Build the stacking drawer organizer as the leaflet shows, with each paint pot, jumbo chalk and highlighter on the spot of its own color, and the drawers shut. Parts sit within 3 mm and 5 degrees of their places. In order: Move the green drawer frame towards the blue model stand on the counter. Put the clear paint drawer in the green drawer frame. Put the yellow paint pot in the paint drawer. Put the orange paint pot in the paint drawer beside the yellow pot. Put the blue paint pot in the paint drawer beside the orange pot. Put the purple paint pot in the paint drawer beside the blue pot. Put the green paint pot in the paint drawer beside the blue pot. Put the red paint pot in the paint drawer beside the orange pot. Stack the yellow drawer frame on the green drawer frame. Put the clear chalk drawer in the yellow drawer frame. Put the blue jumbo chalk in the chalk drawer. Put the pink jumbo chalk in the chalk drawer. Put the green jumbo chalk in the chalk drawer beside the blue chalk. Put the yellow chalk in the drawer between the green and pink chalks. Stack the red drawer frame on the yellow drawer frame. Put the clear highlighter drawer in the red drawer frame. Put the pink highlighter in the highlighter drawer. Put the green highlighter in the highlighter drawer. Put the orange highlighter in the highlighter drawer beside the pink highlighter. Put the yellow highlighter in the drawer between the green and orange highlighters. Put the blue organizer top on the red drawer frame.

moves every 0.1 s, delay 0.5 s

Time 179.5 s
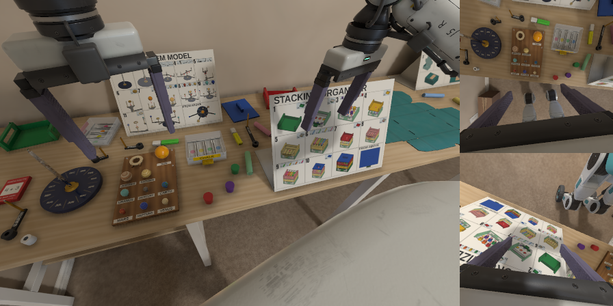C547 R559573351501600501413501450128e614538305 L452558313501600498588500548128e412492250 E471547

hold
R500497500 L500497500
R500490500e500491500 L500490500e500491500
R500483500e500482500 L500483500e500482500
R500480500e501479499 L500480500e500479500
R500484500e501481499 L500484500e499482500
R500491500e501488499 L500491500e499489500
R500497500
L500500500
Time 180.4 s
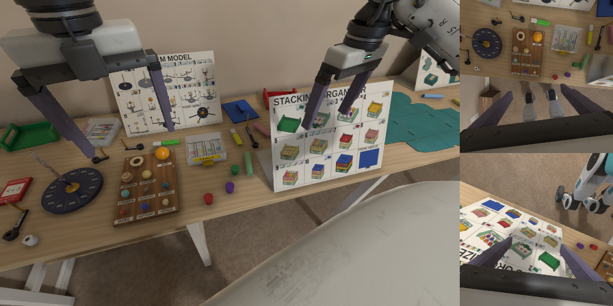C547 R559573350501600501413501450128e614538305 L452557313501600498588500548128e412492250 E471547

hold
hold
hold
E490495
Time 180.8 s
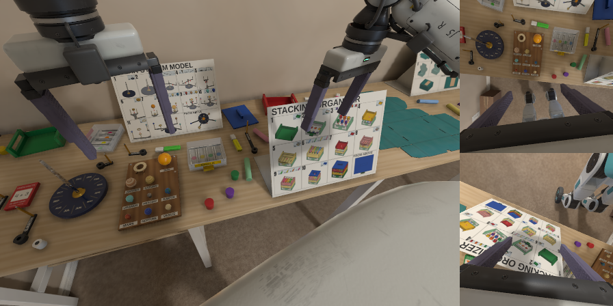C547 R559574351501600501413501450128e614538305 L452558313501600498588500548128e412492250 E471547

E465482
E432466
E403452
E390445
E396448
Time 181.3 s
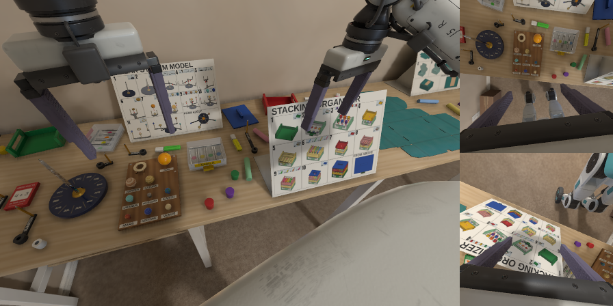C546 R556574352501600501414501448128e612538307 L450558312501600498587500550128e411492248 E470546

E421460
E454477
hold
hold
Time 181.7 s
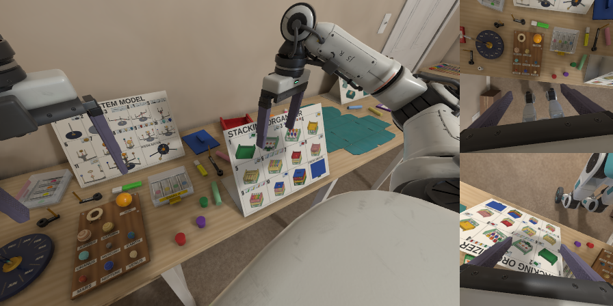C536 R512577362501600501437501422128e580542340 L426562289502600498565500576128e411496216 E450537

hold
hold
hold
hold
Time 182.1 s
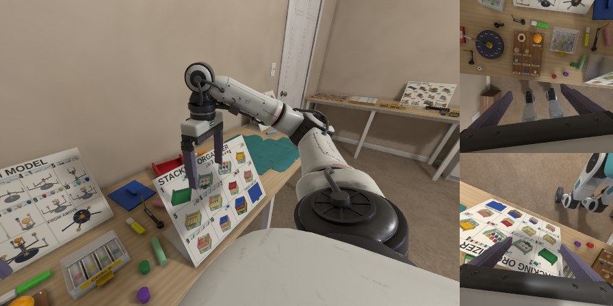C529 R476580360501600501460501408128e548545357 L413564267502600499542500591128e417499192 E435529

B497500503
B487500515
B473499533
R501499498 B459498548
R500499498 L501498498 B451498557
L501499498 B451498558
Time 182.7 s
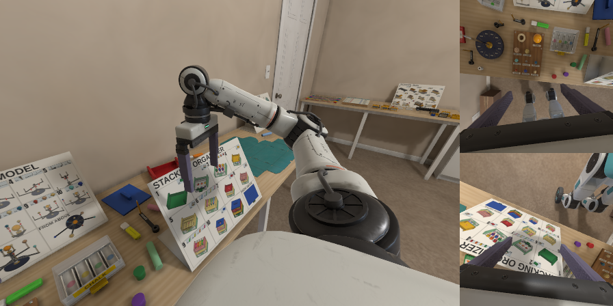C529 R475580360501600501461501408128e547545357 L412565266503600499541500591128e417499192 E434529

B457498551
B469498537
R500501502 B485499518
R500501502 L499501503 B498500511
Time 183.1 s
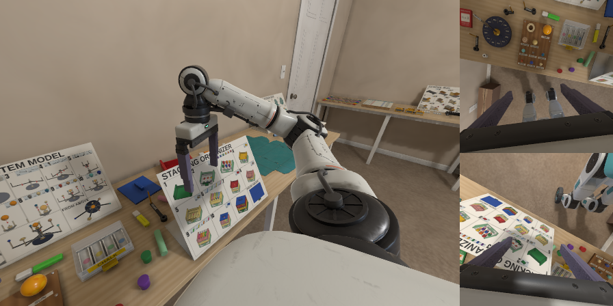C528 R475580360501600501461501408128e546545357 L412564266503600499541500591128e418499192 E434529

B503500521
B504500536
B503500541
B501500532
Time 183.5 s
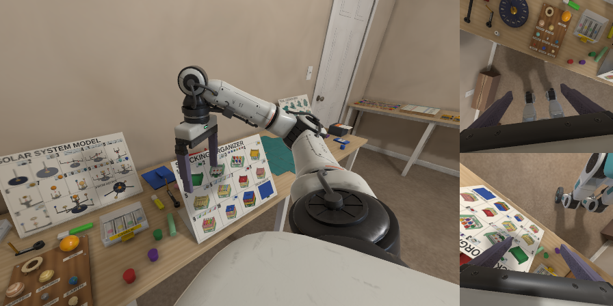C528 R474580360500600502461502408128e546545357 L412564266502600499542500591128e417499192 E434529

L500500500 B500500515
L501500501 B503500507
B510500512
B519501523
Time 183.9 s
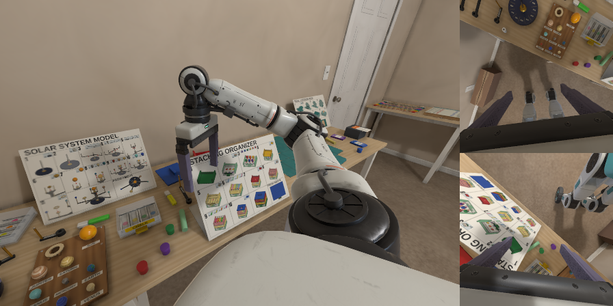C528 R475580360501600501461501408128e549545357 L412564266503600499541500591128e418499193 E434529

B527501534
L498500499 B534501543
R499500500 B540502551
R498500500 B546503558
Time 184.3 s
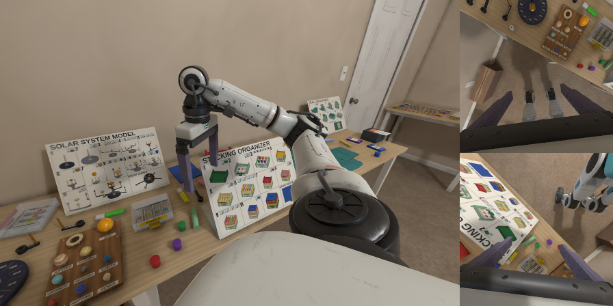C528 R475580360500600501461501408128e548545356 L412564266502600499542500591128e418499192 E434529

L499501499 B551503564
B555503569
B558504573
B560504576
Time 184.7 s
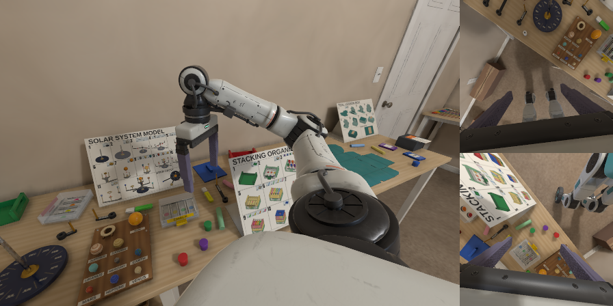C528 R475580360500600501461501408128e546545357 L412564266502600499541500591128e417499191 E434529

R499500499 L499500499 B562505578
B562505579
B561505578
B559504576
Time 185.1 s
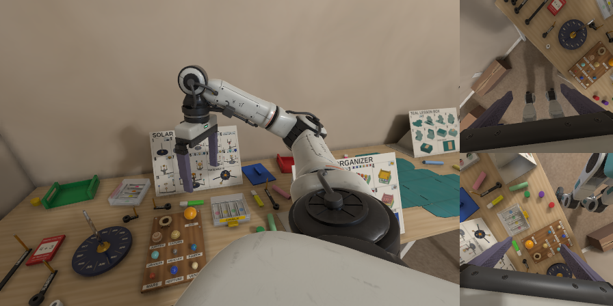C529 R474580360501600501461501408128e546545357 L412564266502600499541500591128e417499191 E434529

B557504572
B553503567
B549503561
B544502555
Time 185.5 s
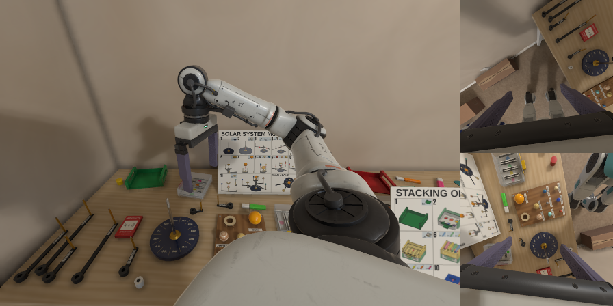C528 R475580360501600501461501408128e553545354 L412564266503600499541500591128e420499193 E434529

R501499500 B537502548
B530501539
L502499500 B524500530
R502500500 B517500521
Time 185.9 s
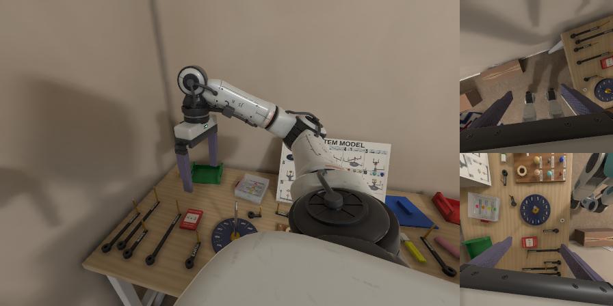C528 R475580360501600501461501408128e546545357 L412565266503600499541500591128e418499191 E434529

L501500501 B508500511
R502499499
L502499500
hold
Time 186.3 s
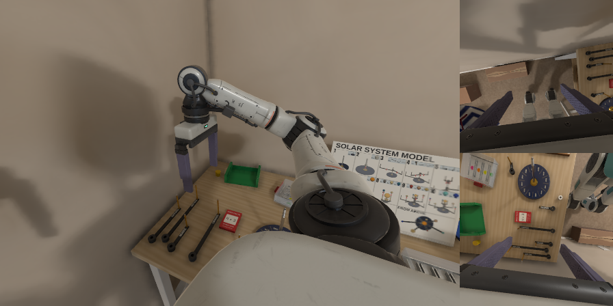C528 R475580360501600501461502408128e548545356 L412564266503600499542500591128e418499192 E434529

R499501501
hold
hold
hold
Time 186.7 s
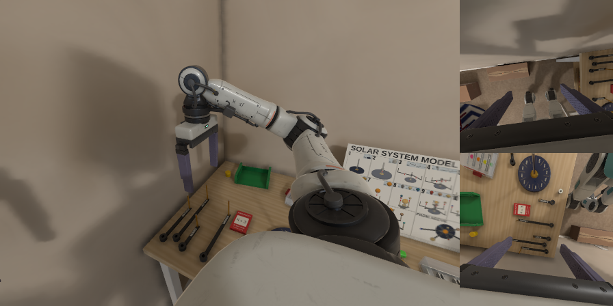C528 R475580360501600501461501408128e546545357 L412564266502600499542500591128e417499192 E434529

E506507
E521522
E534537
E535537
hold
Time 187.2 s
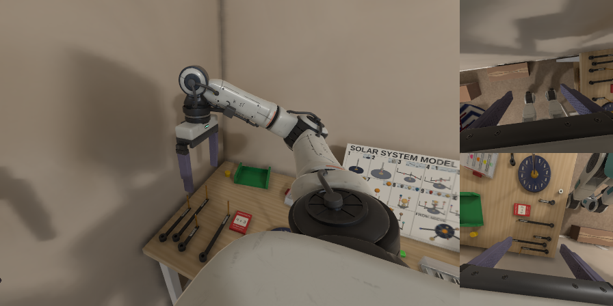C528 R475580360501600501461501408128e547545357 L412564266502600499542500591128e418499192 E434529

hold
hold
hold
hold
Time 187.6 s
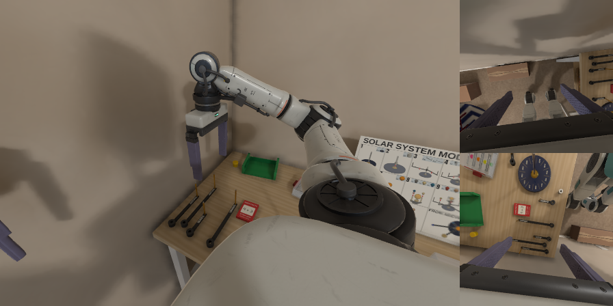C534 R487578362501600501452501412128e558543352 L416562275502600499550500587128e415497200 E439534

hold
hold
R509504507501505500460 L496508493500498500500
R519510516502511499460 L492517484500496500500
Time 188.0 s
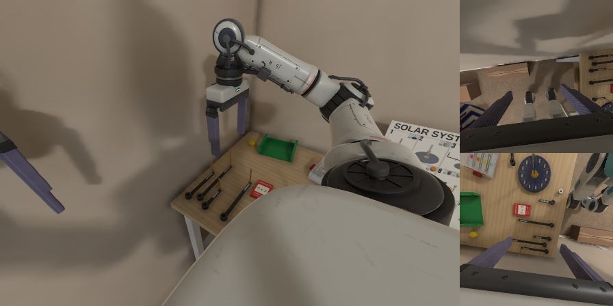C538 R495577363501600501447501415128e565541349 L419561280502600499555500584128e413495205 E443538

R530517524504517499460 L488526474500494500500
R540522530506522499460 L483532467500492500500
R547524533507525499460 L481537463500490500500e484509465
R550524535507526499460 L480539460500489500500e486510464
R550525536507527500460 L480539458500490500500e487513463
R548526536508527501460 L481539457499490500500e489515462
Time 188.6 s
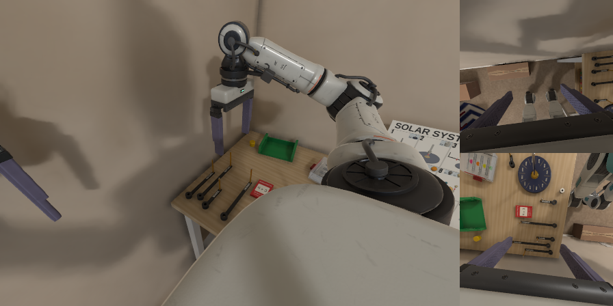C538 R501580368502600503438504422107e573538345 L417566275502600499551500586128e409497199 E443538

R548525537509527501460 L481536454499489500500e492515460
R549524537509526502475 L482532451500489500500e495515456
R550525536509526502500 L486527449500489500500e498519452
R550526535509526503500 L489524447499488500500e500527448
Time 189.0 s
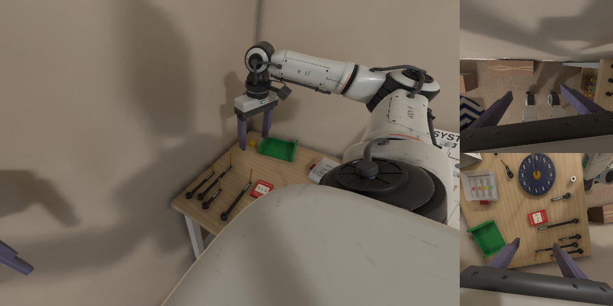C538 R522591385506599511413511452085e587530335 L408583258502600500537500593128e402502182 E443538

R549526535509526504500 L490520445499488500500e505533444
R546525533509524504500 L491517443499488500500e513534441
R537524527508519503500 L493512441499488500500e522535440
R527523520507514502500 L494508440499488500500
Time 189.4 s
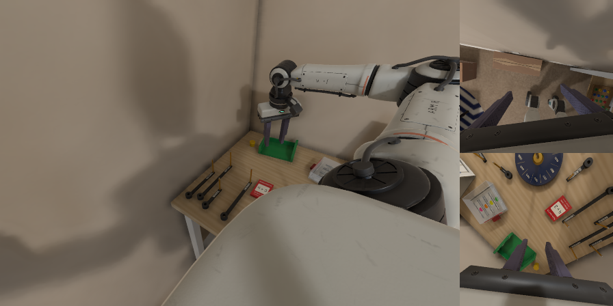C538 R548603404511597521401512498045e591526330 L399600234503600500519499598128e399510162 E443538

R514520512504508501500 L496504440499489500500
R503515505502503501500 L498502441499489500500
R499508501 L499500440499489500500
R499503500500500500500 L499499438498489500500
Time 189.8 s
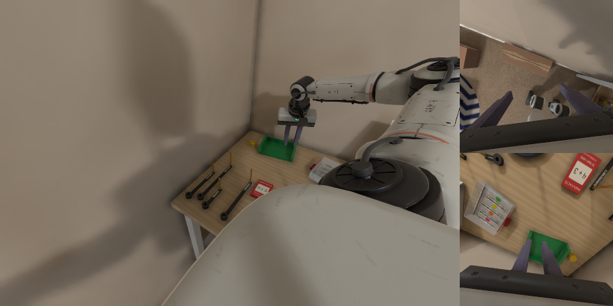C538 R570614418514595528406504534027e591527330 L396607208503600501501499600128e405525135 E443538

L498499437498489500500
R499500500 L498499437499489500500
L500499439499489500500e546517487
L501499442498489499500e540504489
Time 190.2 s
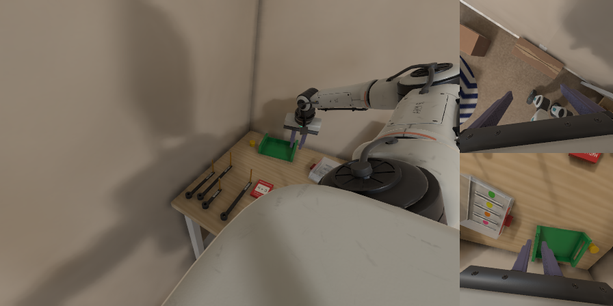C538 R575620422515594531409501541027e590529332 L395609182503600502483499599128e425542113 E443538

L500500450498491500500e530494493
L498500460499493500500e522493495
L498499472499495500500
L499498483499497500500
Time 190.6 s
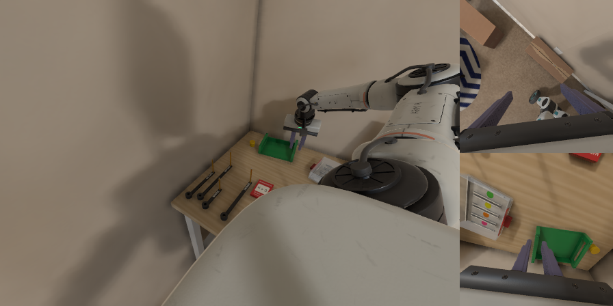C538 R574620422515594530409502541027e590529332 L395609154502600502466499594128e449554103 E443538

L500499492
hold
hold
hold
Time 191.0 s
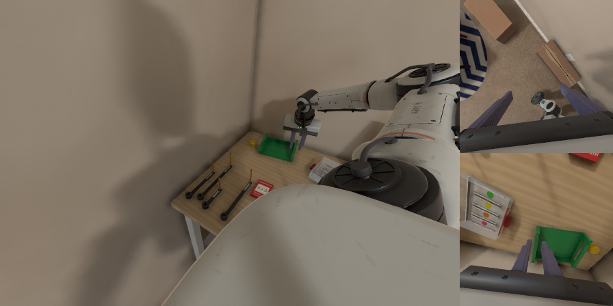C538 R574620422515594530409502541027e590529332 L395609137503600502456499590128e460553101 E443538

R501507503
R502514505
R504521507
R505525509
R504525509
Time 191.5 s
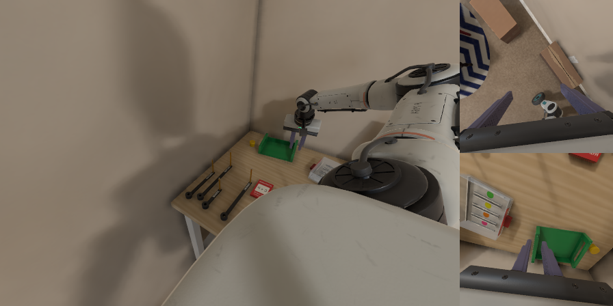C538 R574620422515594530409502541027e590529332 L395608134503600501455500589128e461553100 E443538

R504521508
R502515506
R501510504
R501505501
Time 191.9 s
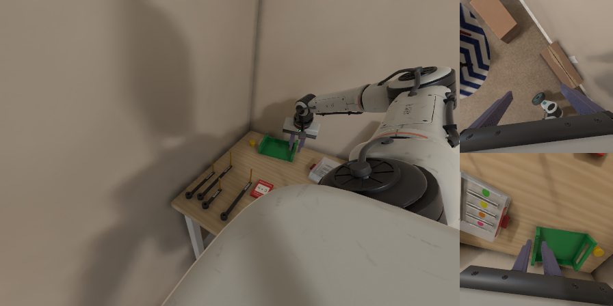C538 R576627424515594530409502541027e586532336 L395608134503600501455500589128e461553100 E443538

hold
R500500500
R500500501500500499473
hold
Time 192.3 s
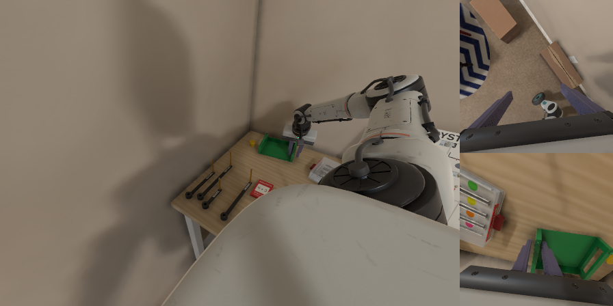C538 R577636427515594530409502541027e582536339 L395608134503600501455500589128e461553100 E443538

R500500500500500500500
hold
hold
hold
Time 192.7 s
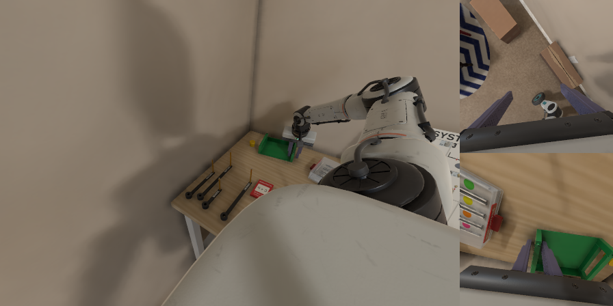C538 R577637427516594530409502541027e582536340 L395608134503600501455500589128e461553100 E443538

hold
hold
R500489500
R499476500
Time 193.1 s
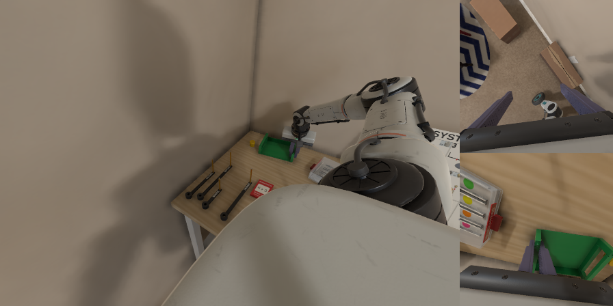C538 R577637428516594530409502541012e582536340 L395608134503600501455500589128e461553100 E443538

R498462499
R497453495e517487484 L500500500
R494455483e521484478
R491464469e523481473
R487477455e522478470
R483489447e519479470
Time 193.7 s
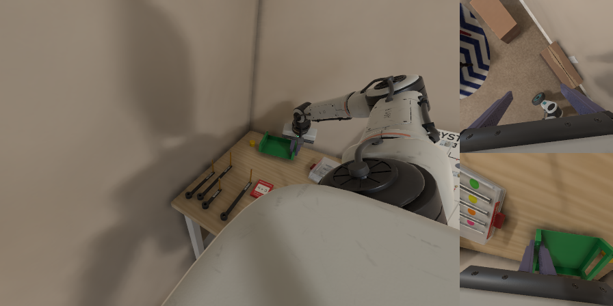C538 R577627427516594530409503541012e585533337 L395608134503600501455500589128e461553100 E443538

R484496449e515483473
R486501455e510487479
R489511466e505492488
R492521477e501499498
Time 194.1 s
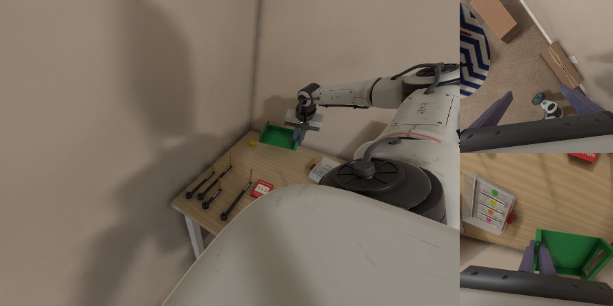C538 R574612417516594531409503541012e595525326 L395608134503600501455500589128e461553100 E443538

R496529488e498506506
R498532497
R499526500
R500517500
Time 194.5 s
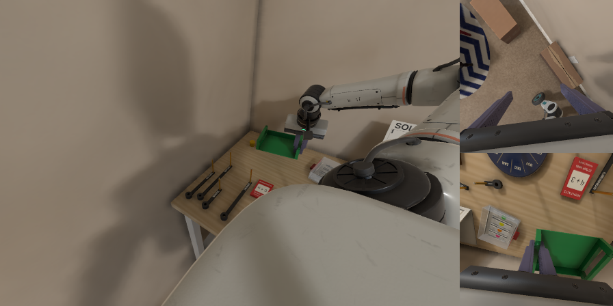C538 R567612395516594531409502541012e599519316 L395608134503600501455500589128e461553101 E443538

R500508499500500500500
hold
hold
R500505500
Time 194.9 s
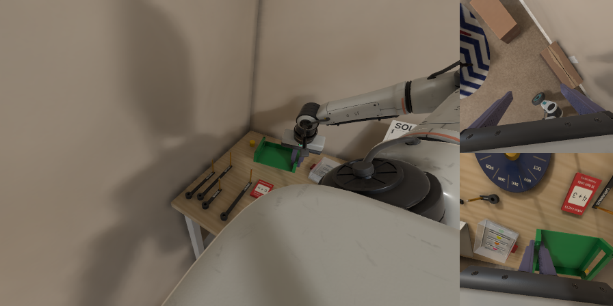C538 R566623392516594530409503541012e598521320 L395608134503600501455500589128e461553100 E443538

R501512500
R501517500501500501500
R501518500
R500514500
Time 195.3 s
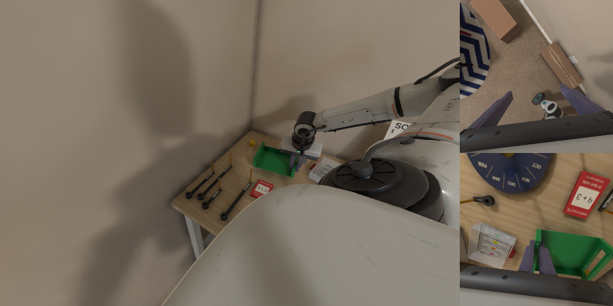C538 R566627392516594530409503541012e597522321 L395608134503600501455500589128e461553100 E443538

R500510500500499500514
R500505500500500500512
R500501500
hold
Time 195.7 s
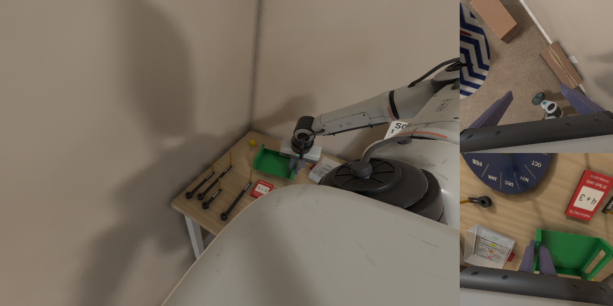C538 R566632392516594530409502541012e595524324 L395608134503600501455500589128e461553100 E443538

hold
hold
hold
hold
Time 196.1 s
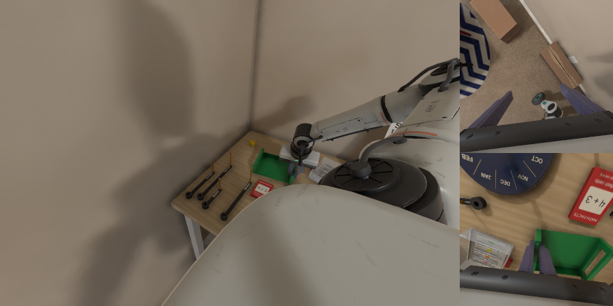C538 R566636392516594530409503541016e594525326 L395608134503600501455500589128e461553100 E443538

R500492500
R500482500
R501471500e509492485
R501464500e510490482
R501465499e508490484
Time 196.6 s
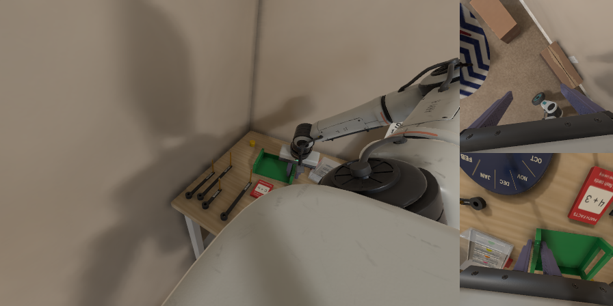C538 R566636392516594530409502541024e595525325 L395608134503600501455500589128e461553100 E443538

R500471498e506492487
R499480499
R500488500
R500494501
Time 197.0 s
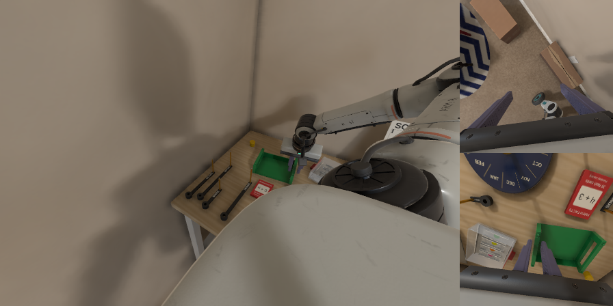C538 R566624392516594530409502541024e598521320 L395608134503600501455500589128e461553100 E443538

hold
hold
hold
B498500500
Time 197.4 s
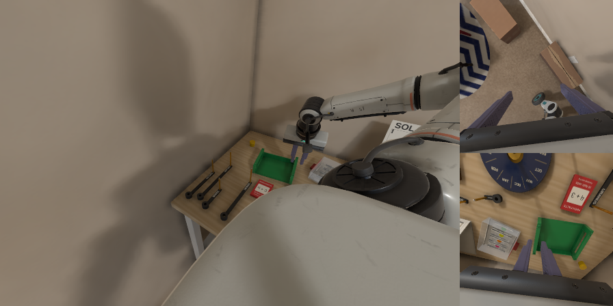C538 R566614392516594530409502541024e600518315 L395608134503600501455500589128e461553100 E443538

B495500500
B490500500
B484500500
B478500500
B473500499
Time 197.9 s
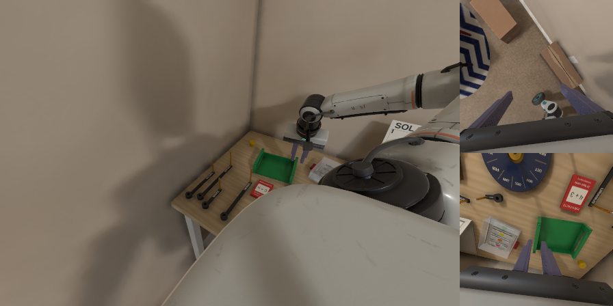C538 R566614392516594530409502541024e600518315 L395608134503600501455500589128e461553100 E443538

B469500499
B464500500
B459500500
B455500500
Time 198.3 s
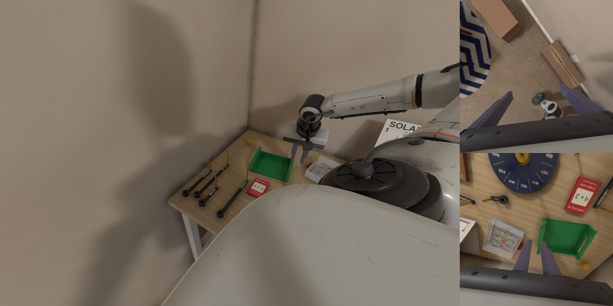C538 R566614392516594530409502541024e598518316 L395608134503600501455500589128e460553101 E443538

B451500500
B447500499
B443500499
B440500499
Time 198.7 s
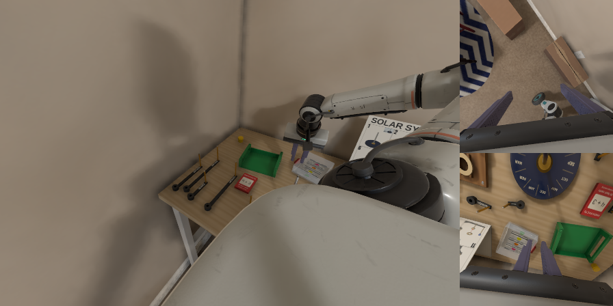C538 R566614392516594530409502541024e597518317 L395608134503600501455500589128e459553102 E443538

B438500500
B435500500
B432500499
B431500499
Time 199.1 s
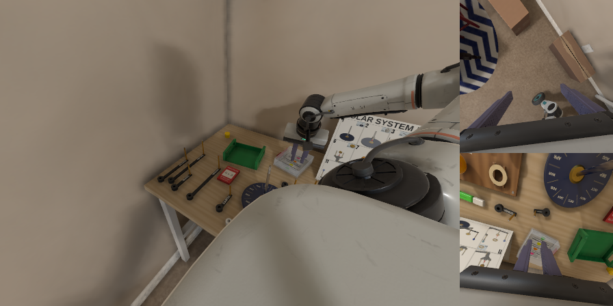C538 R566614392516594530409502541024e600518315 L395608134503600501455500589128e461553100 E443538

B430500499
B428500500
B427500500
B428500499
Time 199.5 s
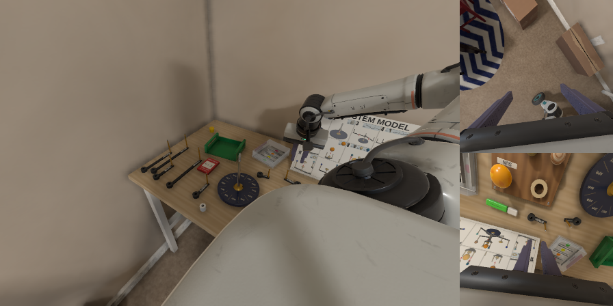C538 R566614392516594530409502541024e596518318 L395608134503600501455500589128e458553103 E443538

B428500499
B428500499
B429500499
B431500500
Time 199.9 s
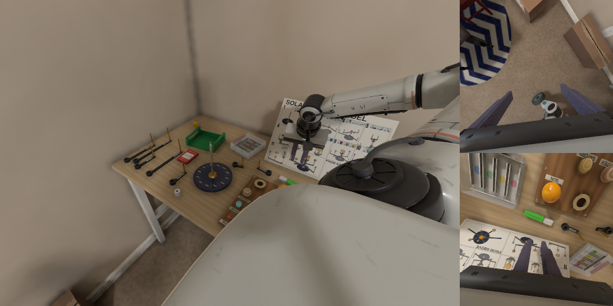C538 R566614392516594530409502541024e600518316 L395608134503600501455500589128e461553100 E443538

B433500500
B435500499
B438500499
B441500500
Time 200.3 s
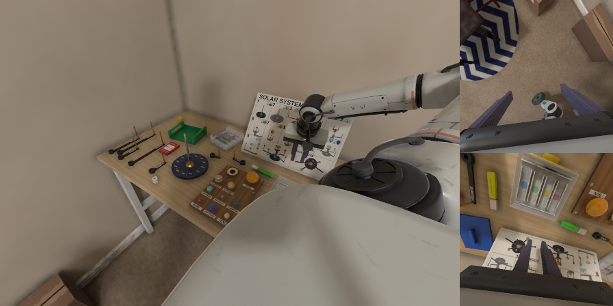C538 R566614392516594530409502541024e596518318 L395608134503600501455500589128e457553103 E443538

B443500500
B447500499
B451500499
B455500500
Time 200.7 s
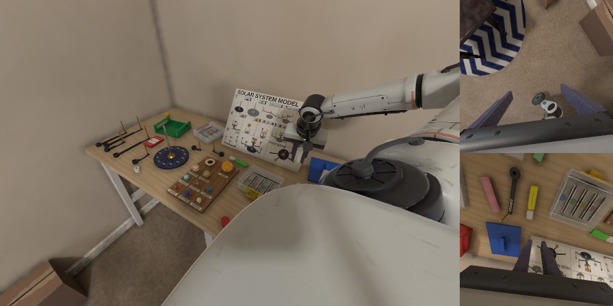C538 R566614392516594530409502541024e599518316 L395608134503600501455500589128e461553101 E443538

B460500500
B465500500
B469500500
B474500500
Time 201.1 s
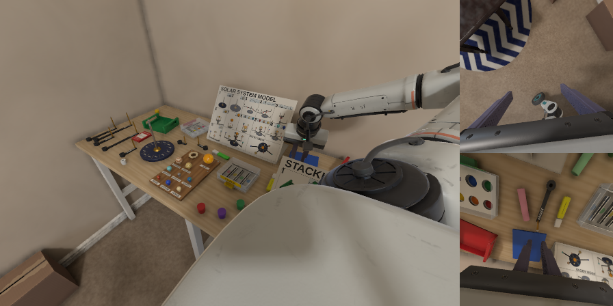C538 R566614392516594530409502541024e599518316 L395608134503600501455500589128e461553101 E443538

B479500499
B484500499
B490500500
B495500500
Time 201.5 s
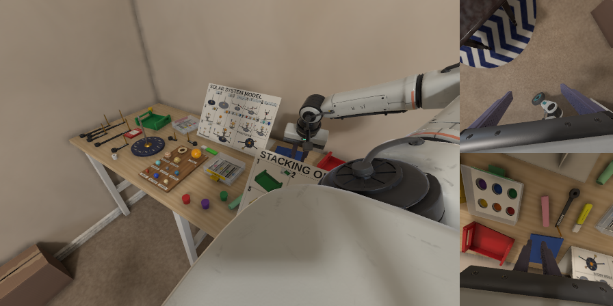C538 R566614392516594530409502541024e600518315 L395608134503600501455500589128e461553100 E443538

hold
hold
hold
hold
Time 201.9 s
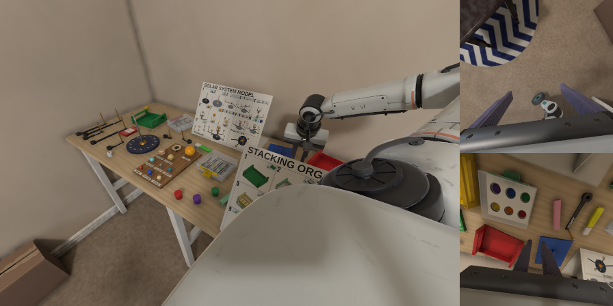C538 R566614392516594530409502541024e599518316 L395608134503600501455500589128e461553101 E443538

R503500498500506502503
R506500496499512505500
R510500494499519508500
R512501492499525510500
R514501491498529510495
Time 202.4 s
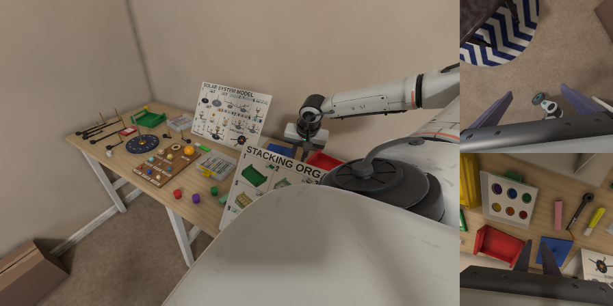C538 R566614392516594530409502541024e600518315 L395608134503600501455500589128e461553100 E443538

R515501491497531510500e505505493
R516501491497532510500
R515500491497532509505
R516500490496532508500
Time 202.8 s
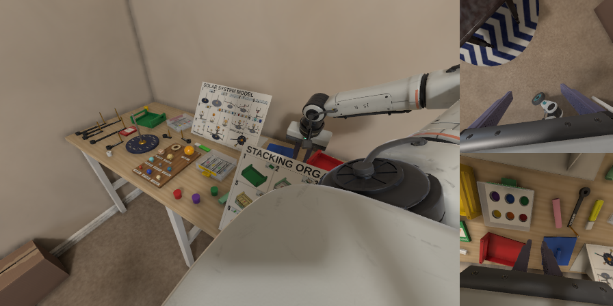C538 R570614390514596526420495560027e601518313 L395608134503600501455500589128e461553100 E443538

R515500491496532507500
R514500491496532506500e502501496
R514500491495532506500e502502497
R514500491496531505500e502502497
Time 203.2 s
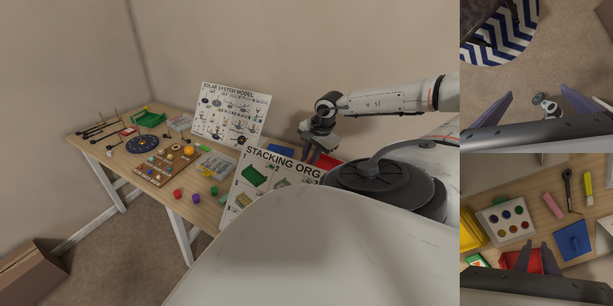C538 R580615384508598515465488593022e603519309 L395608134503600501455500589128e461553100 E443538

R513501492496528503500
R510504494496522502500
R508508495497517502500
R505512497498510501500
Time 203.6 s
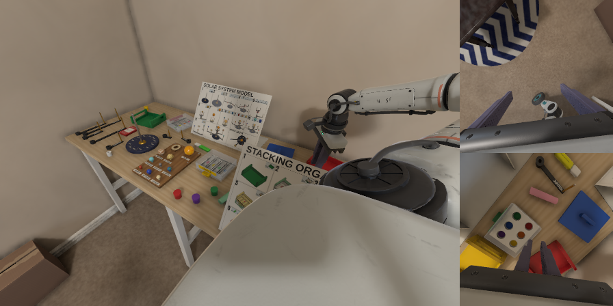C538 R587615379504600507509493599022e604519307 L395608134503600501455500589128e461553100 E443538

R501513499499504500500
R499508500
R500503500
hold
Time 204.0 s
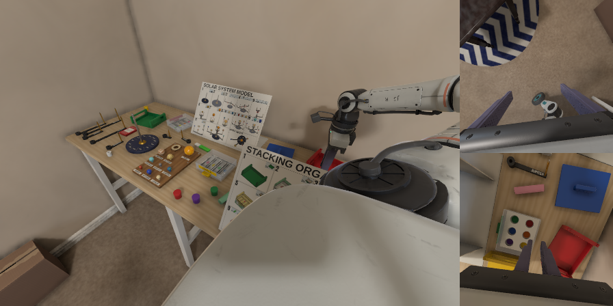C538 R592617375500600500547500588022e604519307 L395608134503600501455500589128e461553100 E443538

hold
hold
R500508500
R500518499
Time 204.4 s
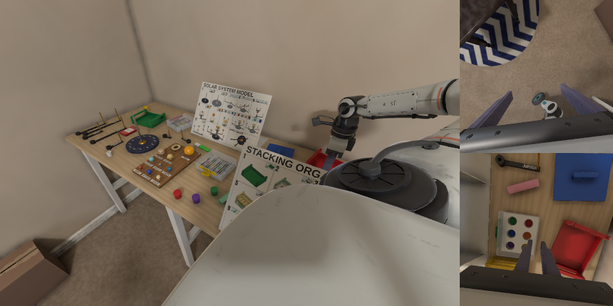C538 R593621374499600499552501585022e604520309 L395608134503600501455500589128e461553100 E443538

R499525500
R500526500
R500521500
R501514501e500508503
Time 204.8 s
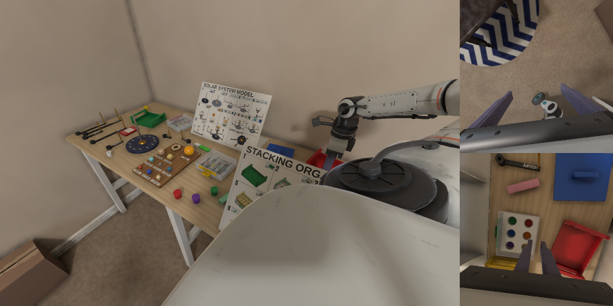C538 R593623374500600499552501585022e604520309 L395608134503600501455500589128e461553101 E443538

hold
R500501500
hold
R500500500500500500478
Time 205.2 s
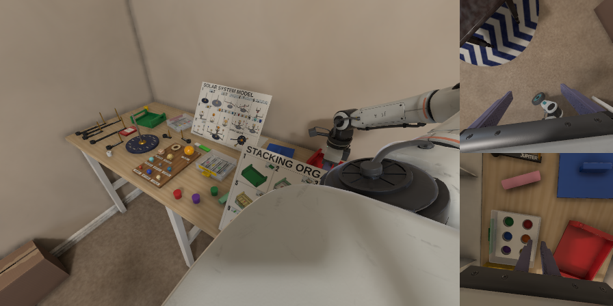C538 R593634374499600499552502585022e602524313 L395608134503600501455500589128e461553100 E443538

hold
hold
hold
hold
hold
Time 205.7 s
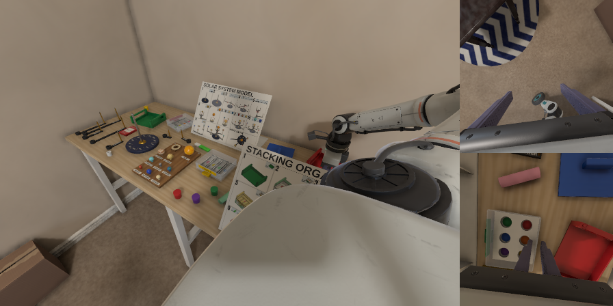C538 R593635374499600499552501585022e603525313 L395608134503600501455500589128e461553100 E443538

hold
hold
R500491500
R500480499
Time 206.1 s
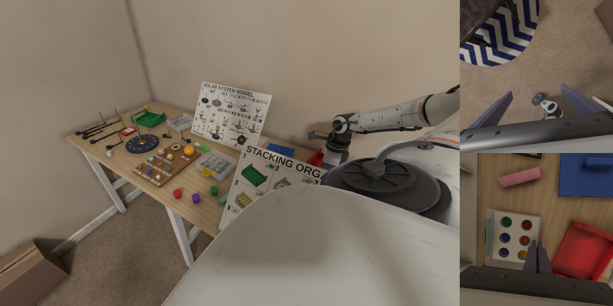C538 R593635374499600499552501585002e603525313 L395608134503600501455500589128e461553100 E443538

R501468498
R499460501
R495459507500499501500
R491463513500498501500e499495500
R488473518500498500500e496501510
R486485520500497500500
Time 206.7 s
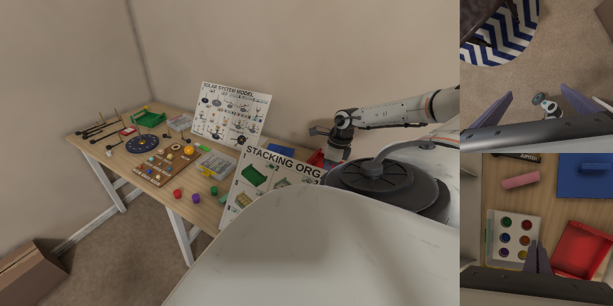C538 R593626374500600499552501585002e603521310 L395608134503600501455500589128e461553100 E443538

R488494516
R493497510500499500500
R497499505
hold
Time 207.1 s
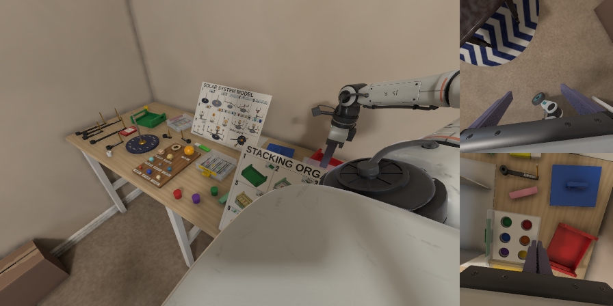C538 R590611379499600499550501586002e603519310 L395608134503600501455500589128e461553101 E443538

hold
hold
B501500500
B505500500
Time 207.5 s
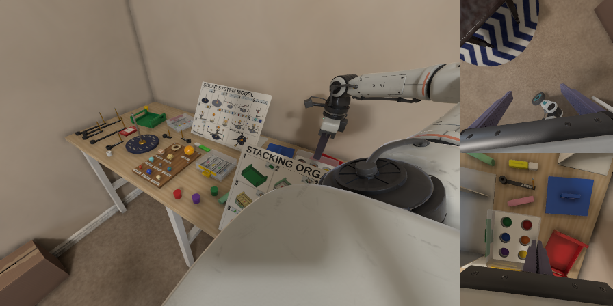C538 R586609384499600499548501588002e601520314 L395608134503600501455500589128e461553100 E443538

B510500500
B516500500
B521500500
B525500500
B530500500
B535500500
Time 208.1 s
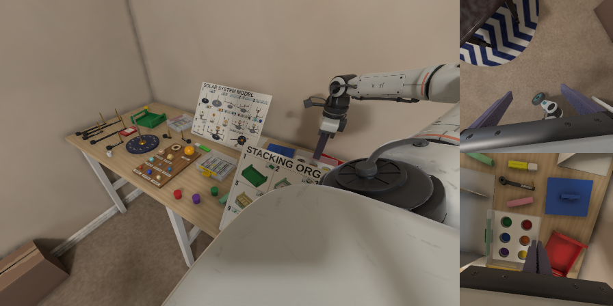C538 R586609384499600499548501588002e600520315 L395608134503600501455500589128e460553101 E443538

B540500499
B544500499
B547500500
B551500500
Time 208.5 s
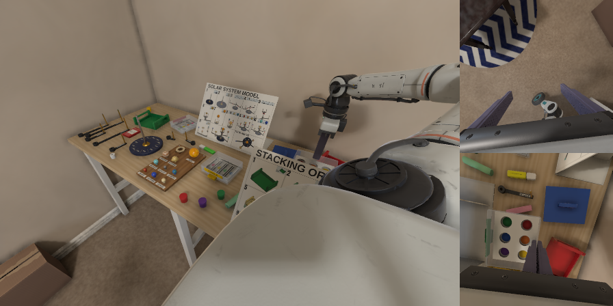C538 R586609384499600499548501588002e600520314 L395608134503600501455500589128e461553101 E443538

B555500500
B559500500
B561500500
B564500499
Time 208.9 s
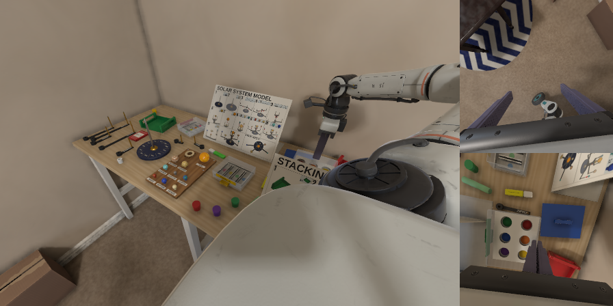C538 R586609384499600499548501588002e601520314 L395608134503600501455500589128e461553100 E443538

B566500499
B568500500
B570500500
B571500499
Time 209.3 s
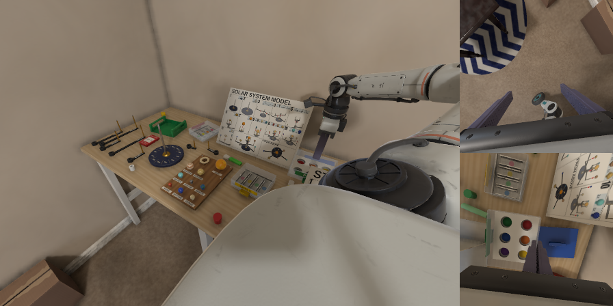C538 R586609384499600499548501588002e598520316 L395608134503600501455500589128e458553102 E443538

B572500499
B573500500
B573500500
B573500500
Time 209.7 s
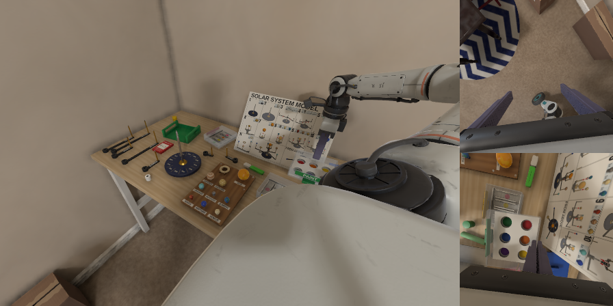C538 R586609384499600499548501588002e601520314 L395608134503600501455500589128e461553100 E443538

B572500499
B571500499
B569500500
B568500500
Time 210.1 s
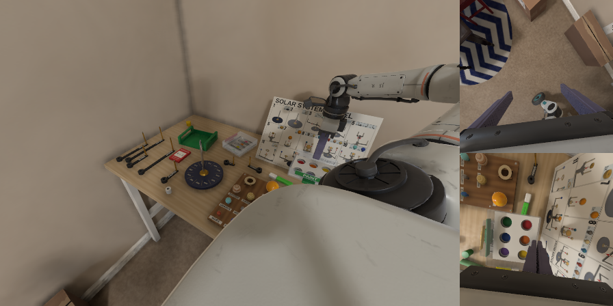C538 R586609384499600499548501588002e597520316 L395608134503600501455500589128e457553103 E443538

B566500500
B564500499
B561500499
B557500500
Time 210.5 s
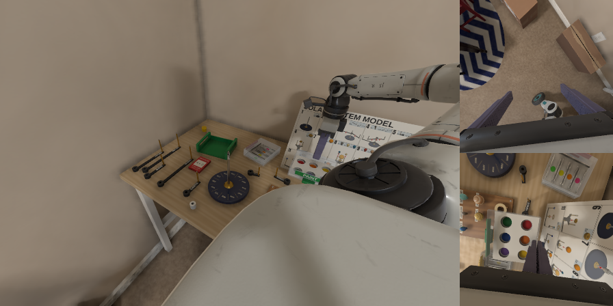C538 R586609384499600499548501588002e598519316 L395608134503600501455500589128e458553102 E443538

B554500500
B551500500
B547500500
B543500500
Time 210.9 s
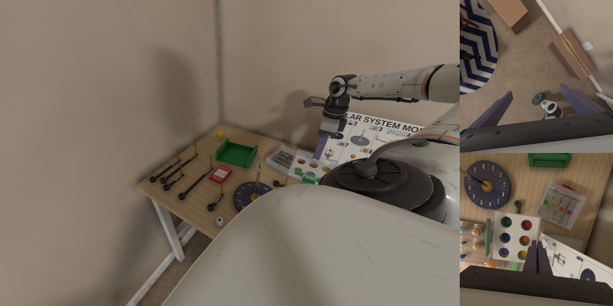C538 R586609384499600499548501588002e598519316 L395608134503600501455500589128e458553102 E443538

B539500499
B534500499
B529500500
B524500500
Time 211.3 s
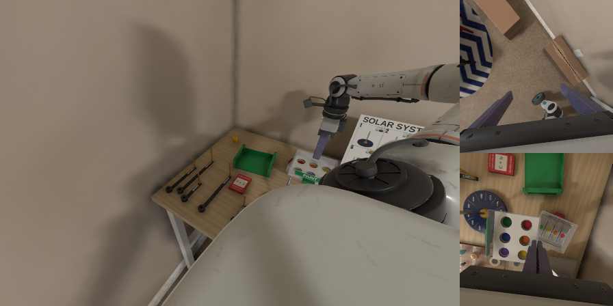C538 R586609384499600499548501588002e601519314 L395608134503600501455500589128e461553100 E443538

B519500500
B515500500
B510500500
hold
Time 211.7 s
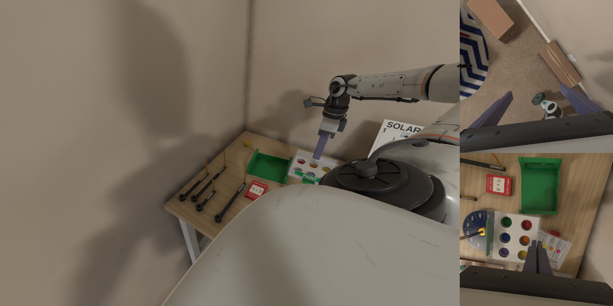C538 R586609384499600499548501588002e601519314 L395608134503600501455500589128e461553100 E443538

hold
hold
hold
hold
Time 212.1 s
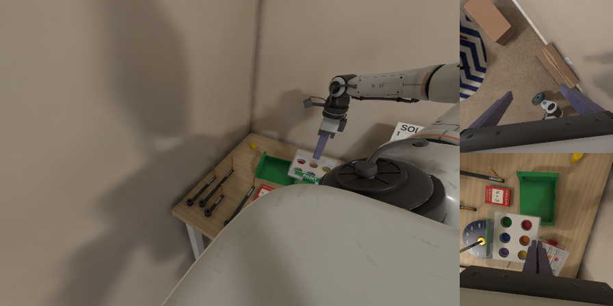C538 R586609384499600499548501588002e601519314 L395608134503600501455500589128e461553100 E443538

R494500507500499500500
R487499515500498500500
R479500524499497500500
R473501531500496500500
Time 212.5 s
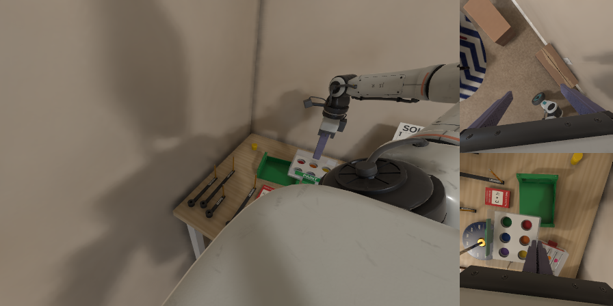C538 R586609384499600499548501588002e601520314 L395608134503600501455500589128e461553100 E443538

R469501535500495500500
R470501536500495499500
R474504531501496500500
R480508524501497500500
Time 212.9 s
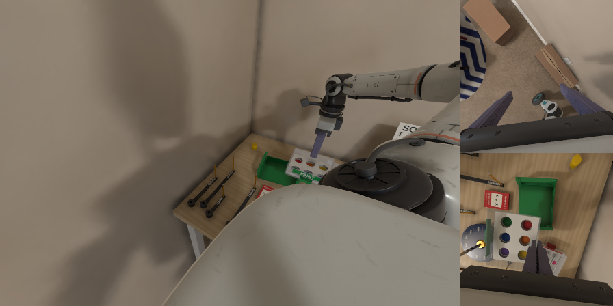C538 R581609391499600499546501589002e597522321 L395608134503600501455500589128e461553100 E443538

R487516516
R493523508
R497520503
R499512501
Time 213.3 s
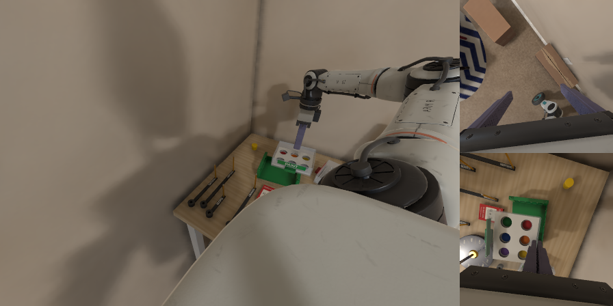C538 R568610405500600498539502592002e587530335 L395608134503600501455500589128e461553100 E443538

R499505500500499500500
R500501500
hold
hold
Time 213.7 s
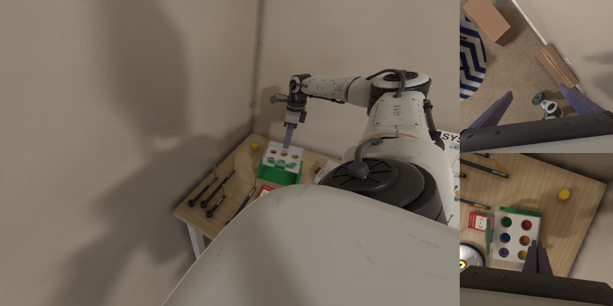C538 R564618410500600499538501592002e582534340 L395608134503600501455500589128e461553100 E443538

hold
hold
hold
R500502499501500503500
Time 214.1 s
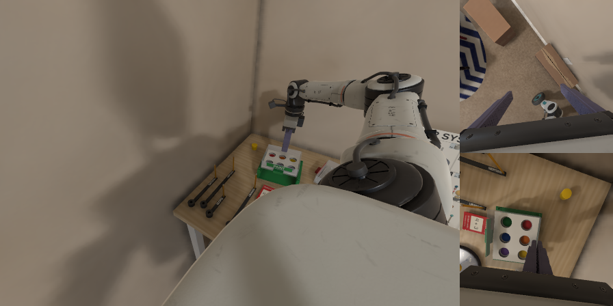C538 R564620410500600499537501593002e581535340 L395608134503600501455500589128e461553100 E443538

R500504498502500505500
R500505498501500504500
R501506498500501502500
R501504499
R503501499
R501502499499500498500
R499504500498500496500
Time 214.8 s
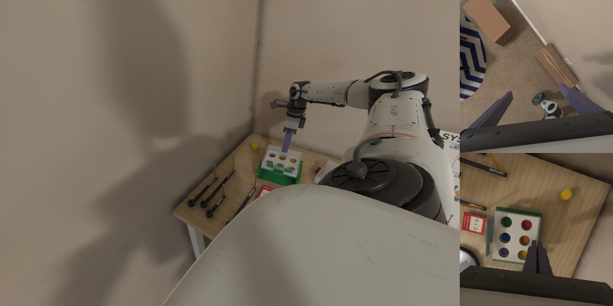C538 R564621410495600501537501593002e583533339 L395608134503600501455500589128e461553100 E443538

R498509500
R499514501500500498500
R499517500
R499518500
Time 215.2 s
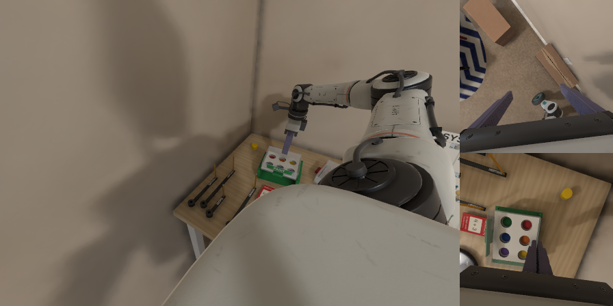C538 R565623410495600501538501592002e583533339 L395608134503600501455500589128e461553100 E443538

R499514500499500500500
R500509500
R500504502
R501502503500500500517
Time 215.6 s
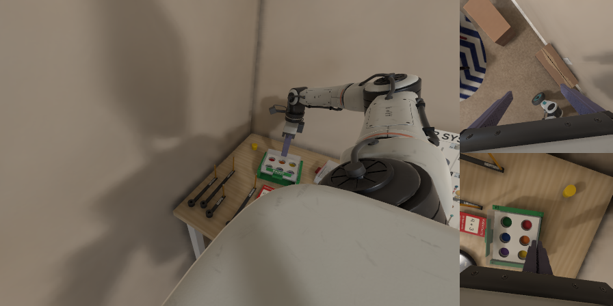C538 R564629410499600499538501592002e580536341 L395608134503600501455500589128e461553100 E443538

hold
hold
hold
hold
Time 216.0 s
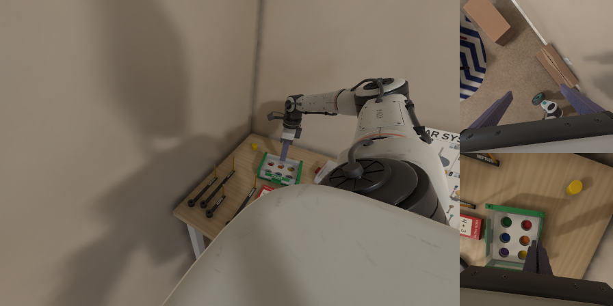C538 R564633410499600499538501592002e578538342 L395608134503600501455500589128e461553100 E443538

hold
hold
hold
R500489500
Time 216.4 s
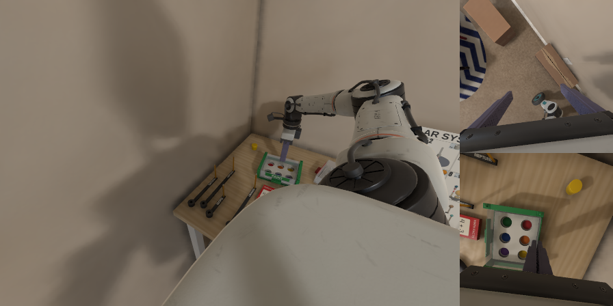C538 R564634410500600498538502592008e578538343 L395608134503600501455500589128e461553100 E443538

R501476500
R498466501501502500500
R493463506503505501527
R483472516505511504500
R474484526508518506500
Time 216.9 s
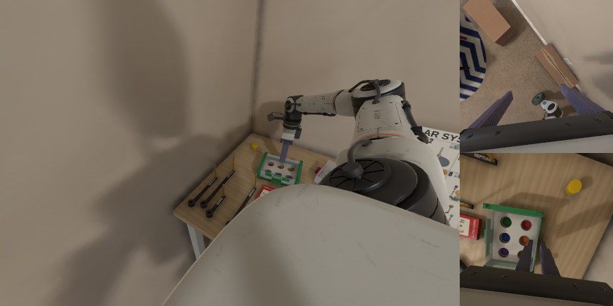C538 R564632410499600499538501592019e578538342 L395608134503600501455500589128e461553100 E443538

R466494534510523509500
R464498538511526511500
R465501536511525512500
R468503533510522511500
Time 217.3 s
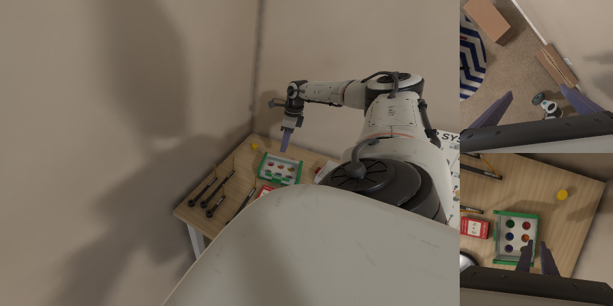C538 R559617415496600505550497587034e581535340 L395608134503600501455500589128e461553101 E443538

R475512526507517509500
R483520520505511507500
R492520511503506504500
R498515503
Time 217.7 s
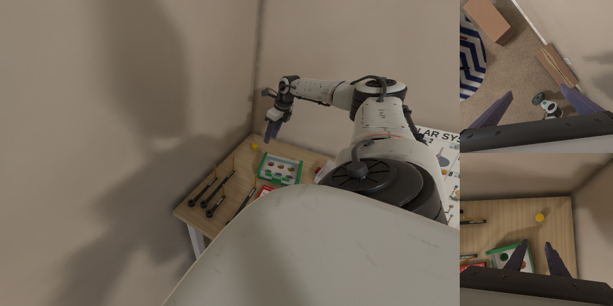C538 R544617429485596524579496562046e576539344 L395608134503600501455500589128e461553100 E443538

R501507500
R500503500
hold
hold
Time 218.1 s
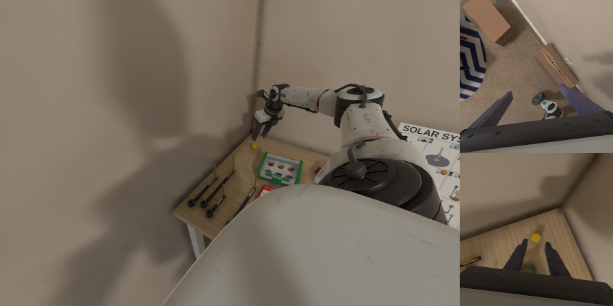C538 R537624436482593532587500549046e570544347 L395608134503600501455500589128e461553100 E443538

hold
R498508504
R496516508
R494523509
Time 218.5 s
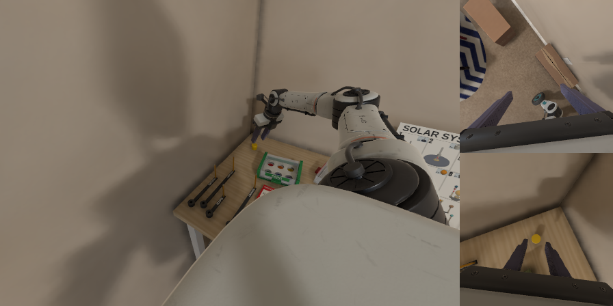C538 R537626436482593533587500549046e570544347 L395608134503600501455500589128e461553100 E443538

R494525510e478514506
R496521508
R497513505
R500507502
hold
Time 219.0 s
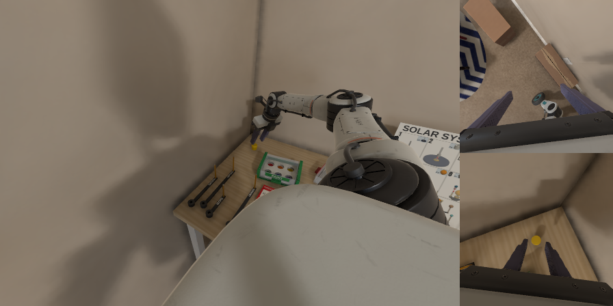C538 R536631438481593532587500549046e565549349 L395608134503600501455500589128e461553100 E443538

R499500500
R499500500500500501460
R500500500500500500460
R500500500500500500460
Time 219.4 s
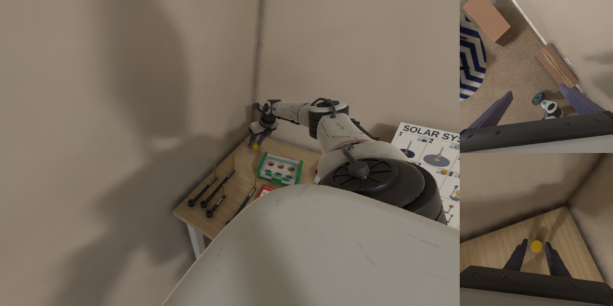C538 R534639441482593532587500549046e558553351 L395608134503600501455500589128e461553100 E443538

R500500500500500500462
hold
hold
hold
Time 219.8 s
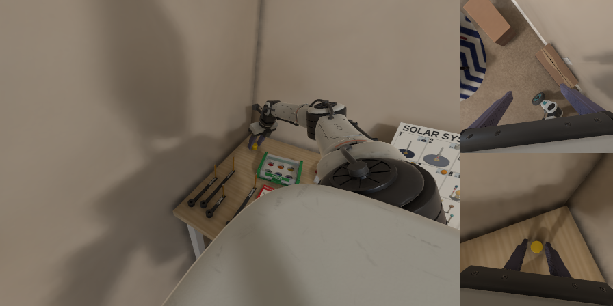C538 R534639441481593532587501549046e558553351 L395608134503600501455500589128e461553100 E443538

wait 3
R500489500
R500476500
R501463499
R500455499
R501457499
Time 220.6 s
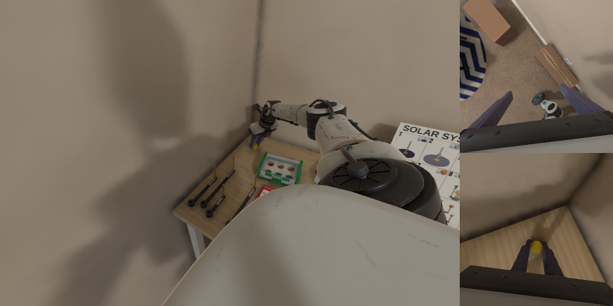C538 R534639441481593532587500549029e558553351 L395608134503600501455500589128e461553100 E443538

R503465496500498500500
R511477487500494500500
R521488475499489500500
R531496463498484500500
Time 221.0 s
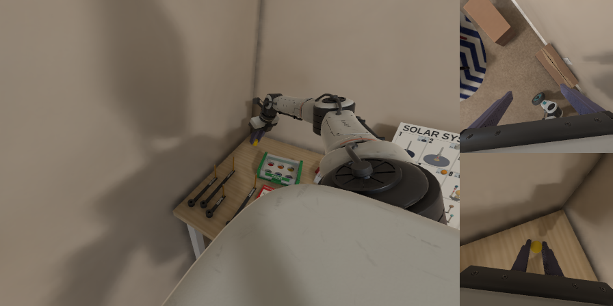C538 R534626441482593533587500549029e564547350 L395608134503600501455500589128e461553100 E443538

R536500455498480500500
R538501451499479500500e540476466
R538502451499479500500
R536509453499480501500
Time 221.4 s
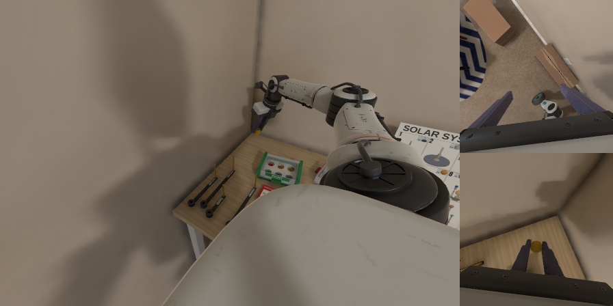C538 R539613435479593531582500557029e574540345 L395608134503600501455500589128e461553100 E443538

R533516456499481501500
R526521464499484501500
R519521473500489501500
R512516483500493500500
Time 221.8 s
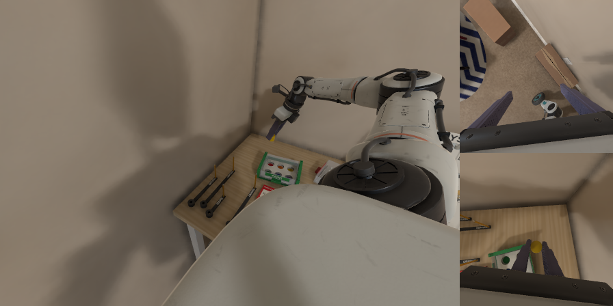C538 R556613416472593523562499579029e591530331 L395608134503600501455500589128e461553101 E443538

R508510490500495500500
hold
R501501499
hold
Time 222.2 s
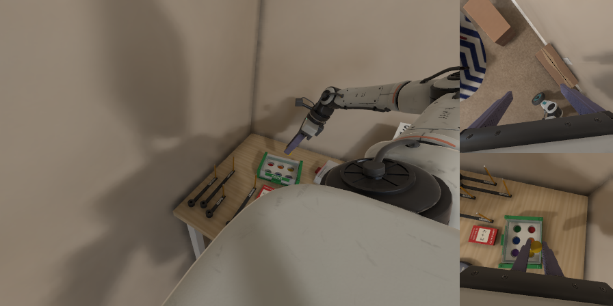C538 R567620402466593516543500590029e599529321 L395608134503600501455500589128e461553101 E443538

hold
hold
hold
hold
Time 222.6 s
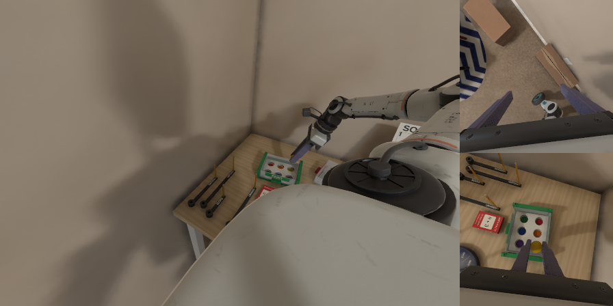C538 R569624398465593514537500593029e600529319 L395608134503600501455500589128e461553100 E443538

R500508501
R500517502499501500500
R501523502
R501525500e497511506
R500520500e498511505
R500512500500500499515
R501506500500500499507
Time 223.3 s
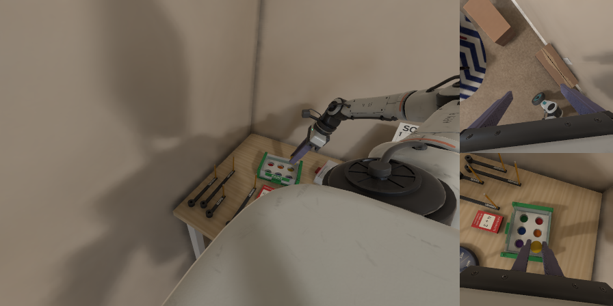C538 R569628399465593513538501592029e599531321 L395608134503600501455500589128e461553100 E443538

hold
hold
hold
hold
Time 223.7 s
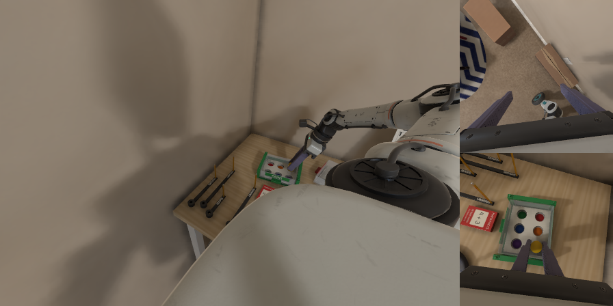C538 R569636399465593513538501592032e598535324 L395608134503600501455500589128e461553100 E443538

hold
hold
R500489500
R499477500
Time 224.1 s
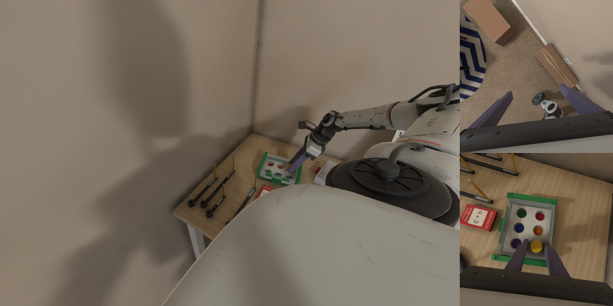C538 R570636399465593513538501592036e598535324 L395608134503600501455500589128e461553100 E443538

R496469499500501500500
R491467496499503500503
R477475492497509499500
R463485488495516498500
R453490485493520498500e491481506
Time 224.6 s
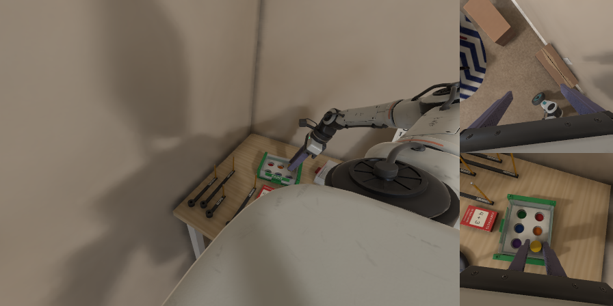C538 R569630399466593514538501592036e599533322 L395608134503600501455500589128e461553100 E443538

R450491484493522498500e489485509
R455492485495520499500
R464494487496516499500
R476495491497512499500
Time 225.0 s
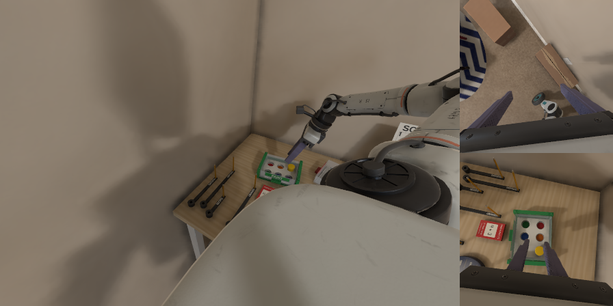C538 R560620395469594514551503586039e598524320 L395608134503600501455500589128e461553100 E443538

R485497494498508500500
hold
R498499500
hold
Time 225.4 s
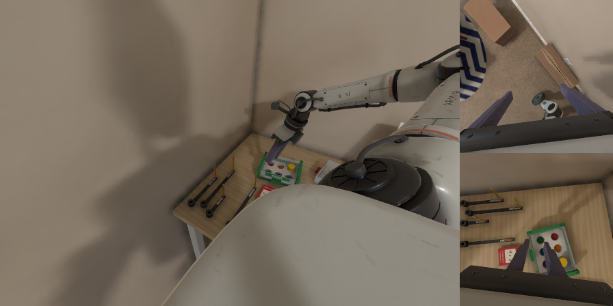C538 R539616387477596515575508566039e594518324 L395608134503600501455500589128e461553100 E443538

R500500500
hold
B498500500
B494500500
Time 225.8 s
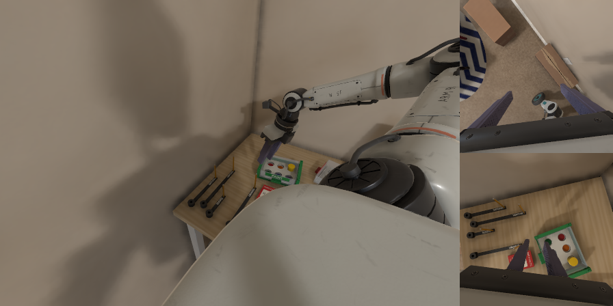C538 R536615386478596515578508562039e592518325 L395608134503600501455500589128e461553100 E443538

B490500500
B487500500
B483500500
B479500501
B475500501
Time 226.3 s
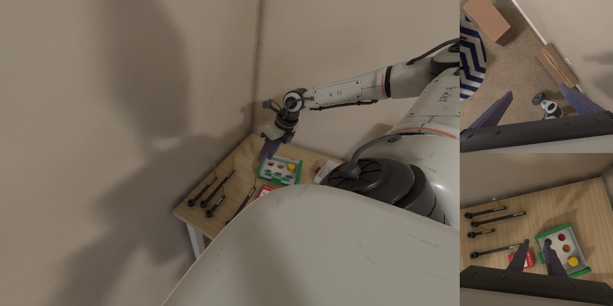C538 R537615386478596515578509562039e592518325 L395608134503600501455500589128e460553101 E443538

B472500500
B469500500
B465500501
B462500501
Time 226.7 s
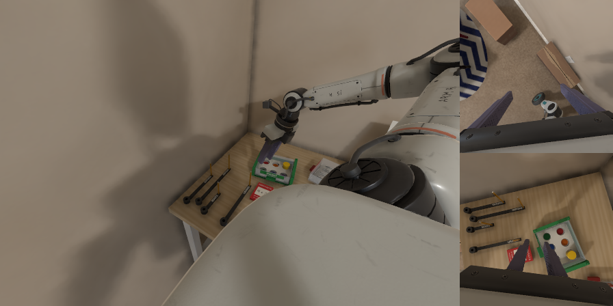C538 R537615386478596515578509562039e593518325 L395608134503600501455500589128e461553100 E443538

B458500500
B455500500
B452500501
B450500501
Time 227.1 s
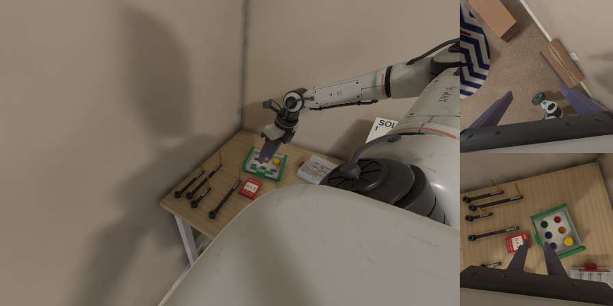C538 R537615386478596515578509562039e591518326 L395608134503600501455500589128e459553102 E443538

B447500501
B444500501
B441500501
B439500501
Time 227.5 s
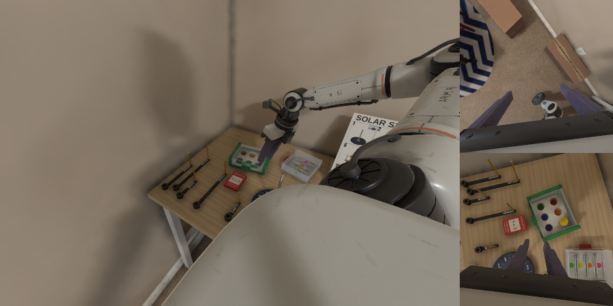C538 R537615386478596515578509562039e592518325 L395608134503600501455500589128e461553100 E443538

B437500501
B436500501
B434500501
B432500501
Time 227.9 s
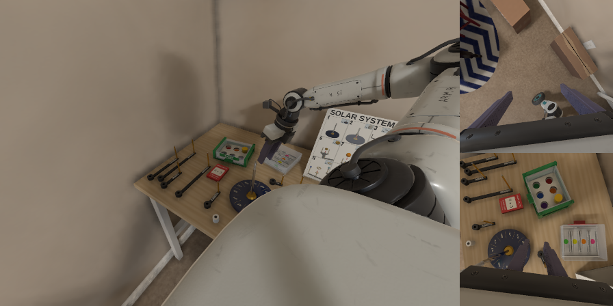C538 R537615386478596515578509562039e593518325 L395608134503600501455500589128e461553100 E443538

B430500501
B429500501
B428500501
B427500501
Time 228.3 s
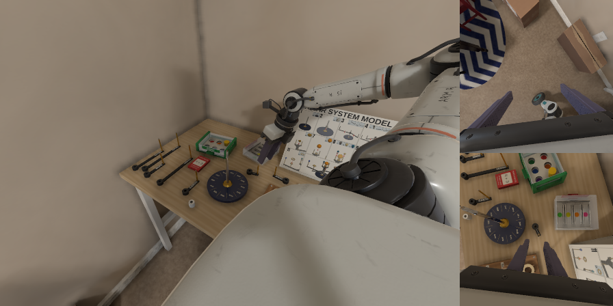C538 R537615386478596515578509562039e589518327 L395608134503600501455500589128e458553102 E443538

B426500501
B426500501
B426500501
B426500501
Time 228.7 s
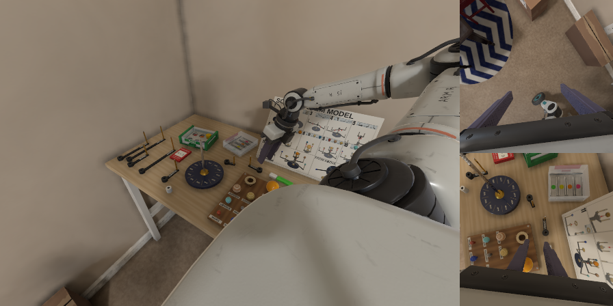C538 R537615386478596515578509562039e593518325 L395608134503600501455500589128e461553100 E443538

B426500501
B426500501
B427499501
B428499501
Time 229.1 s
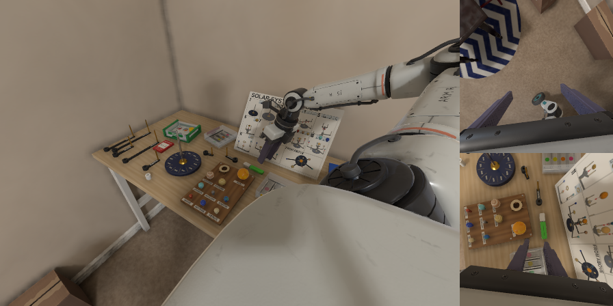C538 R537615386478596515578509562039e589518327 L395608134503600501455500589128e457553103 E443538

B429500501
B429500501
B430500501
B432500501
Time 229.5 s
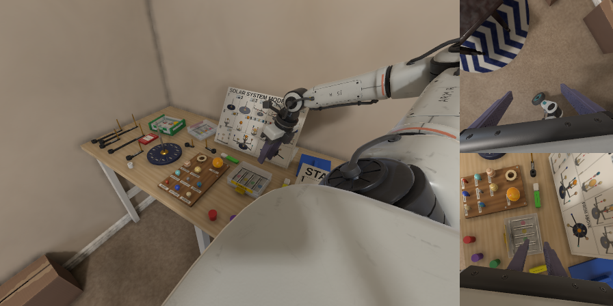C538 R537615386478596515578509562039e589518327 L395608134503600501455500589128e457553103 E443538

B434500501
B436500501
B438500501
B440500501
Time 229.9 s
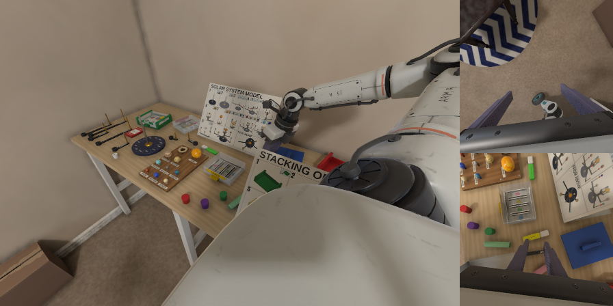C538 R537615386478596515578509562039e592518325 L395608134503600501455500589128e461553101 E443538

B443500501
B445500501
B448500501
B451500501
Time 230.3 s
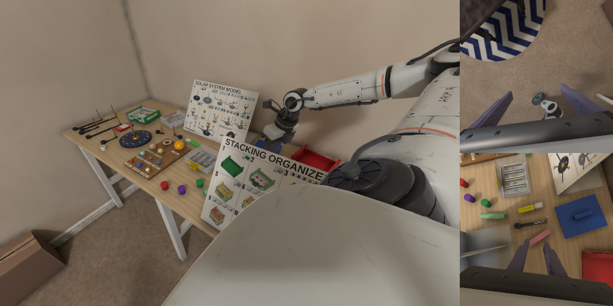C538 R536615386478596515578509562039e590518327 L395608134503600501455500589128e458553102 E443538

B453500501
B456500500
B460500500
B463500501
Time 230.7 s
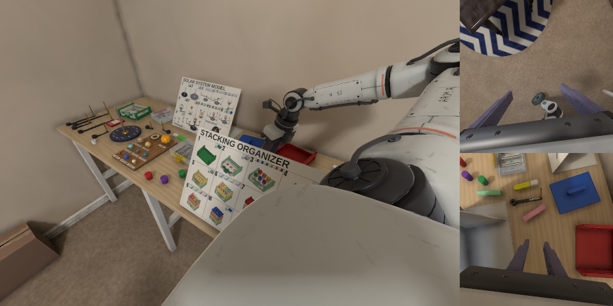C538 R536615386478596515578509562039e592518325 L395608134503600501455500589128e461553101 E443538

B466500501
B470500500
B474500500
B477500500
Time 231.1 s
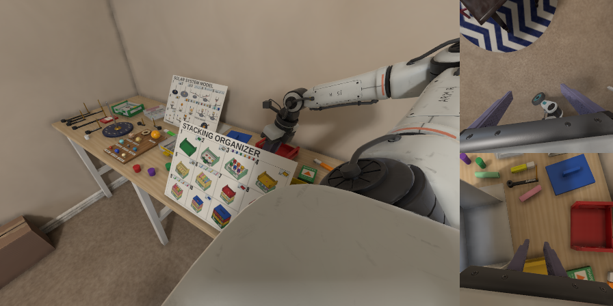C538 R536615386478596515578509562039e591518326 L395608134503600501455500589128e459553102 E443538

B480500501
B484500501
B488500500
B492500500
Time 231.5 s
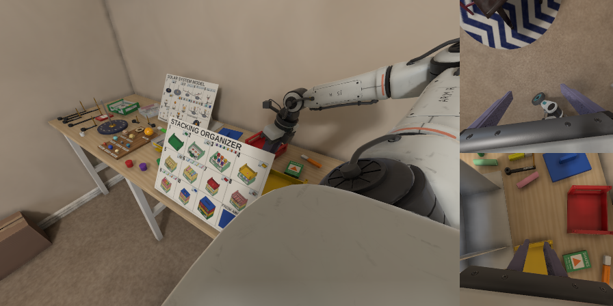C538 R536615386478596515578509562039e591518326 L395608134503600501455500589128e460553101 E443538

hold
hold
hold
hold
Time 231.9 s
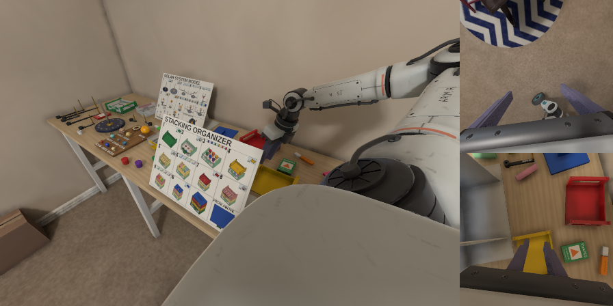C538 R536615386478596515578509562039e592518326 L395608134503600501455500589128e460553101 E443538

hold
R508500498499505499500
R518500496498511499500
R529500495497517498500
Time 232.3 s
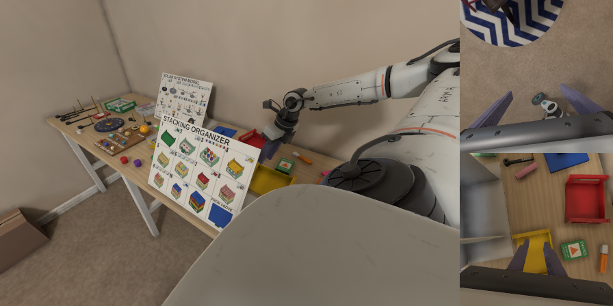C538 R537615386478596515578509562039e593518325 L395608134503600501455500589128e461553100 E443538

R537500493496523498500
R543501491497527497500
R547502490497528497500
R549502490498529497500e503485484
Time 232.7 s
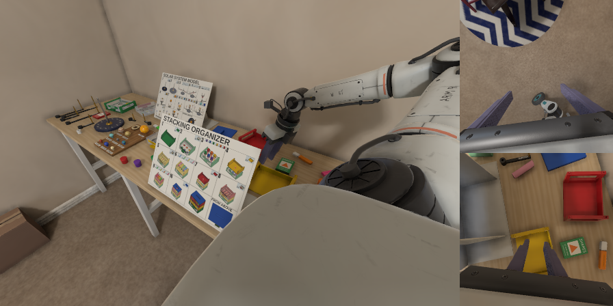C538 R540615384480597515583509555039e593516324 L395608134503600501455500589128e461553100 E443538

R549502490499530497500e502486485
R548501490499530497500e499486487
R547501490500529496500e497486490
R544502491501526496500
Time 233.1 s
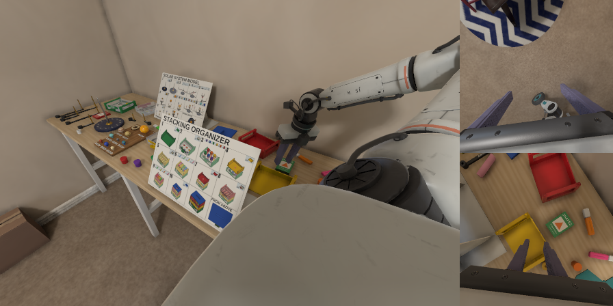C538 R560616379491598516599507513039e594508317 L395608134503600501455500589128e461553101 E443538

R538504492502523497500
R529512494502518498500
R520519496501512499500
R511519498500506499500
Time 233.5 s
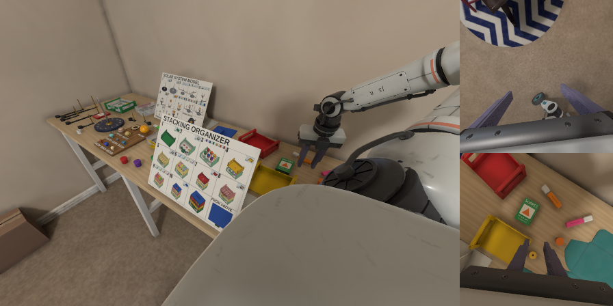C538 R580616374504598518595502468039e595502311 L395608134503600501455500589128e461553100 E443538

R504513500
R500506501
R500502500
hold
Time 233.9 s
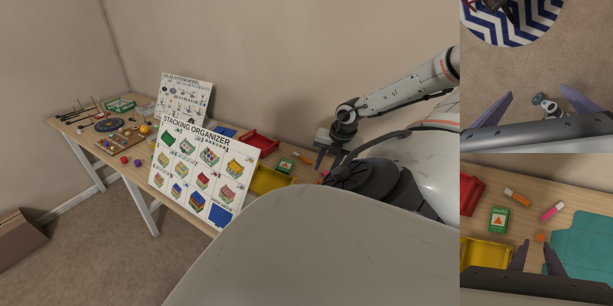C538 R591622371510598518584501446039e593501312 L395608134503600501455500589128e461553100 E443538

hold
R501509501
R503518502500501500500
R504524504
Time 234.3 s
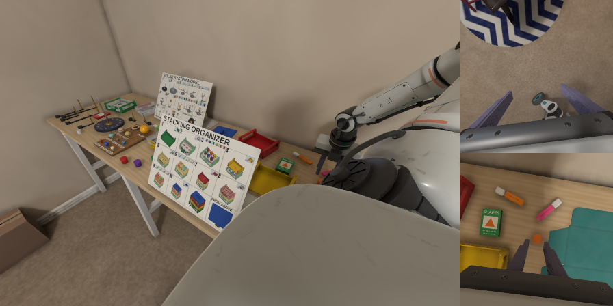C538 R591625372510598518584501446039e593502314 L395608134503600501455500589128e461553100 E443538

R503526505
R502521504
R502513502e501509505
R501505501
hold
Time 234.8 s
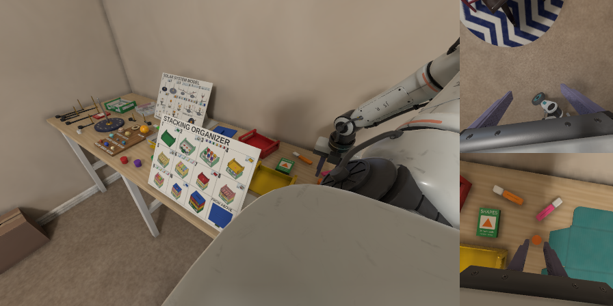C538 R592632372511598518584501445039e592506318 L395608134503600501455500589128e461553100 E443538

hold
R500500500500500500462
hold
R500500500
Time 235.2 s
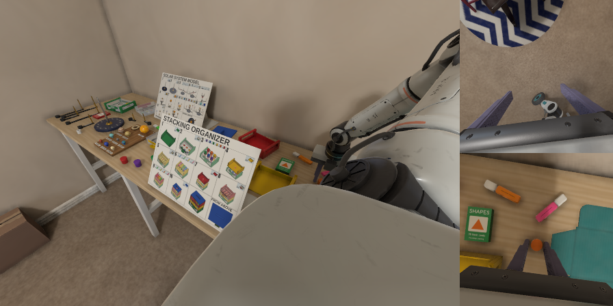C538 R593638373511598518584501445039e592511322 L395608134503600501455500589128e461553100 E443538

hold
hold
hold
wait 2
R500490500
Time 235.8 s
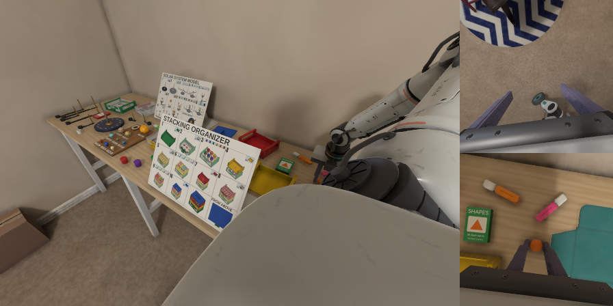C538 R593638374511598518584501445029e592511322 L395608134503600501455500589128e461553100 E443538

R500478500
R501464499500499500500
R498454500500498500500
R487455500499492501500
R474463498497486501500e504489481
R464478498497480500500e502496491
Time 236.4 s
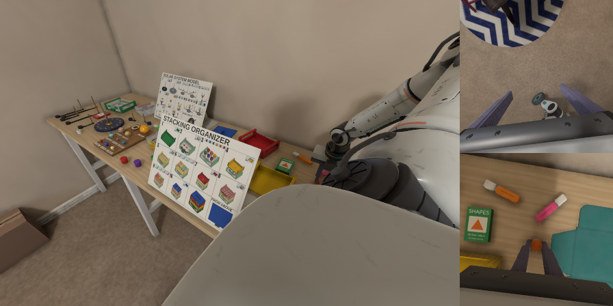C538 R593633374511598518584501445028e592508319 L395608134503600501455500589128e461553100 E443538

R460490499497476500500
R462497499497478501500
R469499499498482501500
R478500500499487501500
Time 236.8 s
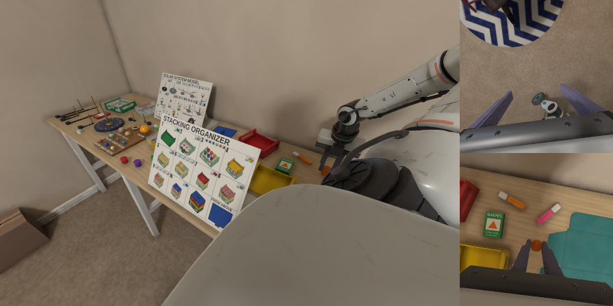C538 R587615373508598518590500456028e594500309 L395608134503600501455500589128e461553101 E443538

R486500500499492501500
R493500500
R498500500500499500500
hold
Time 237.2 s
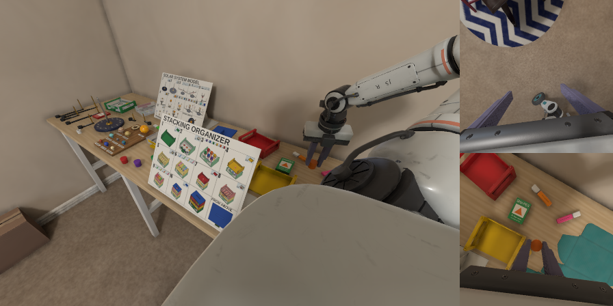C538 R573611373503599516599499487028e594500310 L395608134503600501455500589128e461553100 E443538

hold
hold
B502500500
B506500500
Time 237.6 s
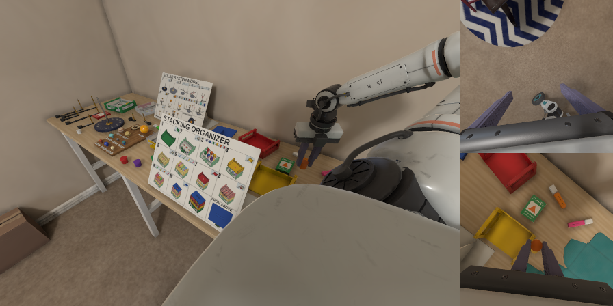C538 R569611373501599515600500495028e593501311 L395608134503600501455500589128e461553100 E443538

B511500500
B515500500
B519500500
B522500500
B526500499
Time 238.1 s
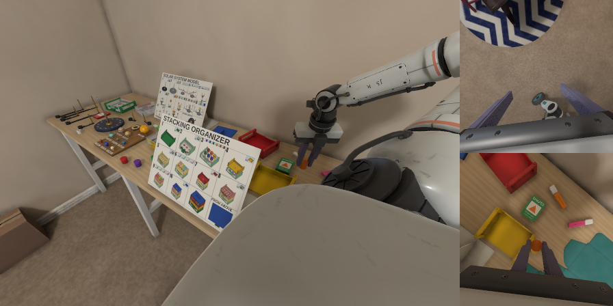C538 R569611373501599515600500495028e593501312 L395608134503600501455500589128e460553101 E443538

B530500499
B535500500
B538500500
B541500499
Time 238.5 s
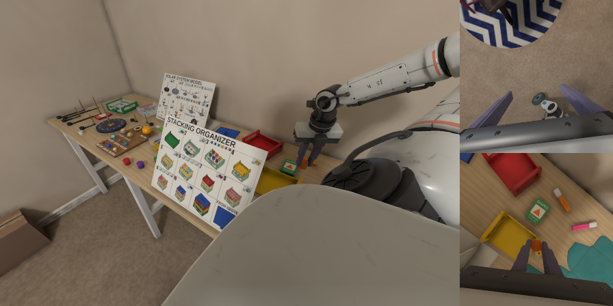C538 R569611373501599515600500495028e592501312 L395608134503600501455500589128e459553101 E443538

B545500499
B548500500
B551500500
B554500499
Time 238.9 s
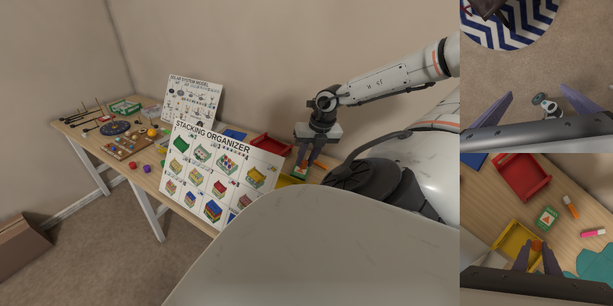C538 R569611373501599515600500495028e593501311 L395608134503600501455500589128e461553100 E443538

B557500499
B560500499
B562500499
B564500499
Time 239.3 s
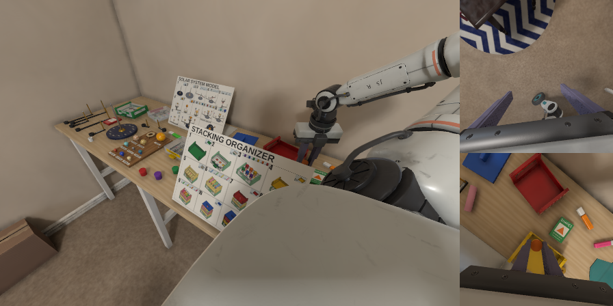C538 R569611373501599515600500495028e593501311 L395608134503600501455500589128e461553100 E443538

B566500500
B568500500
B569500499
B570500499
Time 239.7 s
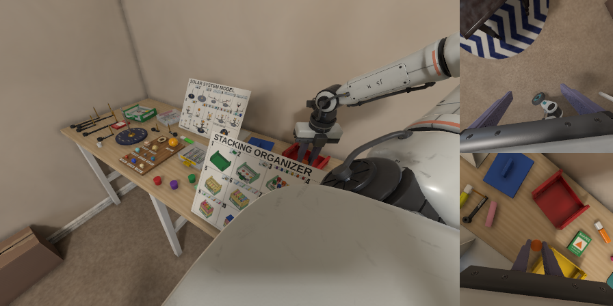C538 R569611373501599515600500495028e593501311 L395608134503600501455500589128e461553100 E443538

B572500499
B573500499
B573500499
B573500499
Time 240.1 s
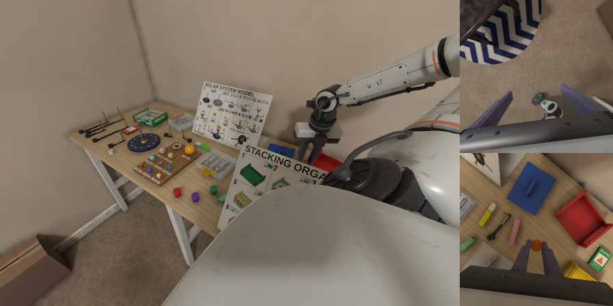C538 R569611373501599515600500495028e593501311 L395608134503600501455500589128e461553100 E443538

B574500499
B574500499
B573500499
B573500499
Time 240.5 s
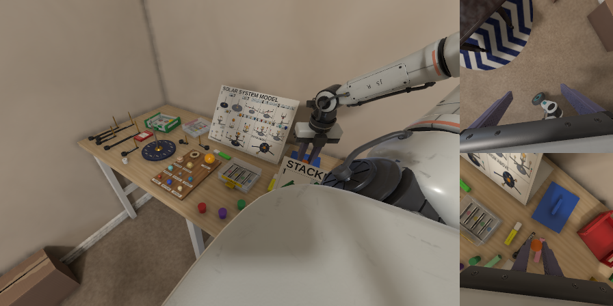C538 R569611373501599515600500495028e594501311 L395608134503600501455500589128e461553100 E443538

B572500500
B571500500
B570500499
B568499499
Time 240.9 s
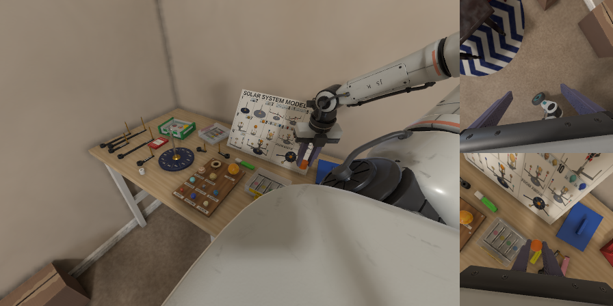C538 R569611373501599515600500495028e594501311 L395608134503600501455500589128e461553100 E443538

B566499499
B564500499
B562501499
B560500499
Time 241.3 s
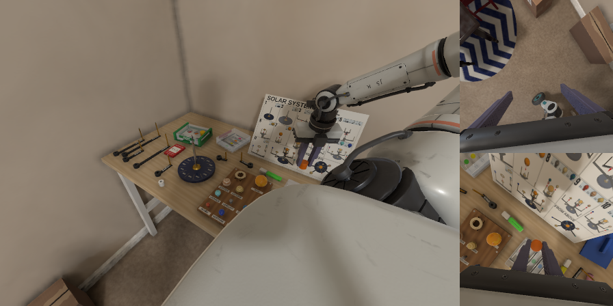C538 R569611373501599515600500495028e593501311 L395608134503600501455500589128e461553100 E443538

B558500499
B555500500
B552500500
B549500499
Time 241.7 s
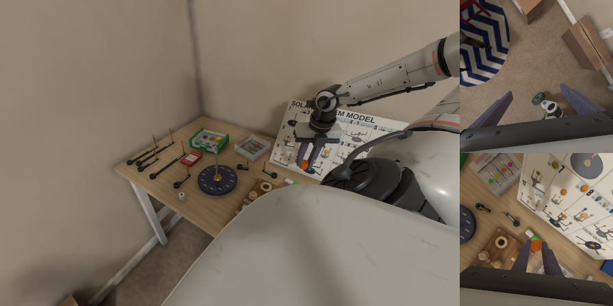C538 R569611373501599515600500495028e591501313 L395608134503600501455500589128e458553102 E443538

B546500499
B542500500
B538500500
B535500499
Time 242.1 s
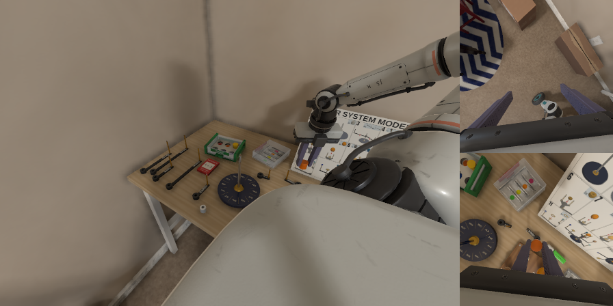C538 R569611373501599515600500495028e591501313 L395608134503600501455500589128e458553102 E443538

B531500499
B527500500
B523500500
B520500500
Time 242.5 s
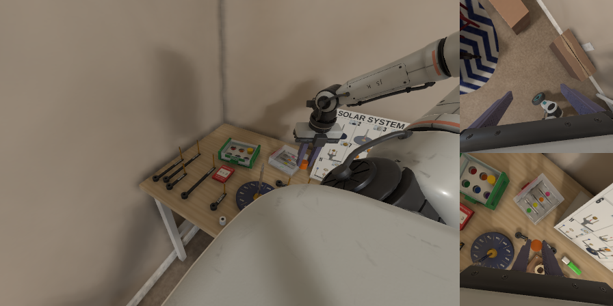C538 R569611373501599515600500495028e592501312 L395608134503600501455500589128e459553101 E443538

B516500500
B511500500
B507500500
hold
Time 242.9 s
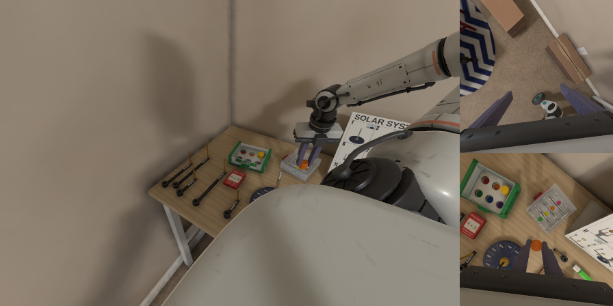C538 R569611373501599515600500495028e594501311 L395608134503600501455500589128e461553100 E443538

hold
hold
hold
hold
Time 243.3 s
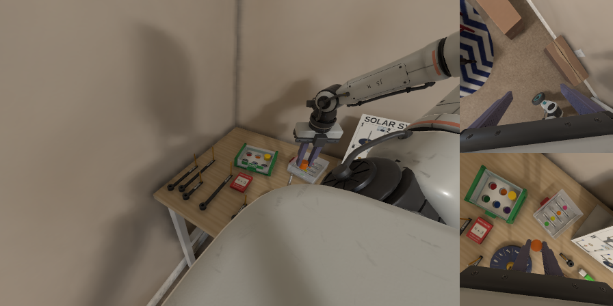C538 R569611373501599515600500495028e593501311 L395608134503600501455500589128e461553100 E443538

R494499506500494500500
R488498514499488500500
R480499524499481501500
R474500531499475501500
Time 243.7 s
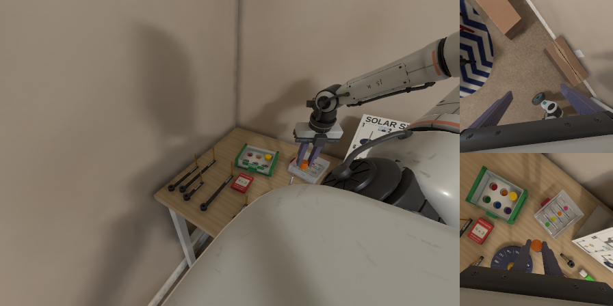C538 R569611373501599515600500495028e593501311 L395608134503600501455500589128e461553100 E443538

R471500535500471501500
R470499537501469501500
R469501539501469502500
R470506539502469502500
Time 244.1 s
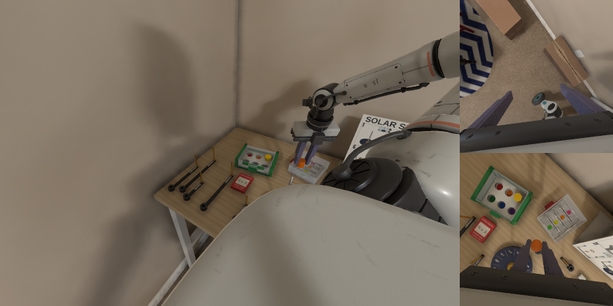C538 R566611378499599514600500508028e593505316 L395608134503600501455500589128e461553101 E443538

R470513538503469502500
R472517535503471502500
R476518530503476502500
R482516525504481501500
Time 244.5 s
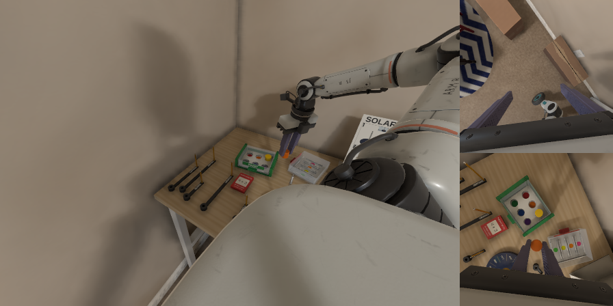C538 R554611395491599511586502551028e589518329 L395608134503600501455500589128e461553100 E443538

R488512517503486501500
R493509510502492500500
R497505505501497500500
R499501502501499500500
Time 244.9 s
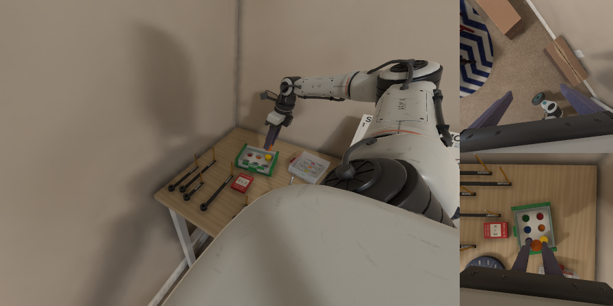C538 R541618414482598507552503585028e579534342 L395608134503600501455500589128e461553100 E443538

hold
hold
hold
hold
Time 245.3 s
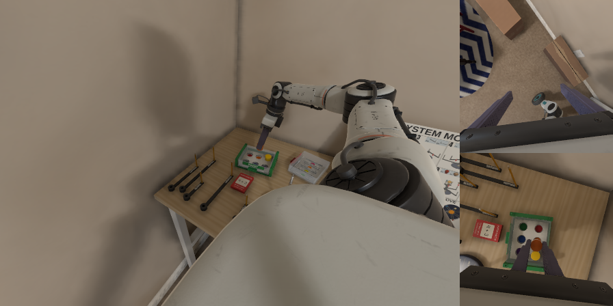C538 R537622419481598507539501592028e574541345 L395608134503600501455500589128e461553100 E443538

hold
R502508501
R503516501
R502523501
R501525500
R500520500
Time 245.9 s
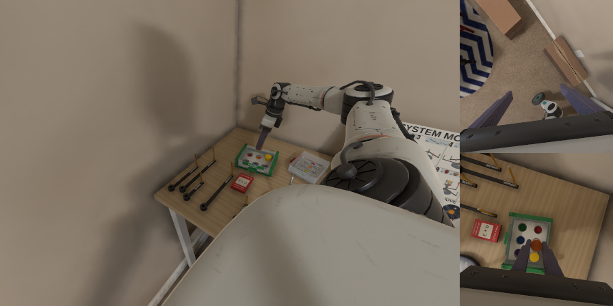C538 R537622420481598507539501592028e574541345 L395608134503600501455500589128e461553100 E443538

R499514501500500500515
R500507501500500500507
R500502500
hold
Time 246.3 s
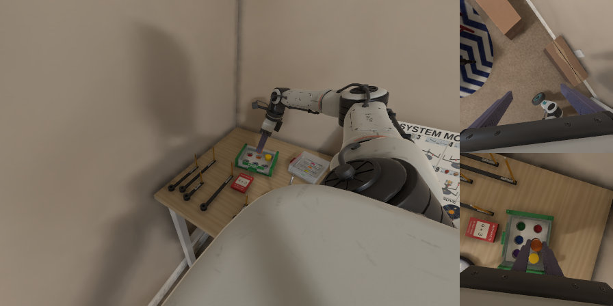C538 R538631420480598507539501592028e572544346 L395608134503600501455500589128e461553100 E443538

hold
hold
hold
hold
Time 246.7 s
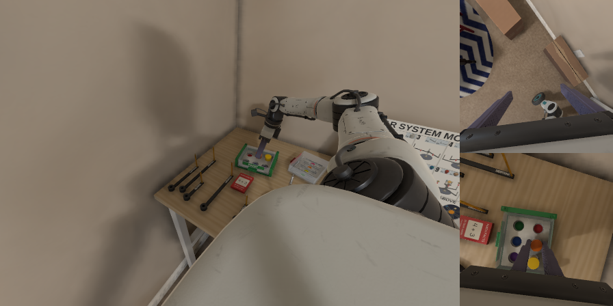C538 R538635420480598507539501592043e571546347 L395608134503600501455500589128e461553100 E443538

R500490500
R501479500
R499470497
R495467493499500500511
R487473481
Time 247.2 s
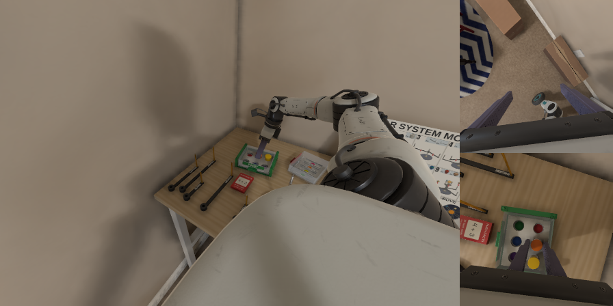C538 R538635420480598507539501592035e571545347 L395608134503600501455500589128e461553100 E443538

R479482469
R475487462500500500500
R474490460e514485489
R477495464
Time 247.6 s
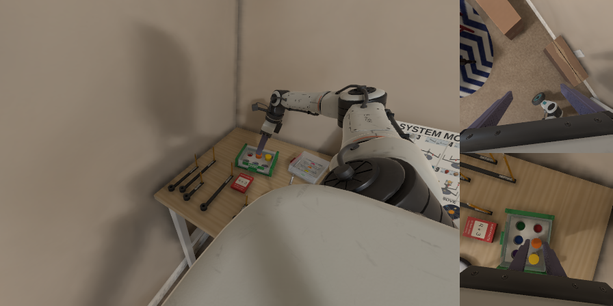C538 R537625419480598507539501592035e574540345 L395608134503600501455500589128e461553100 E443538

R481498471
R487500479
R492500487
R496501494
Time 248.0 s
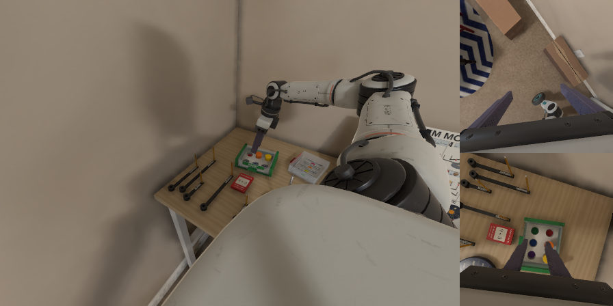C538 R528617406481598508539500592046e581532340 L395608134503600501455500589128e461553100 E443538

R499501498
hold
hold
hold
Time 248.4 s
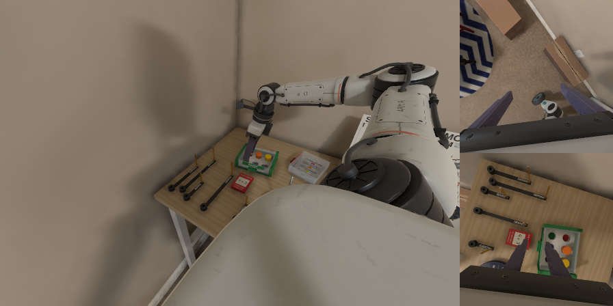C538 R521616394481598508539501592046e583530338 L395608134503600501455500589128e461553100 E443538

B497500500
B493500500
B488500500
B483500500
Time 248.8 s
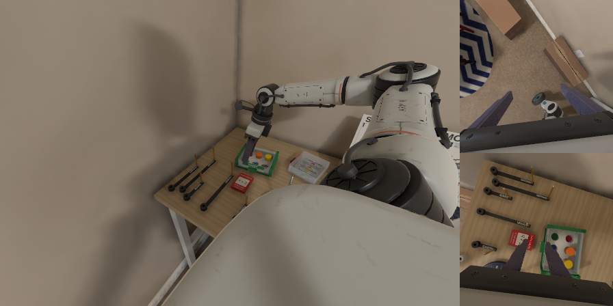C538 R520616393481598507539501592046e583530338 L395608134503600501455500589128e461553100 E443538

B479500500
B475500500
B470500500
B465500500
B461500500
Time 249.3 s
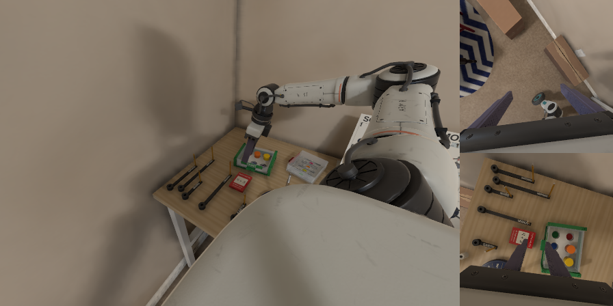C538 R520616393481598507539501592046e583530338 L395608134503600501455500589128e461553100 E443538

B457500499
B454500499
B450500500
B447500500
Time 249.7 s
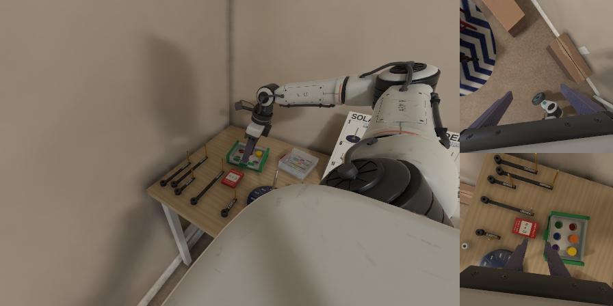C538 R520616393481598507539501592046e583530338 L395608134503600501455500589128e461553100 E443538

B443500500
B440500500
B438500500
B436500499
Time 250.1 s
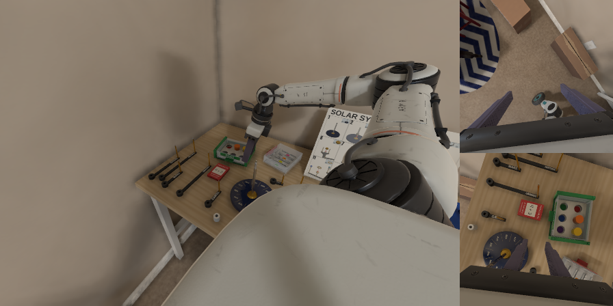C538 R520616393481598507539501592046e583530338 L395608134503600501455500589128e461553100 E443538

B433500499
B431500500
B430500500
B429500500
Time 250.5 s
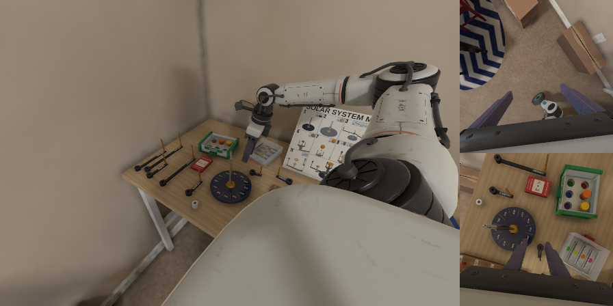C538 R520616393481598507539501592046e583530338 L395608134503600501455500589128e461553100 E443538

B428500500
B427500500
B427500499
B427500499
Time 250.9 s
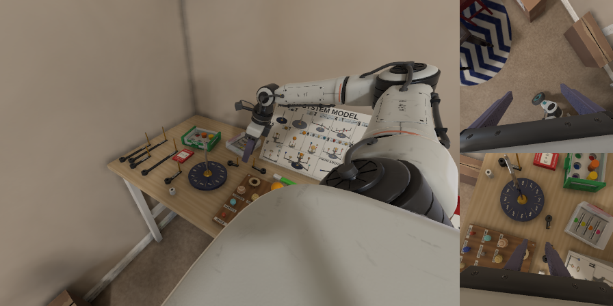C538 R520616393481598507539501592046e586530336 L395608134503600501455500589128e464553098 E443538

B427500500
B428500500
B429500500
B430500500
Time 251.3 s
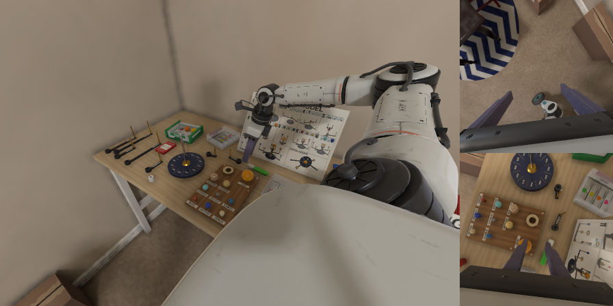C538 R520616393481598507539501592046e586530336 L395608134503600501455500589128e464553098 E443538

B432500499
B434500499
B436500500
B438500500
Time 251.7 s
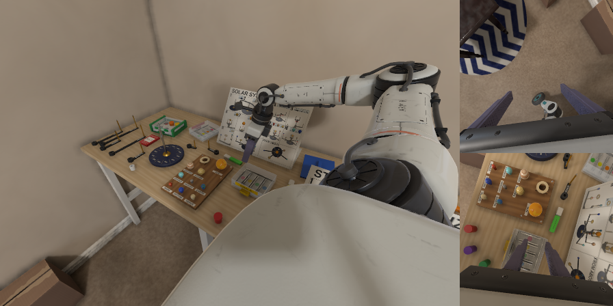C538 R520616393481598507539501592046e583530338 L395608134503600501455500589128e461553100 E443538

B441500500
B444500500
B447500500
B451500499
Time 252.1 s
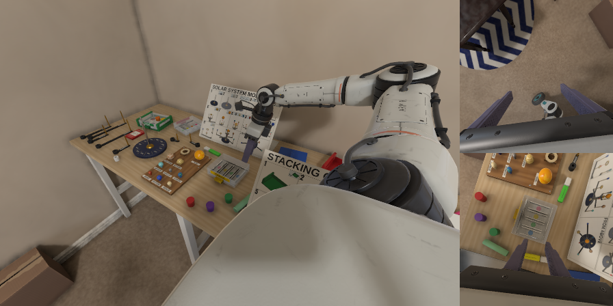C538 R520616393481598507539501592046e583530338 L395608134503600501455500589128e461553100 E443538

B454500499
B458500500
B462500500
B466500500
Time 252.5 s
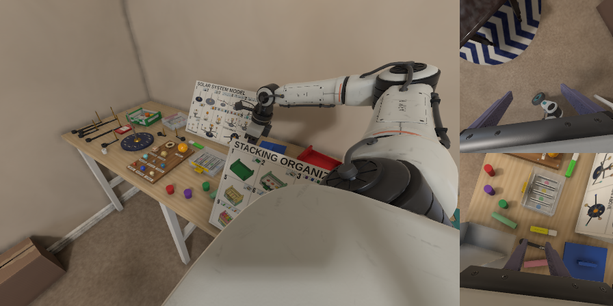C538 R520616393481598507539501592046e585530337 L395608134503600501455500589128e463553099 E443538

B471500500
B475500500
B480500500
B484500500
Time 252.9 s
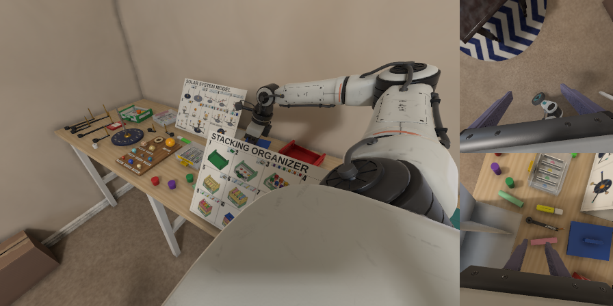C538 R520616393480598507539501592046e584530337 L395608134503600501455500589128e462553100 E443538

B489500500
B494500500
hold
B497500500
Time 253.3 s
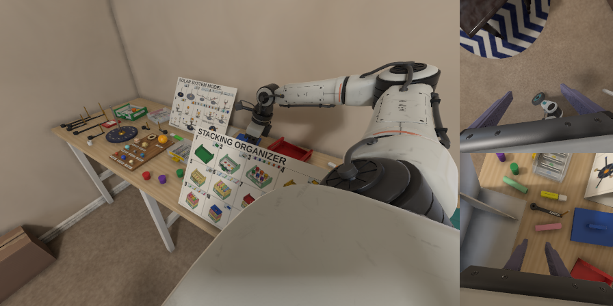C538 R520616393481598507539501592046e583530338 L395608134503600501455500589128e462553100 E443538

B492500500
B486500500
B482500500
B477500500
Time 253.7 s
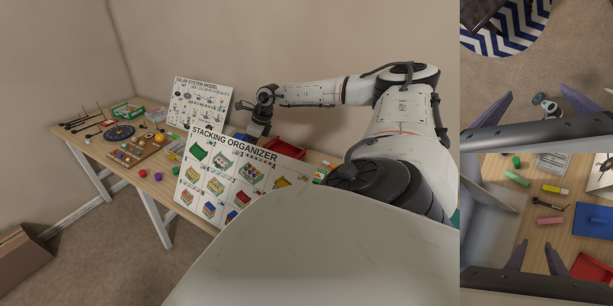C538 R520616393480598507539501592046e583530338 L395608134503600501455500589128e461553101 E443538

B473500500
B469500500
B465500499
B460500499
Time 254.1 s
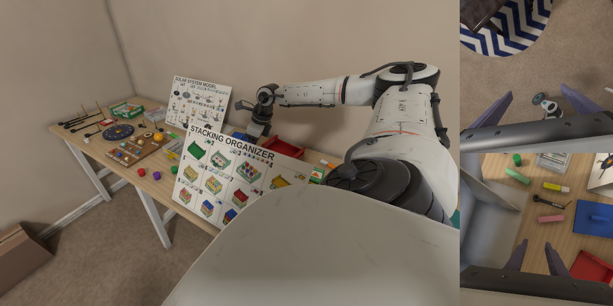C538 R520616393481598507539501592046e584530338 L395608134503600501455500589128e462553100 E443538

B456500500
B453500500
B450500500
B446500500
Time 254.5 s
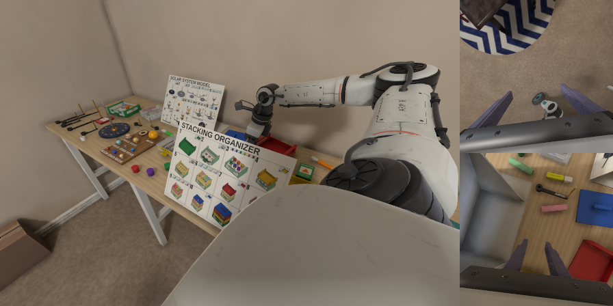C538 R520616393481598507539501592046e585530337 L395608134503600501455500589128e463553099 E443538

B443500500
B440500499
B437500499
B435500500
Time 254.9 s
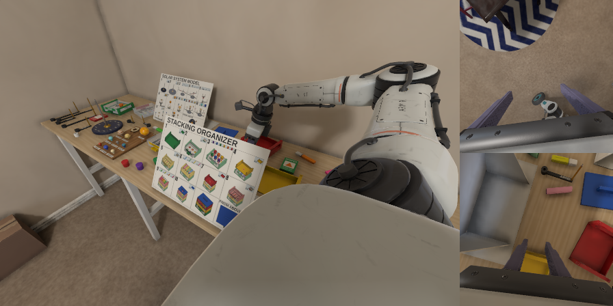C538 R520616393481598507539501592046e583530338 L395608134503600501455500589128e461553100 E443538

B433500500
B432500500
B430500499
B428500499
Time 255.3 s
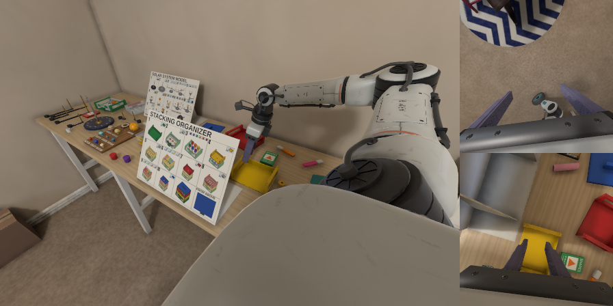C538 R520616393481598507539501592046e586530336 L395608134503600501455500589128e464553098 E443538

B427500500
B427500500
B427500500
B427500499
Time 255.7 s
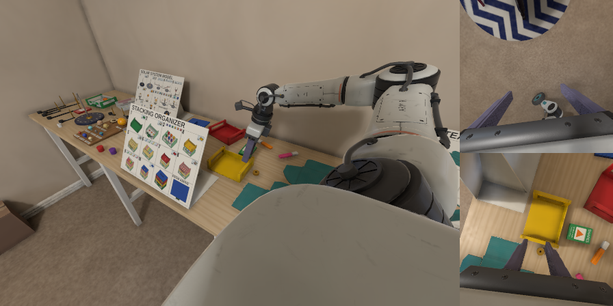C538 R520616393481598507539501592046e586530336 L395608134503600501455500589128e464553098 E443538

B427500499
B428500500
B429500500
B430500500
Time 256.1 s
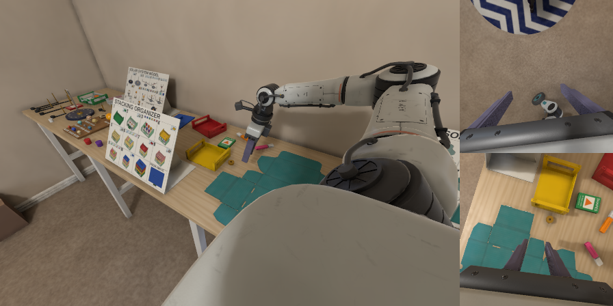C538 R520616393481598507539501592046e586530336 L395608134503600501455500589128e464553098 E443538

B432500500
B434500500
B435501499
B437501499
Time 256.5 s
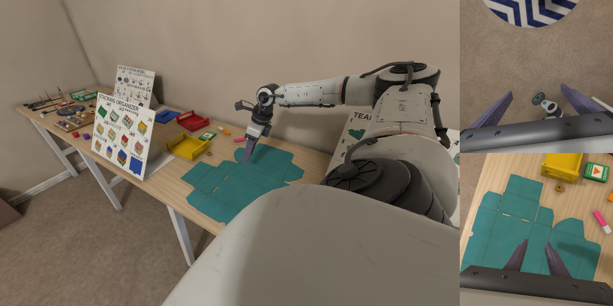C538 R520616393481598507539501592046e586530336 L395608134503600501455500589128e464553098 E443538

B441500500
B444499500
B447500500
B450500499
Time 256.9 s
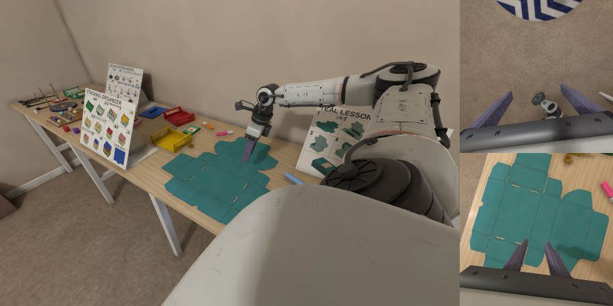C538 R520616393481598507539501592046e586530336 L395608134503600501455500589128e464553098 E443538

B453500499
B457500500
B461500500
B466500500
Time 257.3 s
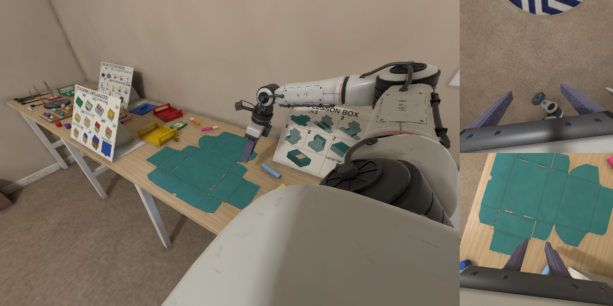C538 R520616393480598507539501592046e583530338 L395608134503600501455500589128e461553100 E443538

B470500500
B474500500
B478500500
B483500500
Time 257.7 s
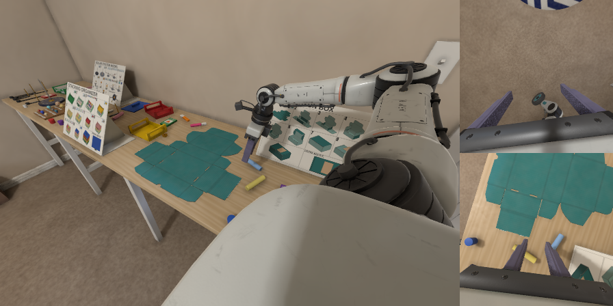C538 R520616393480598507539501592046e583530338 L395608134503600501455500589128e461553101 E443538

B488500500
B493500500
hold
hold
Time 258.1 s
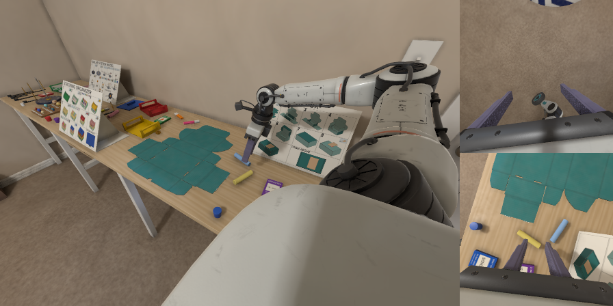C538 R520616393480598507539501592046e583530338 L395608134503600501455500589128e462553100 E443538

hold
R494500492500501499500
R488500483499501498500
R480500473498502497500
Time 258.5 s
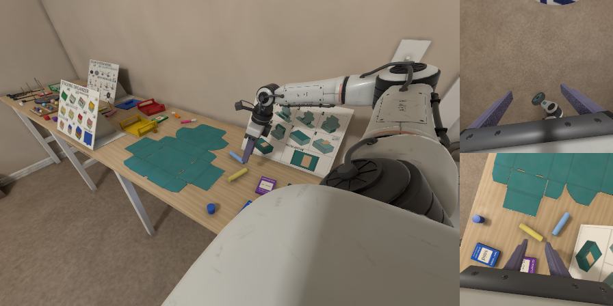C538 R520616393480598507539501592046e583530338 L395608134503600501455500589128e461553101 E443538

R474500465497503496500
R470500458497503495500
R467499455497504495500
R466500454497504495500
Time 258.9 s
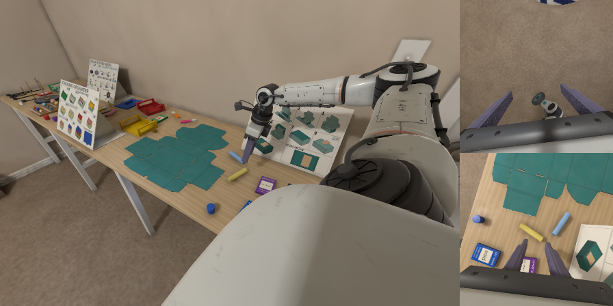C538 R518616389482598507540501592046e582530339 L395608134503600501455500589128e461553100 E443538

R466501455497504494500
R468503457497503495500
R472505461498503496500
R479512471498502497500
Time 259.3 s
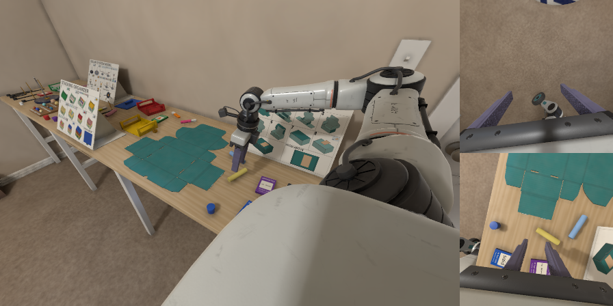C538 R505615372489599503545502589046e577536343 L395608134503600501455500589128e461553100 E443538

R485519481498501498500
R492519490499501499500
R498514495
R500507498500500500500
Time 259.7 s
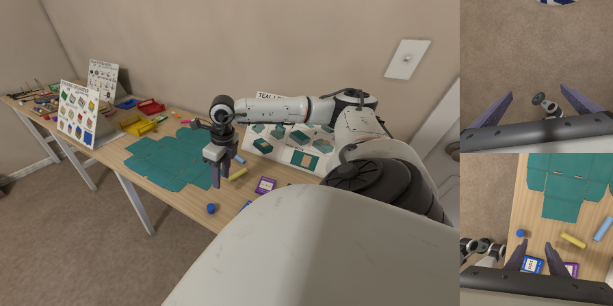C538 R491616352497600500550501587046e563550349 L395608134503600501455500589128e461553100 E443538

hold
hold
hold
R499508501e499498501
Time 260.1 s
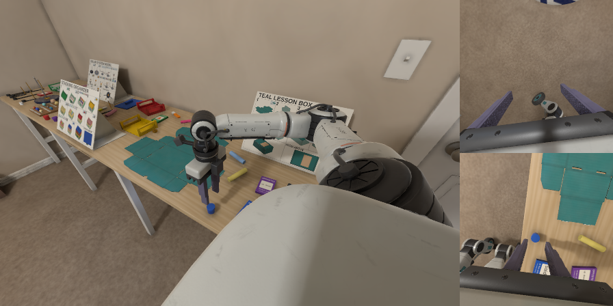C538 R486623347499600499551501586046e558556350 L395608134503600501455500589128e461553100 E443538

R498518500
R498524500
R498526499
R498521499
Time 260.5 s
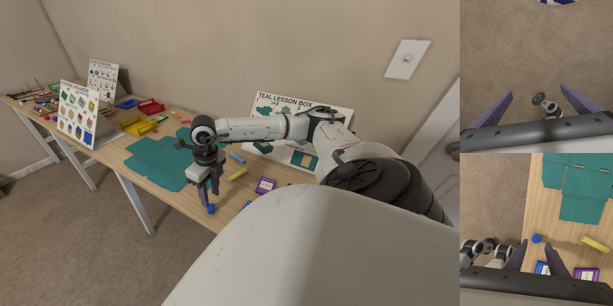C538 R486624347499600499551501586046e558557350 L395608134503600501455500589128e461553100 E443538

R499514500
R500506500
hold
R500500500
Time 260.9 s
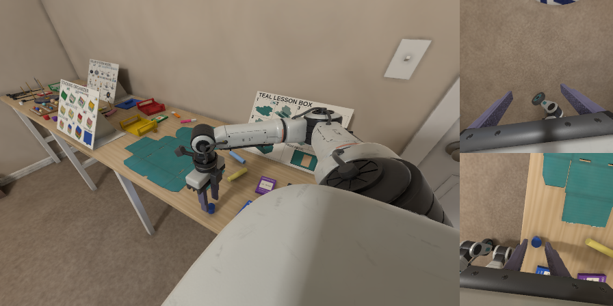C538 R486633347499600499551501586046e556559350 L395608134503600501455500589128e461553100 E443538

R500500500500500500460
R500500500500500500460
R500500500500500500460
hold
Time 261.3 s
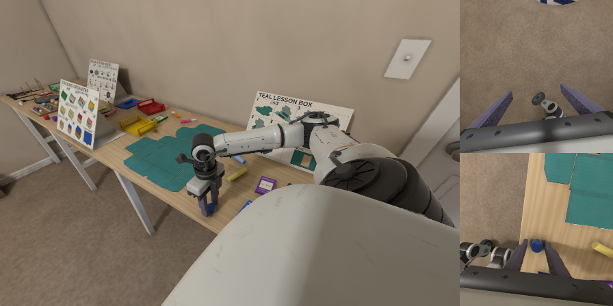C538 R485637346499600499551501586046e556560350 L395608134503600501455500589128e461553100 E443538

hold
hold
hold
R500500500500500500464
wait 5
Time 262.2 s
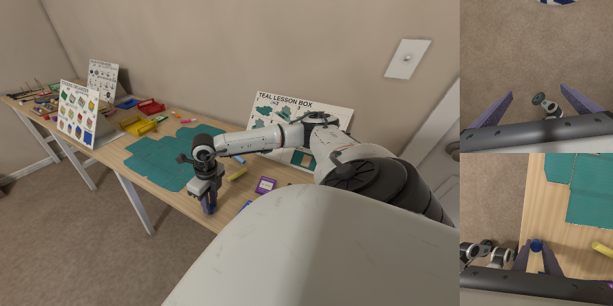C538 R485637346499600499551501586028e556560350 L395608134503600501455500589128e461553100 E443538

hold
R500489500
R501476501
R502462503
R504455506
R511457515499499500500
R519466526499498500500
R526481538500498499500
R532494546500497499500
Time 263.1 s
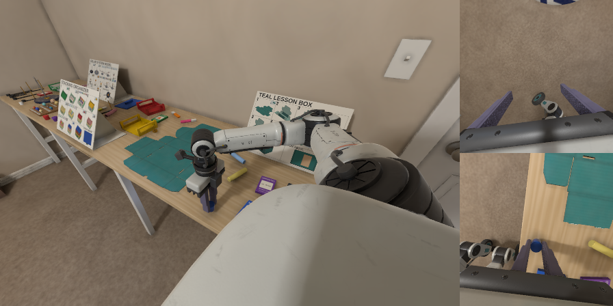C538 R486627347499600499551501586028e557557350 L395608134503600501455500589128e461553100 E443538

R535498549500497500500
R536497550501497500500
R536498551501497500500
R535499551500497500500
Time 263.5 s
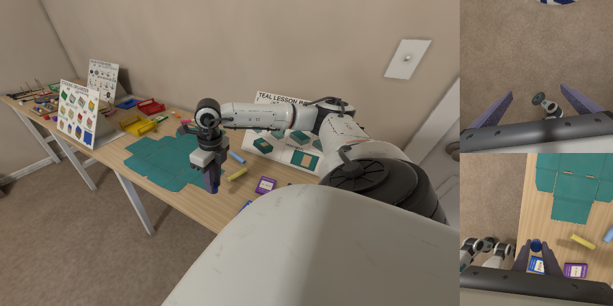C538 R492613356499600498549502587028e564548349 L395608134503600501455500589128e461553100 E443538

R533500549501497500500
R530500545501497499500
R527500539501497499500
R522500532
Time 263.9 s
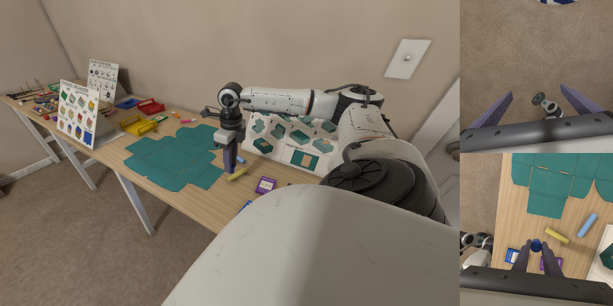C538 R509612381499600498545502589028e572541346 L395608134503600501455500589128e461553100 E443538

R516500522501498499500
R510500513
R504500506
R501499502501500500500
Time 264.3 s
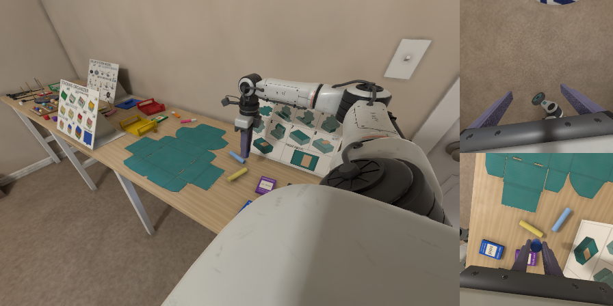C538 R522611399499600497541503591028e571542347 L395608134503600501455500589128e461553100 E443538

hold
hold
hold
B502500500
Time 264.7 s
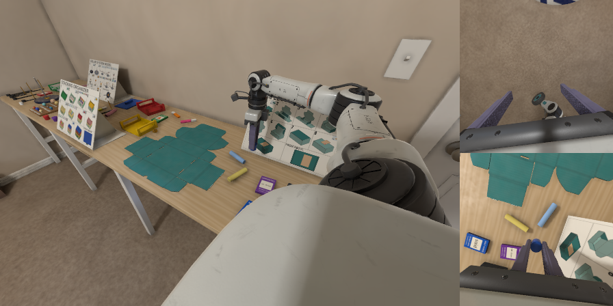C538 R528611407500600498539502592028e569544347 L395608134503600501455500589128e461553100 E443538

B506500500
B512500500
R499501500 B517500500
B521500500
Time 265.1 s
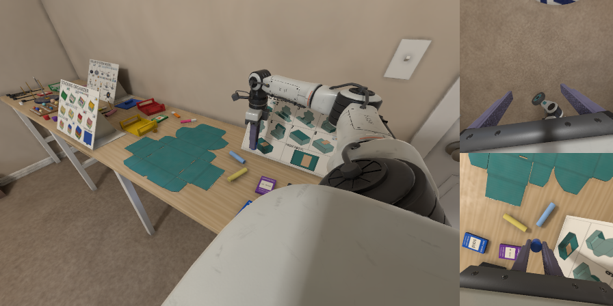C538 R528611408499600499539501592028e570544347 L395608134503600501455500589128e461553100 E443538

B526500500
B531500500
B535500500
B538500500
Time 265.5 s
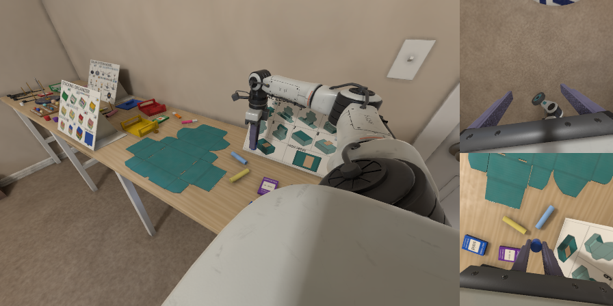C538 R528611407499600499539501592028e570544347 L395608134503600501455500589128e461553100 E443538

B542500500
B546500501
B550500501
B554500500
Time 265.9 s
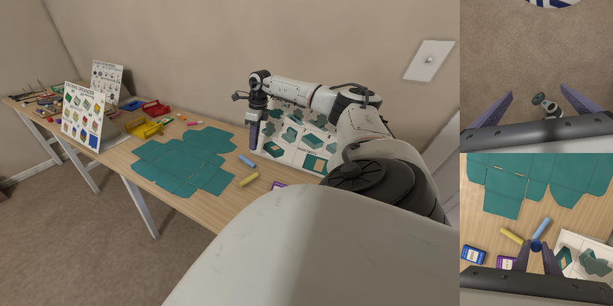C538 R528611407499600499539501592028e571544346 L395608134503600501455500589128e463553099 E443538

B557500500
B560500500
B562500500
B564500500
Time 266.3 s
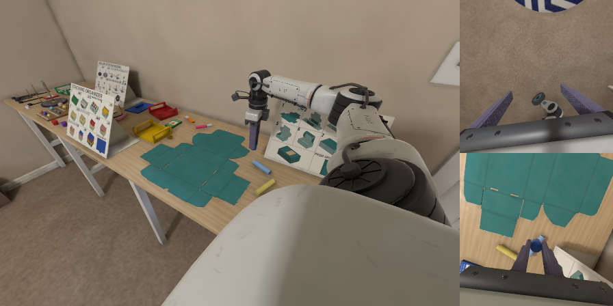C538 R528611407499600499539501592028e572544346 L395608134503600501455500589128e463553099 E443538

B567500501
B569500501
B570500500
B571500500
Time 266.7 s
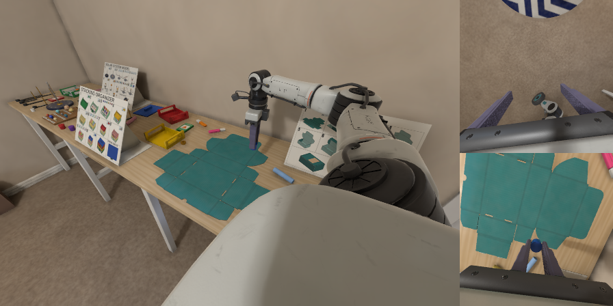C538 R528611407499600499539501592028e573544345 L395608134503600501455500589128e464553099 E443538

B572500500
B573500500
B573500500
B573500501
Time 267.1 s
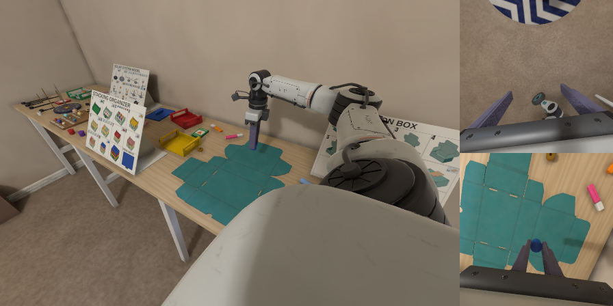C538 R528611407500600499539501592028e573544345 L395608134503600501455500589128e464553098 E443538

B573500501
B572500500
B571500500
B570500500
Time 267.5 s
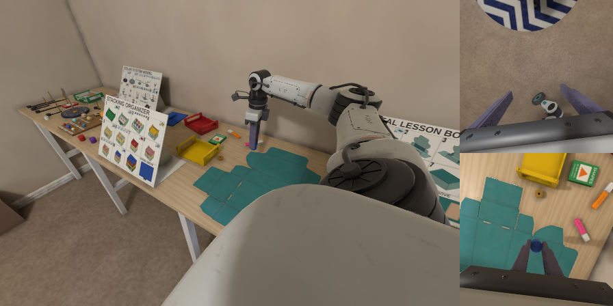C538 R528611407500600499539502592028e570544347 L395608134503600501455500589128e461553100 E443538

B568500500
B566500500
B564500501
B562500501
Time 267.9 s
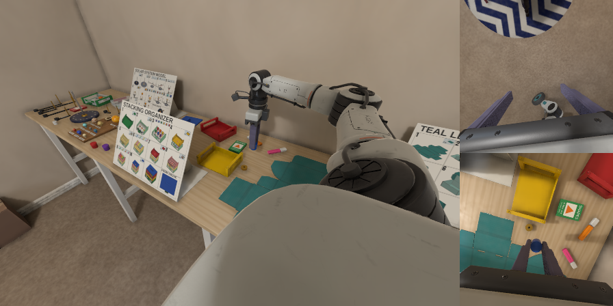C538 R528611407500600499539502592028e573544345 L395608134503600501455500589128e464553098 E443538

B559500500
B556500500
B552500500
B549500500
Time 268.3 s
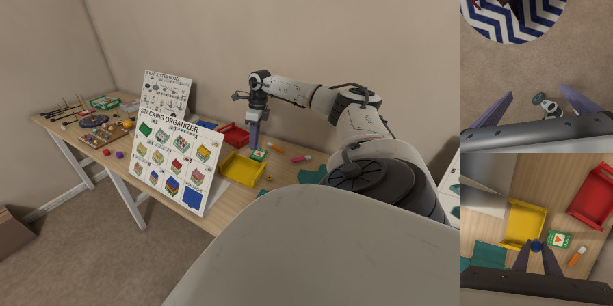C538 R528611407500600499539502592028e573544345 L395608134503600501455500589128e464553099 E443538

B545500500
B542500500
B538500500
B533500500
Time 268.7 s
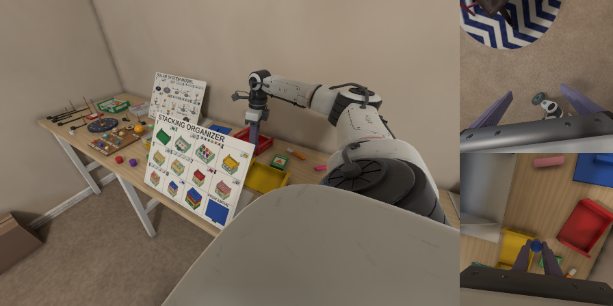C538 R528611407500600499539502592028e570544347 L395608134503600501455500589128e461553100 E443538

B529500501
B524500501
B520500500
B515500500
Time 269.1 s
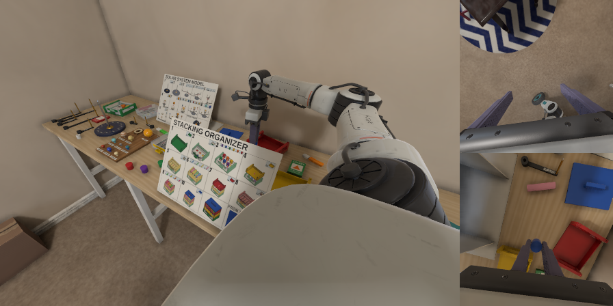C538 R528611407500600499539502592028e571544346 L395608134503600501455500589128e462553099 E443538

B511500500
B506500500
hold
B503500500
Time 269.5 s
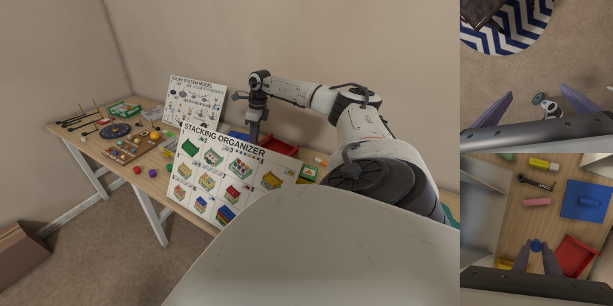C538 R528611407500600499539501592028e570544347 L395608134503600501455500589128e462553100 E443538

B508500500
B514500500
B519500500
B524500500
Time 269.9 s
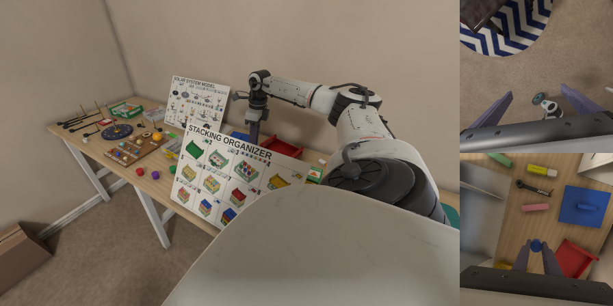C538 R528611407499600499539502592028e570544347 L395608134503600501455500589128e461553100 E443538

B528500500
B532500500
B536500500
B541500500
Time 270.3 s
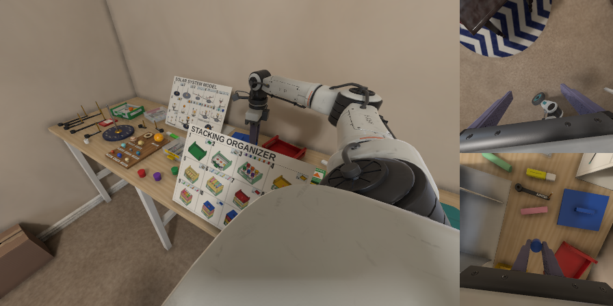C538 R528611407499600499539501592028e571544347 L395608134503600501455500589128e462553100 E443538

B544500500
B548500500
B551500500
B555500500
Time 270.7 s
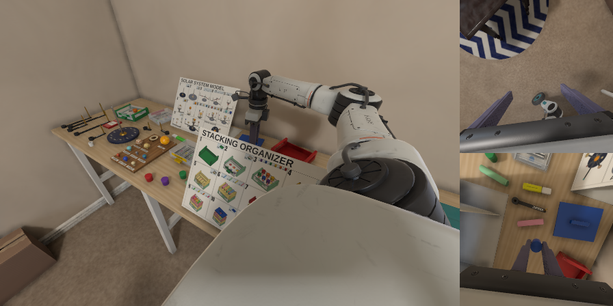C538 R528611407499600499539501592028e571544346 L395608134503600501455500589128e462553099 E443538

B558500500
B561500500
B563500500
B565500500
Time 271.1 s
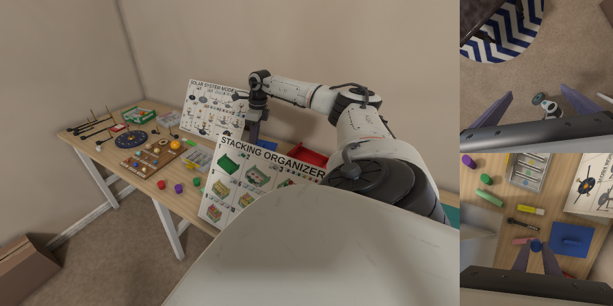C538 R528611407499600499539501592028e572544346 L395608134503600501455500589128e463553099 E443538

B567500500
B569500500
B571500500
B572500500
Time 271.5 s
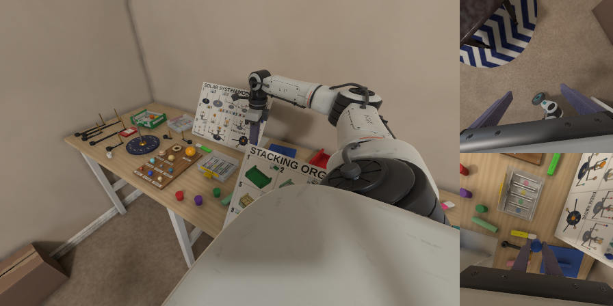C538 R528611407499600499539501592028e573544345 L395608134503600501455500589128e464553098 E443538

B573500500
B573500500
B573500500
B573500500
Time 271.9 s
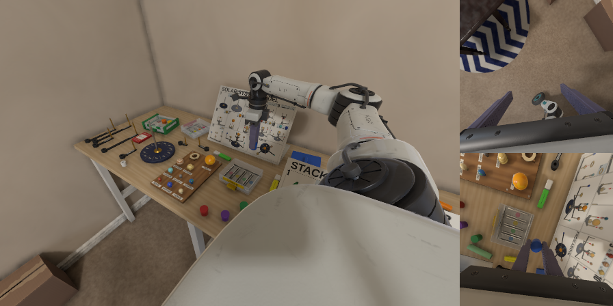C538 R528611407499600499539501592028e573544345 L395608134503600501455500589128e464553098 E443538

B572500500
B571500500
B570500500
B569500500
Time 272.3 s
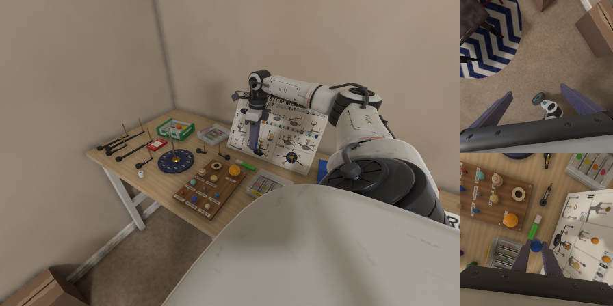C538 R528611407500600499539501592028e573544345 L395608134503600501455500589128e464553098 E443538

B568500500
B566500500
B563500500
B560500500
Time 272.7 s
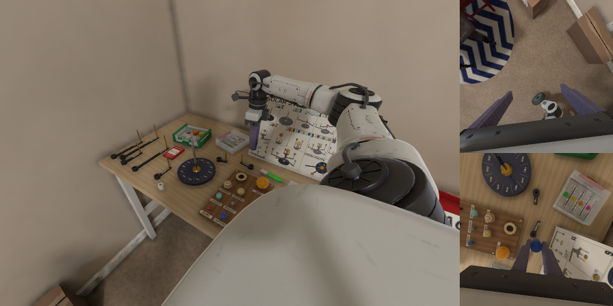C538 R528611407500600499539502592028e573544345 L395608134503600501455500589128e464553098 E443538

B557500500
B555500500
B552500500
B548500500
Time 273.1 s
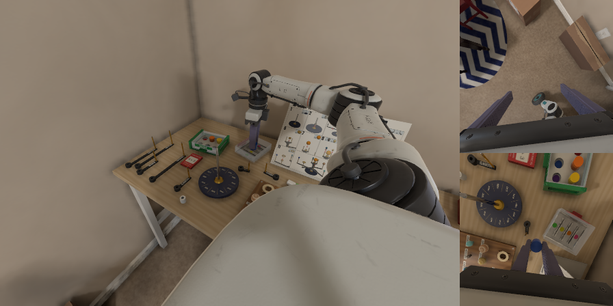C538 R528611407500600499539502592028e570544347 L395608134503600501455500589128e461553100 E443538

B543500500
B539500500
B536500500
B532500500
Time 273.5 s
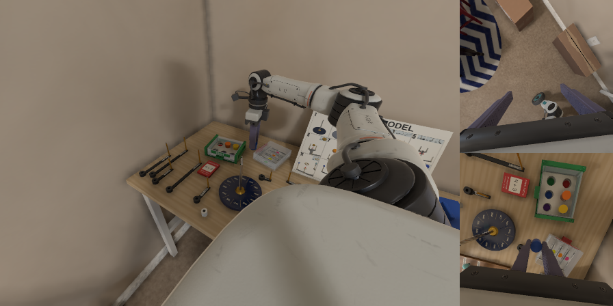C538 R528611407500600499539502592028e572544346 L395608134503600501455500589128e463553099 E443538

B527500500
B523500500
B518500500
B513500500
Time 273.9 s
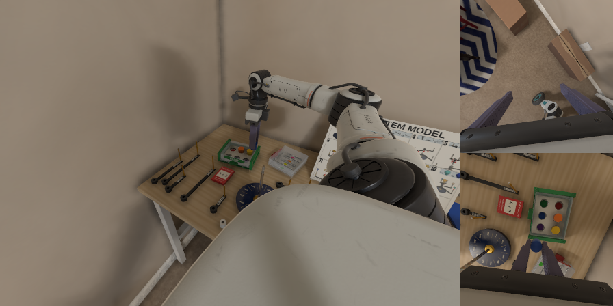C538 R528611407500600499539502592028e570544347 L395608134503600501455500589128e461553100 E443538

B508500500
B504500500
hold
hold
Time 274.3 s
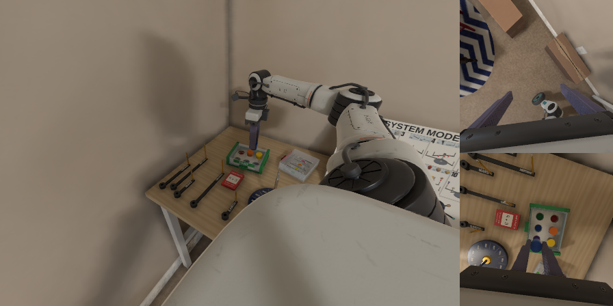C538 R528611407500600499539502592028e570544347 L395608134503600501455500589128e461553100 E443538

R498507501
R495514501
R494518501500499500500
R495518502
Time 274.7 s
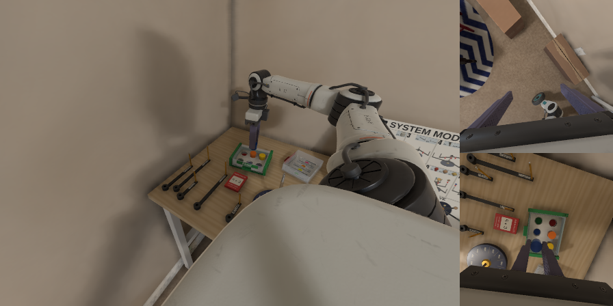C538 R528611407499600499539502592028e570544347 L395608134503600501455500589128e461553100 E443538

R497514502
R498509501
R499505500
hold
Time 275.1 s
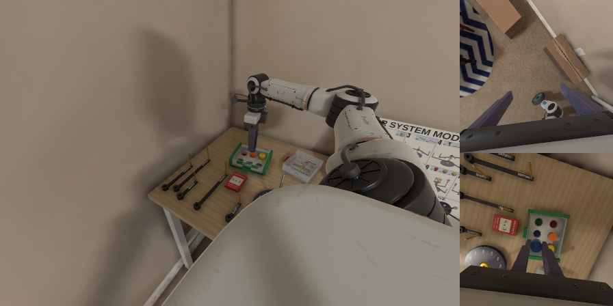C538 R526616408499600499538502592028e568546348 L395608134503600501455500589128e461553100 E443538

hold
hold
hold
hold
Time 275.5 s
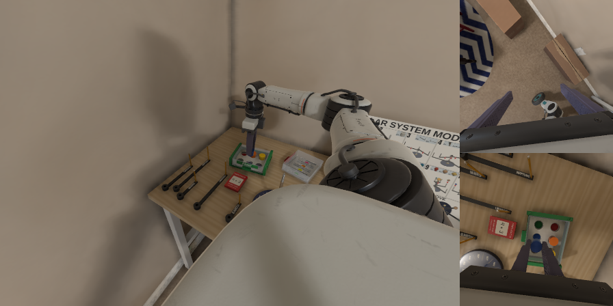C538 R526621408499600499538501592028e567547348 L395608134503600501455500589128e461553100 E443538

hold
R500507501
R500516502
R500524502
R500527501
R500522499
R500514499501500500515
R500506500500500500507
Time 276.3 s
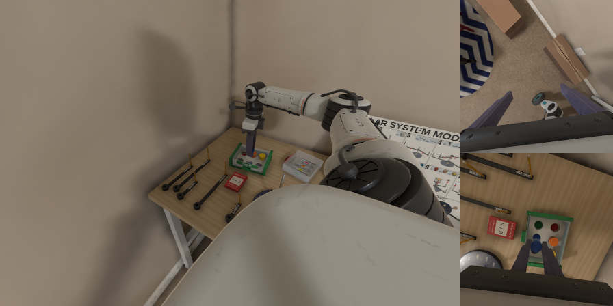C538 R525623409499600499538502592028e566549349 L395608134503600501455500589128e461553101 E443538

hold
hold
hold
hold
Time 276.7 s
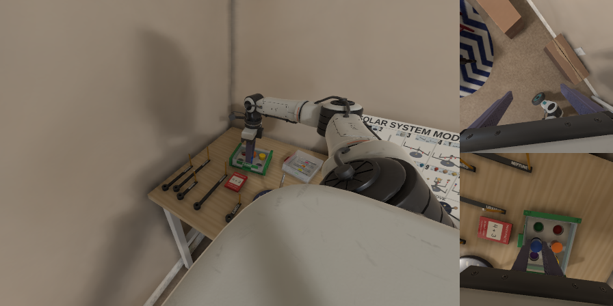C538 R526633409499600499538501592028e565551349 L395608134503600501455500589128e461553100 E443538

R500500500
hold
hold
R500489500
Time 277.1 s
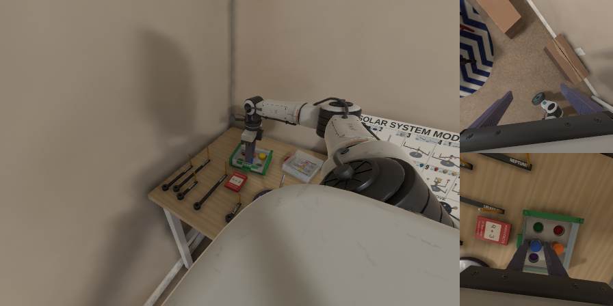C538 R525634409499600498538502592035e564552349 L395608134503600501455500589128e461553100 E443538

R499476499
R496466495
R492463487500501500511
R484468470500502500500
R476477455500503500500
R472489447500503499500
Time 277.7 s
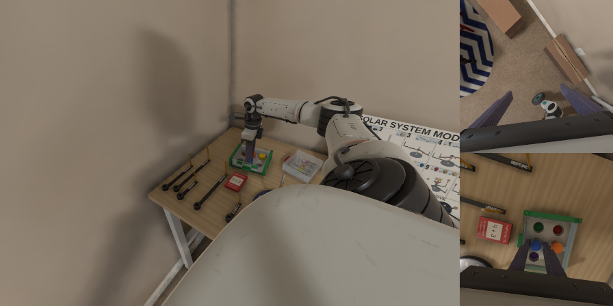C538 R525629409499600499538502592035e565550349 L395608134503600501455500589128e461553100 E443538

R471498444499503500500
R470502443499504500500
R470502444499504500500
R471502444499503500500
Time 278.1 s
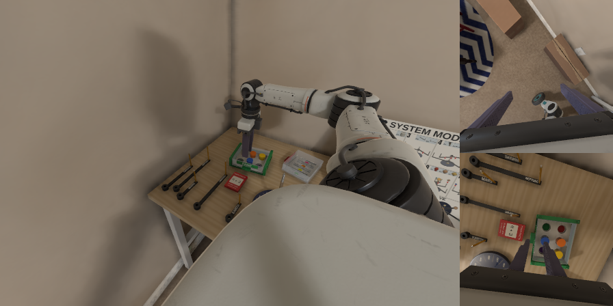C538 R518615396499600500541500591041e571543347 L395608134503600501455500589128e461553100 E443538

R472502446498503501500
R475502455499503501500
R479502464499503500500
R486501475
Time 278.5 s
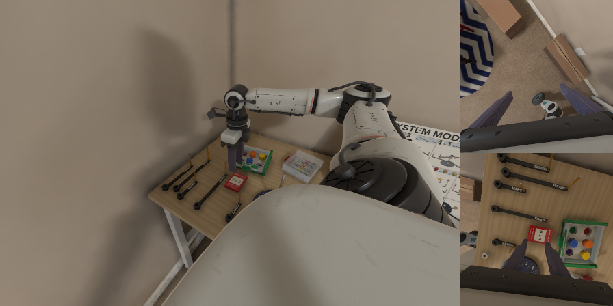C538 R505615372500600500546500589046e572542346 L395608134503600501455500589128e461553100 E443538

R491500484
R495500492
hold
hold
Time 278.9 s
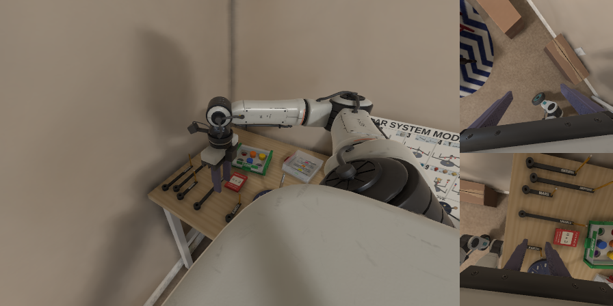C538 R493616350500600500550500587046e565549349 L395608134503600501455500589128e461553100 E443538

hold
B499500500
B494500500
B487500500
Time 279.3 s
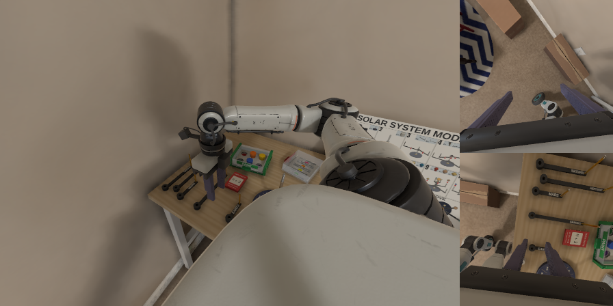C538 R492616347500600499550501587046e562552349 L395608134503600501455500589128e461553100 E443538

B480500500
B473500500
B467500500
B461500501
B456500501
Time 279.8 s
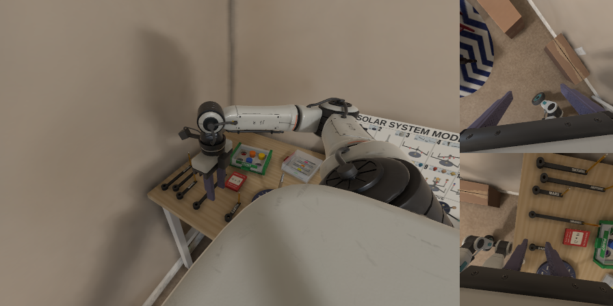C538 R492616347500600499550501587046e562552350 L395608134503600501455500589128e460553101 E443538

B451500500
B446500500
B442500501
B438500501
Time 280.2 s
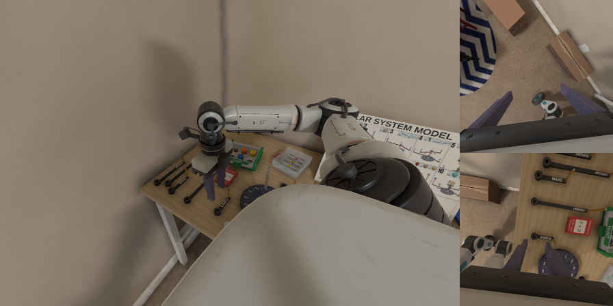C538 R492616347500600499550501587046e563552349 L395608134503600501455500589128e461553100 E443538

B435500500
B433500500
B431500501
B430500501
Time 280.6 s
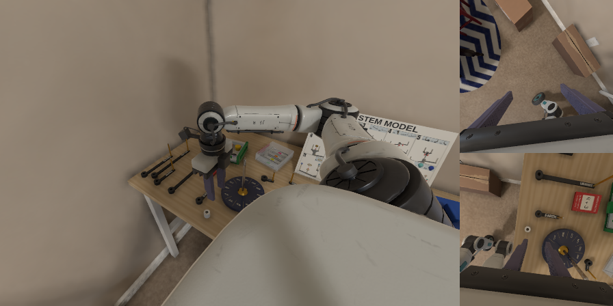C538 R492616347500600499550501587046e560552351 L395608134503600501455500589128e458553102 E443538

B429500501
B429500501
B430500500
B432500500
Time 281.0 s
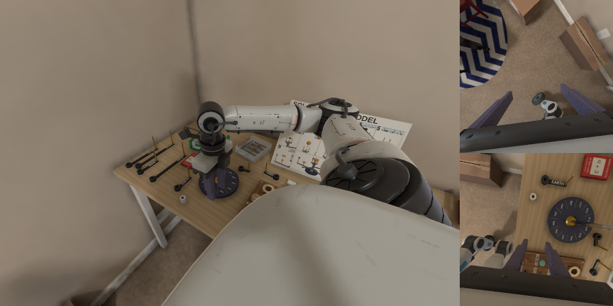C538 R492616347500600499550501587046e559552352 L395608134503600501455500589128e457553103 E443538

B434500501
B436500501
B439500500
B443500500
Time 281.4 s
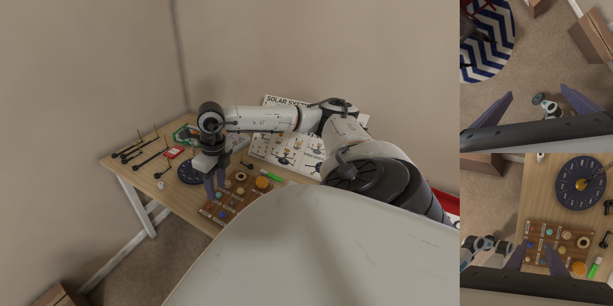C538 R492616347500600499550501587046e562552349 L395608134503600501455500589128e461553101 E443538

B448500501
B453500501
B458500500
B464500500
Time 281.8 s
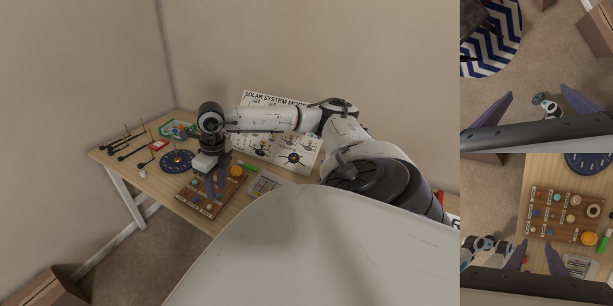C538 R492615347500600499550501587046e560552351 L395608134503600501455500589128e458553102 E443538

B470500500
B476500500
B483500500
B489500500
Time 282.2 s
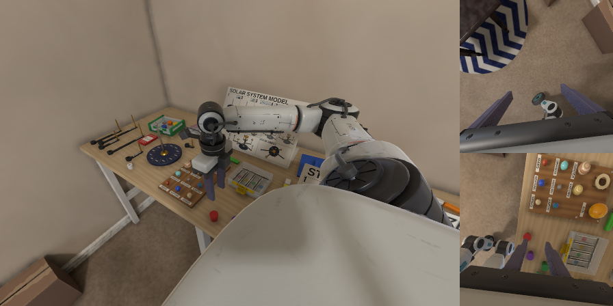C538 R492615347500600499550501587046e561552351 L395608134503600501455500589128e459553102 E443538

hold
hold
hold
hold
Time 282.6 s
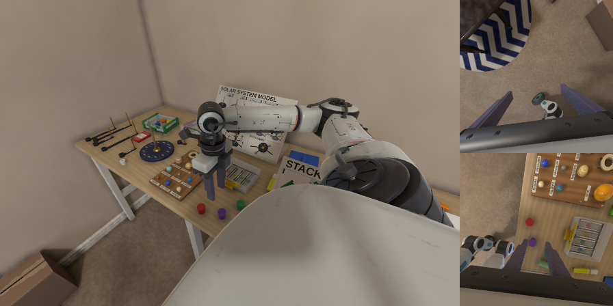C538 R492615347500600499550501587046e562552350 L395608134503600501455500589128e460553101 E443538

hold
R503503494500501500500
R505506488500502500500
R505512490500502500500
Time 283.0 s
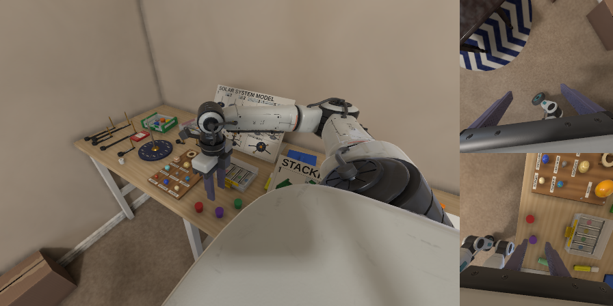C538 R492616347500600499550501587046e563552349 L395608134503600501455500589128e461553100 E443538

R502517494
R500516497
R499511499
R500505500
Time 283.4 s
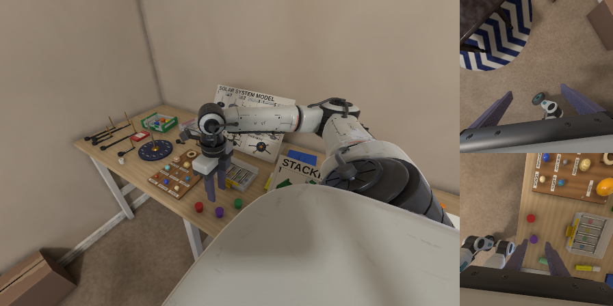C538 R493617344500600499551501586046e564551349 L395608134503600501455500589128e461553100 E443538

hold
hold
hold
R500509500500500501500
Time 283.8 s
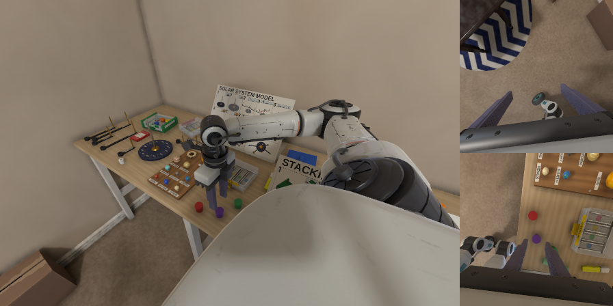C538 R493623343500600499552501585046e564552349 L395608134503600501455500589128e461553100 E443538

R500519499
R501525499
R500527500500501500500
R500521500
R501513500
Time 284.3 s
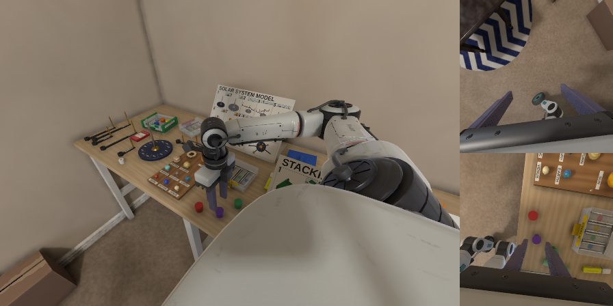C538 R493624343499600499552501585046e564552349 L395608134503600501455500589128e461553100 E443538

R500506500
R500502500
hold
R501500501500500500460
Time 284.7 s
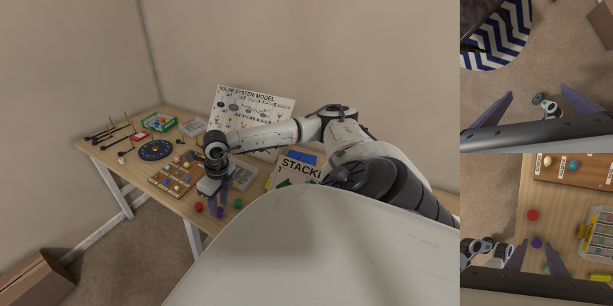C538 R494635342499600499553501585046e564556348 L395608134503600501455500589128e461553100 E443538

R500500500500500500460
R500500500500500500460
hold
R500499500500500500460
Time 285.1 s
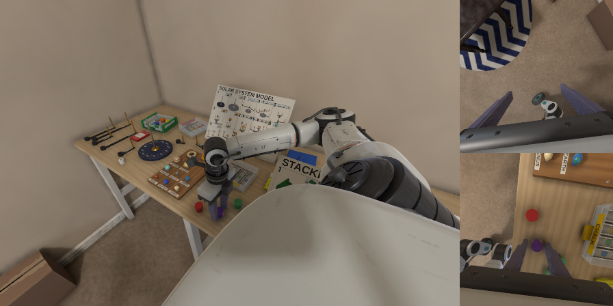C538 R494637342499600499553501585046e564556348 L395608134503600501455500589128e461553100 E443538

hold
hold
hold
hold
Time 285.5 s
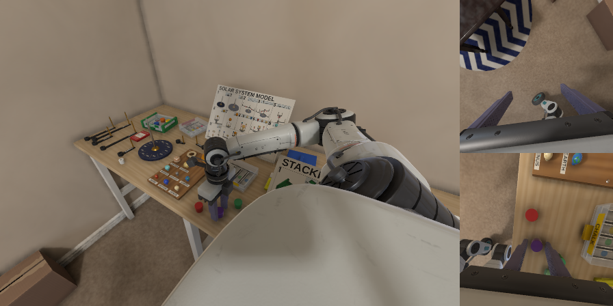C538 R494637342499600499553501585029e564556348 L395608134503600501455500589128e461553100 E443538

hold
R499490500
R499478501
R501464501
R505455504
R510458513499499500500
R514467524499498500500
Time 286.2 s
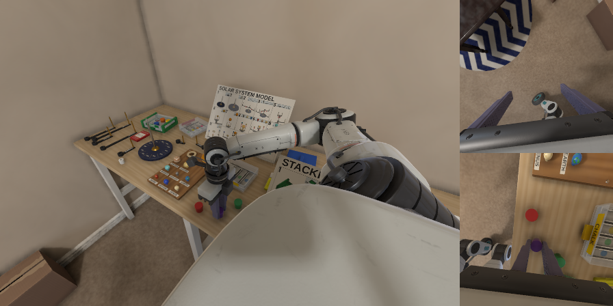C538 R494636342499600499553501585028e564556348 L395608134503600501455500589128e461553100 E443538

R522479537500498499500
R529490546500497499500
R533497551500497500500
R535499553501497500500
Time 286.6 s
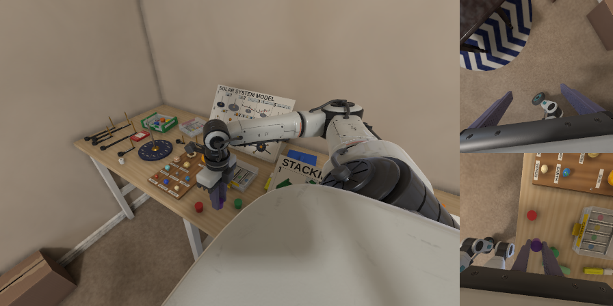C538 R495620344498600499553501585029e567548348 L395608134503600501455500589128e461553100 E443538

R534500553501497500500
R532501552501497500500
R532501550501497499500
R531500547501497499500
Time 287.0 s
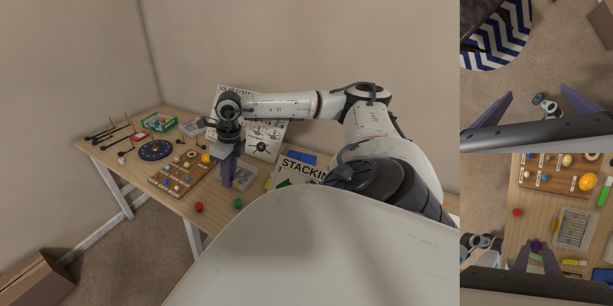C538 R508612364499600498549502587029e576537344 L395608134503600501455500589128e461553100 E443538

R525500539501497500500
R519500531
R513500521501498499500
R508500513
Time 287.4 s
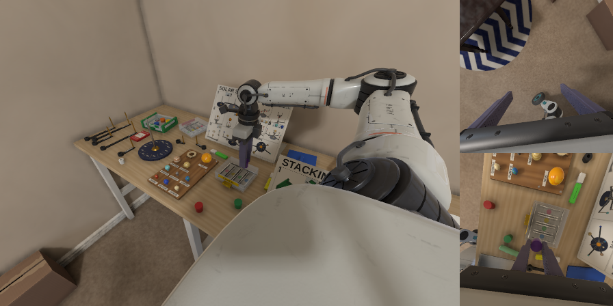C538 R521612385499600498545502589029e578534342 L395608134503600501455500589128e461553100 E443538

R503500507
hold
R500500500
hold
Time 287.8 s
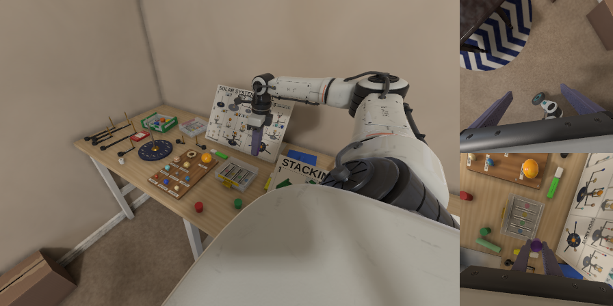C538 R531612401499600498542502591029e575537344 L395608134503600501455500589128e461553100 E443538

B501500500
B504500500
B510500500
B517500500
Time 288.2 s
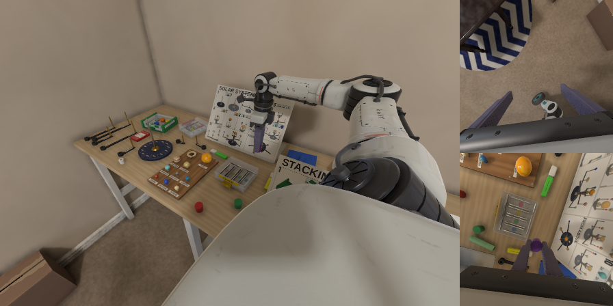C538 R533612404499600499541501591029e575538344 L395608134503600501455500589128e461553100 E443538

B524500500
B530500500
B536500500
B542500500
B548500500
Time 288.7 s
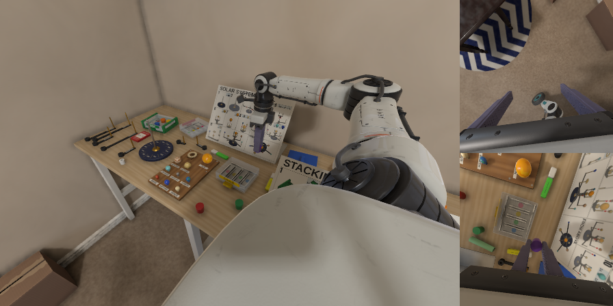C538 R532612404499600499541501591029e575538345 L395608134503600501455500589128e461553101 E443538

B553500501
B557500501
B561500500
B564500500
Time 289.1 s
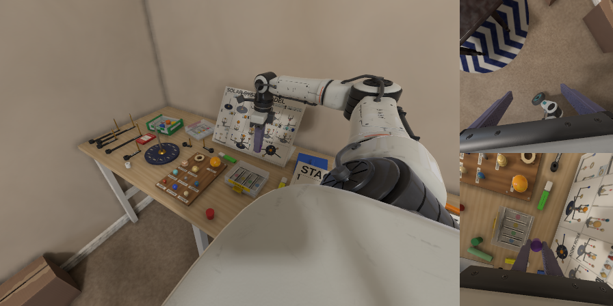C538 R532612404499600499541501591029e575538345 L395608134503600501455500589128e461553101 E443538

B566500500
B568500500
B570500500
B571500501
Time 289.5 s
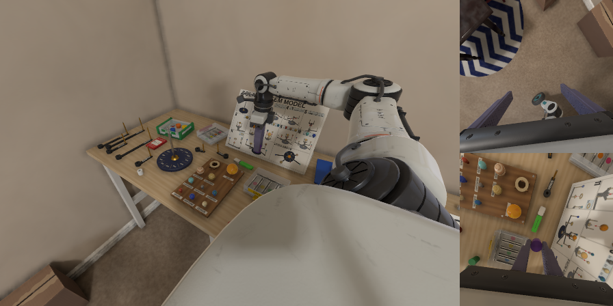C538 R532612404499600499541501591029e572538346 L395608134503600501455500589128e458553102 E443538

B571500501
B570500500
B568500500
B566500500
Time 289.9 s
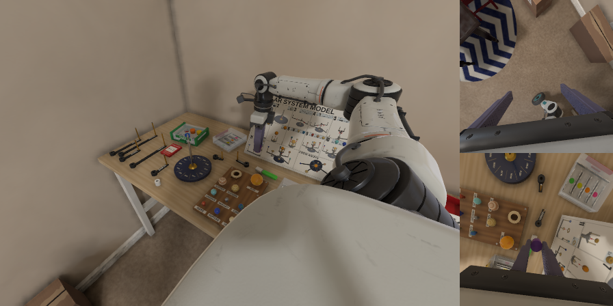C538 R532612404499600499541501591029e571538347 L395608134503600501455500589128e457553103 E443538

B563500500
B560500500
B556500501
B551500501
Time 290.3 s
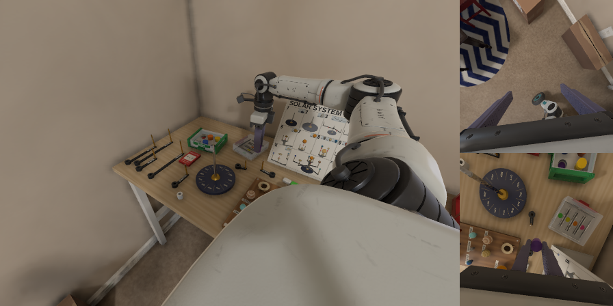C538 R533612403499600499541501591029e575538344 L395608134503600501455500589128e461553100 E443538

B546500500
B541500500
B536500500
B529500500
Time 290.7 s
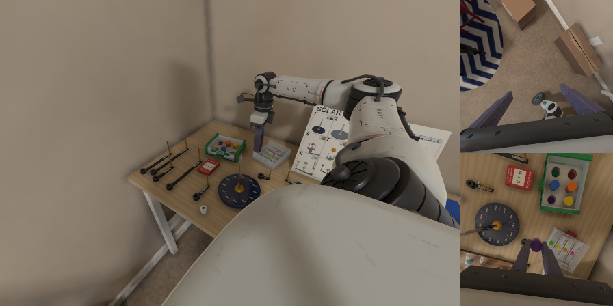C538 R533612403499600499541501591029e575538344 L395608134503600501455500589128e461553100 E443538

B522500500
B516500500
B509500500
hold
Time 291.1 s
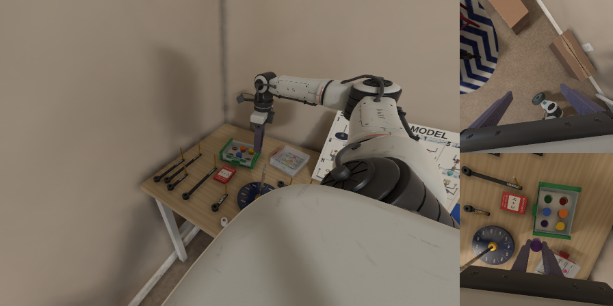C538 R533612403499600499541501591029e574538345 L395608134503600501455500589128e459553101 E443538

hold
hold
hold
hold
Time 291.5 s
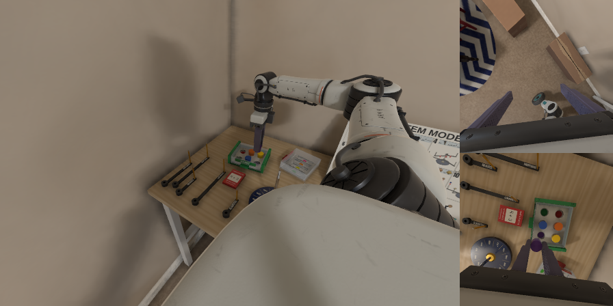C538 R533612403499600499541501591029e575538344 L395608134503600501455500589128e461553100 E443538

hold
R503506503
R506512506500499500500
R506517507
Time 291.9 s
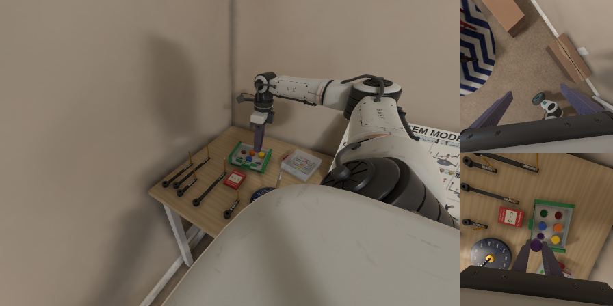C538 R532612404499600499541501591029e575538344 L395608134503600501455500589128e461553100 E443538

R505518507501499500500
R504514505
R502509503
R500505501
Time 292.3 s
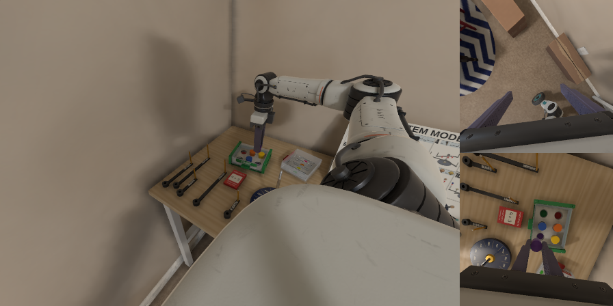C538 R534615405499600498541502591029e575539345 L395608134503600501455500589128e461553100 E443538

hold
hold
hold
hold
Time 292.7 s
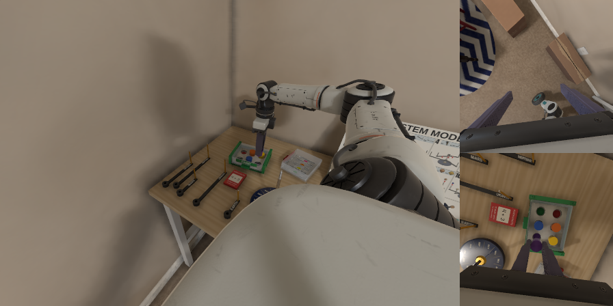C538 R536621407499600499540501592029e573541345 L395608134503600501455500589128e461553100 E443538

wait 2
R500508500499500500500
R500517500
R499524500
R499525501
R500520501
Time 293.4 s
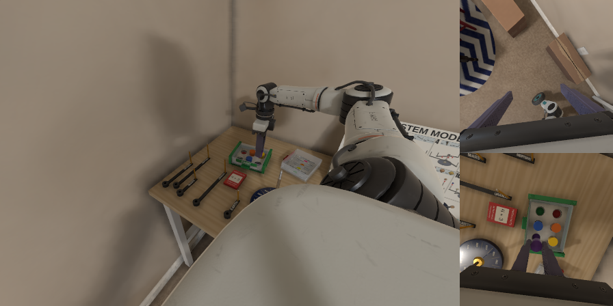C538 R535622407499600499540501592029e573541345 L395608134503600501455500589128e461553100 E443538

R500513500500499500514
R500507499500499500507
R500502500
hold
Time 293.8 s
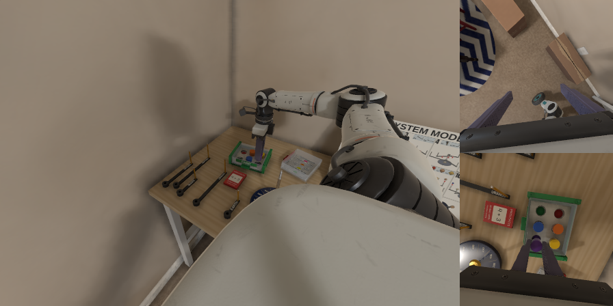C538 R535631407499600498540502592029e571545346 L395608134503600501455500589128e461553100 E443538

hold
hold
hold
hold
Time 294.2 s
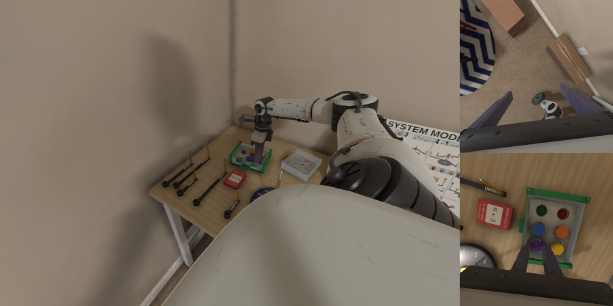C538 R535635407499600498539502592029e570546347 L395608134503600501455500589128e461553100 E443538

R500490500
R499479499
R498468496500501500500
R495463491500501500511
R488466478500502500500
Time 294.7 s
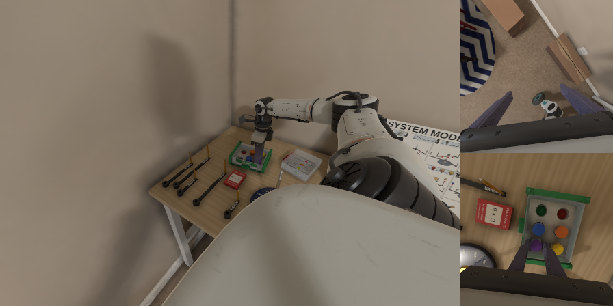C538 R535634407499600498539502592036e571546347 L395608134503600501455500589128e461553100 E443538

R481475464
R476487454499503500500
R474496449499504500500
R473501448499504500500
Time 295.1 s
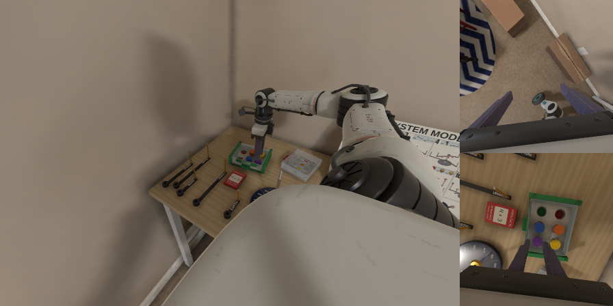C538 R533620404499600499540501591036e574541345 L395608134503600501455500589128e461553100 E443538

R472502448499504500500
R472502449499504500500
R475501453499503500500
R479501461499502501500
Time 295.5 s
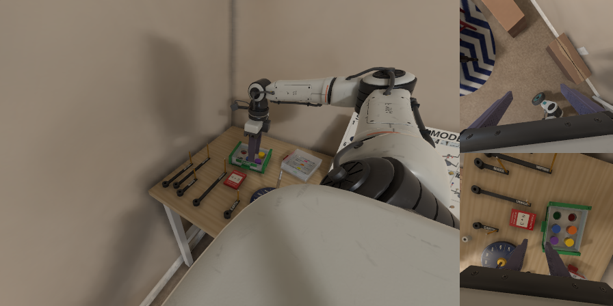C538 R523614384500600499545501589047e579532342 L395608134503600501455500589128e461553100 E443538

R483501469499502501500
R488500478
R493499487499501500500
R497500494
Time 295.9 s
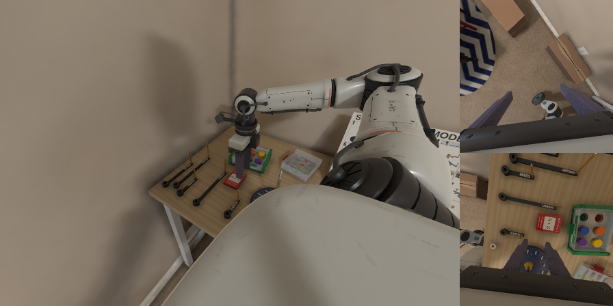C538 R511615362500600499549500587047e578532342 L395608134503600501455500589128e461553100 E443538

hold
hold
R500500500
B496500500
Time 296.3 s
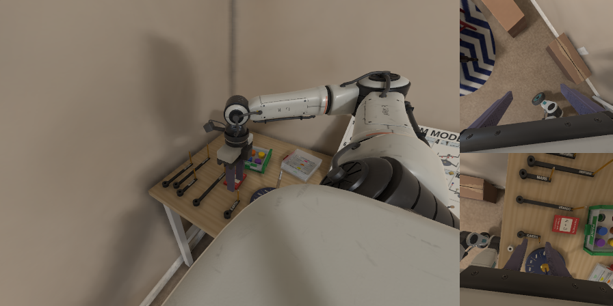C538 R507615354500600499551501586047e576536344 L395608134503600501455500589128e461553100 E443538

B490500500
B483500500
B476500500
B470500500
B464500500
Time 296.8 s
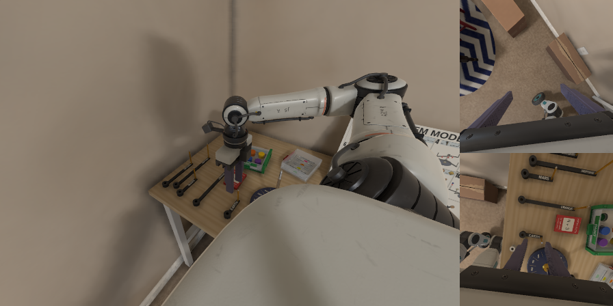C538 R507615353500600498551502586047e576536344 L395608134503600501455500589128e461553101 E443538

B458500500
B452500499
B448500499
B444500500
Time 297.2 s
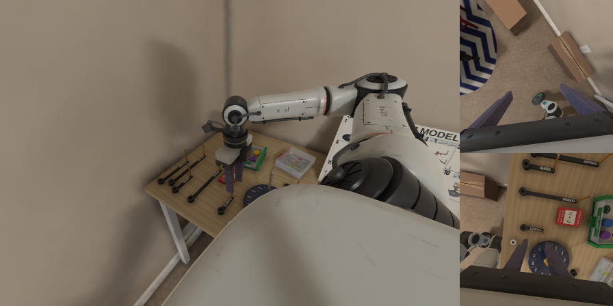C538 R507615353500600498551502586047e576536344 L395608134503600501455500589128e461553100 E443538

B440500500
B436500500
B433500500
B431500500
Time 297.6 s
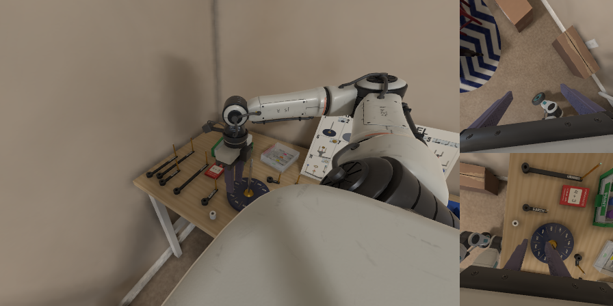C538 R507615354500600498551502586047e576536344 L395608134503600501455500589128e461553100 E443538

B430500499
B430500499
B430500500
B430500500
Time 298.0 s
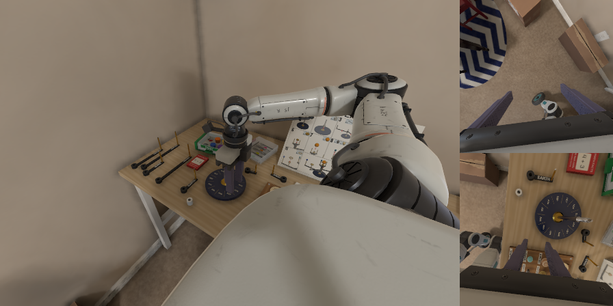C538 R507615354500600498551502586047e573536346 L395608134503600501455500589128e457553103 E443538

B431500500
B434500500
B437500499
B439500499
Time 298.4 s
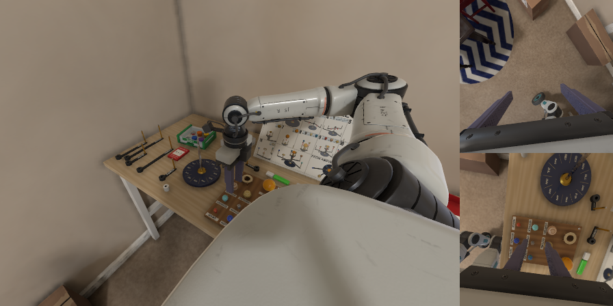C538 R507615354500600498551502586047e573536346 L395608134503600501455500589128e457553103 E443538

B443500500
B448500500
B453500500
B458500500
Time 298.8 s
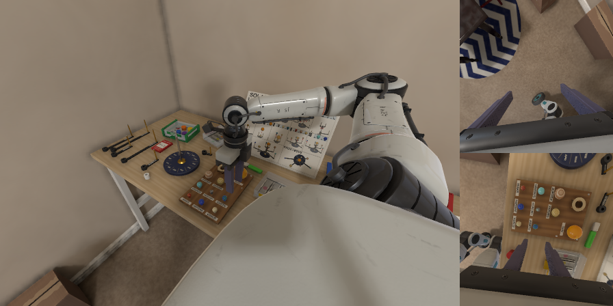C538 R507615354500600498551502586047e573536346 L395608134503600501455500589128e458553102 E443538

B464500500
B470500500
B476500500
B483500500
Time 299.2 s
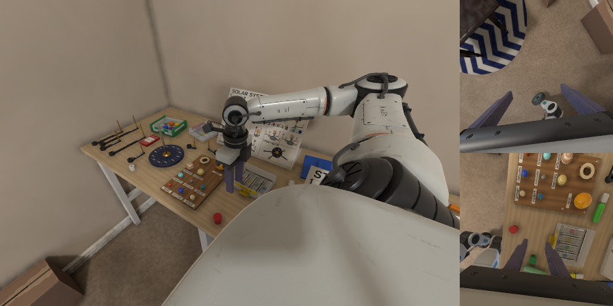C538 R506615354499600499551502586047e576536344 L395608134503600501455500589128e461553100 E443538

B490500500
hold
hold
hold
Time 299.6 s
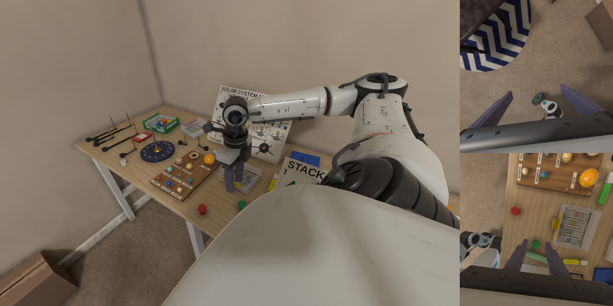C538 R506615354499600499551502586047e575536344 L395608134503600501455500589128e460553101 E443538

hold
hold
R505504497500501500500
R510509495
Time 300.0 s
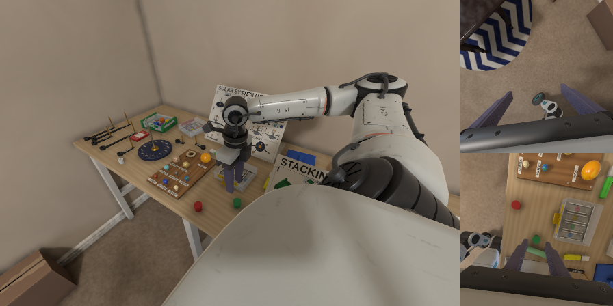C538 R507615354500600499551502586047e576536344 L395608134503600501455500589128e461553100 E443538

R508515497
R502518499
R500516500500501500500
R501511500
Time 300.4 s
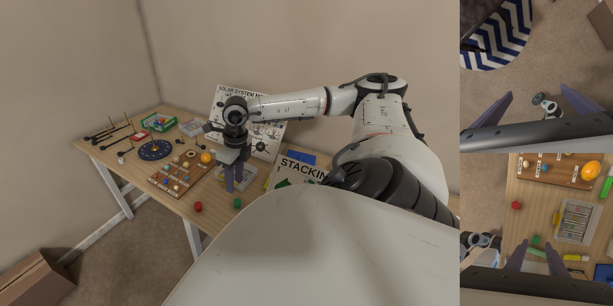C538 R508616353500600499552501585047e577535343 L395608134503600501455500589128e461553100 E443538

R501505499
hold
hold
R500508500
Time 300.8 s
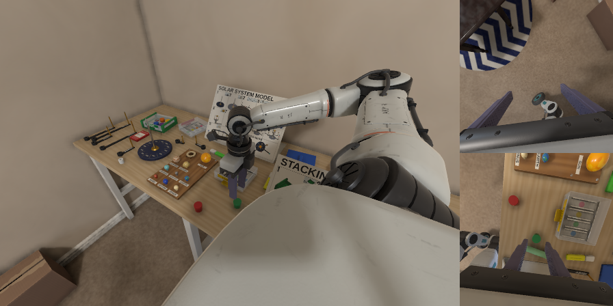C538 R509623352500600499553501585047e577534343 L395608134503600501455500589128e461553100 E443538

R500517500500499501500
R500524499
R499526499
R499521500
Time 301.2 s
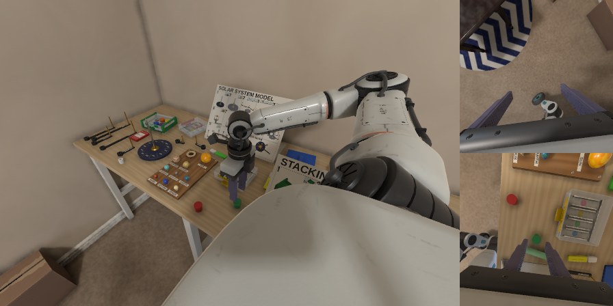C538 R509624352499600499553501585047e577534343 L395608134503600501455500589128e461553100 E443538

R500513500
R500506500501500500500
hold
hold
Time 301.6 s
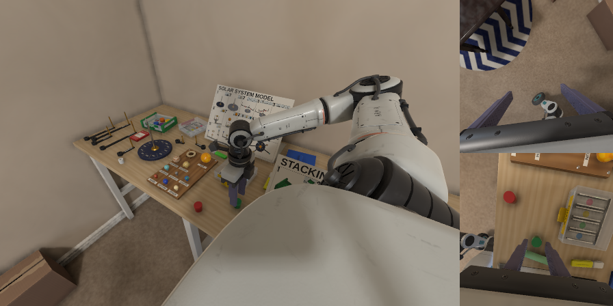C538 R509635352499600498552502585047e575538344 L395608134503600501455500589128e461553100 E443538

R500500500500500500460
R500500500500500500460
R500500500500500500460
R500500500500500500460
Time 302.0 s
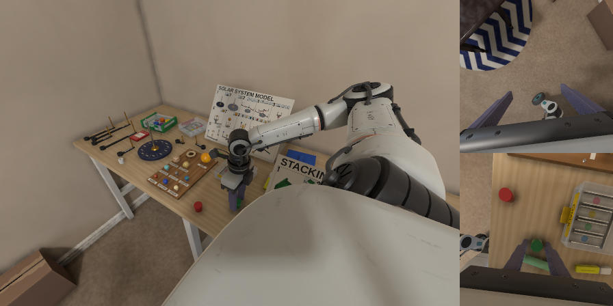C538 R509637352499600499552501585047e574540345 L395608134503600501455500589128e461553100 E443538

R500500500500500500490
R500500500500500500490
R500500500500500500490
hold
hold
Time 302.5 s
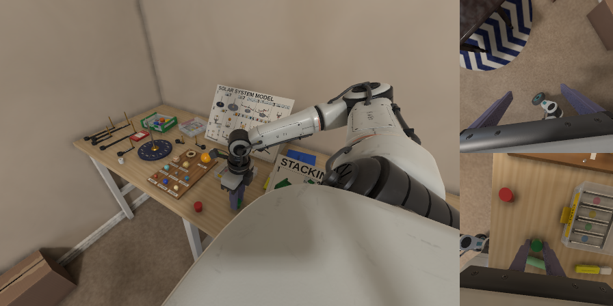C538 R509637352499600499552501585029e574540345 L395608134503600501455500589128e461553100 E443538

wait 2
R500490500
R500478500
R501465501
R502456503
R505457513
R510465525499498500500
R516478539499497500500
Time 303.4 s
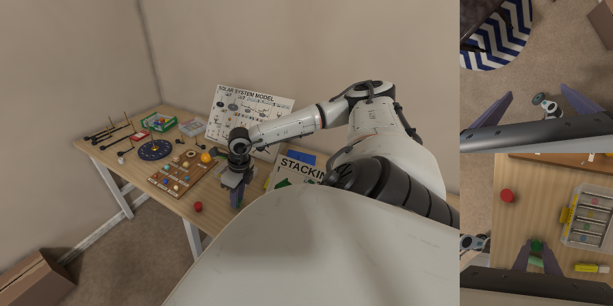C538 R509630352499600499552501585029e575538344 L395608134503600501455500589128e461553100 E443538

R520489549500497499500
R522496555501497499500
R523500556501496500500
R523501553501496500500
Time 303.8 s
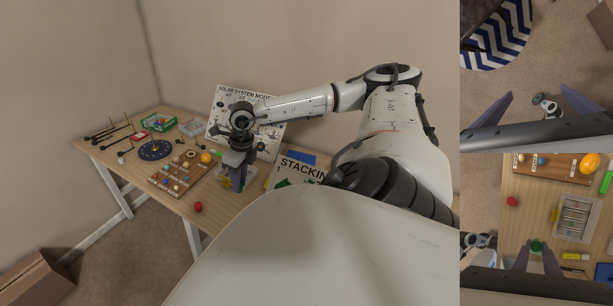C538 R513613360498600499550502586029e579529341 L395608134503600501455500589128e461553101 E443538

R520500549501497499500
R516500542501497499500
R513501533
R509500523501499499500
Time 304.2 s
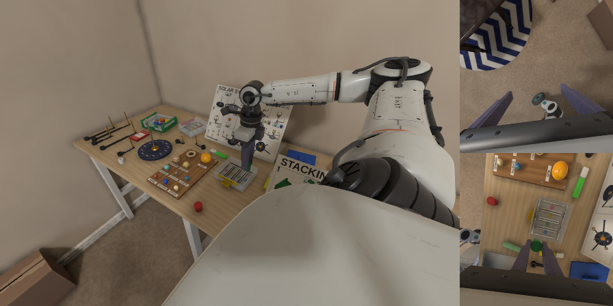C538 R521611381499600498546502589029e579529341 L395608134503600501455500589128e461553100 E443538

R506500514501499499500
R503500507
hold
hold
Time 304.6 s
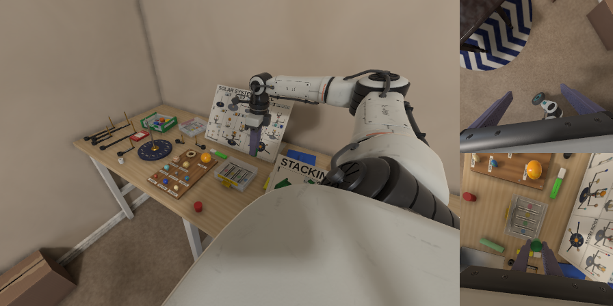C538 R529611401499600498542502591029e575537344 L395608134503600501455500589128e461553100 E443538

hold
B501500500
B504500500
B509500500
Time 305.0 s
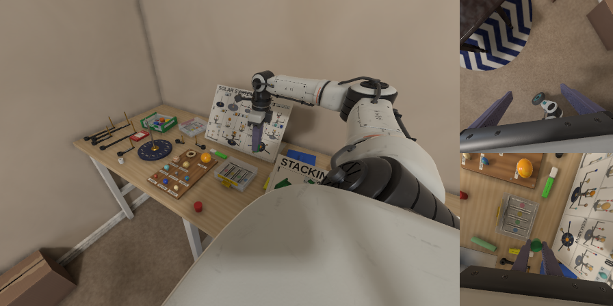C538 R531611403499600499542502591029e574539345 L395608134503600501455500589128e461553100 E443538

B515500500
B522500500
B529500500
B535500500
B540500500
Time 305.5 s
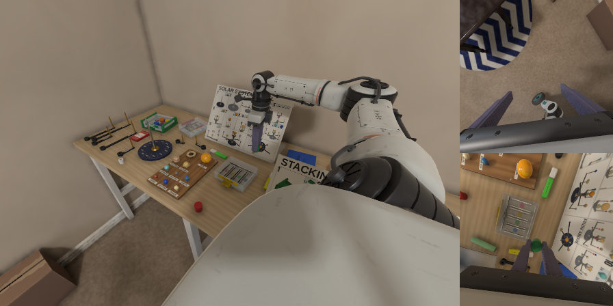C538 R530611403499600499542501591029e574539345 L395608134503600501455500589128e460553101 E443538

B545500499
B550500499
B554500500
B558500500
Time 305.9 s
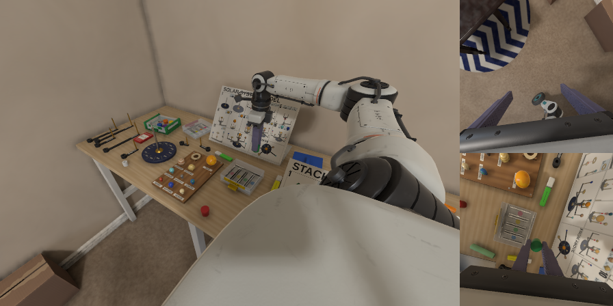C538 R530611403499600499542501591029e574539345 L395608134503600501455500589128e461553101 E443538

B562500500
B565500500
B567500499
B569500499
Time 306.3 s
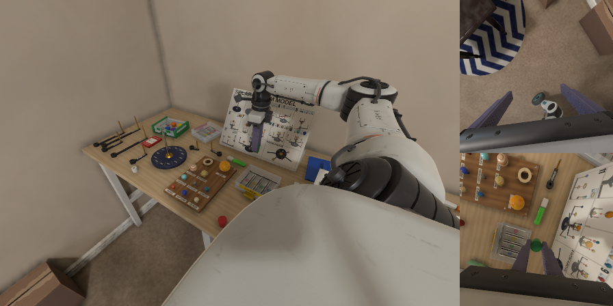C538 R530611403499600499542501591029e571539347 L395608134503600501455500589128e458553102 E443538

B570500500
B571500500
B571500500
B571500499
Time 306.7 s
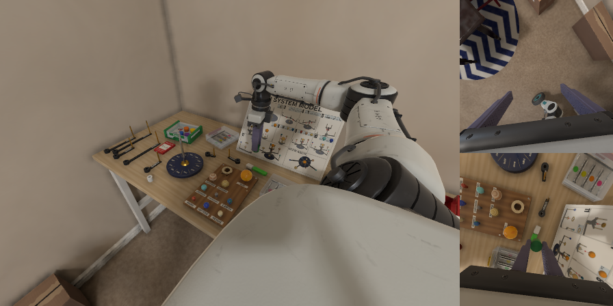C538 R531611403500600499542501591029e571539347 L395608134503600501455500589128e457553103 E443538

B570500499
B568500500
B565500500
B563500500
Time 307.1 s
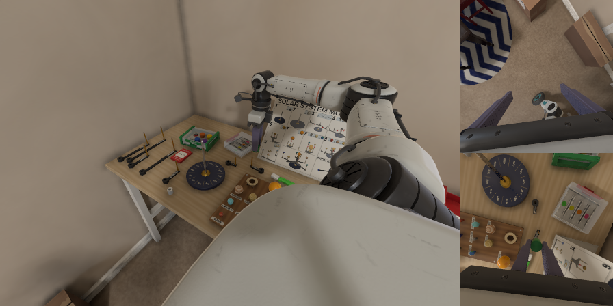C538 R531611403500600499542501591029e570539347 L395608134503600501455500589128e457553103 E443538

B560500499
B556500499
B552500500
B547500500
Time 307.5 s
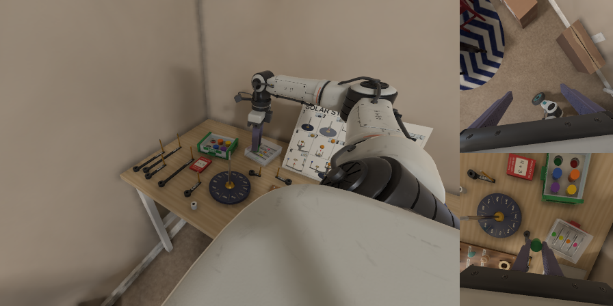C538 R531611403500600499542501591029e571539347 L395608134503600501455500589128e458553102 E443538

B542500500
B536500500
B530500500
B525500500
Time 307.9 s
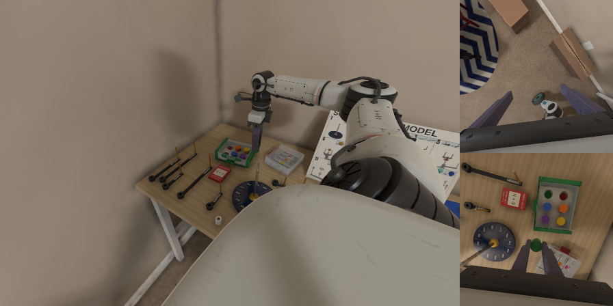C538 R531611403500600499542501591029e574539345 L395608134503600501455500589128e461553100 E443538

B519500500
B512500500
B505500500
hold
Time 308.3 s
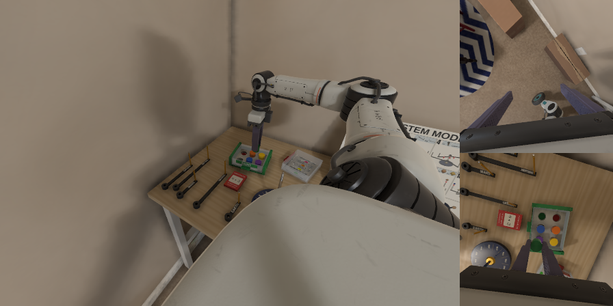C538 R531611403500600499542501591029e573539346 L395608134503600501455500589128e460553101 E443538

hold
hold
hold
R495506503500499500500
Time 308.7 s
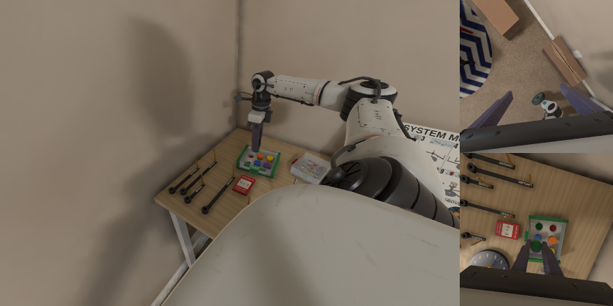C538 R531611403500600498542501591029e574539345 L395608134503600501455500589128e461553100 E443538

R489513507
R485518509500498500500
R486519508501498500500
R491516506501498500500
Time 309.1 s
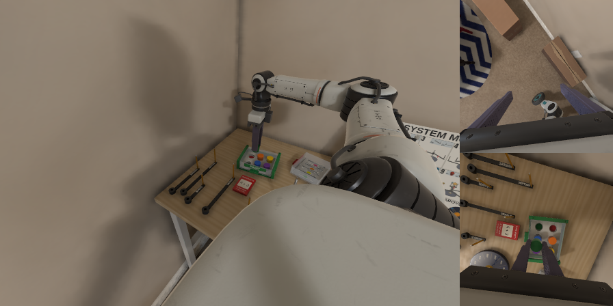C538 R530611403500600499542501591029e574539345 L395608134503600501455500589128e461553100 E443538

R495511504
R498505502
R500502500
hold
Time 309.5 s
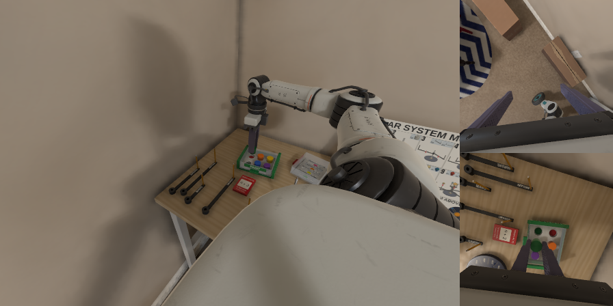C538 R525618407499600498539502592029e568548348 L395608134503600501455500589128e461553100 E443538

hold
hold
hold
hold
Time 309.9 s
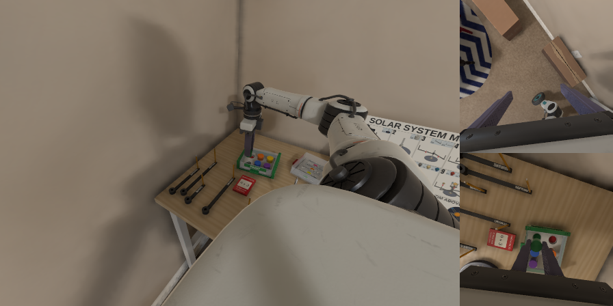C538 R524622408499600499538501592029e566550348 L395608134503600501455500589128e461553100 E443538

R500508501
R500517502
R500524502
R500526502
R500521501
R501514500500500500514
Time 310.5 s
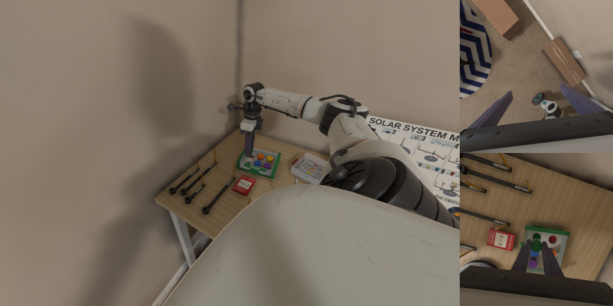C538 R524624408499600499538501592029e566551348 L395608134503600501455500589128e461553101 E443538

R500507499500500500507
hold
R500500500
hold
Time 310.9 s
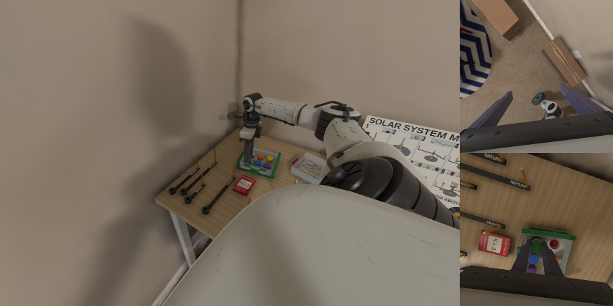C538 R524634409499600499538501592029e564555348 L395608134503600501455500589128e461553100 E443538

hold
hold
hold
R500490500
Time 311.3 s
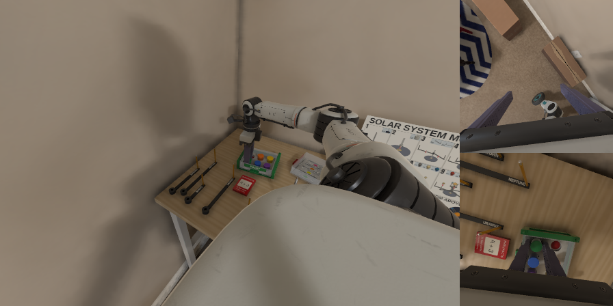C538 R524635408499600499538501592037e564555348 L395608134503600501455500589128e461553100 E443538

R500478499
R498468497
R495463492500501500511
R487466478
R481475464499502500500
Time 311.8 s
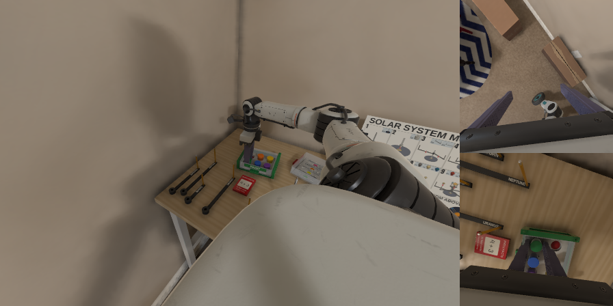C538 R524632408499600499538501592036e564555348 L395608134503600501455500589128e461553100 E443538

R477487454499503499500
R474496449499503500500
R473500446499503500500
R473500446499503500500
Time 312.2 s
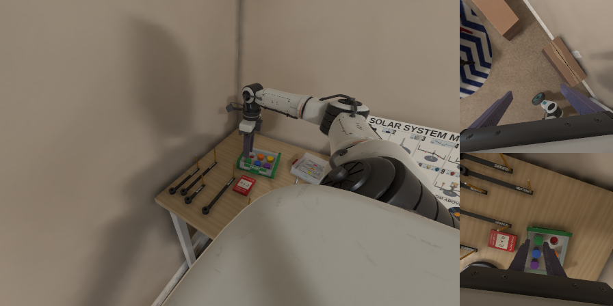C538 R520617401499600499540501592036e568548348 L395608134503600501455500589128e461553100 E443538

R472500447499503501500
R472501449499503501500
R474502451499503500500
R475502454499503500500
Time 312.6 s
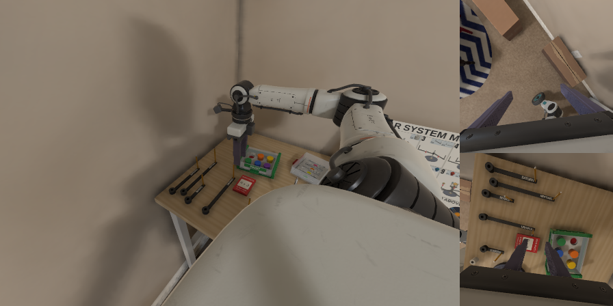C538 R510615382500600500543500590047e572543346 L395608134503600501455500589128e461553100 E443538

R478501461499503500500
R483500468
R489500477499501500500
R494501486
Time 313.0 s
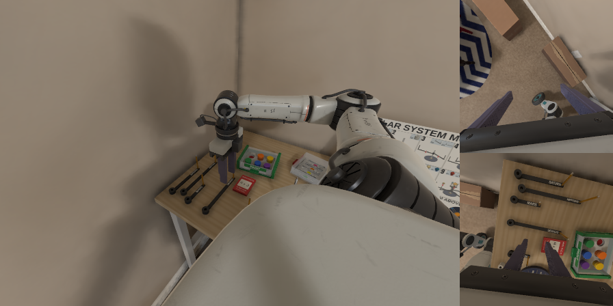C538 R497615356500600500548500588047e568548348 L395608134503600501455500589128e461553100 E443538

R497501493
hold
hold
hold
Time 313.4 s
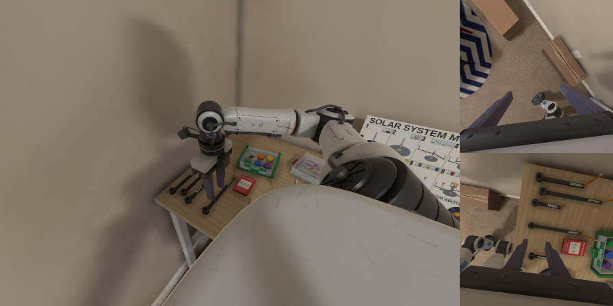C538 R490615344500600499550501586047e561557349 L395608134503600501455500589128e461553100 E443538

B498500500
B493500500
B486500500
B479500501
B473500501
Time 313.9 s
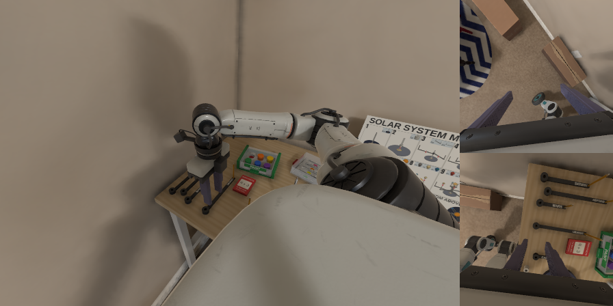C538 R490615343500600499550501586047e559558349 L395608134503600501455500589128e461553100 E443538

B466500501
B460500501
B454500501
B449500501
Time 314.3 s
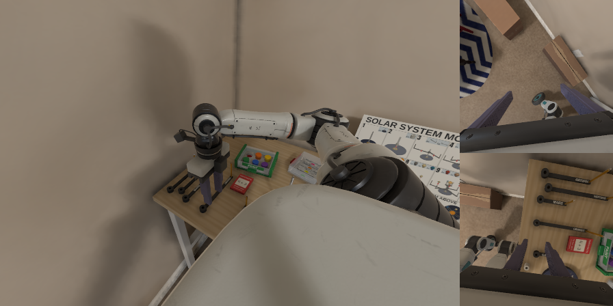C538 R490615343500600499550501586047e558558350 L395608134503600501455500589128e459553101 E443538

B445500501
B441500501
B437500501
B434500501
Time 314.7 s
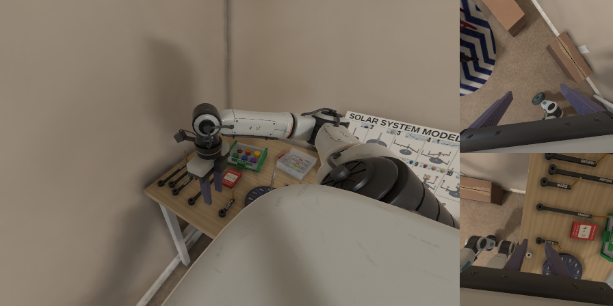C538 R490615343500600499550501586047e557558351 L395608134503600501455500589128e458553102 E443538

B432500502
B431500502
B430500501
B430500501
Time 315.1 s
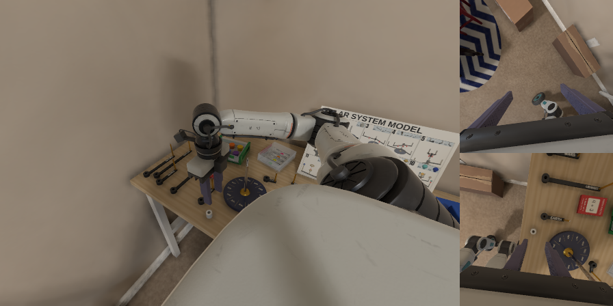C538 R490615343500600499550501586047e560558349 L395608134503600501455500589128e461553100 E443538

B430500502
B432500502
B434500501
B436500501
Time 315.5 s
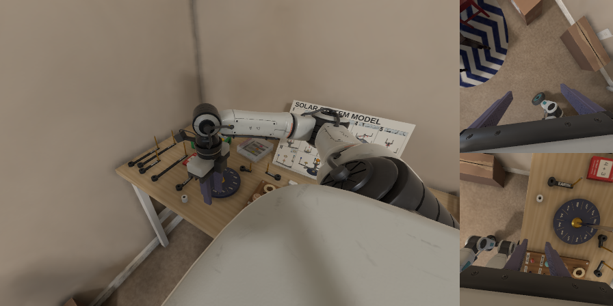C538 R490615343500600499550501586047e560558349 L395608134503600501455500589128e461553100 E443538

B439500501
B444499501
B449499501
B454500501
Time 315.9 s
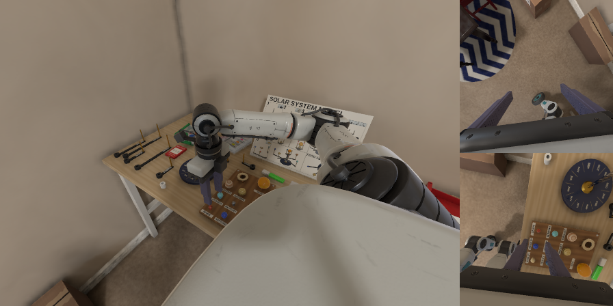C538 R490615343500600499550501586047e557558351 L395608134503600501455500589128e458553102 E443538

B459500501
B465500501
B471500501
B478500501
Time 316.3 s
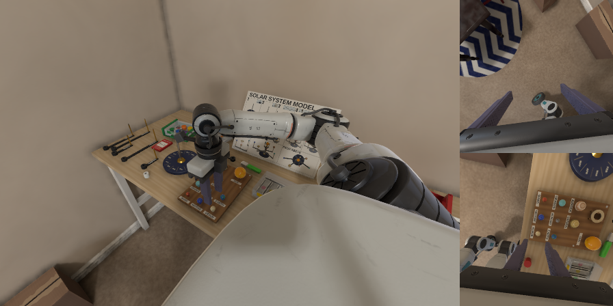C538 R490615343500600499550501586047e557558350 L395608134503600501455500589128e458553102 E443538

B485500500
B492500500
hold
hold
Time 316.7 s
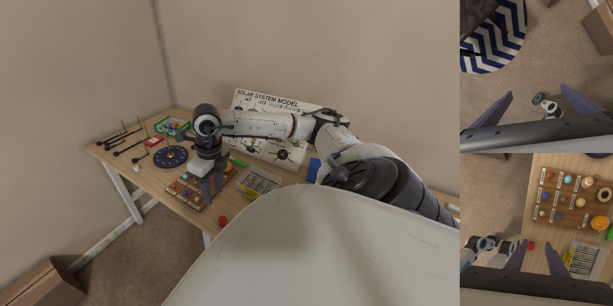C538 R490615343500600499550501586047e558558350 L395608134503600501455500589128e459553101 E443538

R502503494500502500500
R504506487500503500500
R504513488500503500500
R502518493
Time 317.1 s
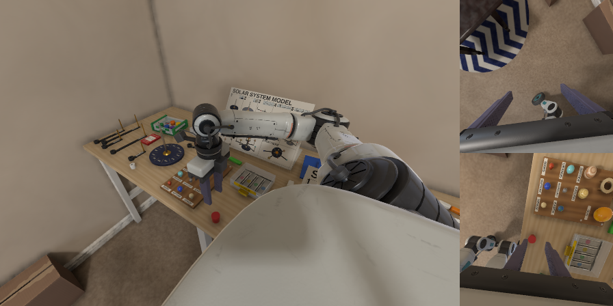C538 R490615343500600499550501586047e559558349 L395608134503600501455500589128e461553101 E443538

R501517497
R500511499
R500506500
hold
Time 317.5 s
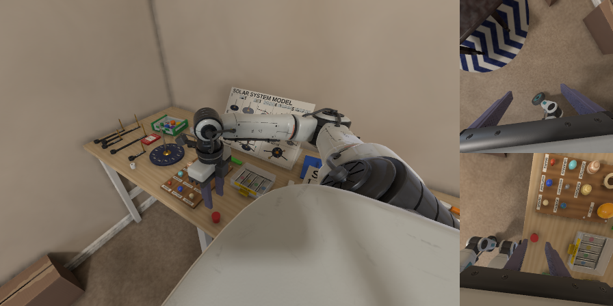C538 R491619338500600499554501584047e561558349 L395608134503600501455500589128e461553101 E443538

hold
hold
hold
Re501489503
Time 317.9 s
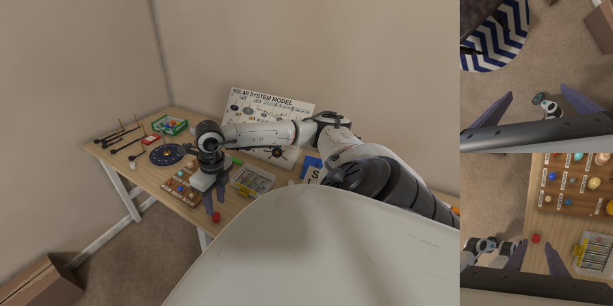C538 R491624338500600499554501584047e561559348 L395608134503600501455500589128e461553100 E443538

Re501484504
Re500487503
Re500490502
Re500490502
Re500490502
hold
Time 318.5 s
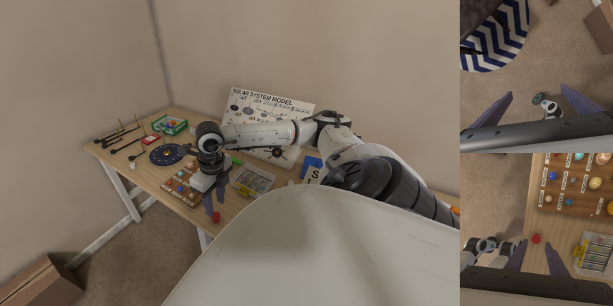C538 R491624338500600499554501584047e561556349 L395608134503600501455500589128e461553100 E443538

hold
hold
R499509500e500498501
R499519500500501501500
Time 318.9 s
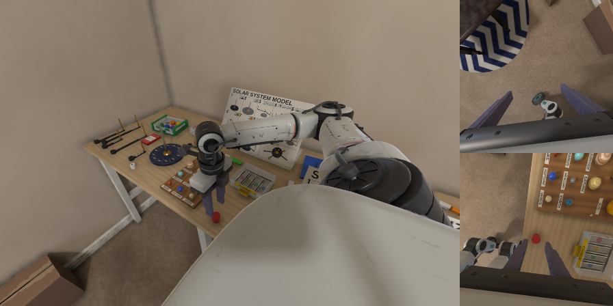C538 R491624338500600499554501584047e561552350 L395608134503600501455500589128e461553100 E443538

R500525500
R501527499
R500521499
R500513500
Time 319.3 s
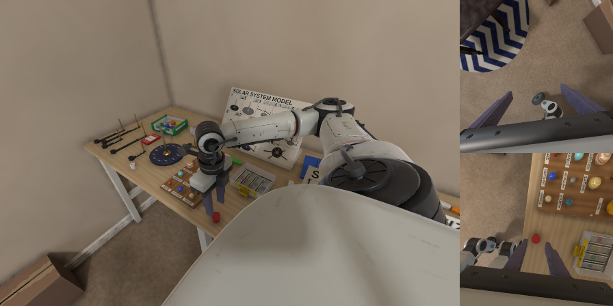C538 R491625338500600499554501584047e561551350 L395608134503600501455500589128e461553101 E443538

R500506500
hold
hold
R500500500500500500460
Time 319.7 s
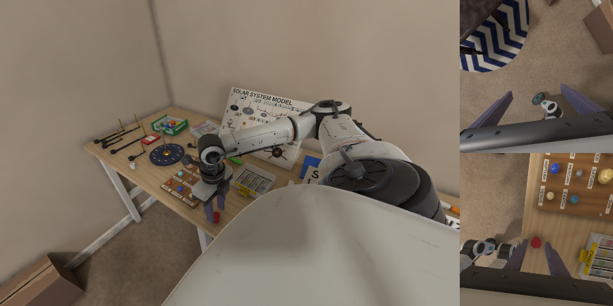C538 R491635338499600498554502584047e560554350 L395608134503600501455500589128e461553100 E443538

R500500500500500500460
R500500500500500500460
hold
hold
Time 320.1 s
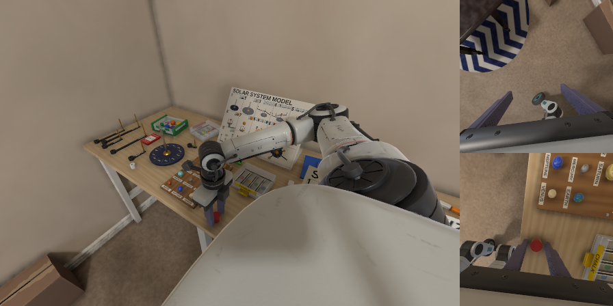C538 R491637338499600499554502584047e560554350 L395608134503600501455500589128e461553100 E443538

R500500500500500500471
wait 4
R500489500
R500477500
R500465501
R501457503
R508458511500499499500
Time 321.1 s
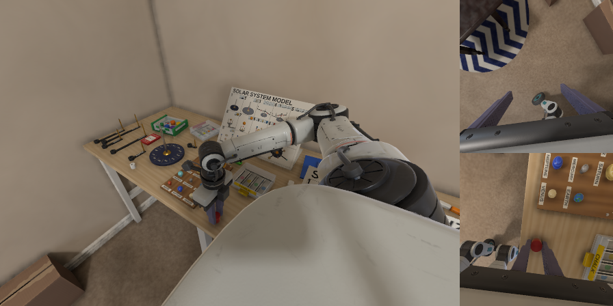C538 R491638338499600499554502584028e560554350 L395608134503600501455500589128e461553100 E443538

R517465522500498499500
R527478534500497500500
R533490543500497500500
R535496547500497500500
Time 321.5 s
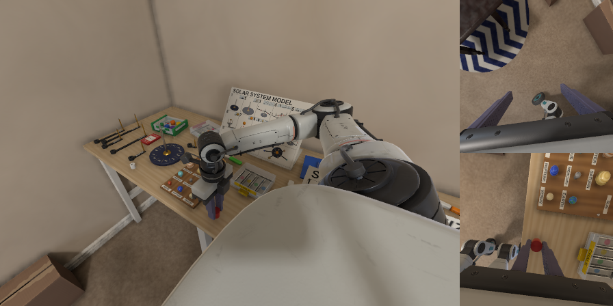C538 R491623338498600499554502584028e562550350 L395608134503600501455500589128e461553100 E443538

R535497548500496499500
R536498549501496499500
R537500550501497500500
R536500548501497500500
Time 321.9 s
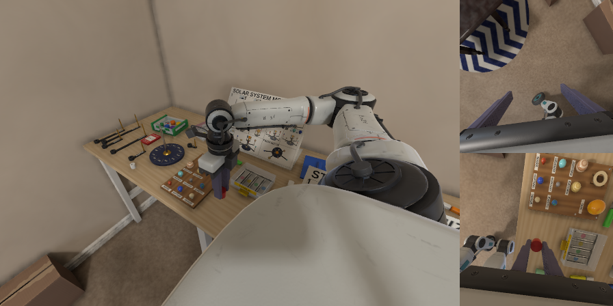C538 R500613350499600499551502586029e573540346 L395608134503600501455500589128e461553100 E443538

R533499544501496499500
R527499537
R520500529501498500500
R513500520501498500500
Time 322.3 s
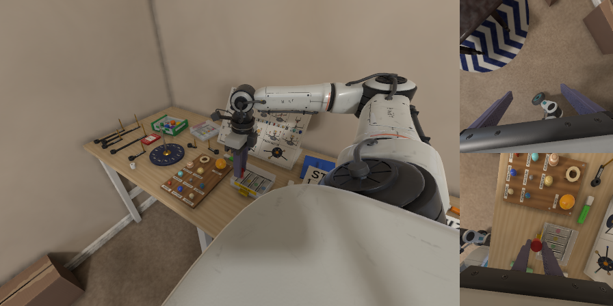C538 R516612371499600498547502588029e581534340 L395608134503600501455500589128e461553100 E443538

R508500512
R503500506
hold
hold
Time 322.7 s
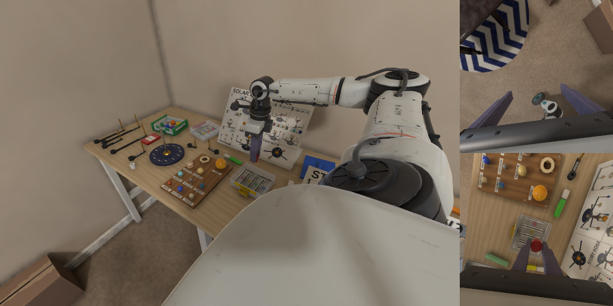C538 R531611391499600498543502590029e581533340 L395608134503600501455500589128e461553100 E443538

hold
B501500500
B505500500
B512500500
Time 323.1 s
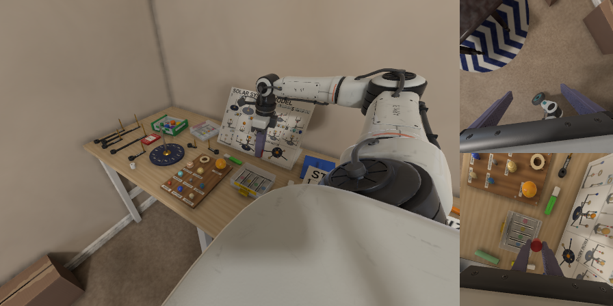C538 R533611394499600499542501591029e581534340 L395608134503600501455500589128e461553100 E443538

B520500500
B526500500
R500500500 B532500500
B538500500
B543500500
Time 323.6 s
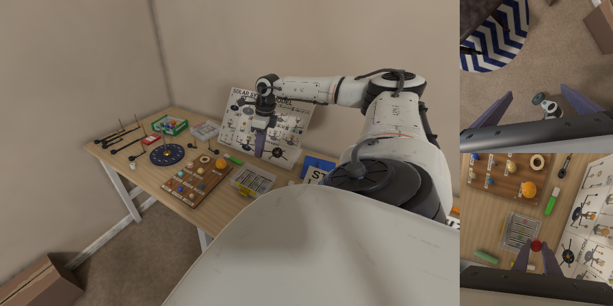C538 R532611394499600499542501591029e580534341 L395608134503600501455500589128e460553101 E443538

B548500500
B553500500
B557500500
B561500500
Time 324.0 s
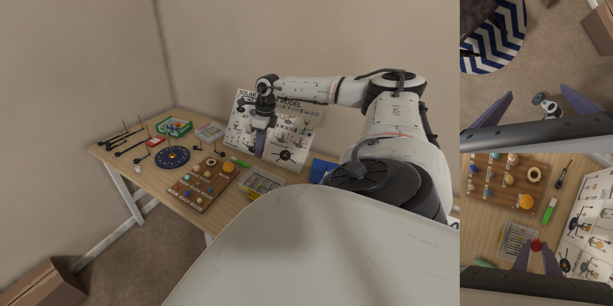C538 R533611394499600499542501591029e579534342 L395608134503600501455500589128e459553102 E443538

B564500500
B566500500
B568500500
B570500500
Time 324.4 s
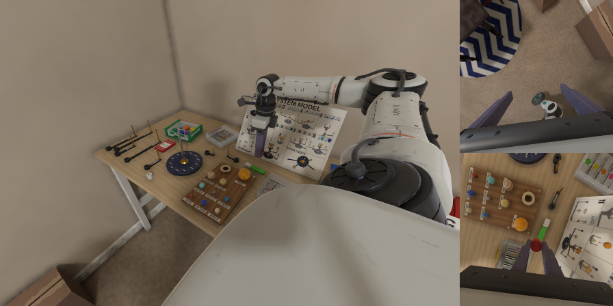C538 R533611394499600499542501591029e578534342 L395608134503600501455500589128e458553102 E443538

B571500500
B571500500
B571500500
B570500500
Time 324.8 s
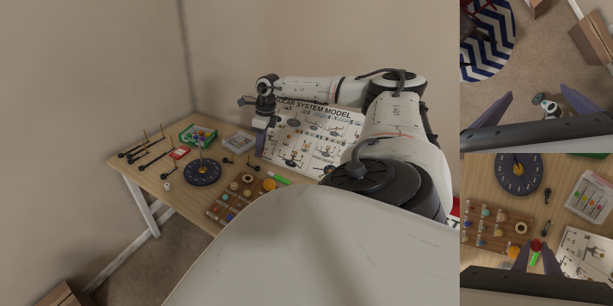C538 R533611394499600499542501591029e581534340 L395608134503600501455500589128e461553101 E443538

B568500500
B565500500
B563500500
B560500500
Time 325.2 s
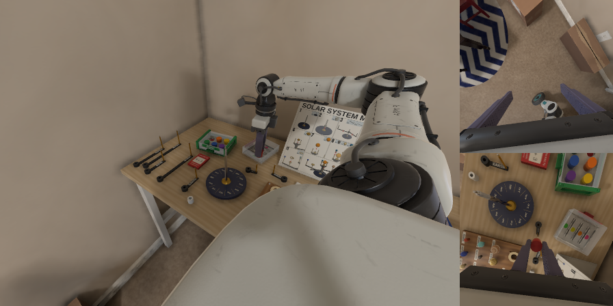C538 R533611394499600499542501591029e581534340 L395608134503600501455500589128e461553100 E443538

B556500500
B551500500
B546500500
B541500500
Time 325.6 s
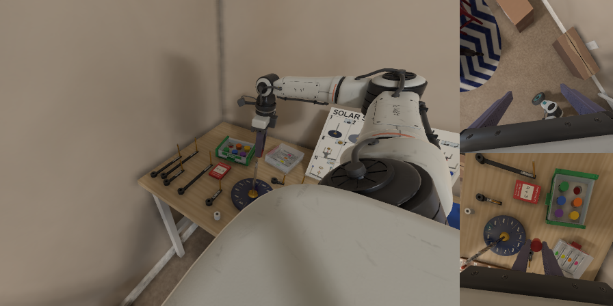C538 R533611394499600499542501591029e578534342 L395608134503600501455500589128e458553102 E443538

B536500500
B530500500
B524500500
B518500500
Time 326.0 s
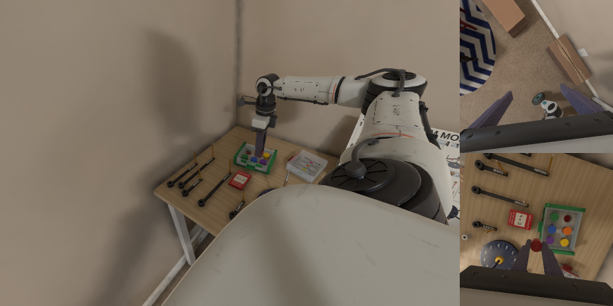C538 R533611394499600499542501591029e579534342 L395608134503600501455500589128e459553102 E443538

B511500500
B505500500
hold
hold
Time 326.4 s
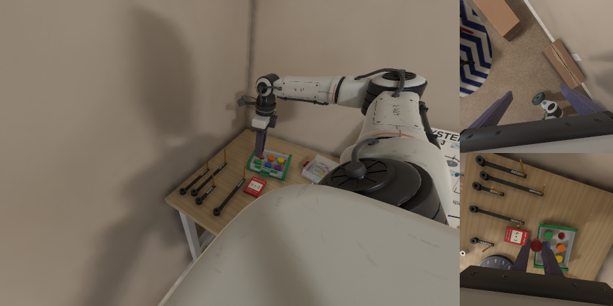C538 R533611394499600499542501591029e581534340 L395608134503600501455500589128e461553100 E443538

hold
hold
R506503508
R513507518
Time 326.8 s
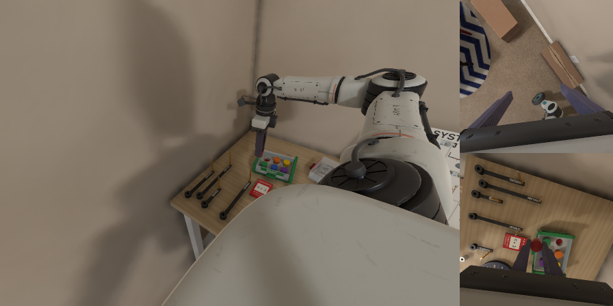C538 R533611394499600499542501591029e581534340 L395608134503600501455500589128e461553100 E443538

R519512528
R523514534500499500500
R522514533
R519512529
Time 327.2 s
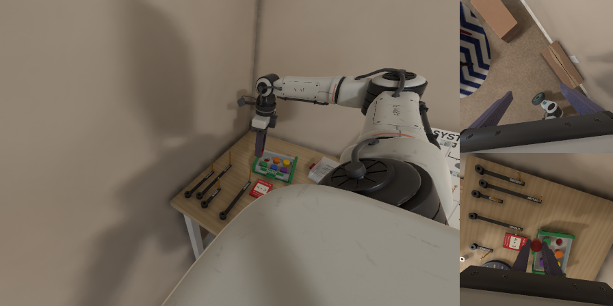C538 R535612397499600499542501591029e581534341 L395608134503600501455500589128e461553101 E443538

R513511519
R507510510501500499500
R504506504
hold
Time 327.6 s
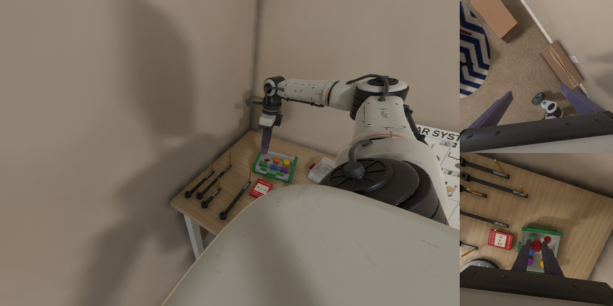C538 R544618410499600498541503591029e575539344 L395608134503600501455500589128e461553100 E443538

R500500500
hold
hold
hold
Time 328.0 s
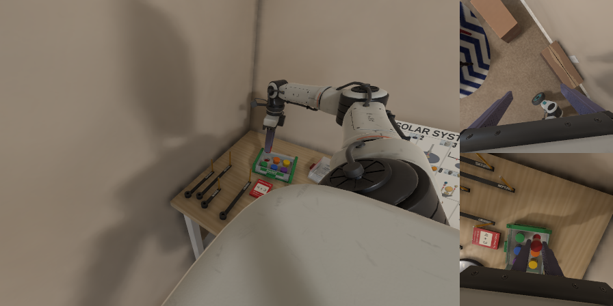C538 R547622414499600499541502591029e572542346 L395608134503600501455500589128e461553100 E443538

hold
R501509500
R502518499
R502525499
R501527500
R500522500
R499514500500500500514
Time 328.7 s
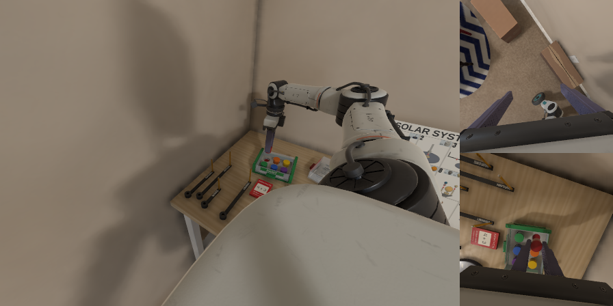C538 R547622415499600499541501591029e572542346 L395608134503600501455500589128e461553100 E443538

R500507500500500500507
hold
hold
hold
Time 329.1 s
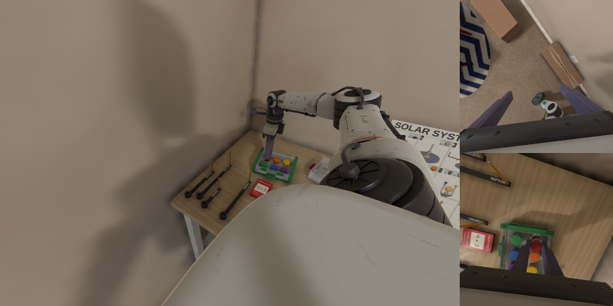C538 R548633414500600498541502591029e570545347 L395608134503600501455500589128e461553100 E443538

hold
hold
hold
R500488500
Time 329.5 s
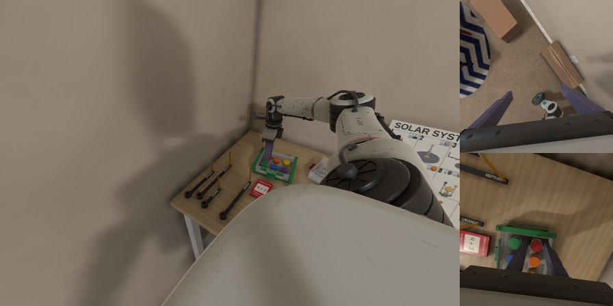C538 R547636414499600498541502591035e569546347 L395608134503600501455500589128e461553100 E443538

R500476499500499500500
R499468495500497500500
R497466489501494500492
R494472477501487499500
R490480466501480498500
R489487464501479498500
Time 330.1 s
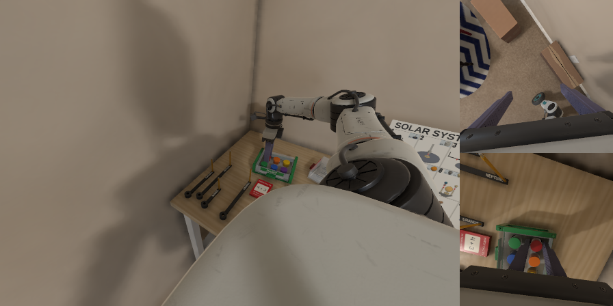C538 R548632414500600499541502591036e571544346 L395608134503600501455500589128e461553100 E443538

R491491468501481499500
R493495477500486499500e510492491
R495497485499491499500
R497498493
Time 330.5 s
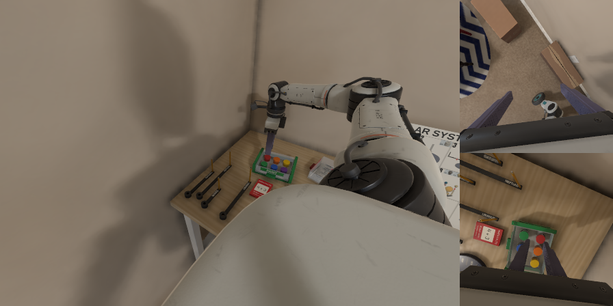C538 R545619407501600501526499596030e580534341 L395608134503600501455500589128e461553100 E443538

hold
hold
R500501500500500500500
hold
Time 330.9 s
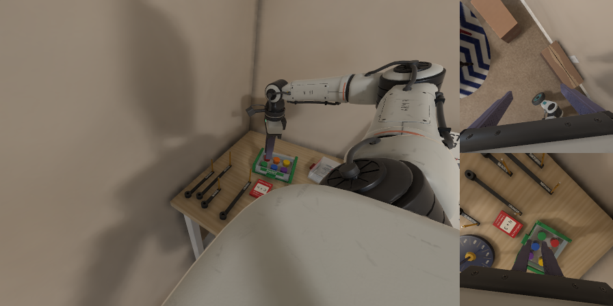C538 R541615396503600504501496600028e584529337 L395608134503600501455500589128e461553101 E443538

hold
B498500500
B494500500
B490500500
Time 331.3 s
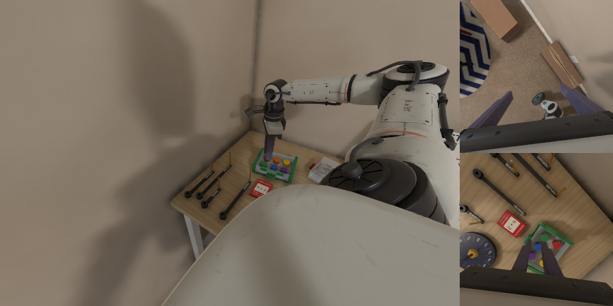C538 R541615395503600503499497600028e584529337 L395608134503600501455500589128e461553100 E443538

B487500500
B483500500
B479500500
B475500500
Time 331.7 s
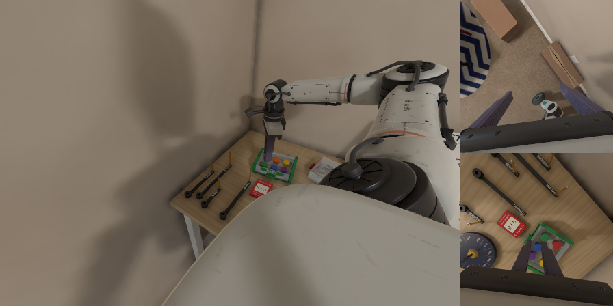C538 R541615395503600503499497600028e585529337 L395608134503600501455500589128e461553100 E443538

B472500500
B469500500
B465500500
B462500500
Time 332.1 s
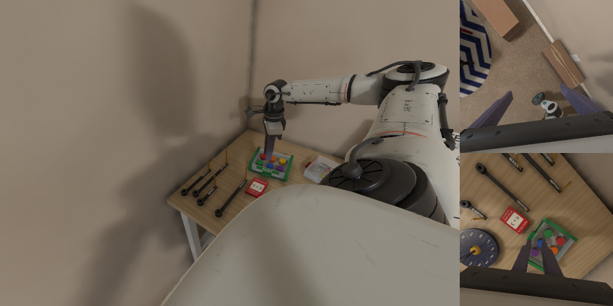C538 R541615395503600503499497600028e586529336 L395608134503600501455500589128e462553100 E443538

B459500500
B455500500
B452500500
B450500501
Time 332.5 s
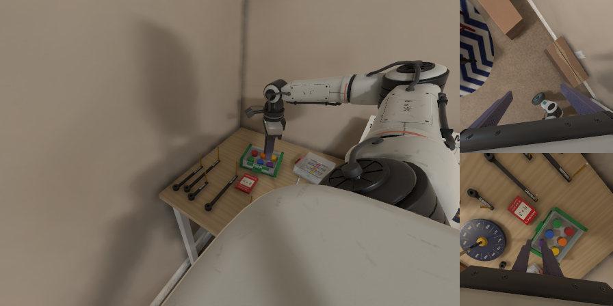C538 R541615395503600503499497600028e585529337 L395608134503600501455500589128e461553100 E443538

B447500501
B444500500
B441500500
B439500500
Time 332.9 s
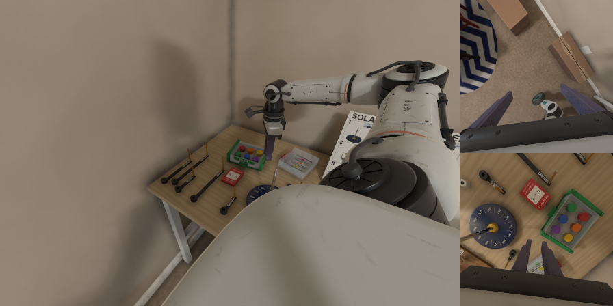C538 R541615395503600503499497600028e585529337 L395608134503600501455500589128e461553100 E443538

B437500500
B436500500
B434500500
B432500500
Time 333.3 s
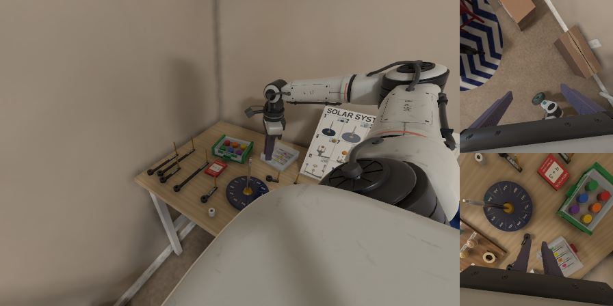C538 R541615395503600503499497600028e585529337 L395608134503600501455500589128e461553100 E443538

B430500500
B429500500
B428500500
B427500501
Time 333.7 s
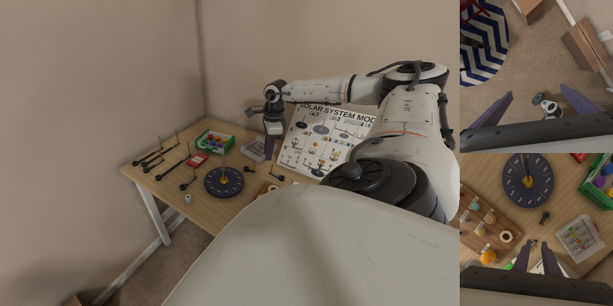C538 R541615395503600503499497600028e585529337 L395608134503600501455500589128e461553100 E443538

B427500501
B426500500
B426500500
B426500500
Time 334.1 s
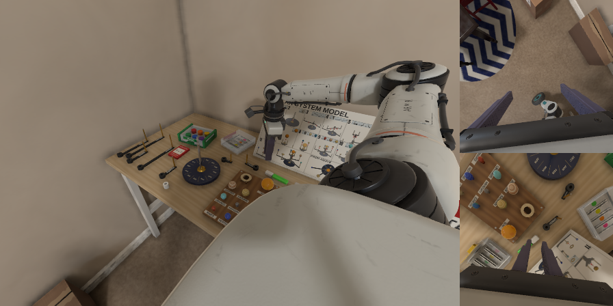C538 R541615395503600503499497600028e585529337 L395608134503600501455500589128e461553100 E443538

B426500500
B426500500
B426500500
B427500500
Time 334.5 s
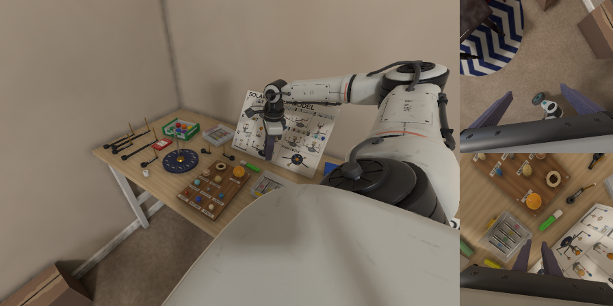C538 R541615395503600503499497600028e588529334 L395608134503600501455500589128e464553098 E443538

B429500501
B430500501
B431500500
B432500500
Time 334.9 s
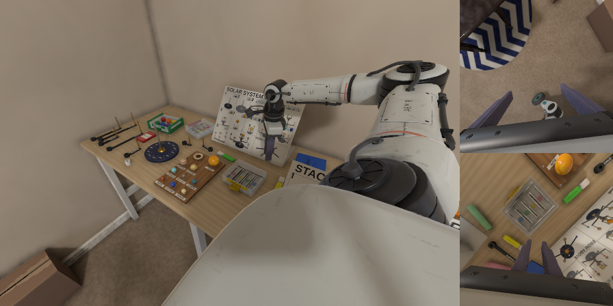C538 R541615395503600503499497600028e584529337 L395608134503600501455500589128e461553100 E443538

B434500500
B435500500
B437500500
B440500500
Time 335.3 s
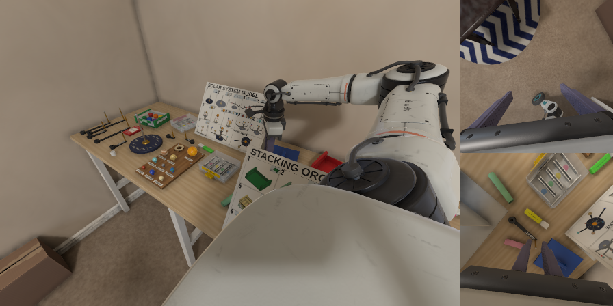C538 R541615395503600503499497600028e585529337 L395608134503600501455500589128e461553100 E443538

B443500500
B445500500
B447500500
B450500500
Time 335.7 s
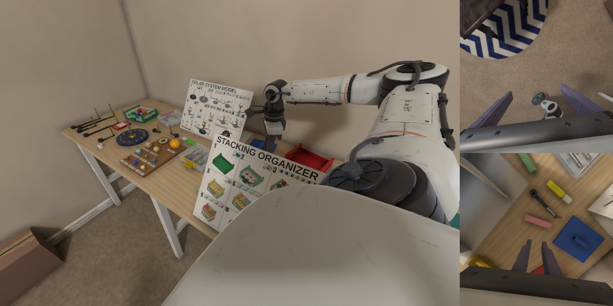C538 R541615395503600503499497600028e584529337 L395608134503600501455500589128e461553100 E443538

B453500501
B456500501
B460500500
B463500500
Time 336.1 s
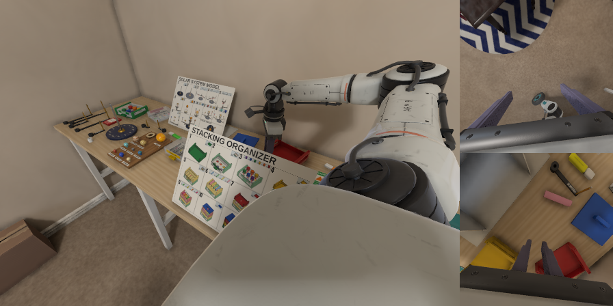C538 R541615395503600503499497600028e587529335 L395608134503600501455500589128e463553099 E443538

B466500500
B469500500
B473500500
B477500500
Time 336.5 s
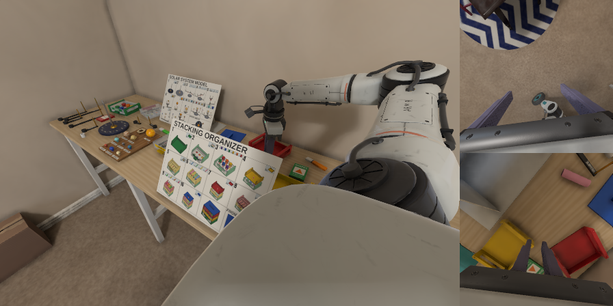C538 R541615395503600503499497600028e586529336 L395608134503600501455500589128e462553099 E443538

B481500500
B484500500
B488500500
B491500500
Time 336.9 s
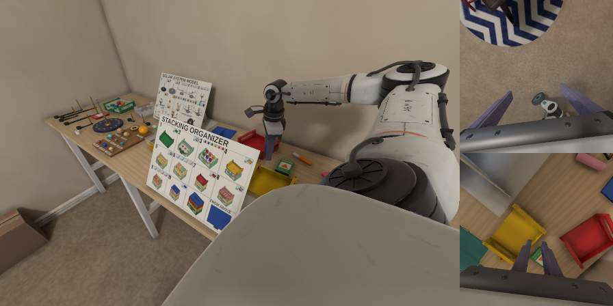C538 R541615395503600503499497600028e586529336 L395608134503600501455500589128e462553100 E443538

hold
hold
hold
hold
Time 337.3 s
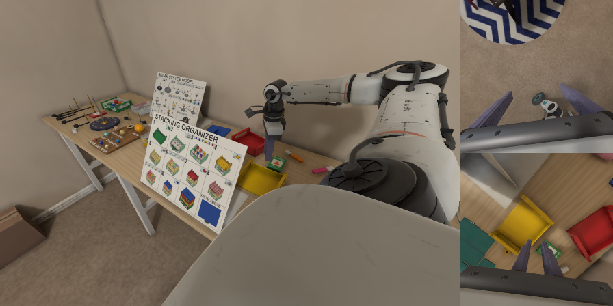C538 R541615395503600503499497600028e584529337 L395608134503600501455500589128e461553101 E443538

hold
R500499493500494499500
R500499486501487498500
R502498478502479498500
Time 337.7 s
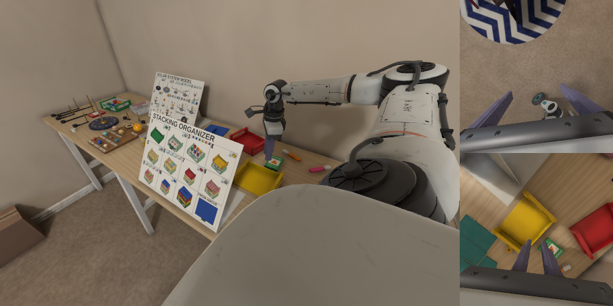C538 R541615395503600503499497600028e585529337 L395608134503600501455500589128e461553100 E443538

R503496472501473497500
R503496468501469495500
R502498466501467495500
R502501466500468495500
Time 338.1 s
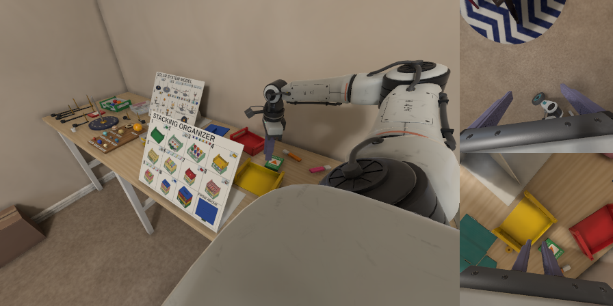C538 R541614392504600504490496599028e586527335 L395608134503600501455500589128e461553100 E443538

R503504468500471495500e508491487
R503508473500476495500
R501511480500482496500
R501514488499489498500
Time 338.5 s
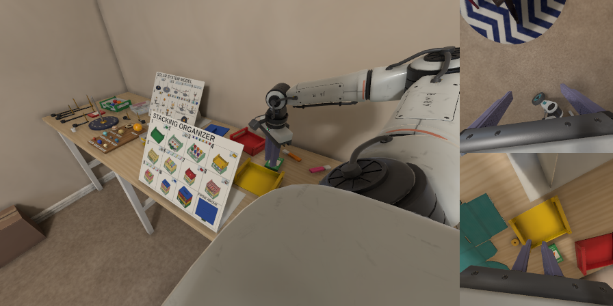C538 R540613380508599510446496584028e591520328 L395608134503600501455500589128e461553100 E443538

R501514495499496499500
R500509498
R500503500500500500500
hold
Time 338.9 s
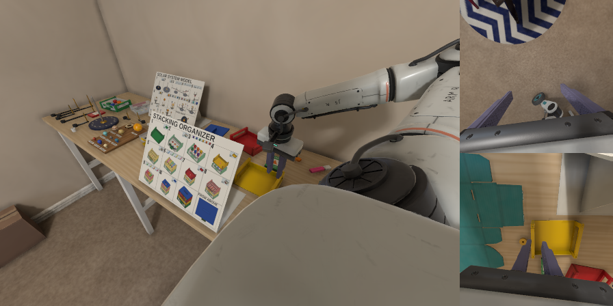C538 R540615369510599514420500560028e593517324 L395608134503600501455500589128e461553101 E443538

R500499500
hold
hold
R500500500
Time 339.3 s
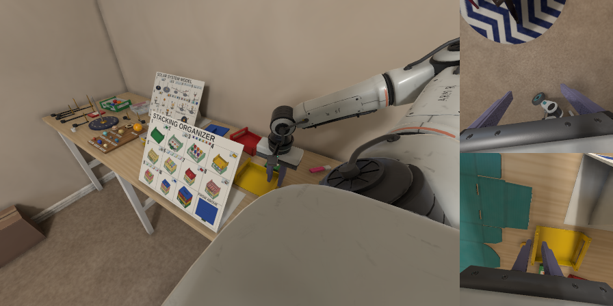C538 R540620367511598514416502555028e592517325 L395608134503600501455500589128e461553100 E443538

hold
R500501500
R501507501
R502514502
R503522503
R503528503
R503527503
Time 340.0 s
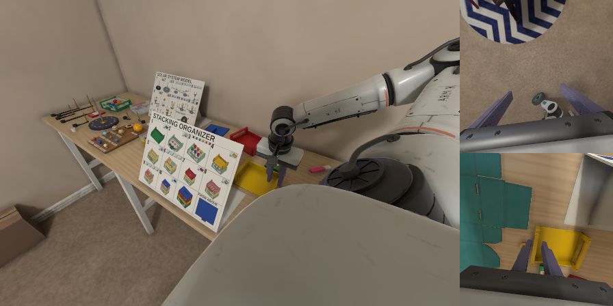C538 R540620367511598514416502555028e592517325 L395608134503600501455500589128e461553100 E443538

R502523503
R502516503
R501510502
R500504502
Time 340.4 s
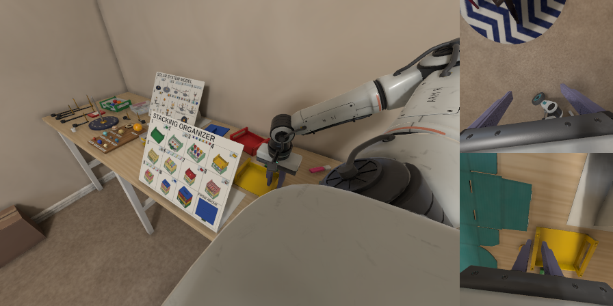C538 R541631368511598514416502555028e590520329 L395608134503600501455500589128e461553100 E443538

R500501500
hold
R500500500500500500473
hold
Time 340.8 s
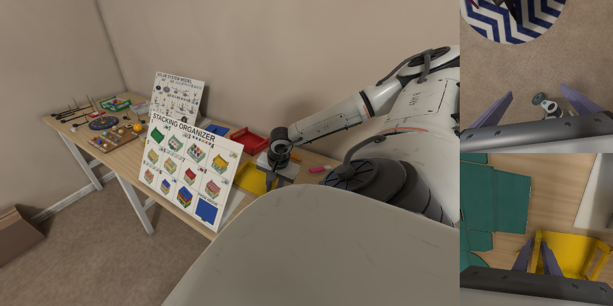C538 R542637370511598514416502555028e588523332 L395608134503600501455500589128e461553100 E443538

R500500500
hold
hold
hold
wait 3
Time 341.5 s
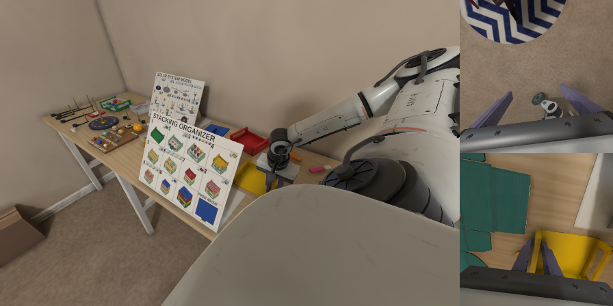C538 R542637370511598514416502555012e588523333 L395608134503600501455500589128e461553100 E443538

hold
R500490500
R500479500
R500466501e512490484
R499457502e512489482
R496456508
R492461516500499500500
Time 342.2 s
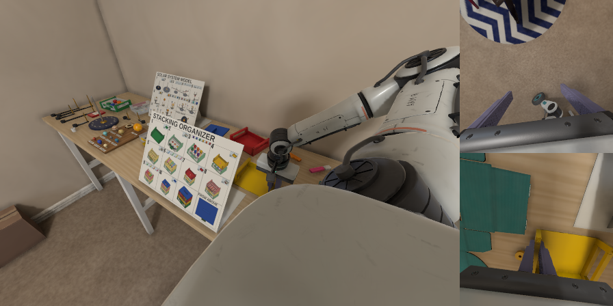C538 R542636369511598513416502555012e588522332 L395608134503600501455500589128e461553100 E443538

R484472529500497500500
R477483539500496500500
R475492544500496500500
R476497544501496500500
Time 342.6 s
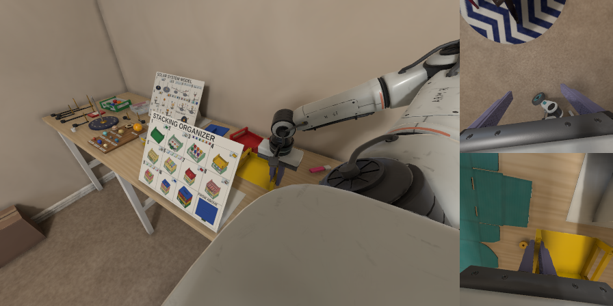C538 R541616372511598514416502554012e592517325 L395608134503600501455500589128e461553101 E443538

R479501538502497500500
R483504530502498500500
R488504521502498500500
R493502513
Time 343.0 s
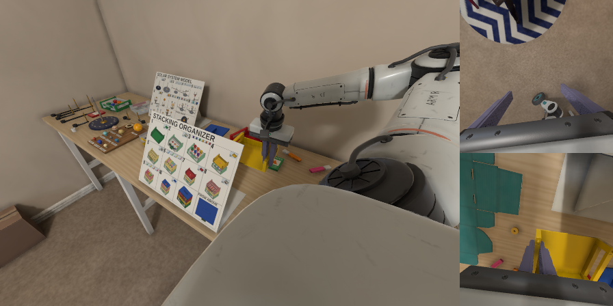C538 R531610389510599512413503549012e587525334 L395608134503600501455500589128e461553100 E443538

R497500506501499501500
hold
hold
hold
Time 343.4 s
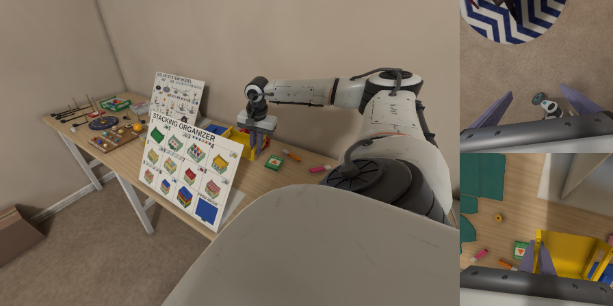C538 R524611400510599513411503546012e578535342 L395608134503600501455500589128e461553100 E443538

hold
B503500500
B507500500
B511500500
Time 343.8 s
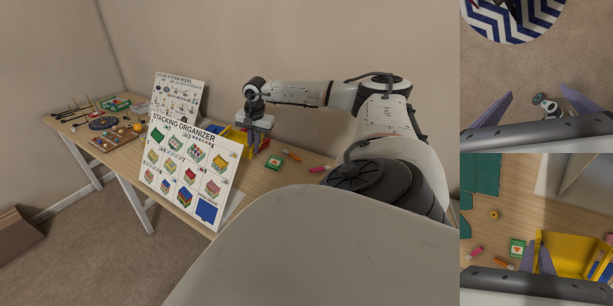C538 R524611401509599514411502546012e578536343 L395608134503600501455500589128e461553100 E443538

B516500500
B521500500
B525500499
B529500499
B533500499
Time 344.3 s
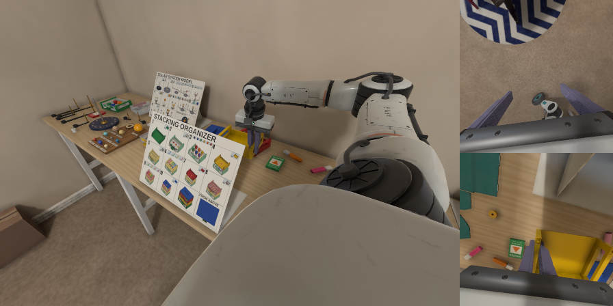C538 R524611401509599514411502546012e578536343 L395608134503600501455500589128e461553100 E443538

B537500500
B542500500
B546500499
B549500499
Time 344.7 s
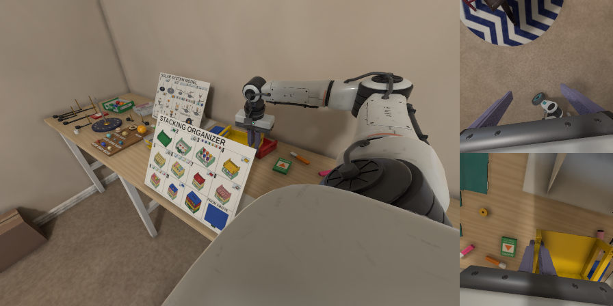C538 R524611401509599514411502546012e577536343 L395608134503600501455500589128e461553100 E443538

B552500499
B555500499
B558500499
B561500499
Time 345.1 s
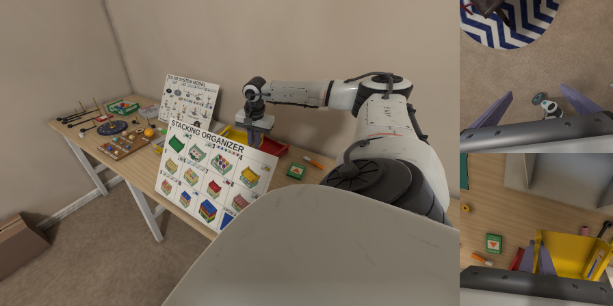C538 R524611401509599514411502546012e580536341 L395608134503600501455500589128e463553099 E443538

B563500499
B565500499
B567500499
B569500499
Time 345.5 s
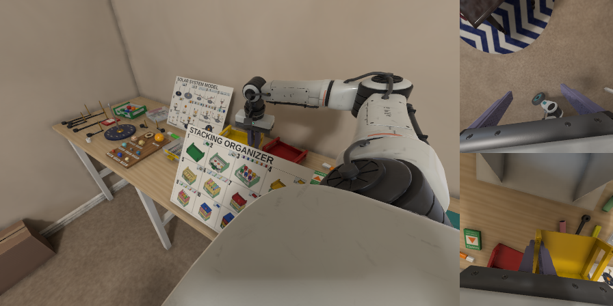C538 R524611401509599514411502546012e580536341 L395608134503600501455500589128e464553099 E443538

B571500499
B572500499
B573500499
B573500499
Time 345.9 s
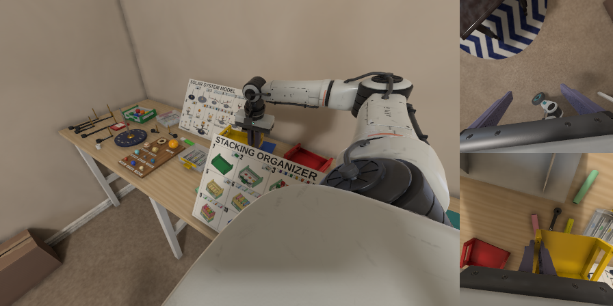C538 R524611401509599514411502546012e581536341 L395608134503600501455500589128e464553098 E443538

B573500499
B573500499
B573500499
B572500499
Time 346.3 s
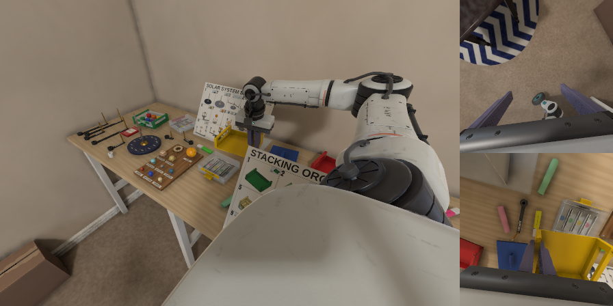C538 R524611401510599514411502546012e577536343 L395608134503600501455500589128e461553100 E443538

B571500499
B570500499
B569500499
B567500499
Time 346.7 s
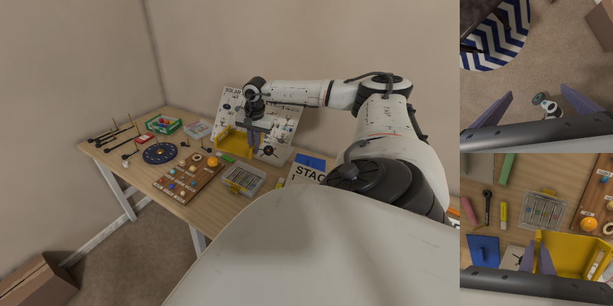C538 R524611401510599514411502546012e581536340 L395608134503600501455500589128e464553098 E443538

B565500499
B563500499
B560499499
B557499499
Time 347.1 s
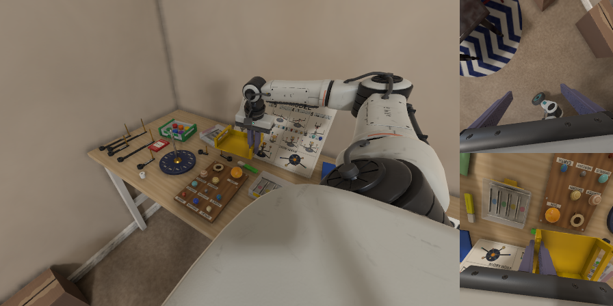C538 R524611401510599514411502546012e581536341 L395608134503600501455500589128e464553098 E443538

B554500499
B551501499
R500499500 B547500499
B543500500
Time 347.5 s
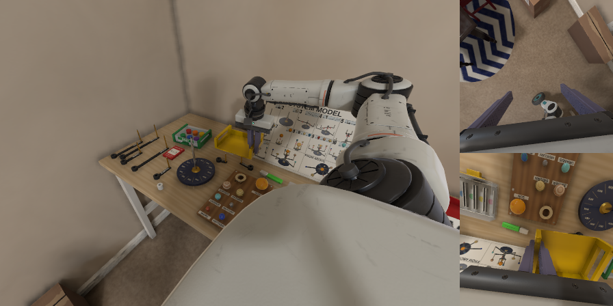C538 R524611401510599514411502546012e578536343 L395608134503600501455500589128e461553100 E443538

B540500500
B536500499
B532500499
B528500500
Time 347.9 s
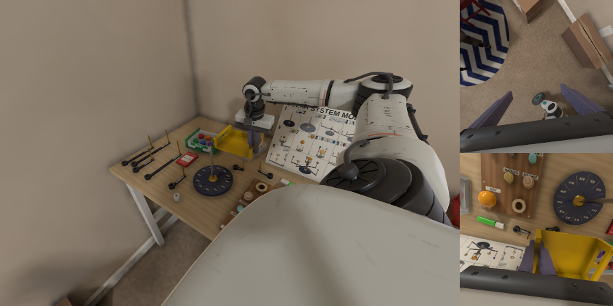C538 R524611401510599514411502546012e578536343 L395608134503600501455500589128e461553100 E443538

B523500500
B519500500
B514500500
B509500500
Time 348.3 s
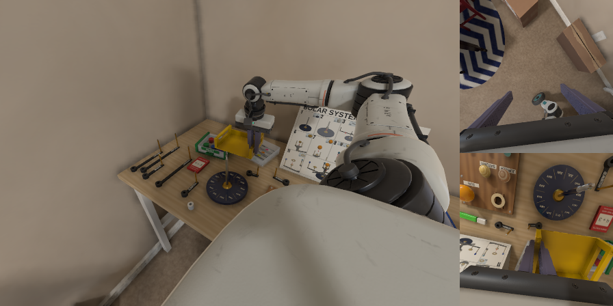C538 R524611401510599514411502546012e578536343 L395608134503600501455500589128e461553100 E443538

B505500500
hold
hold
hold
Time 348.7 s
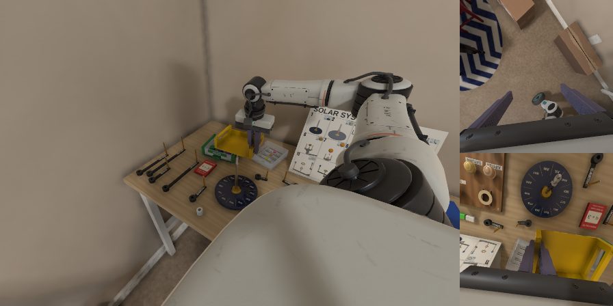C538 R524611401510599514411502546012e578536342 L395608134503600501455500589128e461553100 E443538

R494499509500499500500
R486499519501498500500
R478499530501497500500
R473498537501496500500
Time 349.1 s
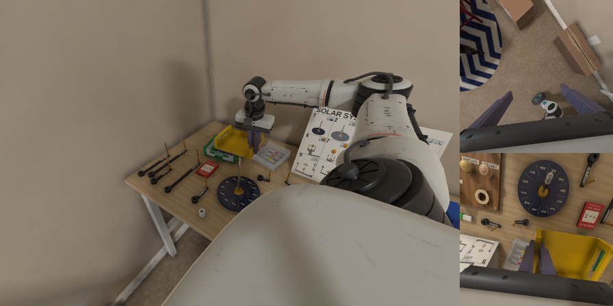C538 R524611402510599514411502546012e578536343 L395608134503600501455500589128e461553100 E443538

R473500534501497500500
R477504529502497500500
R485514520
R493524512502499500500
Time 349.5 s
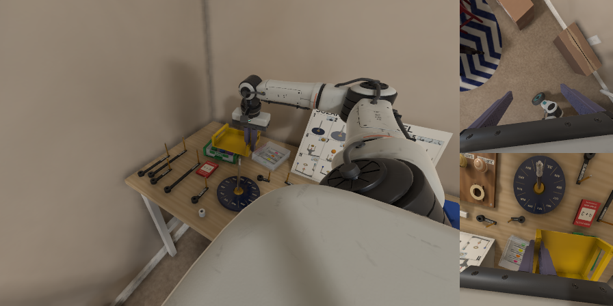C538 R517611411509599514410502543012e570543347 L395608134503600501455500589128e461553100 E443538

R498524506
R499516502
R500507500
hold
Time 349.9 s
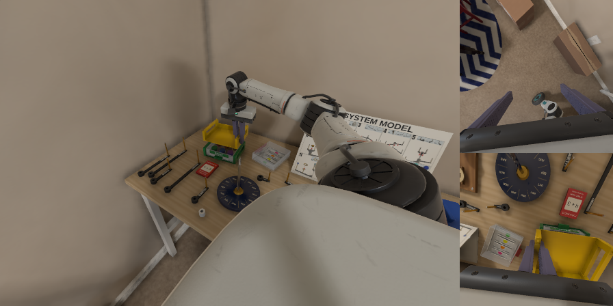C538 R508615422509599514408503540012e554553352 L395608134503600501455500589128e461553100 E443538

hold
hold
hold
hold
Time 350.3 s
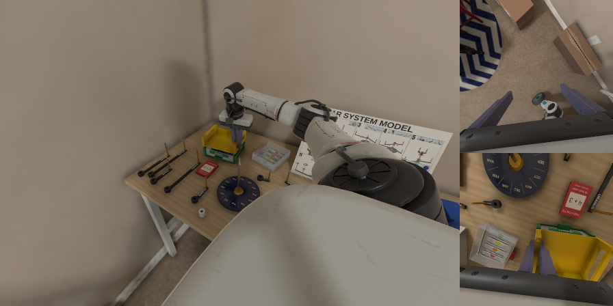C538 R508622423509598515408502539012e552555352 L395608134503600501455500589128e461553100 E443538

hold
R499500500
R499501500500500500500
R499502500
R499503500
R500504500
R500505500
R500504500
R501504500
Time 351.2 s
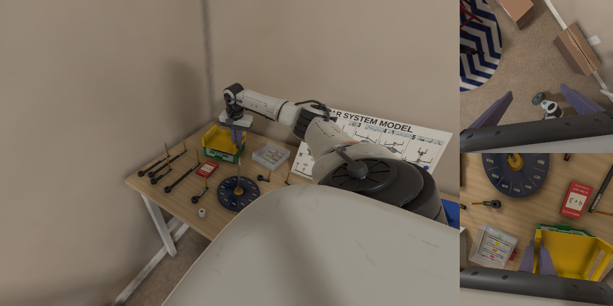C538 R508622423509598515408503539012e552556352 L395608134503600501455500589128e461553100 E443538

R500504500
hold
hold
hold
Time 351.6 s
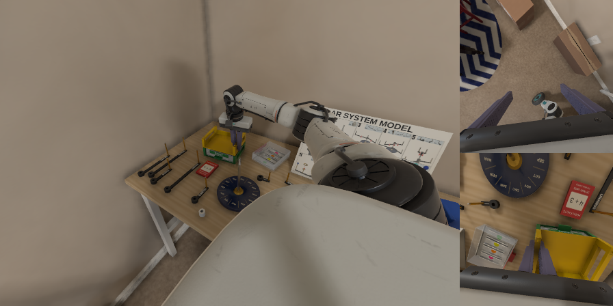C538 R507624423509598515408502539012e552556352 L395608134503600501455500589128e461553100 E443538

R500501500499500499514
R500501500499500499513
hold
hold
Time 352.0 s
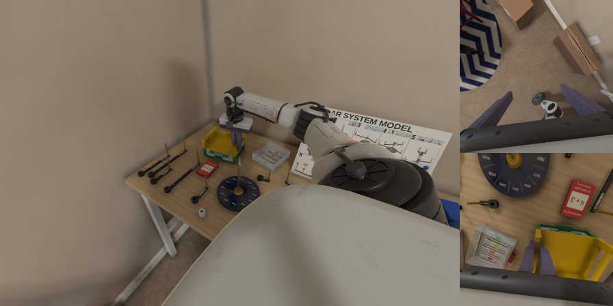C538 R508625423509598515408502539012e552556352 L395608134503600501455500589128e461553100 E443538

R500498499
R500489499
R501478499
R500467499
R499463498500501500497
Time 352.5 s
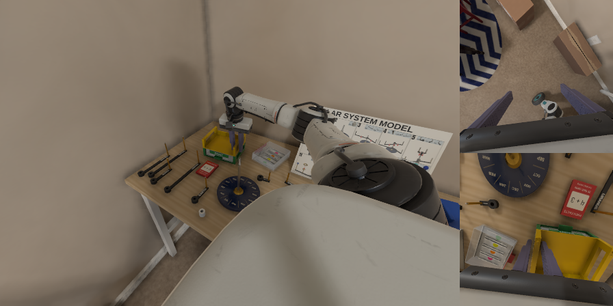C538 R508625423509598515408503539025e551556352 L395608134503600501455500589128e461553100 E443538

R501471492500506501507
R505484485500513502500
R508495476499521504500
R509501469499526505500
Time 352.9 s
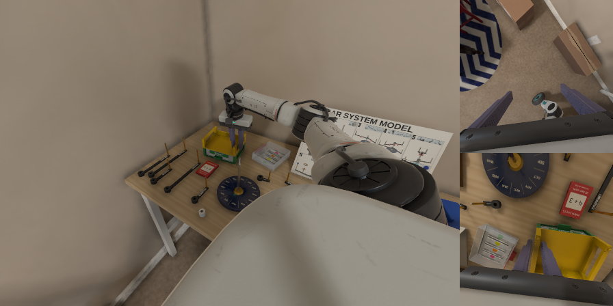C538 R508618423509598515408503539025e552554352 L395608134503600501455500589128e461553100 E443538

R510503464499530505500
R511503461498532505500
R512503460498532505500
R512504461498532505500
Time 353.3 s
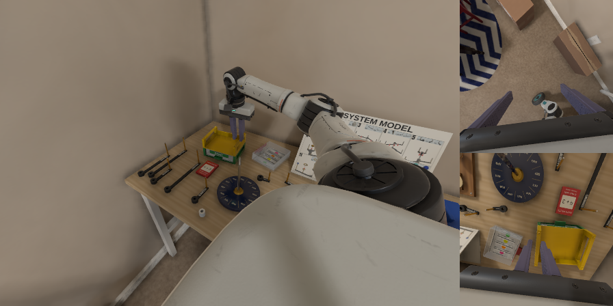C538 R509607418509599514415500552022e558550351 L395608134503600501455500589128e461553100 E443538

R512505462497532505500
R511505462497532505500
R512504462497532504500
R512503461497532503500e518480483
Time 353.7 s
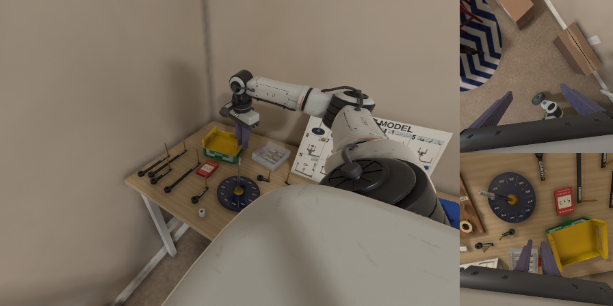C538 R517609399506599509452495588022e572541346 L395608134503600501455500589128e461553100 E443538

R512504462497531503500e516483483
R511504465497530502500e513481484
R510503470497525501500
R507502475498520501500
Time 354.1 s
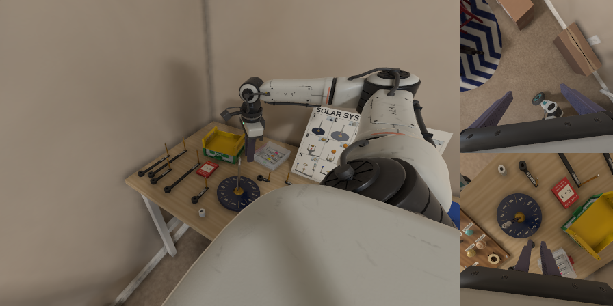C538 R523611381503600504500496600022e582529339 L395608134503600501455500589128e461553100 E443538

R505501483498514501500
R504500489498508500500
R502500495499504500500
hold
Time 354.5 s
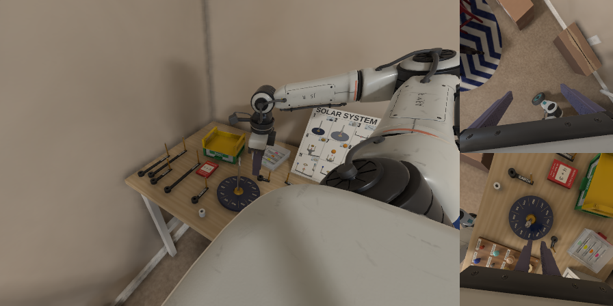C538 R528612365501600500539499592022e588521332 L395608134503600501455500589128e461553100 E443538

hold
hold
B498500500
B491500500
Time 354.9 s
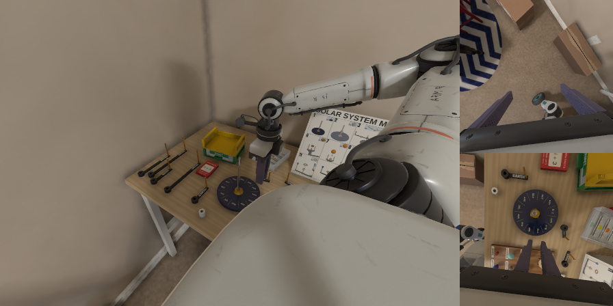C538 R530613358500600498556502583022e589518329 L395608134503600501455500589128e461553100 E443538

B480500500
B469500500
B460500500
B453500500
B446500500
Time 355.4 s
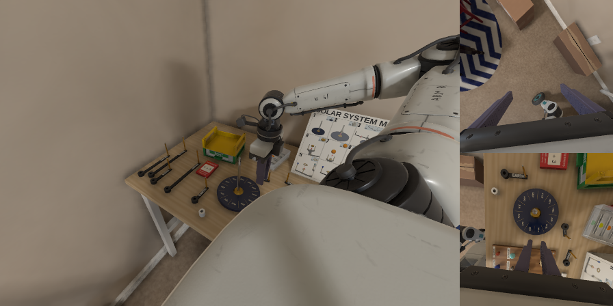C538 R530613357500600498556502583022e590518328 L395608134503600501455500589128e462553100 E443538

B440500500
B437500500
B435500500
B434500500
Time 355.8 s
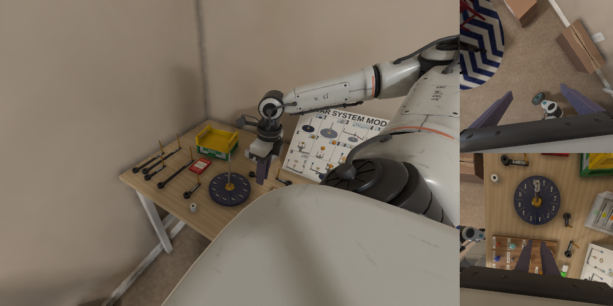C538 R530613357500600498556502583022e589518329 L395608134503600501455500589128e461553100 E443538

B435500500
B439500500
B443500500
B449500500
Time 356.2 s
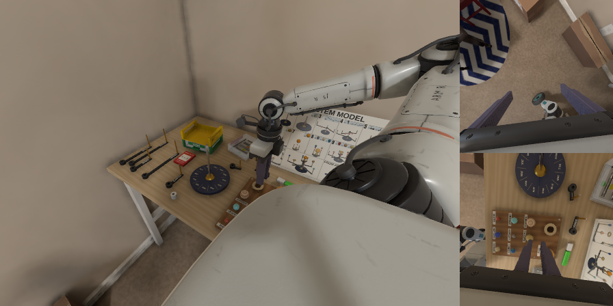C538 R530613358500600498556502583022e589518329 L395608134503600501455500589128e461553100 E443538

B456500500
B465500500
B474500500
B484500500
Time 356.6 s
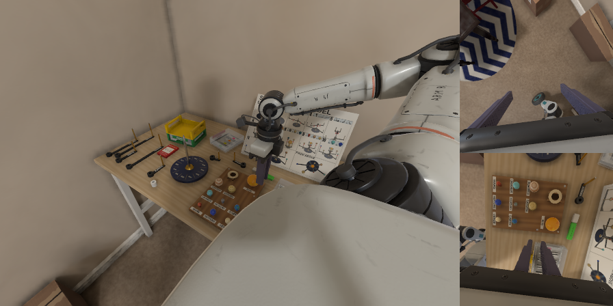C538 R530613358500600498556502583022e589518329 L395608134503600501455500589128e461553101 E443538

B493500500
hold
hold
hold
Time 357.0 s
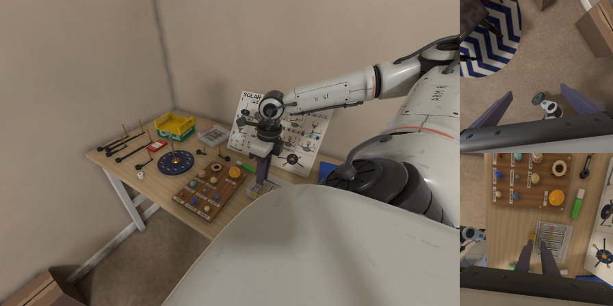C538 R530613358500600498556502583022e590518329 L395608134502600501455500589128e461553100 E443538

hold
R497511500
R495522499501500501500
R496523500
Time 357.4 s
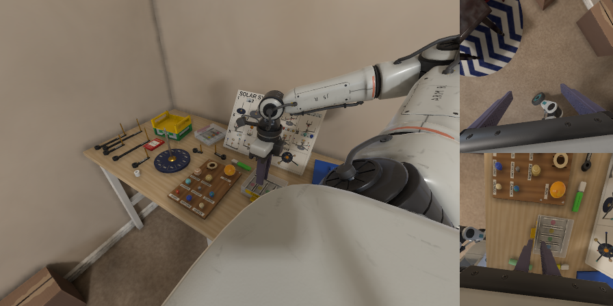C538 R530613358500600498556502583022e589518329 L395608134503600501455500589128e461553100 E443538

R499517500
R500509500
hold
hold
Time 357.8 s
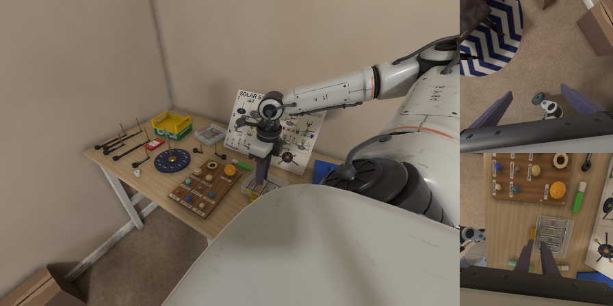C538 R529616358500600498556502583022e588520331 L395608134503600501455500589128e461553101 E443538

hold
hold
hold
R500509500500499500500
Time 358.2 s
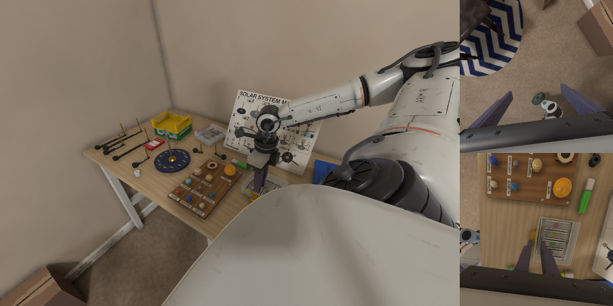C538 R529622358499600499556502583022e587521333 L395608134503600501455500589128e461553100 E443538

R499519500
R499525500
R499526500
R500522500
R500514500
R500506500
hold
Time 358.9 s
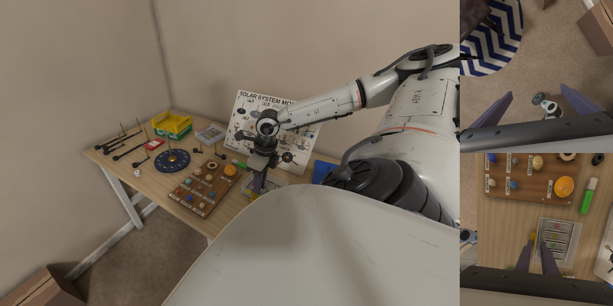C538 R528628358499600499555502584022e585524335 L395608134503600501455500589128e461553100 E443538

R500500500
R500500500500500500478
hold
hold
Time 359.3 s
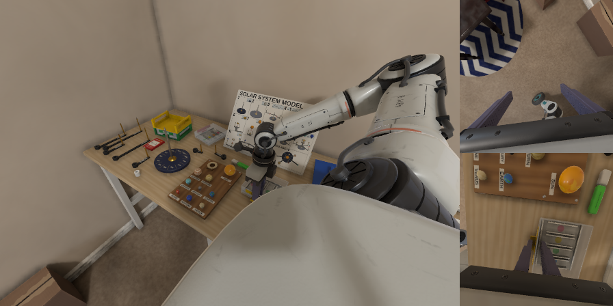C538 R528636358499600499555502583022e583527337 L395608134503600501455500589128e461553100 E443538

hold
hold
hold
hold
hold
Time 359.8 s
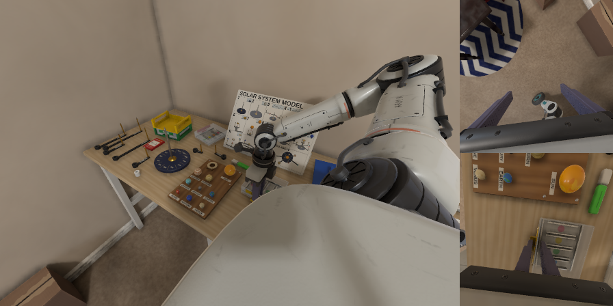C538 R528636358499600499555502583005e583527337 L395608134503600501455500589128e461553100 E443538

hold
hold
R499500500
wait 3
R500490500
R500478500
R500464501
R499455504
R495455513500499499500
R491460526500497499500e500508503
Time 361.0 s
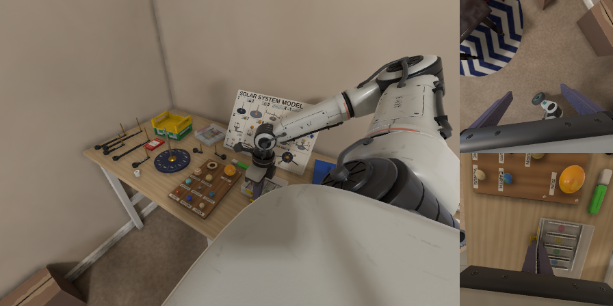C538 R528635358499600499555502584004e584526337 L395608134503600501455500589128e461553100 E443538

R486471539500496500500
R482482549500495500500
R481488553500495499500
R481491555501495500500
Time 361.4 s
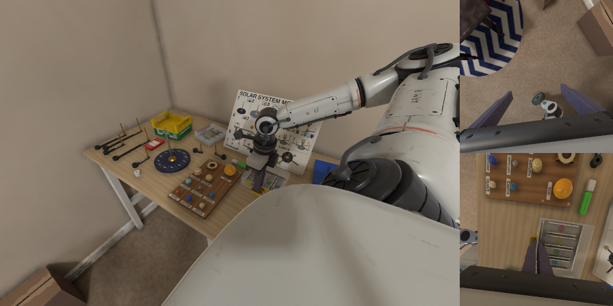C538 R527617361499600499555501584004e587521333 L395608134503600501455500589128e461553101 E443538

R482492554502495500500
R483492551502495499500
R485494542502496499500
R487496533502497499500
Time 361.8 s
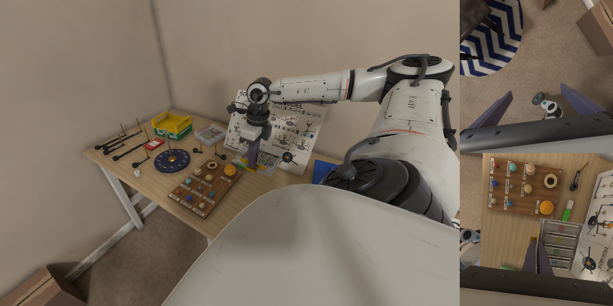C538 R521607378499600498549502587004e579533341 L395608134503600501455500589128e461553100 E443538

R492497524
R495498515502499500500
R498498508
hold
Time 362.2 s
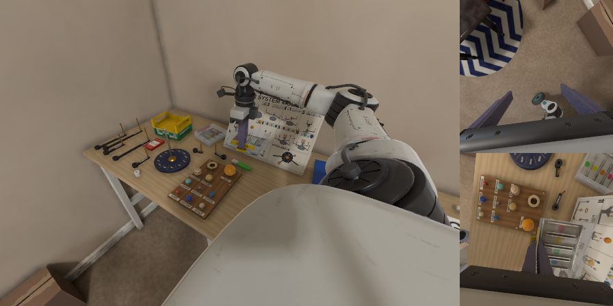C538 R513604400499600497542503590004e561549350 L395608134503600501455500589128e461553100 E443538

hold
hold
B503500500
B509500500
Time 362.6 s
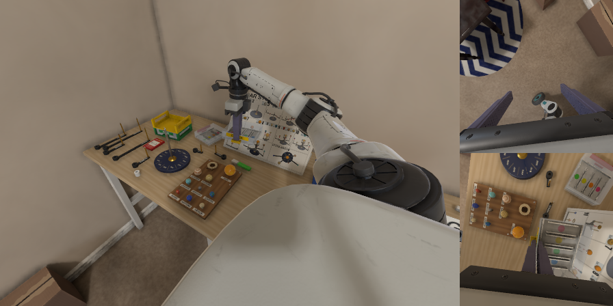C538 R510603409499600498540502592004e553551352 L395608134503600501455500589128e461553100 E443538

B517500500
B526500500
R499500501500500499500 B534500501
B542500501
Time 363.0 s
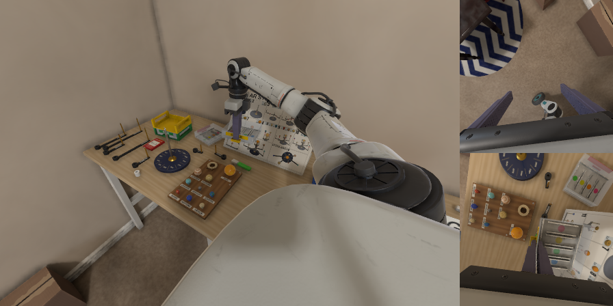C538 R510602409499600499540502592004e552551353 L395608134503600501455500589128e460553101 E443538

B549500501
B555500500
B559500500
B563500501
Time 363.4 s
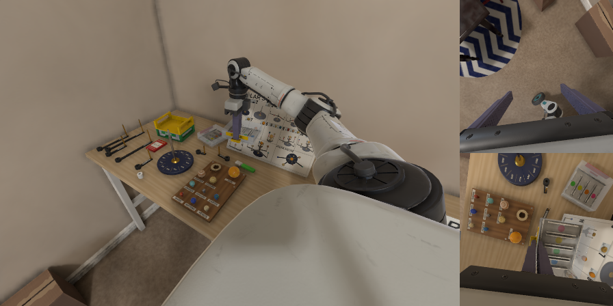C538 R510602410499600499540501592004e552551353 L395608134503600501455500589128e461553101 E443538

B566500501
B567500501
B567500501
B567500501
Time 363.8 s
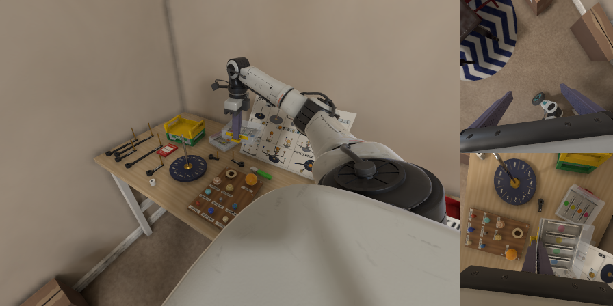C538 R510602410500600499540501592004e552551353 L395608134503600501455500589128e461553100 E443538

R500500500 B565500501
B562500500
B557500500
B552500501
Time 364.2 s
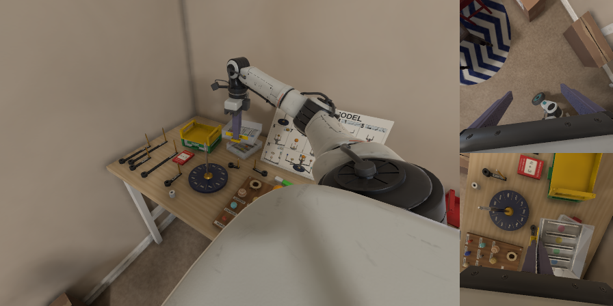C538 R510602410500600498540501592004e549551355 L395608134503600501455500589128e458553102 E443538

B546500501
B539500500
B531500500
B522500501
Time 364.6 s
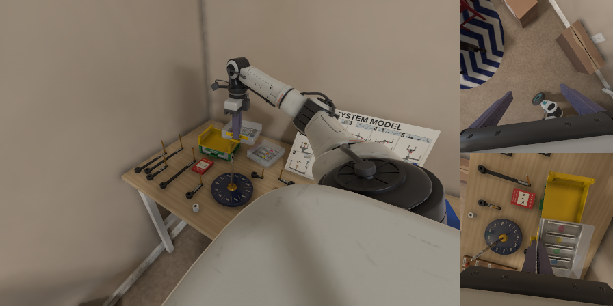C538 R510603410500600498540501592004e552551352 L395608134503600501455500589128e461553100 E443538

B514500500
hold
hold
hold
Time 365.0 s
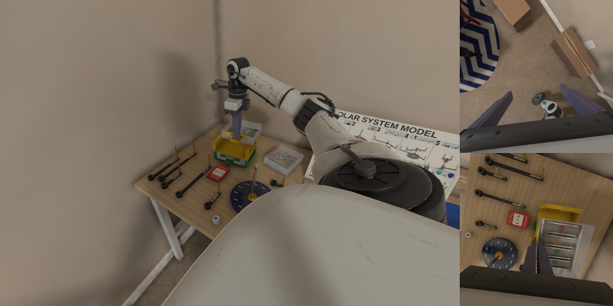C538 R510603409500600498540501592004e551551353 L395608134503600501455500589128e460553101 E443538

hold
hold
R501506498
R502512496
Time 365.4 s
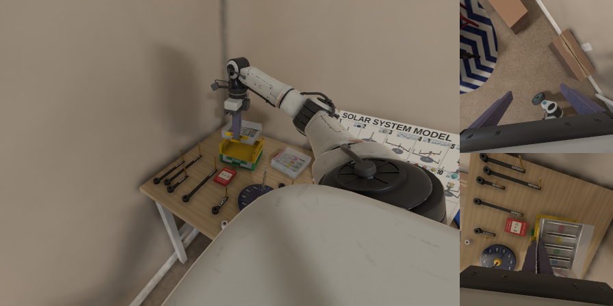C538 R510603410500600498540501592004e552551353 L395608134503600501455500589128e461553100 E443538

R501513497
R500509498
R500505499
hold
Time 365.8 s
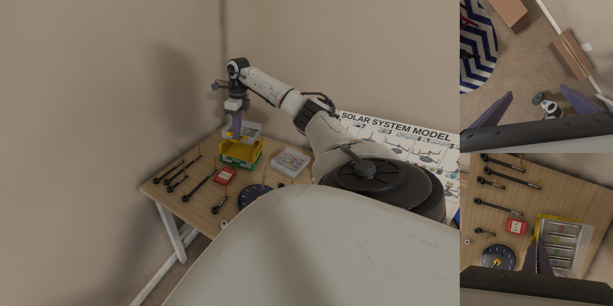C538 R510604409500600499540501592004e553552352 L395608134503600501455500589128e461553100 E443538

hold
hold
hold
hold
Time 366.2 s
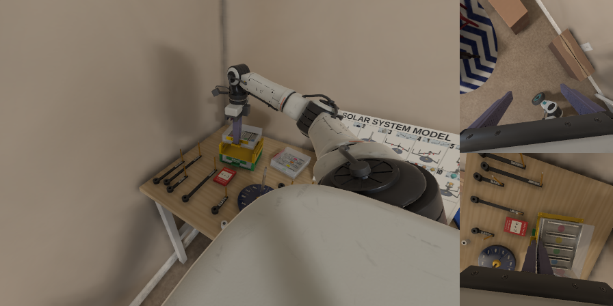C538 R511608408500600499540501592004e555552352 L395608134503600501455500589128e461553100 E443538

hold
hold
hold
R501499499
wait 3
R501504500499500498500
R501507500498500496500
R500508499499500496500
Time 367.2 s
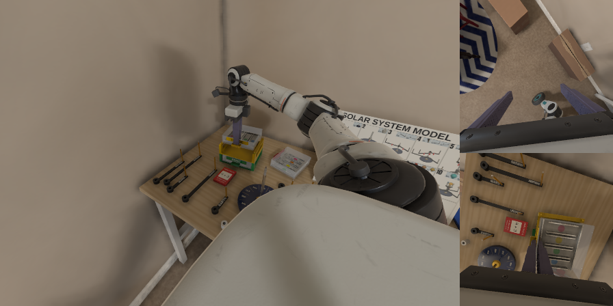C538 R511608408500600499540501592004e555552352 L395608134503600501455500589128e461553100 E443538

R499507500
R498504500
R497502501
R497502501501500502500
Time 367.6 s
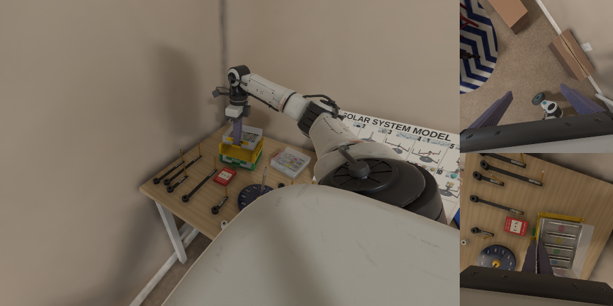C538 R511610408503600497540502592004e553553352 L395608134503600501455500589128e461553100 E443538

R499504500502500504500
R502508500502500504500
R502512500
R500517500
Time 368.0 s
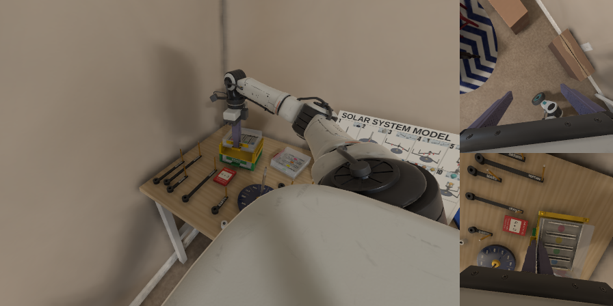C538 R510612408504600497540501591004e551554352 L395608134503600501455500589128e461553100 E443538

R500519500
R500515500
R501510501
R501505502
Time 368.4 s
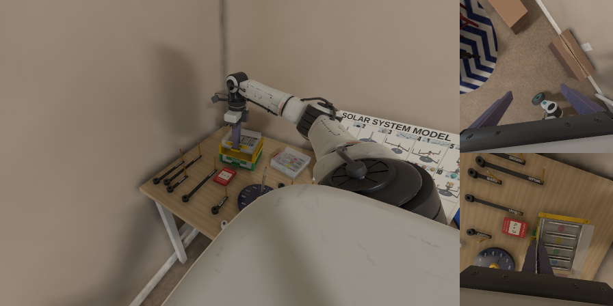C538 R510615408500600499540501592004e555554351 L395608134503600501455500589128e461553100 E443538

R502502502500500501515
hold
R501502502500500500500
hold
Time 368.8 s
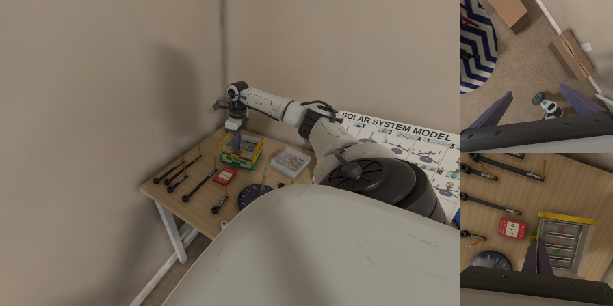C538 R510622408500600499540501592004e555556351 L395608134503600501455500589128e461553100 E443538

R500501500
hold
hold
R500491500
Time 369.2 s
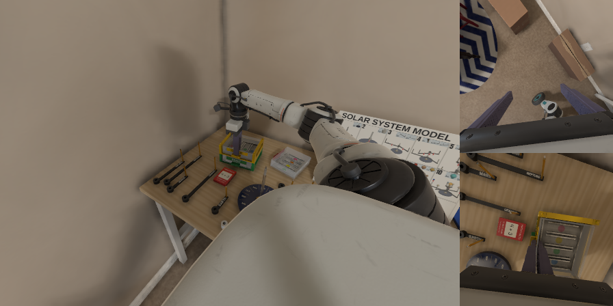C538 R511622409499600499540501592017e555556351 L395608134503600501455500589128e461553101 E443538

R501481500
R503472499500501500500
R508471495500501500517
R518480490499503499500
R529493485498505498500
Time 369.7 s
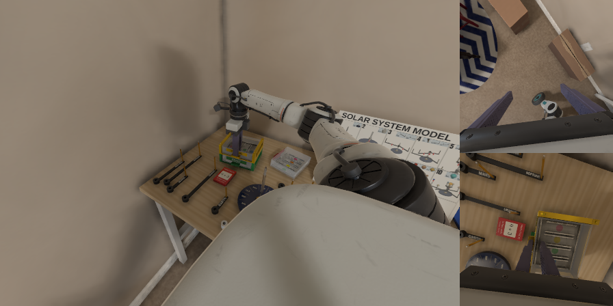C538 R511622409499600499540502592019e555556351 L395608134503600501455500589128e461553100 E443538

R536501480498506499500
R539504477498506499500
R535507479497505499500
R529509483497504499500
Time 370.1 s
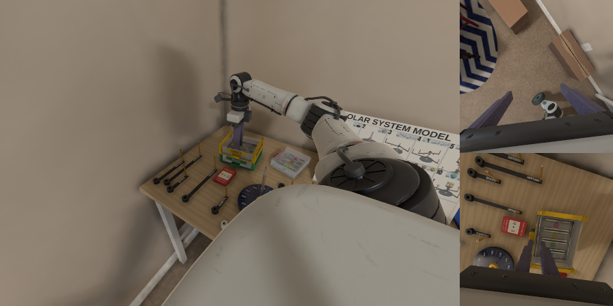C538 R515610407500600499543501591019e560551350 L395608134503600501455500589128e461553100 E443538

R520509488498503499500
R512506493499502499500
R505503497
hold
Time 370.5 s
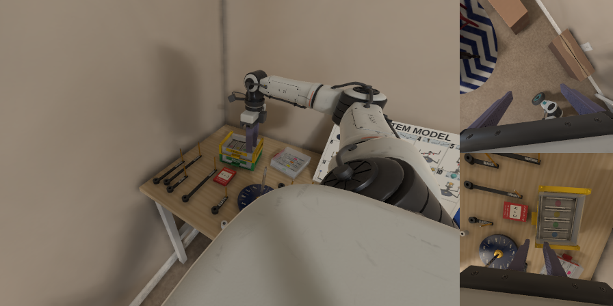C538 R531612397502600496550503587036e576537344 L395608134503600501455500589128e461553101 E443538

hold
R500500500 B499500500
B496500500
B491500500
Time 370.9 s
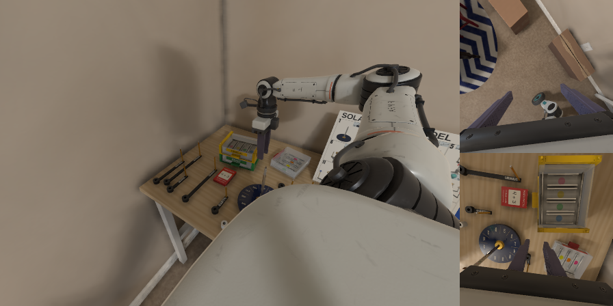C538 R537614393503600494553503585036e579531341 L395608134503600501455500589128e461553100 E443538

B486500500
B479500500
B473500500
B468500500
B463500500
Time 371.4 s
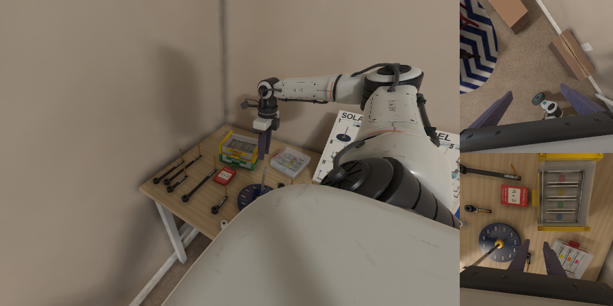C538 R537615393503600494553504585036e580531341 L395608134503600501455500589128e462553100 E443538

B457500500
B452500500
B448500500
B445500500
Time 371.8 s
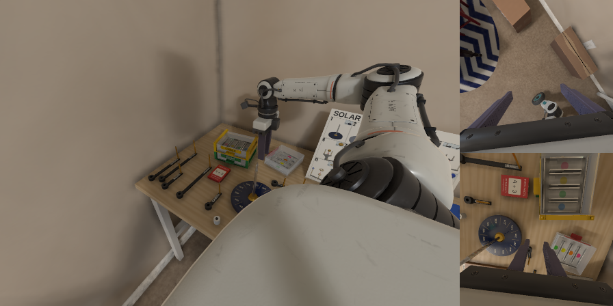C538 R537614393503600494553504585036e579531341 L395608134503600501455500589128e461553100 E443538

B441500500
B438500500
B435500500
B432500500
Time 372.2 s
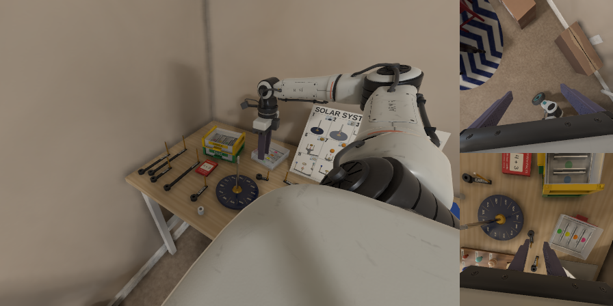C538 R537614393503600494553504585036e581531340 L395608134503600501455500589128e463553099 E443538

B430500501
B429500501
B429500500
B429500500
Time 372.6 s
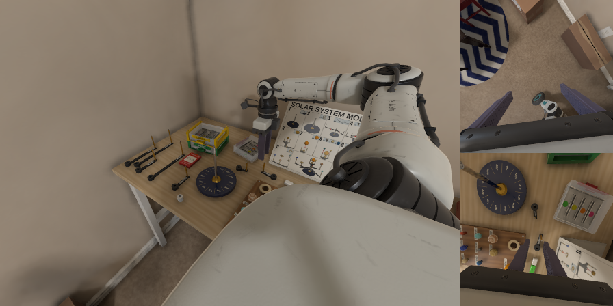C538 R537614393503600494553504585036e579531341 L395608134503600501455500589128e461553100 E443538

B429500500
B429500500
B430500500
B432500500
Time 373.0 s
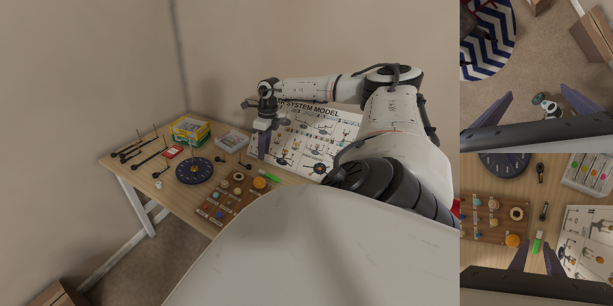C538 R537614393503600494553504585036e579531341 L395608134503600501455500589128e461553100 E443538

B435500500
B438500500
B441500500
B444500500
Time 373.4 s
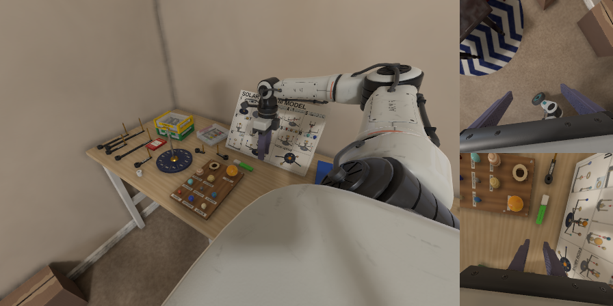C538 R537614393503600494553504585036e579531341 L395608134503600501455500589128e461553101 E443538

B448500500
B452500500
B457500500
B463500500
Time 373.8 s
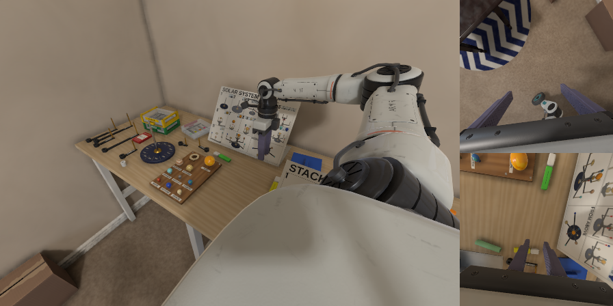C538 R537614393503600494553504585036e579531341 L395608134503600501455500589128e461553101 E443538

B468500500
B473500500
B479500500
B485500500
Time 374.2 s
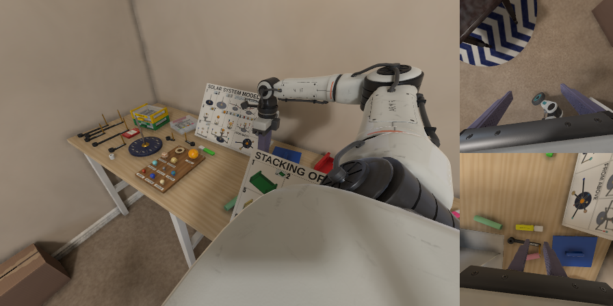C538 R537614393503600494553504585036e579531341 L395608134503600501455500589128e461553101 E443538

B491500500
hold
B497500500
B491500500
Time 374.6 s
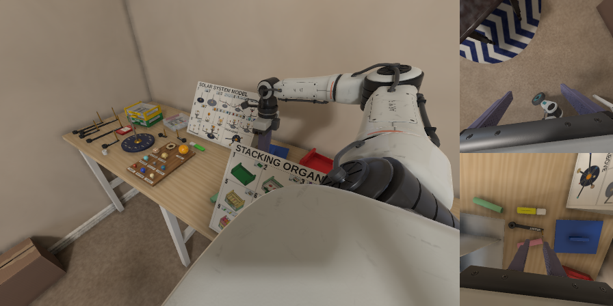C538 R537614393503600494553504585036e579531341 L395608134503600501455500589128e461553101 E443538

B484500501
B477500501
B472500500
B466500500
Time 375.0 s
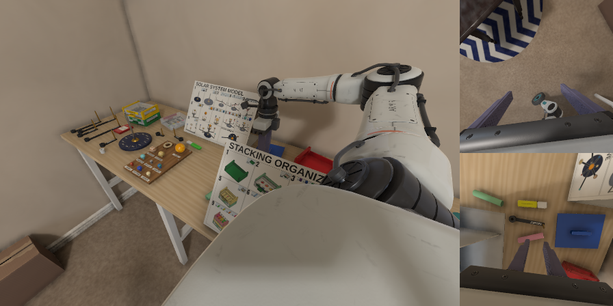C538 R537614393503600494553504585036e579531341 L395608134503600501455500589128e461553100 E443538

B461500500
B456500501
B451500501
B447500501
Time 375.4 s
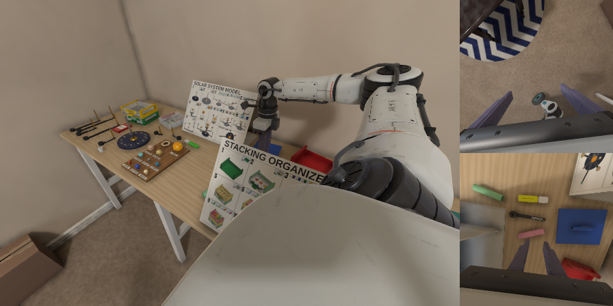C538 R537614393503600494553504585036e579531341 L395608134503600501455500589128e461553100 E443538

B443500500
B440500500
B436500501
B434500501
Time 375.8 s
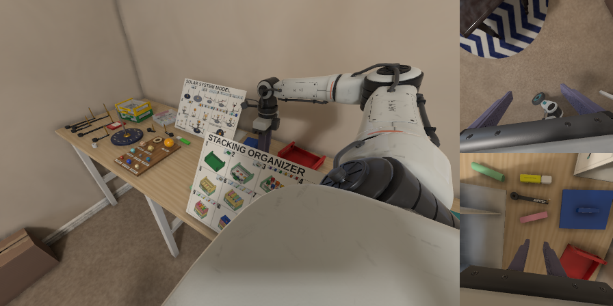C538 R537614393503600494553504585036e579531341 L395608134503600501455500589128e461553100 E443538

B432500501
B430500501
B429500501
B429500501
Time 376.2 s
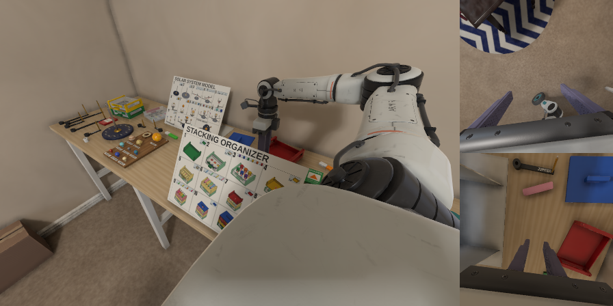C538 R537615393503600494553504585036e579531341 L395608134503600501455500589128e461553100 E443538

B429500501
B429500501
B430500501
B432499501
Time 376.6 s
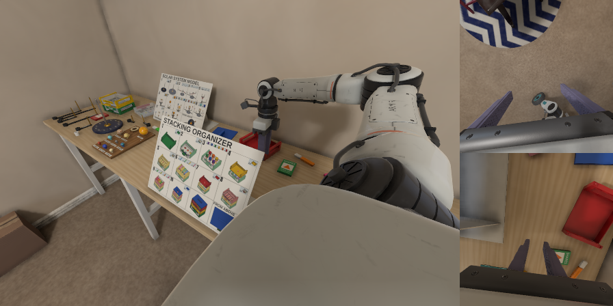C538 R537614393503600494553504585036e579531341 L395608134503600501455500589128e461553100 E443538

B435499500
B438500500
B441501501
B444500501
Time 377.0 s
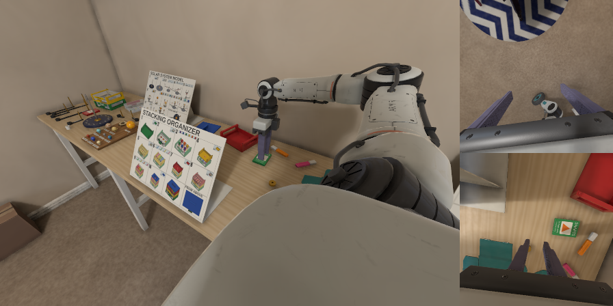C538 R537614393503600494553504585036e579531341 L395608134503600501455500589128e461553101 E443538

B448500501
B452500501
B457500500
B463500500
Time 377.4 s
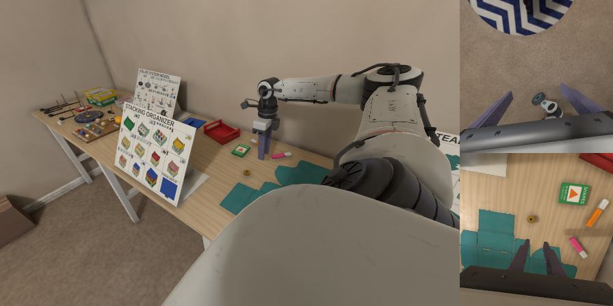C538 R537615393503600494553504585036e581531340 L395608134503600501455500589128e463553099 E443538

B469500500
B474500501
B480500501
B486500500
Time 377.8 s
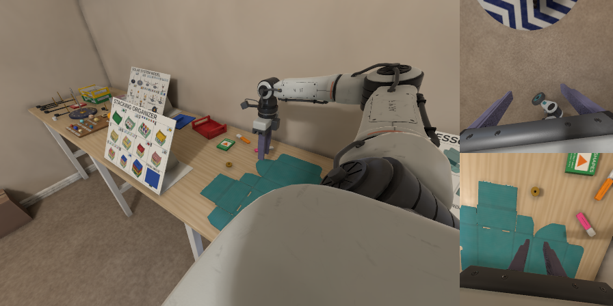C538 R537614393503600494553504585036e579531341 L395608134503600501455500589128e461553101 E443538

B492500500
hold
hold
hold
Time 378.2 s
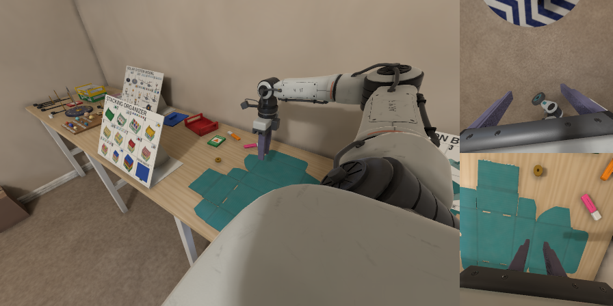C538 R537614393503600494553504585036e579531341 L395608134503600501455500589128e461553101 E443538

hold
hold
R510500494500501500500
R521501487499503499500
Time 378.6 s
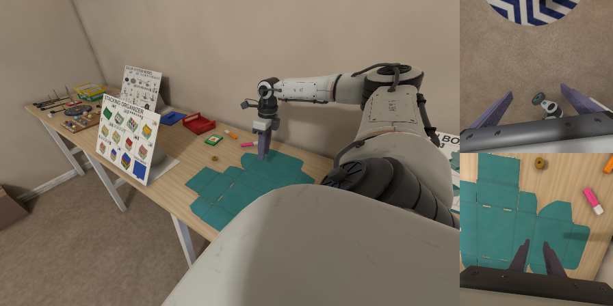C538 R537614393503600494553504585036e579531341 L395608134503600501455500589128e461553101 E443538

R534500480499505498500
R543501473498507498500
R550501469498508498500
R553500467498508498500
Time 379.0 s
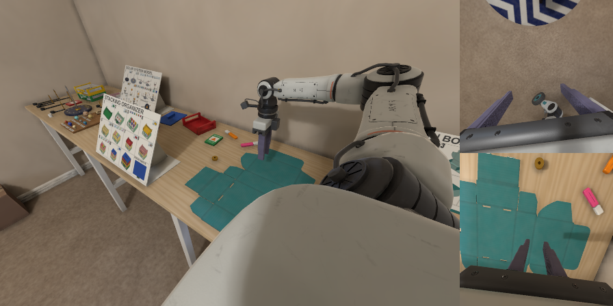C538 R540615391503600494554503584036e580529340 L395608134503600501455500589128e461553100 E443538

R554500466497508498500e516476469
R554501466497508497500e514481470
R553501466498508497500e511482471
R552500467498508497500e510485472
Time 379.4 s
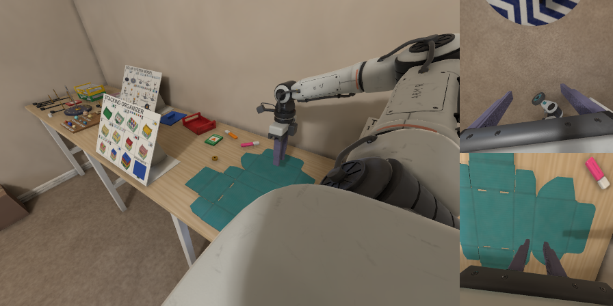C538 R560615379506599491563503578036e586515330 L395608134503600501455500589128e461553100 E443538

R550501468498508497500
R546505471498507497500
R535513479498505497500
R522519488499503498500
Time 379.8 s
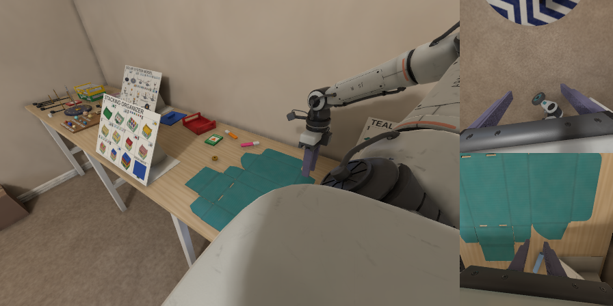C538 R584615363508599488572503569036e593505316 L395608134503600501455500589128e461553100 E443538

R510519494499501499500
R503514498
R501507500
R500502500
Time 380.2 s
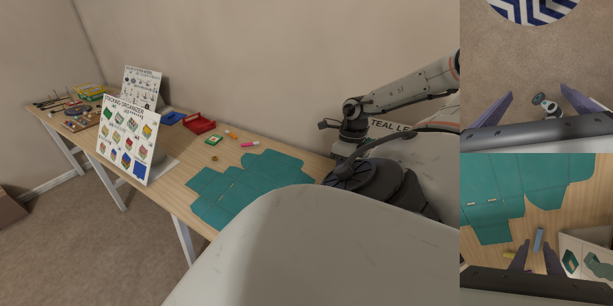C538 R601619352510598484578502562036e596502308 L395608134503600501455500589128e461553101 E443538

hold
hold
R500500500
hold
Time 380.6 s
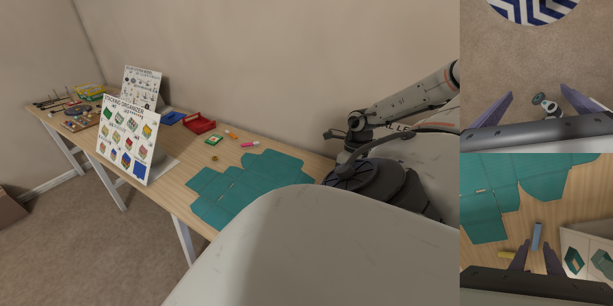C538 R603624351510598484579502562036e596504311 L395608134503600501455500589128e461553100 E443538

hold
hold
hold
R499500500
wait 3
R500510500
R500519499500501500500
R501525498
R503526497e502514509
R502521497
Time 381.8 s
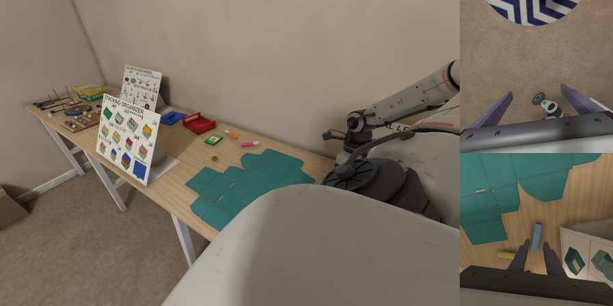C538 R602624351510598484579502562036e596504311 L395608134503600501455500589128e461553100 E443538

R501514498
R500507500
R500502500
hold
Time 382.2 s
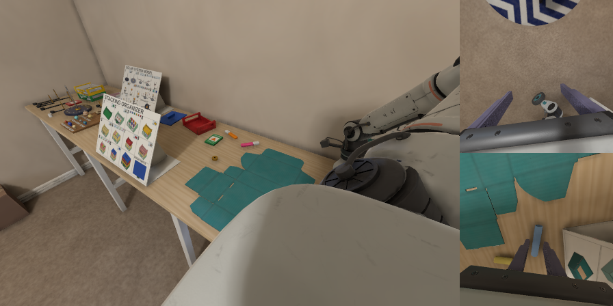C538 R603634350510598484579502561036e596509315 L395608134503600501455500589128e461553100 E443538

R500499500500500500464
hold
R500500500
hold
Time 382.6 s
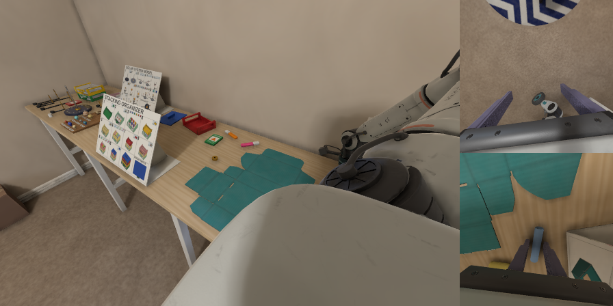C538 R603638349510598484579502561036e596512317 L395608134503600501455500589128e461553100 E443538

hold
hold
hold
hold
R500489499
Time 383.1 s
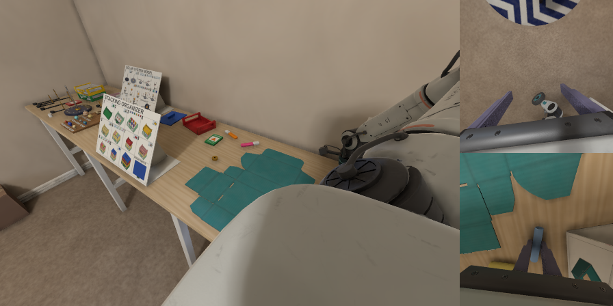C538 R603638349510598484579502561021e596512317 L395608134503600501455500589128e461553100 E443538

R499476499
R498461499500499500500
R494452502500497500500
R485456507499490500500e498482483
R474466513498482501500
R464481518497476501500
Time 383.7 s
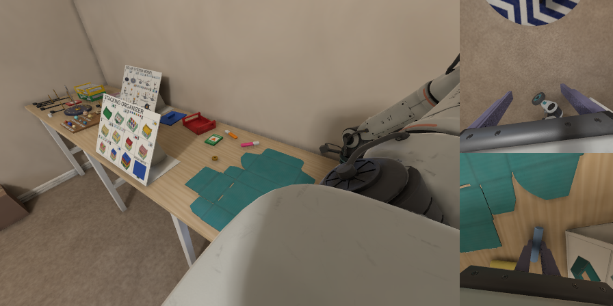C538 R603631349510598484579502561021e596508314 L395608134503600501455500589128e461553100 E443538

R459493520496473501500
R462499519496475501500
R470499516497480501500
R479499511498486501500
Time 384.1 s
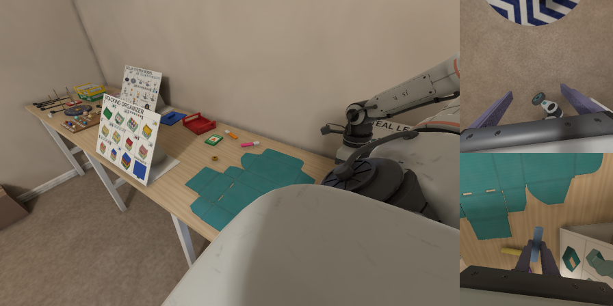C538 R597614353513598485569502573021e595500307 L395608134503600501455500589128e461553101 E443538

R487499507499491500500
R494500503500496500500
hold
R500500500
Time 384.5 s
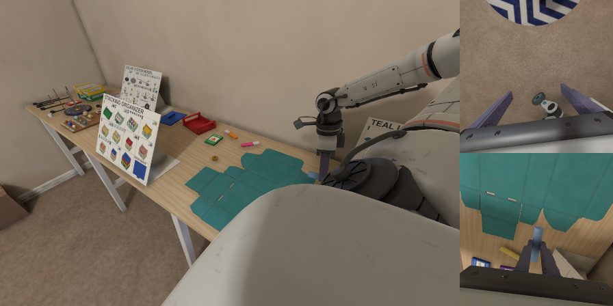C538 R580612363517597485535508593021e592503316 L395608134503600501455500589128e461553100 E443538

hold
hold
B503500500
B509500500
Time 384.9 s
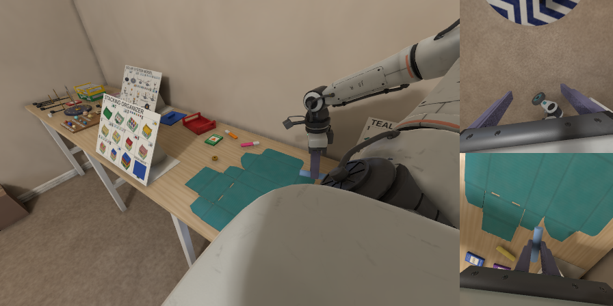C538 R577612364518597486530508595021e591504318 L395608134503600501455500589128e461553100 E443538

B515500500
B521500500
B527500500
B532500499
B537500499
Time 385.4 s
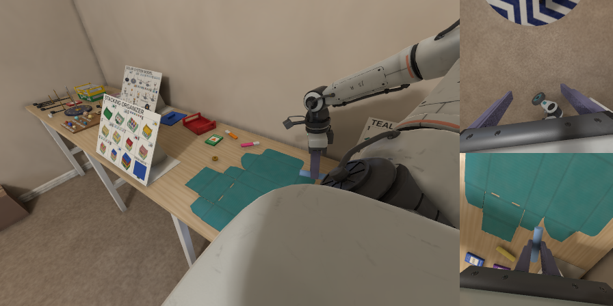C538 R577612365518597486530508595021e590504319 L395608134503600501455500589128e460553101 E443538

B542500499
B547500500
B552500500
B556500499
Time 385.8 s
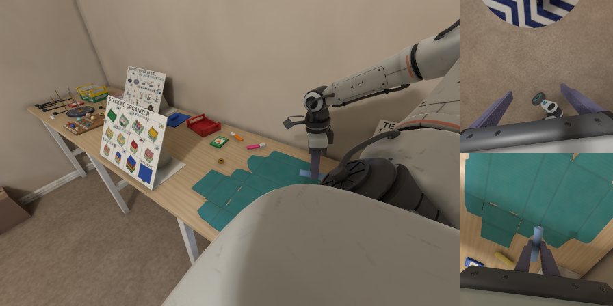C538 R577612364518597486530508595021e591504318 L395608134503600501455500589128e461553101 E443538

B559500499
B562500499
B565500499
B567500499
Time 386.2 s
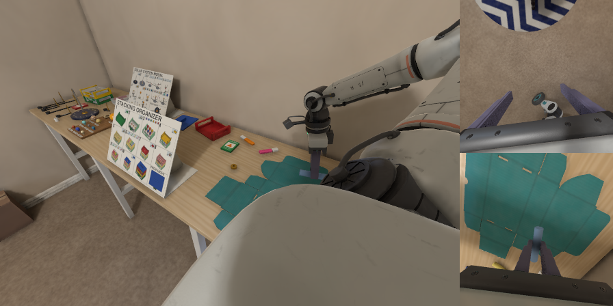C538 R577612364518597486530508595021e593504317 L395608134503600501455500589128e463553099 E443538

B569500500
B571500499
B572500499
B572500499
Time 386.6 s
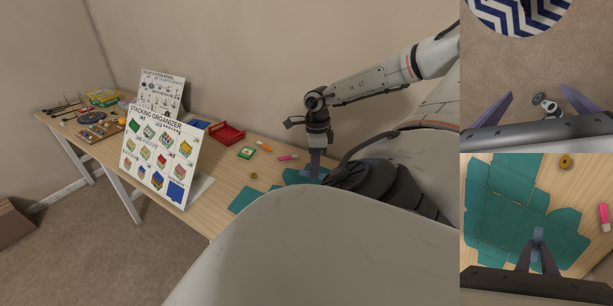C538 R577612364518597486530508595021e591504318 L395608134503600501455500589128e461553101 E443538

B571500499
B570500499
B570500499
B568500499
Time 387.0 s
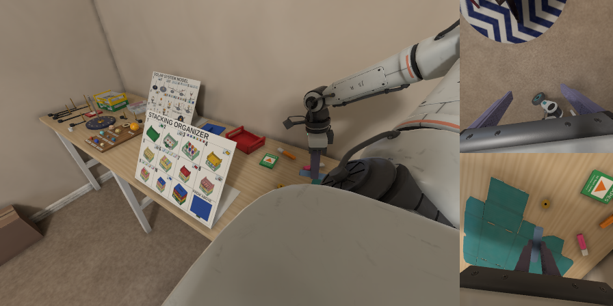C538 R577612364518597486530508595021e594504316 L395608134503600501455500589128e464553098 E443538

B566500500
B563500500
B560500499
B557500499
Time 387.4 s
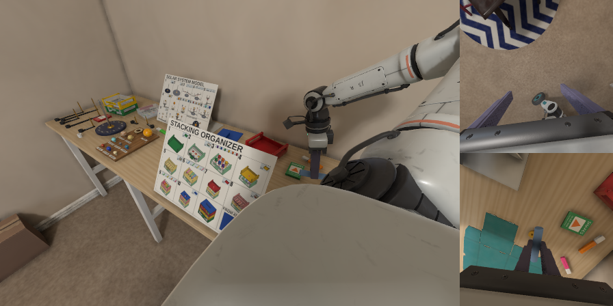C538 R577612364518597486530508595021e591504318 L395608134503600501455500589128e461553100 E443538

B553500499
B548500499
B543500500
B539500500
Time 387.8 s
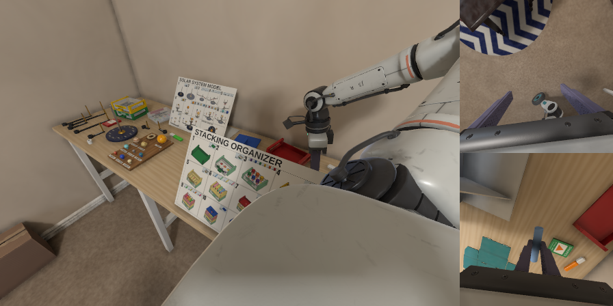C538 R577612364518597486530508595021e593504317 L395608134503600501455500589128e464553099 E443538

B534500500
B528500499
B522500499
B517500500
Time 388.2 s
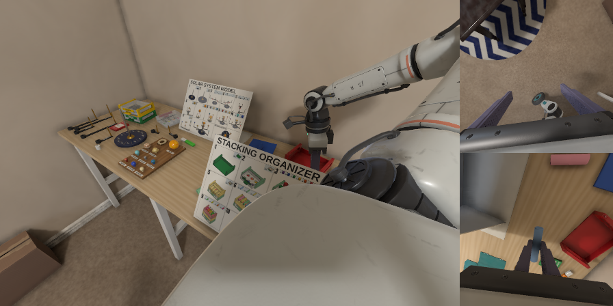C538 R577612364518597486530508595021e591504318 L395608134503600501455500589128e461553100 E443538

B511500500
hold
B503500500
B507500500
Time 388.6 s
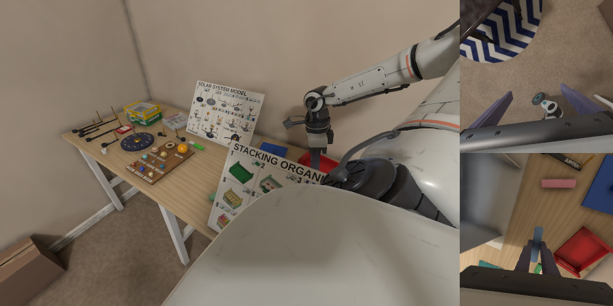C538 R577612364518597486530508595021e591504318 L395608134503600501455500589128e461553100 E443538

B513500500
R499500501 B520500500
B526500500
B531500500
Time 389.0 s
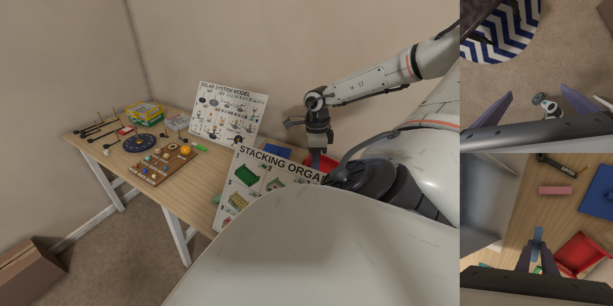C538 R577612364518597486530508595021e590504319 L395608134503600501455500589128e460553101 E443538

B536500500
B541500500
B546500500
B550500500
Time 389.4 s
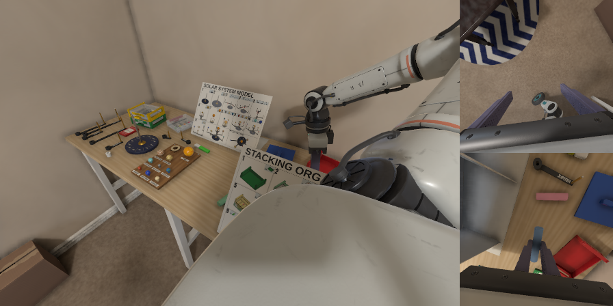C538 R577612365518597486530508595021e590504318 L395608134503600501455500589128e461553101 E443538

B554500499
B558500499
B562500500
B564500500
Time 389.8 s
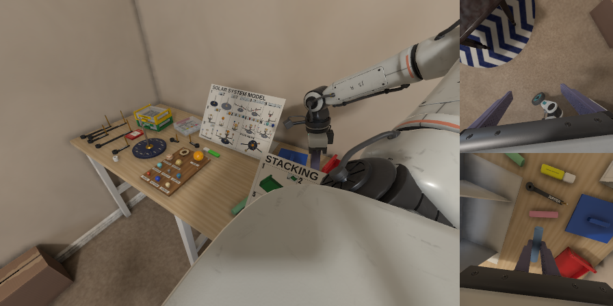C538 R577612365518597486530508595021e591504318 L395608134503600501455500589128e461553101 E443538

B567500500
B569500500
B570500500
B571499499
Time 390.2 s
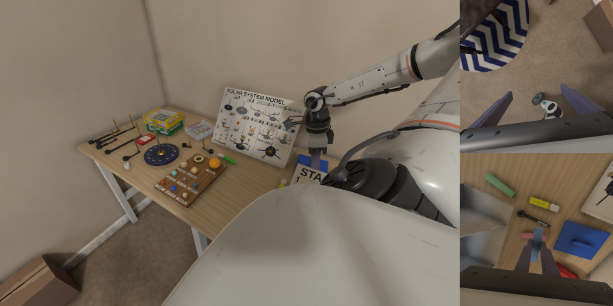C538 R577612365518597486530508595021e591504318 L395608134503600501455500589128e461553101 E443538

B571499499
B571500500
B571501500
B571500500
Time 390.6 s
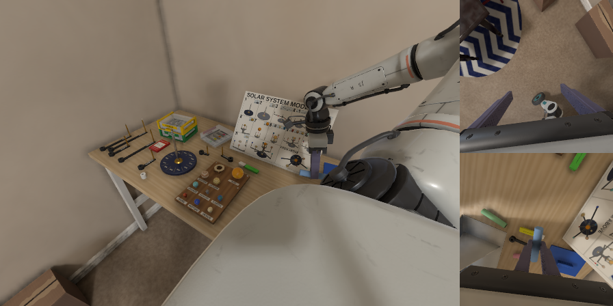C538 R577612364518597486530508595021e591504318 L395608134503600501455500589128e461553100 E443538

B569500499
B567500499
B564500500
B561500500
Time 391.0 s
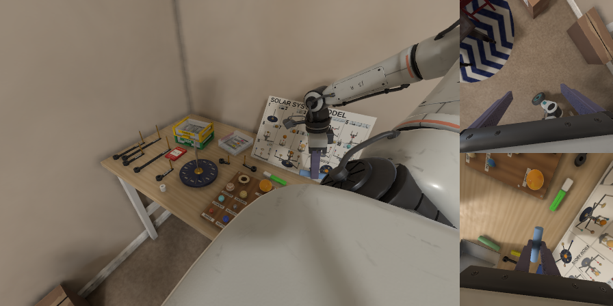C538 R577612365518597486530508595021e594504316 L395608134503600501455500589128e464553098 E443538

B558500500
B555500500
B550500500
B545500499
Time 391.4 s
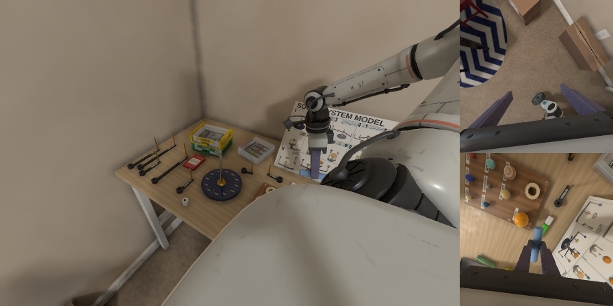C538 R577612364518597486530508595021e594504317 L395608134503600501455500589128e464553099 E443538

B541500499
B536500500
B531500500
B525500500
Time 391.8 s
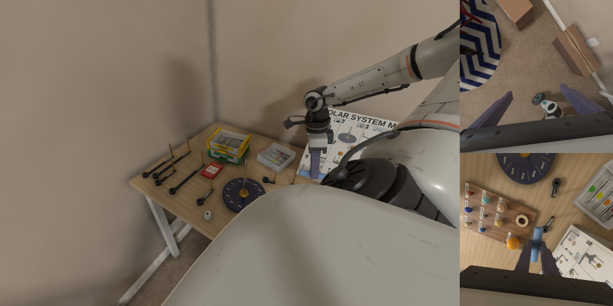C538 R577612364518597486530508595021e593504317 L395608134503600501455500589128e463553099 E443538

B519500500
B514500500
B508500500
hold
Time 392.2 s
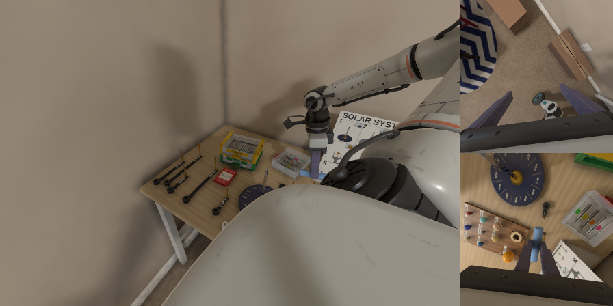C538 R577612364518597486530508595021e592504318 L395608134503600501455500589128e462553100 E443538

hold
hold
hold
R494499506499495500500
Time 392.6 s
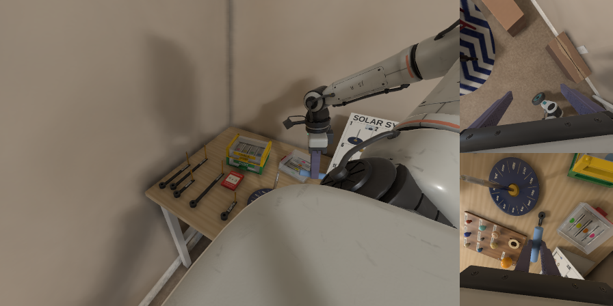C538 R577612364518597486530508595021e591504318 L395608134503600501455500589128e461553100 E443538

R487498513498488500500
R481498520497481500500
R475497527496476500500
R471496532495472500500
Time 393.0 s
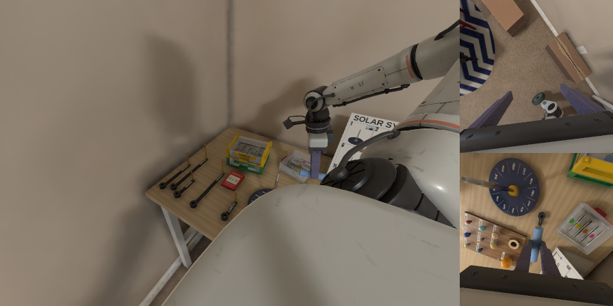C538 R577612364518597486530508595021e591504318 L395608134503600501455500589128e461553100 E443538

R468495535494470500500
R467494536494469500500
R468495537494469500500
R468495537493469500500
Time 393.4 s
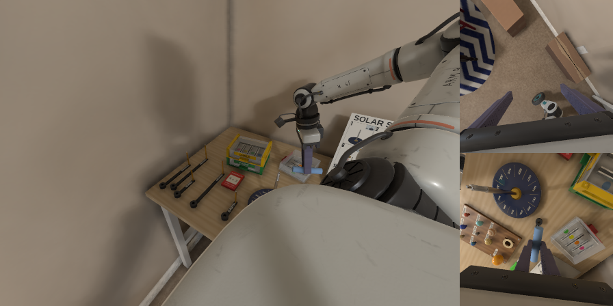C538 R567611376522597487498514599021e588510326 L395608134503600501455500589128e461553100 E443538

R468496536493469499500
R469497534493471499500e456566522
R470497532493473499500
R473495528495476498500
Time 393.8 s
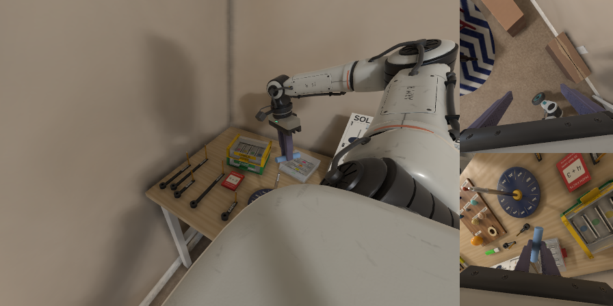C538 R553609392527596488458523588021e580526340 L395608134503600501455500589128e461553100 E443538

R480497522497481498500
R488500515498487499500
R494504509500493500500
R498504505501497500500
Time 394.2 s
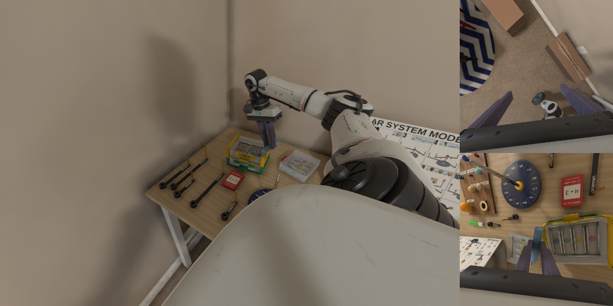C538 R536608408532594489423533554021e561552350 L395608134503600501455500589128e461553100 E443538

hold
hold
hold
hold
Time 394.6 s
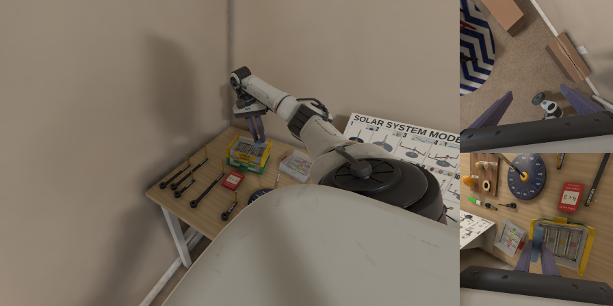C538 R531608414535593491415535540021e549555353 L395608134503600501455500589128e461553100 E443538

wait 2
R499508500
R498516500
R500522500499500499500
R502524500
R502520499500500500500
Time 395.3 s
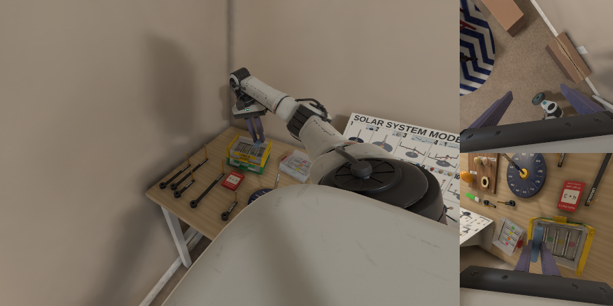C538 R531609414535593492415535540021e549555353 L395608134503600501455500589128e461553100 E443538

R501513500
R501506502
R501502503
R500501502
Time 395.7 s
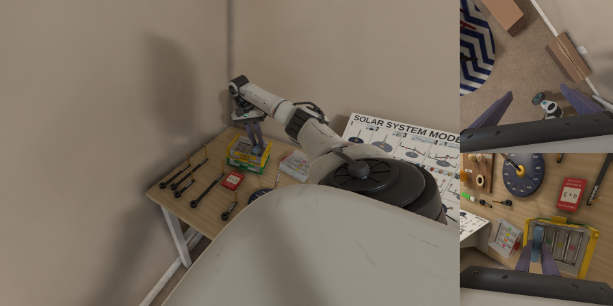C538 R531619414536593491416536539021e548558352 L395608134503600501455500589128e461553100 E443538

R500501501500500500515
R500501500500500500506
hold
hold
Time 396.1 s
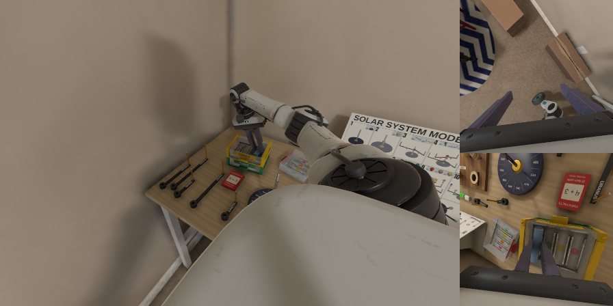C538 R532621415535593491415536539021e547559352 L395608134503600501455500589128e461553100 E443538

hold
hold
hold
hold
hold
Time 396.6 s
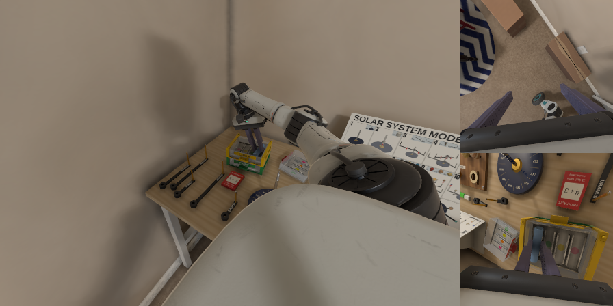C538 R532621415536593491416536540027e547559352 L395608134503600501455500589128e461553100 E443538

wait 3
R500495500
R499490501
R498485501
R498481500
R497475500500500501500
R493473502501500503509
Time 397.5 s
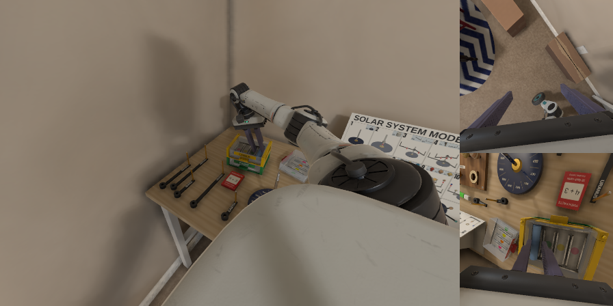C538 R532621415535593491415536539027e547558352 L395608134503600501455500589128e461553100 E443538

R481481504502500507500
R468491507502500510500
R458499510503500513500
R453502511504500515500
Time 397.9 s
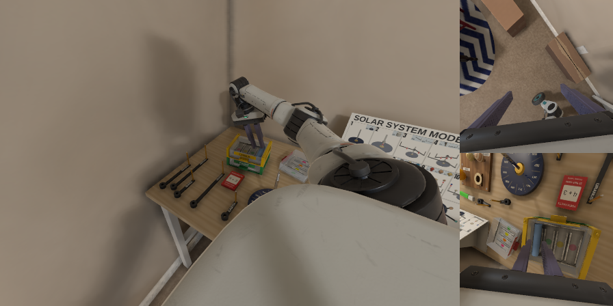C538 R530612415535593491415535539027e547556353 L395608134503600501455500589128e461553100 E443538

R458502510503500514500
R467502509503500511500
R477501507502500508500
R485500504501500505500
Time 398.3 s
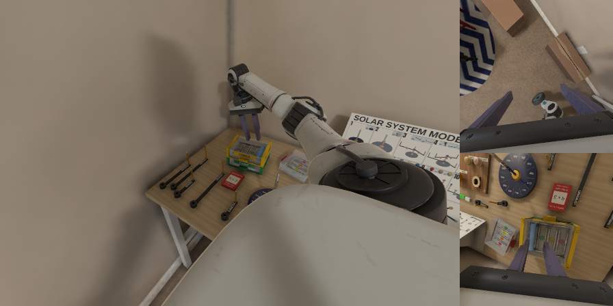C538 R518607418521598495411521540036e543554354 L395608134503600501455500589128e461553100 E443538

R492500502501500503500
R498500501
hold
hold
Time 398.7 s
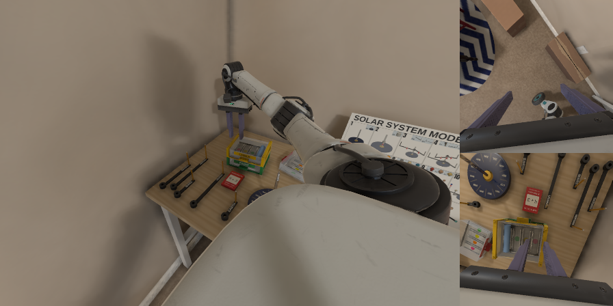C538 R504607422505600498409505541036e537554354 L395608134503600501455500589128e461553100 E443538

hold
hold
hold
B498500500
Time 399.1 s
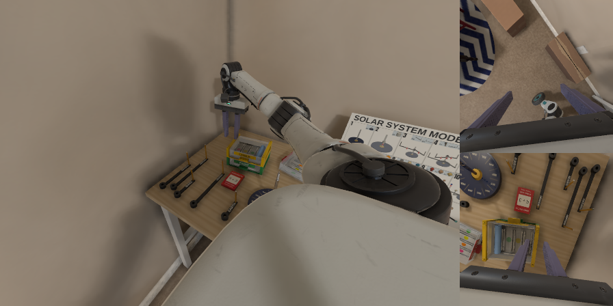C538 R501607422501600499409501541036e537554354 L395608134503600501455500589128e461553100 E443538

B493500500
B487500500
B480500500
B473500500
B467500501
B461500501
B456500501
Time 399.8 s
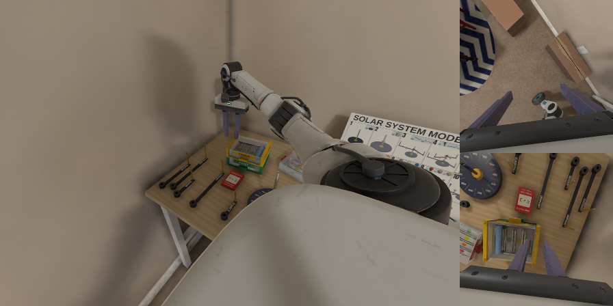C538 R501607422501600499409501541036e538554353 L395608134503600501455500589128e462553100 E443538

B451500500
B446500500
B441500501
B438500501
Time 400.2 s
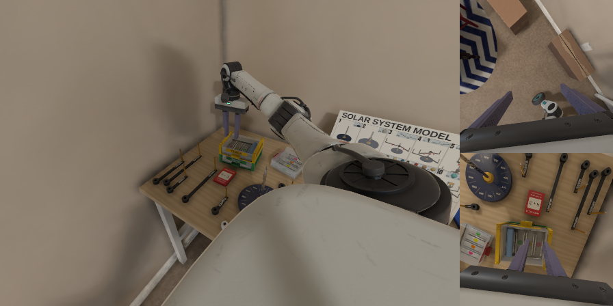C538 R501607422501600499409501541036e537554354 L395608134503600501455500589128e461553100 E443538

B435500501
B433500501
B431500501
B430500501
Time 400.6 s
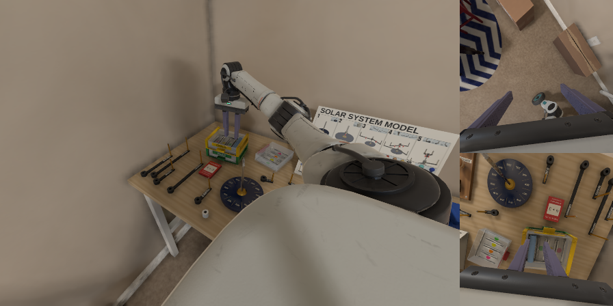C538 R501607422501600499409501541036e537554354 L395608134503600501455500589128e461553100 E443538

B429500501
B429500501
B430500501
B432500501
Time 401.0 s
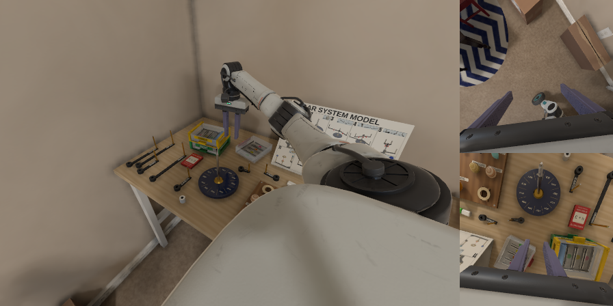C538 R501607422501600499409501541036e537554354 L395608134503600501455500589128e461553100 E443538

B434500501
B437500501
B440500501
B444500500
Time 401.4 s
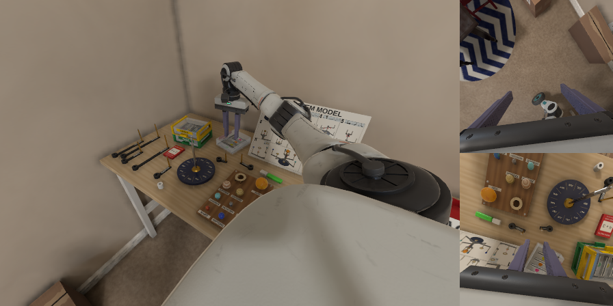C538 R501607423501600499409501541036e537554354 L395608134503600501455500589128e461553100 E443538

B449500500
B454500501
B459500501
B464500500
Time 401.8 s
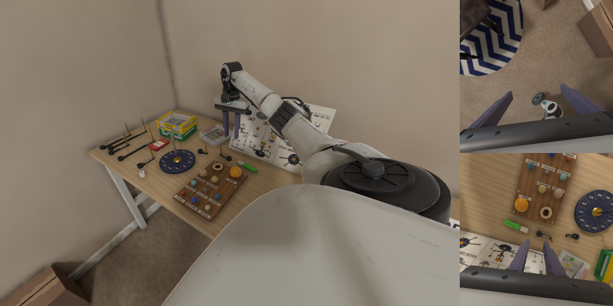C538 R501607423501600499409501541036e537554354 L395608134503600501455500589128e461553101 E443538

B471500500
B477500500
B484500500
B491500500
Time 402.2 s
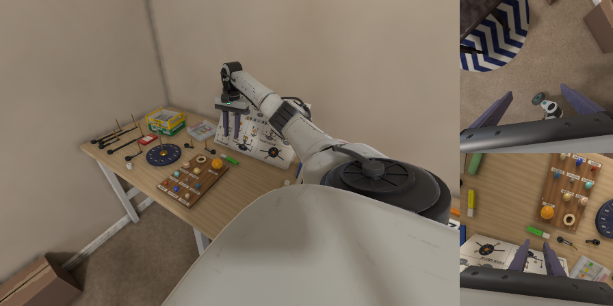C538 R501607423501600500409501541036e537554354 L395608134503600501455500589128e461553101 E443538

hold
hold
hold
hold
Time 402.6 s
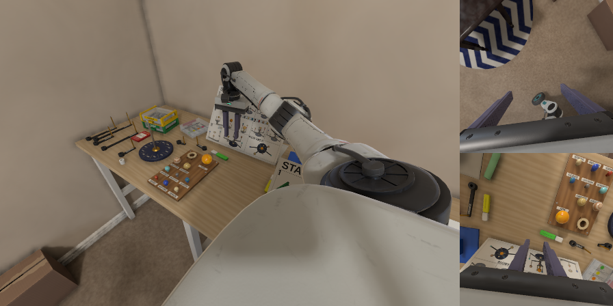C538 R501607423501600500409501541036e537554354 L395608134503600501455500589128e461553101 E443538

R509501494500499500500
R518503487500498500500
R528504479500497500500
R535504473500496501500
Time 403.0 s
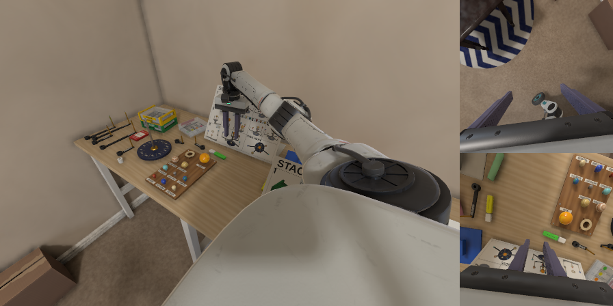C538 R501607422501600499409501541036e537554354 L395608134503600501455500589128e461553100 E443538

R541504468500496501500e570468483
R543505465499496500500
R543505462498495500500e549426474
R544505461498495500500
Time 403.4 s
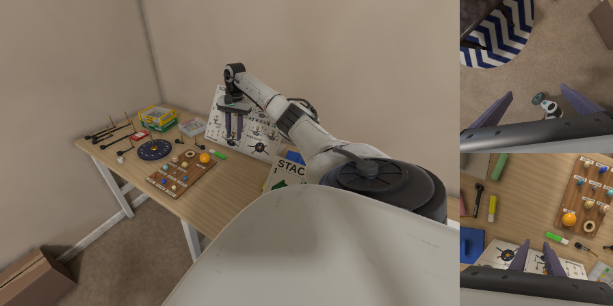C538 R508608417502600500408501539036e550556352 L395608134503600501455500589128e461553100 E443538

R546505461498496501500
R546505463499496501500
R546504463499495501500
R545505460499495500500
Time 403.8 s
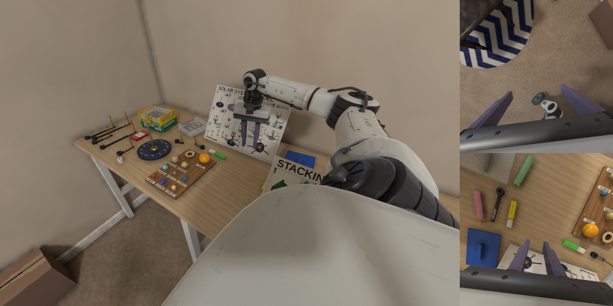C538 R523611404502600501406502533036e577533343 L395608134503600501455500589128e461553100 E443538

R544508462499495500500
R542510466499496500500
R533515474499497500500
R522521483499498499500
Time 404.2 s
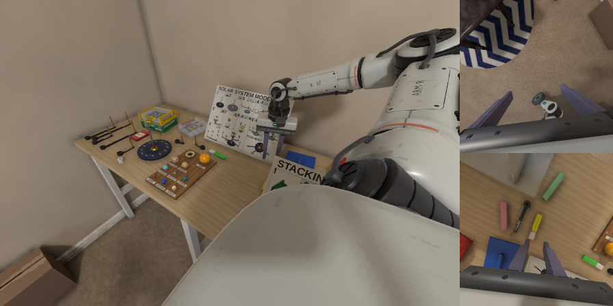C538 R546613385501600501403501525036e587511328 L395608134503600501455500589128e461553100 E443538

R511521492
R504517497
R502509499
R501503500
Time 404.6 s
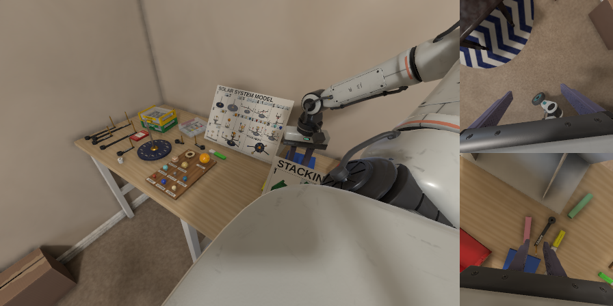C538 R562617372501600501402501519036e592503315 L395608134503600501455500589128e461553101 E443538

hold
hold
hold
hold
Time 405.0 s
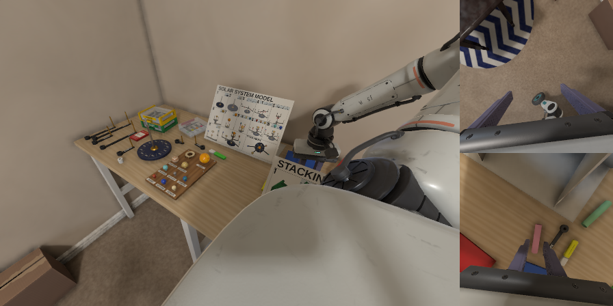C538 R566625368501600500402501518036e592505317 L395608134503600501455500589128e461553100 E443538

hold
R499500500
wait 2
R499508502
R498518503
R499525502
R500527501
R500521501
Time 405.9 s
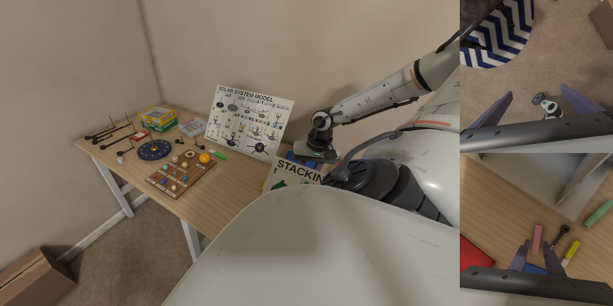C538 R566626368502600500402502518036e592505318 L395608134503600501455500589128e461553100 E443538

R500513500
R500505500
hold
R500500500
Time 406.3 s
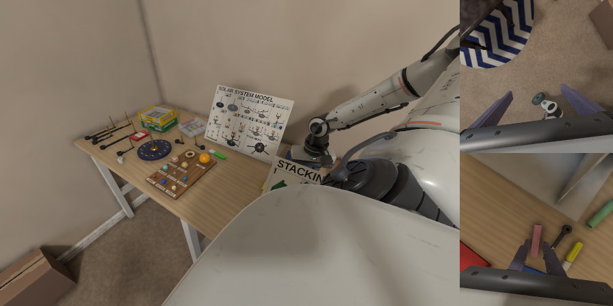C538 R565634369501600499402502518036e591510324 L395608134503600501455500589128e461553100 E443538

R500500500500500500464
hold
hold
hold
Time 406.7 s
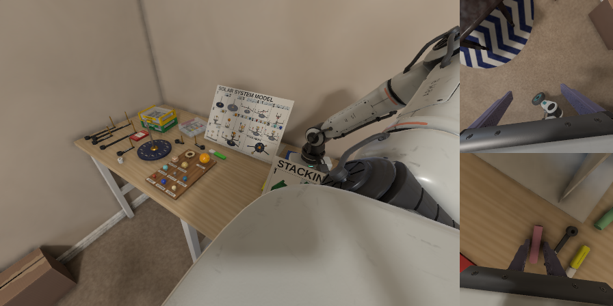C538 R565639369502600500402502518036e590512326 L395608134503600501455500589128e461553100 E443538

hold
hold
hold
hold
R500490500e505497492
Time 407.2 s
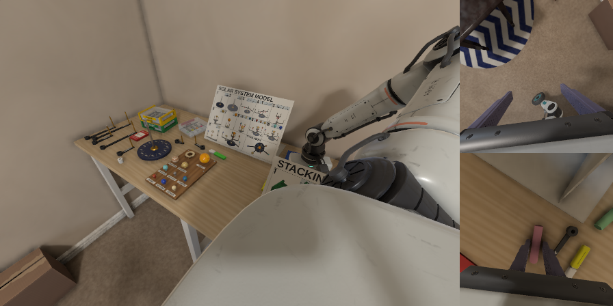C538 R565639369502600500402502518021e590512326 L395608134503600501455500589128e461553100 E443538

R500478500e507491486
R500465499
R500458499
R501459500
R501465500
R499476500
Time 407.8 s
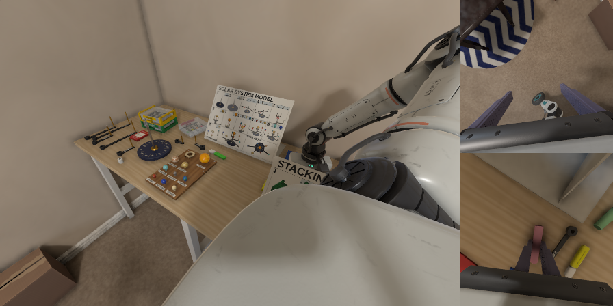C538 R565634369502600500402502518021e591510322 L395608134503600501455500589128e461553100 E443538

R499485500
R499492501
hold
hold
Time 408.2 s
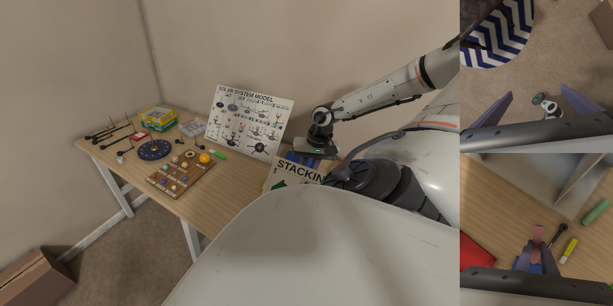C538 R566617369502600500402502518021e593502313 L395608134503600501455500589128e461553100 E443538

hold
hold
B501500500
B504500500
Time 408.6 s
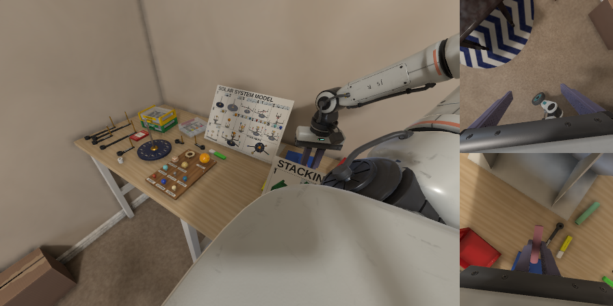C538 R565612369502600500402502518021e594501311 L395608134503600501455500589128e461553100 E443538

B509500500
R500500500 B516500500
B523500500
B529500499
B535500499
B541500499
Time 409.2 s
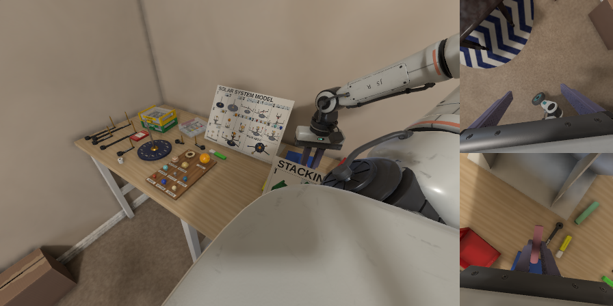C538 R565613369501600500402501518021e593501311 L395608134503600501455500589128e461553101 E443538

B547500500
B551500500
B555500499
B559500499
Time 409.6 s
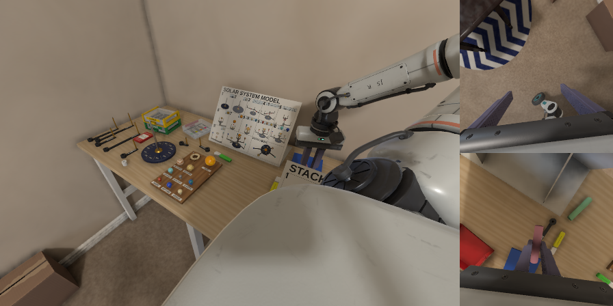C538 R565613369501600500402501518021e593501311 L395608134503600501455500589128e461553101 E443538

B563500499
B566500499
B568500499
B569500499
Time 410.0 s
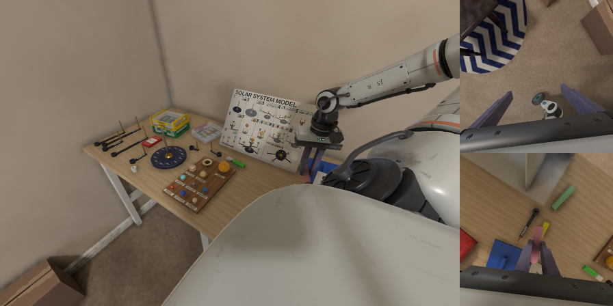C538 R565613369502600500402502518021e591501313 L395608134503600501455500589128e458553102 E443538

B570500499
B571500499
B571500499
B569500499
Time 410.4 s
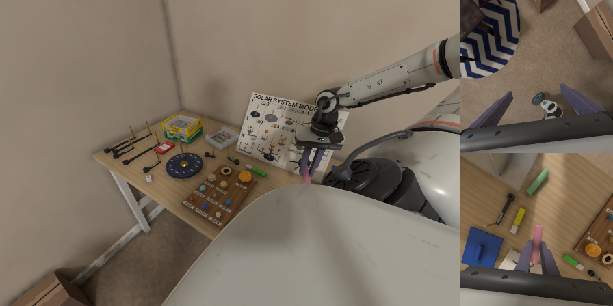C538 R565613369502600500402502518021e590501313 L395608134503600501455500589128e457553103 E443538

B568500499
B566499499
B563499499
B560500499
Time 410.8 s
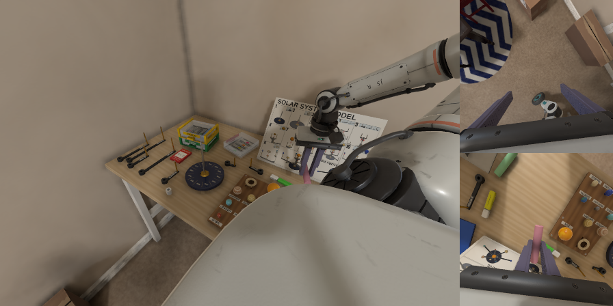C538 R565613369502600500402502518021e590501313 L395608134503600501455500589128e457553103 E443538

B556500499
B552500499
B547500499
B542500499
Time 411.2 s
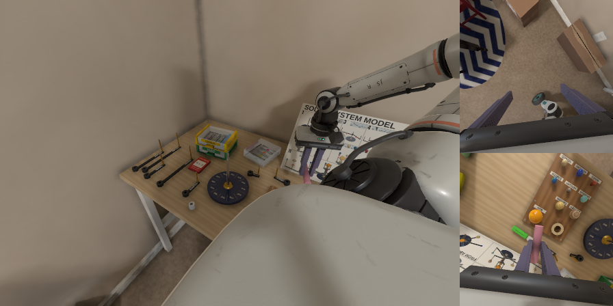C538 R565613369502600500402502518021e594501311 L395608134503600501455500589128e461553100 E443538

B536500500
B530500500
B524500500
B518500500
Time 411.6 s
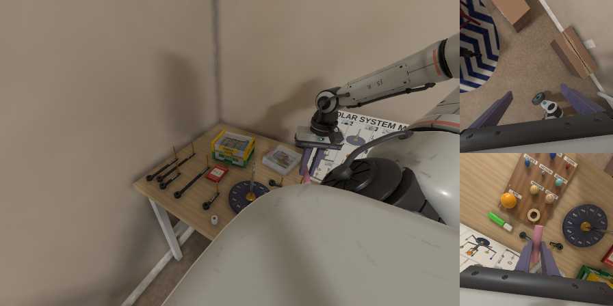C538 R565613369502600500402502518021e594501311 L395608134503600501455500589128e461553100 E443538

B511500500
B505500499
hold
hold
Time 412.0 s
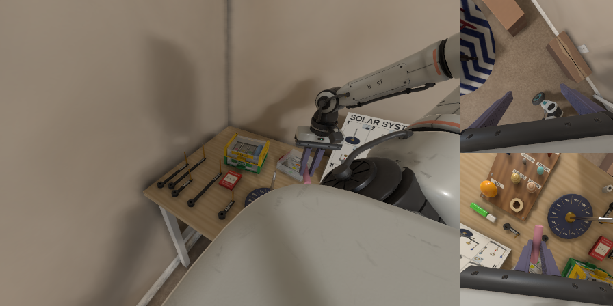C538 R565613369502600500402502518021e593501312 L395608134503600501455500589128e460553101 E443538

hold
hold
R492499509500501502500
R482497519500502504500
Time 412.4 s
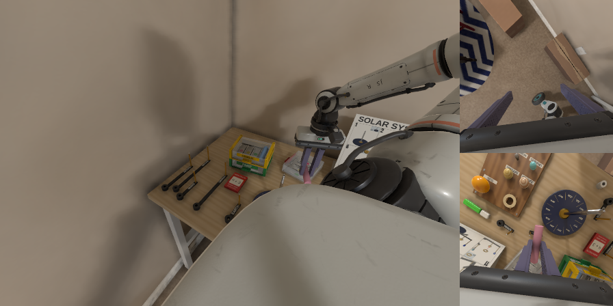C538 R565613369502600500402502518021e594501311 L395608134503600501455500589128e461553100 E443538

R471495529500503505500
R462493536501503507500
R456492542501504509500
R454492546501504510500
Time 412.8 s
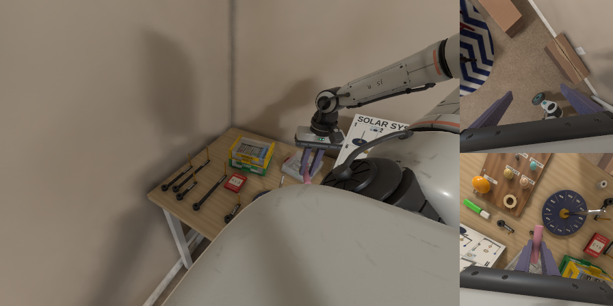C538 R564612371500600500402500519021e594502312 L395608134503600501455500589128e461553101 E443538

R453493547500504510500
R453494547500505509500
R455496546501505509500
R458497545501504509500
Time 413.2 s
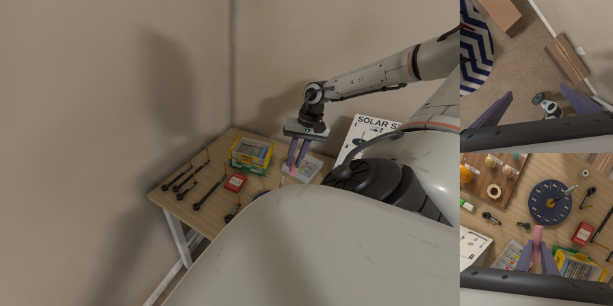C538 R551610384492600500403492523021e591510323 L395608134503600501455500589128e461553100 E443538

R463499539501503508500
R470502531501503506500
R480505520501502504500
R490507510
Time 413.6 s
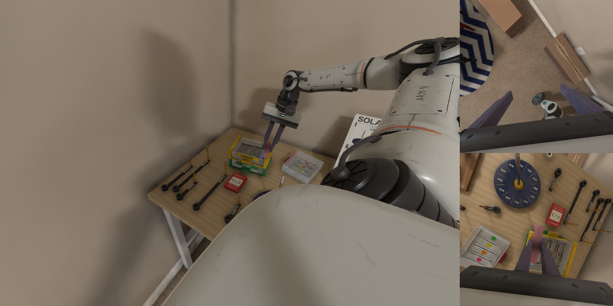C538 R528607407476597500408477530021e582526338 L395608134503600501455500589128e461553100 E443538

R497504504
hold
hold
R500500500
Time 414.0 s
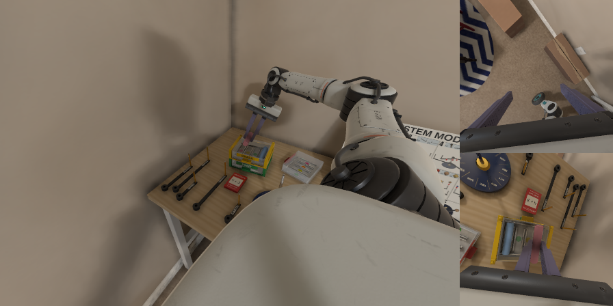C538 R515608420466594501412468534021e570544347 L395608134503600501455500589128e461553100 E443538

hold
hold
hold
hold
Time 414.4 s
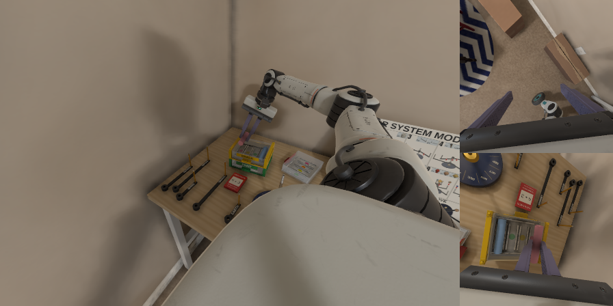C538 R514609421466594502412467534021e569545347 L395608134503600501455500589128e461553100 E443538

hold
R501499500
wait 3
R499508499
R498516498
R498522499
R498524500501501501500
R498521501
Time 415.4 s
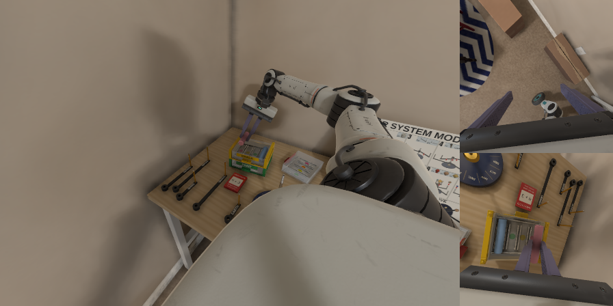C538 R514608421466594502412467534021e569545347 L395608134503600501455500589128e461553100 E443538

R499513501500500500500
R500506502
R502502504
hold
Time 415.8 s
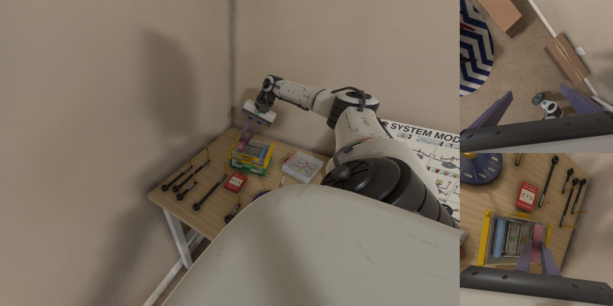C538 R514616421466594502412467534021e569547347 L395608134503600501455500589128e461553100 E443538

R500500501500500500514
R500500500500500500506
hold
hold
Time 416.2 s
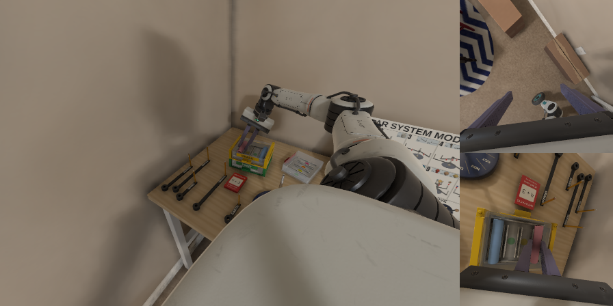C538 R513621422465594502412467534021e568549348 L395608134503600501455500589128e461553101 E443538

hold
hold
hold
hold
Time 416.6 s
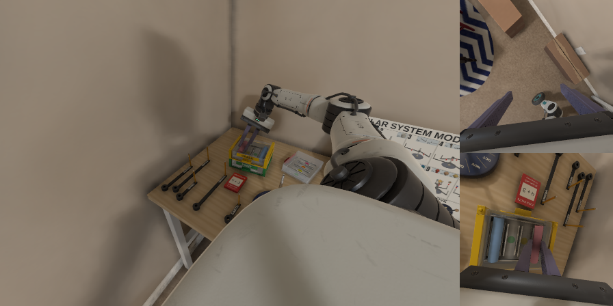C538 R513621422465594502412467534027e567549348 L395608134503600501455500589128e461553100 E443538

R501495500
R503490500
R502482499
R501476499
R504473497500500497500
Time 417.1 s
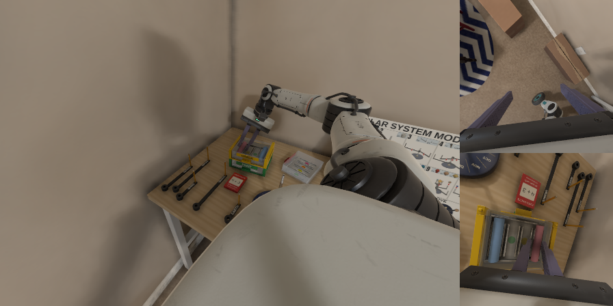C538 R513621422465594502412467534027e567549348 L395608134503600501455500589128e461553100 E443538

R510474492499500494509
R522483482499500489500
R533494474499500483500
R535500471498500482500
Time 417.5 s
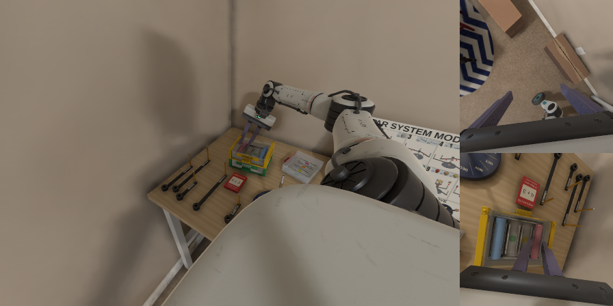C538 R514614422465594502412467534027e569546347 L395608134503600501455500589128e461553100 E443538

R531502474498500484500
R523502481499500488500
R515501488499500492500
R508500494
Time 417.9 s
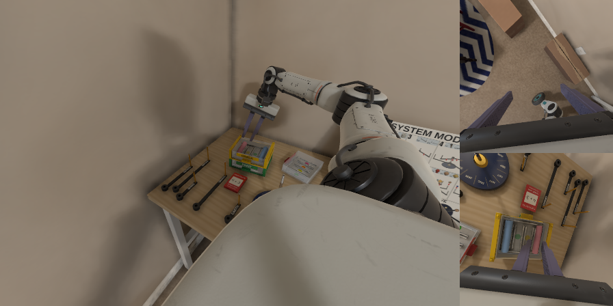C538 R521606416478598502409479534036e575538344 L395608134503600501455500589128e461553100 E443538

hold
hold
hold
hold
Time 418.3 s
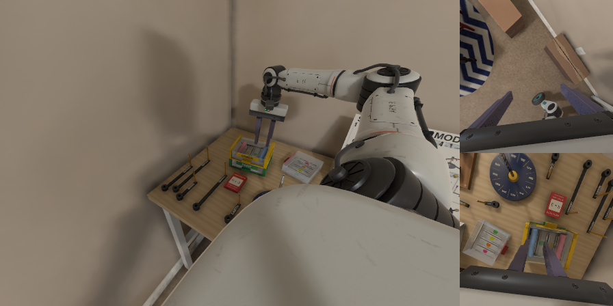C538 R534607406501600501406501535036e579531341 L395608134503600501455500589128e461553100 E443538

hold
hold
B498500500
B493500500
B486500500
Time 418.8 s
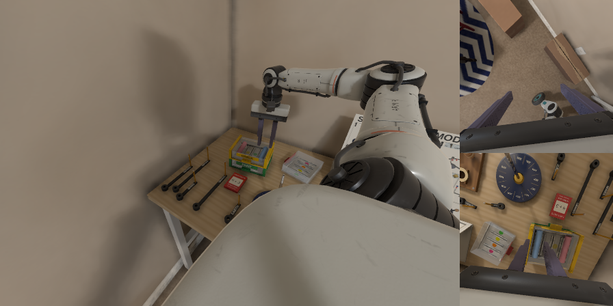C538 R535607406501600500406501535036e579530341 L395608134503600501455500589128e461553100 E443538

B479500500
B472500500
B465500500
B459500500
B454500500
R500500500 B449500501
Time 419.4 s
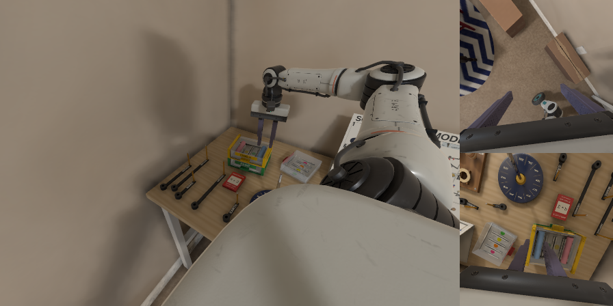C538 R535607405502600500406502535036e580530340 L395608134503600501455500589128e462553100 E443538

B444500501
B440500500
B436500500
B433500500
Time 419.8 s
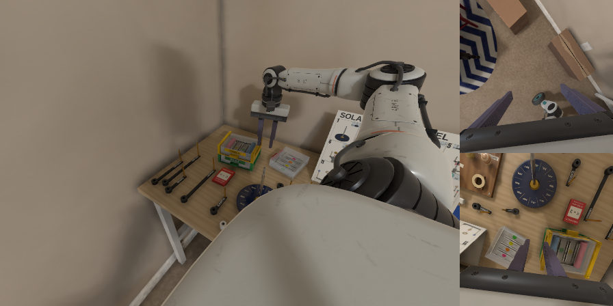C538 R535607405501600500406501535036e579530341 L395608134503600501455500589128e461553100 E443538

B432500500
B431500501
B430500501
B430500500
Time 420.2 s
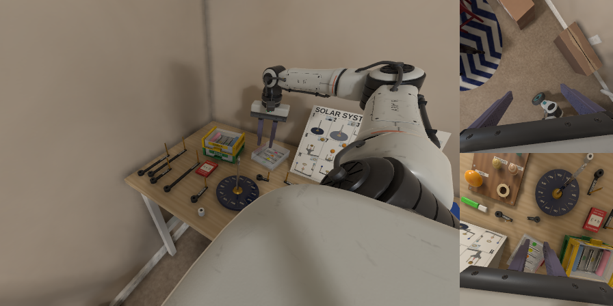C538 R535607406501600500406501535036e582531339 L395608134503600501455500589128e464553098 E443538

B431500500
B432500500
B435500501
B438500501
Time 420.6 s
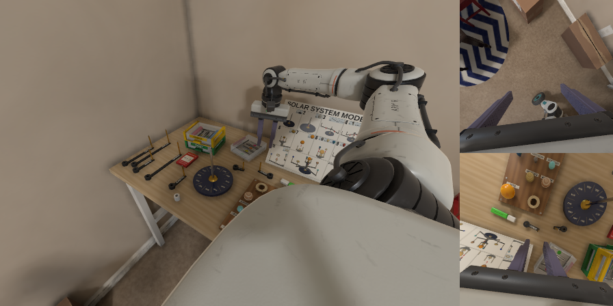C538 R535607406501600500406501535036e579530341 L395608134503600501455500589128e461553100 E443538

B442500500
B446500500
B451500500
B456500500
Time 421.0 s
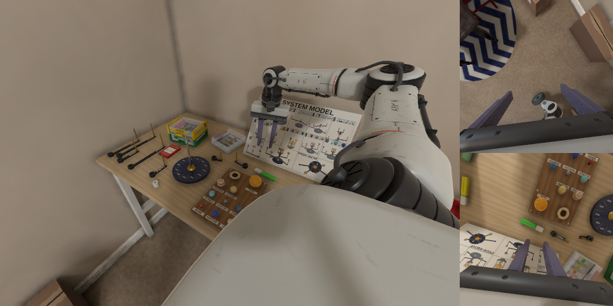C538 R534607406501600500406501535036e582531339 L395608134503600501455500589128e464553099 E443538

B462500500
B469500500
B476500500
B483500500
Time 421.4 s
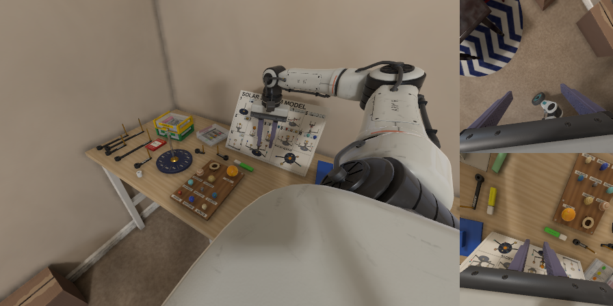C538 R534607406501600500406501535036e581531340 L395608134503600501455500589128e463553099 E443538

B489500500
hold
hold
hold
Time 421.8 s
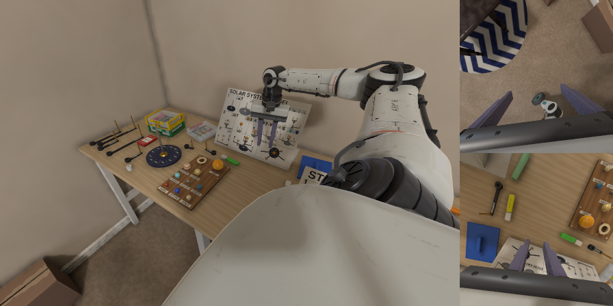C538 R534607406501600500406501535036e580530341 L395608134503600501455500589128e462553100 E443538

hold
hold
R498501489499502499500
R496503477498505498500
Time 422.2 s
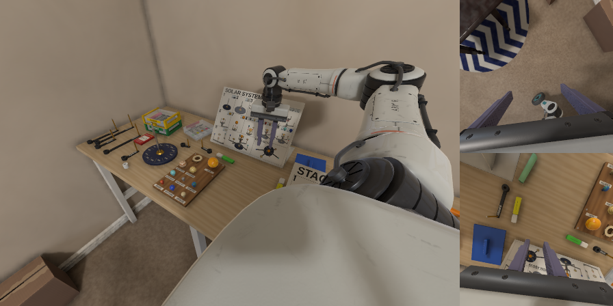C538 R534607406501600500406501535036e579530341 L395608134503600501455500589128e461553100 E443538

R496504464496508496500
R494505453495510495500
R492505446495512494500
R491505443494513493500
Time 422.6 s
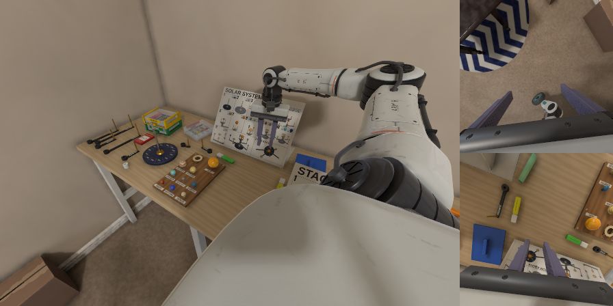C538 R534607404502600499407502536036e579530341 L395608134503600501455500589128e461553100 E443538

R491506441494513493500
R491508440494512493500
R492511443495512493500
R492515449495511493500
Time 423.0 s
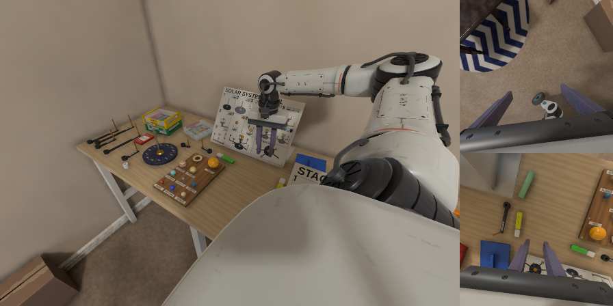C538 R532610384509599493413511549036e582523338 L395608134503600501455500589128e461553100 E443538

R494521464496507495500
R497526479498504498500
R499523490499502499500
R500516496
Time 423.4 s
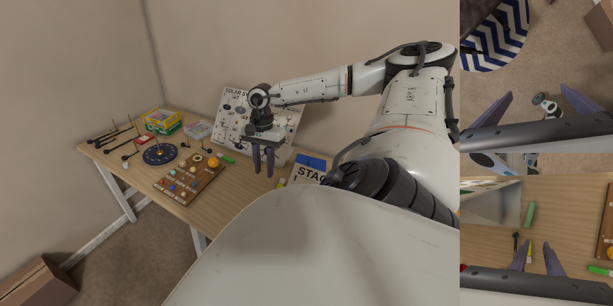C538 R529613361517597484424523561036e582522337 L395608134503600501455500589128e461553100 E443538

R499508499
hold
R500500500
hold
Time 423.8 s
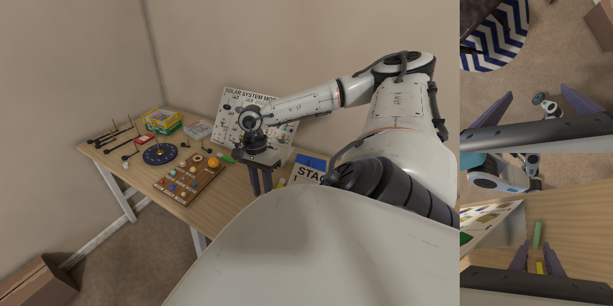C538 R528623347521595478433530567036e579527341 L395608134503600501455500589128e461553100 E443538

hold
hold
hold
R500500501
R499500501
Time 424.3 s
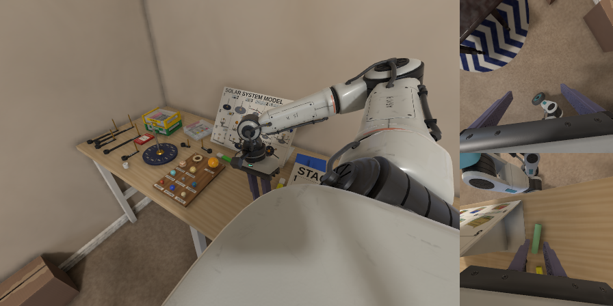C538 R528626347521595478433531567036e579528341 L395608134503600501455500589128e461553100 E443538

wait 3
R502509498
R503519496
R504525494
R505527493
R505521494
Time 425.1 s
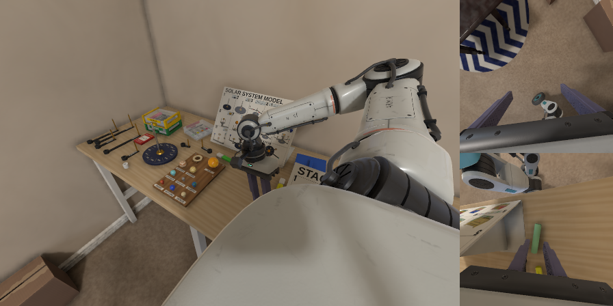C538 R527626347521595478433531567036e578529341 L395608134503600501455500589128e461553100 E443538

R503513496
R501506498
R501502500
hold
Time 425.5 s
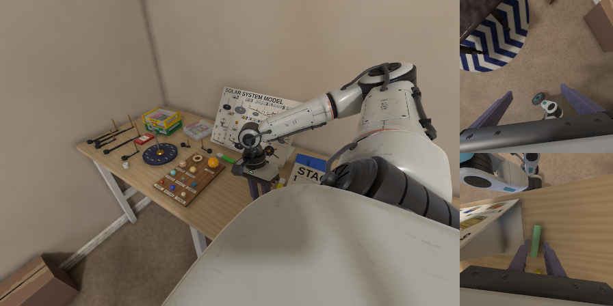C538 R529634345521595478433531567036e577532343 L395608134503600501455500589128e461553100 E443538

R500500500500500500464
hold
hold
hold
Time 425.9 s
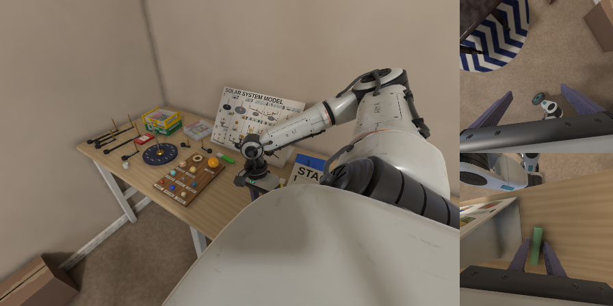C538 R530639343521595478433531567036e577533343 L395608134503600501455500589128e461553100 E443538

hold
hold
hold
hold
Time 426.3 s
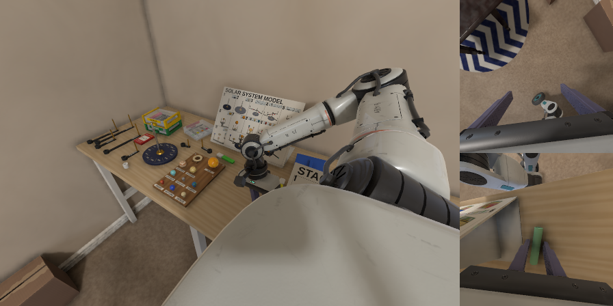C538 R530639343521595478433531567022e577533343 L395608134503600501455500589128e461553100 E443538

R500489500
R500477501
R500464502
R500455504499499500500
R501452514500498502500e511478486
R502456527500496503500
R502468542500494505500
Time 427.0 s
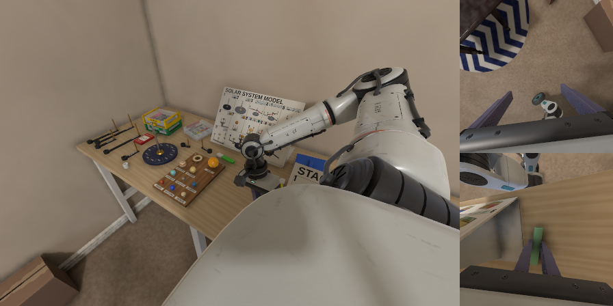C538 R530634344521595478433530567022e578530342 L395608134503600501455500589128e461553100 E443538

R502480554501492506500
R502487557502492507500
R501490554503492507500
R501492546503493505500
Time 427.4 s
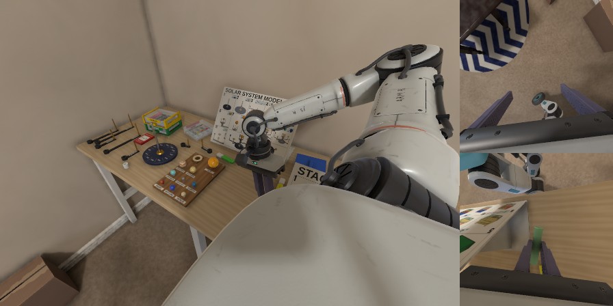C538 R530617348519596479430528566022e582520336 L395608134503600501455500589128e461553101 E443538

R501494537503495504500
R501497525502497502500
R501498515502498501500
R501499507
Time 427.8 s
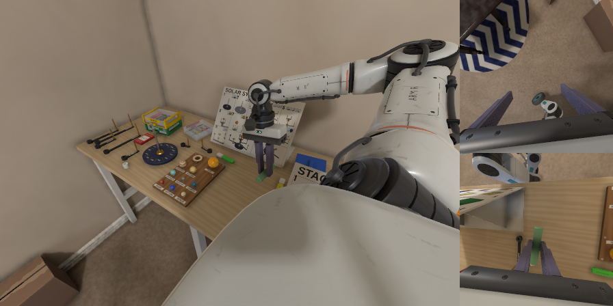C538 R530607374511598482420519557022e582523337 L395608134503600501455500589128e461553100 E443538

R500499503
hold
hold
B501500500
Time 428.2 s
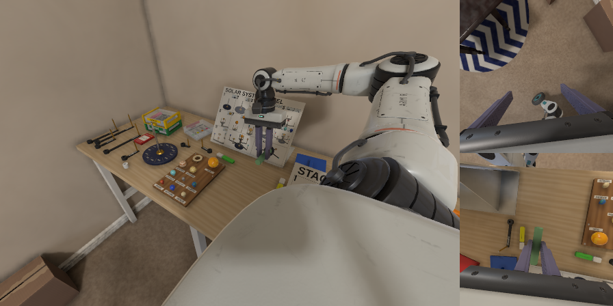C538 R531605386508599485416514552022e580527340 L395608134503600501455500589128e461553100 E443538

B504500500
B510500500
B518500500
B525500500
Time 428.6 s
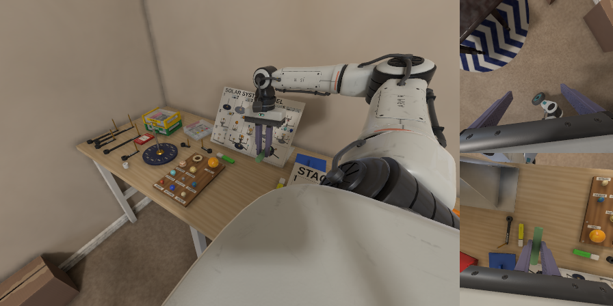C538 R531605386507599486416514552022e580527340 L395608134503600501455500589128e461553100 E443538

B531500500
B538500500
B544500500
B549500500
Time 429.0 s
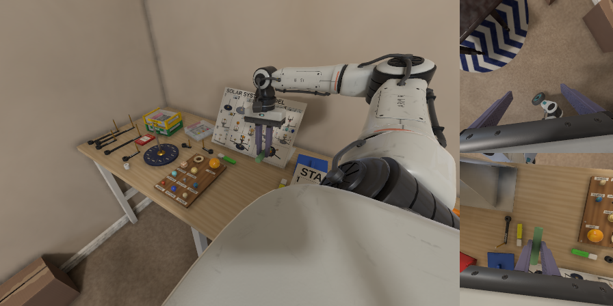C538 R530605386507599486416513552022e581527339 L395608134503600501455500589128e462553100 E443538

B554500500
B558500499
B562500499
B565500500
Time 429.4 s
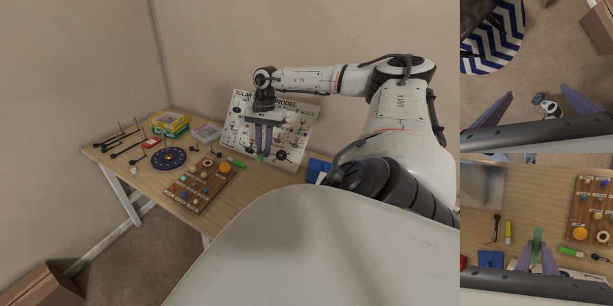C538 R530605386507599486416513552022e580527340 L395608134503600501455500589128e461553101 E443538

B568500500
B569500500
B570500500
B570500500
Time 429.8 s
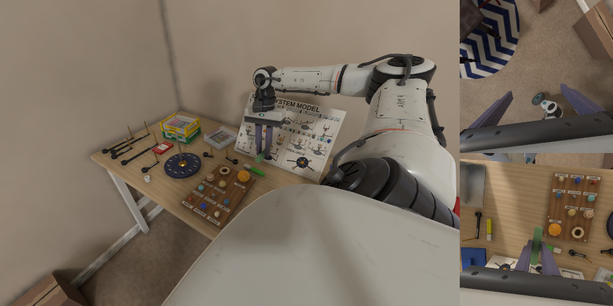C538 R531605386507599486416514552022e580527340 L395608134503600501455500589128e461553100 E443538

B570500500
B568500500
B566500499
B563500499
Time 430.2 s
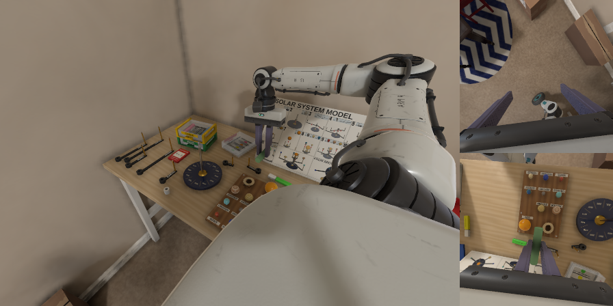C538 R531605386507599486416514552022e580527340 L395608134503600501455500589128e461553100 E443538

B560500500
B556500500
B551500500
B546500500
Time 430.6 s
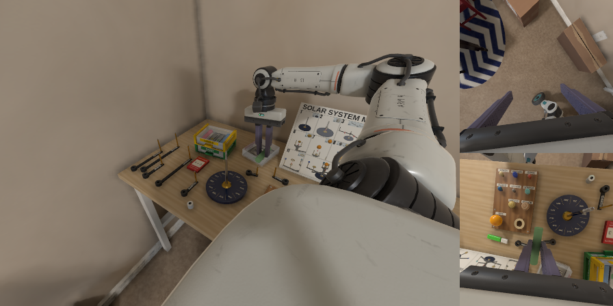C538 R531605386508599486416514552022e580527340 L395608134503600501455500589128e461553100 E443538

B540500500
B534500500
B527500500
B521500500
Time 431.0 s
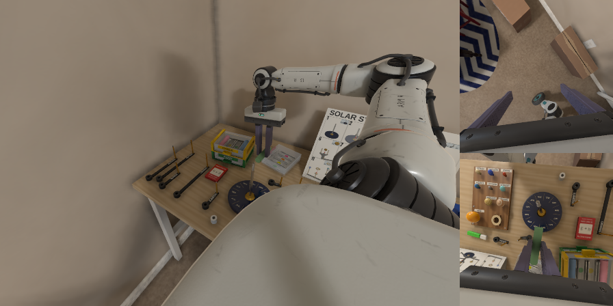C538 R531605386508599486416514552022e580527340 L395608134503600501455500589128e461553100 E443538

B514500500
hold
hold
hold
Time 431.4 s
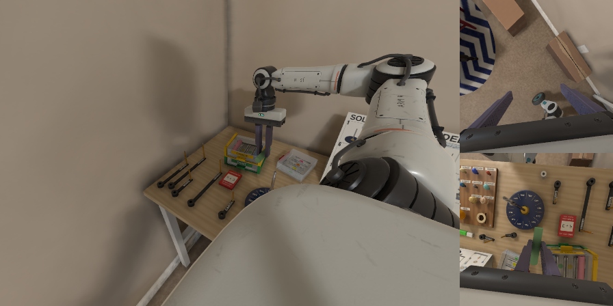C538 R531605386508599486416514552022e581527339 L395608134503600501455500589128e462553100 E443538

hold
hold
R499501512501498501500
R498502525501496503500
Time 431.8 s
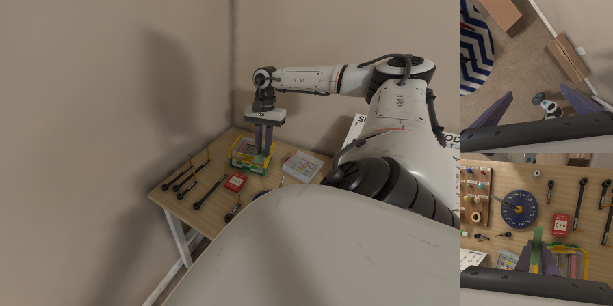C538 R531605386507599486416514552022e579527340 L395608134503600501455500589128e460553101 E443538

R495504539502494504500
R493506549504493505500
R494506546503493505500
R496506538503494504500
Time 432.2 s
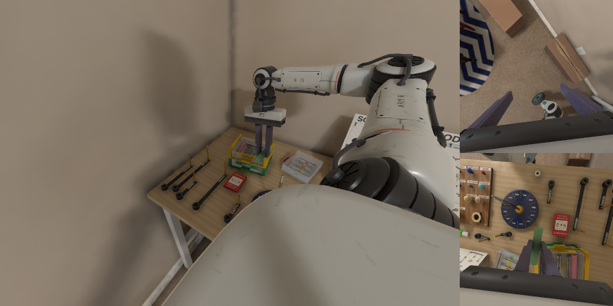C538 R530605390506599487415512551022e579528341 L395608134503600501455500589128e461553101 E443538

R497506526503496502500
R498506515
R499504507502499500500
hold
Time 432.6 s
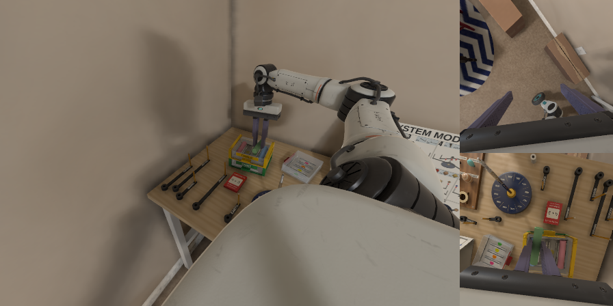C538 R528607407500599489410505543022e570545347 L395608134503600501455500589128e461553100 E443538

hold
hold
hold
hold
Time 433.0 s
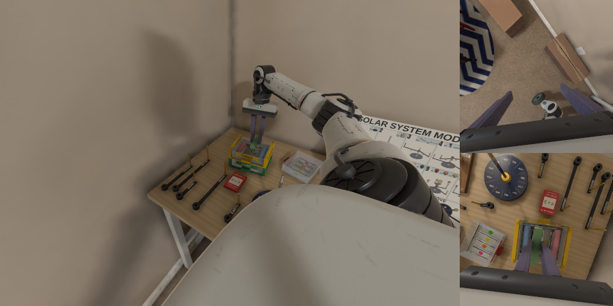C538 R527610415498600492408502539022e563551349 L395608134503600501455500589128e461553100 E443538

hold
hold
hold
R501500499
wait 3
R500508500
R500517499
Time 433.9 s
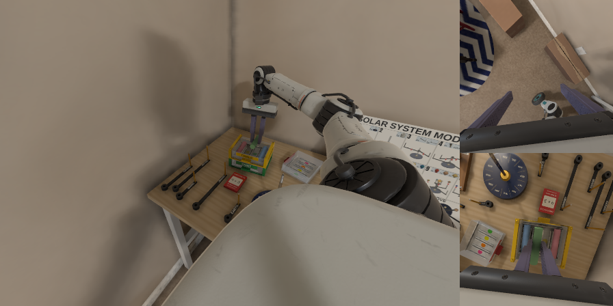C538 R527610415498600492408501539022e564550349 L395608134503600501455500589128e461553100 E443538

R501523499
R501525500
R501521500
R501515500
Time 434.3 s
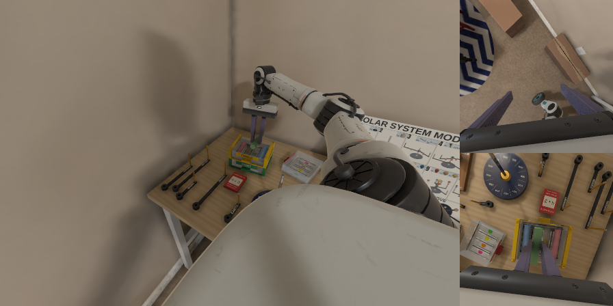C538 R527611415498600492408501539022e564550349 L395608134503600501455500589128e461553101 E443538

R501508502
R502503504
R502501503
R501501501501500499515
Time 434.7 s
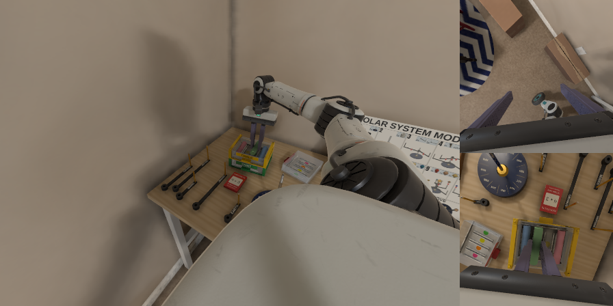C538 R527621414498600492408501539022e564553348 L395608134503600501455500589128e461553100 E443538

R500501500501500499504
hold
R502500499
hold
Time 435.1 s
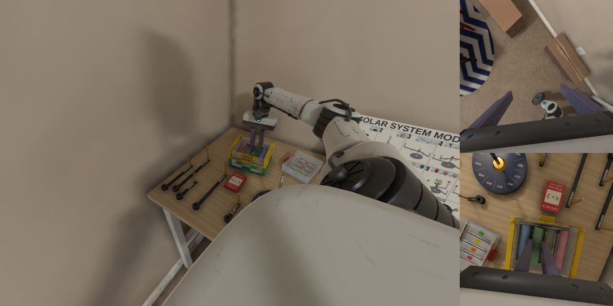C538 R528623415498600492408501539022e563554349 L395608134503600501455500589128e461553100 E443538

hold
hold
hold
hold
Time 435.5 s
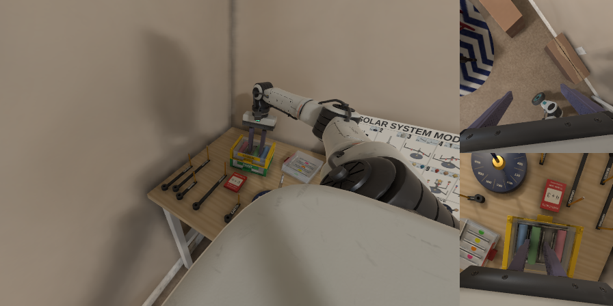C538 R528623415499600493408502539033e564554349 L395608134503600501455500589128e461553100 E443538

R500490500
R500478500
R502469499
R506468497500501500511
R516479491501502500500
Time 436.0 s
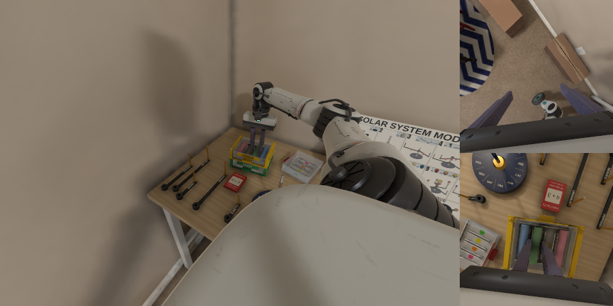C538 R528623415499600493408502539026e564553349 L395608134503600501455500589128e461553100 E443538

R526492484502503499500
R533499478502504499500e534433477
R537504474502505499500e525434475
R537509475502506500500e519453476
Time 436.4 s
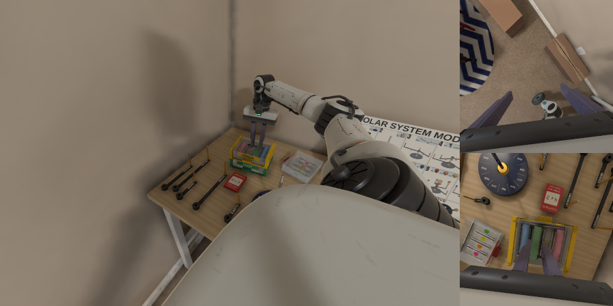C538 R529613415499600493408502540026e566549348 L395608134503600501455500589128e461553100 E443538

R532511480501505500500
R522509487500503500500
R512505492500502500500
R505502496
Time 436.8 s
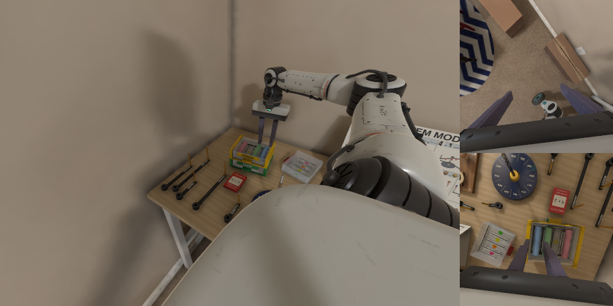C538 R543610406501600498411502545037e579524340 L395608134503600501455500589128e461553101 E443538

hold
hold
R500501500
hold
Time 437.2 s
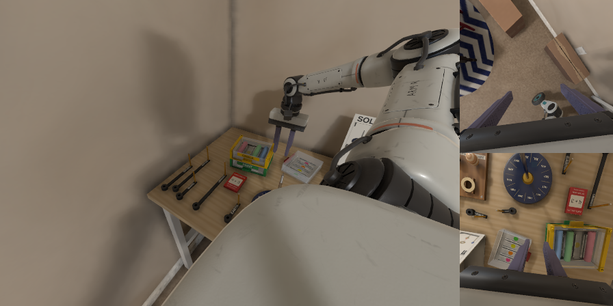C538 R553614400500600499413501550037e584516334 L395608134503600501455500589128e461553100 E443538

hold
hold
B498500500
B495500500
B490500500
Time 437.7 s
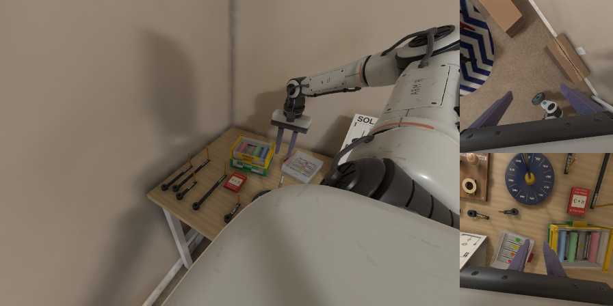C538 R554614399500600499414501550037e584516333 L395608134503600501455500589128e461553100 E443538

B484500500
B478500500
B473500500
B469500500
B464500500
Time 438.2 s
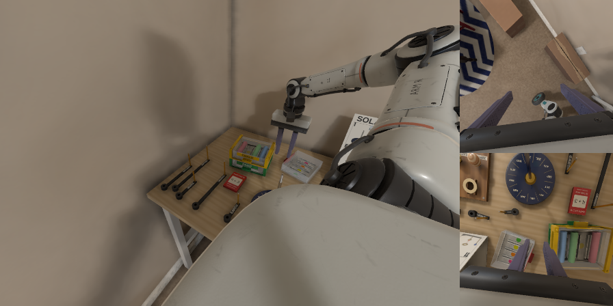C538 R554614399501600499414501550037e584516333 L395608134503600501455500589128e461553100 E443538

B459500500
B455500500
B451500500
B447500500
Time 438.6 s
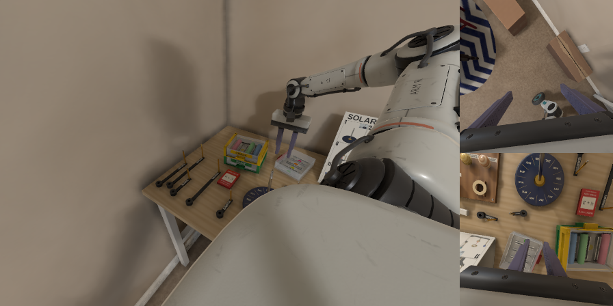C538 R554614399501600499414501550037e585516332 L395608134503600501455500589128e462553099 E443538

B444500500
B441500500
B437500500
B435500500
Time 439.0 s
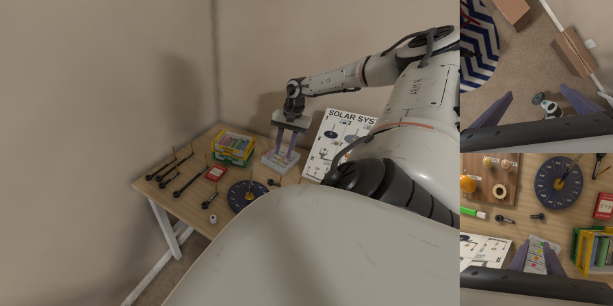C538 R554614399501600499414501550037e586516332 L395608134503600501455500589128e463553099 E443538

B433500500
B431500500
B429500500
B428500500
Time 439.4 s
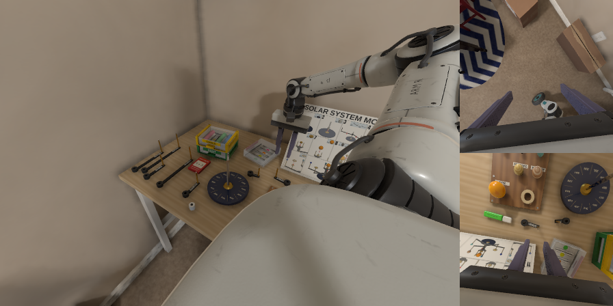C538 R554614399501600499414501550037e587516331 L395608134503600501455500589128e464553098 E443538

B428500500
B428500500
B428500500
B428500500
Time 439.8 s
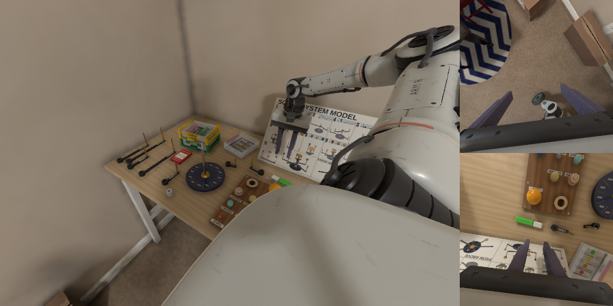C538 R554614399501600499414501550037e587516331 L395608134503600501455500589128e464553098 E443538

B429500500
B430500500
B432500500
B435500500
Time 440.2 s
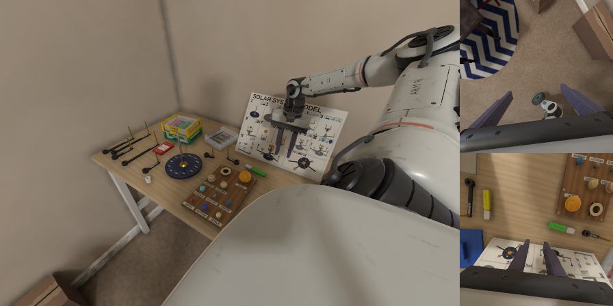C538 R554614399500600499414501550037e584516333 L395608134503600501455500589128e461553100 E443538

B437500500
B440500500
B443500499
B447500499
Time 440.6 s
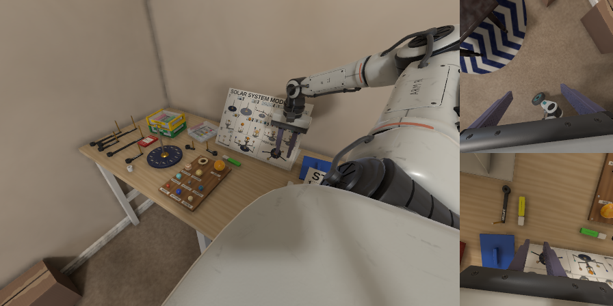C538 R553614399500600499414501550037e587516331 L395608134503600501455500589128e464553098 E443538

B451500500
B455500501
B459500500
B463500500
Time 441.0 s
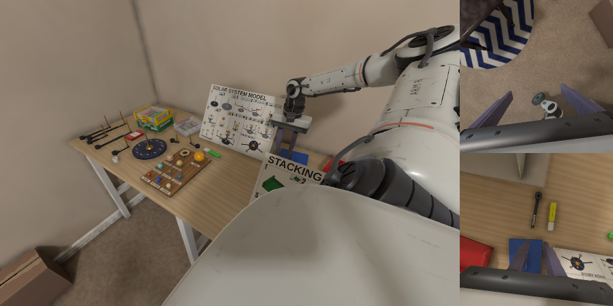C538 R553614399500600499414501550037e583516334 L395608134503600501455500589128e461553101 E443538

B468500500
B473500500
B478500500
B483500500
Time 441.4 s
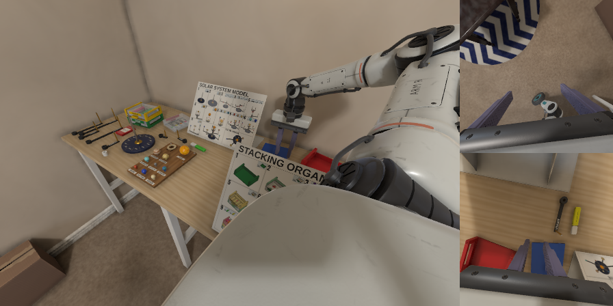C538 R553614399500600499414501550037e585516332 L395608134503600501455500589128e462553099 E443538

B489500500
B495500500
B497500500
B495500500
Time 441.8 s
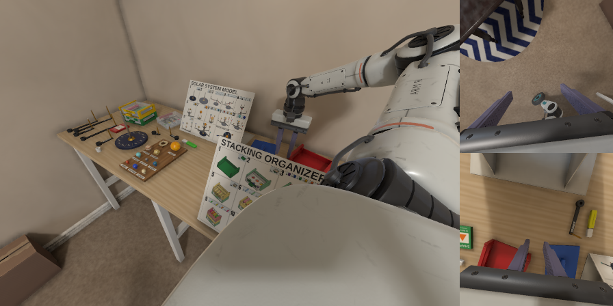C538 R553614399500600499414501550037e584516333 L395608134503600501455500589128e462553100 E443538

B490500500
B484500500
B478500500
B473500500
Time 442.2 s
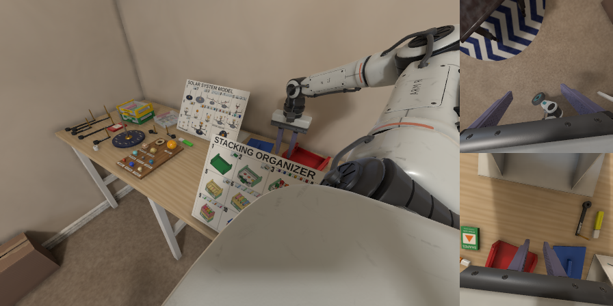C538 R554614399500600499414501550037e584516333 L395608134503600501455500589128e461553100 E443538

B469500500
B464500500
B459500500
B455500500
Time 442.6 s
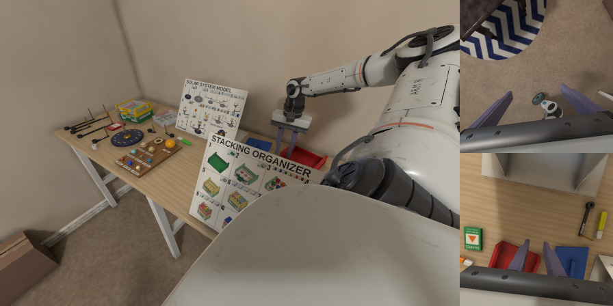C538 R554614399501600499414501550037e584516333 L395608134503600501455500589128e461553100 E443538

B451500500
B447500500
B444500500
B441500500
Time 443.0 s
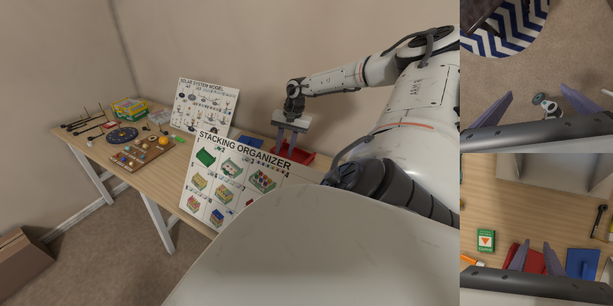C538 R554614399501600499414501550037e586516332 L395608134503600501455500589128e463553099 E443538

B438500500
B435500500
B432500500
B431500501
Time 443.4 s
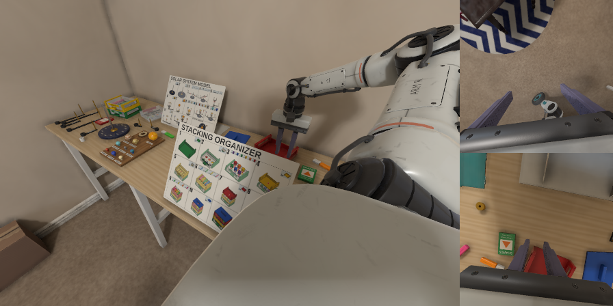C538 R554614399501600499414501550037e586516332 L395608134503600501455500589128e464553099 E443538

B430500501
B428500500
B427500500
B428500500
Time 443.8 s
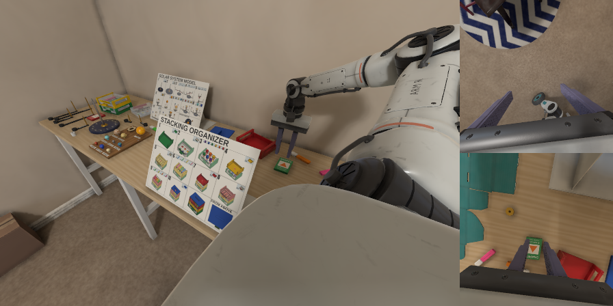C538 R554614399501600499414501550037e584516333 L395608134503600501455500589128e461553100 E443538

B428500500
B429500500
B429500500
B431500500
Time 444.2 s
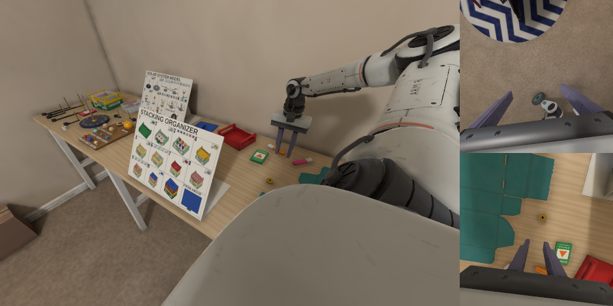C538 R553614399500600499414501550037e584516333 L395608134503600501455500589128e461553100 E443538

B433500500
B435500500
B437500500
B440500500
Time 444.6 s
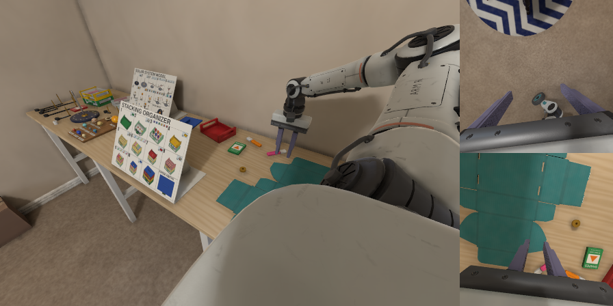C538 R553614399500600499414501550037e584516333 L395608134503600501455500589128e461553100 E443538

B443500500
B446500500
B450500501
B455500501
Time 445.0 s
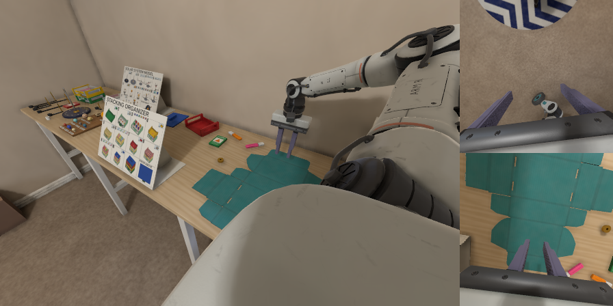C538 R553614399500600499414501550037e586516332 L395608134503600501455500589128e464553099 E443538

B459500500
B464500500
B468500500
B473500500
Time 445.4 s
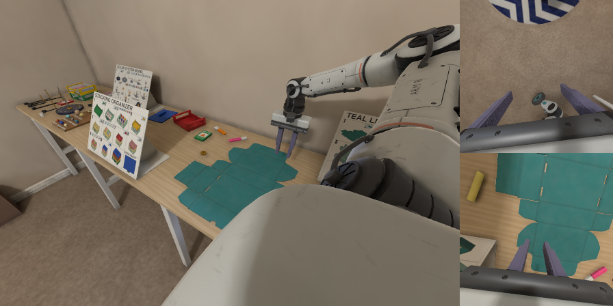C538 R553614399500600499414501550037e583516334 L395608134503600501455500589128e461553101 E443538

B478500500
B484500500
B489500500
B494500500
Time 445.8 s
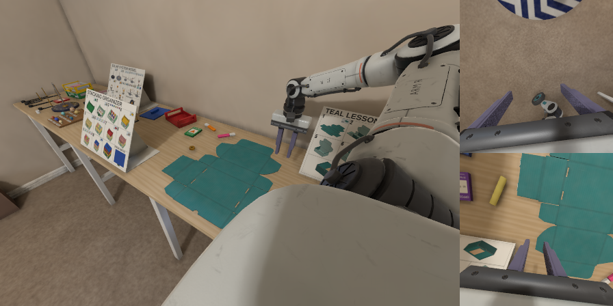C538 R553614399500600499414501550037e583516334 L395608134503600501455500589128e461553101 E443538

hold
hold
hold
hold
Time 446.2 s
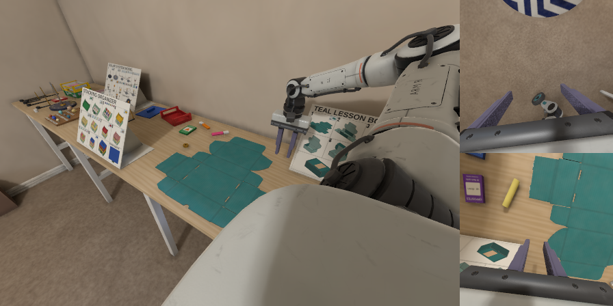C538 R553614399500600499414501550037e584516333 L395608134503600501455500589128e461553100 E443538

hold
R501500490500502500500
R501501479500505500500
R502500468500508500500
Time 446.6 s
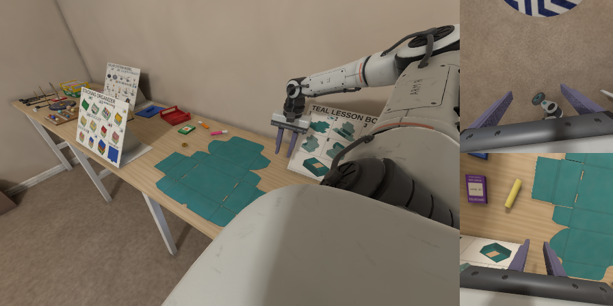C538 R554614399500600499414501550037e584516333 L395608134503600501455500589128e461553100 E443538

R503500458500511500500
R505501448500513500500
R507502443500513500500
R506504446499512500500
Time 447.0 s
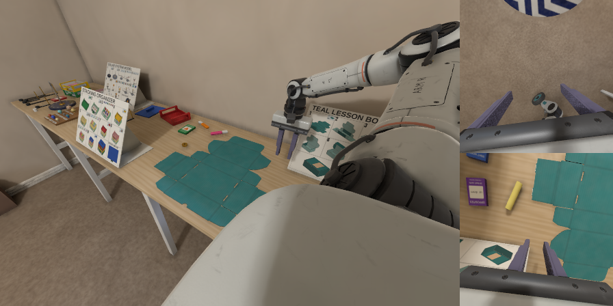C538 R554614394501600499415501553037e585513331 L395608134503600501455500589128e461553100 E443538

R504507453499511500500
R503515467499508500500
R502522480499505500500
R501521490499503500500
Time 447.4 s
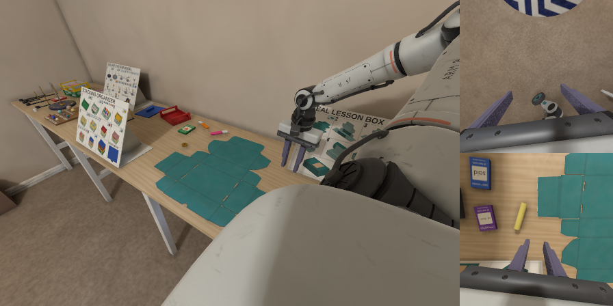C538 R557615373501600500427501568037e587499319 L395608134503600501455500589128e461553100 E443538

R500514496
R500507499
hold
hold
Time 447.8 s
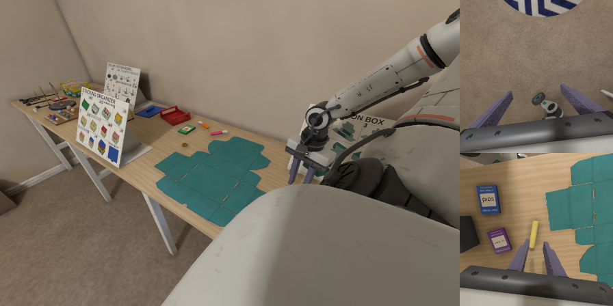C538 R559622357501600499437501577037e585494316 L395608134503600501455500589128e461553100 E443538

hold
hold
hold
R499500501
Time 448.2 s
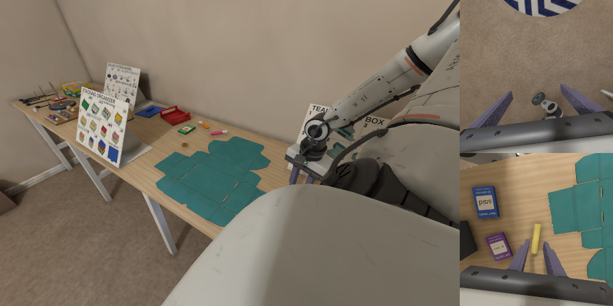C538 R559625356501600499437501578037e584496319 L395608134503600501455500589128e461553100 E443538

hold
R500500501
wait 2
R501509499
R502519499500499500500
R502526500
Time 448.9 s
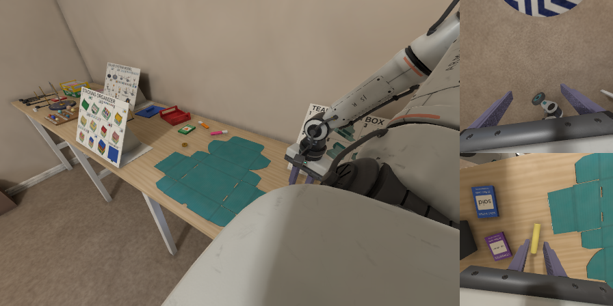C538 R559625356501600499437501578037e584496319 L395608134503600501455500589128e461553100 E443538

R502528500
R501522499
R501514499
R500506499
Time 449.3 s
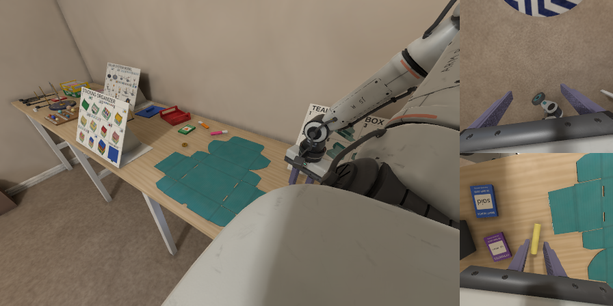C538 R559629356501600499436501577037e584498322 L395608134503600501455500589128e461553101 E443538

hold
hold
R500500500500500500464
hold
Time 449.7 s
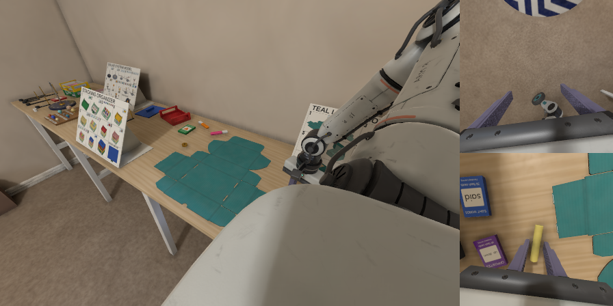C538 R559639356501600499436501577037e582504328 L395608134503600501455500589128e461553100 E443538

hold
hold
hold
hold
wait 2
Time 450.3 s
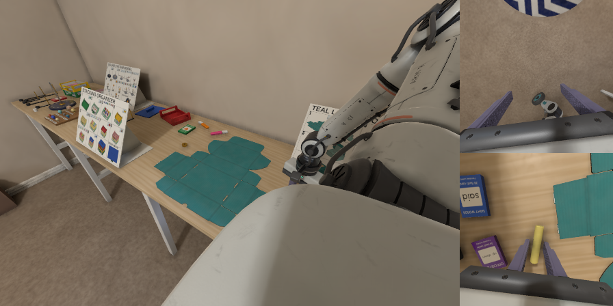C538 R559639356501600499436501577031e582504328 L395608134503600501455500589128e461553100 E443538

R500491500
R500480501
R499468501
R499460503
R497459510499498500500
R496463520499496500500
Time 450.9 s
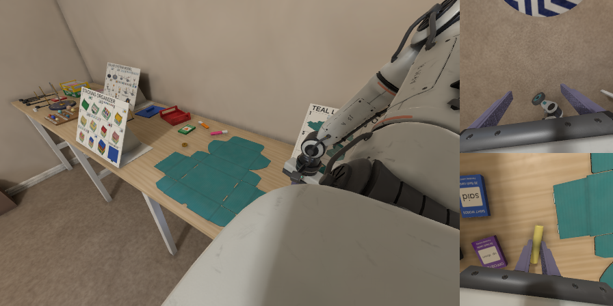C538 R559638356501600499436501577021e582503327 L395608134503600501455500589128e461553100 E443538

R495474532499495501500
R494486538499493501500
R494494536499493501500
R495497531500495500500
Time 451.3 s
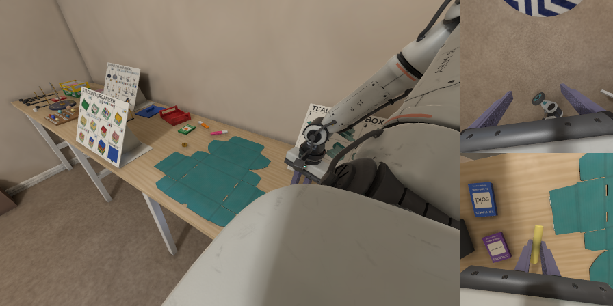C538 R559623357501600499436501577021e585495317 L395608134503600501455500589128e461553101 E443538

R497499521500497500500
R499500512500498500500
R499500506
hold
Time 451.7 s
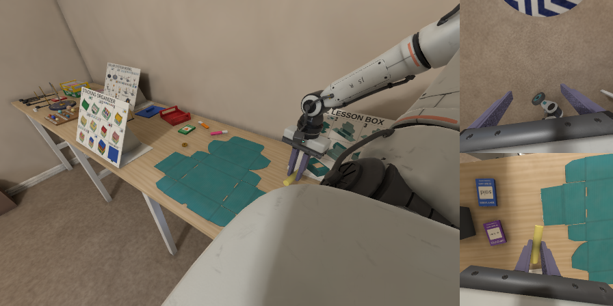C538 R556613373500600497428502570021e587500320 L395608134503600501455500589128e461553100 E443538

hold
hold
B502500500
B505500500
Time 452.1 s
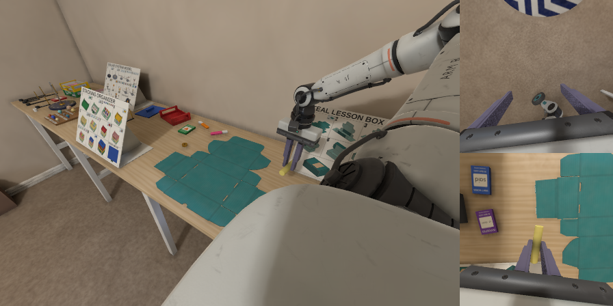C538 R555613380500600496426502567021e586503324 L395608134503600501455500589128e461553100 E443538

B510500500
B515500500
B521500500
B526500501
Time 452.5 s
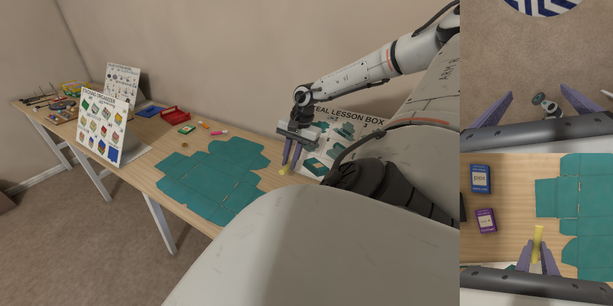C538 R555613380500600497426502567021e586503324 L395608134503600501455500589128e461553100 E443538

B531500501
B535500500
B540500500
B544500501
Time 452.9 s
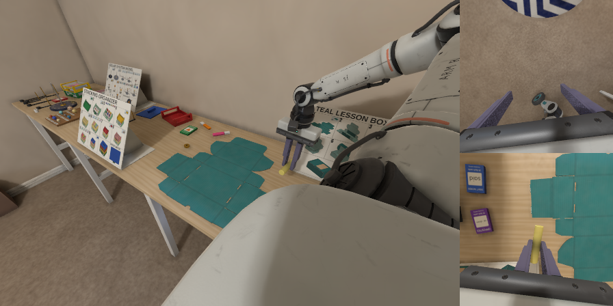C538 R555613380500600497426502567021e587503323 L395608134503600501455500589128e462553100 E443538

B548500501
B552500501
B556500501
B559500501
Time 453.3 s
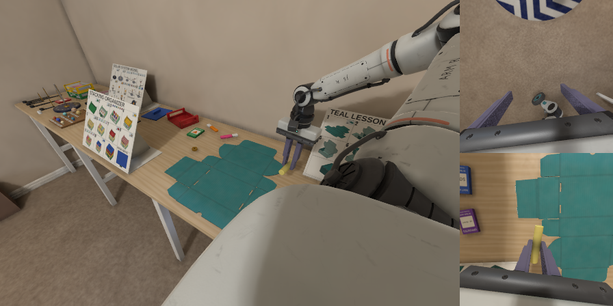C538 R555613380500600497426502567021e588503322 L395608134503600501455500589128e463553099 E443538

B562500500
B564500500
B566500501
B568500501
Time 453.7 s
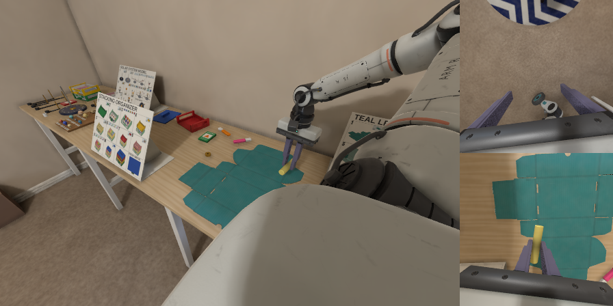C538 R555613380500600497426502567021e586503324 L395608134503600501455500589128e461553101 E443538

B570500501
B572500501
B572500501
B572500501
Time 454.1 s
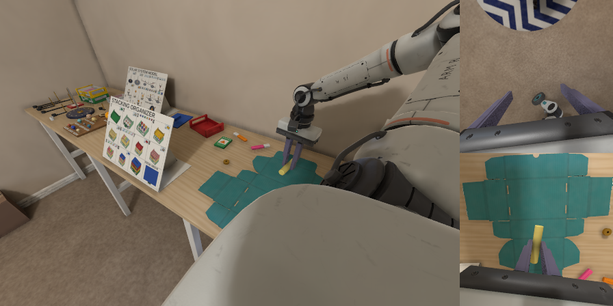C538 R555613380500600497426502567021e586503324 L395608134503600501455500589128e461553100 E443538

B572500501
B572500501
B572500501
B571500501
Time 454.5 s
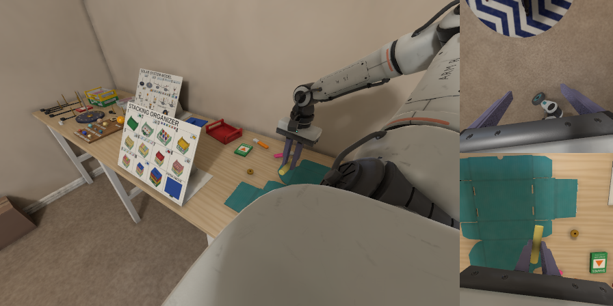C538 R555613380500600497426502567021e586503324 L395608134503600501455500589128e461553100 E443538

B569500501
B567501501
B564501501
R500499500 B562500501
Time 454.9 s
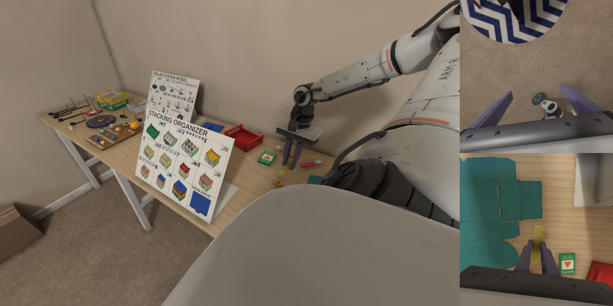C538 R555613380500600497426502567021e586503324 L395608134503600501455500589128e461553100 E443538

B559499501
B556500501
B553500500
B549500500
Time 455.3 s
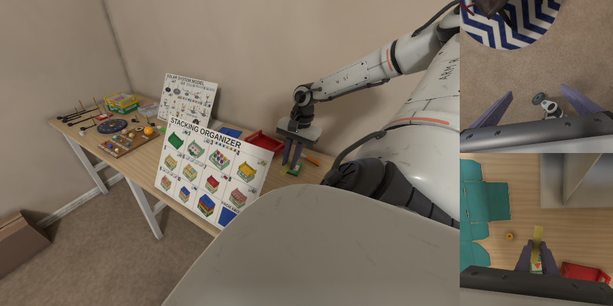C538 R555613380500600497426502567021e589503322 L395608134503600501455500589128e464553099 E443538

B544500501
B540500501
B536500500
B531500500
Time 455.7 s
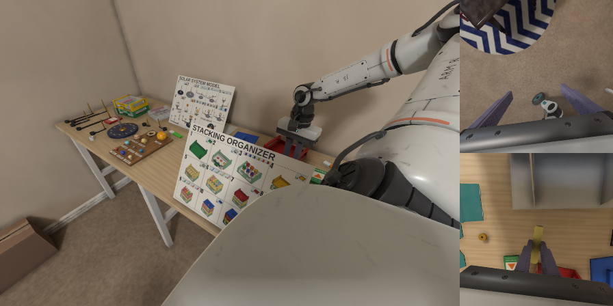C538 R555613380500600497426502567021e586503324 L395608134503600501455500589128e461553100 E443538

B526500501
B521500501
B516500500
B511500500
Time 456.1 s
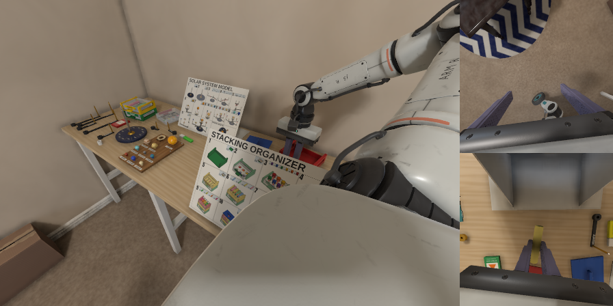C538 R555613380500600497426502567021e588503323 L395608134503600501455500589128e462553099 E443538

B506500500
B503500500
B505500500
B510500500
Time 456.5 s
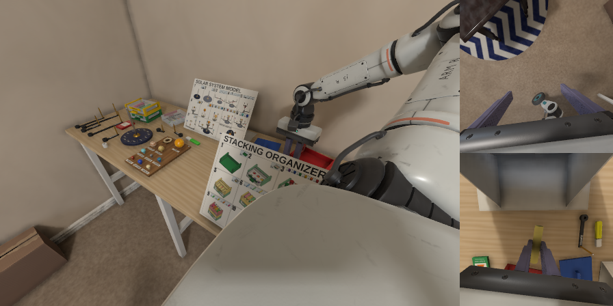C538 R555613380500600497426502567021e587503323 L395608134503600501455500589128e461553100 E443538

B515500500
B521500500
B526500500
B531500500
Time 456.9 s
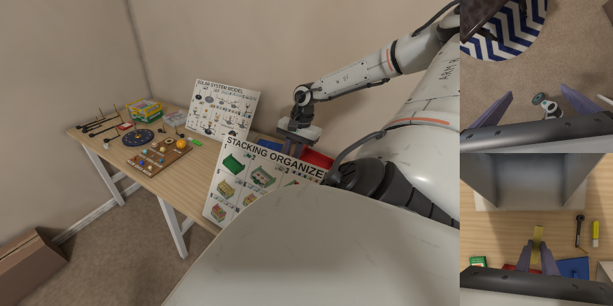C538 R555613380500600497426502567021e586503324 L395608134503600501455500589128e461553100 E443538

B535500500
B540500500
B544500500
B548500500
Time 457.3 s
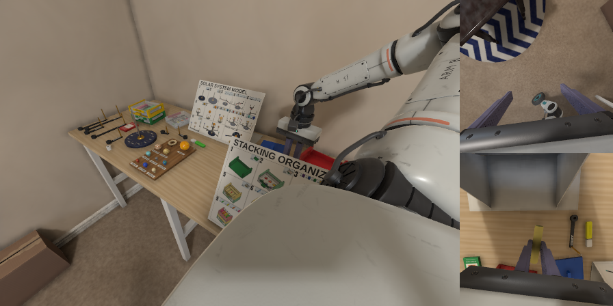C538 R555613380500600497426502567021e586503324 L395608134503600501455500589128e461553101 E443538

B552500500
B556500500
B559500499
B561500499
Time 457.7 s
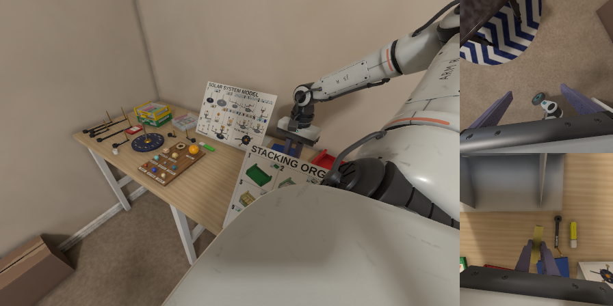C538 R555613380500600497426502567021e586503324 L395608134503600501455500589128e461553101 E443538

B564500500
B567500500
B569500500
B570500500
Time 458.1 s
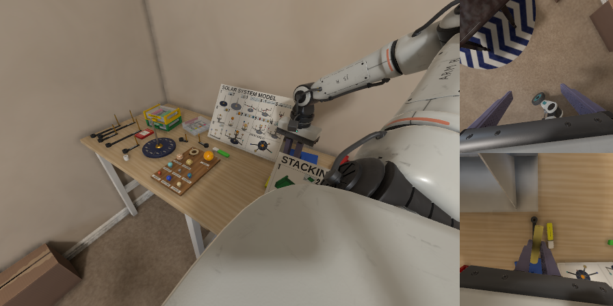C538 R555613380500600497426502567021e589503322 L395608134503600501455500589128e464553099 E443538

B571500500
B572500500
B572500500
B572500500
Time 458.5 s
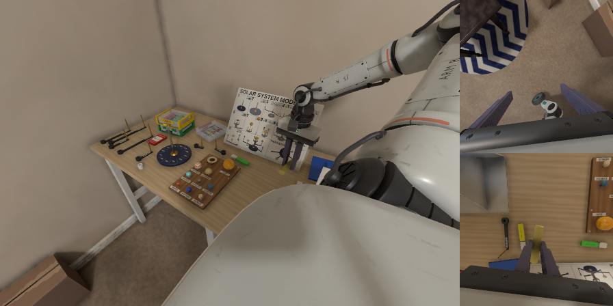C538 R555613380500600497426502567021e586503324 L395608134503600501455500589128e461553100 E443538

B572500500
B572500500
B571500500
B569500500
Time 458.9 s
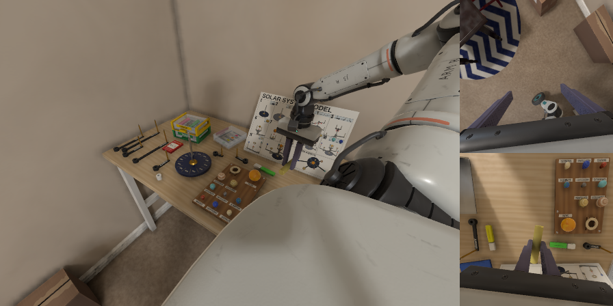C538 R555613380500600497426502567021e589503321 L395608134503600501455500589128e464553098 E443538

B567500500
B565500500
B563500499
B560500499
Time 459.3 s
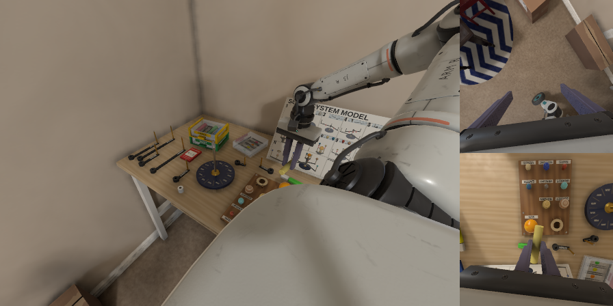C538 R555613380500600497426502567021e586503324 L395608134503600501455500589128e461553100 E443538

B556500500
B553500500
B549500500
B545500500
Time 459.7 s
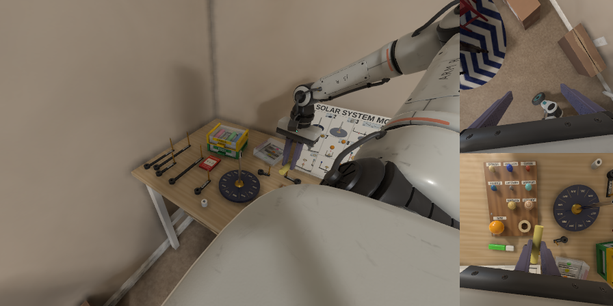C538 R555613380500600497426502567021e589503322 L395608134503600501455500589128e464553098 E443538

B541500500
B537500500
B532500500
B527500500
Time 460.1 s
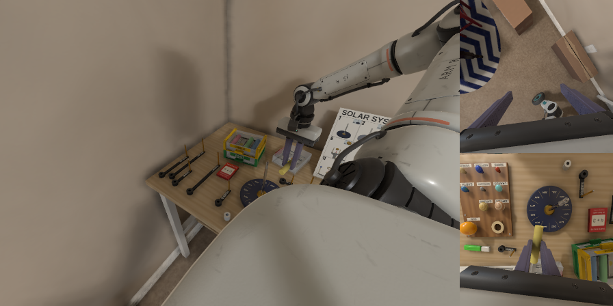C538 R555613380500600497426502567021e588503322 L395608134503600501455500589128e463553099 E443538

B522500500
B517500500
B512500500
B507500500
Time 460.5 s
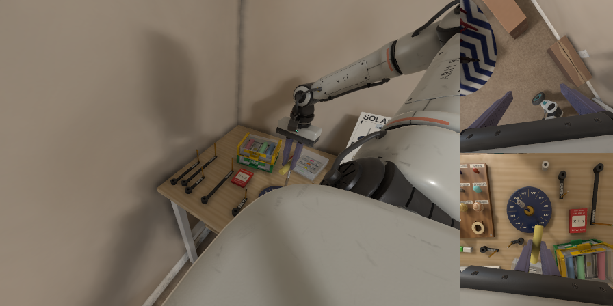C538 R555613380500600497426502567021e586503324 L395608134503600501455500589128e461553100 E443538

hold
hold
R499492503500499500500
R497485509500498500500
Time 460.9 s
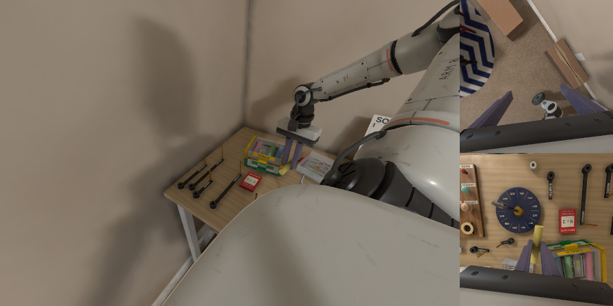C538 R555613380500600497426502567021e586503324 L395608134503600501455500589128e461553100 E443538

R493486519499496500500
R490493528499493501500
R486497541499490501500
R483498550499488501500
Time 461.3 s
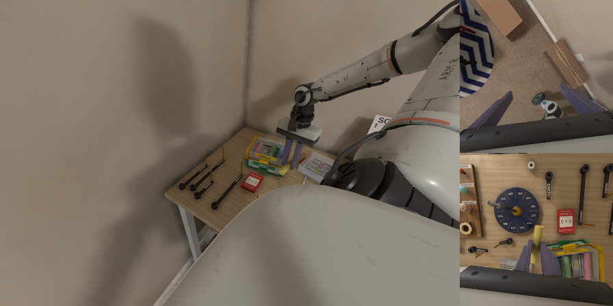C538 R554612380500600497426502567021e586503324 L395608134503600501455500589128e461553100 E443538

R482499549499489501500
R482499546500490501500e482561529
R485501539501491501500e479570525
R489504531501493501500e471568519
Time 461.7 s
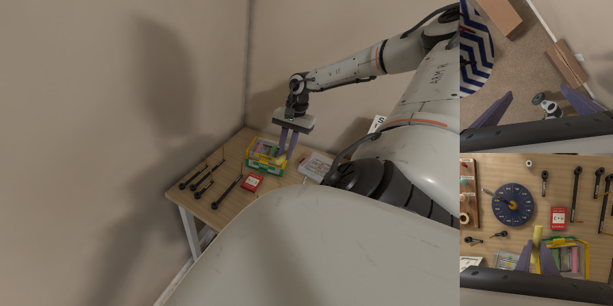C538 R549607396499600494418502557021e583510331 L395608134503600501455500589128e461553100 E443538

R494507520500495500500e472546512
R496508511
R498504506
hold
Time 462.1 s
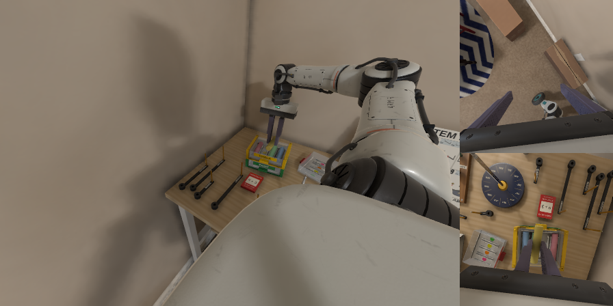C538 R542607413497600493411501545021e575537345 L395608134503600501455500589128e461553100 E443538

R500500501
hold
hold
hold
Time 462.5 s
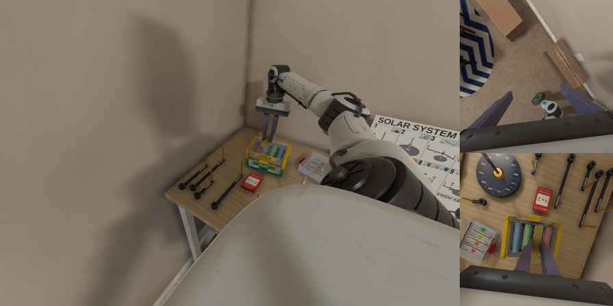C538 R540610418498600492409501541021e566550348 L395608134503600501455500589128e461553100 E443538

hold
R499508499
R499516498
R499523499
R500524500
R500520500
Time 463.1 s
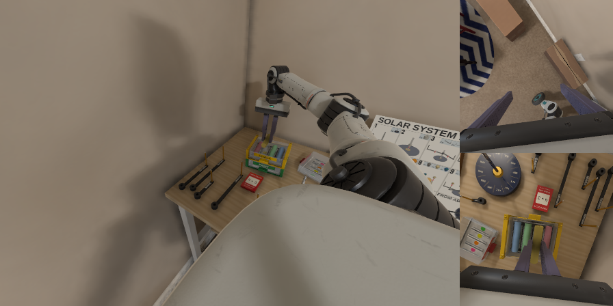C538 R540610419498600492409501541021e566550348 L395608134503600501455500589128e461553100 E443538

R500513500
R501506502
R501501504
R501500503501500499500
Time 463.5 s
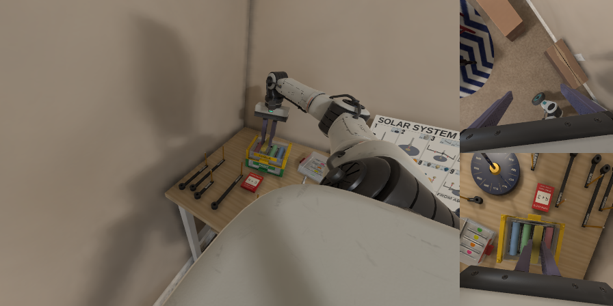C538 R539618418498600492409501541021e566552348 L395608134503600501455500589128e461553100 E443538

R500500501502499499515
R500500500501499500504
R500500500500500500500
hold
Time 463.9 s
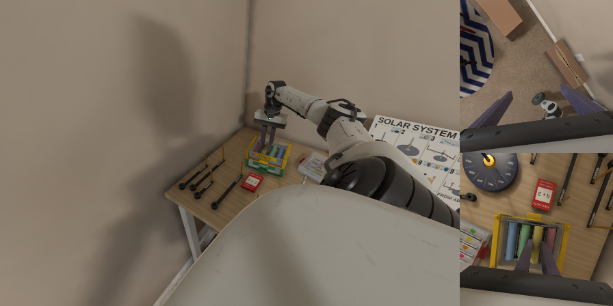C538 R540623419497600492409501541021e565554348 L395608134503600501455500589128e461553100 E443538

hold
hold
hold
R501499500
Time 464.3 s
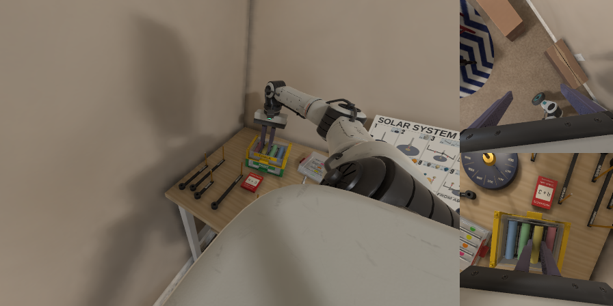C538 R540623419498600494409501541027e566553348 L395608134503600501455500589128e461553101 E443538

hold
hold
hold
hold
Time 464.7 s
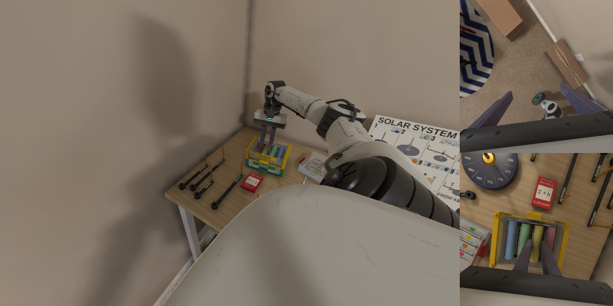C538 R540623419498600494409501541025e566553348 L395608134503600501455500589128e461553100 E443538

hold
hold
R501500500
hold
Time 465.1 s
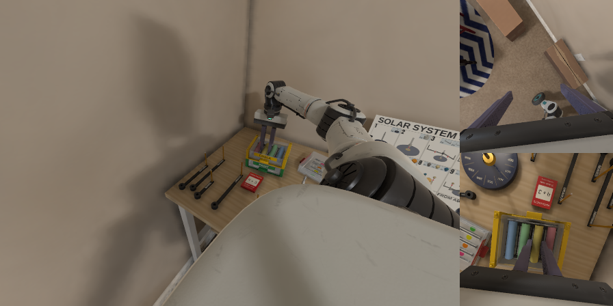C538 R540623419498600494409501541025e566553348 L395608134503600501455500589128e461553100 E443538

hold
hold
R500489500
R501477499
R503470498500501500500
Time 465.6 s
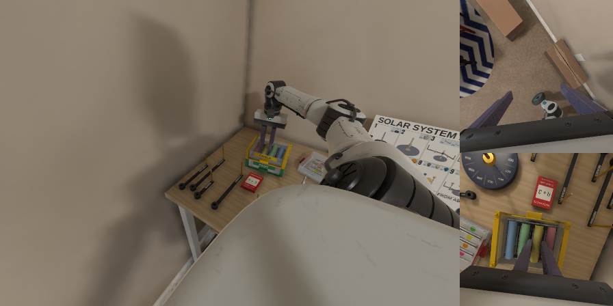C538 R540623419498600494409501541025e566553348 L395608134503600501455500589128e461553100 E443538

R508470495500503500505
R516480489501506499500
R523492483501508499500e528437483
R529498476501511499497e519429481
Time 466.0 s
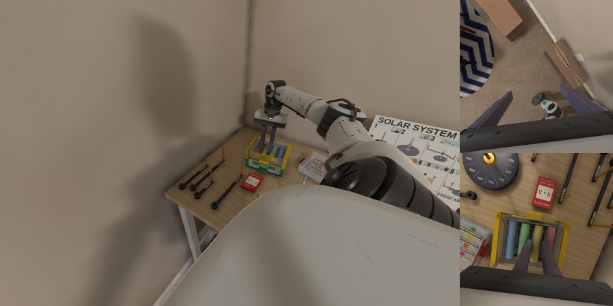C538 R540618419499600494409501541025e567551348 L395608134503600501455500589128e461553100 E443538

R539500471502515499500e517435474
R541502469502516499500e515451472
R536501473501514500500e513469476
R527501479500510500500e509481483
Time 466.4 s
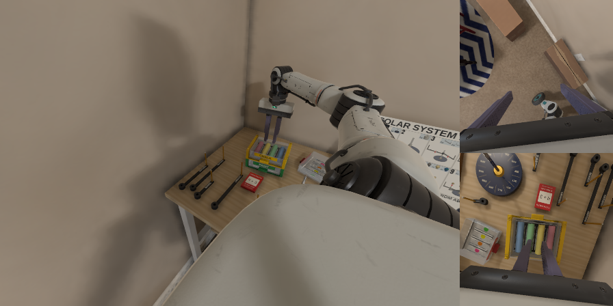C538 R545609416500600495411502546030e575533344 L395608134503600501455500589128e461553100 E443538

R517501486500507500500
R510501492500504500500
hold
hold
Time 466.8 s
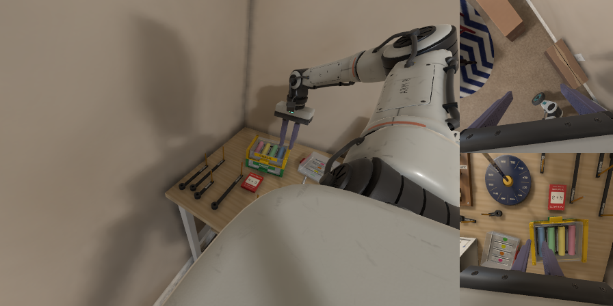C538 R564609402501600499425501566027e582511333 L395608134503600501455500589128e461553101 E443538

hold
hold
hold
hold
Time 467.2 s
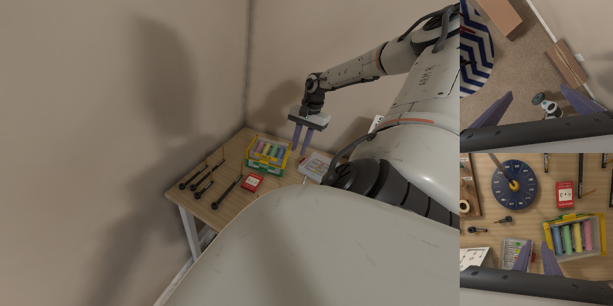C538 R570610398500600499430501571027e584508329 L395608134503600501455500589128e461553100 E443538

hold
hold
hold
R499500501
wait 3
B498500500
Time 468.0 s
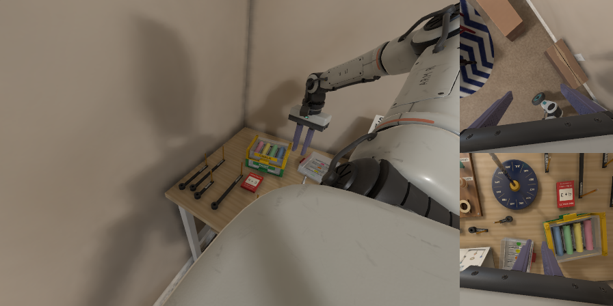C538 R569610398501600499429501571027e584508329 L395608134503600501455500589128e461553100 E443538

B490500501
B479500502
B468500502
B459500503
B451500504
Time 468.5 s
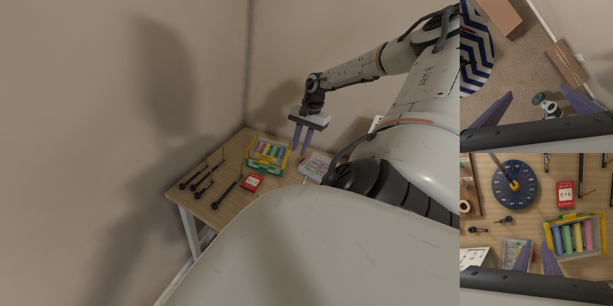C538 R569610398501600499429501571027e584508329 L395608134503600501455500589128e461553100 E443538

B444500505
B439500505
B436499505
B435499505
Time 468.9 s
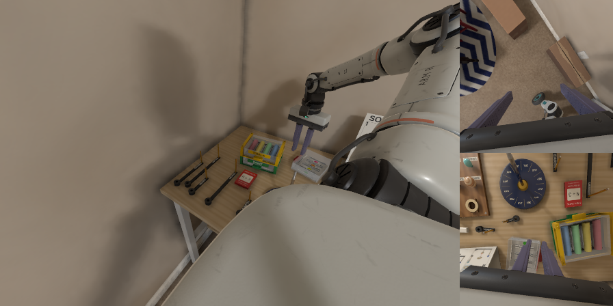C538 R569610398501600499429502571027e582508331 L395608134503600501455500589128e458553102 E443538

B436500505
B439500505
B443500504
B449500504
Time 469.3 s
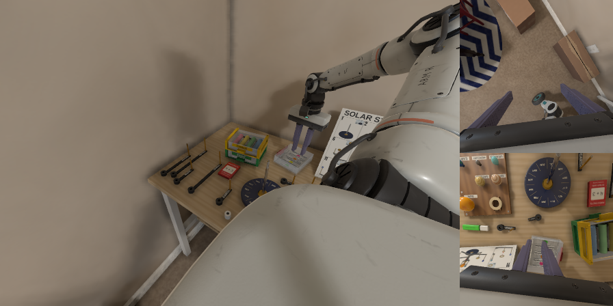C538 R569610398501600499429501571027e581508331 L395608134503600501455500589128e457553103 E443538

B456500504
B465500503
B476500502
B487500501
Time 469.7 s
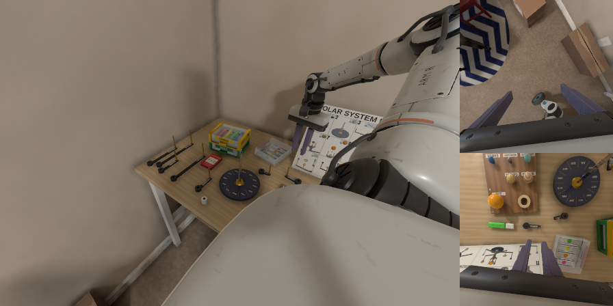C538 R569610398501600499429501571027e581508331 L395608134503600501455500589128e458553102 E443538

B494500500
B492500499
B482500498
B470500496
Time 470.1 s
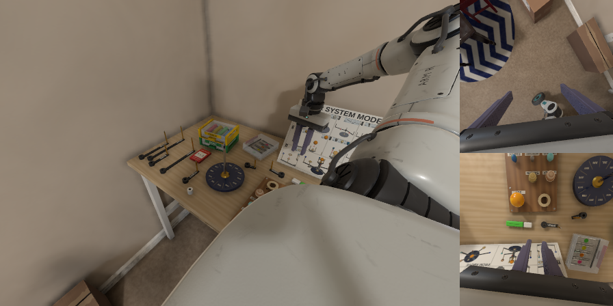C537 R569610398500600499429501571027e583508330 L395608134502600501455500589128e460553101 E443538

B459500495
B451500495
B444500494
B439500493
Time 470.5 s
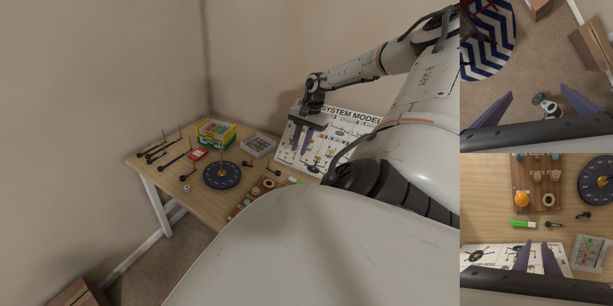C538 R569610398501600499429502571027e584508329 L395608134503600501455500589128e461553100 E443538

B437501492
B436501493
B436500493
B438500493
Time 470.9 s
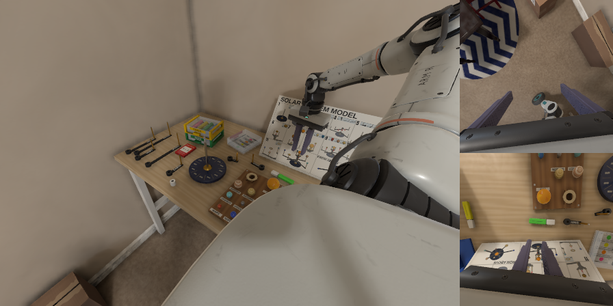C538 R569610398501600499429501571027e584508329 L395608134503600501455500589128e461553100 E443538

B443500493
B450501494
B457501495
B466500496
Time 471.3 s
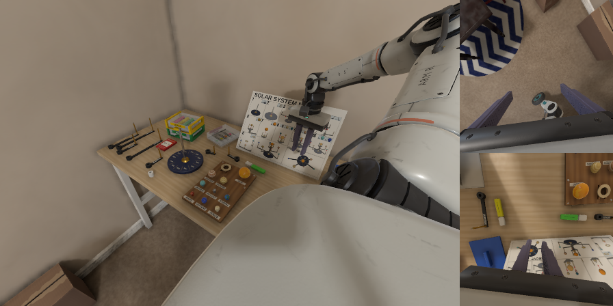C538 R569610398501600499429501571027e584508329 L395608134503600501455500589128e461553101 E443538

B476500497
B487500499
R499500500500500499500
R499500500
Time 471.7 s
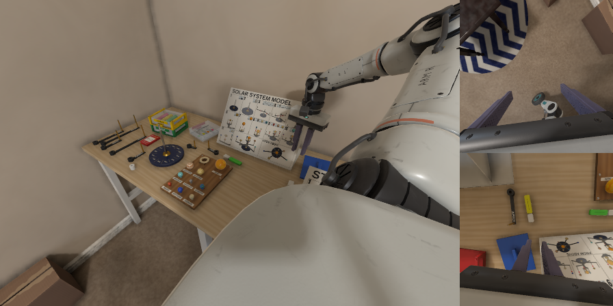C538 R569610398500600499429501571027e582508331 L395608134503600501455500589128e459553102 E443538

hold
hold
hold
R511501498501500499500
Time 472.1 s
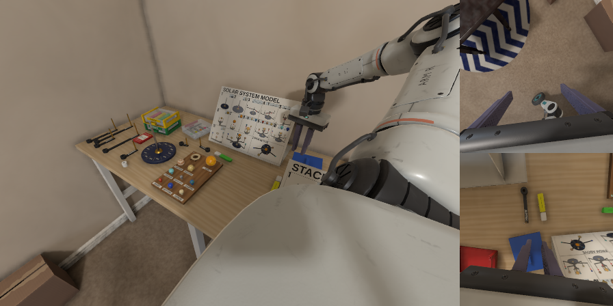C538 R569610398501600499430501571027e584508329 L395608134503600501455500589128e461553100 E443538

R524503496502500498500
R538504493502500498500
R549505492503500497500
R556506492504500496500
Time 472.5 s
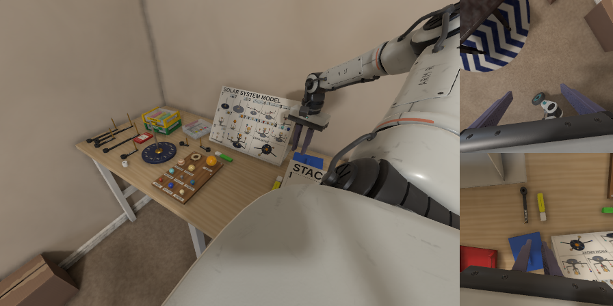C538 R569610398501600499430501571027e583508329 L395608134503600501455500589128e461553100 E443538

R559507491504500496500
R558507492504500495500
R554507493503500495500
R545508493503500496500
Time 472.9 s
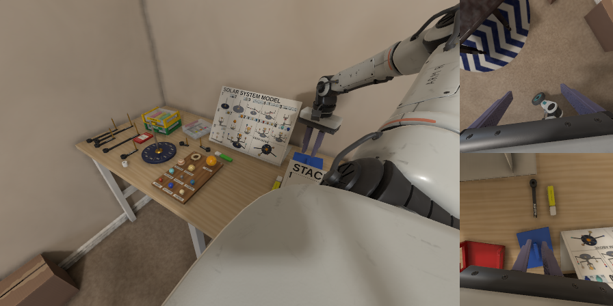C538 R588612395505600504429501571027e587506325 L395608134503600501455500589128e461553100 E443538

R534511495502500497500
R520512497501500498500
R508512499
R502507500
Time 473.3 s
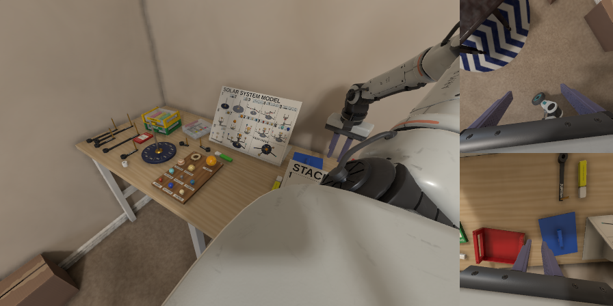C538 R610614392511599509429502571027e592507319 L395608134503600501455500589128e461553100 E443538

hold
hold
hold
hold
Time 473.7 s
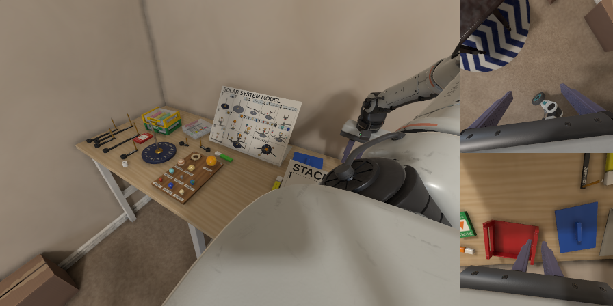C538 R620619390513599511429502571027e595511318 L395608134503600501455500589128e461553100 E443538

R501507501
R503515502
R505523503
R506527503
R504526503501499500500
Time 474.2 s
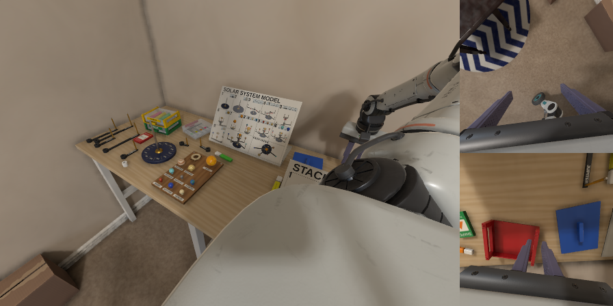C538 R620620390514599511429502571027e594511319 L395608134503600501455500589128e461553100 E443538

R503522503
R502517502
R502511502
R501505501
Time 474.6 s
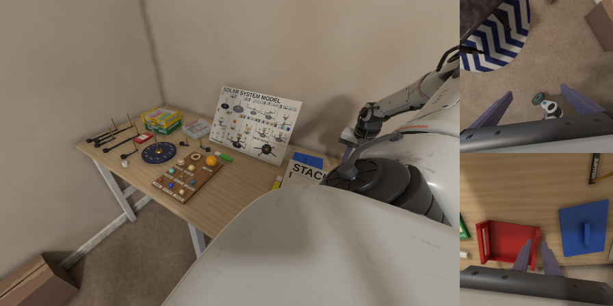C538 R622631391513599511429502571027e595518322 L395608134503600501455500589128e461553100 E443538

hold
hold
R500500500500500500473
hold
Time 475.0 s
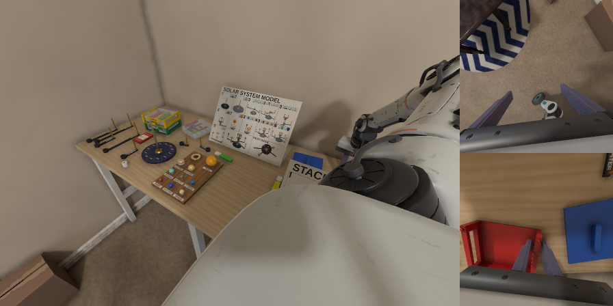C538 R623637392513598511429501570027e594523325 L395608134503600501455500589128e461553100 E443538

hold
hold
hold
hold
hold
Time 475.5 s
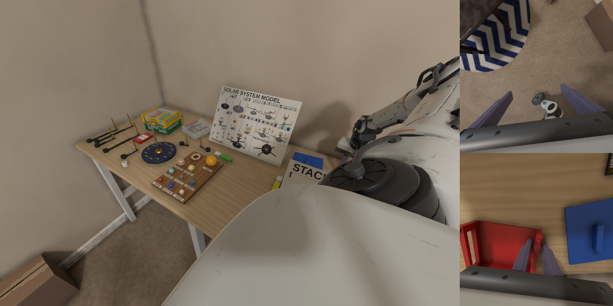C538 R623637392513598511429501570024e594524325 L395608134503600501455500589128e461553100 E443538

hold
R500489500
R500476500500500500500
R500460499
R495450501
R482448504500498500500
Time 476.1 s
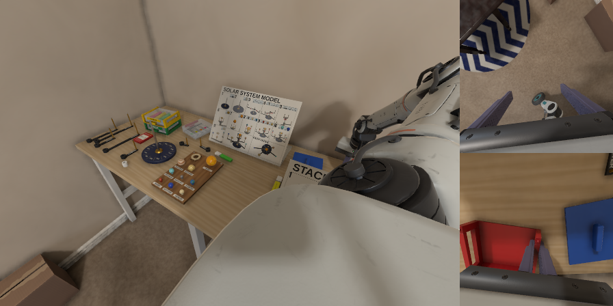C538 R623637392513599511429501570012e594524325 L395608134503600501455500589128e461553100 E443538

R466452508500497500500
R452462513499495500500
R444471516499494500500
R441474515500495501500
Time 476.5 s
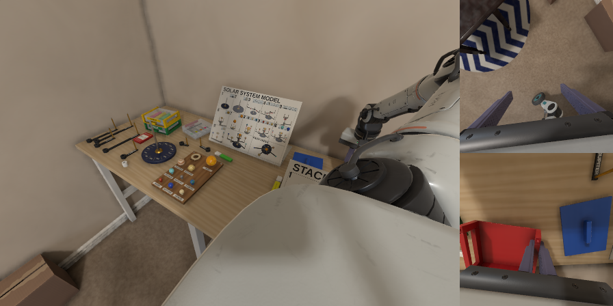C538 R622621392514598512429501570012e595514320 L395608134503600501455500589128e461553100 E443538

R441473513500495501500
R441473514500494501500
R442476515500494500500
R440480515500495501500
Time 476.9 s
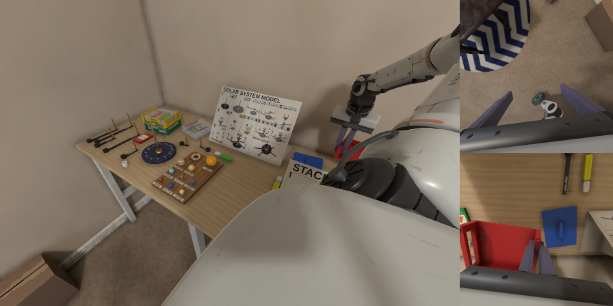C538 R599602399513598512424502565012e589502319 L395608134503600501455500589128e461553100 E443538

R439483515500494501500
R438491515500494500500
R437500514501494500500
R437508514501494501500e473509524
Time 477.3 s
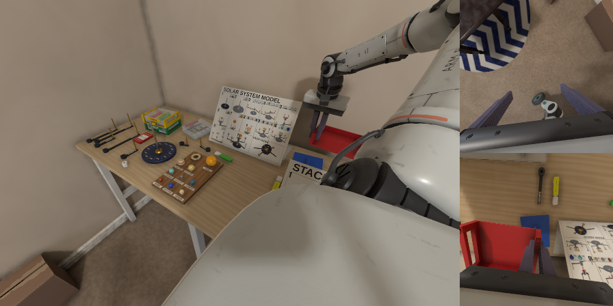C538 R576592404512598513419502559012e582497323 L395608134503600501455500589128e461553100 E443538

R438513513501494501500e469512525
R440516513501494501500e466513524
R443515513501494501500e463512521
R451512512501495501500e464510517
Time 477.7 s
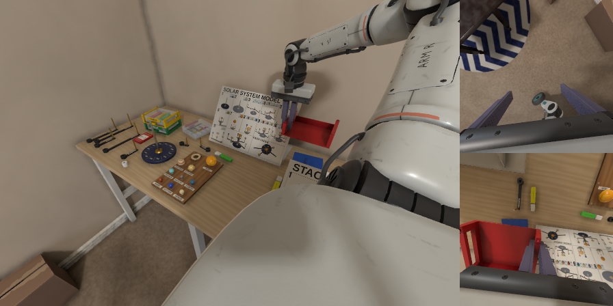C538 R548588411511598513415503552012e572499333 L395608134503600501455500589128e461553100 E443538

R461510510501496501500e468507512
R472507507501497501500e477505507
R482504505
R491502503
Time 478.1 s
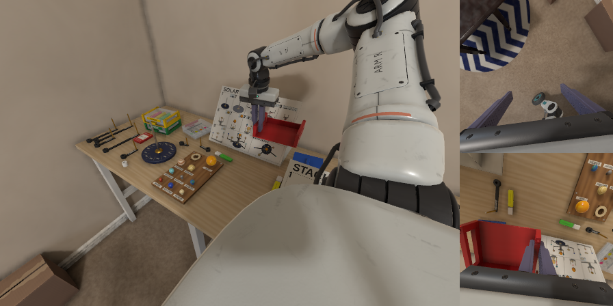C538 R522595416510599514410503544012e556504343 L395608134503600501455500589128e461553100 E443538

R497500501
R500499500500499500500
hold
hold
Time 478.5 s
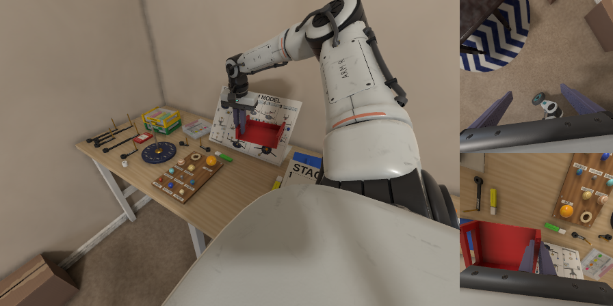C538 R508598419509599515409502541012e545507347 L395608134503600501455500589128e461553100 E443538

B501500500
B504500500
B510500500
B517500500
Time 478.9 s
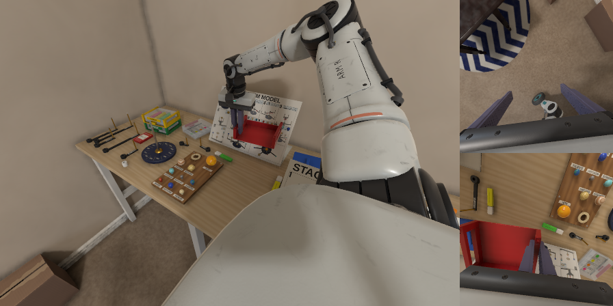C538 R508599420508599515408501540012e545508348 L395608134503600501455500589128e461553100 E443538

B524500500
B530500501
B537500501
B542500501
B548500500
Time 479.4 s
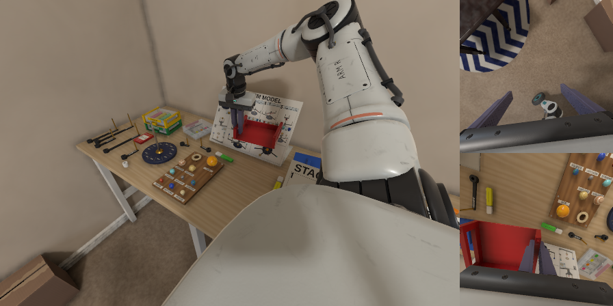C538 R508598420508599515408501540012e544508348 L395608134503600501455500589128e460553101 E443538

B553500500
B557500501
R499500500 B560500501
B564500501
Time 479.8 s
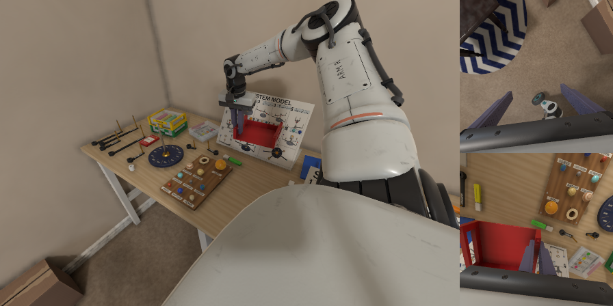C538 R508598420508599515408501540012e543508349 L395608134503600501455500589128e459553102 E443538

B567500501
B568500501
B569500501
B570500501
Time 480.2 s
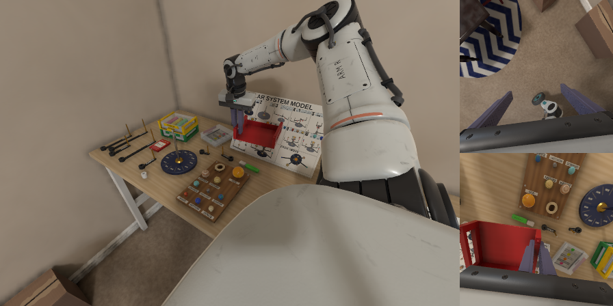C538 R508599420508599515408501540012e545507348 L395608134503600501455500589128e461553100 E443538

B571500501
B570500501
B568500501
B565500501
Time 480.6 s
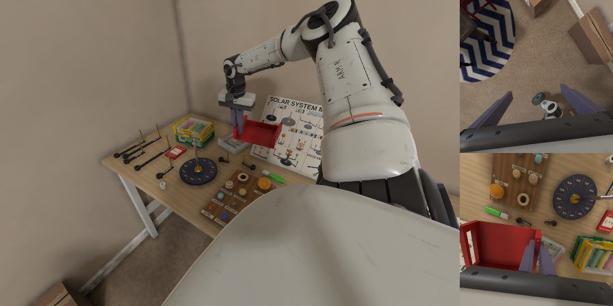C538 R508599419508599515408501540012e541507350 L395608134503600501455500589128e458553102 E443538

B563500501
B560500501
B556500501
B551501501
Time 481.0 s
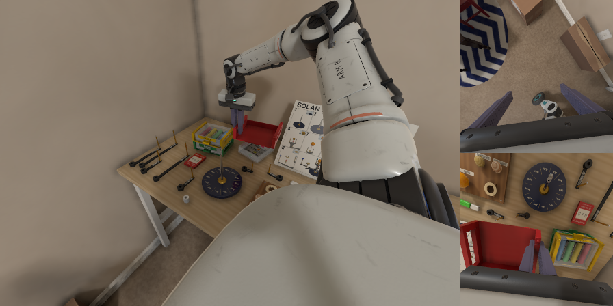C538 R508599419508599515408501540012e545507347 L395608134503600501455500589128e461553100 E443538

B546501500
B540500500
B534499501
B528500501
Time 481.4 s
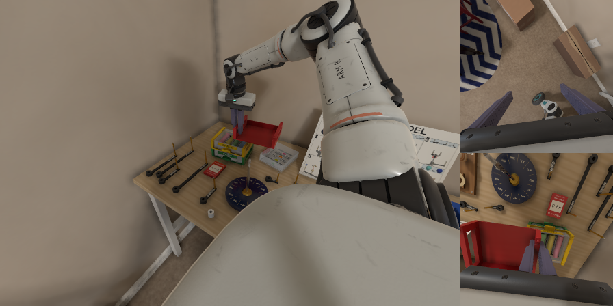C538 R508599419508599515408501540012e545507347 L395608134503600501455500589128e461553100 E443538

B522500500
B515500500
B508500500
hold
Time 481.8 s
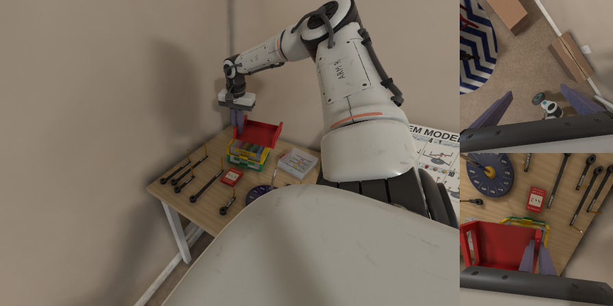C538 R508599419508599515408502540012e545507347 L395608134503600501455500589128e461553100 E443538

hold
hold
hold
hold
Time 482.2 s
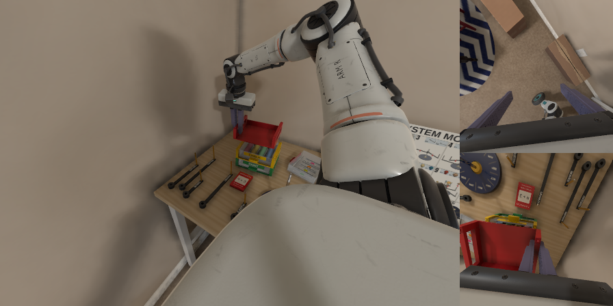C538 R508599419508599515408502540012e545507347 L395608134503600501455500589128e461553100 E443538

hold
R503506500
R506513500
R508518500500501500500
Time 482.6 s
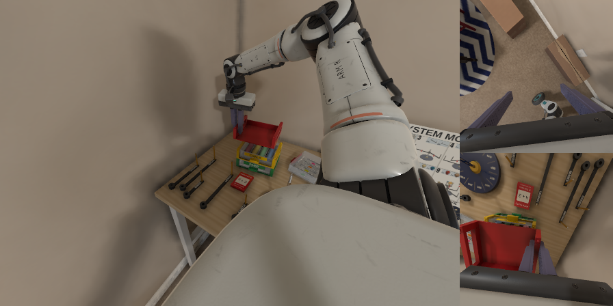C538 R508599419508599515408501540012e545507347 L395608134503600501455500589128e461553100 E443538

R508518501
R506515500500501499500
R503510500
R501504500
hold
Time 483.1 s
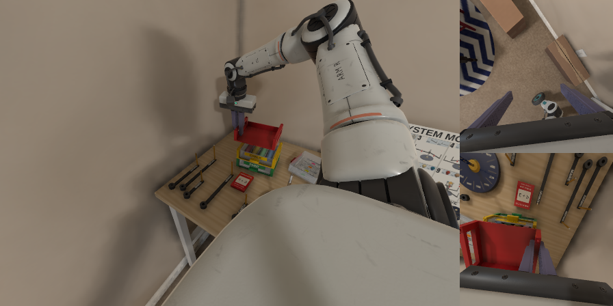C538 R510604420508599515409501541012e546509348 L395608134503600501455500589128e461553100 E443538

hold
hold
hold
hold
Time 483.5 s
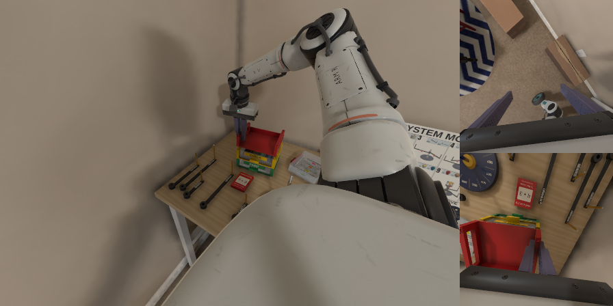C538 R511609420509598515409502541012e546511349 L395608134503600501455500589128e461553100 E443538

hold
hold
hold
R501500499
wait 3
R500500499
R500501498
R500503499
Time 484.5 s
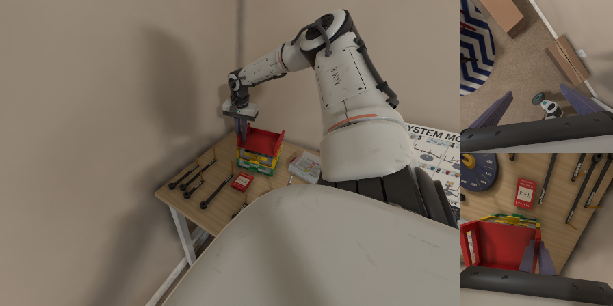C538 R512609420509598515409502541012e546511349 L395608134503600501455500589128e461553100 E443538

R501504500
R501505500
R500504499
R500504499
R500504500
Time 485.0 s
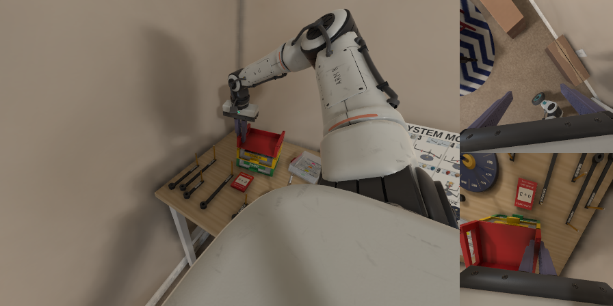C538 R512609419509598515409502541012e546512349 L395608134503600501455500589128e461553100 E443538

R500505500
hold
R500498499
hold
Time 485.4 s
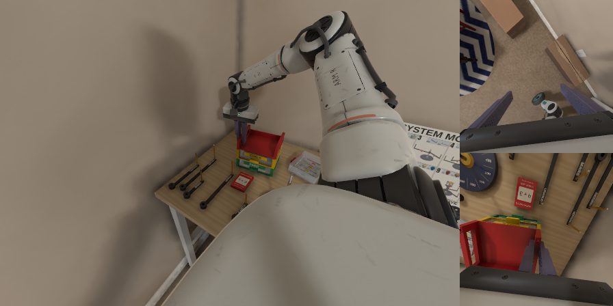C538 R512611419509598515409502541012e546512349 L395608134503600501455500589128e461553101 E443538

hold
hold
hold
hold
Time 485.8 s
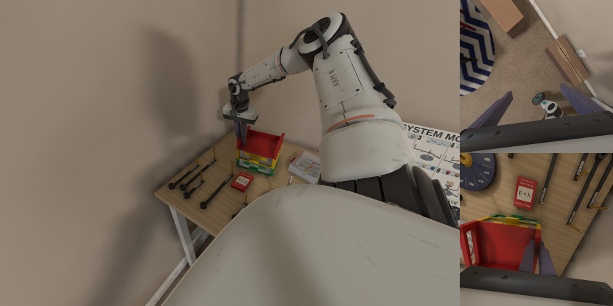C538 R512612419509598515409502541012e546512349 L395608134503600501455500589128e461553100 E443538

R500498499500500500514
R500498499500500500513
hold
hold
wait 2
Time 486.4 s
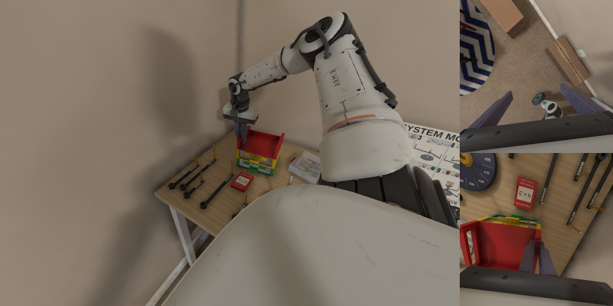C538 R512612419508598515409501541012e546512349 L395608134503600501455500589128e461553100 E443538

R501496499
R500486499
R500475499
R500466500
R505467500500501501503
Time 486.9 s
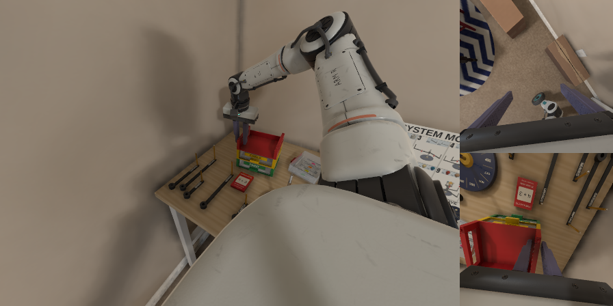C538 R512611419508598515409501541025e546512349 L395608134503600501455500589128e461553100 E443538

R516475499499503501500
R529486499498504501500
R541495499497506502500
R550501498496508502503
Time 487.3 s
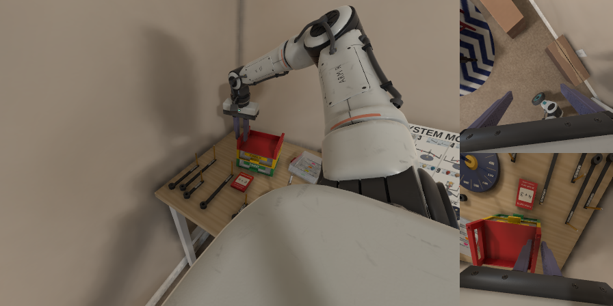C538 R512603419508598515409501541025e548508347 L395608134503600501455500589128e461553100 E443538

R556504497496509502494
R558505497496509502500e527505490
R558505497496509502500e521504491
R557510497496508501504e517507493
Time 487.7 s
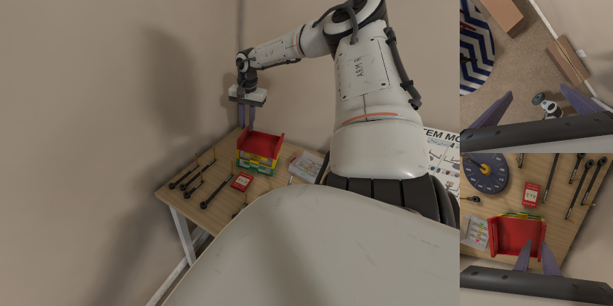C538 R521594419507599513411500545028e559507344 L395608134503600501455500589128e461553100 E443538

R555519497496508501500
R550528498497508501500
R543534498497506500500
R533535498498505500500
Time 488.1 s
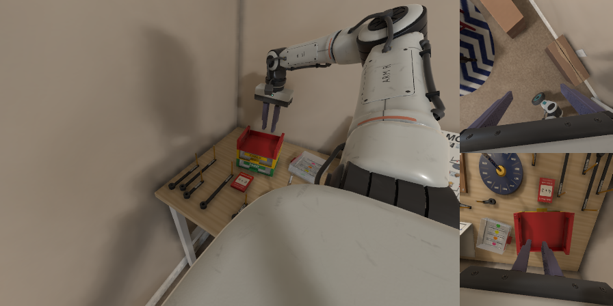C538 R550596417503600506419499558028e572510340 L395608134503600501455500589128e461553100 E443538

R522534499499503500500
R512528500499502500500
R506520500
R502511499
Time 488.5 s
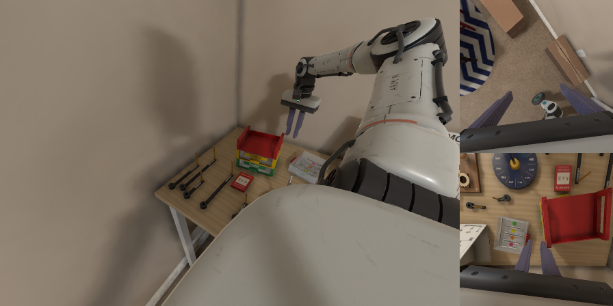C538 R570605416501600501425500566022e577518339 L395608134503600501455500589128e461553100 E443538

R501504500
hold
hold
hold
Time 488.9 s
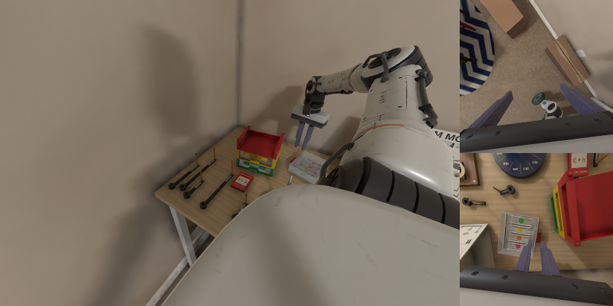C538 R579620415500600498428501569022e577526342 L395608134503600501455500589128e461553100 E443538

hold
R500509500
R499520500500500499500
R500528500
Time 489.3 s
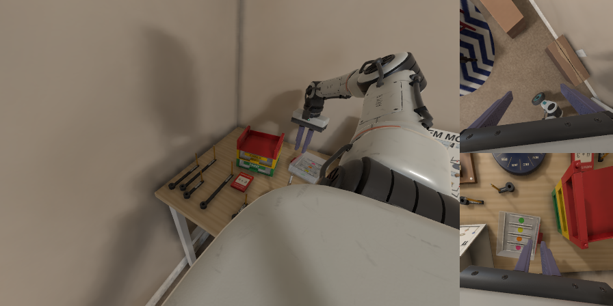C538 R579621415500600499428501569022e577526342 L395608134503600501455500589128e461553100 E443538

R500529501501501500500
R500523500
R500515501
R500507500
R500502500
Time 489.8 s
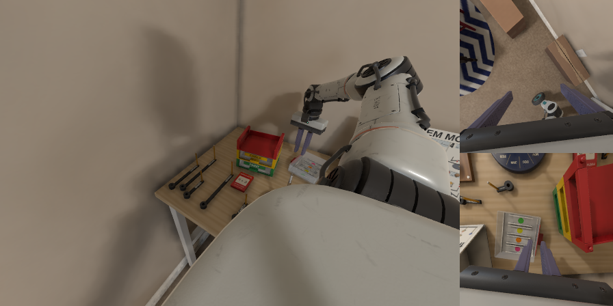C538 R579627415501600499428502569022e576531343 L395608134503600501455500589128e461553100 E443538

hold
R500500500500500500478
hold
hold
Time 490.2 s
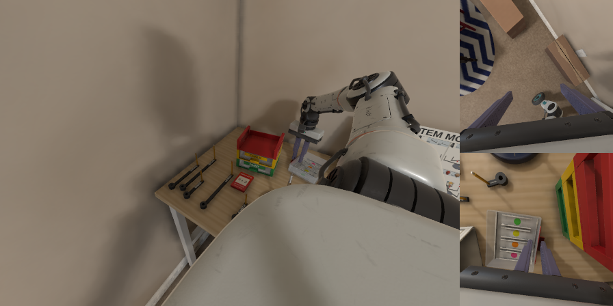C538 R579636415501600499429501570022e576536344 L395608134503600501455500589128e461553100 E443538

hold
hold
hold
hold
hold
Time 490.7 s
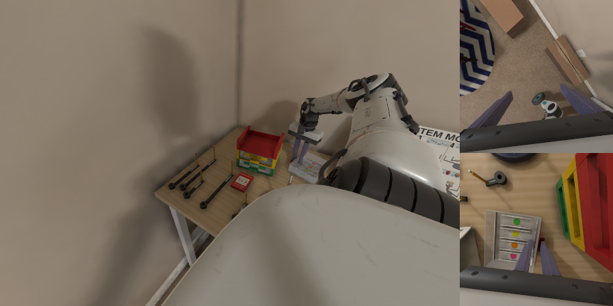C538 R579636415501600499429501570005e576536344 L395608134503600501455500589128e461553100 E443538

R500490500
R500477500
R500461500
R499450499500502500500
R496442499500509500500
R493440499499517500500
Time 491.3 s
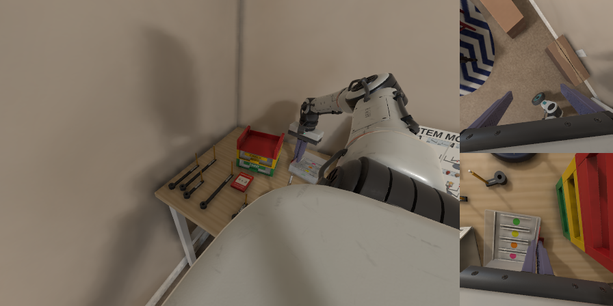C538 R579633415501600499429501570004e576535343 L395608134503600501455500589128e461553100 E443538

R489447497499525500500
R487458495500530500500
R486472495500532500500
R485484496500532501500
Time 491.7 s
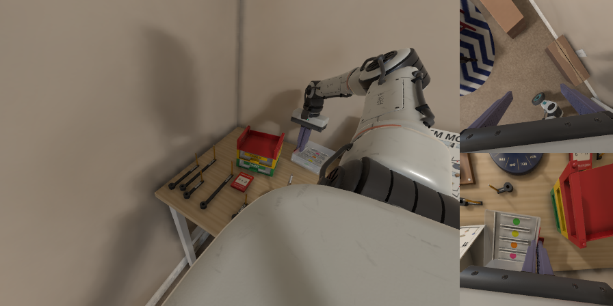C538 R578614415501600500433501574004e577521340 L395608134503600501455500589128e461553100 E443538

R486493497499532501500
R487497497500532500500
R487499497500532500500
R487500497500532500500e488489501
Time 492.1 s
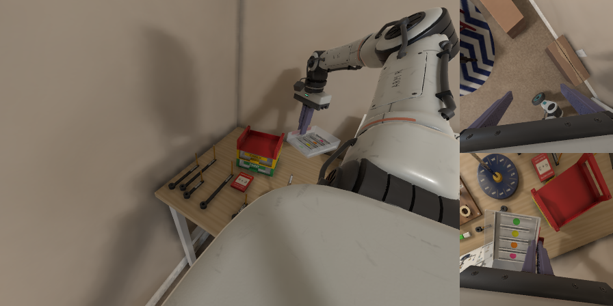C538 R574594412501600499477501597004e575509337 L395608134503600501455500589128e461553101 E443538

R488500497500532501500e487489501
R488499496500532501500
R487499496500532500500
R487499496500532500500
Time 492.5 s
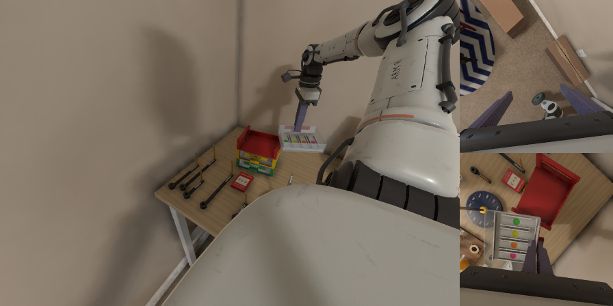C538 R569593409500600499526501597004e572505337 L395608134503600501455500589128e461553100 E443538

R486500496499532500500
R486500497500533500500
R487500497500533500500
R488499496500532501500
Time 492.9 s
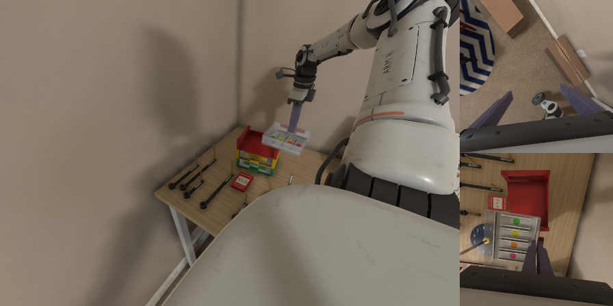C538 R564593406499600499564501576004e566500337 L395608134503600501455500589128e461553100 E443538

R487499496500532501500
R487499496500532500500
R487499497500532500500
R487499497500532500500e479494501
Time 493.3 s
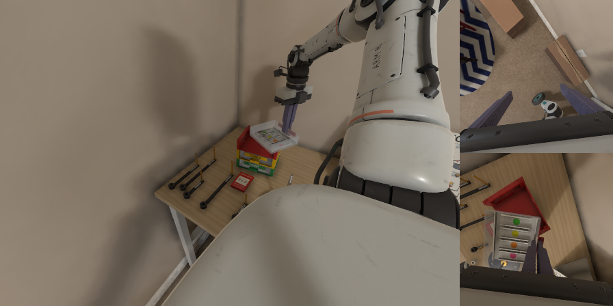C538 R557593403499600500594501535004e559496337 L395608134503600501455500589128e461553100 E443538

R487500497500532501500e478494501
R487500497500532501500e481495500
R486500497500532500500e491497499
R486500496500532500500e500498498
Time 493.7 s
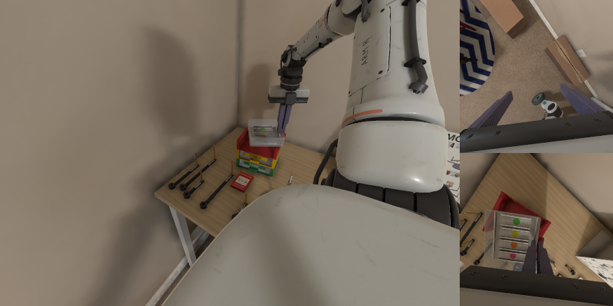C538 R549593401499600501599501486004e552492337 L395608134503600501455500589128e461553100 E443538

R487499496500532501500e504498498
R487499497500532501500e505499499
R487500496500532500500e506500499
R487500496500532500500e506501499
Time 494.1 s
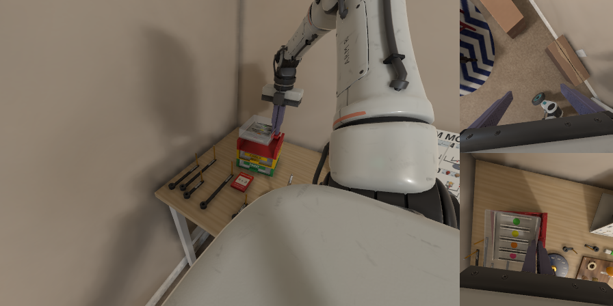C538 R542593399499600501580501441004e544490337 L395608134503600501455500589128e461553100 E443538

R487499497500533501500e505501499
R487499497500533501500e504501500
R487501496500531500500e505502501
R487503496500529500500e505503502
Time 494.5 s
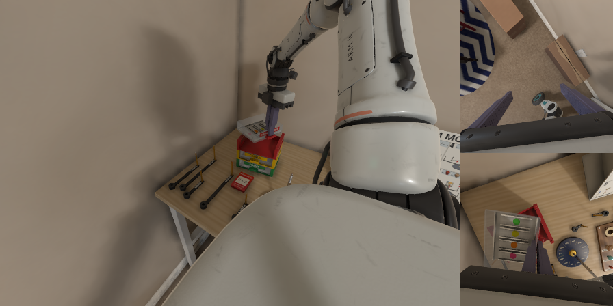C538 R534593398500600501542501409004e546490336 L395608134503600501455500589128e461553100 E443538

R489504497500525500500e499501502
R491504498500520501500e497501502
R494504499501514500500e499501501
R497504499500509500500e501502501
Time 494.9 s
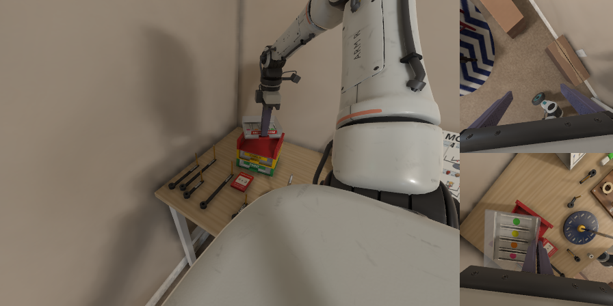C538 R526593398501600501489501401004e548490336 L395608134503600501455500589128e461553100 E443538

R499501500500505500500e501501501
Re501500500
hold
R500500499
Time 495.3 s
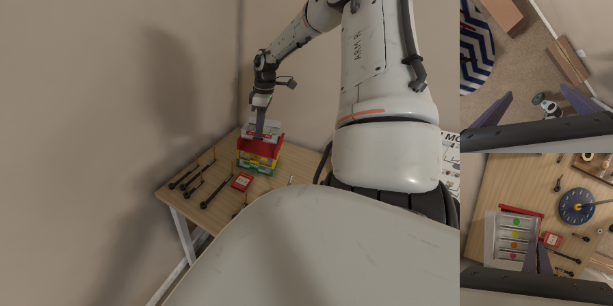C538 R523595398501600501463501407004e547491337 L395608134503600501455500589128e461553100 E443538

hold
hold
hold
R500502500499500497500
R500506500498500495500
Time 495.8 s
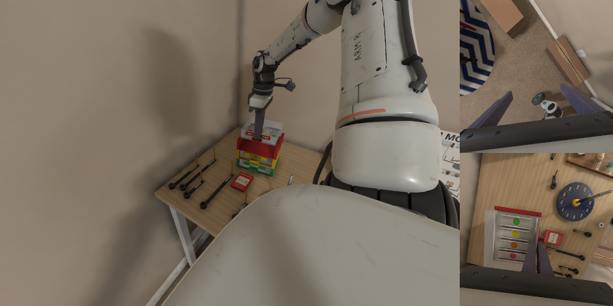C538 R522596398501600501459501409004e548491337 L395608134503600501455500589128e461553100 E443538

R500507501
R500506501500499499500
R498504501
R497502501501500500500
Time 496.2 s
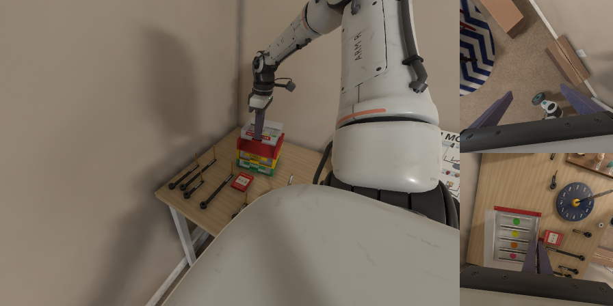C538 R522597398503600500459501409004e546492337 L395608134503600501455500589128e461553101 E443538

R498502501502501502500
R500504500502500504500
R500508501
R500513501501500501500
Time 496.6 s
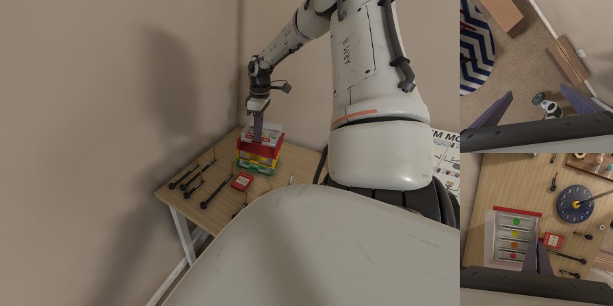C538 R522599399505600499460501408004e544493339 L395608134503600501455500589128e461553100 E443538

R500517500
R501518499501500501500
R501514499
R501509500
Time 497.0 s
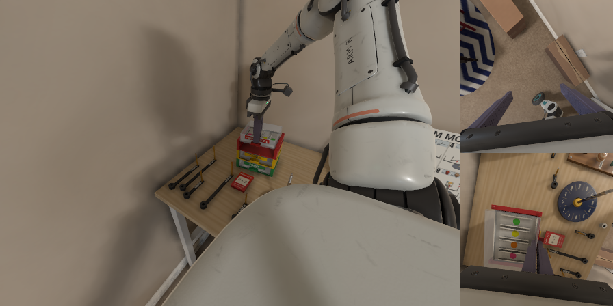C538 R522602399502600501459502409004e546494339 L395608134503600501455500589128e461553100 E443538

R501505501
R502502502500500500515
hold
hold
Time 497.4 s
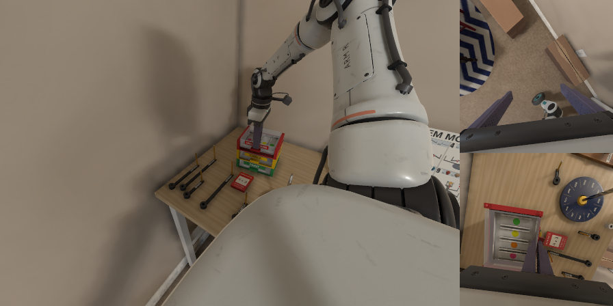C538 R522609398501600502459502409004e546496341 L395608134503600501455500589128e461553100 E443538

hold
hold
hold
hold
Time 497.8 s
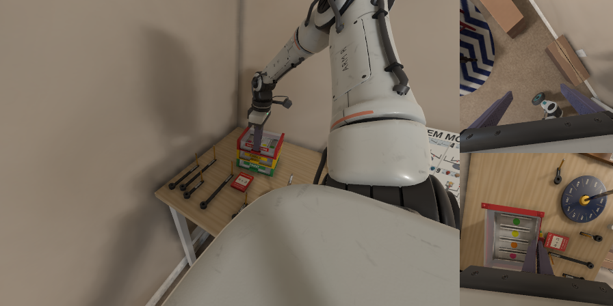C538 R523610399501600502460502409004e547498342 L395608134503600501455500589128e461553100 E443538

hold
hold
hold
R500490500
R500480500
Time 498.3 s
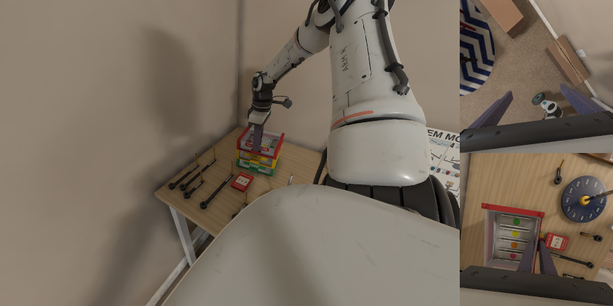C538 R523610399501600502459502409019e547498342 L395608134503600501455500589128e461553100 E443538

R503473499500498500500
R510472496500496500517
R523481492500492500500
R536492489499486500500
R547500486499482500500
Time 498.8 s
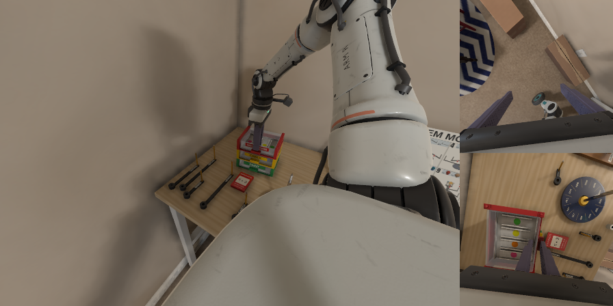C538 R523605399501600502459502409019e547495340 L395608134503600501455500589128e461553100 E443538

R555504484499479499500
R555506484499479499500
R552508485500480500500
R543509489500483500500
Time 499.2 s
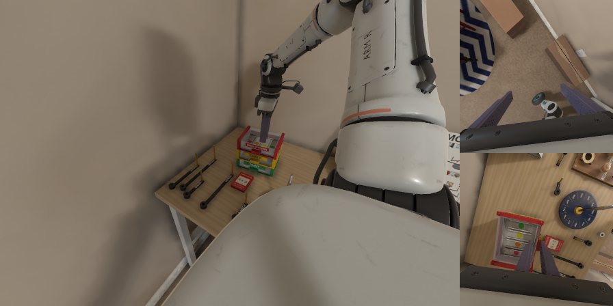C538 R535597395500600502475502403023e555491334 L395608134503600501455500589128e461553100 E443538

R533508491499487499500
R523505494499491499500
R514503496500494499500
R507502498
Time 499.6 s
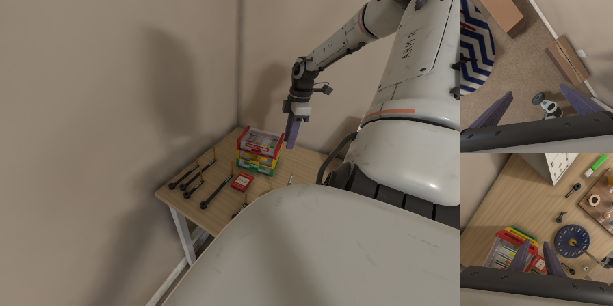C538 R559600387499600502506502400036e571491327 L395608134503600501455500589128e461553100 E443538

R502500499
hold
hold
hold
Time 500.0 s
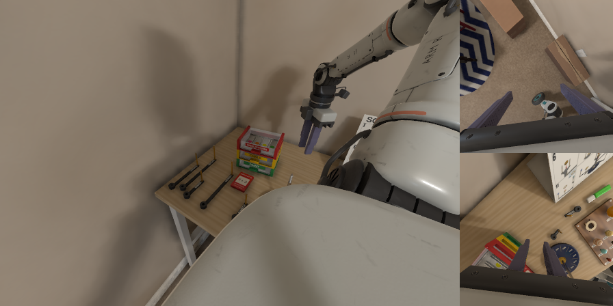C538 R568602384499600501519501402036e577493324 L395608134503600501455500589128e461553100 E443538

B498500500
B494500500
B489500500
R501500500 B484500500
B480500500
B476500500
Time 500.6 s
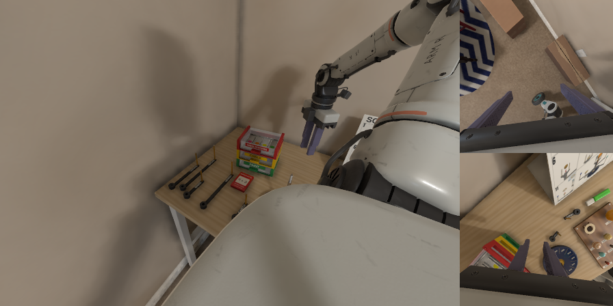C538 R569602383500600501519501402036e577493324 L395608134503600501455500589128e461553100 E443538

B472500499
B467500499
B463500500
B460500500
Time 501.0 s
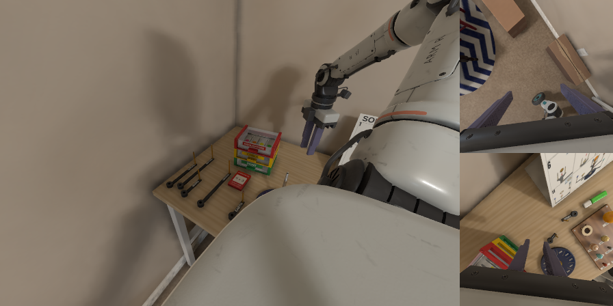C538 R569602384500600501519501402036e577493324 L395608134503600501455500589128e461553100 E443538

B457500500
B453500500
B449500499
B446500499
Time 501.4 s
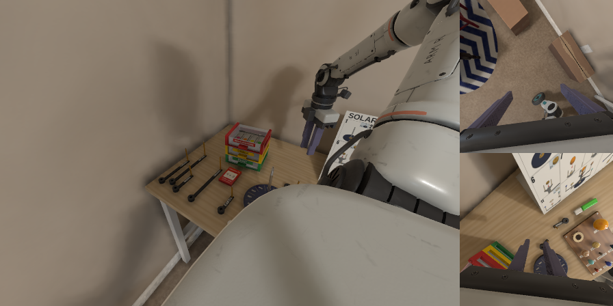C538 R569602384500600501519501402036e577493324 L395608134503600501455500589128e461553100 E443538

B443500500
B441500500
B438500499
B436500499
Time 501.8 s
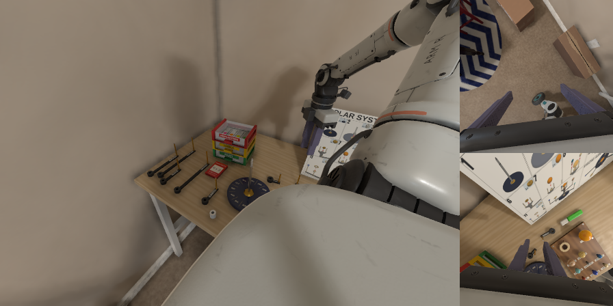C538 R569602384500600501519501402036e577493324 L395608134503600501455500589128e461553100 E443538

B434500500
B432500500
B430500499
B429500499
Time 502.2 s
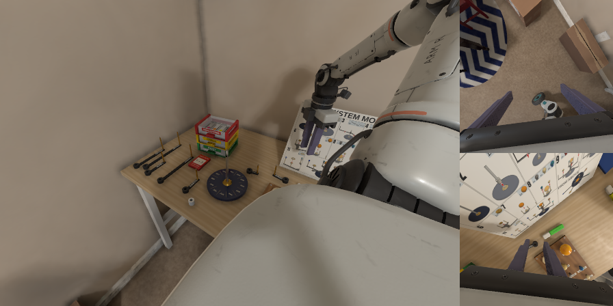C538 R569602384500600501519501402036e580493322 L395608134503600501455500589128e464553099 E443538

B428500499
B427500500
B427500500
B426500499
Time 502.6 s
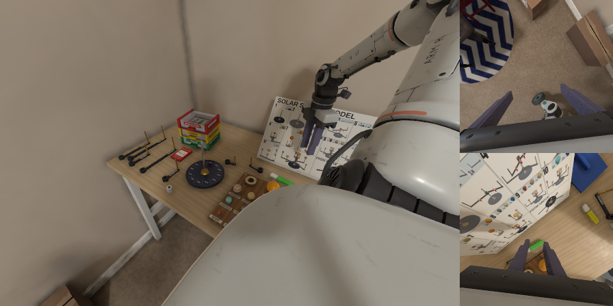C538 R569602384500600501519501402036e577493324 L395608134503600501455500589128e461553100 E443538

B426500499
B427500499
B428500500
B429500500
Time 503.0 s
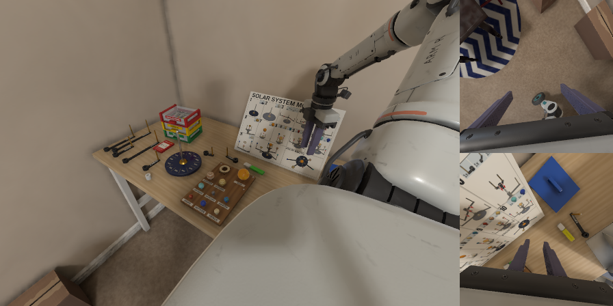C538 R569602384500600501519501402036e576493324 L395608134503600501455500589128e461553100 E443538

B430500499
B431500499
B432500499
B434500500
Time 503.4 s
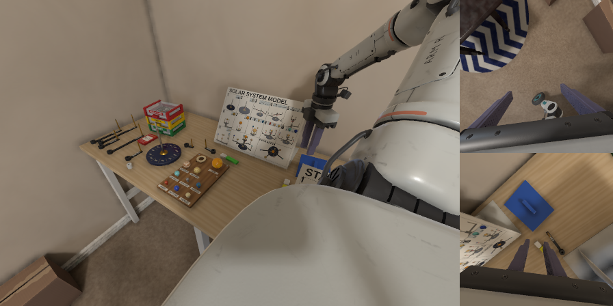C538 R568602384500600501519501402036e580493322 L395608134503600501455500589128e464553098 E443538

B437500500
B439500500
B442500499
B445500499
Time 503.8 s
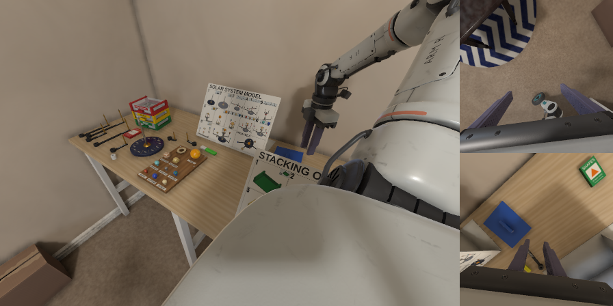C538 R569602384500600501519501402036e580493322 L395608134503600501455500589128e464553098 E443538

B448500499
B451500500
B454500500
B458500500
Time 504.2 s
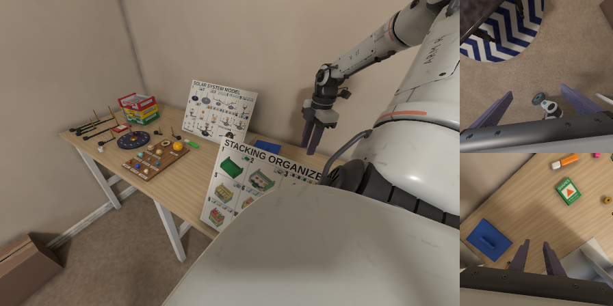C538 R568602384500600501519501402036e576493324 L395608134503600501455500589128e461553101 E443538

B462500500
B465500500
B469500499
B474500499
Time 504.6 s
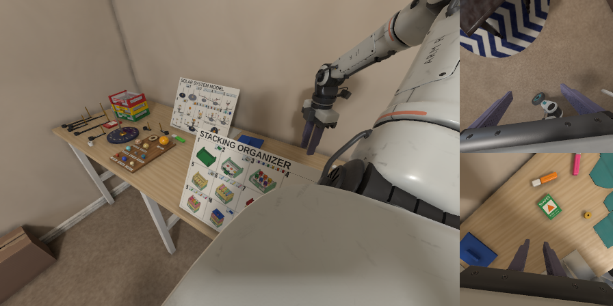C538 R568602384500600501519501402036e576493324 L395608134503600501455500589128e461553101 E443538

B478500500
B482500500
B487500500
B492500500
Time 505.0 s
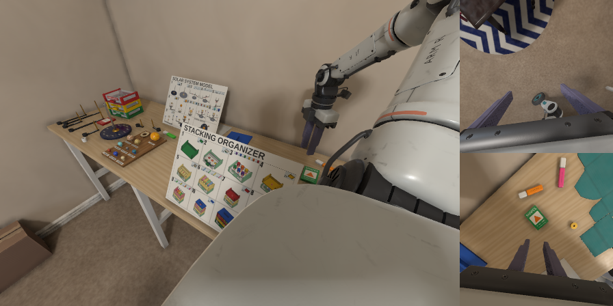C538 R568602384500600501519501402036e578493323 L395608134503600501455500589128e462553100 E443538

B496500500
hold
hold
R501500500
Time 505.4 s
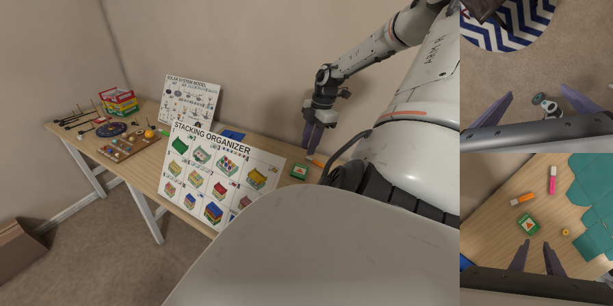C538 R568602384500600501519501402036e576493324 L395608134503600501455500589128e461553101 E443538

R509502500
R520505500500499500500
R532508501500498500500
R542511503500497500500
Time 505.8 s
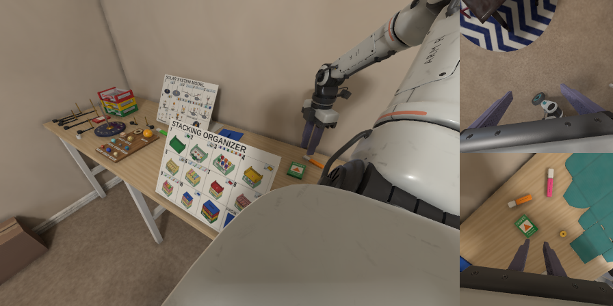C538 R569602384500600501519501402036e577493324 L395608134503600501455500589128e461553100 E443538

R549513504500497500500
R553514504500497500500
R555514504501497500500
R555514504501497499500
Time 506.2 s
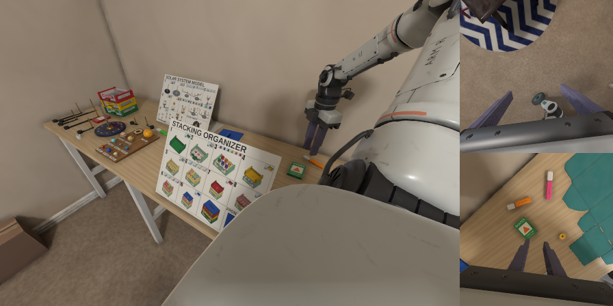C538 R575603384500600501520501402036e580495323 L395608134503600501455500589128e461553100 E443538

R552516503500497499500
R546519502500498499500
R532522502500498499500
R519524501
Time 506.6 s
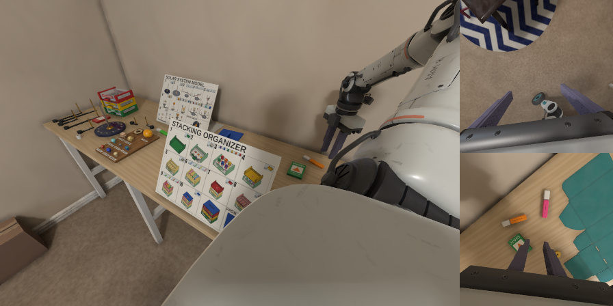C538 R597609385499600501524501403036e587506325 L395608134503600501455500589128e461553100 E443538

R509520500
R503514500
R501507500
hold
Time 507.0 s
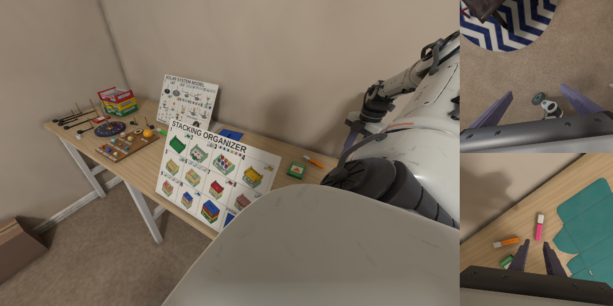C538 R618617386499600501528501404036e590520329 L395608134503600501455500589128e461553100 E443538

hold
hold
R501510500
R502520500501500500500
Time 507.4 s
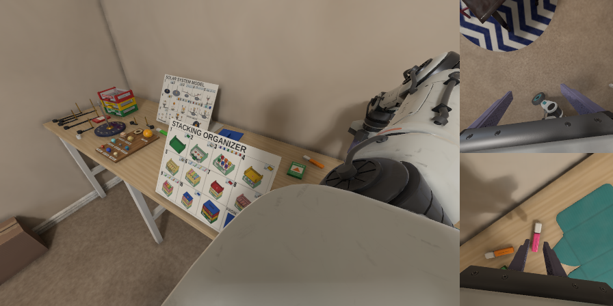C538 R622625386499600501529501404036e590525331 L395608134503600501455500589128e461553100 E443538

R500527500501499500500
R501529499
R500523499
R500514500
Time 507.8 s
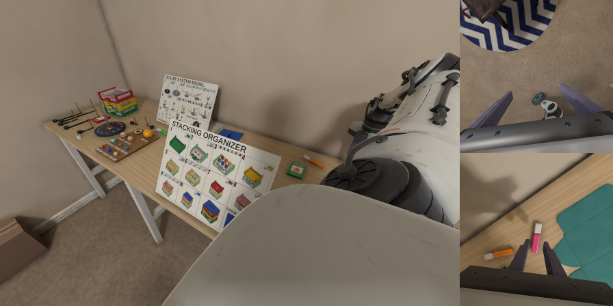C538 R622626386500600501529501404036e590526331 L395608134503600501455500589128e461553101 E443538

R500507500
hold
hold
R500500500500500500464
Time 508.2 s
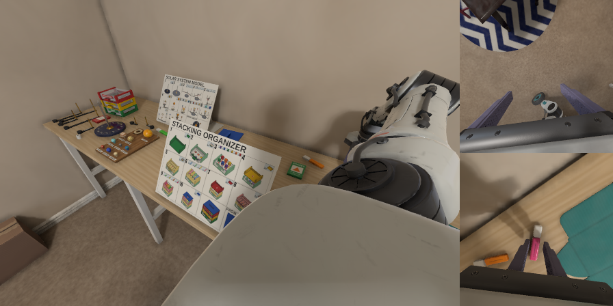C538 R622639385499600502530502405036e589533334 L395608134503600501455500589128e461553100 E443538

hold
hold
hold
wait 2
R500489500
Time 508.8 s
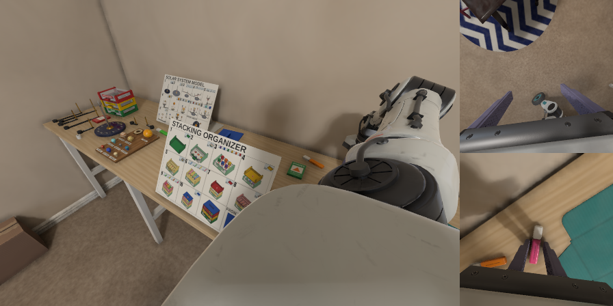C538 R622640386500600502530502405036e588535334 L395608134503600501455500589128e461553100 E443538

R500476499
R500461500e509475487
R495452502500499501500
R482452504500496503500
R466459507501492505500
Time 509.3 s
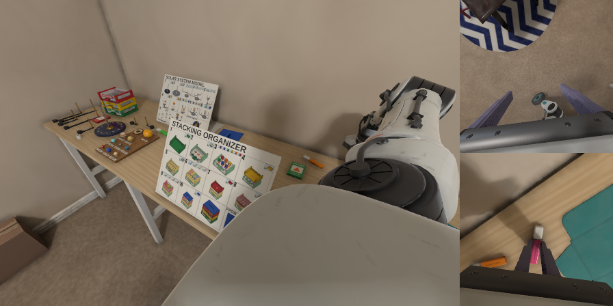C538 R622638386499600502530502405021e588533334 L395608134503600501455500589128e461553100 E443538

R452470511502489506500
R443480513502486508500
R439485515502485508500
R438487516503486508500
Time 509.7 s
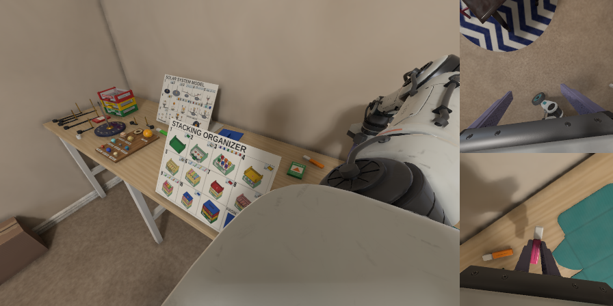C538 R621621386499600502531502405021e591520328 L395608134503600501455500589128e461553100 E443538

R438488515504486508500
R438488515504486508500e499503503
R438487516504486508500
R438487516505486508500
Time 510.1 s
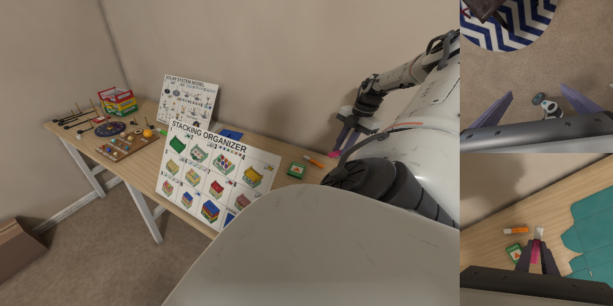C538 R596608392488599504550509414021e589512326 L395608134503600501455500589128e461553100 E443538

R438487515505486508500
R439485516506486508500
R442485515506487507500
R445487514506488507500
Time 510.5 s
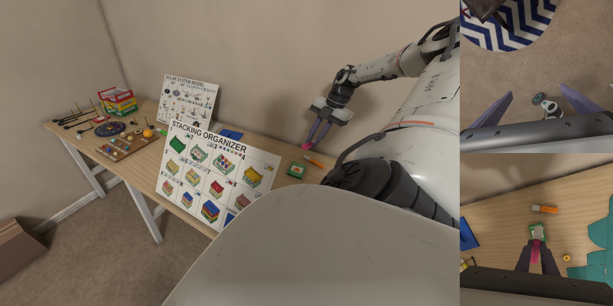C538 R569602399476597506566520428021e587512328 L395608134503600501455500589128e461553100 E443538

R453489512506489506500
R462490510505492505500
R474493507503495504500
R484496504502497502500
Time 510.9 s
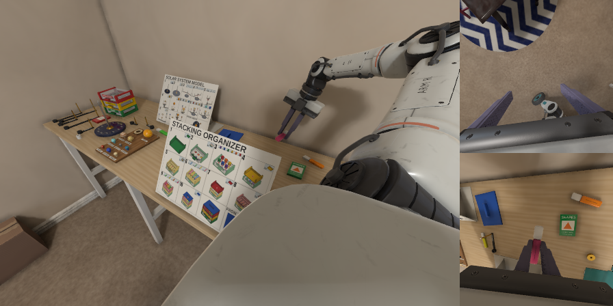C538 R543596405465593507577533445021e584516333 L395608134503600501455500589128e461553100 E443538

R493498503
R498500501
hold
hold
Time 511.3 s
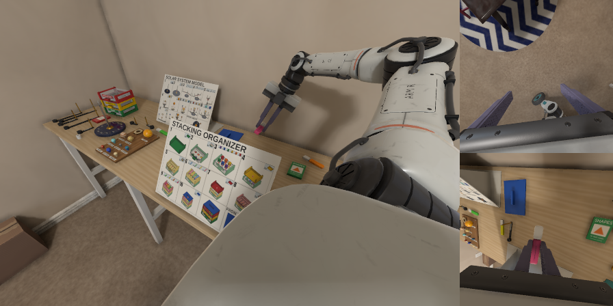C538 R526592409457590508580542458021e580521338 L395608134503600501455500589128e461553100 E443538

hold
B502500500
B506500500
B511500500
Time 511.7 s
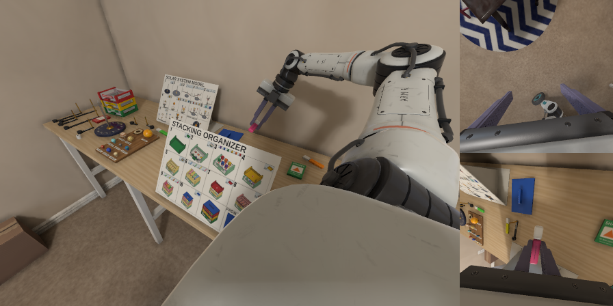C538 R524592410457590509581543459021e580522339 L395608134503600501455500589128e461553100 E443538

R499500500500499500500 B515500500
B519500500
B524500500
B528500500
B531500500
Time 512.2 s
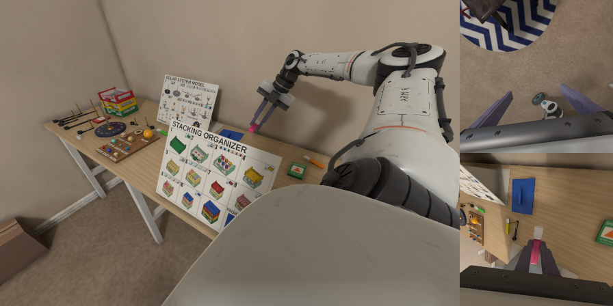C538 R524592410457590509581543459021e579522339 L395608134503600501455500589128e460553101 E443538

B535500500
B539500500
B543500500
B546500499
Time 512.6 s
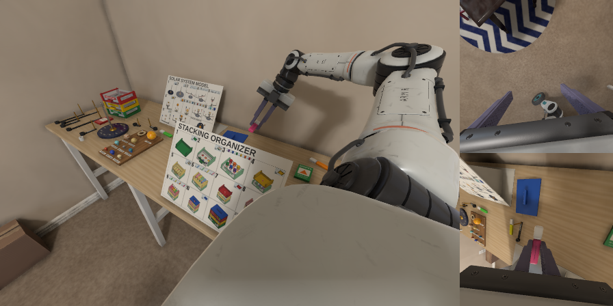C538 R524592410456590509581543460021e578522340 L395608134503600501455500589128e459553101 E443538

B550500499
B553500500
B556500500
B558500500
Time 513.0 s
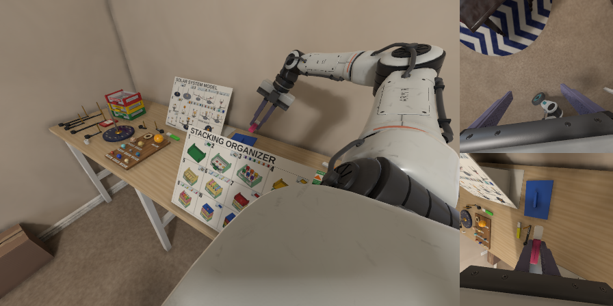C538 R524592410457590509581543460021e578522340 L395608134503600501455500589128e459553102 E443538

B561500500
B563500500
B565500500
B567500500
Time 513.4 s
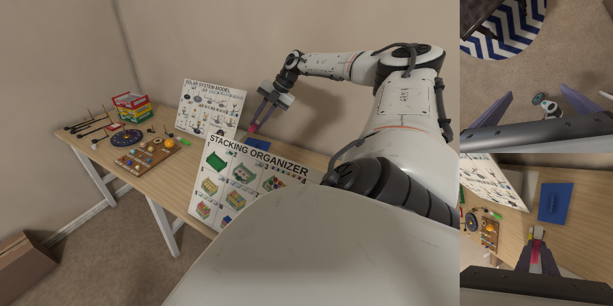C538 R524592410457590509581543460021e577522340 L395608134503600501455500589128e458553102 E443538

B569500500
B571500499
B572500499
B572500500
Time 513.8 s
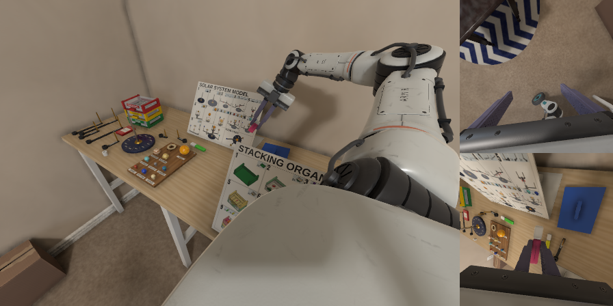C538 R525592410457590509581543460021e577522341 L395608134503600501455500589128e458553102 E443538

B573500500
B573500500
B573500500
B573500500
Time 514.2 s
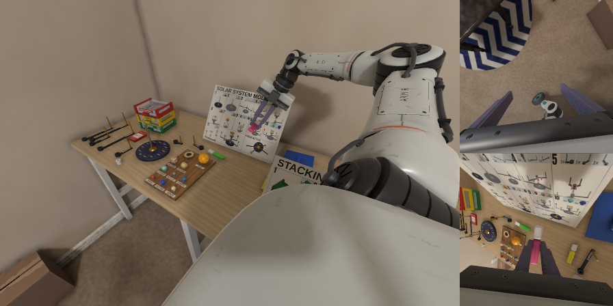C538 R525592410457590509581543460021e577522341 L395608134503600501455500589128e457553103 E443538

B573500499
B573500499
B572500500
B571500500
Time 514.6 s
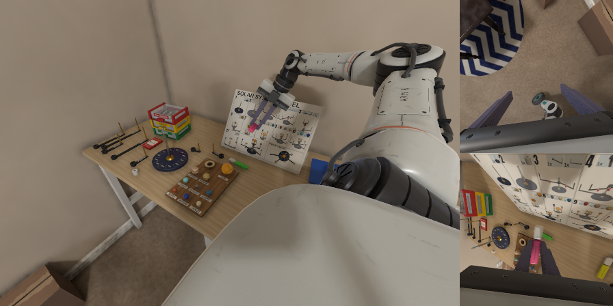C538 R525592410457590509581543460021e577522341 L395608134503600501455500589128e457553103 E443538

B569500500
B567500500
B565500500
B563500500
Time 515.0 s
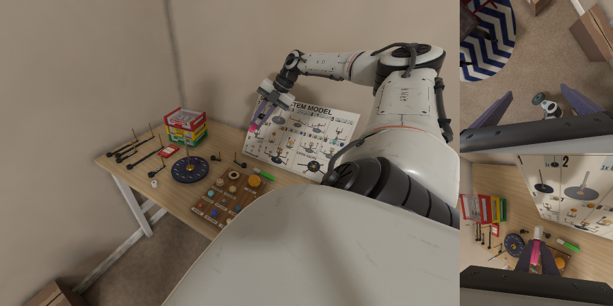C538 R525592410457590509581543460021e580522339 L395608134503600501455500589128e461553100 E443538

B561500500
B559500500
B556500499
B553500499
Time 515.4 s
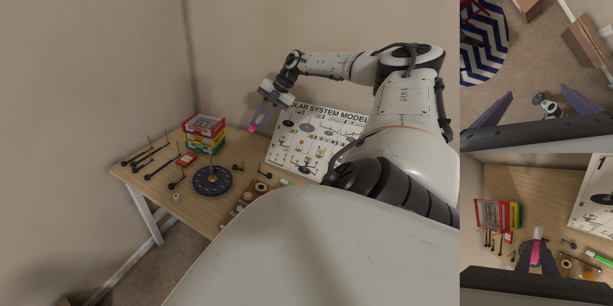C538 R525592410457590509581543460021e577522341 L395608134503600501455500589128e458553102 E443538

B549500500
B546500500
B543500500
B539500500
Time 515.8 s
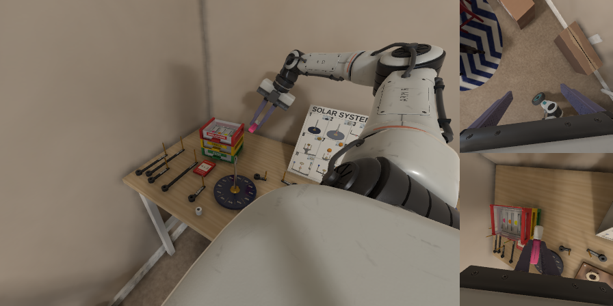C538 R525592410457590509581543460021e580522339 L395608134503600501455500589128e461553100 E443538

B535500500
B532500500
B528500500
B524500500
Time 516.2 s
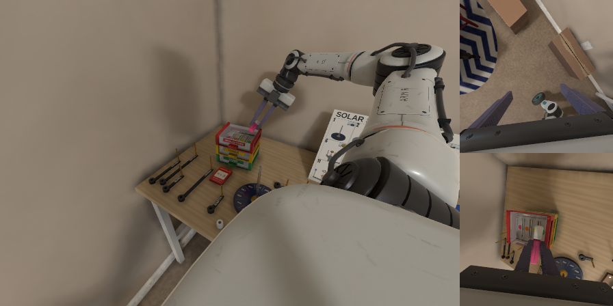C538 R525592410457590509581543460021e580522339 L395608134503600501455500589128e461553100 E443538

B519500500
B515500500
B511500500
B506500500
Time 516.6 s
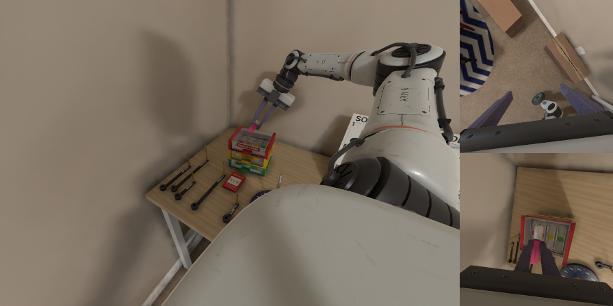C538 R525592410457590509581543460021e580522339 L395608134503600501455500589128e461553100 E443538

hold
hold
R499505494
R498511490500499501500
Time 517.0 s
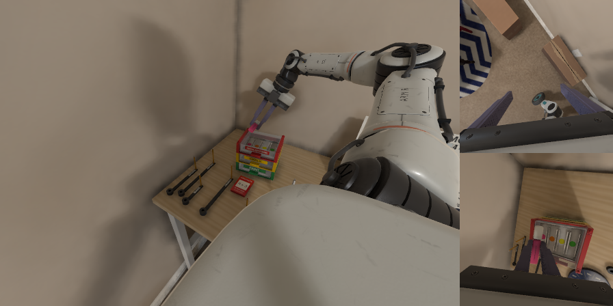C538 R525592410457590509581543460021e580522339 L395608134503600501455500589128e461553100 E443538

R499512492
R500509496
R500505498
R500502500
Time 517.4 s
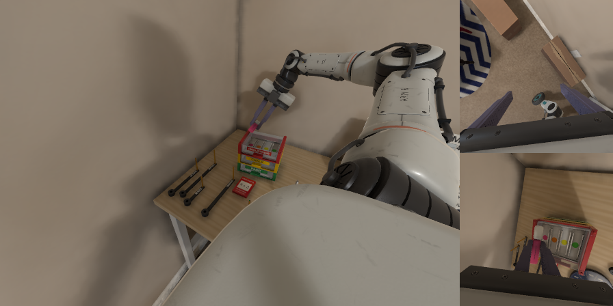C538 R524592410457590509581543460021e580522338 L395608134503600501455500589128e461553100 E443538

hold
hold
hold
hold
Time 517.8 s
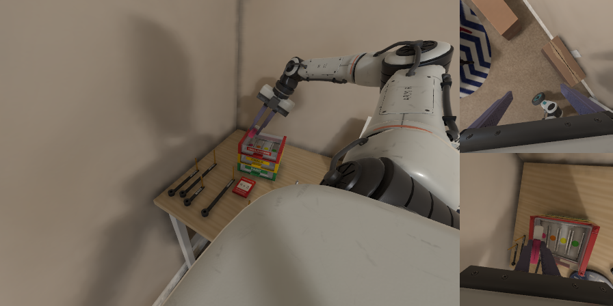C538 R524597407456589508581544461021e581521337 L395608134503600501455500589128e461553100 E443538

hold
hold
hold
R499500500
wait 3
R499508501
R499516502
R499523502
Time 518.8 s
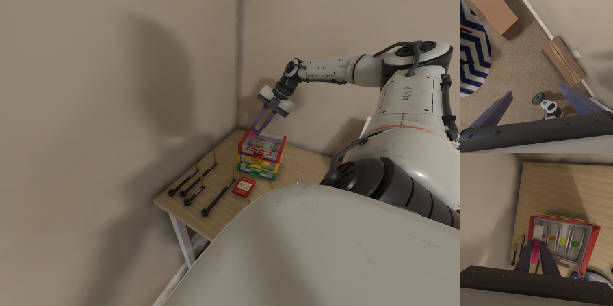C538 R524597407456589508581544461021e581521337 L395608134503600501455500589128e461553100 E443538

R498524501500500499500
R499519500
R499512501
R500506503501500500500
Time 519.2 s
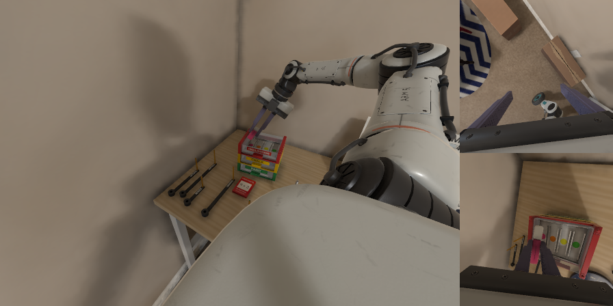C538 R524601407456589508581544461021e581523338 L395608134503600501455500589128e461553100 E443538

R502502504
R501500502502500500500
R500500500502500499515
R500499500501500499506
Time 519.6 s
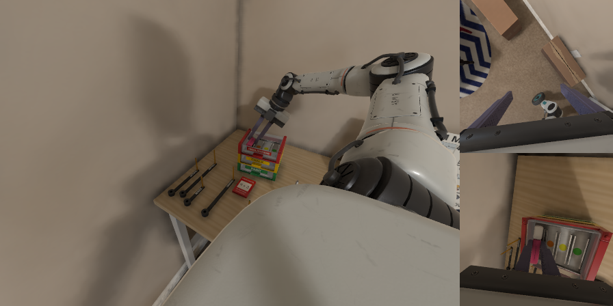C538 R523609408456590508581543461021e580526340 L395608134503600501455500589128e461553100 E443538

hold
R501500500
hold
hold
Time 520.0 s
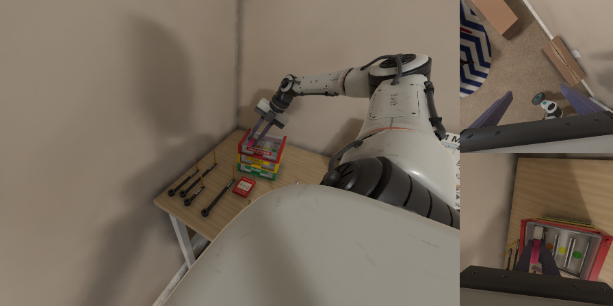C538 R523610409457590510582543462021e580526340 L395608134503600501455500589128e461553100 E443538

R499500500499500499500
R499497499496499492500
R501496499493499483473
R502498500492500481500
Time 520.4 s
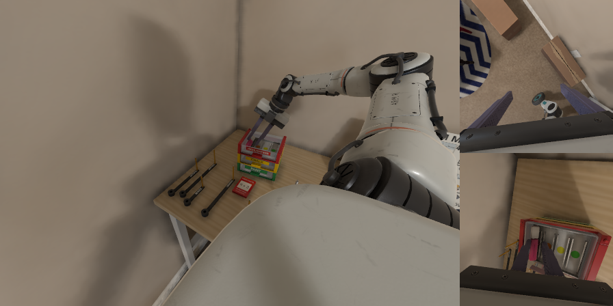C538 R524609409457590510582543462027e580526340 L395608134503600501455500589128e461553100 E443538

R504501501493501483500e473559516
R504502500494502484500e464548515
R498500500495501487500e463528513
R496501500496500491500
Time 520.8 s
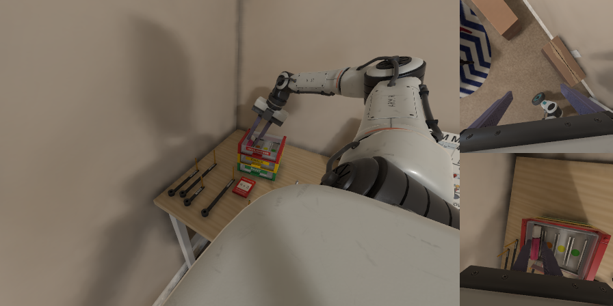C538 R524608408473596503588526461000e576531343 L395608134503600501455500589128e461553101 E443538

R497502501498499495500
R498504500
R499505500
R499506500
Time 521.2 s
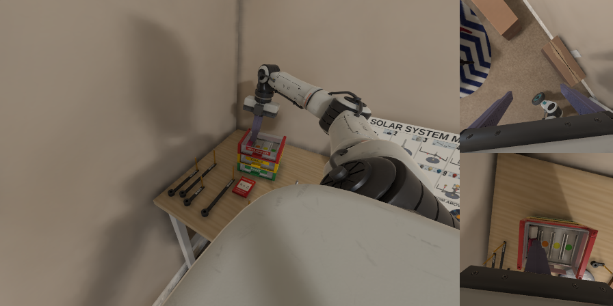C538 R524608408491599495590506457000e563551349 L395608134503600501455500589128e461553100 E443538

hold
hold
R500497500
R501487499
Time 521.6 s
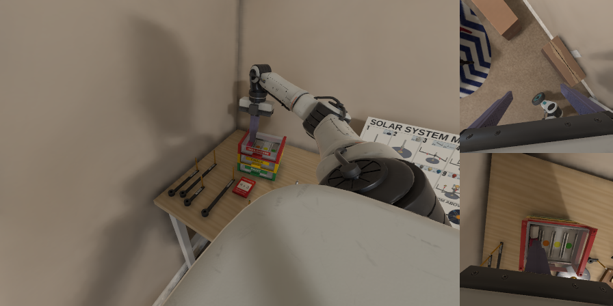C538 R524608409495600494591502458000e558553351 L395608134503600501455500589128e461553101 E443538

R503476497500498500500
R507472493501496500536
R517482486502490500500
R526493478502484500500
R532497471502480500500e551439473
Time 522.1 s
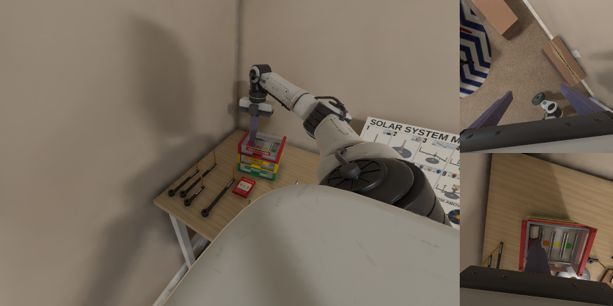C538 R524606408495600493591501458000e559552351 L395608134503600501455500589128e461553100 E443538

R535498466501479500500e543436467
R539501464501479501500
R540504464501478501500
R535507467501481500500
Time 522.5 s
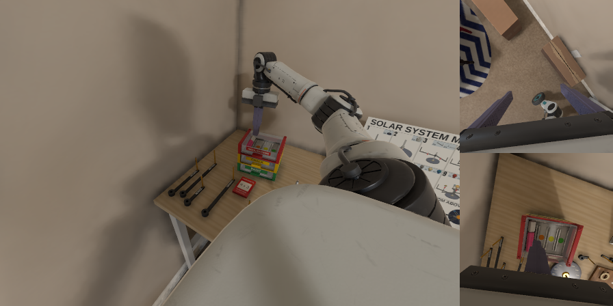C538 R532598402497600496596502472023e571542346 L395608134503600501455500589128e461553100 E443538

R527510473501485500500
R519510481500489500500
R513507488499493500500
R507504493
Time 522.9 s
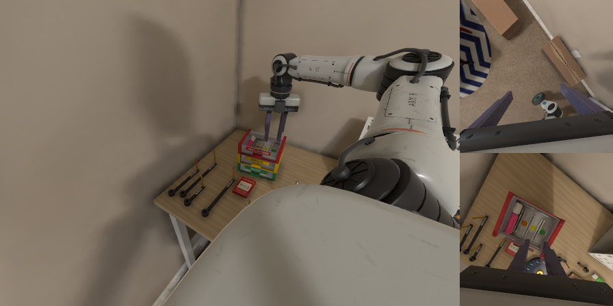C538 R547598390499600498600501501036e588518330 L395608134503600501455500589128e461553100 E443538

R502501498500499500500
hold
hold
hold
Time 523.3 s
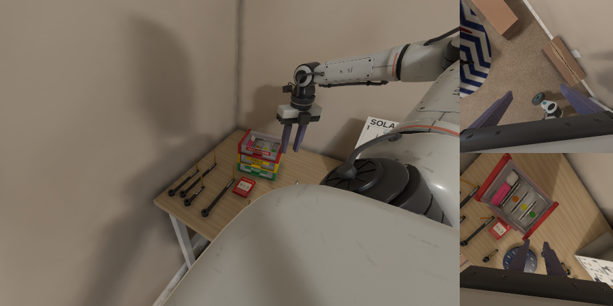C538 R558602380499600499598501522036e593512321 L395608134503600501455500589128e461553100 E443538

hold
hold
R493499507500504500464
R484498515500509500500
R475496523500514499500e486516525
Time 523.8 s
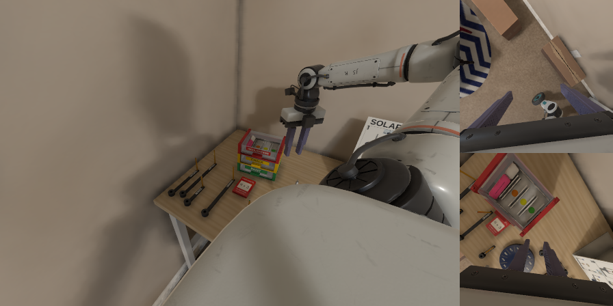C538 R559602379499600499597501524036e593512321 L395608134503600501455500589128e461553100 E443538

R467494530500518499500
R460493536501520500500
R456493538502521500500
R459493536502521500500
R465495533501520500500
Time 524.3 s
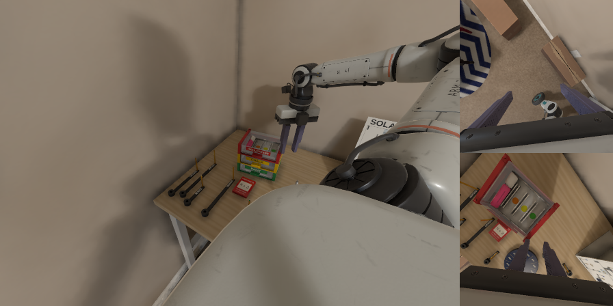C538 R550601386499600499600501507026e590515327 L395608134503600501455500589128e461553100 E443538

R472501526501516500500
R478509519501512500500
R488516511501506499500
R495523505501502499500
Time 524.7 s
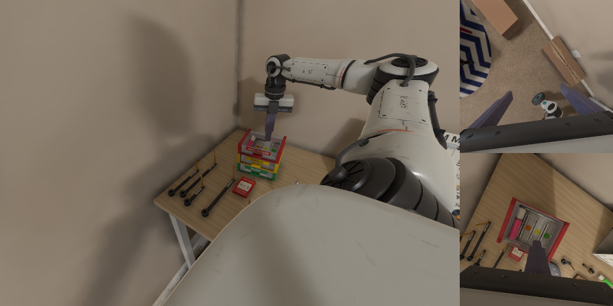C538 R533598400499600500598501479000e577534343 L395608134503600501455500589128e461553100 E443538

R499521502
R500514501
R500506501
hold
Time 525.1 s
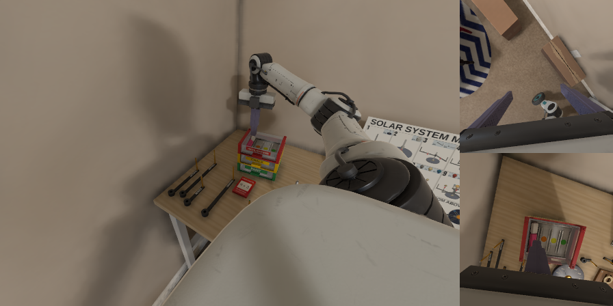C538 R523603408499600499592501461000e561552350 L395608134503600501455500589128e461553100 E443538

R500501500
hold
hold
hold
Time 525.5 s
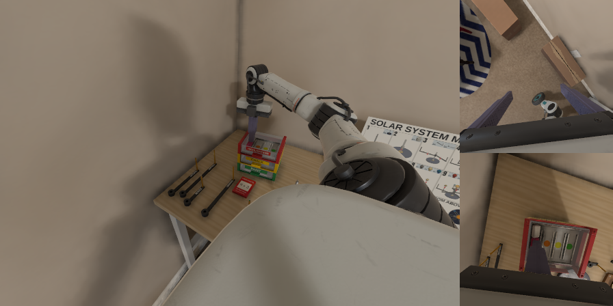C538 R523608409499600500592501461000e561553350 L395608134503600501455500589128e461553100 E443538

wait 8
R500502499
R499502498
R499501498
R499501498
hold
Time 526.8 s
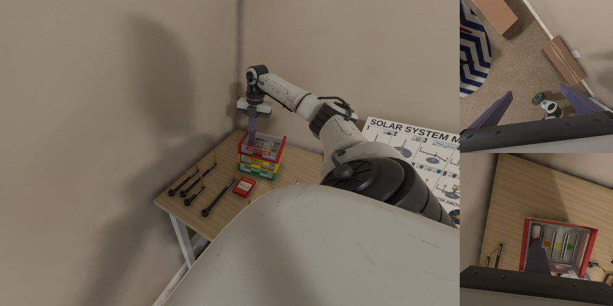C538 R523608409499600501592501461000e562553350 L395608134503600501455500589128e461553101 E443538

hold
R500502501
R501501502
hold
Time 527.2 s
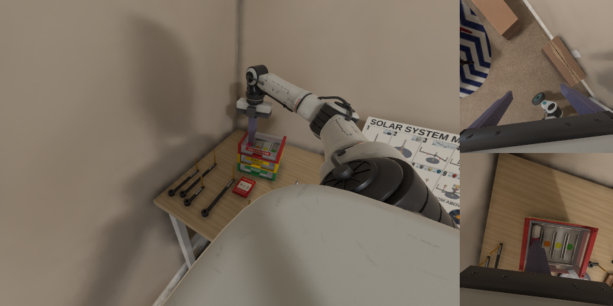C538 R523609408499600501592501461000e562552349 L395608134503600501455500589128e461553100 E443538

R501501502
R501501502
hold
hold
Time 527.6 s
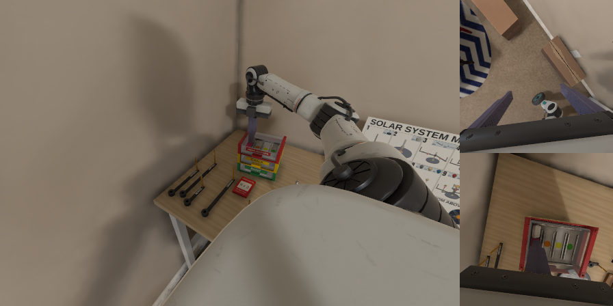C538 R523609408499600500592501461000e562553350 L395608134503600501455500589128e461553101 E443538

R500490500
R501480500
R502472498500499500500
R505471494500497500536
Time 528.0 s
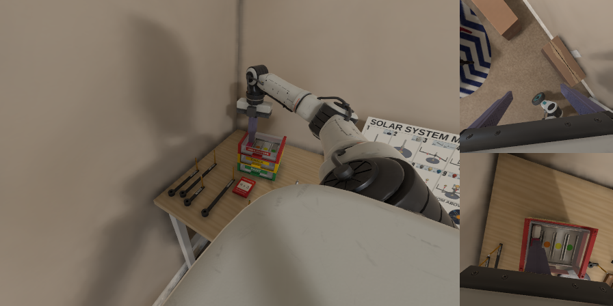C538 R523609408499600500592501461000e562553350 L395608134503600501455500589128e461553101 E443538

R514481487501492500500
R524494479500486500500
R528500474500483500500e545436475
R529502472499483500500e535432471
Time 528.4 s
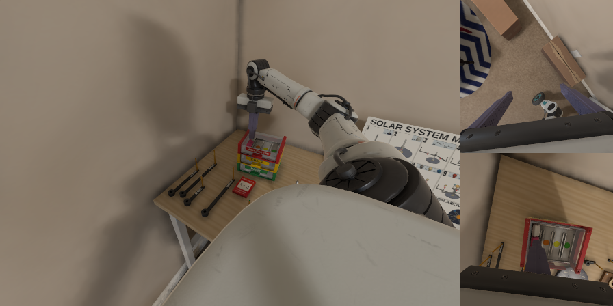C538 R523601408499600500592501462000e561551350 L395608134503600501455500589128e461553100 E443538

R532504470499483501500e527447470
R537506468499481501500
R541506466499480501500
R535505469499482501500
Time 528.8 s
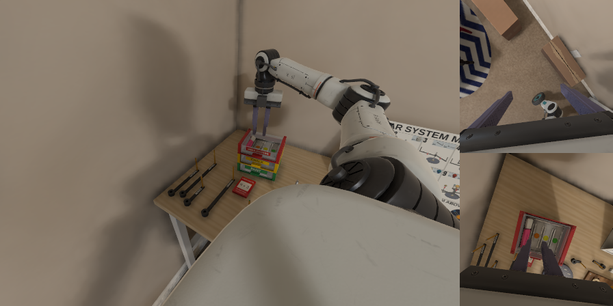C538 R533596400500600502598500479036e576534343 L395608134503600501455500589128e461553100 E443538

R527504475499486500500
R518504484499490500500
R511503490499494500500
R506501495
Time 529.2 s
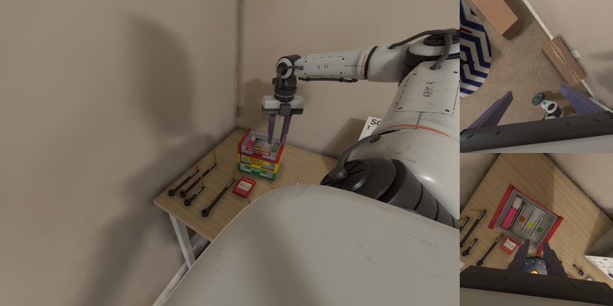C538 R552599385499600501599501511036e588514328 L395608134503600501455500589128e461553100 E443538

hold
hold
hold
hold
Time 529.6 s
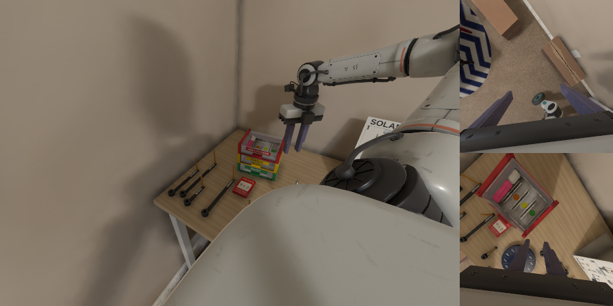C538 R559600379498600500597502524036e593509320 L395608134503600501455500589128e461553100 E443538

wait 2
R492500507500503500464
R483499515500508500500
R474498523500514500500
R465497530500518500500
R459496535500520500500e476532537
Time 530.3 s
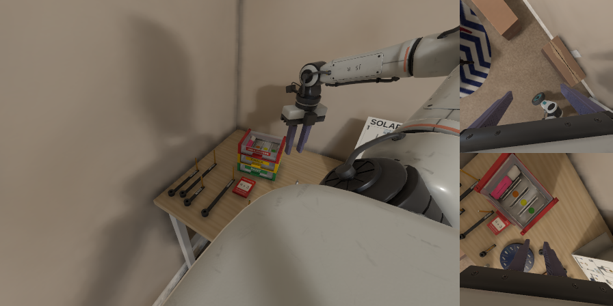C538 R560600378499600500597501524036e593509319 L395608134503600501455500589128e461553100 E443538

R457496537501522499500e473544537
R463497532501520500500e472552533
R471497527501517500500e470564527
R476499524501515500500e462565522
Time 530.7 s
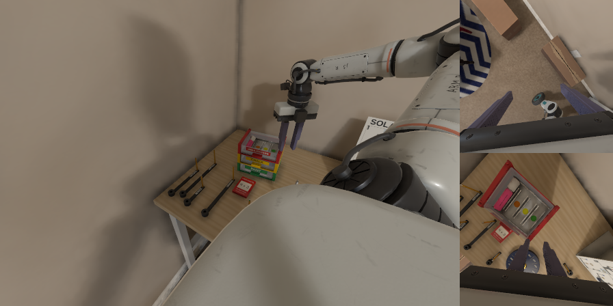C538 R550599386499600500600501509030e586515330 L395608134503600501455500589128e461553100 E443538

R477505521501513500500e458548517
R481511516501509499500
R491520509
R498523504
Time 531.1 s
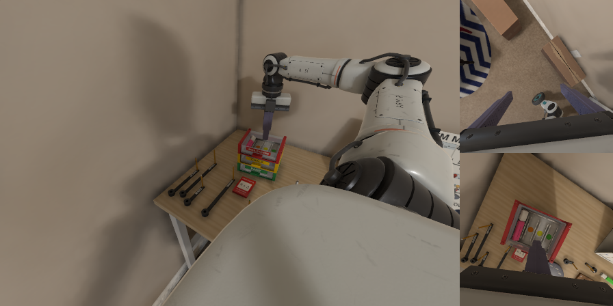C538 R532598400499600500598501478000e574539345 L395608134503600501455500589128e461553100 E443538

R499518501
R499510501501500500500
hold
R500500500
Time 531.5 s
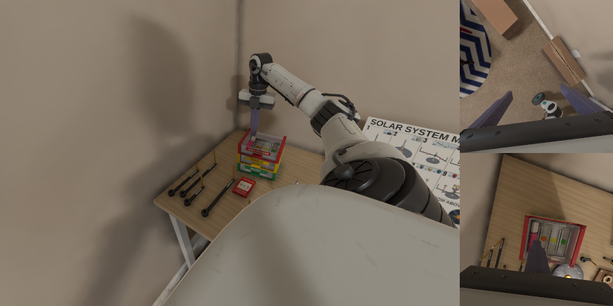C538 R523602407499600499592501462000e561553350 L395608134503600501455500589128e461553100 E443538

R500500500
hold
hold
R500501500
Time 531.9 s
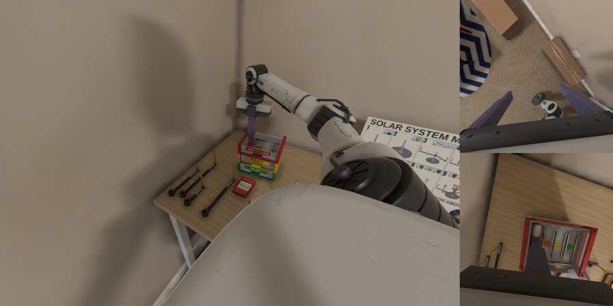C538 R523609408499600500592501461000e561554349 L395608134503600501455500589128e461553100 E443538

hold
R500502500
hold
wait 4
R500501499
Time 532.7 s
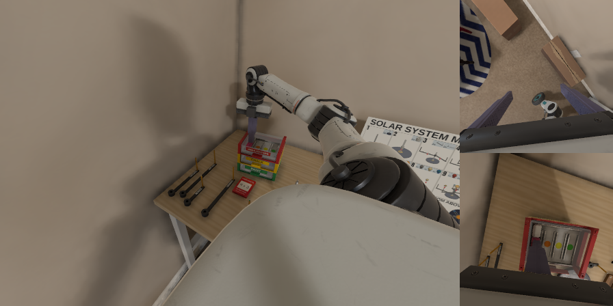C538 R523609408499600501592501462000e562554349 L395608134503600501455500589128e461553101 E443538

R499501498
R499502497
hold
R499501499
R500501500
R500501501
R501502502
R501502503
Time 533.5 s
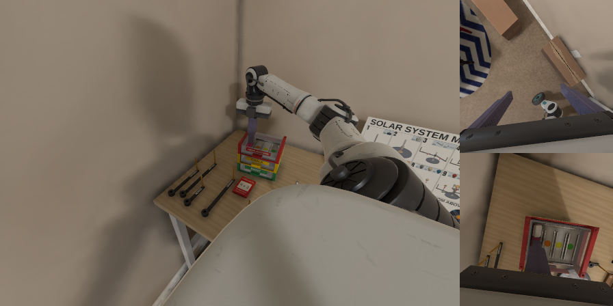C538 R522609407499600501592501462000e562554349 L395608134503600501455500589128e461553101 E443538

hold
R501501501
hold
hold
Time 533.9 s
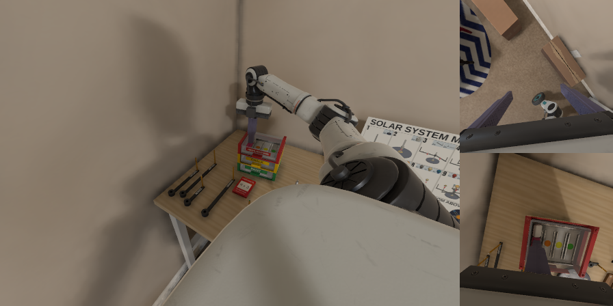C538 R522609407499600500592501462000e562554349 L395608134503600501455500589128e461553101 E443538

R501490501
R502479501
R502471498500499500500
R506470494500497500536
R516480488500492500500
R525492481500487500500
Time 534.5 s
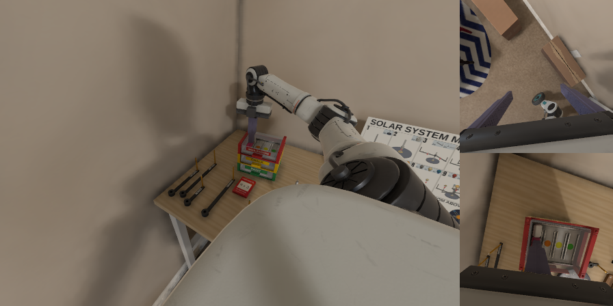C538 R523607408499600500592501462000e561554349 L395608134503600501455500589128e461553100 E443538

R528498476500484500500e546430475
R529500472500483500500e536430471
R533502470499483501500
R537504467499481501500
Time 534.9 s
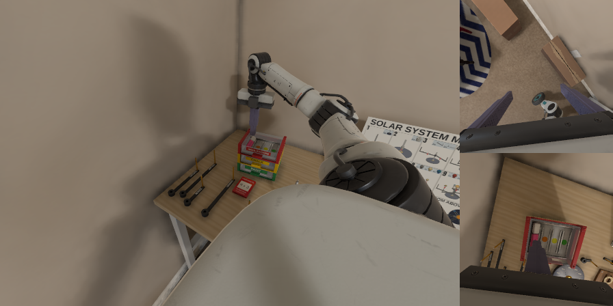C538 R525596406499600501594501465000e566548349 L395608134503600501455500589128e461553100 E443538

R539505465499480501500
R534506468499482500500
R528507475499485500500
R519506484499490500500
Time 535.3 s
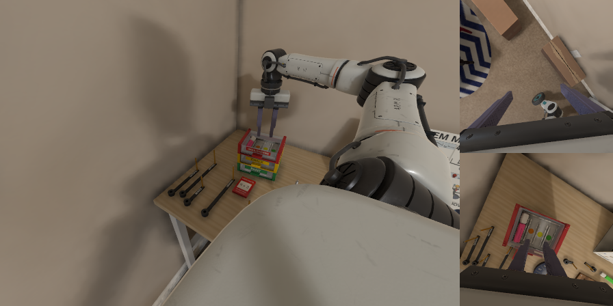C538 R541596394500600501600501493036e583521336 L395608134503600501455500589128e461553101 E443538

R512505490499494500500
hold
R501501499
hold
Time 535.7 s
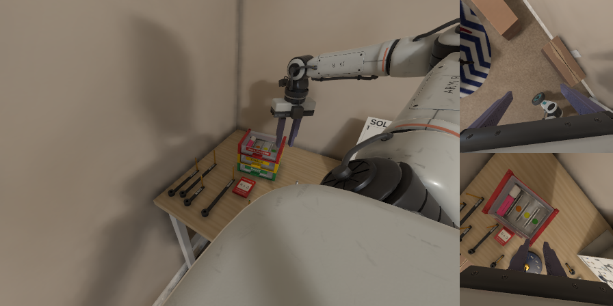C538 R555598382499600501598501518036e592510322 L395608134503600501455500589128e461553101 E443538

hold
hold
hold
hold
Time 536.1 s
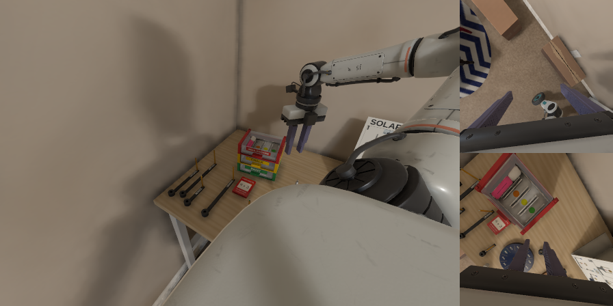C538 R560600378499600500597501525036e593509319 L395608134503600501455500589128e461553100 E443538

R493499507500504500464
R485499514500509500500
R475499522500513500500
R466498529500518500500e482521531
R459497534501521500500e477530536
R456496537501522500500e472542538
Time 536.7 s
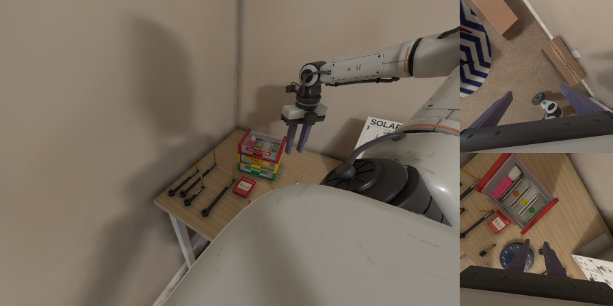C538 R557600380499600500598501521036e592510321 L395608134503600501455500589128e461553101 E443538

R461495533501520500500
R468496529501518500500
R474500524501516500500e462562524
R477507520500513500500e461544516
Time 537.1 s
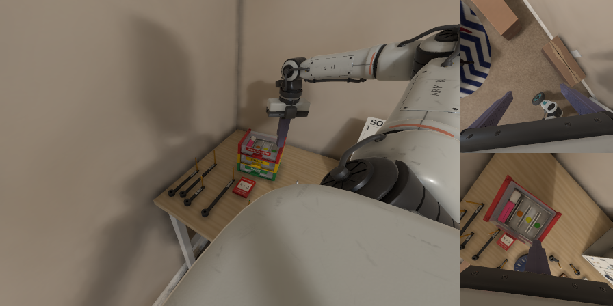C538 R541598393499600500600501493000e584519334 L395608134503600501455500589128e461553100 E443538

R482513515501508500500
R491523507
R498523504
R500517502
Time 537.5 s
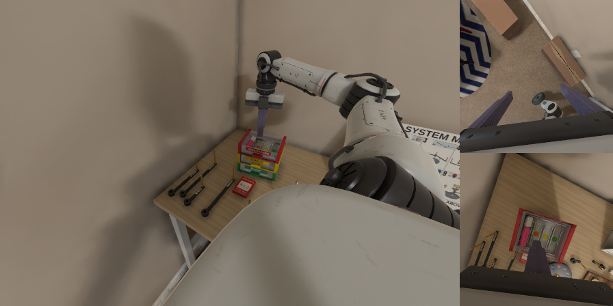C538 R528598403498600500595502468000e569545347 L395608134503600501455500589128e461553100 E443538

R500509501
R500503500
R500500500
hold
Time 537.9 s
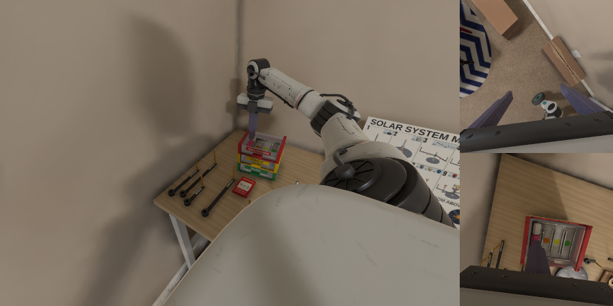C538 R523606407498600500592502461000e562552349 L395608134503600501455500589128e461553100 E443538

hold
hold
R500501500
hold
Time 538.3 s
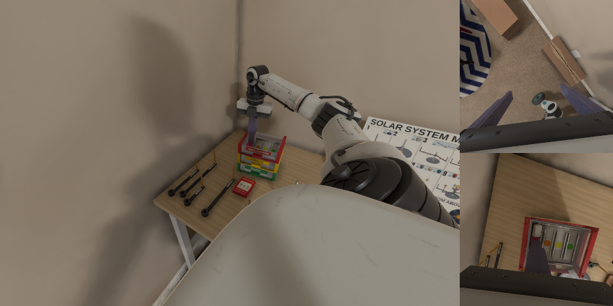C538 R523609408498600501592502462000e563552349 L395608134503600501455500589128e461553100 E443538

R500502500
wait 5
R501502501
R501502502
R501502503
hold
hold
hold
hold
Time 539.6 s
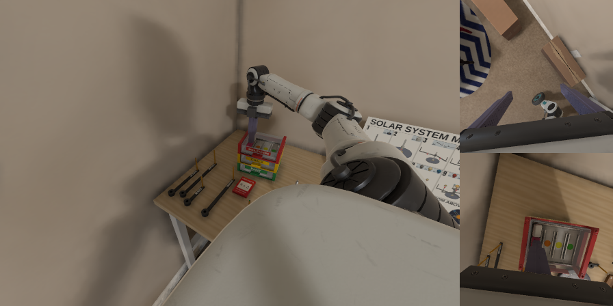C538 R523609408498600501592502462000e563552349 L395608134503600501455500589128e461553101 E443538

hold
hold
R501489500
R501477500
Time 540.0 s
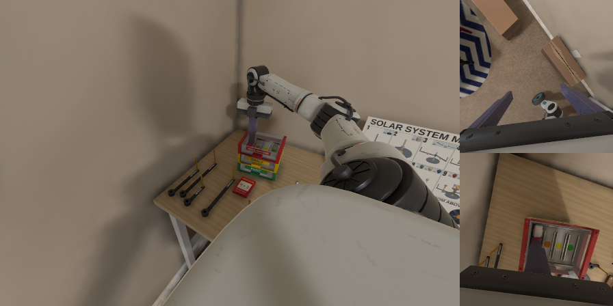C538 R523609408498600501592502462000e563552349 L395608134503600501455500589128e461553100 E443538

R503470499500499499500
R507471495500497499536
R517481486500492500500
R526492478500486500500
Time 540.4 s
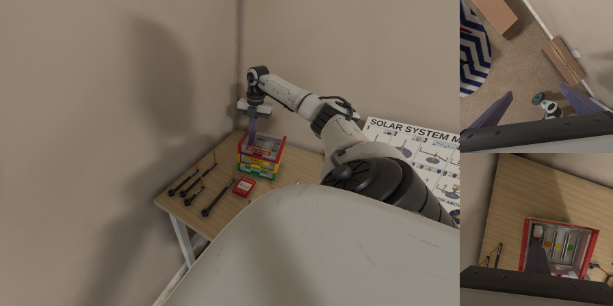C538 R523609408498600501592502462000e562552349 L395608134503600501455500589128e461553100 E443538

R528497473500483500500e544434474
R529500470499482500500e534434470
R533502468499481501500e528449468
R538503466499480501500
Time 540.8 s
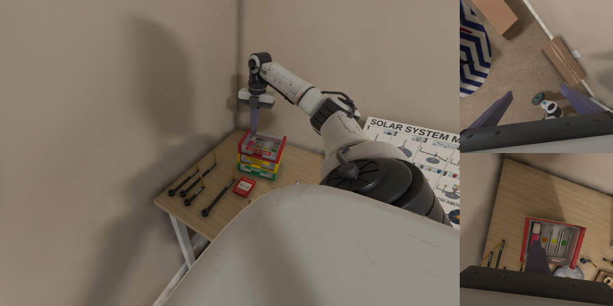C538 R526597407499600501594502465000e567546348 L395608134503600501455500589128e461553100 E443538

R540505465498480500500
R534507470498483500500
R525508477499487500500
R517508485499492500500
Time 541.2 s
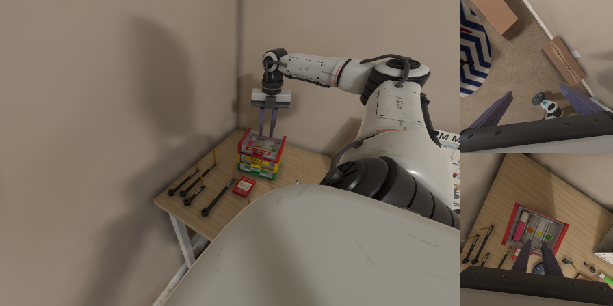C538 R542596393499600501600501495036e583520336 L395608134503600501455500589128e461553100 E443538

R510506491499496500500
R504502496500498500500
hold
hold
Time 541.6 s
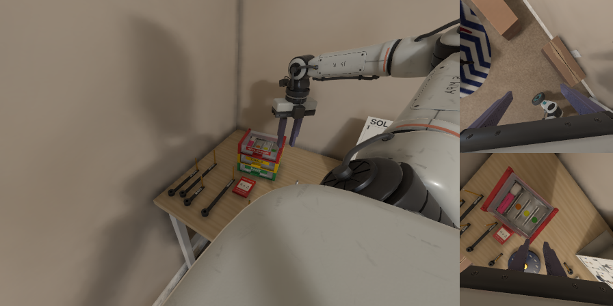C538 R556598382499600500598501519036e592510322 L395608134503600501455500589128e461553101 E443538

hold
hold
hold
hold
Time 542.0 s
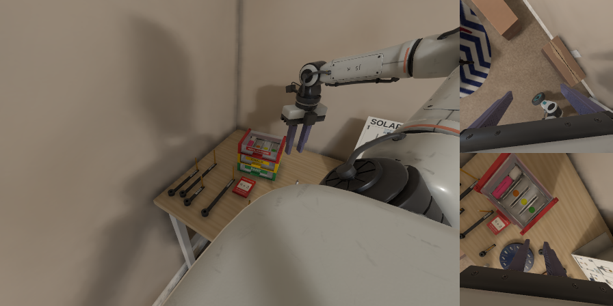C538 R560600378499600500597501525036e593509319 L395608134503600501455500589128e461553100 E443538

R500498500
R500495500
hold
R501499500
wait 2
B499500500
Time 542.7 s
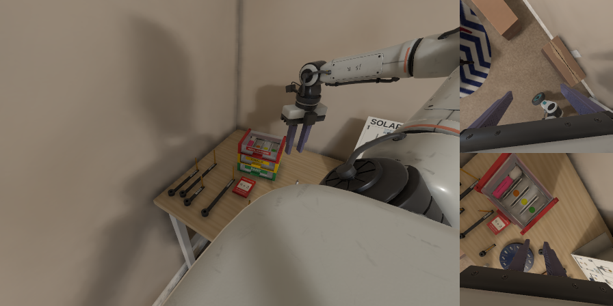C538 R560599378499600500597501525036e593509319 L395608134503600501455500589128e461553100 E443538

B493500500
B482500500
B468500500
B456500501
B448500501
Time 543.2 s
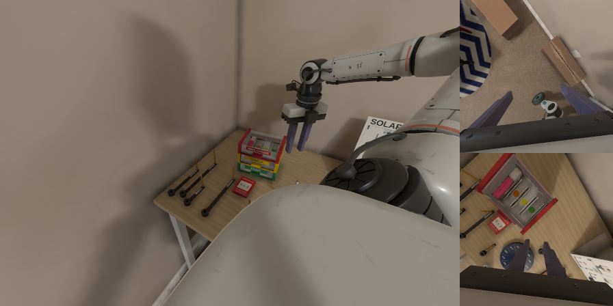C538 R560599378499600500597501525036e593509319 L395608134503600501455500589128e461553100 E443538

B442500501
B439500501
B440500501
B444500501
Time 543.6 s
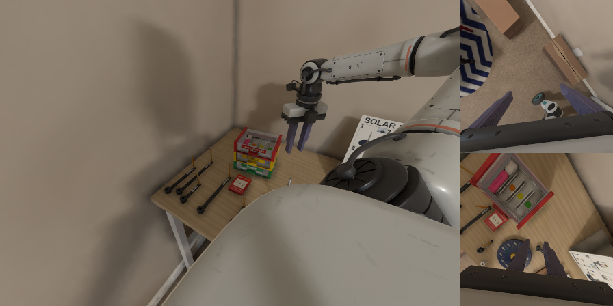C538 R560599378499600500597501525036e594509319 L395608134503600501455500589128e461553100 E443538

B450500500
B458500500
B469500501
B482500501
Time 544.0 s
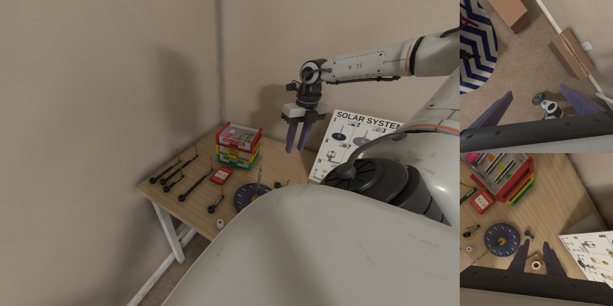C538 R560599378499600500597501525036e593509319 L395608134503600501455500589128e460553101 E443538

hold
hold
hold
hold
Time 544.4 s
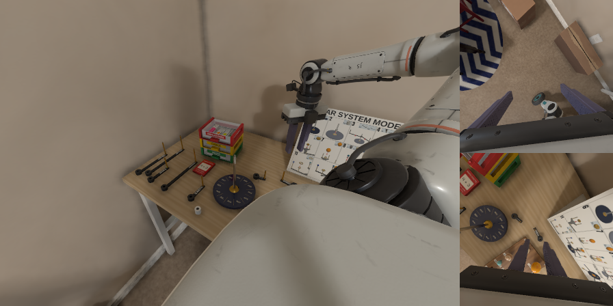C537 R560599379499600500597501525036e593509319 L395608134502600501455500589128e460553101 E443538

hold
hold
R507505494500494500500
R516512487500487500500
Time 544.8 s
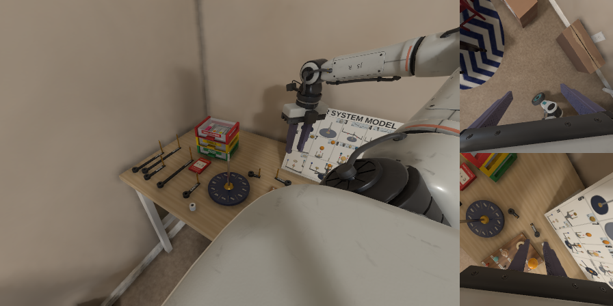C538 R560599378499600500597501525036e594509319 L395608134503600501455500589128e461553100 E443538

R526518481500480500500
R532524476500474500500
R535528473500470500500
R535530472500471500500
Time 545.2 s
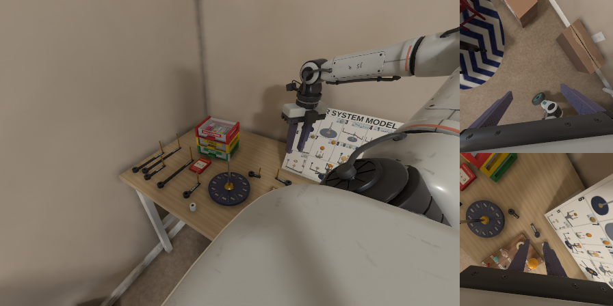C538 R560599378499600500596501526036e594509318 L395608134503600501455500589128e461553100 E443538

R527532478499478500500e511510486
R516532487499486500500
R507525494500493500500
R503515498
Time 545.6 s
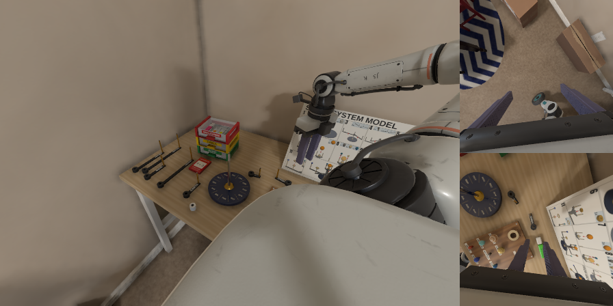C538 R575610369499600500579501562036e600509308 L395608134503600501455500589128e461553100 E443538

R501507499
R500502500
hold
hold
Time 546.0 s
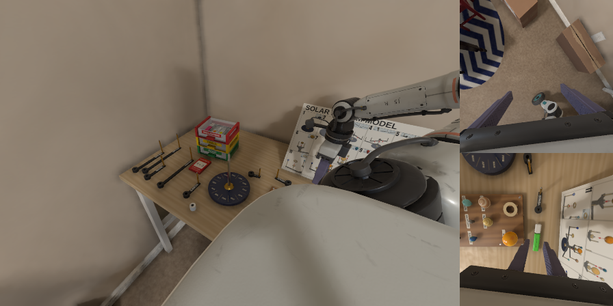C538 R584622363499600499562502578036e603513305 L395608134503600501455500589128e461553100 E443538

hold
R500509501
R500519502
R500526502
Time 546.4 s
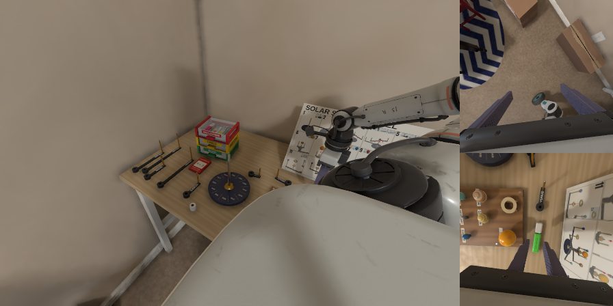C538 R584625362499600499562501579036e603513306 L395608134503600501455500589128e461553100 E443538

R500528501
R500523501
R500515501
R500507500
hold
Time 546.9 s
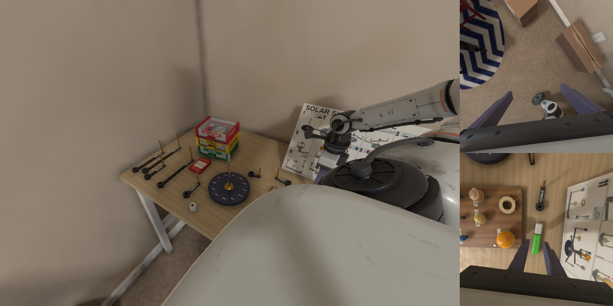C538 R584631363499600499562501579036e602516310 L395608134503600501455500589128e461553100 E443538

hold
R500500500500499500464
Re501502499
hold
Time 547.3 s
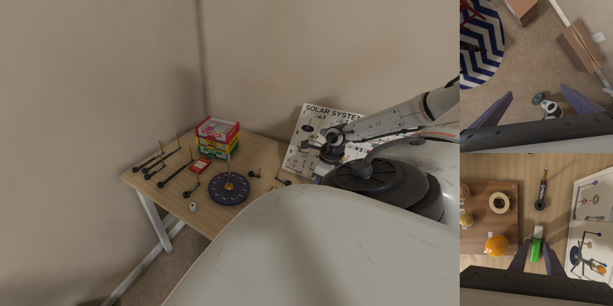C538 R584640363499600499562501579036e601519314 L395608134503600501455500589128e461553100 E443538

hold
hold
hold
R501488500
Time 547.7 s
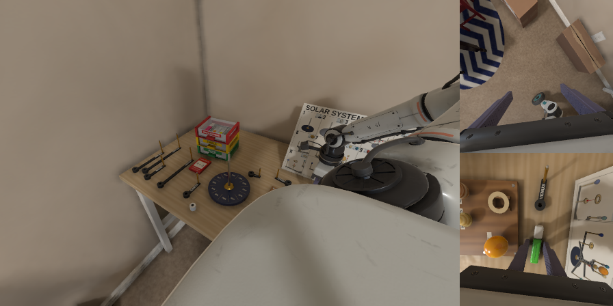C538 R584640363499600499561501579033e601519314 L395608134503600501455500589128e461553100 E443538

R501474501499501500500
R498460501499502499500e504487483
R493451502499504499500
R484454507498510497500
R474465511496517495500
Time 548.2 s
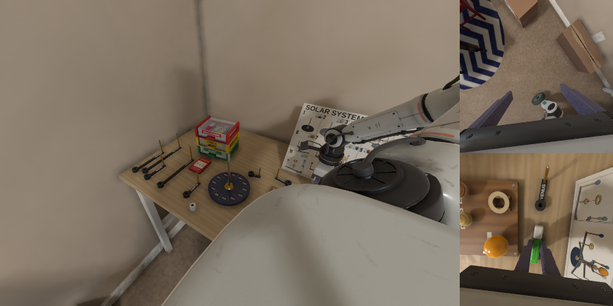C538 R584639363499600499561501579021e601518313 L395608134503600501455500589128e461553100 E443538

R470480513496520494500
R472492512497519494500
R479497508498514495500
R486499505499509497500
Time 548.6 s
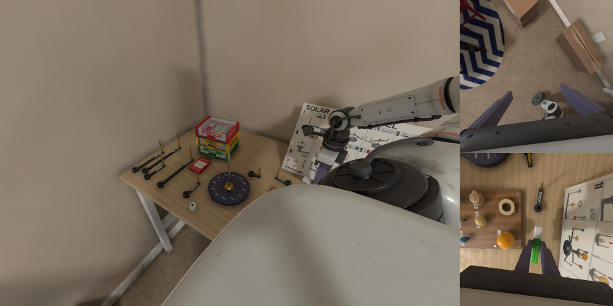C538 R582620364501600498565501576021e601511308 L395608134503600501455500589128e461553101 E443538

R493500502
R498500501500501500500
hold
hold
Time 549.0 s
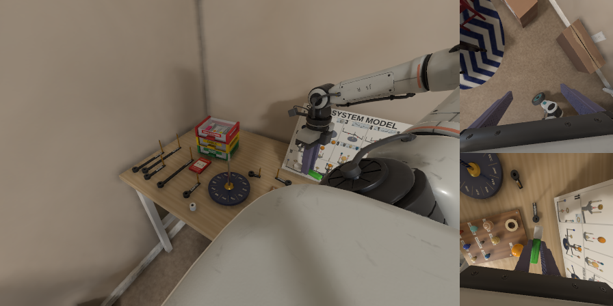C538 R570612368508599492584498555021e594511319 L395608134503600501455500589128e461553100 E443538

B501500500
B508500500
B521500500
B534500501
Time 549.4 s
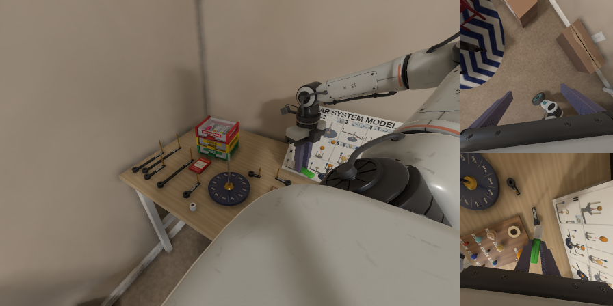C538 R567611369510599491587496550021e593512321 L395608134503600501455500589128e461553100 E443538

B546500501
B554500501
B558500502
B559500502
B556500501
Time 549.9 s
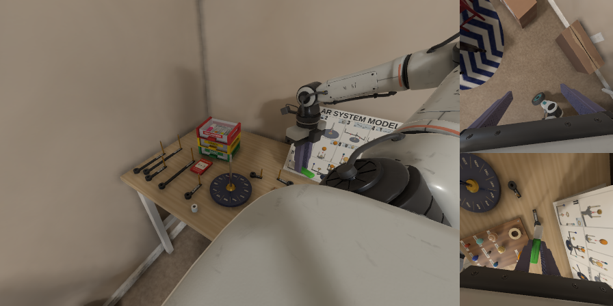C538 R567611369509599491586497550021e593512321 L395608134502600501455500589128e461553101 E443538

B549500501
B538500501
B526500501
B512500500
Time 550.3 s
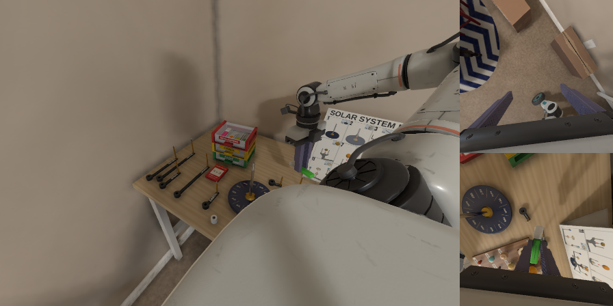C538 R567611369510599491586496550021e594512321 L395608134503600501455500589128e461553100 E443538

hold
hold
hold
R499500500
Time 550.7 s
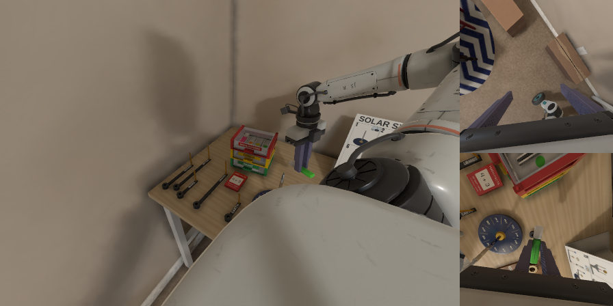C538 R567611369510599490586496550021e594512320 L395608134503600501455501589128e461553100 E443538

hold
hold
R496493505500504499500
R492484511499508497500
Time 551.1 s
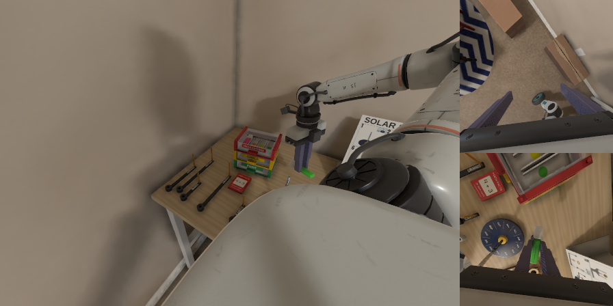C538 R567611369509599491586497550021e593512321 L395608134503600501455500589128e461553101 E443538

R488475518498513494500
R484469524499517493500
R481467527499519492500
R481470525500519492500
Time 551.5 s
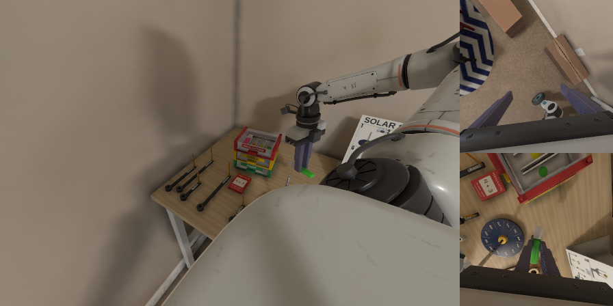C538 R567611369510599490587496549021e593512321 L395608134503600501455500589128e461553100 E443538

R486483518500514494500
R493495510500508496500
R496500507501505497500
R496500507501504498500
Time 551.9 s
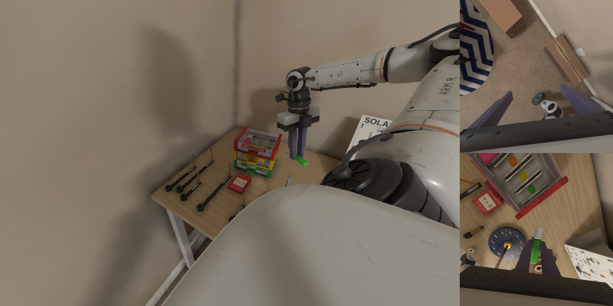C538 R559597379516598485596488526021e586516331 L395608134503600501455500589128e461553100 E443538

R496500506500504498500
R496500507500505497500e493520509
R495500507500505497500e492522509
R494500507501504498500e491519509
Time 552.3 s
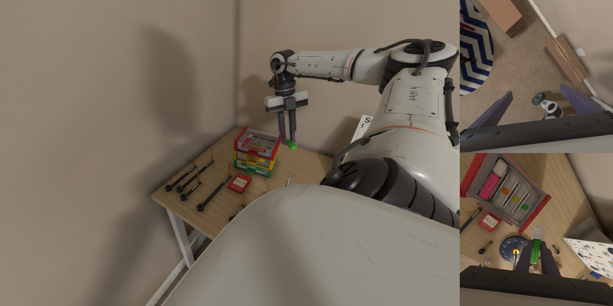C538 R554592384521596482598481511021e581523338 L395608134503600501455500589128e461553100 E443538

R493499507501503497500e489519508
R495500506500504498500e489518508
R503502504499506498500e493495503 Le500496500
R503501505500506497500e490464501
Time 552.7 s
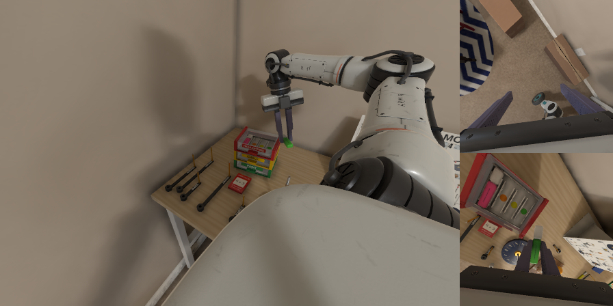C538 R552592387522596481597478504021e577530342 L395608134503600501455500589128e461553100 E443538

R494498507501505497500e479449503
R488498509501505497500e474461505
R491501508501505498500e480484505
R496502507501505498500e485492504
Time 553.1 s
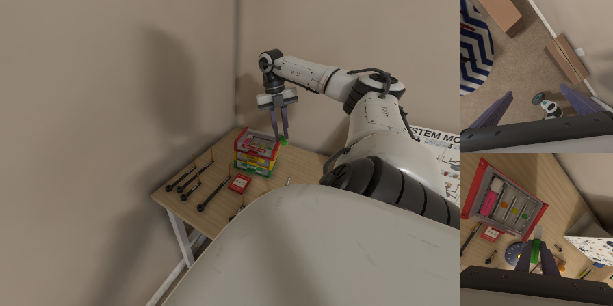C538 R550593389524595479597475498021e574536345 L395608134503600501455500589128e461553100 E443538

R497500506500504498500e484493504
R496500506500504498500e483494504
R496500506501505497500e483495504
R496500507501505497500e481496505
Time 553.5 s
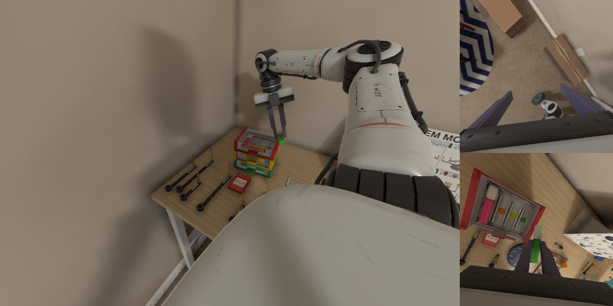C538 R548592392527594478595470489021e565520347 L395608134503600501455500589128e461552100 E443538

R493502512501508496500e467498508
R490504518501512494500e450507511
R490507516502509494500e458513510
R494510509502504497500e476511506
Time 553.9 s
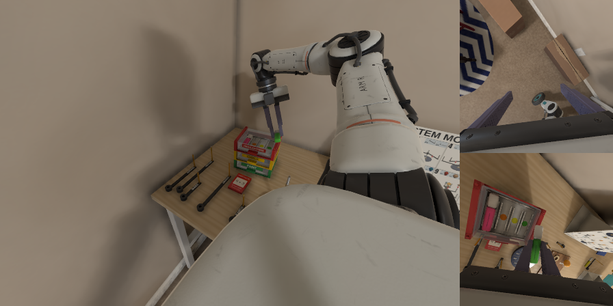C538 R545592395529593476593467482021e557517349 L395608134503600501455500589128e461552100 E443538

R499506503e490505503
R500501501e498501502
R499500500500500500500e501501502
hold
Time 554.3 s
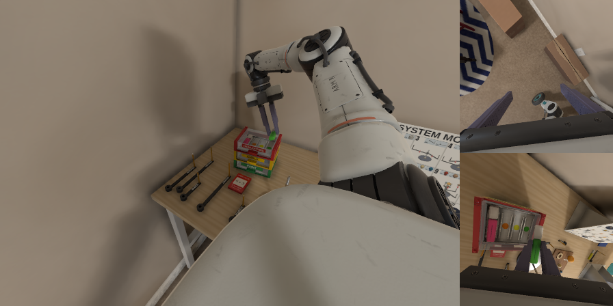C538 R541594401532591473586460470021e540520352 L395608134503600501455500589128e461552100 E443538

hold
hold
hold
hold
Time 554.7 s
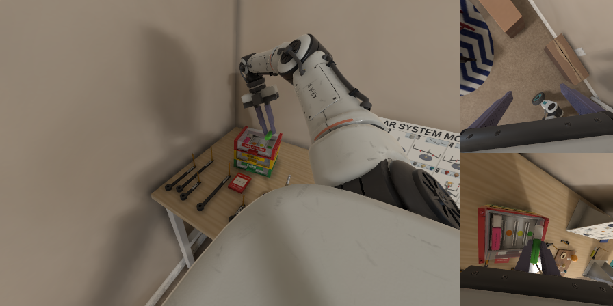C538 R540595402532591474586460468021e538521353 L395607134503600501455500589128e461552100 E443538

R501500500
hold
R501500499
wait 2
R500507502500500499500
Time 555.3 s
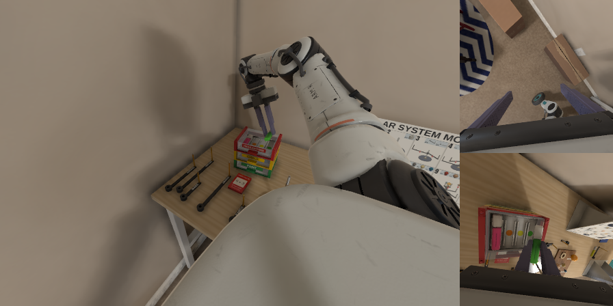C538 R540595402532591473586460468021e538521353 L395608134503600501455500589128e461552100 E443538

R499516503
R500522502
R502523500
R502519499
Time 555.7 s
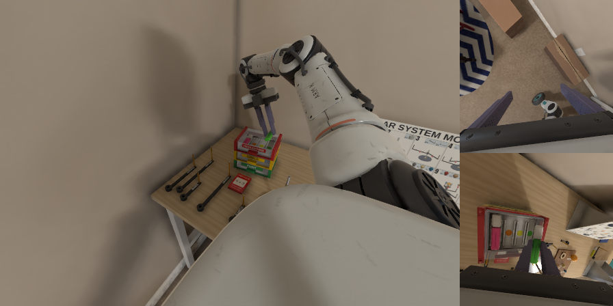C538 R541596402533591474586460468021e538521353 L395608134503600501455500589128e461552100 E443538

R501513500
R501506502e491501500
R501502503501500500500e488496499
R500500504502500499500e493496498
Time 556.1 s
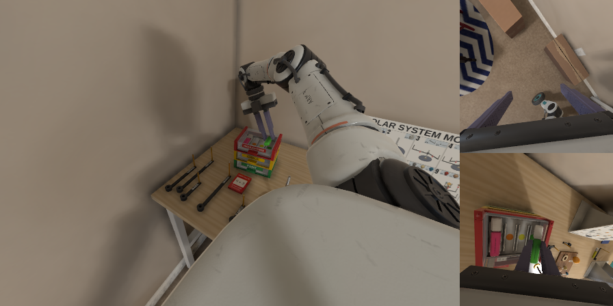C538 R541605402533590473585459468021e536526354 L395608134503600501455500589128e461552100 E443538

R500500503502500499515e498497499
R500500501501500499506
hold
R501500500500500500500
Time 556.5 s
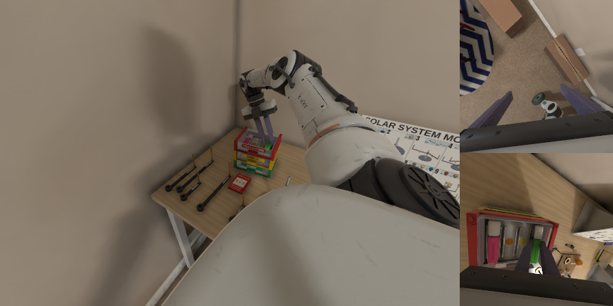C538 R541608403533591474586459468021e533527354 L395608134503600501455500589128e461552100 E443538

hold
hold
R500499500501500501500
R499497501504500508500
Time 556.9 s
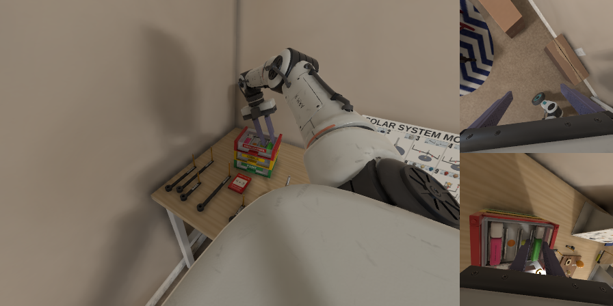C538 R541608403534591475585459467036e533526354 L395608134503600501455500589128e461552100 E443538

R499495502507500516473
R499497501509500520500e551473487
R498500500509500520500e548478484
R498501499507500517500
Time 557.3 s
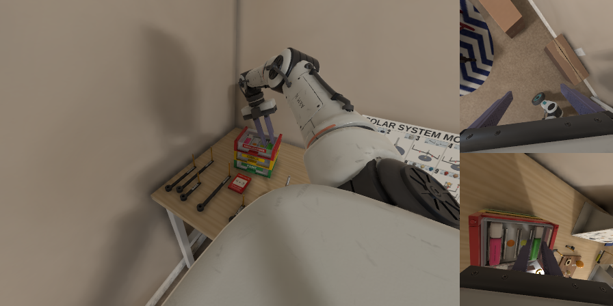C538 R541608403533591476585460467027e534525354 L395608134503600501455500589128e461552100 E443538

R500501499505500512500
R501503499503500506500
R502504499501500502500
R502503500
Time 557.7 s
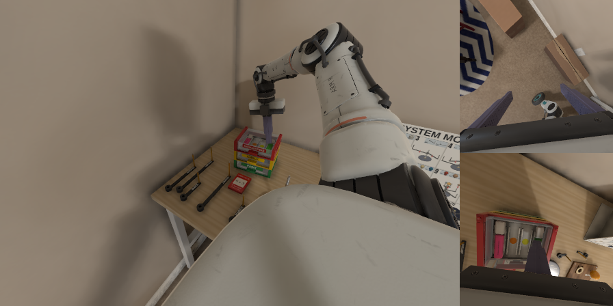C538 R541607404508599488592489464000e553514349 L395608134503600501455500589128e461552100 E443538

R501502500
R500502500
hold
hold
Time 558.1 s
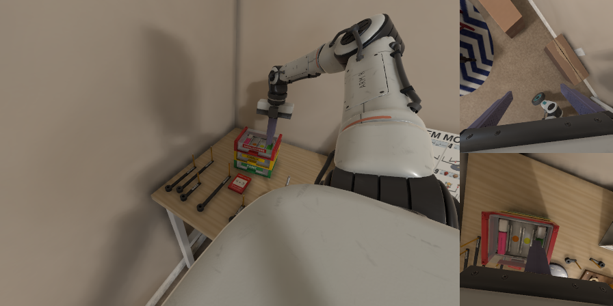C538 R541609403496600493593502463000e563513345 L395608134503600501455500589128e461552100 E443538

R500491500
R500480500
R498471500501498500500
R495469499501496500536
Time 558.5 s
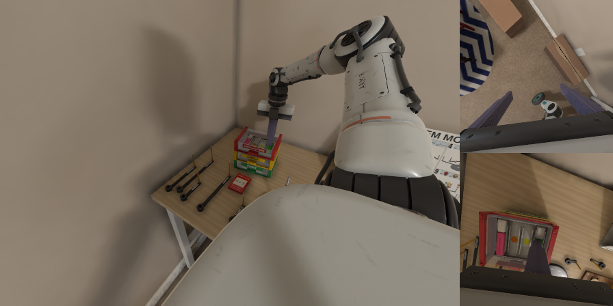C538 R542610403496600493593501463000e562514346 L395608134503600501455500589128e461552100 E443538

R486477496501491500500
R478489491502484500500
R470495489503479500500e493487495
R466495489503477500500
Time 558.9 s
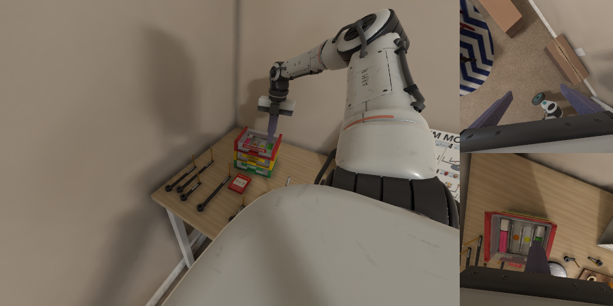C538 R541602403496600494593502464000e563510344 L395608134503600501455500589128e461552100 E443538

R470497490503479500500
R476499493502483500500
R484500494501488500500
R490501496501493500500
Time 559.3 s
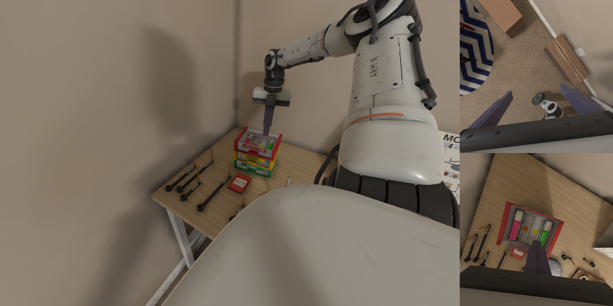C538 R531595400497600497600502491032e561503341 L395608134503600501455500589128e461552100 E443538

R494500498501497500500
R498500500500499500500
R500500500
hold
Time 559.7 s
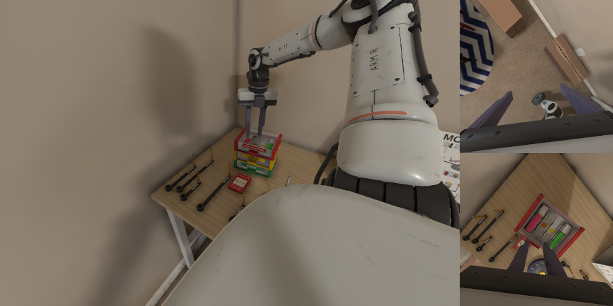C538 R523594397499600499599501513036e558501341 L395608134503600501455500589128e461552100 E443538

hold
hold
hold
B498500500
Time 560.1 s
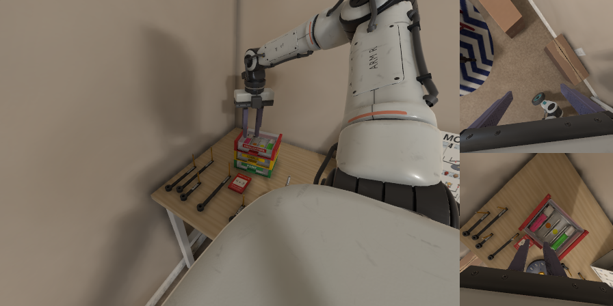C538 R522594397499600500599501516036e557500341 L395608134503600501455500589128e461552100 E443538

B495500500
B490500500
B485500500
B480500500
B475500500
B470500500
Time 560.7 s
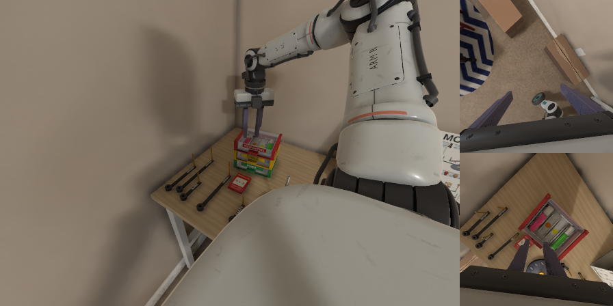C538 R522594397499600500599501516036e558500341 L395608134503600501455500589128e461552100 E443538

B465500499
B461500499
B457500500
B453500500
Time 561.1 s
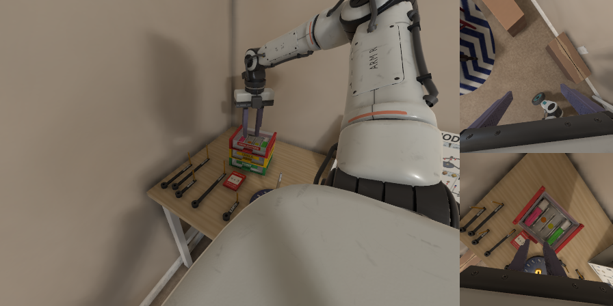C538 R522594397499600500599501516036e556500342 L395608134503600501455500589128e459552101 E443538

B449500500
B445500500
B442500500
B439500499
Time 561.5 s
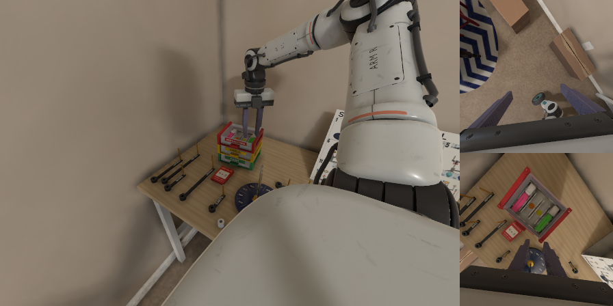C538 R522594397499600500599501516036e555500342 L395608134503600501455500589128e459552102 E443538

B437500499
B434500499
B432500500
B431500500
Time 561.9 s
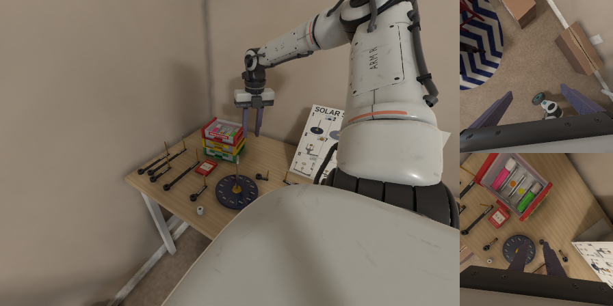C538 R522594397499600500599501516036e554500343 L395608134503600501455500589128e458552102 E443538

B430500500
B428500499
B427500499
B427500499
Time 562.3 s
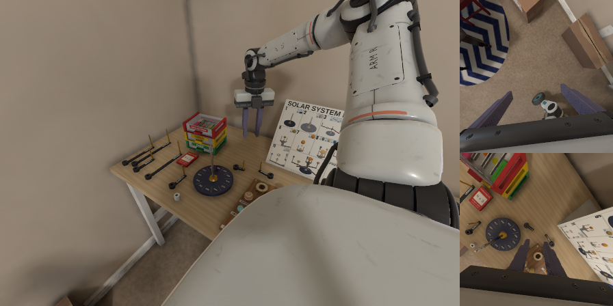C538 R522594397499600500599501516036e557500341 L395608134503600501455500589128e461552100 E443538

B428500500
B428500500
B429500500
B430500499
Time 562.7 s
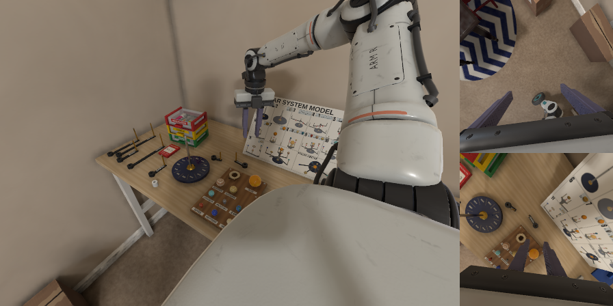C538 R522594397499600500599501516036e554500343 L395608134503600501455500589128e457552103 E443538

B431500499
B433500500
B436500500
B439500499
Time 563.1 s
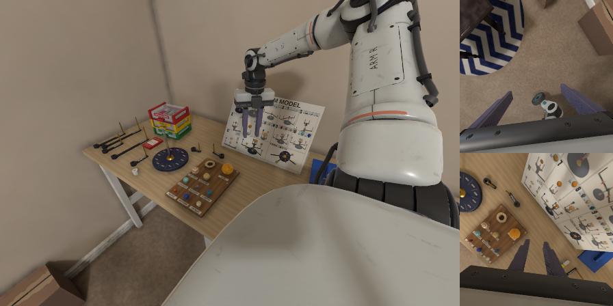C538 R522594397499600500599501516036e557500341 L395608134503600501455500589128e461552100 E443538

B441500499
B444500500
B448500500
B452500500
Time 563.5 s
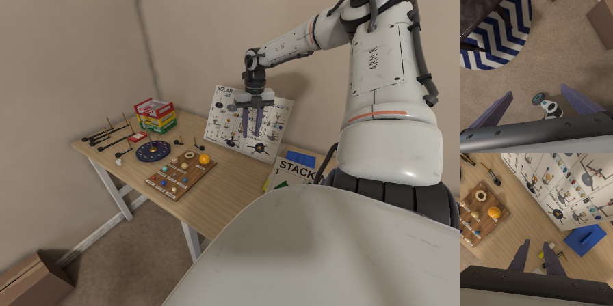C538 R522594397499600500599501516036e554500343 L395608134503600501455500589128e458552102 E443538

B456500500
B460500500
B464500499
B468500499
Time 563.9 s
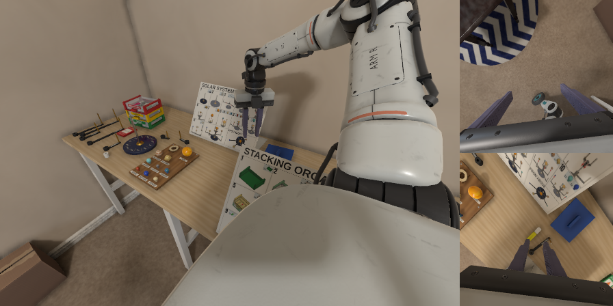C538 R522594397499600500599501516036e557500341 L395608134503600501455500589128e461552100 E443538

B473500500
B478500500
B484500500
B489500500
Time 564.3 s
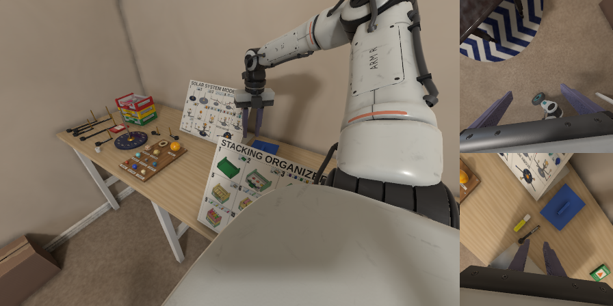C538 R522594397499600500599501516036e557500341 L395608134503600501455500589128e461552100 E443538

B493500500
hold
hold
hold
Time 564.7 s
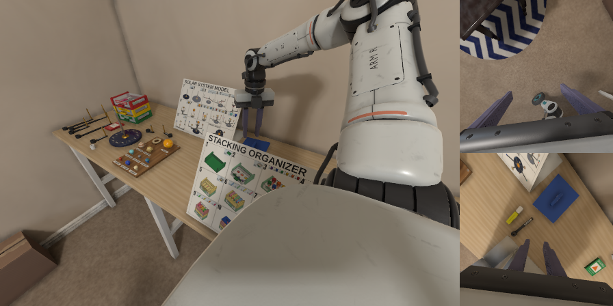C538 R522594397499600500599501516036e557500341 L395608134503600501455500589128e461552100 E443538

hold
hold
R510502499500499500500
R522505498500497499500
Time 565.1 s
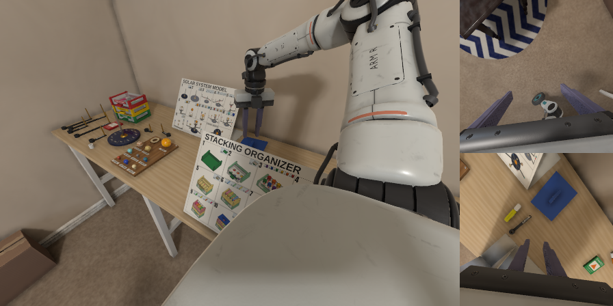C538 R522594397499600500599501516036e557500341 L395608134503600501455500589128e461552100 E443538

R535508496501495499500
R546509495501493499500
R553510494501492499500
R558511494501492498500
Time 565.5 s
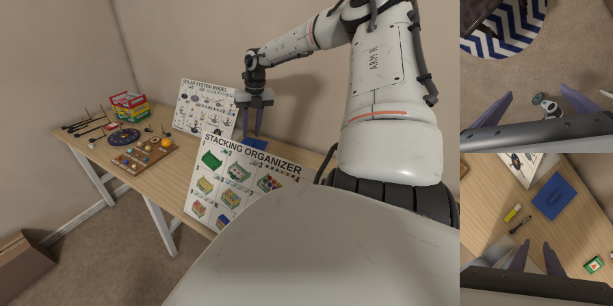C538 R524595397499600500599501516036e559500340 L395608134503600501455500589128e461552100 E443538

R559511494501492498500
R559510494501492497500
R559509495501492497500
R559509496500492497500
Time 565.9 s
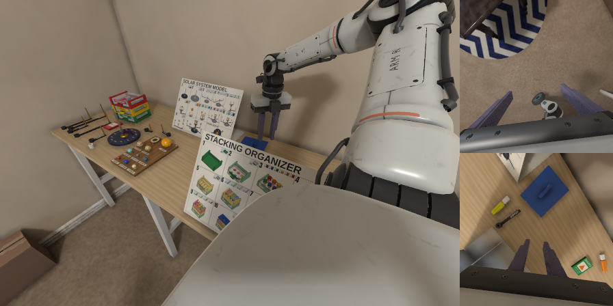C538 R543599395500600501597500526036e570501335 L395608134503600501455500589128e461552100 E443538

R559511497500492497500
R559512496501492498500
R559510495501492498500
R559509495501492497500
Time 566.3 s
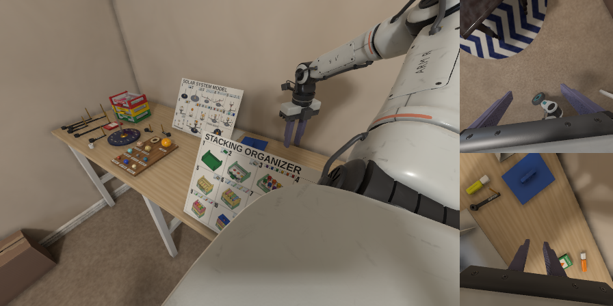C538 R569603393502600503592497538036e580501328 L395608134503600501455500589128e461552100 E443538

R558510494500492497500
R558512494500492497500
R556513495501492497500
R551514497501493498500
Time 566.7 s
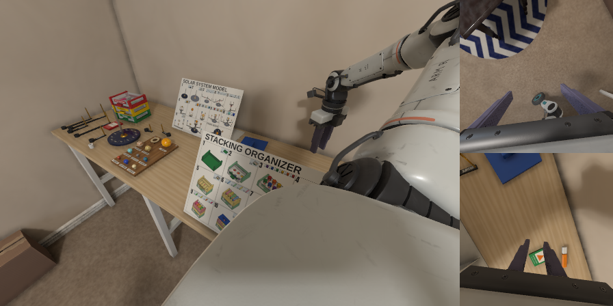C538 R599608391505600505586494550036e587505324 L395608134503600501455500589128e461552100 E443538

R536520498500495498500
R521525499500497498500
R510522500
R504515500
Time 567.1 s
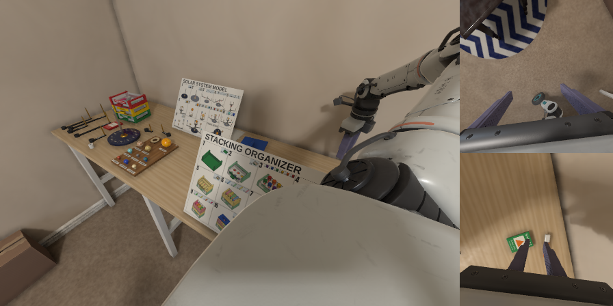C538 R625614389507600506579491561036e593513322 L395608134503600501455500589128e461552100 E443538

R501507500
hold
hold
hold
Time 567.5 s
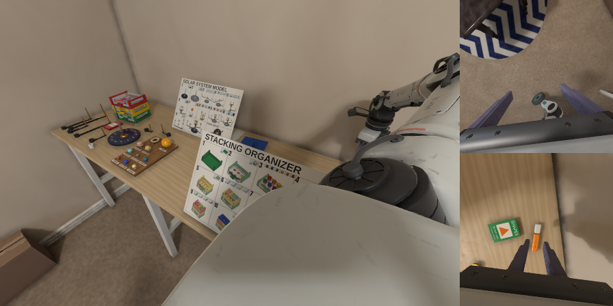C538 R633623388508599506577490564036e595522324 L395608134503600501455500589128e461552100 E443538

R501510500
R501520499
R501527501
R502528502500501500500
R501523502
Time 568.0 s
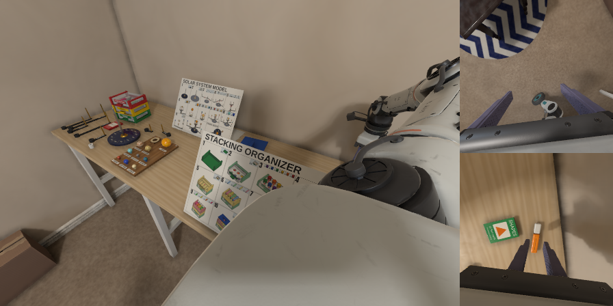C538 R633624388508599507577489563036e595523325 L395608134503600501455500589128e461552100 E443538

R501515501
R501507500
hold
hold
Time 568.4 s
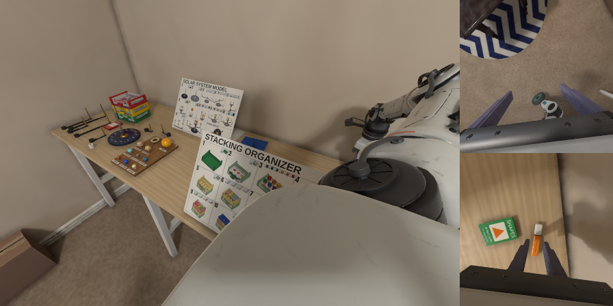C538 R634634388508599506577490563036e594530328 L395608134503600501455500589128e461552100 E443538

R500500500500500500464
hold
hold
hold
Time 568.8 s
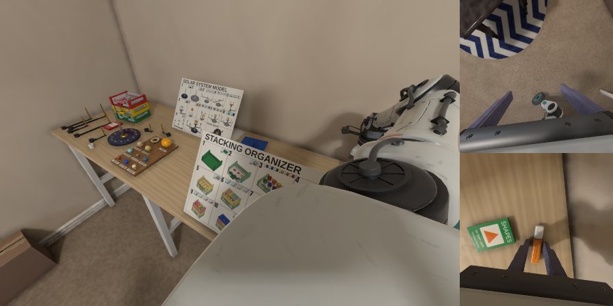C538 R634639389508599506577490563036e593533329 L395608134503600501455500589128e461552100 E443538

hold
hold
hold
hold
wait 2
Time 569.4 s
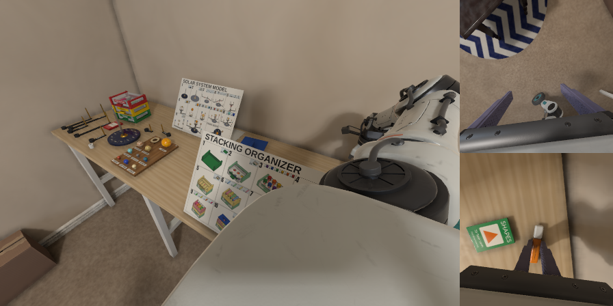C538 R634639389508599506577490563021e593533329 L395608134503600501455500589128e461552100 E443538

R499500500
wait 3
R500489500
R500477500
R499464499
R496456500500501500500
R485457501500504501500
R471465501500508502500
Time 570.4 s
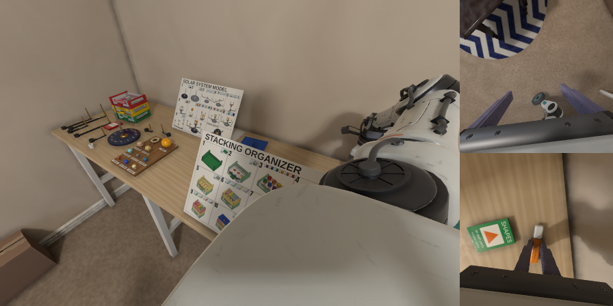C538 R634637389508599507577490563021e593532329 L395607134503600501455500589128e461552100 E443538

R456479500499512503500e493474495
R444491500499514503500e490479500
R439499501499515503500
R439501500499516503500
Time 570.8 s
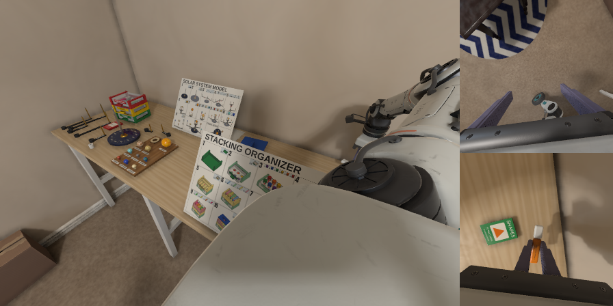C538 R633622389509599507578489562021e594519324 L395608134503600501455500589128e461552100 E443538

R439501500499517504500
R440501500499516504500
R441500499498515503500
R444498499498515502500
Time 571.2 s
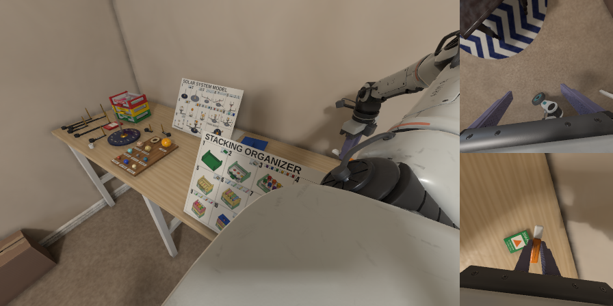C538 R611614389507600505588492546021e589508324 L395607134503600501455500589128e461552100 E443538

R454498500499513502500
R464499501499510502500
R475500500499507502500
R484500500500504501500
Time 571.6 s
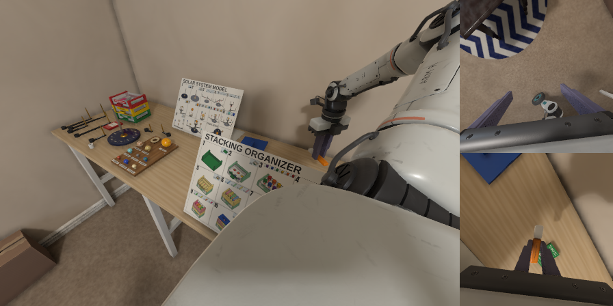C538 R580614388503600501598497521021e581504329 L395607134503600501455500589128e461552100 E443538

R492500500500502501500
hold
hold
hold
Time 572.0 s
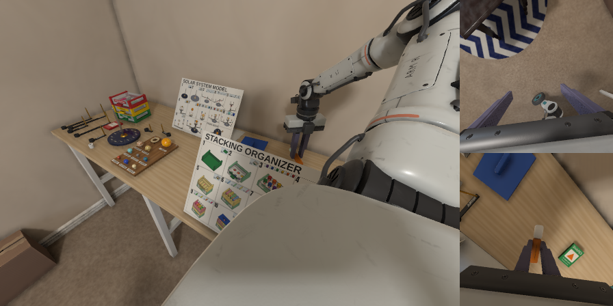C538 R564613388502600499600498506021e576503332 L395607134503600501455500589128e461552100 E443538

B502500500
B505500500
B510500500
B515500500
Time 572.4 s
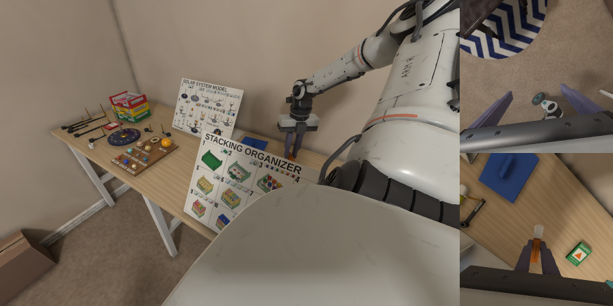C538 R561614387501600499600500503021e576503333 L395607134503600501455500589128e461552100 E443538

B521500500
B526500500
B530500501
B535500501
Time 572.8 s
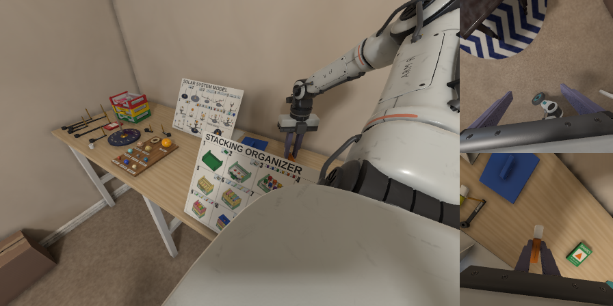C538 R561614388500600499600500503021e575503333 L395607134503600501455500589128e460552101 E443538

B539500500
B544500500
B548500501
B552500501
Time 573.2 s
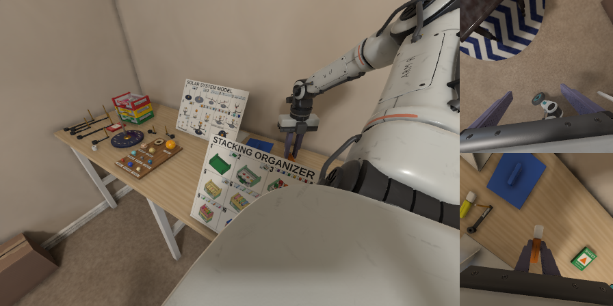C538 R561614388500600499600500503021e574503334 L395607134503600501455500589128e459552101 E443538

B555500501
B558500500
B561500500
B564500501
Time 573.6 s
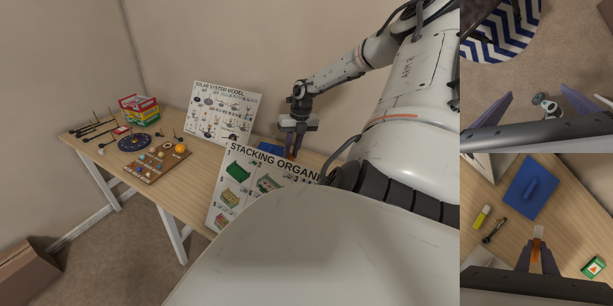C538 R561614388500600499600500503021e576503333 L395607134503600501455500589128e461552100 E443538

B567500501
B569500501
B570500501
B571500501
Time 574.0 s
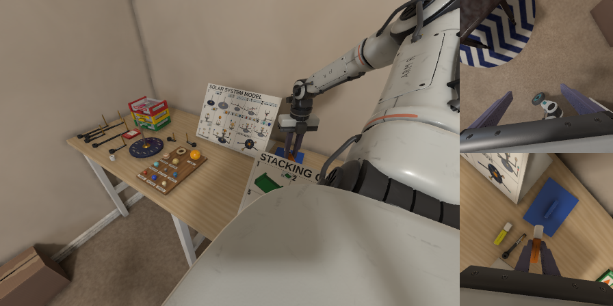C538 R561614388501600499600500503021e573503335 L395607134503600501455500589128e458552102 E443538

B572500501
B572500501
B572500501
B573500500
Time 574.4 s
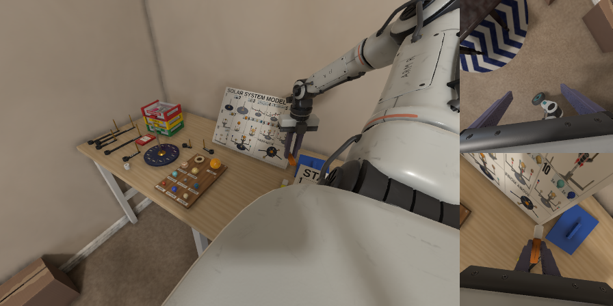C538 R561614388501600499600499503021e576503333 L395607134503600501455500589128e461552100 E443538

B572500500
B571500501
B569500501
B568500501
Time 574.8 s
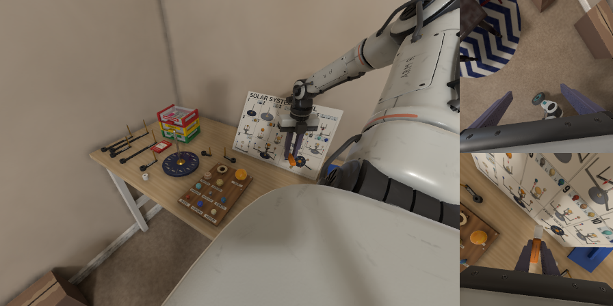C538 R561614388501600499600499503021e572503335 L395607134503600501455500589128e457552102 E443538

B566500501
B563500501
B560500501
B557500500
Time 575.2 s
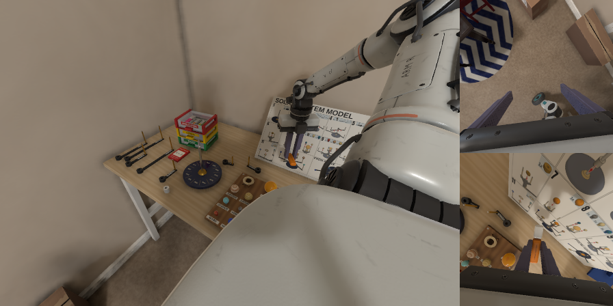C538 R561614388501600499600499503021e573503335 L395607134503600501455500589128e458552102 E443538

B554500500
B550501501
B546501501
B542500500
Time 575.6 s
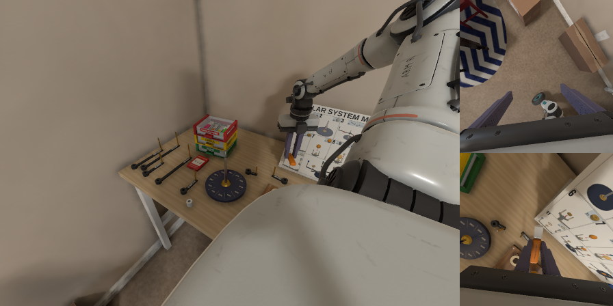C538 R561614387501600499600499503021e573503334 L395607134503600501455500589128e458552102 E443538

B538499500
B533500501
B529500501
B524500500
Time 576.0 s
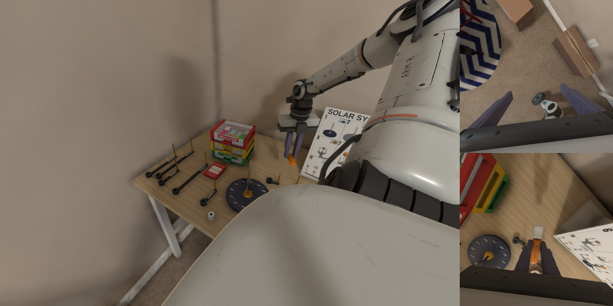C538 R561614387501600499600499503021e576503333 L395607134503600501455500589128e461552100 E443538

B519500500
B513500500
B508500500
hold
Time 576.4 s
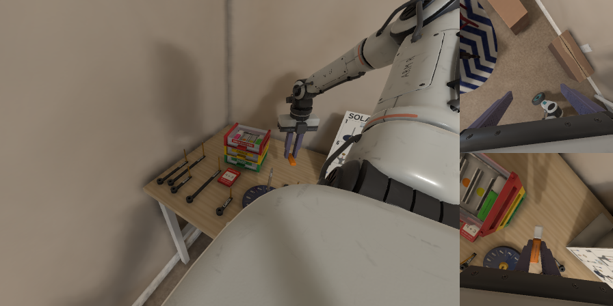C538 R561614387501600499600499503021e576503333 L395607134503600501455500589128e461552100 E443538

hold
hold
R498490502500501500500
R495480504500502500500
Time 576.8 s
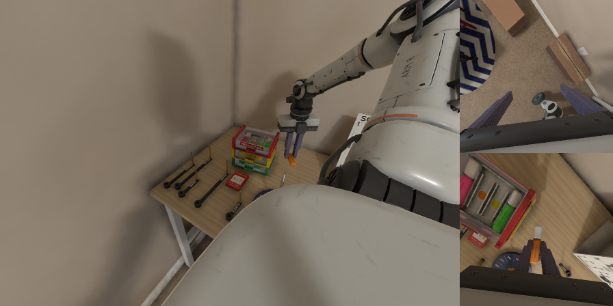C538 R561614387501600499600499503021e576503333 L395607134503600501455500589128e461552100 E443538

R492469505499503500500
R489464506499504501500
R484469510499506501500
R478479515499508501500
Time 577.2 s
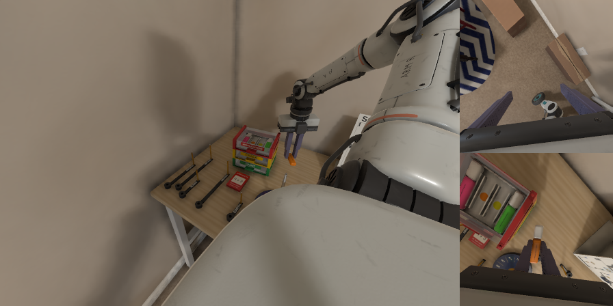C538 R561612388500600499600500502021e576502332 L395607134503600501455500589128e461552100 E443538

R469489522498512501500
R460496528498515501500
R456499530498516501500
R457499528499515501500
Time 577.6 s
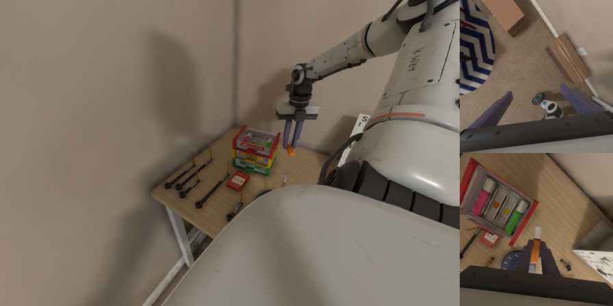C538 R556598391500600498600500496021e573498331 L395607134503600501455500589128e461552100 E443538

R464501523499513502500
R472502518499510502500
R483505512500506501500
R492508506501503501500
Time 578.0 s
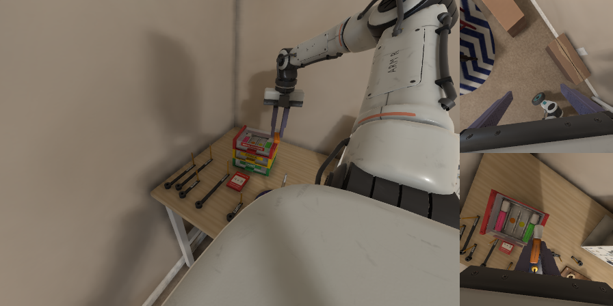C538 R541595400498600495598501478021e562505342 L395607134503600501455500589128e461552100 E443538

R497506502501501501500
hold
hold
hold
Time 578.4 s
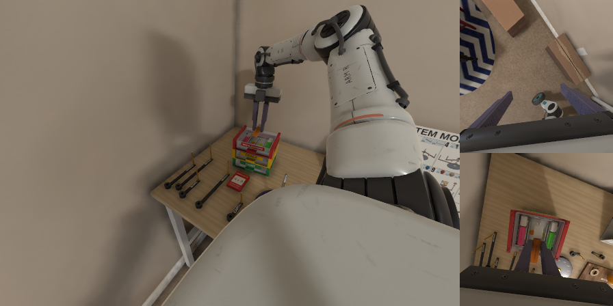C538 R526596410496600493592501460021e549512349 L395607134503600501455500589128e461552100 E443538

hold
hold
hold
R501508502
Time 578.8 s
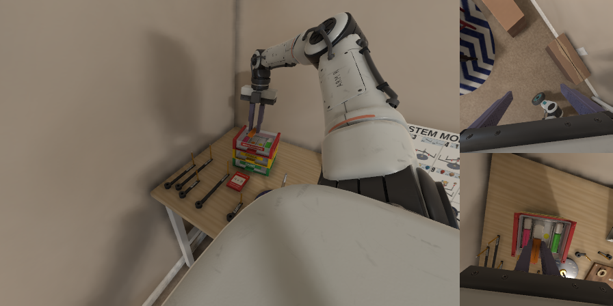C538 R525597410495600493591502459021e549512349 L395607134503600501455500589128e461552100 E443538

R501516504500500499500
R501523503
R501525501
R501520500
R501513500
R501506503
R502503504
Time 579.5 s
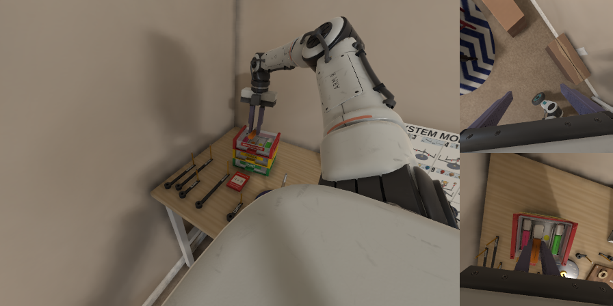C538 R525604411496600493591501459021e547516350 L395607134503600501455500589128e461552100 E443538

R501501503501500500500
R501500503502500499515
R501500503501500499503
hold
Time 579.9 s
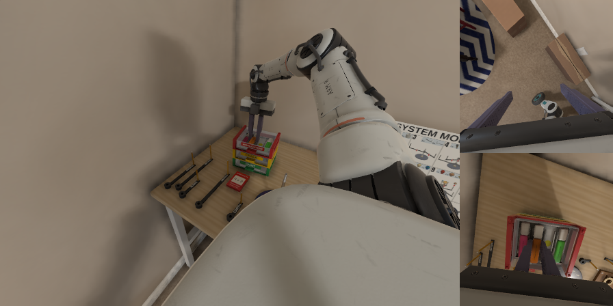C538 R526610411496600494591501459021e546519352 L395607134503600501455500589128e461552100 E443538

hold
hold
hold
hold
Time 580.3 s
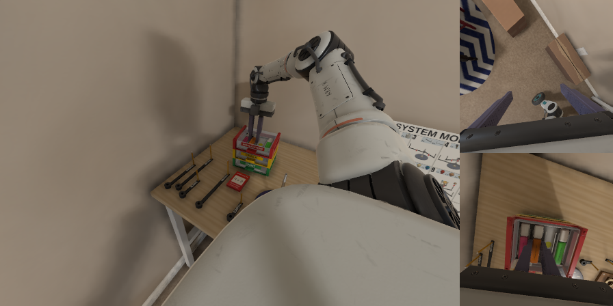C538 R526610412496600493591501459021e546519352 L395608134503600501455500589128e461552100 E443538

hold
hold
R500489499
R501478498
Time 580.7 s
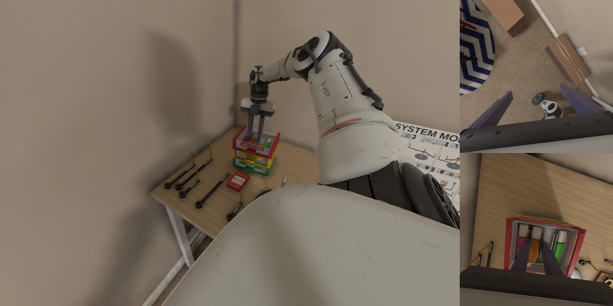C538 R526610412496600494591501459024e546519352 L395607134503600501455500589128e461552100 E443538

R502471498
R504469496500500500512
R510476487501500500500
R517487477
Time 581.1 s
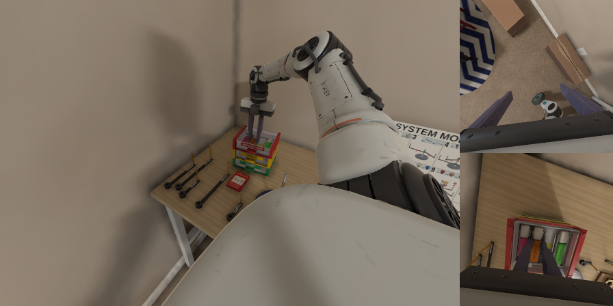C538 R526607412496600494591501459024e546518351 L395607134503600501455500589128e461552100 E443538

R523496469500501499500
R526501465501501499500e531474474
R529503460
R533503456501501499500
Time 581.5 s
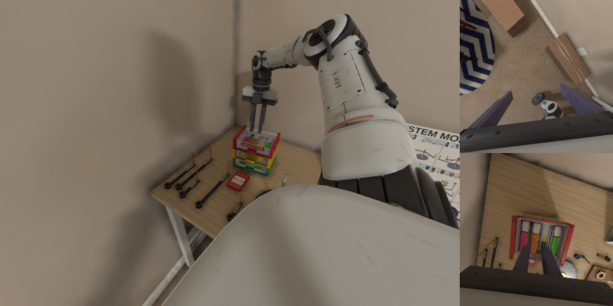C538 R529596408496600496591502459024e552510347 L395607134503600501455500589128e461552100 E443538

R535505456
R534507458500501499500
R530508463500501499500
R524508469
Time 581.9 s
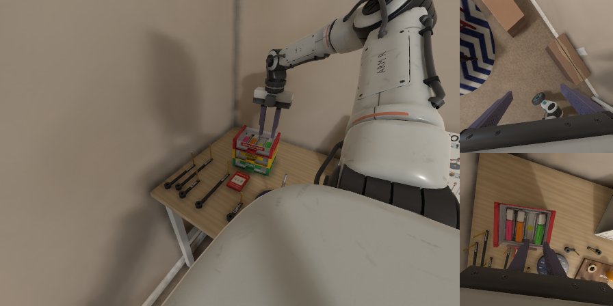C538 R541596392497600498591502458036e567499336 L395607134503600501455500589128e461552100 E443538

R517506477500500499500
R511504484
R506502491
hold
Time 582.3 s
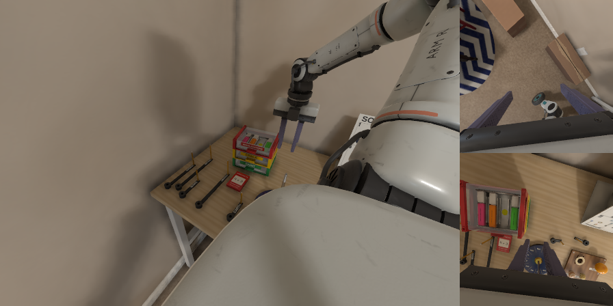C538 R555599374497600500590502457036e575490321 L395607134503600501455500589128e461552100 E443538

R501500500500500500500
hold
hold
hold
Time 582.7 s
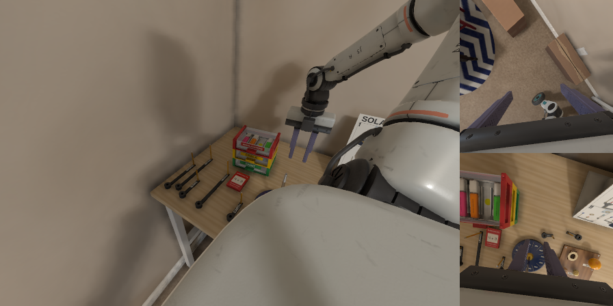C538 R559601368498600500590502457036e578487316 L395607134503600501455500589128e461552100 E443538

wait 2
B499500500
B493500500
B485500500
B477500500
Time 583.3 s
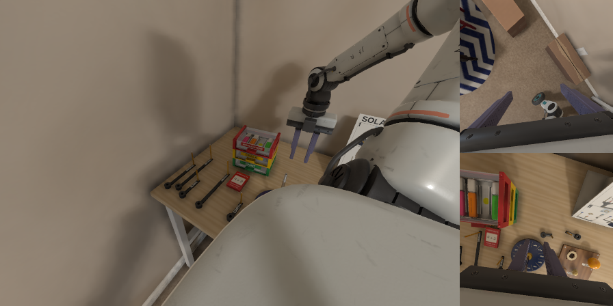C538 R559601368498600500590502457036e578487316 L395607134503600501455500589128e461552100 E443538

B469500500
B462500499
B456500499
B450500500
B445500500
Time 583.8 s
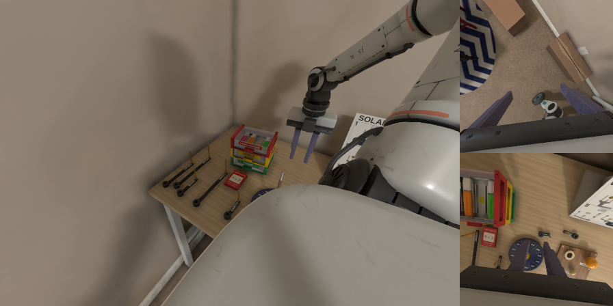C538 R560601368498600500590502457036e576487317 L395607134503600501455500589128e459552101 E443538

B440500499
B437500499
B434500499
B432500500
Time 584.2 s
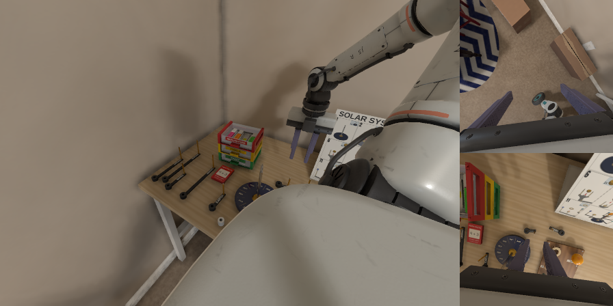C538 R560601368498600500590502457036e578487316 L395607134503600501455500589128e461552100 E443538

B431500500
B431500499
B431500499
B433500499
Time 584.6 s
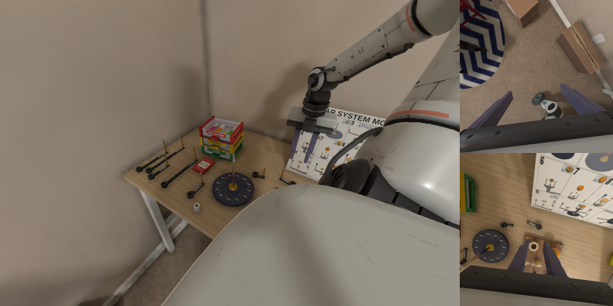C538 R559601368498600500590502457036e578487316 L395607134503600501455500589128e461552100 E443538

B436500500
B439500500
B444500499
B449500499
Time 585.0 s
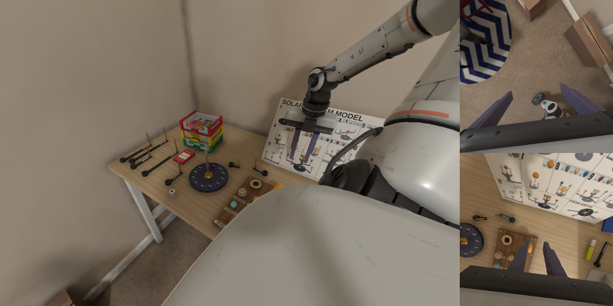C538 R559601368498600500590502457036e574487318 L395607134503600501455500589128e458552102 E443538

B454500500
B460500500
B467500499
B475500499
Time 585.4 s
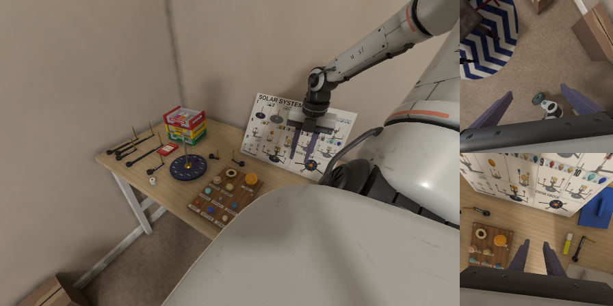C538 R559601368498600500590502457036e575487318 L395607134503600501455500589128e458552102 E443538

B482500500
B490500500
hold
hold
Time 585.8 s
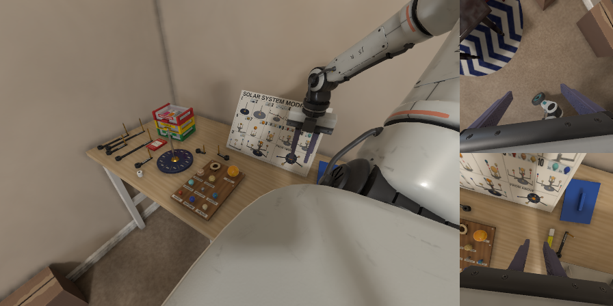C538 R559601368498600500590502457036e576487317 L395607134503600501455500589128e459552101 E443538

hold
hold
hold
hold
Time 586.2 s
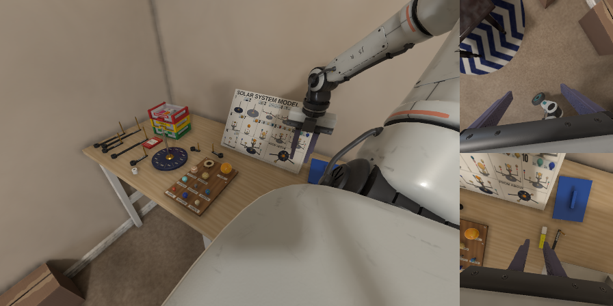C538 R559601368498600500590502457036e578487316 L395607134503600501455500589128e461552100 E443538

R503508495
R507518489
R509529484
R510537482501501499500
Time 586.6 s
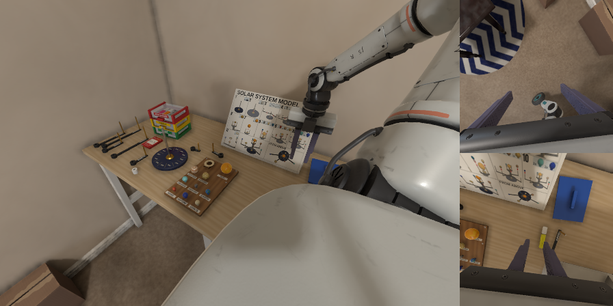C538 R559601368498600500590502457036e578487316 L395607134503600501455500589128e461552100 E443538

R508538485
R505533490
R503524495
R501515498
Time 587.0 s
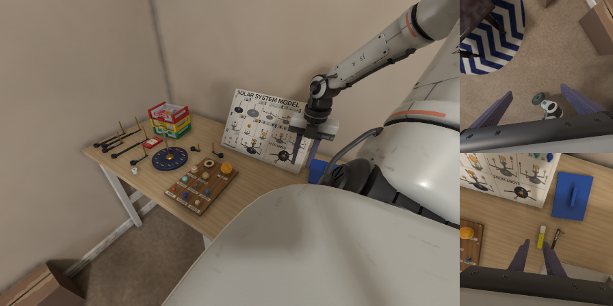C538 R562608364498600500590502457036e578489317 L395607134503600501455500589128e461552100 E443538

R500507500500500500500
hold
hold
hold
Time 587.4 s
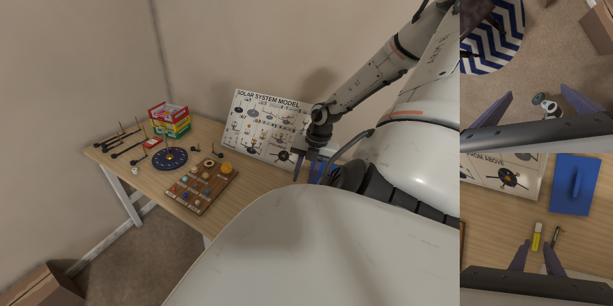C538 R564624359499600501590501456036e577493323 L395607134503600501455500589128e461552100 E443538

hold
R501509501
R501518501
R500526501
R500528502
R499523501
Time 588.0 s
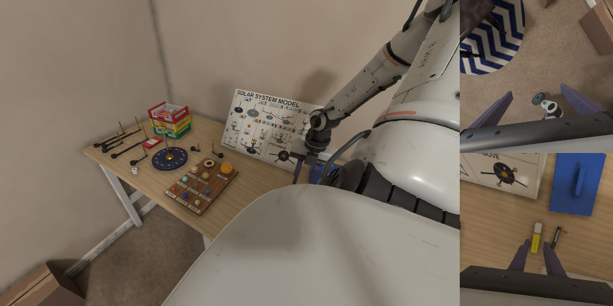C538 R564625359499600501590501456036e577494324 L395607134503600501455500589128e461552100 E443538

R499514501
R500506500
hold
hold
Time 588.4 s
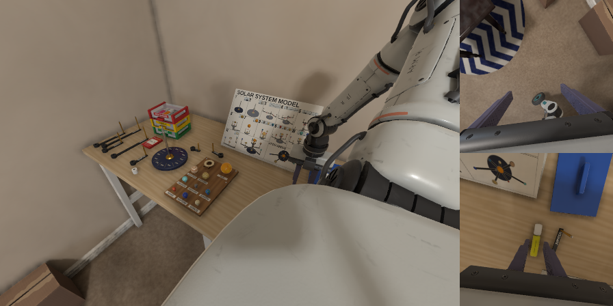C538 R565634359499600500590501456036e576501331 L395607134503600501455500589128e461552100 E443538

R500500500500499500464
hold
hold
hold
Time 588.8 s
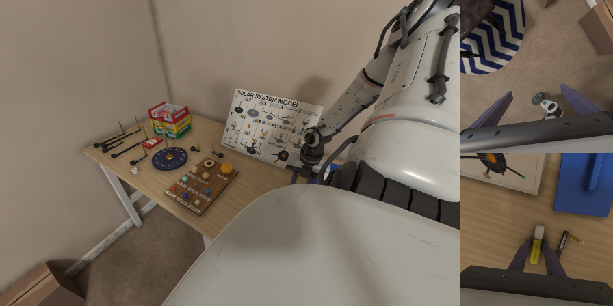C538 R564639360499600500590501456036e575504333 L395607134503600501455500589128e461552100 E443538

hold
hold
hold
hold
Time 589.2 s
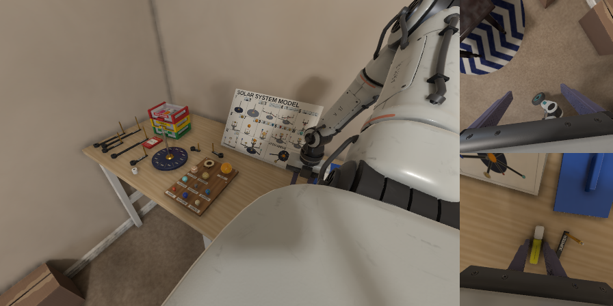C538 R564639360499600500590501457023e576504333 L395607134503600501455500589128e461552100 E443538

R501490499
R501478499
R500466499e506478479
R499459500e507475473
R500460500e505478473
R500466499e504483477
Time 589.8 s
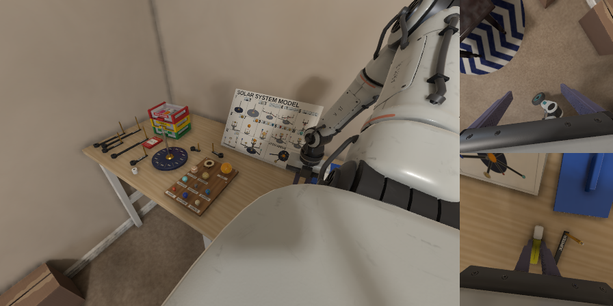C538 R564639359499600500590501457021e576502332 L395607134503600501455500589128e461552100 E443538

R500476499e503488484
R501486500e502493490
R500494500e501498495
Re501499499
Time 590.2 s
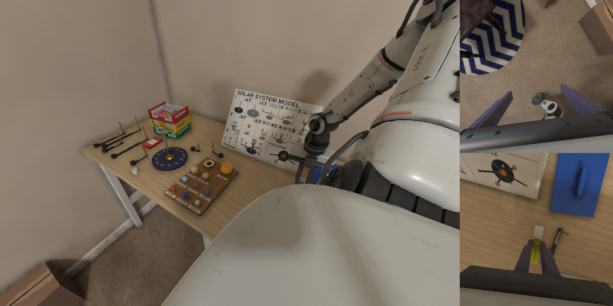C538 R565621360499600501590502457021e578492322 L395607134503600501455500589128e461552100 E443538

hold
hold
hold
hold
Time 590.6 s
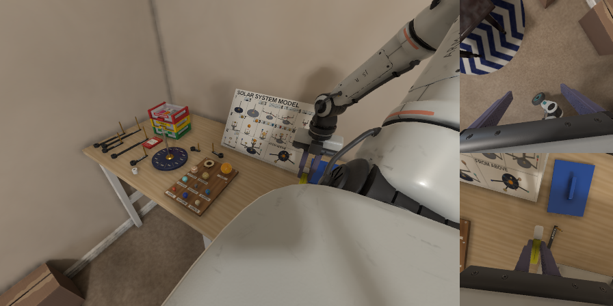C538 R565614359499600501590502457021e578488316 L395607134503600501455500589128e461552100 E443538

B502500500
B508500500
B516500500
B524500500
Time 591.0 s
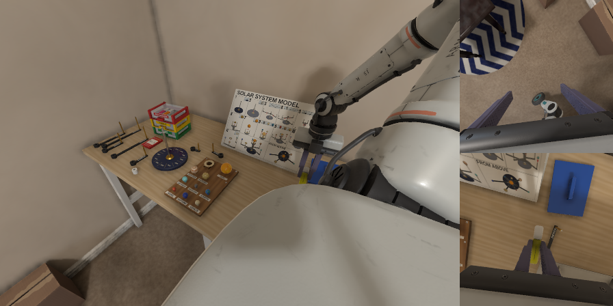C538 R565614359499600501590501457021e579489317 L395608134503600501455500589128e461552100 E443538

B531500500
B538500500
B545500500
B551500499
B556500499
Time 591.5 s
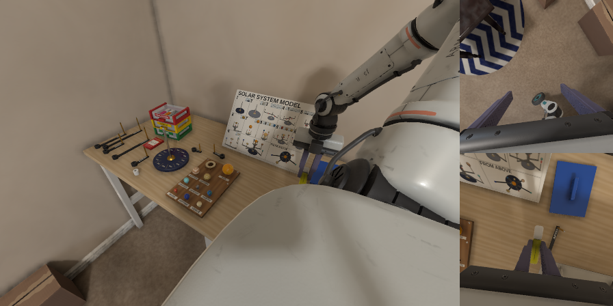C538 R565614359498600501590502457021e578489317 L395608134503600501455500589128e461552100 E443538

B560500500
B564500500
B566500500
B568500499
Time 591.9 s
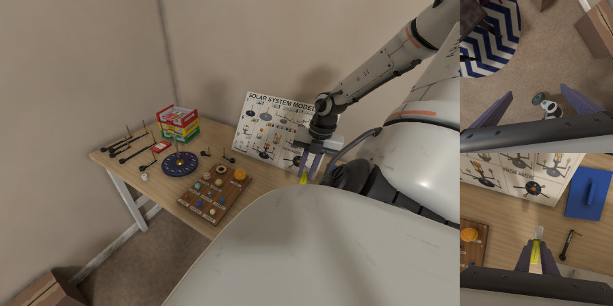C538 R565614359498600501590502457021e576489318 L395608134503600501455500589128e458552102 E443538

B569500499
B569500500
B567500500
B565500500
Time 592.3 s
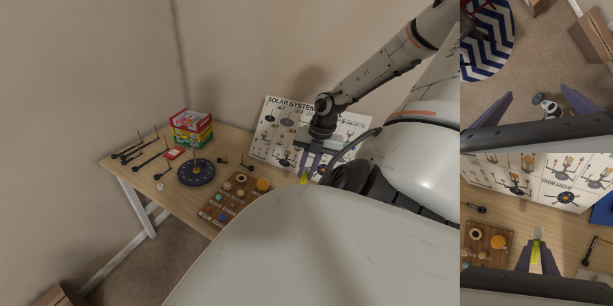C538 R565614359499600501590502457021e575489319 L395608134503600501455500589128e458552102 E443538

B563500499
B559500499
B554500500
R501499500 B548500500
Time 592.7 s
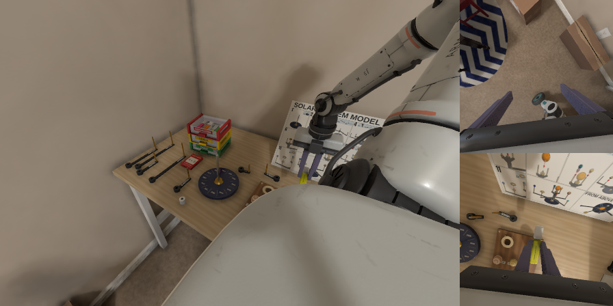C538 R565614359499600500590501457021e576489319 L395608134503600501455500589128e458552102 E443538

B542500500
B535500500
B528500500
B521500500
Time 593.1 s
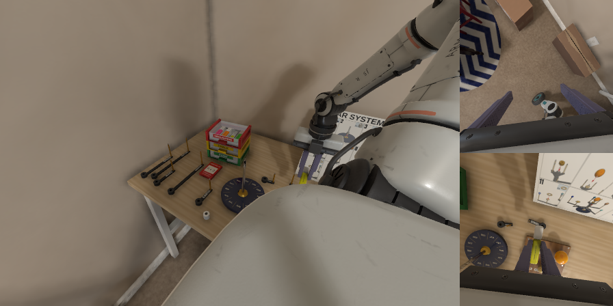C538 R565614359499600500590501457021e579489317 L395608134503600501455500589128e461552100 E443538

B513500500
hold
hold
hold
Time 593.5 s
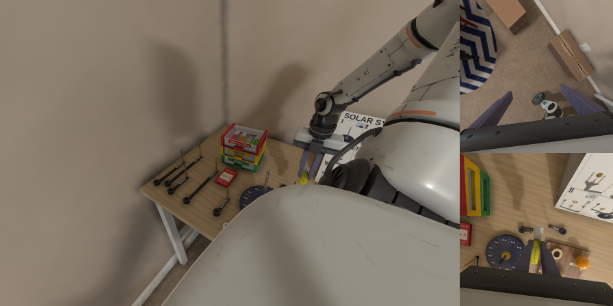C538 R565613359499600500590501457021e579489316 L395608134503600501455500589128e461552100 E443538

hold
hold
hold
hold
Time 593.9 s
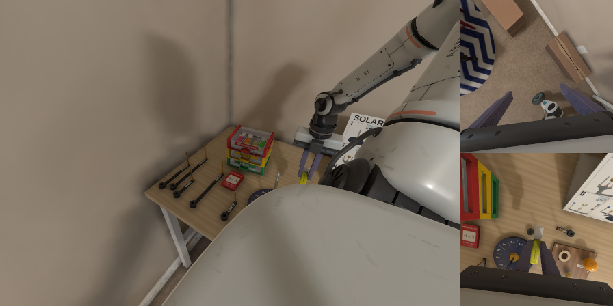C538 R565613359499600500590501457021e579489316 L395608134503600501455500589128e461552100 E443538

R494495508
R487490518
R479485528499499501500
R473481535498499501500
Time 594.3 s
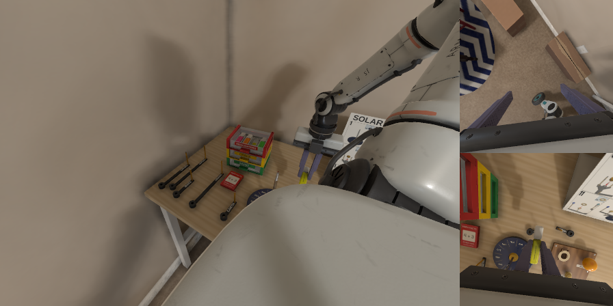C538 R565613359499600501590501457021e579489317 L395608134503600501455500589128e461552100 E443538

R469477541498499501500
R467475544499499501500
R465475545499499501500
R465478545499499501500
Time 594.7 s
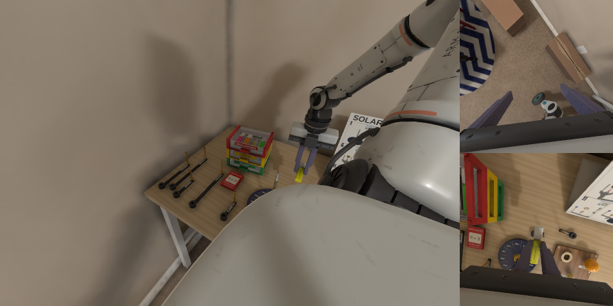C538 R558608369498600499591502458021e577490320 L395608134503600501455500589128e461552100 E443538

R466487543499499501500
R468495541499499501500
R471499536
R475501531500500502500
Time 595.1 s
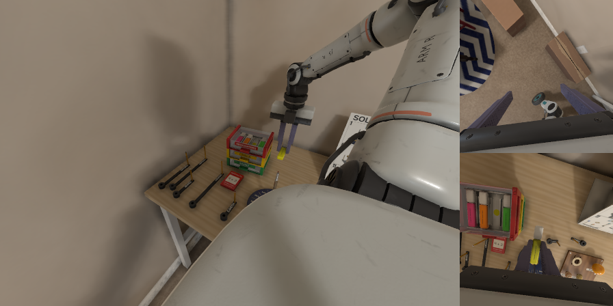C538 R545598386497600497591501459021e571496331 L395608134503600501455500589128e461552100 E443538

R482505521
R490509512
R495506506
R498502502
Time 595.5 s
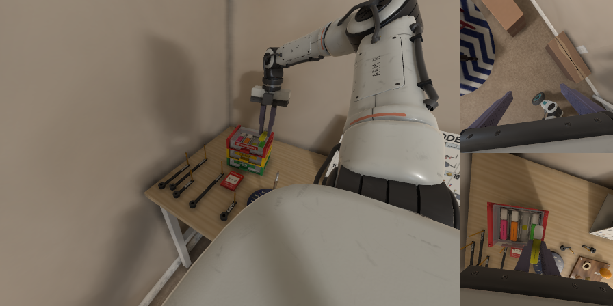C538 R531595403497600493592500460021e559508344 L395608134503600501455500589128e461552100 E443538

hold
hold
hold
hold
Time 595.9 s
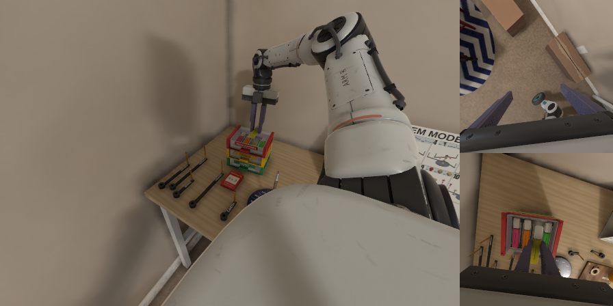C538 R526597409495600493592502460021e551513349 L395608134503600501455500589128e461552100 E443538

hold
R499507496500499500500
R498515493
R498522495500499500500
R499524499
R500519500
R501517500
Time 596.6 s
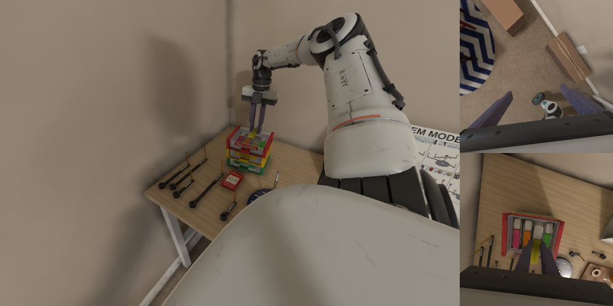C538 R526599409495600494592502460021e552513348 L395608134503600501455500589128e461552100 E443538

R502512503501500499500
R503511505
hold
R502509504502500499514
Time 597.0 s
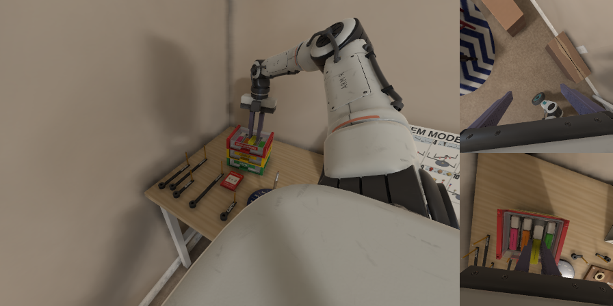C538 R525606407495600493592502461022e552516350 L395608134503600501455500589128e461552101 E443538

R502509503502500499503
hold
hold
hold
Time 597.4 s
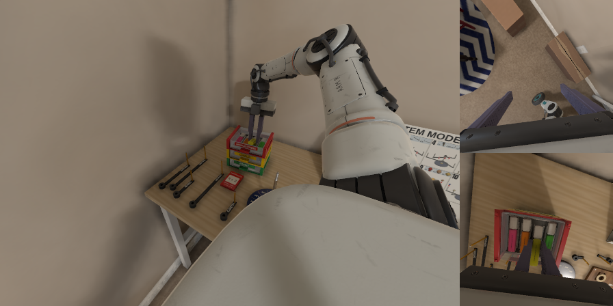C537 R526608408495600493592501461021e551517351 L395608135503600501455500589128e461552101 E443538

hold
hold
hold
hold
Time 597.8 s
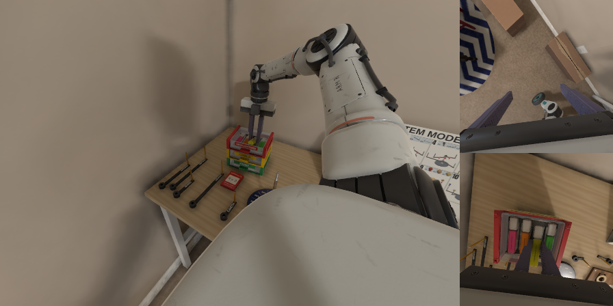C538 R526609408496600493592501461029e551517350 L395608134503600501455500589128e461552100 E443538

R502491501
R502480501
R500471500500498500500
R503469497500496500505
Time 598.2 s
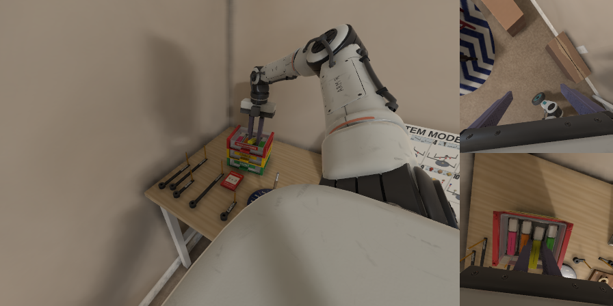C538 R526609409496600495592502461024e551517350 L395608134503600501455500589128e461552100 E443538

R508479491501490500500
R514492484501483500500
R519500478501477500500
R522503474501472501500
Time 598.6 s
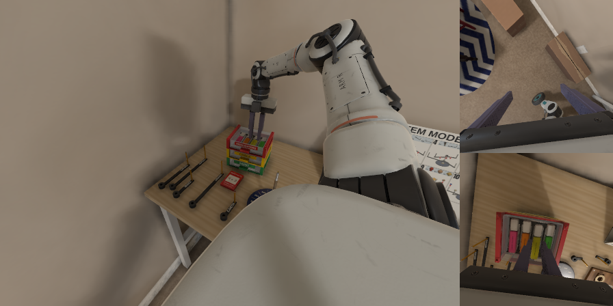C538 R526602409496600494593502462024e552514349 L395608134503600501455500589128e461552100 E443538

R525504471501469501500
R526504470501469501500
R526502470501469500500
R527502471501469500500
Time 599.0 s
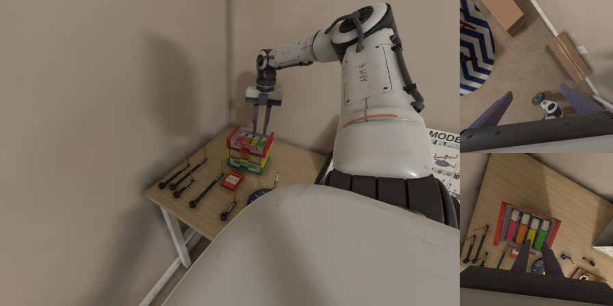C538 R534597401497600496600503492029e562508343 L395608134503600501455500589128e461552100 E443538

R527503471501469500500
R526503472501469499500
R525503473500470499500
R523504474500471499500
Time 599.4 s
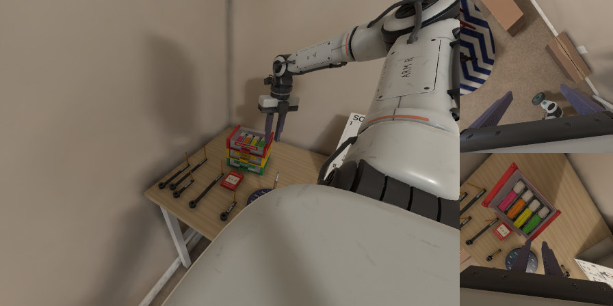C538 R545598390497600497594504533029e576504333 L395608134503600501455500589128e461552100 E443538

R519504477500476500500
R515502482500481500500
R511501488500487499500
R506501492500492499500
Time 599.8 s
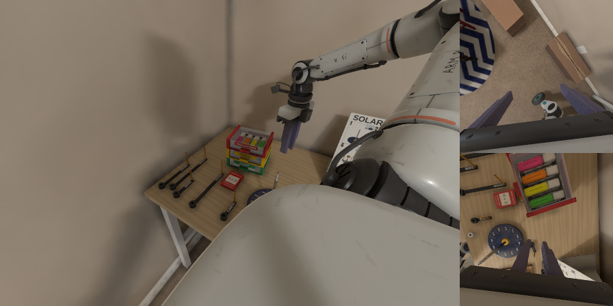C538 R559600378499600498564502577029e585499321 L395608134503600501455500589128e461552100 E443538

R503501496500496500500
R501500499
hold
hold
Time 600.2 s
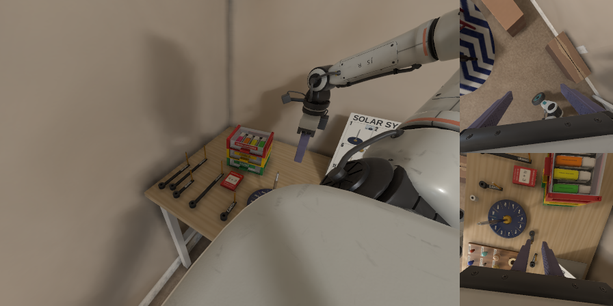C538 R565601372500600499542501591029e590498313 L395608134503600501455500589128e461552100 E443538

hold
hold
hold
B498500500
B492500500
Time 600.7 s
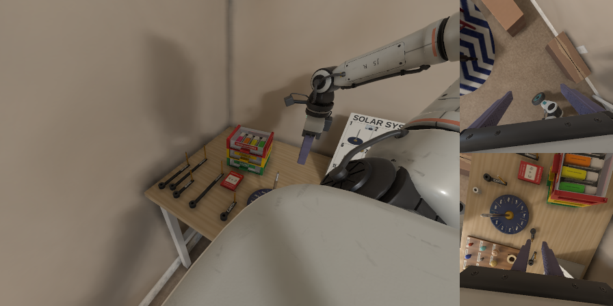C538 R566601371500600499540501592029e591498312 L395608134503600501455500589128e461552100 E443538

B484500500
B476500500
R501500499500500500500 B468500500
B460500499
B454500499
B449500499
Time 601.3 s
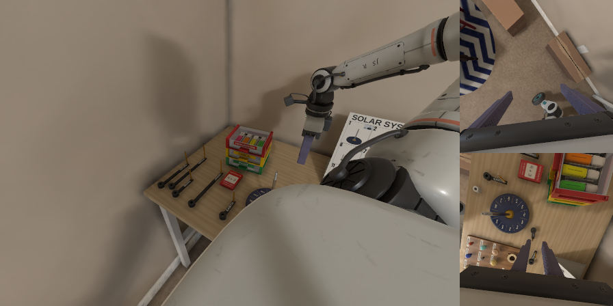C538 R566601371500600499540501592029e590498312 L395608134503600501455500589128e460552101 E443538

B443500500
B439500500
B436500499
B433500499
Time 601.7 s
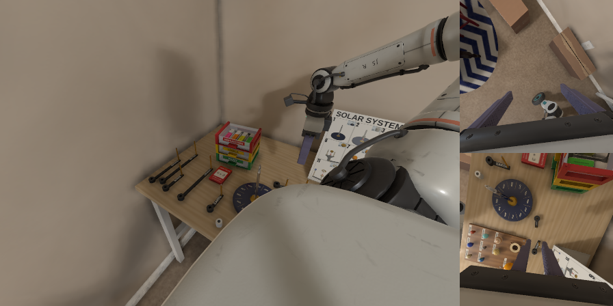C538 R566601371500600499540501592029e588498313 L395608134503600501455500589128e458552102 E443538

B431500499
B431500500
B432500500
B433500499
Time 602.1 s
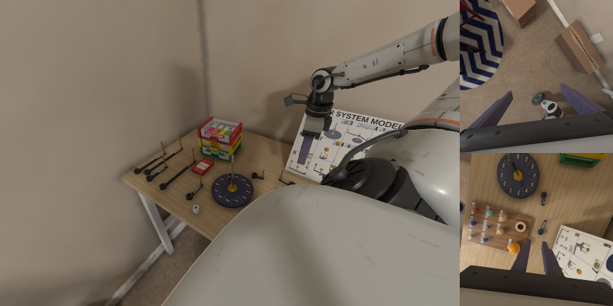C538 R566601371500600499540501592029e591498312 L395608134503600501455500589128e461552100 E443538

B436500499
B439500499
B443500500
B448500500
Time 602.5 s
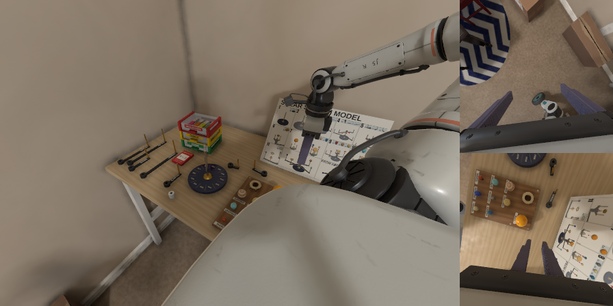C538 R566601371500600499540501592029e591498312 L395608134503600501455500589128e461552100 E443538

B455500499
R499500501 B461500499
B468500500
B476500500
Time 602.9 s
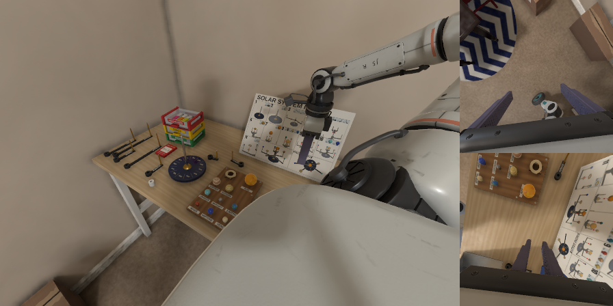C538 R566601371500600499540501592029e591498312 L395608134503600501455500589128e461552100 E443538

B484500500
B492500500
hold
hold
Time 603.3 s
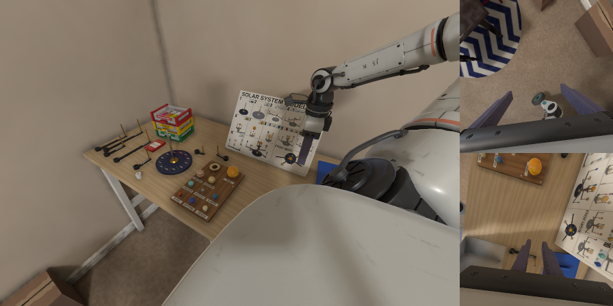C538 R565601372500600499540501592029e589498313 L395608134502600501455500589128e459552101 E443538

R505502502501494500500
R511503504502488499500
R519506506502481498500
R524509509503475497500
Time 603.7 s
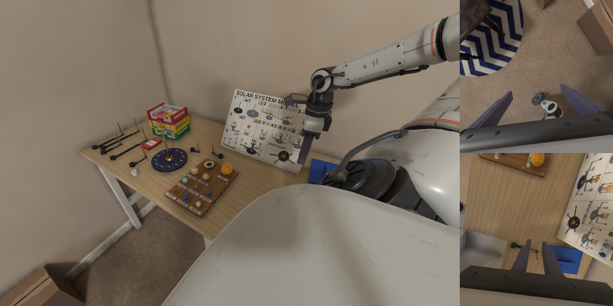C538 R566601372500600499540501592029e591498312 L395608134503600501455500589128e461552100 E443538

R527510511503471497500
R528510512503469496500
R528510512503469495500
R528510511503469495500
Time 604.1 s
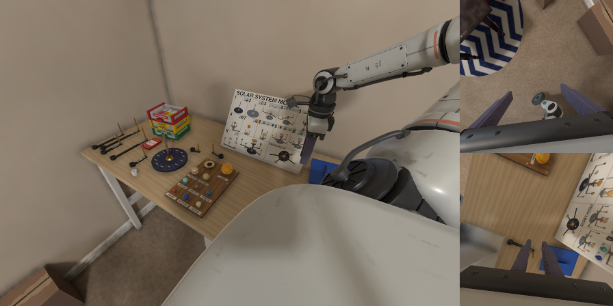C538 R570603374501600501523498597029e593499311 L395608134503600501455500589128e461552100 E443538

R529509511503468495500
R529509510503468494500
R529509510503469493500
R528509511502469492500
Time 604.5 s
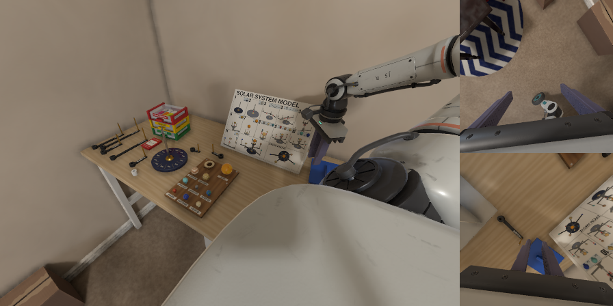C538 R582607380505600507477494597029e596504309 L395608134503600501455500589128e461552100 E443538

R526510511502472492500
R523513509501476493500
R518521507501482495500
R512528505501488497500e503516507
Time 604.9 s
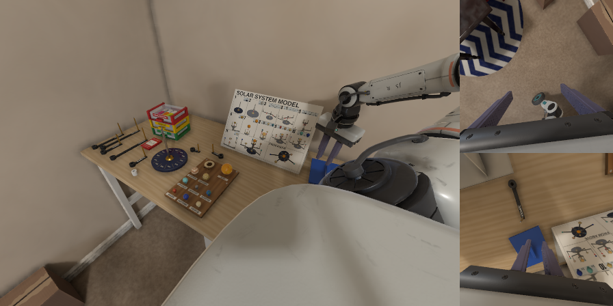C538 R593611386508599515434494575029e600509307 L395608134503600501455500589128e461552100 E443538

R506524503501494498500e501512507
R502516500e500507505
R500507499500500499500
hold
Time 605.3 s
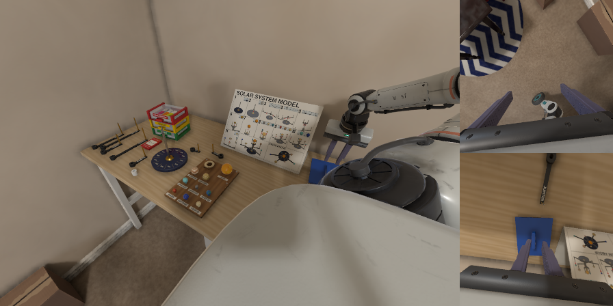C538 R602617391511597520411500546029e602514308 L395608134503600501455500589128e461552100 E443538

R500500500
hold
hold
hold
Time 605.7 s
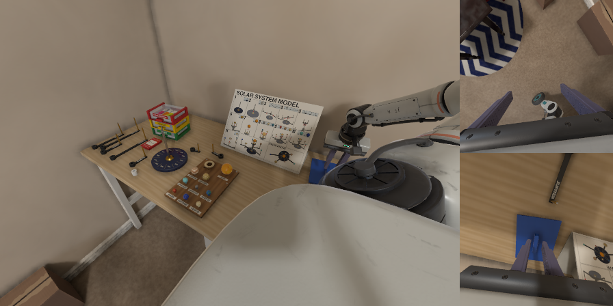C538 R603625391511597521409502541029e602518310 L395608134503600501455500589128e461552100 E443538

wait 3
R502507501
R503515503
R502521505
R502523505
R502519504
R502512503
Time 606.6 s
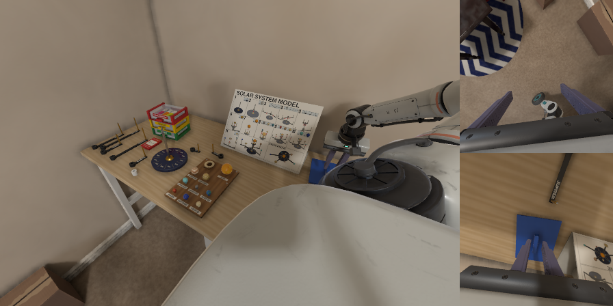C538 R604627391512597521409502541029e602519311 L395608134503600501455500589128e461552100 E443538

hold
hold
hold
R500500500500500500471
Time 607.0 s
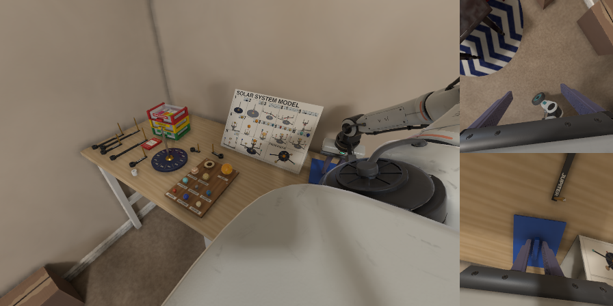C538 R604636393512597521409502541029e601524316 L395608134503600501455500589128e461552100 E443538

hold
hold
hold
hold
hold
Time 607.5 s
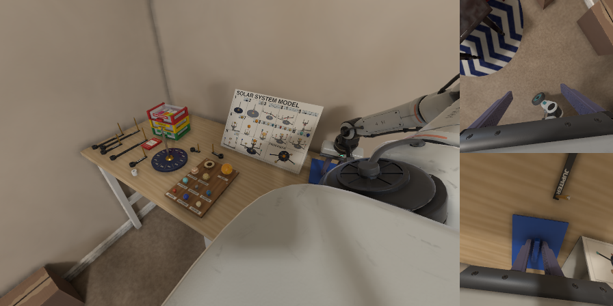C538 R605637394512597521409502541029e601524317 L395608134503600501455500589128e461552100 E443538

hold
hold
R500500500500500500515
R500500500500500500514
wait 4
R500494500
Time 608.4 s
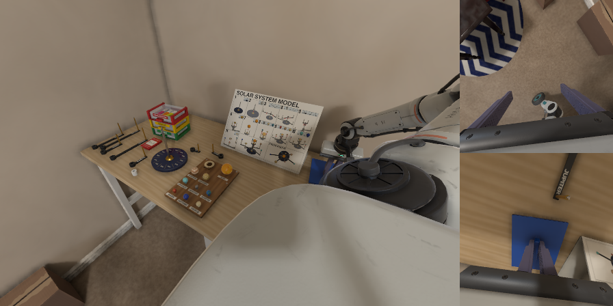C538 R604637393512597521409502541013e601524317 L395608134503600501455500589128e461552100 E443538

R500483500
R499470500
R496458500e505485483
R486458501499500501473
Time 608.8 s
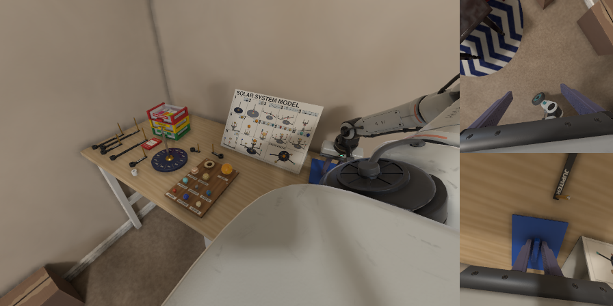C538 R604637393512597521409502541028e601524317 L395608134503600501455500589128e461552100 E443538

R471469502
R454483503499500501500
R442493503498500501500
R437499503
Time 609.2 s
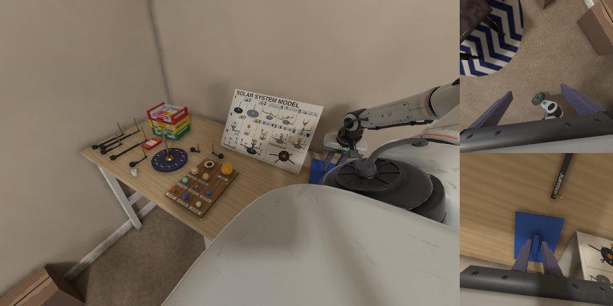C538 R603621394512597521409502541028e602519312 L395608134503600501455500589128e461552100 E443538

R437500502498500501500e488507523
R438499502498500501500
R440497504498499501500
R447498503498499501500
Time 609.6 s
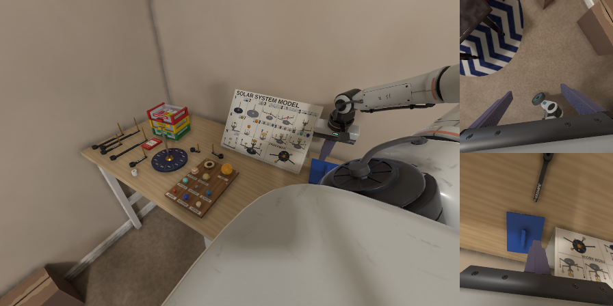C538 R582615395510598519409502541000e599514314 L395608134503600501455500589128e461552100 E443538

R456500502498500502500
R468500502
R479499501
R488499500
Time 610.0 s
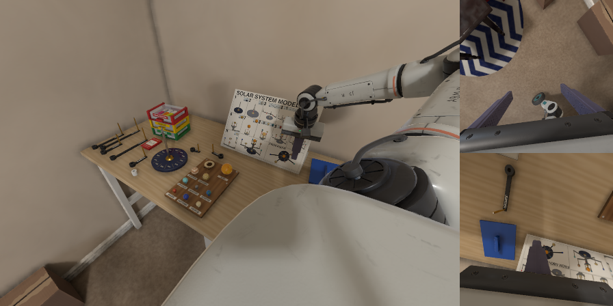C538 R555614396510598516409502540000e593518325 L395608134503600501455500589128e461552100 E443538

hold
hold
hold
R500489500497500501500
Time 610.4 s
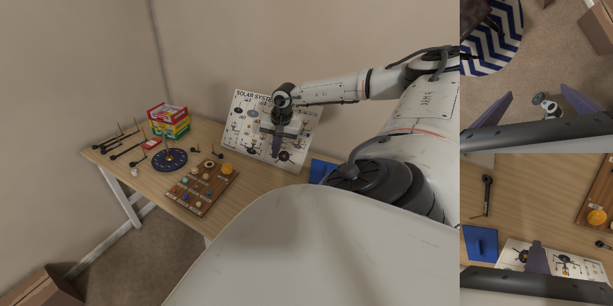C538 R542614397508599515409502541000e588523332 L395608134503600501455500589128e461552100 E443538

R499477499494500503500
R498467498492500504500
R498464497491500504500
R499472498492500503500e499507503
R499483499495500502500
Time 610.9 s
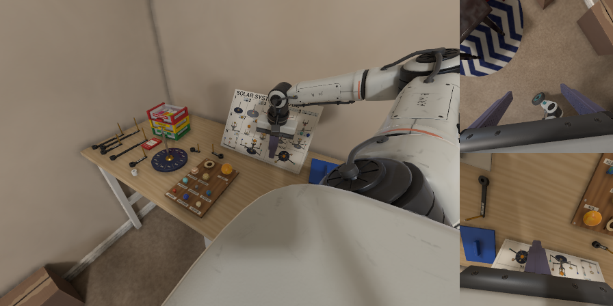C538 R541613397508599514409502540000e588523332 L395608134503600501455500589128e461552100 E443538

R499492499
R500498500499500500500
hold
hold
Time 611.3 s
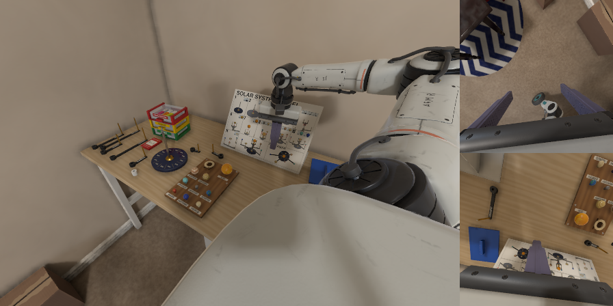C538 R541598396502600501408501540000e588524333 L395608134503600501455500589128e461552100 E443538

R500497500
R500495499
R500496499
hold
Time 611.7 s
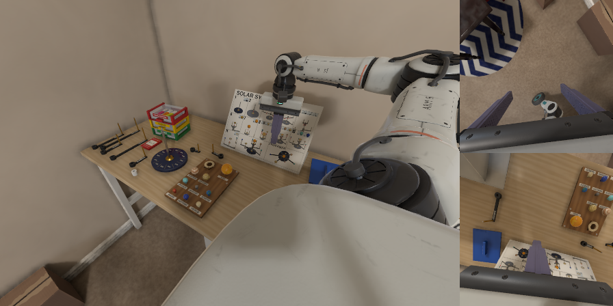C538 R541596396501600499408501540000e588525333 L395608134503600501455500589128e461552100 E443538

hold
hold
B501500500
B507500500
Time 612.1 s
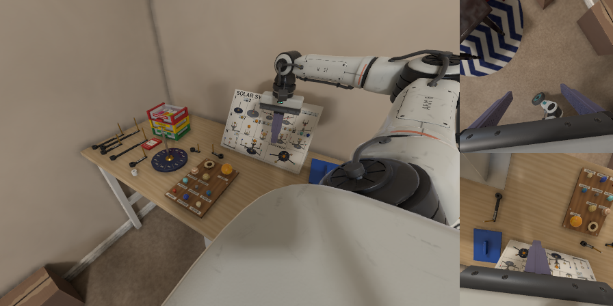C538 R541595396501600499408501540000e588525333 L395608134503600501455500589128e461552100 E443538

B516500500
B524500501
B532500501
B539500501
B546500501
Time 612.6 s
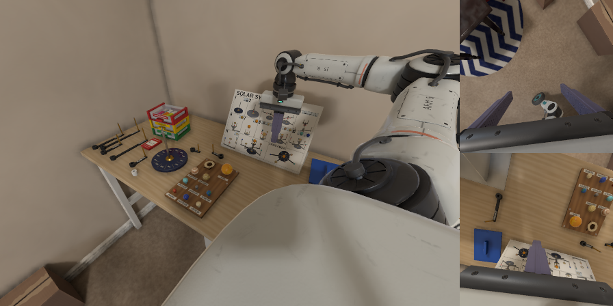C538 R540595396501600499408501540000e587525333 L395608134503600501455500589128e460552101 E443538

B552500502
B557500502
B561500502
B564500501
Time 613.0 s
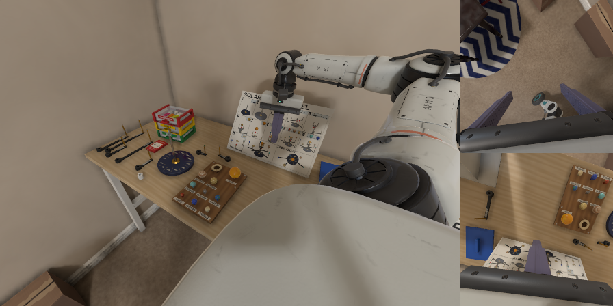C538 R540595396501600499408501540000e590525332 L395608134503600501455500589128e463552099 E443538

B567500501
B568500502
B569500502
B568500502
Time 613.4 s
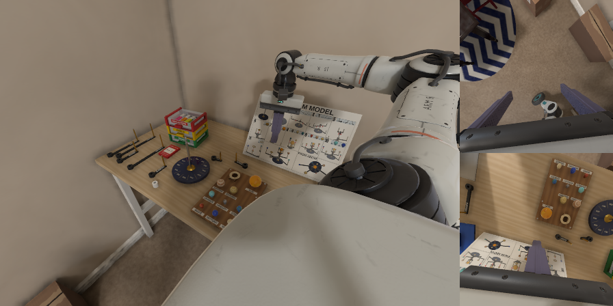C538 R541595396501600499408501540000e588525333 L395608134503600501455500589128e461552100 E443538

B566501502
B564501502
B561500501
B556500501
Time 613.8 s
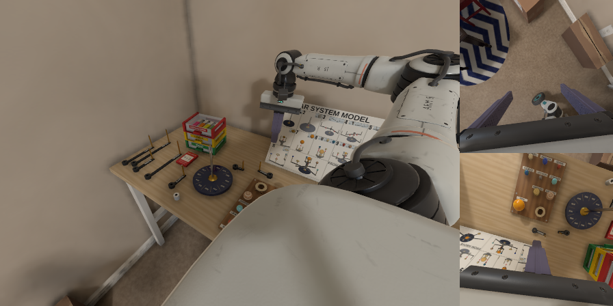C538 R541595396501600499408501540000e588525333 L395608134503600501455500589128e461552100 E443538

B551500502
B545500502
B538500501
B531500500
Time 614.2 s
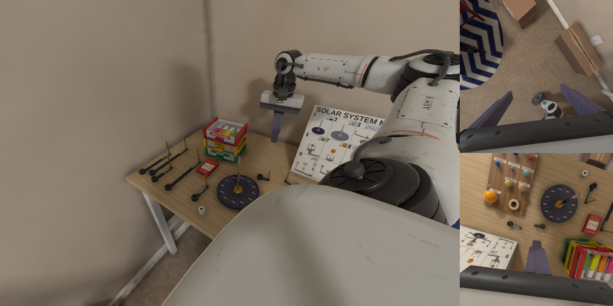C538 R541595395501600499408501540000e591525331 L395608134503600501455500589128e464552098 E443538

B523500500
B515500501
B507500501
hold
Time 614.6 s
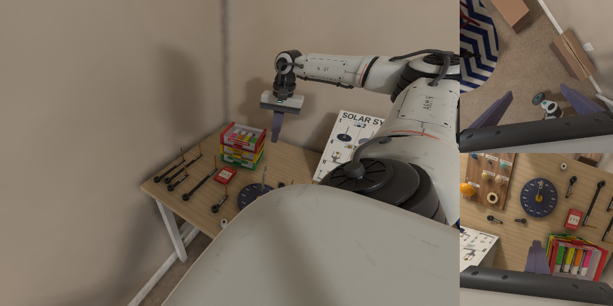C538 R541595395501600499408501540000e588525333 L395608134503600501455500589128e461552100 E443538

hold
R495501509
R489502521
R483503533
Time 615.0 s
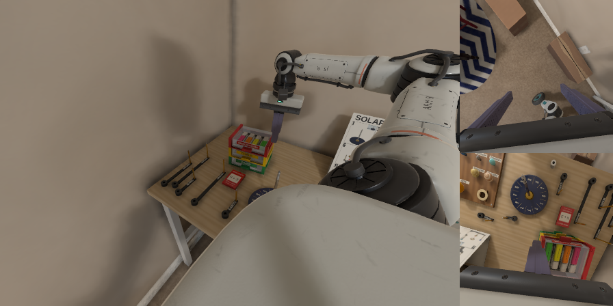C538 R541595395501600499408501540000e588525333 L395608134503600501455500589128e461552100 E443538

R480503540501501500500
R481504538
R484505531
R489507521501500499500
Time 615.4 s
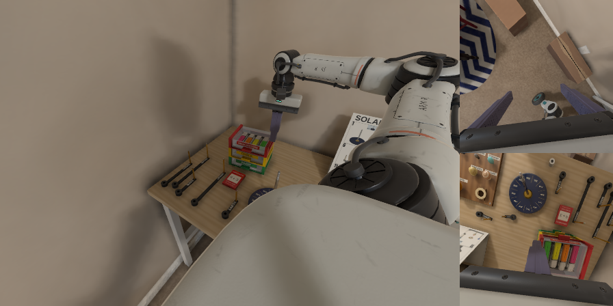C538 R538595400501600499408501540000e584528337 L395608134503600501455500589128e461552100 E443538

R494508512
R498505506
hold
hold
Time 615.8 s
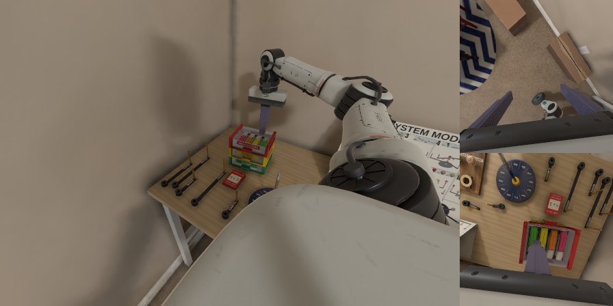C538 R530598417500600498409501541000e568543348 L395608134503600501455500589128e461552100 E443538

R500500500
hold
hold
hold
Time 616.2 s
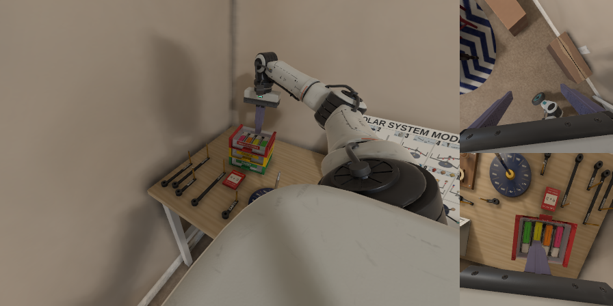C538 R529599419501600499409501541000e563546350 L395608134503600501455500589128e461552100 E443538

hold
R499500501
hold
R499499501
hold
R500500500
hold
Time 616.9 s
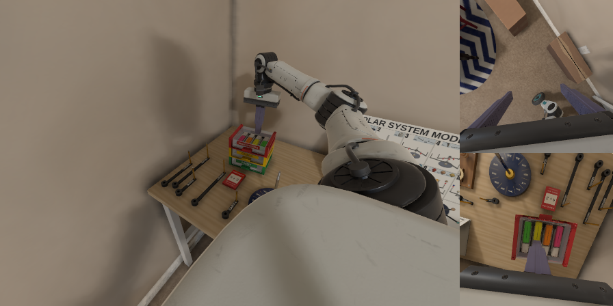C538 R529599419501600500409501541000e563546350 L395608134503600501455500589128e461552100 E443538

R500504499
R499509498
R499514498
R500518499
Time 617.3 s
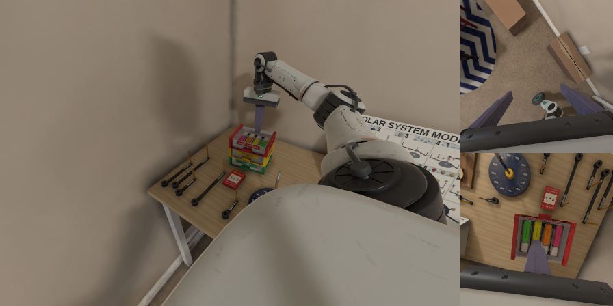C538 R528599419501600500409501541000e563546350 L395608134503600501455500589128e461552100 E443538

R499516499
R499512499
R499507499
hold
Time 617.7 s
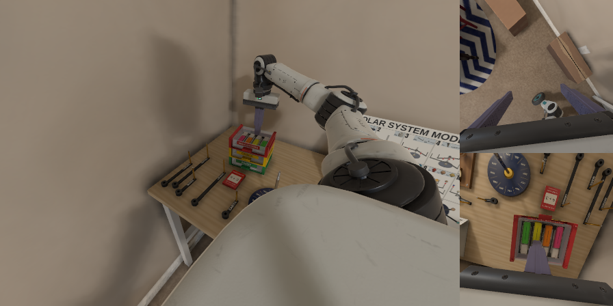C538 R528604419501600500409501541000e564546349 L395608134503600501455500589128e461552100 E443538

hold
hold
hold
R501501500
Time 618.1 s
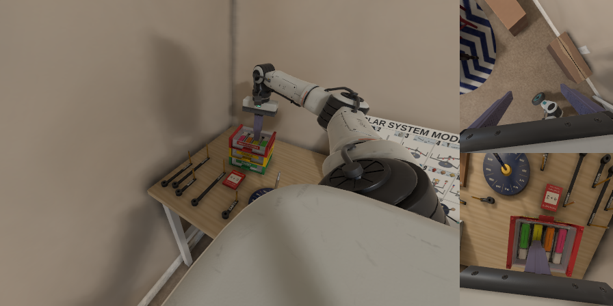C538 R528608418501600500409501541000e565547349 L395608134503600501455500589128e461552100 E443538

hold
R500502500
hold
R500502500
hold
R500502501
hold
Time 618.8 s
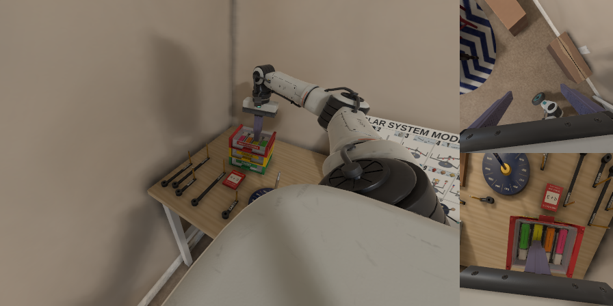C538 R528609418501600500409501541000e565547349 L395608134503600501455500589128e461552100 E443538

R501502502
R501501503
hold
R501502502
R501501502
R501501502
hold
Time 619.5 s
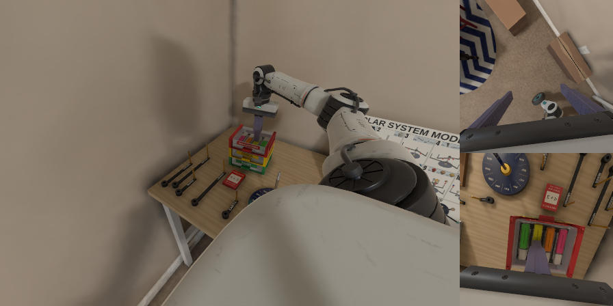C538 R528609419501600499409501541000e565547349 L395608134503600501455500589128e461552100 E443538

hold
R500502501
R500501501
hold
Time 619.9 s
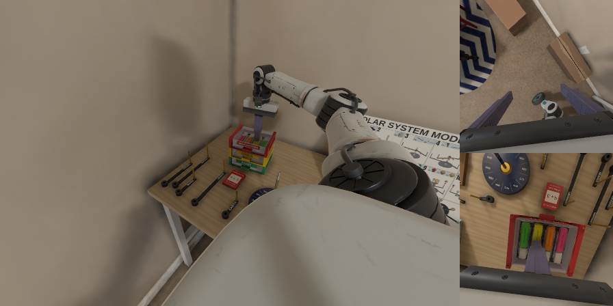C538 R529609419501600499409501541000e564547349 L395608134503600501455500589128e461552100 E443538

hold
R500500500
hold
hold
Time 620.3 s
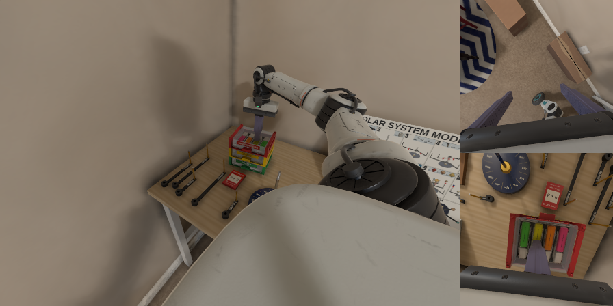C538 R529609419501600499409501541000e564548349 L395608134503600501455500589128e461552100 E443538

R500490500
R500480500
R501473500
R504471497500500500529
R514480490
R524491483
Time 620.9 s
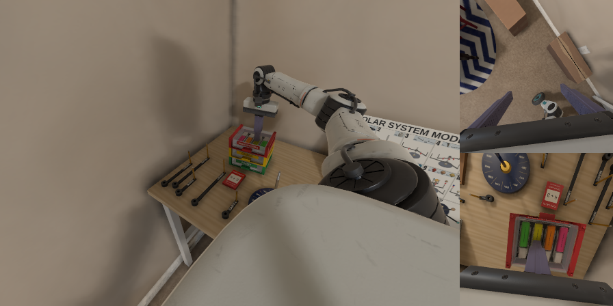C538 R529606420501600500409501541000e564547349 L395608134503600501455500589128e461552100 E443538

R532499476
R534503473
R531506474
R525509479
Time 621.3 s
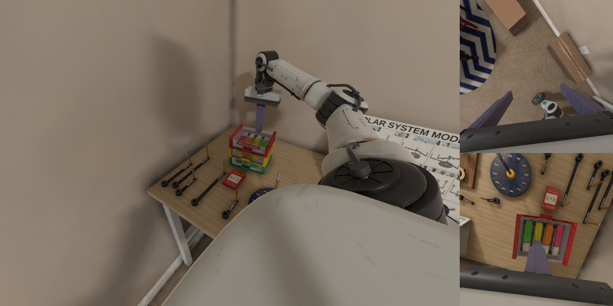C538 R532597418501600500409501541000e567544348 L395608134503600501455500589128e461552100 E443538

R517509486
R510507491
R505504495499500500500
hold
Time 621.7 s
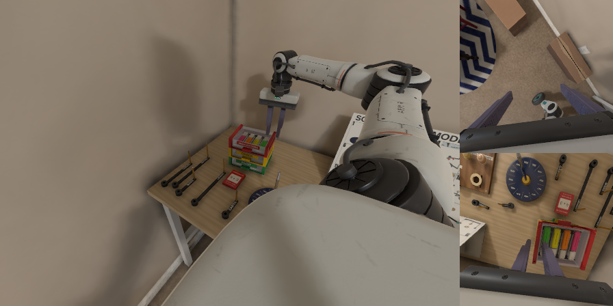C538 R545598407502600500409501541029e583527338 L395608134503600501455500589128e461552100 E443538

hold
hold
hold
hold
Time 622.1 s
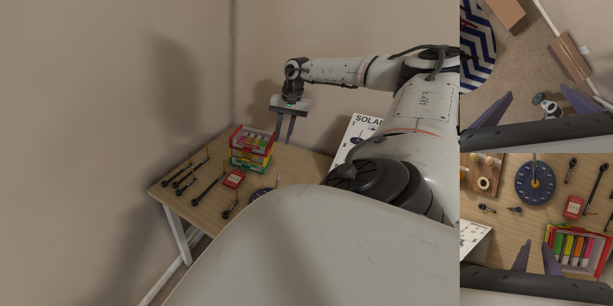C538 R551601402501600500409501541029e587522333 L395608134503600501455500589128e461552100 E443538

hold
R500493500
R500488500
R500491500e502503499
Re501504500
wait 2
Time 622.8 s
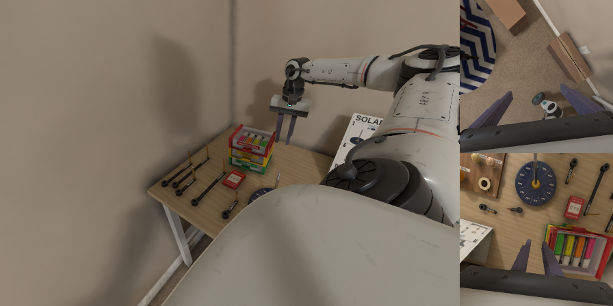C538 R551600402501600499409501541029e587522333 L395608134503600501455500589128e461552100 E443538

hold
hold
R500501499
hold
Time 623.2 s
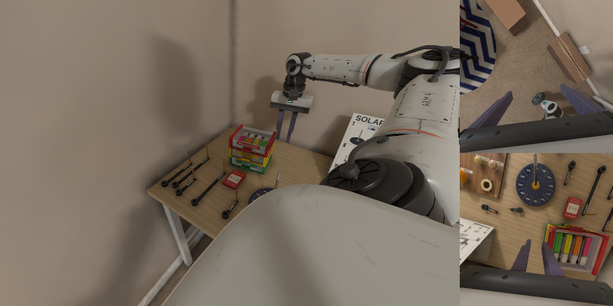C538 R551597402501600499409501541029e587523333 L395608134503600501455500589128e461552100 E443538

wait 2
B498500500
B493500500
B484500500
B476500500
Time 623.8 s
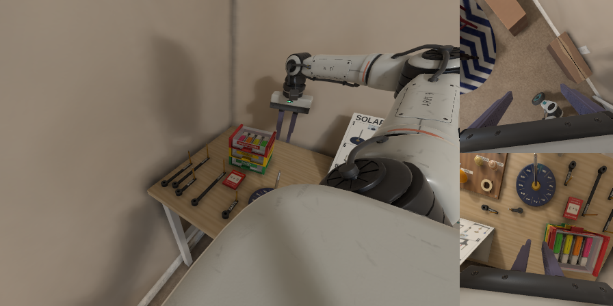C538 R551597402501600499409501541029e587523333 L395608134503600501455500589128e461552100 E443538

R502499499 B468500499
B461500499
B454500499
B448500500
B443500500
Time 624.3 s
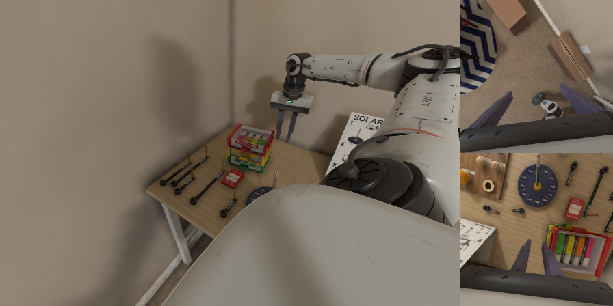C538 R551597402501600499409502541029e589523332 L395608134503600501455500589128e462552099 E443538

B439500499
B436500499
B433500499
B432500499
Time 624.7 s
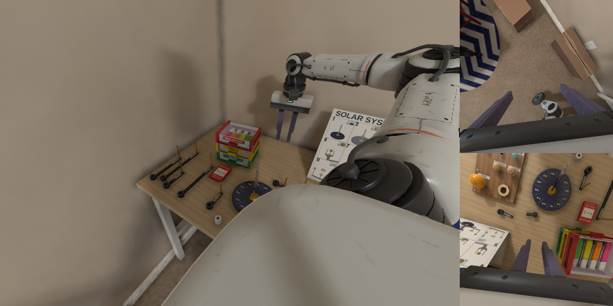C538 R551597402501600499409502541029e588523332 L395608134503600501455500589128e461552100 E443538

R500500500 B431500499
B431500499
B433500499
B436500499
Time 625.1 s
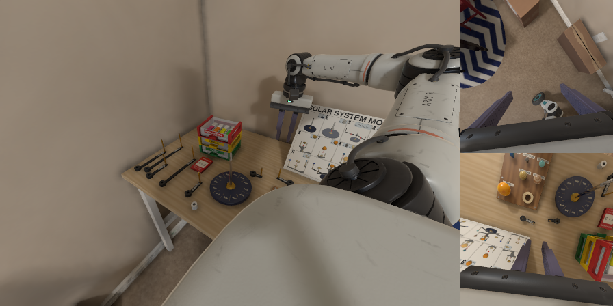C538 R551597402501600499409502541029e588523332 L395608134503600501455500589128e461552100 E443538

B439500499
B443500500
B448500500
B454500499
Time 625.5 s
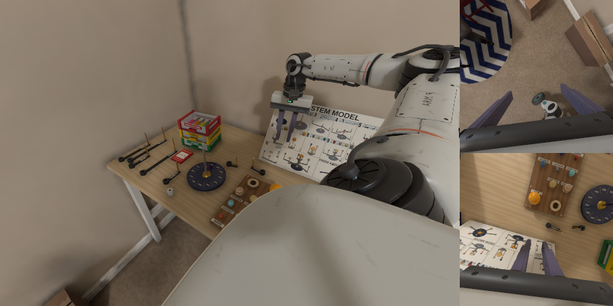C538 R551597402501600499409501541029e587523333 L395608134503600501455500589128e461552100 E443538

B460500499
B467500500
B475500500
B483500500
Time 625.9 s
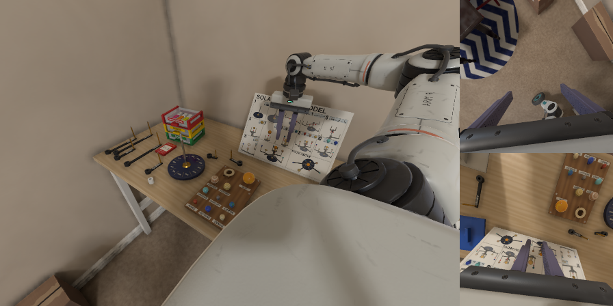C538 R551597402501600499409501541029e587523333 L395608134503600501455500589128e461552100 E443538

B492500500
hold
hold
hold
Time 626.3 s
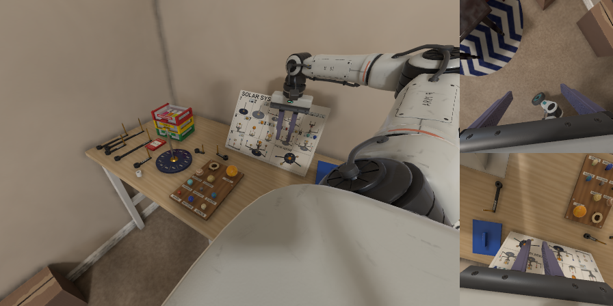C538 R551597402501600499409501541029e587523333 L395608134502600501455500589128e460552101 E443538

hold
hold
hold
R509503498501500499500
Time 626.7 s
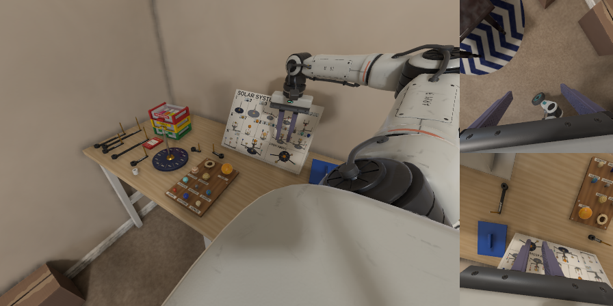C538 R551597402501600499409501541029e587523333 L395608134503600501455500589128e461552100 E443538

R521507495502500499500
R533511492504500499500
R543514491506500498500
R550517490506500497500
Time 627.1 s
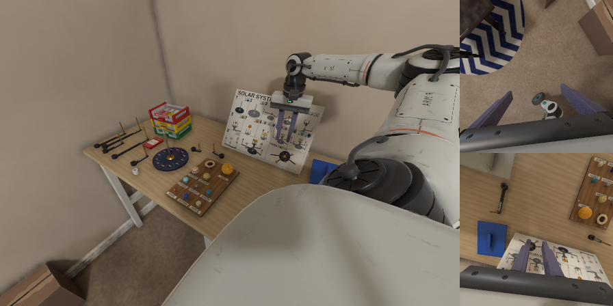C538 R551597402501600499409501541029e587523333 L395608134503600501455500589128e461552100 E443538

R554520489506501497500
R556521488507501497500e516494472
R555520488507500497500e515498473
R550521489506500496500e512501479
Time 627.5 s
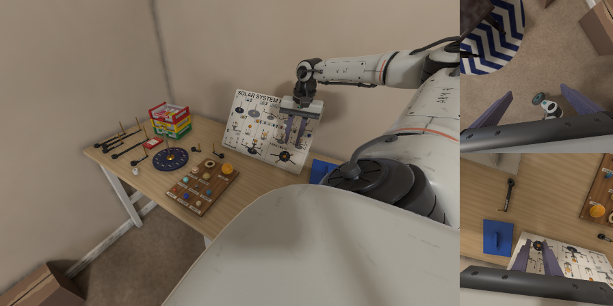C538 R567603398504600507409501541029e593517324 L395608134503600501455500589128e461552100 E443538

R544523490505500497500
R531527493503500498500
R518528496502500498500
R507522499
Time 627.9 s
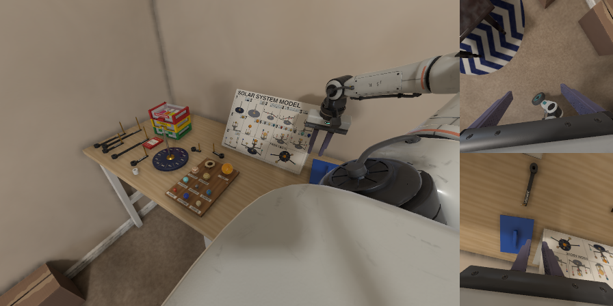C538 R589610394508598515409501542029e600514312 L395608134503600501455500589128e461552100 E443538

R502513500
R500506500
hold
hold
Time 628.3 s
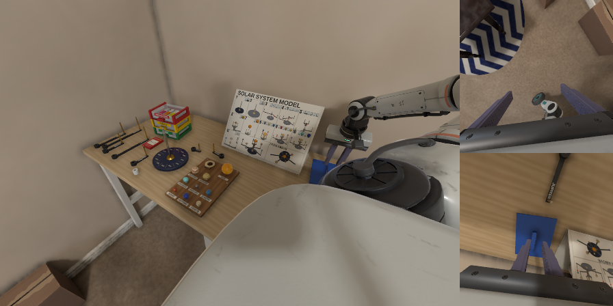C538 R603623390512597521409502542029e603517309 L395608134503600501455500589128e461552100 E443538

hold
hold
R501507501
R502514502
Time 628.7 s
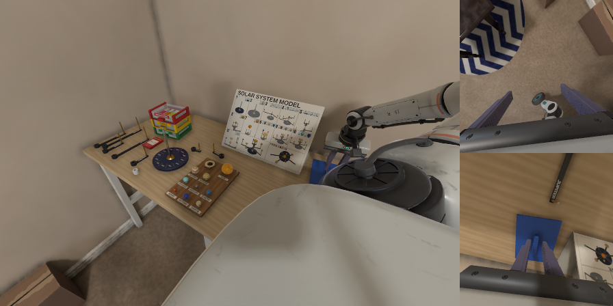C538 R604626390512597521409502542029e602518310 L395608134503600501455500589128e461552100 E443538

R502519504
R503520505501501500500
R502517504
R502511502500500500500
R501505501
hold
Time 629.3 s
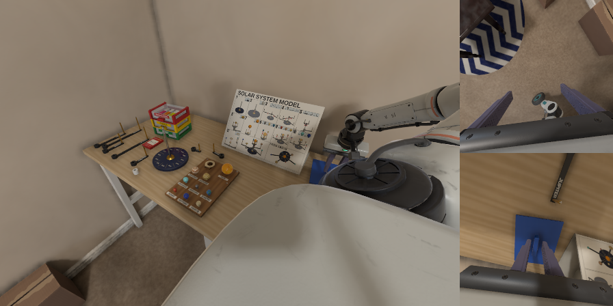C538 R605632391512597521409502542029e602521313 L395608134503600501455500589128e461552100 E443538

hold
R500500500500500500471
hold
hold
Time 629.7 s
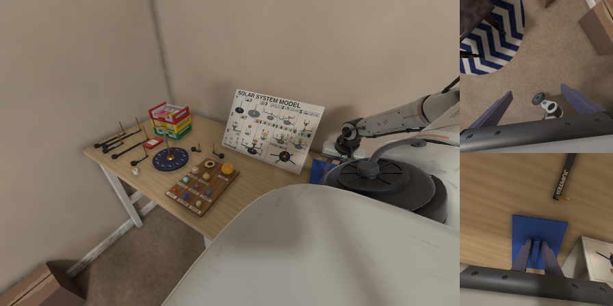C538 R605636392512597521409502542029e601524316 L395608134503600501455500589128e461552100 E443538

hold
hold
hold
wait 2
R500488500
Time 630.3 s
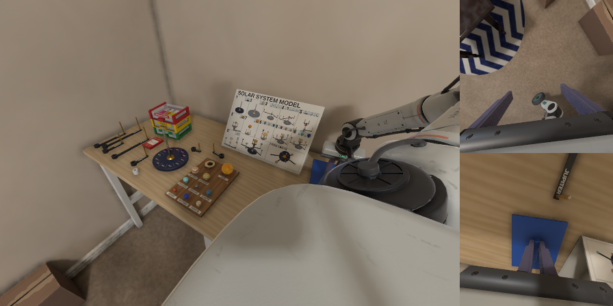C538 R605637392512597521409502542014e601524316 L395608134503600501455500589128e461552100 E443538

R500474500e504490488
R500458499e506485480
R499446499500501500500
R496439500500502501500
R492438501500504501500
R489437502499506501500
R486435503499507501500
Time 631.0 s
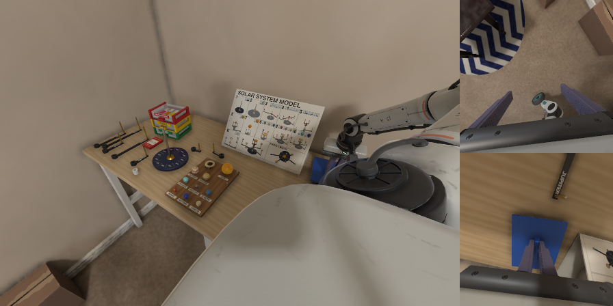C538 R605629392512597521409502542014e602519311 L395608134503600501455500589128e461552100 E443538

R484435503499507501500
R483438503499508501500
R479448504499510502500
R472461504499513502500
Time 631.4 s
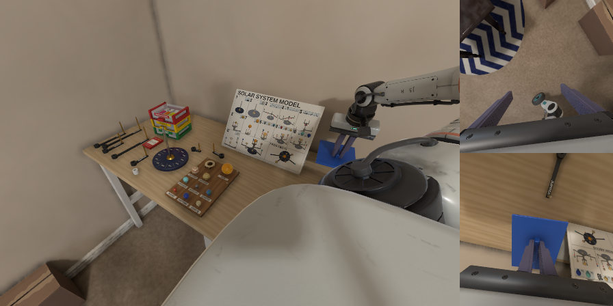C538 R602598392512597520412501548014e601509304 L395608134503600501455500589128e461552100 E443538

R458480507499519502500
R446498510498526502500
R442513509498528501500
R442522507499529501500
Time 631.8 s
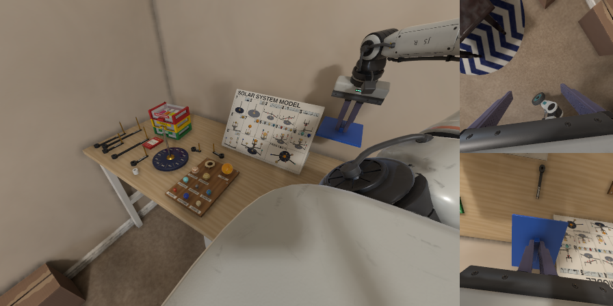C538 R596574394513598517418501557014e596499304 L395608134503600501455500589128e461552100 E443538

R442526506500529501500
R442528507500528500500
R443528508500528500500
R446527508500527500500
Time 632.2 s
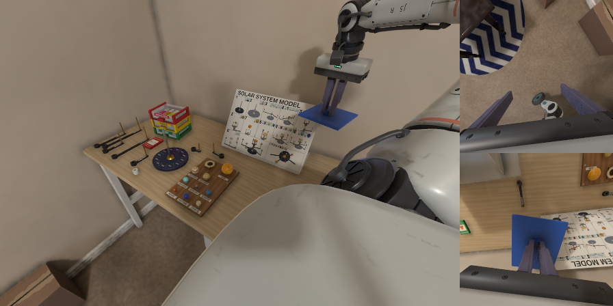C538 R577567396516598510441502581013e584493316 L395608134503600501455500589128e461552100 E443538

R454522507501523499500
R463517506501518499500
R474511504501512500500
R485506502501508500500
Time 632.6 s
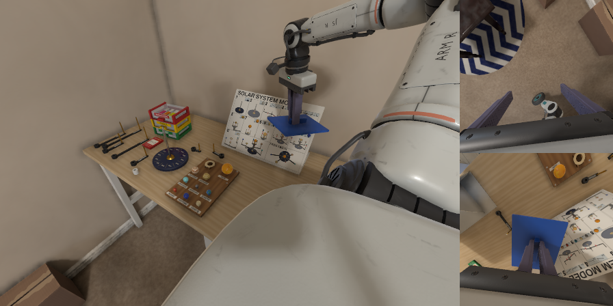C538 R550581398519598499487504599013e569496332 L395608134503600501455500589128e461552100 E443538

R493502501
hold
hold
hold
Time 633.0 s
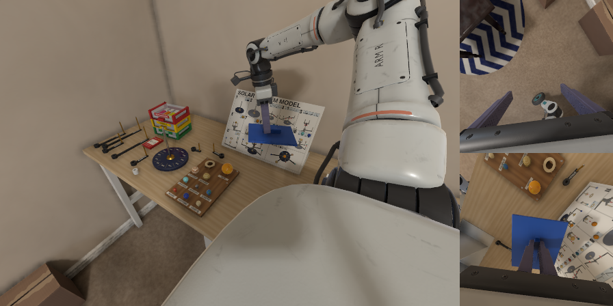C538 R534589400520598493515504599014e555500341 L395608134503600501455500589128e461552100 E443538

B501500500
B504500500
B511500500
B519500500
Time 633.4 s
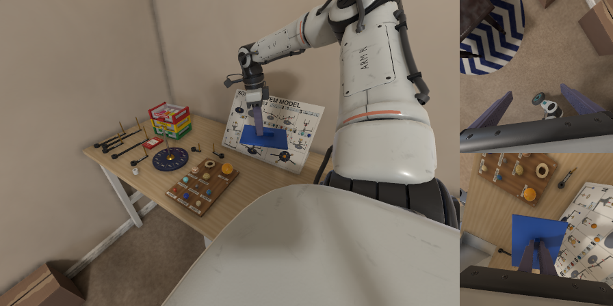C538 R532590400520598493518503598014e553500342 L395608134503600501455500589128e461552100 E443538

B527500500
B534500500
B540500500
B546500500
B552500500
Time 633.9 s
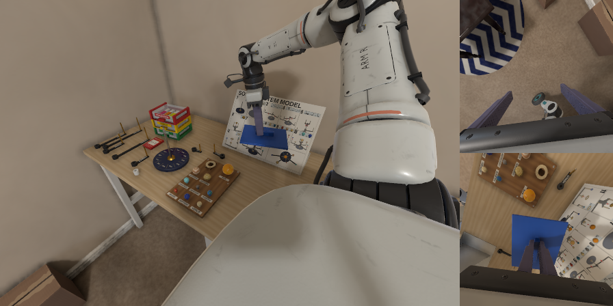C538 R532590400520598493518503598014e552500343 L395608134503600501455500589128e459552101 E443538

B557500500
B561500500
B564500500
B567500500
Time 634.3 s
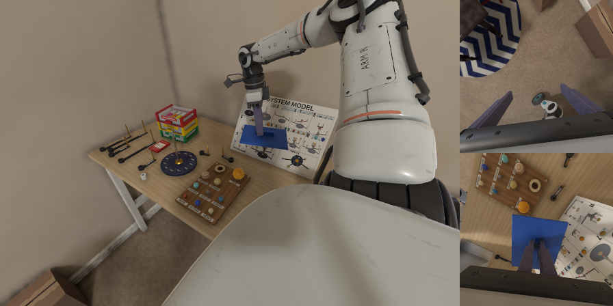C538 R532590400520598493518503598014e553500342 L395608134503600501455500589128e461552100 E443538

B569500500
B570500500
B569500500
B568500500
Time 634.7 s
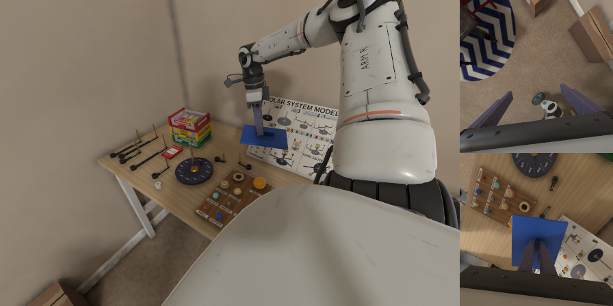C538 R532590400520598493518503598014e553500342 L395608134503600501455500589128e461552100 E443538

B567500500
B564500500
B560500500
B556500500
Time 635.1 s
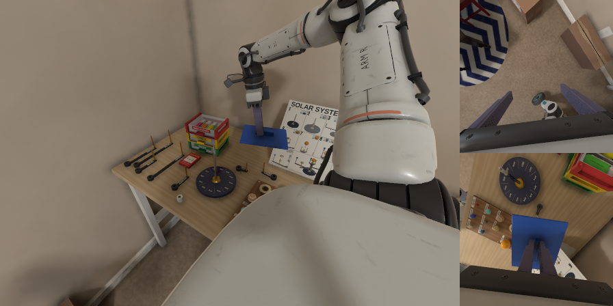C538 R532590400520598493518503598014e550500344 L395608134503600501455500589128e458552102 E443538

B552500500
B546500500
B540500500
B533500500
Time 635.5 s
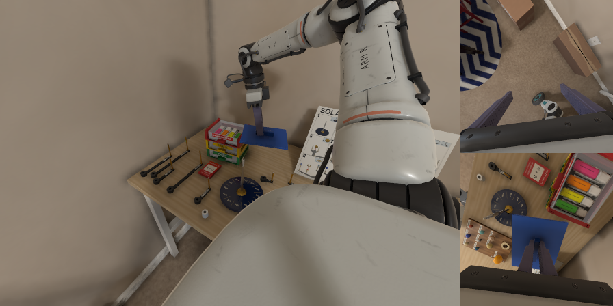C538 R532590400520598493518503598014e551500344 L395608134503600501455500589128e458552102 E443538

B526500500
B518500500
B510500500
hold
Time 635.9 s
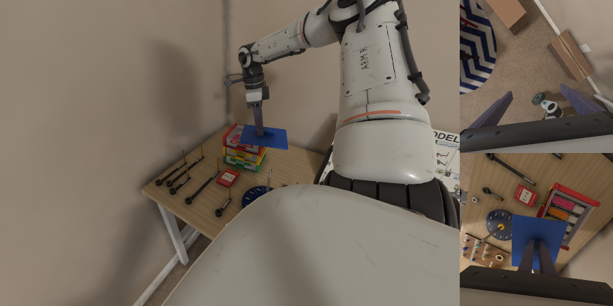C538 R532590400520598493518503598014e552500343 L395608134503600501455500589128e459552101 E443538

hold
hold
hold
hold
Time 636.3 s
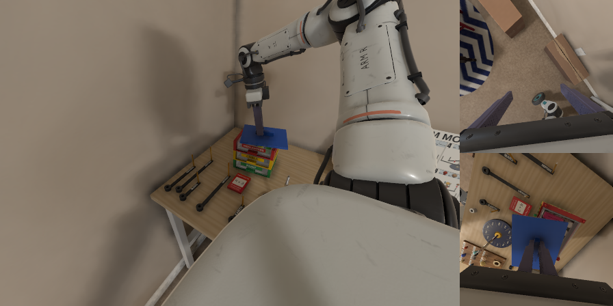C538 R532590400520598493518503598014e553500342 L395608134503600501455500589128e461552100 E443538

R499503509500505499500
R498506519500510498500
R497509527500513498500
R496510530501514498500
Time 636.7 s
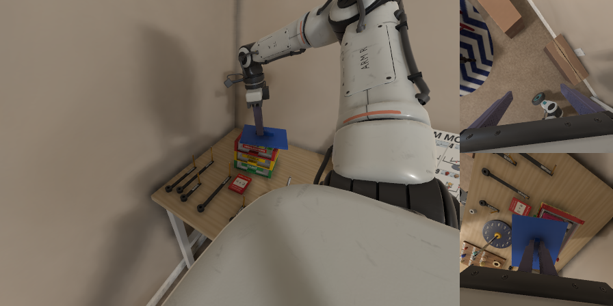C538 R532590400520598493518503598014e553500342 L395608134503600501455500589128e461552100 E443538

R496510522501510498500
R498509512501505499500
hold
R500500501
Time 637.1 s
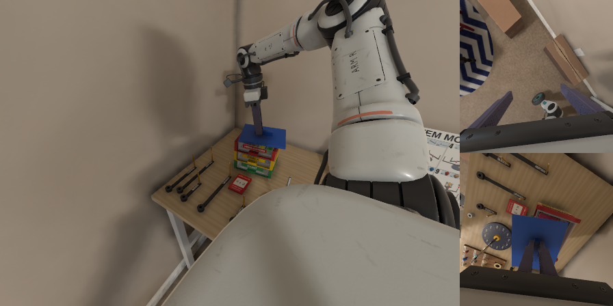C538 R532592405521597491528503596013e545506347 L395608134503600501455500589128e461552100 E443538

hold
hold
hold
hold
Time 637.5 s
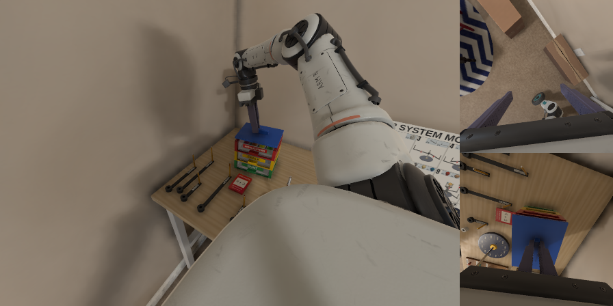C538 R531596413522597488541502591014e537513351 L395608134503600501455500589128e461552100 E443538

hold
R500494499501505500500
R501488499503512500500
R502485499505519500500
R502486499506524501500
R502490499507527502500
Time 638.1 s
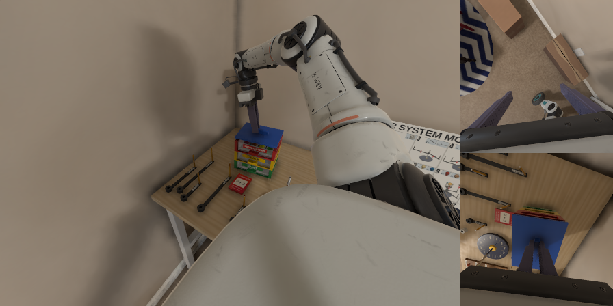C538 R531595412521597489541502591014e537513351 L395608134503600501455500589128e461552100 E443538

R502495498507530502500
R502497498506531502500
R502497499506531502500
R503497499506531502500
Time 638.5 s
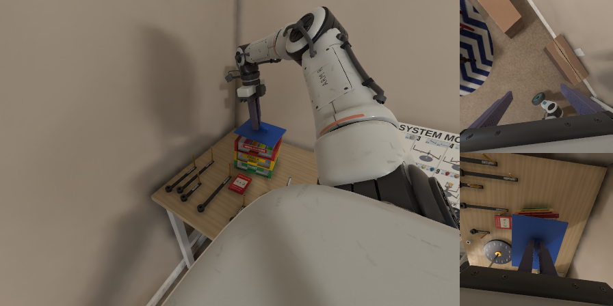C538 R531590411517598490564496577013e540509349 L395608134503600501455500589128e461552100 E443538

R503497498505531503500
R503498498504531503500
R503499498504531503500
R503499498504531503500
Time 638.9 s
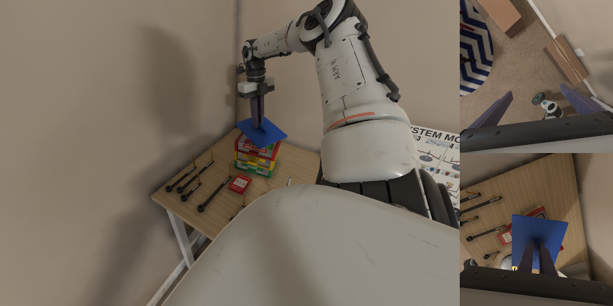C538 R531589409510599494592493539013e545505346 L395608134503600501455500589128e461552100 E443538

R503499498503531504500
R502500499502531504500
R502501499501531504500
R503501498501531504500
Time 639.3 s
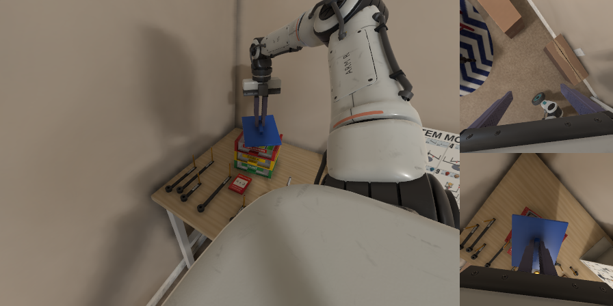C538 R531588407503600499599497485013e550501343 L395608134503600501455500589128e461552100 E443538

R503500498501531505500e501491493
R503501498500531505500
R503502499499531505500
R503502499499531505500
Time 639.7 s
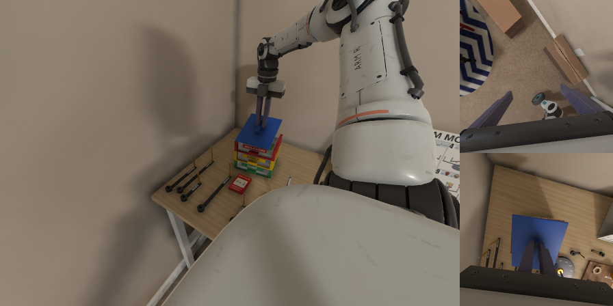C538 R530589406496600502581504441013e552498341 L395608134503600501455500589128e461552100 E443538

R503503498499531506500
R502505498498531506500
R502506498497530506500
R502507499497529506500
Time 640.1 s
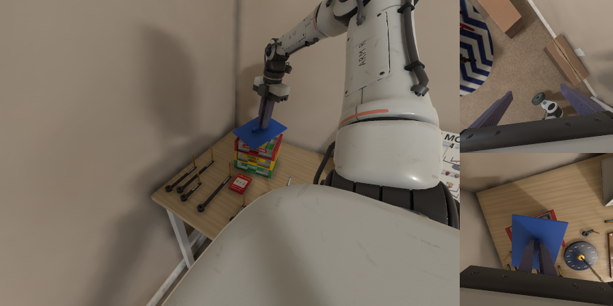C538 R530589406490599505543509410013e553495338 L395607134503600501455500589128e461552100 E443538

R502507499497528506500
R502506499497523506500
R502505498498518505500
R501506499499512503500
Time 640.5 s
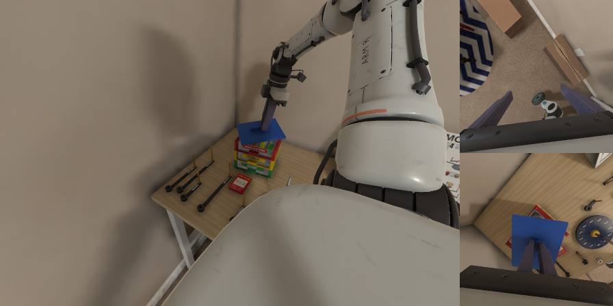C538 R530592407484598509496508400013e554493337 L395607134503600501455500589128e461552100 E443538

R501507499499507501500
hold
R500501500
hold
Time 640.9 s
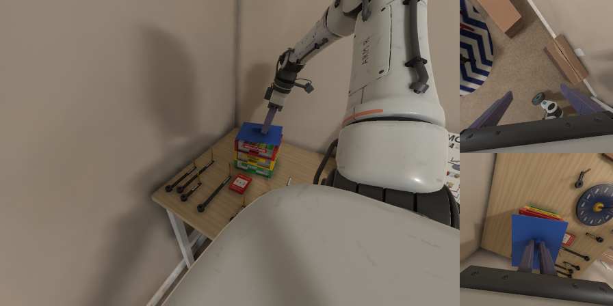C538 R530594408479597511463503407013e554493336 L395607134503600501455500589128e461552100 E443538

hold
hold
hold
hold
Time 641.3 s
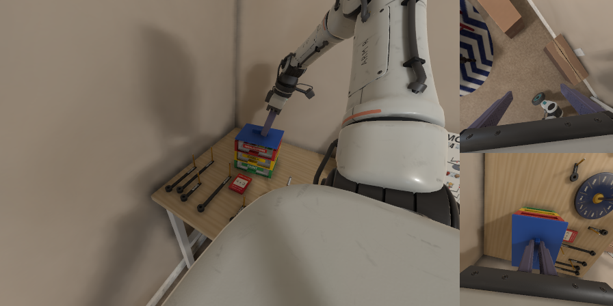C538 R530596408479597511460502409014e554493337 L395607134503600501455500589128e461552100 E443538

R500500501500500501500
R499501502
R499503502500500501500
R500504502
R501505501
R500505500
R500504500
R500506500
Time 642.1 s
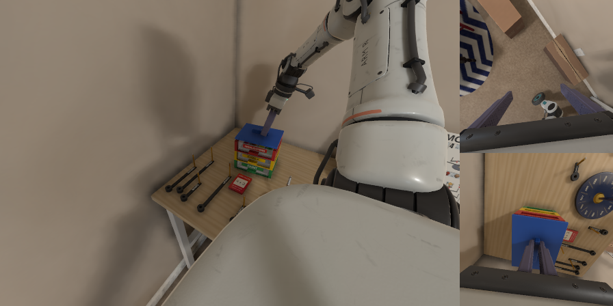C538 R530596408478597511460502408013e555494337 L395607134503600501455500589128e461552100 E443538

hold
R500500501
hold
hold
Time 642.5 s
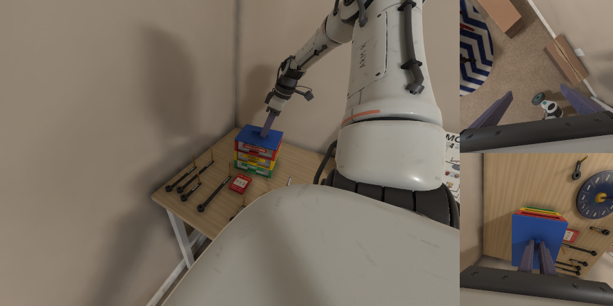C538 R530598409478597511460502409014e555495338 L395607134503600501455500589128e461552100 E443538

hold
hold
hold
R500500501500500500515
R501500501500500500513
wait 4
R500497500
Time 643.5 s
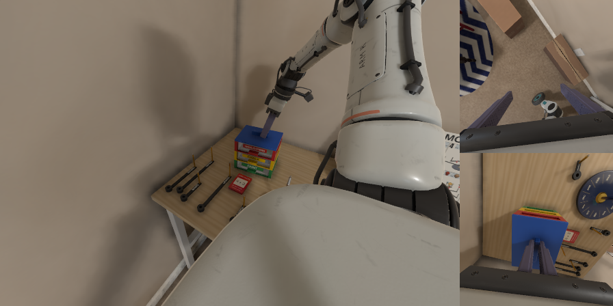C538 R530598409478597511460502409022e555495338 L395607134503600501455500589128e461552100 E443538

R500489500
R500478499
R499468496500500499500
R496463490498500496540
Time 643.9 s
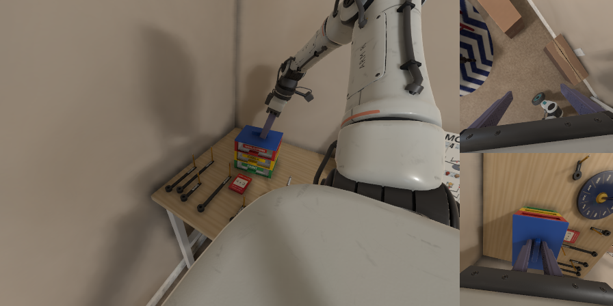C538 R530599409478597511460502409027e555495338 L395607134503600501455500589128e461552100 E443538

R490466480496500492540e487479484
R486473474495500489540e490481484
R487480474495500489540e491486487
R489486477495500490532e493491492
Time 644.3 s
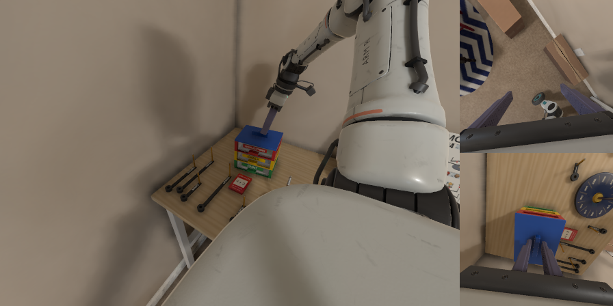C538 R530587408479597511460502409027e554491335 L395607134503600501455500589128e461552100 E443538

R492491483496500493500e495495495
R496494490498500496500e497497497
hold
R499499499499500500500
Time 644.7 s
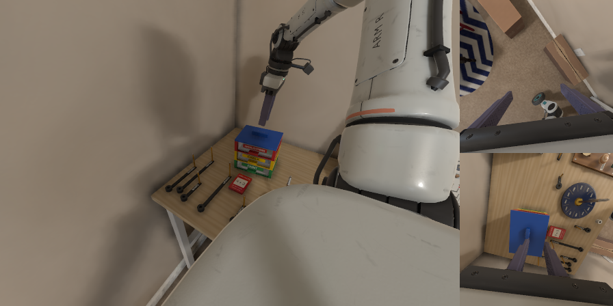C538 R525577397495600505460502408067e549482328 L395607134503600501455500589128e461552100 E443538

hold
hold
hold
hold
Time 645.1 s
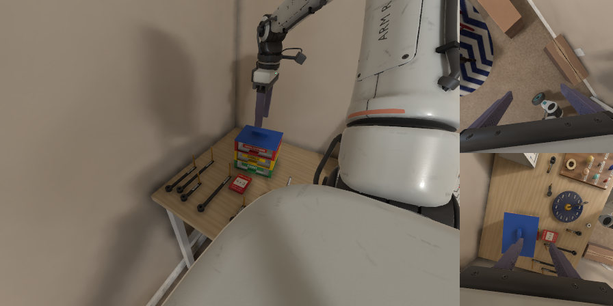C538 R523575393501600502460502409071e547480326 L395607134503600501455500589128e461552100 E443538

hold
hold
hold
hold
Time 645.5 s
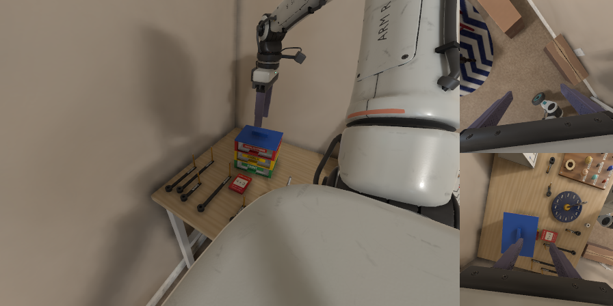C538 R523575393500600501460501408071e547480326 L395607134503600501455500589128e461552100 E443538

hold
hold
hold
hold
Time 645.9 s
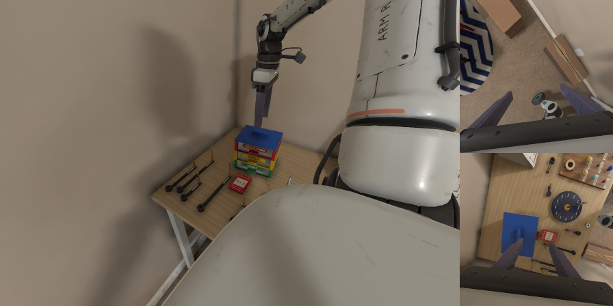C538 R523575393500600501460501408071e547480326 L395607134503600501455500589128e461552100 E443538

hold
hold
hold
hold
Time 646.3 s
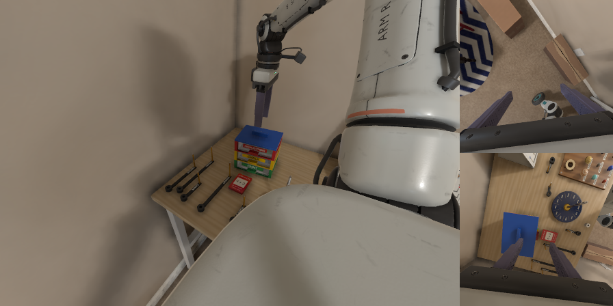C538 R523575393500600501460501408071e547480326 L395607134503600501455500589128e461552100 E443538

done
